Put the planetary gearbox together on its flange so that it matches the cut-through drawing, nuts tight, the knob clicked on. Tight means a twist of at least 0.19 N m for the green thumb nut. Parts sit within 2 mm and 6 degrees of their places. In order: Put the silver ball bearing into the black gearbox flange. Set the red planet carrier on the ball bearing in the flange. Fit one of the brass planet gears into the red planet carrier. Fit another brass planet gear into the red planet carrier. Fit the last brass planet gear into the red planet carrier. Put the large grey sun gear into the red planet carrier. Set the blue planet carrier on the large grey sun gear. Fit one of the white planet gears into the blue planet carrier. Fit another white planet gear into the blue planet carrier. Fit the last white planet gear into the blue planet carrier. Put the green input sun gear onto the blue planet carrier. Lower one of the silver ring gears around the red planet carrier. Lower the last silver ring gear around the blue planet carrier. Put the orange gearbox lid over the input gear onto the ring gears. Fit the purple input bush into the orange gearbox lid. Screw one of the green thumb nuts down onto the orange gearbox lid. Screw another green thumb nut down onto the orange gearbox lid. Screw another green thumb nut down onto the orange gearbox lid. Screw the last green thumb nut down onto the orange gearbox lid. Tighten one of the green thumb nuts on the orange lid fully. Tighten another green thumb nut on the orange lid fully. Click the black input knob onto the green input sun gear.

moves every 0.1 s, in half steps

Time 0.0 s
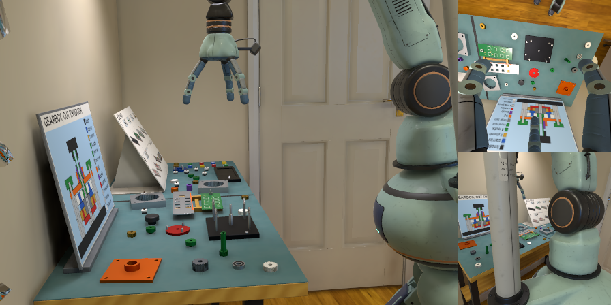C510 R496510515500600500472500404142t500418647i571541647m429541647e578420510

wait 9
Rt500501500i499500500m501500500
R502504494t500512500i490494500m510494500
R502508488
R503512482t500510499i491495499m509495499
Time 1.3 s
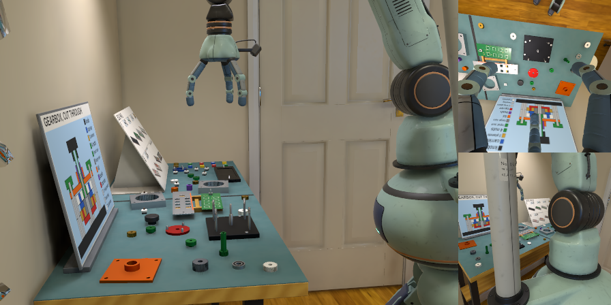C510 R496511513500600500471500404125t500429647i561535647m439535647e578420510

R505516478t500507499i491495499m509495499
R505522470t500506500i490495500m510495500
R505526464500502500500t500505500i490494500m510494500
R507532458t500506500i489494500m511494500
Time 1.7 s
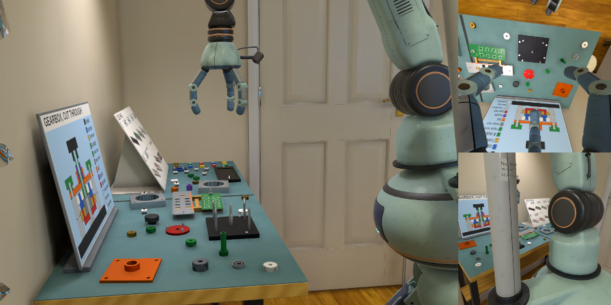C510 R497516506500600500471500404103t500437647i550529647m450529647e578420509

R507534456500502500500t500507500i490494500m510494500
R509534457t500508500i490494500m510494500
R507534456498502499500t500509500i490494500m510494500
R507536456498504499500t500509500i490494500m510494500
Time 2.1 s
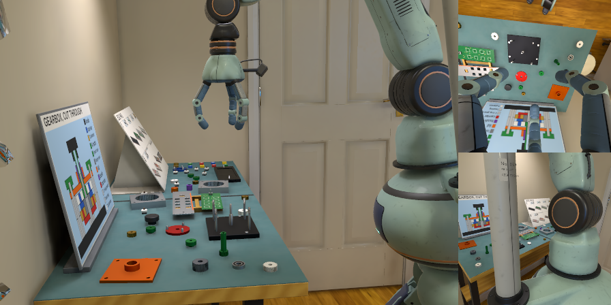C510 R499524496500600500469500405077t500447646i538522647m462522647e575421507

R507538456t500509500i490494500m510494500
R507538458499502502500t500511500i490494500m510494500
R507536458t500512500i489494500m510494500
R509538459500502500500t500512500i496497500m504497500
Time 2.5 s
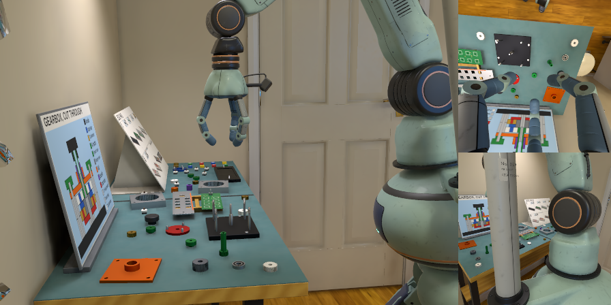C510 R500532487500600500468500405050t500461647i526515647m474515647e572423504

R509540459t500512500i495497500m505497500
R506540460498502499500t500512500
R506540460498502499500t500506498i489494496m511494496
R506542460500502500500t500504500i499499500m502499500
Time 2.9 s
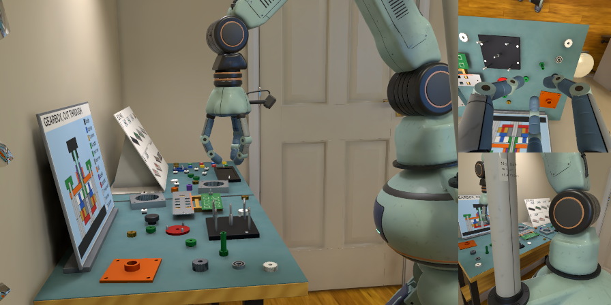C510 R501541478500600500466500406031t500473646i519511645m481511645e568425500

R506542462499502502500t500509497i489494495m511494495
R507542464499502502500t500518493i480489489m520489489
R507544464500504500500t500499501i504502502m496502502
R507544464
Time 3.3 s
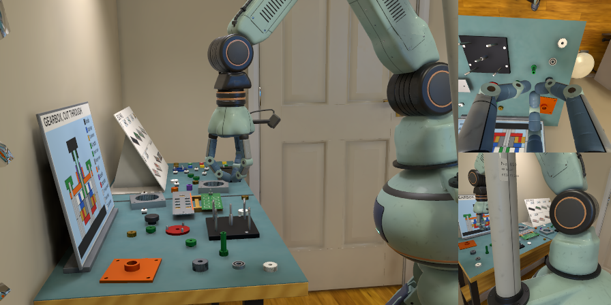C510 R503551470500600501464501407015t500481644i512507643m488507643e562429496

R506546466
R506548468498502499500i506504502m494504502
R505548470
R505548472499502502500
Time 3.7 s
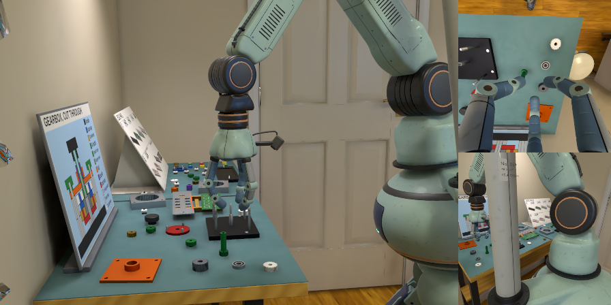C510 R504561463500600500463500407034t500475646i522513647m478513647e556434491

R505550472499502502500
R503552476500502500500
R504550480500502500500
R503546484
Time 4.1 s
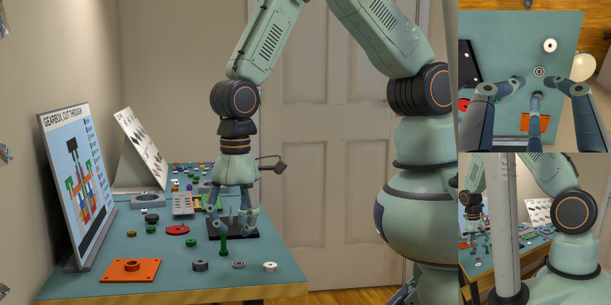C510 R505572458500600500462501408034t500475646i522513647m478513647e551440486

R501542490
R500536494500502500500
R501530496
R501522498
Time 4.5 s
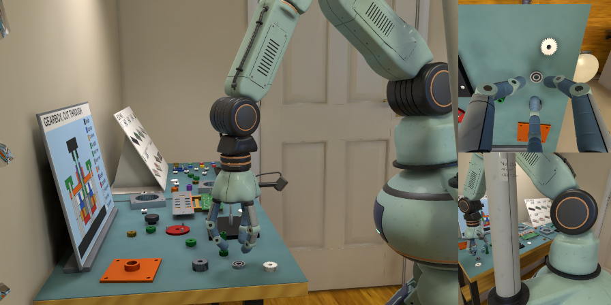C510 R505580457500600501461501408034t500475646i522513647m478513647e546445483

R500516500
R500508500
hold
hold
hold
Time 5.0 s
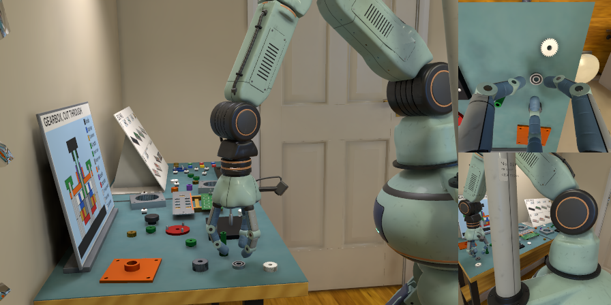C510 R505581457500600500461501408034t500475646i522513647m478513647e545446482

R503504499
R503508497
R503510497
R501510498
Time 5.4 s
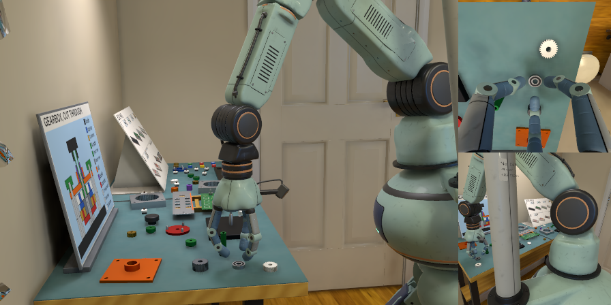C510 R505583456500600500461501408034t500475646i522513647m478513647e545447482

R501510498
R500512500
R500512500
R500510500
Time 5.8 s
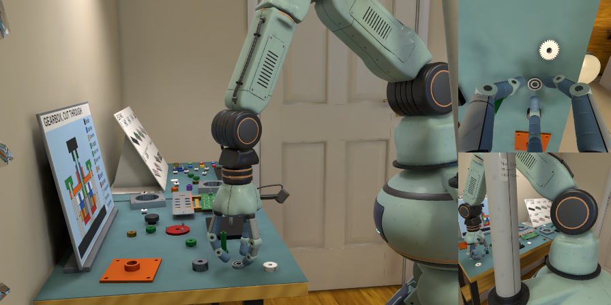C510 R505585456500600500461501408034t500475646i522513647m478513647e544448481

R500510500
R500510500
R500510500
R500510500
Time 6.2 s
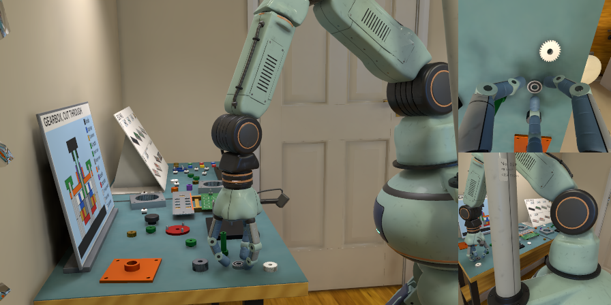C510 R505588456500600500461501408034t500475646i522513647m478513647e543450481

R500512500
R500512500
R500500500
R500500500500500500500
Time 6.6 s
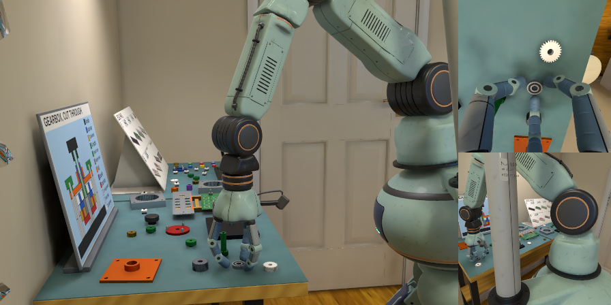C510 R505588456500600500461500408035t500475646i522513647m478513647e542450480

R500500500
hold
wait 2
Rt500505500i496497500m504497500
hold
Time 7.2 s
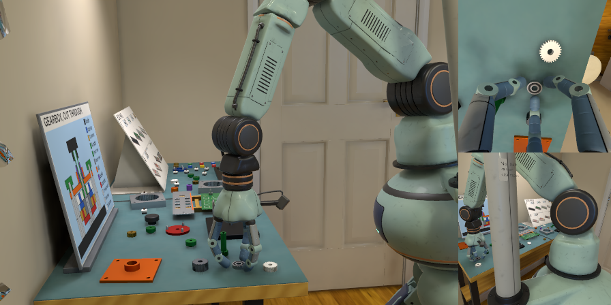C510 R505588456500600500461500408033t500476647i521513647m479513647e542450480

Rt500505500i496497500m504497500
Rt500505500i495497500m505497500
Rt500505500i495498500m505498500
Rt500502500i495497500m505497500
Rt500503498i495497497m505497497
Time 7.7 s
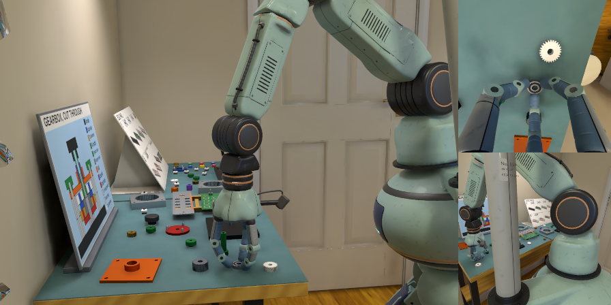C510 R505588456500600500461500408021t500482647i516509648m483510648e542450481

Rt500508495i489493493m511493493
Rt500511494i486492491m514492491
Rt500508497i490495495m511494495
Rt500501500i496499499m503499499
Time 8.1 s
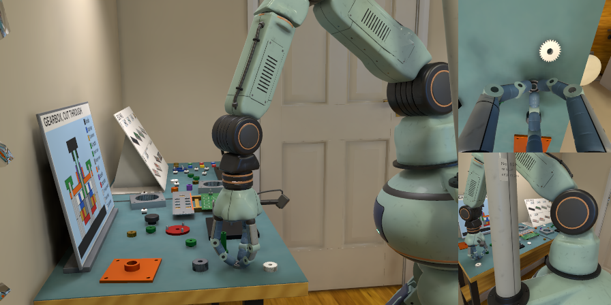C510 R505588456500600500461500408012t500486644i512506644m488507644e542450481

Rt500502500i496498499m504498499
Ri495497497m505497497
Rt500503499i494497497m506497497
Rt500504498i493496496m508496496
R499502502t500505498i491495496
R499490502t500506497i490495495m510495495
R501472503t500507497i489494494m511494494
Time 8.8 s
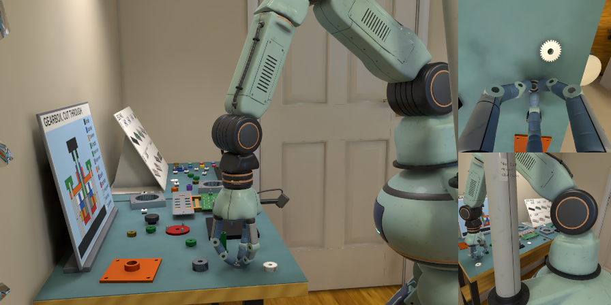C510 R505587456500600500461500408011t500486645i512506645m488507645e543449481

R500448513t500508496i488494493m512494493
R498434527i487493492m513493492
R496432547t500509495
R494436567
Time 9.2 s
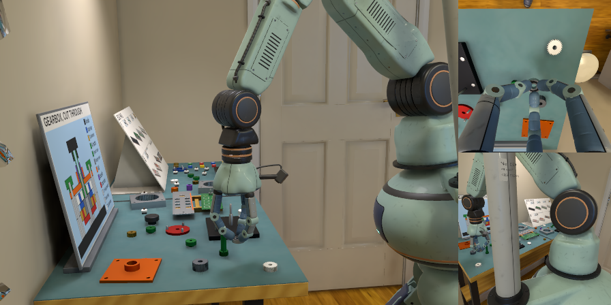C510 R505574462500600500461500408011t500486645i512506645m488506645e549441487

R491446583
R490458591
R491472596
R492480598
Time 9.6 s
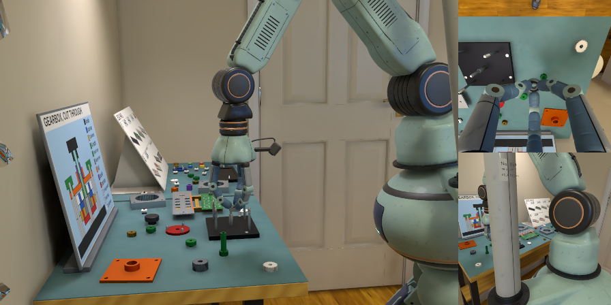C510 R503565481500600500461500408011t500486645i512506645m488506645e555434498

R490490599
R490498599
R490508591
R493516575
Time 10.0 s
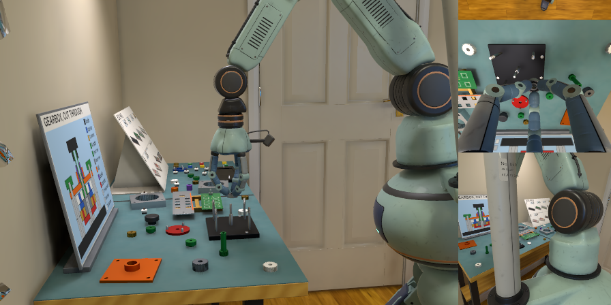C510 R502564502500600499461500408011t500486645i512506645m488506645e556433507

R494522553
R497522529
R498514512
hold
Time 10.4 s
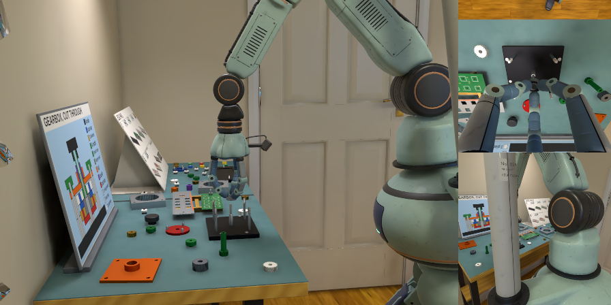C510 R501568510500600500461500408011t500486645i512506645m488506645e553435511

hold
hold
R500502500
R498504499
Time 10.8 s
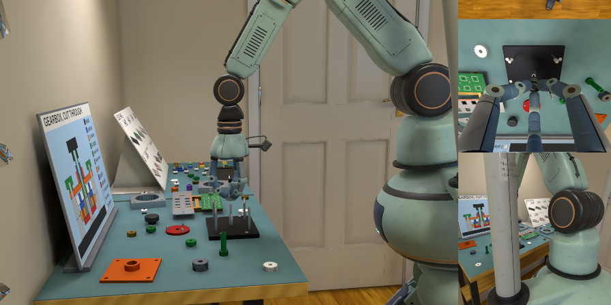C510 R501568510500600500461500408011t500486645i512506645m488506645e553435511

R498506499
R498508499
R500510500
R500510500
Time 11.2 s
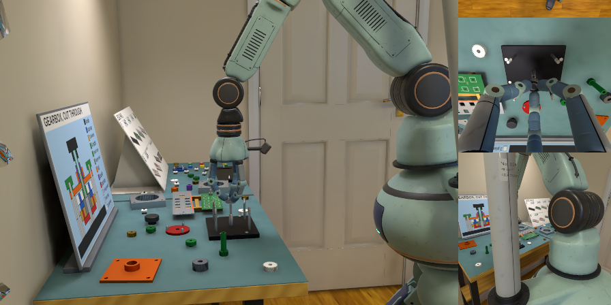C510 R501570510500600500461500408011t500486645i512506645m488506645e551436511

R500510500
R500510500
R500510500
R500510500
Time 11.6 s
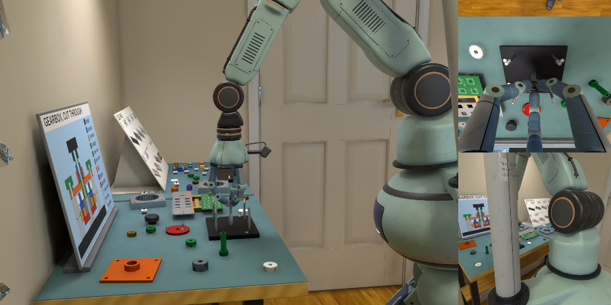C510 R501572510500600500461500408011t500486645i512506645m488506645e550438511

R500512500
R500512500
R500510500
R500510500
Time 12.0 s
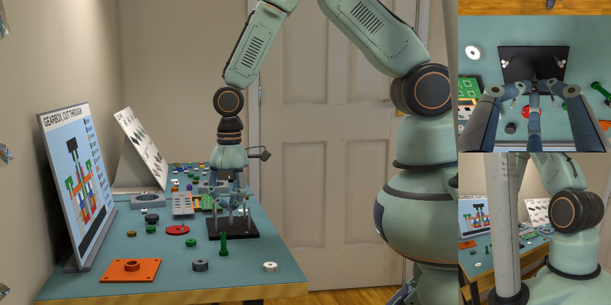C510 R501575510500600500461500408011t500486645i512506645m488506645e549439511

R500510500
R500510500
R500510500
R500510500
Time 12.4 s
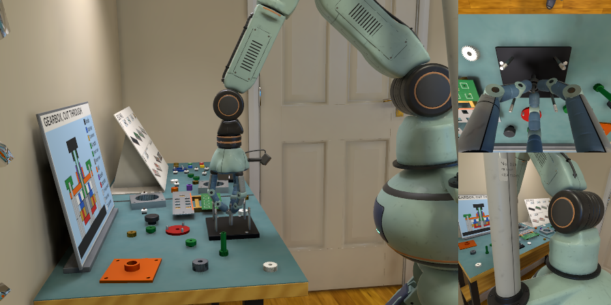C510 R501577510500600500461500408011t500486645i512506645m488506645e547440511

R500510500
R500510500
R500510500
R500510500
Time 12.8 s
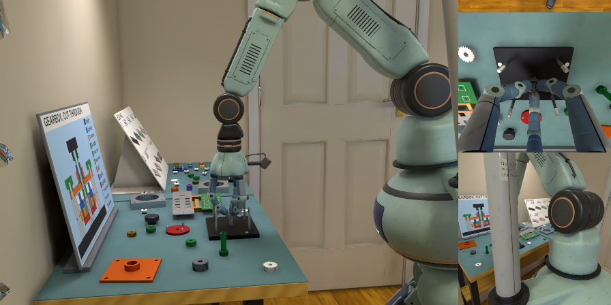C510 R501579510500600500461500408011t500486645i512506645m488506645e546442511

R500510500
R500512500
R500512500
R500510500
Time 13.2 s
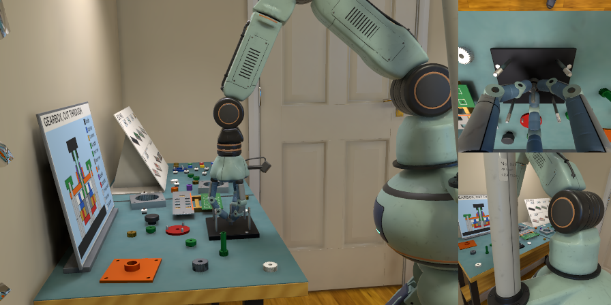C510 R501582510500600500461500408011t500486645i512506645m488506645e544443511

R500510500
R500510500
R500510500
R500510500
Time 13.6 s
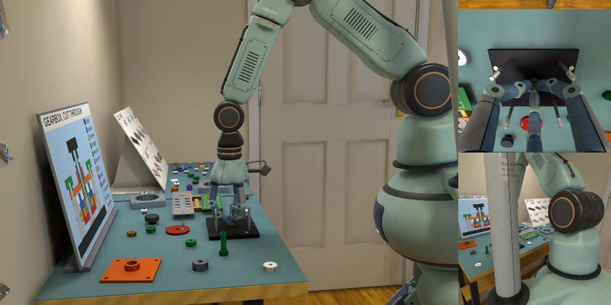C510 R501584510500600500461500408011t500486645i512506645m488506645e543445511

R500508500
hold
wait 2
Rt500505497i492496495m508496495
Rt500497500i501501499m499501499
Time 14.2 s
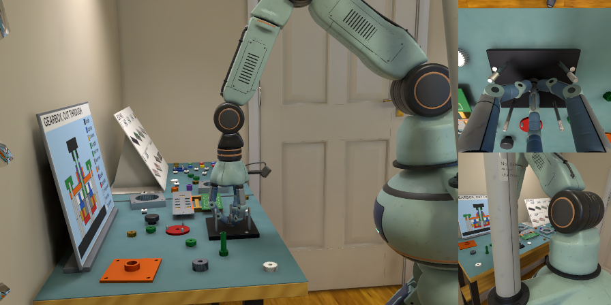C510 R501585510500600500461500408012t500486644i512506645m488506645e542445511

Rt500491502i508505502m493505502
Rt500490502i509506502m491506502
Rt500490502
Rt500496501i503502501m497502501
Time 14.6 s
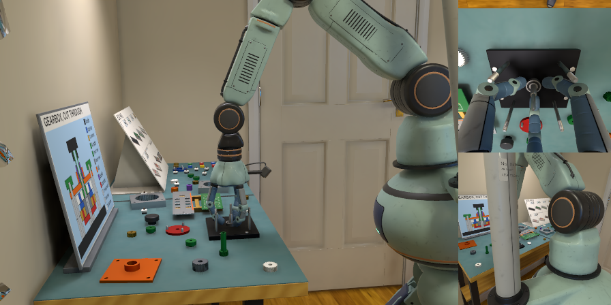C510 R501585510500600500461500408032t500475646i520512646m480512646e542445511

Rt500500501
Rt500501500
Rt500501500
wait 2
R500484500t500489500i510506500m490506500
R500466500t500481500i517510500m483510500
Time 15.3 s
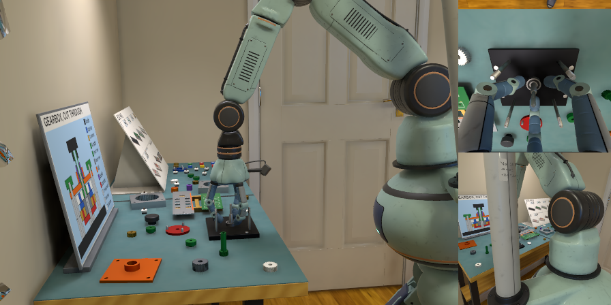C510 R500582510500600500461500408042t500470647i525515647m475514647e543444511

R501446498
R501434498
R498438499
R489452501498496499500
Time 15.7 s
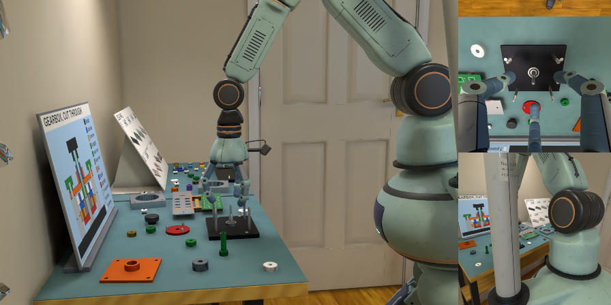C510 R501571510500600500461500408069t500457647i537522647m463521647e551437511

R467464498498488499500
R445476495500480500500
R422490494500472500500
R408504494500468500500
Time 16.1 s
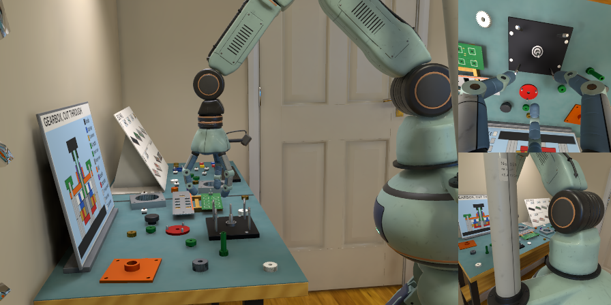C510 R487565509500600500477499403070t500457647i537522647m463522647e549438510

R405522495500466500500
R416538494500466500500
R434552496500470500500
R454558498501474503500
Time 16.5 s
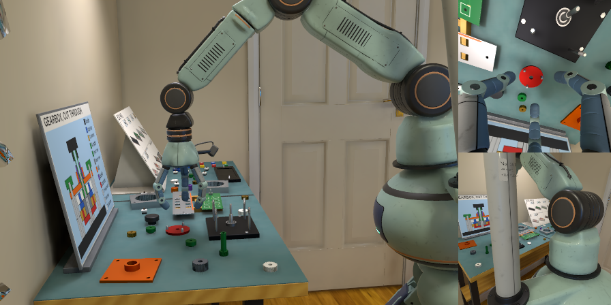C510 R470574508501600500501500400070t500457647i537522647m463522647e537452510

R475550499501482504500
R490536499499490502500
R497520501
hold
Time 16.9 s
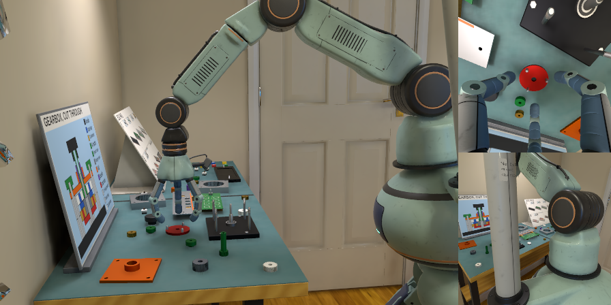C510 R468581508501600500508500400070t500457647i537522647m463522647e532459510

hold
hold
R498512499
R497524501
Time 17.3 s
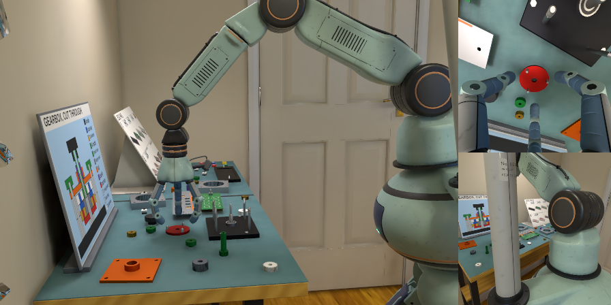C510 R468582508500600500508500400070t500457647i537522647m463522647e532460510

R497530501
R500528500
R500522500
R500514500
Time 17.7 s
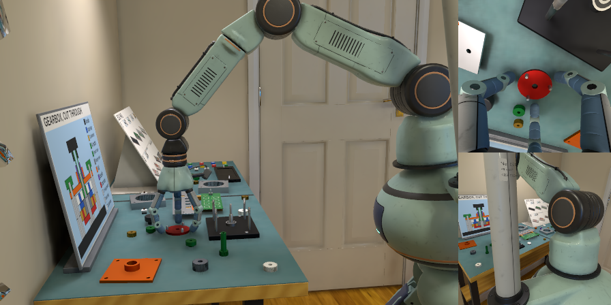C510 R468588508500600500508500400070t500457647i537522647m463522647e530463510

hold
hold
Rt500505500i495497500m504497500
hold
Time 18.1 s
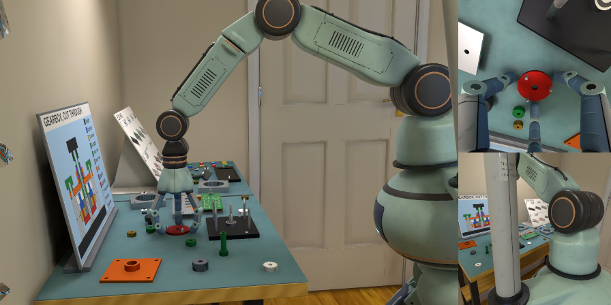C510 R468588508500600500508500400068t500458647i537521647m463521647e529464510

Rt500505500m504497500
Rt500506500i495497500m505497500
Rt500506500i495497500m505498500
Rt500506500i495497500m505497500
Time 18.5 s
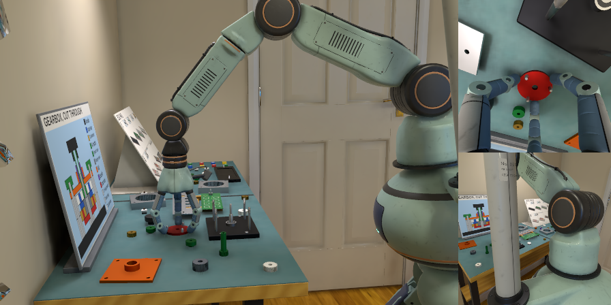C510 R468588508500600500508500400055t500465647i531518647m469518647e529464510

Rt500503499i497498499m503498499
Rt500506498i492495497m508495497
hold
Rt500506498i492496498m507496498
R500504500t500505499i493497499m506497499
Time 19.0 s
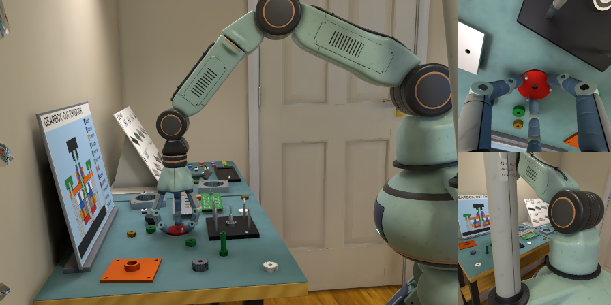C510 R468588508500600500508500400046t500470646i527515646m472515645e530464510

Ri492496498m508497498
Rt500504499i491496497m509496498
Rt500505499i490495497m510495497
Rt500506498i489494496m511495496
Rt500507498i488494496m512494496
Ri486493495m513493495
Rt500508497i485492495m514493495
Rt500509497i484492494m516492494
hold
R500502500
R500488500
R502468501
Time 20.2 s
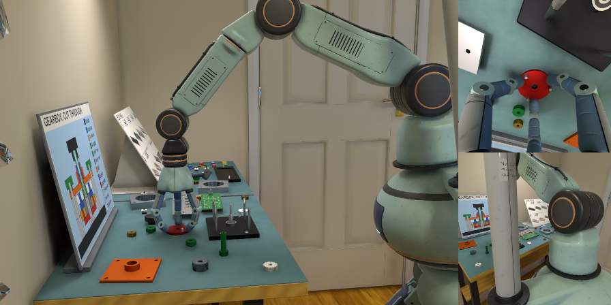C510 R468587508500600500508500400044t500472645i527515646m473515646e530463510

R512442502
R527424502500498500500
R547424502500496500500
R568432505500496500500
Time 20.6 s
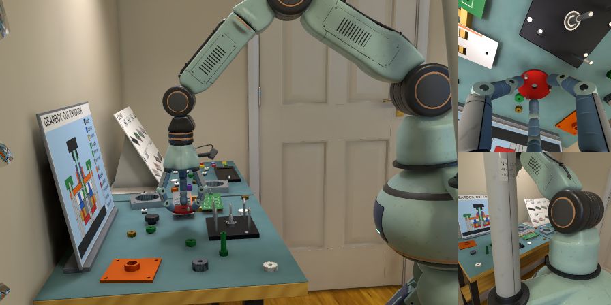C510 R473572509500600500509500400044t500472646i527515646m473514646e538451510

R586450508500496500500
R596468509
R594490507501496498500
R582506505
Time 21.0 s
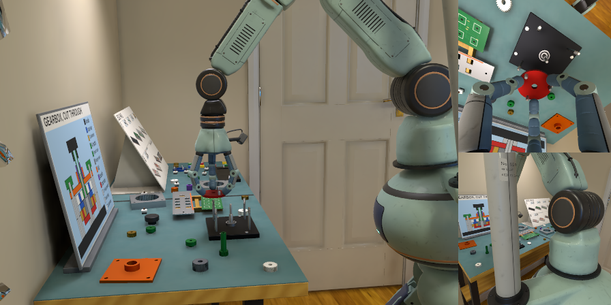C510 R493565510499600500512500401044t500472646i527515646m473514646e551437511

R553518504
R529522503
R510516501
hold
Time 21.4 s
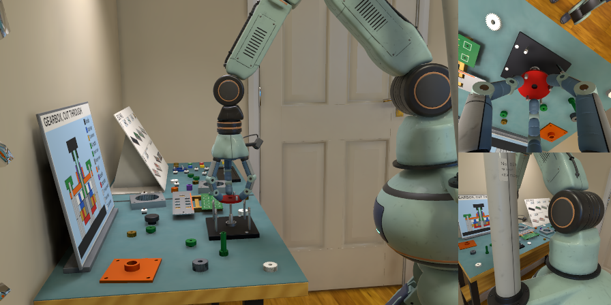C510 R501568510500600500512500401044t500472646i527515646m473514646e552436511

hold
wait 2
R500502500
R500506500
R500510500
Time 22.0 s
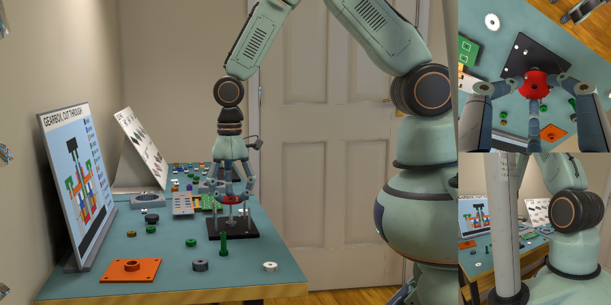C510 R501569510500600500512500401044t500472646i527515646m473514646e552436511

R500510500
R500510500
R500510500
R500510500
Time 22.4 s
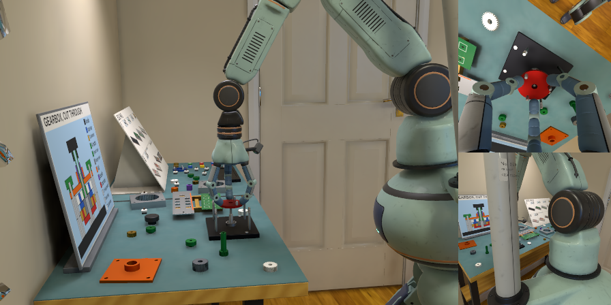C510 R501572510500600500512500401044t500472646i527515646m473514646e550437511

R500510500
R500510500
R500510500
R500510500
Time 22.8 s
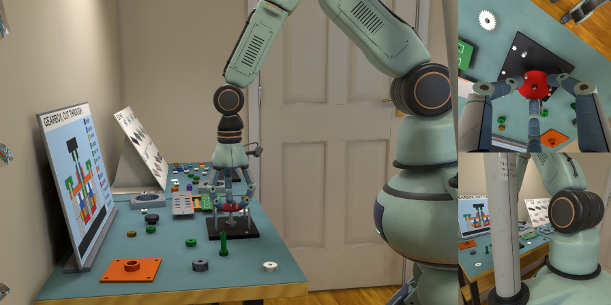C510 R501574510500600500512500401044t500472646i527515646m473514646e549439511

R500510500
R500510500
R500510500
R500510500
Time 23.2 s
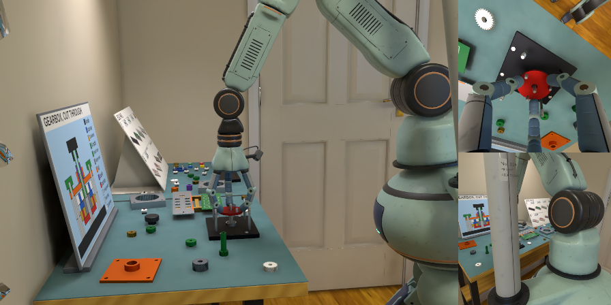C510 R501576510500600500512500401044t500472646i527515646m473514646e548440511

R500510500
R500510500
R500510500
R500510500
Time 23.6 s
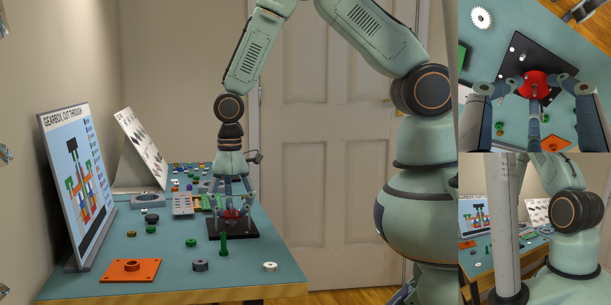C510 R501579510500600500512500401044t500472646i527515646m473514646e546441511

R502510501
R502510501
R500510500
R500510500
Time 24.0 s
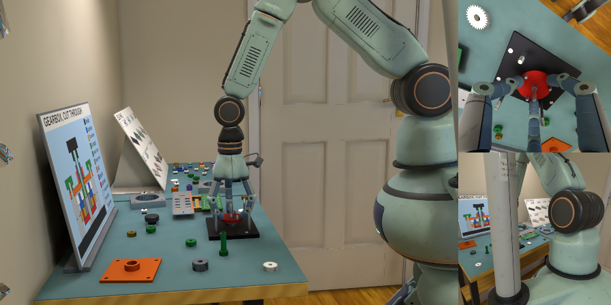C510 R501581510500600500512500401044t500472646i527515646m473514646e545443511

R500510500
R500510500
R500508500
R500504500
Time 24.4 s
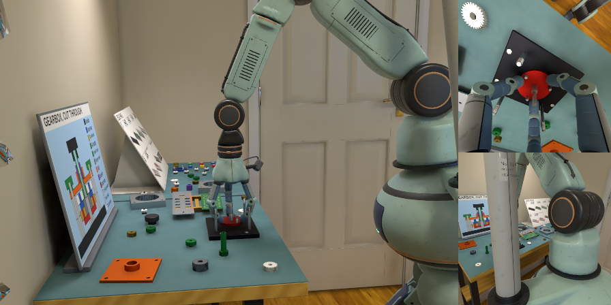C510 R501583510500600500512500401044t500472646i527515646m473514646e544444511

R500500500
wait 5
Rt500509497i485492495m515493495
Rt500503498i492496497m508497497
Rt500493501i502502500m498502500
Rt500488501i508506500m493506501
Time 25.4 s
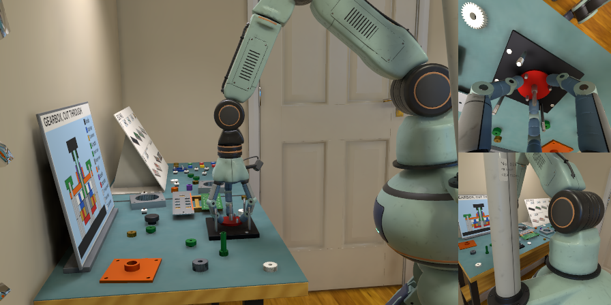C510 R501583510500600500512500401044t500471645i527514646m473514646e544444511

Rt500488502i509507501m491507501
Rt500493501m493504501
Rt500498500i503502500m497501500
hold
hold
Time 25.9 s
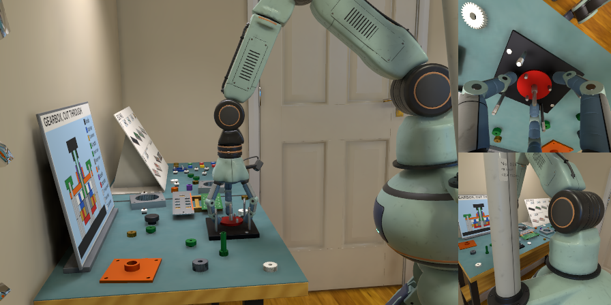C510 R501583510500600500512500401065t500460647i536521647m465520647e544444511

hold
R500482500t500509500i493496500m507496500
R500460500t500512500i490494500m511494500
R500442500t500512500i490494500m511494500
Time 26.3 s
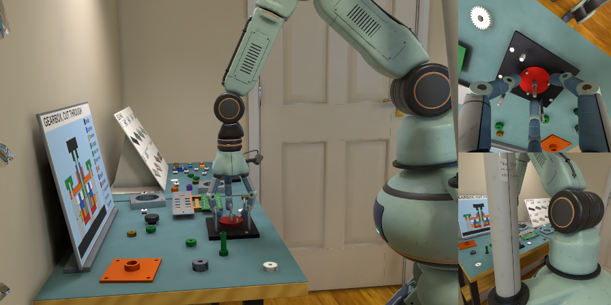C510 R501577510500600500512500401048t500469647i529517646m472516647e546441511

R501436503t500511500i490494500m511494500
R502444513t500505500i494497500m505498500
R503456530500504500500t500504500i496498500m505498500
R507470559501512498500i499499500m502499500
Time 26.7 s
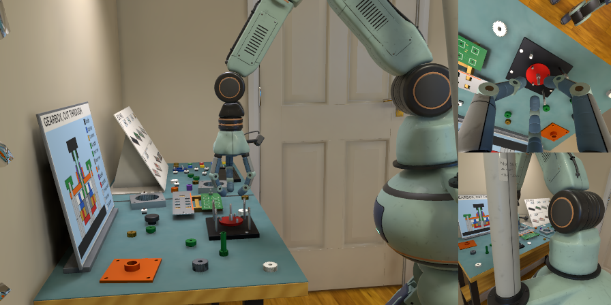C510 R502566515499600500510500400032t500477647i521513647m480512647e554434512

R511478585501518498500t500505498i495497498m506496497
R512486600500520500500t500501500i498498500m501499500
R515492605500522500500t500504499i495497498m505497498
R516500608500524500500t500508497i490494496m510494496
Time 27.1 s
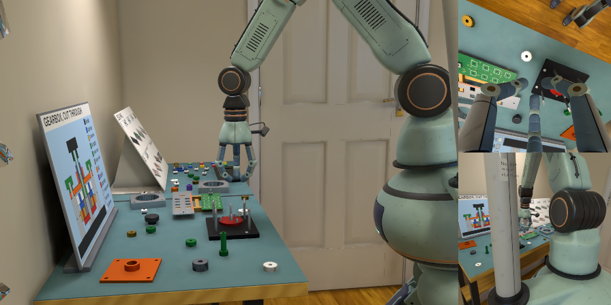C510 R505563537500600499494499400023t500481646i517510645m484509645e558433521

R516506610500524500500t500499501i501501501m498501501
R514514607503522499500
R515520605503522499500t500494502
R515530605502524501500i502501501
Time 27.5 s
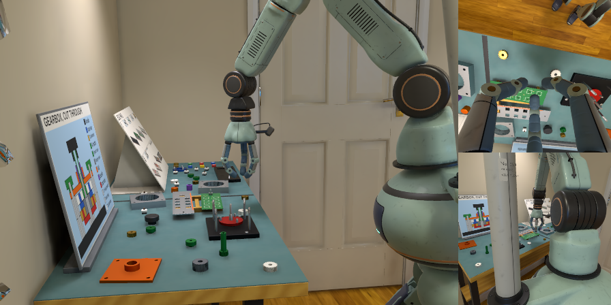C510 R509567560500600499477499403027t500478647i519511646m482511646e557436531

R514540601502524501500
R511552585502522501500
R507558563502518501500
R505552537502512501500
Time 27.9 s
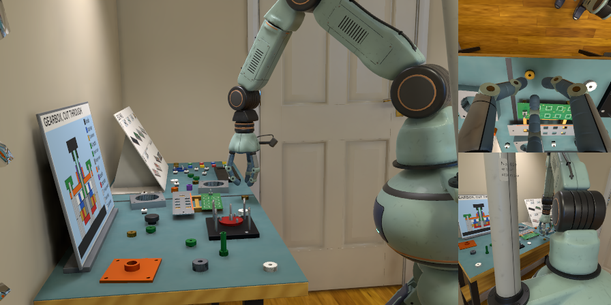C510 R511578577500600499462499407028t500478647i519511647m481511647e554445543

R503540518
R501522504
hold
hold
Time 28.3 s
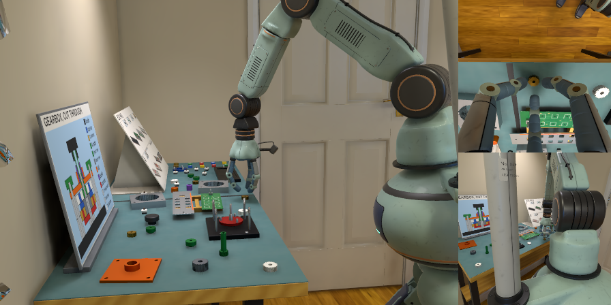C510 R511582578500600500461500408028t500478647i519511647m481511647e551449546

hold
R500500500
R499504502
R497508503
R497510503
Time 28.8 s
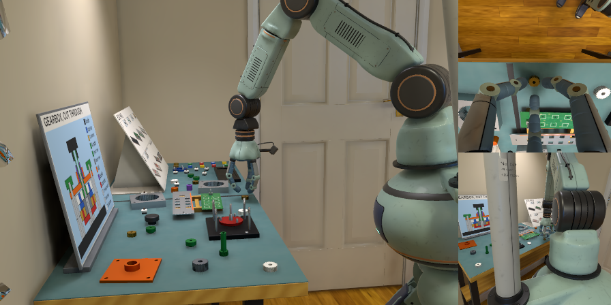C510 R511583578500600500462500408028t500478647i519511647m481511647e551450546

R497510501
R500510500
R500510500
R500510500
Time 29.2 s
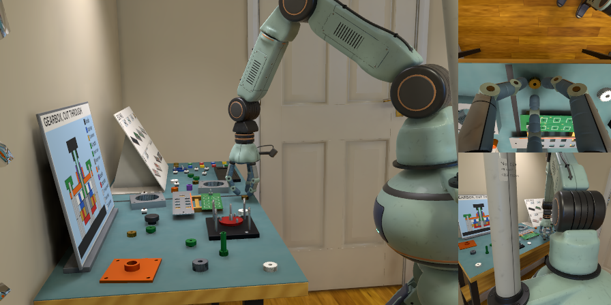C510 R511585578500600500462500408028t500478647i519511647m481511647e550451547

R500510500
R500510500
R500510500
R500510500
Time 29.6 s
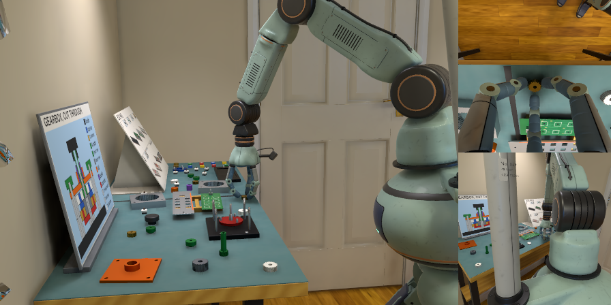C510 R511587579500600500462500408028t500478647i519511647m481511647e549453548

R500510500
R500506500
hold
R500500500
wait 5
Rt500505500i496498500m504498500
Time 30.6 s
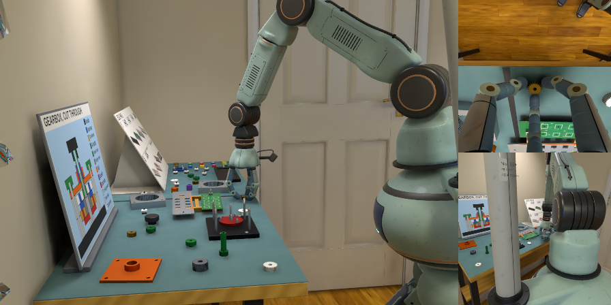C510 R511588578500600500462500408028t500478647i519511647m481511647e549453548

hold
Rt500505500i496498500m505497500
Rt500505500i496497500m505497500
Rt500505500i496497500m505497500
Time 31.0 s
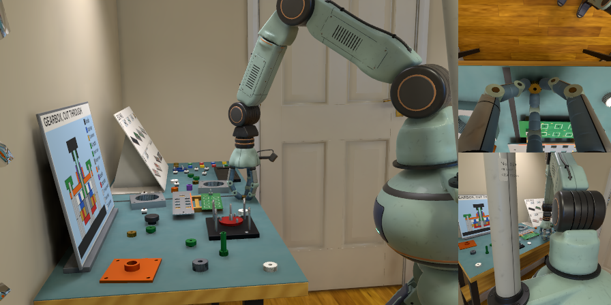C510 R511588578500600500462500408017t500484647i515509647m486508647e549453548

Rt500501499i498499499m502499499
Rt500504497i494497496m506496496
Rt500507496i490494494m510494494
Rt500509496i489494494m511494494
hold
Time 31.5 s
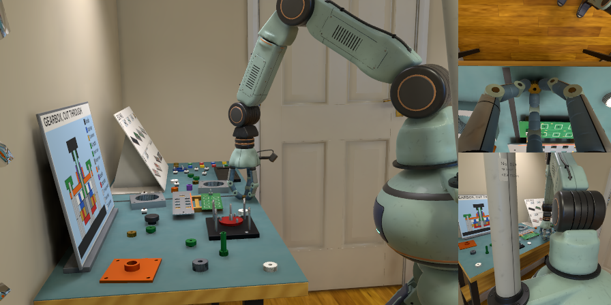C510 R511588578500600500462500408015t500485646i514508646m487507646e549453548

hold
R500484500
R499464496
R496446480501502498500
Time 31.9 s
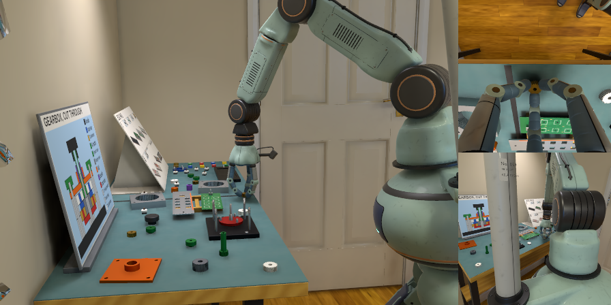C510 R511585578499600500462500408015t500485646i514508646m487508646e550451547

R492434464
R487436441
R482446423
R479456407
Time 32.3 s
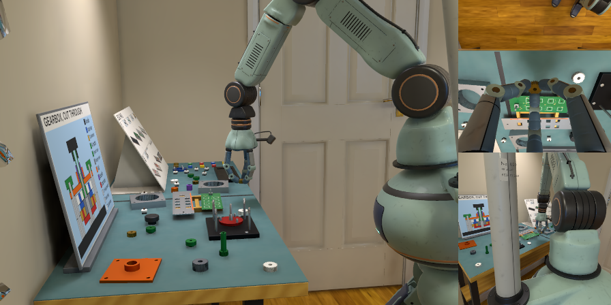C510 R509573569500600501461501408015t500485646i514508646m487508646e554441537

R478464403
R477472400
R477480399
R477488400
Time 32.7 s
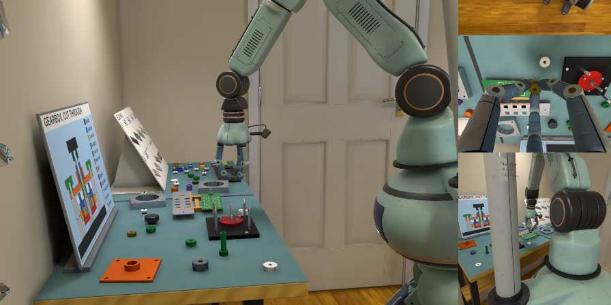C510 R503565545500600501461501408015t500485646i514508646m487508646e555436525

R476492396
R476498396
R477504400
R479512407
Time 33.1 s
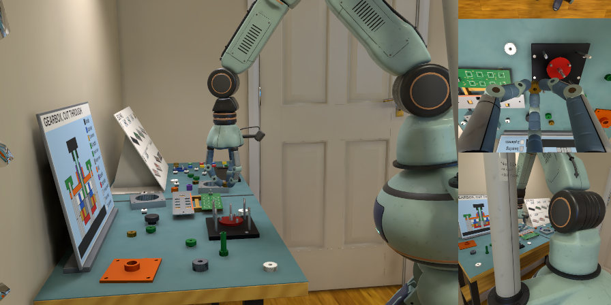C510 R498564526500600501461501408015t500485646i514508646m487508646e553436516

R482520419
R488528446
R493532470
R497536489
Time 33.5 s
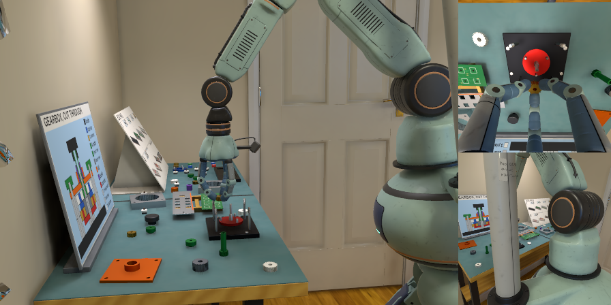C510 R494569511501600501461501408015t500485646i514508646m487508646e548439511

R499532497
R502520501
hold
hold
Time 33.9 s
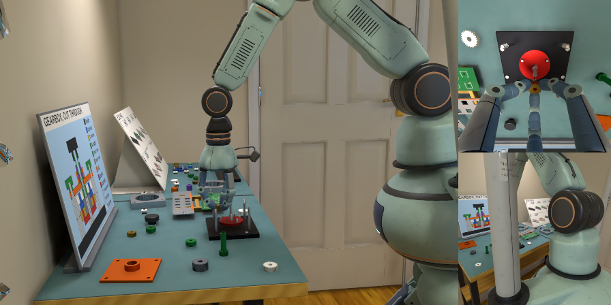C510 R494575510500600500461500408015t500485646i514508646m487508646e546442511

hold
hold
R500502500i491493495
R500504500
R500506500
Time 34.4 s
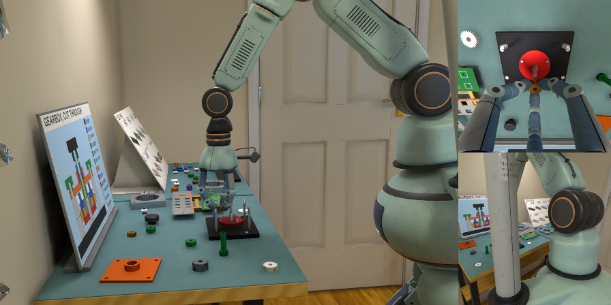C510 R494575510500600500461500408015t500485646i514508646m487508646e545442511

R500508500
R499510502
R499512502
R500510500
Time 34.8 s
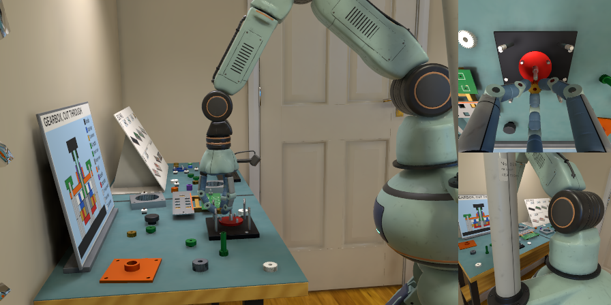C510 R494578510500600500461500408015t500485646i514508646m487508646e544443511

R500510500
R500510500
R500510500
R500510500
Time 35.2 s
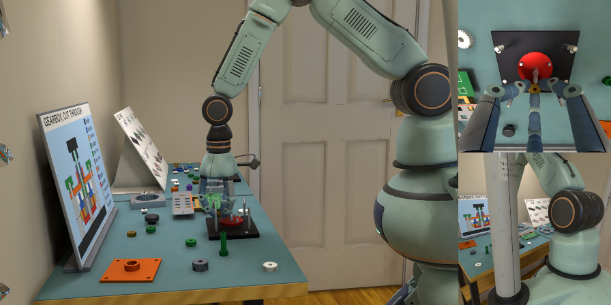C510 R494580510500600500461500408015t500485646i514508646m487508646e543445511

R500510500
R500510500
R500510500i490495495
hold
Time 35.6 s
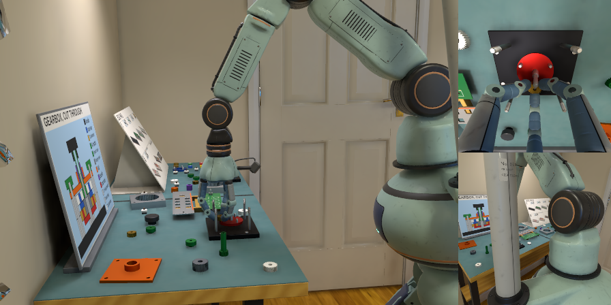C510 R494582510500600500461500408015t500485646i514508646m487508646e542446511

hold
hold
Rt500504498i495497497m505497497
Rt500499500i500499500m501500500
Rt500498500i502501500m498501500
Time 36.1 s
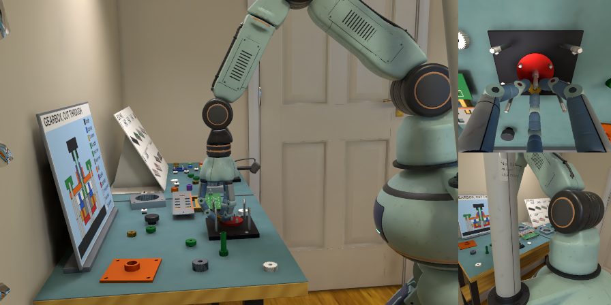C510 R494582510500600500461500408017t500483646i515508646m486508647e542446511

Rt500497500i503502500m497502500
hold
Rt500498500m498501500
hold
Rt500499500
Rt500499500m499500500
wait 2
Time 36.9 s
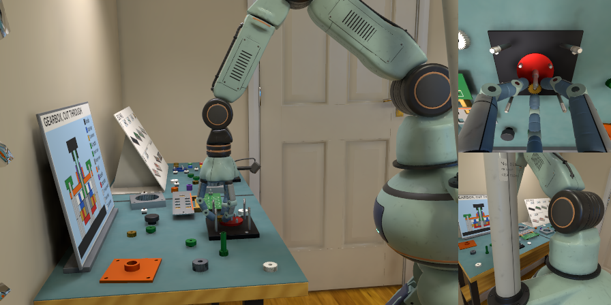C510 R494582510500600500461500408024t500480646i517510646m483510647e542446511

R500482500t500498500i502501500m498501500
R500462500
R501440498m499501500
R501430498
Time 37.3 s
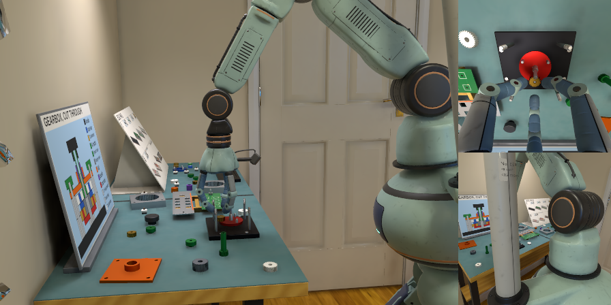C510 R494574510500600500461500408028t500478646i519511646m481511647e546441511

R500438500
R500460500498500499500
R500480500
hold
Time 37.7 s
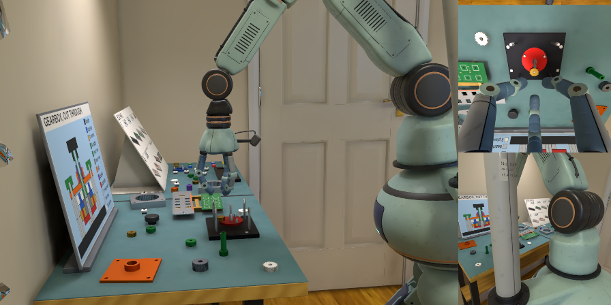C510 R494565510500600500461500408028t500478646i519511646m481511647e552436511

hold
hold
B500499501
B502497503
B504493505
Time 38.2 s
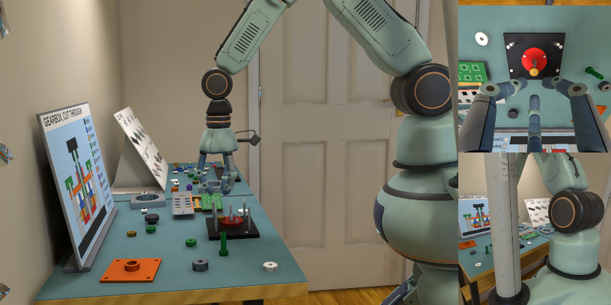C510 R494565510500600500461500408028t500478646i519511646m481511647e552436511

R497500501 B505488508
B507484511
B509481514
B511478516
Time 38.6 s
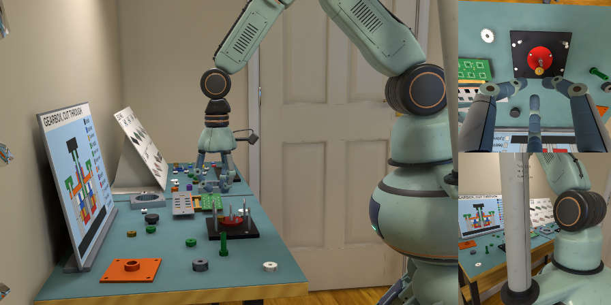C510 R493564513500600500464500407028t500478646i519511646m481511647e550436516

R499500502 B512475518
B513472521
B514470523
B516467524
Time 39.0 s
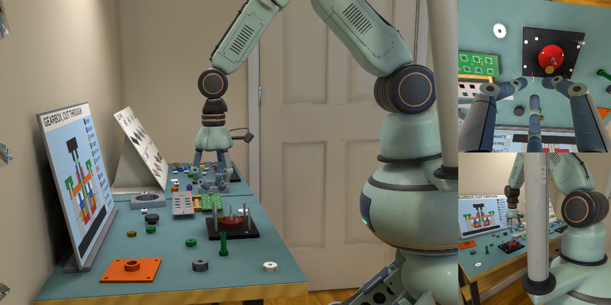C510 R491564519500600500469500405028t500478646i519511646m481511647e548436526

B517466525
B518464527
B518463528
B519462528
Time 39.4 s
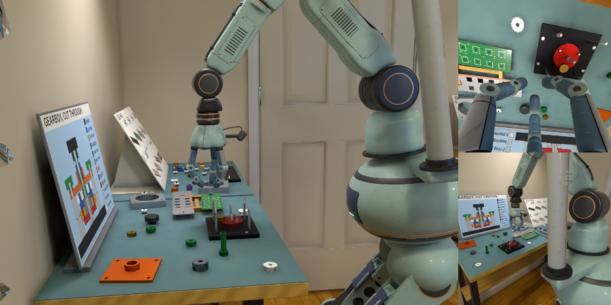C510 R487564527500600500478500403028t500478646i519511646m481511647e543436538

B519462528
B519462528
B518462528
B518463528
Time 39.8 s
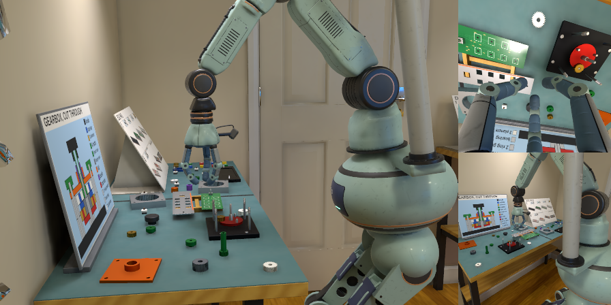C510 R483564534500600500485500401028t500478646i519511646m481511647e538436551

B518464527
B517467525
B515469523
B514471521
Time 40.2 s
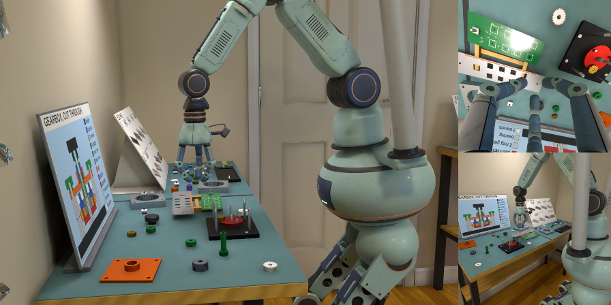C510 R478564541500600500493500400028t500478646i519511646m481511647e531436561

B513473520
B511476518
B509480515
B508483512
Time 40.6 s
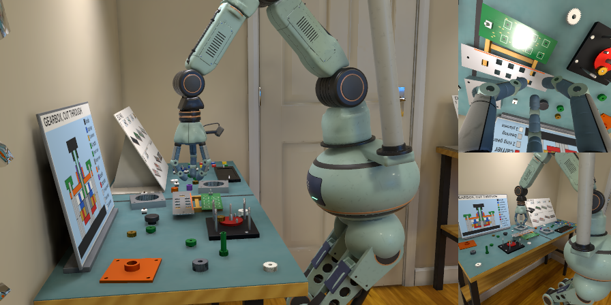C510 R474565546500600500498500400028t500478646i519511646m481511647e527436569

B507487510
B505490507
B502494504
hold
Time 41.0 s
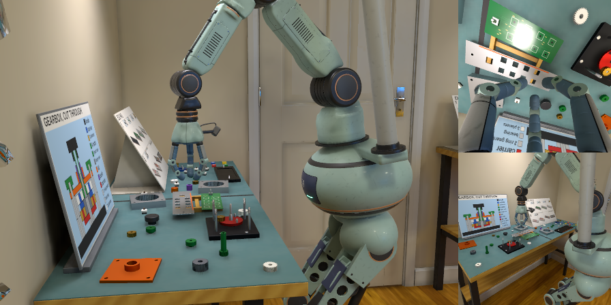C510 R472565549501600500501500400028t500478646i519511646m481511647e524436572

hold
hold
hold
hold
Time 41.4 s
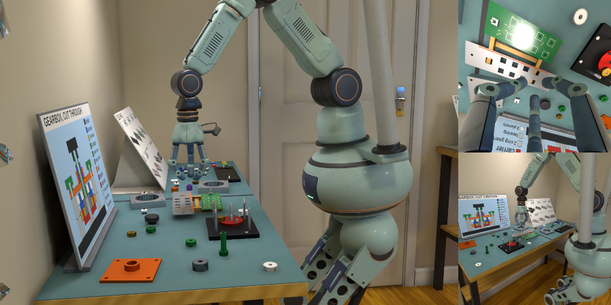C510 R472564548500600500501500400028t500478646i519511646m481511647e525436572

hold
hold
R494488492
R487478481500498500500
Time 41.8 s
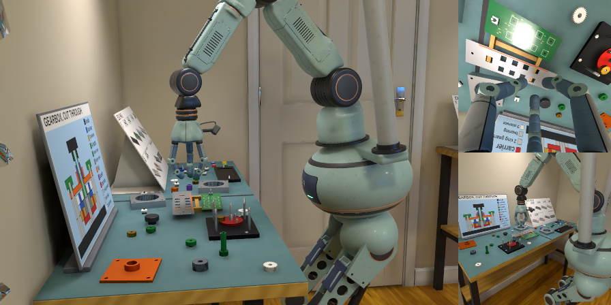C510 R472563548500600500501500400028t500478646i519511646m481511647e525436572

R475476461500492500500
R462480442500488500500
R452488426500486500500
R446496418500484500500
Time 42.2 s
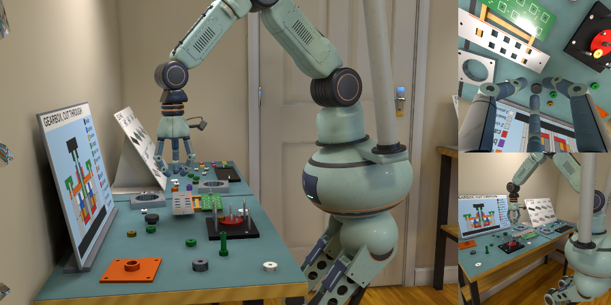C510 R463559534501600500510500401028t500478646i519511646m481511647e522440567

R445504416500482500500
R445514416499482502500
R447524416499484502500
R447532421499484502500
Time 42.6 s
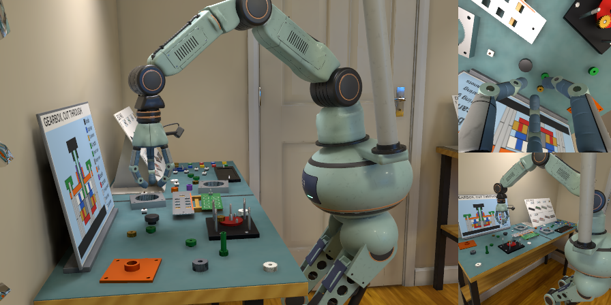C510 R451563516501600501523501403028t500478646i519511646m481511647e514453557

R449544427499482502500
R456556434497482501500
R466566447497486501500
R477566466499488502500
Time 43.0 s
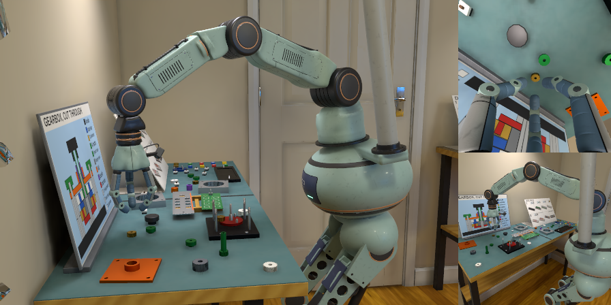C510 R442575503501600501535500406028t500478646i519511646m481511647e507473548

R487554481499492502500
R494540494497496501500
R498520499
hold
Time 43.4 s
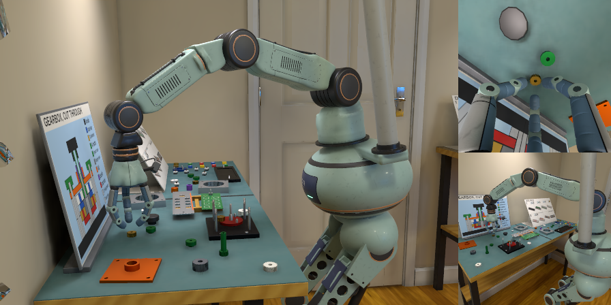C510 R441582502500600500537500407028t500478646i519511646m481511647e505481546

hold
R500500500
R500502500
R502504501
R503508499
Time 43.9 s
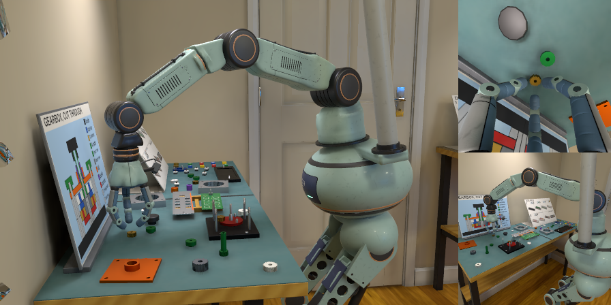C510 R441582502500600500537500407028t500478646i519511646m481511647e505481546

R501510498
R500512500
R500510500
R500510500
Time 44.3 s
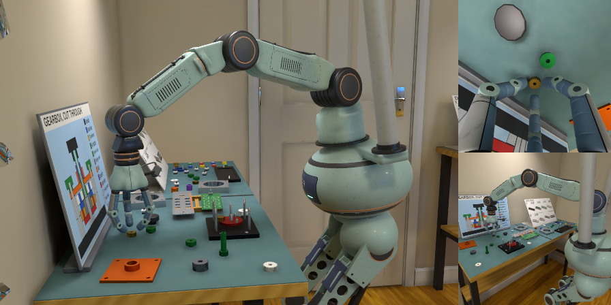C510 R441585501500600500537500407028t500478646i519511646m481511647e505482545

R500510500
R500510500
R500510500
R500510500
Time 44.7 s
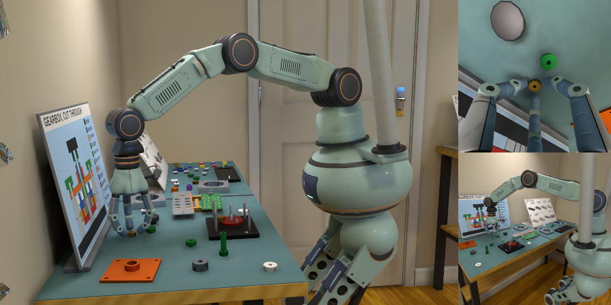C510 R441587501500600500537500407028t500478646i519511646m481511647e505483545

R500510500
R500510500
hold
R500500500
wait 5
Rm501499500
Rt500504500i496498500m504498500
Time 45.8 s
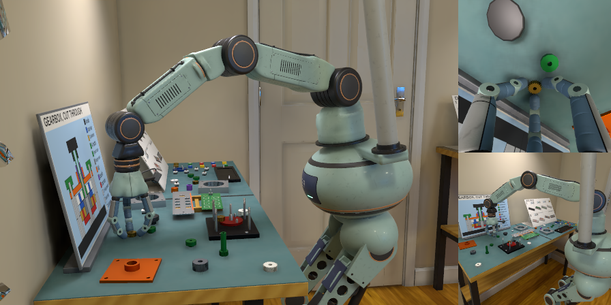C510 R441588501500600500537500407028t500478646i519511646m481511646e504485545

hold
Rt500504500i496498500m504498500
Rt500504500i496498500m504497500
Rt500504500i496498500m504497500
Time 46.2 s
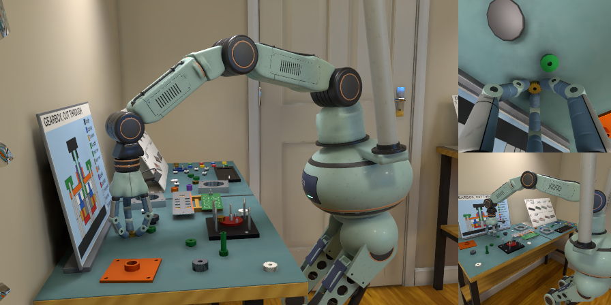C510 R441588501500600500537500407018t500483647i515509647m486508647e504485545

Rt500499500i500499500m504497500
Rt500502499i496498498m504498498
Rt500506497i492495496m507496496
Rt500510496i489494494m510494494
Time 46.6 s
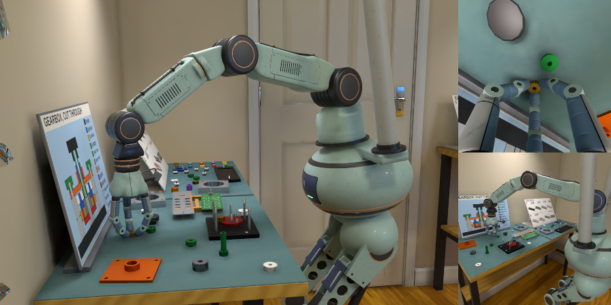C510 R441588501500600500537500407016t500483646i514508646m487507646e504484545

hold
hold
R502482501t500508496
R506462500500502500500
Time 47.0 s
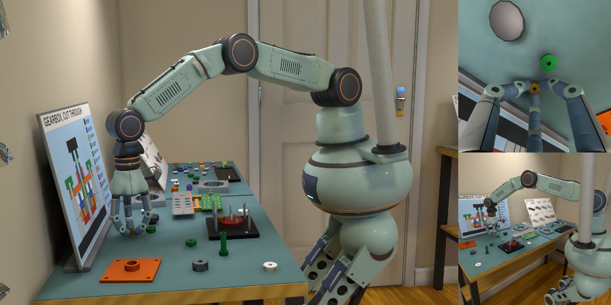C510 R441586501500600500537500407015t500484646i514508646m487507646e505483545

R521442500500514500500
R541430504502526501500
R563432505502534501500
R584440507501538498500
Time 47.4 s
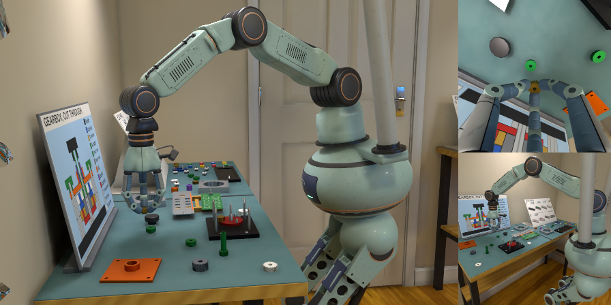C510 R450574502499600500521500402015t500484646i514508646m487507646e511467547

R598454508501540498500
R604464510501542498500
R606474508501542498500
R606484508501540498500
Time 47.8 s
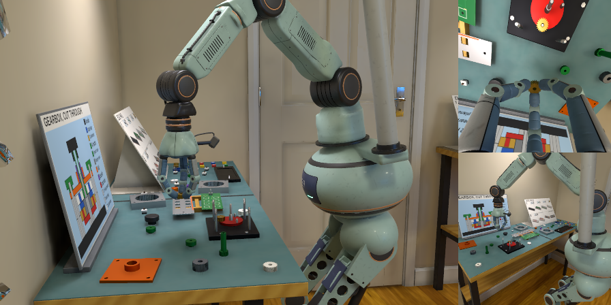C510 R474565504499600500487500401015t500484646i514508646m487507646e522449550

R608492509501540498500
R608498509501542498500
R605508508501540498500
R590518507501534498500
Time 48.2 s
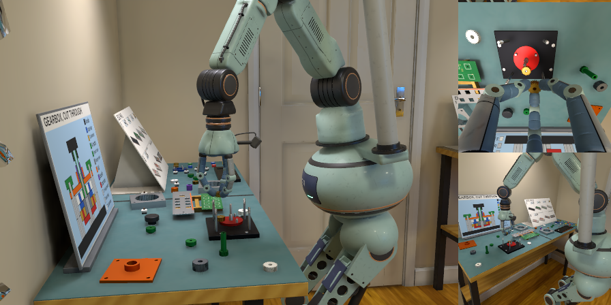C510 R497566505499600500458500409015t500484646i514508646m487507646e533439551

R561526505501522498500
R535532503501510498500
R515536500
R504536501
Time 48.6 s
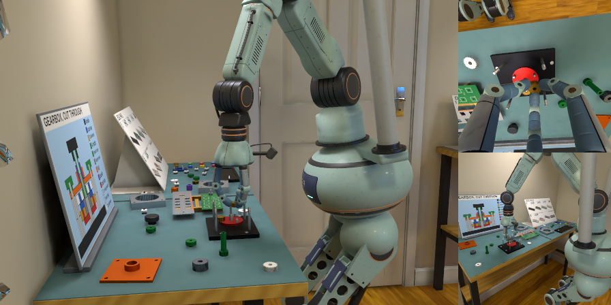C510 R504573505500600501452501413015t500484646i514508646m487507646e534440549

R500522500
hold
hold
Ri491493495m510495494
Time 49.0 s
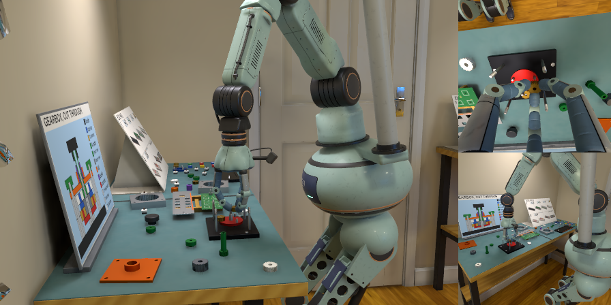C510 R504575505500600500452501412015t500484646i514508646m487507646e533441547

hold
R502502501
R504504501
R504508501
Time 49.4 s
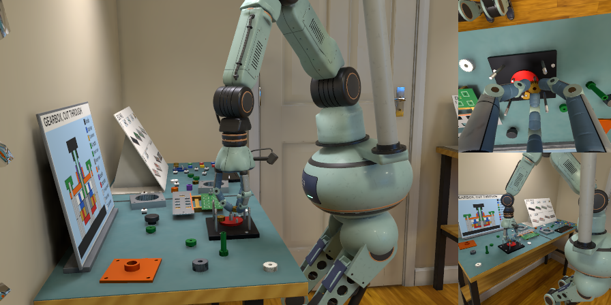C510 R505575506500600500452501412015t500484646i514507646m488507646e533441547

R502510501
R500510500
R500510500
R500510500
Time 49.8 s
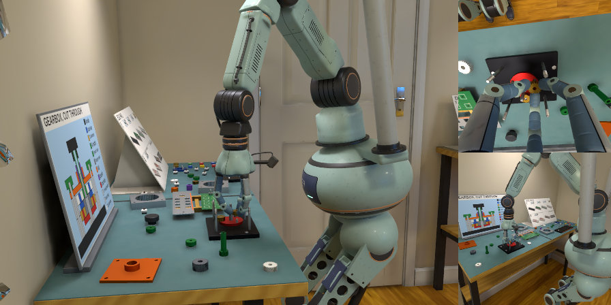C510 R505577506500600500452501412015t500484646i514507646m488507646e532443546

R500510500
R500510500
R500510500
R500510500i490495495m508494495
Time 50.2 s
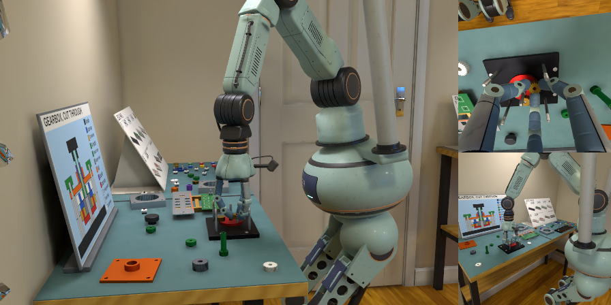C510 R505580506500600500452501412015t500484646i514507646m488507646e531444545

R500510500
R500512500
R500510500
R500506500
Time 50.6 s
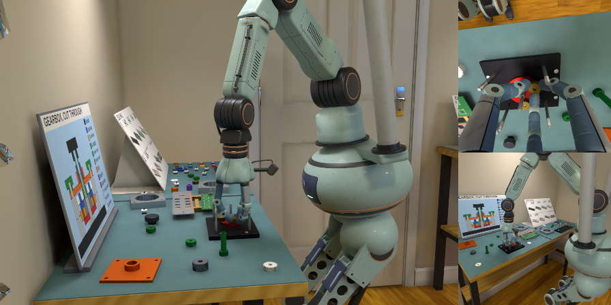C510 R505582506500600500452501412015t500484646i514508646m487507646e530445544

hold
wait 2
Rt500504499i495497498m505497498
Rt500501500i499500500m501500500
R500498500t500498500i502501500m498501500
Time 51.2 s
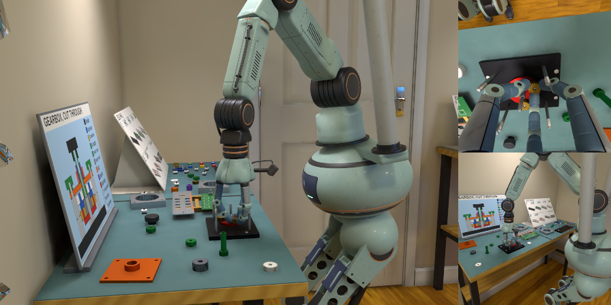C510 R505582506500600500452500412016t500484646i514508646m487507646e530446544

Rt500497500i503501500m498501500
Rt500498499
hold
Ri501501500m498501500
Rt500499501m498502500
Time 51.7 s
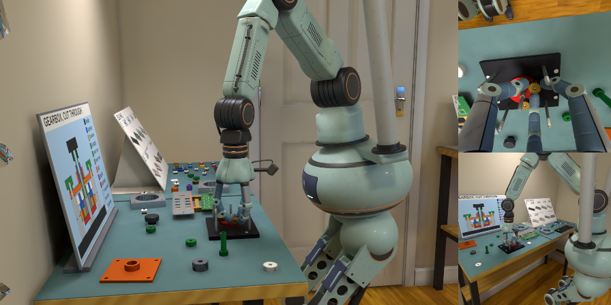C510 R505582506500600500452500412021t500481646i517509647m485508646e530445544

hold
hold
R500482500t500498500i502501500m498501500
R500462500
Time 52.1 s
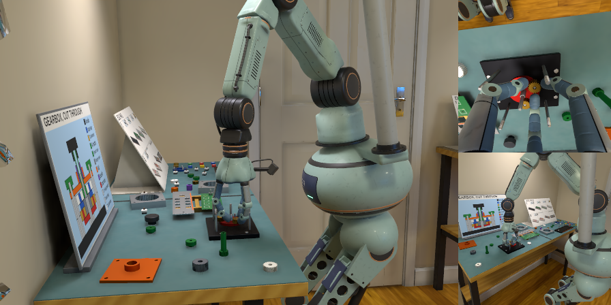C510 R505580505500600500452500412025t500480647i518510646m483510646e531445545

R502444501
R501438503
R495446515
R489460534
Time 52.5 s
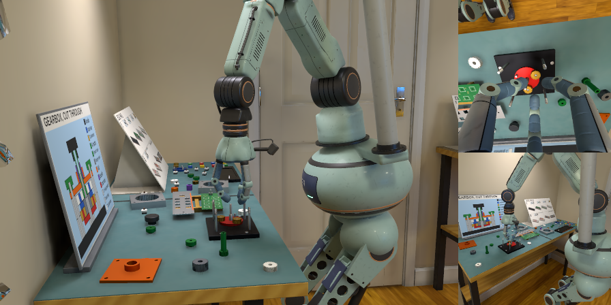C510 R505568507500600500452500412028t500478647i519511647m482511646e536437551

R480468563500498500500
R473474586500494500500
R469482599500492500500
R468486603500494500500
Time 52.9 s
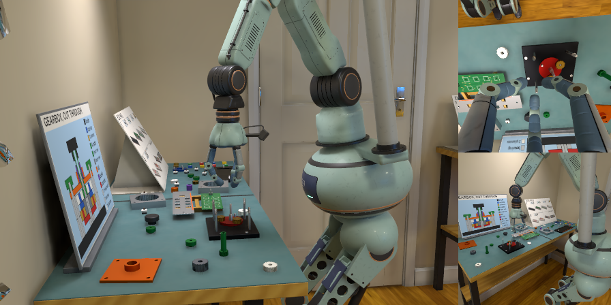C510 R500562524500600499455499411028t500478647i519511647m481511646e537431562

R467490605502494501500
R467494605502494501500
R467496605502492501500
R467498605502492501500
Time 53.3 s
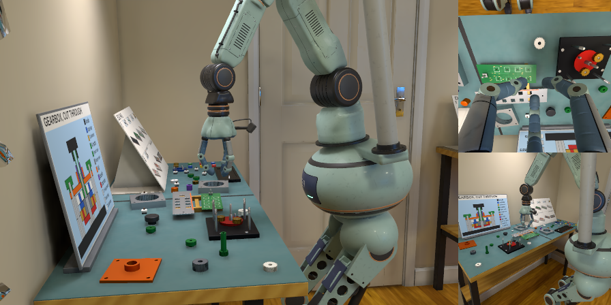C510 R494561544500600499459499409028t500478647i519511647m481511646e537428574

R468500603502494501500
R467502605502494501500
R466506607502494501500
R467508605502494501500
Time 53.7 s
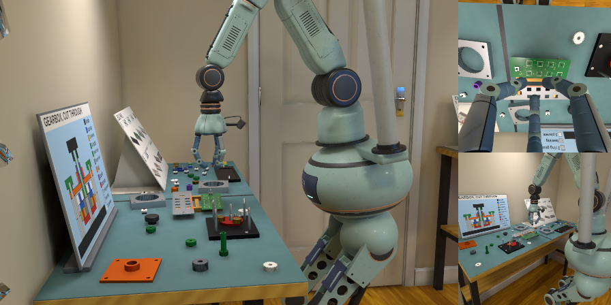C510 R486561570500600499464499407028t500478647i519511647m481511646e535427582

R467510605502492501500
R468510603502492501500
R467514605502494501500
R468516603502494501500
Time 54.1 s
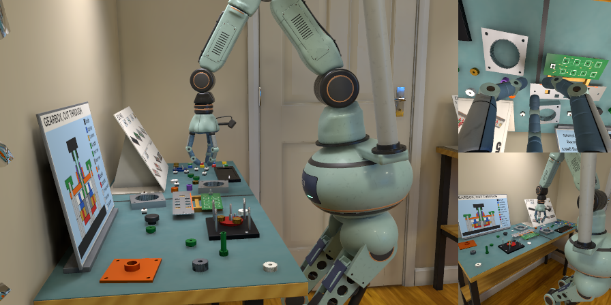C510 R479563593500600499469499405028t500478647i519511647m481511646e530430591

R468520603502494501500
R468524603502492501500
R466532601502492501500
R467538597502494501500
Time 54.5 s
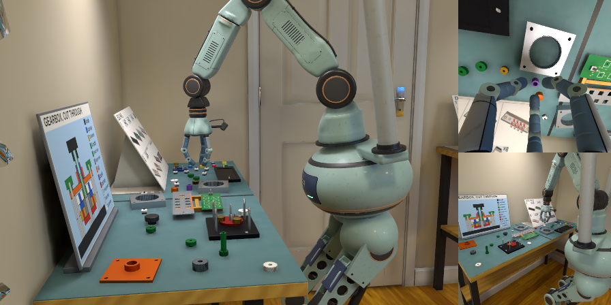C510 R473569615500600499474499403028t500478647i519511647m481511646e522436602

R474548584502496501500
R478554569502496501500
R486550544
R493540521502498501500
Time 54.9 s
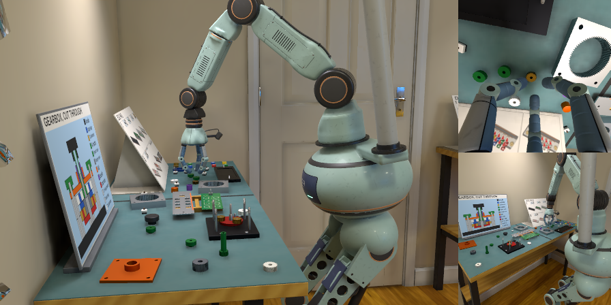C510 R468579630501600499477499403028t500478647i519511647m481511646e515446611

R498522506
hold
hold
R498510499
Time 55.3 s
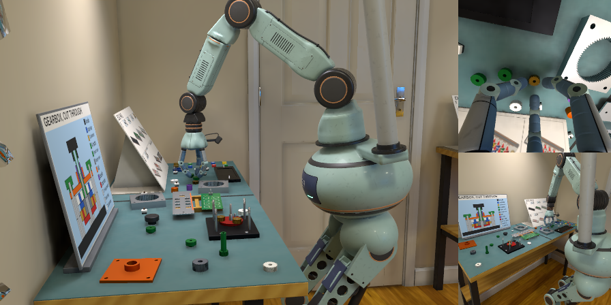C510 R468582631500600500478500403028t500478647i519511647m481511646e513447611

R498520499
R498526499
R500524500
R500520500
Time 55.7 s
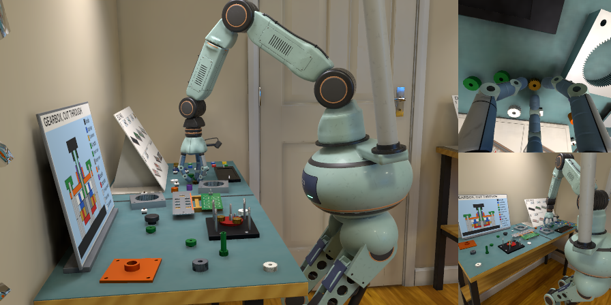C510 R468587631500600500478500403028t500478647i519511647m481511646e511451612

R500512500
hold
R500502500
Rt500505500i496498500m504498500
hold
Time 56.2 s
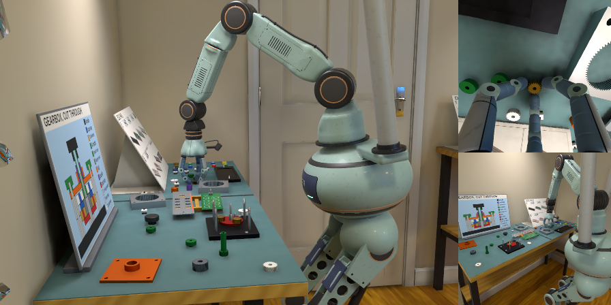C510 R468588631500600500478500403026t500479647i519511647m482510646e510452613

Rt500505500i496497500m504498500
Rt500505500i496497500m504498500
Rt500505500i496497500m504498500
Rt500500499i499500500m504497500
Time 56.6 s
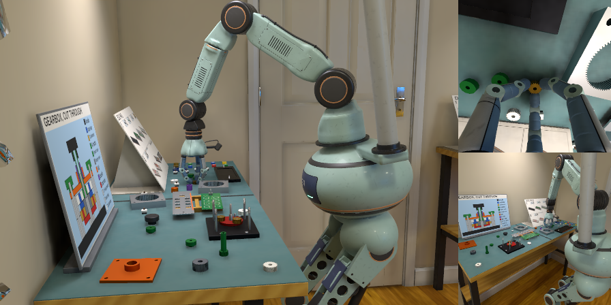C510 R468588631500600500478500403017t500484647i515509647m486508647e510452613

Rt500503498i496497498m504498498
Rt500507496i491495495m507495495
Rt500510496i488494494m510494494
hold
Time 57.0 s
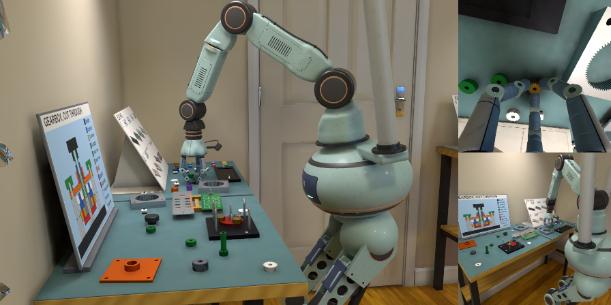C510 R468588631500600500478500403015t500484646i514508646m487507646e510452613

hold
hold
R500484500i489493494
R501466496
R507448479
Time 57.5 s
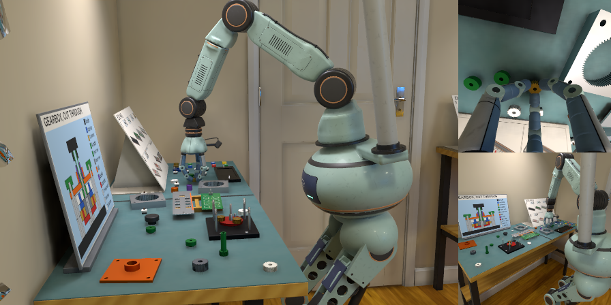C510 R468585631500600500478500403015t500485646i514508646m487508646e512449612

R515440459500502500500
R522440436
R528450419
R529458408500502500500
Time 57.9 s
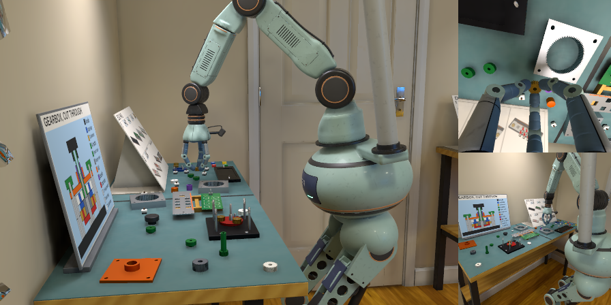C510 R472573618500600500477500403015t500485646i514508646m487508646e520438603

R530466405
R533472401
R534478399499502497500
R532482399
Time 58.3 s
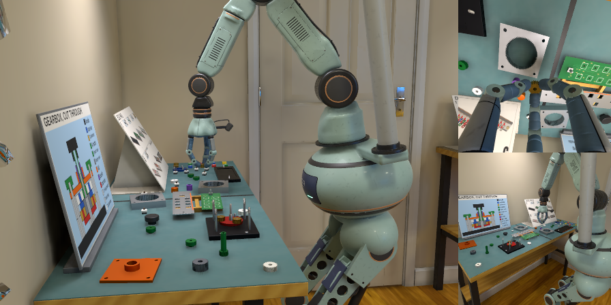C510 R479566596500600501475501403015t500485646i514508646m487508646e528431592

R531484401498502499500
R532488399
R534490399
R532492399498502499500
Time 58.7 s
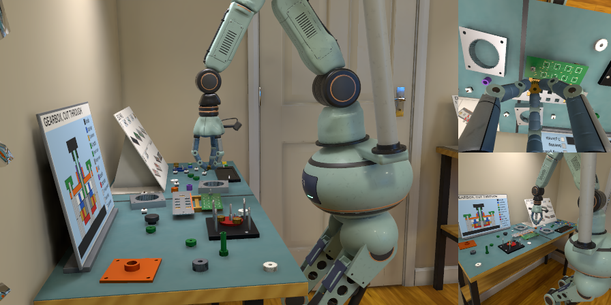C510 R486563574499600501474500403015t500485646i514508646m487508646e533428584

R532494399
R534498399
R534500398498502499500
R532502397
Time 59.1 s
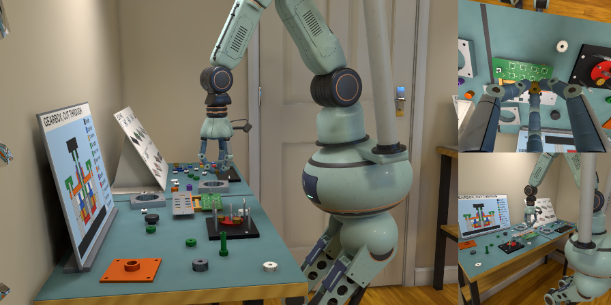C510 R493562552499600501473500404015t500485646i514508646m487508646e536428575

R532504397498502499500
R533508395
R532512399499502497500
R529518407
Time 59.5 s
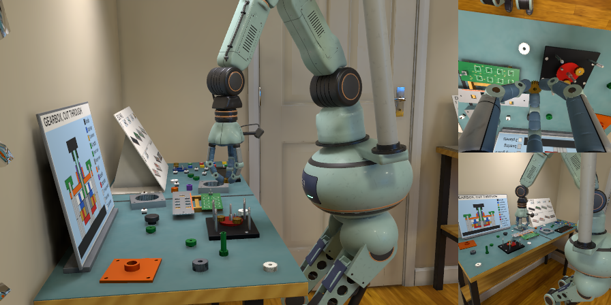C510 R500564530500600501471501404015t500485646i514508646m487508646e537430564

R526524418
R518530443
R510534469
R504536487
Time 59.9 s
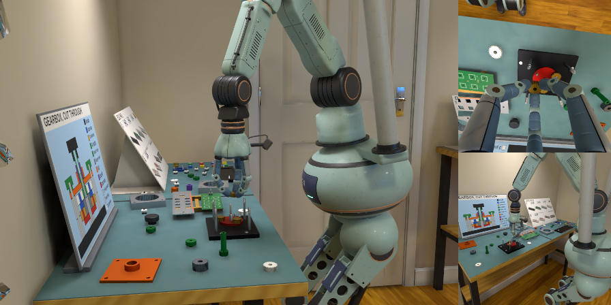C510 R503569518500600501471501404015t500485646i514508646m487508646e534435555

R499534496
R498520499
R499506502
hold
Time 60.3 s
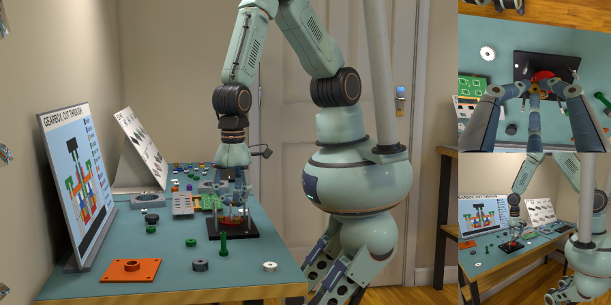C510 R504575517500600500471500404015t500485646i514508646m487508646e532438553

R500500500
hold
R500502500
R500504500
R500508500
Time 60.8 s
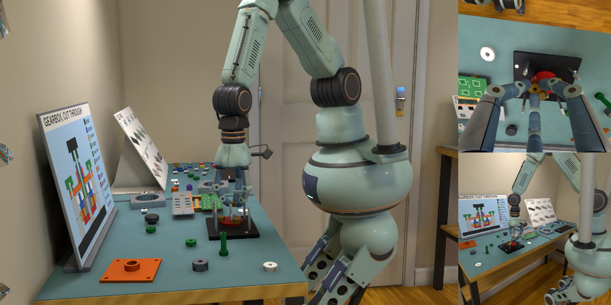C510 R504575517500600500471500404015t500485646i514508646m487508646e532438553

R500510500
R500510500
R500510500
R500510500
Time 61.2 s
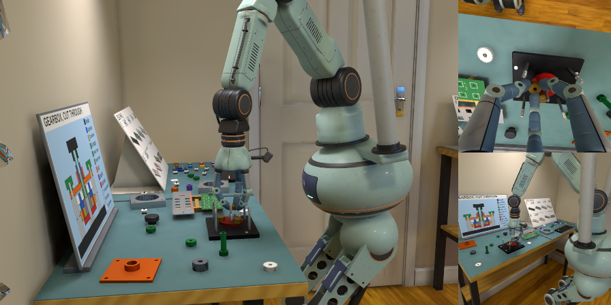C510 R504577517500600500471500404015t500485646i514508646m487508646e531440552

R500510500
R500510500
R500510500
R500510500
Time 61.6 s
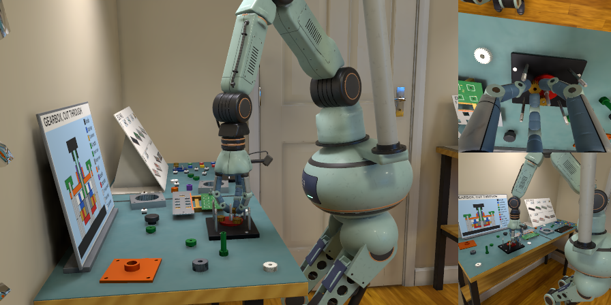C510 R504579517500600500471500404015t500485646i514508646m487508646e530441551

R500510500
R500510500
R500510500
hold
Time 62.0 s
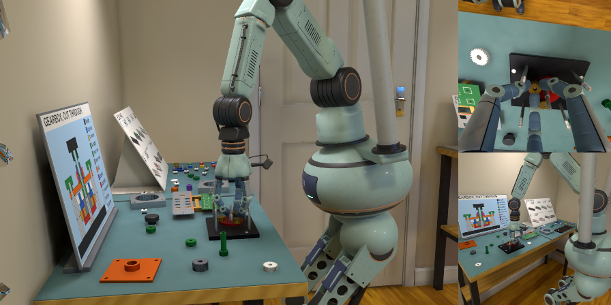C510 R504581517500600500471500404015t500485646i514508646m487508646e529443550

hold
hold
Rt500504498i495496497m505497497
Rt500499500i499500500m501500500
Rt500498500i502501500m498501500
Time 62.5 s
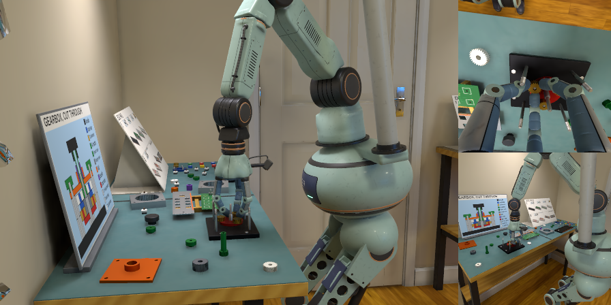C510 R504582517500600500471500404017t500483647i515508647m486508646e529443550

Rt500497500i503502500m497502500
hold
Rt500498500m498501500
Rm498501500
Rt500499500
hold
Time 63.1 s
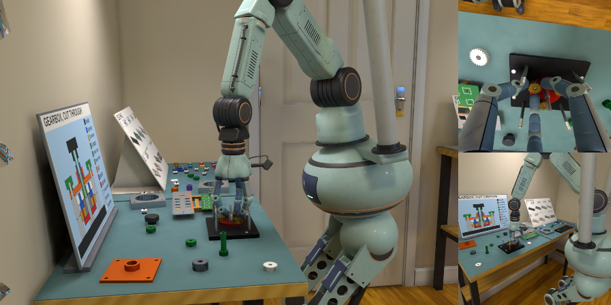C510 R504582517500600500471500404024t500480647i517510647m483510646e529443550

hold
R500484500t500493500i505503500m494503500
R500464500
R502446501t500495500
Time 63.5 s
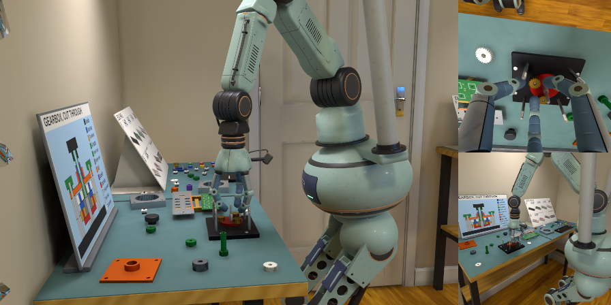C510 R504578517500600500471500404033t500475647i521512646m479512646e531440552

R501440498
R497446489i501501500
R492460472
R485470447
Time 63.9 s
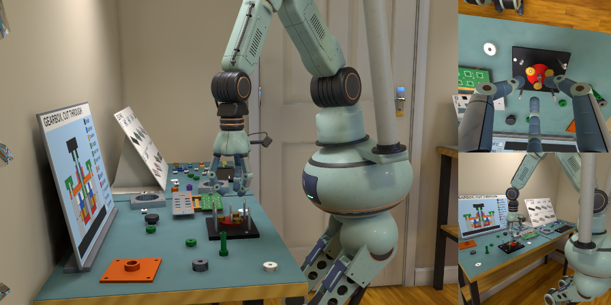C510 R503566513500600500471500404037t500473647i523513647m477513646e536435555

R480478424500502500500
R475486406
R473492399
R474500397
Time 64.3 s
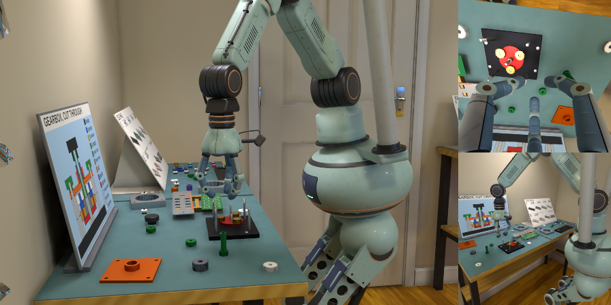C510 R497563492500600500470500405037t500473647i523513647m477513646e534441547

R473506399
R473514399
R472520401499502502500
R474528402
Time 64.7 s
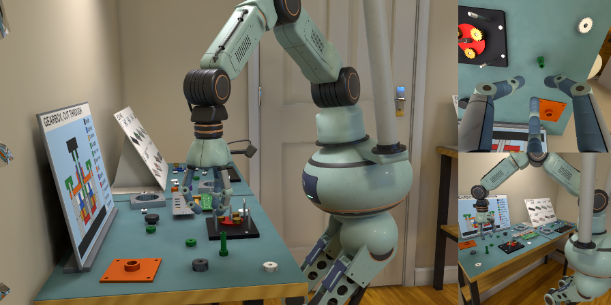C510 R491566471500600501469501405037t500473647i523513647m477513646e531455534

R477538407
R480550423
R484556443
R488550465
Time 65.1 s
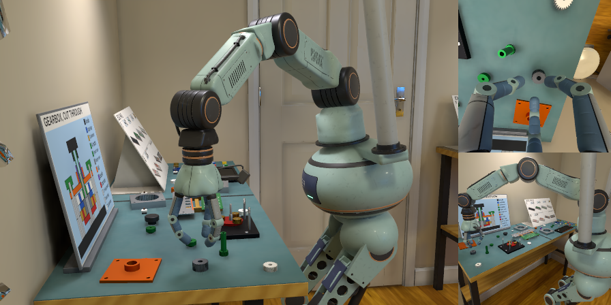C510 R487577455500600501469501405037t500473647i523513647m477513646e528475522

R495538484
R497522495
hold
hold
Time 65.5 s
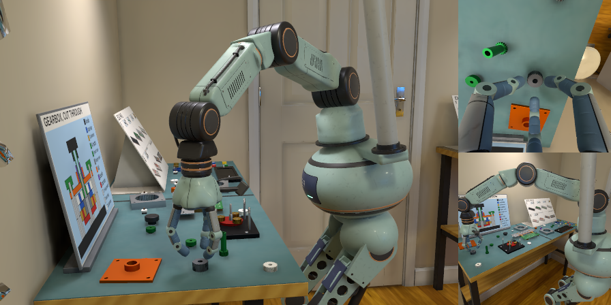C510 R486581454500600501469500405037t500473647i523513647m477513646e528480520

hold
R500510500
R500522500
R500528500
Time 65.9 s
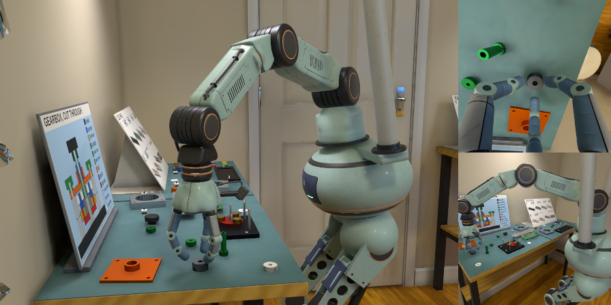C510 R486584454499600500469500405037t500473647i523513647m477513646e528481520

R500528500
R500522500
R500512500498502499500
hold
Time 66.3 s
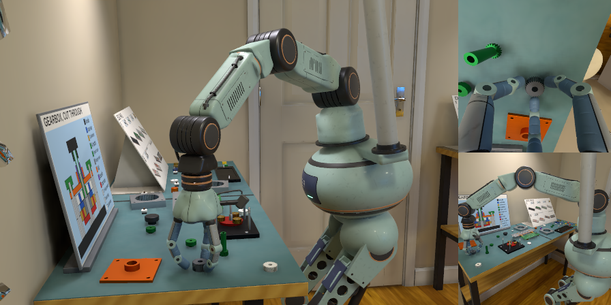C510 R486587454500600500469500405037t500473647i523513647m477513646e527484520

R500502500500500500500
hold
Rt500505500i496497500m504498500
hold
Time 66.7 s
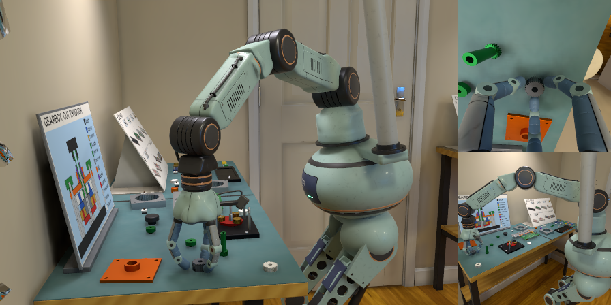C510 R486588454500600500469500405033t500476647i521512647m478512646e527484519

Rt500505500i496497500
Rt500505500i495498500m504498500
Rt500501500i500500499
Ri500500499m504498500
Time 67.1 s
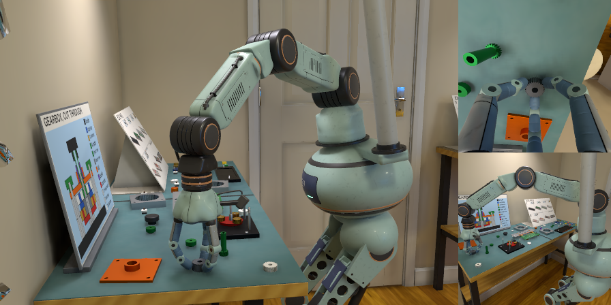C510 R486588454500600500469500405027t500478647i520512647m482510647e527484520

Rt500503499i497498499m501499500
Rt500507498i492495498m504497498
Rt500509497i490494496m506496496
Rm507496496
Rt500507497i491494496
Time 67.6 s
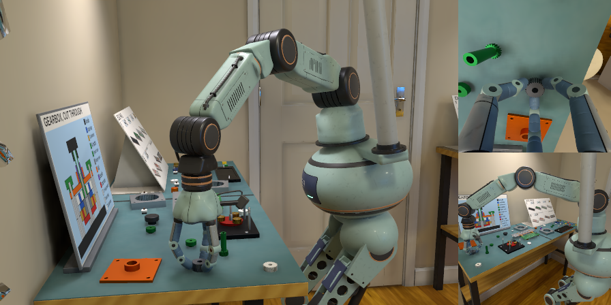C510 R486588454500600500469500405025t500480647i518512647m483510646e527484519

Ri492493496
Rm508496497
Rt500507497i491493496
hold
R500490500m509496496
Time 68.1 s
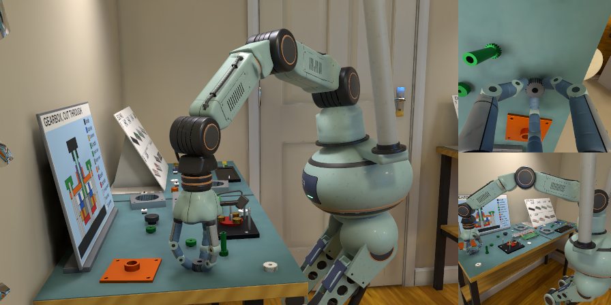C510 R486588454500600500469500405025t500480647i518511647m483510646e527484519

R502474501t500508497
R503456509500492500500i490492495
R505438525500478500500m509495496
R511432545500468500500t500509496i489491494m510495495
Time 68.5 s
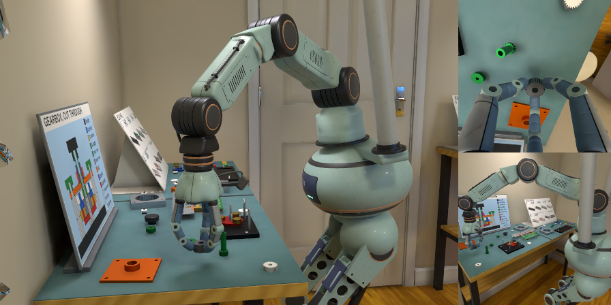C510 R487577458499600500479499402024t500480647i518511647m483510646e528475522

R517436566500460500500
R520444582501456498500
R523456593503454499500
R524470598503454499500
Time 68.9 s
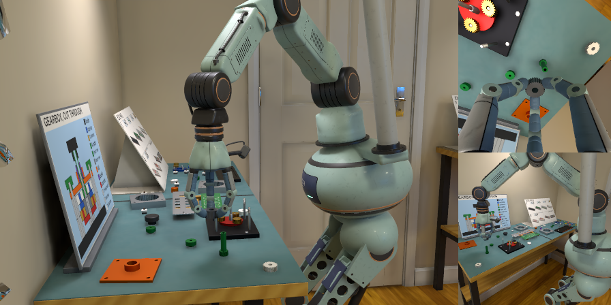C510 R492566476499600499512499401024t500480647i518511647m483510646e531455534

R524478598503456499500
R525486600503456499500
R526494605502454501500
R524504598500456500500
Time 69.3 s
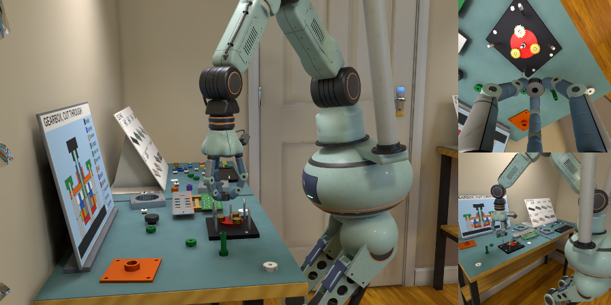C510 R498564498499600499544500410024t500480647i518511647m483510646e534441547

R520512588501460498500
R518520569503470499500
R512524542503484499500
R504518520
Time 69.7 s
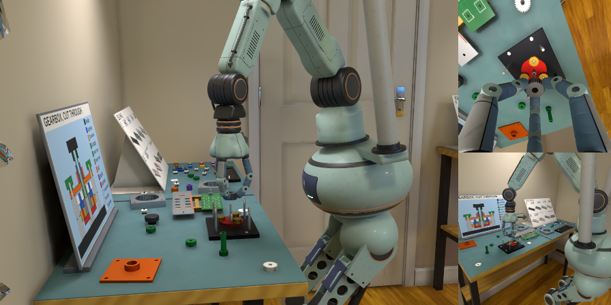C510 R501568510500600500560500420024t500480647i518511647m484510646e534437553

R502510507
hold
R500500500
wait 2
R498502499i488493494m509494496
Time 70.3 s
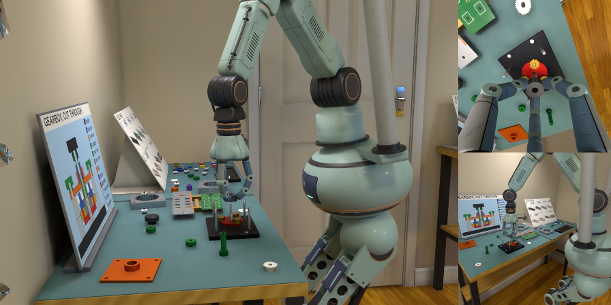C510 R501569511500600500560500420024t500480647i518511647m484510646e534437553

R498506499
R500508500
R500510500
R500510500
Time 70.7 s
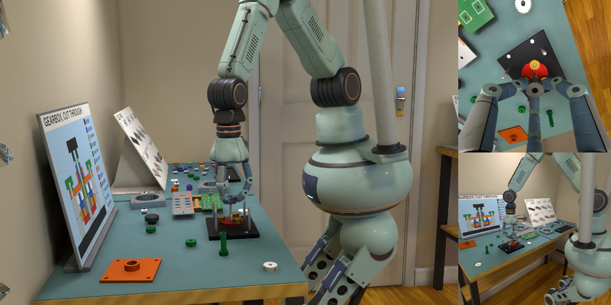C510 R501571511500600500560500420024t500480647i517512646m483509646e533438552

R500512500
R500510500i490491495m510495495
R500510500
R500510500499500502500
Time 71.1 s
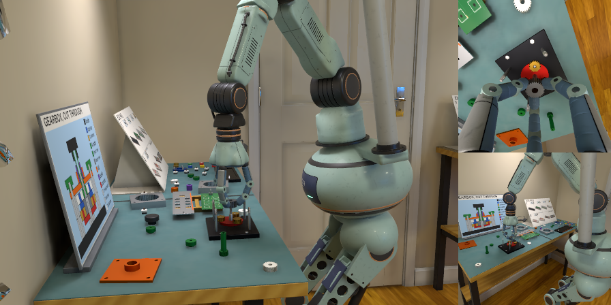C510 R501573511500600500560500420024t500480647i518511646m483510646e532440551

R500512500
R500512500
R500510500
R500510500
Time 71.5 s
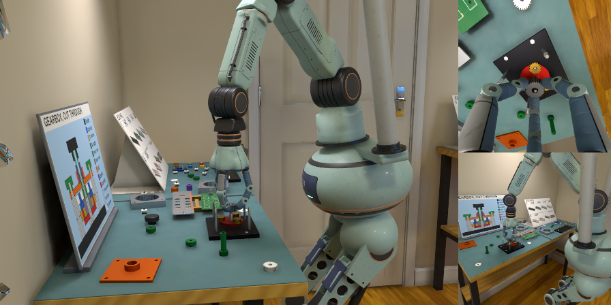C510 R501576511500600500560500420024t500480647i518511647m483510646e531441550

R500510500
R500510500
R500510500
R500512500
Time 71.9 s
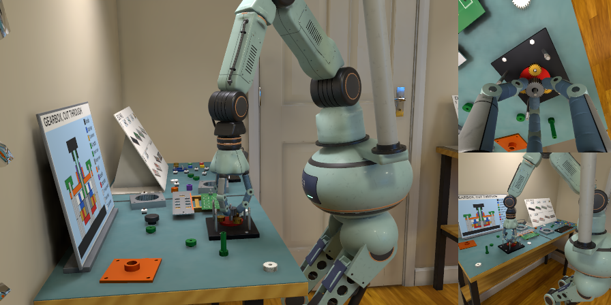C510 R501578511500600500560500420024t500480647i518511647m483510646e530442549

R500512500
R500510500
R500510500
R500510500
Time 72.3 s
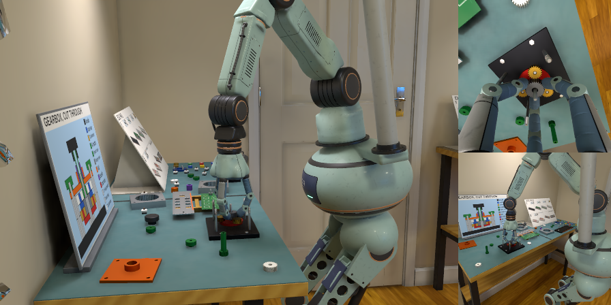C510 R501580511500600500560500420024t500480647i518511647m483510646e529444548

R500508500
R500504500
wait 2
Rt500505498i494496498m505498498
Rt500501500i499500500m501500500
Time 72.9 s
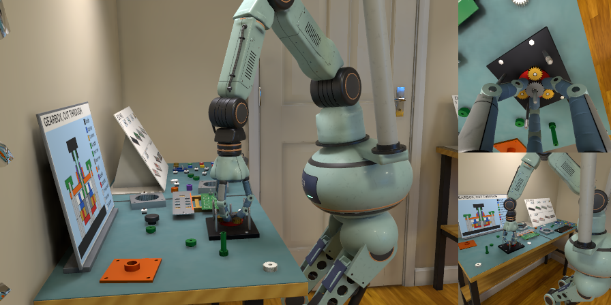C510 R501582511500600500560500420026t500480647i518512647m482510646e529445547

R500500500t500498500i502501500m498501500
Rt500496500i503501500m497502500
hold
Rm499501500
hold
Rm499500501
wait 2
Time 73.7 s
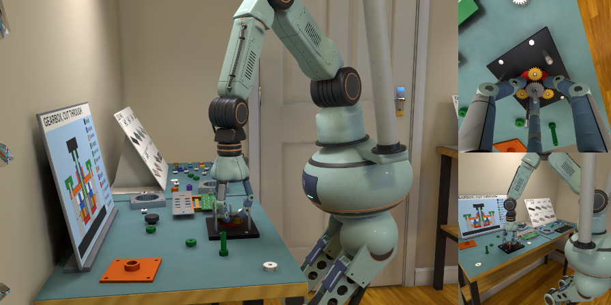C510 R501582511500600500560500420032t500476647i521513647m479512647e529445547

R500482500t500506500i495497500m505497500
R500464500
R500448500t500506500i495497500m505497500
R499440502t500503499i497497499m504498499
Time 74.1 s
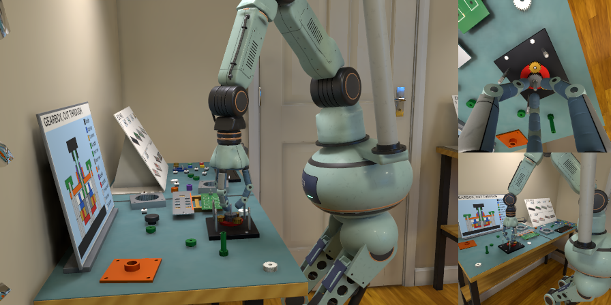C510 R501573511499600500560500420021t500482647i516510647m484509647e531440550

R495446515t500506497i492495496m508496496
R492458533t500501500i498499500m501499500
R482468557501502498500i500500501
R475474578501506498500
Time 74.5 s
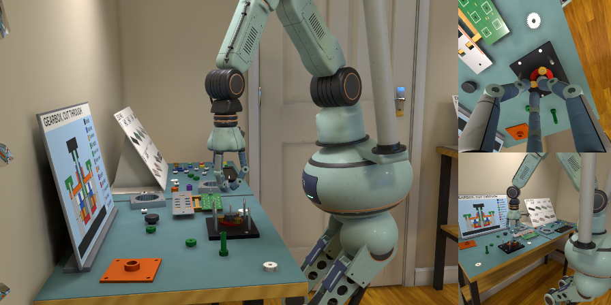C510 R498564520500600500559500419015t500484646i513508647m486508646e535434558

R471478593500508500500
R471482600502508501500
R470486602502510501500
R469490599502510501500
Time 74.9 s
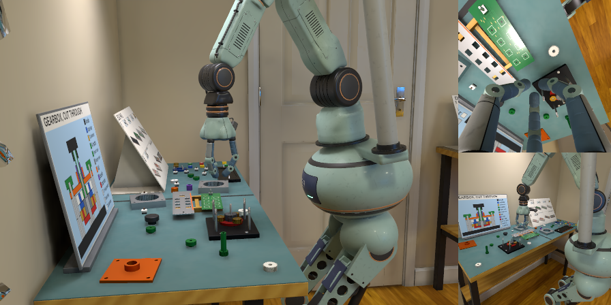C510 R493561539500600499554499416016t500484647i514508647m486508647e536429570

R468492601502508501500
R471494600503508499500
R468496601502510501500
R468498601502510501500
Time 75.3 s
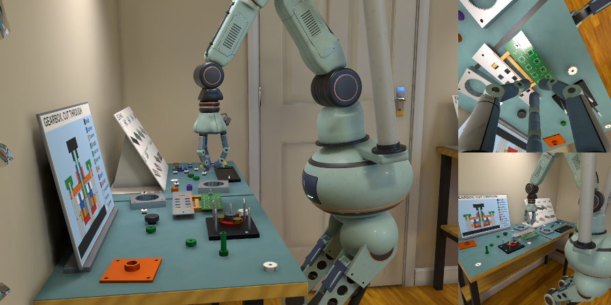C510 R486559564500600499547500412016t500484647i514508647m486508647e536427579

R468498603502508501500
R468498601502508501500
R469500599502510501500
R468502603502510501500
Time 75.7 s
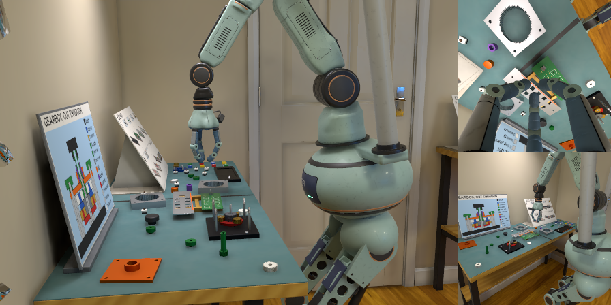C510 R480559583500600499542499409016t500484647i514508647m486508647e533428587

R468502603502508501500
R468502601502508501500
R470504602502510501500
R469506599502510501500
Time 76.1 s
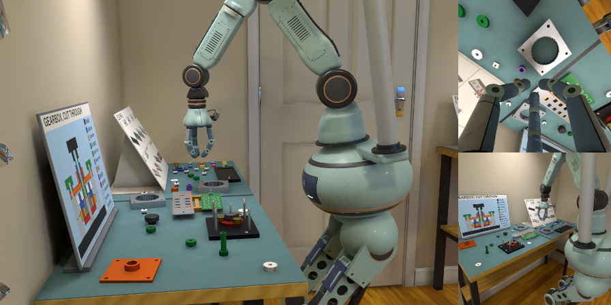C510 R474560605500600499536499407016t500484647i514508647m486508647e529430596

R468506601502508501500
R469508599502508501500
R469510604502510501500
R468510601502510501500
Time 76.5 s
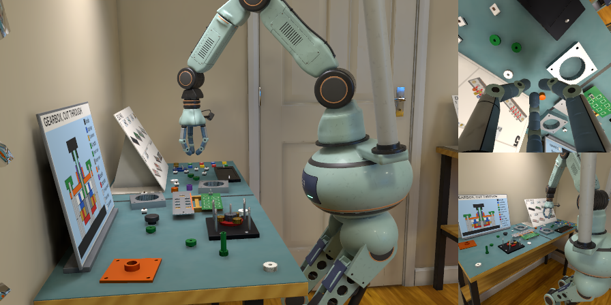C510 R467562631500600499528500404016t500484647i514508647m486508647e524436606

R469512599500508500500
R469514599500508500500
R468516601502510501500
R471518600502510501500
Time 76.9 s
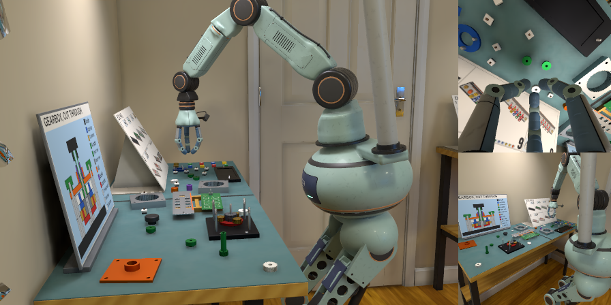C510 R461564650500600499523499403016t500484647i514508647m486508647e518445618

R471520598502508501500
R469524597502508501500
R469530597502510501500
R471536593502510501500
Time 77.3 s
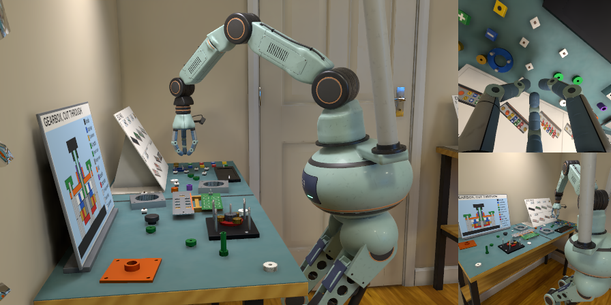C510 R455569672501600499516499401016t500484647i514508647m486508647e513458630

R474544582501506503500
R479550567501504503500
R487544542
R494536519502502501500
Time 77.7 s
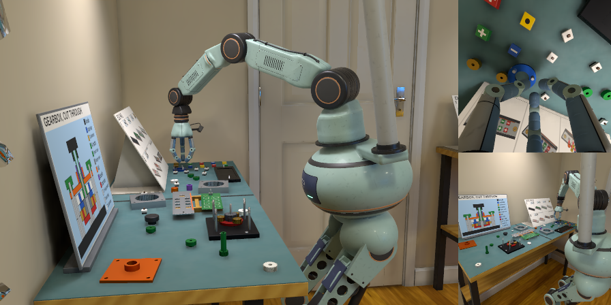C510 R451579686501600499513499401016t500484647i514508647m486508647e510473640

R496520505
hold
hold
R500500500
hold
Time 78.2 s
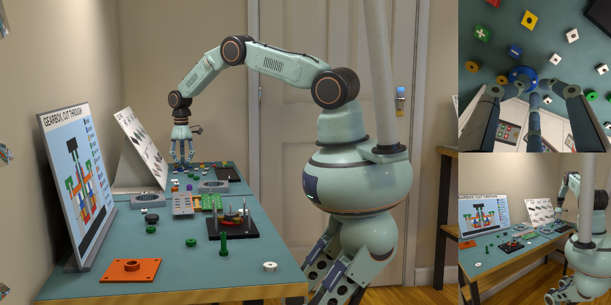C510 R450582687500600500512500401016t500484647i514508647m486508647e509475640

R500504500
R500508500
R499508502
R499508502
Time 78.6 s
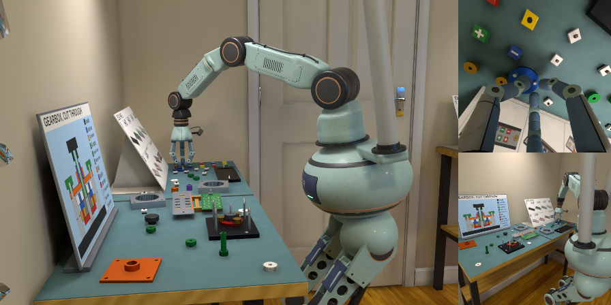C510 R450583687500600500512500401016t500484647i514508647m486508647e509476641

R500508500
R501508498
R500508500
R500508500
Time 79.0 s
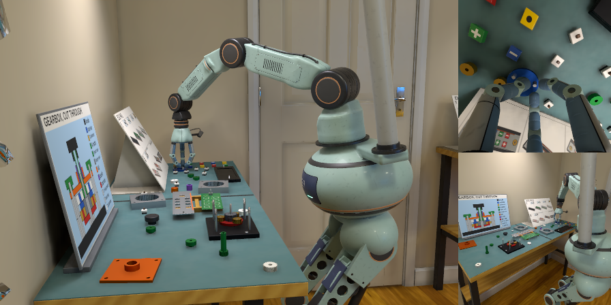C510 R450585687500600500512500401016t500484647i514508647m486508647e508477641

R500506500
R500506500
R500508500
R500508500
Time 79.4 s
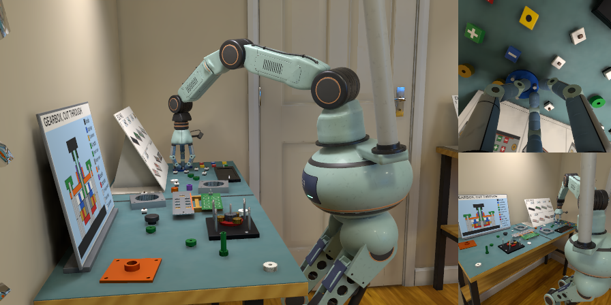C510 R450586687500600500512500401016t500484647i514508647m486508647e508478641

hold
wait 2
Rt500505500i495497500m505498500
hold
Rt500505500i495497500m505497500
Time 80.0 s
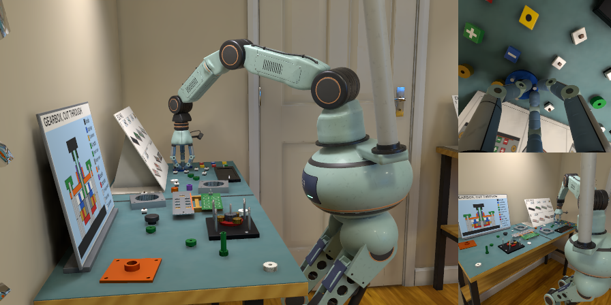C510 R450587687500600500512500401010t500487647i511506647m489507647e508478641

Rt500505500i495497500m505497500
Rt500505500i495497500m505497500
Rt500502499i497498498m503498498
Rt500505497i493496495m507496495
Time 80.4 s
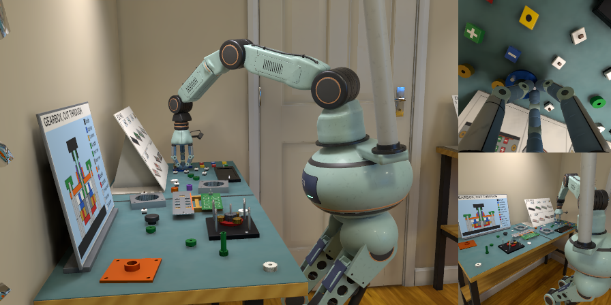C510 R450587687500600500512500401004t500490648i509505648m491505648e508478641

Rt500508495i489494492m511494492
R501500498t500509495i488493493m512494493
R502500494m511494493
R501500490
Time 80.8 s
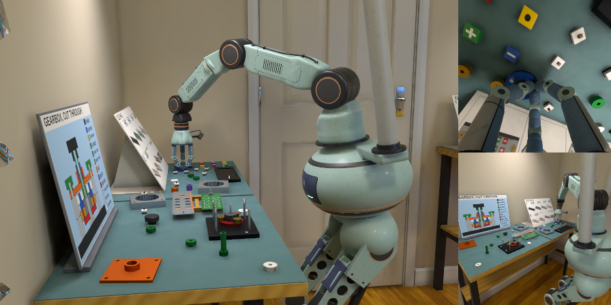C510 R450587687500600500512500401002t500491646i507504647m492505646e508478641

R502502486t500504497i494496496m506496496
R502504486i495497497m504498498
R502504488i497498498m502499500
R501504490t500503499i498499499m501500500
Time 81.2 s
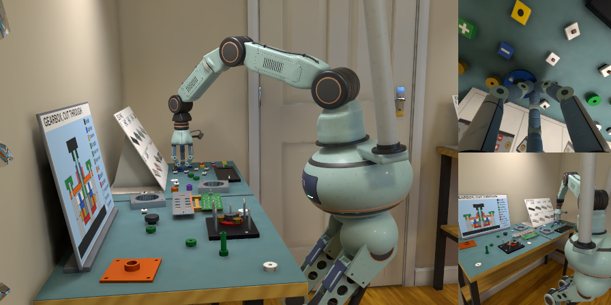C510 R451586684500600500512500401000t500490646i506502646m494503645e508476639

Rt500500501i499500500m501500500
Rt500498501i501501500m499501500
Rt500496500i503502500m496502500
Rt500494499i507504500m493504500
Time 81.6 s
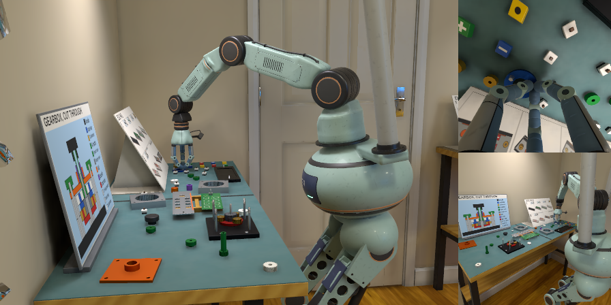C510 R451586683500600500512500401003t500488647i507503646m493504645e508475639

Rt500494499i507505500m492505501
Rt500496500i505504501
Rt500499501m497502502
R500492500
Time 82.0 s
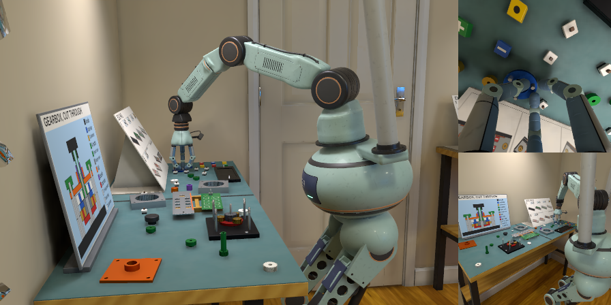C510 R451587683500600500512500401017t500482646i514508646m486508646e508476639

R500480500
R500478500t500501500
hold
R500498500
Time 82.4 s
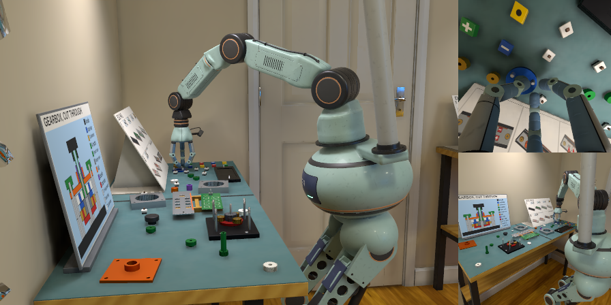C510 R451583683500600500512500401017t500483647i514508647m485508647e509473639

hold
hold
R499494502500510500500t500488500i510506500m490506500
R499488502500522500500t500476500i521512500m480512500
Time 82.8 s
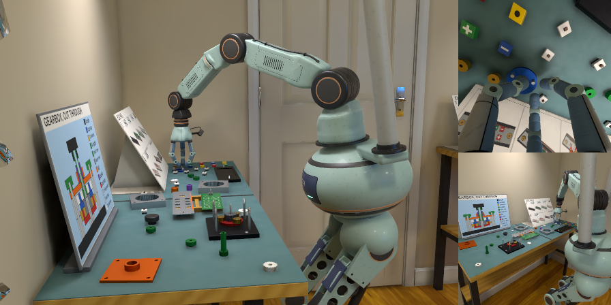C510 R451582683500600500507500400028t500477647i519511647m481511647e509473639

R497482503499540502500t500477500i520512500m480511500
R494480506500556500500
R489482513500568500500
R484488518500574500500t500499500i502501500
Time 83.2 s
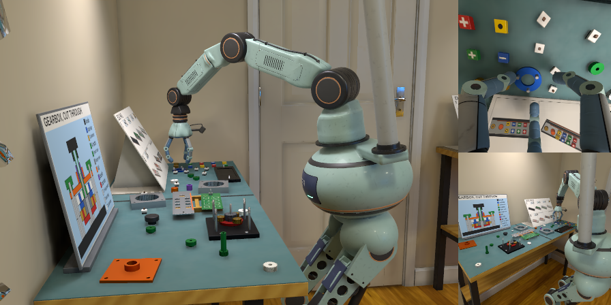C510 R449579685500600500463500407066t500458647i535521647m464520647e509473639

R484498518500570500500
R487508515500560500500
R493512508500544500500
R497512503500528500500
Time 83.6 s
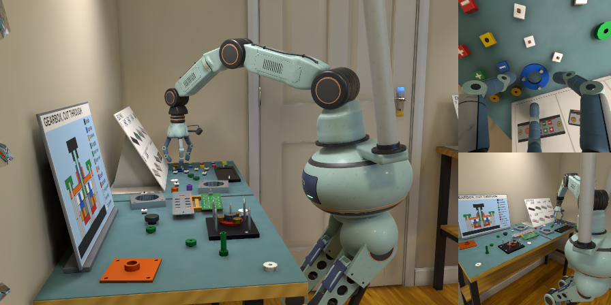C510 R447580688500600500430500429067t500458647i535521647m464520647e508477641

R499508502500514500500
hold
R500500500
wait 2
R500504500
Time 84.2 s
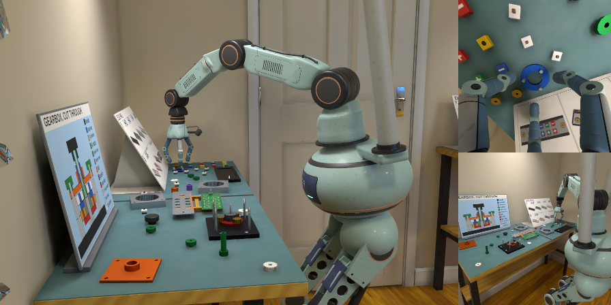C510 R446581688500600500427500431067t500458647i535521647m464520647e508478641

R498508499
R498510499
R500510500
R500510500
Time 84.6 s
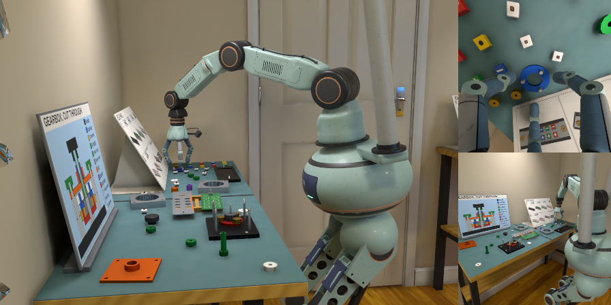C510 R446582688500600500427500431067t500458647i535521647m464520647e508480641

R500512500
R500510500
R500510500
R500510500
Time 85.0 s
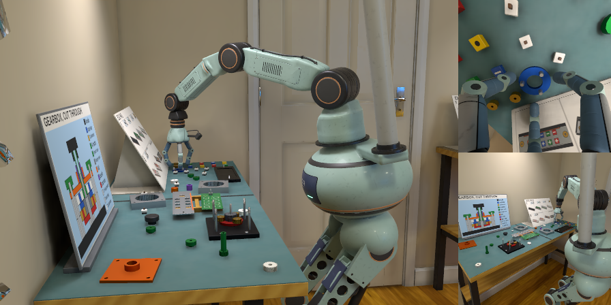C510 R446585688500600500427500431067t500458647i535521647m464520647e507481641

R500510500
R500510500
R500510500
R500510500
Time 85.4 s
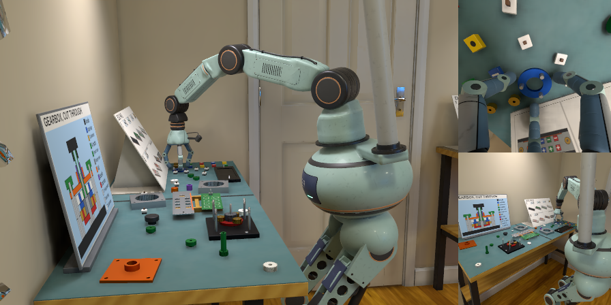C510 R446587688500600500427500431067t500458647i535521647m464520647e507483642

R500508500
R500506500
Rm500501500
hold
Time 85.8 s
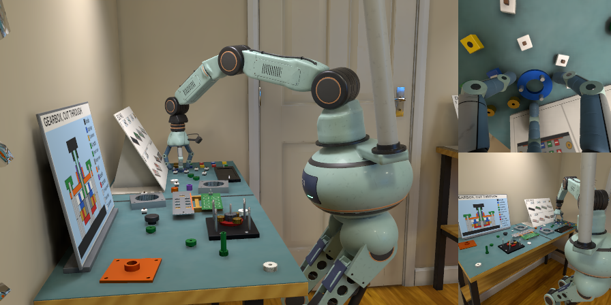C510 R446588688500600500427500431066t500458647i535521647m464520647e507483642

R500500500500498500500
hold
Rm499502500
Rt500505500i496497500m505499500
Rm505498500
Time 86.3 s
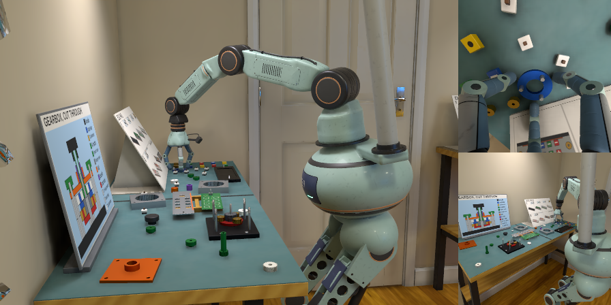C510 R446588688500600500428500431065t500459647i535520647m465520647e507483642

Rt500505500i496497500
Rt500506500i495497500m504497500
Rt500506500i495498500m504497500
Rt500501500i499500500m504497500
Rt500504498i495497498m504497498
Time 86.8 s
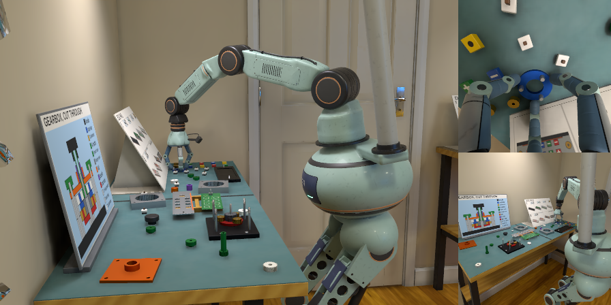C510 R446588688500600500428500431054t500465647i531518647m470517647e507483642

Rt500506497i492495497m507496497
R500502500t500506498
Rt500505499i493496498m506497498
Rt500504500i494497499m506497499
Ri493496498m507496498
Rt500505499i492495498m508495498
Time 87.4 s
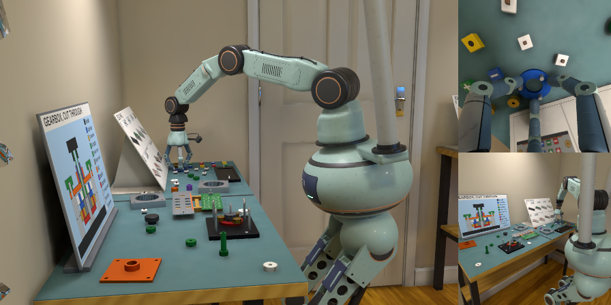C510 R446588688500600500428500431044t500471646i527515646m474515645e507483642

R500502500t500506498i490494497m509495497
R500488500t500507498i489494497m510494497
R501470496t500508498i488493496m511494496
R509452480t500509497i487493495m513493495
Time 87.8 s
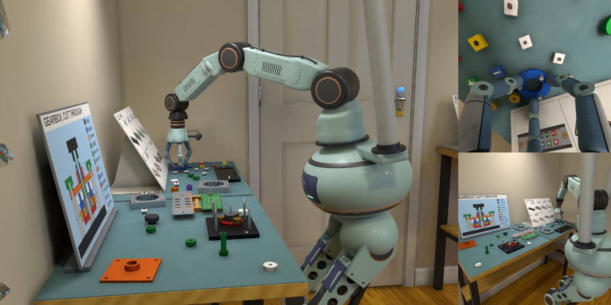C510 R446584687500600500428500431044t500470646i526515646m474514646e507481641

R515444459t500510496i486492494
R521444433500502500500m514493494
R526452416
R529458407498502499500
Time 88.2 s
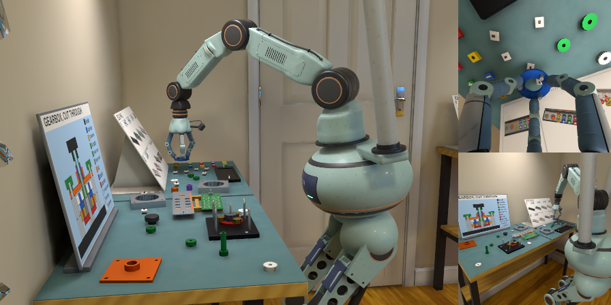C510 R451572672499600501427500431044t500470646i526515646m474514646e511463632

R530466405
R531472401
R531476401499502497500
R531478401
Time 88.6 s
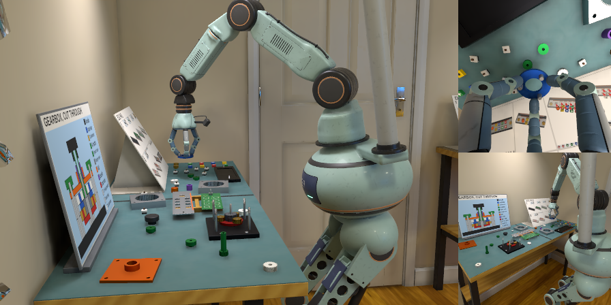C510 R458566651499600500426500432044t500470646i526515646m474514646e515448620

R531482401
R533484401498502499500
R534486399
R532488399
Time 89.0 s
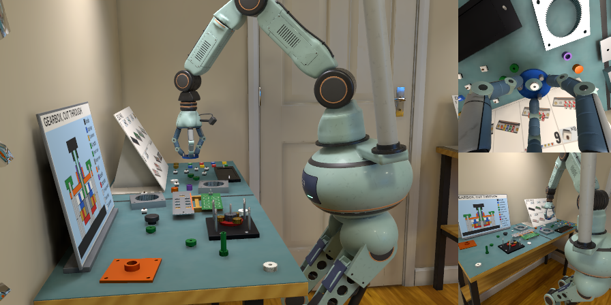C510 R465563629499600500426500433044t500470646i526515646m474514646e521439608

R531488401501502498500
R534490399
R534492399498502499500
R532492399
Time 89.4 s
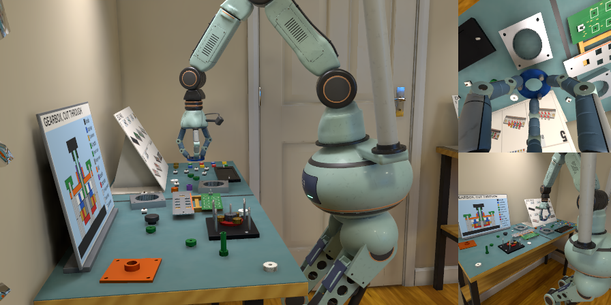C510 R471561607499600501425500434044t500470646i526515646m474514646e527432598

R532492399
R531494401
R532496399498502499500
R532498399
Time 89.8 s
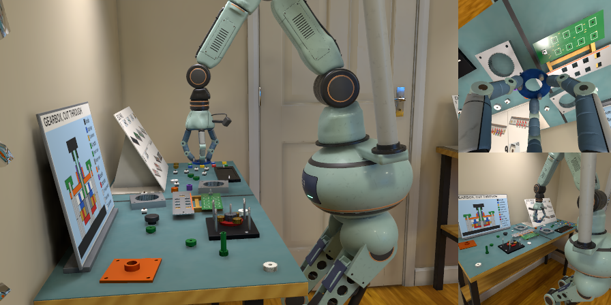C510 R477560588499600501424500435044t500470646i526515646m474514646e532429589

R534498399
R532498399498502499500
R532500399
R532502399
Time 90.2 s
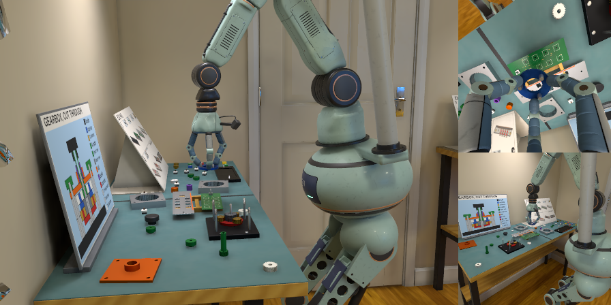C510 R485560563499600501423500436044t500470646i526515646m474514646e535427581

R532502399498502499500
R532504397
R532506399
R532508399499502497500
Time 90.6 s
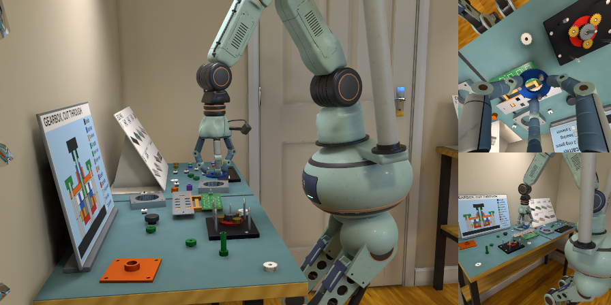C510 R492561541499600501423500437044t500470646i526515646m474514646e536428572

R532510399
R532514399
R531518401
R528524412498502499500
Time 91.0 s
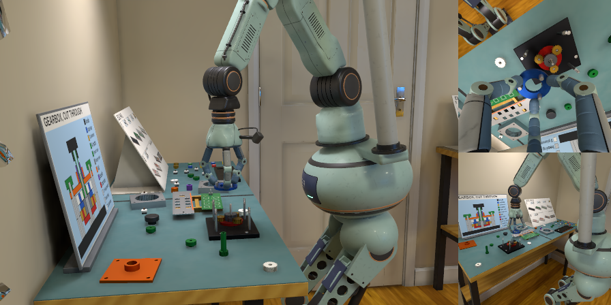C510 R499564519500600501422501437044t500470646i526515646m474514646e535433560

R520528429
R512536456
R507540479
R502540494
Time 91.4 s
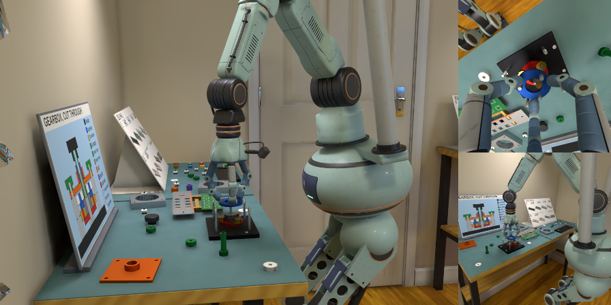C510 R501571511500600501421501438044t500470646i526515646m474514646e533438552

R499534497
R500520500
hold
R499500502
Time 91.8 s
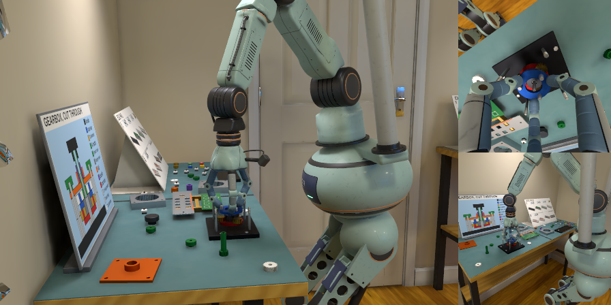C510 R501575511500600500422500438044t500470646i526515646m474514646e531441550

hold
hold
hold
R501502498499498502500
R501504498
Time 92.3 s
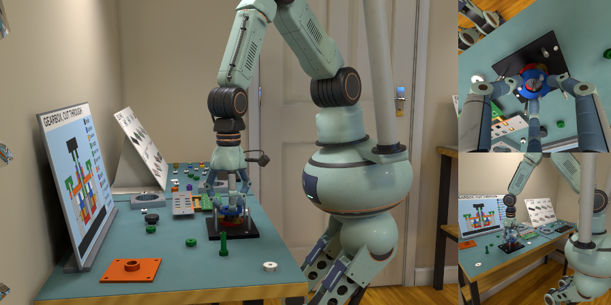C510 R501576510500600500422499437044t500470646i526515646m474514646e531441550

R501506498500498500500
R500506500
R500508500
R500508500
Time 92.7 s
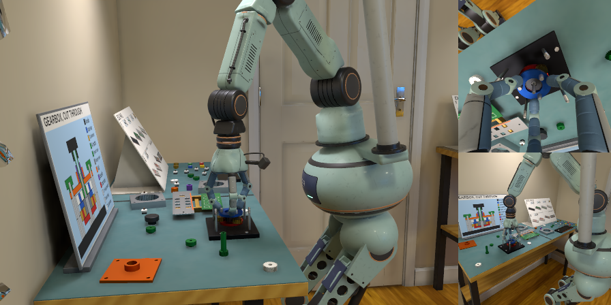C510 R501577510500600500423500437044t500470646i526515646m474514646e530442549

R500508500
R500510500
R500508500
hold
R500500500
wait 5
Rt500509497i487493495m513493495
Rt500503499i494497498m506497498
Rt500494500i504502500m496503500
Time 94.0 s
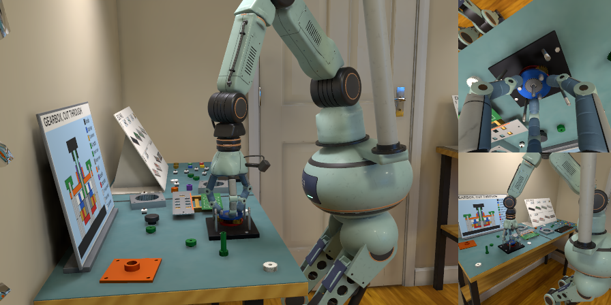C510 R501579510500600500423500437044t500470646i526515646m474514646e530443549

Rt500490501i509505501m491506501
Rt500489501i510506501m490507501
Rt500494501i507504501m494504501
Ri502502500
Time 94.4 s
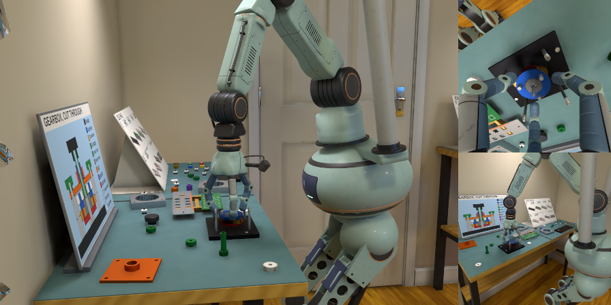C510 R501579510500600500423500437064t500460646i535520647m465520647e530443549

hold
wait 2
R500482500t500510500i492495500m508495500
R500462500t500512500i490494500m511494500
R501452498t500512500i490494500m511494500
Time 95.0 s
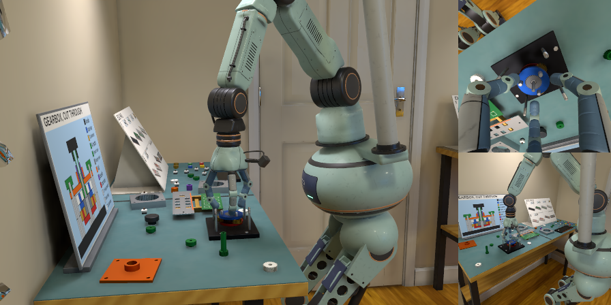C510 R501575510500600500422499437051t500467647i529517647m471517647e531440550

R504452493500498500500t500503499i497498499m503498499
R509458471500494500500t500507498i492495497m508495497
R519466447503488499500t500502499i498498499m503498499
R527476422503484499500t500507499i492495498m508495498
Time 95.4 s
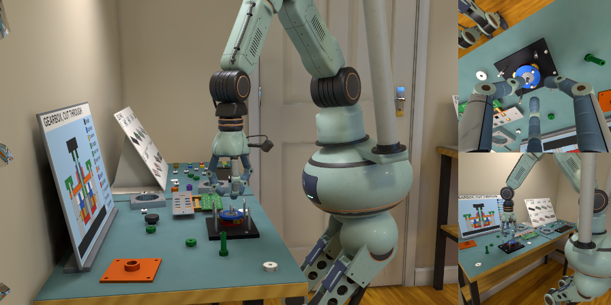C510 R503565504500600500426500433034t500475645i522512645m479512645e536437551

R533486408500480500500t500500502i500500502m500500502
R536496400498476499500t500502500i497498500m503499500
R537504396498476499500t500498501i502502502m497502502
R536512398500478500500
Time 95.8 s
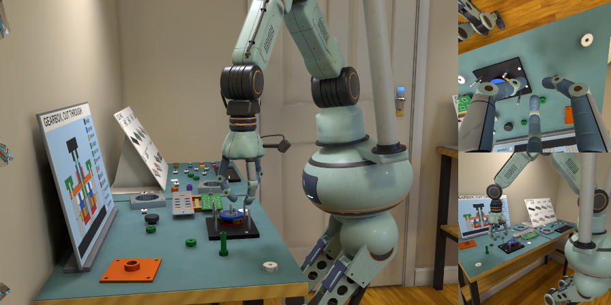C510 R510564483500600500438500422030t500477646i520511646m481511646e539442540

R538520401500476500500i502501501
R536530405498476499500
R533540408498478499500
R527552422498480499500
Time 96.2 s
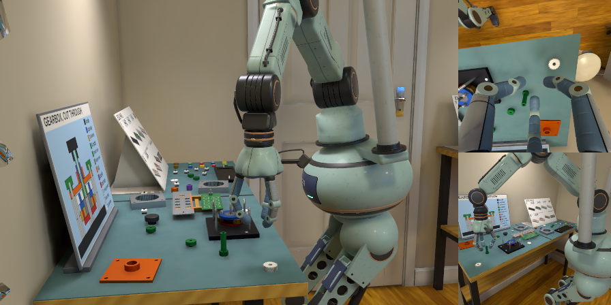C510 R518570462500600501452501412033t500475647i521512647m478512647e542454526

R521560440498480499500
R511554466497488501500
R505542485497494501500
R501522496
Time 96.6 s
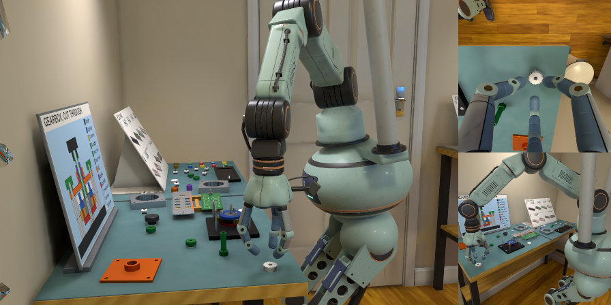C510 R521581453500600501461501408034t500475647i521512647m478513647e542465518

R500506500
hold
hold
R500510500
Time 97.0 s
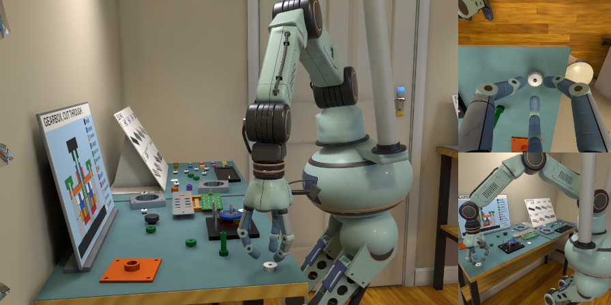C510 R521582453500600500461500408034t500475647i521512647m478513647e542465518

R500520500
R500526500
R500526500
R500520500
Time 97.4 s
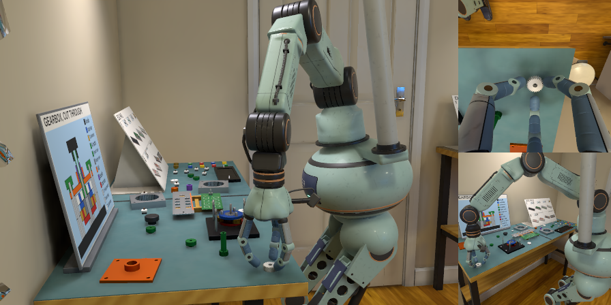C510 R521587453500600500461500408034t500475647i521512647m478513647e542469516

R500512500
hold
hold
Rt500505500i495498500m505497500
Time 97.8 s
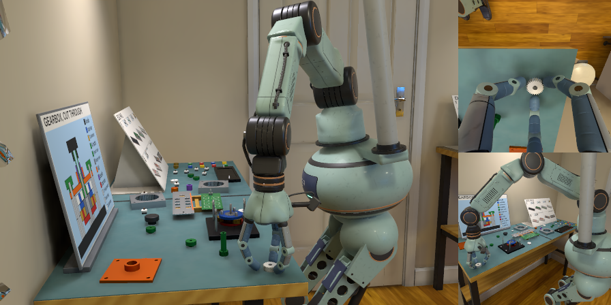C510 R521588453500600500461500408033t500475647i521512647m479512647e542469516

hold
Rt500505500i495498500
Rt500505500i495497500m505497500
Rt500505500m505497500
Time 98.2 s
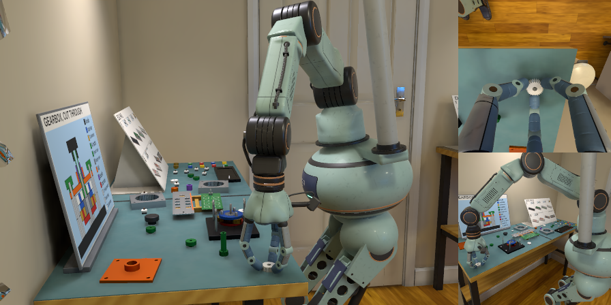C510 R521588453500600500461500408023t500481647i517510647m483510647e542469516

Rt500501499i498499499m502499499
Rt500504497i494496496m506497496
Rt500508496i489494494m510494494
Rt500509496i489493494m511494494
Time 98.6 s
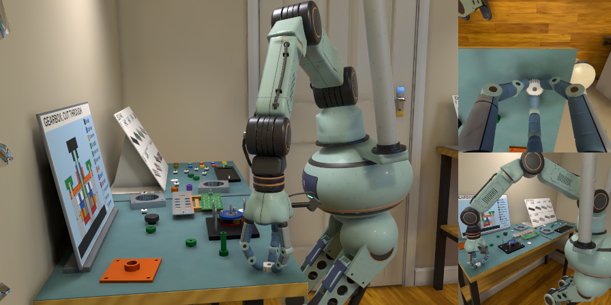C510 R521588453500600500461500408021t500482646i516509646m484509646e542469516

hold
hold
R500486500
R499468502
R496448511
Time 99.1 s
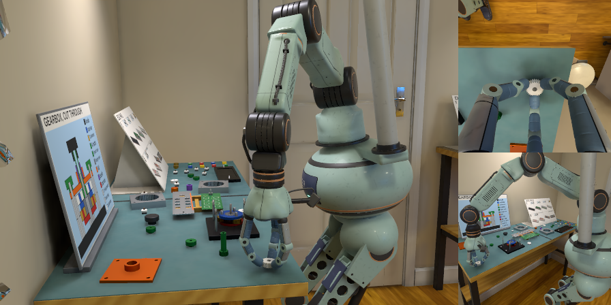C510 R521585453500600500461500408021t500482646i516509646m484509646e542467517

R490438526
R479436548
R469440566
R463452577
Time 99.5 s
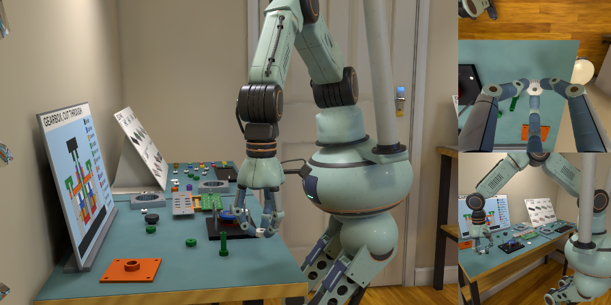C510 R518573460500600499461499408021t500482646i516509646m484509646e541454526

R461462584
R460472586
R459478590
R459486592
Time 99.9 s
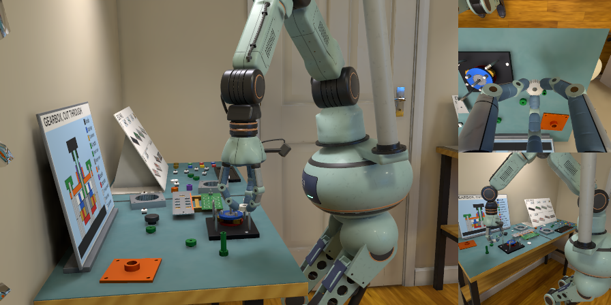C510 R508565481500600499461499408021t500482646i516509646m484509646e538444539

R459492592
R457500589
R460506586
R466516573
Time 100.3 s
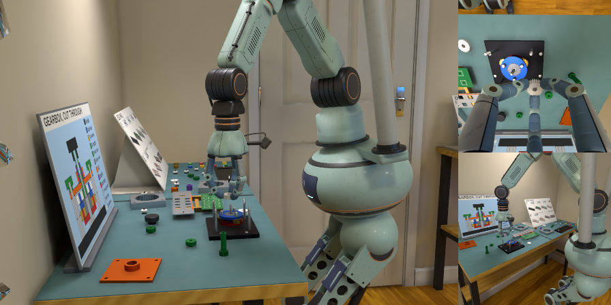C510 R500565501500600499461499408021t500482646i516509646m484509646e535439550

R473522559
R484526537
R493524517
R499514504
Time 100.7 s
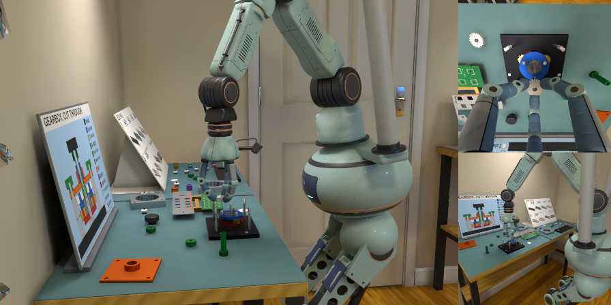C510 R496569510500600500461500408021t500482646i516509646m484509646e531440552

R500504500
hold
Ri489495495m510493495
hold
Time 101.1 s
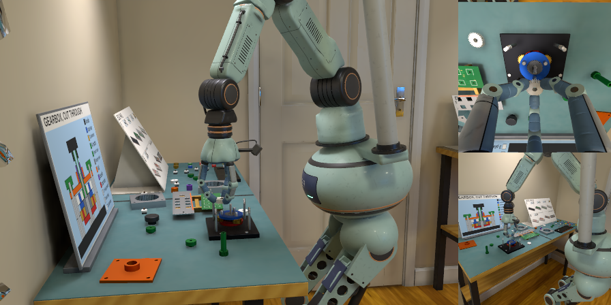C510 R496571510500600500461500408021t500482646i516510646m484509646e531440552

R500502500
R500504500
R500508500
R500510500
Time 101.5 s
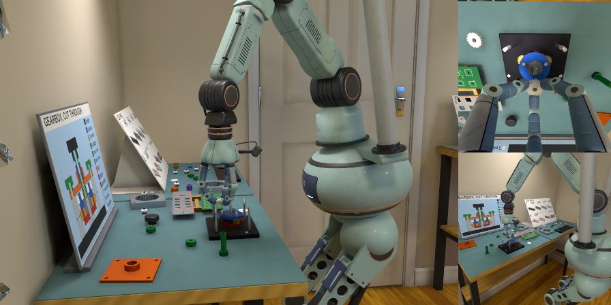C510 R496571510500600500461500408021t500482646i516510646m484508646e531440551

R500510500
R500510500
R500510500
R500510500i490493495m511495495
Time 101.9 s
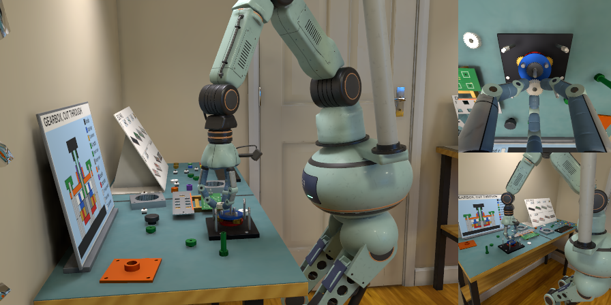C510 R496574510500600500461500408021t500482646i516510646m484508646e530442550

R500510500
R500512500
R500510500
R500510500
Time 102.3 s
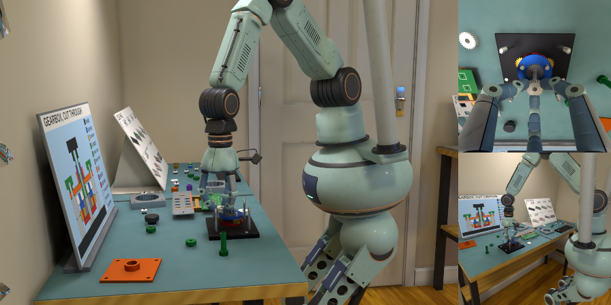C510 R496576510500600500461500408021t500482646i516509646m484509646e529443550

R500510500
R500510500
R498506499
hold
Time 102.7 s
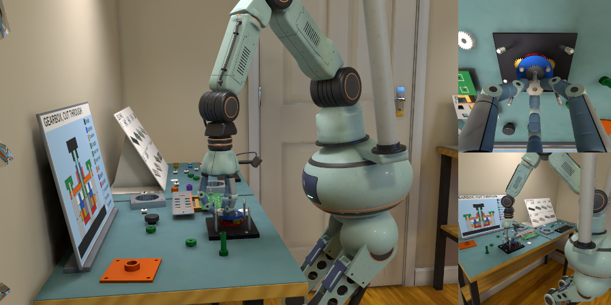C510 R496578510500600500461500408021t500482646i516509646m484509646e528444549

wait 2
Rt500504498i495497498m505497498
Rt500499500i499500500m501500500
Rt500498500i502501500m498501500
Rt500497500i503502500m497502500
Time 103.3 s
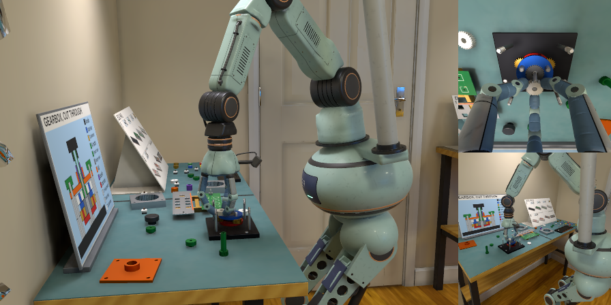C510 R496578510500600500461500408024t500480646i517510647m483510647e528444549

hold
Ri501501500
Rt500499500i501500500
Rt500499500i501500500m499501500
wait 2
Rt500499500
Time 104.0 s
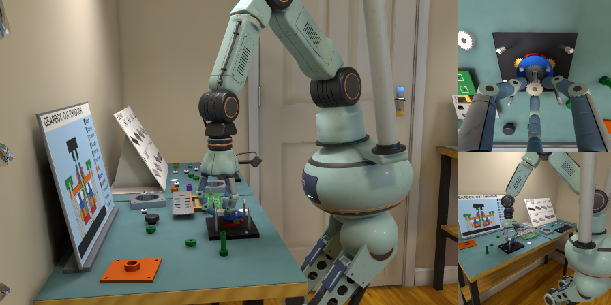C510 R496578510500600500461500408030t500477646i520511646m480512646e528444549

R500490500t500498500i502501500m498501500
R500472500
R502458501
R503452503
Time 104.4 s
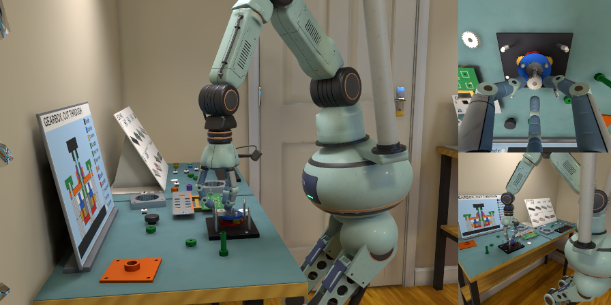C510 R496573510500600500461500408034t500475646i522512646m479513646e530441551

R507454517
R515464538501498498500
R524478562501496498500
R534494584500494500500
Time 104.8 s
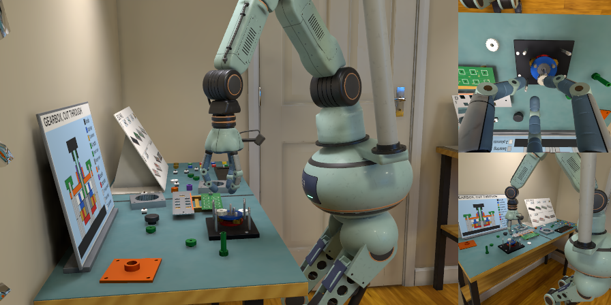C510 R499565518500600500463500407034t500475646i522512647m478513646e535434558

R539512596500494500500
R536530591501494498500
R530548577503494499500
R524562558502494501500
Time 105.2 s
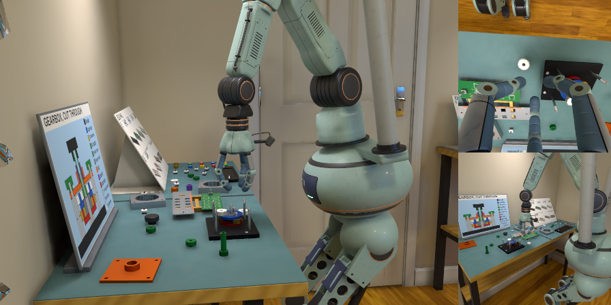C510 R507571537500600500467500406034t500475646i522512647m478513646e535431565

R514560534
R507550517
R502530507
R501512503
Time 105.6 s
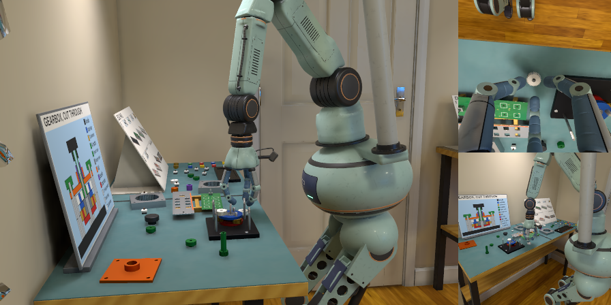C510 R509582542500600500469500405034t500475646i522512647m478513646e529437562

R500502500500498500500
hold
R500500500
hold
R500504500
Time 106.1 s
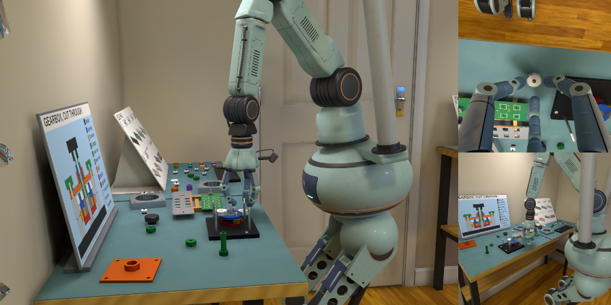C510 R509582542500600500469500405034t500475646i522512647m478513646e529437562

R499514502
R499524502
R499526502
R498522499
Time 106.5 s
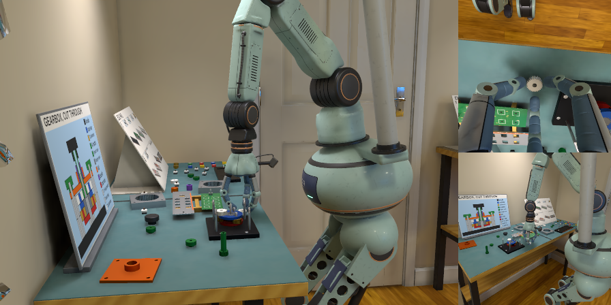C510 R509586542500600500469500405034t500475646i522512647m478513646e526440560

R498514499
R500508500
hold
hold
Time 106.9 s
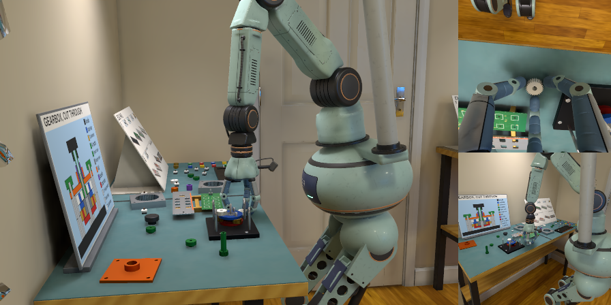C510 R509588542500600500469500405034t500475646i522512646m478513646e524441559

hold
Rt500504500i496498500m504498500
hold
Rt500504500i496498500m504498500
Rt500504500i496498500m504497500
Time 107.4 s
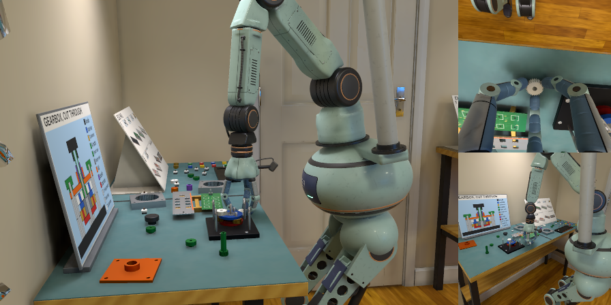C510 R509588542500600500469500405027t500479646i519511646m481511646e524441559

Rt500504500i496498500m504498500
Rt500504500i496498500m504498500
Rt500501499i498499499m502499499
Rt500504498i494496497m506496497
Rt500507496i490494494m510494494
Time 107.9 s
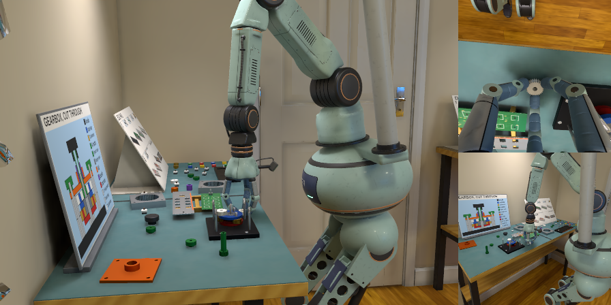C510 R509588542500600500469500405022t500481646i517510647m484510646e524441559

Rt500509496i489493494
hold
Rt500508497
hold
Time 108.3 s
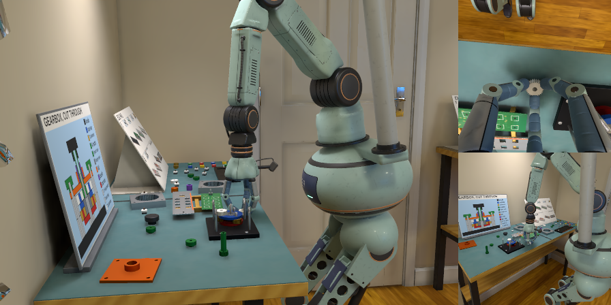C510 R509588542500600500469500405021t500482646i516509646m484509646e524442559

hold
R500486500
R499468497500502500500
R499448489
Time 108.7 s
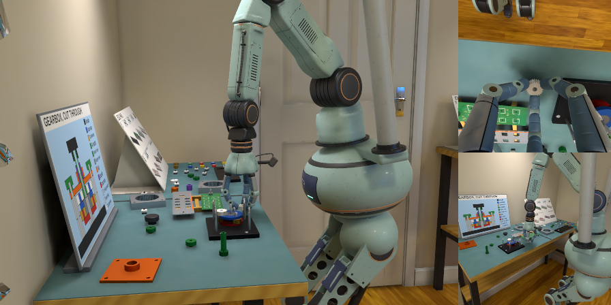C510 R509584542500600500468500405021t500482646i516509646m484509646e526439561

R498436479500504500500
R496432459500504500500
R493438441500504500500
R492448426501506498500
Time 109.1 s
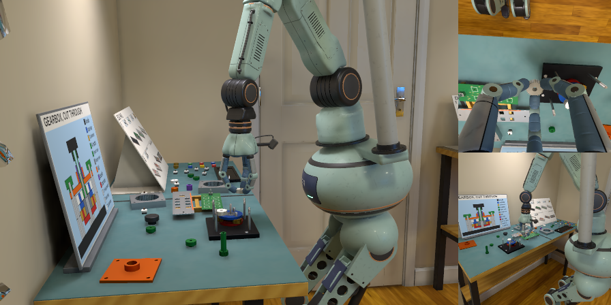C510 R508570532500600500466500406021t500482646i516509646m484509646e536431563

R492462413501506498500
R491478407500504500500
R491492409500504500500
R490508424498504499500
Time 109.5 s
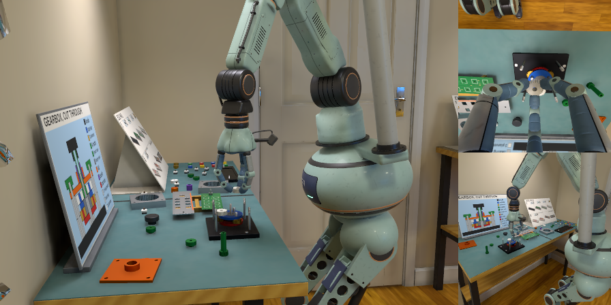C510 R505566512500600501462501407021t500482646i516509646m484509646e537433556

R493518443498504499500
R498524468
R498524487
R499514497
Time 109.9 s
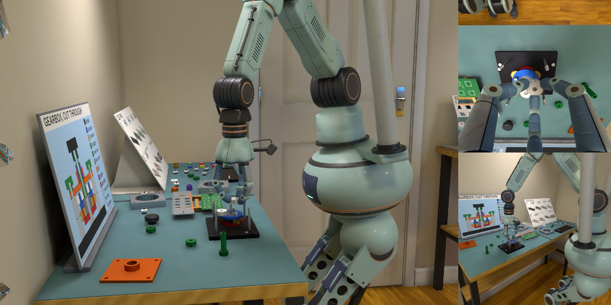C510 R505570506500600500461501408021t500482646i516509646m484509646e535438550

hold
R500500500
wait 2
R500502500
R498504499
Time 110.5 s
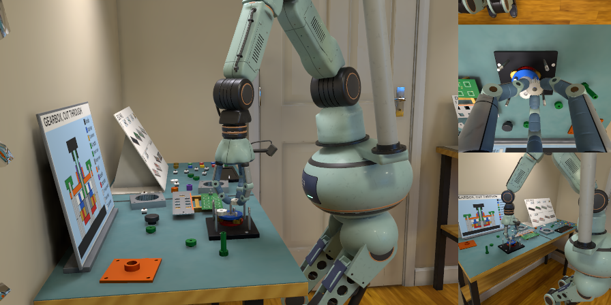C510 R505571506500600500461500408021t500482646i516509646m484509646e535439550

R498508499
R498510499
R500510500
R500510500
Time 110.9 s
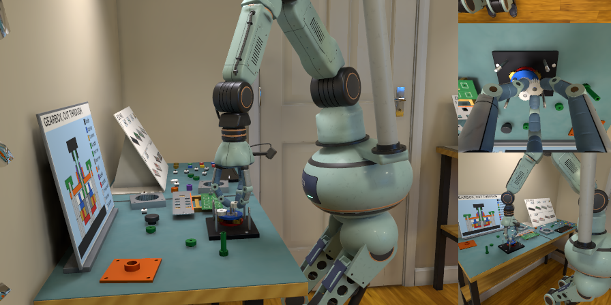C510 R504573506500600500461500408021t500482646i516509646m484509646e534440549

R502510501
R500510500
R500512500
R500512500t500509496i491494495m509495496
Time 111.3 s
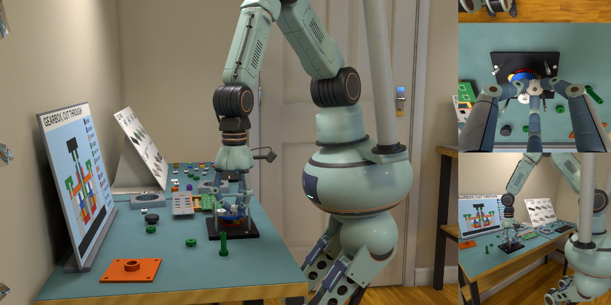C510 R504574506500600500461500408021t500482646i516509646m484509646e533441548

R500510500
R500510500
R500510500
R502510501
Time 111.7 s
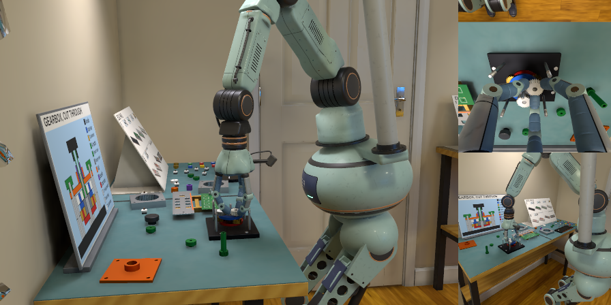C510 R504577506500600500461500408021t500482646i516509646m484509646e532442547

hold
hold
hold
Rt500504498i495497498m504497498
Rt500499500i499500500m501500500
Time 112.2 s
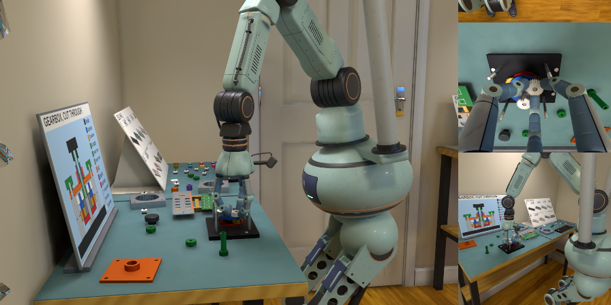C510 R505578506500600500461500408021t500482646i516509646m484509646e532443546

Rt500498500i502501500m498501500
Rt500497500i503501500m498502500
hold
Rt500499500i501501500m499501500
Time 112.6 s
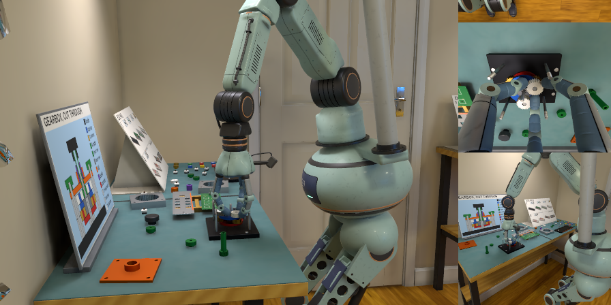C510 R505578506500600500461500408027t500479646i519510646m482511646e532443546

Rt500499500m499500500
Rt500499500i501501500m498500500
hold
Rt500499500
hold
R500490500t500498500i502501500m498501500
R500474500
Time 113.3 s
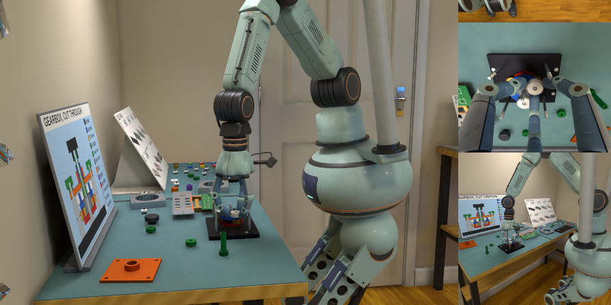C510 R505577506500600500461500408031t500477646i520512646m480511646e532442547

R499460502
R499454504
R493456517500502500500
R482462536500504500500
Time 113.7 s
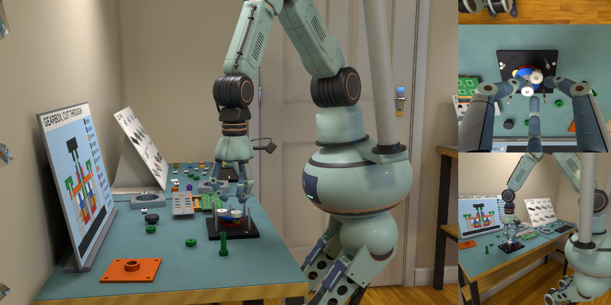C510 R504568508500600500460500408034t500475646i522513646m478512646e535437552

R473470561500510500500
R464476581500518500500
R459482592500522500500
R457486598502522501500
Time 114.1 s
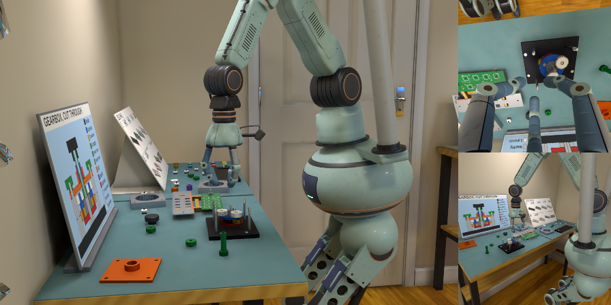C510 R497562524500600499450499413034t500475646i522513646m478512646e536431562

R457490598502522501500
R457492598502524501500
R455494597502524501500
R455496595502524501500
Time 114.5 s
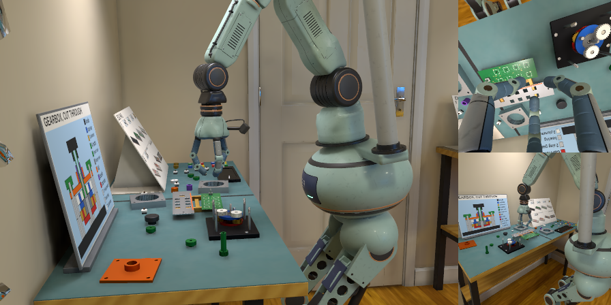C510 R488560545500600499436499423034t500475646i522513646m478512646e534429573

R457500596502522501500
R457502598502522501500
R457502596502522501500
R455504595502524501500
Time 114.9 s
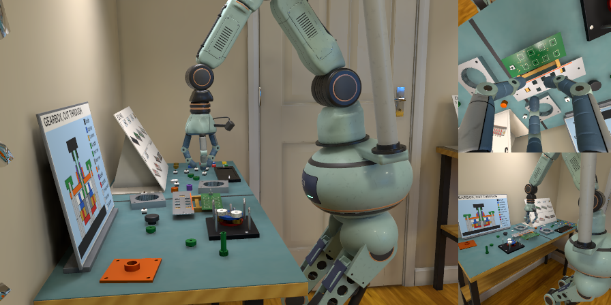C510 R479561567500600499424499436034t500475646i522513646m478512646e531430581

R455506597502524501500
R457506598500524500500
R457508596500522500500
R455510597502522501500
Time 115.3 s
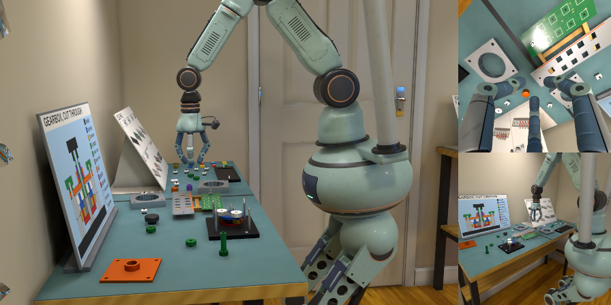C510 R470562585500600499414499448034t500475646i522513646m478512646e526433589

R455514595502524501500
R455516595502524501500
R457518596502522501500
R457522596502522501500
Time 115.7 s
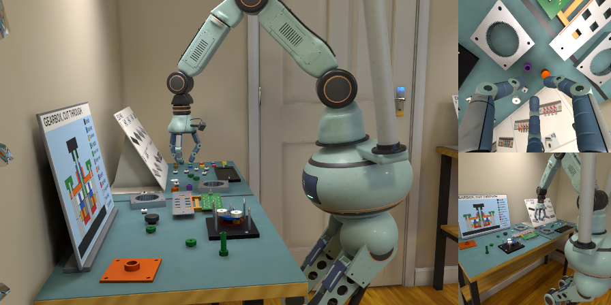C510 R460565609500600499406500466034t500475646i522513646m478512646e518439599

R459528592502524501500
R459534592501524503500
R461542584501520503500
R467550571502518501500
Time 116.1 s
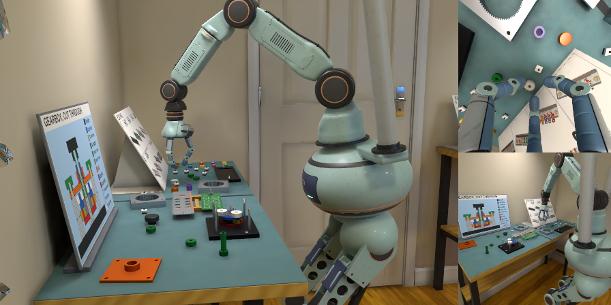C510 R452573629500600499402500482034t500475646i522513646m478512646e511449609

R476550551502514501500
R488542526
R497530510
hold
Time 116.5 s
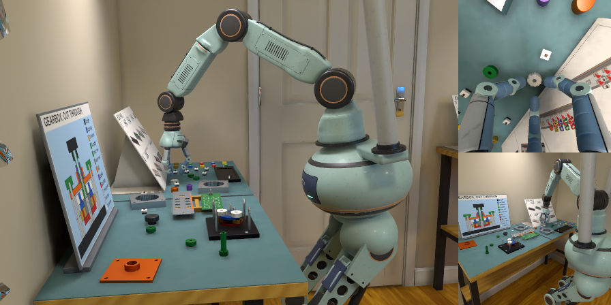C510 R448582636500600500401500488034t500475646i522513646m478512646e506458614

R500502500
hold
hold
R500510500
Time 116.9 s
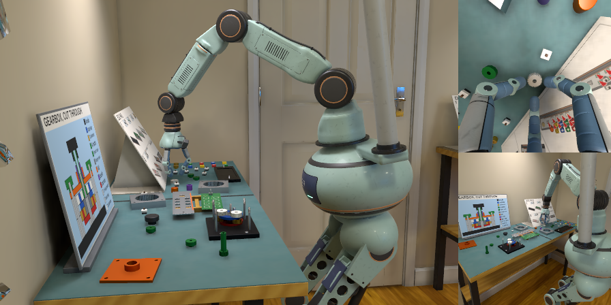C510 R448582636500600500401500488034t500475646i522513646m478512646e506458614

R497520501
R497526501
R500526500
R500520500
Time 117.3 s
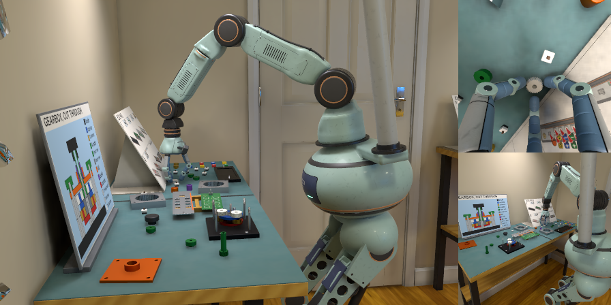C510 R448588637500600500401500488034t500475646i522513646m478512646e504461615

R500512500
hold
hold
Rt500504500i497498500m503498500
hold
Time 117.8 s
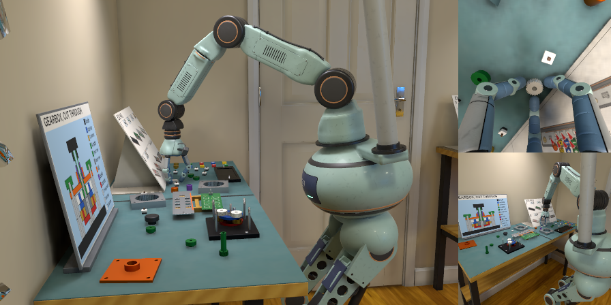C510 R448588637500600500401500488033t500476646i521512646m479512646e504462615

Rt500504500i497498500m503498500
Rt500504500i496498500m504498500
Rt500504500
Rt500504500i496498500m504498500
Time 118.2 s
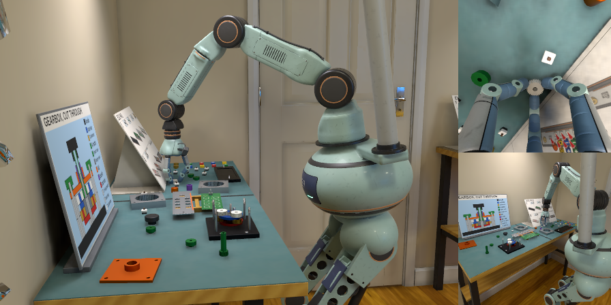C510 R448588637500600500401500488024t500481646i518510646m482510646e504462615

Rt500501499i498499499m502499499
Rt500504498i493496497m506497497
Rt500507496i489494494m510494494
Rt500508497
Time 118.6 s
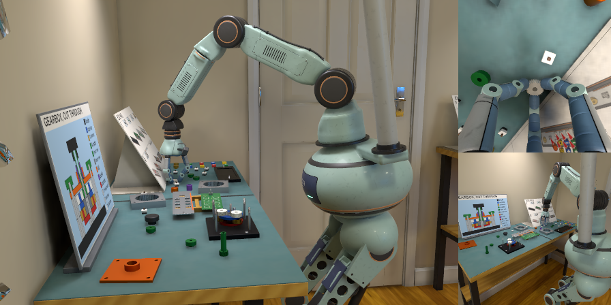C510 R448588637500600500401500488022t500482646i517510646m483509646e504462615

hold
Rt500507497i491495496
Rm510496496
Ri492494496
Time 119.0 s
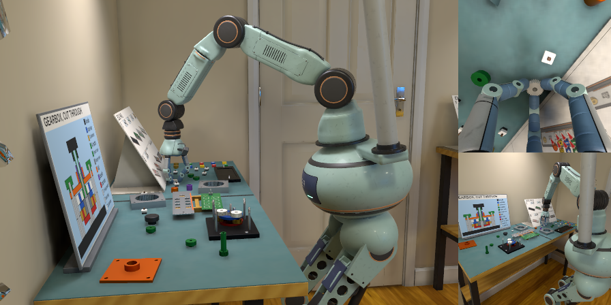C510 R448589637500600500401500488021t500482646i516510646m483509646e504462615

hold
R500498500
R500482500
R502464494500498500500
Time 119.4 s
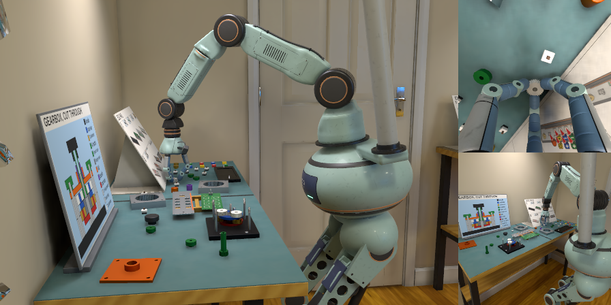C510 R448586637500600500401500488021t500482646i517509646m484509646e504461615

R511448478500494500500
R521440459500490500500
R531442436500484500500
R538450418501478498500
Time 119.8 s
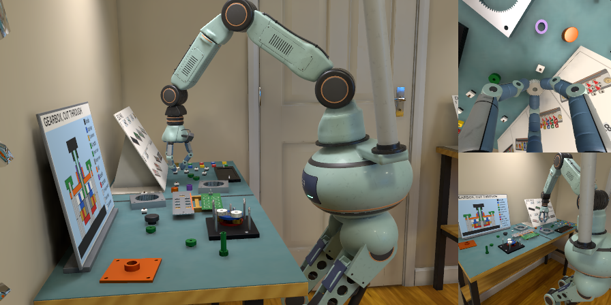C510 R453574626499600500402499478021t500482646i517509646m484509646e510450609

R541458408499474497500
R544466407499474497500
R547472404498474499500
R545478403500476500500
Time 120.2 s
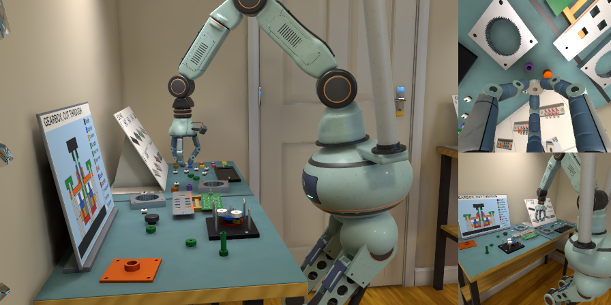C510 R463567605499600500408499460021t500482646i517509646m484509646e518439598

R546482401500476500500
R548484402499474497500
R548486402499474497500
R546488401499474497500
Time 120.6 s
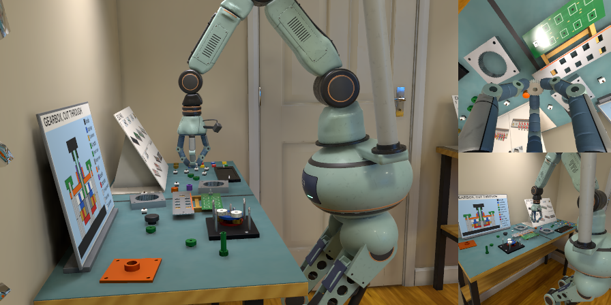C510 R472563583499600501418500443021t500482646i517509646m484509646e526433588

R545492403498476499500
R548494402498476499500
R546494401498474499500m509494496
R546496401499474497500
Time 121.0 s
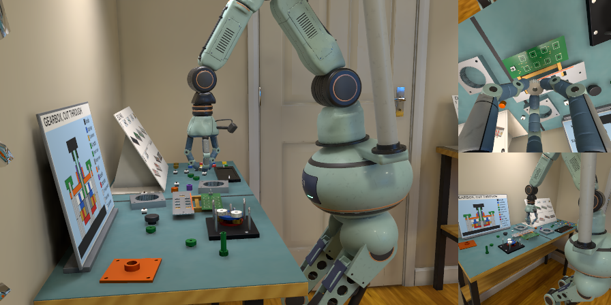C510 R482562562499600501430500428021t500482646i517509646m484509646e531430580

R547500404499476497500
R545502403498476499500
R546504401498474499500
R548506400498474499500
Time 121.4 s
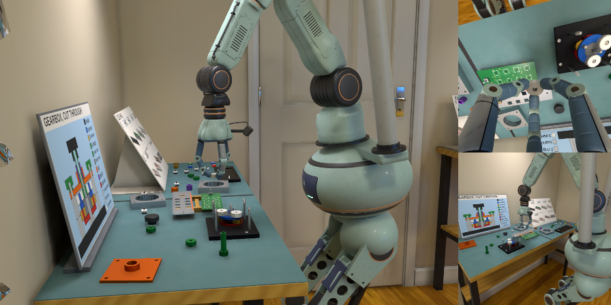C510 R492562540500600501445500416021t500482646i516509646m483509646e535430571

R545510403498476499500
R545514405498476499500
R540522414498480499500
R533526429498486499500
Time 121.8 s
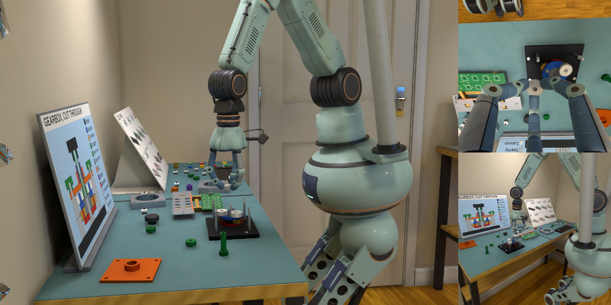C510 R501566520499600500459500409021t500482646i516509646m483509646e536432560

R521528454
R511526478
R502518492
hold
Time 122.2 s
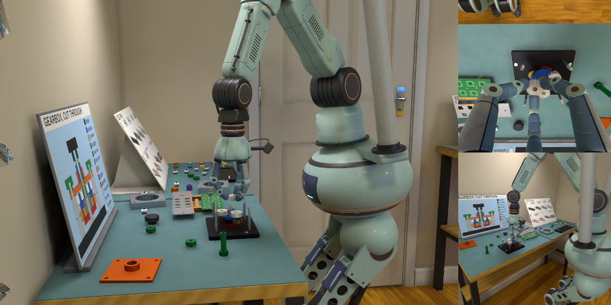C510 R503571516500600500460500408021t500482646i516509646m483509646e534436555

hold
hold
hold
R500502500
R500506500
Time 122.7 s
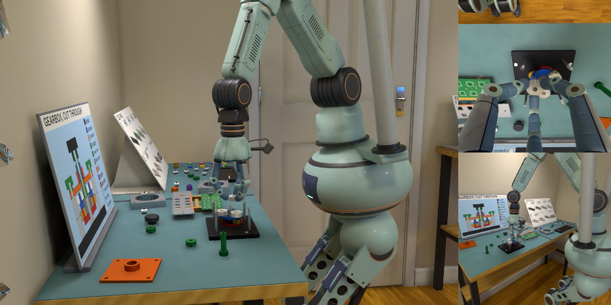C510 R503571516500600500460499408021t500482646i516509646m483509646e534436555

R500508500
R500510500
R500510500
R500510500
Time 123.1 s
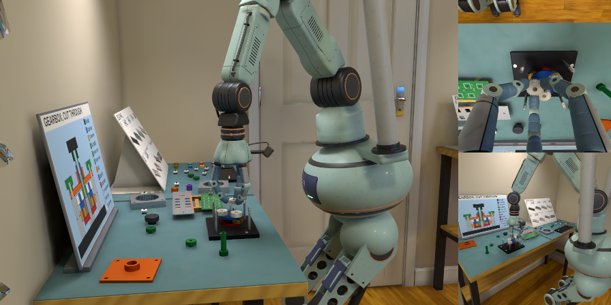C510 R503573516500600500460499408021t500482646i516509646m483509646e533437554

R500510500
R500512500
R500512500m509496496
R500510500
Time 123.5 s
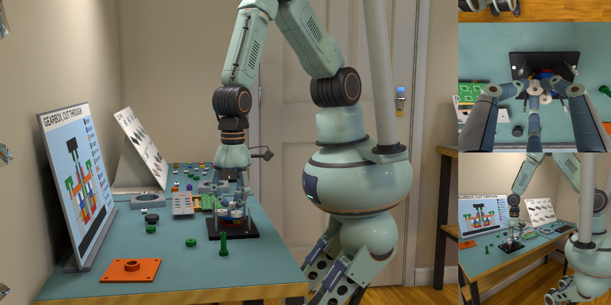C510 R503576516500600500460500408021t500482646i517509646m484509646e532439553

R500510500
R500510500
R502510501
R502508501
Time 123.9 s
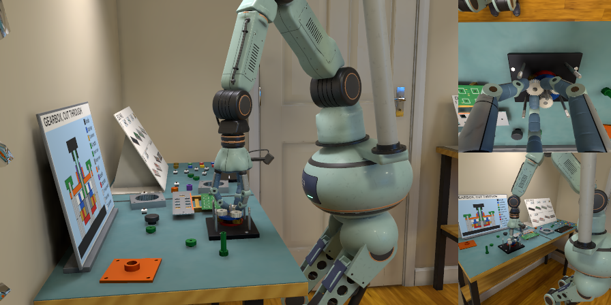C510 R503577516500600500460499408021t500482646i517509646m484509646e531440552

hold
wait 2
Rt500504498i496497498m505498498
Rt500499500i499500500m501500500
Rt500498500i502501500m498501500
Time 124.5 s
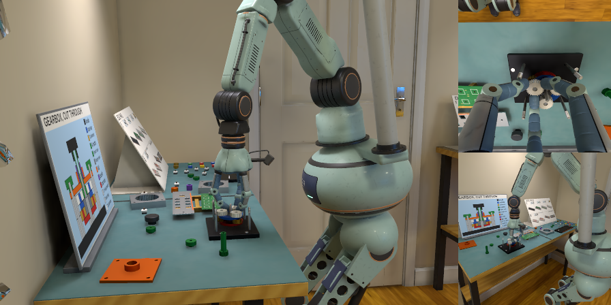C510 R503578516500600500460499408022t500481646i517510646m483509646e531440551

Rt500497500i502501500m498501500
hold
Rt500499500m499501500
Rt500499500i501501500m499501500
Rt500499500m499501500
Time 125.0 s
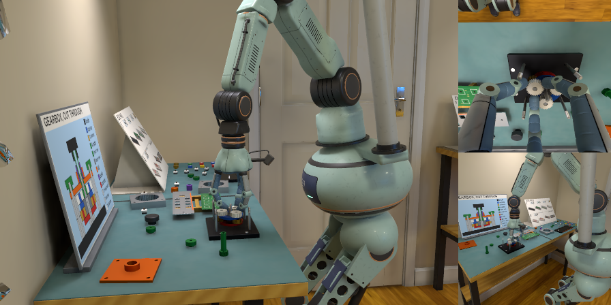C510 R503578516500600500460499408029t500478646i520511646m481511646e531440551

Rt500498500
Rm499501500
hold
R500490500t500501500i499499500m502499500
R500476500t500504499i495497498m506497498
R500464500t500501500i499500500m501500500
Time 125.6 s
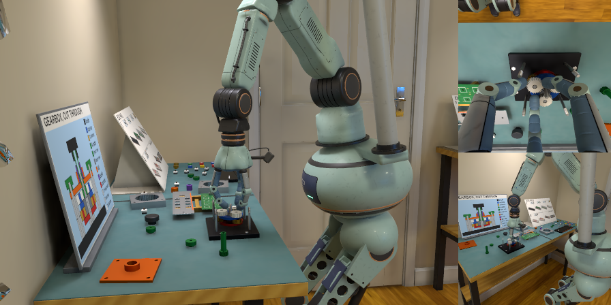C510 R503575516500600499460499408027t500478646i518510646m482510646e532439553

R500456500t500503499i496498498m504498498
R497456489503500499500t500499501i501500501m500500501
R496462472t500503499i496498499m504497499
R493472448t500506498i493496497m507496497
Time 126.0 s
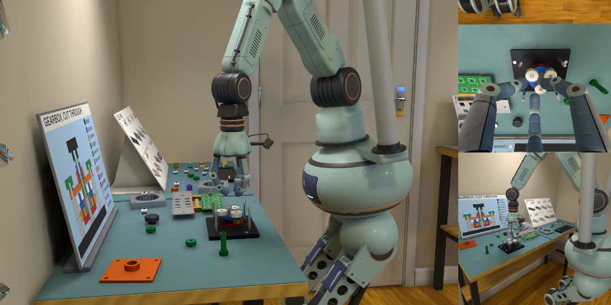C510 R503566513500600500460500408022t500479646i516509645m484509645e536435555

R490478424t500501500i500500501m499500500
R490486411t500502500i498499500m502499500
R490496407t500497502i505503503m495503503
R489504402498498499500
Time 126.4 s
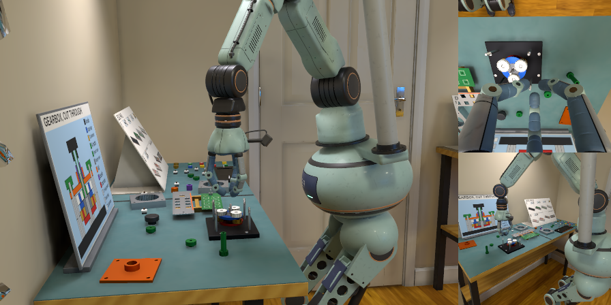C510 R501563495500600501460501408017t500482645i514508645m486508645e535440546

R489512402
R488520410
R491528422
R493532443
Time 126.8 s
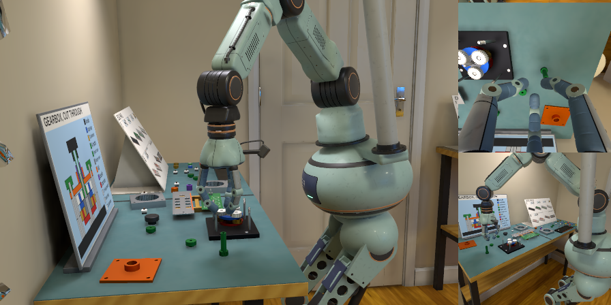C510 R498566477501600501461501408023t500480646i517510647m483510647e533452535

R495532469
R497524489
hold
hold
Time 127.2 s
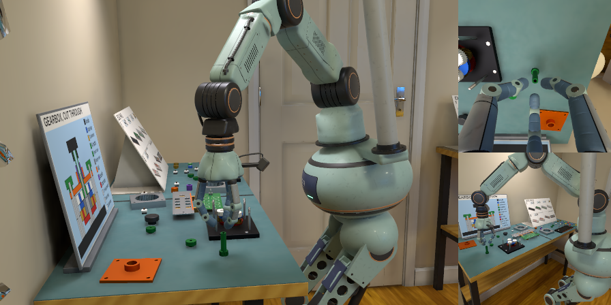C510 R497572471501600501461501408023t500480647i517510647m483510647e532457531

R500500500
hold
R500504500
R500512500
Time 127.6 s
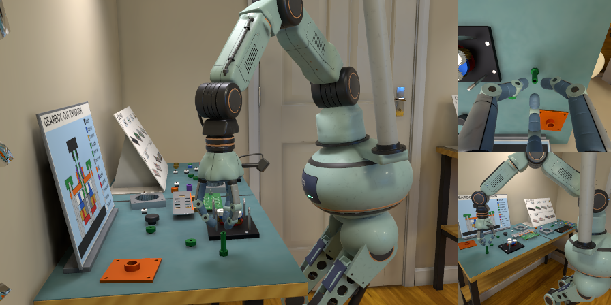C510 R497573471500600500461500408023t500480647i517510647m483510647e532457531

R500522500
R500530500
R500534500
R500532500
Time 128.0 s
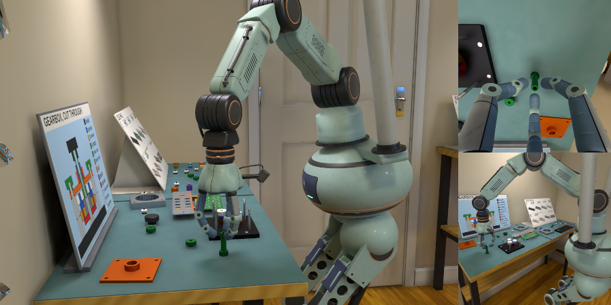C510 R497579471500600500461500408023t500480647i517510647m483510647e531460529

R500524500
R500514500
R500508500
hold
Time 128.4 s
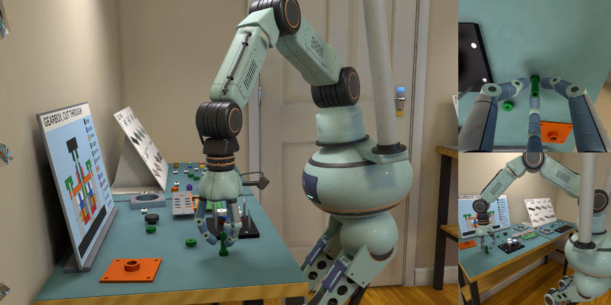C510 R497582471500600500461500408023t500480647i517510647m483510647e530462528

hold
Rt500505500i496497500m504498500
hold
Rt500505500i495497500m504497500
Rt500505500i495498500m505497500
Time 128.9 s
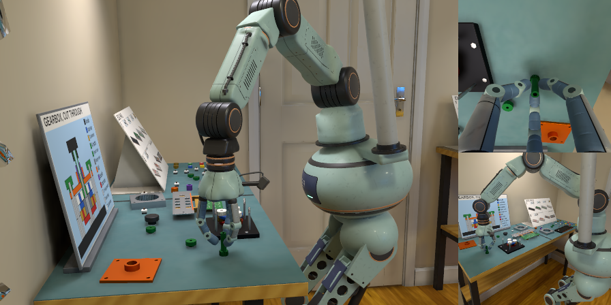C510 R497582471500600500461500408015t500485647i514507647m487508647e530462528

Rt500505500i495498500
Rt500505500i495497500m505497500
Rt500501499i498499499m502499499
Rt500505497i493496496m507496496
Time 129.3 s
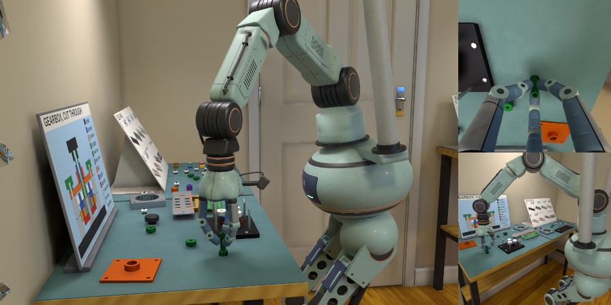C510 R497582471500600500461500408009t500488647i511507648m489506648e530462528

Rt500509495i488493492m511494493
Rt500511494i486491490m514492491
Ri486492491
Ri487492492m513493492
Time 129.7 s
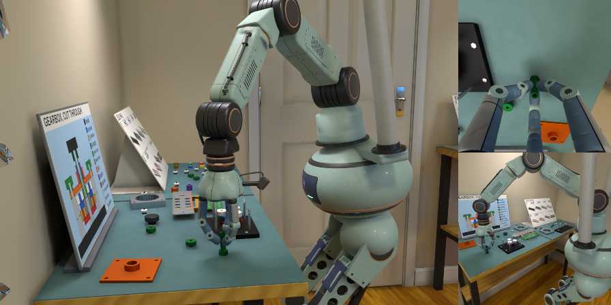C510 R497582471500600500461500408006t500489646i510506646m491505646e530462528

hold
hold
R500486500
R499468502
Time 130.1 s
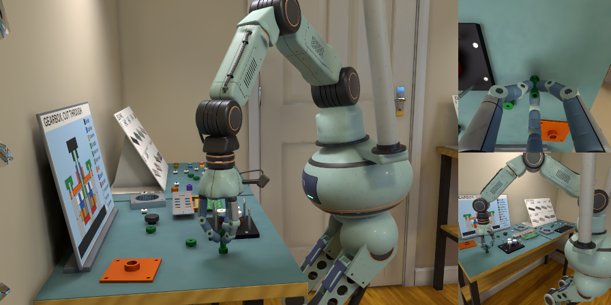C510 R497580471500600500461500408006t500489646i509506646m491505646e530462529

R501450511
R503436524
R503432543
R504438560
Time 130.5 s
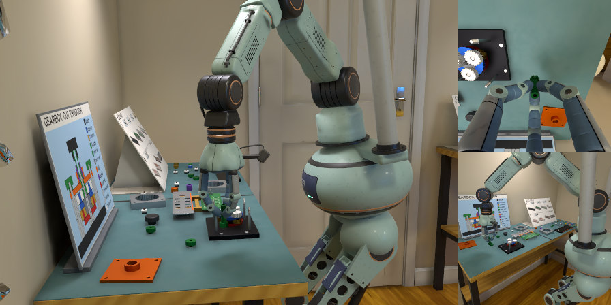C510 R498567478500600500461500408006t500489646i509506646m491505646e533451535

R506448575
R506460588
R507476592502500501500i488491492m512492492
R509490593
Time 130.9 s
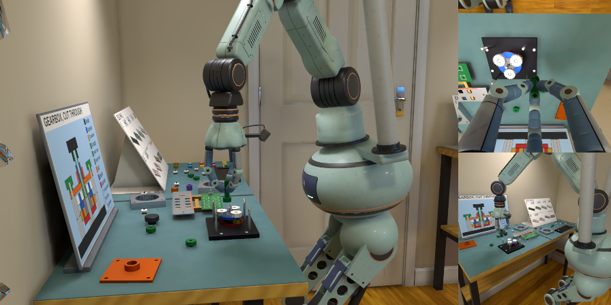C510 R500559497499600500461499408006t500489646i510506646m491505646e536438548

R508504582
R505512571
R502520547
R501522523
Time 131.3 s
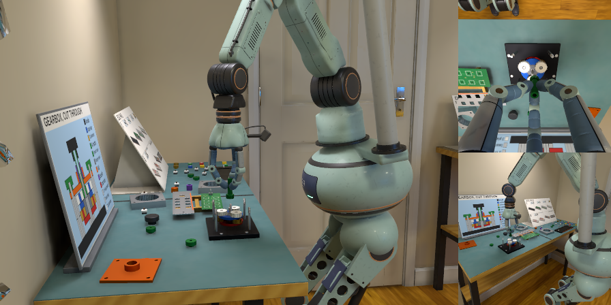C510 R501562509500600500461500408006t500489646i510506646m491505646e537434555

R501514509
hold
hold
R500500500
R500502500
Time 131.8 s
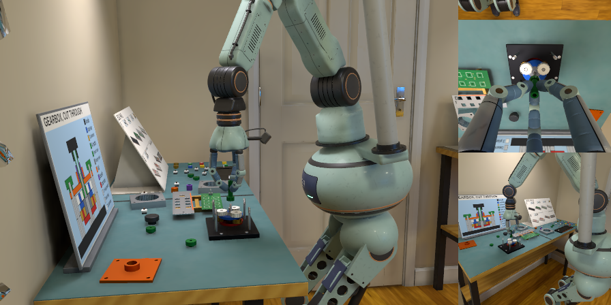C510 R501564511500600500461500408006t500489646i510506646m491505646e536435555

R500504500
R500508500
R500510500
R500510500
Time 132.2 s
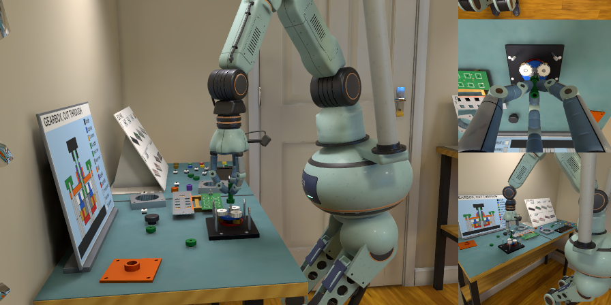C510 R501565511500600500461500408006t500489646i510506646m491505646e536435554

R500510500
R500512500
R500512500
R500512500
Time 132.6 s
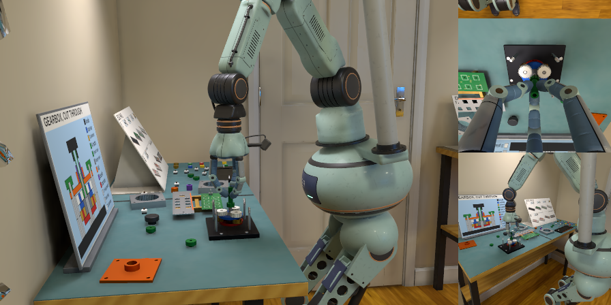C510 R501568510500600500461500408006t500489646i510506646m491505646e534437553

R499510502
R500510500
R500510500
R500510500t500511494i488490492m512493493
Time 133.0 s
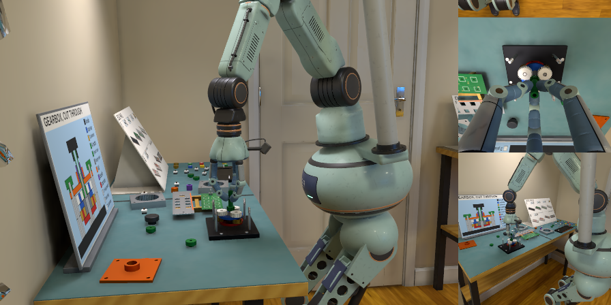C510 R501570511500600500461500408006t500489646i510506646m491505646e533438552

R500512500
R500512500
R500510500
R502506501
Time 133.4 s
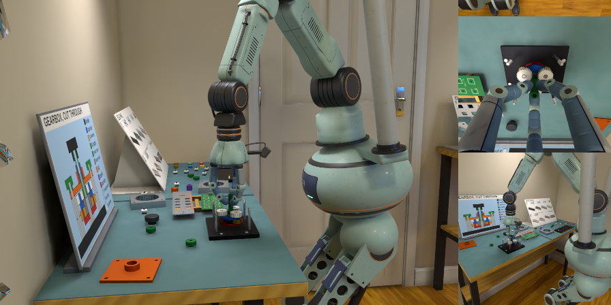C510 R501572511500600500461500408006t500489646i510505646m491505646e532439551

hold
hold
R500502500
Rt500508496i491493494m509495495
Rt500503499i497498499m503498499
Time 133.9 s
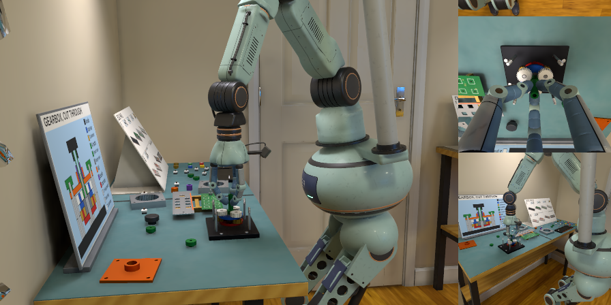C510 R501572511500600500461500408006t500489646i510505646m491505646e532439551

Rt500499500i501500500m499500500
Rt500497500i503501500m497501500
Rt500495500i504502500m496502500
hold
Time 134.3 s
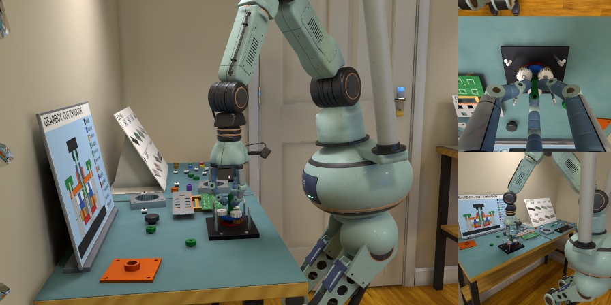C510 R501573511500600500461500408014t500484646i514507647m487507646e532439551

Rt500498500m497502500
R500498500t500499500i501501500
Ri501501500
Rt500499500m499501500
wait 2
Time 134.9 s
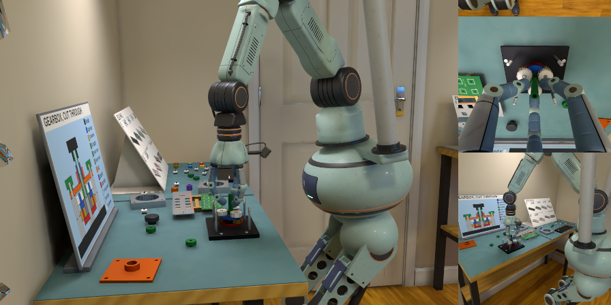C510 R501572511500600500461500408019t500482646i515508647m485508646e532439551

R500482500t500488500i510506500m490506500
R500466500t500476500i520512500m479512500
R497458503t500467500i529517500m471517500
R488458511t500464500i533519500m467519500
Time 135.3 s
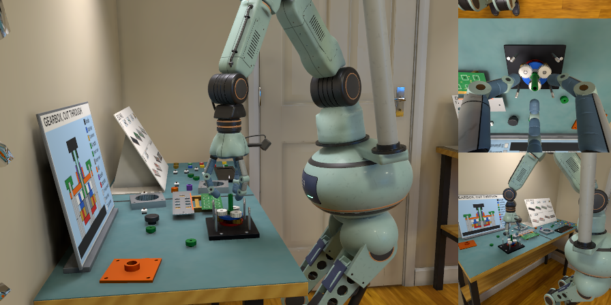C510 R501568511500600500461500408050t500465647i528516647m472516647e535436554

R468464528500498500500t500472500i529517500m471517500
R450470545500496500500t500481500i519511499
R433478559500496500500
R424486568500496500500
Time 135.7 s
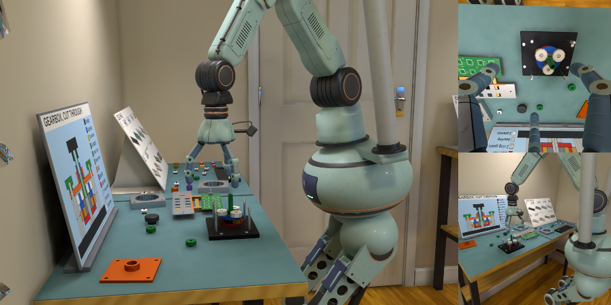C510 R491559520500600500463500407124t500430647i561535647m439535647e534433561

R419494571500494500500
R419498571502494501500
R418502573502496501500
R418504573500496500500
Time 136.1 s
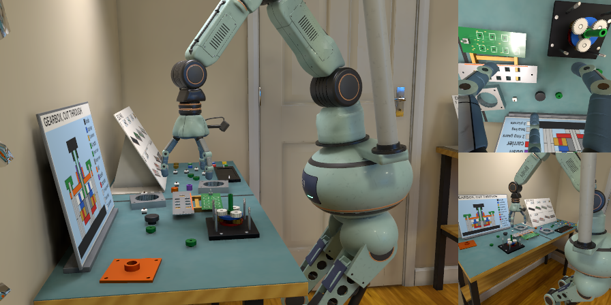C510 R474559536500600500467500406126t500429647i562535647m438535647e527435568

R419510571500494500500
R419514571501494503500
R421520570501494503500
R421524570
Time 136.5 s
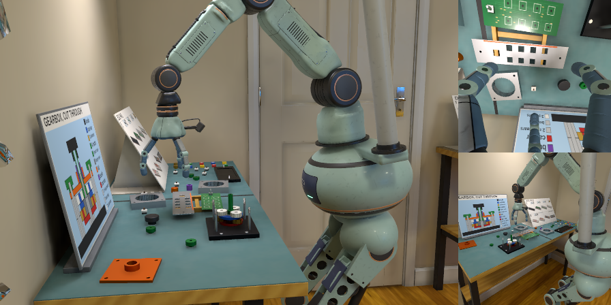C510 R457562552500600499471500404126t500429647i562535647m438535647e518442574

R421534570502496501500
R427542565502494501500
R439554554501494503500
R451560541
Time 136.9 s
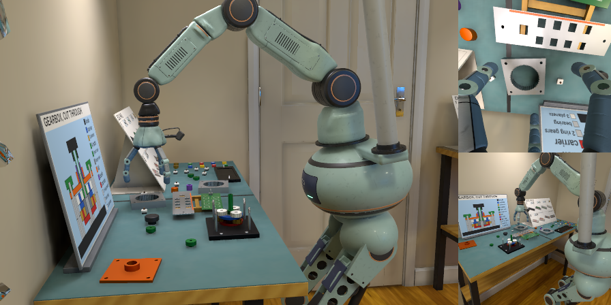C510 R441571566501600500475500403126t500429647i562535647m438535647e507453579

R471552525499498502500
R488540511
R497522501
hold
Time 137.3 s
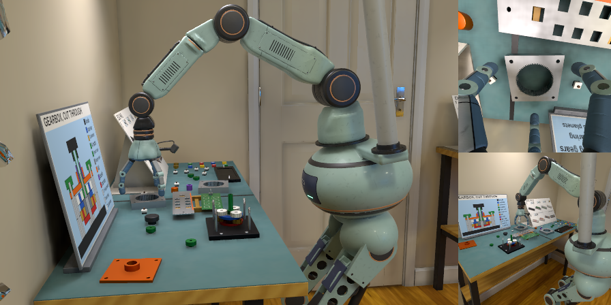C510 R437579569501600500476500403126t500429647i562535647m438535647e502460580

hold
R500500500
hold
R500506500
R500514500
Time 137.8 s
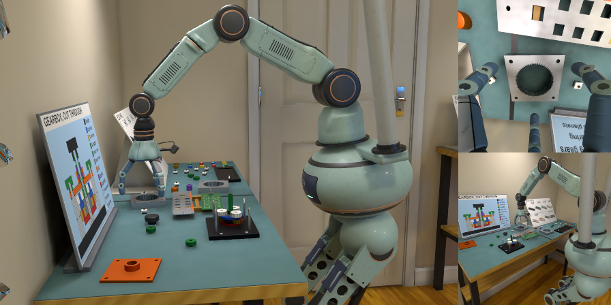C510 R437580569500600500476500403126t500429647i562535647m438535647e502460580

R498522499
R498526499
R500526500
R500522500
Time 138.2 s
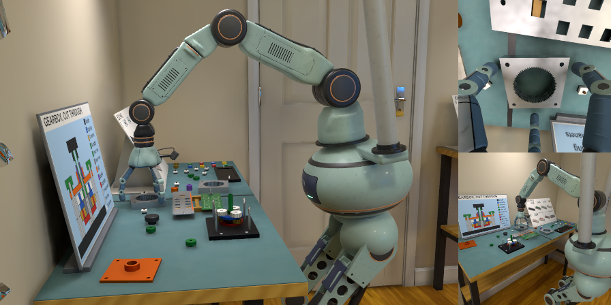C510 R437585569500600500476500403126t500429647i562535647m438535647e500464580

R500516500
R500508500
R500504500
hold
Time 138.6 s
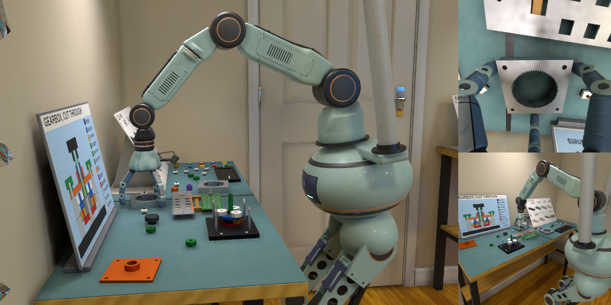C510 R437588569500600500476500403126t500429647i562535647m438535647e500465580

hold
Rt500505500i496498500m504498500
R500500500502498501500
Ri496498500m504498500
R500500500500500500500t500502500i496498500m504498500
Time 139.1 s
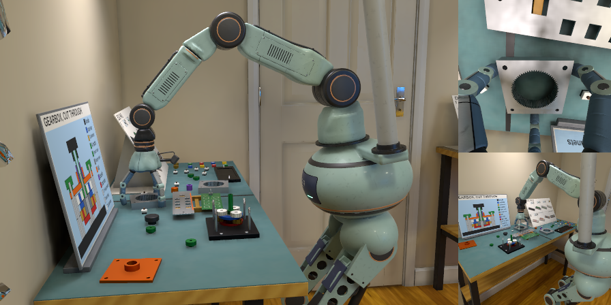C510 R437588569500600500477500403118t500433647i558534647m442534647e500465579

Ri496498500m504498500
Rt500502500i499500500m504498500
Rt500503500m504498500
Rt500498500m504498500
Rm504498500
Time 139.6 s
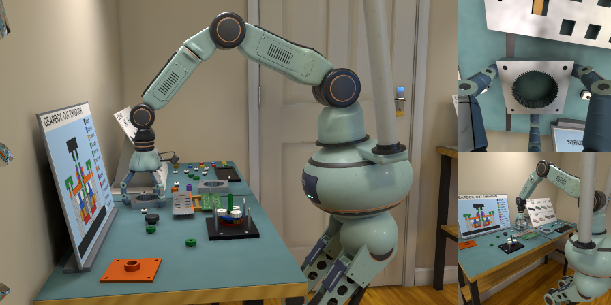C510 R437588569500600500476500403112t500435647i557534646m448531647e500465580

Ri500499500m504497500
Rm504497500
Rm504497500
Rt500503499i499499500m501500500
Rt500512500i487492501m512493499
Rt500521500i475486500m523487497
Rt500526499i467481498m531482494
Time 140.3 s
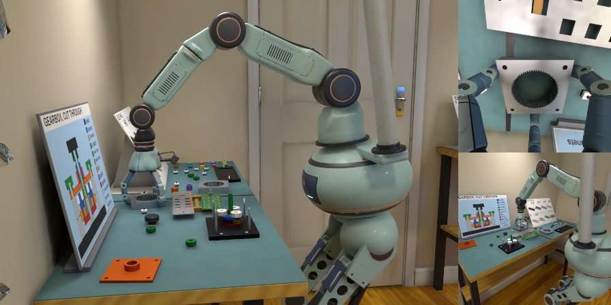C510 R437588569500600500476500403106t500436647i556533647m452527646e500465580

hold
Rt500525499i471478497m524486495
R500498500i473476497m520489495
Ri473475497
Ri474475497
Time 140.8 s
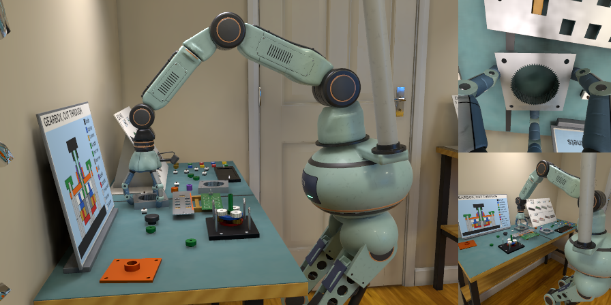C510 R437588569500600500476500403098t500438647i552534647m460523647e499465580

hold
Ri474474497m519490496
hold
R500498500i475473497
hold
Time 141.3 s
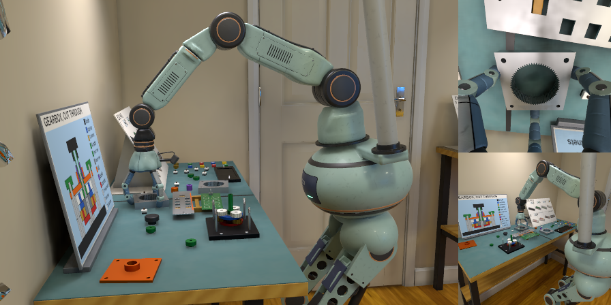C510 R437588569500600500476500403098t500437647i554533647m461523647e500465580

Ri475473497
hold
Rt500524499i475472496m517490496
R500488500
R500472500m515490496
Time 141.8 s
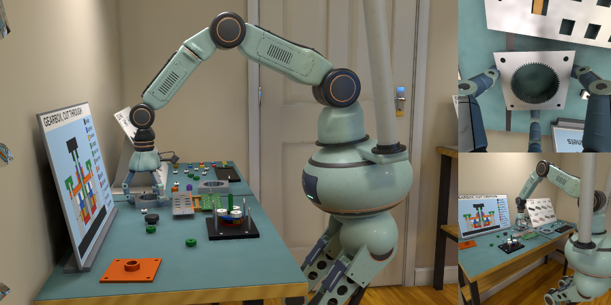C510 R437587569500600500476500403098t500437646i555531647m463523647e500465580

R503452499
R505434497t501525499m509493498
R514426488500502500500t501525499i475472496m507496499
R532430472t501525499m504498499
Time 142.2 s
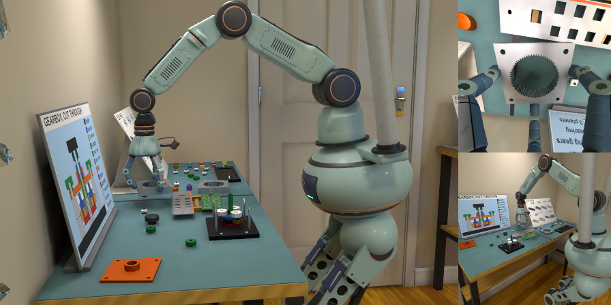C510 R438574568499600500476500403092t500437646i555531647m469518645e505456580

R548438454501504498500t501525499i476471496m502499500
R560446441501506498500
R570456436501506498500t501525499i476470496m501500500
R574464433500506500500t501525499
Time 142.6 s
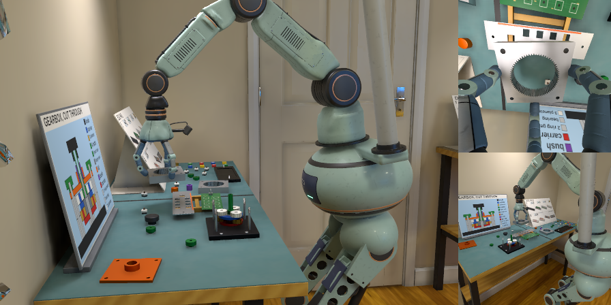C510 R451563556500600501472500404092t500437646i555531647m469518646e515444575

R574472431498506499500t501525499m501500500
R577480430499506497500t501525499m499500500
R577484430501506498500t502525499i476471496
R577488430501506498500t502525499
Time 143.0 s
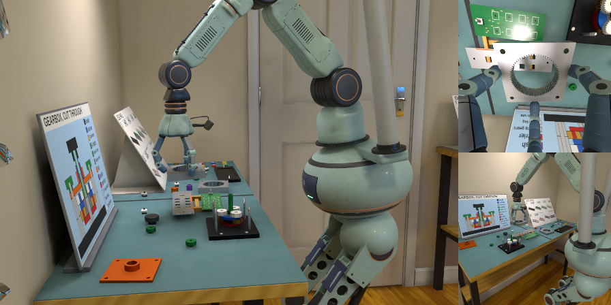C510 R467558541499600500467500405093t500437646i555531647m468518646e525437570

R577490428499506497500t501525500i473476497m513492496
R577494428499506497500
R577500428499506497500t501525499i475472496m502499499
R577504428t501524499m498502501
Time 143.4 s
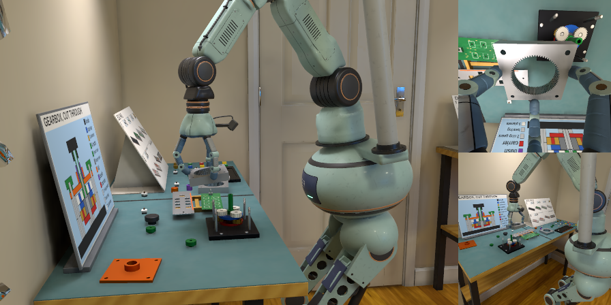C510 R483557525499600500463500407088t500438647i554533647m473515644e532433564

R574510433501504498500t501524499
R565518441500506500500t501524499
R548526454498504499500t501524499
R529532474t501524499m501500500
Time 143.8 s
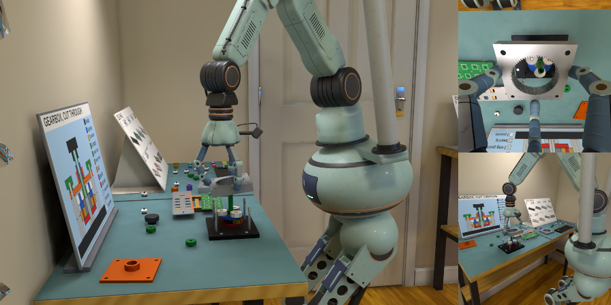C510 R497561512499600500460500408089t500438647i554533647m472517645e536434557

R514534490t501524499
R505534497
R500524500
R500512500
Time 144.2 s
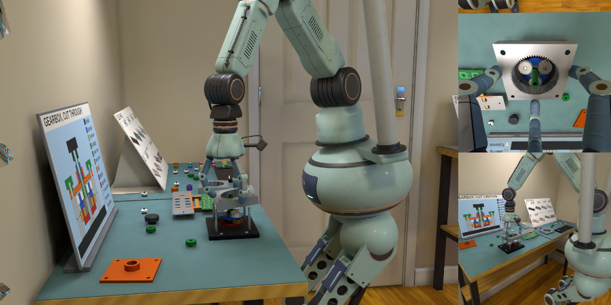C510 R499568511500600500460500408089t500438647i555533647m473517645e533437553

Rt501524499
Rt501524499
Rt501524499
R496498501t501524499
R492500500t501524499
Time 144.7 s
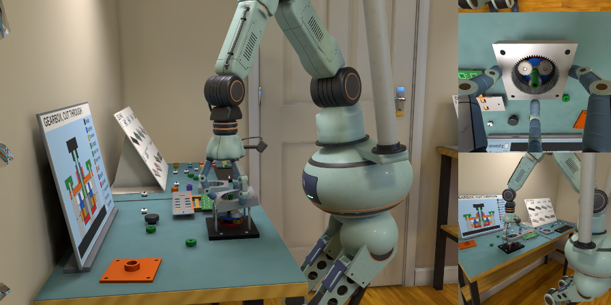C510 R499569511500600500460500408089t500438647i555532647m473517645e533438553

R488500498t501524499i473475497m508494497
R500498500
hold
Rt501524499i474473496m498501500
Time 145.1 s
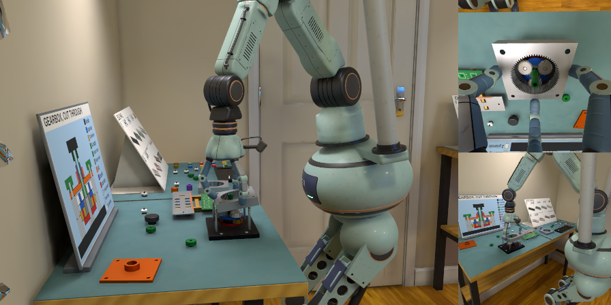C510 R499569511500600500460500408088t500438647i555532647m474515644e533438553

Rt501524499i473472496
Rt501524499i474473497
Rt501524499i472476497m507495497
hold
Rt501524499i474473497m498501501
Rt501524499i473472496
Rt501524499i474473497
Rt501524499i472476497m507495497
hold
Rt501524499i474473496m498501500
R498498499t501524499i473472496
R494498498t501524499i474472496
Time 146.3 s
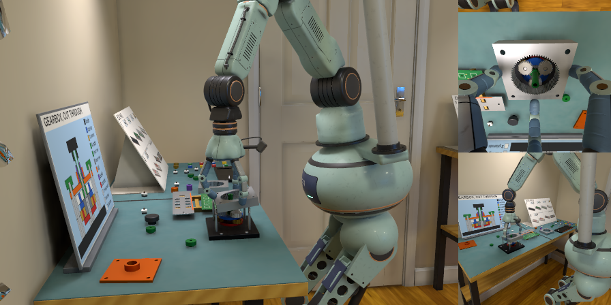C510 R499569511500600500460500408089t500438647i555532647m473515644e533438553

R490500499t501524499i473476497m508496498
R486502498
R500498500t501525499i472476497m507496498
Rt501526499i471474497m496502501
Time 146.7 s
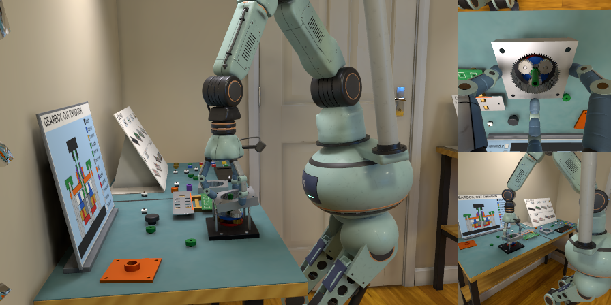C510 R498569511500600500460500408088t500438647i557532647m475515644e533438553

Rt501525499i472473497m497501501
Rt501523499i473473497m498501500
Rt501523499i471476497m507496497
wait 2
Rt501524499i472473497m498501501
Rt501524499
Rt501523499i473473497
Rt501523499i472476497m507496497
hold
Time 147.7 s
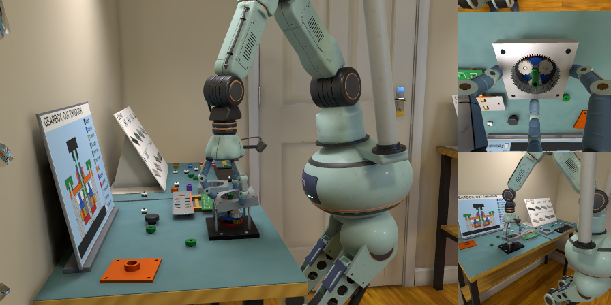C510 R498569511500600500460500408088t500439647i556533647m475515644e533438553

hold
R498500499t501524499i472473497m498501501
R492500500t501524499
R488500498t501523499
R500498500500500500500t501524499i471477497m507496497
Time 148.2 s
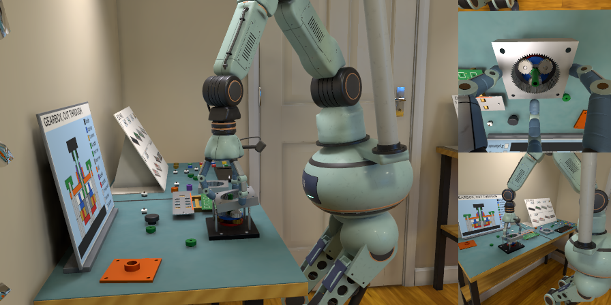C510 R498569511500600500460500408089t500438647i557532647m473515645e532438553

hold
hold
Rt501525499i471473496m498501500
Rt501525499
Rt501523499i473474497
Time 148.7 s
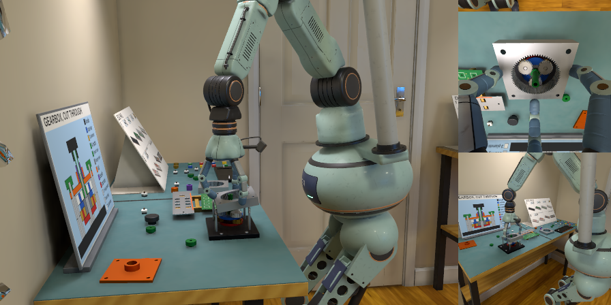C510 R498569511500600500461500408088t500439647i556533647m473515644e533438553

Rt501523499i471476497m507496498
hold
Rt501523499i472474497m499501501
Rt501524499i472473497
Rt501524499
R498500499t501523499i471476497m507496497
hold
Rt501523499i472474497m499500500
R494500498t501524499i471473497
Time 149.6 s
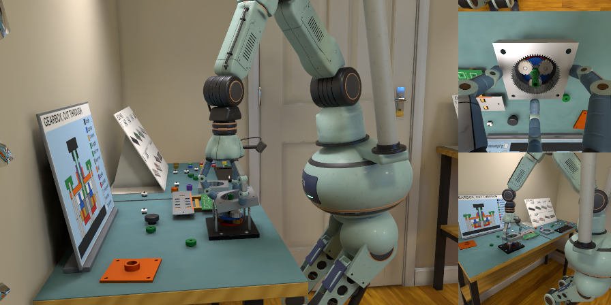C510 R498569511500600500461500408088t500439647i556533647m475515644e533438553

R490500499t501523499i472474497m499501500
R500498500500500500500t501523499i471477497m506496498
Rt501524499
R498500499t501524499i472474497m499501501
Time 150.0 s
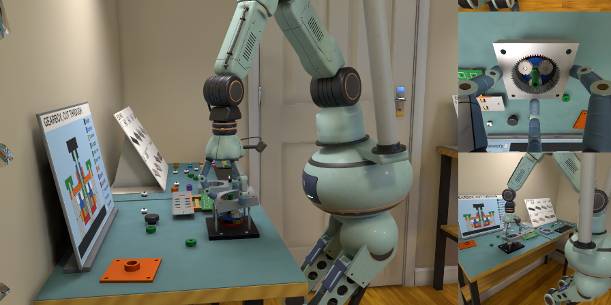C510 R498569511500600500461500408088t500439647i556533647m474515644e533438553

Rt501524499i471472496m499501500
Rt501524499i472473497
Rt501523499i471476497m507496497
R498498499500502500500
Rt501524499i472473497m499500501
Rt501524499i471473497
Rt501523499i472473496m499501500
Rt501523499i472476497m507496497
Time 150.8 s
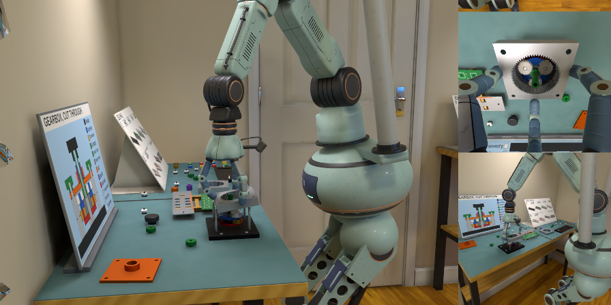C510 R499569511500600500461500408088t500439647i556533647m474515644e533438553

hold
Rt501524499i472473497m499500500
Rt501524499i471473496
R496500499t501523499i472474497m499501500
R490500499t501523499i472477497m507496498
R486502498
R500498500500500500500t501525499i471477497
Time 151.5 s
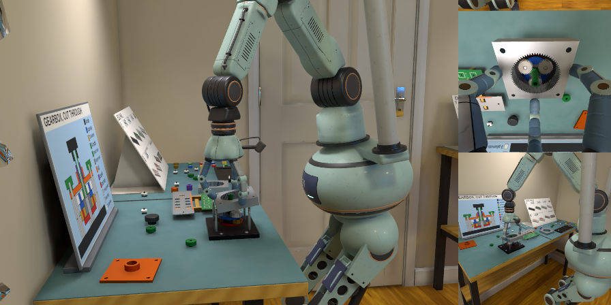C510 R498569511500600500460500408087t500439647i557532646m476514644e532438553

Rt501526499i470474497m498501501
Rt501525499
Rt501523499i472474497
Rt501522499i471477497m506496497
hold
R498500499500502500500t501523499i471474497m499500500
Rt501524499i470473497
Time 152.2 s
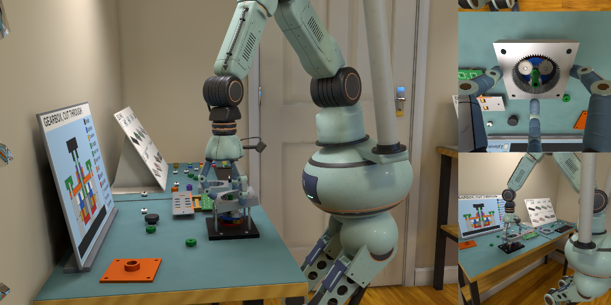C510 R498569511500600500461500408088t500439647i556533646m474515644e533438553

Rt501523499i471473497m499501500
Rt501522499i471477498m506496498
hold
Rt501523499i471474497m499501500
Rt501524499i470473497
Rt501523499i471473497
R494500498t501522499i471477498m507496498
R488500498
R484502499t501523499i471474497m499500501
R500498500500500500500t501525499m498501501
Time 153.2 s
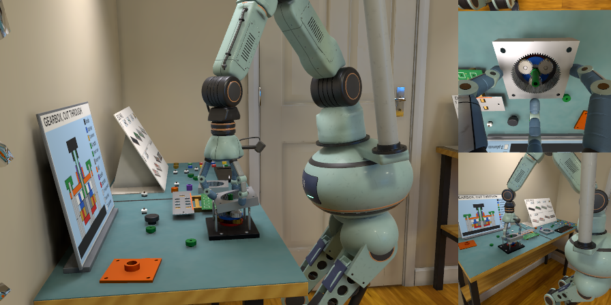C510 R498569511501600500460500408087t500439647i558532646m476514644e532439553

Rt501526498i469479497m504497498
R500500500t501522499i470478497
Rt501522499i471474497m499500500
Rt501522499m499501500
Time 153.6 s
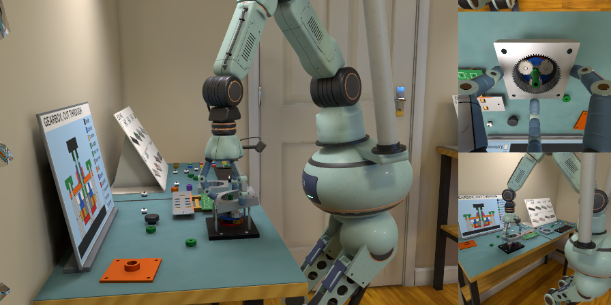C510 R498569511500600500461500408087t500440647i556534646m475515644e532438553

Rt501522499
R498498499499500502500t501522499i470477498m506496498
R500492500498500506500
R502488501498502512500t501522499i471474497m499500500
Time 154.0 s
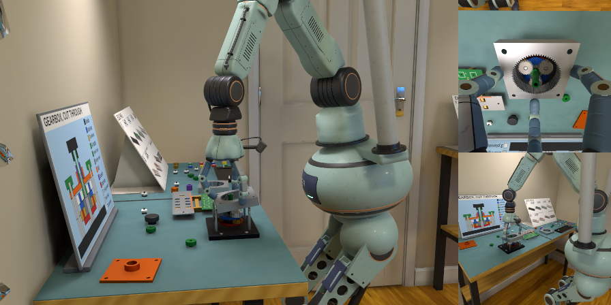C510 R499569511499600499461499408085t500440647i556535646m477513643e533437553

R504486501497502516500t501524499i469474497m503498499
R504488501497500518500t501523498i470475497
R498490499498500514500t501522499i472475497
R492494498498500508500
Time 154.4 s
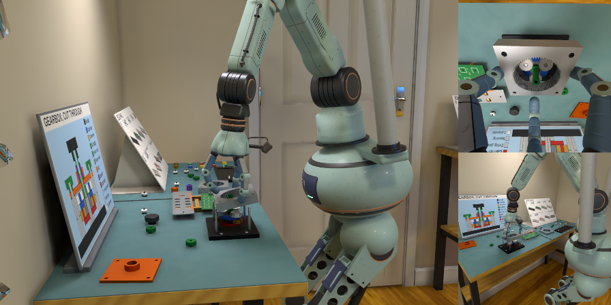C510 R499566511487599498462493408083t500441647i555536646m479512643e537434554

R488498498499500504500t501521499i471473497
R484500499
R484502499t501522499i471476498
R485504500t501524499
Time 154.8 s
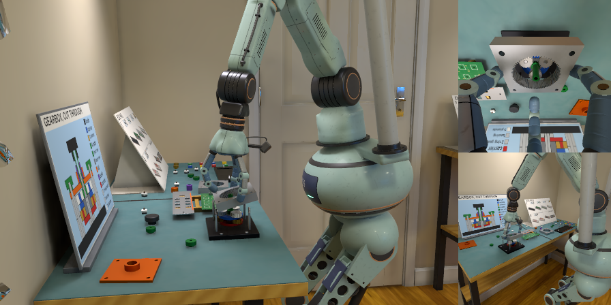C510 R498566511486599497462492408083t500440647i556534646m480511643e537434555

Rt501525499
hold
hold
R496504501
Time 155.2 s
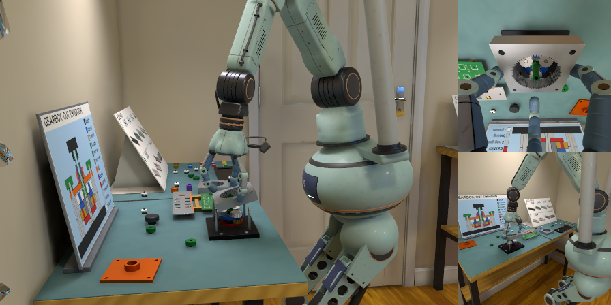C510 R497566511486599497462492408084t500440647i557533646m480511643e537434555

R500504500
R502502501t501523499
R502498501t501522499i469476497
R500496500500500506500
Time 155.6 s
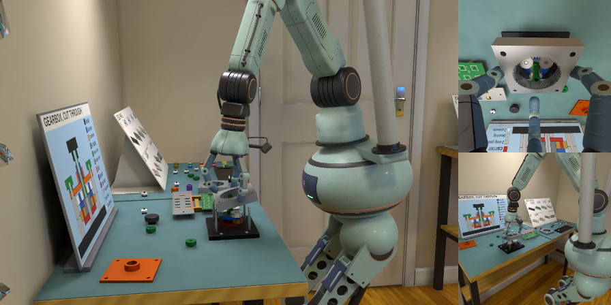C510 R498566511485599497462491408083t500441647i555535646m480511643e537434555

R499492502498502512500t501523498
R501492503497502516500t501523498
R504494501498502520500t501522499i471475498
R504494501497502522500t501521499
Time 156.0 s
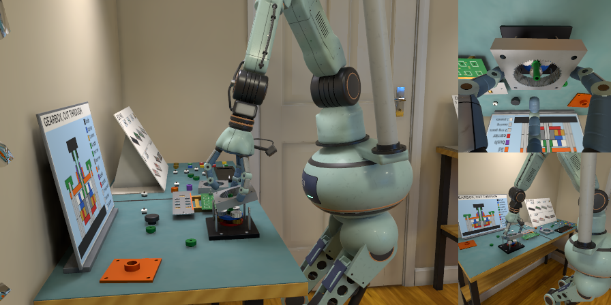C510 R498565511472596495464485408082t500441647i555536646m480511643e540432555

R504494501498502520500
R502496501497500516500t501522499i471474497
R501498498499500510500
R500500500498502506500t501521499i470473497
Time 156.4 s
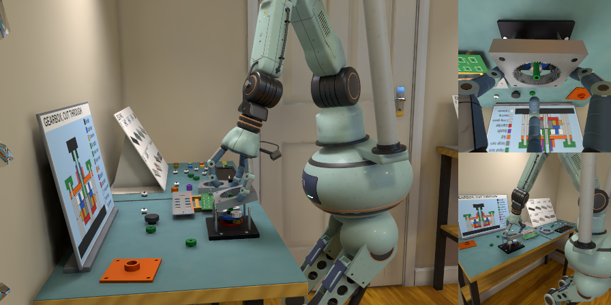C510 R499564511463593494466480408082t500441647i554536646m480511643e542431554

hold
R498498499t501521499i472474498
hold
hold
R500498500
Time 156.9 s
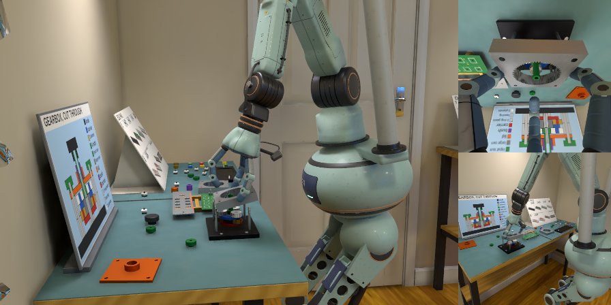C510 R499564511463592493465479409082t500441647i554536646m480511643e543431554

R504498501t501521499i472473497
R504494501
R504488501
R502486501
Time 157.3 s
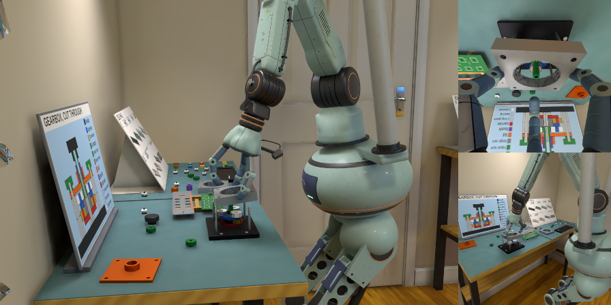C510 R500563511462592493465479409081t500441647i552537646m480511643e543430555

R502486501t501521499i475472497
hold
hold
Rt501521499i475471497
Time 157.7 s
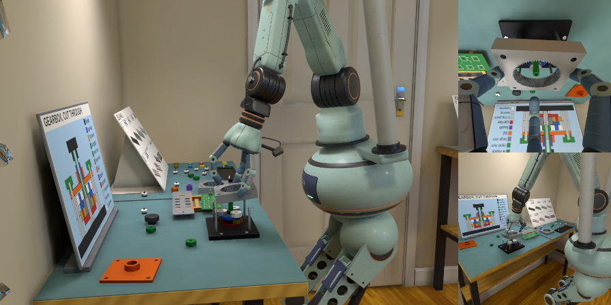C510 R500562511462592493465479409081t500441647i552537646m480511643e544430556

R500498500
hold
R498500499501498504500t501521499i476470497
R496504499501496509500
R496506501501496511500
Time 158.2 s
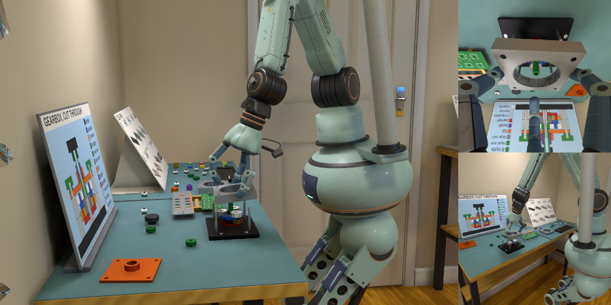C510 R499562511459591493467479408082t500441647i553537646m480511643e544430555

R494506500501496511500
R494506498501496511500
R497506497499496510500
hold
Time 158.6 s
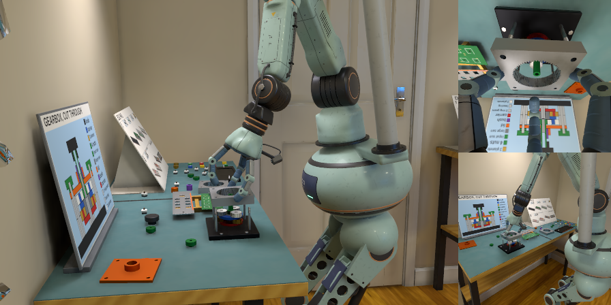C510 R498564511452588492471476407082t500441647i553537646m480511643e544432553

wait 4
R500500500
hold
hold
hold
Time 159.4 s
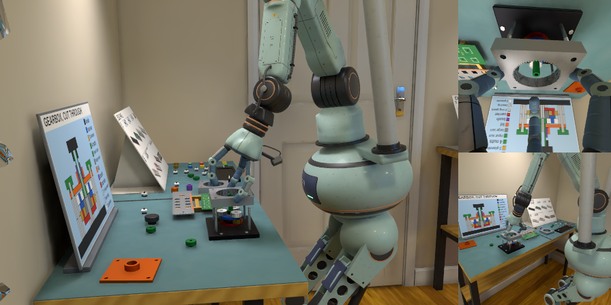C510 R498564511452587492472476407082t500441647i553537646m480511643e543432552

R501500503499500502500
R501502503
R502504501499502502500
R500506500
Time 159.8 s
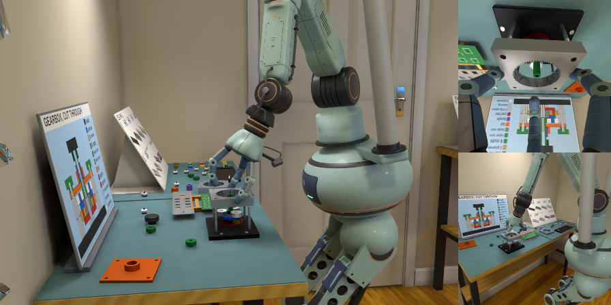C510 R498565511451587492472475407082t500441647i553537646m480511643e543432552

R500508500
R500510500
R502510501
R502510501
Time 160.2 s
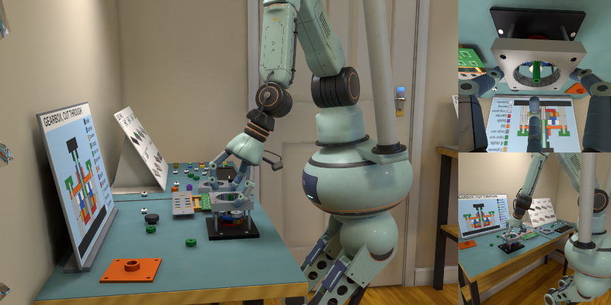C510 R498567511450586492471475407082t500441647i553537646m480511643e542434550

R499510502
R499508502
R500508500
R502510501
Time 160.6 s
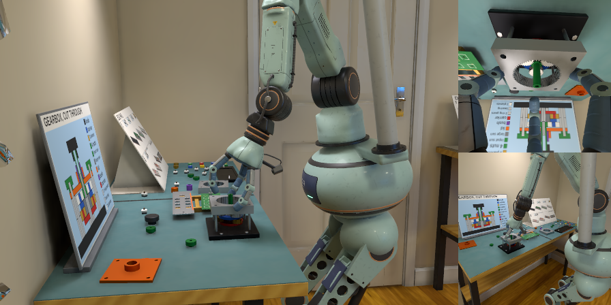C510 R498569511450586492471475407082t500441647i553537646m480511643e541435548

R502510501t501521499i476469497
R500510500
R500512500
R500510500
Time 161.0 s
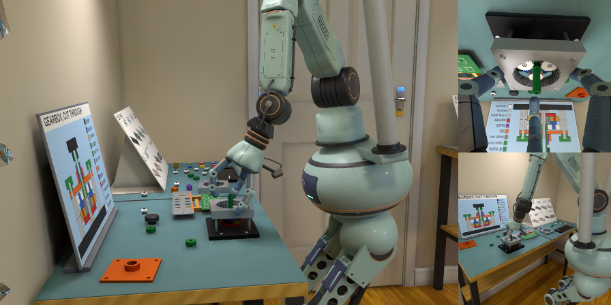C510 R498572511450587492471475407082t500441647i553536646m480511643e540437547

R499508502
R501508503
R502510501
R502510501
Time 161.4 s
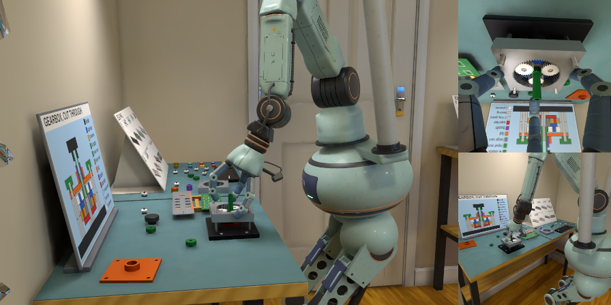C510 R498574511450586492471475408082t500441647i553536646m480511643e539438545

R500510500
R499510502
R499510502
R502508501
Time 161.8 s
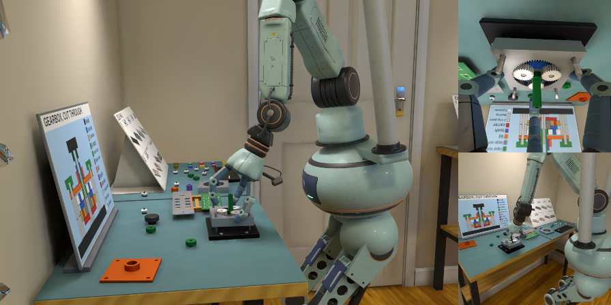C510 R498576511450586492471475407082t500441647i553536646m480511643e538440544

R502510501
R500510500
R500510500
R499508502
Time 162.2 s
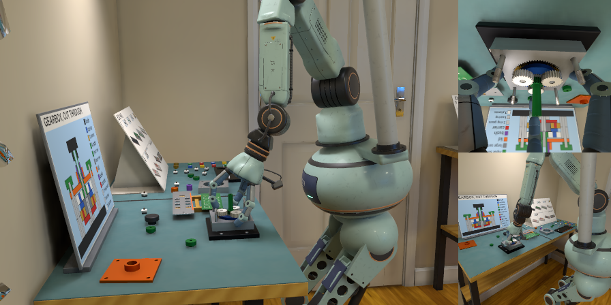C510 R498579511450586492471475407082t500441647i553536646m480511643e537442542

R499506502
hold
R500498500
hold
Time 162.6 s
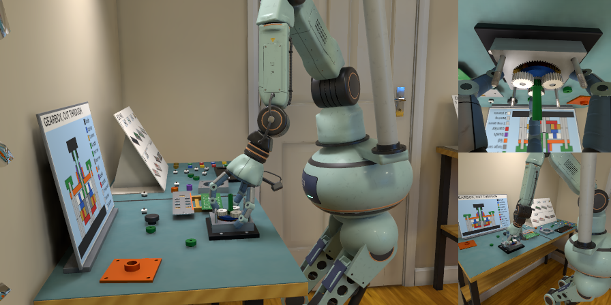C510 R498580511451587492471475408082t500441647i553536646m480511643e536443542

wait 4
R502500501t501518500i475474498
Rt500509500i489490501
Rt500499500i501500500
Rt500497500i503501500m498501500
Rt500495500i504501500m496503500
Rt500488499i512503500m480512503
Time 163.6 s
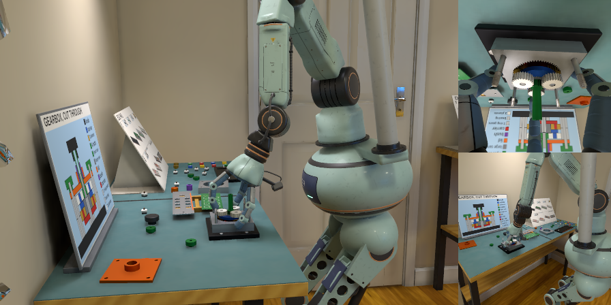C510 R498580511451587492471475407087t500437647i555539646m478512643e536443542

Rt500487499i518505499m464521504
Rt500495500i511502500m467519503
Rt500501500i501497500m478512500
Ri493494500m491505499
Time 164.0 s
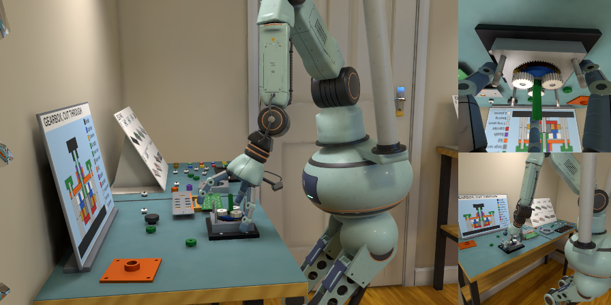C510 R498580511451587492471475407129t500429646i568540647m442533647e536443542

Rt500502500i492494500
Ri494496500m498501500
Rm499501500
R497494501501500496500
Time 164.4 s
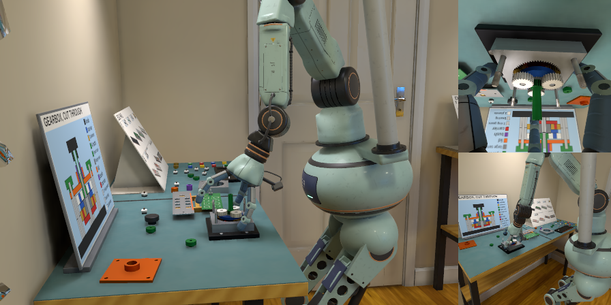C510 R498580511451587492471475407124t500430646i561536646m440535647e536443542

R496488501504500489500
R496484501504500480500
R496482501503500476500
R494480500503500476500
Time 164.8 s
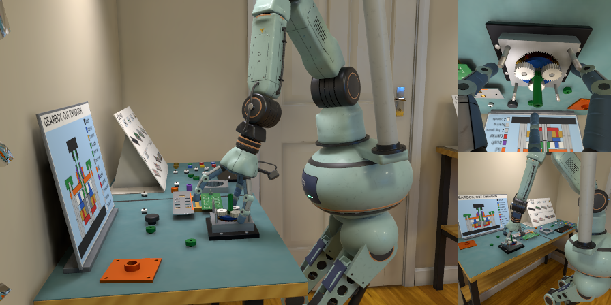C510 R497576511464593494468482407124t500430646i561535647m440535647e536439547

R494480500505500477500
R492480498504500474500
R494480498505500472500
R496480499505498472500
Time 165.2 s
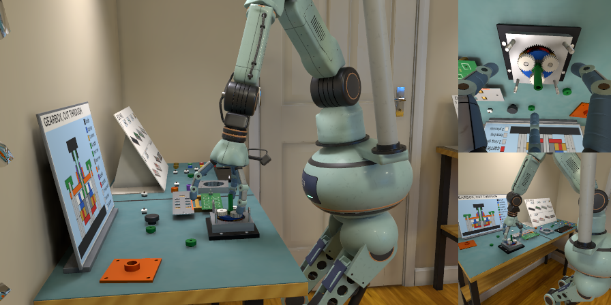C510 R496572511482598498465491407124t500430646i561535647m440535647e535437551

R497480497504498474500
R499484497503500476500
R498486499503500478500
R498490499501500484500
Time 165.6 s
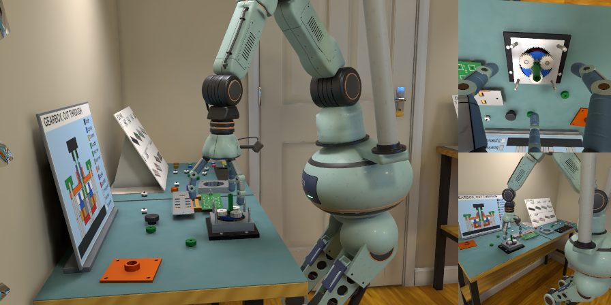C510 R496568511497600499465498406124t500430646i561535647m440535647e533438553

R500496500500500492500
hold
hold
R500500500
R500494506t500499500i501501500m498501500
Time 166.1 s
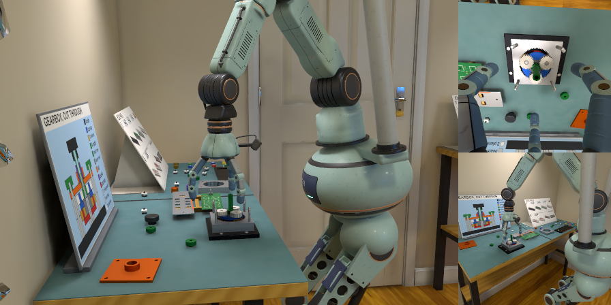C510 R496568511501600500465500406124t500430646i561535647m440535647e532438553

R499482516
R495474536500510500500t500499500
R490474564500528500500
R489478587500542500500
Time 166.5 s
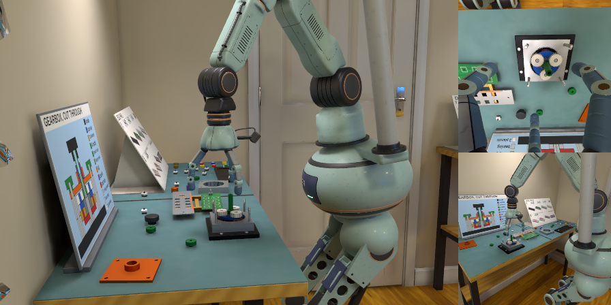C510 R495564516501600499459500409127t500429646i562536647m438536647e534434559

R488484597500548500500
R489488601502552501500
R488492603503552499500
R488496605502552501500
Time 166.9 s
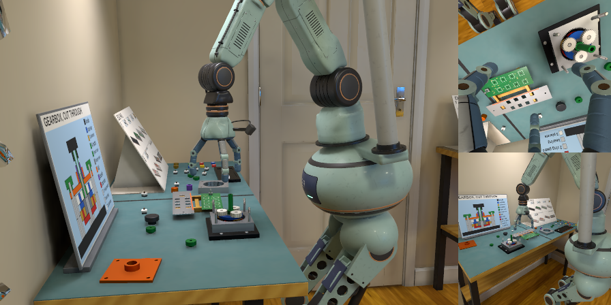C510 R493560540500600499426500433127t500429646i562536647m438536647e536428571

R486500605502552501500
R487504603502552501500
R486506605502552501500
R488508605503552499500
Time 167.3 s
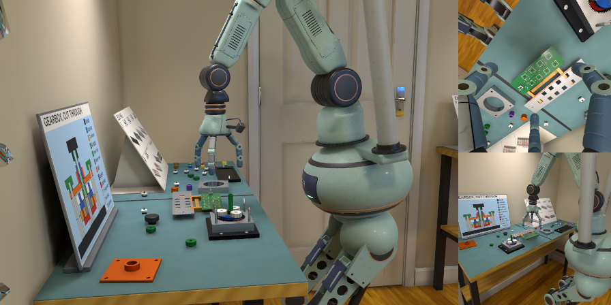C510 R491561560500600499407499462127t500429646i562536647m438536647e537426580

R488512603502552501500
R489516601502552501500
R487520603502552501500
R487526603502552501500
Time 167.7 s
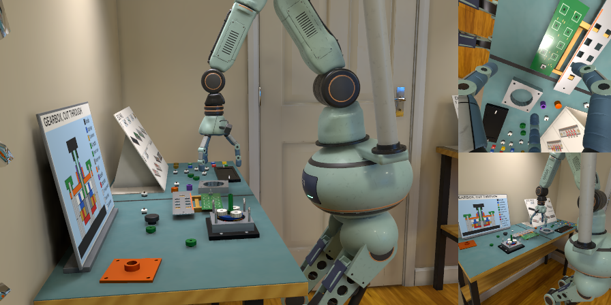C510 R489564583500600499400500501127t500429646i562536647m438536647e534427588

R488532599502552501500
R488542591502550501500
R489550574502542501500
R494550553502530501500
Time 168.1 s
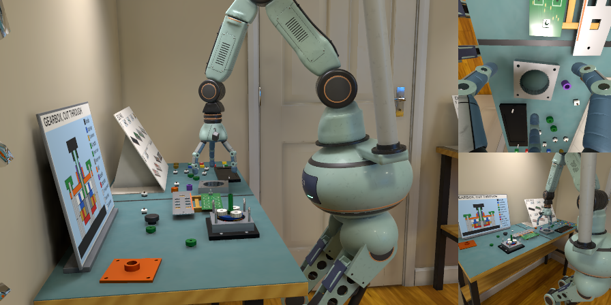C510 R486573605500600499409500541127t500429646i562536647m438536647e526433597

R497544529502516501500
R499530510
R499512502500500500500
hold
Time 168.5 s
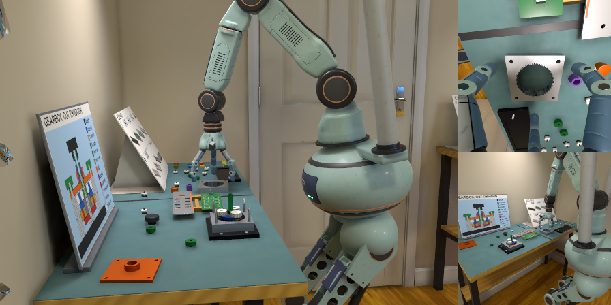C510 R486579609500600500412500547127t500429646i562536647m438536647e521437600

R500500500
hold
R500504500
R499510502
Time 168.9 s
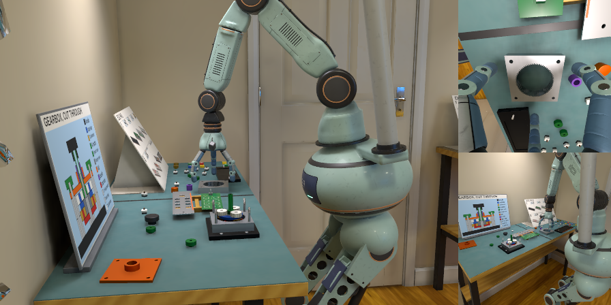C510 R486580609500600499412500547127t500429646i562536647m438536647e520438600

R499518502
R500524500
R500528500
R500526500
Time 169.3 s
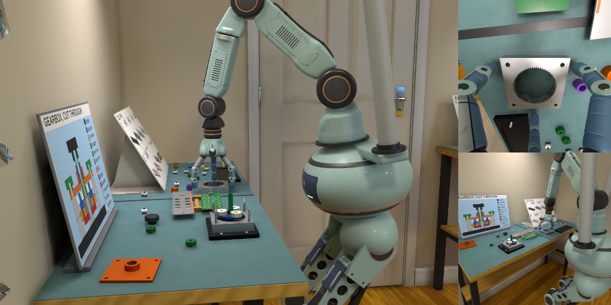C510 R486585609500600499412500547127t500429646i562536647m438536647e517441601

R500520500
R500514500
hold
hold
R500500500t500506500i496497500m504498500
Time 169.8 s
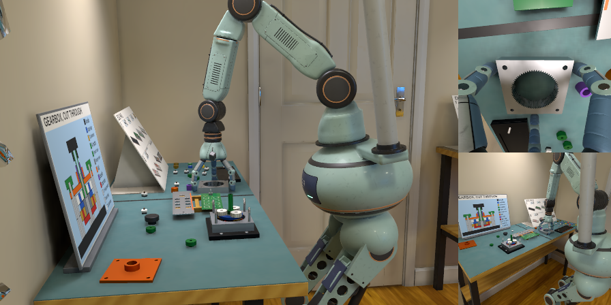C510 R486588609500600499412500547127t500429646i562536647m438536647e515443601

hold
Ri496497500m504498500
Ri495497500m504497500
Rm504497500
Rt500497500i499500500m504497500
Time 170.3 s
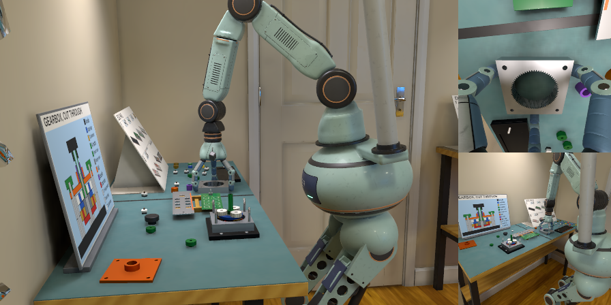C510 R486588609500600499412500547115t500434646i557533646m443533647e515443601

Rm505498500
Ri501500500m505498500
Rm505498500
Rm505497500
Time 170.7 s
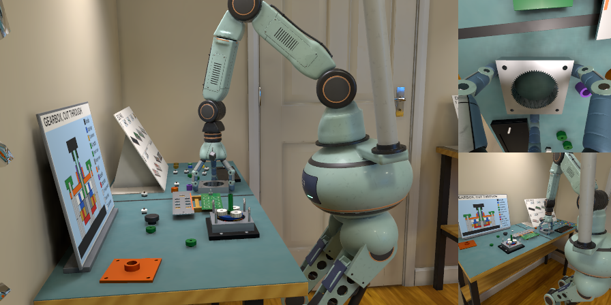C510 R486588609500600499412500547113t500431647i558533646m449529646e515443601

Rm504497500
Rm504497500
Rt500508500i492495501m507496500
Rt500518501i480489501m518490499
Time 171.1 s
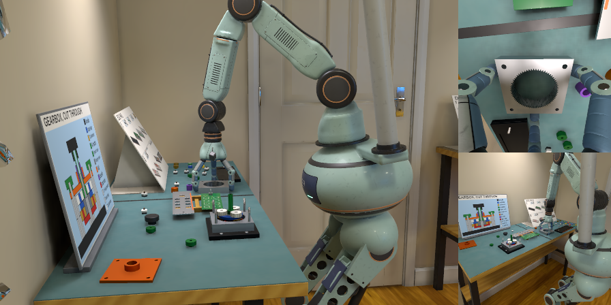C510 R486588609500600499412500547107t500434646i556532647m453527646e515443601

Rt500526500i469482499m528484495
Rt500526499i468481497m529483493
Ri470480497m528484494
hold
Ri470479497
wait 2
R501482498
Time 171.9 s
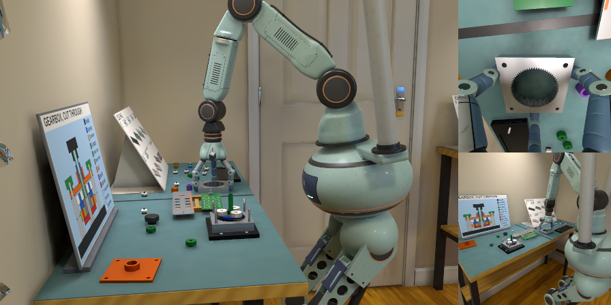C510 R486588609500600499412500547102t500437647i553533647m456526647e515443601

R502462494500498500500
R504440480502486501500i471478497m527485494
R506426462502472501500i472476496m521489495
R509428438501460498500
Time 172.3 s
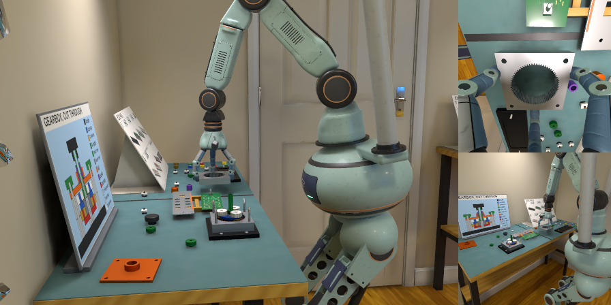C510 R486578606499600500409499540098t500437647i553533647m460523647e523435597

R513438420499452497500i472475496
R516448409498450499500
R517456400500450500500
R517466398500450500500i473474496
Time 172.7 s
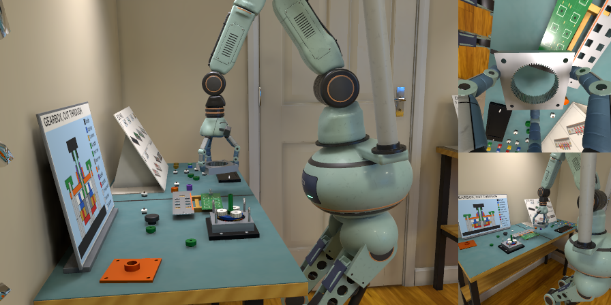C510 R489564586499600501400499501098t500437647i553533647m461524647e534427588

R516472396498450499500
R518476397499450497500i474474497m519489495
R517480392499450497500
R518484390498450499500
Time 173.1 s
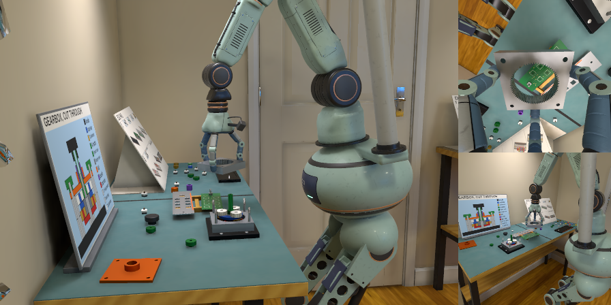C510 R493559563500600501407500464098t500436646i554532647m462523646e539425580

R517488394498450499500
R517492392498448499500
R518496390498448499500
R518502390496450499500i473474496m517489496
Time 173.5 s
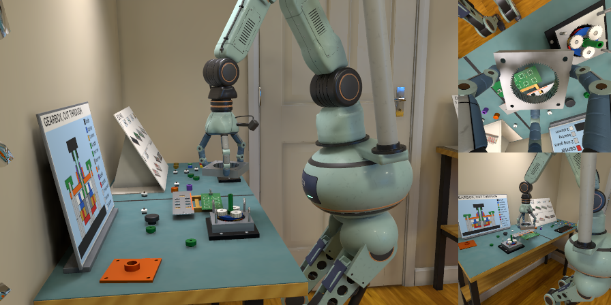C510 R496558543499600501424500435098t500436646i555531647m462523646e540426571

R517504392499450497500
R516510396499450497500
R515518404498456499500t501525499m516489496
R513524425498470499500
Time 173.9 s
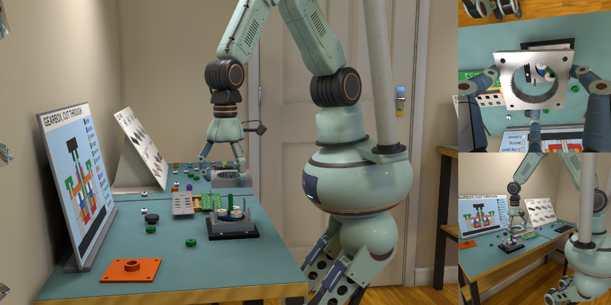C510 R499560517500600501456501410098t500436646i555531647m462523646e537432560

R509528452498486499500
R502530480t501525499i474474496m515489496
R500530494
R500518500t501525500m514490497
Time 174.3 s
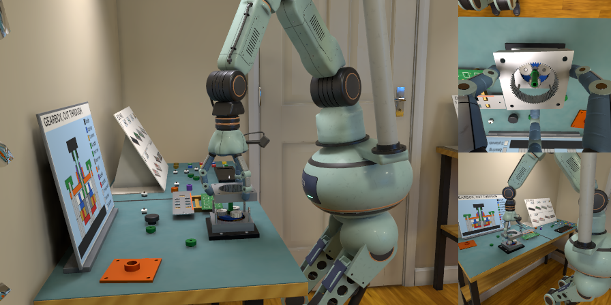C510 R500567510500600500462500408098t500436646i555531647m462523646e535436553

hold
hold
R500498500t501525499i473473496m513490497
R496500499500502500500t501526499
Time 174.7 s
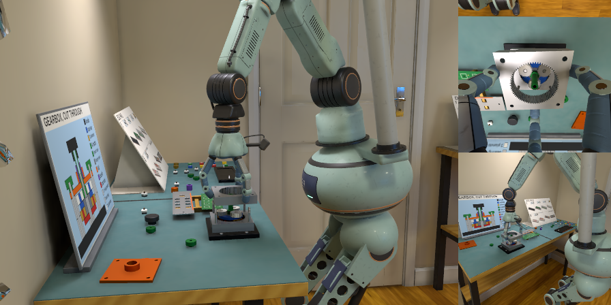C510 R500567511500600500462500408098t500436646i555531647m462523646e534437553

R490502499500504500500t501526500
R490502499500504500500t501526499m512491497
R494504500t501526499
R500508500500502500500t501526500i474473496m511491498
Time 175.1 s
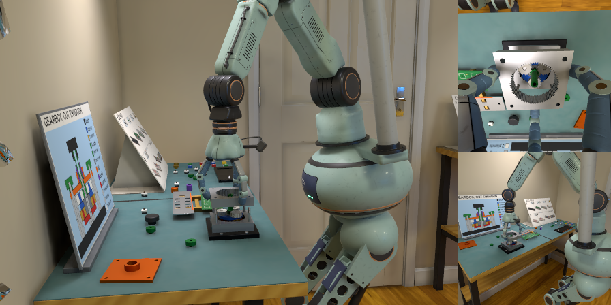C510 R499569510500600500459500409098t500436646i555531647m462523646e533438553

R500508500t501526500
R500508500t501526500
R499508502t501526500
R500510500t501526500m510491498
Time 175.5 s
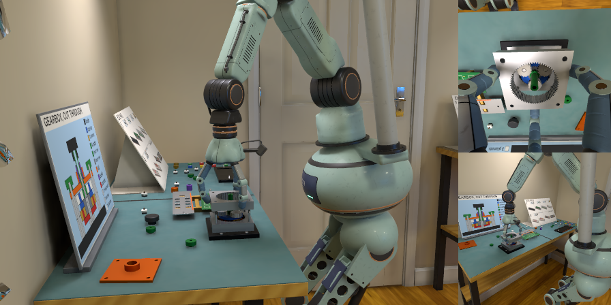C510 R499571510500600500459500409099t500436647i555531647m462523647e532439552

R500510500t501526499
R500508500t501526499
R502508501t502526499m509491498
R502508501t502526499i473472495
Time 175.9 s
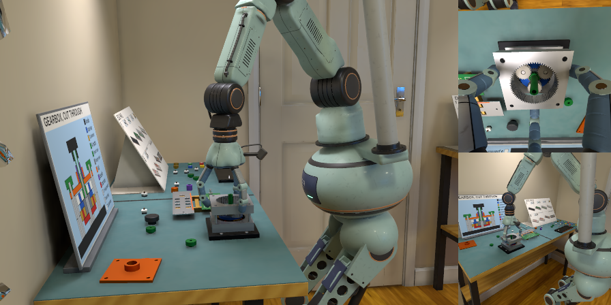C510 R499573510500600500459500409099t500436646i555531647m461522647e531440551

R500508500t502526499
R500508500t502526499i474473496
R500498500t502526499i475474496
Rt502526499
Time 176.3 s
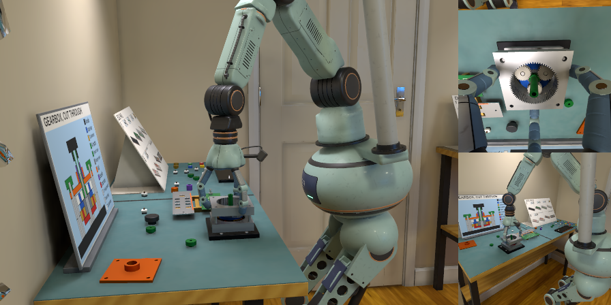C510 R499574510500600500459500409099t500435646i554530647m461522647e531441550

Rt502526499
Rt502526499
Rt502526499
Rt502526499
Rt502526499
Rt502526499
R503498499t502526499
Rt502526499
R501498503t502526499
Rt502526499
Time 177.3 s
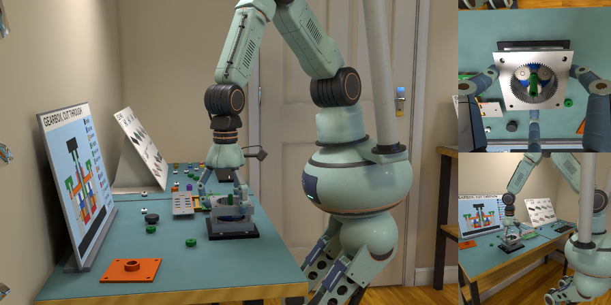C510 R499574510500600500459500409099t500435646i554530647m461522647e531441550

R499498502t502526499
R498498499t502526499
Rt502526499
Rt502526499
R500500500t502526499
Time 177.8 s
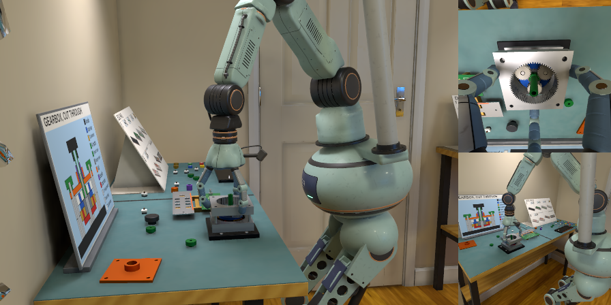C510 R499574510500600500459500409099t500435646i555530647m461522647e531441550

R500504500t502526499
R500506500t502526499
R500508500t502526499
R500508500t502526499
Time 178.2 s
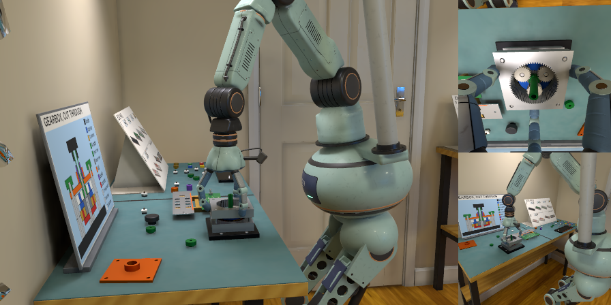C510 R499576510500600500459500409099t500435646i555530647m461522647e530442550

R500508500t502526499
R500508500t502526499
R500508500t502526499
R500508500t502526499
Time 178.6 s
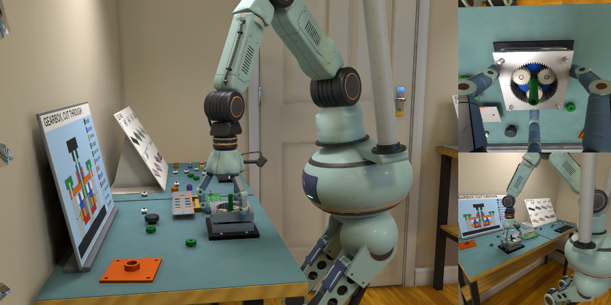C510 R499578510500600500459500409099t500435646i555530647m461522647e529443549

R500508500t502526499
R500506500t502526499
Rt502526500
Rt502526499
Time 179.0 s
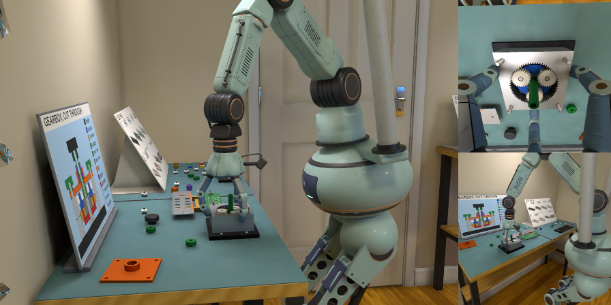C510 R499579510500600500459500409099t500435646i555530647m461522647e529444548

Rt502526499
Rt502526499
R500502500t501519501i478484499m507494499
Rt501507501i493493501m502498500
Rt500499500i501500500m499501500
Rt500497500i503501500m497501500
Rt500496499i504502500m496502499
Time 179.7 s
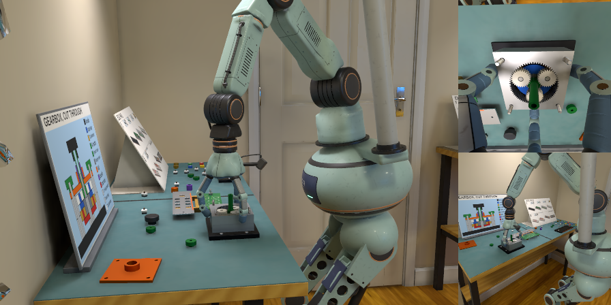C510 R499579510500600500459500409103t500433646i556532647m459523647e528444548

Rt500491500i511506500m480512500
Rt500494500i509505500m482511500
Rt500501501i503502500
Ri496498499
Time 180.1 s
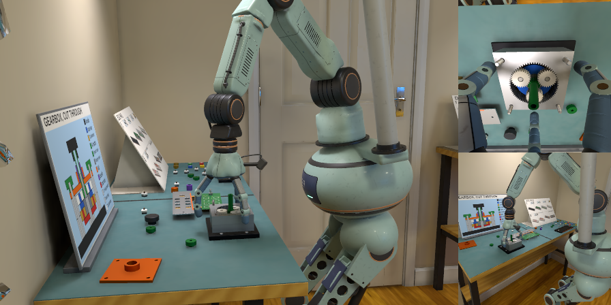C510 R499579510500600500459500409127t500428647i564537647m441533647e529444548

Rt500504501i494497500
Rt500502500
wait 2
R500496500t500510500i490494500m510495500
R500492500t500511500
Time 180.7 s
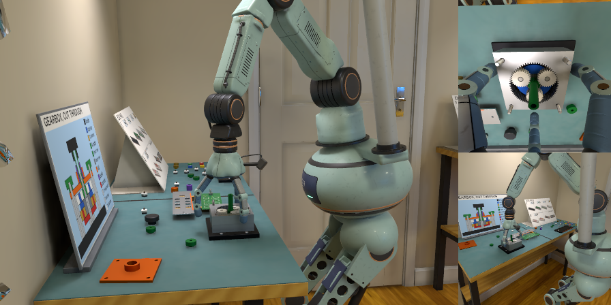C510 R499579510500600500459500409117t500433647i558533647m442533647e529444548

R500490500t500505500i490494500m510495500
R500486500t500495500i502500500m510494500
R500482500m510494500
R500480500t500497500m510494500
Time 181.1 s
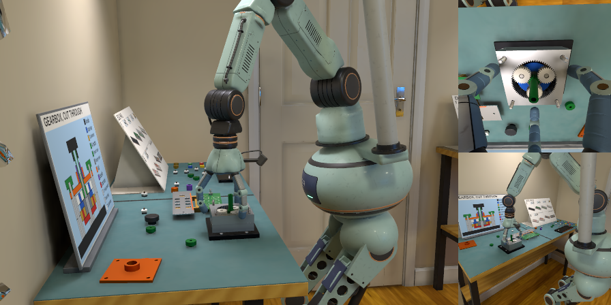C510 R499576510500600500459500409107t500431647i556532647m456526647e530442549

R502478501m510494500
R500474500m510494500
R500472500m511494500
R500470500m511494500
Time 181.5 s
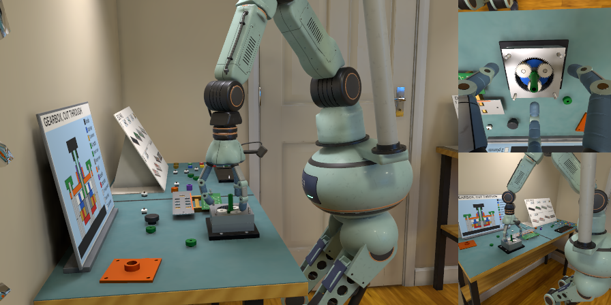C510 R499571510500600500459500409099t500430647i557532647m467519647e532439552

R500468500t500512500i493496500m505497498
R500470500t500523500i480489500m513492495
R500472500t500515500i492496500m503498500
R500476500t500512500i490495500
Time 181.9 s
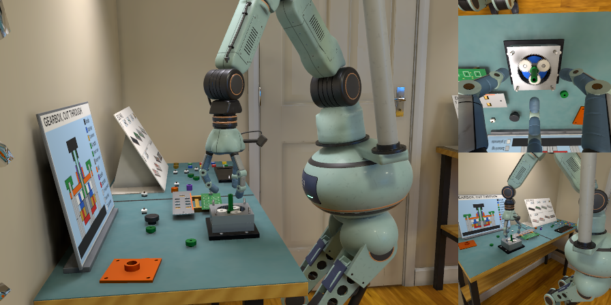C510 R499564510500600500459500409068t500449647i544525647m479512644e535436554

R501478498t500510500i490494500
R501480498t500511500
R500486500t500512500i490494500
R500490500t500513500i489494500
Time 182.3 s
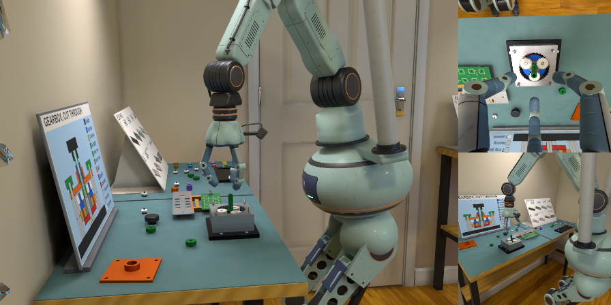C510 R499560510500600500459500409055t500461647i534520647m476513646e537434556

R500490500t500505499i496498499m503499499
R500492500t500511497i485492495m513493495
Rt500504500i495497500m499501501
R500498500t500507498i492495498m505497498
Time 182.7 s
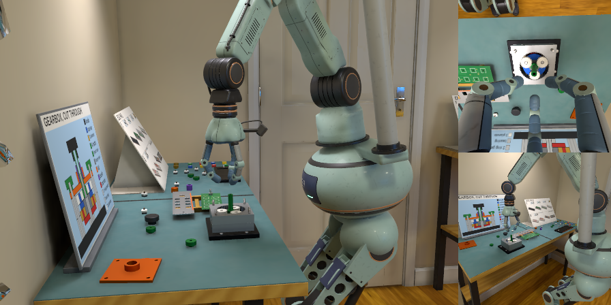C510 R499559510500600500459500409032t500473645i522513645m483510644e537433557

Rt500499501i502501502m493504502
hold
hold
B500504500
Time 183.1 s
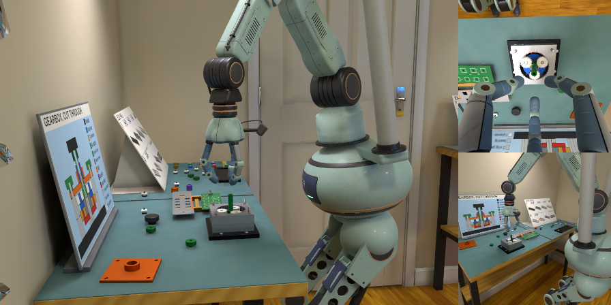C510 R499558510500600500459500409038t500472646i523513646m477513646e537433557

B500510500
B501517500
B501524500
B501529500
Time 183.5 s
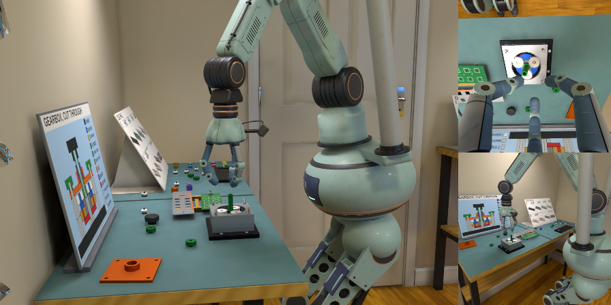C510 R499558504500600500459500409039t500472646i524514647m476514646e538433550

B501532499
B501533499
B501533500
B501532500
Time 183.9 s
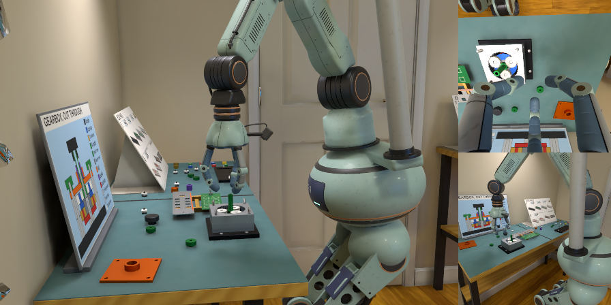C510 R501558490500600500459500409039t500472646i524514647m476514646e539433536

B501528500
B501524500
B501517500
B501511499
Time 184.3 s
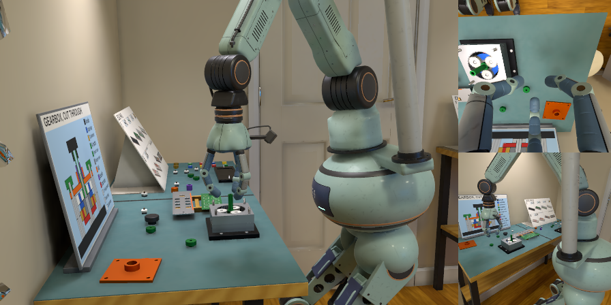C510 R502559479500600500459500409039t500472646i524514647m476514646e540433525

hold
R499500502
hold
hold
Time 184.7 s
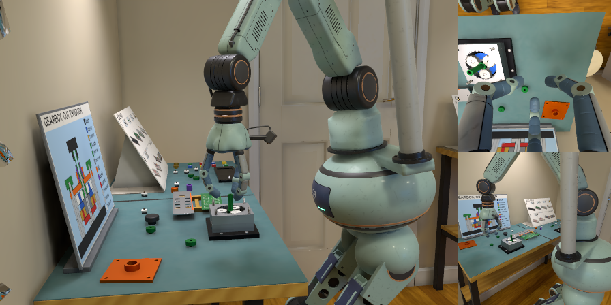C510 R501558478500600500459500409039t500472646i524514647m476514646e540433524

hold
hold
hold
R498498499
R493488496
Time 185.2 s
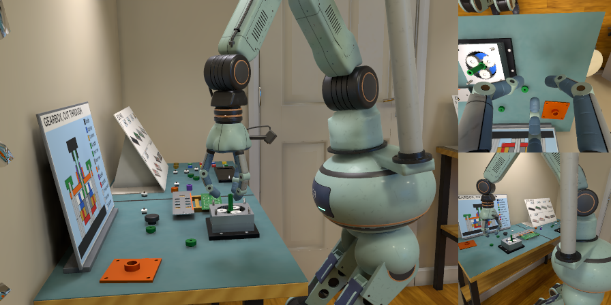C510 R501558478500600500459500409039t500472646i524514647m476514646e540433524

R482478490
R459476479
R437482466
R420490456
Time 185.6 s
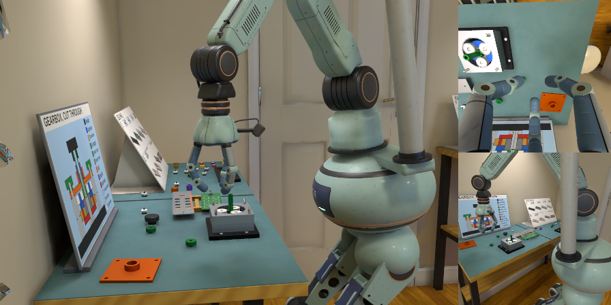C510 R493554474500600500459500409039t500472646i524514647m476514646e537435523

R412500453500502500500
R412510453
R413520452
R416530453
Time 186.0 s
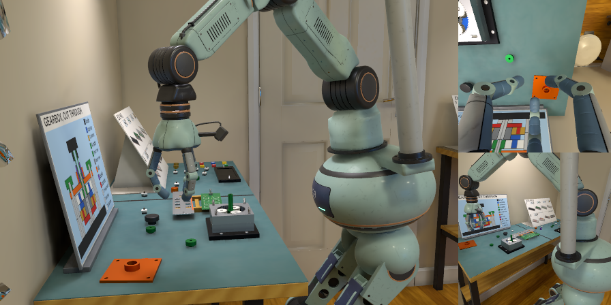C510 R474555463501600501458501409039t500472646i524514647m476514646e527448515

R420540456
R427556460
R436568465497502501500
R451574474
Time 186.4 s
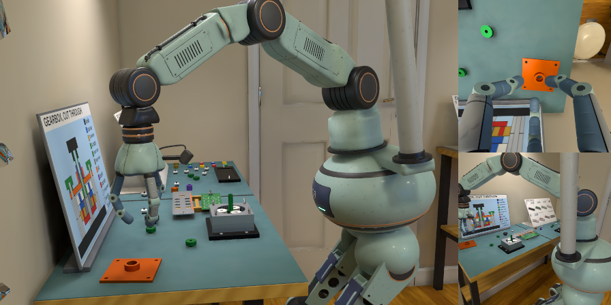C510 R458567455501600501457501410039t500472646i524514647m476514646e517469508

R470574482
R484560491
R493540496
R498520499
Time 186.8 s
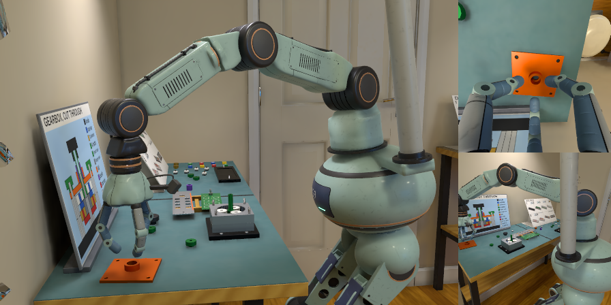C510 R453579453501600500457500410039t500472646i524514647m476514646e513482505

hold
hold
hold
R499510497
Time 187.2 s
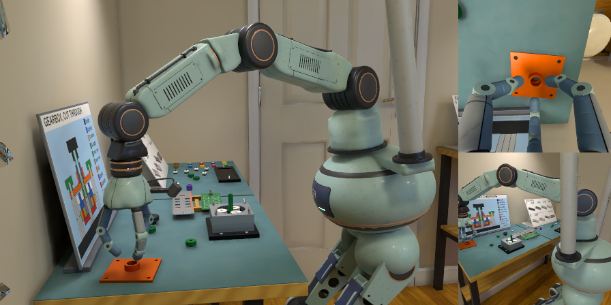C510 R453580453500600500457500410039t500472646i524514647m476514646e513482505

R497522497
R499528497
R500526500
R500518500
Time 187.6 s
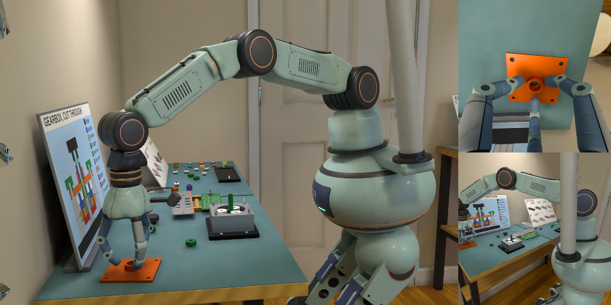C510 R453585452500600500457500410039t500472646i524514647m476514646e512486504

R500512500
R500506500
hold
Rt500504500i496498500m503498500
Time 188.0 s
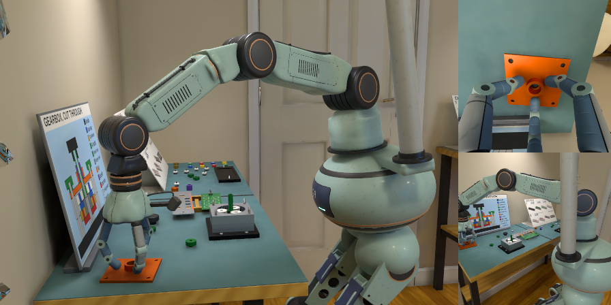C510 R453587452500600500457500410039t500472646i524514647m476514646e512487504

hold
Rt500504500i496498500m503498500
Rt500504500i496498500m503498500
Rt500504500i496498500m503498500
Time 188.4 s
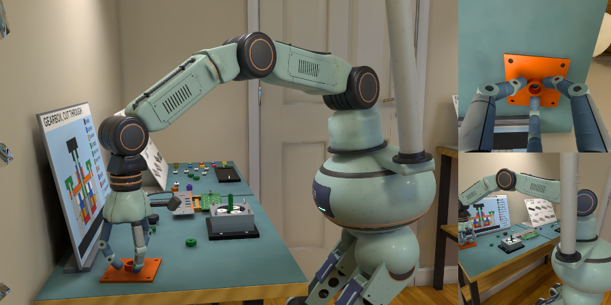C510 R453587452500600500457500410029t500478646i520511647m480512646e512487504

Rt500504500i499500500m503498500
R500502500t500499500m503498500
Rt500499500m504498501
Rt500504499i494496498m503498499
Rt500511496i487492494m511494494
Rt500517493i480488489m518490489
Rt500517492i479488488m519489488
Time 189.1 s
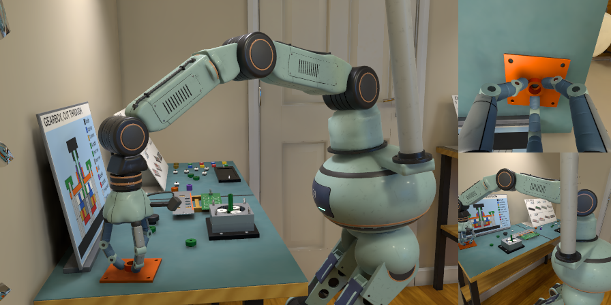C510 R453587452500600500457500410024t500480646i518510646m484510646e512487504

Rm518489489
Rt500515493
hold
hold
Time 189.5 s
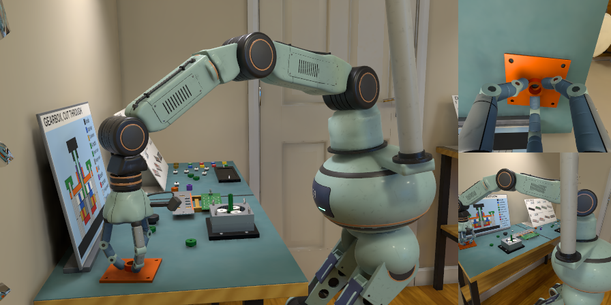C510 R453587452500600500457500410024t500480646i518510646m484510646e512487504

R500484500
R501466503
R509444511
R518428522500498500500
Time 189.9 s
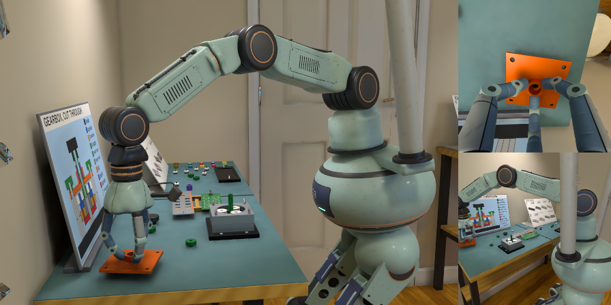C510 R454580453500600500457500410023t500480646i517511646m483509646e513481505

R530424537500496500500
R542428553500494500500
R551442564502494501500
R556452570503496499500
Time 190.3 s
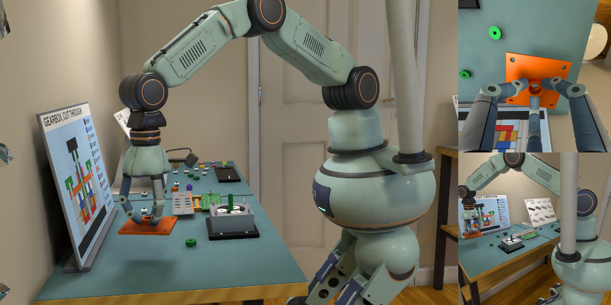C510 R461567462499600499460499408023t500480646i517511646m483509646e519459513

R561460574501496498500
R562468576501494498500
R561474578
R563480579503496499500
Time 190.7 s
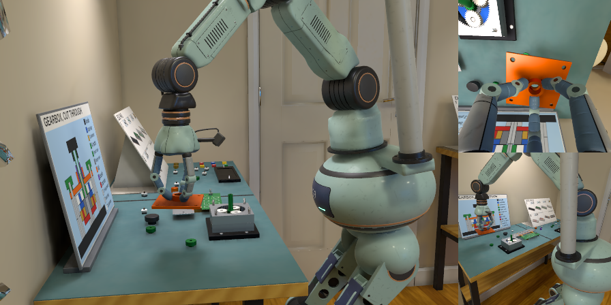C510 R475559480499600499464499407023t500480646i517511646m483509646e528442524

R563486579503494499500m518491490
R563492581501494498500
R563498581501494498500
R563504579
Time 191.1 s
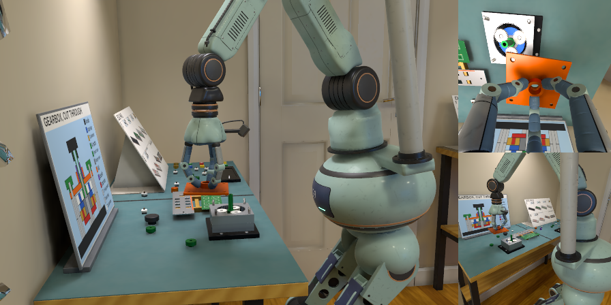C510 R489557497499600499468499405023t500480646i517511646m483509646e537431534

R557510571503496499500
R550516562503496499500
R535522542
R518522522
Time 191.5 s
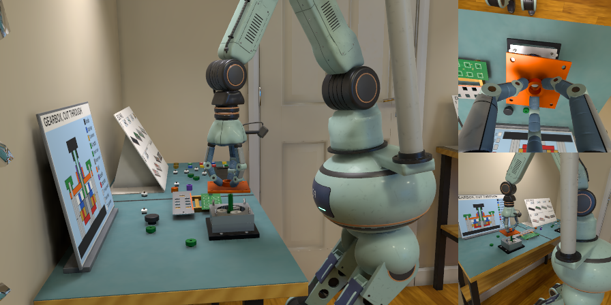C510 R500560509500600500470500405023t500480646i517511646m483509646e542427539

R508514509500500500500
R501504503
hold
hold
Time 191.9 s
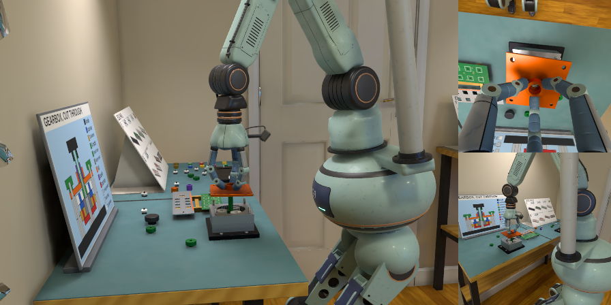C510 R501562511500600500470500405023t500480646i517511646m483509646e541427539

R500500500500498500500
R500500500500494500500t500516492m519492490
R500502500500490500500
R500506500500492500500
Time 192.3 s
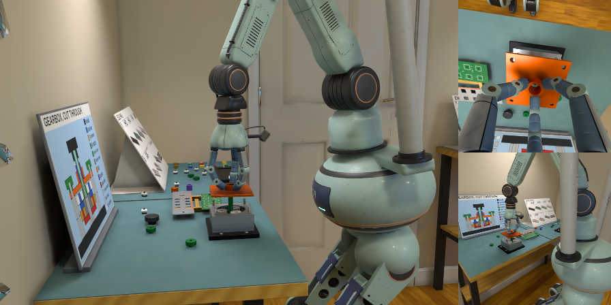C510 R501562511500600500473500404023t500480646i517511646m484510646e541427539

R500510500
R500510500
R500510500
R500510500
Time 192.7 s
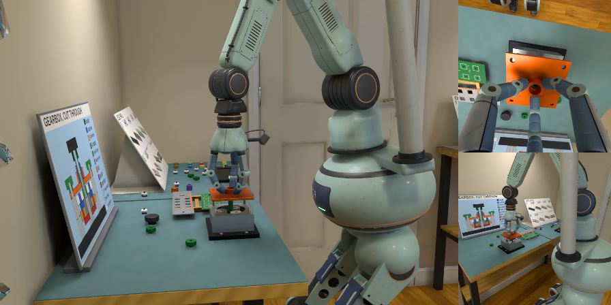C510 R501565511500600500475500403023t500481646i517511646m484510646e539429538

R500510500
R500510500
R500510500
R500510500
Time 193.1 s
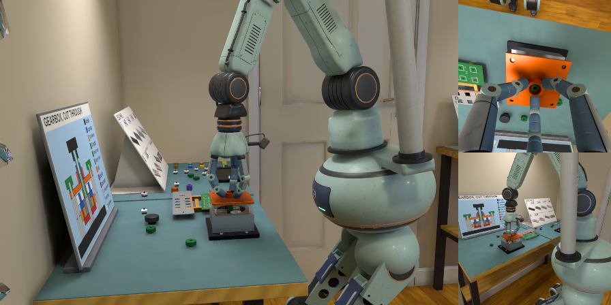C510 R501567511500600500475500403023t500481646i517511646m484510646e537430537

R500510500
R500510500
R500510500
R500510500
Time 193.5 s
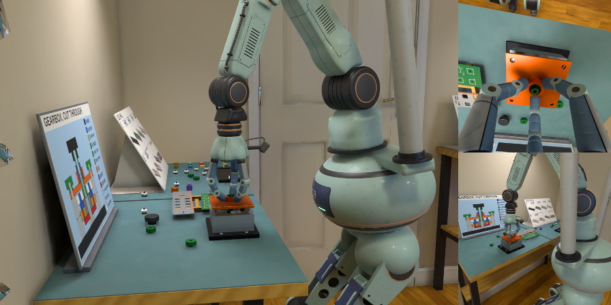C510 R501570511500600500475500403023t500481646i517511646m484510646e536431536

R500510500
R500510500
R500510500
R500510500
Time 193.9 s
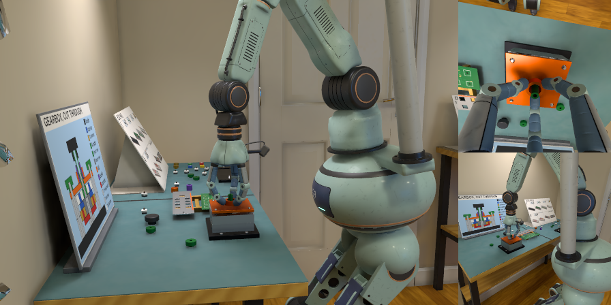C510 R501572511500600500475500403023t500481646i517511646m484510646e534433535

R502510501
hold
hold
R500500500
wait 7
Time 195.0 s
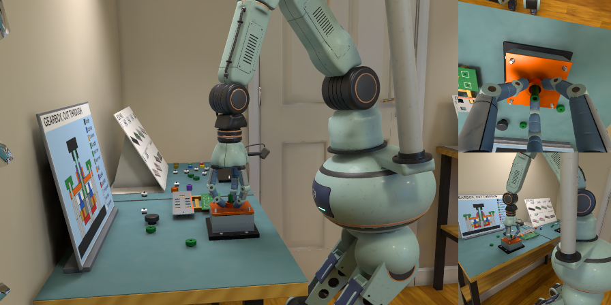C510 R501573511500600500475500403023t500481646i517511646m483510646e533433535

R502498501500502500500
hold
R501500503
R499500504
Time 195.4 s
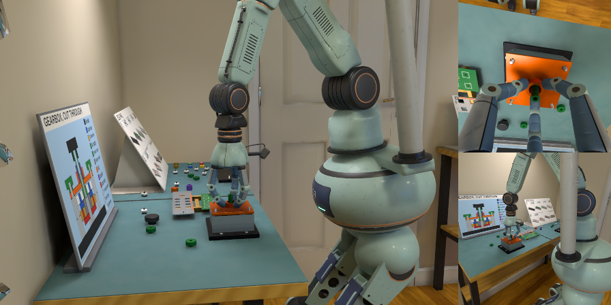C510 R501573511500600500474500403023t500481646i517511646m483510646e533433535

R497500501
R498500499
hold
R500500500t499515492i479488488m518491490
hold
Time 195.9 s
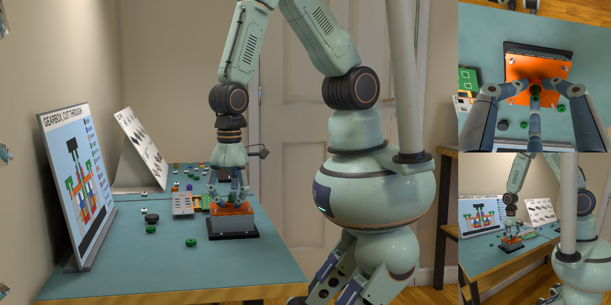C510 R501574511500600500474500403023t500481645i517512646m483510646e533433535

R502500501
hold
R500502500
hold
Rt499515493
hold
R500500500
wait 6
Rt499515493m519491490
Rt499511496i485491493m514494494
Rt500503499i495497499m504498499
Rt500499500i501501500m499501500
R500502500t500497500i503502500m497502500
Rt500496499i504502499m496502499
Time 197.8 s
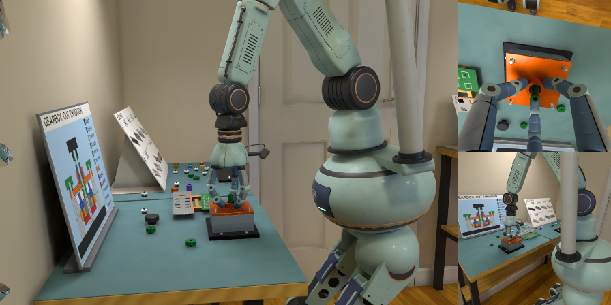C510 R501574511500600500474500403027t500479646i518512647m481511647e533433535

Rm497502500
hold
Rt500499500
hold
Rm498501500
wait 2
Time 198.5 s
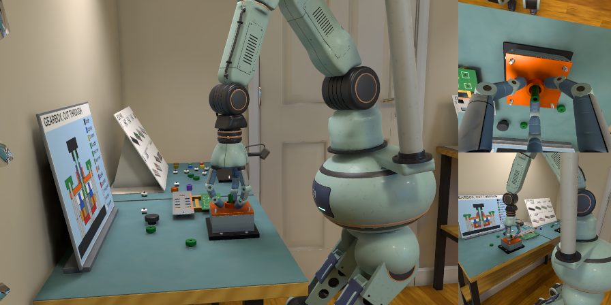C510 R501574511500600500474500403034t500476645i521514646m478513646e533433535

R500482500t500502501i499497501m502499501
R499464502
R495454515i498498501m503498501
R488454532t500503499i495497498m505497498
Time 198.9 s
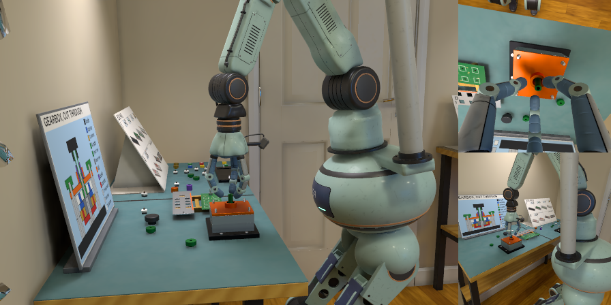C510 R500566513499600500474500403030t500478646i520512647m480512647e537430538

R478458558501502498500t500500501i499500500m501499500
R468464580501504498500
R463470597t500499501i501501501
R462478601502504501500
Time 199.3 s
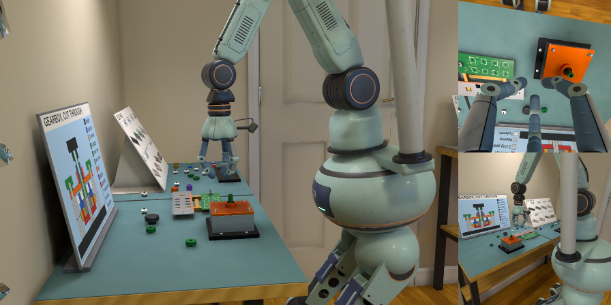C510 R494559531500600499472499404028t500478647i519511646m481511647e541425547

R459488603502504501500
R459492603502504501500
R459496603502504501500
R459502603502504501500
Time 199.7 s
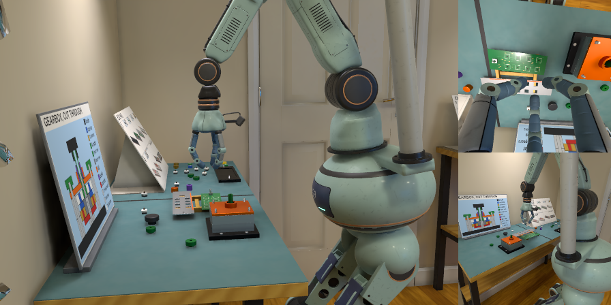C510 R485557554500600499469499405028t500478647i519511647m481511647e540426555

R459506604502506501500
R459508603
R459512604502504501500
R461518603502504501500
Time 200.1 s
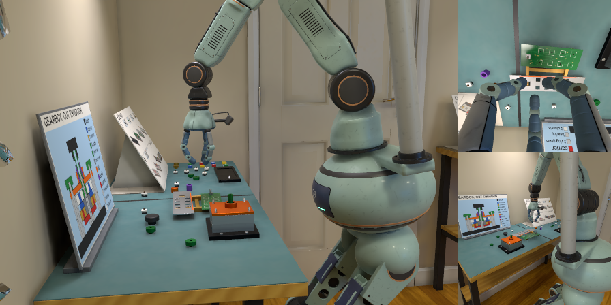C510 R477559576500600499466499406028t500478647i519511647m481511647e533429564

R461524603502504501500
R460528601504504501500
R461538599502504501500
R463546591502504501500
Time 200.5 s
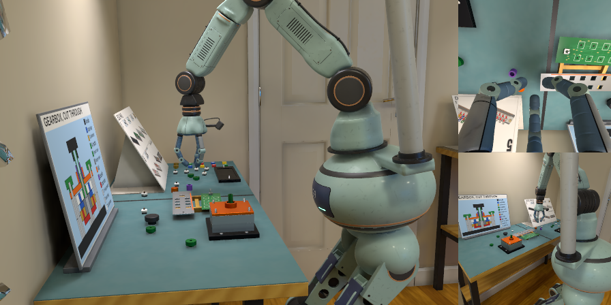C510 R469566598501600499463499407028t500478647i519511647m481511647e524438574

R469558578502504501500
R477564560502504501500
R484558537
R493542515
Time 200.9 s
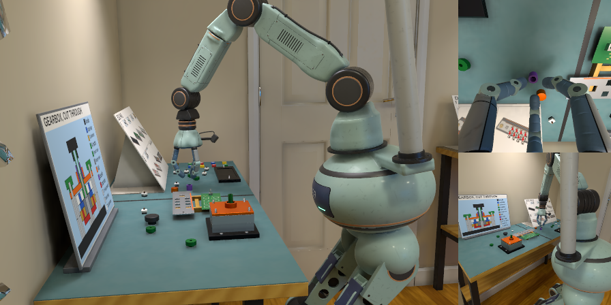C510 R465577609501600499461500408028t500478647i519511647m481511647e516449583

R499522504
R500508500
hold
hold
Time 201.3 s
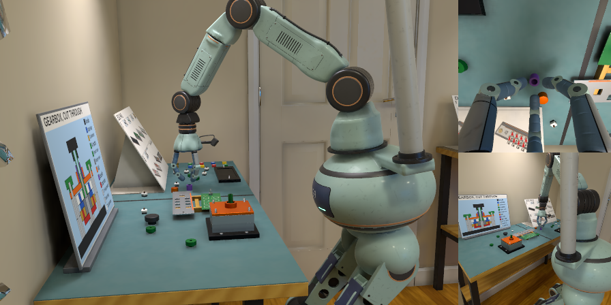C510 R465580609500600500461500408028t500478647i519511647m481511647e515451584

R498510499
R497520501
R497524501
R500524500
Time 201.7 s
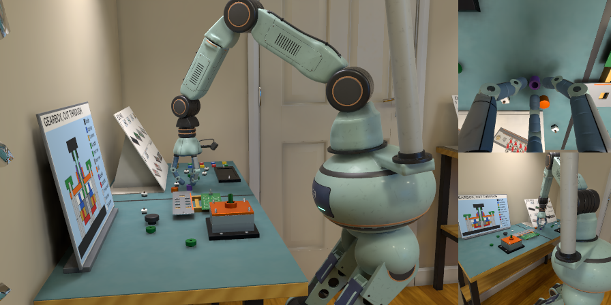C510 R465584609501600500461500408028t500478647i519511647m481511647e513453585

R500518500
R500512500
hold
hold
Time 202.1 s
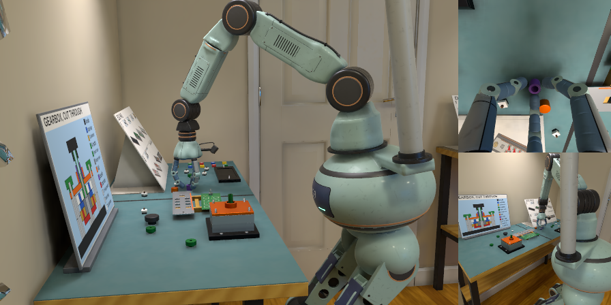C510 R465587609500600500461500408028t500478647i519511647m481511647e512455585

Rt500506500i496497500m504497500
hold
Rt500506500i496497500m505497500
Rt500506500i495497500m505498500
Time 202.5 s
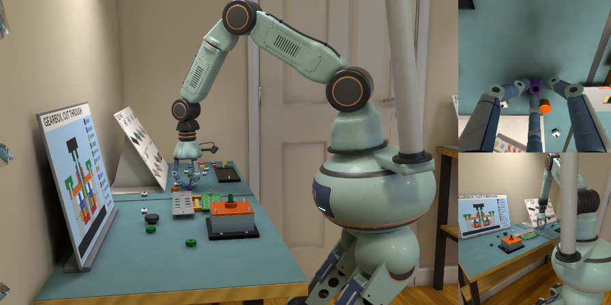C510 R465586609500600500461500408018t500484647i516509647m485508647e512455585

Rt500506500i495498500m505498500
Rt500502499i498499499m502499499
Rt500505497i494496496m506496496
Rt500508495i490494493m510493493
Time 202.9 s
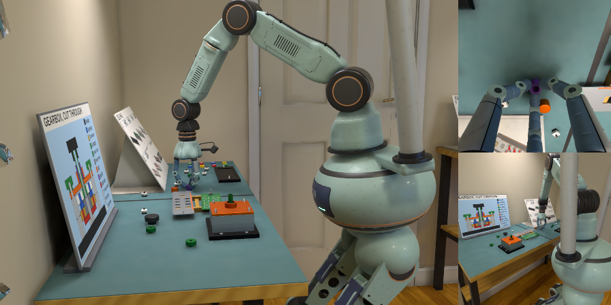C510 R465586609500600500461500408015t500486647i515508647m487508647e512455585

Rt500509495i488493493m511493493
Rm511494494
Rm510495495
hold
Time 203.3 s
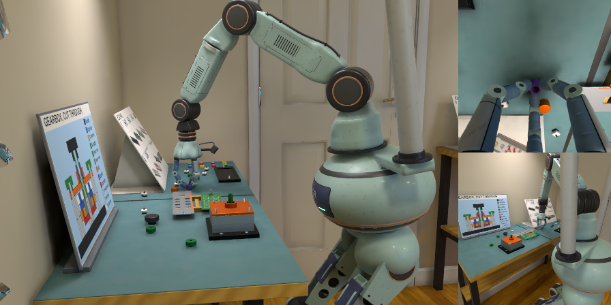C510 R465586609500600500461500408014t500486646i514508646m487507646e512455585

Ri489494495
R500498500
R501482498
R502464494
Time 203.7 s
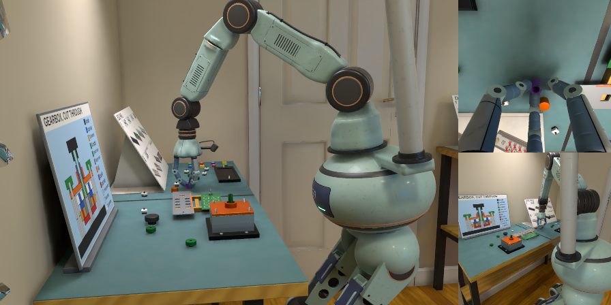C510 R465584609500600500461500408014t500487646i514508646m487507646e513454585

R508446482
R513434464
R522430444
R529438427
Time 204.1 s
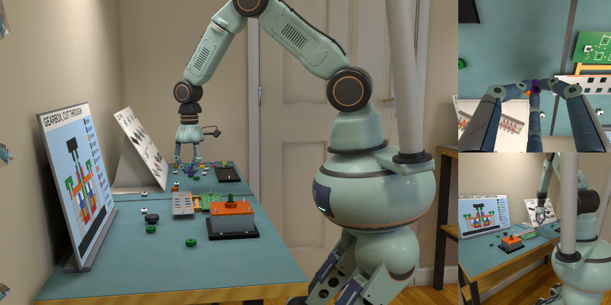C510 R467572602500600500461500408014t500487646i514508646m487507646e520443579

R533446416500500500500
R534458412
R536466406
R537470403i488493494m510495495
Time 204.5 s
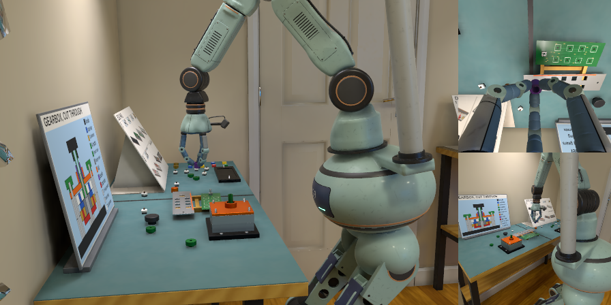C510 R474562583499600501461500408014t500487646i514508646m487507646e529433568

R539476403
R538480405
R536484405
R538488401
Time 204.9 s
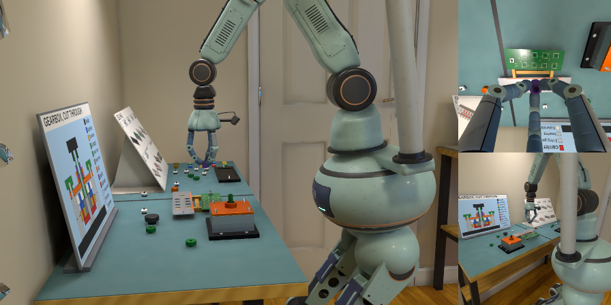C510 R483557559499600501461501408014t500487646i514508646m487507646e537427559

R538492401
R537494403
R537496403
R538500401
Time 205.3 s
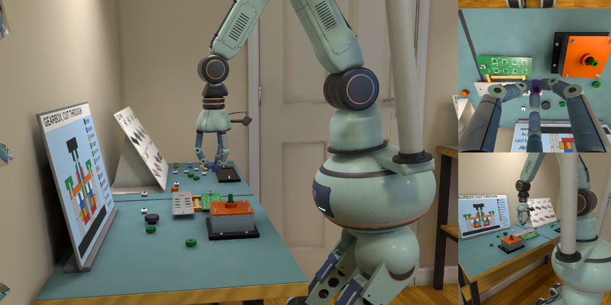C510 R491556538500600501461501408014t500487646i514508646m487507646e543424552

R537506403
R538510401
R535516410
R532522420
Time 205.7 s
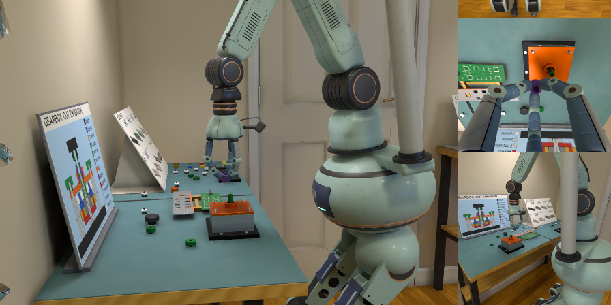C510 R499558517500600501461501408014t500487646i514508646m487507646e544425544

R519524445
R510524468
R504516489
hold
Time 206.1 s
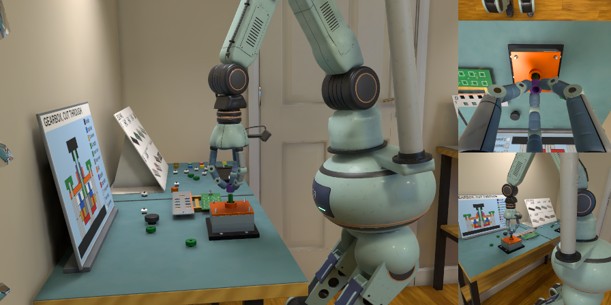C510 R501562511500600501461500408014t500487646i514508646m487507646e541427539

hold
hold
hold
R500502500
R500504500
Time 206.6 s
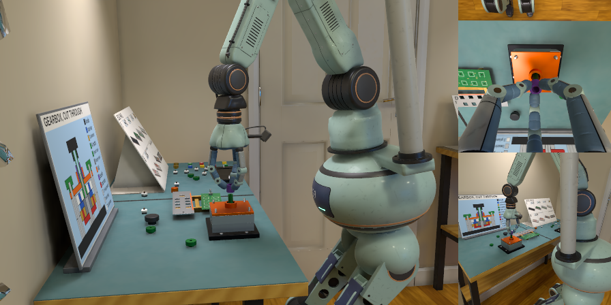C510 R501562511500600500461500408014t500487646i514508646m487507646e541427539

R498508499
R498510499i488493493m510496495
R500510500
R502510501
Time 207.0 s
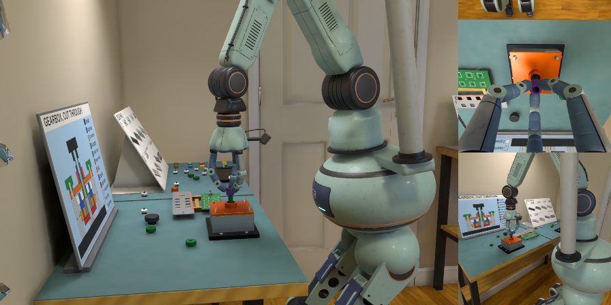C510 R501564511500600500461500408014t500487646i514508646m487508646e539428538

R502512501
R500498500
hold
R500496500
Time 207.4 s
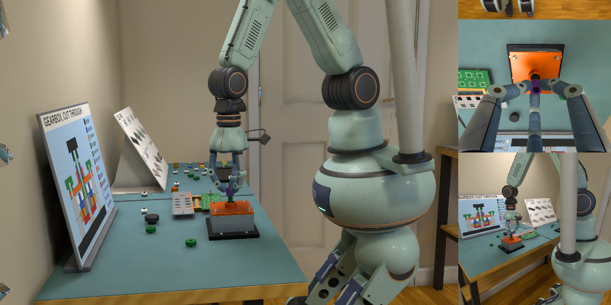C510 R501564511500600500461500408014t500487646i514508646m487508646e540428538

hold
hold
hold
hold
R501500498
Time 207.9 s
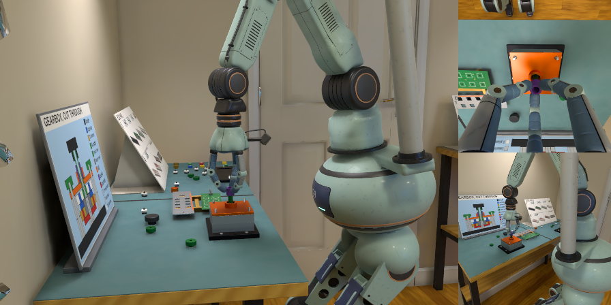C510 R501564511500600500461500408014t500487646i514508646m487508646e539428538

R503500499t500507497i489493494m511495495
R502500501
R501500503
R499500504
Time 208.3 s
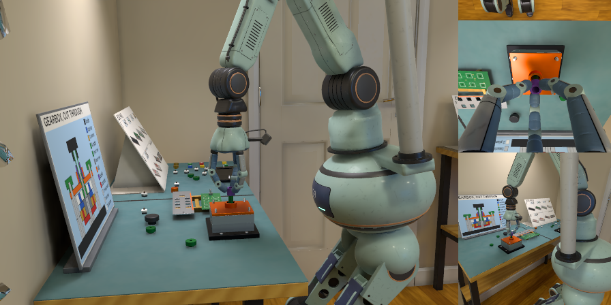C510 R501564511500600500461500408014t500486646i514508646m487508646e540428538

R497500501
R496502499
R499502497
hold
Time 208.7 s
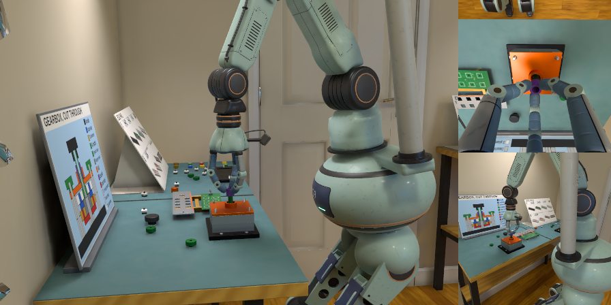C510 R501565511500600500461500408014t500486646i514508646m487508646e539428538

hold
R502504501
R502510501
R500512500
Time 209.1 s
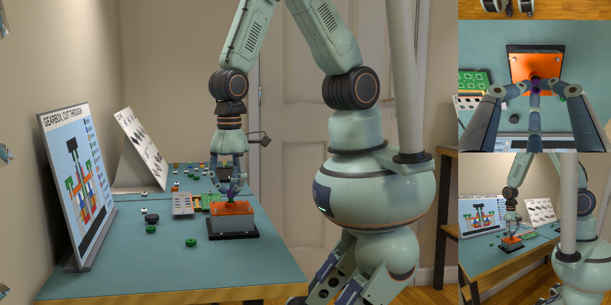C510 R501566511500600500461500408014t500486646i514508646m487508646e539429538

R498510499
R500508500
R500510500
R500510500
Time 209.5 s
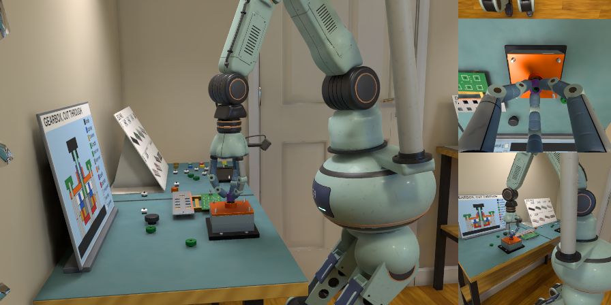C510 R501568511500600500461500408014t500486646i514508646m487508646e537430537

R500510500
R500510500
R500510500
R500510500
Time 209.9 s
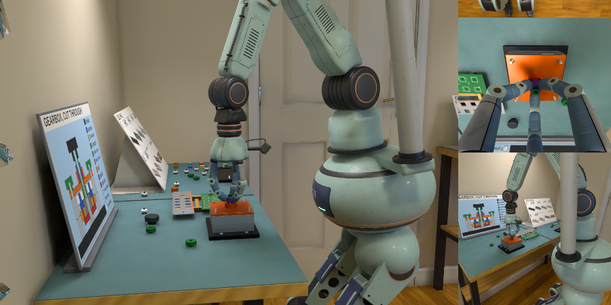C510 R501570511500600500461500408014t500486646i514508646m487508646e536431536

R500510500
R500510500
R500500500t501508496i488495494
hold
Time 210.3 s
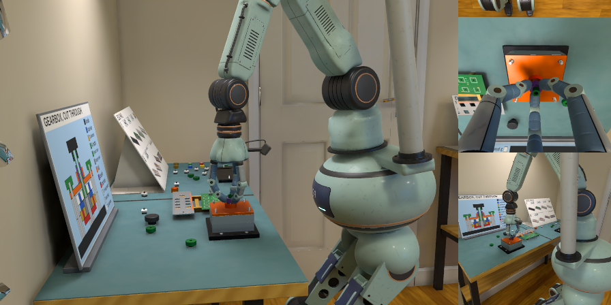C510 R501571511500600500461500408014t500486646i514508646m487508646e535432536

hold
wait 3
Rt501507497i489494495m510495495
Rt500503499i495497498m505498498
R500500500t500499500i500501500m499500500
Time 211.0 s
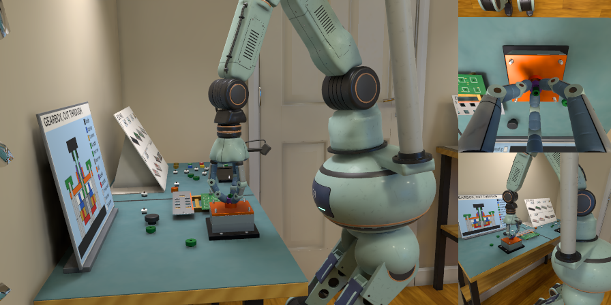C510 R501571511500600500461500408014t500486646i515508646m487508646e535432536

Rt500498500i502501500m498501500
Rt500496500i503502500m496502500
Rm497502500
Rt500496500
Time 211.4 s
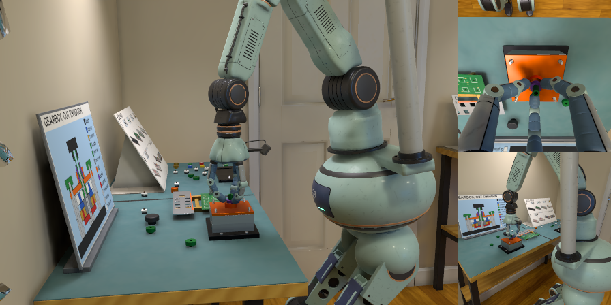C510 R501571511500600500461500408021t500482647i517510646m484509646e535432536

Ri500501500m498501500
Rt500498500
hold
Rt500499500
Ri501500500
hold
Rt500499500i502500500m499501500
R500490500t500496500i503501500m497502500
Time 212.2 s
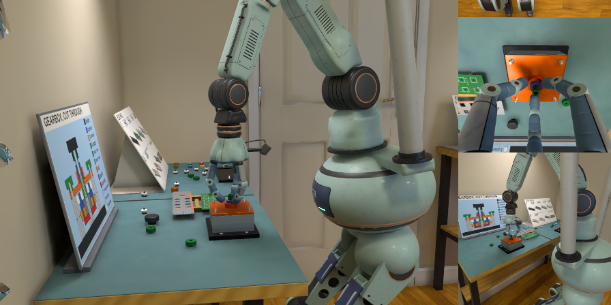C510 R501571511500600500461500408026t500479647i518511646m482510646e535432536

R496478499
R480470498
R453468496
R427478494
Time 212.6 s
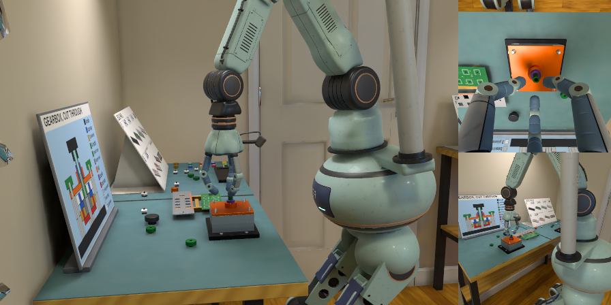C510 R496565511500600500461500408032t500475647i521512646m479512646e537430538

R404488491500502500500
R392498489
R390508490
R392524491
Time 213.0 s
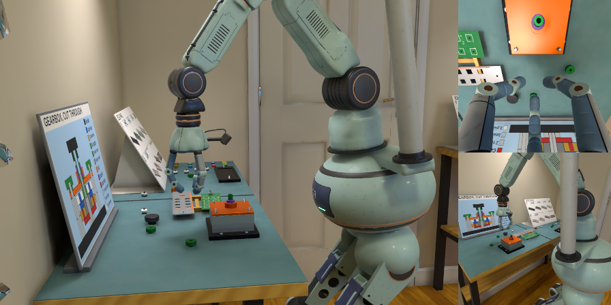C510 R477564509500600500460500408033t500475647i521512646m479512646e527438536

R394536490
R413550491
R431562493
R453562496
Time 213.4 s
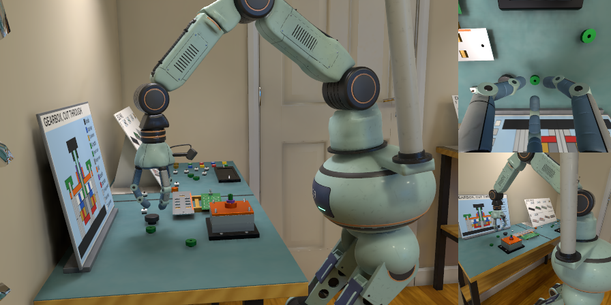C510 R456572508501600500460501408033t500475647i521512646m479512646e513453533

R478548497
R494530498
R500512500
hold
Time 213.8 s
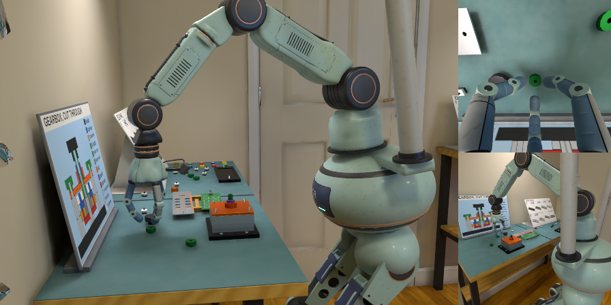C510 R452581507500600500460500408033t500475647i521512646m479512646e510459532

hold
R501502498
R501512498
R498522499
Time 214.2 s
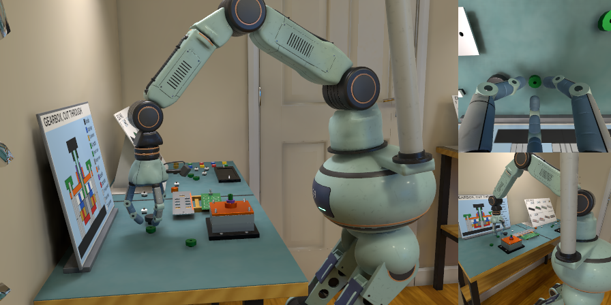C510 R452582507500600500460500408033t500475647i521512646m479512646e509459532

R498528499
R500528500
R500520500
R498512499
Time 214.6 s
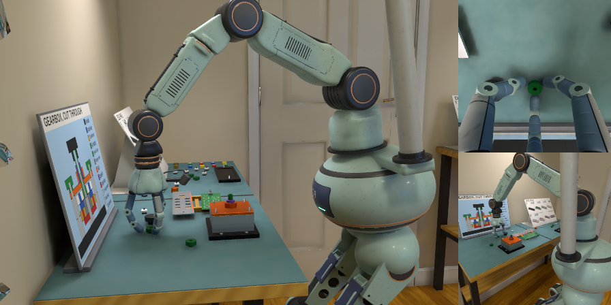C510 R451588507500600500460500408033t500475647i521512646m479512646e507463531

R500506500
hold
R500502500t500505500i496498500m504498500
hold
Rt500505500m504498500
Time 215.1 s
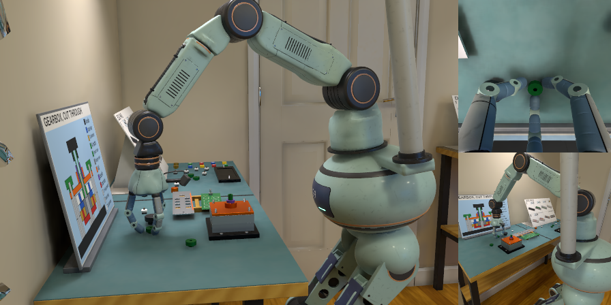C510 R451588507500600500460500408027t500478647i519511646m482511646e507463531

Rt500505500i496498500m504497500
Rt500505500i496498500
Rt500501500i499500500m500499500
Rt500503498i496497498m504497498
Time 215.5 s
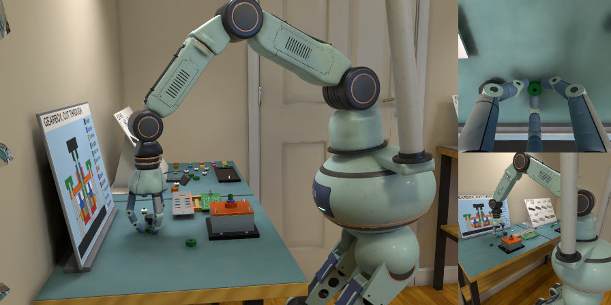C510 R451588507500600500460500408023t500481647i517510647m483510647e507463531

Rt500507496i492495495m509495495
Rt500509496i489494494m511494494
hold
hold
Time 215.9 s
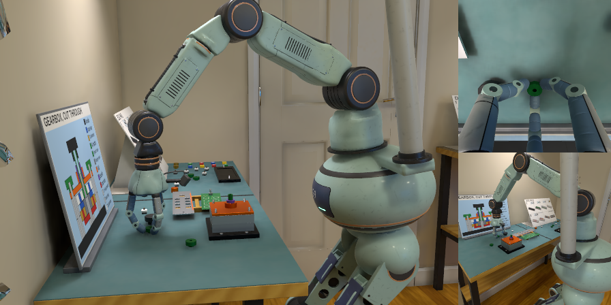C510 R451588507500600500460500408020t500482646i516509646m485509646e507463531

hold
R500484500500498500500
R502464501500492500500
R510450503498468499500
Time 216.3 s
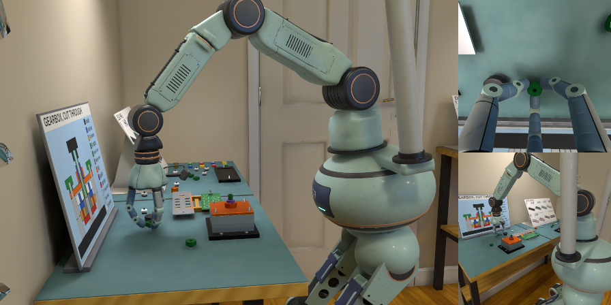C510 R452583507500600500466500406020t500482646i516509646m485509646e508461532

R517444505498442499500
R531442510500422500500
R546444514502410501500
R557452520501406498500
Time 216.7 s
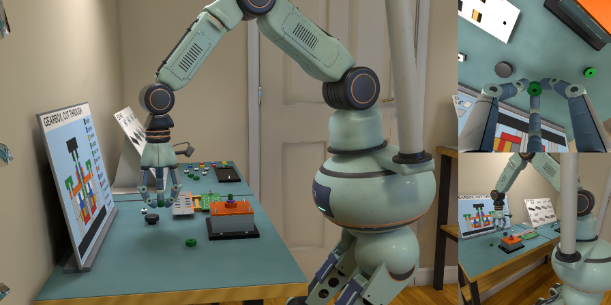C510 R460571510499600500526500403020t500482646i516509646m485509646e516449535

R564460522501406498500
R568472524500406500500
R572482525500406500500
R574490525503406499500
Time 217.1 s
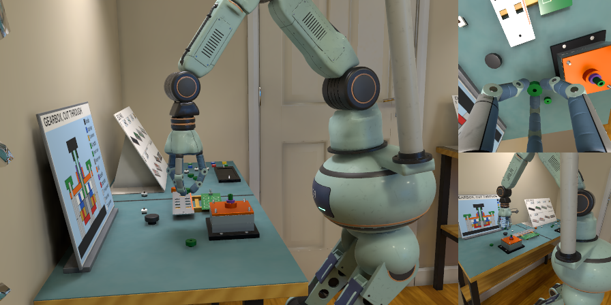C510 R473566514499600499577500436020t500482646i516509646m485509646e526438539

R574496525503406499500
R566506523501414498500
R553514519501430498500
R536520513501452498500
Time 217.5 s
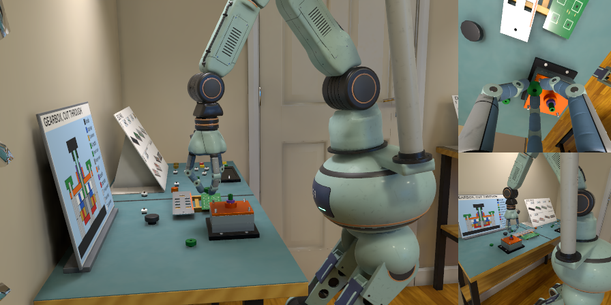C510 R488567519500600500600500498020t500482646i516509646m485509646e532433541

R521520507500476500500
R510514503500492500500
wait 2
R500500500500500500500
hold
R500502500
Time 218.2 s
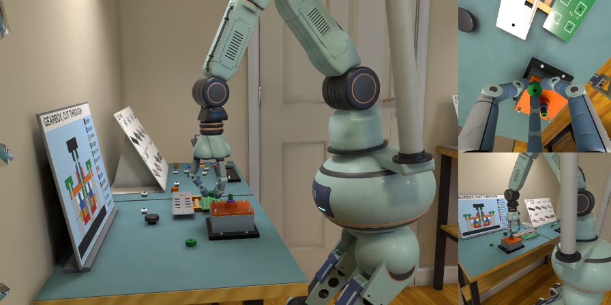C510 R490570520500600500600500505020t500482646i516509646m485509646e531433540

R500504500
R500506500
R500508500
R500510500
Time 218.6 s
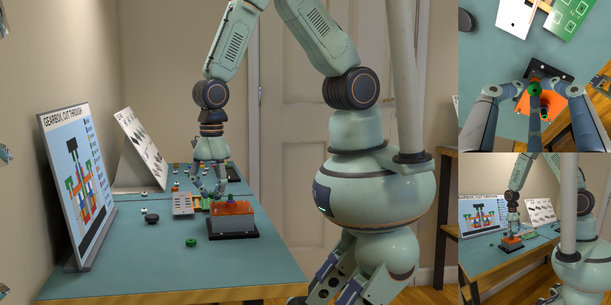C510 R490571519500600500600500505020t500482646i516509646m485509646e530434540

R500510500m509493496
R500508500
R500508500
hold
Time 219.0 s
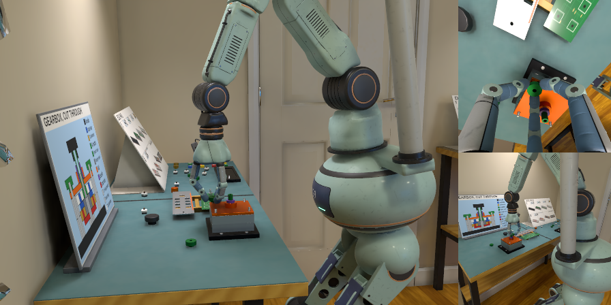C510 R490573519500600500600500505020t500482646i515509646m484509646e529435539

hold
R500502500500522500500
R500502500500548500500
R500502500500576500500
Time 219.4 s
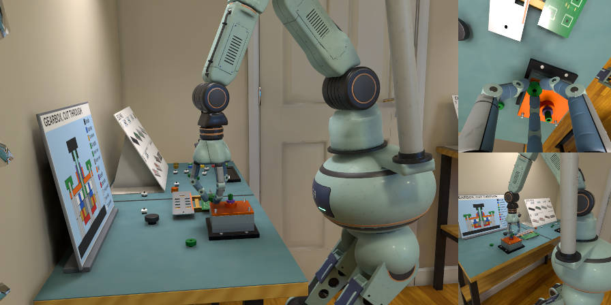C510 R490573519500600500600500494020t500482646i516509646m485509646e529435539

R499502502500598500500
R499502502500606500500
R500500500500606500500
R500500500500610500500
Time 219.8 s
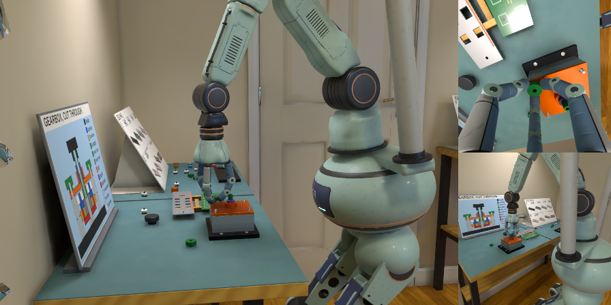C510 R490573519500600500572500430020t500482646i516509646m485509646e529435539

R500502500500610500500
R500502500500606500500
R500500500500606500500
R500500500500606500500i490496496m510493495
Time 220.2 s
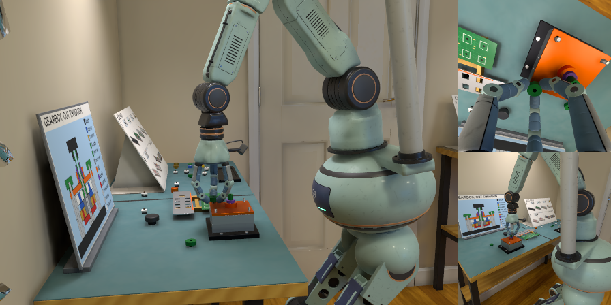C510 R490573519500600500489500401020t500482646i516509646m485509646e529435539

R500500500500608500500
R500500500498606499500
R500500500498608499500
R500500500500608500500
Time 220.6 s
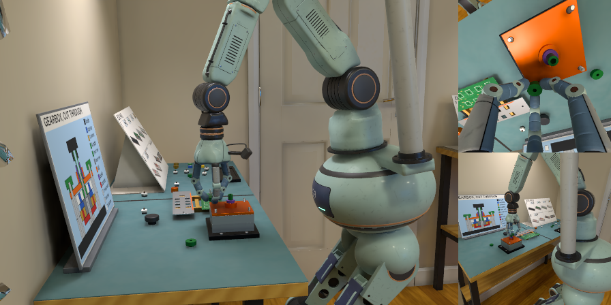C510 R490573519500600500421500439020t500482646i516509646m485509646e529435539

R500500500500606500500
R500500500500606500500
R500500500500606500500
R500500500500608500500
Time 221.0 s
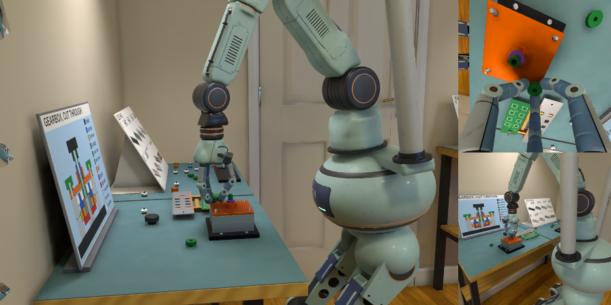C510 R490573519500600500401500515020t500482646i516509646m485509646e529435539

R500500500500606500500
R500500500500606500500
R500500500500608500500
R500500500500606500500
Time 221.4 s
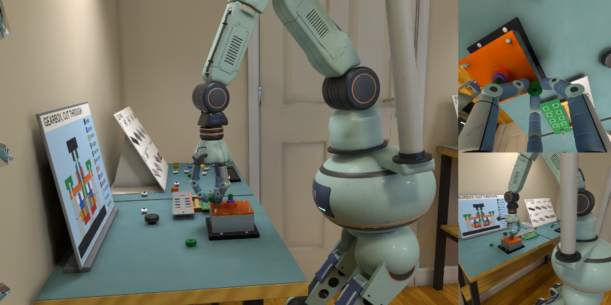C510 R490573519500600500442500581020t500482646i516509646m485509646e529435539

R500500500499606502500
R500500500499608502500
R498498499500608500500
R497498501500608500500
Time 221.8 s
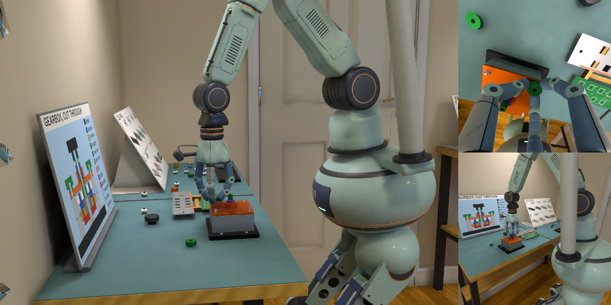C510 R490573519500600500508500600020t500482646i516509646m485509646e529435539

R499500502500604500500t500506498i492497497m507494496
R500500500500584500500t500502499i498499499m503498499
R500498500500558500500t500499500i501501500m499501500
R500500500500510500500t500498500i503502500m498502500
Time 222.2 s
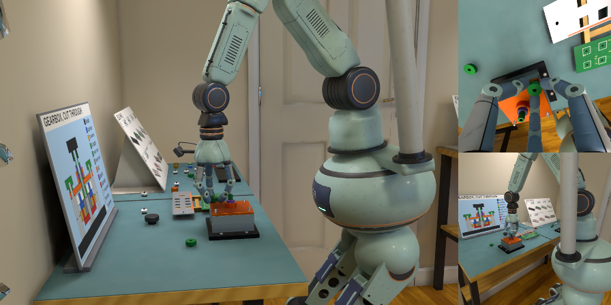C510 R490573519500600500572500569022t500481647i517509646m484510647e529435539

R500500500500462500500
R500500500500426500500i501501500
R500500500500402500500
R500500500500392500500t500499500m499500500
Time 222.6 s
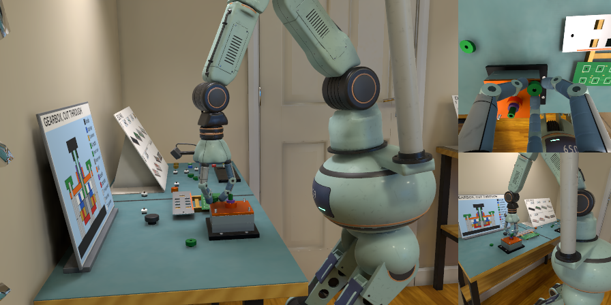C510 R490573519500600500541500591025t500480647i518511646m483511646e529435539

R500500500500390500500
R500500500500388500500m499500500
R500500500500388500500i501500500m499500500
R500500500500390500500
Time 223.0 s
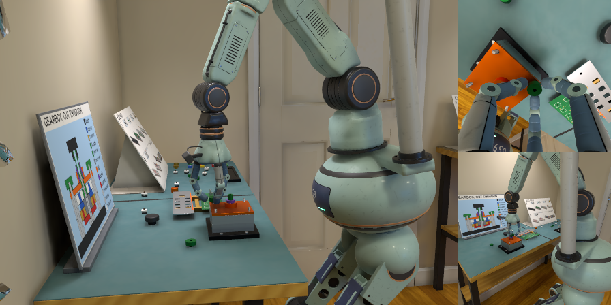C510 R490573519500600500461500592027t500479647i518511646m482511647e529435539

R500500500500388500500
R500500500500388500500
R500500500500390500500
R500500500500390500500
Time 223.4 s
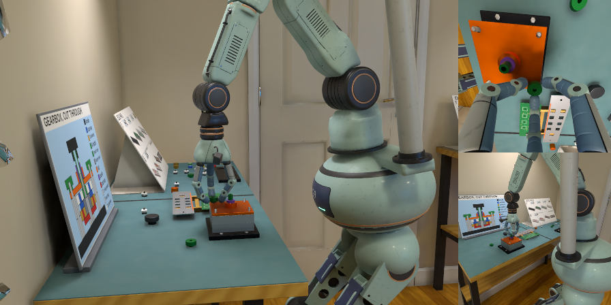C510 R490573519500600500403500522027t500479647i519511646m481511647e529435539

R500500500500390500500
R499500502500388500500t500499500
R499500502500388500500
R500500500500388500500
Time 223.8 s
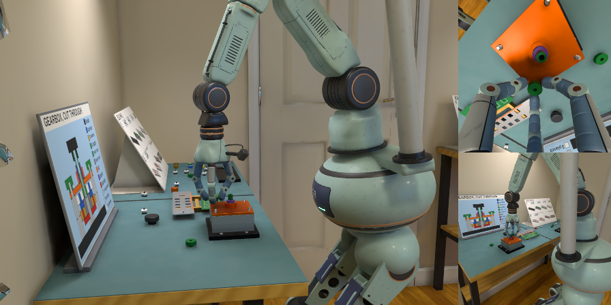C510 R490573520500600500418499442028t500478647i519511646m481511647e529435540

R500500500500392500500
R500500500500388500500
R500500500502390501500
R500500500502388501500
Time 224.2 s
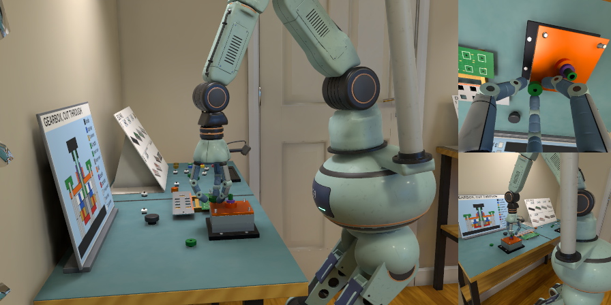C510 R490573520500600500487500401028t500478647i519511646m481511647e529435540

R500500500500390500500
R500500500500388500500
R500500500500388500500
R500500500500388500500
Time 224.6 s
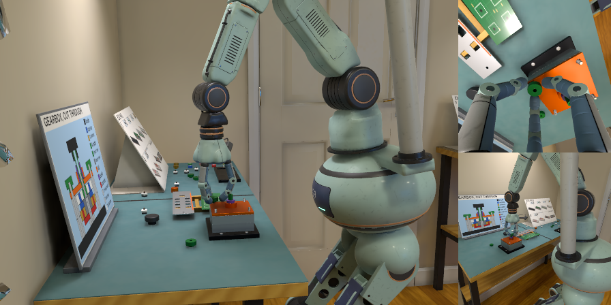C510 R490573519500600500556500417028t500478647i519511646m481511647e529435540

R500500500500388500500
R500500500500390500500
R500500500500392500500t500505500i496498500m504498500
R500500500500412500500
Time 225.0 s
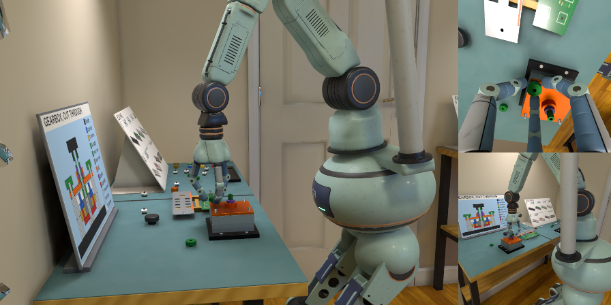C510 R490573519500600500600500495026t500479647i519510646m482511647e529435539

R500500500500436500500t500505500m504497500
R500500500500466500500t500500499i496498500m500500499
Rt500503499i498499499m504499498
Rt500506497i494496497m508497496
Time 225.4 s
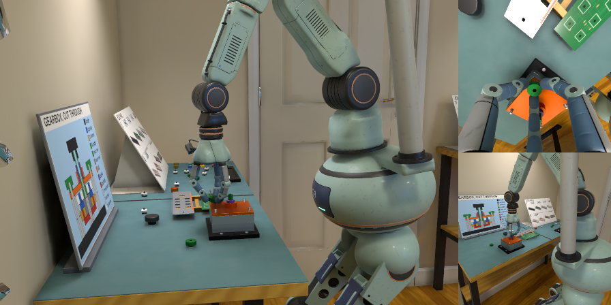C510 R490573519500600500597500525022t500481647i516509647m483509647e529435539

Rt500508497i493495496m510496496
R500500500500504500500t500507497
R500500500500522500500
R500500500500548500500
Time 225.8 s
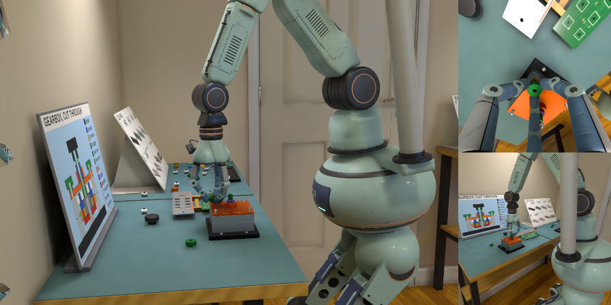C510 R490573519500600500598500522020t500482646i515509646m484509646e529435539

R500500500500578500500
R500500500500600500500
R500500500500608500500i491496496m508494496
R500500500500610500500t500508497i490496495m509493496
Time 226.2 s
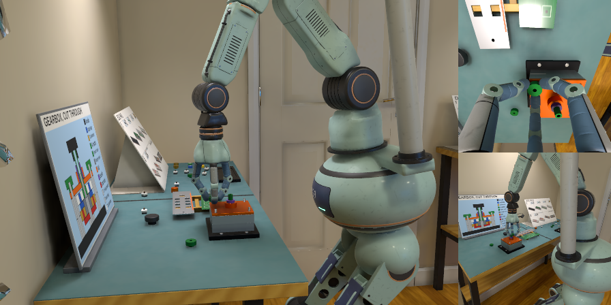C510 R490573519500600500588500452020t500482646i516508646m485510646e529435539

R500500500500610500500t500509496i489495494m509492495
R500500500500610500500
R500500500500612500500
R500500500500610500500
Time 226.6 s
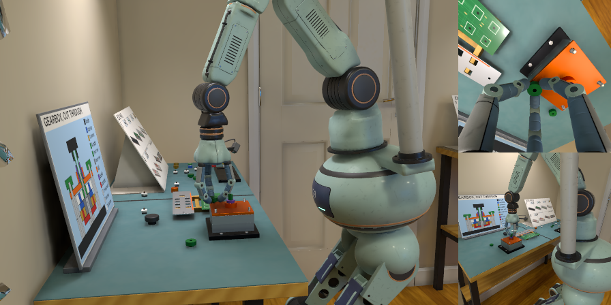C510 R490573519500600500524500403019t500483646i516508646m485509646e529435539

R500500500500610500500
R500500500500612500500
R500500500500610500500
R500500500500610500500
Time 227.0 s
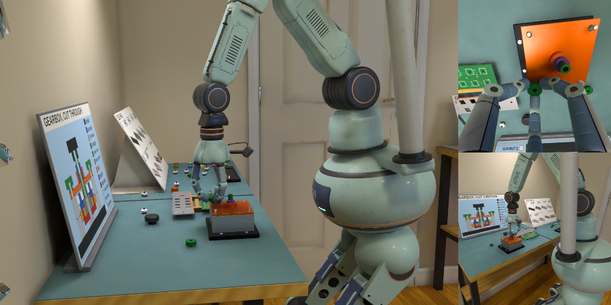C510 R490573519499600500444500417019t500483646i516508646m485509646e529435539

R500500500500610500500
R500500500498610499500i488496495
R500500500498612499500
R499500502500612500500
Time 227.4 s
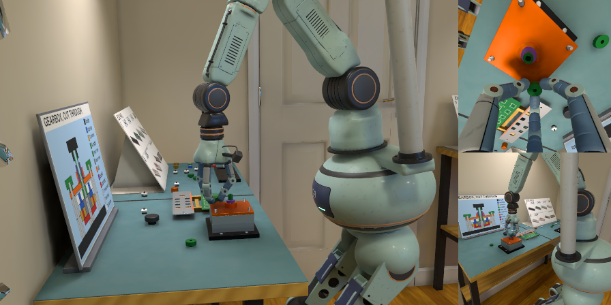C510 R490573519500600500401500486019t500483646i516509646m485509646e529435539

R500500500500610500500
R500500500500610500500
R499500502500612500500
R499500502500612500500
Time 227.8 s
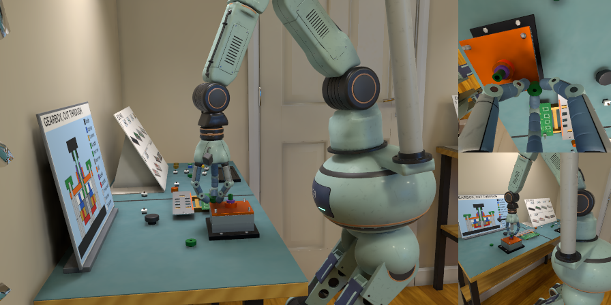C510 R490573519500600500417500555019t500483646i515509646m485509646e529435539

R499500502500610500500
R499500502500612500500
R500500500500610500500
R500500500500610500500
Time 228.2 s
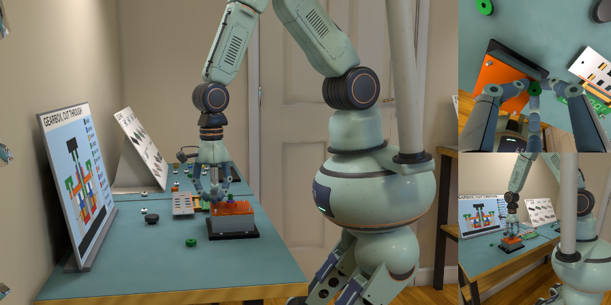C510 R490573519500600500496500600019t500482646i515509646m484509646e529435539

R500500500500610500500
R500500500500606500500t500507497i492496496m507495496
R500500500500590500500t500502499i497499499m503498499
R500500500500560500500t500499500i501501500m499500500
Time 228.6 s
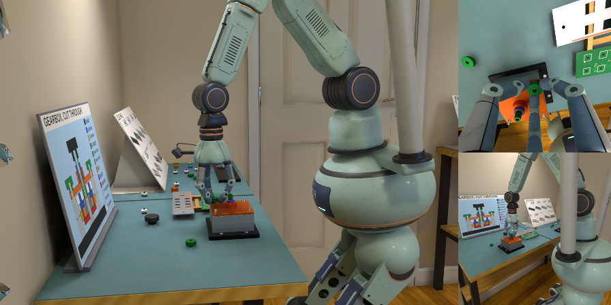C510 R490573519500600500566500576020t500482646i515509646m484509646e529435539

R500500500500510500500t500497500i502502500m498501500
R500500500500464500500i502501500m498501500
R500500500500424500500
R500500500500400500500t500499500
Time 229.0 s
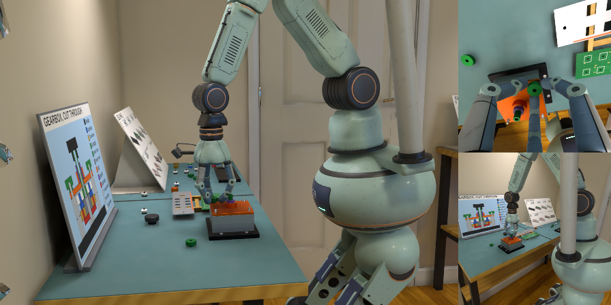C510 R490573519500600500550500586025t500479646i518510646m482510647e529435539

R500500500500390500500
R500500500500388500500t500499500i501501500
R500500500500390500500
R500500500500390500500m499501500
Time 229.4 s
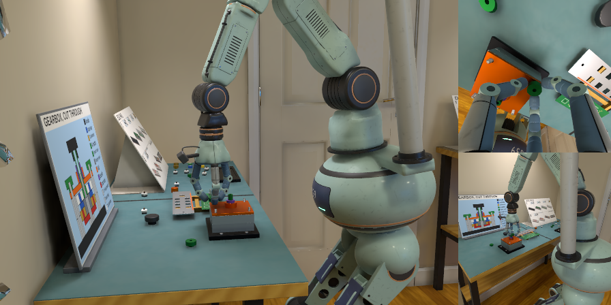C510 R490573519500600500470500596027t500478646i519511646m482510647e529435539

R500500500500388500500
R500500500500390500500
R500500500500388500500
R500500500500390500500
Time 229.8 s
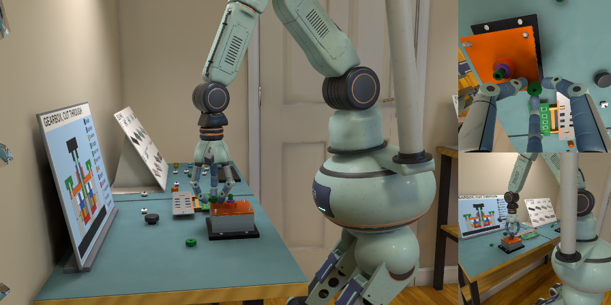C510 R490573519500600500410500543028t500478646i519511646m481511647e529435539

R500500500500388500500
R500500500500388500500
R500500500500388500500
R500500500500390500500
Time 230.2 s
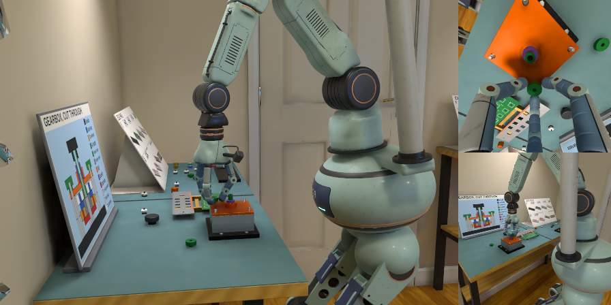C510 R490573519499600500408499461028t500478646i519511646m481511647e529435539

R500500500501390498500
R500500500501388498500
R500500500500390500500
R500500500500390500500
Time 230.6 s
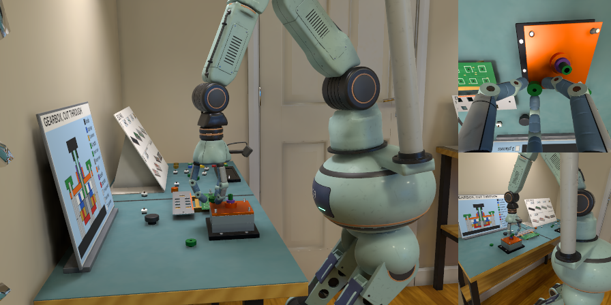C510 R490573519500600500466500406028t500478646i519511646m481511647e529435539

R500500500500388500500
R500500500500388500500
R500500500500388500500
R500500500500390500500
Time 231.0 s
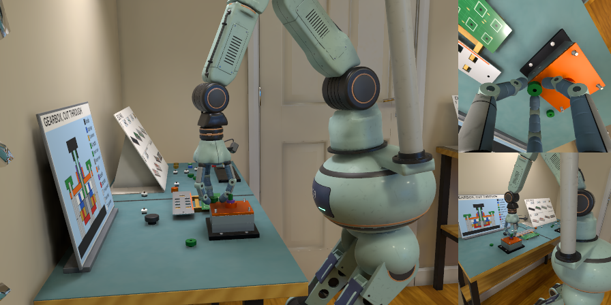C510 R490573519500600500548500412028t500478646i519511646m481511647e529435539

R500500500500390500500
R500500500500388500500
R500500500500388500500
R500500500500394500500t500505500i496498500m504497500
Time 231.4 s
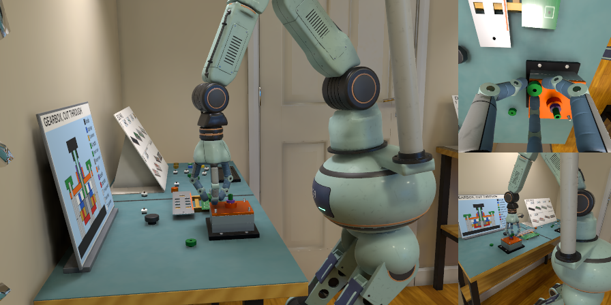C510 R490573519500600500597500475028t500478646i519511646m481511647e529435539

R500500500500410500500
R500500500500436500500i496498500m504497500
R500500500500466500500t500501499i499499499m502499499
Rt500504498i496496497m506498497
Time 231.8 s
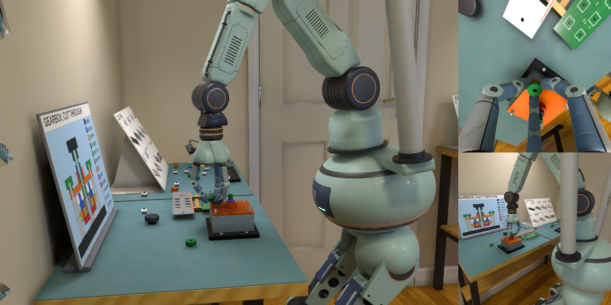C510 R490573519500600500597500524022t500481647i516510647m483509647e529435539

Rt500507497i492494496m510496495
Rt500509496i490493495m512495494
R500500500500504500500
R500500500500522500500
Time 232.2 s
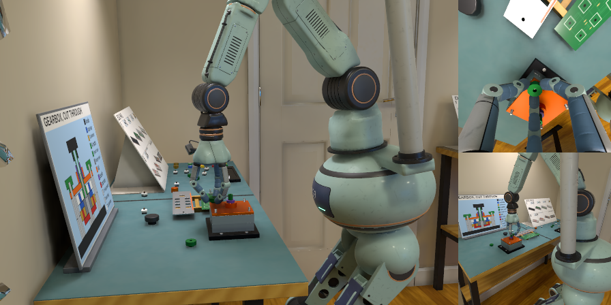C510 R490573519500600500597500524019t500483646i515509646m484508646e529435539

R500500500500546500500
R499498502500576500500
R499498502500600500500t500506497i492496496m508495496
R500500500500610500500t500505498i493496497m507496497
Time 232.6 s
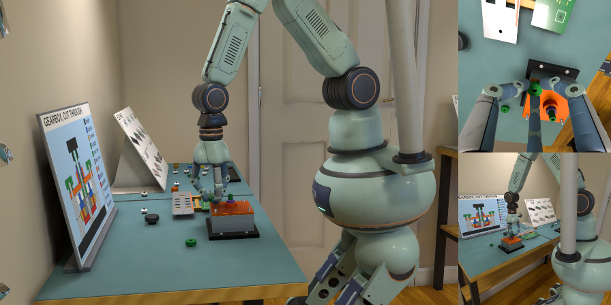C510 R490573519500600500596500472020t500483646i516509646m485509646e529435539

R500500500500612500500t500506497i492496496m508495496
R502498501500610500500t500507497i490495495m509494495
R500498500500610500500m510494495
R500500500500610500500t500508497
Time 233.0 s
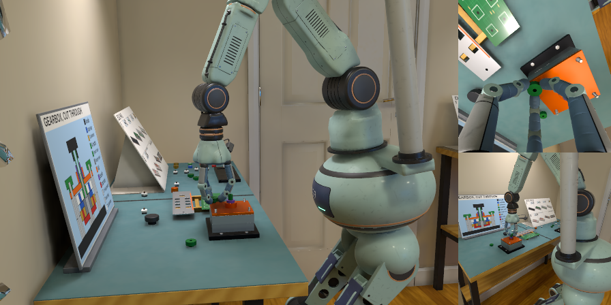C510 R490573519500600500543500410020t500483646i516509646m485509646e529435539

R500500500500610500500
R500498500500612500500m509494495
R500498500500610500500
R500500500500612500500
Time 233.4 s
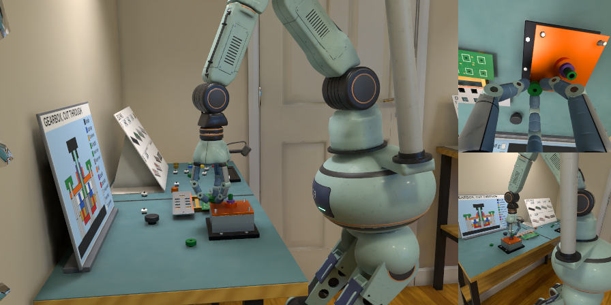C510 R490573519500600500473500404020t500483646i516509646m485509646e529435539

R500500500500612500500
R500498500500612500500
R500498500500610500500
R500498500500612500500
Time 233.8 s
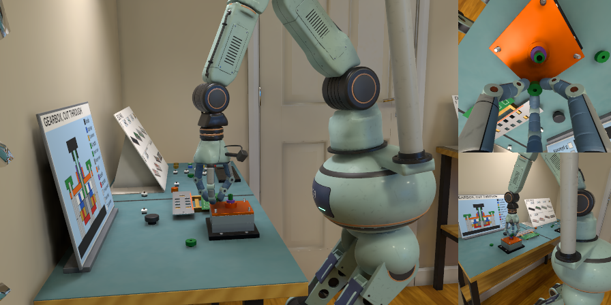C510 R490573519500600500406500465020t500483646i516509646m485509646e529435539

R500498500500612500500
R500498500500610500500
R500500500500612500500
R500498500500612500500
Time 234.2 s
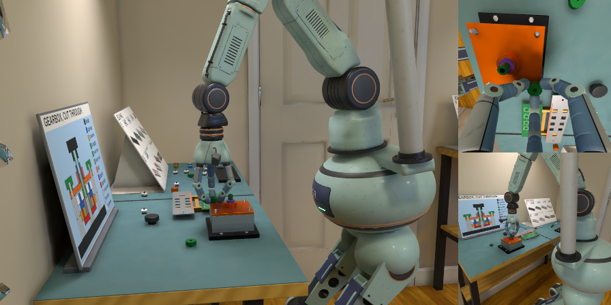C510 R490573519500600500407500535020t500482646i516509646m485509646e529435539

R500498500500612500500
R500498500499612502500
R500498500500612500500
R500498500500608500500
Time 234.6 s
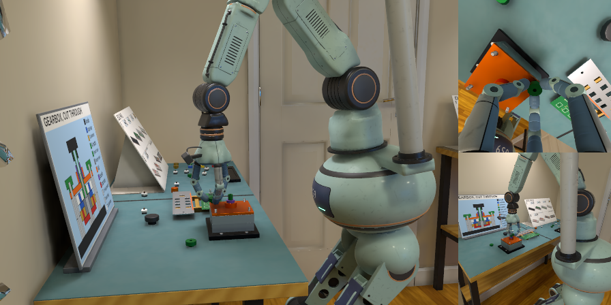C510 R490573519500600500473500596020t500482646i516509646m485509646e529435539

R499498502500612500500
R499498502500612500500
R500498500500606500500t500506497i492497497m507496497
R500498500502586501500t500502499i497499499m502499499
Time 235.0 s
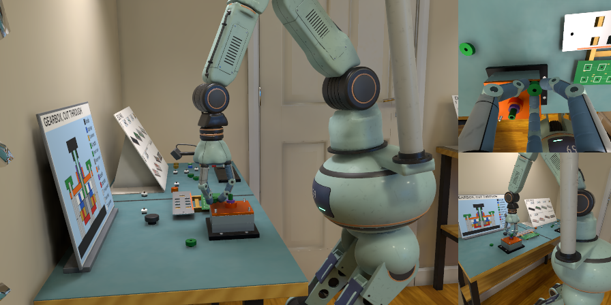C510 R490573519500600500553500585020t500482646i516509646m484509646e529435539

R499498502502560501500t500499500i501500500m499501500
R500498500500512500500t500497500i503501500m498501500
R500500500500464500500t500498500i502501500
R500500500500424500500
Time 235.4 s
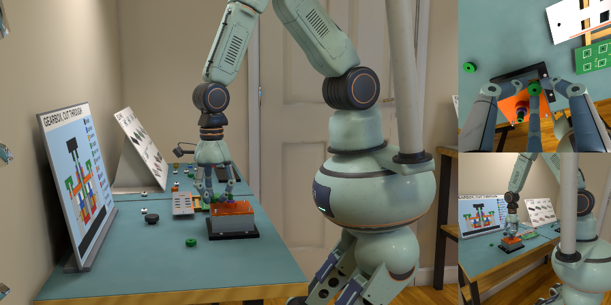C510 R490573519500600500563500578025t500480647i518510646m482510646e529435539

R500500500500400500500
R500500500500390500500t500499500
R500500500500390500500
R500500500500390500500i500501500m499501500
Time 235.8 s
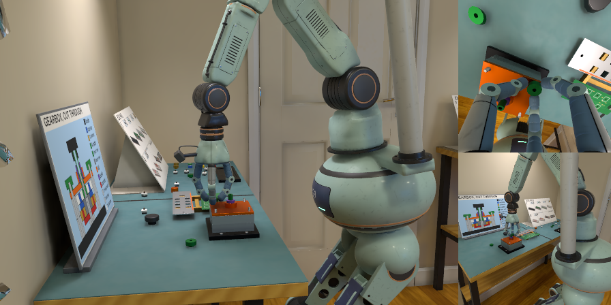C510 R490573519500600500489500599026t500479647i518510646m482510646e529435539

R500500500500390500500
R500500500500388500500i501501500
R500500500500388500500
R500500500500390500500
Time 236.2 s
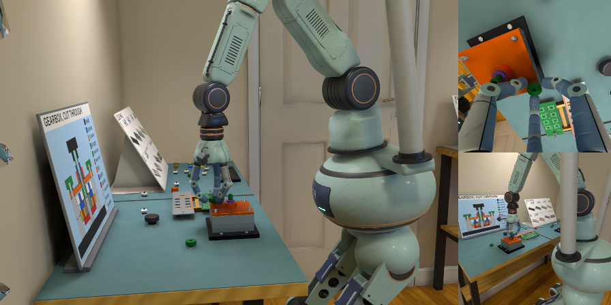C510 R490573519499600500419500559027t500478647i519511646m481511646e529435539

R500500500500390500500
R500500500500390500500
R500500500500390500500
R500500500500390500500
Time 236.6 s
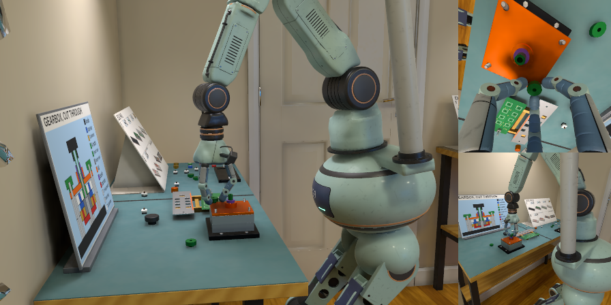C510 R490573519500600499400499491027t500478647i519511646m481511646e529435539

R500500500502388501500
R499500502502386501500
R500500500501388498500
R500500500501390498500
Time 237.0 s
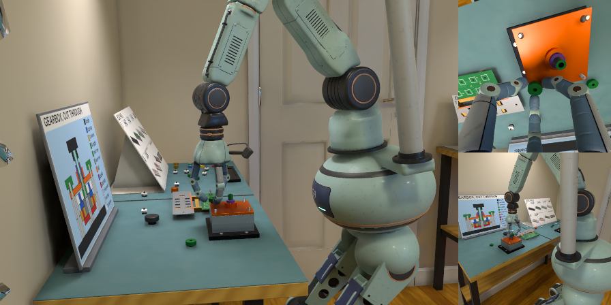C510 R490573519500600500449500414028t500478647i519511646m481511646e529435539

R500500500500390500500
R500500500500388500500
R500500500500390500500
R500500500500390500500
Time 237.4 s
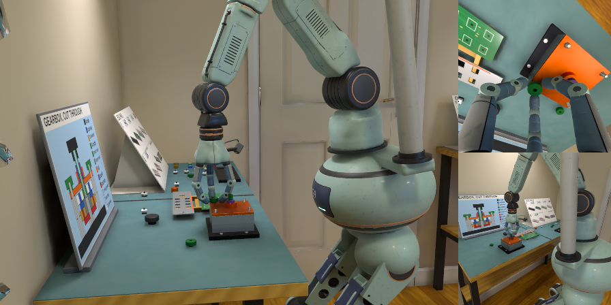C510 R490573519500600500529500404028t500478647i519511646m481511646e529435539

R500500500500388500500
R500500500500390500500
R500500500500388500500
R500500500500388500500
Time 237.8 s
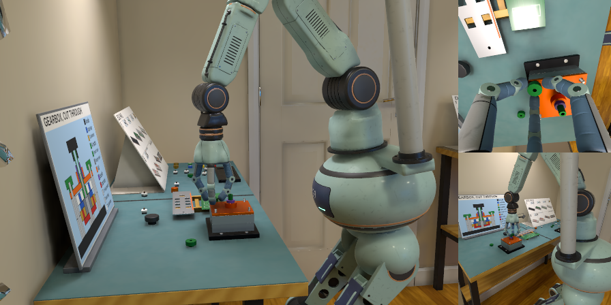C510 R490573519500600500590500457028t500478647i519511646m481511646e529435539

R500500500500392500500t500505500i497498500m504498500
R500500500500414500500
R500500500500438500500t500505500i496498500m504498500
R500500500500466500500t500500499i496498501m500501500
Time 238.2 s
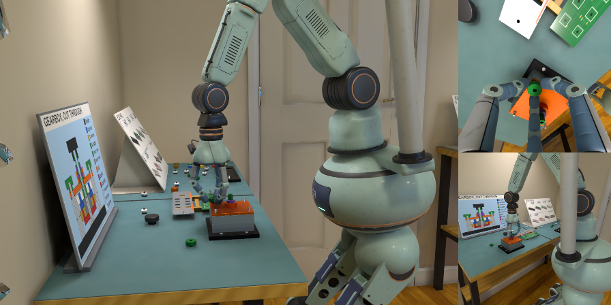C510 R490573519500600501598500521022t500482647i517510646m483510647e529435539

Rt500502499i499500500m502499499
Rt500505498i496497498m507497497
Rt500508497i493495495m510495495
R500500500500504500500m509495496
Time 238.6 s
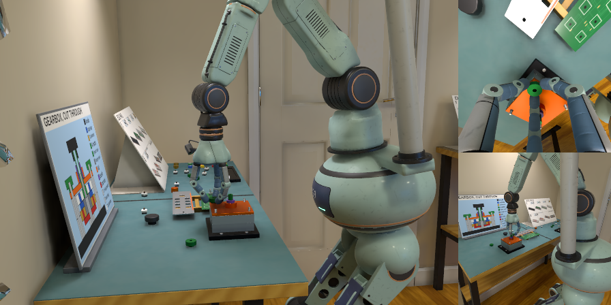C510 R490573519500600501597500526020t500482647i515509646m484509647e529435539

R500500500500522500500
R500500500500548500500i494496497
R500500500500576500500m507494497
R500500500500600500500
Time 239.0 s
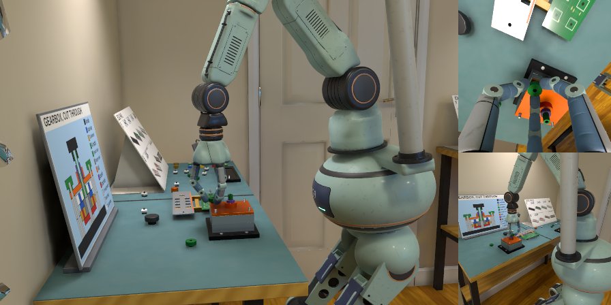C510 R490573519500600500600500492020t500482646i516509646m484510646e529435539

R500500500500610500500t500507497i492496496m507494496
R500500500500610500500t500508497i491496496m509493496
R500500500500610500500t500509496i490495495m510493495
R500500500500610500500i489495495m510492495
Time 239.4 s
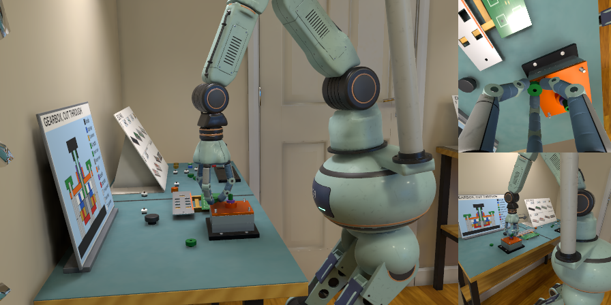C510 R490573519500600500562500422020t500483646i516509646m484509647e529435539

R500500500500612500500
R500500500500610500500
R500500500500612500500
R500500500500610500500
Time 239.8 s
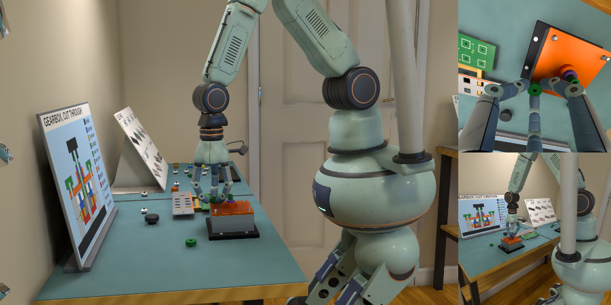C510 R490573519500600500483500402019t500483646i516509646m484509647e529435539

R500500500500610500500
R500500500500612500500
R500500500500612500500
R500500500500608500500
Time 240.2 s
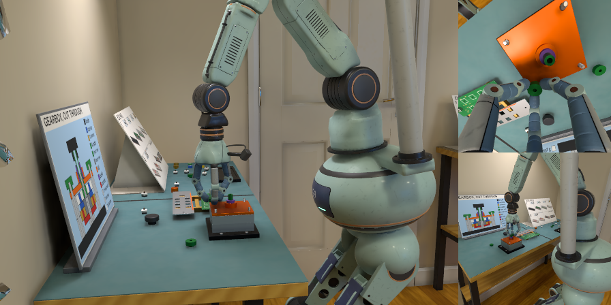C510 R490573519500600500422500438019t500483646i516509646m484509647e529435539

R500500500500610500500
R498500499500612500500
R499500502500612500500
R499500502500610500500
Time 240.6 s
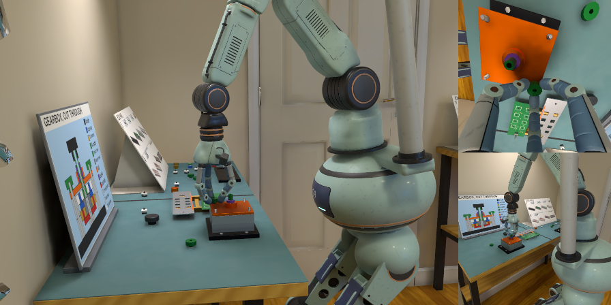C510 R490573519500600500401500516019t500483646i515509646m484509646e529435539

R499500502500612500500
R500500500500612500500
R500500500500612500500
R499500502500612500500
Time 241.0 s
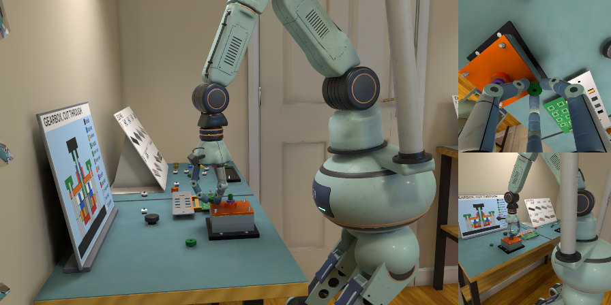C510 R490573519500600500444500583019t500482646i515509646m484509647e529435539

R499500502500614500500
R500500500500610500500
R500500500502610501500
R500500500502606501500t500507497i493496496m507494496
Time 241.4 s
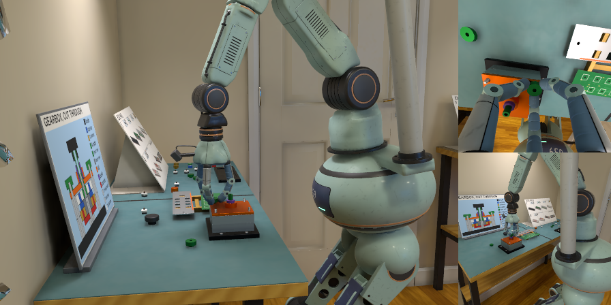C510 R490573519500600500535500594019t500482647i515509646m484508647e529435539

R500500500500586500500t500502499i498498499m503498499
R500500500500562500500t500499500i501500500m499501500
R500500500500512500500t500497500i503502500m497501500
R500500500500464500500t500497500
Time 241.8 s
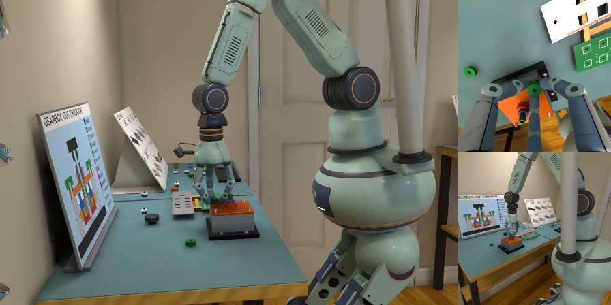C510 R490573519500600500570500571023t500480647i517509646m483510647e529435539

R500500500500424500500
R500500500500400500500m499501500
R500500500500392500500
R500500500500388500500m500501500
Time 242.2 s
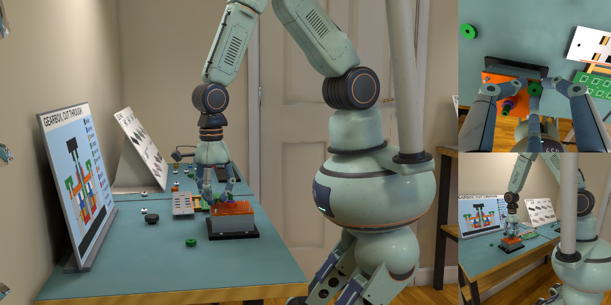C510 R490573519500600500511500599027t500478647i519511646m481510647e529435539

R500500500500388500500
R500500500500388500500
R500500500498388499500
R500500500498388499500
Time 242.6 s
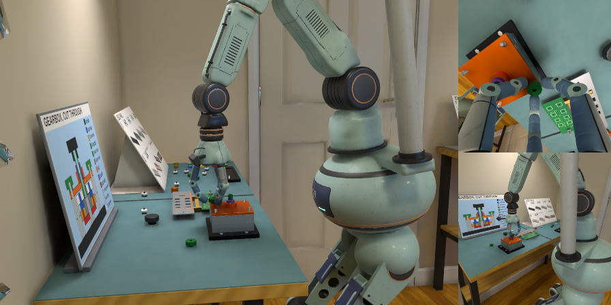C510 R490573519500600500433500575027t500478647i519511646m481511647e529435539

R500500500500388500500
R500500500500388500500
R500500500500390500500
R499500502500390500500
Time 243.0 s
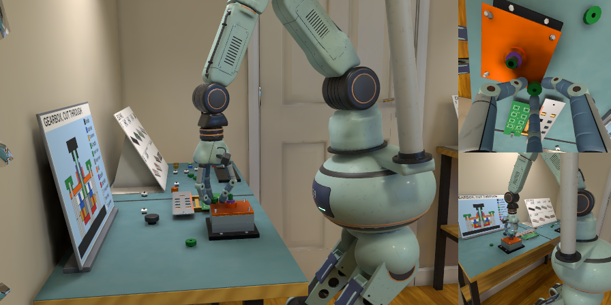C510 R490573519500600500400500500027t500478647i519511646m481511647e529435539

R500500500500392500500
R500500500500390500500
R500500500500390500500
R500500500500390500500
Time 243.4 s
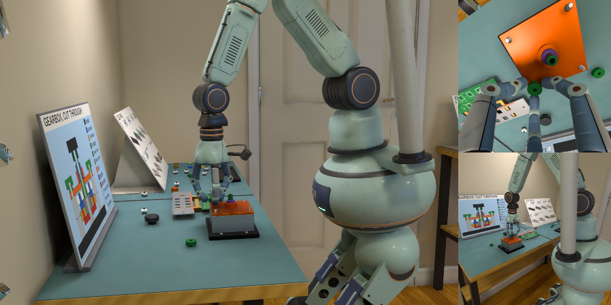C510 R490573519500600500433500426027t500478647i519511646m481511647e529435539

R500500500500390500500
R500500500500390500500
R500500500500388500500
R500500500500390500500
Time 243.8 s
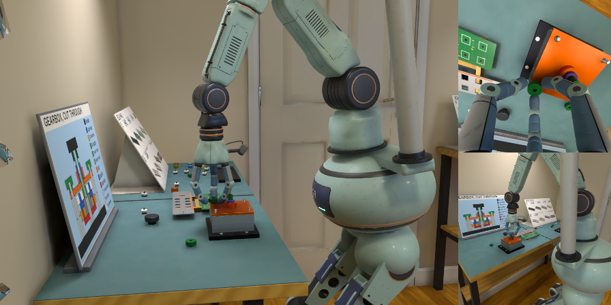C510 R490573519500600499498499400027t500478647i519511646m481511647e529435539

R500500500500388500500
R500500500500390500500
R500500500500388500500
R500500500500388500500
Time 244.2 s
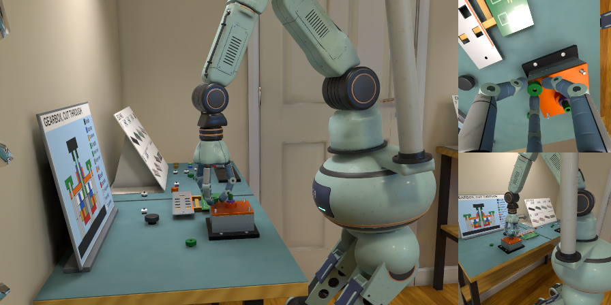C510 R490573519501600500579499439027t500478647i519511646m481511647e529435539

R500500500499388502500
R500500500499392502500t500505500i497498501m505498500
R500500500500412500500
R500500500500436500500t500505500i496498500m505497500
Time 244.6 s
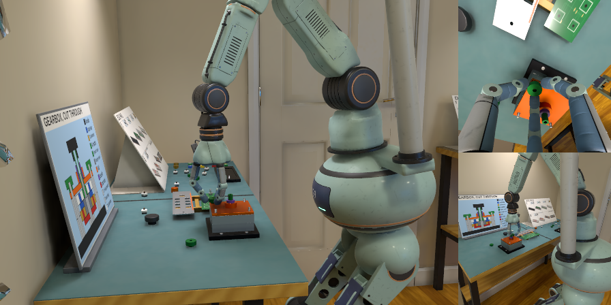C510 R490573519500600500599500511023t500481647i517510647m483510647e529435539

R500500500500466500500t500501499i499499499m502499499
Rt500504498i495497497m507498497
Rt500508496i491494495m511496494
Rt500510495i489493494m514495493
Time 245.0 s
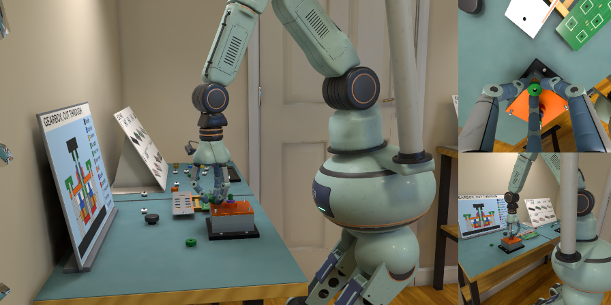C510 R490573519500600500596500526021t500482647i516509646m483508647e529435539

R500500500500504500500t500511495i486491493m516493492
R500500500500522500500t500518491i478487487m524489486
R501500503500544500500t500516493i480488489m521490488
R501500503500570500500t500515493i481489489
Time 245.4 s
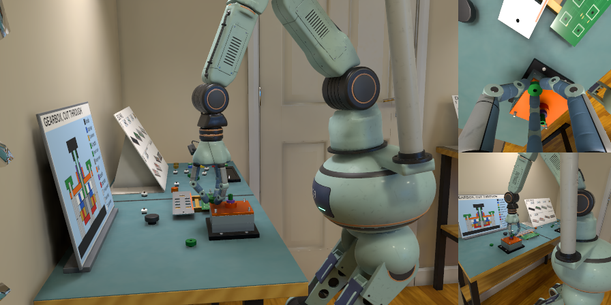C510 R490574519500600500599500510018t500483646i515508646m485509646e529435539

R500500500500592500500t500516492i480489488m521488487
R500500500500600500500t500519490i477487485m524487485
R500500500500602500500t500521489i474486483m526486483
R500500500500604500500t500521488i473485482m527485481
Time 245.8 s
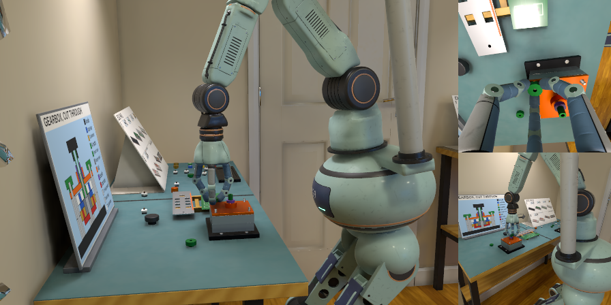C510 R490574519500600500587500450018t500483646i515508646m485509646e529435539

R502500501500606500500
R500500500500606500500
R500500500501602498500
R500500500501604498500
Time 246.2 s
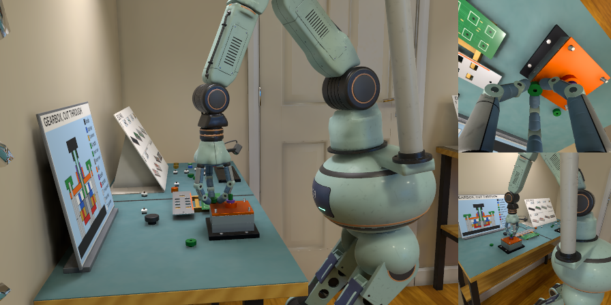C510 R490574519500600500516500401018t500484646i515508646m485509646e529435539

R500500500500602500500
R500500500500604500500
R500500500500604500500
R500500500500602500500
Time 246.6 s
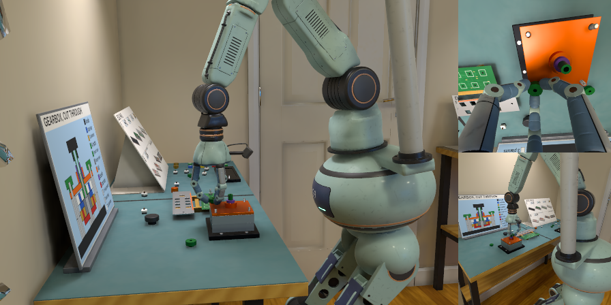C510 R490574519500600500451500413018t500484646i515508646m485509646e529435539

R500500500500602500500t500519490i476488484m524486484
R500500500500604500500t500516492i479490488m520488488
R498500499500604500500t500515493i480491489m519488489
R498500499500602500500i479491488
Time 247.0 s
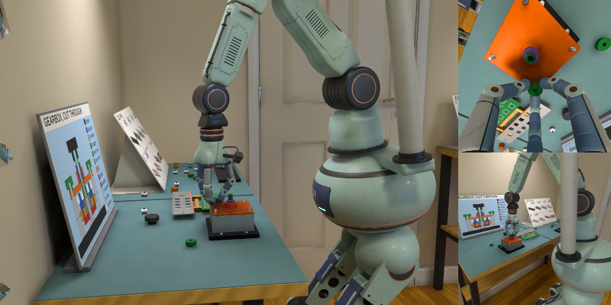C510 R490574519500600500402500481019t500483646i516507646m485509646e529435539

R498500499500604500500t500516491i477491487m520487487
R498500499500606500500t500519490i474491485m522486485
R498500499500604500500t500520489i470493483m523482483
R498500499502604501500t500521488i469493482m522479482
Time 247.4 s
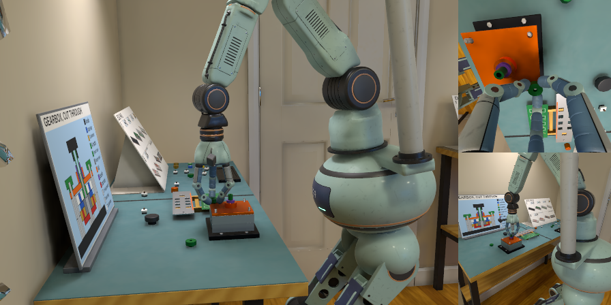C510 R490574519501600500417501556018t500484646i518504646m489513646e529435539

R498500499502602501500i468494481m521477482
R497500501499604502500i468495481m520477482
R497500501499600502500
R497500501500582500500i468495481m520476482
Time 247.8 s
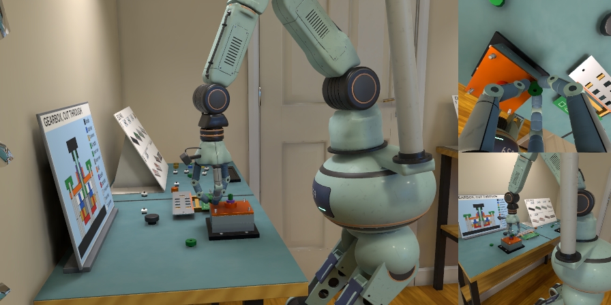C510 R490574519500600500470500595018t500484646i517504646m488512646e529435539

R497500501500560500500
R499500502500534500500t501521488i467496482m520475482
hold
Rt501521488i467497481m519474482
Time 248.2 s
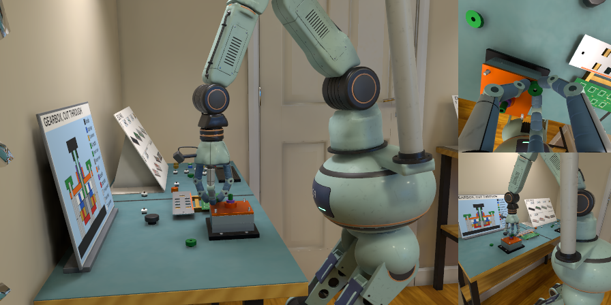C510 R490574519500600500506500600018t500484646i517505646m488512646e529435539

hold
Rt501516492i474494486m518482487
R499500502502502501500t500506498i491498497m506493497
Rt500499500i502499500m500501500
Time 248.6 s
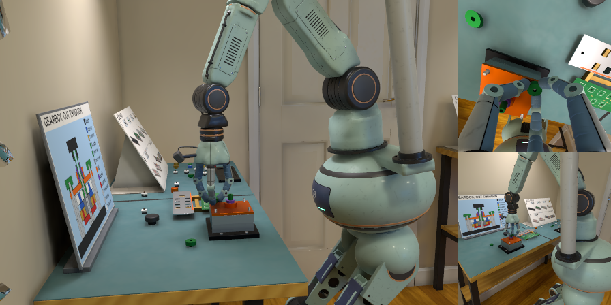C510 R490574519500600500506500600019t500483646i517506646m487511646e529435539

Rt500497500i503501500m498502500
Rt500496499i504502499m496502499
hold
Ri502501500
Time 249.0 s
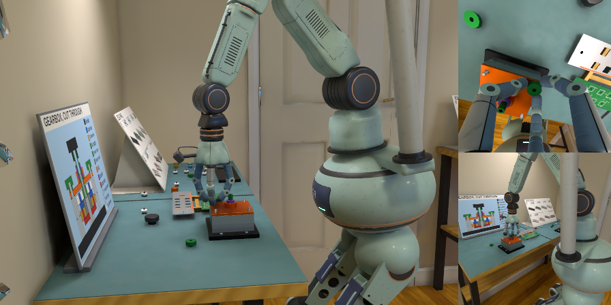C510 R490574519500600500506500600027t500479646i521507646m484514646e529435539

Rt500499500i500501500m498500500
Ri500502501m498499501
Rt500499501i499503501m498499501
Rm498499501
hold
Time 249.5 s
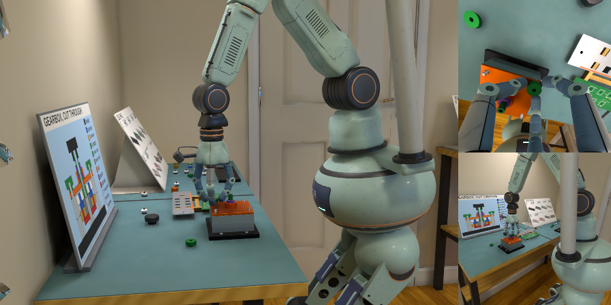C510 R490574519500600500506500600029t500478646i521510646m482513646e529435539

Rm498499500
R500498500t500498500i501501500m497500500
R500484500t500497500m496500500
R501470498500498500500t500498500i501501500m498500500
R498468493498490499500i500501500
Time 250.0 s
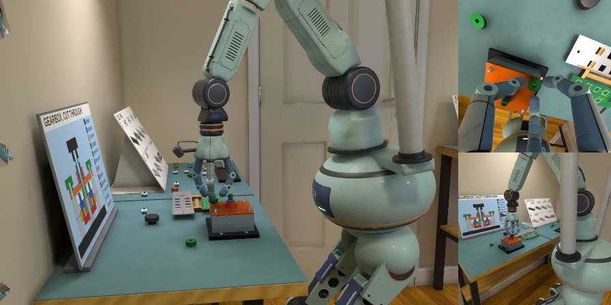C510 R490569519500600500505500600033t500475646i521511647m478512646e531433540

R496474486498476499500i500501500m501500500
R491478476500452500500
R489484467500432500500
R488488458500418500500
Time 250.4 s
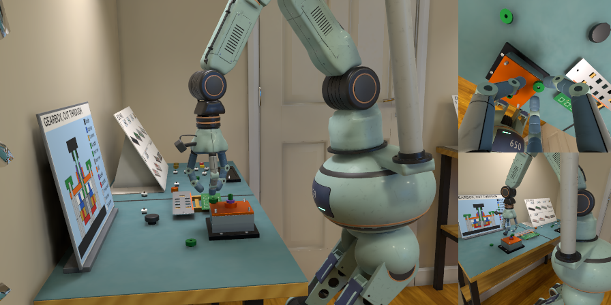C510 R488565513500600500465500594033t500475646i521512647m479512646e533432539

R485492453500412500500
R487498454500412500500
R486502452500408500500
R485506453500408500500
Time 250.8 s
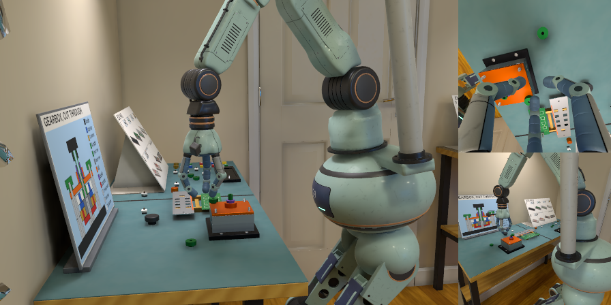C510 R485565505500600500419500559033t500475646i521512647m479512646e532435535

R485508453500408500500
R485512455500408500500
R487516456498410499500
R488520458498410499500
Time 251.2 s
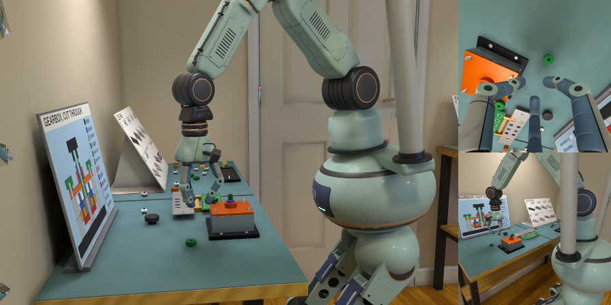C510 R482568494500600500401500486033t500475646i521512647m479512646e528439529

R487524460500410500500
R488530465500408500500
R491536470500410500500
R493538475498416499500
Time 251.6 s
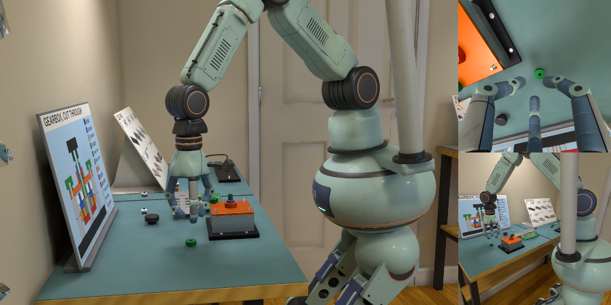C510 R479575486500600501432501427033t500475646i521512647m479512646e524446523

R495536484498426499500
R499534491499446502500
R499528496499470502500
R501516498500488500500
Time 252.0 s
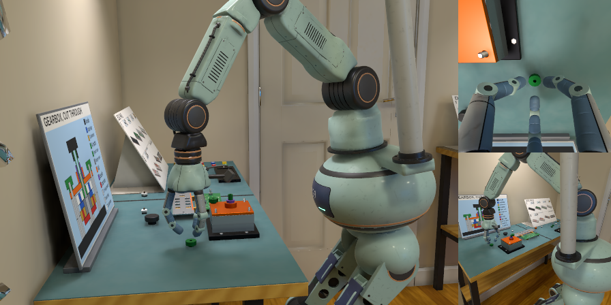C510 R479581484500600500461500408033t500475646i521512647m479512646e521451520

R500504500500496500500
R499500502
hold
R500500500
hold
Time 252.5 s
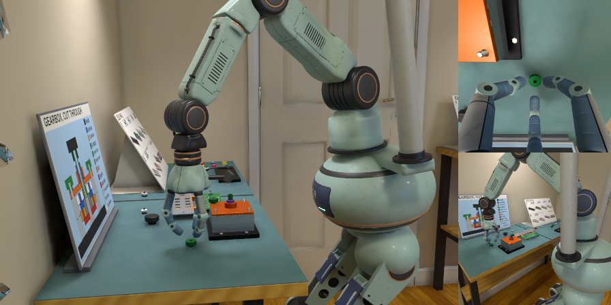C510 R479581485500600500461500408033t500475646i521512647m479512646e521451520

R500506500
R498516499
R498524499
R500530500
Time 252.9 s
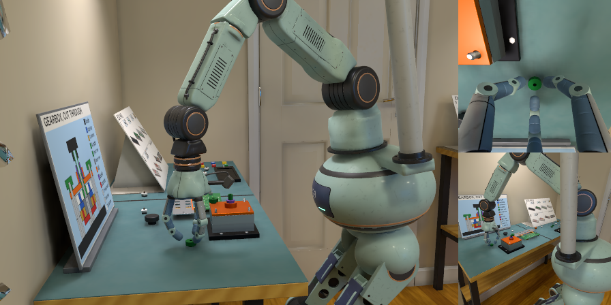C510 R479585484500600500461500408033t500475646i521512647m479512646e520454519

R500526500
R500516500
R500508500
hold
hold
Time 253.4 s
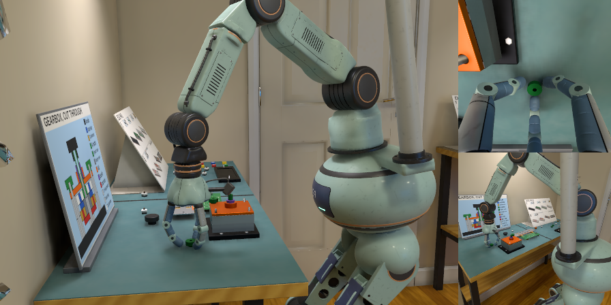C510 R479588484500600500461500408033t500475646i521512646m479512646e518456518

Rt500505500i496498500m504498500
hold
Rt500505500i496498500m504498500
Rt500505500i496498500m504498500
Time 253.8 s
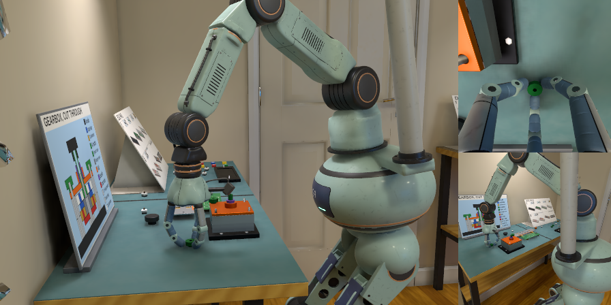C510 R479588484500600500461500408024t500480647i518510646m483510646e518456518

Rt500505500i496498500m504498500
Rt500500499i500500501m504497500
Rt500503498i496498498m503498498
Rt500506497i492495496m507495496
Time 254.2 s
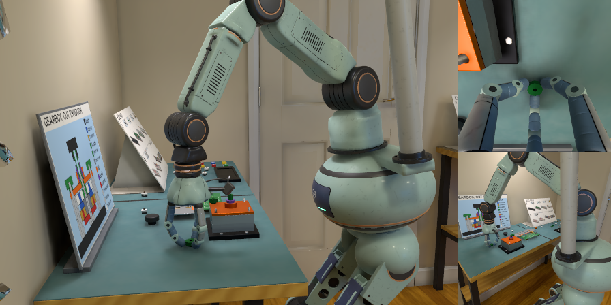C510 R479588484500600500461500408022t500481646i517510647m484509647e518456518

Rt500509496i488494494m510494494
hold
hold
R500484500t500508497i490494495
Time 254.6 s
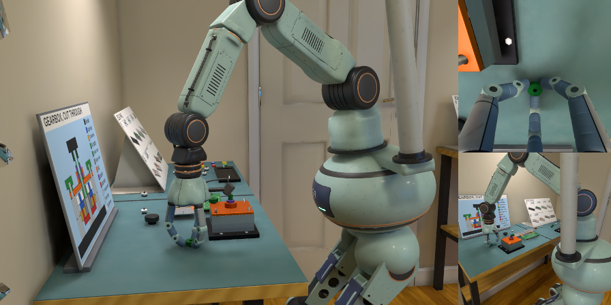C510 R479588484500600500461500408020t500482646i516509646m485509646e518456518

R502468501500494500500
R505454504500468500500
R512450508500438500500
R522446511500420500500
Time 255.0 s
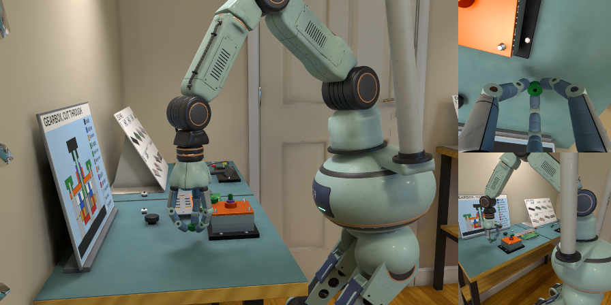C510 R481578486500600500492500400020t500482646i516509646m485509646e522449521

R531450516500412500500
R538456520500410500500
R543462522501410498500
R547470525501408498500
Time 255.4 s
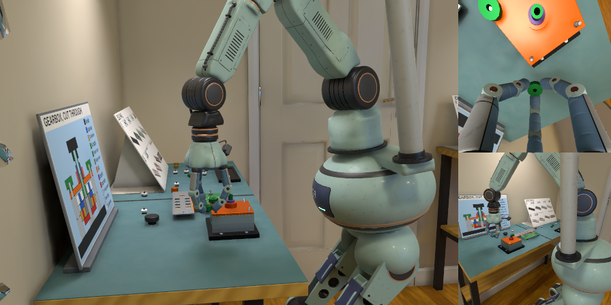C510 R489569490500600500557500418020t500482646i516509646m485509646e530440526

R550476526500408500500
R552482529502408501500
R554488529502408501500
R556494530501410498500
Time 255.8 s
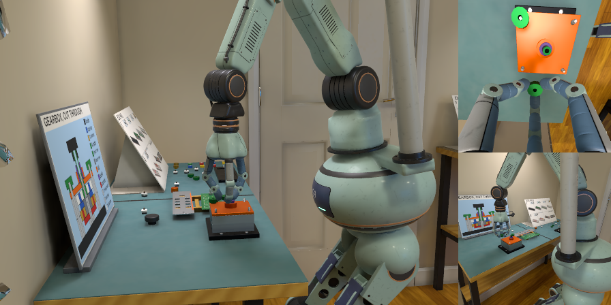C510 R501565496499600500596501473020t500482646i516509646m485509646e537432530

R554500529501412498500
R549508526501418498500
R541514521500428500500
R529520515500452500500
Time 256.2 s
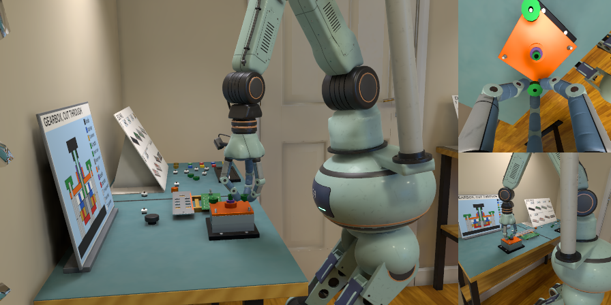C510 R511567501500600500596500529020t500482646i516509646m485509646e541429533

R518520510501474498500i489495495m508493496
R507514504
hold
hold
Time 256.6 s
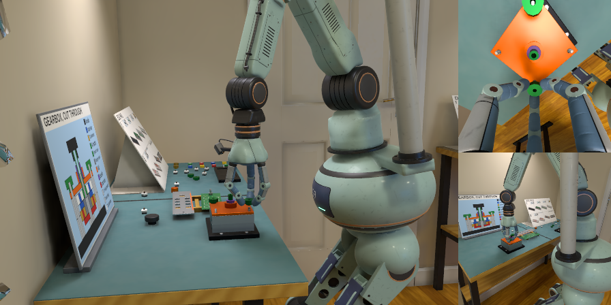C510 R512570502501600500593499536020t500482646i516509646m484509646e540430532

hold
R500500500
R500502500499500502500
R500506500
R500508500
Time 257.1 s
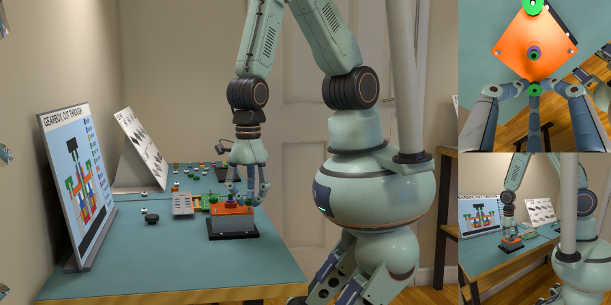C510 R512570502500600500593500536020t500482646i516509646m484509646e540430531

R500508500
R500508500
R500510500i491494495m510495495
R500510500
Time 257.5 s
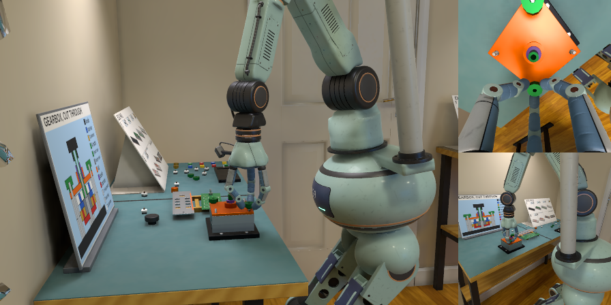C510 R512572502500600500593500535020t500482646i516509646m484509646e538431530

R500506500
hold
hold
R500502500500522500500
R499502502500548500500
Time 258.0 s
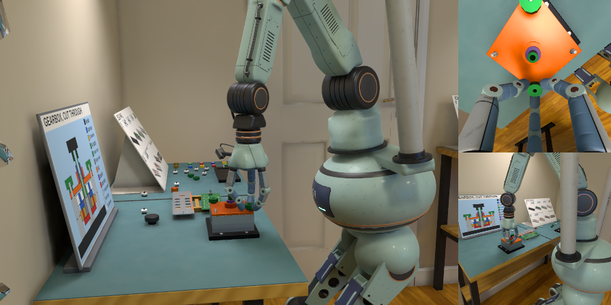C510 R512573502500600500595500530020t500483646i516509646m485509646e538432530

R499502502500574500500
R500502500500594500500m508493496
R500502500501604498500
R499502502501608498500
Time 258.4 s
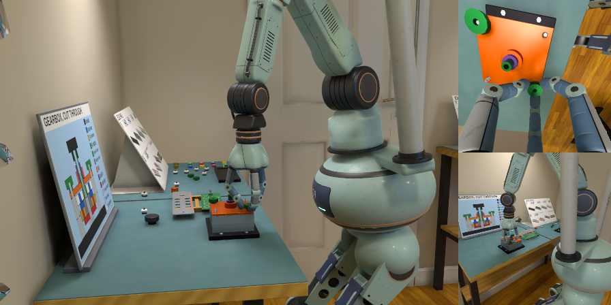C510 R512573502499600500597500476020t500483646i516508646m485510646e538432530

R499502502500608500500i489496496
R500502500500606500500
R500502500500608500500
R500502500500606500500
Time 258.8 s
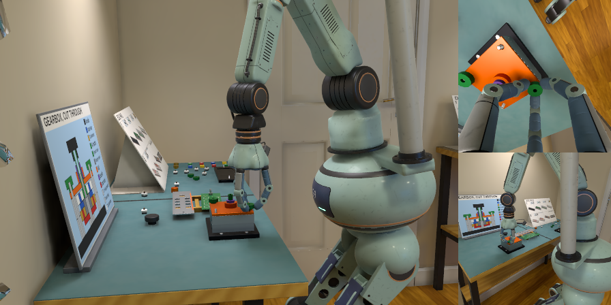C510 R512573502500600500541500409020t500483646i516509646m485509646e538432530

R500502500501606498500
R500502500501606498500
R500502500500608500500
R500502500500608500500
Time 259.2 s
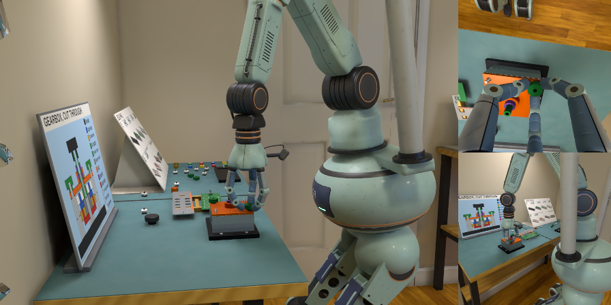C510 R512573502500600500464500407020t500483646i516509646m485509646e538432530

R500502500500606500500
R500502500500608500500i489496495m508492495
R500502500500606500500
R498502499500608500500
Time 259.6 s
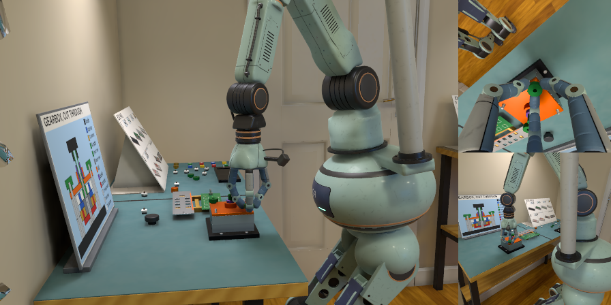C510 R512573502500600500413500450019t500483646i516509646m485509646e538432530

R498502499500606500500
R500502500500606500500
R500502500500608500500
R500502500500608500500
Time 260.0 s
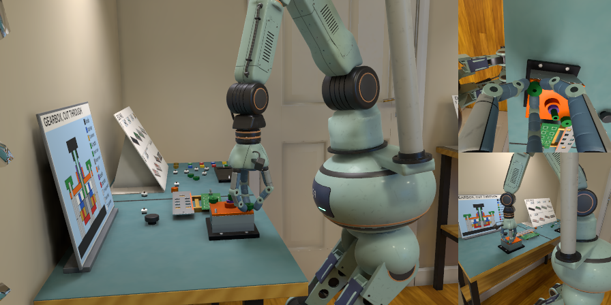C510 R512573502500600500404500527019t500482646i516509646m485508646e538432530

R500502500500606500500
R498502499500606500500
R498502499500608500500
R500500500500608500500
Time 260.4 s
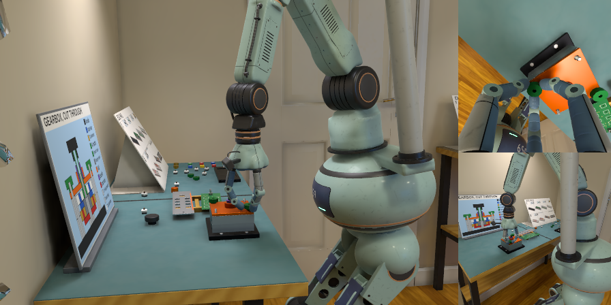C510 R512573502500600500461500592020t500482646i515509646m484508646e538432530

R500500500500606500500i491496496m510494495
R500502500500602500500t500506497i493496497m507496496
R500502500502584501500t500502499i498499499m502498499
R500502500502558501500t500499500i501501500m499500500
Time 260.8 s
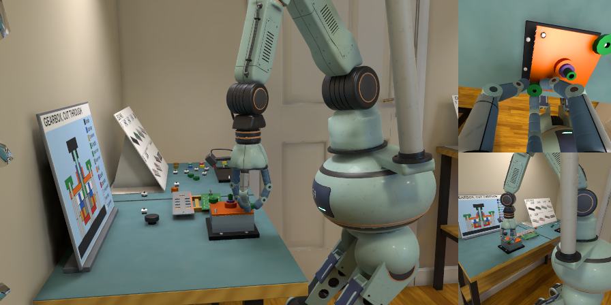C510 R512573502500600500532500595020t500482646i516509646m484509646e538432530

R500500500500510500500t500498500i502502500m498501500
R500500500500462500500t500498500i501501500m498500500
R500500500500424500500
R500500500500400500500
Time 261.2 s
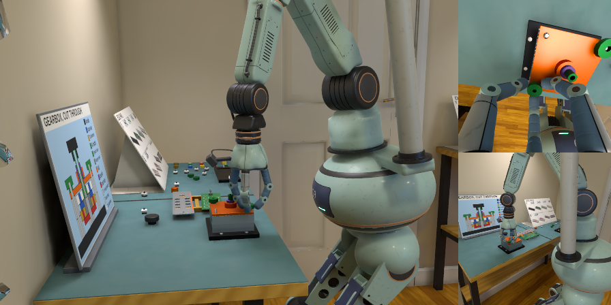C510 R512573502500600500521500598025t500480646i517510646m482509646e538432530

R500500500500392500500
R500500500500390500500t500499500m500501500
R500500500500388500500i501500500
R500500500500390500500
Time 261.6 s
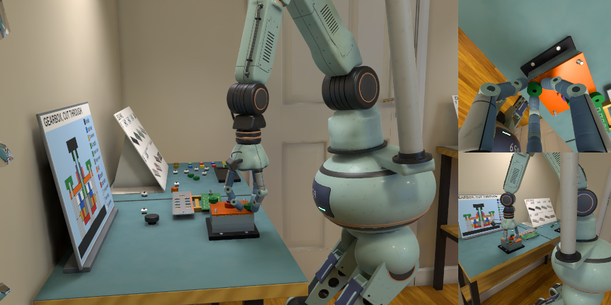C510 R512573502500600500436500577025t500479646i517510646m482510646e538432530

R500500500500388500500
R499500502500388500500i501501501m499501501
R497500501501388498500
R498500499501390498500
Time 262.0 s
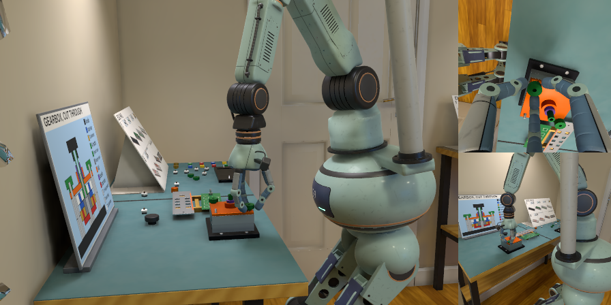C510 R512573502500600500400500503027t500479646i519511647m481511647e538432530

R501500498500390500500
R502500501500390500500
R500500500500390500500
R500500500500388500500
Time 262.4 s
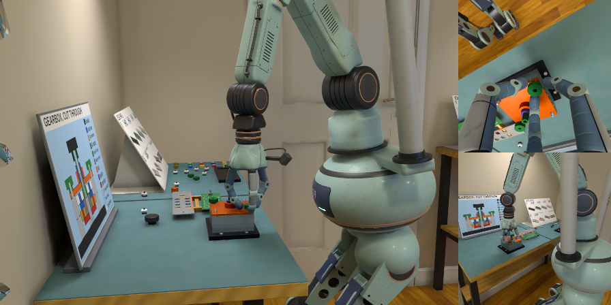C510 R512573502500600500430500429028t500479646i519511647m481511647e538432530

R500500500500388500500
R500500500500390500500
R500500500500390500500
R500500500500390500500
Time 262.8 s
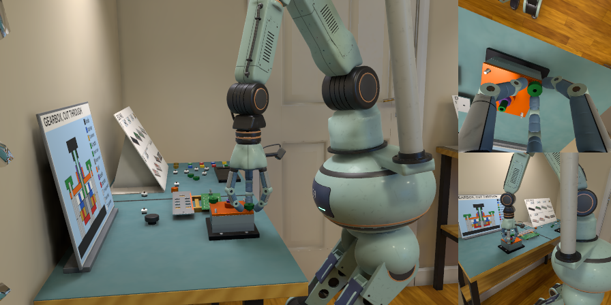C510 R512573502500600500506500400028t500479646i519511647m481511647e538432530

R500500500500390500500
R500500500500388500500
R500500500500390500500
R500500500500388500500
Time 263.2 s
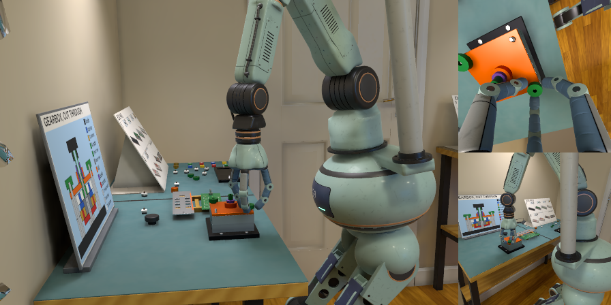C510 R512573502500600500578500437028t500479646i519511647m481511647e538432530

R500500500500390500500
R500500500500388500500
R500500500500390500500
R500500500500392500500t500504501i495497500m505497500
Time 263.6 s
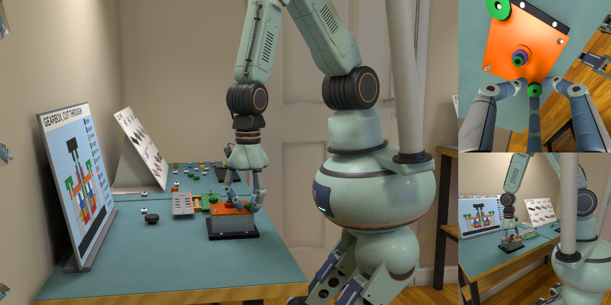C510 R512573502500600500599500515028t500479646i519511647m481511647e538432530

R500500500499410502500
R500500500499438502500t500505500i495497500m505497500
R500500500500466500500t500502499i498499499m503499499
Rt500505498i495496497m507498497
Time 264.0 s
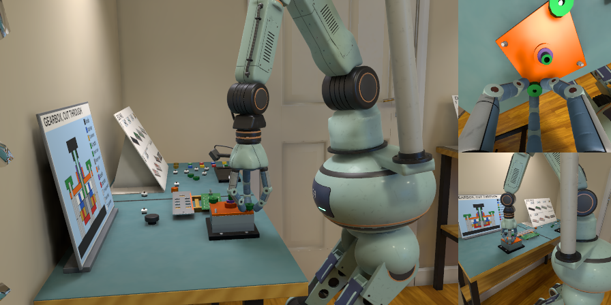C510 R512573502500600500580500560021t500482647i516510648m483509648e538432530

Rt500508496i490493494m511495494
Rt500510495i489492493m513494493
R500500500500504500500t500509496i489492494
R500500500500522500500
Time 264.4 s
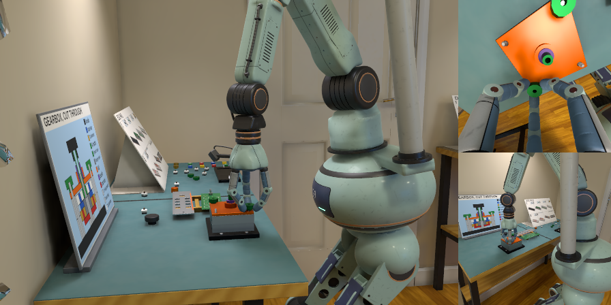C510 R512573502500600500580500560019t500483646i515509646m484508647e538432530

R500500500500548500500
R500500500500576500500
R500498500500600500500
R500498500500610500500
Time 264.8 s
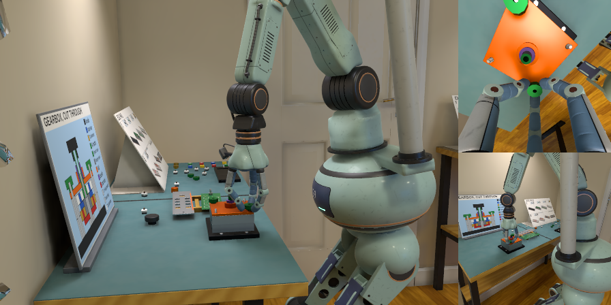C510 R512573502500600500599500511019t500483647i516508647m485509647e538432530

R500500500500612500500
R500500500500610500500
R500498500500610500500
R500498500500612500500i488495494m510493494
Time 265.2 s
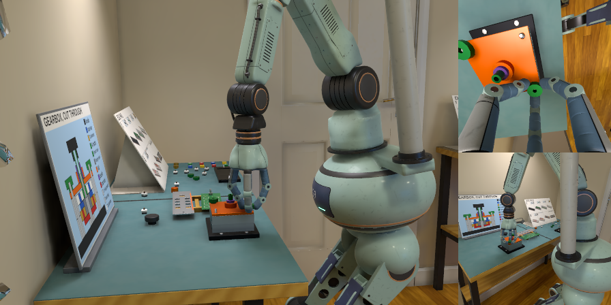C510 R512573502500600500575500434019t500483647i516508647m485509646e538432530

R500500500500612500500
R500500500500612500500
R500498500500610500500
R500498500500610500500
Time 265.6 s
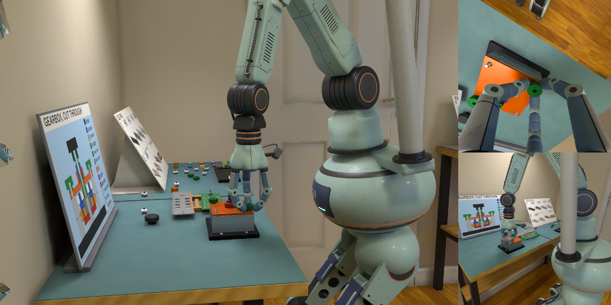C510 R512573502500600500501500400019t500483647i516509647m485509646e538432530

R500500500500610500500
R500500500500612500500
R500498500500612500500
R498498499498610499500
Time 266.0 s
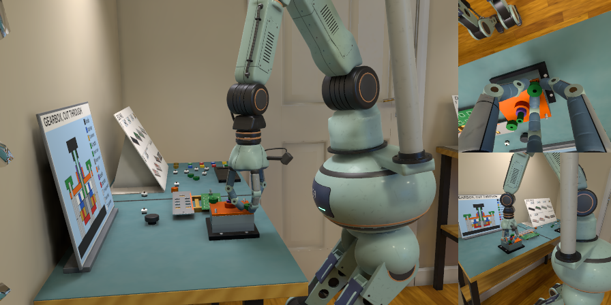C510 R512573502500600501427500432019t500483647i515509647m485509646e538432530

R498498499498610499500
R500498500500612500500
R500498500500610500500
R500498500500610500500
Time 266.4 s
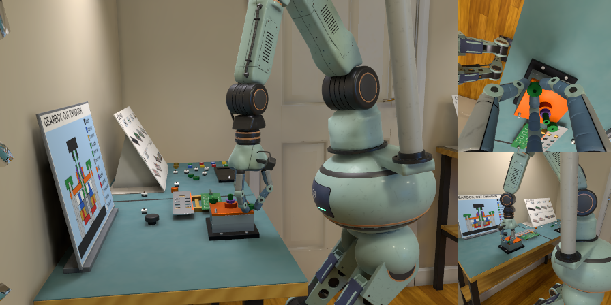C510 R512573502500600500400500498019t500482647i515509646m485509646e538432530

R500498500500612500500
R500498500500610500500
R500498500500610500500
R500498500502610501500
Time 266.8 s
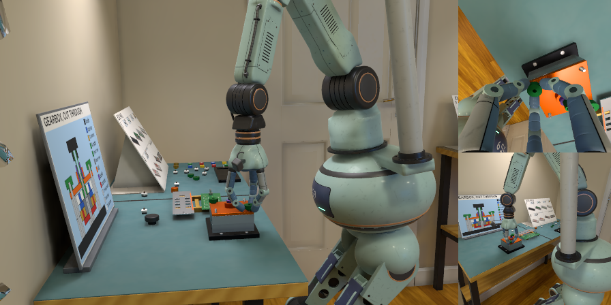C510 R512573502501600500432501573019t500482647i515509646m485509646e538432530

R500498500502610501500
R500498500500612500500
R499498502500606500500t500507497i491496496m508495497
R500498500500588500500t500502499i497499499m503498499
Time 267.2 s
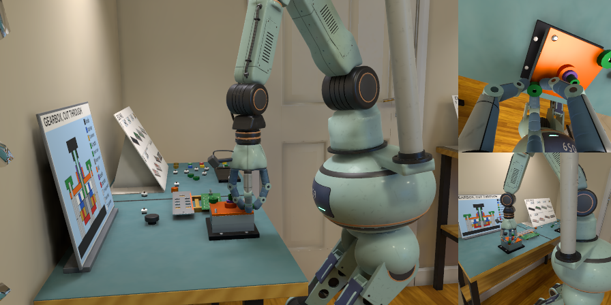C510 R512573502500600500517500599019t500482647i515509646m484509646e538432530

R500498500500560500500t500499500i501501500m499501500
R500498500500512500500t500497500i503501500m498501499
R500500500500464500500t500497500i503501500m497501500
R500500500500424500500m498501500
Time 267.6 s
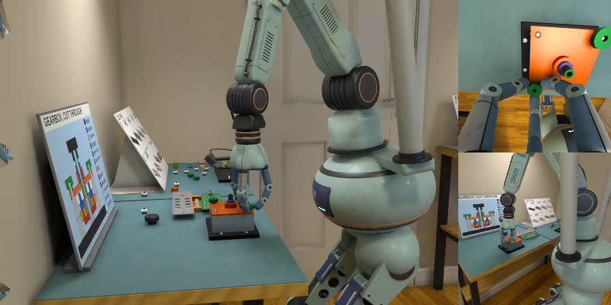C510 R512573502500600500534500594024t500480647i517510647m482510647e538432530

R500500500500400500500i501501500
R500500500500392500500t500499500
R500500500500390500500
R500500500500390500500
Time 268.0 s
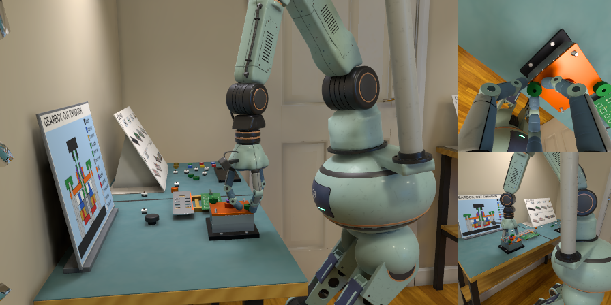C510 R512573502500600500453500588028t500478647i519511647m481511647e538432530

R500500500500390500500
R500500500500390500500
R500500500500388500500
R500500500500388500500
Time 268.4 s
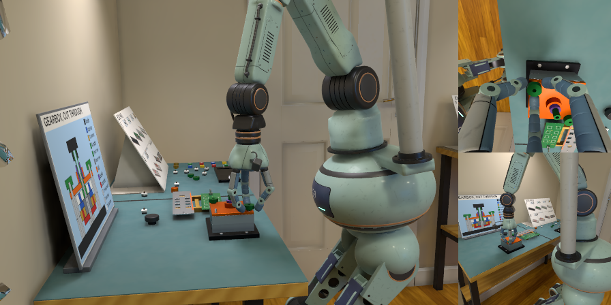C510 R512573502500600500406500534028t500478647i519511647m481511647e538432530

R499500502500390500500
R499500502500388500500
R500500500500390500500
R501500498500388500500
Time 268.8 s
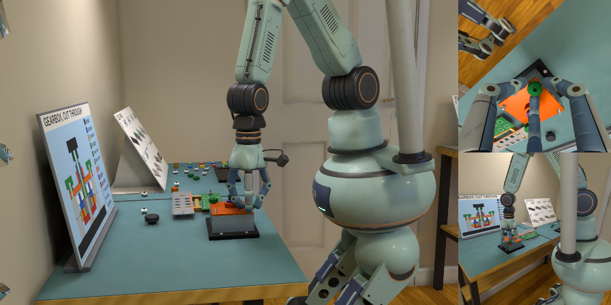C510 R512573502500600500417500444028t500478647i519511647m481511647e538432530

R500500500500390500500
R500500500501390498500
R500500500500388500500
R500500500500388500500
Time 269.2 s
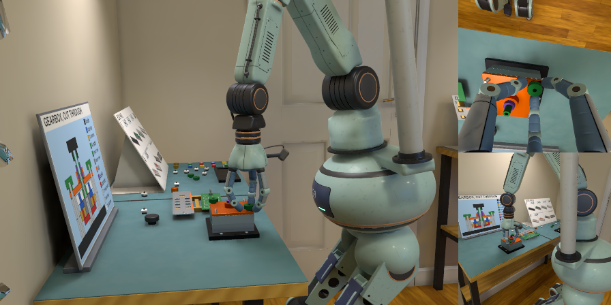C510 R512573502500600500486500401028t500478647i519511647m481511647e538432530

R500500500500390500500
R500500500500390500500
R500500500500392500500
R500500500500390500500
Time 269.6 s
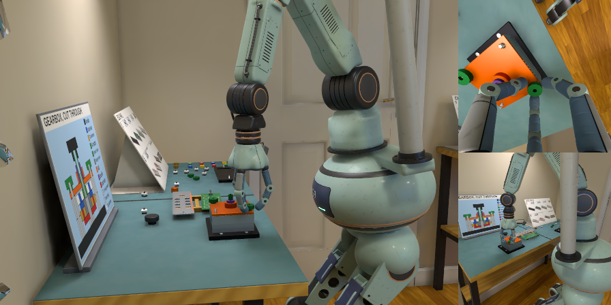C510 R512573502500600500554500416028t500478647i519511647m481511647e538432530

R500500500500388500500
R500500500500390500500
R500500500500390500500
R500500500499388502500
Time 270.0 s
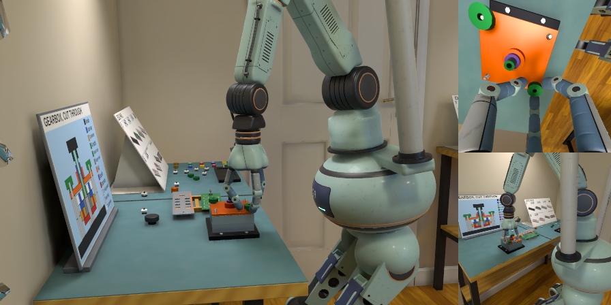C510 R512573502500600500600500495028t500478647i519511647m481511647e538432530

R500500500499394502500t500506500i495497500m505497500
R500500500500412500500
R500500500500438500500t500506500i495497500m505497500
R500500500500466500500t500503498i497498498m504499498
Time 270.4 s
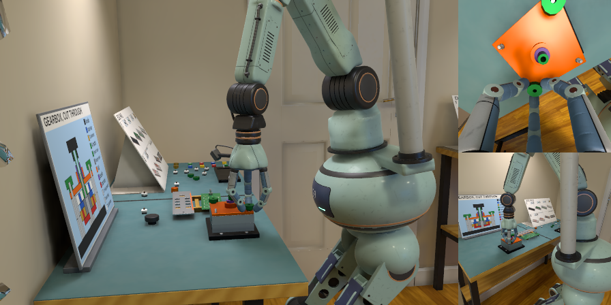C510 R512573502500600500583500556022t500482648i516510648m483509648e538432530

R500500500500488500500t500506497i494495496m508497496
Rt500509495i490492493m512495493
Rm512495494
R500500500500504500500
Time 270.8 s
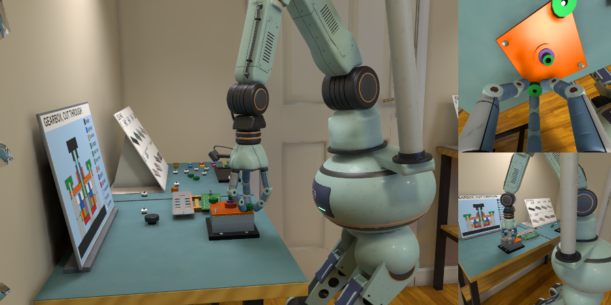C510 R512573502500600500579500561020t500483646i515510646m484508646e538432530

R500498500500524500500
R500498500500548500500
R500498500500578500500
R500498500500600500500
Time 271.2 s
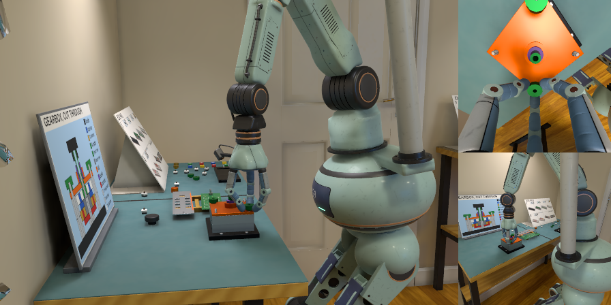C510 R512573502500600500595500530020t500483646i516509646m485509646e538432530

R500498500500608500500
R500498500500610500500
R500498500500612500500
R500498500500612500500
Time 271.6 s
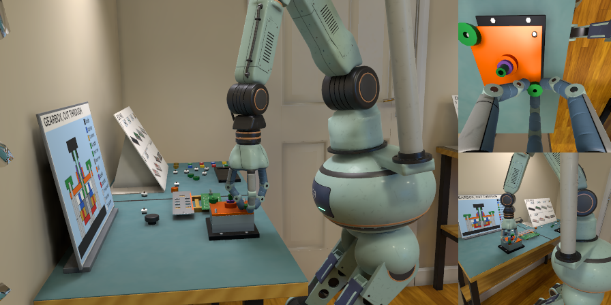C510 R512573502500600500587500450020t500483646i516509646m485509646e538432530

R500498500500610500500
R500498500500612500500
R500498500500612500500i488494495m510493495
R500498500500612500500
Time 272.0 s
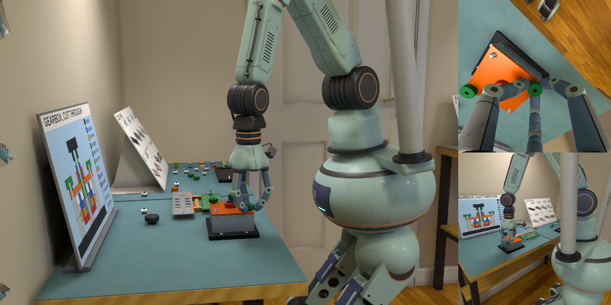C510 R512573502500600500522500402020t500482646i516509646m485509646e538432530

R500498500500612500500
R500498500500610500500
R500498500500610500500
R500498500498610499500
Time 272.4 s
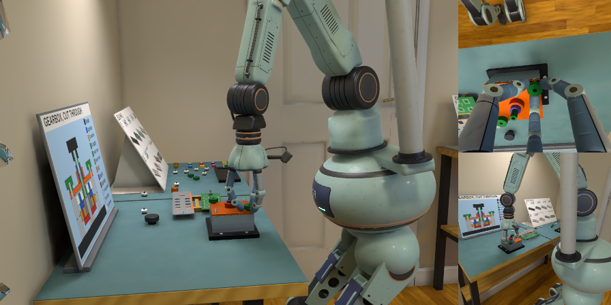C510 R512573502500600501443500418020t500482646i516509647m485509646e538432530

R500498500498612499500
R500498500500612500500
R500498500500612500500
R500498500500610500500
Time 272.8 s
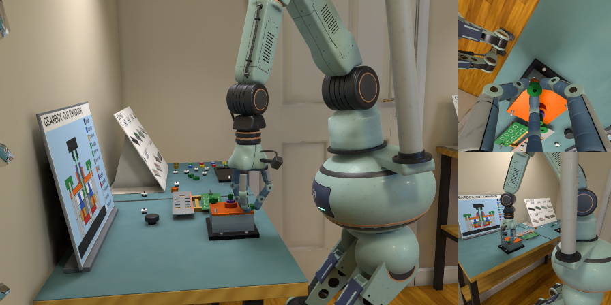C510 R512573502500600500401500488020t500482646i515509647m484509647e538432530

R500498500500610500500
R500498500500612500500
R500498500500610500500
R500498500500612500500
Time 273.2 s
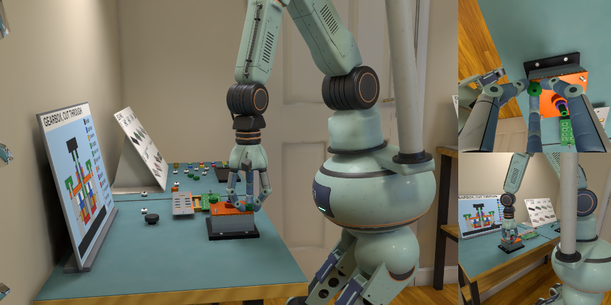C510 R512573502500600500424500565020t500482646i515509647m484509647e538432530

R500498500500612500500
R500498500500610500500
R500498500500612500500
R500498500500608500500t500507497i492496496m508495496
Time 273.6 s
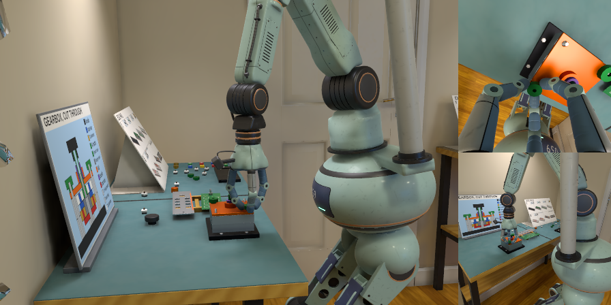C510 R512573502500600500497500600020t500482646i515509647m484509647e538432530

R500498500500588500500t500502499i497499499m503498499
R500498500500560500500t500499500i501501500m499501500
R500498500500510500500t500497500i503502500m497502500
R500500500500464500500t500497500
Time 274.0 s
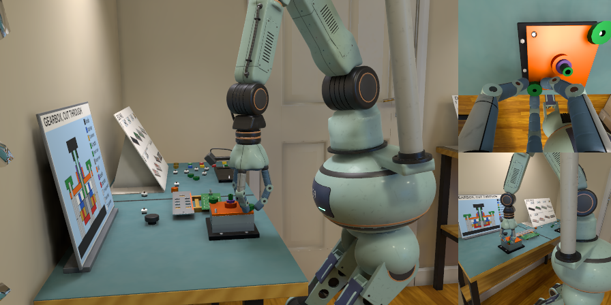C510 R512573502500600500538500592024t500480647i517510647m483510647e538432530

R500500500500424500500
R500500500500400500500
R500500500500392500500
R500500500500390500500
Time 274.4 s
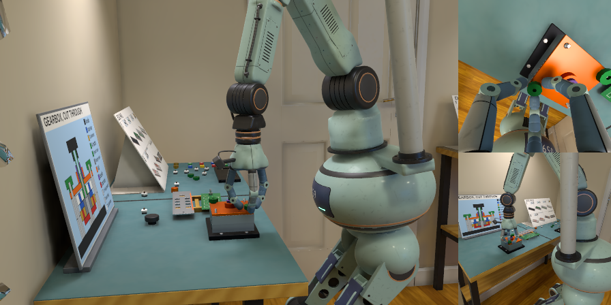C510 R512573502500600500472500596028t500478647i519511647m481511647e538432530

R500500500500390500500
R500500500500390500500
R500500500500390500500
R499500502500388500500
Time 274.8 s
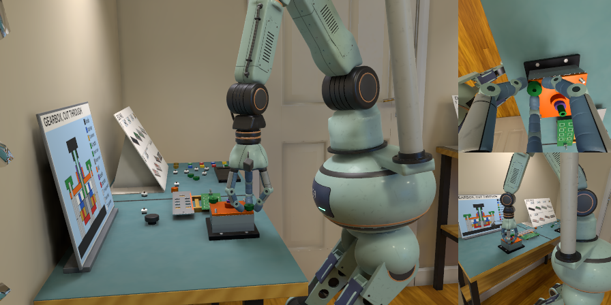C510 R512573502500600500410500544028t500478647i519511647m481511647e538432530

R499500502500390500500
R500500500500388500500
R500500500500390500500
R500500500500390500500
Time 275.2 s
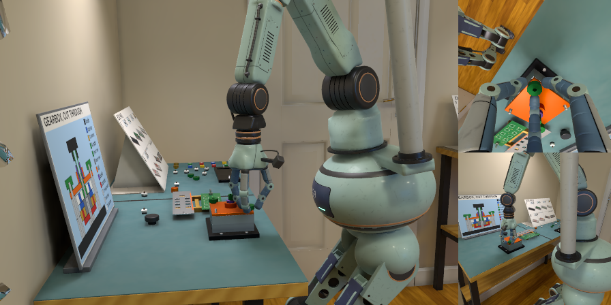C510 R512573502500600500404500472028t500478647i519511647m481511647e538432530

R500500500500390500500
R500500500500390500500
R500500500500392500500
R500500500500390500500
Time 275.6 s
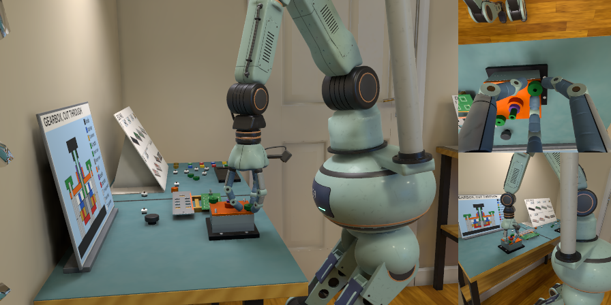C510 R512573502500600500465500406028t500478647i519511647m481511647e538432530

R500500500502390501500
R500500500502388501500
R501500498500390500500
R500500500500390500500
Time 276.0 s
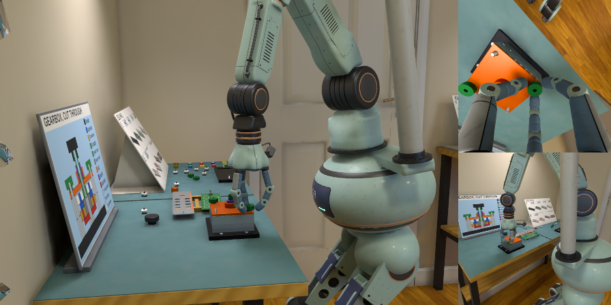C510 R512573502500600500545500411028t500478647i519511647m481511647e538432530

R500500500500388500500
R500500500500388500500
R498500499500390500500
R500500500500388500500
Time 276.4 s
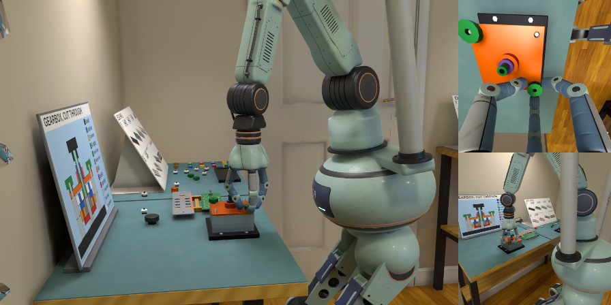C510 R512573502500600500596500474028t500478647i519511647m481511647e538432530

R500500500500388500500
R500500500500394500500t500505500i495497500m505497500
R500500500500414500500
R500500500500438500500t500505500i495497500m505497500
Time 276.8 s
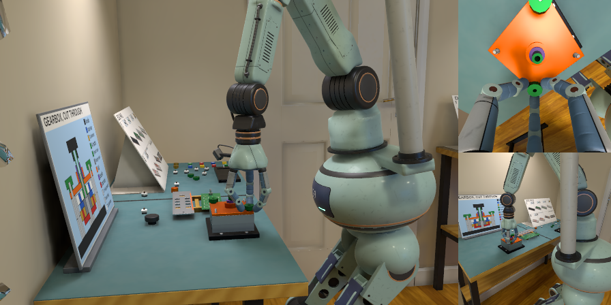C510 R512573502500600500588500548022t500481647i516510647m483509647e538432530

R500500500500466500500t500502499i498498498m503499498
Rt500505497i494495496m508497496
Rt500508496i490493494m512495494
Rt500509496i488492494m513494494
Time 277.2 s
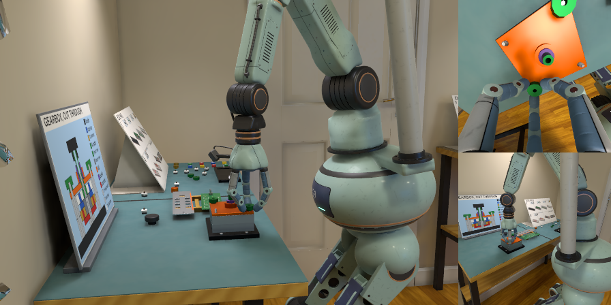C510 R512573502500600500580500560021t500482647i516510647m484509647e538432530

R500498500500504500500
R500498500500522500500
R500500500500548500500
R500500500500576500500
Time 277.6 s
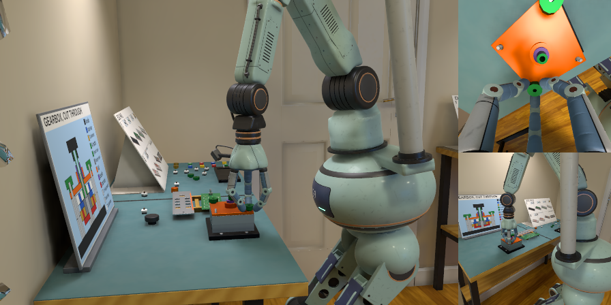C510 R512573502500600500586500551019t500482646i516508647m485509647e538432530

R499498502500600500500
R499498502500608500500i488495494m510492494
R500500500500610500500
R500500500500612500500
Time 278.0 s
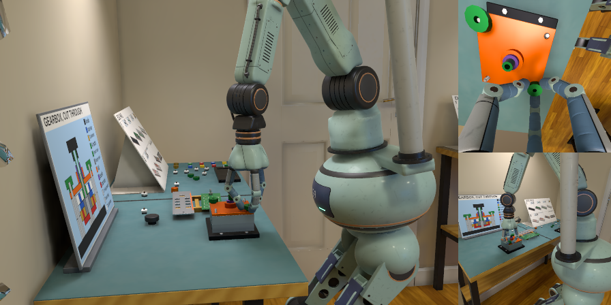C510 R512573502500600500595500469019t500482646i516508646m485509647e538432530

R500498500500610500500
R500498500500612500500
R500498500500612500500
R500498500500610500500
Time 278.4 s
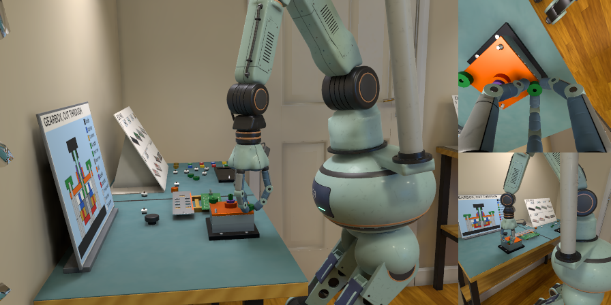C510 R512573502500600500542500409019t500482646i516508646m485509647e538432530

R500498500500612500500
R500498500500610500500i487496494
R500498500500610500500
R500498500500612500500
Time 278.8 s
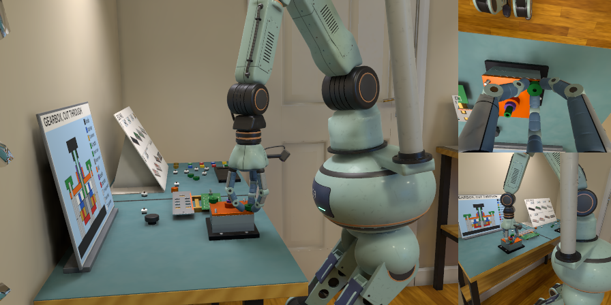C510 R512573502500600500461500408019t500482646i516509646m485509647e538432530

R500498500500612500500
R500498500500610500500
R500498500500610500500
R498498499498612499500
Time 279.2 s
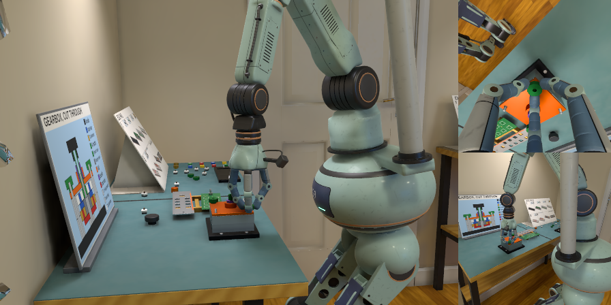C510 R512573502500600501406500467019t500482646i515509646m485509647e538432530

R498498499498612499500
R500498500500612500500
R500498500500610500500
R500498500500612500500
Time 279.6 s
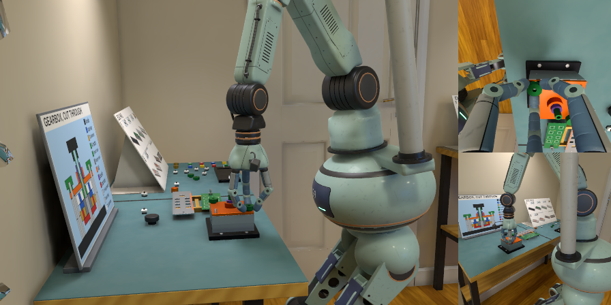C510 R512573502500600500412500547019t500482647i515509646m485509647e538432530

R500498500500612500500
R500498500500610500500
R500498500500612500500
R500498500500612500500
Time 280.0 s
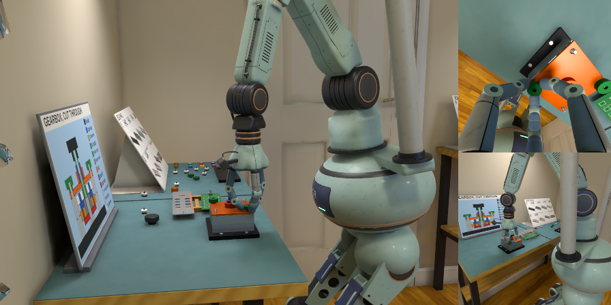C510 R512573502500600500477501597019t500482647i515509646m485509647e538432530

R500498500502606501500t500507497i491496496m508494496
R500498500502588501500t500502499i497499499m503498499
R500498500500560500500t500499500i501501500m499501500
R500498500500512500500t500497500i503502500m498502500
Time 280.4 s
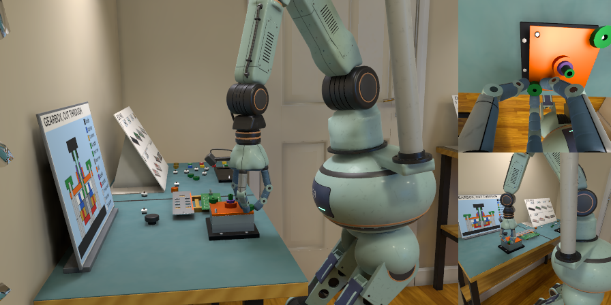C510 R512573502500600500535500594021t500482647i516509647m484509647e538432530

R500498500500464500500t500497500m497501500
R500500500500424500500
R499500502500402500500
R499500502500392500500
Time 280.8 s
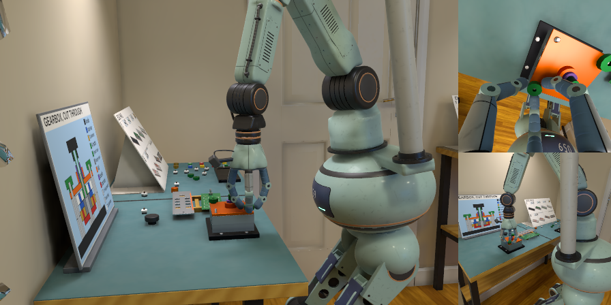C510 R512573502500600500492500600027t500479647i519511647m481511647e538432530

R500500500500390500500m500500499
R500500500500388500500
R500500500500388500500
R500500500500388500500
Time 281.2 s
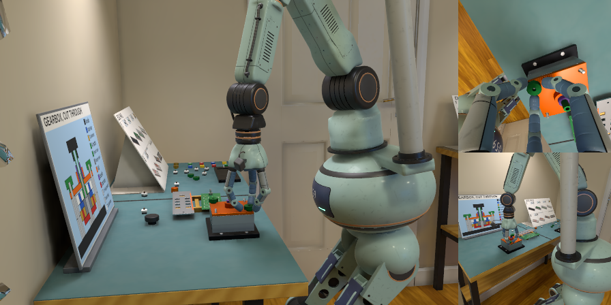C510 R512573502500600500421500562027t500479647i519511647m481511646e538432530

R500500500500388500500
R500500500500390500500
R500500500501388498500
R500500500501388498500
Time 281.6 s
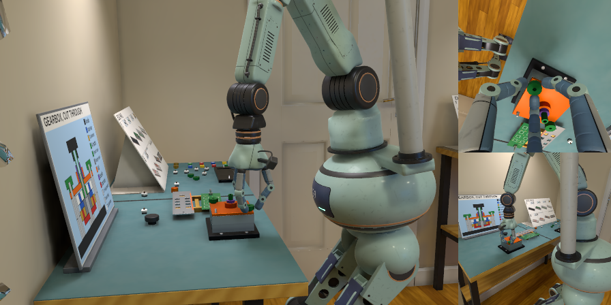C510 R512573502500600500401500483027t500479647i519511647m481511646e538432530

R500500500500388500500
R500500500500388500500
R500500500500390500500
R500500500500390500500
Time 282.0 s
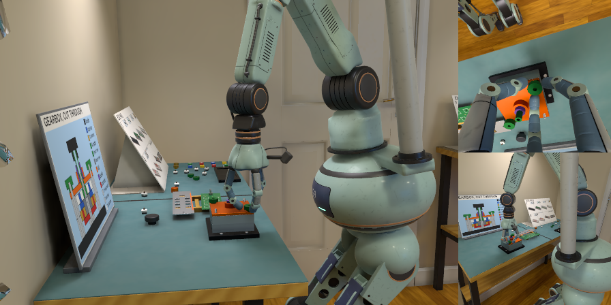C510 R512573502500600500446500416027t500479647i519511647m481511646e538432530

R500500500500390500500
R500500500500390500500
R500500500500388500500
R500500500500386500500
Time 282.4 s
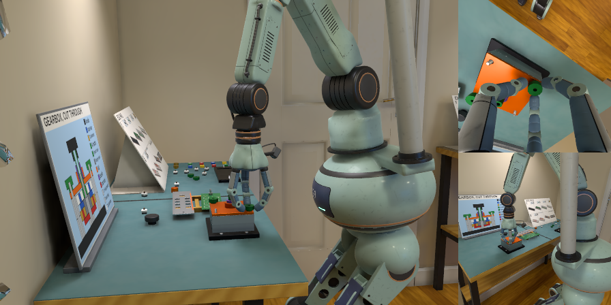C510 R512573502500600500527500404027t500479647i519511647m481511646e538432530

R500500500500390500500
R500500500500392500500
R500500500500390500500
R500500500500388500500
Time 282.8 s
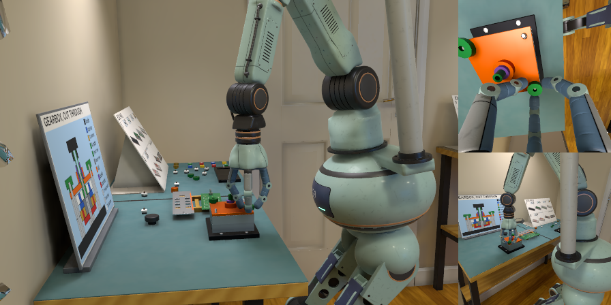C510 R512573502500600500589500454027t500479647i519511647m481511646e538432530

R500500500500388500500
R500500500500388500500
R500500500500392500500t500505500i496497500m504498500
R500500500500412500500
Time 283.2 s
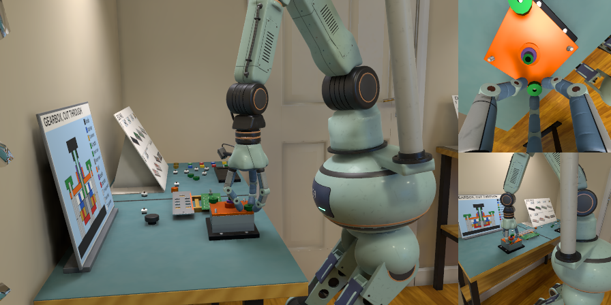C510 R512573502500600500597500525027t500479647i519511647m481511646e538432530

R500500500500438500500t500505500i495497500m504498500
R500500500500464500500t500501499i498499499m501500499
Rt500504498i495497497m505498497
Rt500508496i491494495m510495495
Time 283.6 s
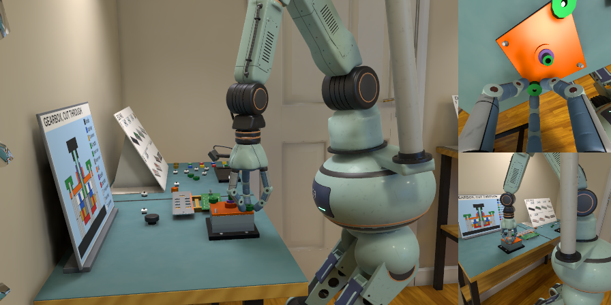C510 R512573502500600500579500561021t500482647i515509647m483509646e538432530

Rt500507497i493495496m508496496
R500500500500504500500t500508497i491494495m510495496
R500500500500522500500t500513494i485490491m516492492
R500500500499546502500t500516492i482488488m519490489
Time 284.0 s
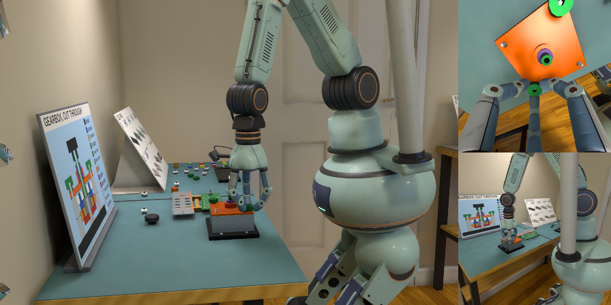C510 R512573502500600500583500555019t500483646i515508646m484509646e538432530

R500500500499572502500i481489488m519489489
R500498500500592500500
R500498500500602500500t500516492i479489488m519488489
R500500500500606500500t500518490i477488485m521486486
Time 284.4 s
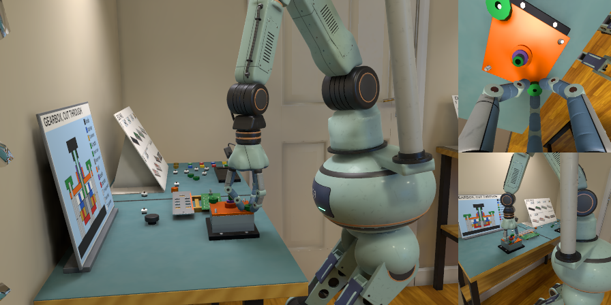C510 R512573502500600500600500495018t500483646i515508646m485509646e538432530

R500500500500606500500t500520489i475486483m524485484
R500498500500606500500t500521488i473485482m525484483
R500498500500604500500
R500500500500604500500
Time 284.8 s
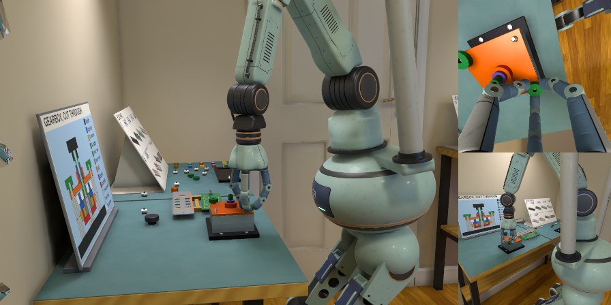C510 R512573502500600500567500426018t500484646i515508646m485509646e538432530

R498500499500606500500
R498498499500604500500
R500498500500606500500
R500500500500606500500
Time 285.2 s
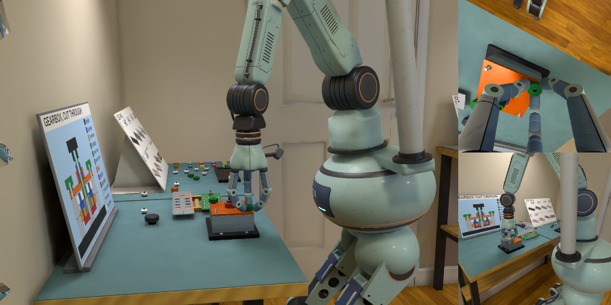C510 R512573502500600501494501400018t500484646i515508646m485509646e538432530

R498500499500606500500
R498498499500604500500
R498500499499602502500
R498500499499604502500
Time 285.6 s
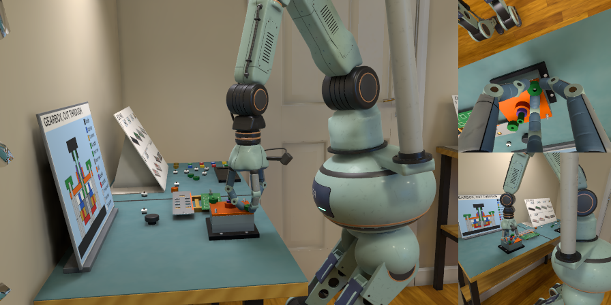C510 R512574502500600500425500433018t500483646i515507646m486509645e537432530

R500498500500606500500i472487481m523484483
R498500499500606500500
R498500499500606500500
R499498502500606500500
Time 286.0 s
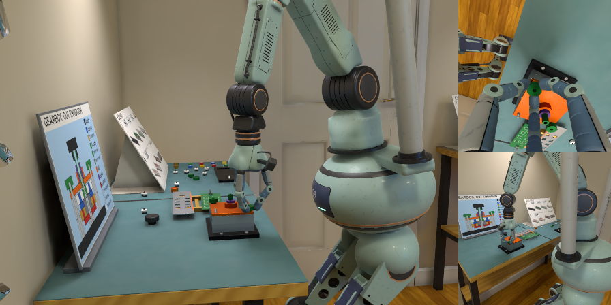C510 R512574502500600500400500506018t500483646i514508646m485508645e537432530

R499500502500604500500i474486482
R500500500500604500500
R500498500499606502500
R500500500499600502500
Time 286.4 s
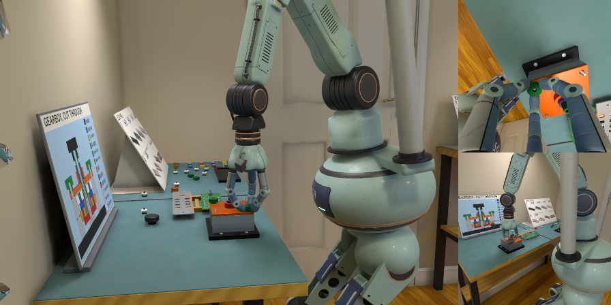C510 R512574502500600500426500568018t500483646i515507646m485509645e537432530

R500500500500584500500
R497500501500560500500
R498500499500534500500
Ri472489482m522482484
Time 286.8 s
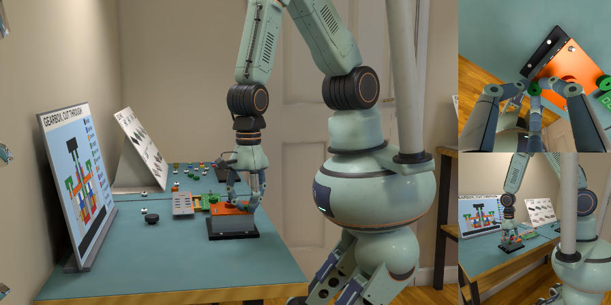C510 R512574502500600500474500597018t500483646i516506646m486510645e537432530

hold
hold
Rt500511495i485494493m512490493
R499498502t500499500i500499500m501500500
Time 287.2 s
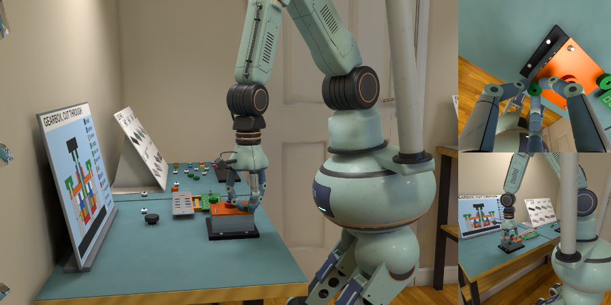C510 R512574502500600500474500597019t500483646i516507646m486510646e537432530

Rt500498500i502501500m498501500
R498500499t500496500i503502500m497502500
hold
Rm498501500
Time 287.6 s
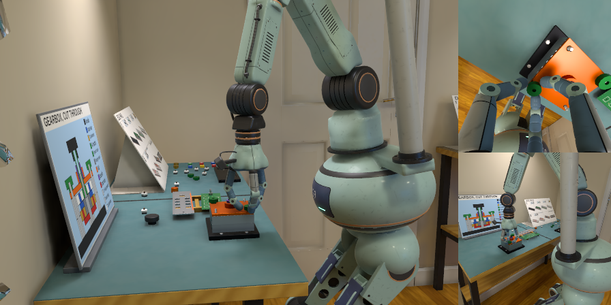C510 R512573502500600500475500597027t500478646i520508646m482512646e537432530

hold
Ri501502500
Rt500499500m498500500
Ri501503500
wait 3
R500482500t500498500i501501500m498500500
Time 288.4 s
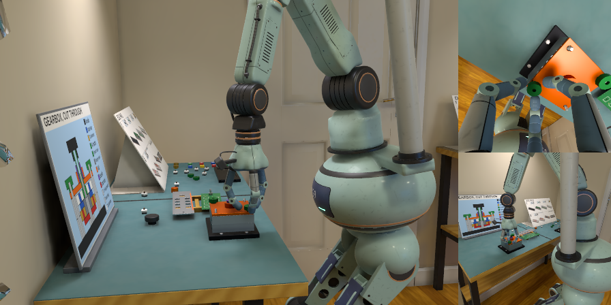C510 R512573502500600500474500597030t500477646i521511646m480512646e538432530

R499466504
R497456516t500499500
R490454532500494500500
R479456559500476500500
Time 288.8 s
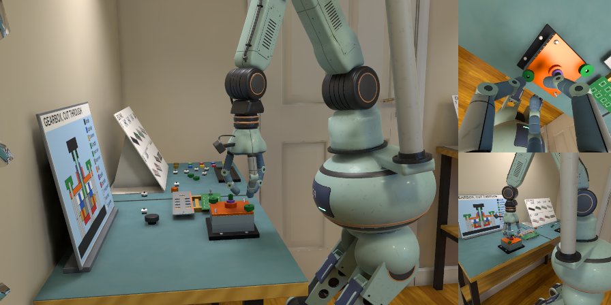C510 R510564507500600499470501595033t500476646i521512646m479512646e543427536

R472462583500458500500
R470470595502452501500
R469476599502450501500
R466482602503448499500
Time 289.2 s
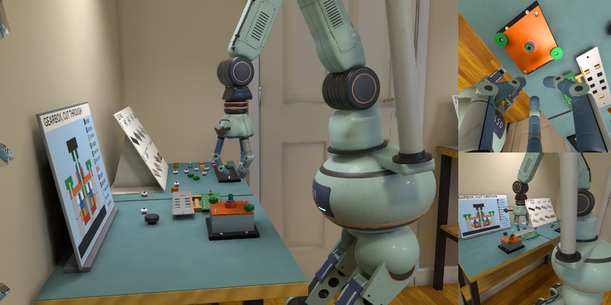C510 R504557528500600499438501579033t500476646i521512646m479512646e548422547

R466486602503448499500
R465490604502446501500
R466494602502448501500
R465496604502448501500
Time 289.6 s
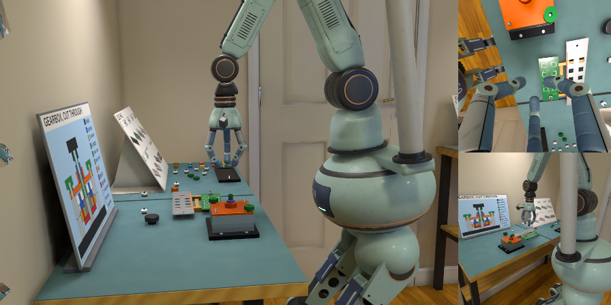C510 R498555548500600499415501553033t500476646i521512646m479512646e548422555

R465498604502448501500
R465500604502448501500
R465504604502448501500
R465506604504446501500
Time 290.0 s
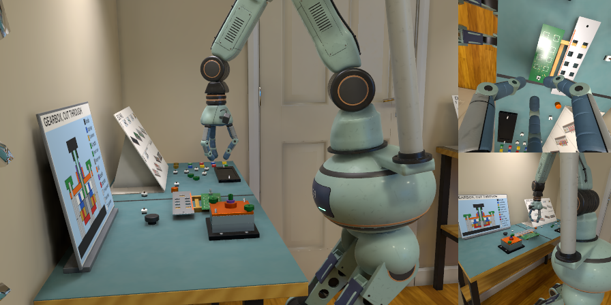C510 R490555573500600499401500512033t500476646i521512646m479512646e543424562

R465506604504448501500
R465508604502448501500
R465512604502448501500
R466514602502448501500
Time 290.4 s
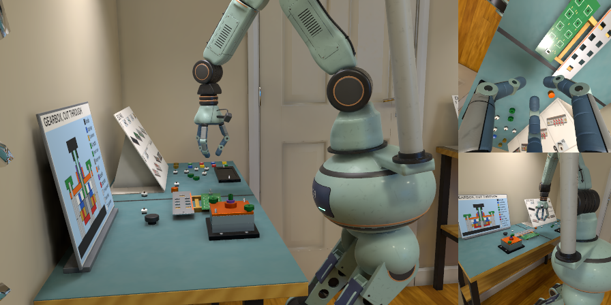C510 R483557595500600499404500473033t500476646i521512646m479512646e537428571

R463516604502448501500
R466520602502448501500
R466524602504448501500
R466528601504448501500
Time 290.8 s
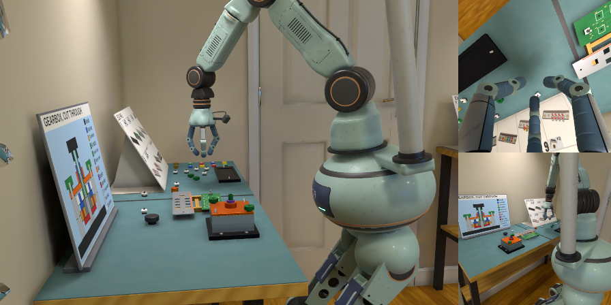C510 R476561618500600499421500439033t500476646i521512646m479512646e529436583

R467534599502448501500
R467542599502446501500
R470548589502450501500
R473558578502456501500
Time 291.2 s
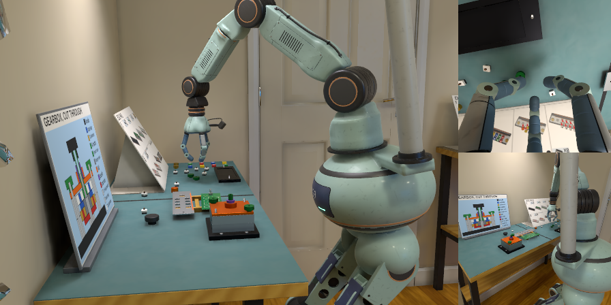C510 R471569636501600499446500416033t500476646i521512646m479512646e522449595

R478564562502464501500
R486556538501480503500
R493544515
R497524503
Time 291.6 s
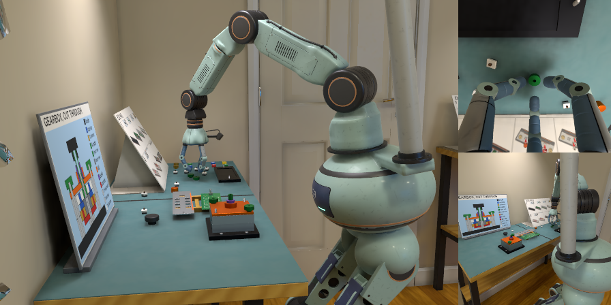C510 R468580645500600499461499408033t500476646i521512646m479512646e517460603

R498508499
hold
hold
R498512499
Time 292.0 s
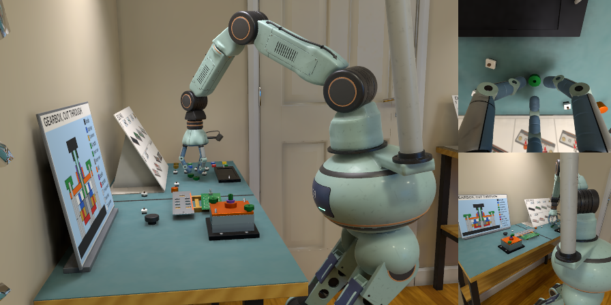C510 R467581645500600500461500408033t500476646i521512646m479512646e517460603

R497524501
R497530501
R500526500
R500520500
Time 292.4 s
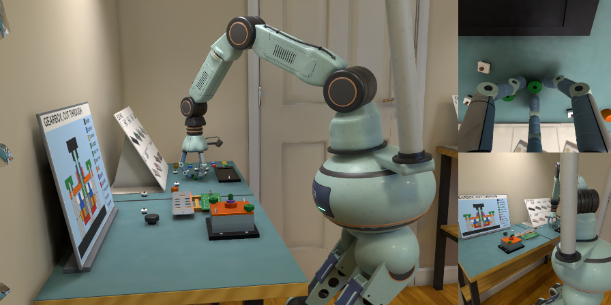C510 R467587645500600500461500408033t500476646i521512646m479512646e515464604

R500514500
hold
hold
Rt500505500i496498500m503498500
hold
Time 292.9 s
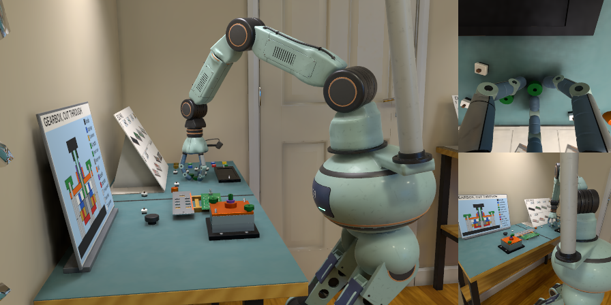C510 R467588645500600500461500408033t500476646i521512646m479512646e515465605

Rt500505500i496498500m503498500
Rt500505500i496498500m504498500
Rt500505500i496498500
Rt500505500i496497500m504498500
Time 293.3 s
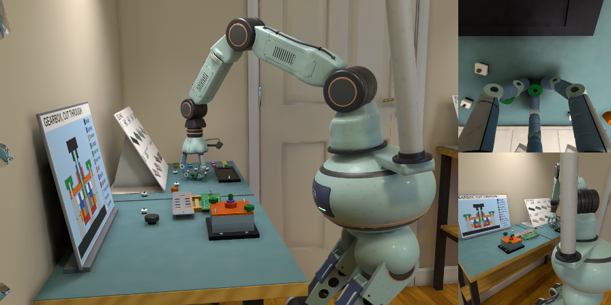C510 R467588645500600500461500408022t500483647i517510647m483510646e515465605

Rt500502499i497498499m502499499
Rt500505497i493496496m506496497
Rt500508496i489494494m510494495
Rt500508496i489494494m511494495
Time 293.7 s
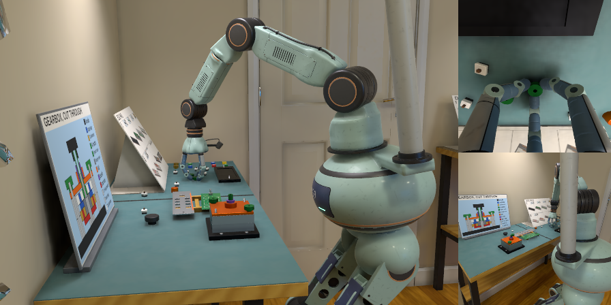C510 R467588645500600500461500408020t500484646i515509646m483509646e515465605

hold
Ri490494495
hold
hold
R500482500
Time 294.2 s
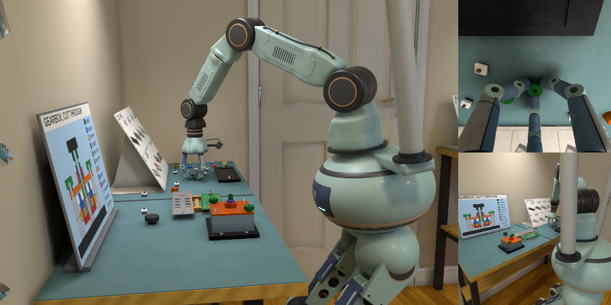C510 R467588645500600500461500408019t500484646i515509646m484509646e515465605

R502464494500498500500
R505450477500492500500
R508442454501482498500
R512444428501468498500
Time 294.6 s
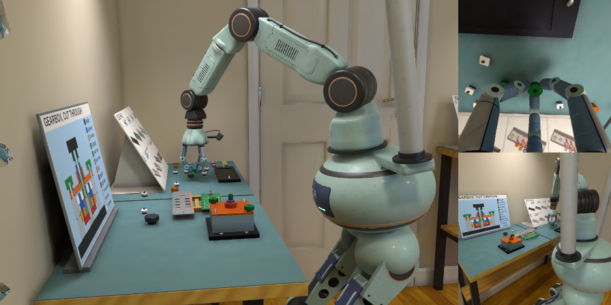C510 R468579640500600500467500406019t500484646i515509646m484509646e518456600

R516450409500456500500
R519460401500452500500
R520466397498452499500
R520474395499452497500
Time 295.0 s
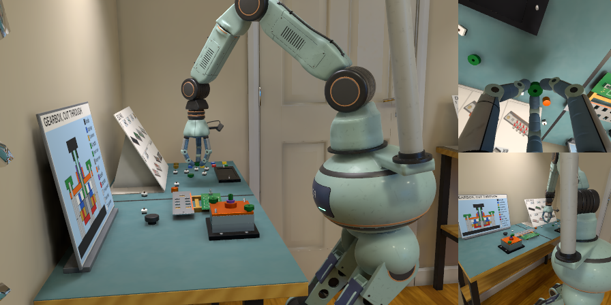C510 R472569619499600501500501400019t500484646i515509646m484509646e522443587

R521478393499450497500
R518480395498450499500
R519482393498450499500
R521486393500452500500
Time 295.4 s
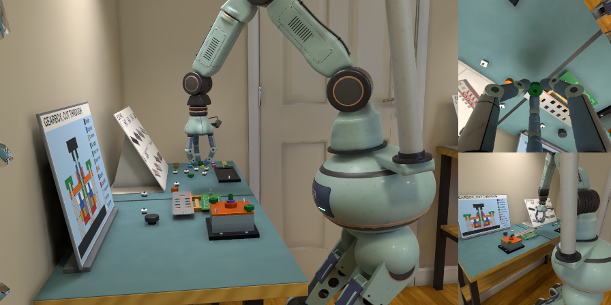C510 R476565596500600501537501407019t500484646i515509646m484509646e527435574

R519488393500452500500
R519490393498452499500
R520492391498450499500
R519494393498452499500
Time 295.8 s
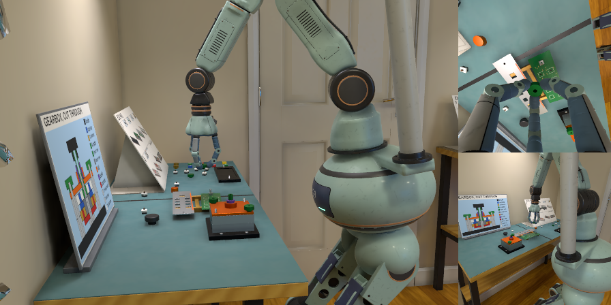C510 R480563573499600501568501427019t500484646i515509646m484509646e532430563

R521494393499452497500
R520496395499452497500
R519498393498452499500
R520500391498452499500
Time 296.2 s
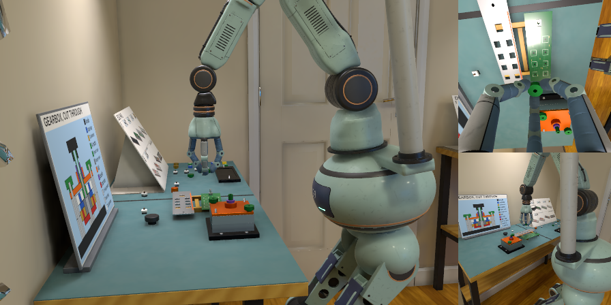C510 R484562549500600501590501456019t500484646i515509646m484509646e535428554

R519502393498452499500
R519504393498452499500
R520506391498450499500
R520510391498452499500i491493495m511494494
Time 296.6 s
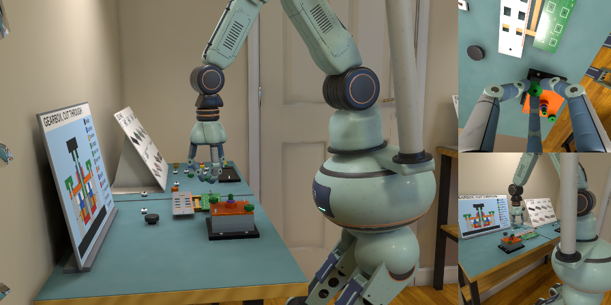C510 R488562526500600501600500492019t500484646i515509646m484509646e536429545

R519514393498452499500
R517520400498458499500
R515526412498466499500
R511528438498480499500i490495495m509494495
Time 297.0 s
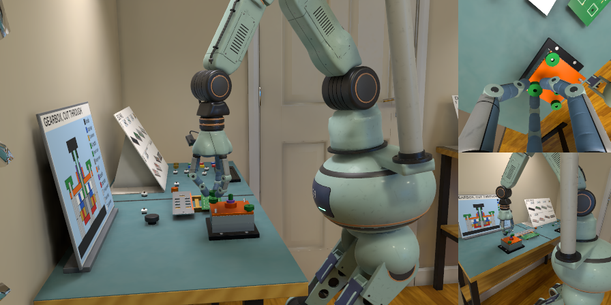C510 R491566504500600501597500523019t500483646i516508646m484509646e533434534

R506524466
R503516484
hold
hold
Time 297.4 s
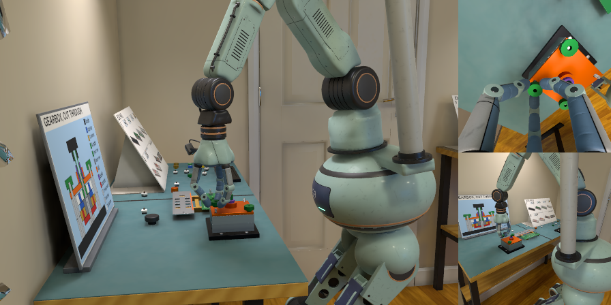C510 R492570499500600501597500526019t500483646i516509646m484509646e532436530

hold
hold
hold
R499502502
R499504502
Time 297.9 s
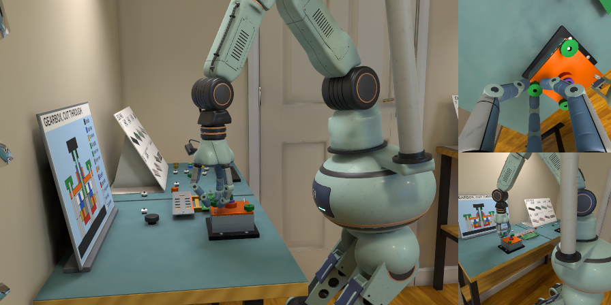C510 R492570500500600500597500526019t500483646i516509646m484509646e532436531

R500506500
R500508500
R500508500
R500508500
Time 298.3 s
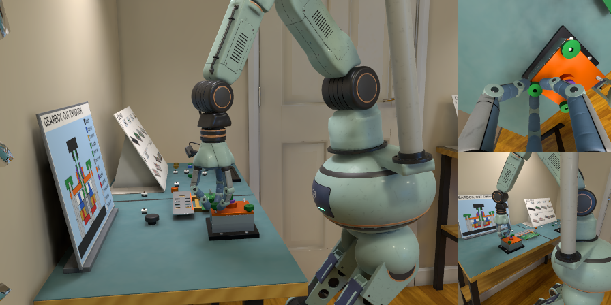C510 R492572500500600500597500526019t500483646i516509646m484509646e531437530

R500508500
R500508500
hold
hold
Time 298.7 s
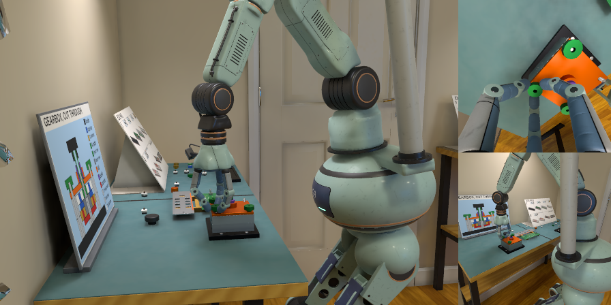C510 R492573499500600500597500526019t500484646i515509646m483509646e530438530

R500502500500522500500
R500502500500548500500
R500502500500576500500
R500502500500596500500
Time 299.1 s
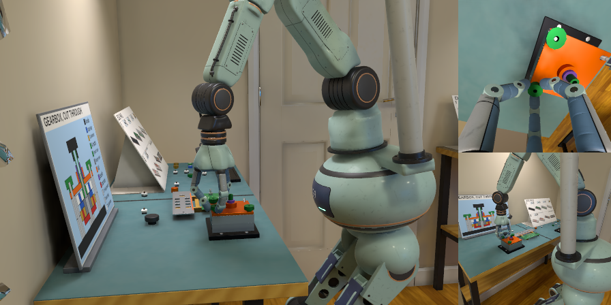C510 R492573500500600500599500484019t500484646i516509646m484509645e530438530

R500502500500604500500
R500502500500608500500
R500500500500608500500
R500500500500608500500
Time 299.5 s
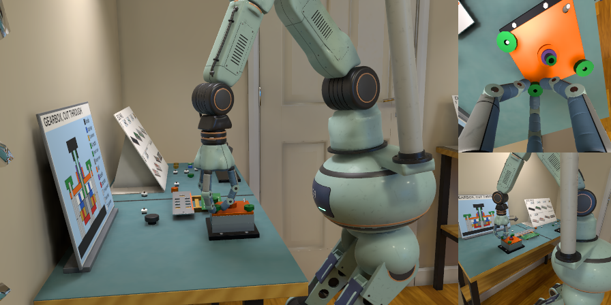C510 R492573500500600500565500424019t500484646i516509646m484509645e530438530

R498502499500606500500
R498502499500606500500
R498500499500606500500i489496495m508493496
R498500499500608500500
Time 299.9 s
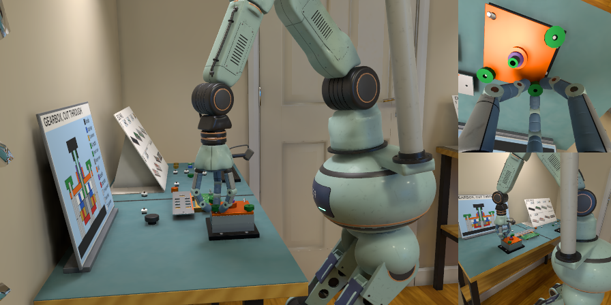C510 R492573500500600501480501402019t500483646i517508646m485509645e530438530

R498502499500606500500
R498502499500608500500
R498500499499606502500
R498500499499606502500
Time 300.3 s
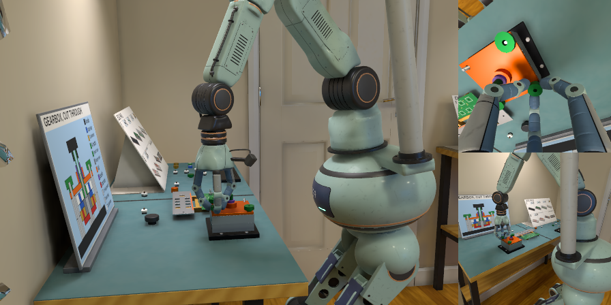C510 R493573500500600500416500446019t500483646i516508646m484509645e530438530

R498500499500608500500
R496500501500606500500
R496500501500606500500
R497500501499606502500
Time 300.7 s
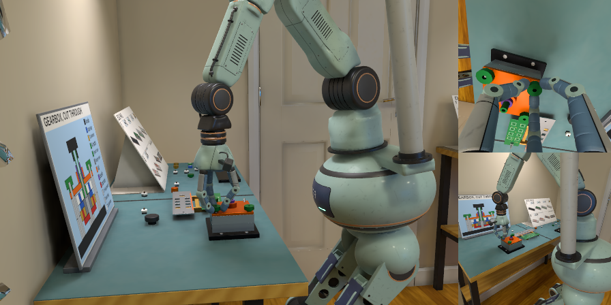C510 R492573500501600500403501523019t500482646i516508646m484508645e530438530

R497500501499606502500
R498500499500608500500t500510496m507495497
R497500501500608500500
R497500501500610500500
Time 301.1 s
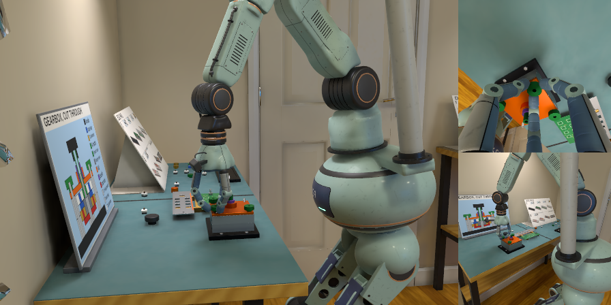C510 R492573499500600500449500586019t500482647i515508646m483508646e530438530

R497500501500606500500
R499500502500606500500
R499500502500606500500i491496496m509495495
R499502502500602500500t500507497i494497498m507496497
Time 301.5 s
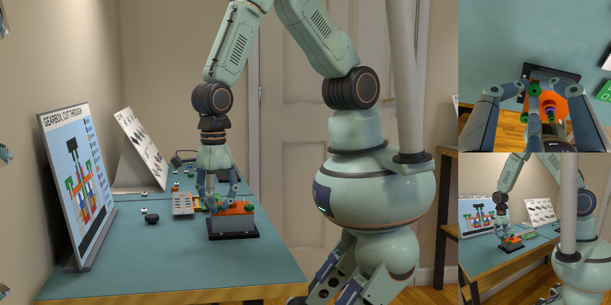C510 R492573499500600499526501596019t500483646i515509646m483508646e530438530

R499500502502584501500t500502499i498499499m503499499
R499500502502558501500t500499500i501500500m499500500
R500502500500510500500t500497500i503502500m497501500
R500500500500464500500m498501500
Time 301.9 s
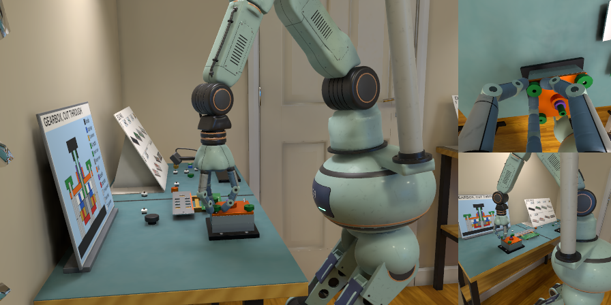C510 R492573500500600500550500586024t500480647i517510646m481509646e530438530

R500500500500424500500
R500500500500400500500t500498500i500500499m501500500
R500500500500392500500i501500500m501501500
R500500500500392500500t500499500
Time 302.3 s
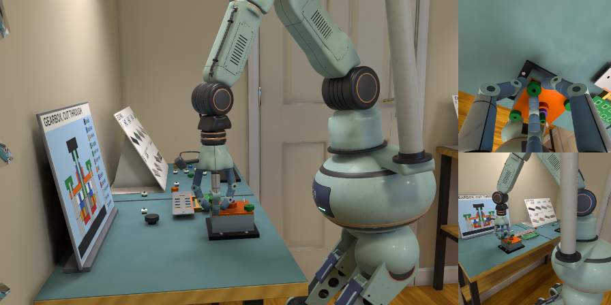C510 R492573500500600500480500598026t500478647i518510646m481510646e530438530

R500500500500390500500m500501500
R500500500500388500500i501501501
R500500500500390500500
R498500499498388499500m500501500
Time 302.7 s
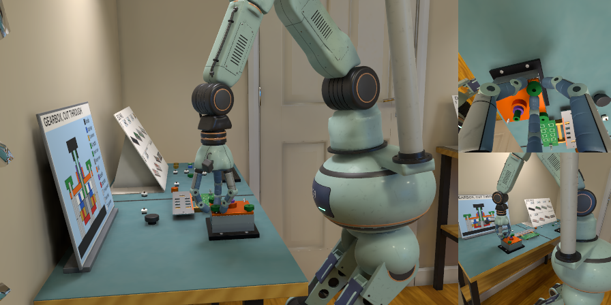C510 R492573500500600500414500550028t500478647i519511647m481510646e530438530

R500500500500390500500
R500500500500390500500
R500500500500388500500
R500500500500388500500
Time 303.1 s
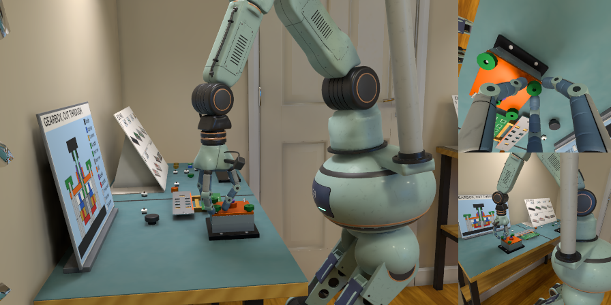C510 R492573500500600500402500481028t500478647i519511647m481511646e530438530

R500500500500388500500
R500500500500390500500
R500500500500388500500
R500500500500390500500
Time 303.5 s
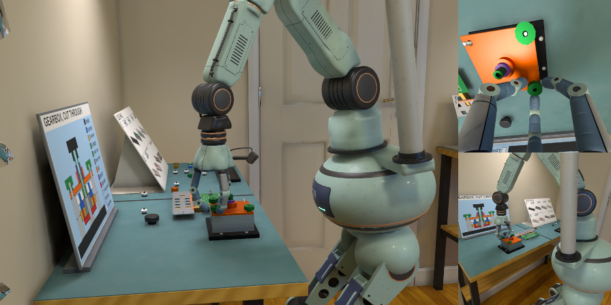C510 R492573500500600500458500409028t500478647i519511647m481511646e530438530

R500500500502388501500
R500500500502388501500
R500500500500388500500
R500500500500390500500
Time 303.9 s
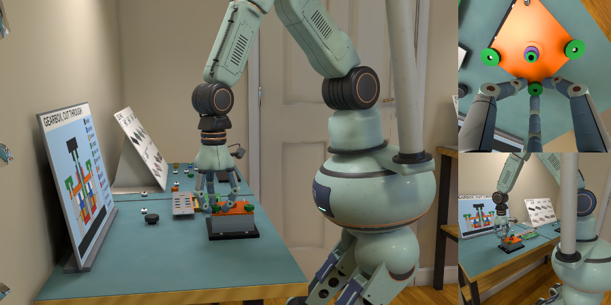C510 R492573499500600500529500404028t500478647i519511647m481511646e530438530

R500500500500390500500
R500500500500390500500
R500500500500390500500
R500500500500390500500
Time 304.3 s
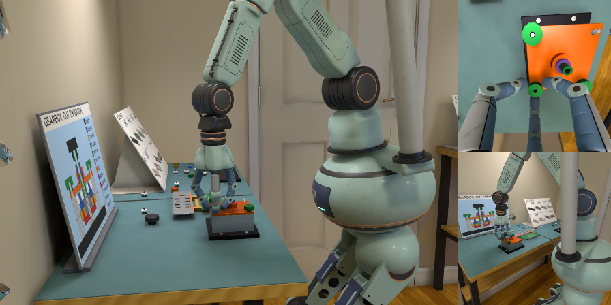C510 R492573500500600500594500467028t500478647i519511647m481511646e530438530

R500500500500388500500
R500500500500392500500t500505500i496497500m504498500
R500500500500414500500
R500500500500438500500t500505500i495497500m504497500
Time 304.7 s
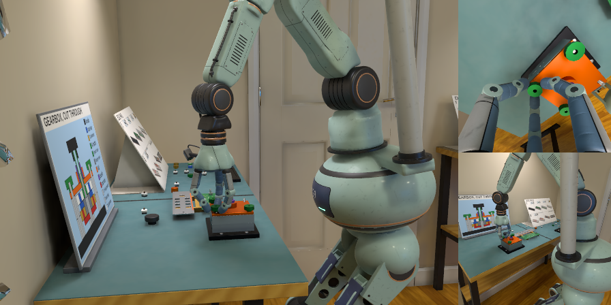C510 R492573499500600500595500531023t500481647i517509647m483510647e530438530

R500500500500466500500t500501500i499500500m501499500
R500500500500490500500t500504498i495497497m505498497
Rt500507496i492494495m510496495
Rt500509496i489493494m513495494
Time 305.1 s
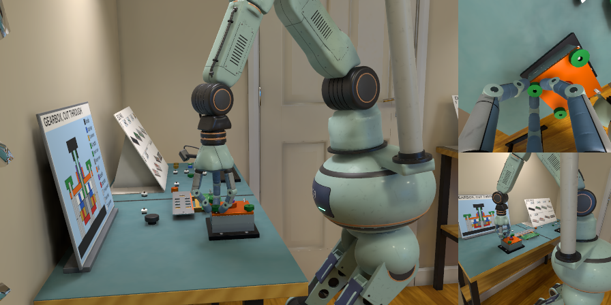C510 R492573499500600500589500545020t500483646i515509646m483509646e530438530

R499500502499504502500t500506497i493495496m509497496
R499500502499524502500t500505498
R500498500500548500500i494495497
R500500500501576498500t500506497i492495496m509495496
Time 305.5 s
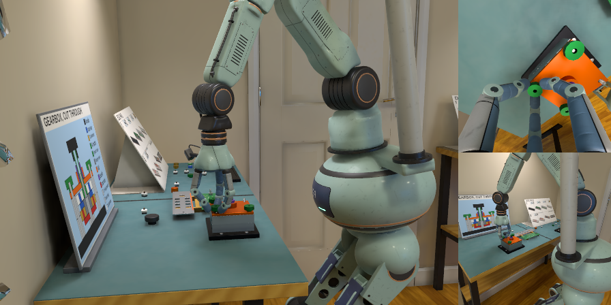C510 R492573499499600500596501529020t500483646i516508646m484510646e530438530

R500500500500600500500t500505498i493496497m508495497
R499498502500608500500t500506497i492496496m508495496
R500498500500610500500i490495495m509494495
R500500500500610500500t500507497i489495495m510493495
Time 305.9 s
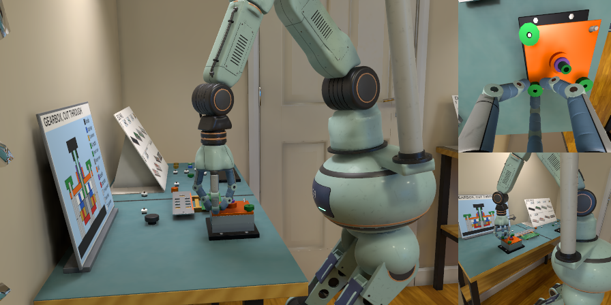C510 R492573500500600500583500444020t500483646i516508646m485510646e530438530

R500500500500610500500t500508497
R500498500500610500500i488495494
R498498499500612500500
R498500499500610500500
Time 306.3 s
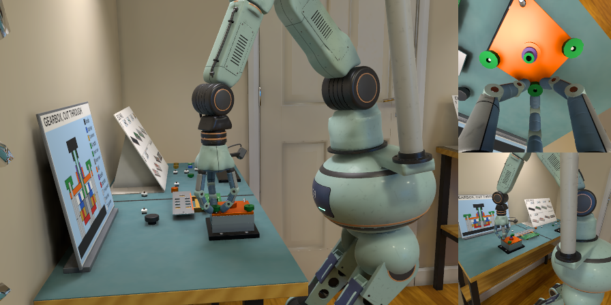C510 R492573500500600500515500401019t500483646i516508646m485510646e530438530

R498500499500612500500
R498498499500612500500
R498498499500612500500
R498498499500610500500
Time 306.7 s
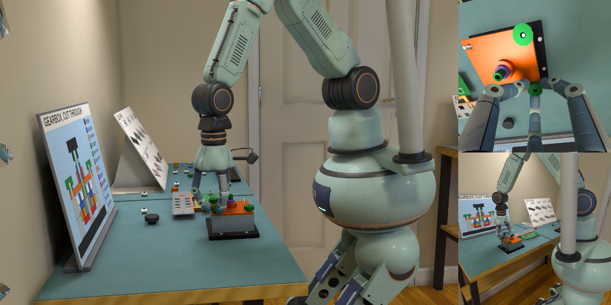C510 R492573500500600501445501417019t500483647i516508646m485509646e530438529

R498500499500612500500
R498500499499612502500
R497498501499610502500
R497498501500610500500
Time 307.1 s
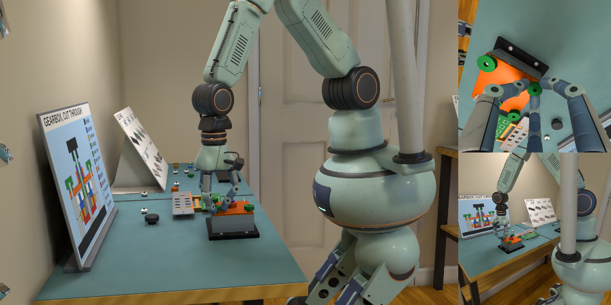C510 R492573500500600500400500495019t500483647i516508646m485509646e530438529

R497498501500612500500
R498498499500612500500
R498498499499610502500
R497498501499610502500t500509496i488497495m508494496
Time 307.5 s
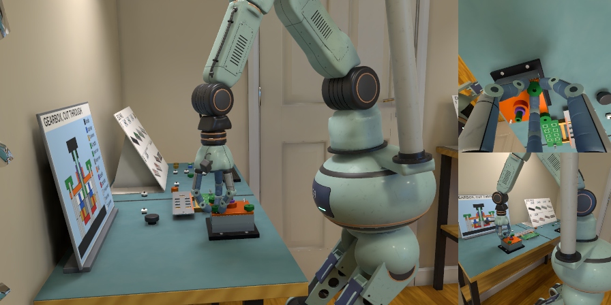C510 R492573499500600500429500570019t500482647i516508646m485509646e530438529

R497498501500610500500
R497498501500614500500
R497498501500614500500
R499498502500612500500i490495496m511495495
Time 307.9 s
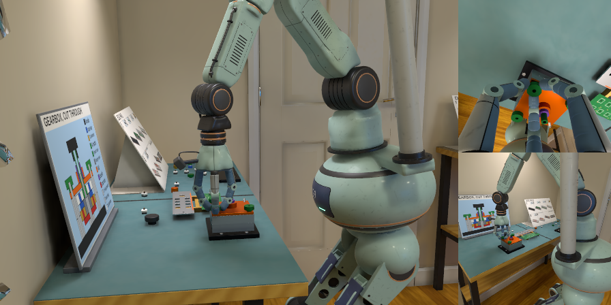C510 R492573499500600500505500600019t500482647i514509646m483508647e530438530

R499498502500608500500t500507497i493496497m508496496
R500498500500588500500t500502499i498499499m503499499
R500498500500560500500t500499500i501501500m499500500
R500500500502510501500t500497500i503502500m497501500
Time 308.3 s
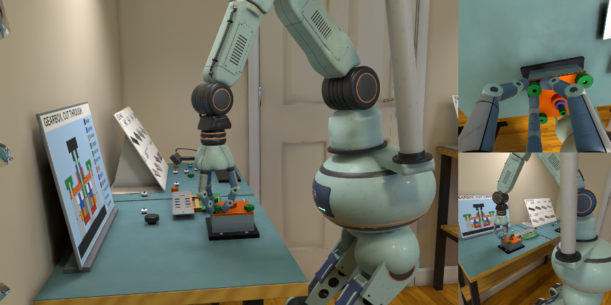C510 R492573500500600499556500583023t500481647i516509647m482509647e530438530

R500500500502464501500t500497500
R500500500500424500500
R499500502500400500500t500498500m500501500
R499500502500392500500
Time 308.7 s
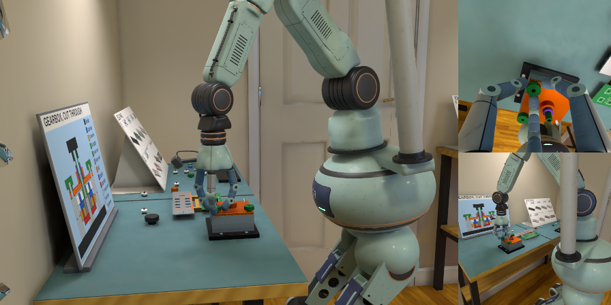C510 R492573500500600500500500600027t500478647i518511647m480510647e530438530

R500500500500390500500i501500500
R500500500498390499500
R500500500498390499500
R500500500500388500500
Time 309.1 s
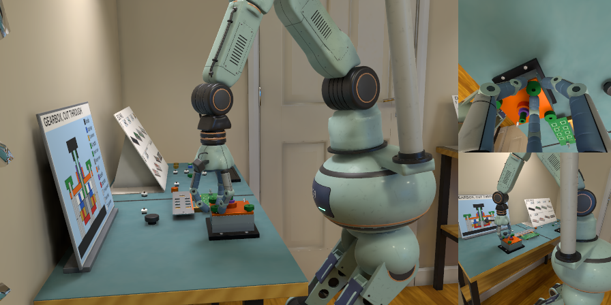C510 R492573500500600500427500568028t500478647i519511647m481510647e530438530

R501500498500390500500m500501500
R500500500500388500500
R500500500500390500500
R500500500500388500500
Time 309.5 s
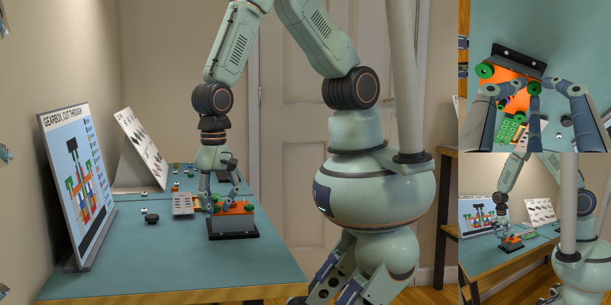C510 R492573500500600500400500491028t500478647i519511647m481511647e530438530

R500500500500388500500
R500500500500388500500
R500500500500390500500
R500500500500388500500
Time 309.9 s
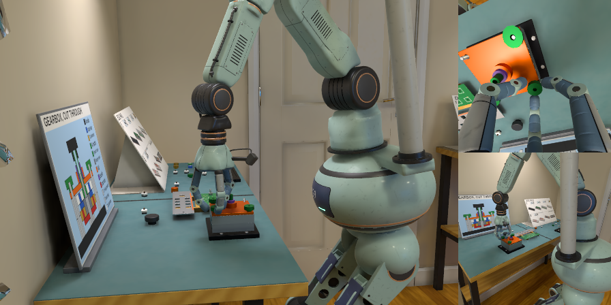C510 R492573500500600500440500420028t500478647i519511647m481511647e530438530

R500500500500390500500
R500500500500388500500
R500500500500390500500
R500500500500388500500
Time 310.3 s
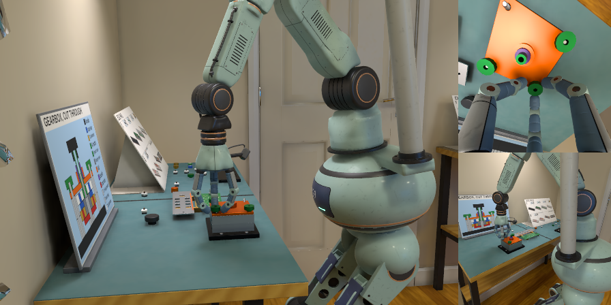C510 R492573500500600500519500402028t500478647i519511647m481511647e530438530

R500500500500390500500
R500500500500390500500
R500500500500388500500
R500500500499388502500
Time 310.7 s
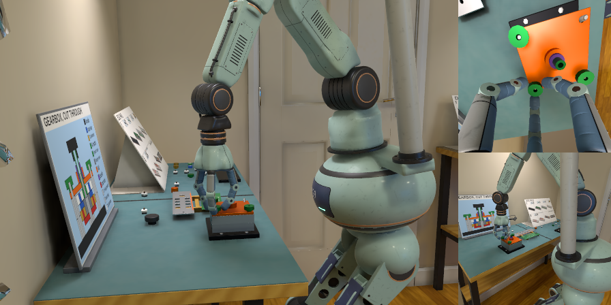C510 R492573500500600500586500448028t500478647i519511647m481511647e530438530

R500500500499388502500
R500500500500392500500
R500500500500394500500t500506500i496498500m505497500
R500500500500412500500
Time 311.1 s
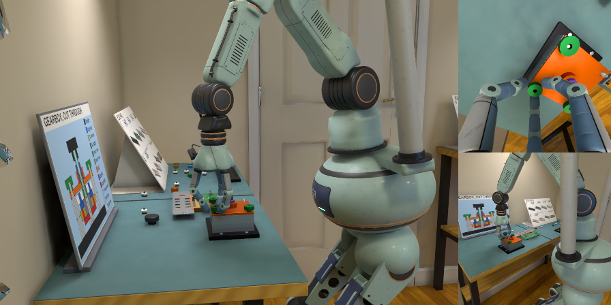C510 R492573500500600500597500525024t500481647i517510647m482510647e530438530

R500500500500438500500t500506500i496498500m505497500
R500500500500466500500t500502499i499499499m503499498
R500500500500488500500t500504497i495496497m508497496
Rt500508496i491494495m512495494
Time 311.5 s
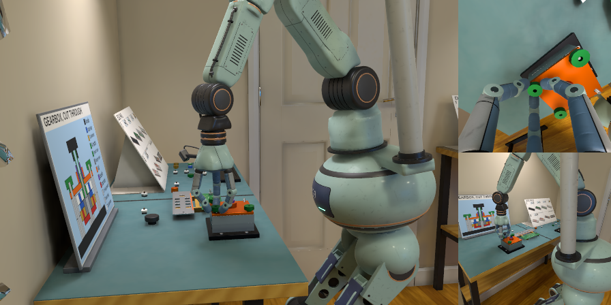C510 R492573499500600500589500545021t500483646i516509646m483509647e530438530

Rt500509496i489493495m514494494
R499498502500504500500t500506498i493495497m510496496
R499498502500524500500
R500500500500548500500
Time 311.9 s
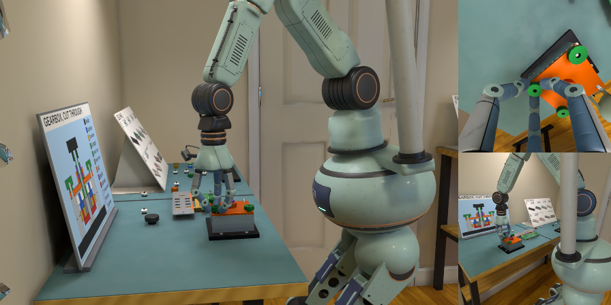C510 R492573499500600500592500539020t500483647i516509646m483509647e530438530

R500500500500576500500t500507497i492496496m511495495
R499498502500598500500t500506497m509495495
R499500502500608500500
R500500500500610500500t500507497i490495495m510494495
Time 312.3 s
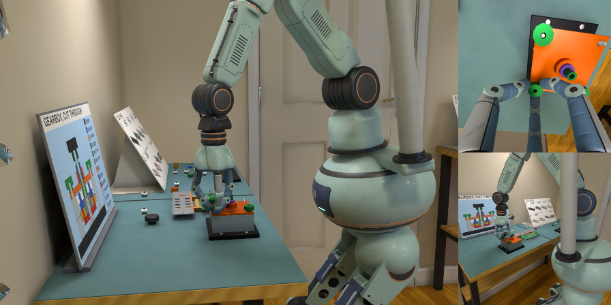C510 R492573500500600500593500463020t500483646i516509646m484510647e530438530

R500498500502610501500t500508497i489494495m511493495
R500498500500612500500i488494494m512493494
R500500500500610500500t500508496
R500498500500612500500i488495494m511493494
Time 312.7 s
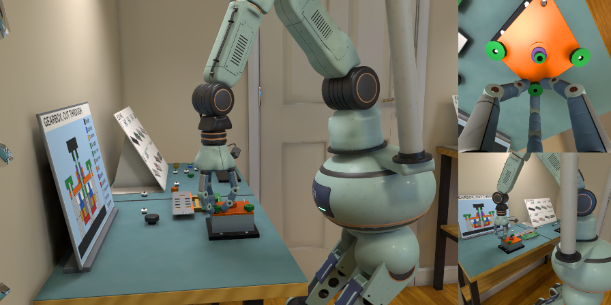C510 R492573500500600500535500406019t500483646i516508646m484510647e530438530

R498498499500612500500
R498498499500612500500
R498498499500610500500
R498498499500612500500
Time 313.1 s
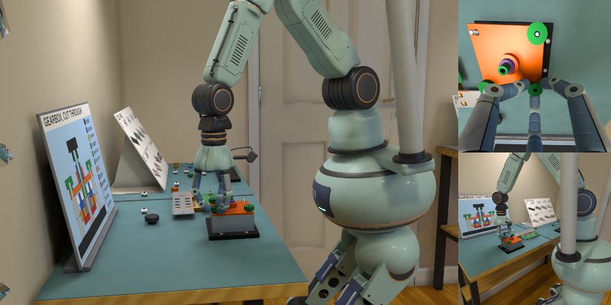C510 R492573500500600501454501411020t500483646i516508646m485509646e530438529

R498498499500612500500
R498498499500612500500
R498498499499610502500
R498498499499612502500
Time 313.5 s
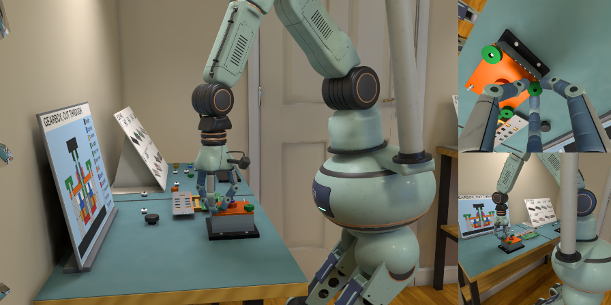C510 R493573500500600500403500475020t500483646i516508646m484509646e530438529

R497498501500610500500
R497498501500610500500
R497498501500612500500i487496494m510494495
R497498501499612502500
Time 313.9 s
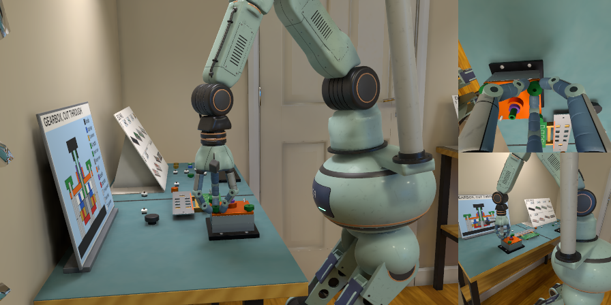C510 R492573500501600500411501545020t500482647i516508646m485508646e530438529

R497498501499612502500
R498498499500612500500
R497498501500610500500
R497498501500612500500t500510496i489496495
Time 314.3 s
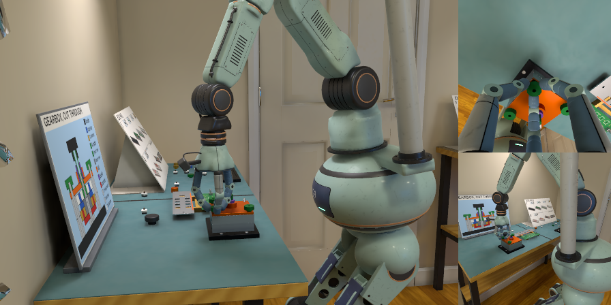C510 R492573499500600500474500597019t500482647i515508646m483508647e530438530

R499498502500610500500
R499498502500608500500t500507497i493497497m509496496
R499498502500586500500t500502499i497499499m503499499
R500498500500560500500t500499500i501500500m499500500
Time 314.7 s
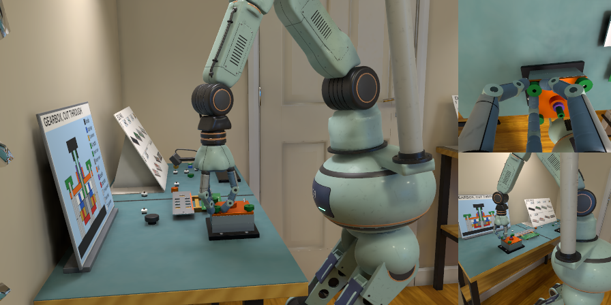C510 R492573500500600499552500585021t500482647i515509646m482508647e530438530

R500498500500510500500t500496500i503501500m498501500
R500498500502464501500
R500500500500426500500
R500500500500400500500
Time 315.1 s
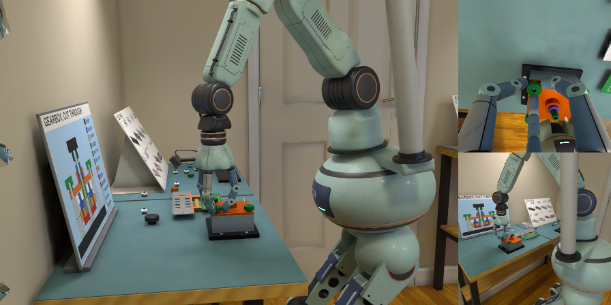C510 R492573500500600500520500598026t500478647i518510646m481509647e530438530

R499500502500392500500i501501500m500501500
R500500500500390500500
R500500500500390500500
R500500500500390500500m500501499
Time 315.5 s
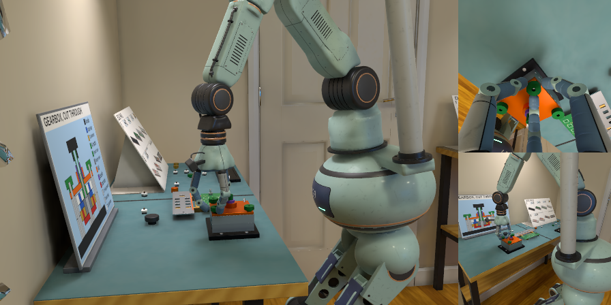C510 R492573500500600500450500587027t500478647i518510646m481510647e530438530

R500500500500390500500
R500500500500388500500m500501500
R500500500500386500500
R500500500500388500500
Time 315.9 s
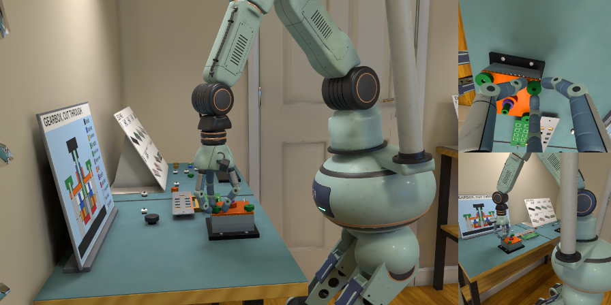C510 R492573500500600500401500511028t500478647i518511646m481511647e530438530

R500500500500390500500
R500500500500392500500
R500500500501388498500
R500500500501388498500
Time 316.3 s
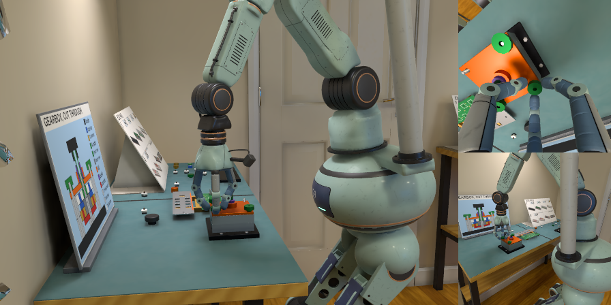C510 R492573500500600500424501435028t500478647i518511646m481511647e530438530

R500500500500390500500
R500500500500388500500
R500500500500388500500
R500500500500388500500
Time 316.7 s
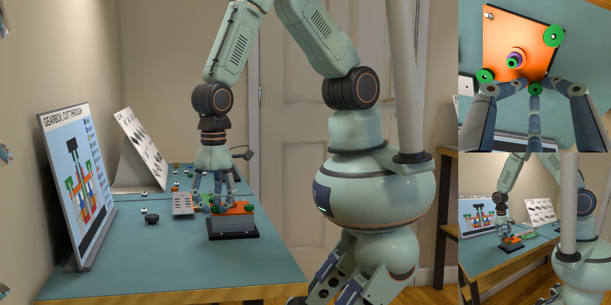C510 R492573500500600500498500400028t500478647i519511646m481511647e530438530

R500500500500388500500
R500500500500390500500
R500500500500388500500
R500500500500390500500
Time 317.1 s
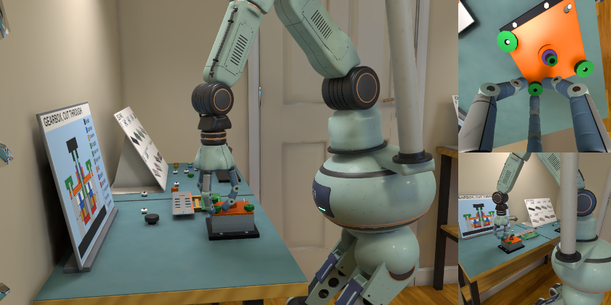C510 R492573500500600500573500432028t500478647i519511646m481511647e530438530

R500500500500390500500
R500500500500390500500
R500500500500388500500
R500500500500392500500t500505500i496498500m505497500
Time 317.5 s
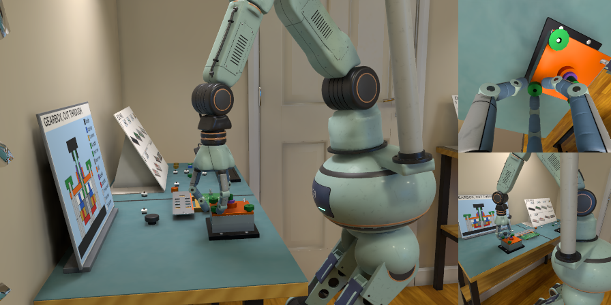C510 R492573500500600500600500508027t500478647i518511646m481511647e530438530

R500500500500414500500
R500500500500438500500t500505500m505497500
R500500500498464499500t500501500i499499500m503499499
Rt500504497i495496497m508497496
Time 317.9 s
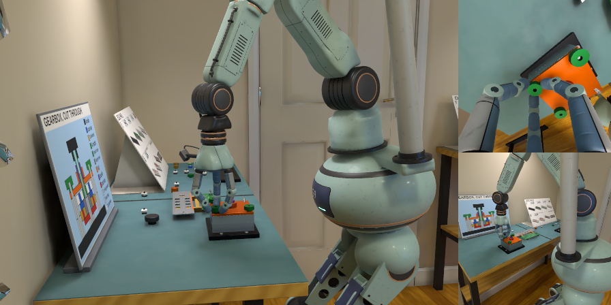C510 R492573499500600500589500546022t500482647i516510647m482509648e530438530

Rt500507496i491494495m512495494
Rt500509496i490493494m514495493
R500500500500504500500t500507497i492495496m511496495
R499498502500524500500t500505498i494496497m509497496
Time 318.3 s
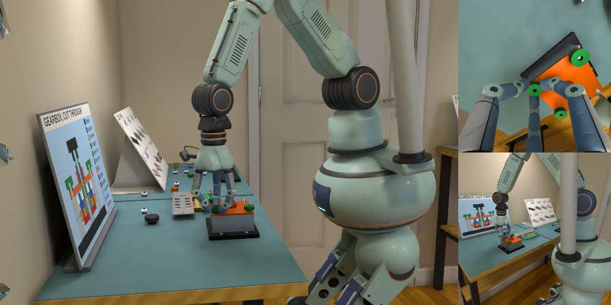C510 R492573499500600500591500542020t500483646i515509646m484509647e530438530

R499498502500548500500
R500500500502576501500i493496497m510496496
R500500500502600501500t500506497i492495496m511495495
R499500502500608500500t500507497i490495495m511494494
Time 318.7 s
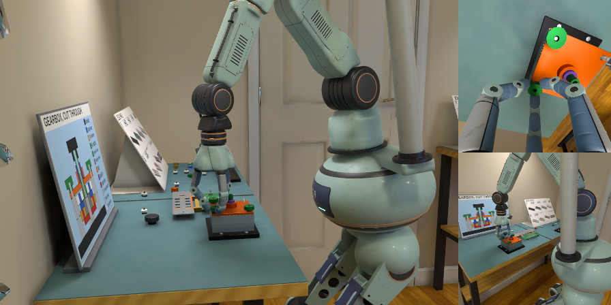C510 R492573499500600500598500482020t500483646i516508646m484510647e530438529

R499500502500612500500t500508497i489495495m511493494
R500500500500610500500
R500500500500610500500t500507497
R500498500500612500500
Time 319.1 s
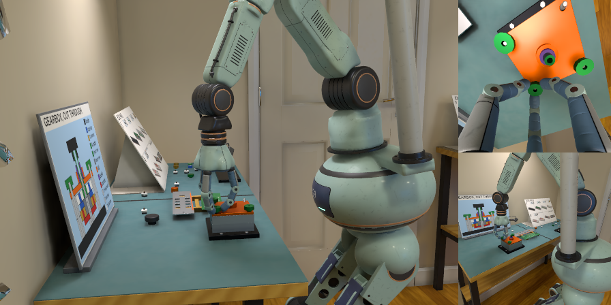C510 R492573500500600500553500415020t500483646i516509646m484509647e530438530

R498500499500612500500
R498500499500612500500
R498498499500610500500
R498500499500610500500
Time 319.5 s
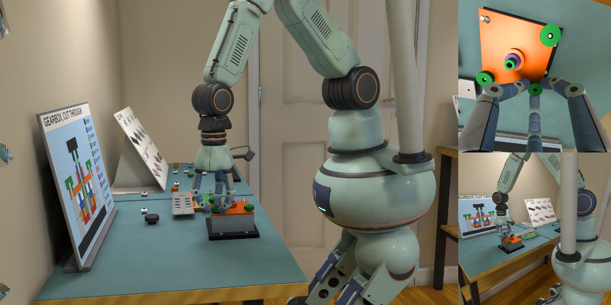C510 R492573500500600500482500402020t500483646i516509646m484509646e530438529

R498500499500610500500
R498500499500612500500
R498500499500610500500i488496494m510494495
R498500499500610500500
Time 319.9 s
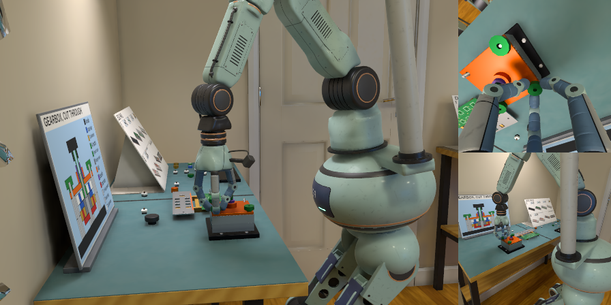C510 R492573500501600500416501446020t500483646i516508646m485509646e530438529

R498500499500612500500
R497500501499610502500
R497500501499610502500
R498498499500612500500
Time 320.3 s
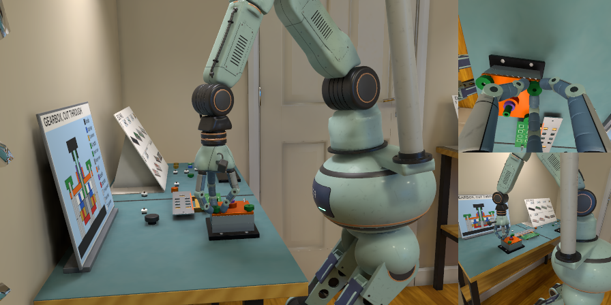C510 R492573499500600500407500536020t500482646i516508646m484508646e530438529

R497500501500610500500
R497500501500610500500
R497498501500612500500
R498500499500610500500
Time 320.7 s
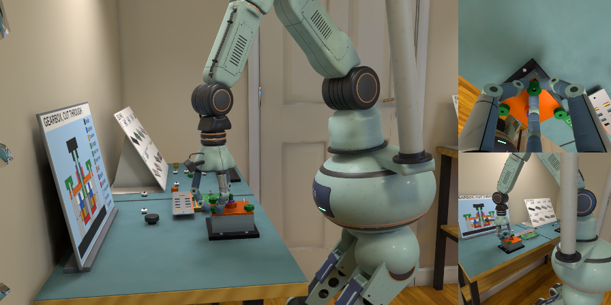C510 R492573500501600500455500589020t500482646i515508645m484508646e530438530

R498500499500610500500
R497500501500610500500
R499500502502608501500t500507497i493497497m509497496
R500500500502590501500t500502499i498499499m503499499
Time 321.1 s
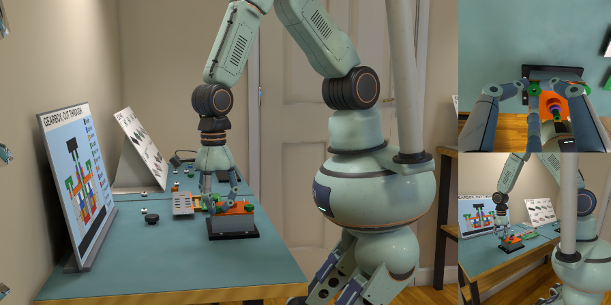C510 R492573499500600500542500591020t500482646i515509645m483508647e530438530

R500500500500558500500t500499500i501500500m499501500
R499500502500510500500t500497500i502501500m498501500
R499500502500464500500
R500500500500424500500
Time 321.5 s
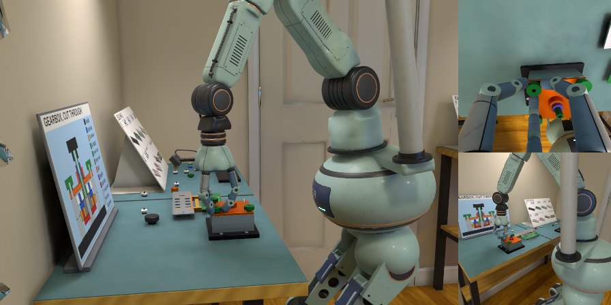C510 R492573500500600500539500592025t500479646i517510646m481509647e530438530

R500500500500402500500
R500500500500392500500t500499500
R500500500500388500500
R500500500500390500500
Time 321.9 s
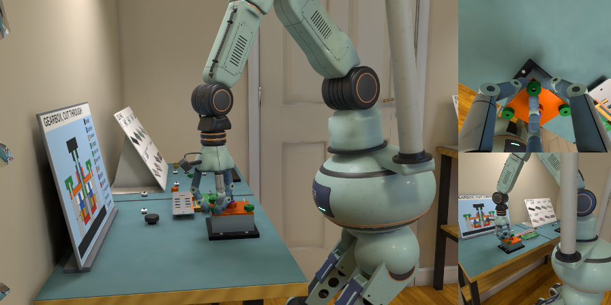C510 R492573500500600500460500592026t500478646i517510646m481509647e530438529

R500500500500388500500m500501500
R500500500498388499500i501501501
R500500500498388499500
R498500499500390500500m500501500
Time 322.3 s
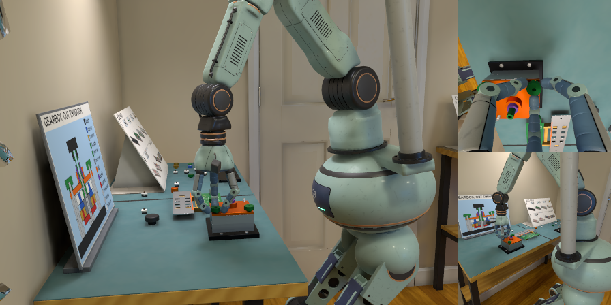C510 R492573500500600500409500542027t500478646i518511646m481510647e530438530

R500500500500388500500i501500500
R500500500500390500500i501500500
R500500500500390500500
R500500500500388500500
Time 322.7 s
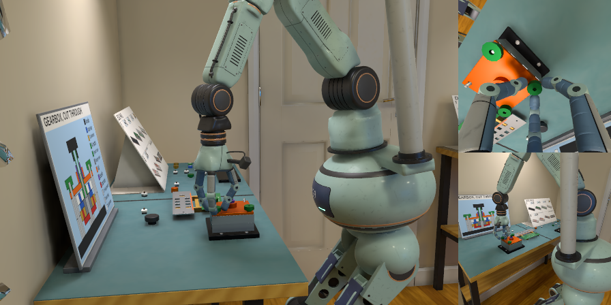C510 R492573500500600500408500460027t500478646i519511646m481511647e530438529

R500500500500390500500
R500500500500388500500
R500500500500390500500
R500500500500388500500
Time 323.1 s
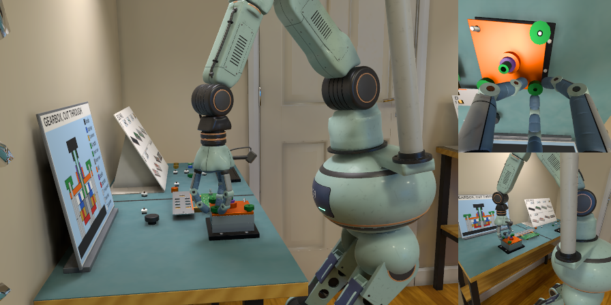C510 R492573500500600500477500403027t500478646i519511646m481511647e530438529

R500500500500388500500
R500500500500388500500
R500500500500390500500
R500500500500390500500
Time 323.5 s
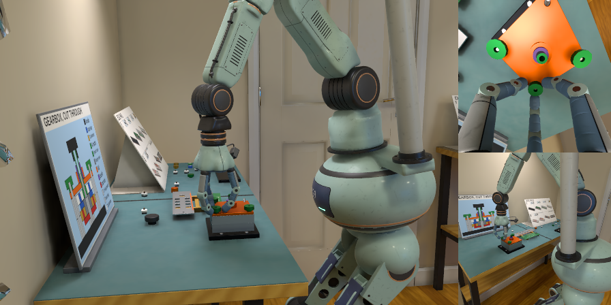C510 R492573500500600500557500418027t500478646i519511646m481511647e530438530

R500500500500388500500
R500500500500388500500
R500500500499388502500
R500500500499390502500
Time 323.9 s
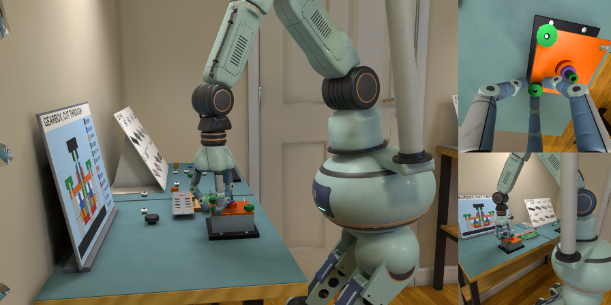C510 R492573500500600500599500487027t500478646i519511646m481511647e530438530

R500500500500394500500t500504500i496498500m505497500
R500500500500412500500
R500500500500436500500t500504500i496498500m505497500
R500500500500466500500t500504500i499500500m501501499
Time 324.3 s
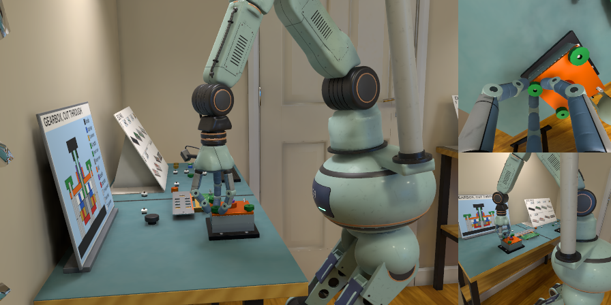C510 R492573499500600500591500541022t500482647i517510647m482508648e530438530

Rt500501500i497498499m505499498
Rt500504498i493495497m510497496
Rt500505497i491494495m512495495
R499500502500504500500t500507497i490493495m514495494
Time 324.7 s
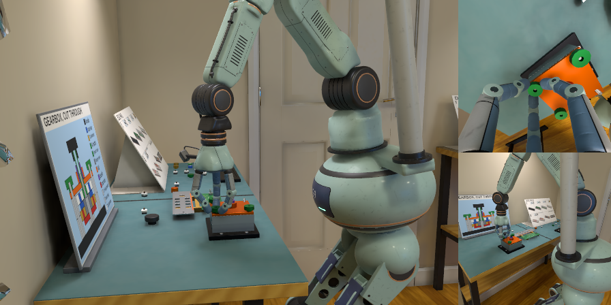C510 R492573499500600500589500545020t500483646i516509647m482507647e530438530

R499500502500522500500t500511494i484490491m520492490
R500500500500546500500t500515492i479488487m525490486
R500500500500574500500t500517491i476487485m527488484
R499500502500596500500t500515492i477490486m524488485
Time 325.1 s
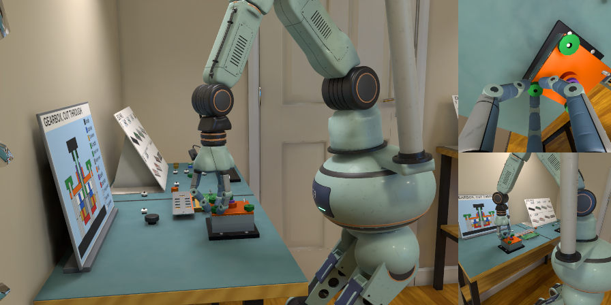C510 R492574499500600500600500505018t500484645i517506646m485509647e530438530

R499498502500604500500t500514493i477492487m522487486
R500498500500606500500t500516492i474491485m524485484
R500500500500606500500t500518490i471490482m527483481
R500500500500608500500t500519489i470490481m528483480
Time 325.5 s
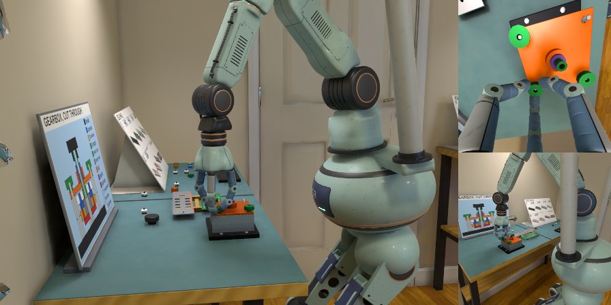C510 R492574500500600500573500432018t500484645i517506646m485509647e530438530

R500498500500606500500
R500498500501606498500
R499500497501606498500
R499500497500608500500i470491481
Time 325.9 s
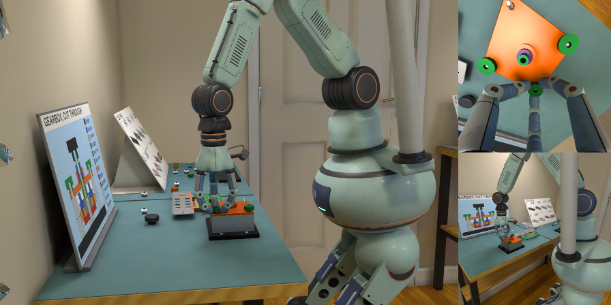C510 R492574500500600500503500400018t500484645i516506646m485508647e529438529

R499498497499606502500
R499500497500606500500
R496500499500606500500
R496498499500606500500i469492481m528483480
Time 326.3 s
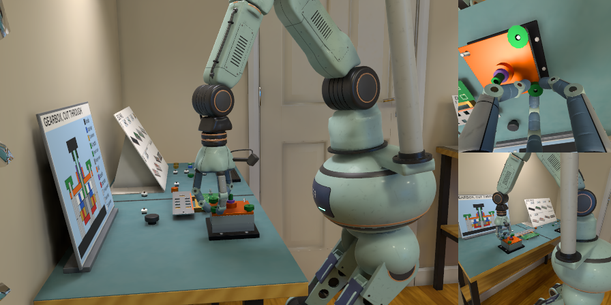C510 R493574500500600500431500428018t500484645i516507646m485508647e530438529

R496498499500606500500
R496500499500608500500m526485482
R496500501500608500500
R496500501500606500500
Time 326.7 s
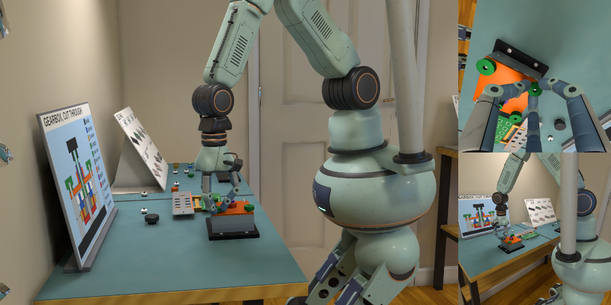C510 R493574499501600500400501499016t500485645i515507646m484506646e530438529

R496500501500608500500
R495500503500608500500
R497500503500606500500
R497500503499608502500
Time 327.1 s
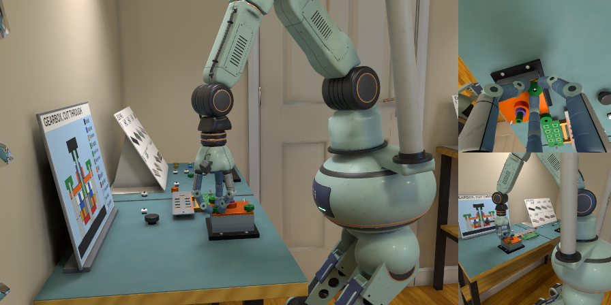C510 R493574499501600500429500571018t500484645i517504646m486509647e529438529

R497500501499606502500i468496481m527483480
R497500501500604500500i467497481m525480480
R497502501500586500500t500517491i471497483m522481482
R497500501500562500500t500516492i474497486m521483485
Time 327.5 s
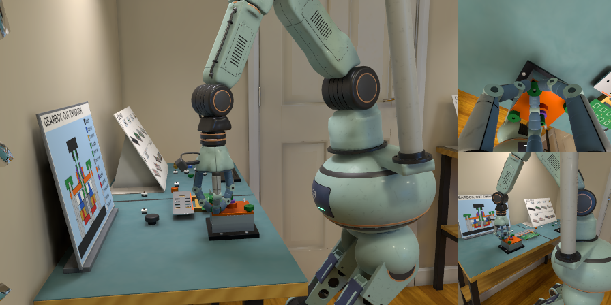C510 R492574499500600500485500599014t500485645i512507645m486508646e530438529

R499500502500534500500t500518490i473495483m524482481
Rm525481481
Rt500519489
Rm525479480
R501502503500502500500
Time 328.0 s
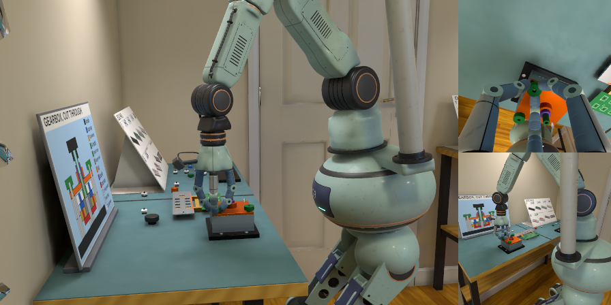C510 R492573499500600500500500600017t500484645i513507645m485509647e530438529

R501502503500512500500
R502502501500524500500
R502502501500526500500
R502502501500524500500i471496484m525476480
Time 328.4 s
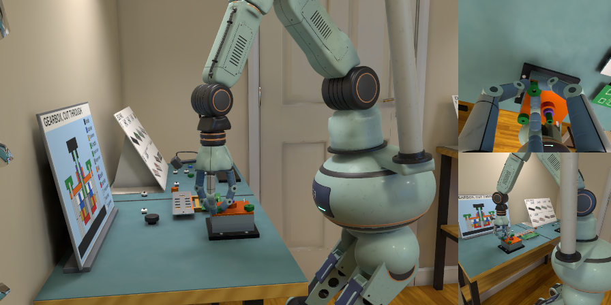C510 R492573499500600500513500599018t500483645i514507645m485511647e530438529

R502502501500522500500
R502502501500522500500
R502502501500522500500m524475479
R502502501500522500500
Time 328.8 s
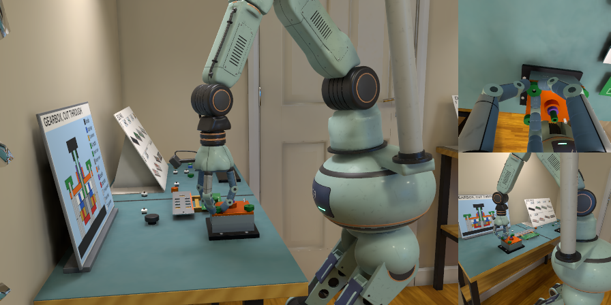C510 R492573499500600500529500596018t500483645i514507645m485511647e529438530

R502502501500516500500
R503502499500510500500i471498484m524473479
R503502499500508500500
R500500500500498500500
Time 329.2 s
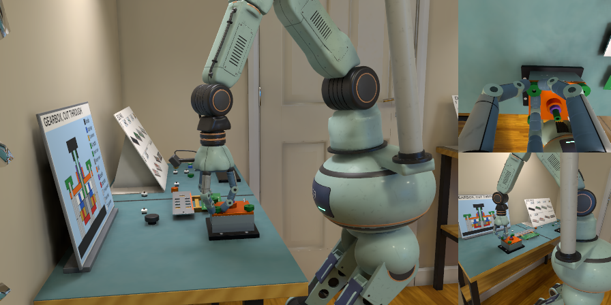C510 R492573500500600500537500593018t500484645i514507645m485511647e529438530

hold
Ri472499484m523472478
hold
hold
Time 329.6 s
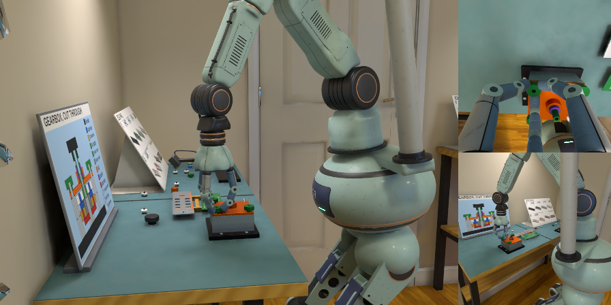C510 R492573500500600500535500594018t500483645i513507645m484510647e529438530

Rt500512495i484499493m515483490
Rt500501500i498500500m502498500
Rt500498500i502501500m499501500
Rt500496500i503502500m497502500
Rt500496500i505503500m495503500
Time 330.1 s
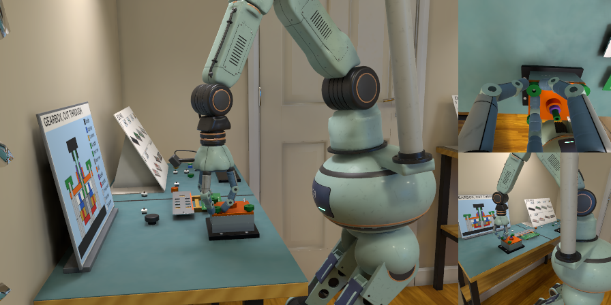C510 R492573500500600500535500594024t500480646i516508646m482512647e529438530

R500500500
Rt500499500
Rt500499500i502501500m499500499
hold
Ri501501501m500499500
Rt500499501i501501501m500499500
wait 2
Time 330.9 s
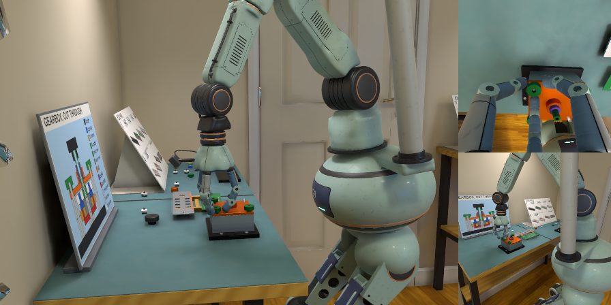C510 R492573500500600500535500594031t500477647i520511647m479512647e529438530

R500484500t500498500i501501500
R499468502
R498464514
R494466532500496500500
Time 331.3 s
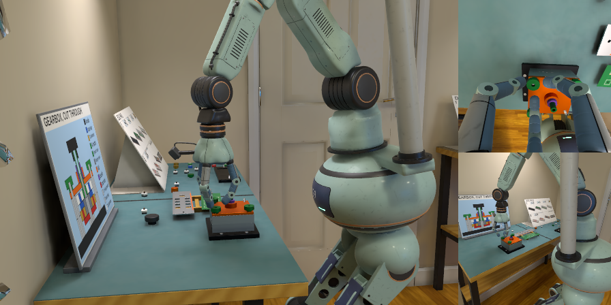C510 R492569500500600500535500594032t500476647i521512647m479512647e532435532

R488470559500478500500
R482474583500460500500
R478480596500448500500
R479484600502442501500
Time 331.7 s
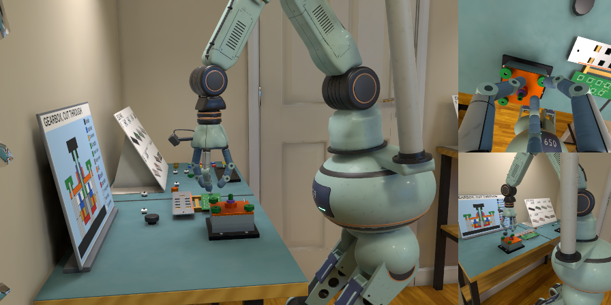C510 R488562517500600499510501600033t500475647i521512647m479512647e535430541

R478488602502440501500
R478490604502438501500
R478494604503436499500
R478494604502436501500
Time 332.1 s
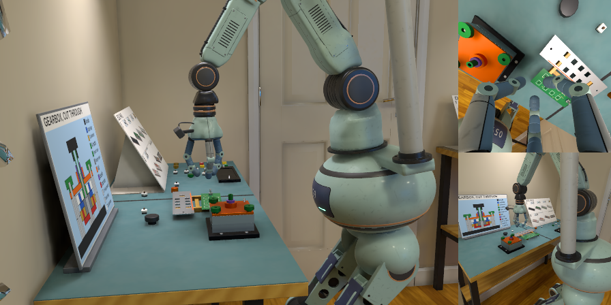C510 R484560539500600499465501594033t500475647i521512647m479512647e536428551

R477496606502438501500
R478498604502440501500
R476500604502438501500
R476502602502438501500
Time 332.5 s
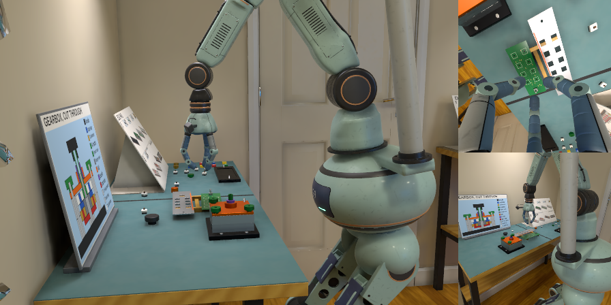C510 R479560562500600499427501568033t500475647i521512647m479512647e534429560

R478502602502438501500
R478502602502438501500
R477504606502438501500
R476508604502438501500
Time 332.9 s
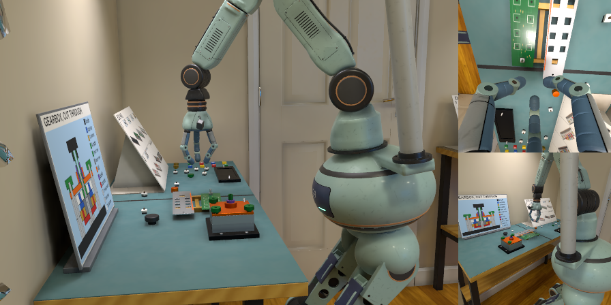C510 R475560585500600499404500528033t500475647i521512647m479512647e530432569

R478508604502438501500
R478508604502438501500
R478510604502438501500
R476514602502438501500
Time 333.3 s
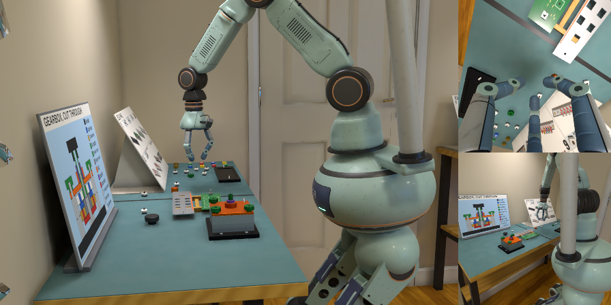C510 R471562608500600499402500482033t500475647i521512647m479512647e525438580

R476516602502438501500
R479516600502440501500
R478520602502438501500
R478524602502438501500
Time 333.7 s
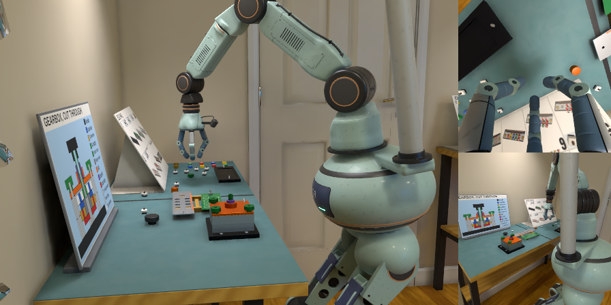C510 R466566630500600499420500440033t500475647i521512647m479512647e521448592

R478530598502440501500
R479536594501440503500
R482544584501448503500
R485550569502462501500
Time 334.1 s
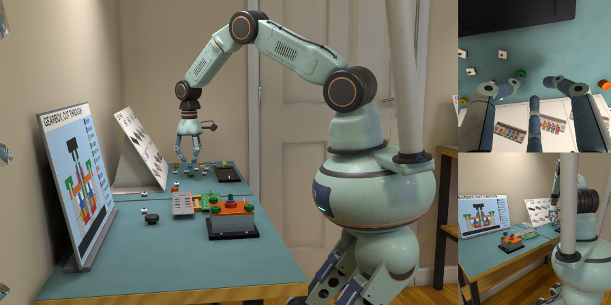C510 R462573651500600499452499412033t500475647i521512647m479512647e517462605

R489548543502478501500
R494536519
R499520504
hold
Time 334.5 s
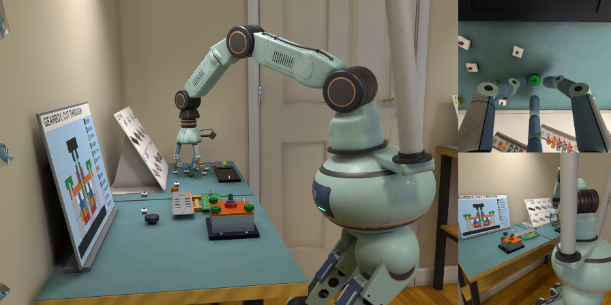C510 R461581657500600500461500408033t500475647i521512647m479512647e515470609

hold
hold
R498512499
R497524501
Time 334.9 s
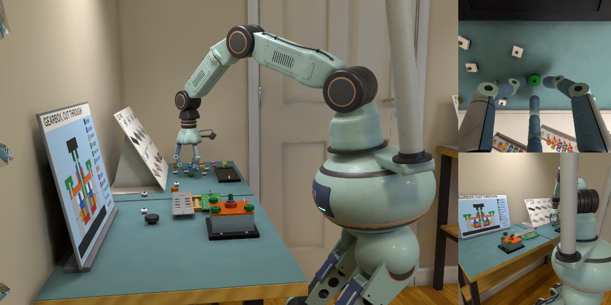C510 R461582657500600500461500408033t500475647i521512647m479512647e515471609

R499530502
R500526500
R500520500
R500514500
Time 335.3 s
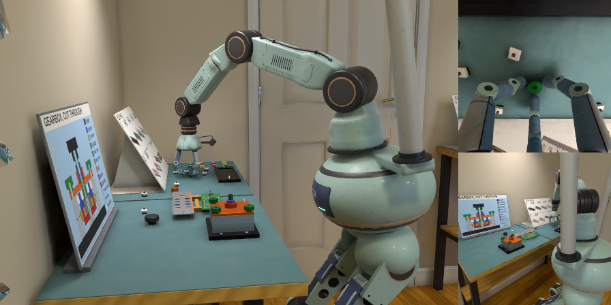C510 R461588657500600500461500408033t500475647i521512647m479512647e514474610

hold
R500502500
Rt500505500i496498500m504498500
hold
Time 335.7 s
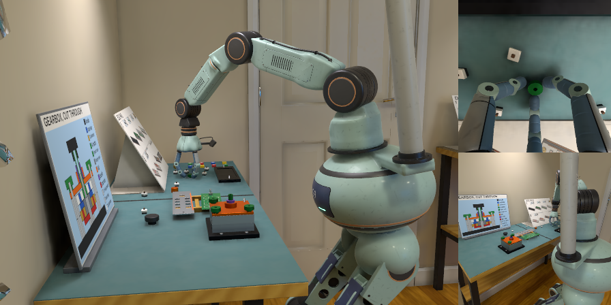C510 R461588657500600500461500408029t500478647i520511647m481511647e514475610

Rt500505500i496498500m504498500
Rt500505500i496497500m504497500
Rt500505500i496497500m504497500
Rt500501500i500499500m502499500
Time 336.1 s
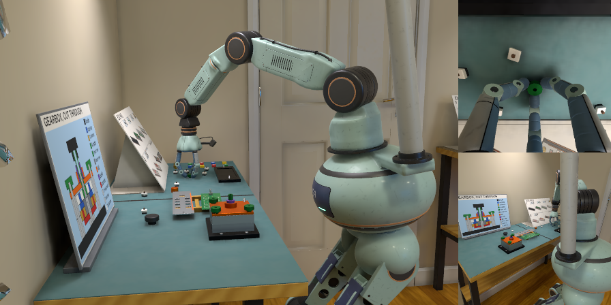C510 R461588657500600500461500408022t500481647i517510647m484509647e514475610

Rt500504498i495497498m505498498
Rt500507496i491495495m509495495
Rt500510495i488493493m511493493
Rt500508496i488494494m510493494
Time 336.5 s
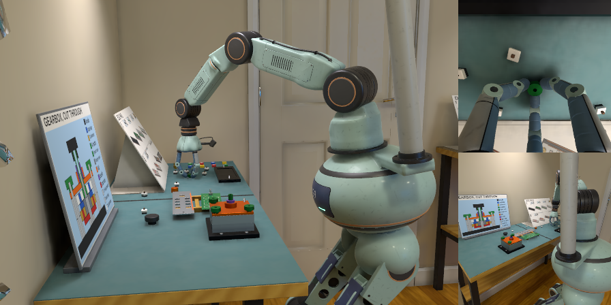C510 R461589657500600500461500408019t500483646i516509646m485509646e514475610

hold
Ri489494495m510494495
hold
R500498500
R501484498
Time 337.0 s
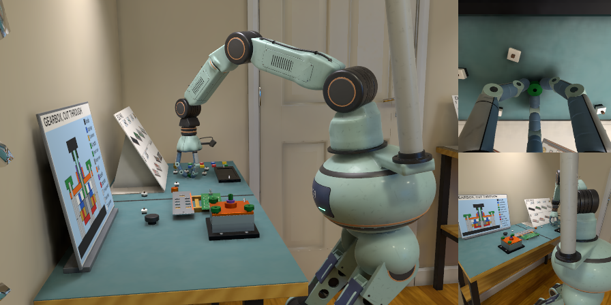C510 R461588657500600500461500408019t500482646i516509646m485509646e514475610

R502466494
R509450480500492500500
R515442461500482500500
R524444436500470500500
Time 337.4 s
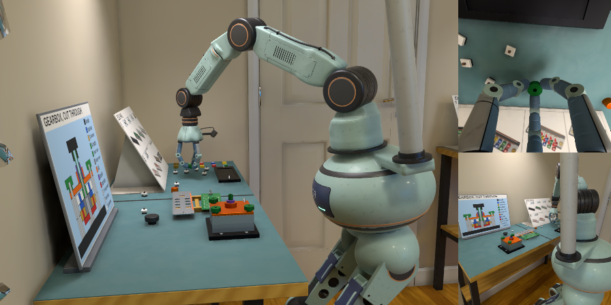C510 R462579652500600500467500406019t500482646i516509646m485509646e516465606

R532450418500460500500
R535458408501456498500
R536466406499454497500
R535474402499454497500
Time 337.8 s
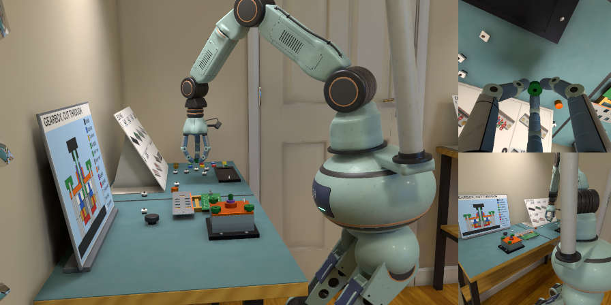C510 R470569631500600501503501400019t500482646i516509646m485509646e521448594

R538478401498454499500
R538480401498454499500
R538482401498454499500
R538486401501454498500
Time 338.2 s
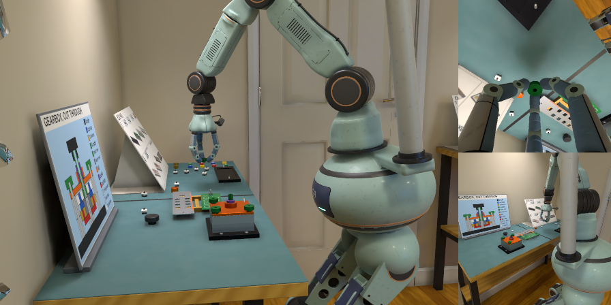C510 R478565609499600500537501407019t500482646i516509646m485509646e527437582

R538488401501454498500
R538490401498454499500
R538492401498454499500
R538492401498454499500
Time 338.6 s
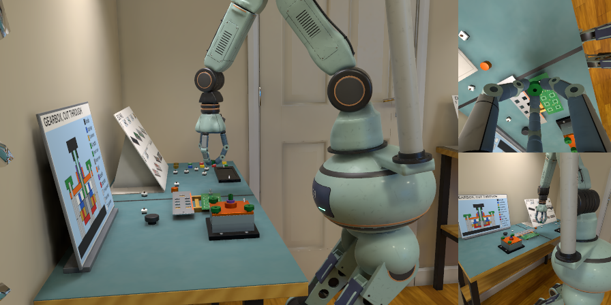C510 R486562587499600501566501425019t500482646i516509646m485509646e534430570

R538494401498454499500
R538496401499454497500
R538498399499454497500
R538500399498454499500
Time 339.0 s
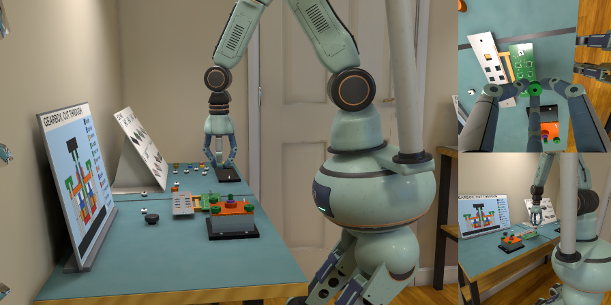C510 R494562565500600501588501453019t500482646i516509646m485509646e540426561

R538502399498456499500
R538504401498454499500
R538506401498454499500
R536510398498454499500
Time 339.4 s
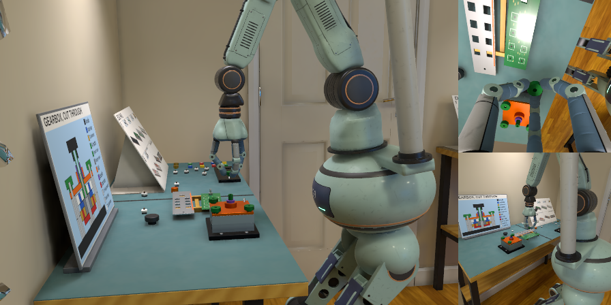C510 R502563543499600501599501485019t500482646i516509646m485509646e543424553

R536514398498456499500
R533520408498462499500
R530524419498470499500
R522526444498482499500
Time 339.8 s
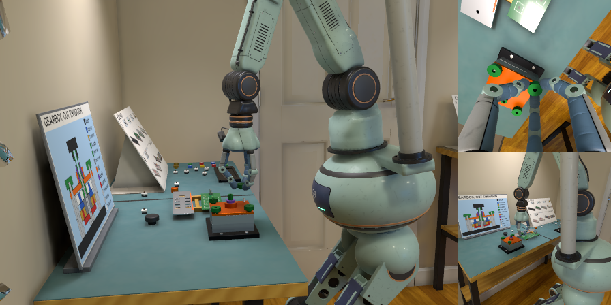C510 R508566526499600501599501510019t500482646i516509646m485509646e542425544

R512524468
R504516489
R499506496
hold
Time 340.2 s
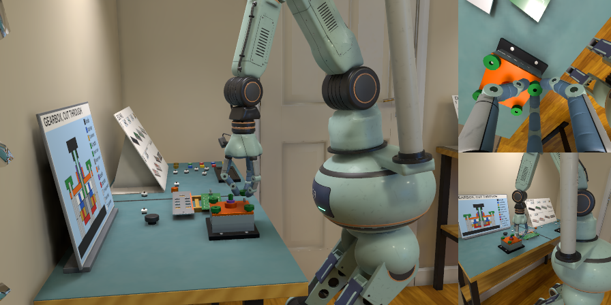C510 R510570522499600500599501513019t500482646i516509646m485509646e540427541

R500500500
hold
R500502500
R502504501
R500506500i488495494m509493495
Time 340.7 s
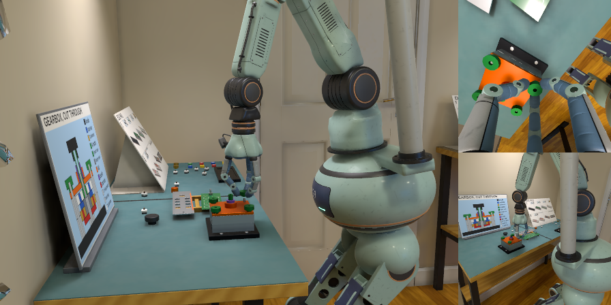C510 R510570522499600500599501513019t500482646i516509646m485509646e539428541

R500508500
R500508500
R500508500
R500510500
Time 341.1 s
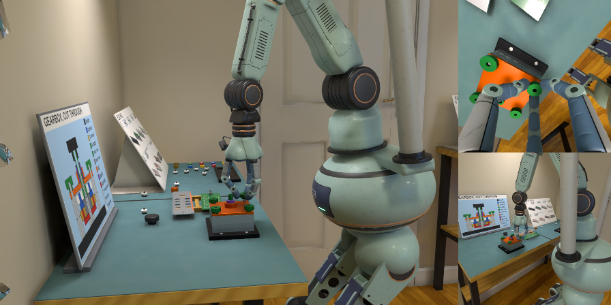C510 R510572522499600500599501513019t500482646i515510646m484508646e538429540

R500510500
Ri490494495m510495495
hold
hold
R500502500498522499500
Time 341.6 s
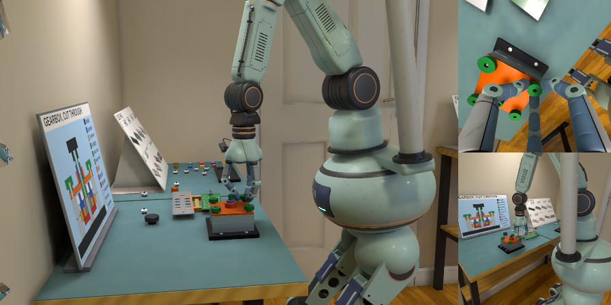C510 R510573522499600500599501513019t500482646i515510646m485508646e537429540

R500502500498548499500
R500502500500574500500
R500502500501594498500
R500502500501606498500
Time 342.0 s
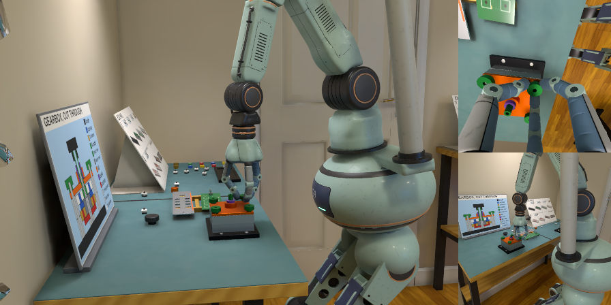C510 R510573522500600500593500463019t500482646i516509646m485509646e537429540

R500502500500608500500
R500502500500606500500
R500500500500606500500
R500502500500608500500
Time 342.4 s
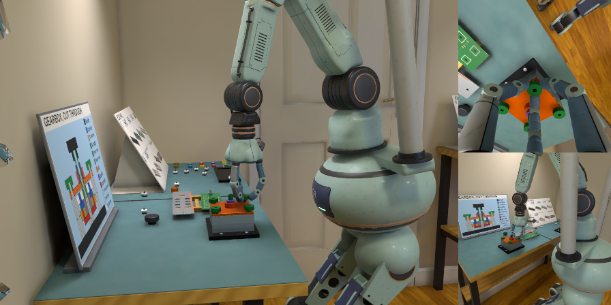C510 R510573522500600500539500408019t500482646i516509646m485509646e537429540

R500502500500608500500
R500500500500604500500
R500500500500604500500
R500502500500606500500
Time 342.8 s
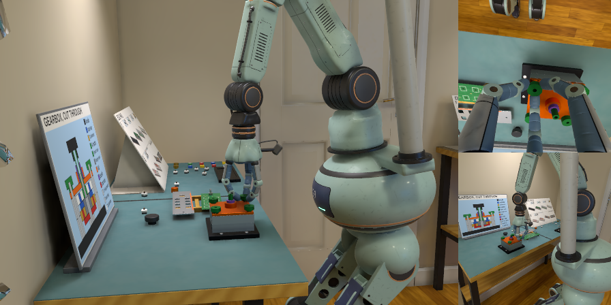C510 R510573522499600500471500404019t500482646i516509646m485509646e537429540

R501502498500606500500
R501500498500606500500
R500500500500608500500
R500502500500606500500
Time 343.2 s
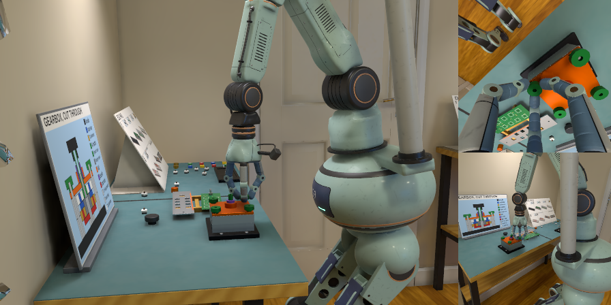C510 R510573522500600501407500463019t500482646i516509646m485509646e537429540

R500502500498606499500m509493495
R500500500500604500500
R501500498500606500500
R501502498500604500500
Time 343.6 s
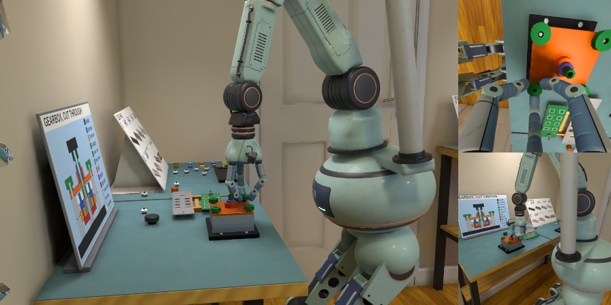C510 R510573522500600500408500540019t500482646i515509646m484509646e537430540

R498500499499606502500
R498500499499606502500
R500500500500604500500
R500500500500606500500
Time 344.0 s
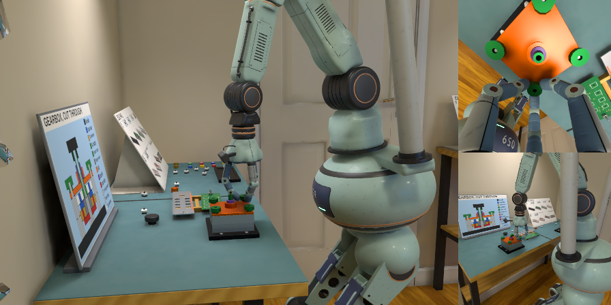C510 R510573522500600500455500589019t500482646i515509646m484508646e537429540

R500500500500604500500
R500500500500604500500
R500500500500602500500t500506498i492496497m508495497
R500500500500584500500t500502499i497499499m503498499
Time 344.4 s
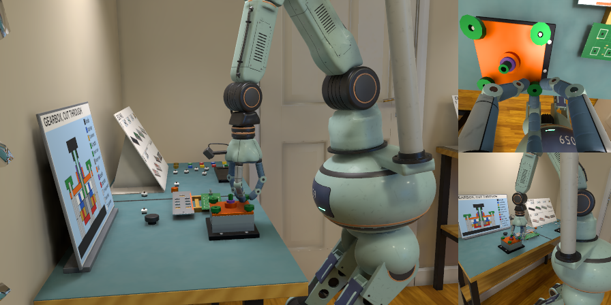C510 R510573522500600500540500592020t500482646i516509646m484509646e537429540

R500500500500556500500t500499500i501501500m499500500
R500502500500510500500t500498500i502501500m498501500
R500502500500462500500
R500500500500424500500
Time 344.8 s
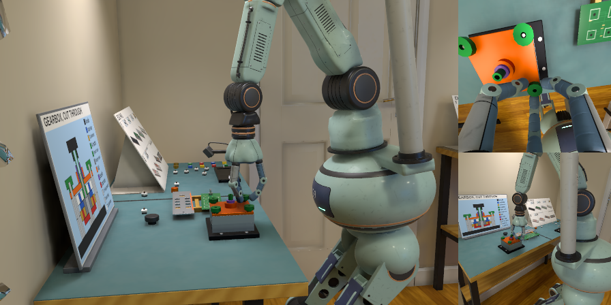C510 R510573522500600500549500587024t500480646i518510646m483510646e537430540

R500500500500402500500
R500500500500390500500
R500500500500390500500t500499500m499501500
R500500500500388500500
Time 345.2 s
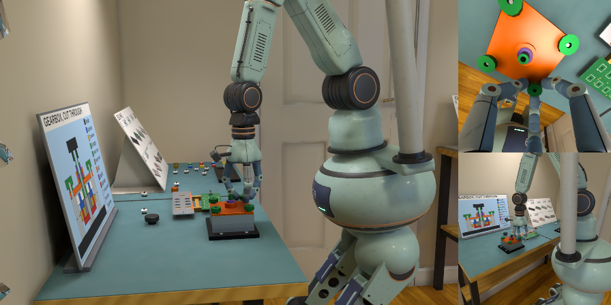C510 R510573522500600500474500597025t500480646i518510646m482510646e537430540

R500500500500388500500t500499500i501500500
R500500500500390500500t500499500
R500500500500390500500i501501500
R500500500500388500500
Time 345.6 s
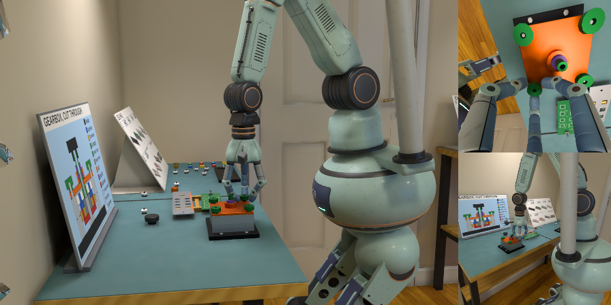C510 R510573522500600500411500545027t500479646i519510646m481511646e537430540

R500500500500390500500
R500500500500390500500
R500500500500388500500
R500500500500390500500
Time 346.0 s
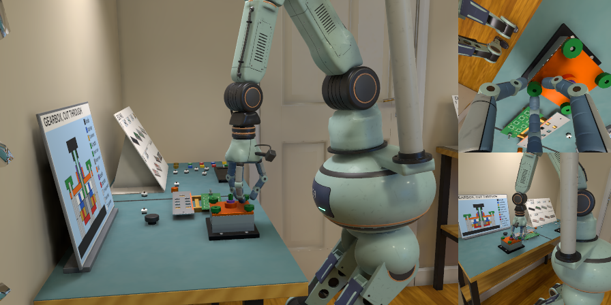C510 R510573522500600500403500475027t500478646i519511646m481511646e537429540

R500500500500388500500
R500500500500390500500
R500500500500390500500
R500500500502388501500
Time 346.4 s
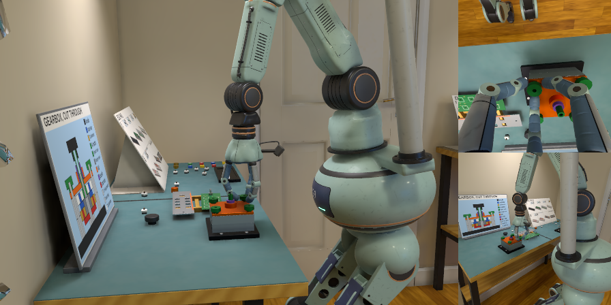C510 R510573522500600500463500407027t500478646i519511646m481511646e537429540

R500500500502390501500
R500500500500390500500
R500500500500388500500
R500500500500390500500
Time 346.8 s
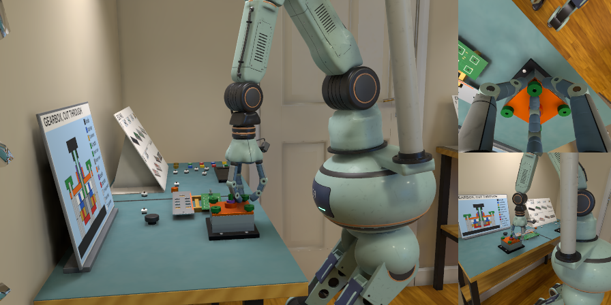C510 R510573522500600500544500410027t500478646i519511646m481511646e537429540

R500500500500390500500
R500500500500390500500
R500500500500390500500
R500500500500388500500
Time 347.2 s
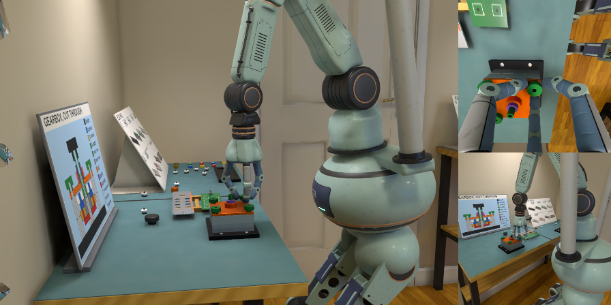C510 R510573522500600499596500471027t500478646i519511646m481511646e537429540

R500500500500392500500t500504500i496498500m504498500
R500500500500412500500
R500500500500436500500t500504500i496498500m504498500
R500500500500466500500t500501500i500499500m501500500
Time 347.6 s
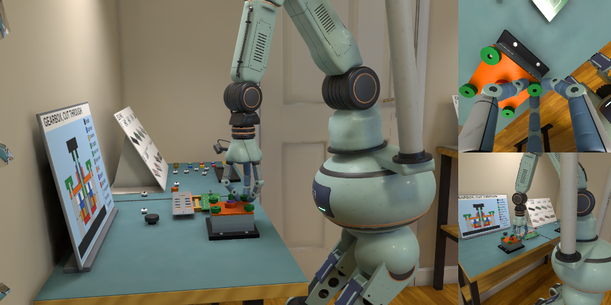C510 R510573522500600500593500537022t500481647i516511647m484509647e537430540

R500500500500490500500t500503499i496496498m505498498
Rt500507497i492494496m509495496
Rt500509496i489493494m512494494
R500500500500504500500
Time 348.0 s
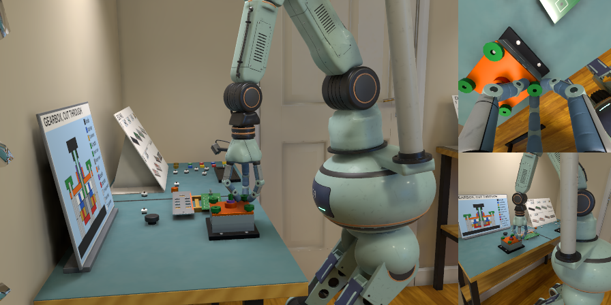C510 R510573522500600500591500541020t500482646i515510646m485508647e537430540

R500500500500522500500
R500500500500548500500i491493495
R500500500500576500500m510494495
R500498500500600500500i490495495
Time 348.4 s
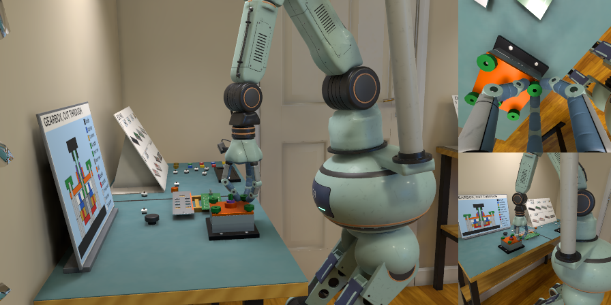C510 R510573522500600500599500517019t500482646i516509646m486509646e537430540

R500498500500610500500
R500500500500610500500
R500500500500612500500
R500498500500612500500
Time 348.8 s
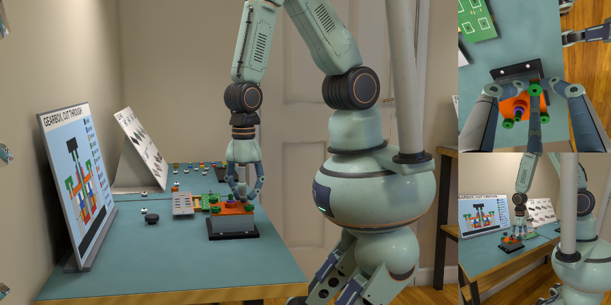C510 R510573522500600499580500440019t500482646i516509646m485509646e537430540

R500498500500610500500
R500500500500612500500
R500500500500612500500
R500498500500610500500
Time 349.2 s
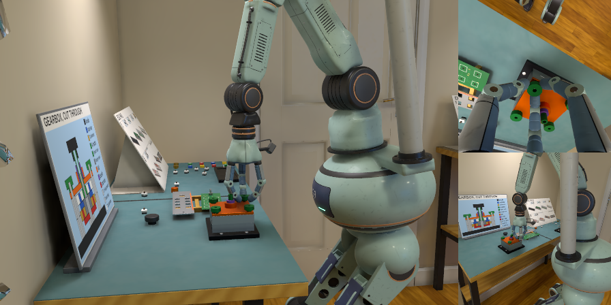C510 R510573522499600500499500400019t500482646i516509646m485509646e537430540

R500498500500610500500m509493495
R500500500500612500500
R501500498500610500500
R501498498500612500500
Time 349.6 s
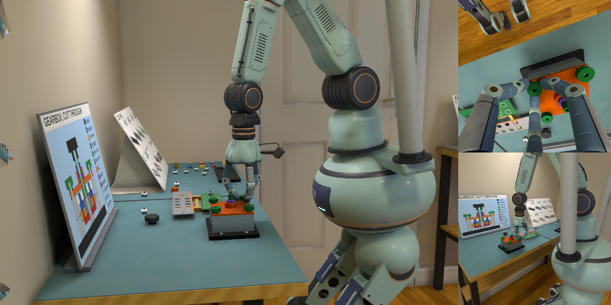C510 R510573522500600501426500433019t500482646i516509646m485508646e537430540

R500498500498612499500
R500498500498612499500
R500498500500612500500
R501498498500612500500
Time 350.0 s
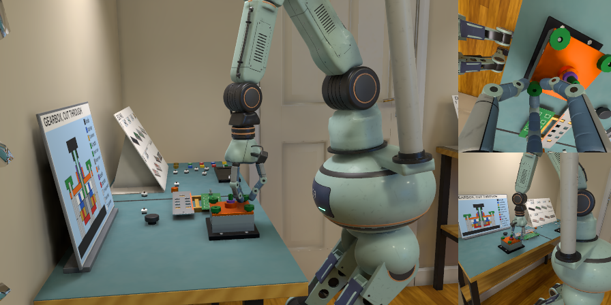C510 R510573522500600500400500500019t500482646i515509646m485508646e537430540

R501498498500610500500
R500498500500612500500
R500498500500612500500
R500498500500608500500
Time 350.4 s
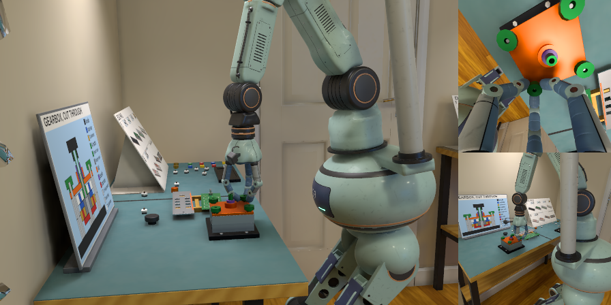C510 R510573522501600500441500581019t500482646i515509646m485509646e536430540

R500498500500610500500
R500498500500610500500
R500498500500610500500
R498498499502608501500t500506497i492497497m508495496
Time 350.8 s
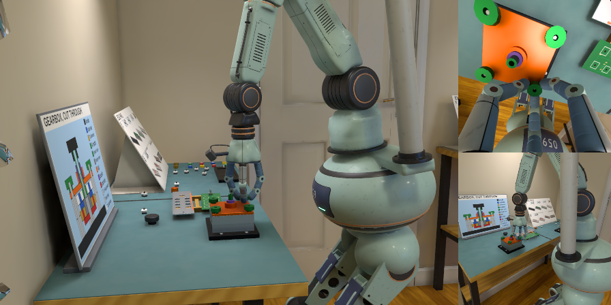C510 R510573522501600500519500598019t500482646i515509646m485509646e536430540

R498498499502590501500t500502499i497499499m503498499
R500498500499560502500t500499500i501500500m499500500
R500498500499510502500t500497500i503501500m497501500
R500500500500464500500t500497500
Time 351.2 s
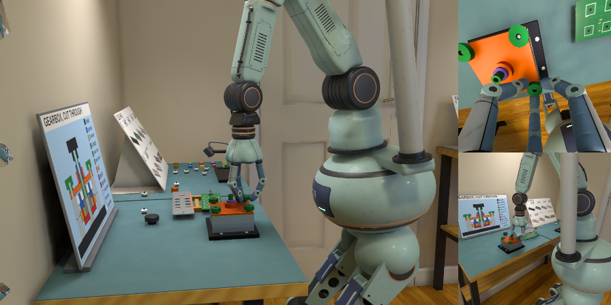C510 R510573522500600500558500582023t500480646i517510646m483510647e537429540

R500500500500424500500
R500500500500400500500m499501500
R500500500500392500500
R500500500500390500500
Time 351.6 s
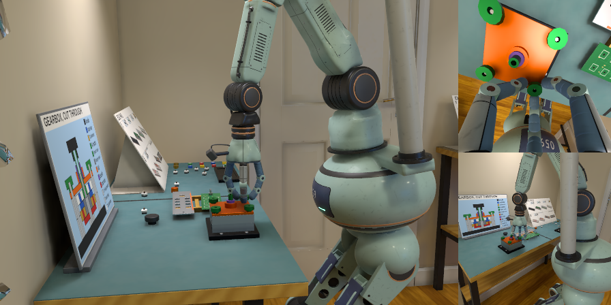C510 R510573522500600500505500600027t500479646i518511646m481510647e537430540

R500500500500390500500
R500500500500390500500
R500500500500390500500
R500500500500388500500i501500500
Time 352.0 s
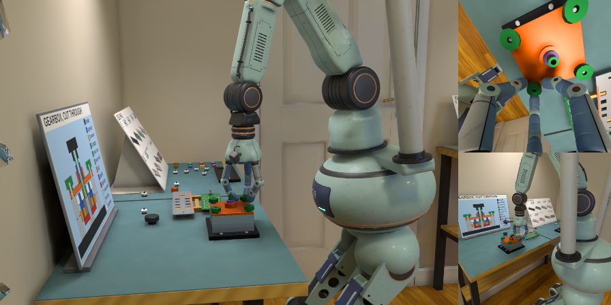C510 R510573522500600500422500563027t500479646i518511646m481511647e537430540

R500500500500390500500
R500500500500390500500
R500500500500388500500
R500500500502390501500
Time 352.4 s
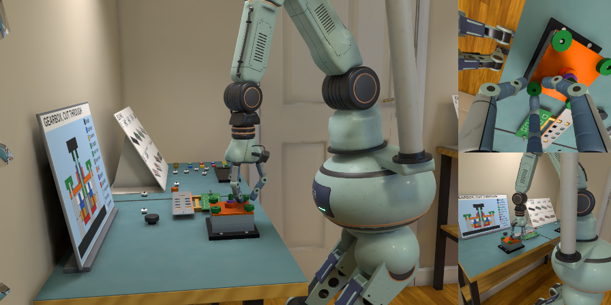C510 R510573522500600500400500496027t500479646i519511646m481511647e537429540

R500500500502388501500
R500500500500388500500
R500500500501390498500
R500500500500390500500
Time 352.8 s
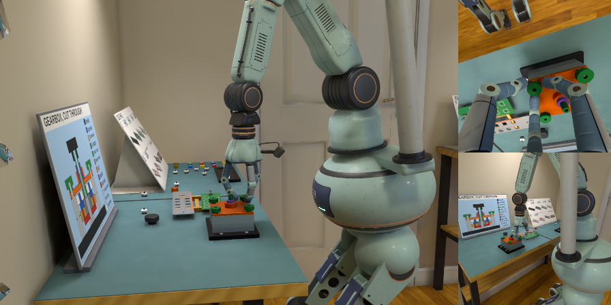C510 R510573522500600500445500417027t500479646i519511646m481511647e537430540

R500500500500390500500
R500500500500388500500
R500500500500388500500
R500500500500390500500
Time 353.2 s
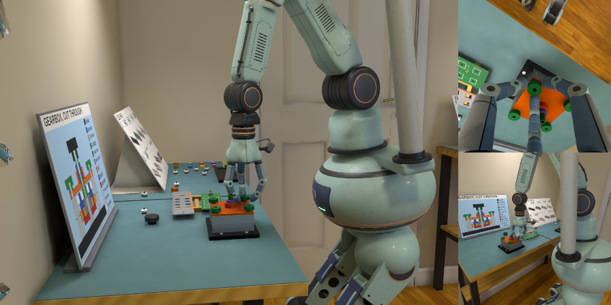C510 R510573522500600500525500403027t500479646i519511646m481511647e537430540

R500500500500390500500
R500500500500390500500
R500500500500390500500
R500500500500390500500
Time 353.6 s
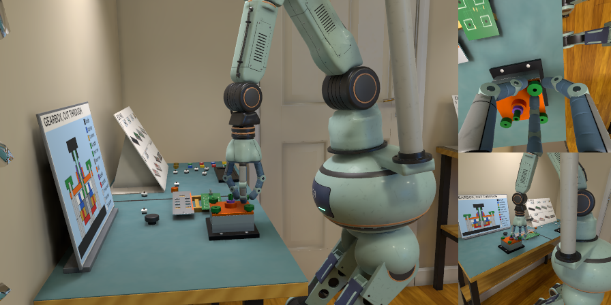C510 R510573522500600500588500453027t500479646i519511646m481511647e537430540

R500500500500388500500
R500500500500392500500t500505500i496498500m505497500
R500500500500414500500
R500500500499436502500t500505500i496498500m505497500
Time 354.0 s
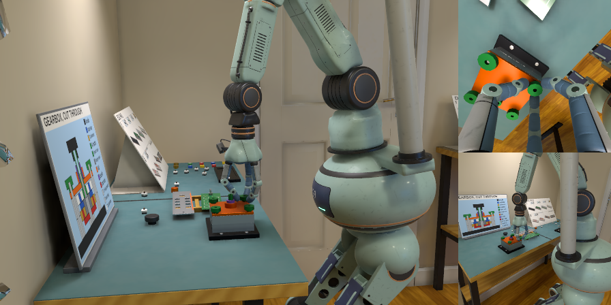C510 R510573522500600500596500527023t500481647i517510647m483509647e537430540

R500500500499466502500t500501499i498499499m503499498
R500500500500488500500t500504498i494496497m508497496
Rt500507496i490493494m512495493
Rt500508496i490492494m512495494
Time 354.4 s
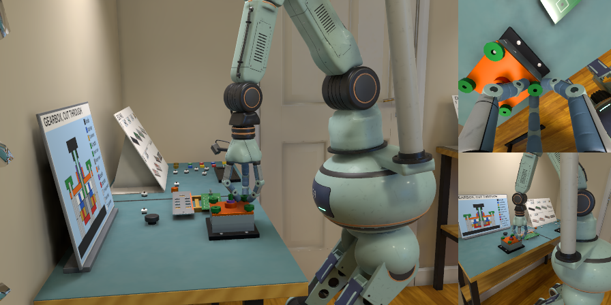C510 R510573522500600500591500541020t500482646i516510646m484508646e537430540

R500498500500504500500
R500498500500524500500t500505498i494495497m508498497
R500498500500548500500
R500498500500576500500m508497497
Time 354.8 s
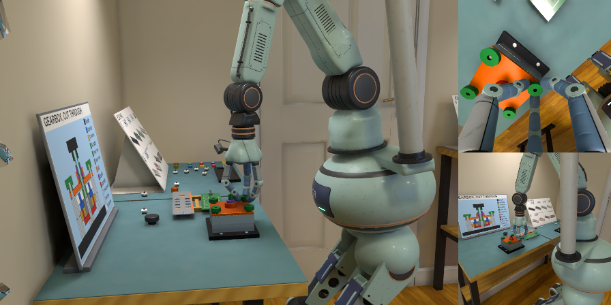C510 R510573521500600500597500524020t500483646i517509646m485509646e537430540

R499500502500598500500t500505498m507496497
R499500502500610500500i491496496m507495496
R500498500500612500500t500506497i490496495m509494495
R502498501500610500500t500507497i489495495m510494495
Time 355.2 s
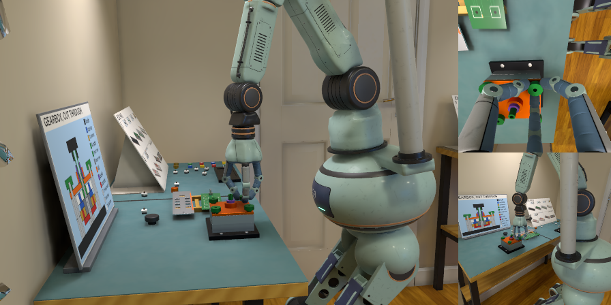C510 R510573522500600500591500458020t500482646i517509646m485509646e537430540

R502500501500612500500t500508497
R500498500500612500500
R500498500500610500500
R500498500500610500500
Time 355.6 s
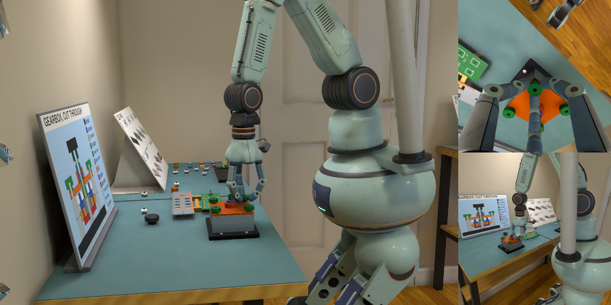C510 R510573522499600500521500402020t500482646i516509646m485509646e537430540

R500498500500612500500
R501498498500612500500
R501498498500610500500
R501498498500610500500
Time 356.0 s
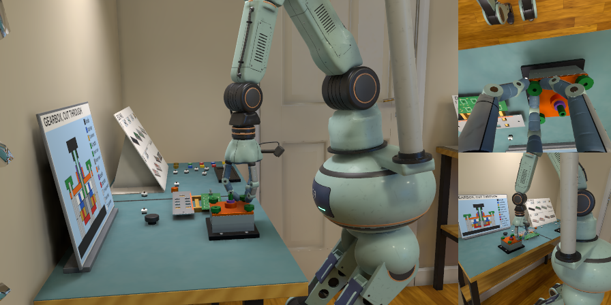C510 R510573522500600501441500419020t500482646i516509646m485508646e537430540

R501498498500612500500
R500498500500610500500
R500498500500612500500
R501498498499612502500
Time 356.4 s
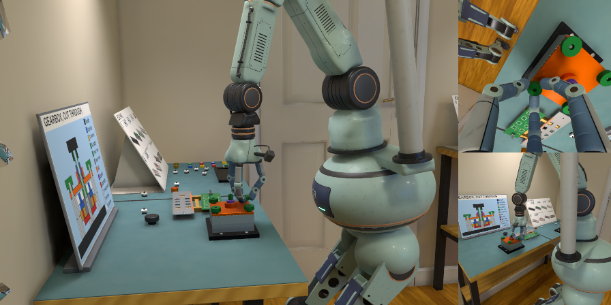C510 R510573522500600501401501489020t500482646i516509646m485508647e537430540

R499498497499610502500
R498498499500610500500
R498498499500614500500
R498498499499610502500
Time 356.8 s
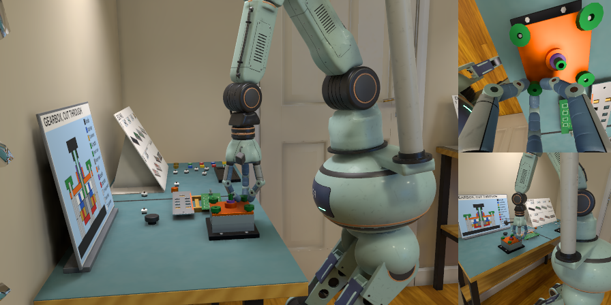C510 R510573522501600501426500567020t500482646i516509646m484508647e536430540

R498498499499610502500
R498498499500610500500
R498498499500610500500
R500498500499612502500
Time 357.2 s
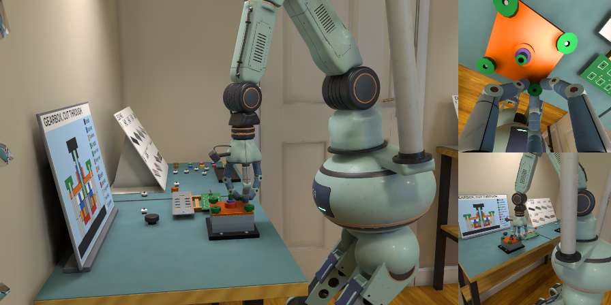C510 R510573522501600500499500600020t500483646i516509646m484508647e536430540

R500498500499608502500t500506497i493496496m508495496
R500498500500586500500t500502499i497498499m503498499
R498498499500560500500t500499500i501500500m499500500
R500498500500512500500t500497500i502502500m497502500
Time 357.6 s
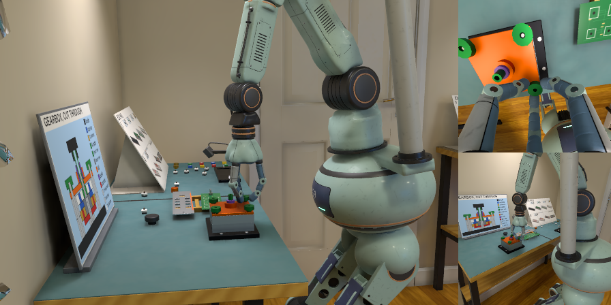C510 R510573522500600500559500581022t500482646i517509647m484509647e537430540

R500498500500464500500t500497500
R500500500500424500500
R500500500500400500500m499501500
R500500500500392500500t500499500
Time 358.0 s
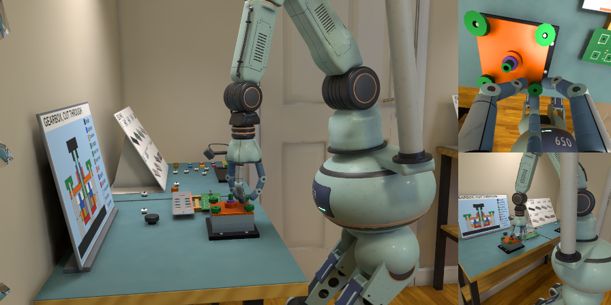C510 R510573522500600500515500599027t500479647i518511646m481511647e537429540

R500500500500388500500
R500500500500388500500
R500500500500390500500i501500500
R500500500500388500500
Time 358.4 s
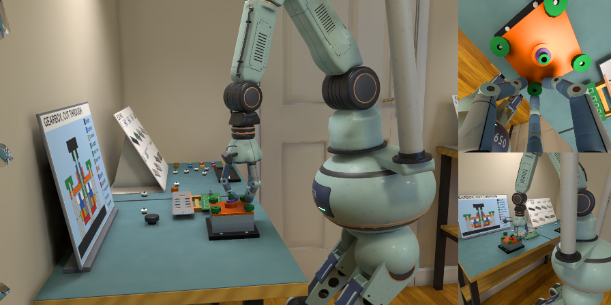C510 R510573521500600500437500577028t500478647i519511646m481511647e537429540

R500500500500390500500
R500500500500388500500
R500500500500388500500
R500500500500390500500
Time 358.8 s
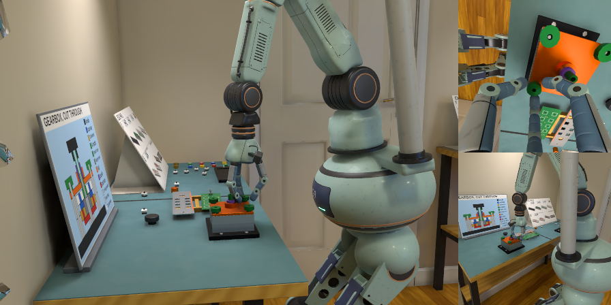C510 R510573522500600500400500506028t500478647i519511646m481511647e537429540

R500500500500390500500
R500500500500390500500
R500500500500388500500
R500500500502388501500
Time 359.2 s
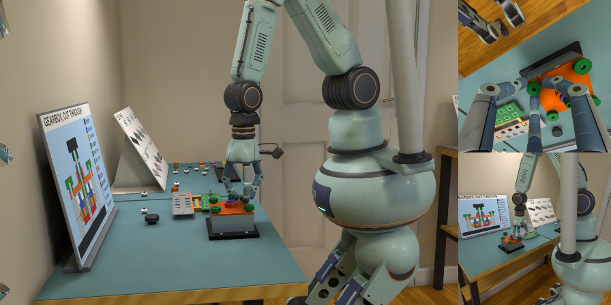C510 R510573521500600500422500438028t500478647i519511646m481511647e537429540

R500500500502388501500
R500500500500388500500
R500500500500388500500
R500500500500390500500
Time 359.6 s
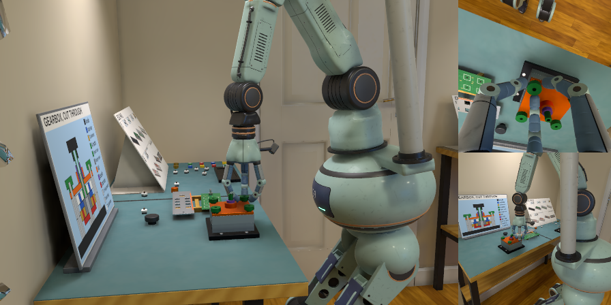C510 R510573522500600500494500400028t500478647i519511646m481511647e537429540

R500500500500390500500
R499500502500388500500
R500500500500390500500
R500500500500390500500
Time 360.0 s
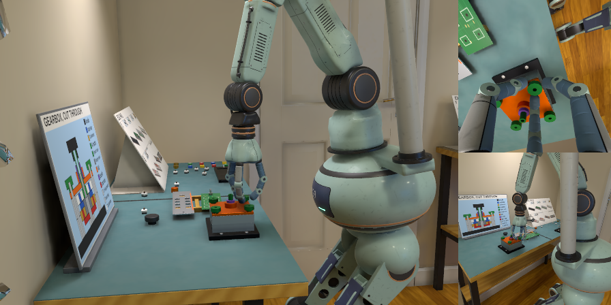C510 R510573522500600500576500435028t500478647i519511646m481511647e537429540

R500500500500388500500
R500500500500390500500
R500500500500394500500t500505500i496498500m505497500
R500500500500414500500
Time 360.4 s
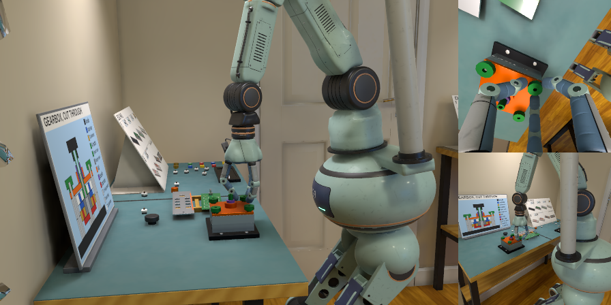C510 R510573522500600500599500512026t500479647i519511646m482511647e537430540

R500500500500436500500t500505500i496498500m505497500
R500500500500466500500t500501499i499498499m503499498
Rt500504498i495495497m507497496
Rt500506497i492494496m510496495
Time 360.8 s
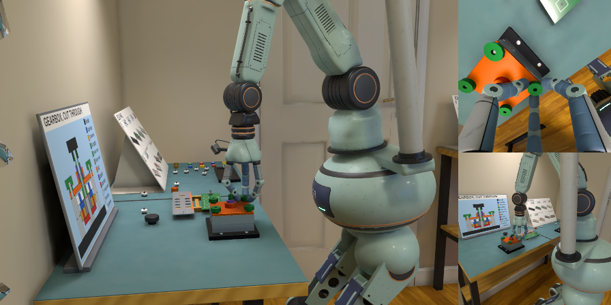C510 R510573522500600500591500541022t500482647i517511647m484508647e537430540

Rm509497496
R499500502500504500500
R500500500500522500500m509497496
R500500500500548500500
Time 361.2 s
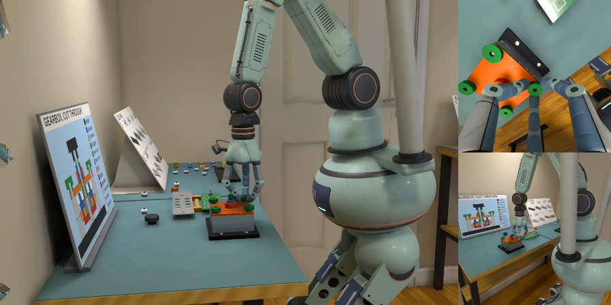C510 R510573522500600500594500535020t500482646i517509646m484509647e537430540

R500500500500576500500t500506497i492495496m510496496
R500500500500598500500i491495496
R499500502500610500500t500507497i490495495m510496495
R499500502500612500500t500508497i489495495m511495495
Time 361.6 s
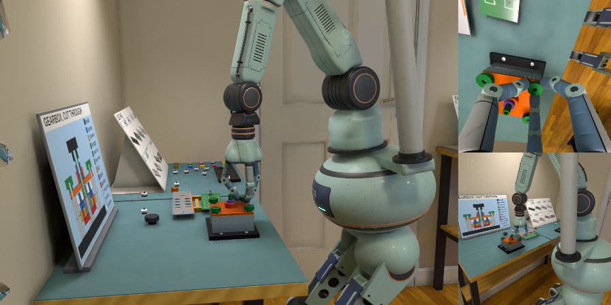C510 R510573522500600499595500468020t500482646i517509646m485509647e537430540

R502500501500612500500
R502500501502610501500
R500500500500610500500
R500500500500610500500
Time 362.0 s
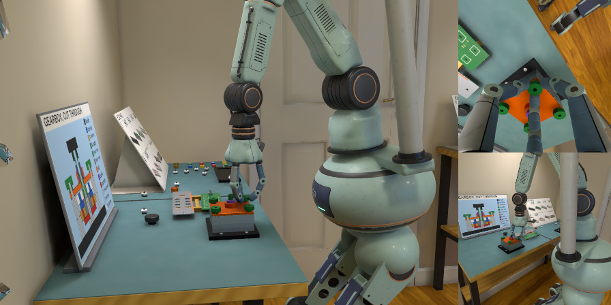C510 R510573522500600500549500413020t500482646i517509646m485509647e537430540

R502500501500610500500
R503500499500610500500
R501500498500610500500
R501500498500610500500
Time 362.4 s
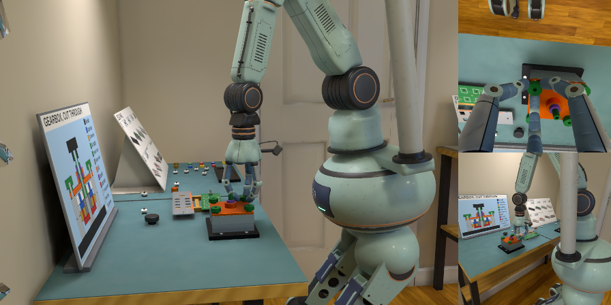C510 R510573522500600500459500409020t500482646i516509646m485509647e537430540

R501500498500610500500
R501500498500610500500
R501500498500612500500
R501500498500610500500
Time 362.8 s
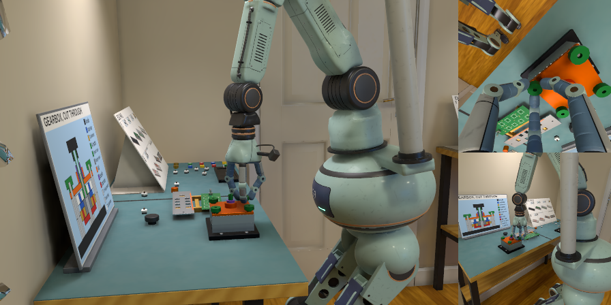C510 R510573522500600501405500469020t500482646i516509646m485509647e537430540

R499500497500612500500
R499500497499612502500
R499500497499612502500i489495494
R499500497500610500500
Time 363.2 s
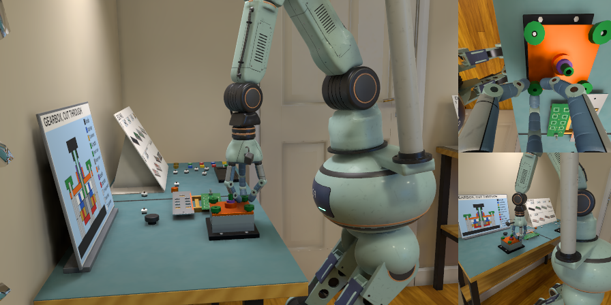C510 R510573522500600501413500549020t500483646i516509646m485509647e537430540

R498500499500612500500
R498500499499612502500
R498500499499612502500
R498500499500610500500
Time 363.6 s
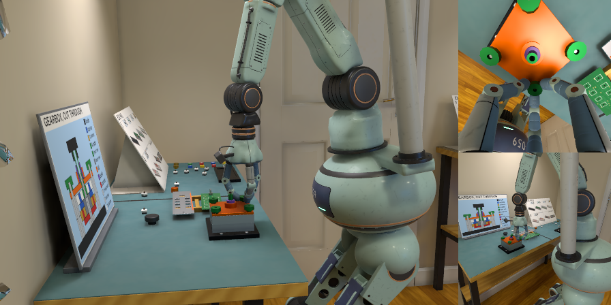C510 R510573522500600500468500595020t500483646i516509646m485509647e536430540

R498500499500612500500
R498500499500606500500t500506498i492496497m509496496
R500500500500588500500t500502499i497499499m503499499
R500500500500560500500t500499500i501500500m499500500
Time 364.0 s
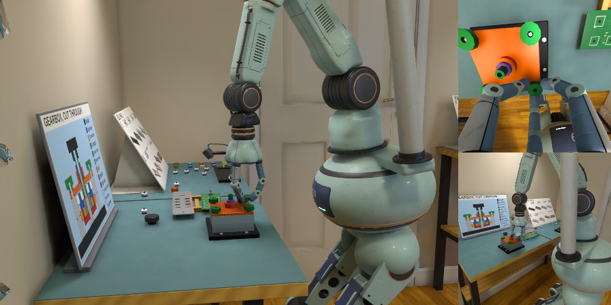C510 R510573522501600500552500586021t500482646i516510646m484509647e536430540

R499500502500510500500t500496500i502501500m497501500
R499500502500464500500t500497500m498501500
R500500500500426500500
R500500500500400500500m499501500
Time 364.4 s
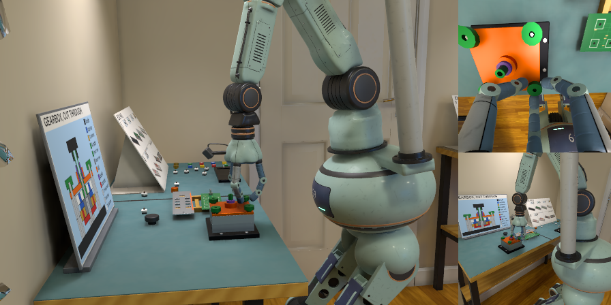C510 R510573522501600500534500594026t500479647i518511646m482510647e536430540

R500500500500390500500t500499500
R500500500500392500500
R500500500500392500500
R500500500500390500500
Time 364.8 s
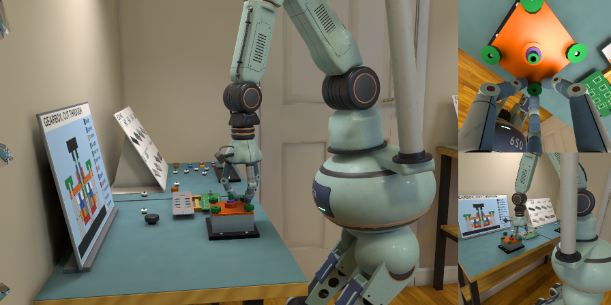C510 R510573522500600500455500589027t500478647i518511646m481511647e536430540

R500500500500386500500
R500500500500390500500i501500500
R500500500500390500500
R500500500500390500500
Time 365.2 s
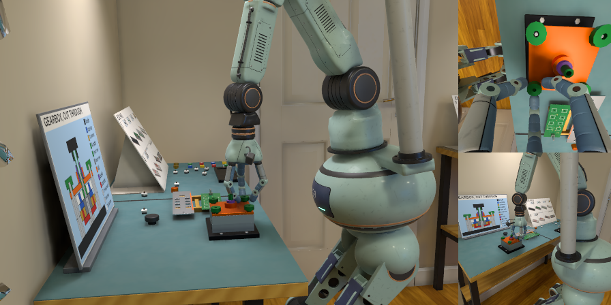C510 R510573522500600501404500526028t500478647i519511646m481511647e537430540

R500500500500388500500
R500500500500388500500
R500500500501392498500
R500500500501390498500
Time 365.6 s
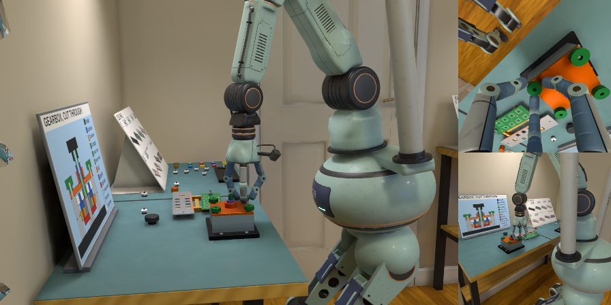C510 R510573522500600500415500447028t500478647i519511646m481511647e537430540

R500500500500388500500
R500500500500390500500
R500500500500390500500
R500500500500388500500
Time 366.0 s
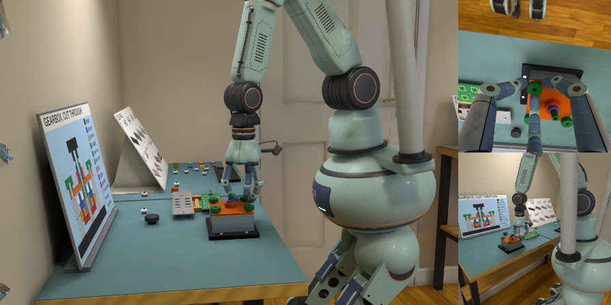C510 R510573522500600500472500404028t500478647i519511646m481511647e537430540

R500500500500388500500
R500500500500388500500
R500500500500388500500
R500500500500390500500
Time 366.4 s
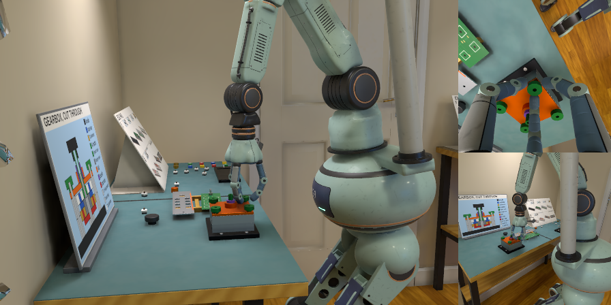C510 R510573522500600500562500422028t500478647i519511646m481511647e537430540

R500500500500392500500
R500500500500388500500
R500500500500388500500
R500500500500394500500t500505500i496498500m505497499
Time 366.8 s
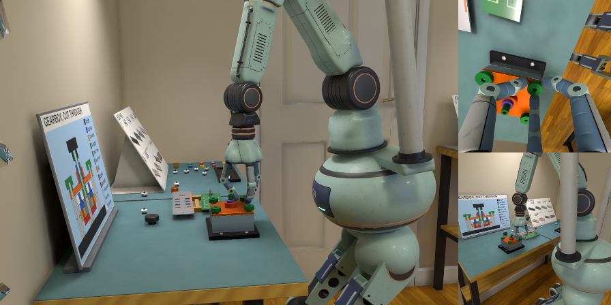C510 R510573522500600500598500482028t500478647i519511646m481511647e536430540

R500500500500412500500
R500500500500438500500t500505500i496498500m505497500
R500500500500466500500t500501499i499499499m502500499
R500500500500488500500t500504498i495496497m507498497
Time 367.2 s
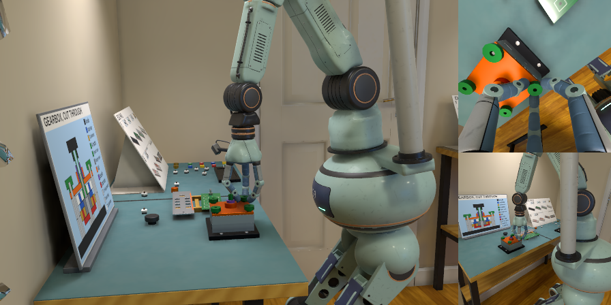C510 R510573522500600500591500541021t500482647i517510647m484508647e536430540

Rt500509496i489494495m511494494
Rt500510496i488493494m512494494
R500500500500504500500t500512495i486491493m515492492
R500500500500522500500t500518491i478486486m523488486
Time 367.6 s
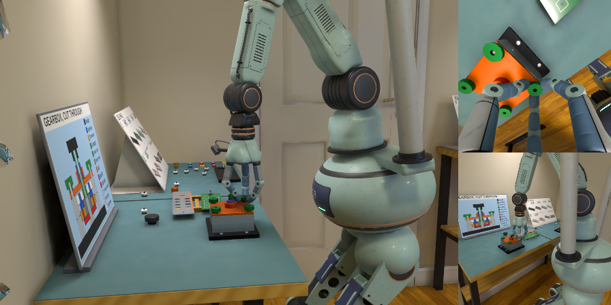C510 R510573522500600500591500540019t500483646i516510646m484508646e536430540

R500500500500546500500t500522488i473483482m528485481
R500500500500576500500
R500500500500596500500i472486482
R499500502500606500500m525483482
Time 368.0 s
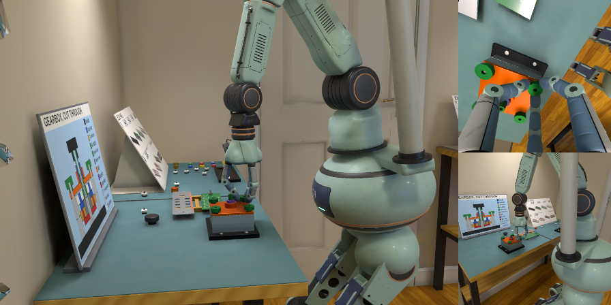C510 R510574521500600500599500490018t500483646i516508646m487509646e536430540

R499498502500608500500
R502498501500608500500
R502500501500608500500
R500500500500608500500
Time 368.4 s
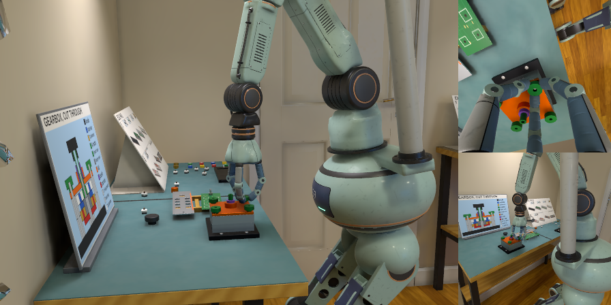C510 R510574522500600500561500421018t500483646i516508646m486508646e536430540

R500498500500608500500
R500498500500608500500
R501500498500606500500
R501498498500608500500t500522488i471487482m525483482
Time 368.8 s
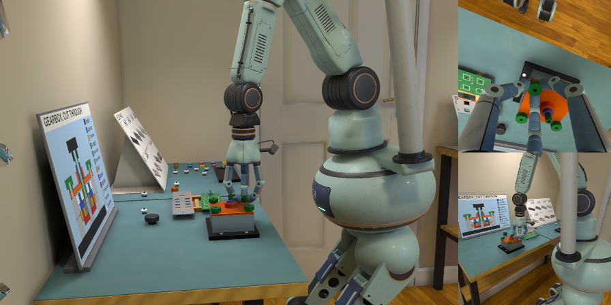C510 R510574522500600500485500401018t500483646i516508646m486508646e536430540

R501498498500608500500
R501500498500606500500
R500498500500608500500
R500500500500608500500i477485483m526488482
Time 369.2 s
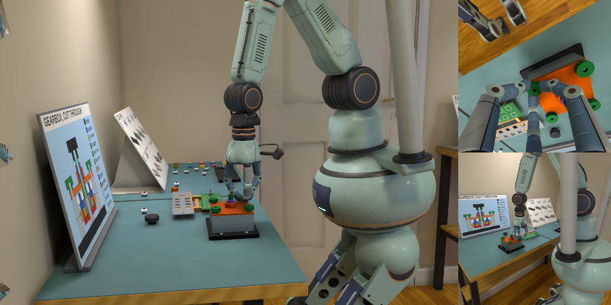C510 R510574522500600501424500435013t500485646i512509645m486505646e536430539

R500500500500606500500
R500498500500610500500i479484483
R500500500500608500500i478484483m527488482
R500500500499608502500
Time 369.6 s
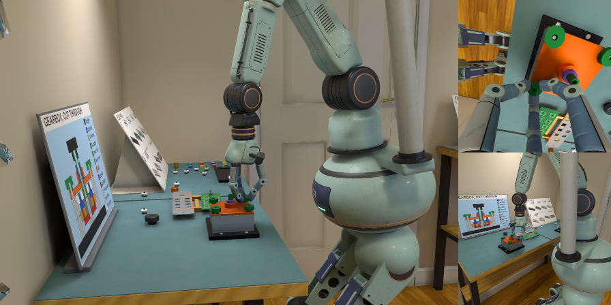C510 R510574522500600501402500520014t500485646i513508645m487506646e536430539

R498500499499608502500
R499500497500606500500
R499500497500610500500
R498500499500610500500
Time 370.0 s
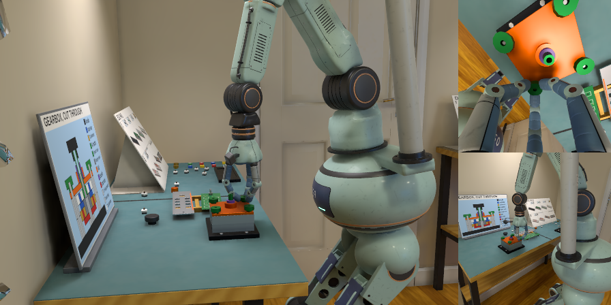C510 R510573522500600500439500579015t500485646i515508646m487508646e536430540

R498500499500602500500i473486482m525484481
R496500499499586502500
R496500499499562502500i471488481m523481481
R496500499500534500500
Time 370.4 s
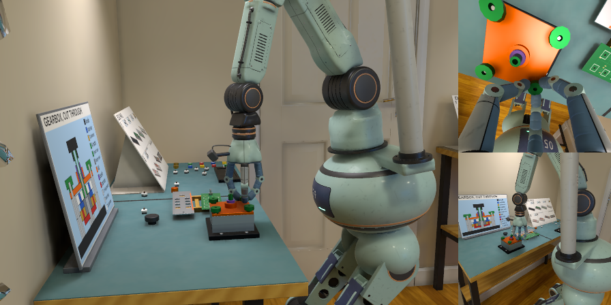C510 R510573522500600500507500600018t500484646i517507646m488510646e537430540

Ri470489481m523480481
hold
hold
R497500501500506500500i469489481m523479481
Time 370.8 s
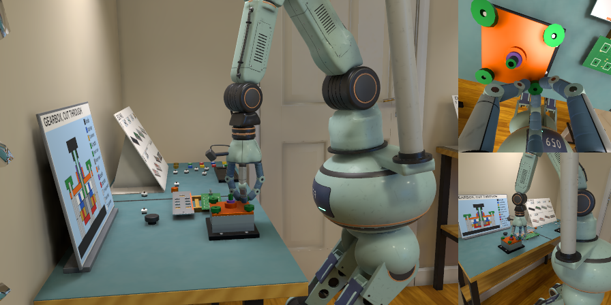C510 R510573522500600500513500599018t500484646i517507646m487510646e536430540

R498500499500516500500
R498500499500522500500
R498500499500522500500i469490481
R500500500500522500500
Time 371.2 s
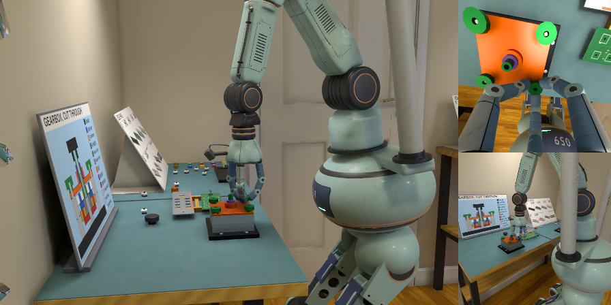C510 R510573522501600500526500597018t500484646i517507646m487510646e536430540

R499500502500522500500t501521488i468491480m522478481
R497500501500522500500
R500500500500522500500
R500500500500518500500
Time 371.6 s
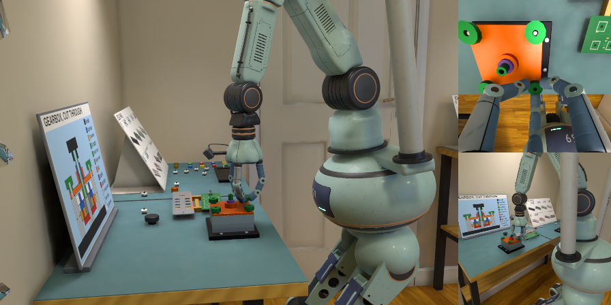C510 R510573522500600500541500591018t500484646i517508646m487509646e537430540

R500500500500494500500
hold
Rt501522488i468492480m522477481
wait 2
Rt501514494i481492490m515488490
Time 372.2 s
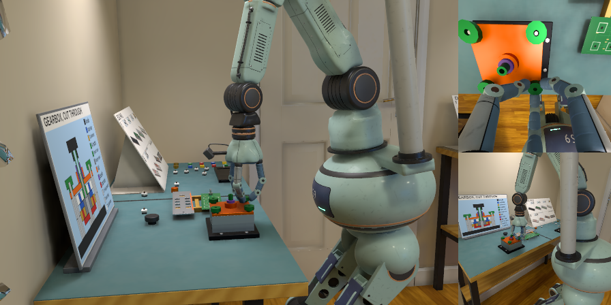C510 R510573522500600500538500593018t500484646i516509646m486508646e537430540

Rt500502499i496499499m503497499
Rt500498500i501501500m499501500
R500500500t500496500i502502500m497501500
Rt500495499i503503499m494502499
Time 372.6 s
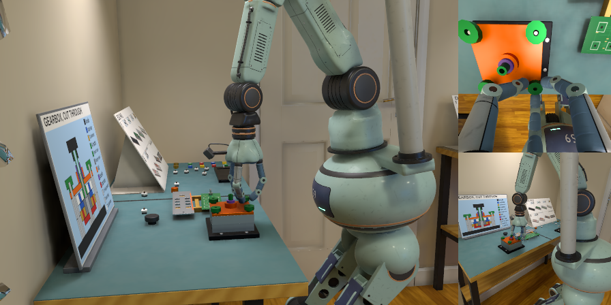C510 R510573522500600500538500592024t500480647i519510647m484510647e537430540

Rt500495499i503503499m494502499
Rt500497500i502502500m496502500
Ri500501500
hold
hold
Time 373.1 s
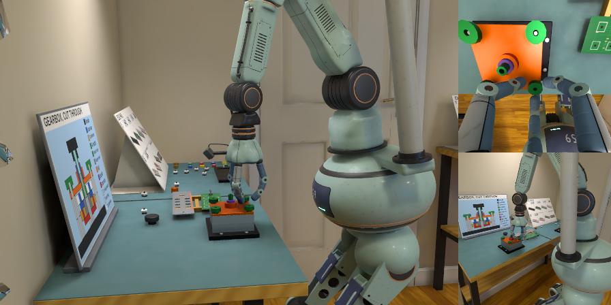C510 R510573522500600500539500592032t500476646i520512646m480512646e537430540

R500486500
R500472500500498500500
R502468494500484500500
R502470486500468500500
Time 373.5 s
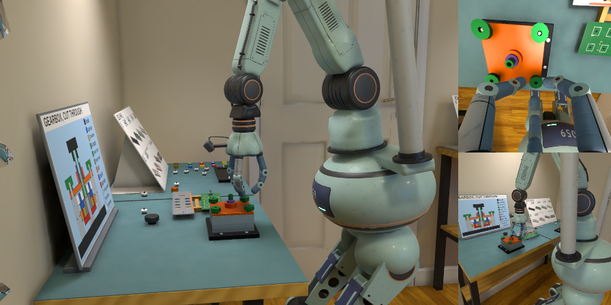C510 R510569521500600500534500594032t500476646i520512646m480512646e541427541

R503476470500448500500
R504480455500432500500
R507490445500420500500
R508500442500416500500
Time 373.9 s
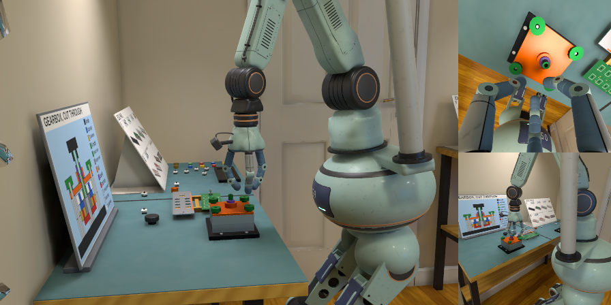C510 R511564511500600500478499598032t500476646i520512646m480512646e544426539

R507510445500420500500
R506518454498430499500
R503526470499448497500
R501530484500468500500
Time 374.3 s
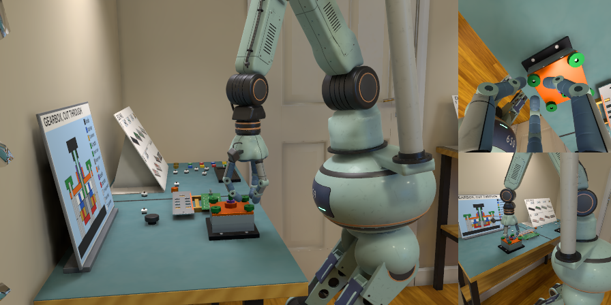C510 R512568503500600501439500580032t500476646i520512646m480512646e541429533

R500532494500484500500
R501528498498494499500t500505500i497498500m504497500
R500518500
Rt500505500i497498500m504497500
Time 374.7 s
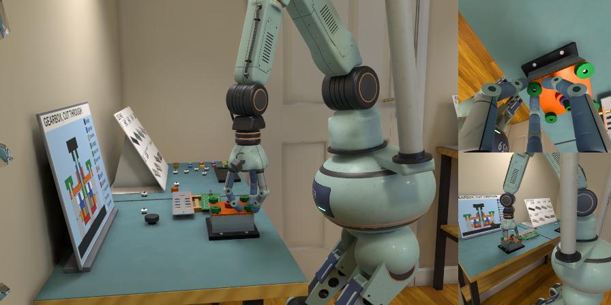C510 R512574502500600500433500574025t500480647i518511646m482510647e537432530

Rt500505500i496498500m504498500
Rt500505500i496498500m504498500
Rt500505500i496498500m505497500
Rt500502499i499499499m502499499
Rt500510495i488493494m513493493
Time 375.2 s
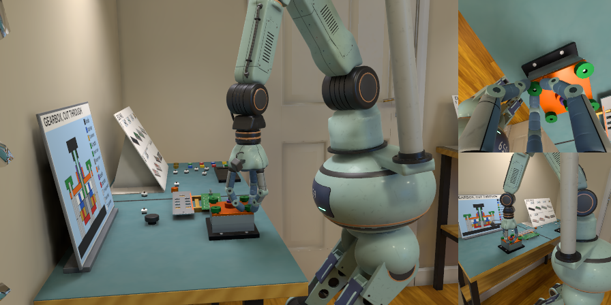C510 R512573502500600500433500575018t500484647i515509647m485509647e538432530

Rt500518491i479488487m522487486
Rt500520490i476486485m524486484
Rt500519490i478488486
Rt500520488i477488484m525484482
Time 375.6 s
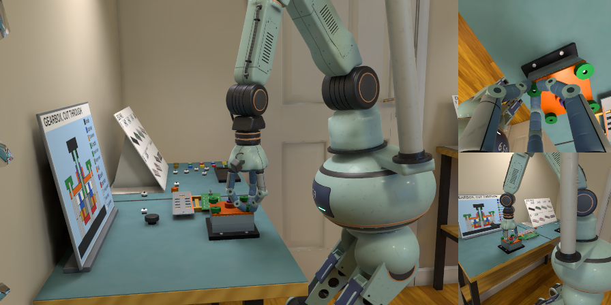C510 R512574501500600500433500575011t500487646i511504644m488510646e537432529

R503500503t500521488i477490484m526482481
Rm525481481
hold
R503500503500502500500m523479482
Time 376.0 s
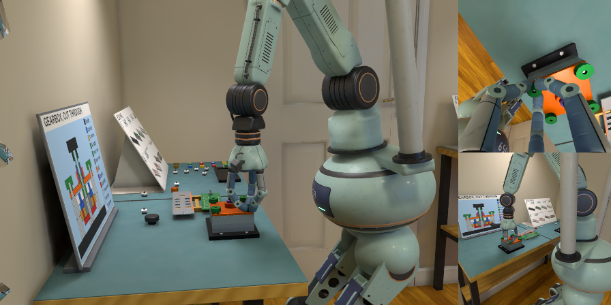C510 R512574501500600500433500575012t500487646i512501644m490513645e537432529

R501500503500514500500m522478482
R501500503502524501500i474494484m521476481
R501500503502526501500
R501500503500524500500
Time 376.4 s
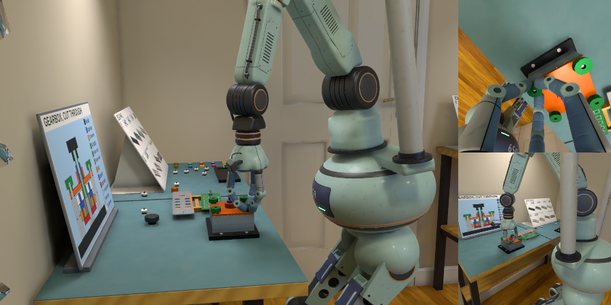C510 R512574501500600500443500582014t500486646i513500644m491515645e537432529

R501500503500522500500t500522487i473496484m520473482
R501500503500522500500
R501500503500522500500i471497483m520472481
R501500503500522500500
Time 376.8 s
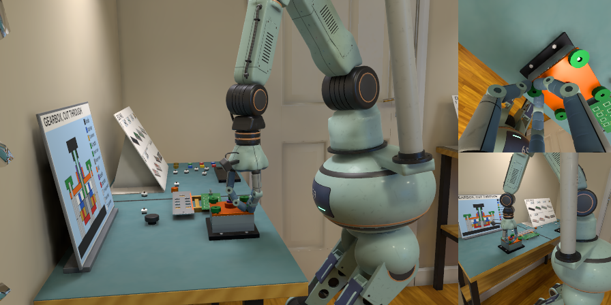C510 R512574501500600500459500591012t500487646i512500644m491514646e537432530

R501500503500522500500i473498484m519472481
R502500501500522500500
R502500501502522501500i476493484m523479481
R503500503503522499500
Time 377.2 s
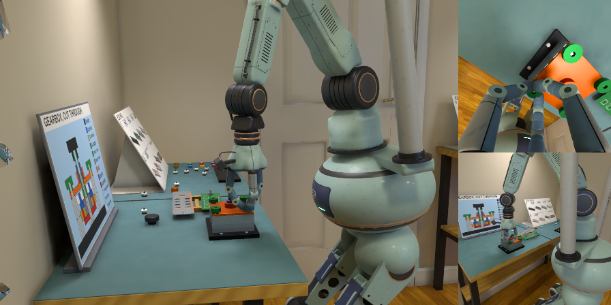C510 R511574501500600500474500597009t500489645i508499642m491515646e537433529

R508500502501522498500i480494487
R508500502500522500500m519476482
R505500504500522500500i478498487m514473484
R505498504500520500500t500520488i478500487m511472485
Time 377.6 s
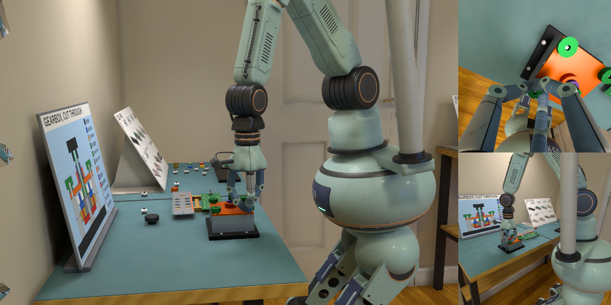C510 R512574501500600500490500600010t500489645i509495641m499518643e537433529

R505498504502520501500i477501487m510471485
R505498504502522501500t500519489i479499488m514474484
R504500501500496500500
Rt500519488i484501491
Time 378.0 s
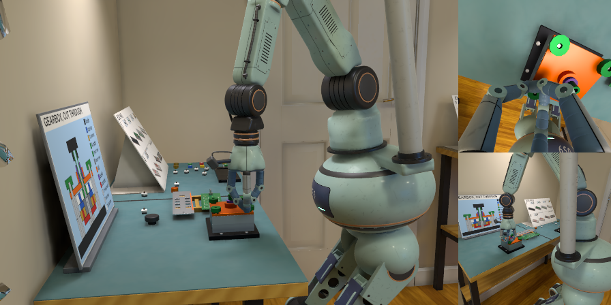C510 R511574501499600499498501600006t500490645i504494639m508513638e537433529

Rt500520488i484499490m501481495
Rt500519489m503483494
Ri483499490
Ri483499489
R506500506t500514492i489497492m502488495
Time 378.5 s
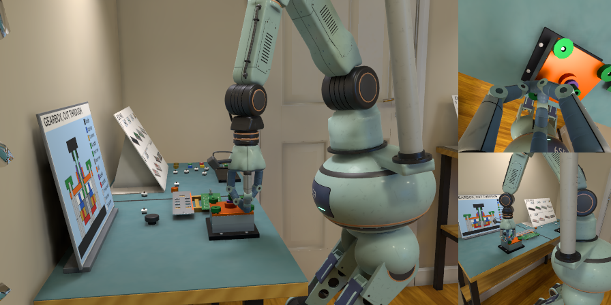C510 R511574500499600499496501600005t500490645i505494640m510510637e537433529

R506498506t500504498i497502499m497498501
Rt500498500i502503501m494501502
R506498506t500496500i503505501m492502502
Rt500494500i505506501m489503503
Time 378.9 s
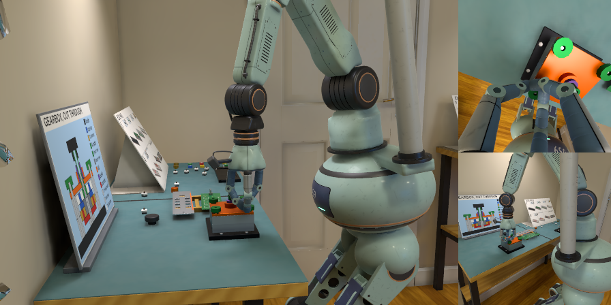C510 R511574501499600499496501600009t500487645i508493641m510511636e537433529

R505498504t500486500i512514504m474505508
Rt500486501i515517506m467507511
Rt500493501i514517505m463508512
Ri505508503m459501511
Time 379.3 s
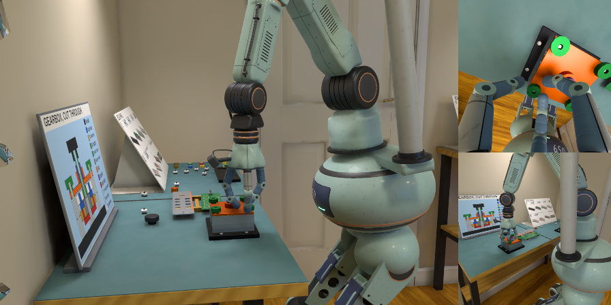C510 R511573501500600499496501600030t500474646i522510646m495519640e538432530

R506502500500496500500t500499500i499502500m475494508
R507494504500484500500t500505498i490495496m508489497
R508486509500470500500t500506498i489494496m520490495
R506486508500464500500t500501501i501501501m507499500
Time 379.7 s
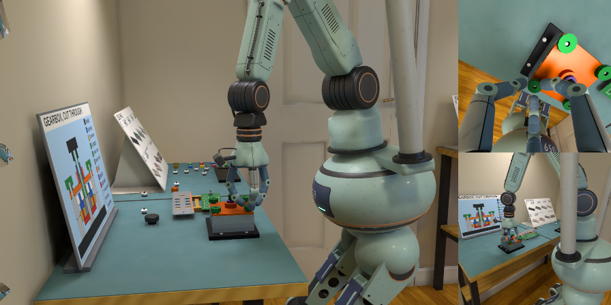C510 R513571502500600500480500598022t500479645i515508644m483509644e539431531

R501490503500464500500t500503499i496498499m505499498
R500496500500464500500t500498502i506503503m496503502
R500500500500464500500
R500500500500464500500i505503502
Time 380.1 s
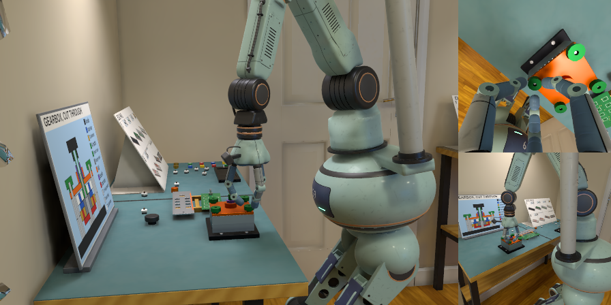C510 R513571502500600499454500589030t500477647i520511647m480511646e540430532

R500500500501462498500t500499500
R500500500501464498500
R498500499498466499500
R498500499498464499500
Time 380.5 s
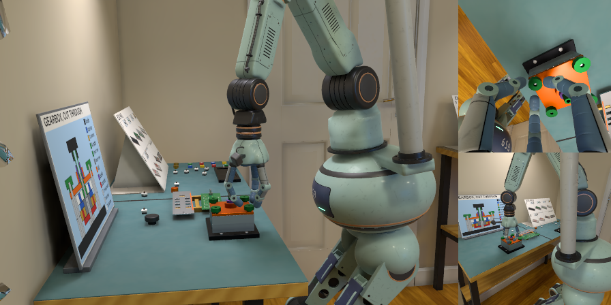C510 R513571502501600499432501573032t500476647i521512647m480512647e540430532

R500500500500464500500
R500502500500464500500
R500502500500464500500
R500504500500464500500
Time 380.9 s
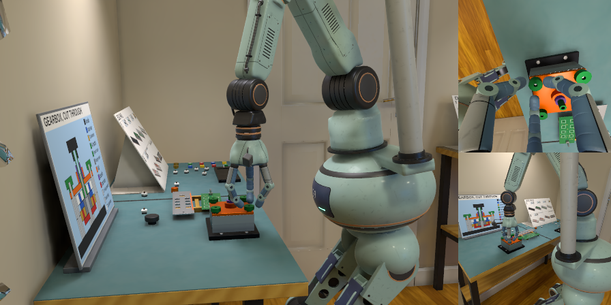C510 R513571502501600499415501552032t500476647i521512647m480512647e539430532

R501508498500468500500
R501510498500480500500
R500510500
R499510502
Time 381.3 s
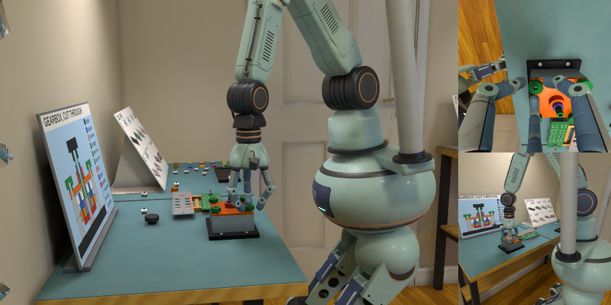C510 R513573502501600499409501541032t500476647i521512647m480512647e538432530

hold
R500502500
Rt500505500i495497500m504498500
hold
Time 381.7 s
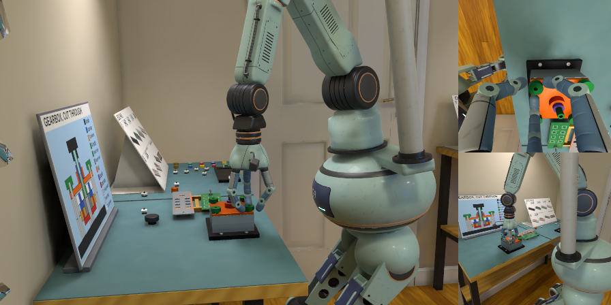C510 R513573502501600499409501541027t500479647i519511647m481511647e538432530

Rt500505500m504498500
Rt500505500i495497500m504497500
Rt500505500i495497500m504497500
Rt500505500i499499499m505497500
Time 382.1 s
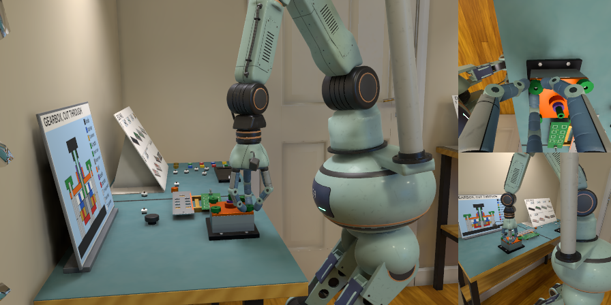C510 R513573502501600499409501541020t500483647i517510648m485508647e538432530

Rt500500499m505497500
Rt500505498i491494496m506497497
Rt500511495i482489492m513493492
Rt500517492i476486487m519490487
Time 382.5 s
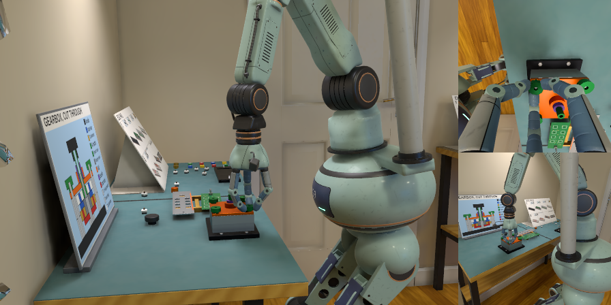C510 R513573503501600499409501541012t500486646i514509647m489505645e538432530

hold
Rt500516492i478485486m519491488
Rt500517490i477484484m520491487
Rt500519489i475482482m521490485
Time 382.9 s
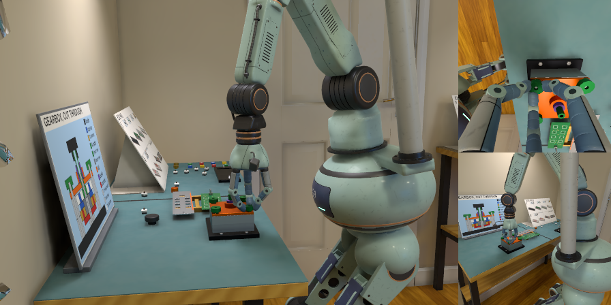C510 R513573503501600499409501541010t500487646i512512646m490503644e538432530

Rt500520488i474480480m523489484
R499500497500506500500m523490484
R499500497500524500500
R499500497500540500500i478478481
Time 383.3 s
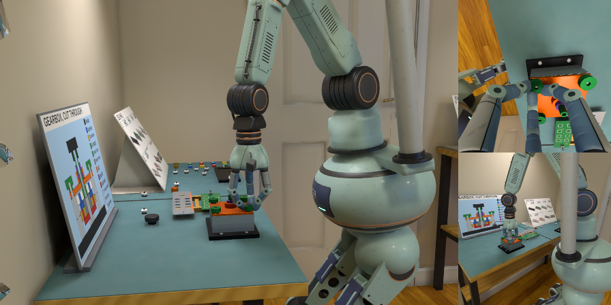C510 R513574503501600500414501551009t500487646i506515645m491501643e537432530

R499500496499544502500i483475484
R497500495499542502500
R494498492499536502500t500521487i501481496m520492485
R496500499500490500500t500518489i494486492m520497487
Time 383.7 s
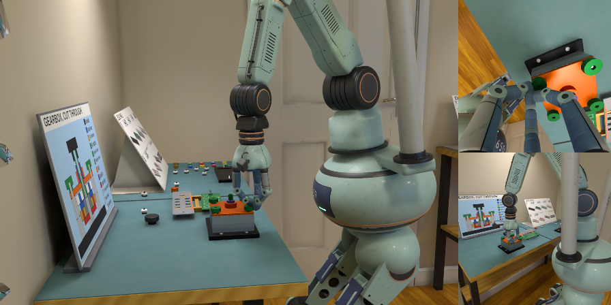C510 R515574504501600500429501571002t500490644i494506638m494495641e538432530

hold
hold
Rm520498488
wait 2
R493500496t500517490i493489493m519497488
R493498496t500508495i502495499m510502495
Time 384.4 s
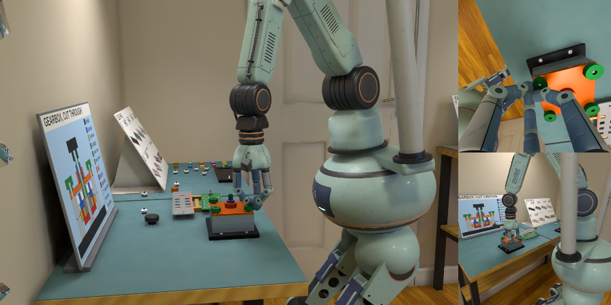C510 R515574504501600500423501564003t500490645i493506638m492494641e538432530

Rt500494500i517503507m496510503
Rt500486502i526509509m486516506
Ri526509509m486516506
Ri530509510
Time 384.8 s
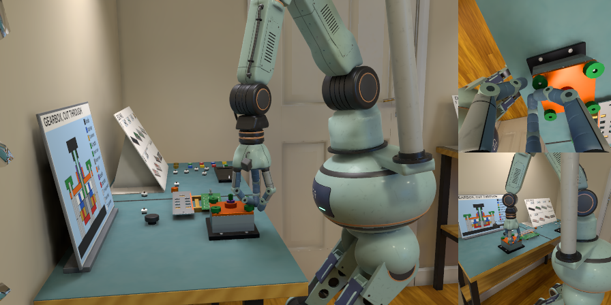C510 R515574504502600500423501564019t500477647i498508637m480508646e538432531

Rt500497500i534510511m497506501
Ri538511512
R488498490497498501500t500501500i541511512m501502500
R484494484499484502500t500501500i542509511
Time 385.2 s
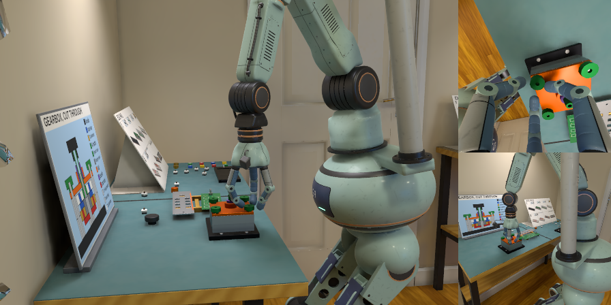C510 R513573503501600499422501563038t500476647i527518648m479512647e538431531

R485492483500470500500i528502505
R491488489500464500500i494495499
R497490497500464500500i482493498
R500494500500464500500i482493497
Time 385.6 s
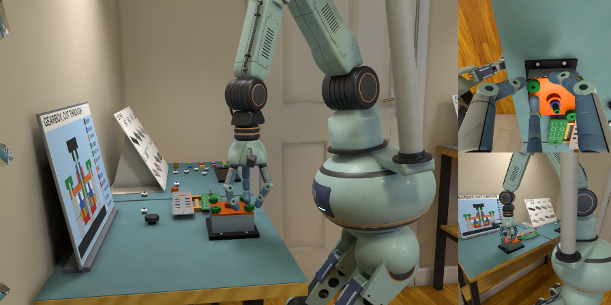C510 R512571501501600500408501540037t500476647i528515648m479512647e539431531

R500498500500464500500i490496498
R500500500500464500500
R499500502500464500500
R499500502500464500500
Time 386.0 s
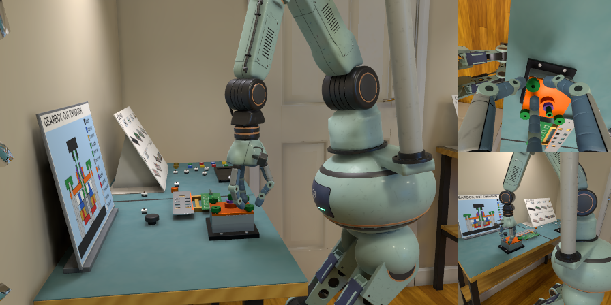C510 R512571502501600500401501514032t500476647i522512647m479512647e539431531

R500500500500462500500i499500500
R501500498500462500500
R500500500500464500500
R500502500500466500500
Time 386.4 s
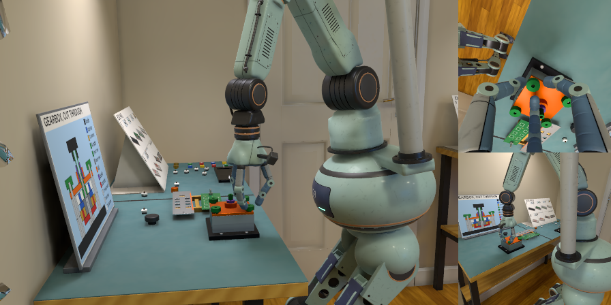C510 R512571502500600500401500486032t500476647i521512647m479512647e539431531

R500502500500464500500
R500504500500464500500
R500508500500468500500
R500512500500480500500
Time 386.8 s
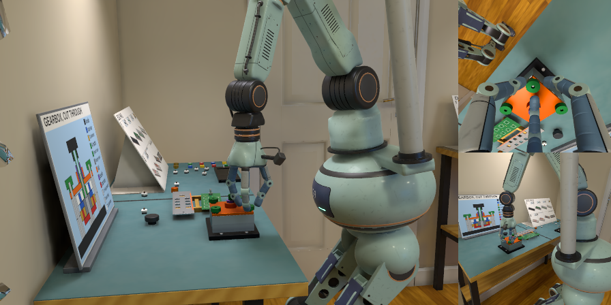C510 R512572501500600500408500462032t500476647i521512647m479512647e539431530

R500512500
R500508500
R500504500
hold
hold
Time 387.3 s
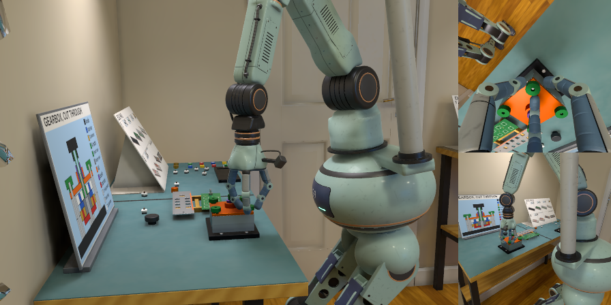C510 R512573501500600500408500461032t500476647i521512647m480512647e537432529

Rt500505500i495497500m504497500
hold
Rt500505500i495497500m504497500
R498502499t500499500i495497500m505497500
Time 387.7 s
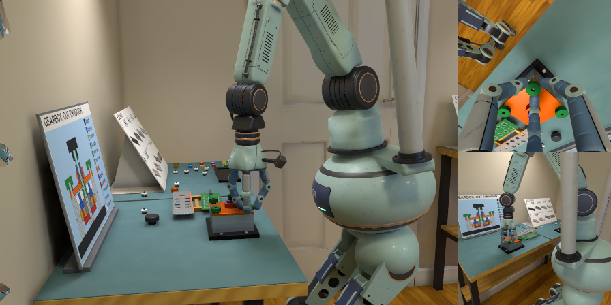C510 R512573502500600500408500461023t500480647i516509647m483509647e537432529

Ri495497500m505498500
Ri495497500m505497500
Ri494497499m501499499
Rt500503499i497498498m502498499
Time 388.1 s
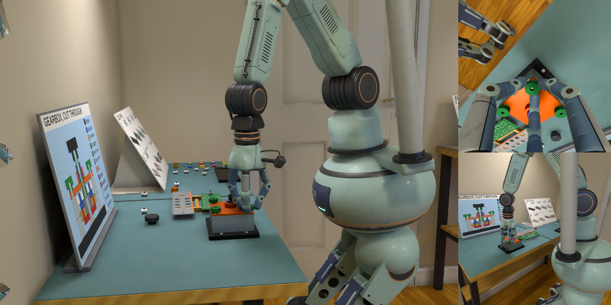C510 R512573501500600500408500461019t500477647i512507648m487508647e537432529

Rt500511496i488493493m512493494
Rt500515493i484490489m517490490
Rt500515493i482489488m519489488
Rt500515493i482488488m519489488
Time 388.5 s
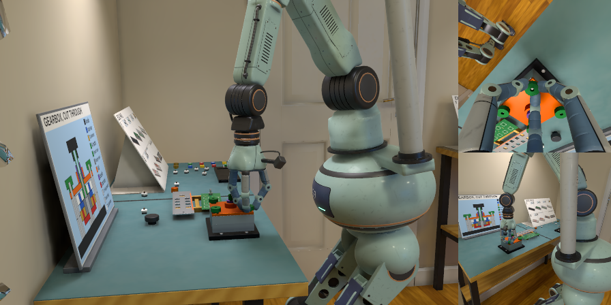C510 R512574501500600500408500461012t500481646i509507645m490507645e537433529

Rt500517492i480487486m520487486
Rt500519490i478485483m522485483
Rt500521489i475484481m524483481
R501500503500502500500
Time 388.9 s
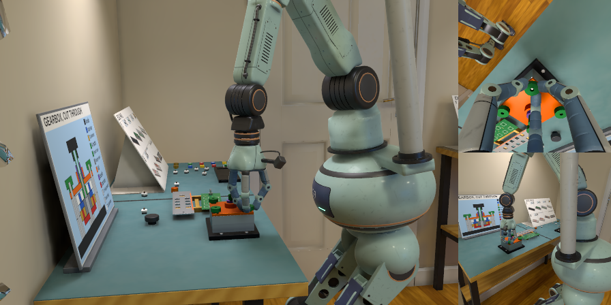C510 R511574501500600500408500461013t500481646i509507646m490508646e537433529

R501500503500512500500
R500500500500524500500
R500500500501526498500m522482482
R502498501500524500500
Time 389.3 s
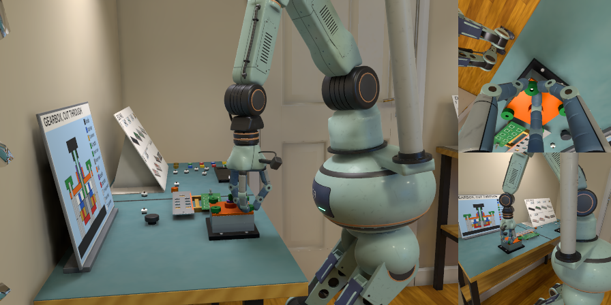C510 R511574501501600500403501476012t500481646i509506646m492509645e537433529

R502500501500522500500m521480482
R502500501500522500500
R502500501500522500500
R502500501500522500500t500522488m521478481
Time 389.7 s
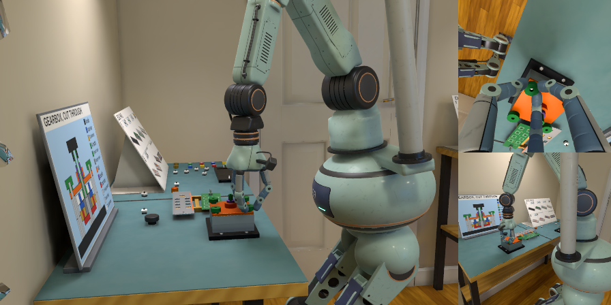C510 R511574501501600500400501492014t500480646i509507646m490510646e537433529

R502500501500522500500
R502500501500522500500
R504500501500522500500
R504500501500522500500
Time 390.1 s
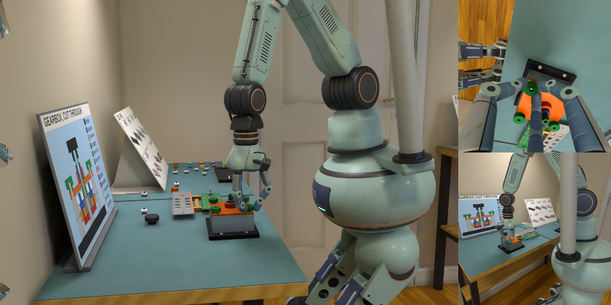C510 R511574501500600500400500506016t500479646i509507646m489510646e537433530

R504500499500520500500i476483480m522476480
R504500499500520500500
R504500499501522498500
R504500499501522498500
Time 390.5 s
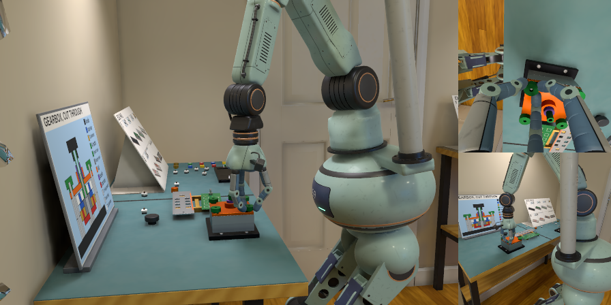C510 R511574501501600500403501524016t500479646i509507646m489510646e537433530

R504500499500522500500
R504500499500522500500
R504500499500522500500
R505500497500522500500
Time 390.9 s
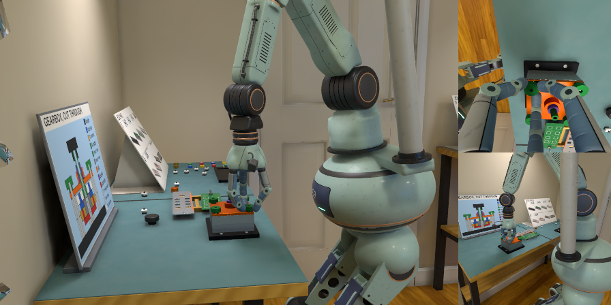C510 R511574502501600500408501539016t500479646i509507646m489510646e537433530

R505500497500522500500i476484481m522475480
R505500497500522500500
R505500497500522500500
R505500497500522500500
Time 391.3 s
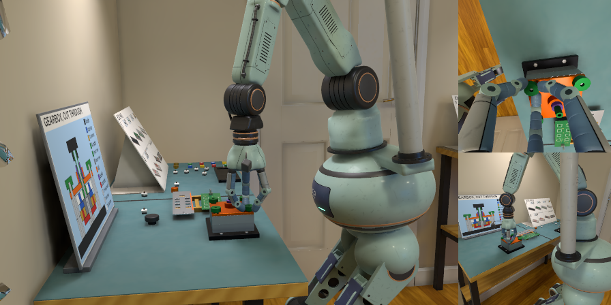C510 R511574502501600500415500553016t500479646i509508646m489510646e537433530

R505500497500522500500t500524487m522474479
R504500495500522500500
R504500495500522500500
R504500495500520500500i477484482m521473479
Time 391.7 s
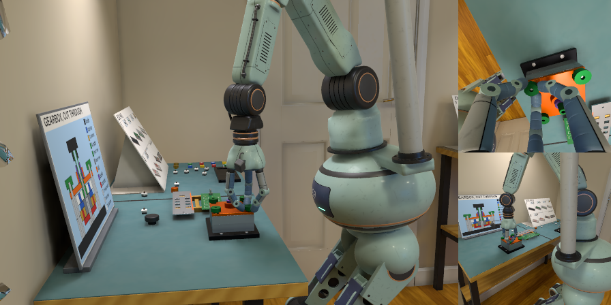C510 R511574502501600500424500565016t500479646i509508646m489510646e537433530

R504500495498516499500
R504500495498512499500
R500500500502498501500t500520490i477485481m525484481
R503500499502492501500
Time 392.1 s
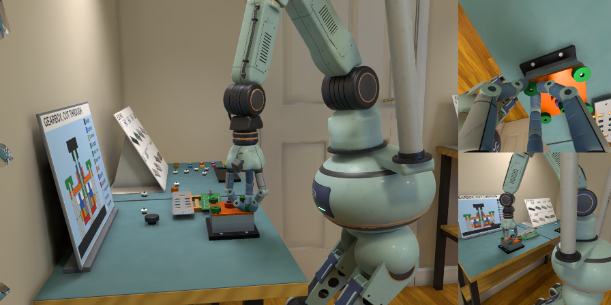C510 R511574502501600501427500569012t500481646i507506645m489508646e537433530

R503500499
Rt500521489i477484481m524481481
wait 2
R503498499t500516492i483488487m518486487
Rt500505498i494496497m506495497
R503498499t500499500i501500500m499500500
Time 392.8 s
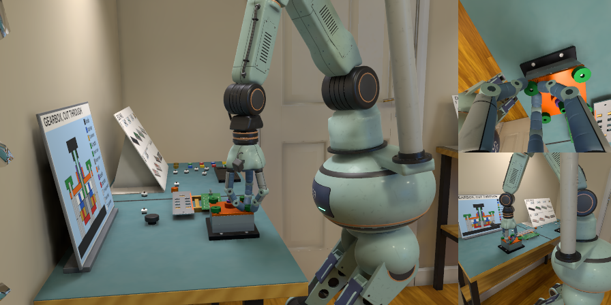C510 R511573502501600501426500568017t500479646i509508646m488511647e537433530

Rt500497500i502501500m498501500
Rt500496499i504502499m496502499
Rt500493500i511504499m491502499
Rt500497500i512504499m491501499
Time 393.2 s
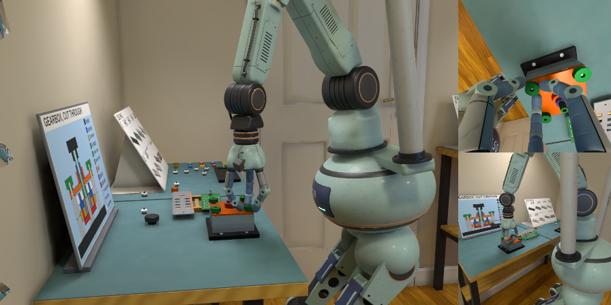C510 R511573502501600501426500567027t500474646i514511646m484513646e537432530

Rt500501500i508503500m494500500
R500498500500498500500t500504500i502500501m499499500
R504492501500486500500t500504499i493496499m507495498
R508488500500472500500t500501501i499499501m501499501
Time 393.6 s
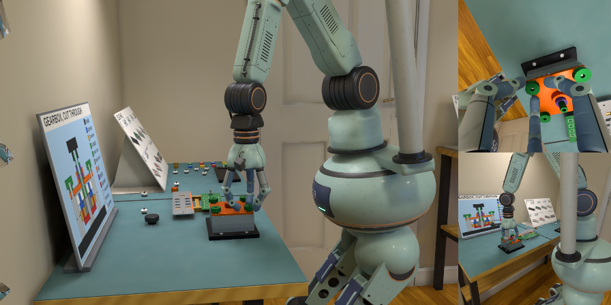C510 R512572502501600501423500564032t500476646i520512646m480512646e538432530

R506490500500464500500t500507498i493496497m508495497
R502494501500464500500t500500501i502501501m497501501
R500496500500464500500
R500498500500464500500i504502502
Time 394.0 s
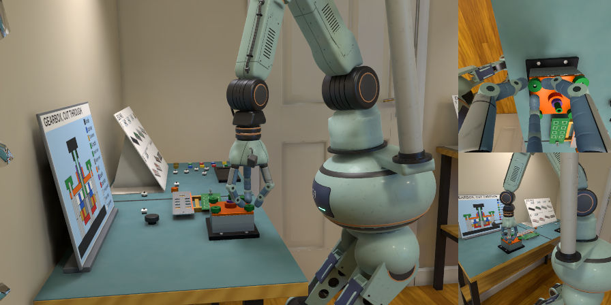C510 R512571502500600501409500541028t500478646i519511646m481511646e539431531

R500500500500462500500t500498500m498501501
R500500500500464500500
R500500500500464500500
R500500500500464500500
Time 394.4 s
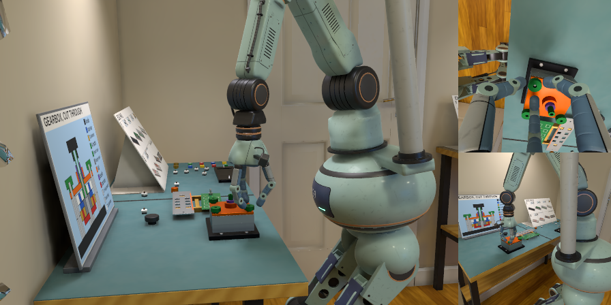C510 R512571502500600501401500515032t500476647i520512647m479512647e539431531

R500500500500464500500
R498500499500464500500
R498500499500464500500
R500502500500464500500
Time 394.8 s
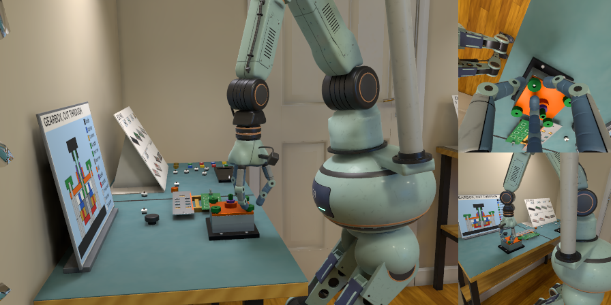C510 R512571502500600501401500487032t500476646i520512647m479512647e539431531

R502506501500464500500
R500508500501466498500
R500510500501480498500
R500510500500494500500
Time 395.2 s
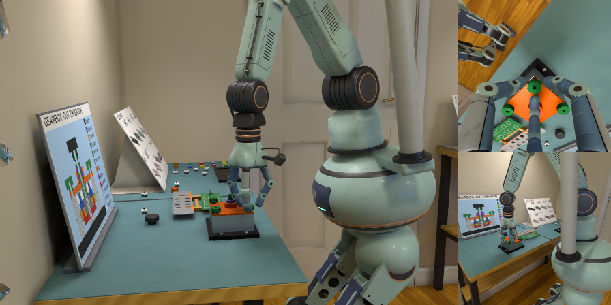C510 R512572502500600501406501465032t500476646i520512647m479512647e538432530

R500508500
R500506500
hold
hold
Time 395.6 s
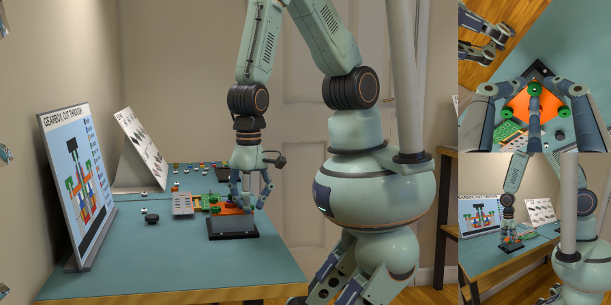C510 R512574502500600501406500465032t500476646i520512647m480511647e538432529

hold
Rt500505500i496497500m504498500
hold
Rt500505500i495497500m505498500
Rt500505500i495498500m505498500
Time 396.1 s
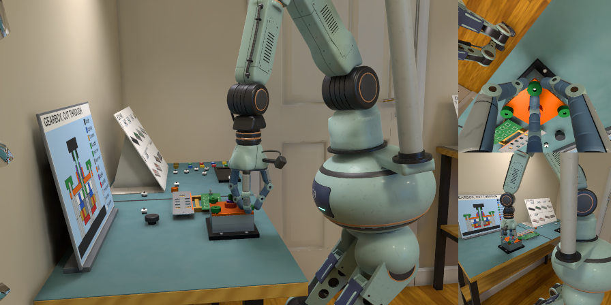C510 R512573502500600501406500465023t500481647i517509647m483510647e538432529

Rt500505500i495498500m505497500
Rt500501499i498499499m502499499
Rt500510495i487492493m513492493
Rt500518491i477486486m523487486
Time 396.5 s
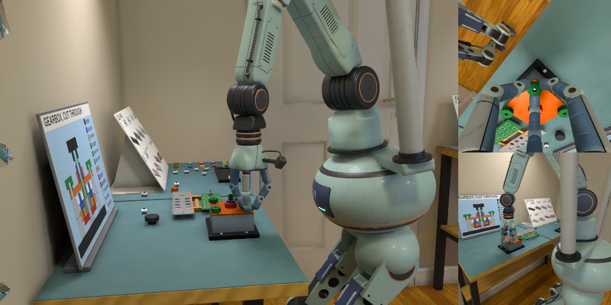C510 R512574502500600501406500465016t500484646i514508646m486508646e538432529

Rt500522488i472483480m528484480
Rm527485481
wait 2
R500500500500506500500m528486481
R500500500500520500500
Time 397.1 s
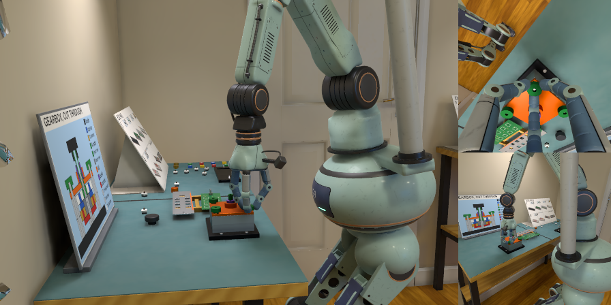C510 R512574502500600501406500467017t500484646i514509647m485508647e538432529

R500500500500526500500
R500502500500524500500
R500502500500522500500
R501500498500522500500i470485479m527482480
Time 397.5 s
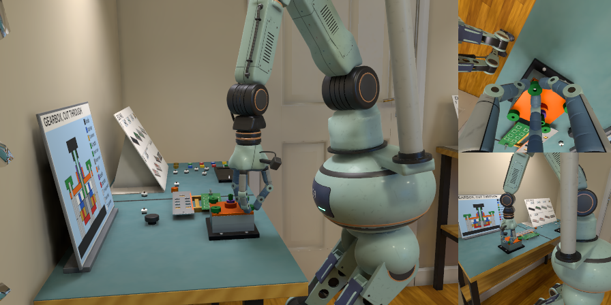C510 R512574502500600501401500485018t500484646i516507647m487510647e538432529

R499502497500520500500
R499502497500522500500
R499500497500522500500i469487479m525480480
R500500500500522500500i472489481m522482482
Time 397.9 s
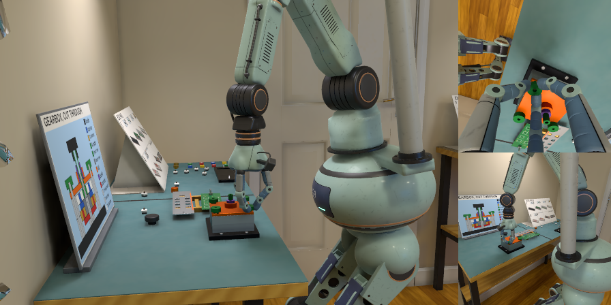C510 R512574502500600501400500501012t500486645i513504646m490510645e537432529

R501500498500520500500i471490481m522481482
R501500498500520500500i470491481m521480482
R499500497499522502500m521478482
R499500497499524502500
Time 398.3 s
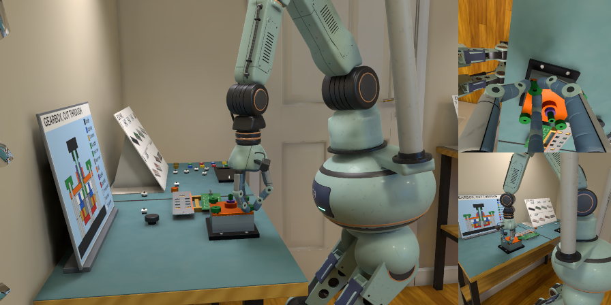C510 R512574502500600501401500514014t500485646i515504646m490511645e538432529

R501500498500518500500i468492480m521477482
R499502497500512500500
R500502500500510500500i468493480m521475481
R499502502500508500500
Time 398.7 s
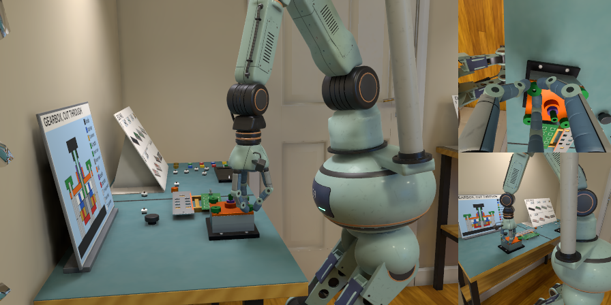C510 R512573501500600501403500525016t500484646i514504646m488512647e538432529

R499502502500508500500i469494481m522473480
R501502503500508500500
R501502503500510500500i468496480m522472479
R501502503501516498500
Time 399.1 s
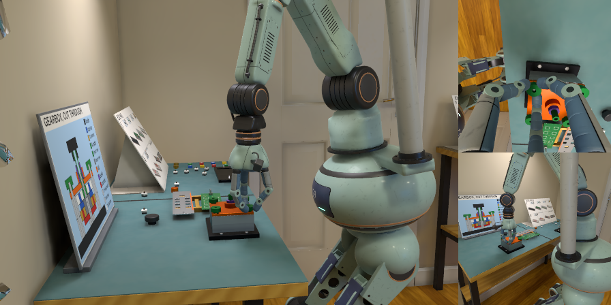C510 R512573501500600500405500532017t500484646i514504646m487512647e538432529

R501502503501518498500t501523487m522470478
R501502503500514500500t501523487i468497480
R501502503500510500500t501523487i468498481m521469478
R503502505500508500500t501520488i472497483m522473479
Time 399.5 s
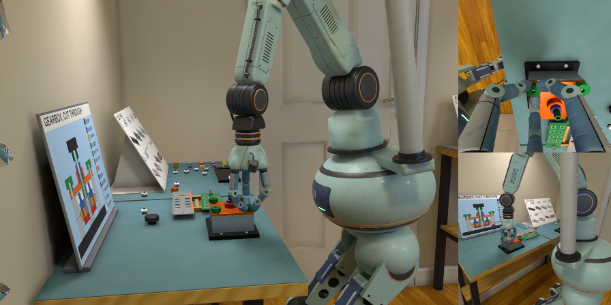C510 R512574501500600500409500541013t500486645i510505645m486509646e537432529

R503500505500508500500
R503500505501508498500
R503502505501508498500
R505502506500508500500i472498484m523472478
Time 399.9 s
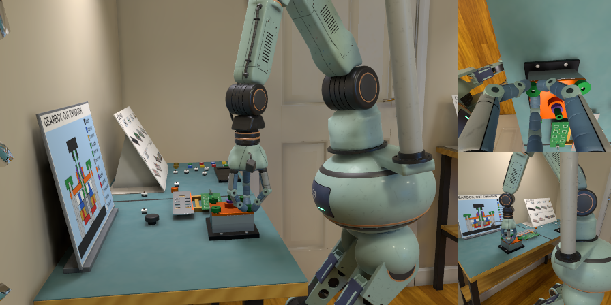C510 R512573501500600500411500546015t500484646i511506645m485510647e537432529

R505502506500508500500
R505500504501508498500t500520489i482480484m529485480
R499498502500508500500i489473485m530506487
R497500503500508500500i497477492m521505491
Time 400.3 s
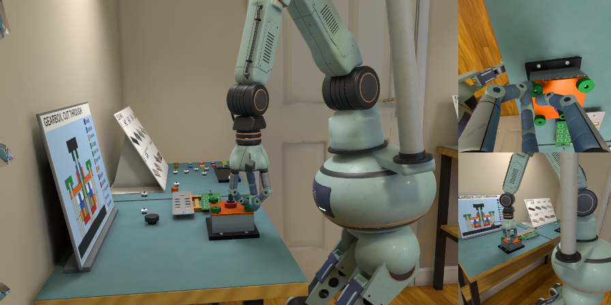C510 R513574501500600500414500551014t500488644i490515638m491488639e538432529

R497500503500510500500
R497500503500516500500
R497502503500520500500t500519489
R497502503500522500500
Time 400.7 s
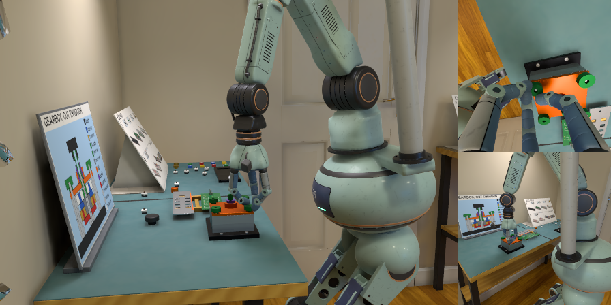C510 R513573501501600500420500560014t500487645i491515638m492489639e538432529

R497502503500522500500
R496502501500522500500
R496502501500522500500
R495502503499522502500
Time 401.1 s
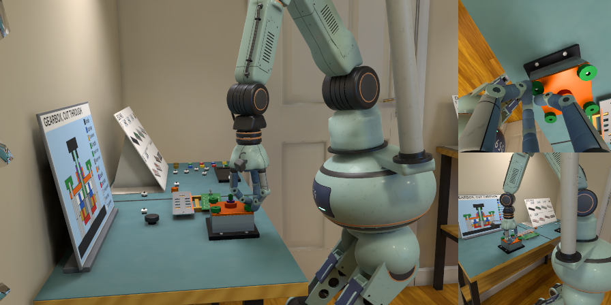C510 R513573502501600500429500571013t500487645i489514637m492490639e538432529

R493502502499518502500
R494502500
hold
R498500499500500500500i500483494
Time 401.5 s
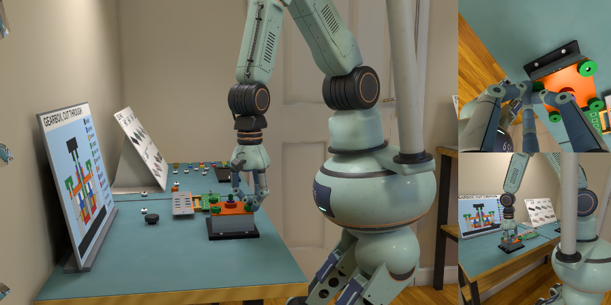C510 R513573501501600500436500577008t500488645i490504635m492490640e538432529

Rt500520489i498488495m521502489
hold
Ri497489495
Rt500520488i496488494m522502488
R494500505
Ri495490494m521500488
Rt500516490i498492496m519501490
R494498505t500504496i510499504m506508498
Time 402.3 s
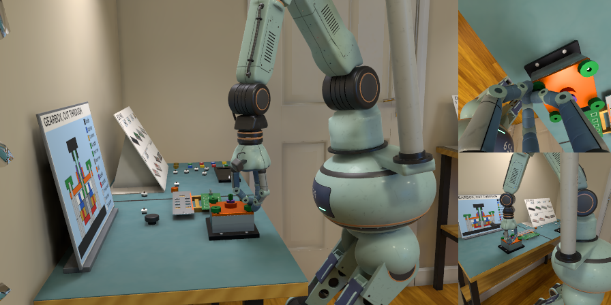C510 R514573501501600500436500577007t500489645i491504636m492490641e538432529

Rt500490501i525508510m491517505
Rt500487501i529511510m485520506
Rt500486502i529510511m485519507
Rt500493501i527511509m487516505
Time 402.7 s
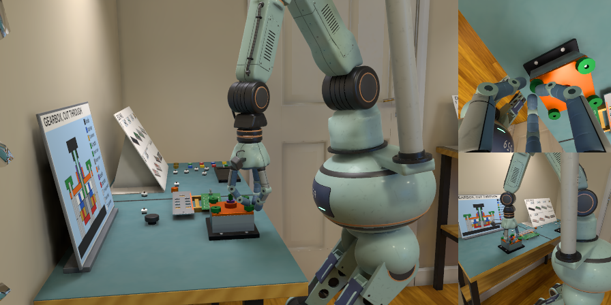C510 R513572502501600500436500577019t500476646i505507639m481506645e538432530

Rt500498500i528510509m496508501
Rt500501500i530511509m500503500
Ri529510510m502500500
R492502498500490500500t500503499i512504506m505497498
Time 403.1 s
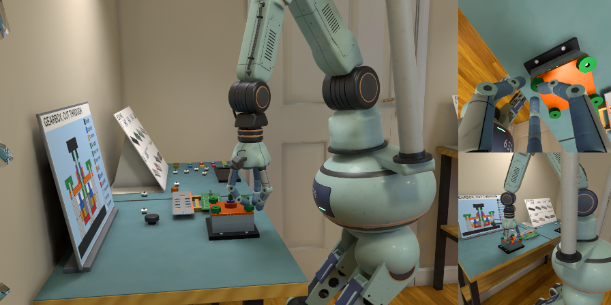C510 R514572502501600500436500577027t500475646i511508641m478513647e539431530

R486498498500476500500t500508497i502499503m511493495
R487496500500466500500t500514494i491494497m517490491
R496494501500462500500t500512495i490494496m515491493
R500496500500462500500t500493503i510506504m492505504
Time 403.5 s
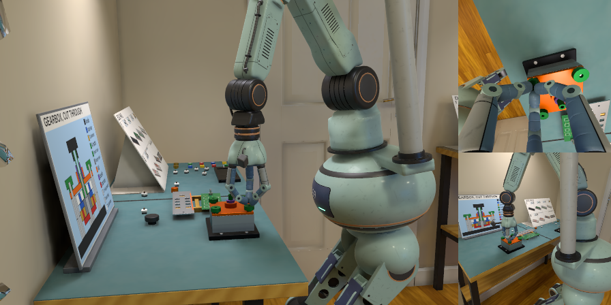C510 R512571502500600501419500558002t500488641i507503640m493504640e539431531

R500498500500464500500m487508507
R500500500500464500500i512507506
R500500500500464500500i505503502
R500500500500462500500
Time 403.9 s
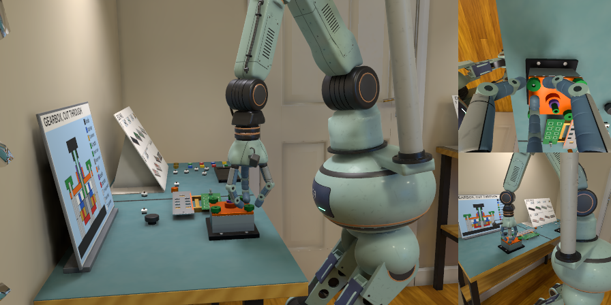C510 R512571502500600501406500534031t500476646i520512647m480512646e539431531

R500500500500464500500
R500500500500464500500
R500500500500464500500
R500500500500464500500
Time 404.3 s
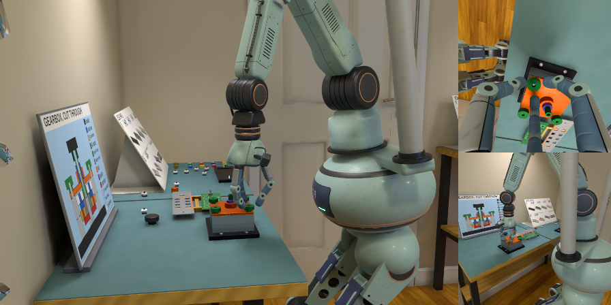C510 R512571502500600501400500507032t500476646i521512647m480512646e539431531

R500502500500464500500
R500504500501464498500
R500506500501464498500
R500510500500474500500
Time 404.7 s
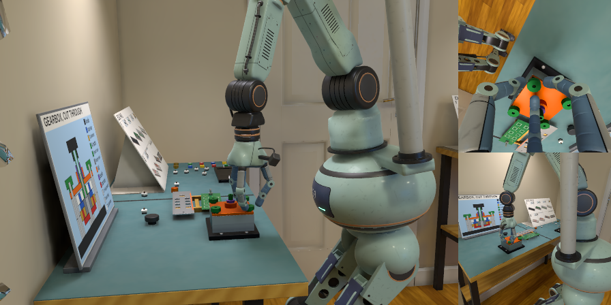C510 R512572502500600501402501480032t500476646i521512647m480512646e539431531

R500512500
R500510500
R500506500
hold
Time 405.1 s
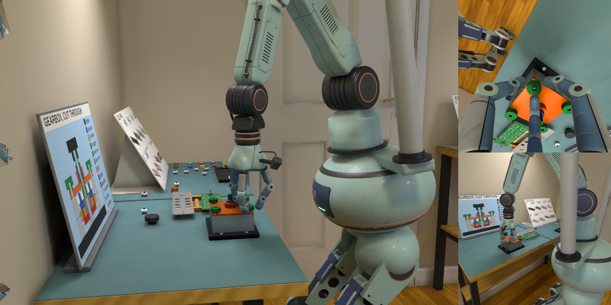C510 R512574502500600501402500478032t500476646i521512647m480512646e537432530

hold
Rt500501500i499499500m501500500
Rt500505500i496498500m504498500
hold
Rt500505500i496498500m504497500
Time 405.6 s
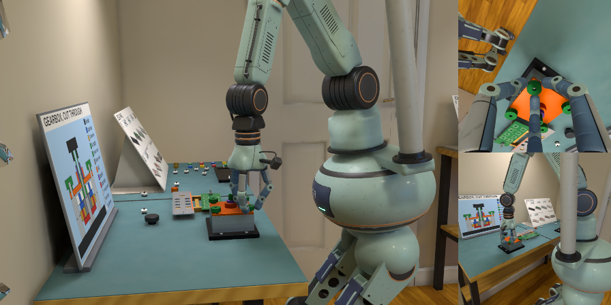C510 R512574502500600501402500478026t500479646i518511647m482511647e537432530

Rt500505500i496497500m504497500
Rt500501500i496497500m504497500
Rt500499500i500500499m504498500
Rt500506498i493496497m506497497
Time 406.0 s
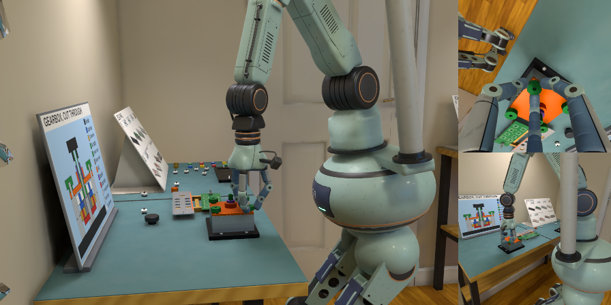C510 R512573502500600501402500478020t500480647i516509647m486508647e537432530

R500502500t500515493i483490490m516491490
Rt500521489i475486484m523487484
hold
Rt500521489m522486484
Ri474486483
Rm523485483
Rt500523488i472485482m525484482
Ri472485481m525484481
R500500500500512500500
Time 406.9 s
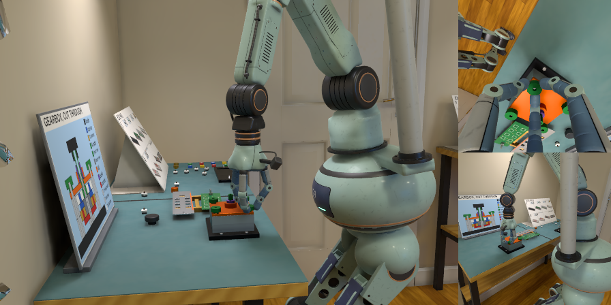C510 R512574502500600501402500479018t500482646i516508646m487508646e537432529

R500500500500534500500
R500500500500544500500
R498500499500544500500i470488481
R499500497500540500500m522481482
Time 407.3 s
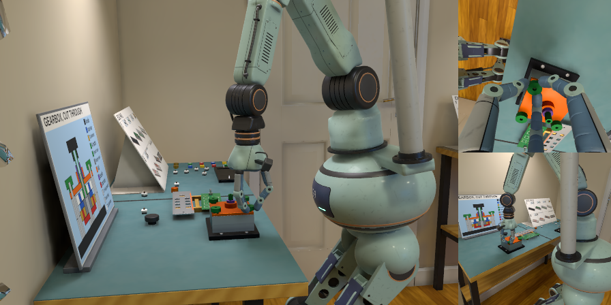C510 R512574502501600501400501509013t500484646i514504645m492509644e537433530

R499500497500532500500i468491481m520480483
R500500500500520500500
R500500500499512502500t500521488i473492483m517479485
R500500500499510502500
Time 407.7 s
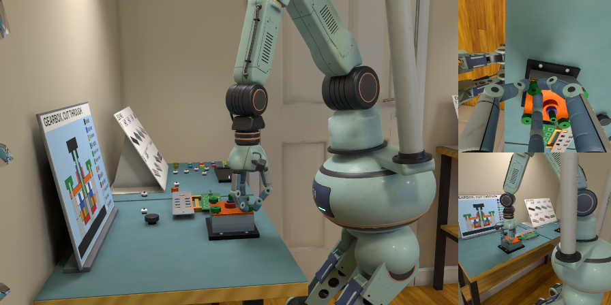C510 R512574502500600500403500522014t500484646i514505645m492511644e537433530

R500500500500508500500i472492483m516477485
R499500502500508500500
R499500502500508500500i471493482m516475483
R500500500500508500500
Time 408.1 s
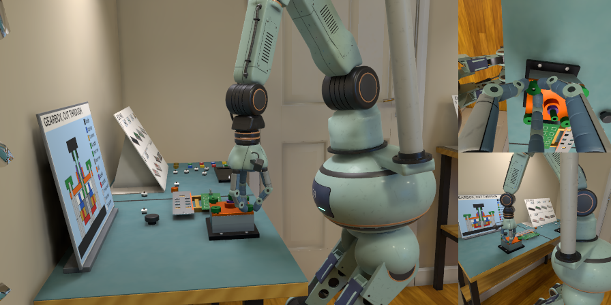C510 R512574502500600500404500528016t500482647i515505646m491512645e537432530

R500502500500508500500t500523487i470494482m515474483
R502502501500508500500
R500500500500500500500i470495482m515472483
hold
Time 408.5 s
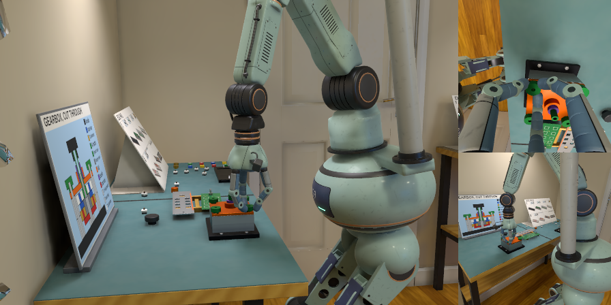C510 R512573502500600500404500529017t500481647i514506646m490512645e537432530

Rt501525486m515470482
hold
Rt501525486i472494483
Rt501520490i477493487m513475486
Rt500508497i491498496m505490496
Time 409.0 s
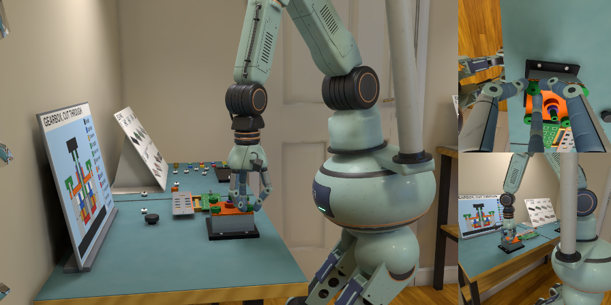C510 R512573502500600500404500529017t500481647i513507646m490512645e537432530

Rt500499500i501500500m499500500
Rt500497500i502501500m498501500
R500500500t500496500i503502500m496502500
Rm496501500
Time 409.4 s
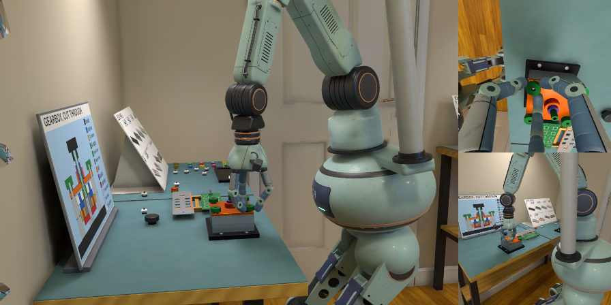C510 R512573502500600500405500530025t500477647i517508646m487514646e537432530

Ri502502500
Ri502502500m496500500
Rt500500499i502502500m496499500
Rm496498501
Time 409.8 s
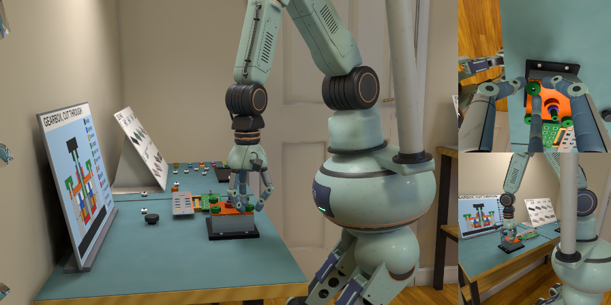C510 R512573502500600500405500530029t500476647i519510646m483514646e537432530

Rm497498501
Ri501501500
Rm499499500
R500498500
R500484500
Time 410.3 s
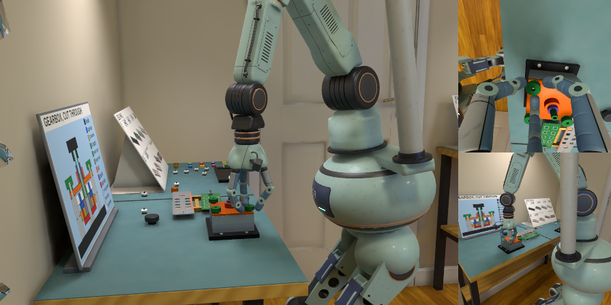C510 R512573502500600500405500530031t500476646i520511646m480512646e537432530

R499466502
R491454510
R475450519
R453460536
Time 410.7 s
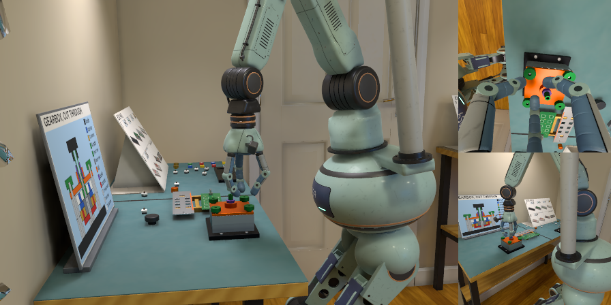C510 R508563505500600500405500530031t500476646i520511646m480512646e542427535

R432474550
R424496556
R428518555
R444538543
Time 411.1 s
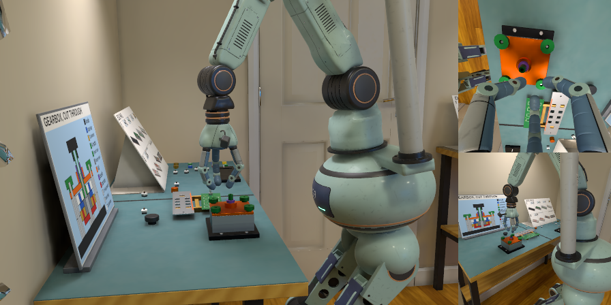C510 R493564517501600500405501530031t500476646i520511646m480512646e537429541

R464548527
R483548514
R495540503
R500526500
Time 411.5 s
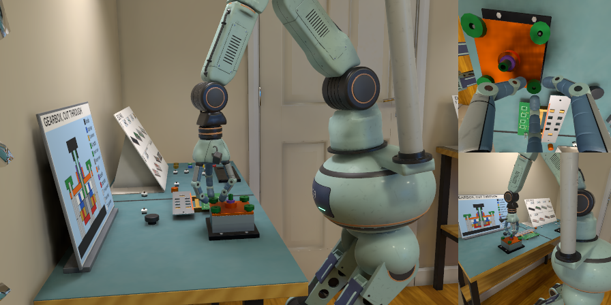C510 R490573519501600500405501530031t500476646i520511646m480512646e529435539

hold
hold
Rt500504500i497498500m504498500
Ri496498500
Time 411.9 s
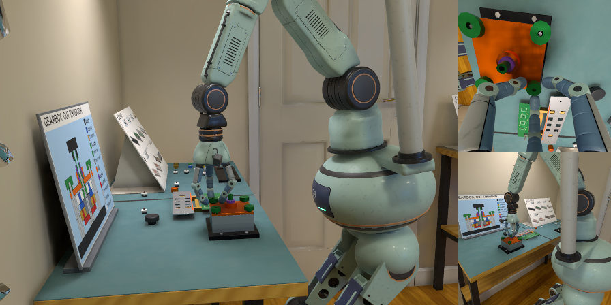C510 R490574519500600500405500530027t500478646i519511646m482511647e528436539

Rt500504500m504498500
Rt500504500i496498500m504497500
Rt500504500i496498500m504497500
Rt500499500m500499500
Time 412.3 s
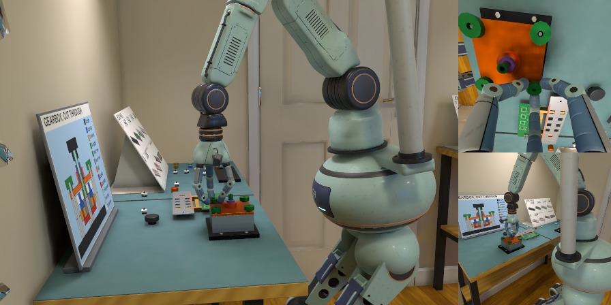C510 R490574519500600500405500530019t500482647i515509647m485508647e528436539

Rt500503499i496498498m505497498
Rt500511495i486492493m515492492
Rt500520490i478487485m524486484
Ri478487486
Ri478487485m523487484
Rt500518490
Rt500519490i477487484m524487483
Ri477486484m525486483
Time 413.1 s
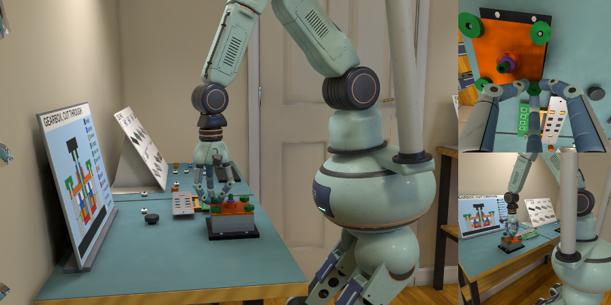C510 R490574519500600500405500530016t500483646i513508646m486507646e528436539

Rt500520489i476485483m526486482
Rt500521488i475485482m527485481
R500500500500512500500t500522488
R500500500500524500500
R500500500500526500500
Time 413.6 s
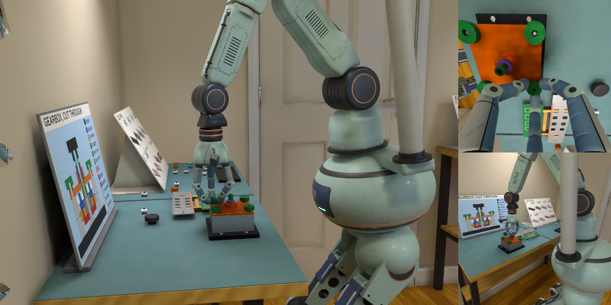C510 R490574519501600500409500540018t500482646i515508646m487509646e528436539

R498500499500524500500
R498500499499522502500
R498500499499522502500
R498500499500522500500i475489483m522483483
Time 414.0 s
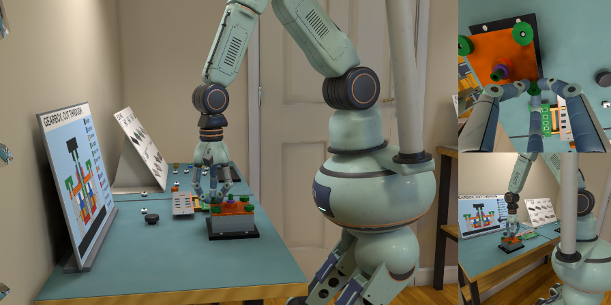C510 R490574520500600500415500553013t500484645i514505645m490509645e528436539

R498500499500522500500
R498500499500522500500i473490483
R498500499500520500500
R498500499500522500500i472491482m522480482
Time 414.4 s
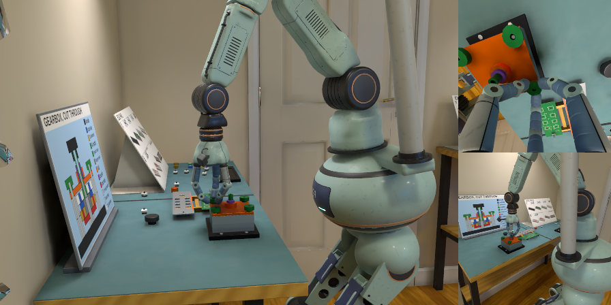C510 R490574520500600500426500567016t500483646i515505646m489510646e528436539

R498500499500522500500
R498500499500516500500
R498500499500510500500
R498500499499508502500i471491482m522479481
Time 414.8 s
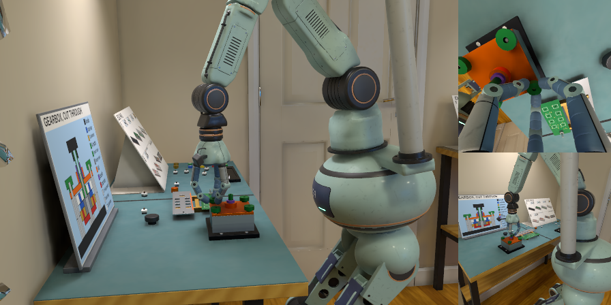C510 R490574520501600500433500575017t500482646i516506646m488510646e528436539

R498502499499508502500
R498502499500508500500
R498500499500508500500
R498500499500508500500i470491482m522478481
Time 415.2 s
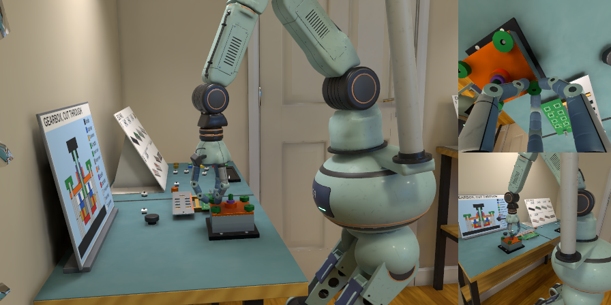C510 R490574520500600500438500578018t500482646i515507646m487510646e529435539

R498502499500508500500
R498502499500508500500
R498500499500508500500
R498500499500508500500t501523487i470491481m522477480
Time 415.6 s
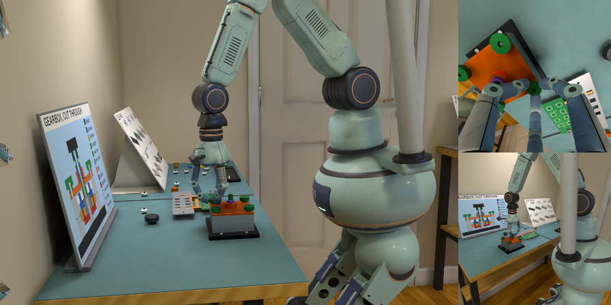C510 R490574520500600500442500581018t500482646i515507646m487509646e529435539

R498502499500508500500
R498502499500508500500
R498500499500508500500
R498500499500508500500
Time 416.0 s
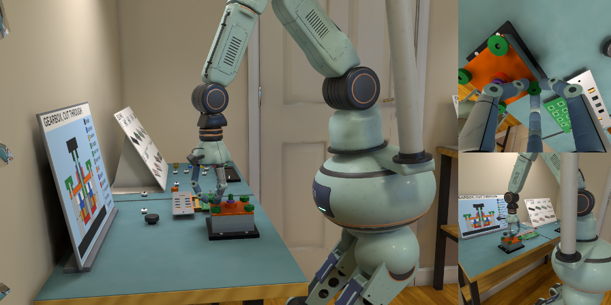C510 R490574519501600500446500584018t500482646i515507646m486509646e528436539

R498502499499508502500
R498502499499508502500t501523487i470492481m523477480
R498500499500510500500
R498500499500510500500
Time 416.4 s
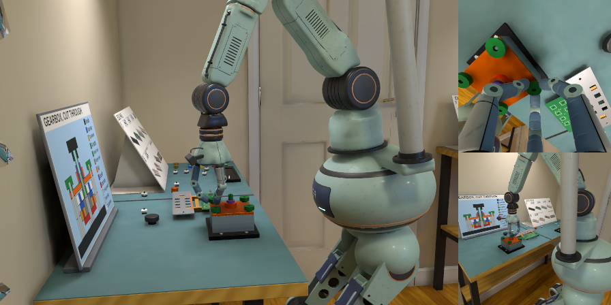C510 R490574519500600500451500587018t500482646i514508646m486509646e529435539

R498502499500508500500
R498500499500508500500
R500500500500498500500
Rt501523488i470492482m522476480
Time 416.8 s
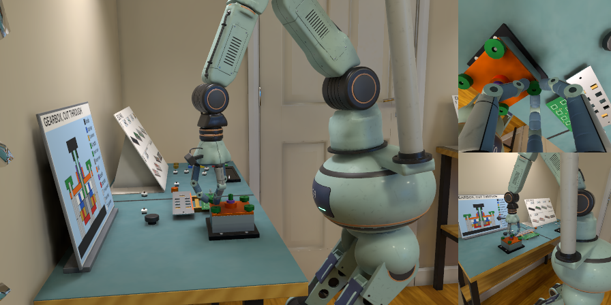C510 R490574519500600500451500587018t500482646i514508646m486509646e529435539

hold
R500500500500502500500
hold
Rt501515493i481492490m517486489
Rt500504498i495499498m504496498
Rt500499500i501501500m499500500
R500500500t500497500i502502500m497501500
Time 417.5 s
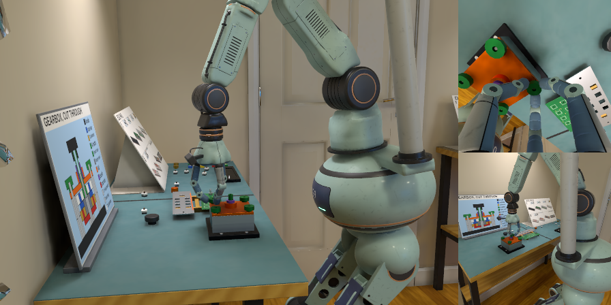C510 R490573519500600500452500587021t500481647i516508646m485510647e529435539

Rt500496500i503503500m496501500
hold
Rm496501500
Ri501501500
Ri501501500
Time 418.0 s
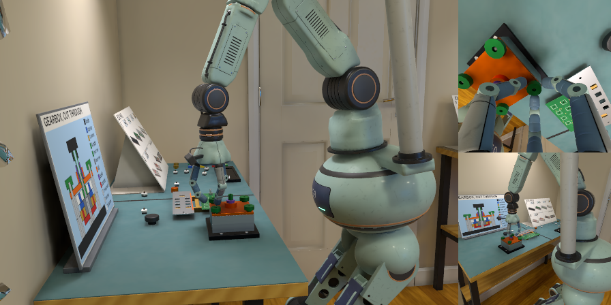C510 R490573519500600500452500588029t500477647i519511646m480511647e529435539

hold
hold
R500484500t500492500i507504500m493504500
R498468499500498500500i508504500
R491464501500488500500
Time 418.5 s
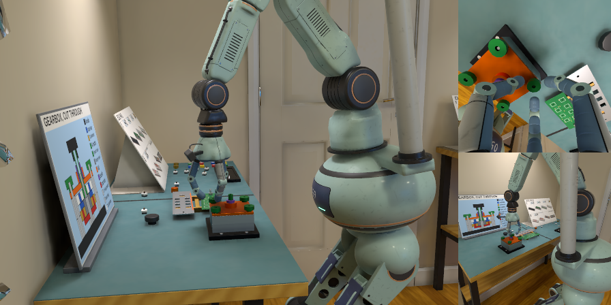C510 R490570519500600500451500587041t500471647i524514646m475514647e531433540

R479470502500472500500
R461476503500448500500t500499500
R448484505500426500500
R437490507500412500500
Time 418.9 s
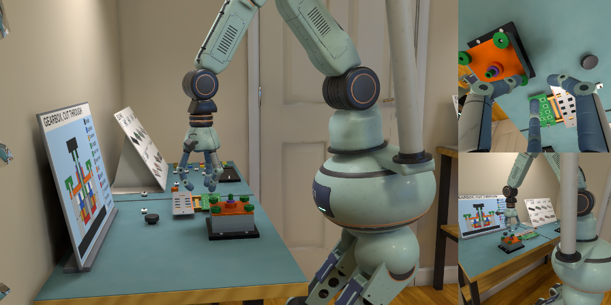C510 R482565520500600500423500564047t500469647i527516647m473515647e531433542

R433496506500408500500
R433502506500406500500
R433506506500404500500
R433512506499406502500
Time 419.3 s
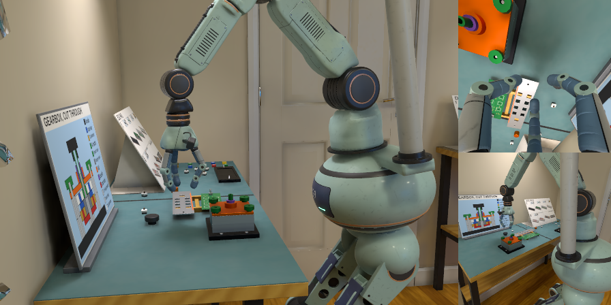C510 R467565522500600500400500499047t500469647i527516647m473516647e524439542

R435518507499404502500
R437526507499402502500
R444534505500406500500
R453540504500412500500
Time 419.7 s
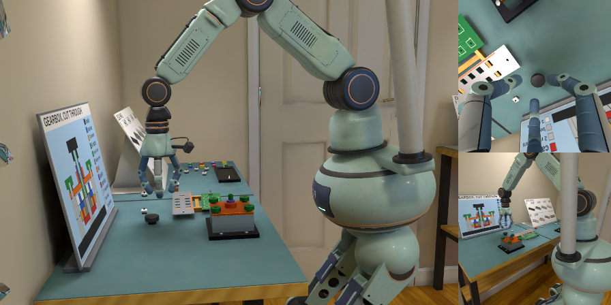C510 R454570523501600500425500434047t500469647i527516647m473516647e515448542

R465544504499422502500
R480540502499446502500
R492530500501472503500
R498518499501488503500
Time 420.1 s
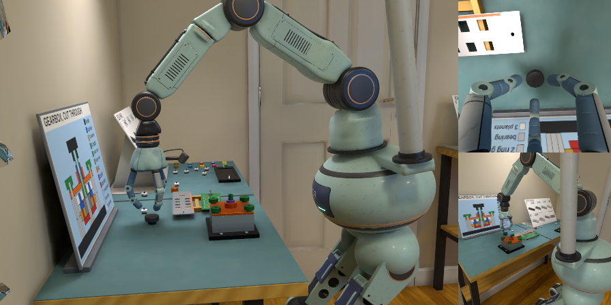C510 R449578524501600500459500409047t500469647i527516647m473516647e509455541

hold
hold
R500500500500500500500
hold
R500502500
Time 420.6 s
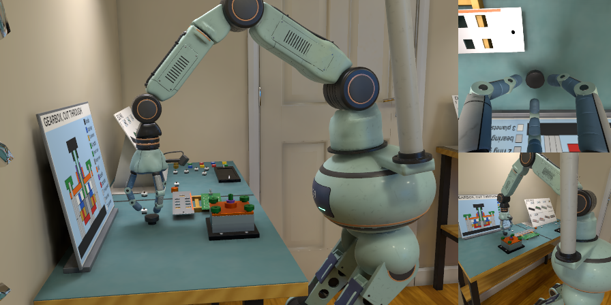C510 R449579524500600500460500408047t500469647i527516647m473516647e509456541

R500512500
R498522499
R498528499
R500528500
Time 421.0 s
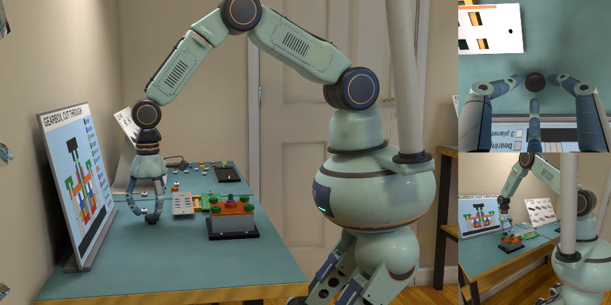C510 R449583524500600500460500408047t500469647i527516647m473516647e507458541

R500522500
R500514500
hold
hold
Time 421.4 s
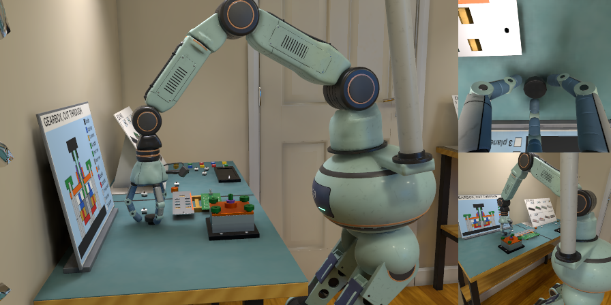C510 R449587524500600500460500408047t500469647i527516647m473516647e506460540

Rt500505500i496498500m505497500
hold
Rt500505500i496498500m505497500
Rt500505500i496498500m505497500
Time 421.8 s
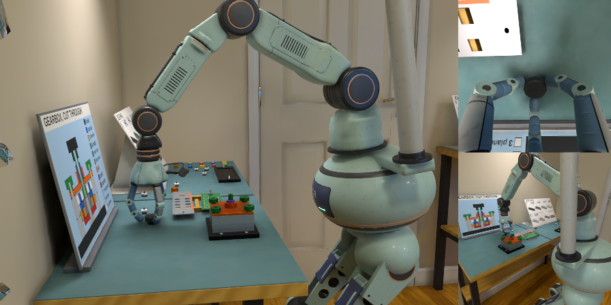C510 R449587524500600500460500408039t500473647i524514647m477513647e506460540

Rt500505500i496498500m505497500
Rt500501500i500499500m505497500
Rt500506497i493496497m508496496
Rt500512495i485491493m515491492
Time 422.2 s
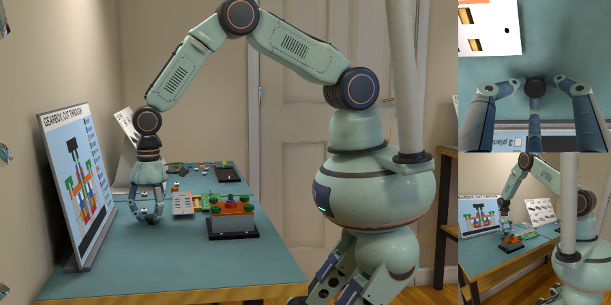C510 R449586524500600500460500408033t500475647i523513647m480512648e506460540

Ri484492493
hold
hold
R500484500t500512495i485492493m514492493
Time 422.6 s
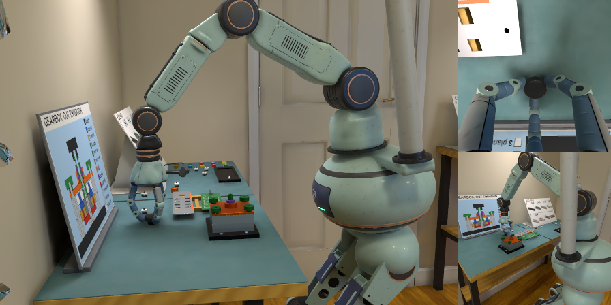C510 R449587524500600500460500408032t500476646i522513646m481511647e506460540

R503464499i484491493
R511442497m515491492
R525428495t500513495
R545424489i483491492m516491492
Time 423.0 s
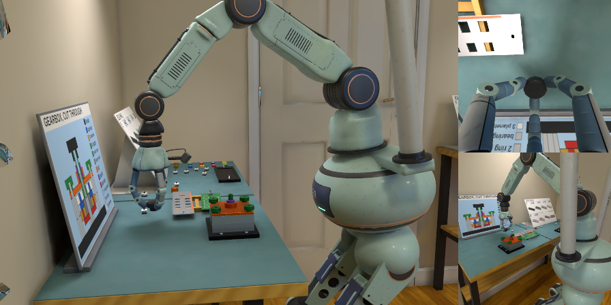C510 R451575523499600500460500408031t500476646i522513646m481511647e512452541

R563428486t500514494i482490491m517490491
R577438482t500515493i481489490m518490490
R586450479t500516493i480488490m519489489
R593464477
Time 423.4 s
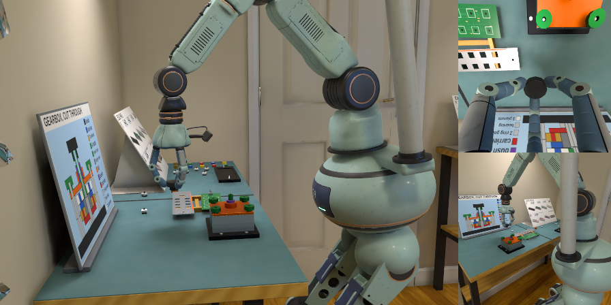C510 R467562519499600500460500408031t500477646i522512646m481511646e525437541

R595474478
R598484476
R596494476
R591506478
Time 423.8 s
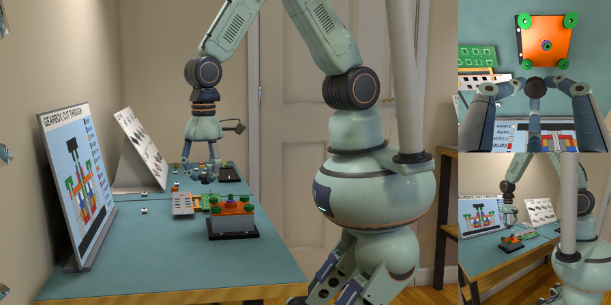C510 R488558514499600500460500408031t500477646i522512646m481511646e538429541

R579514483
R552520489
R530522493
R511516497
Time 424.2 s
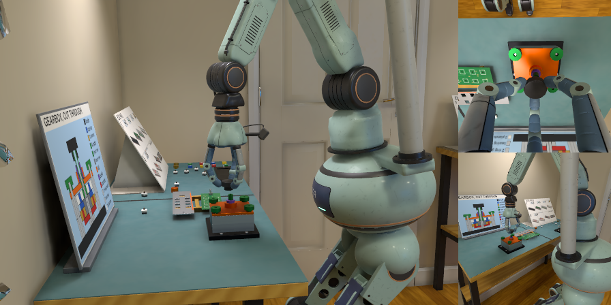C510 R500562511499600500460500408031t500477646i522512646m481511646e541427539

R503506499499498497500
hold
hold
hold
R502502501
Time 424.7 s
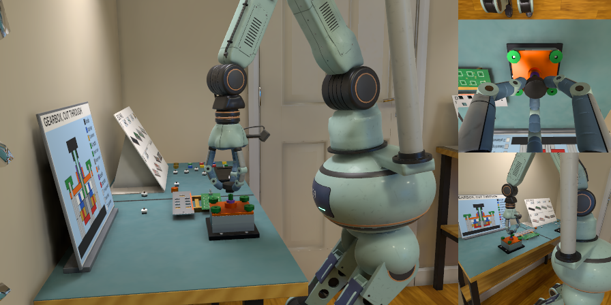C510 R500562511500600500461500408031t500477646i522512646m481511646e540428539

R502504501
R502506501
R500508500
R500508500
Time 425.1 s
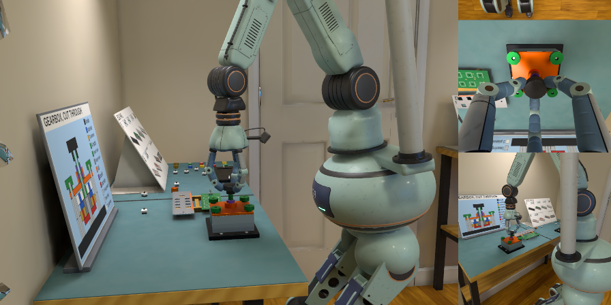C510 R501563511500600500461500408031t500477646i522512646m481511646e540428539

R500508500
R500508500
R500510500i479489489
R500510500
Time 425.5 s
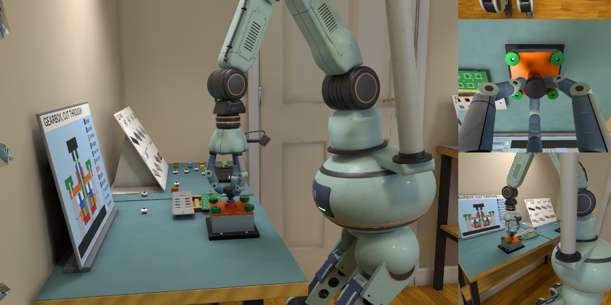C510 R501565511500600500461500408031t500477646i522512646m481511646e538429538

R500508500
hold
hold
R500506500t501518492i477487488m521487488
R500510500i476487487m522487487
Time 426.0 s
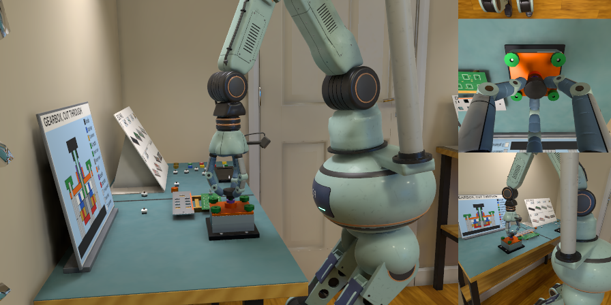C510 R501566511500600500461500408031t500477646i522512646m481511646e538430538

R500512500
R500514500
R500514500
R500514500
R500514500t500519491m523487486
R500516500
hold
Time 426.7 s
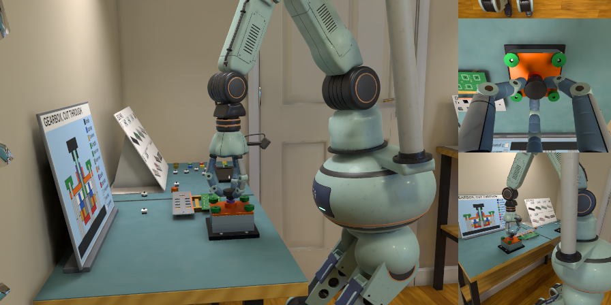C510 R501567511500600500461500408030t500477646i522513645m481511645e537430537

hold
R500498500
R500496500
R500496500
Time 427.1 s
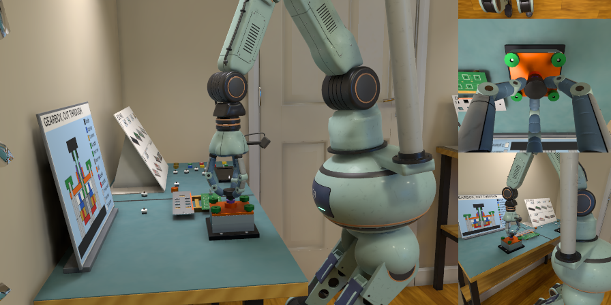C510 R501567511501600500461500408030t500477646i522513646m481511646e538430538

R500492500
hold
hold
R500500500
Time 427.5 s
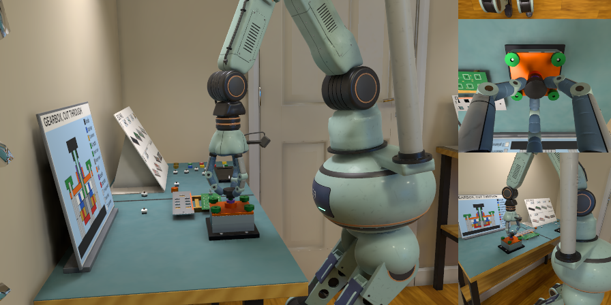C510 R501566511500600500461500408031t500477646i522513646m481511646e538429538

R500504500t500514494i482489491m518490491
Rt500505499i494496498m506496498
Rt500499500i501501500m499500500
Rt500497500i502502500m497501500
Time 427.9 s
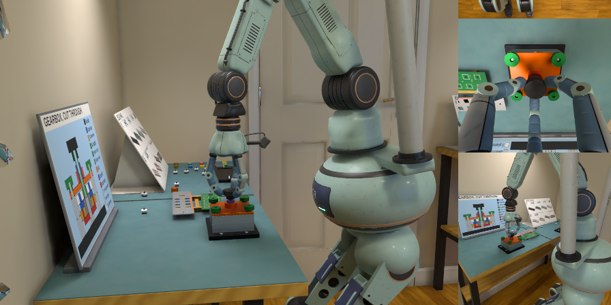C510 R501566511500600500461500408034t500475646i523514646m479512646e538430538

Rt500496500i503502500m497502500
Rt500497500
Ri501500500m498502500
Rt500499500m497502500
Rt500499500
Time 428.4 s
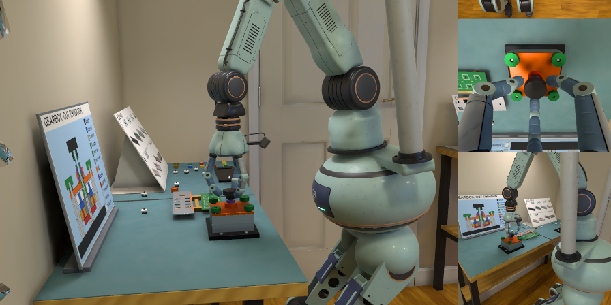C510 R501567511500600500461500408041t500472646i525515646m476514646e538430538

Rt500498500
hold
hold
hold
R500484500
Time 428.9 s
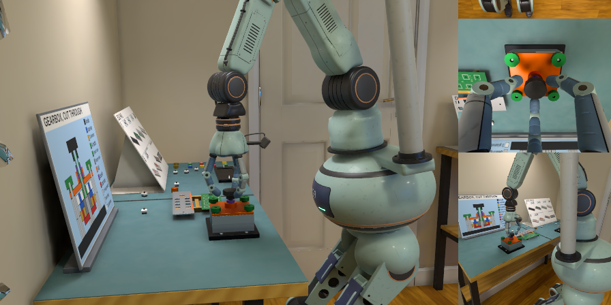C510 R501566511500600500461500408043t500470646i526515646m475515646e538430538

R500462500
R500438500
R500422500502500501500
R500414500
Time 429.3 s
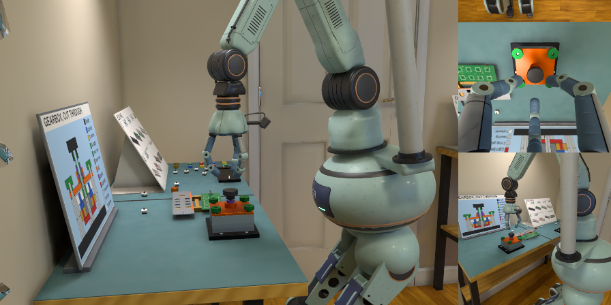C510 R501552511500600500461500408043t500470646i526515646m475515646e546424542

R500416500500500500500
R500434500
R501460498
R501480498
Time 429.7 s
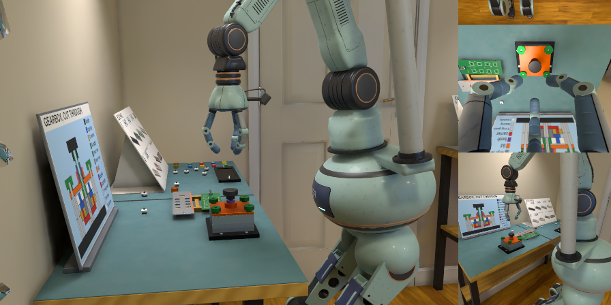C510 R501539511500600500461500408043t500470646i526515646m475515646e555419548

hold
hold
hold
hold
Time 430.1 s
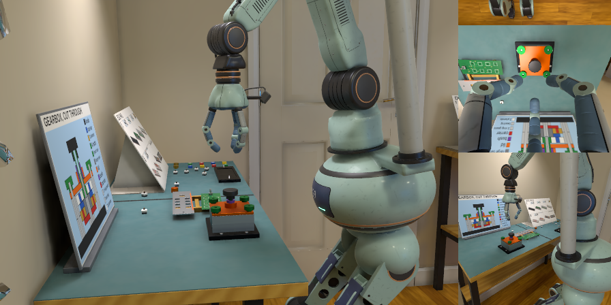C510 R501539511500600500461500408043t500470646i526515646m475515646e556419548

hold
hold
hold
hold
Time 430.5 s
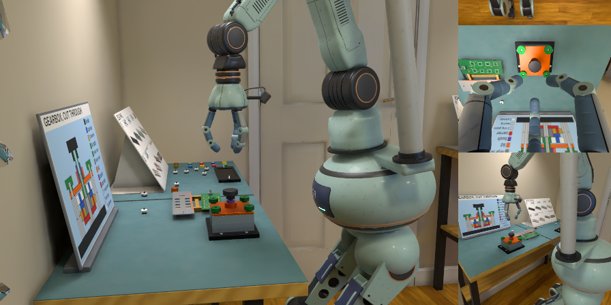C510 R501539511500600500461500408043t500470646i526515646m475515646e555419548

done
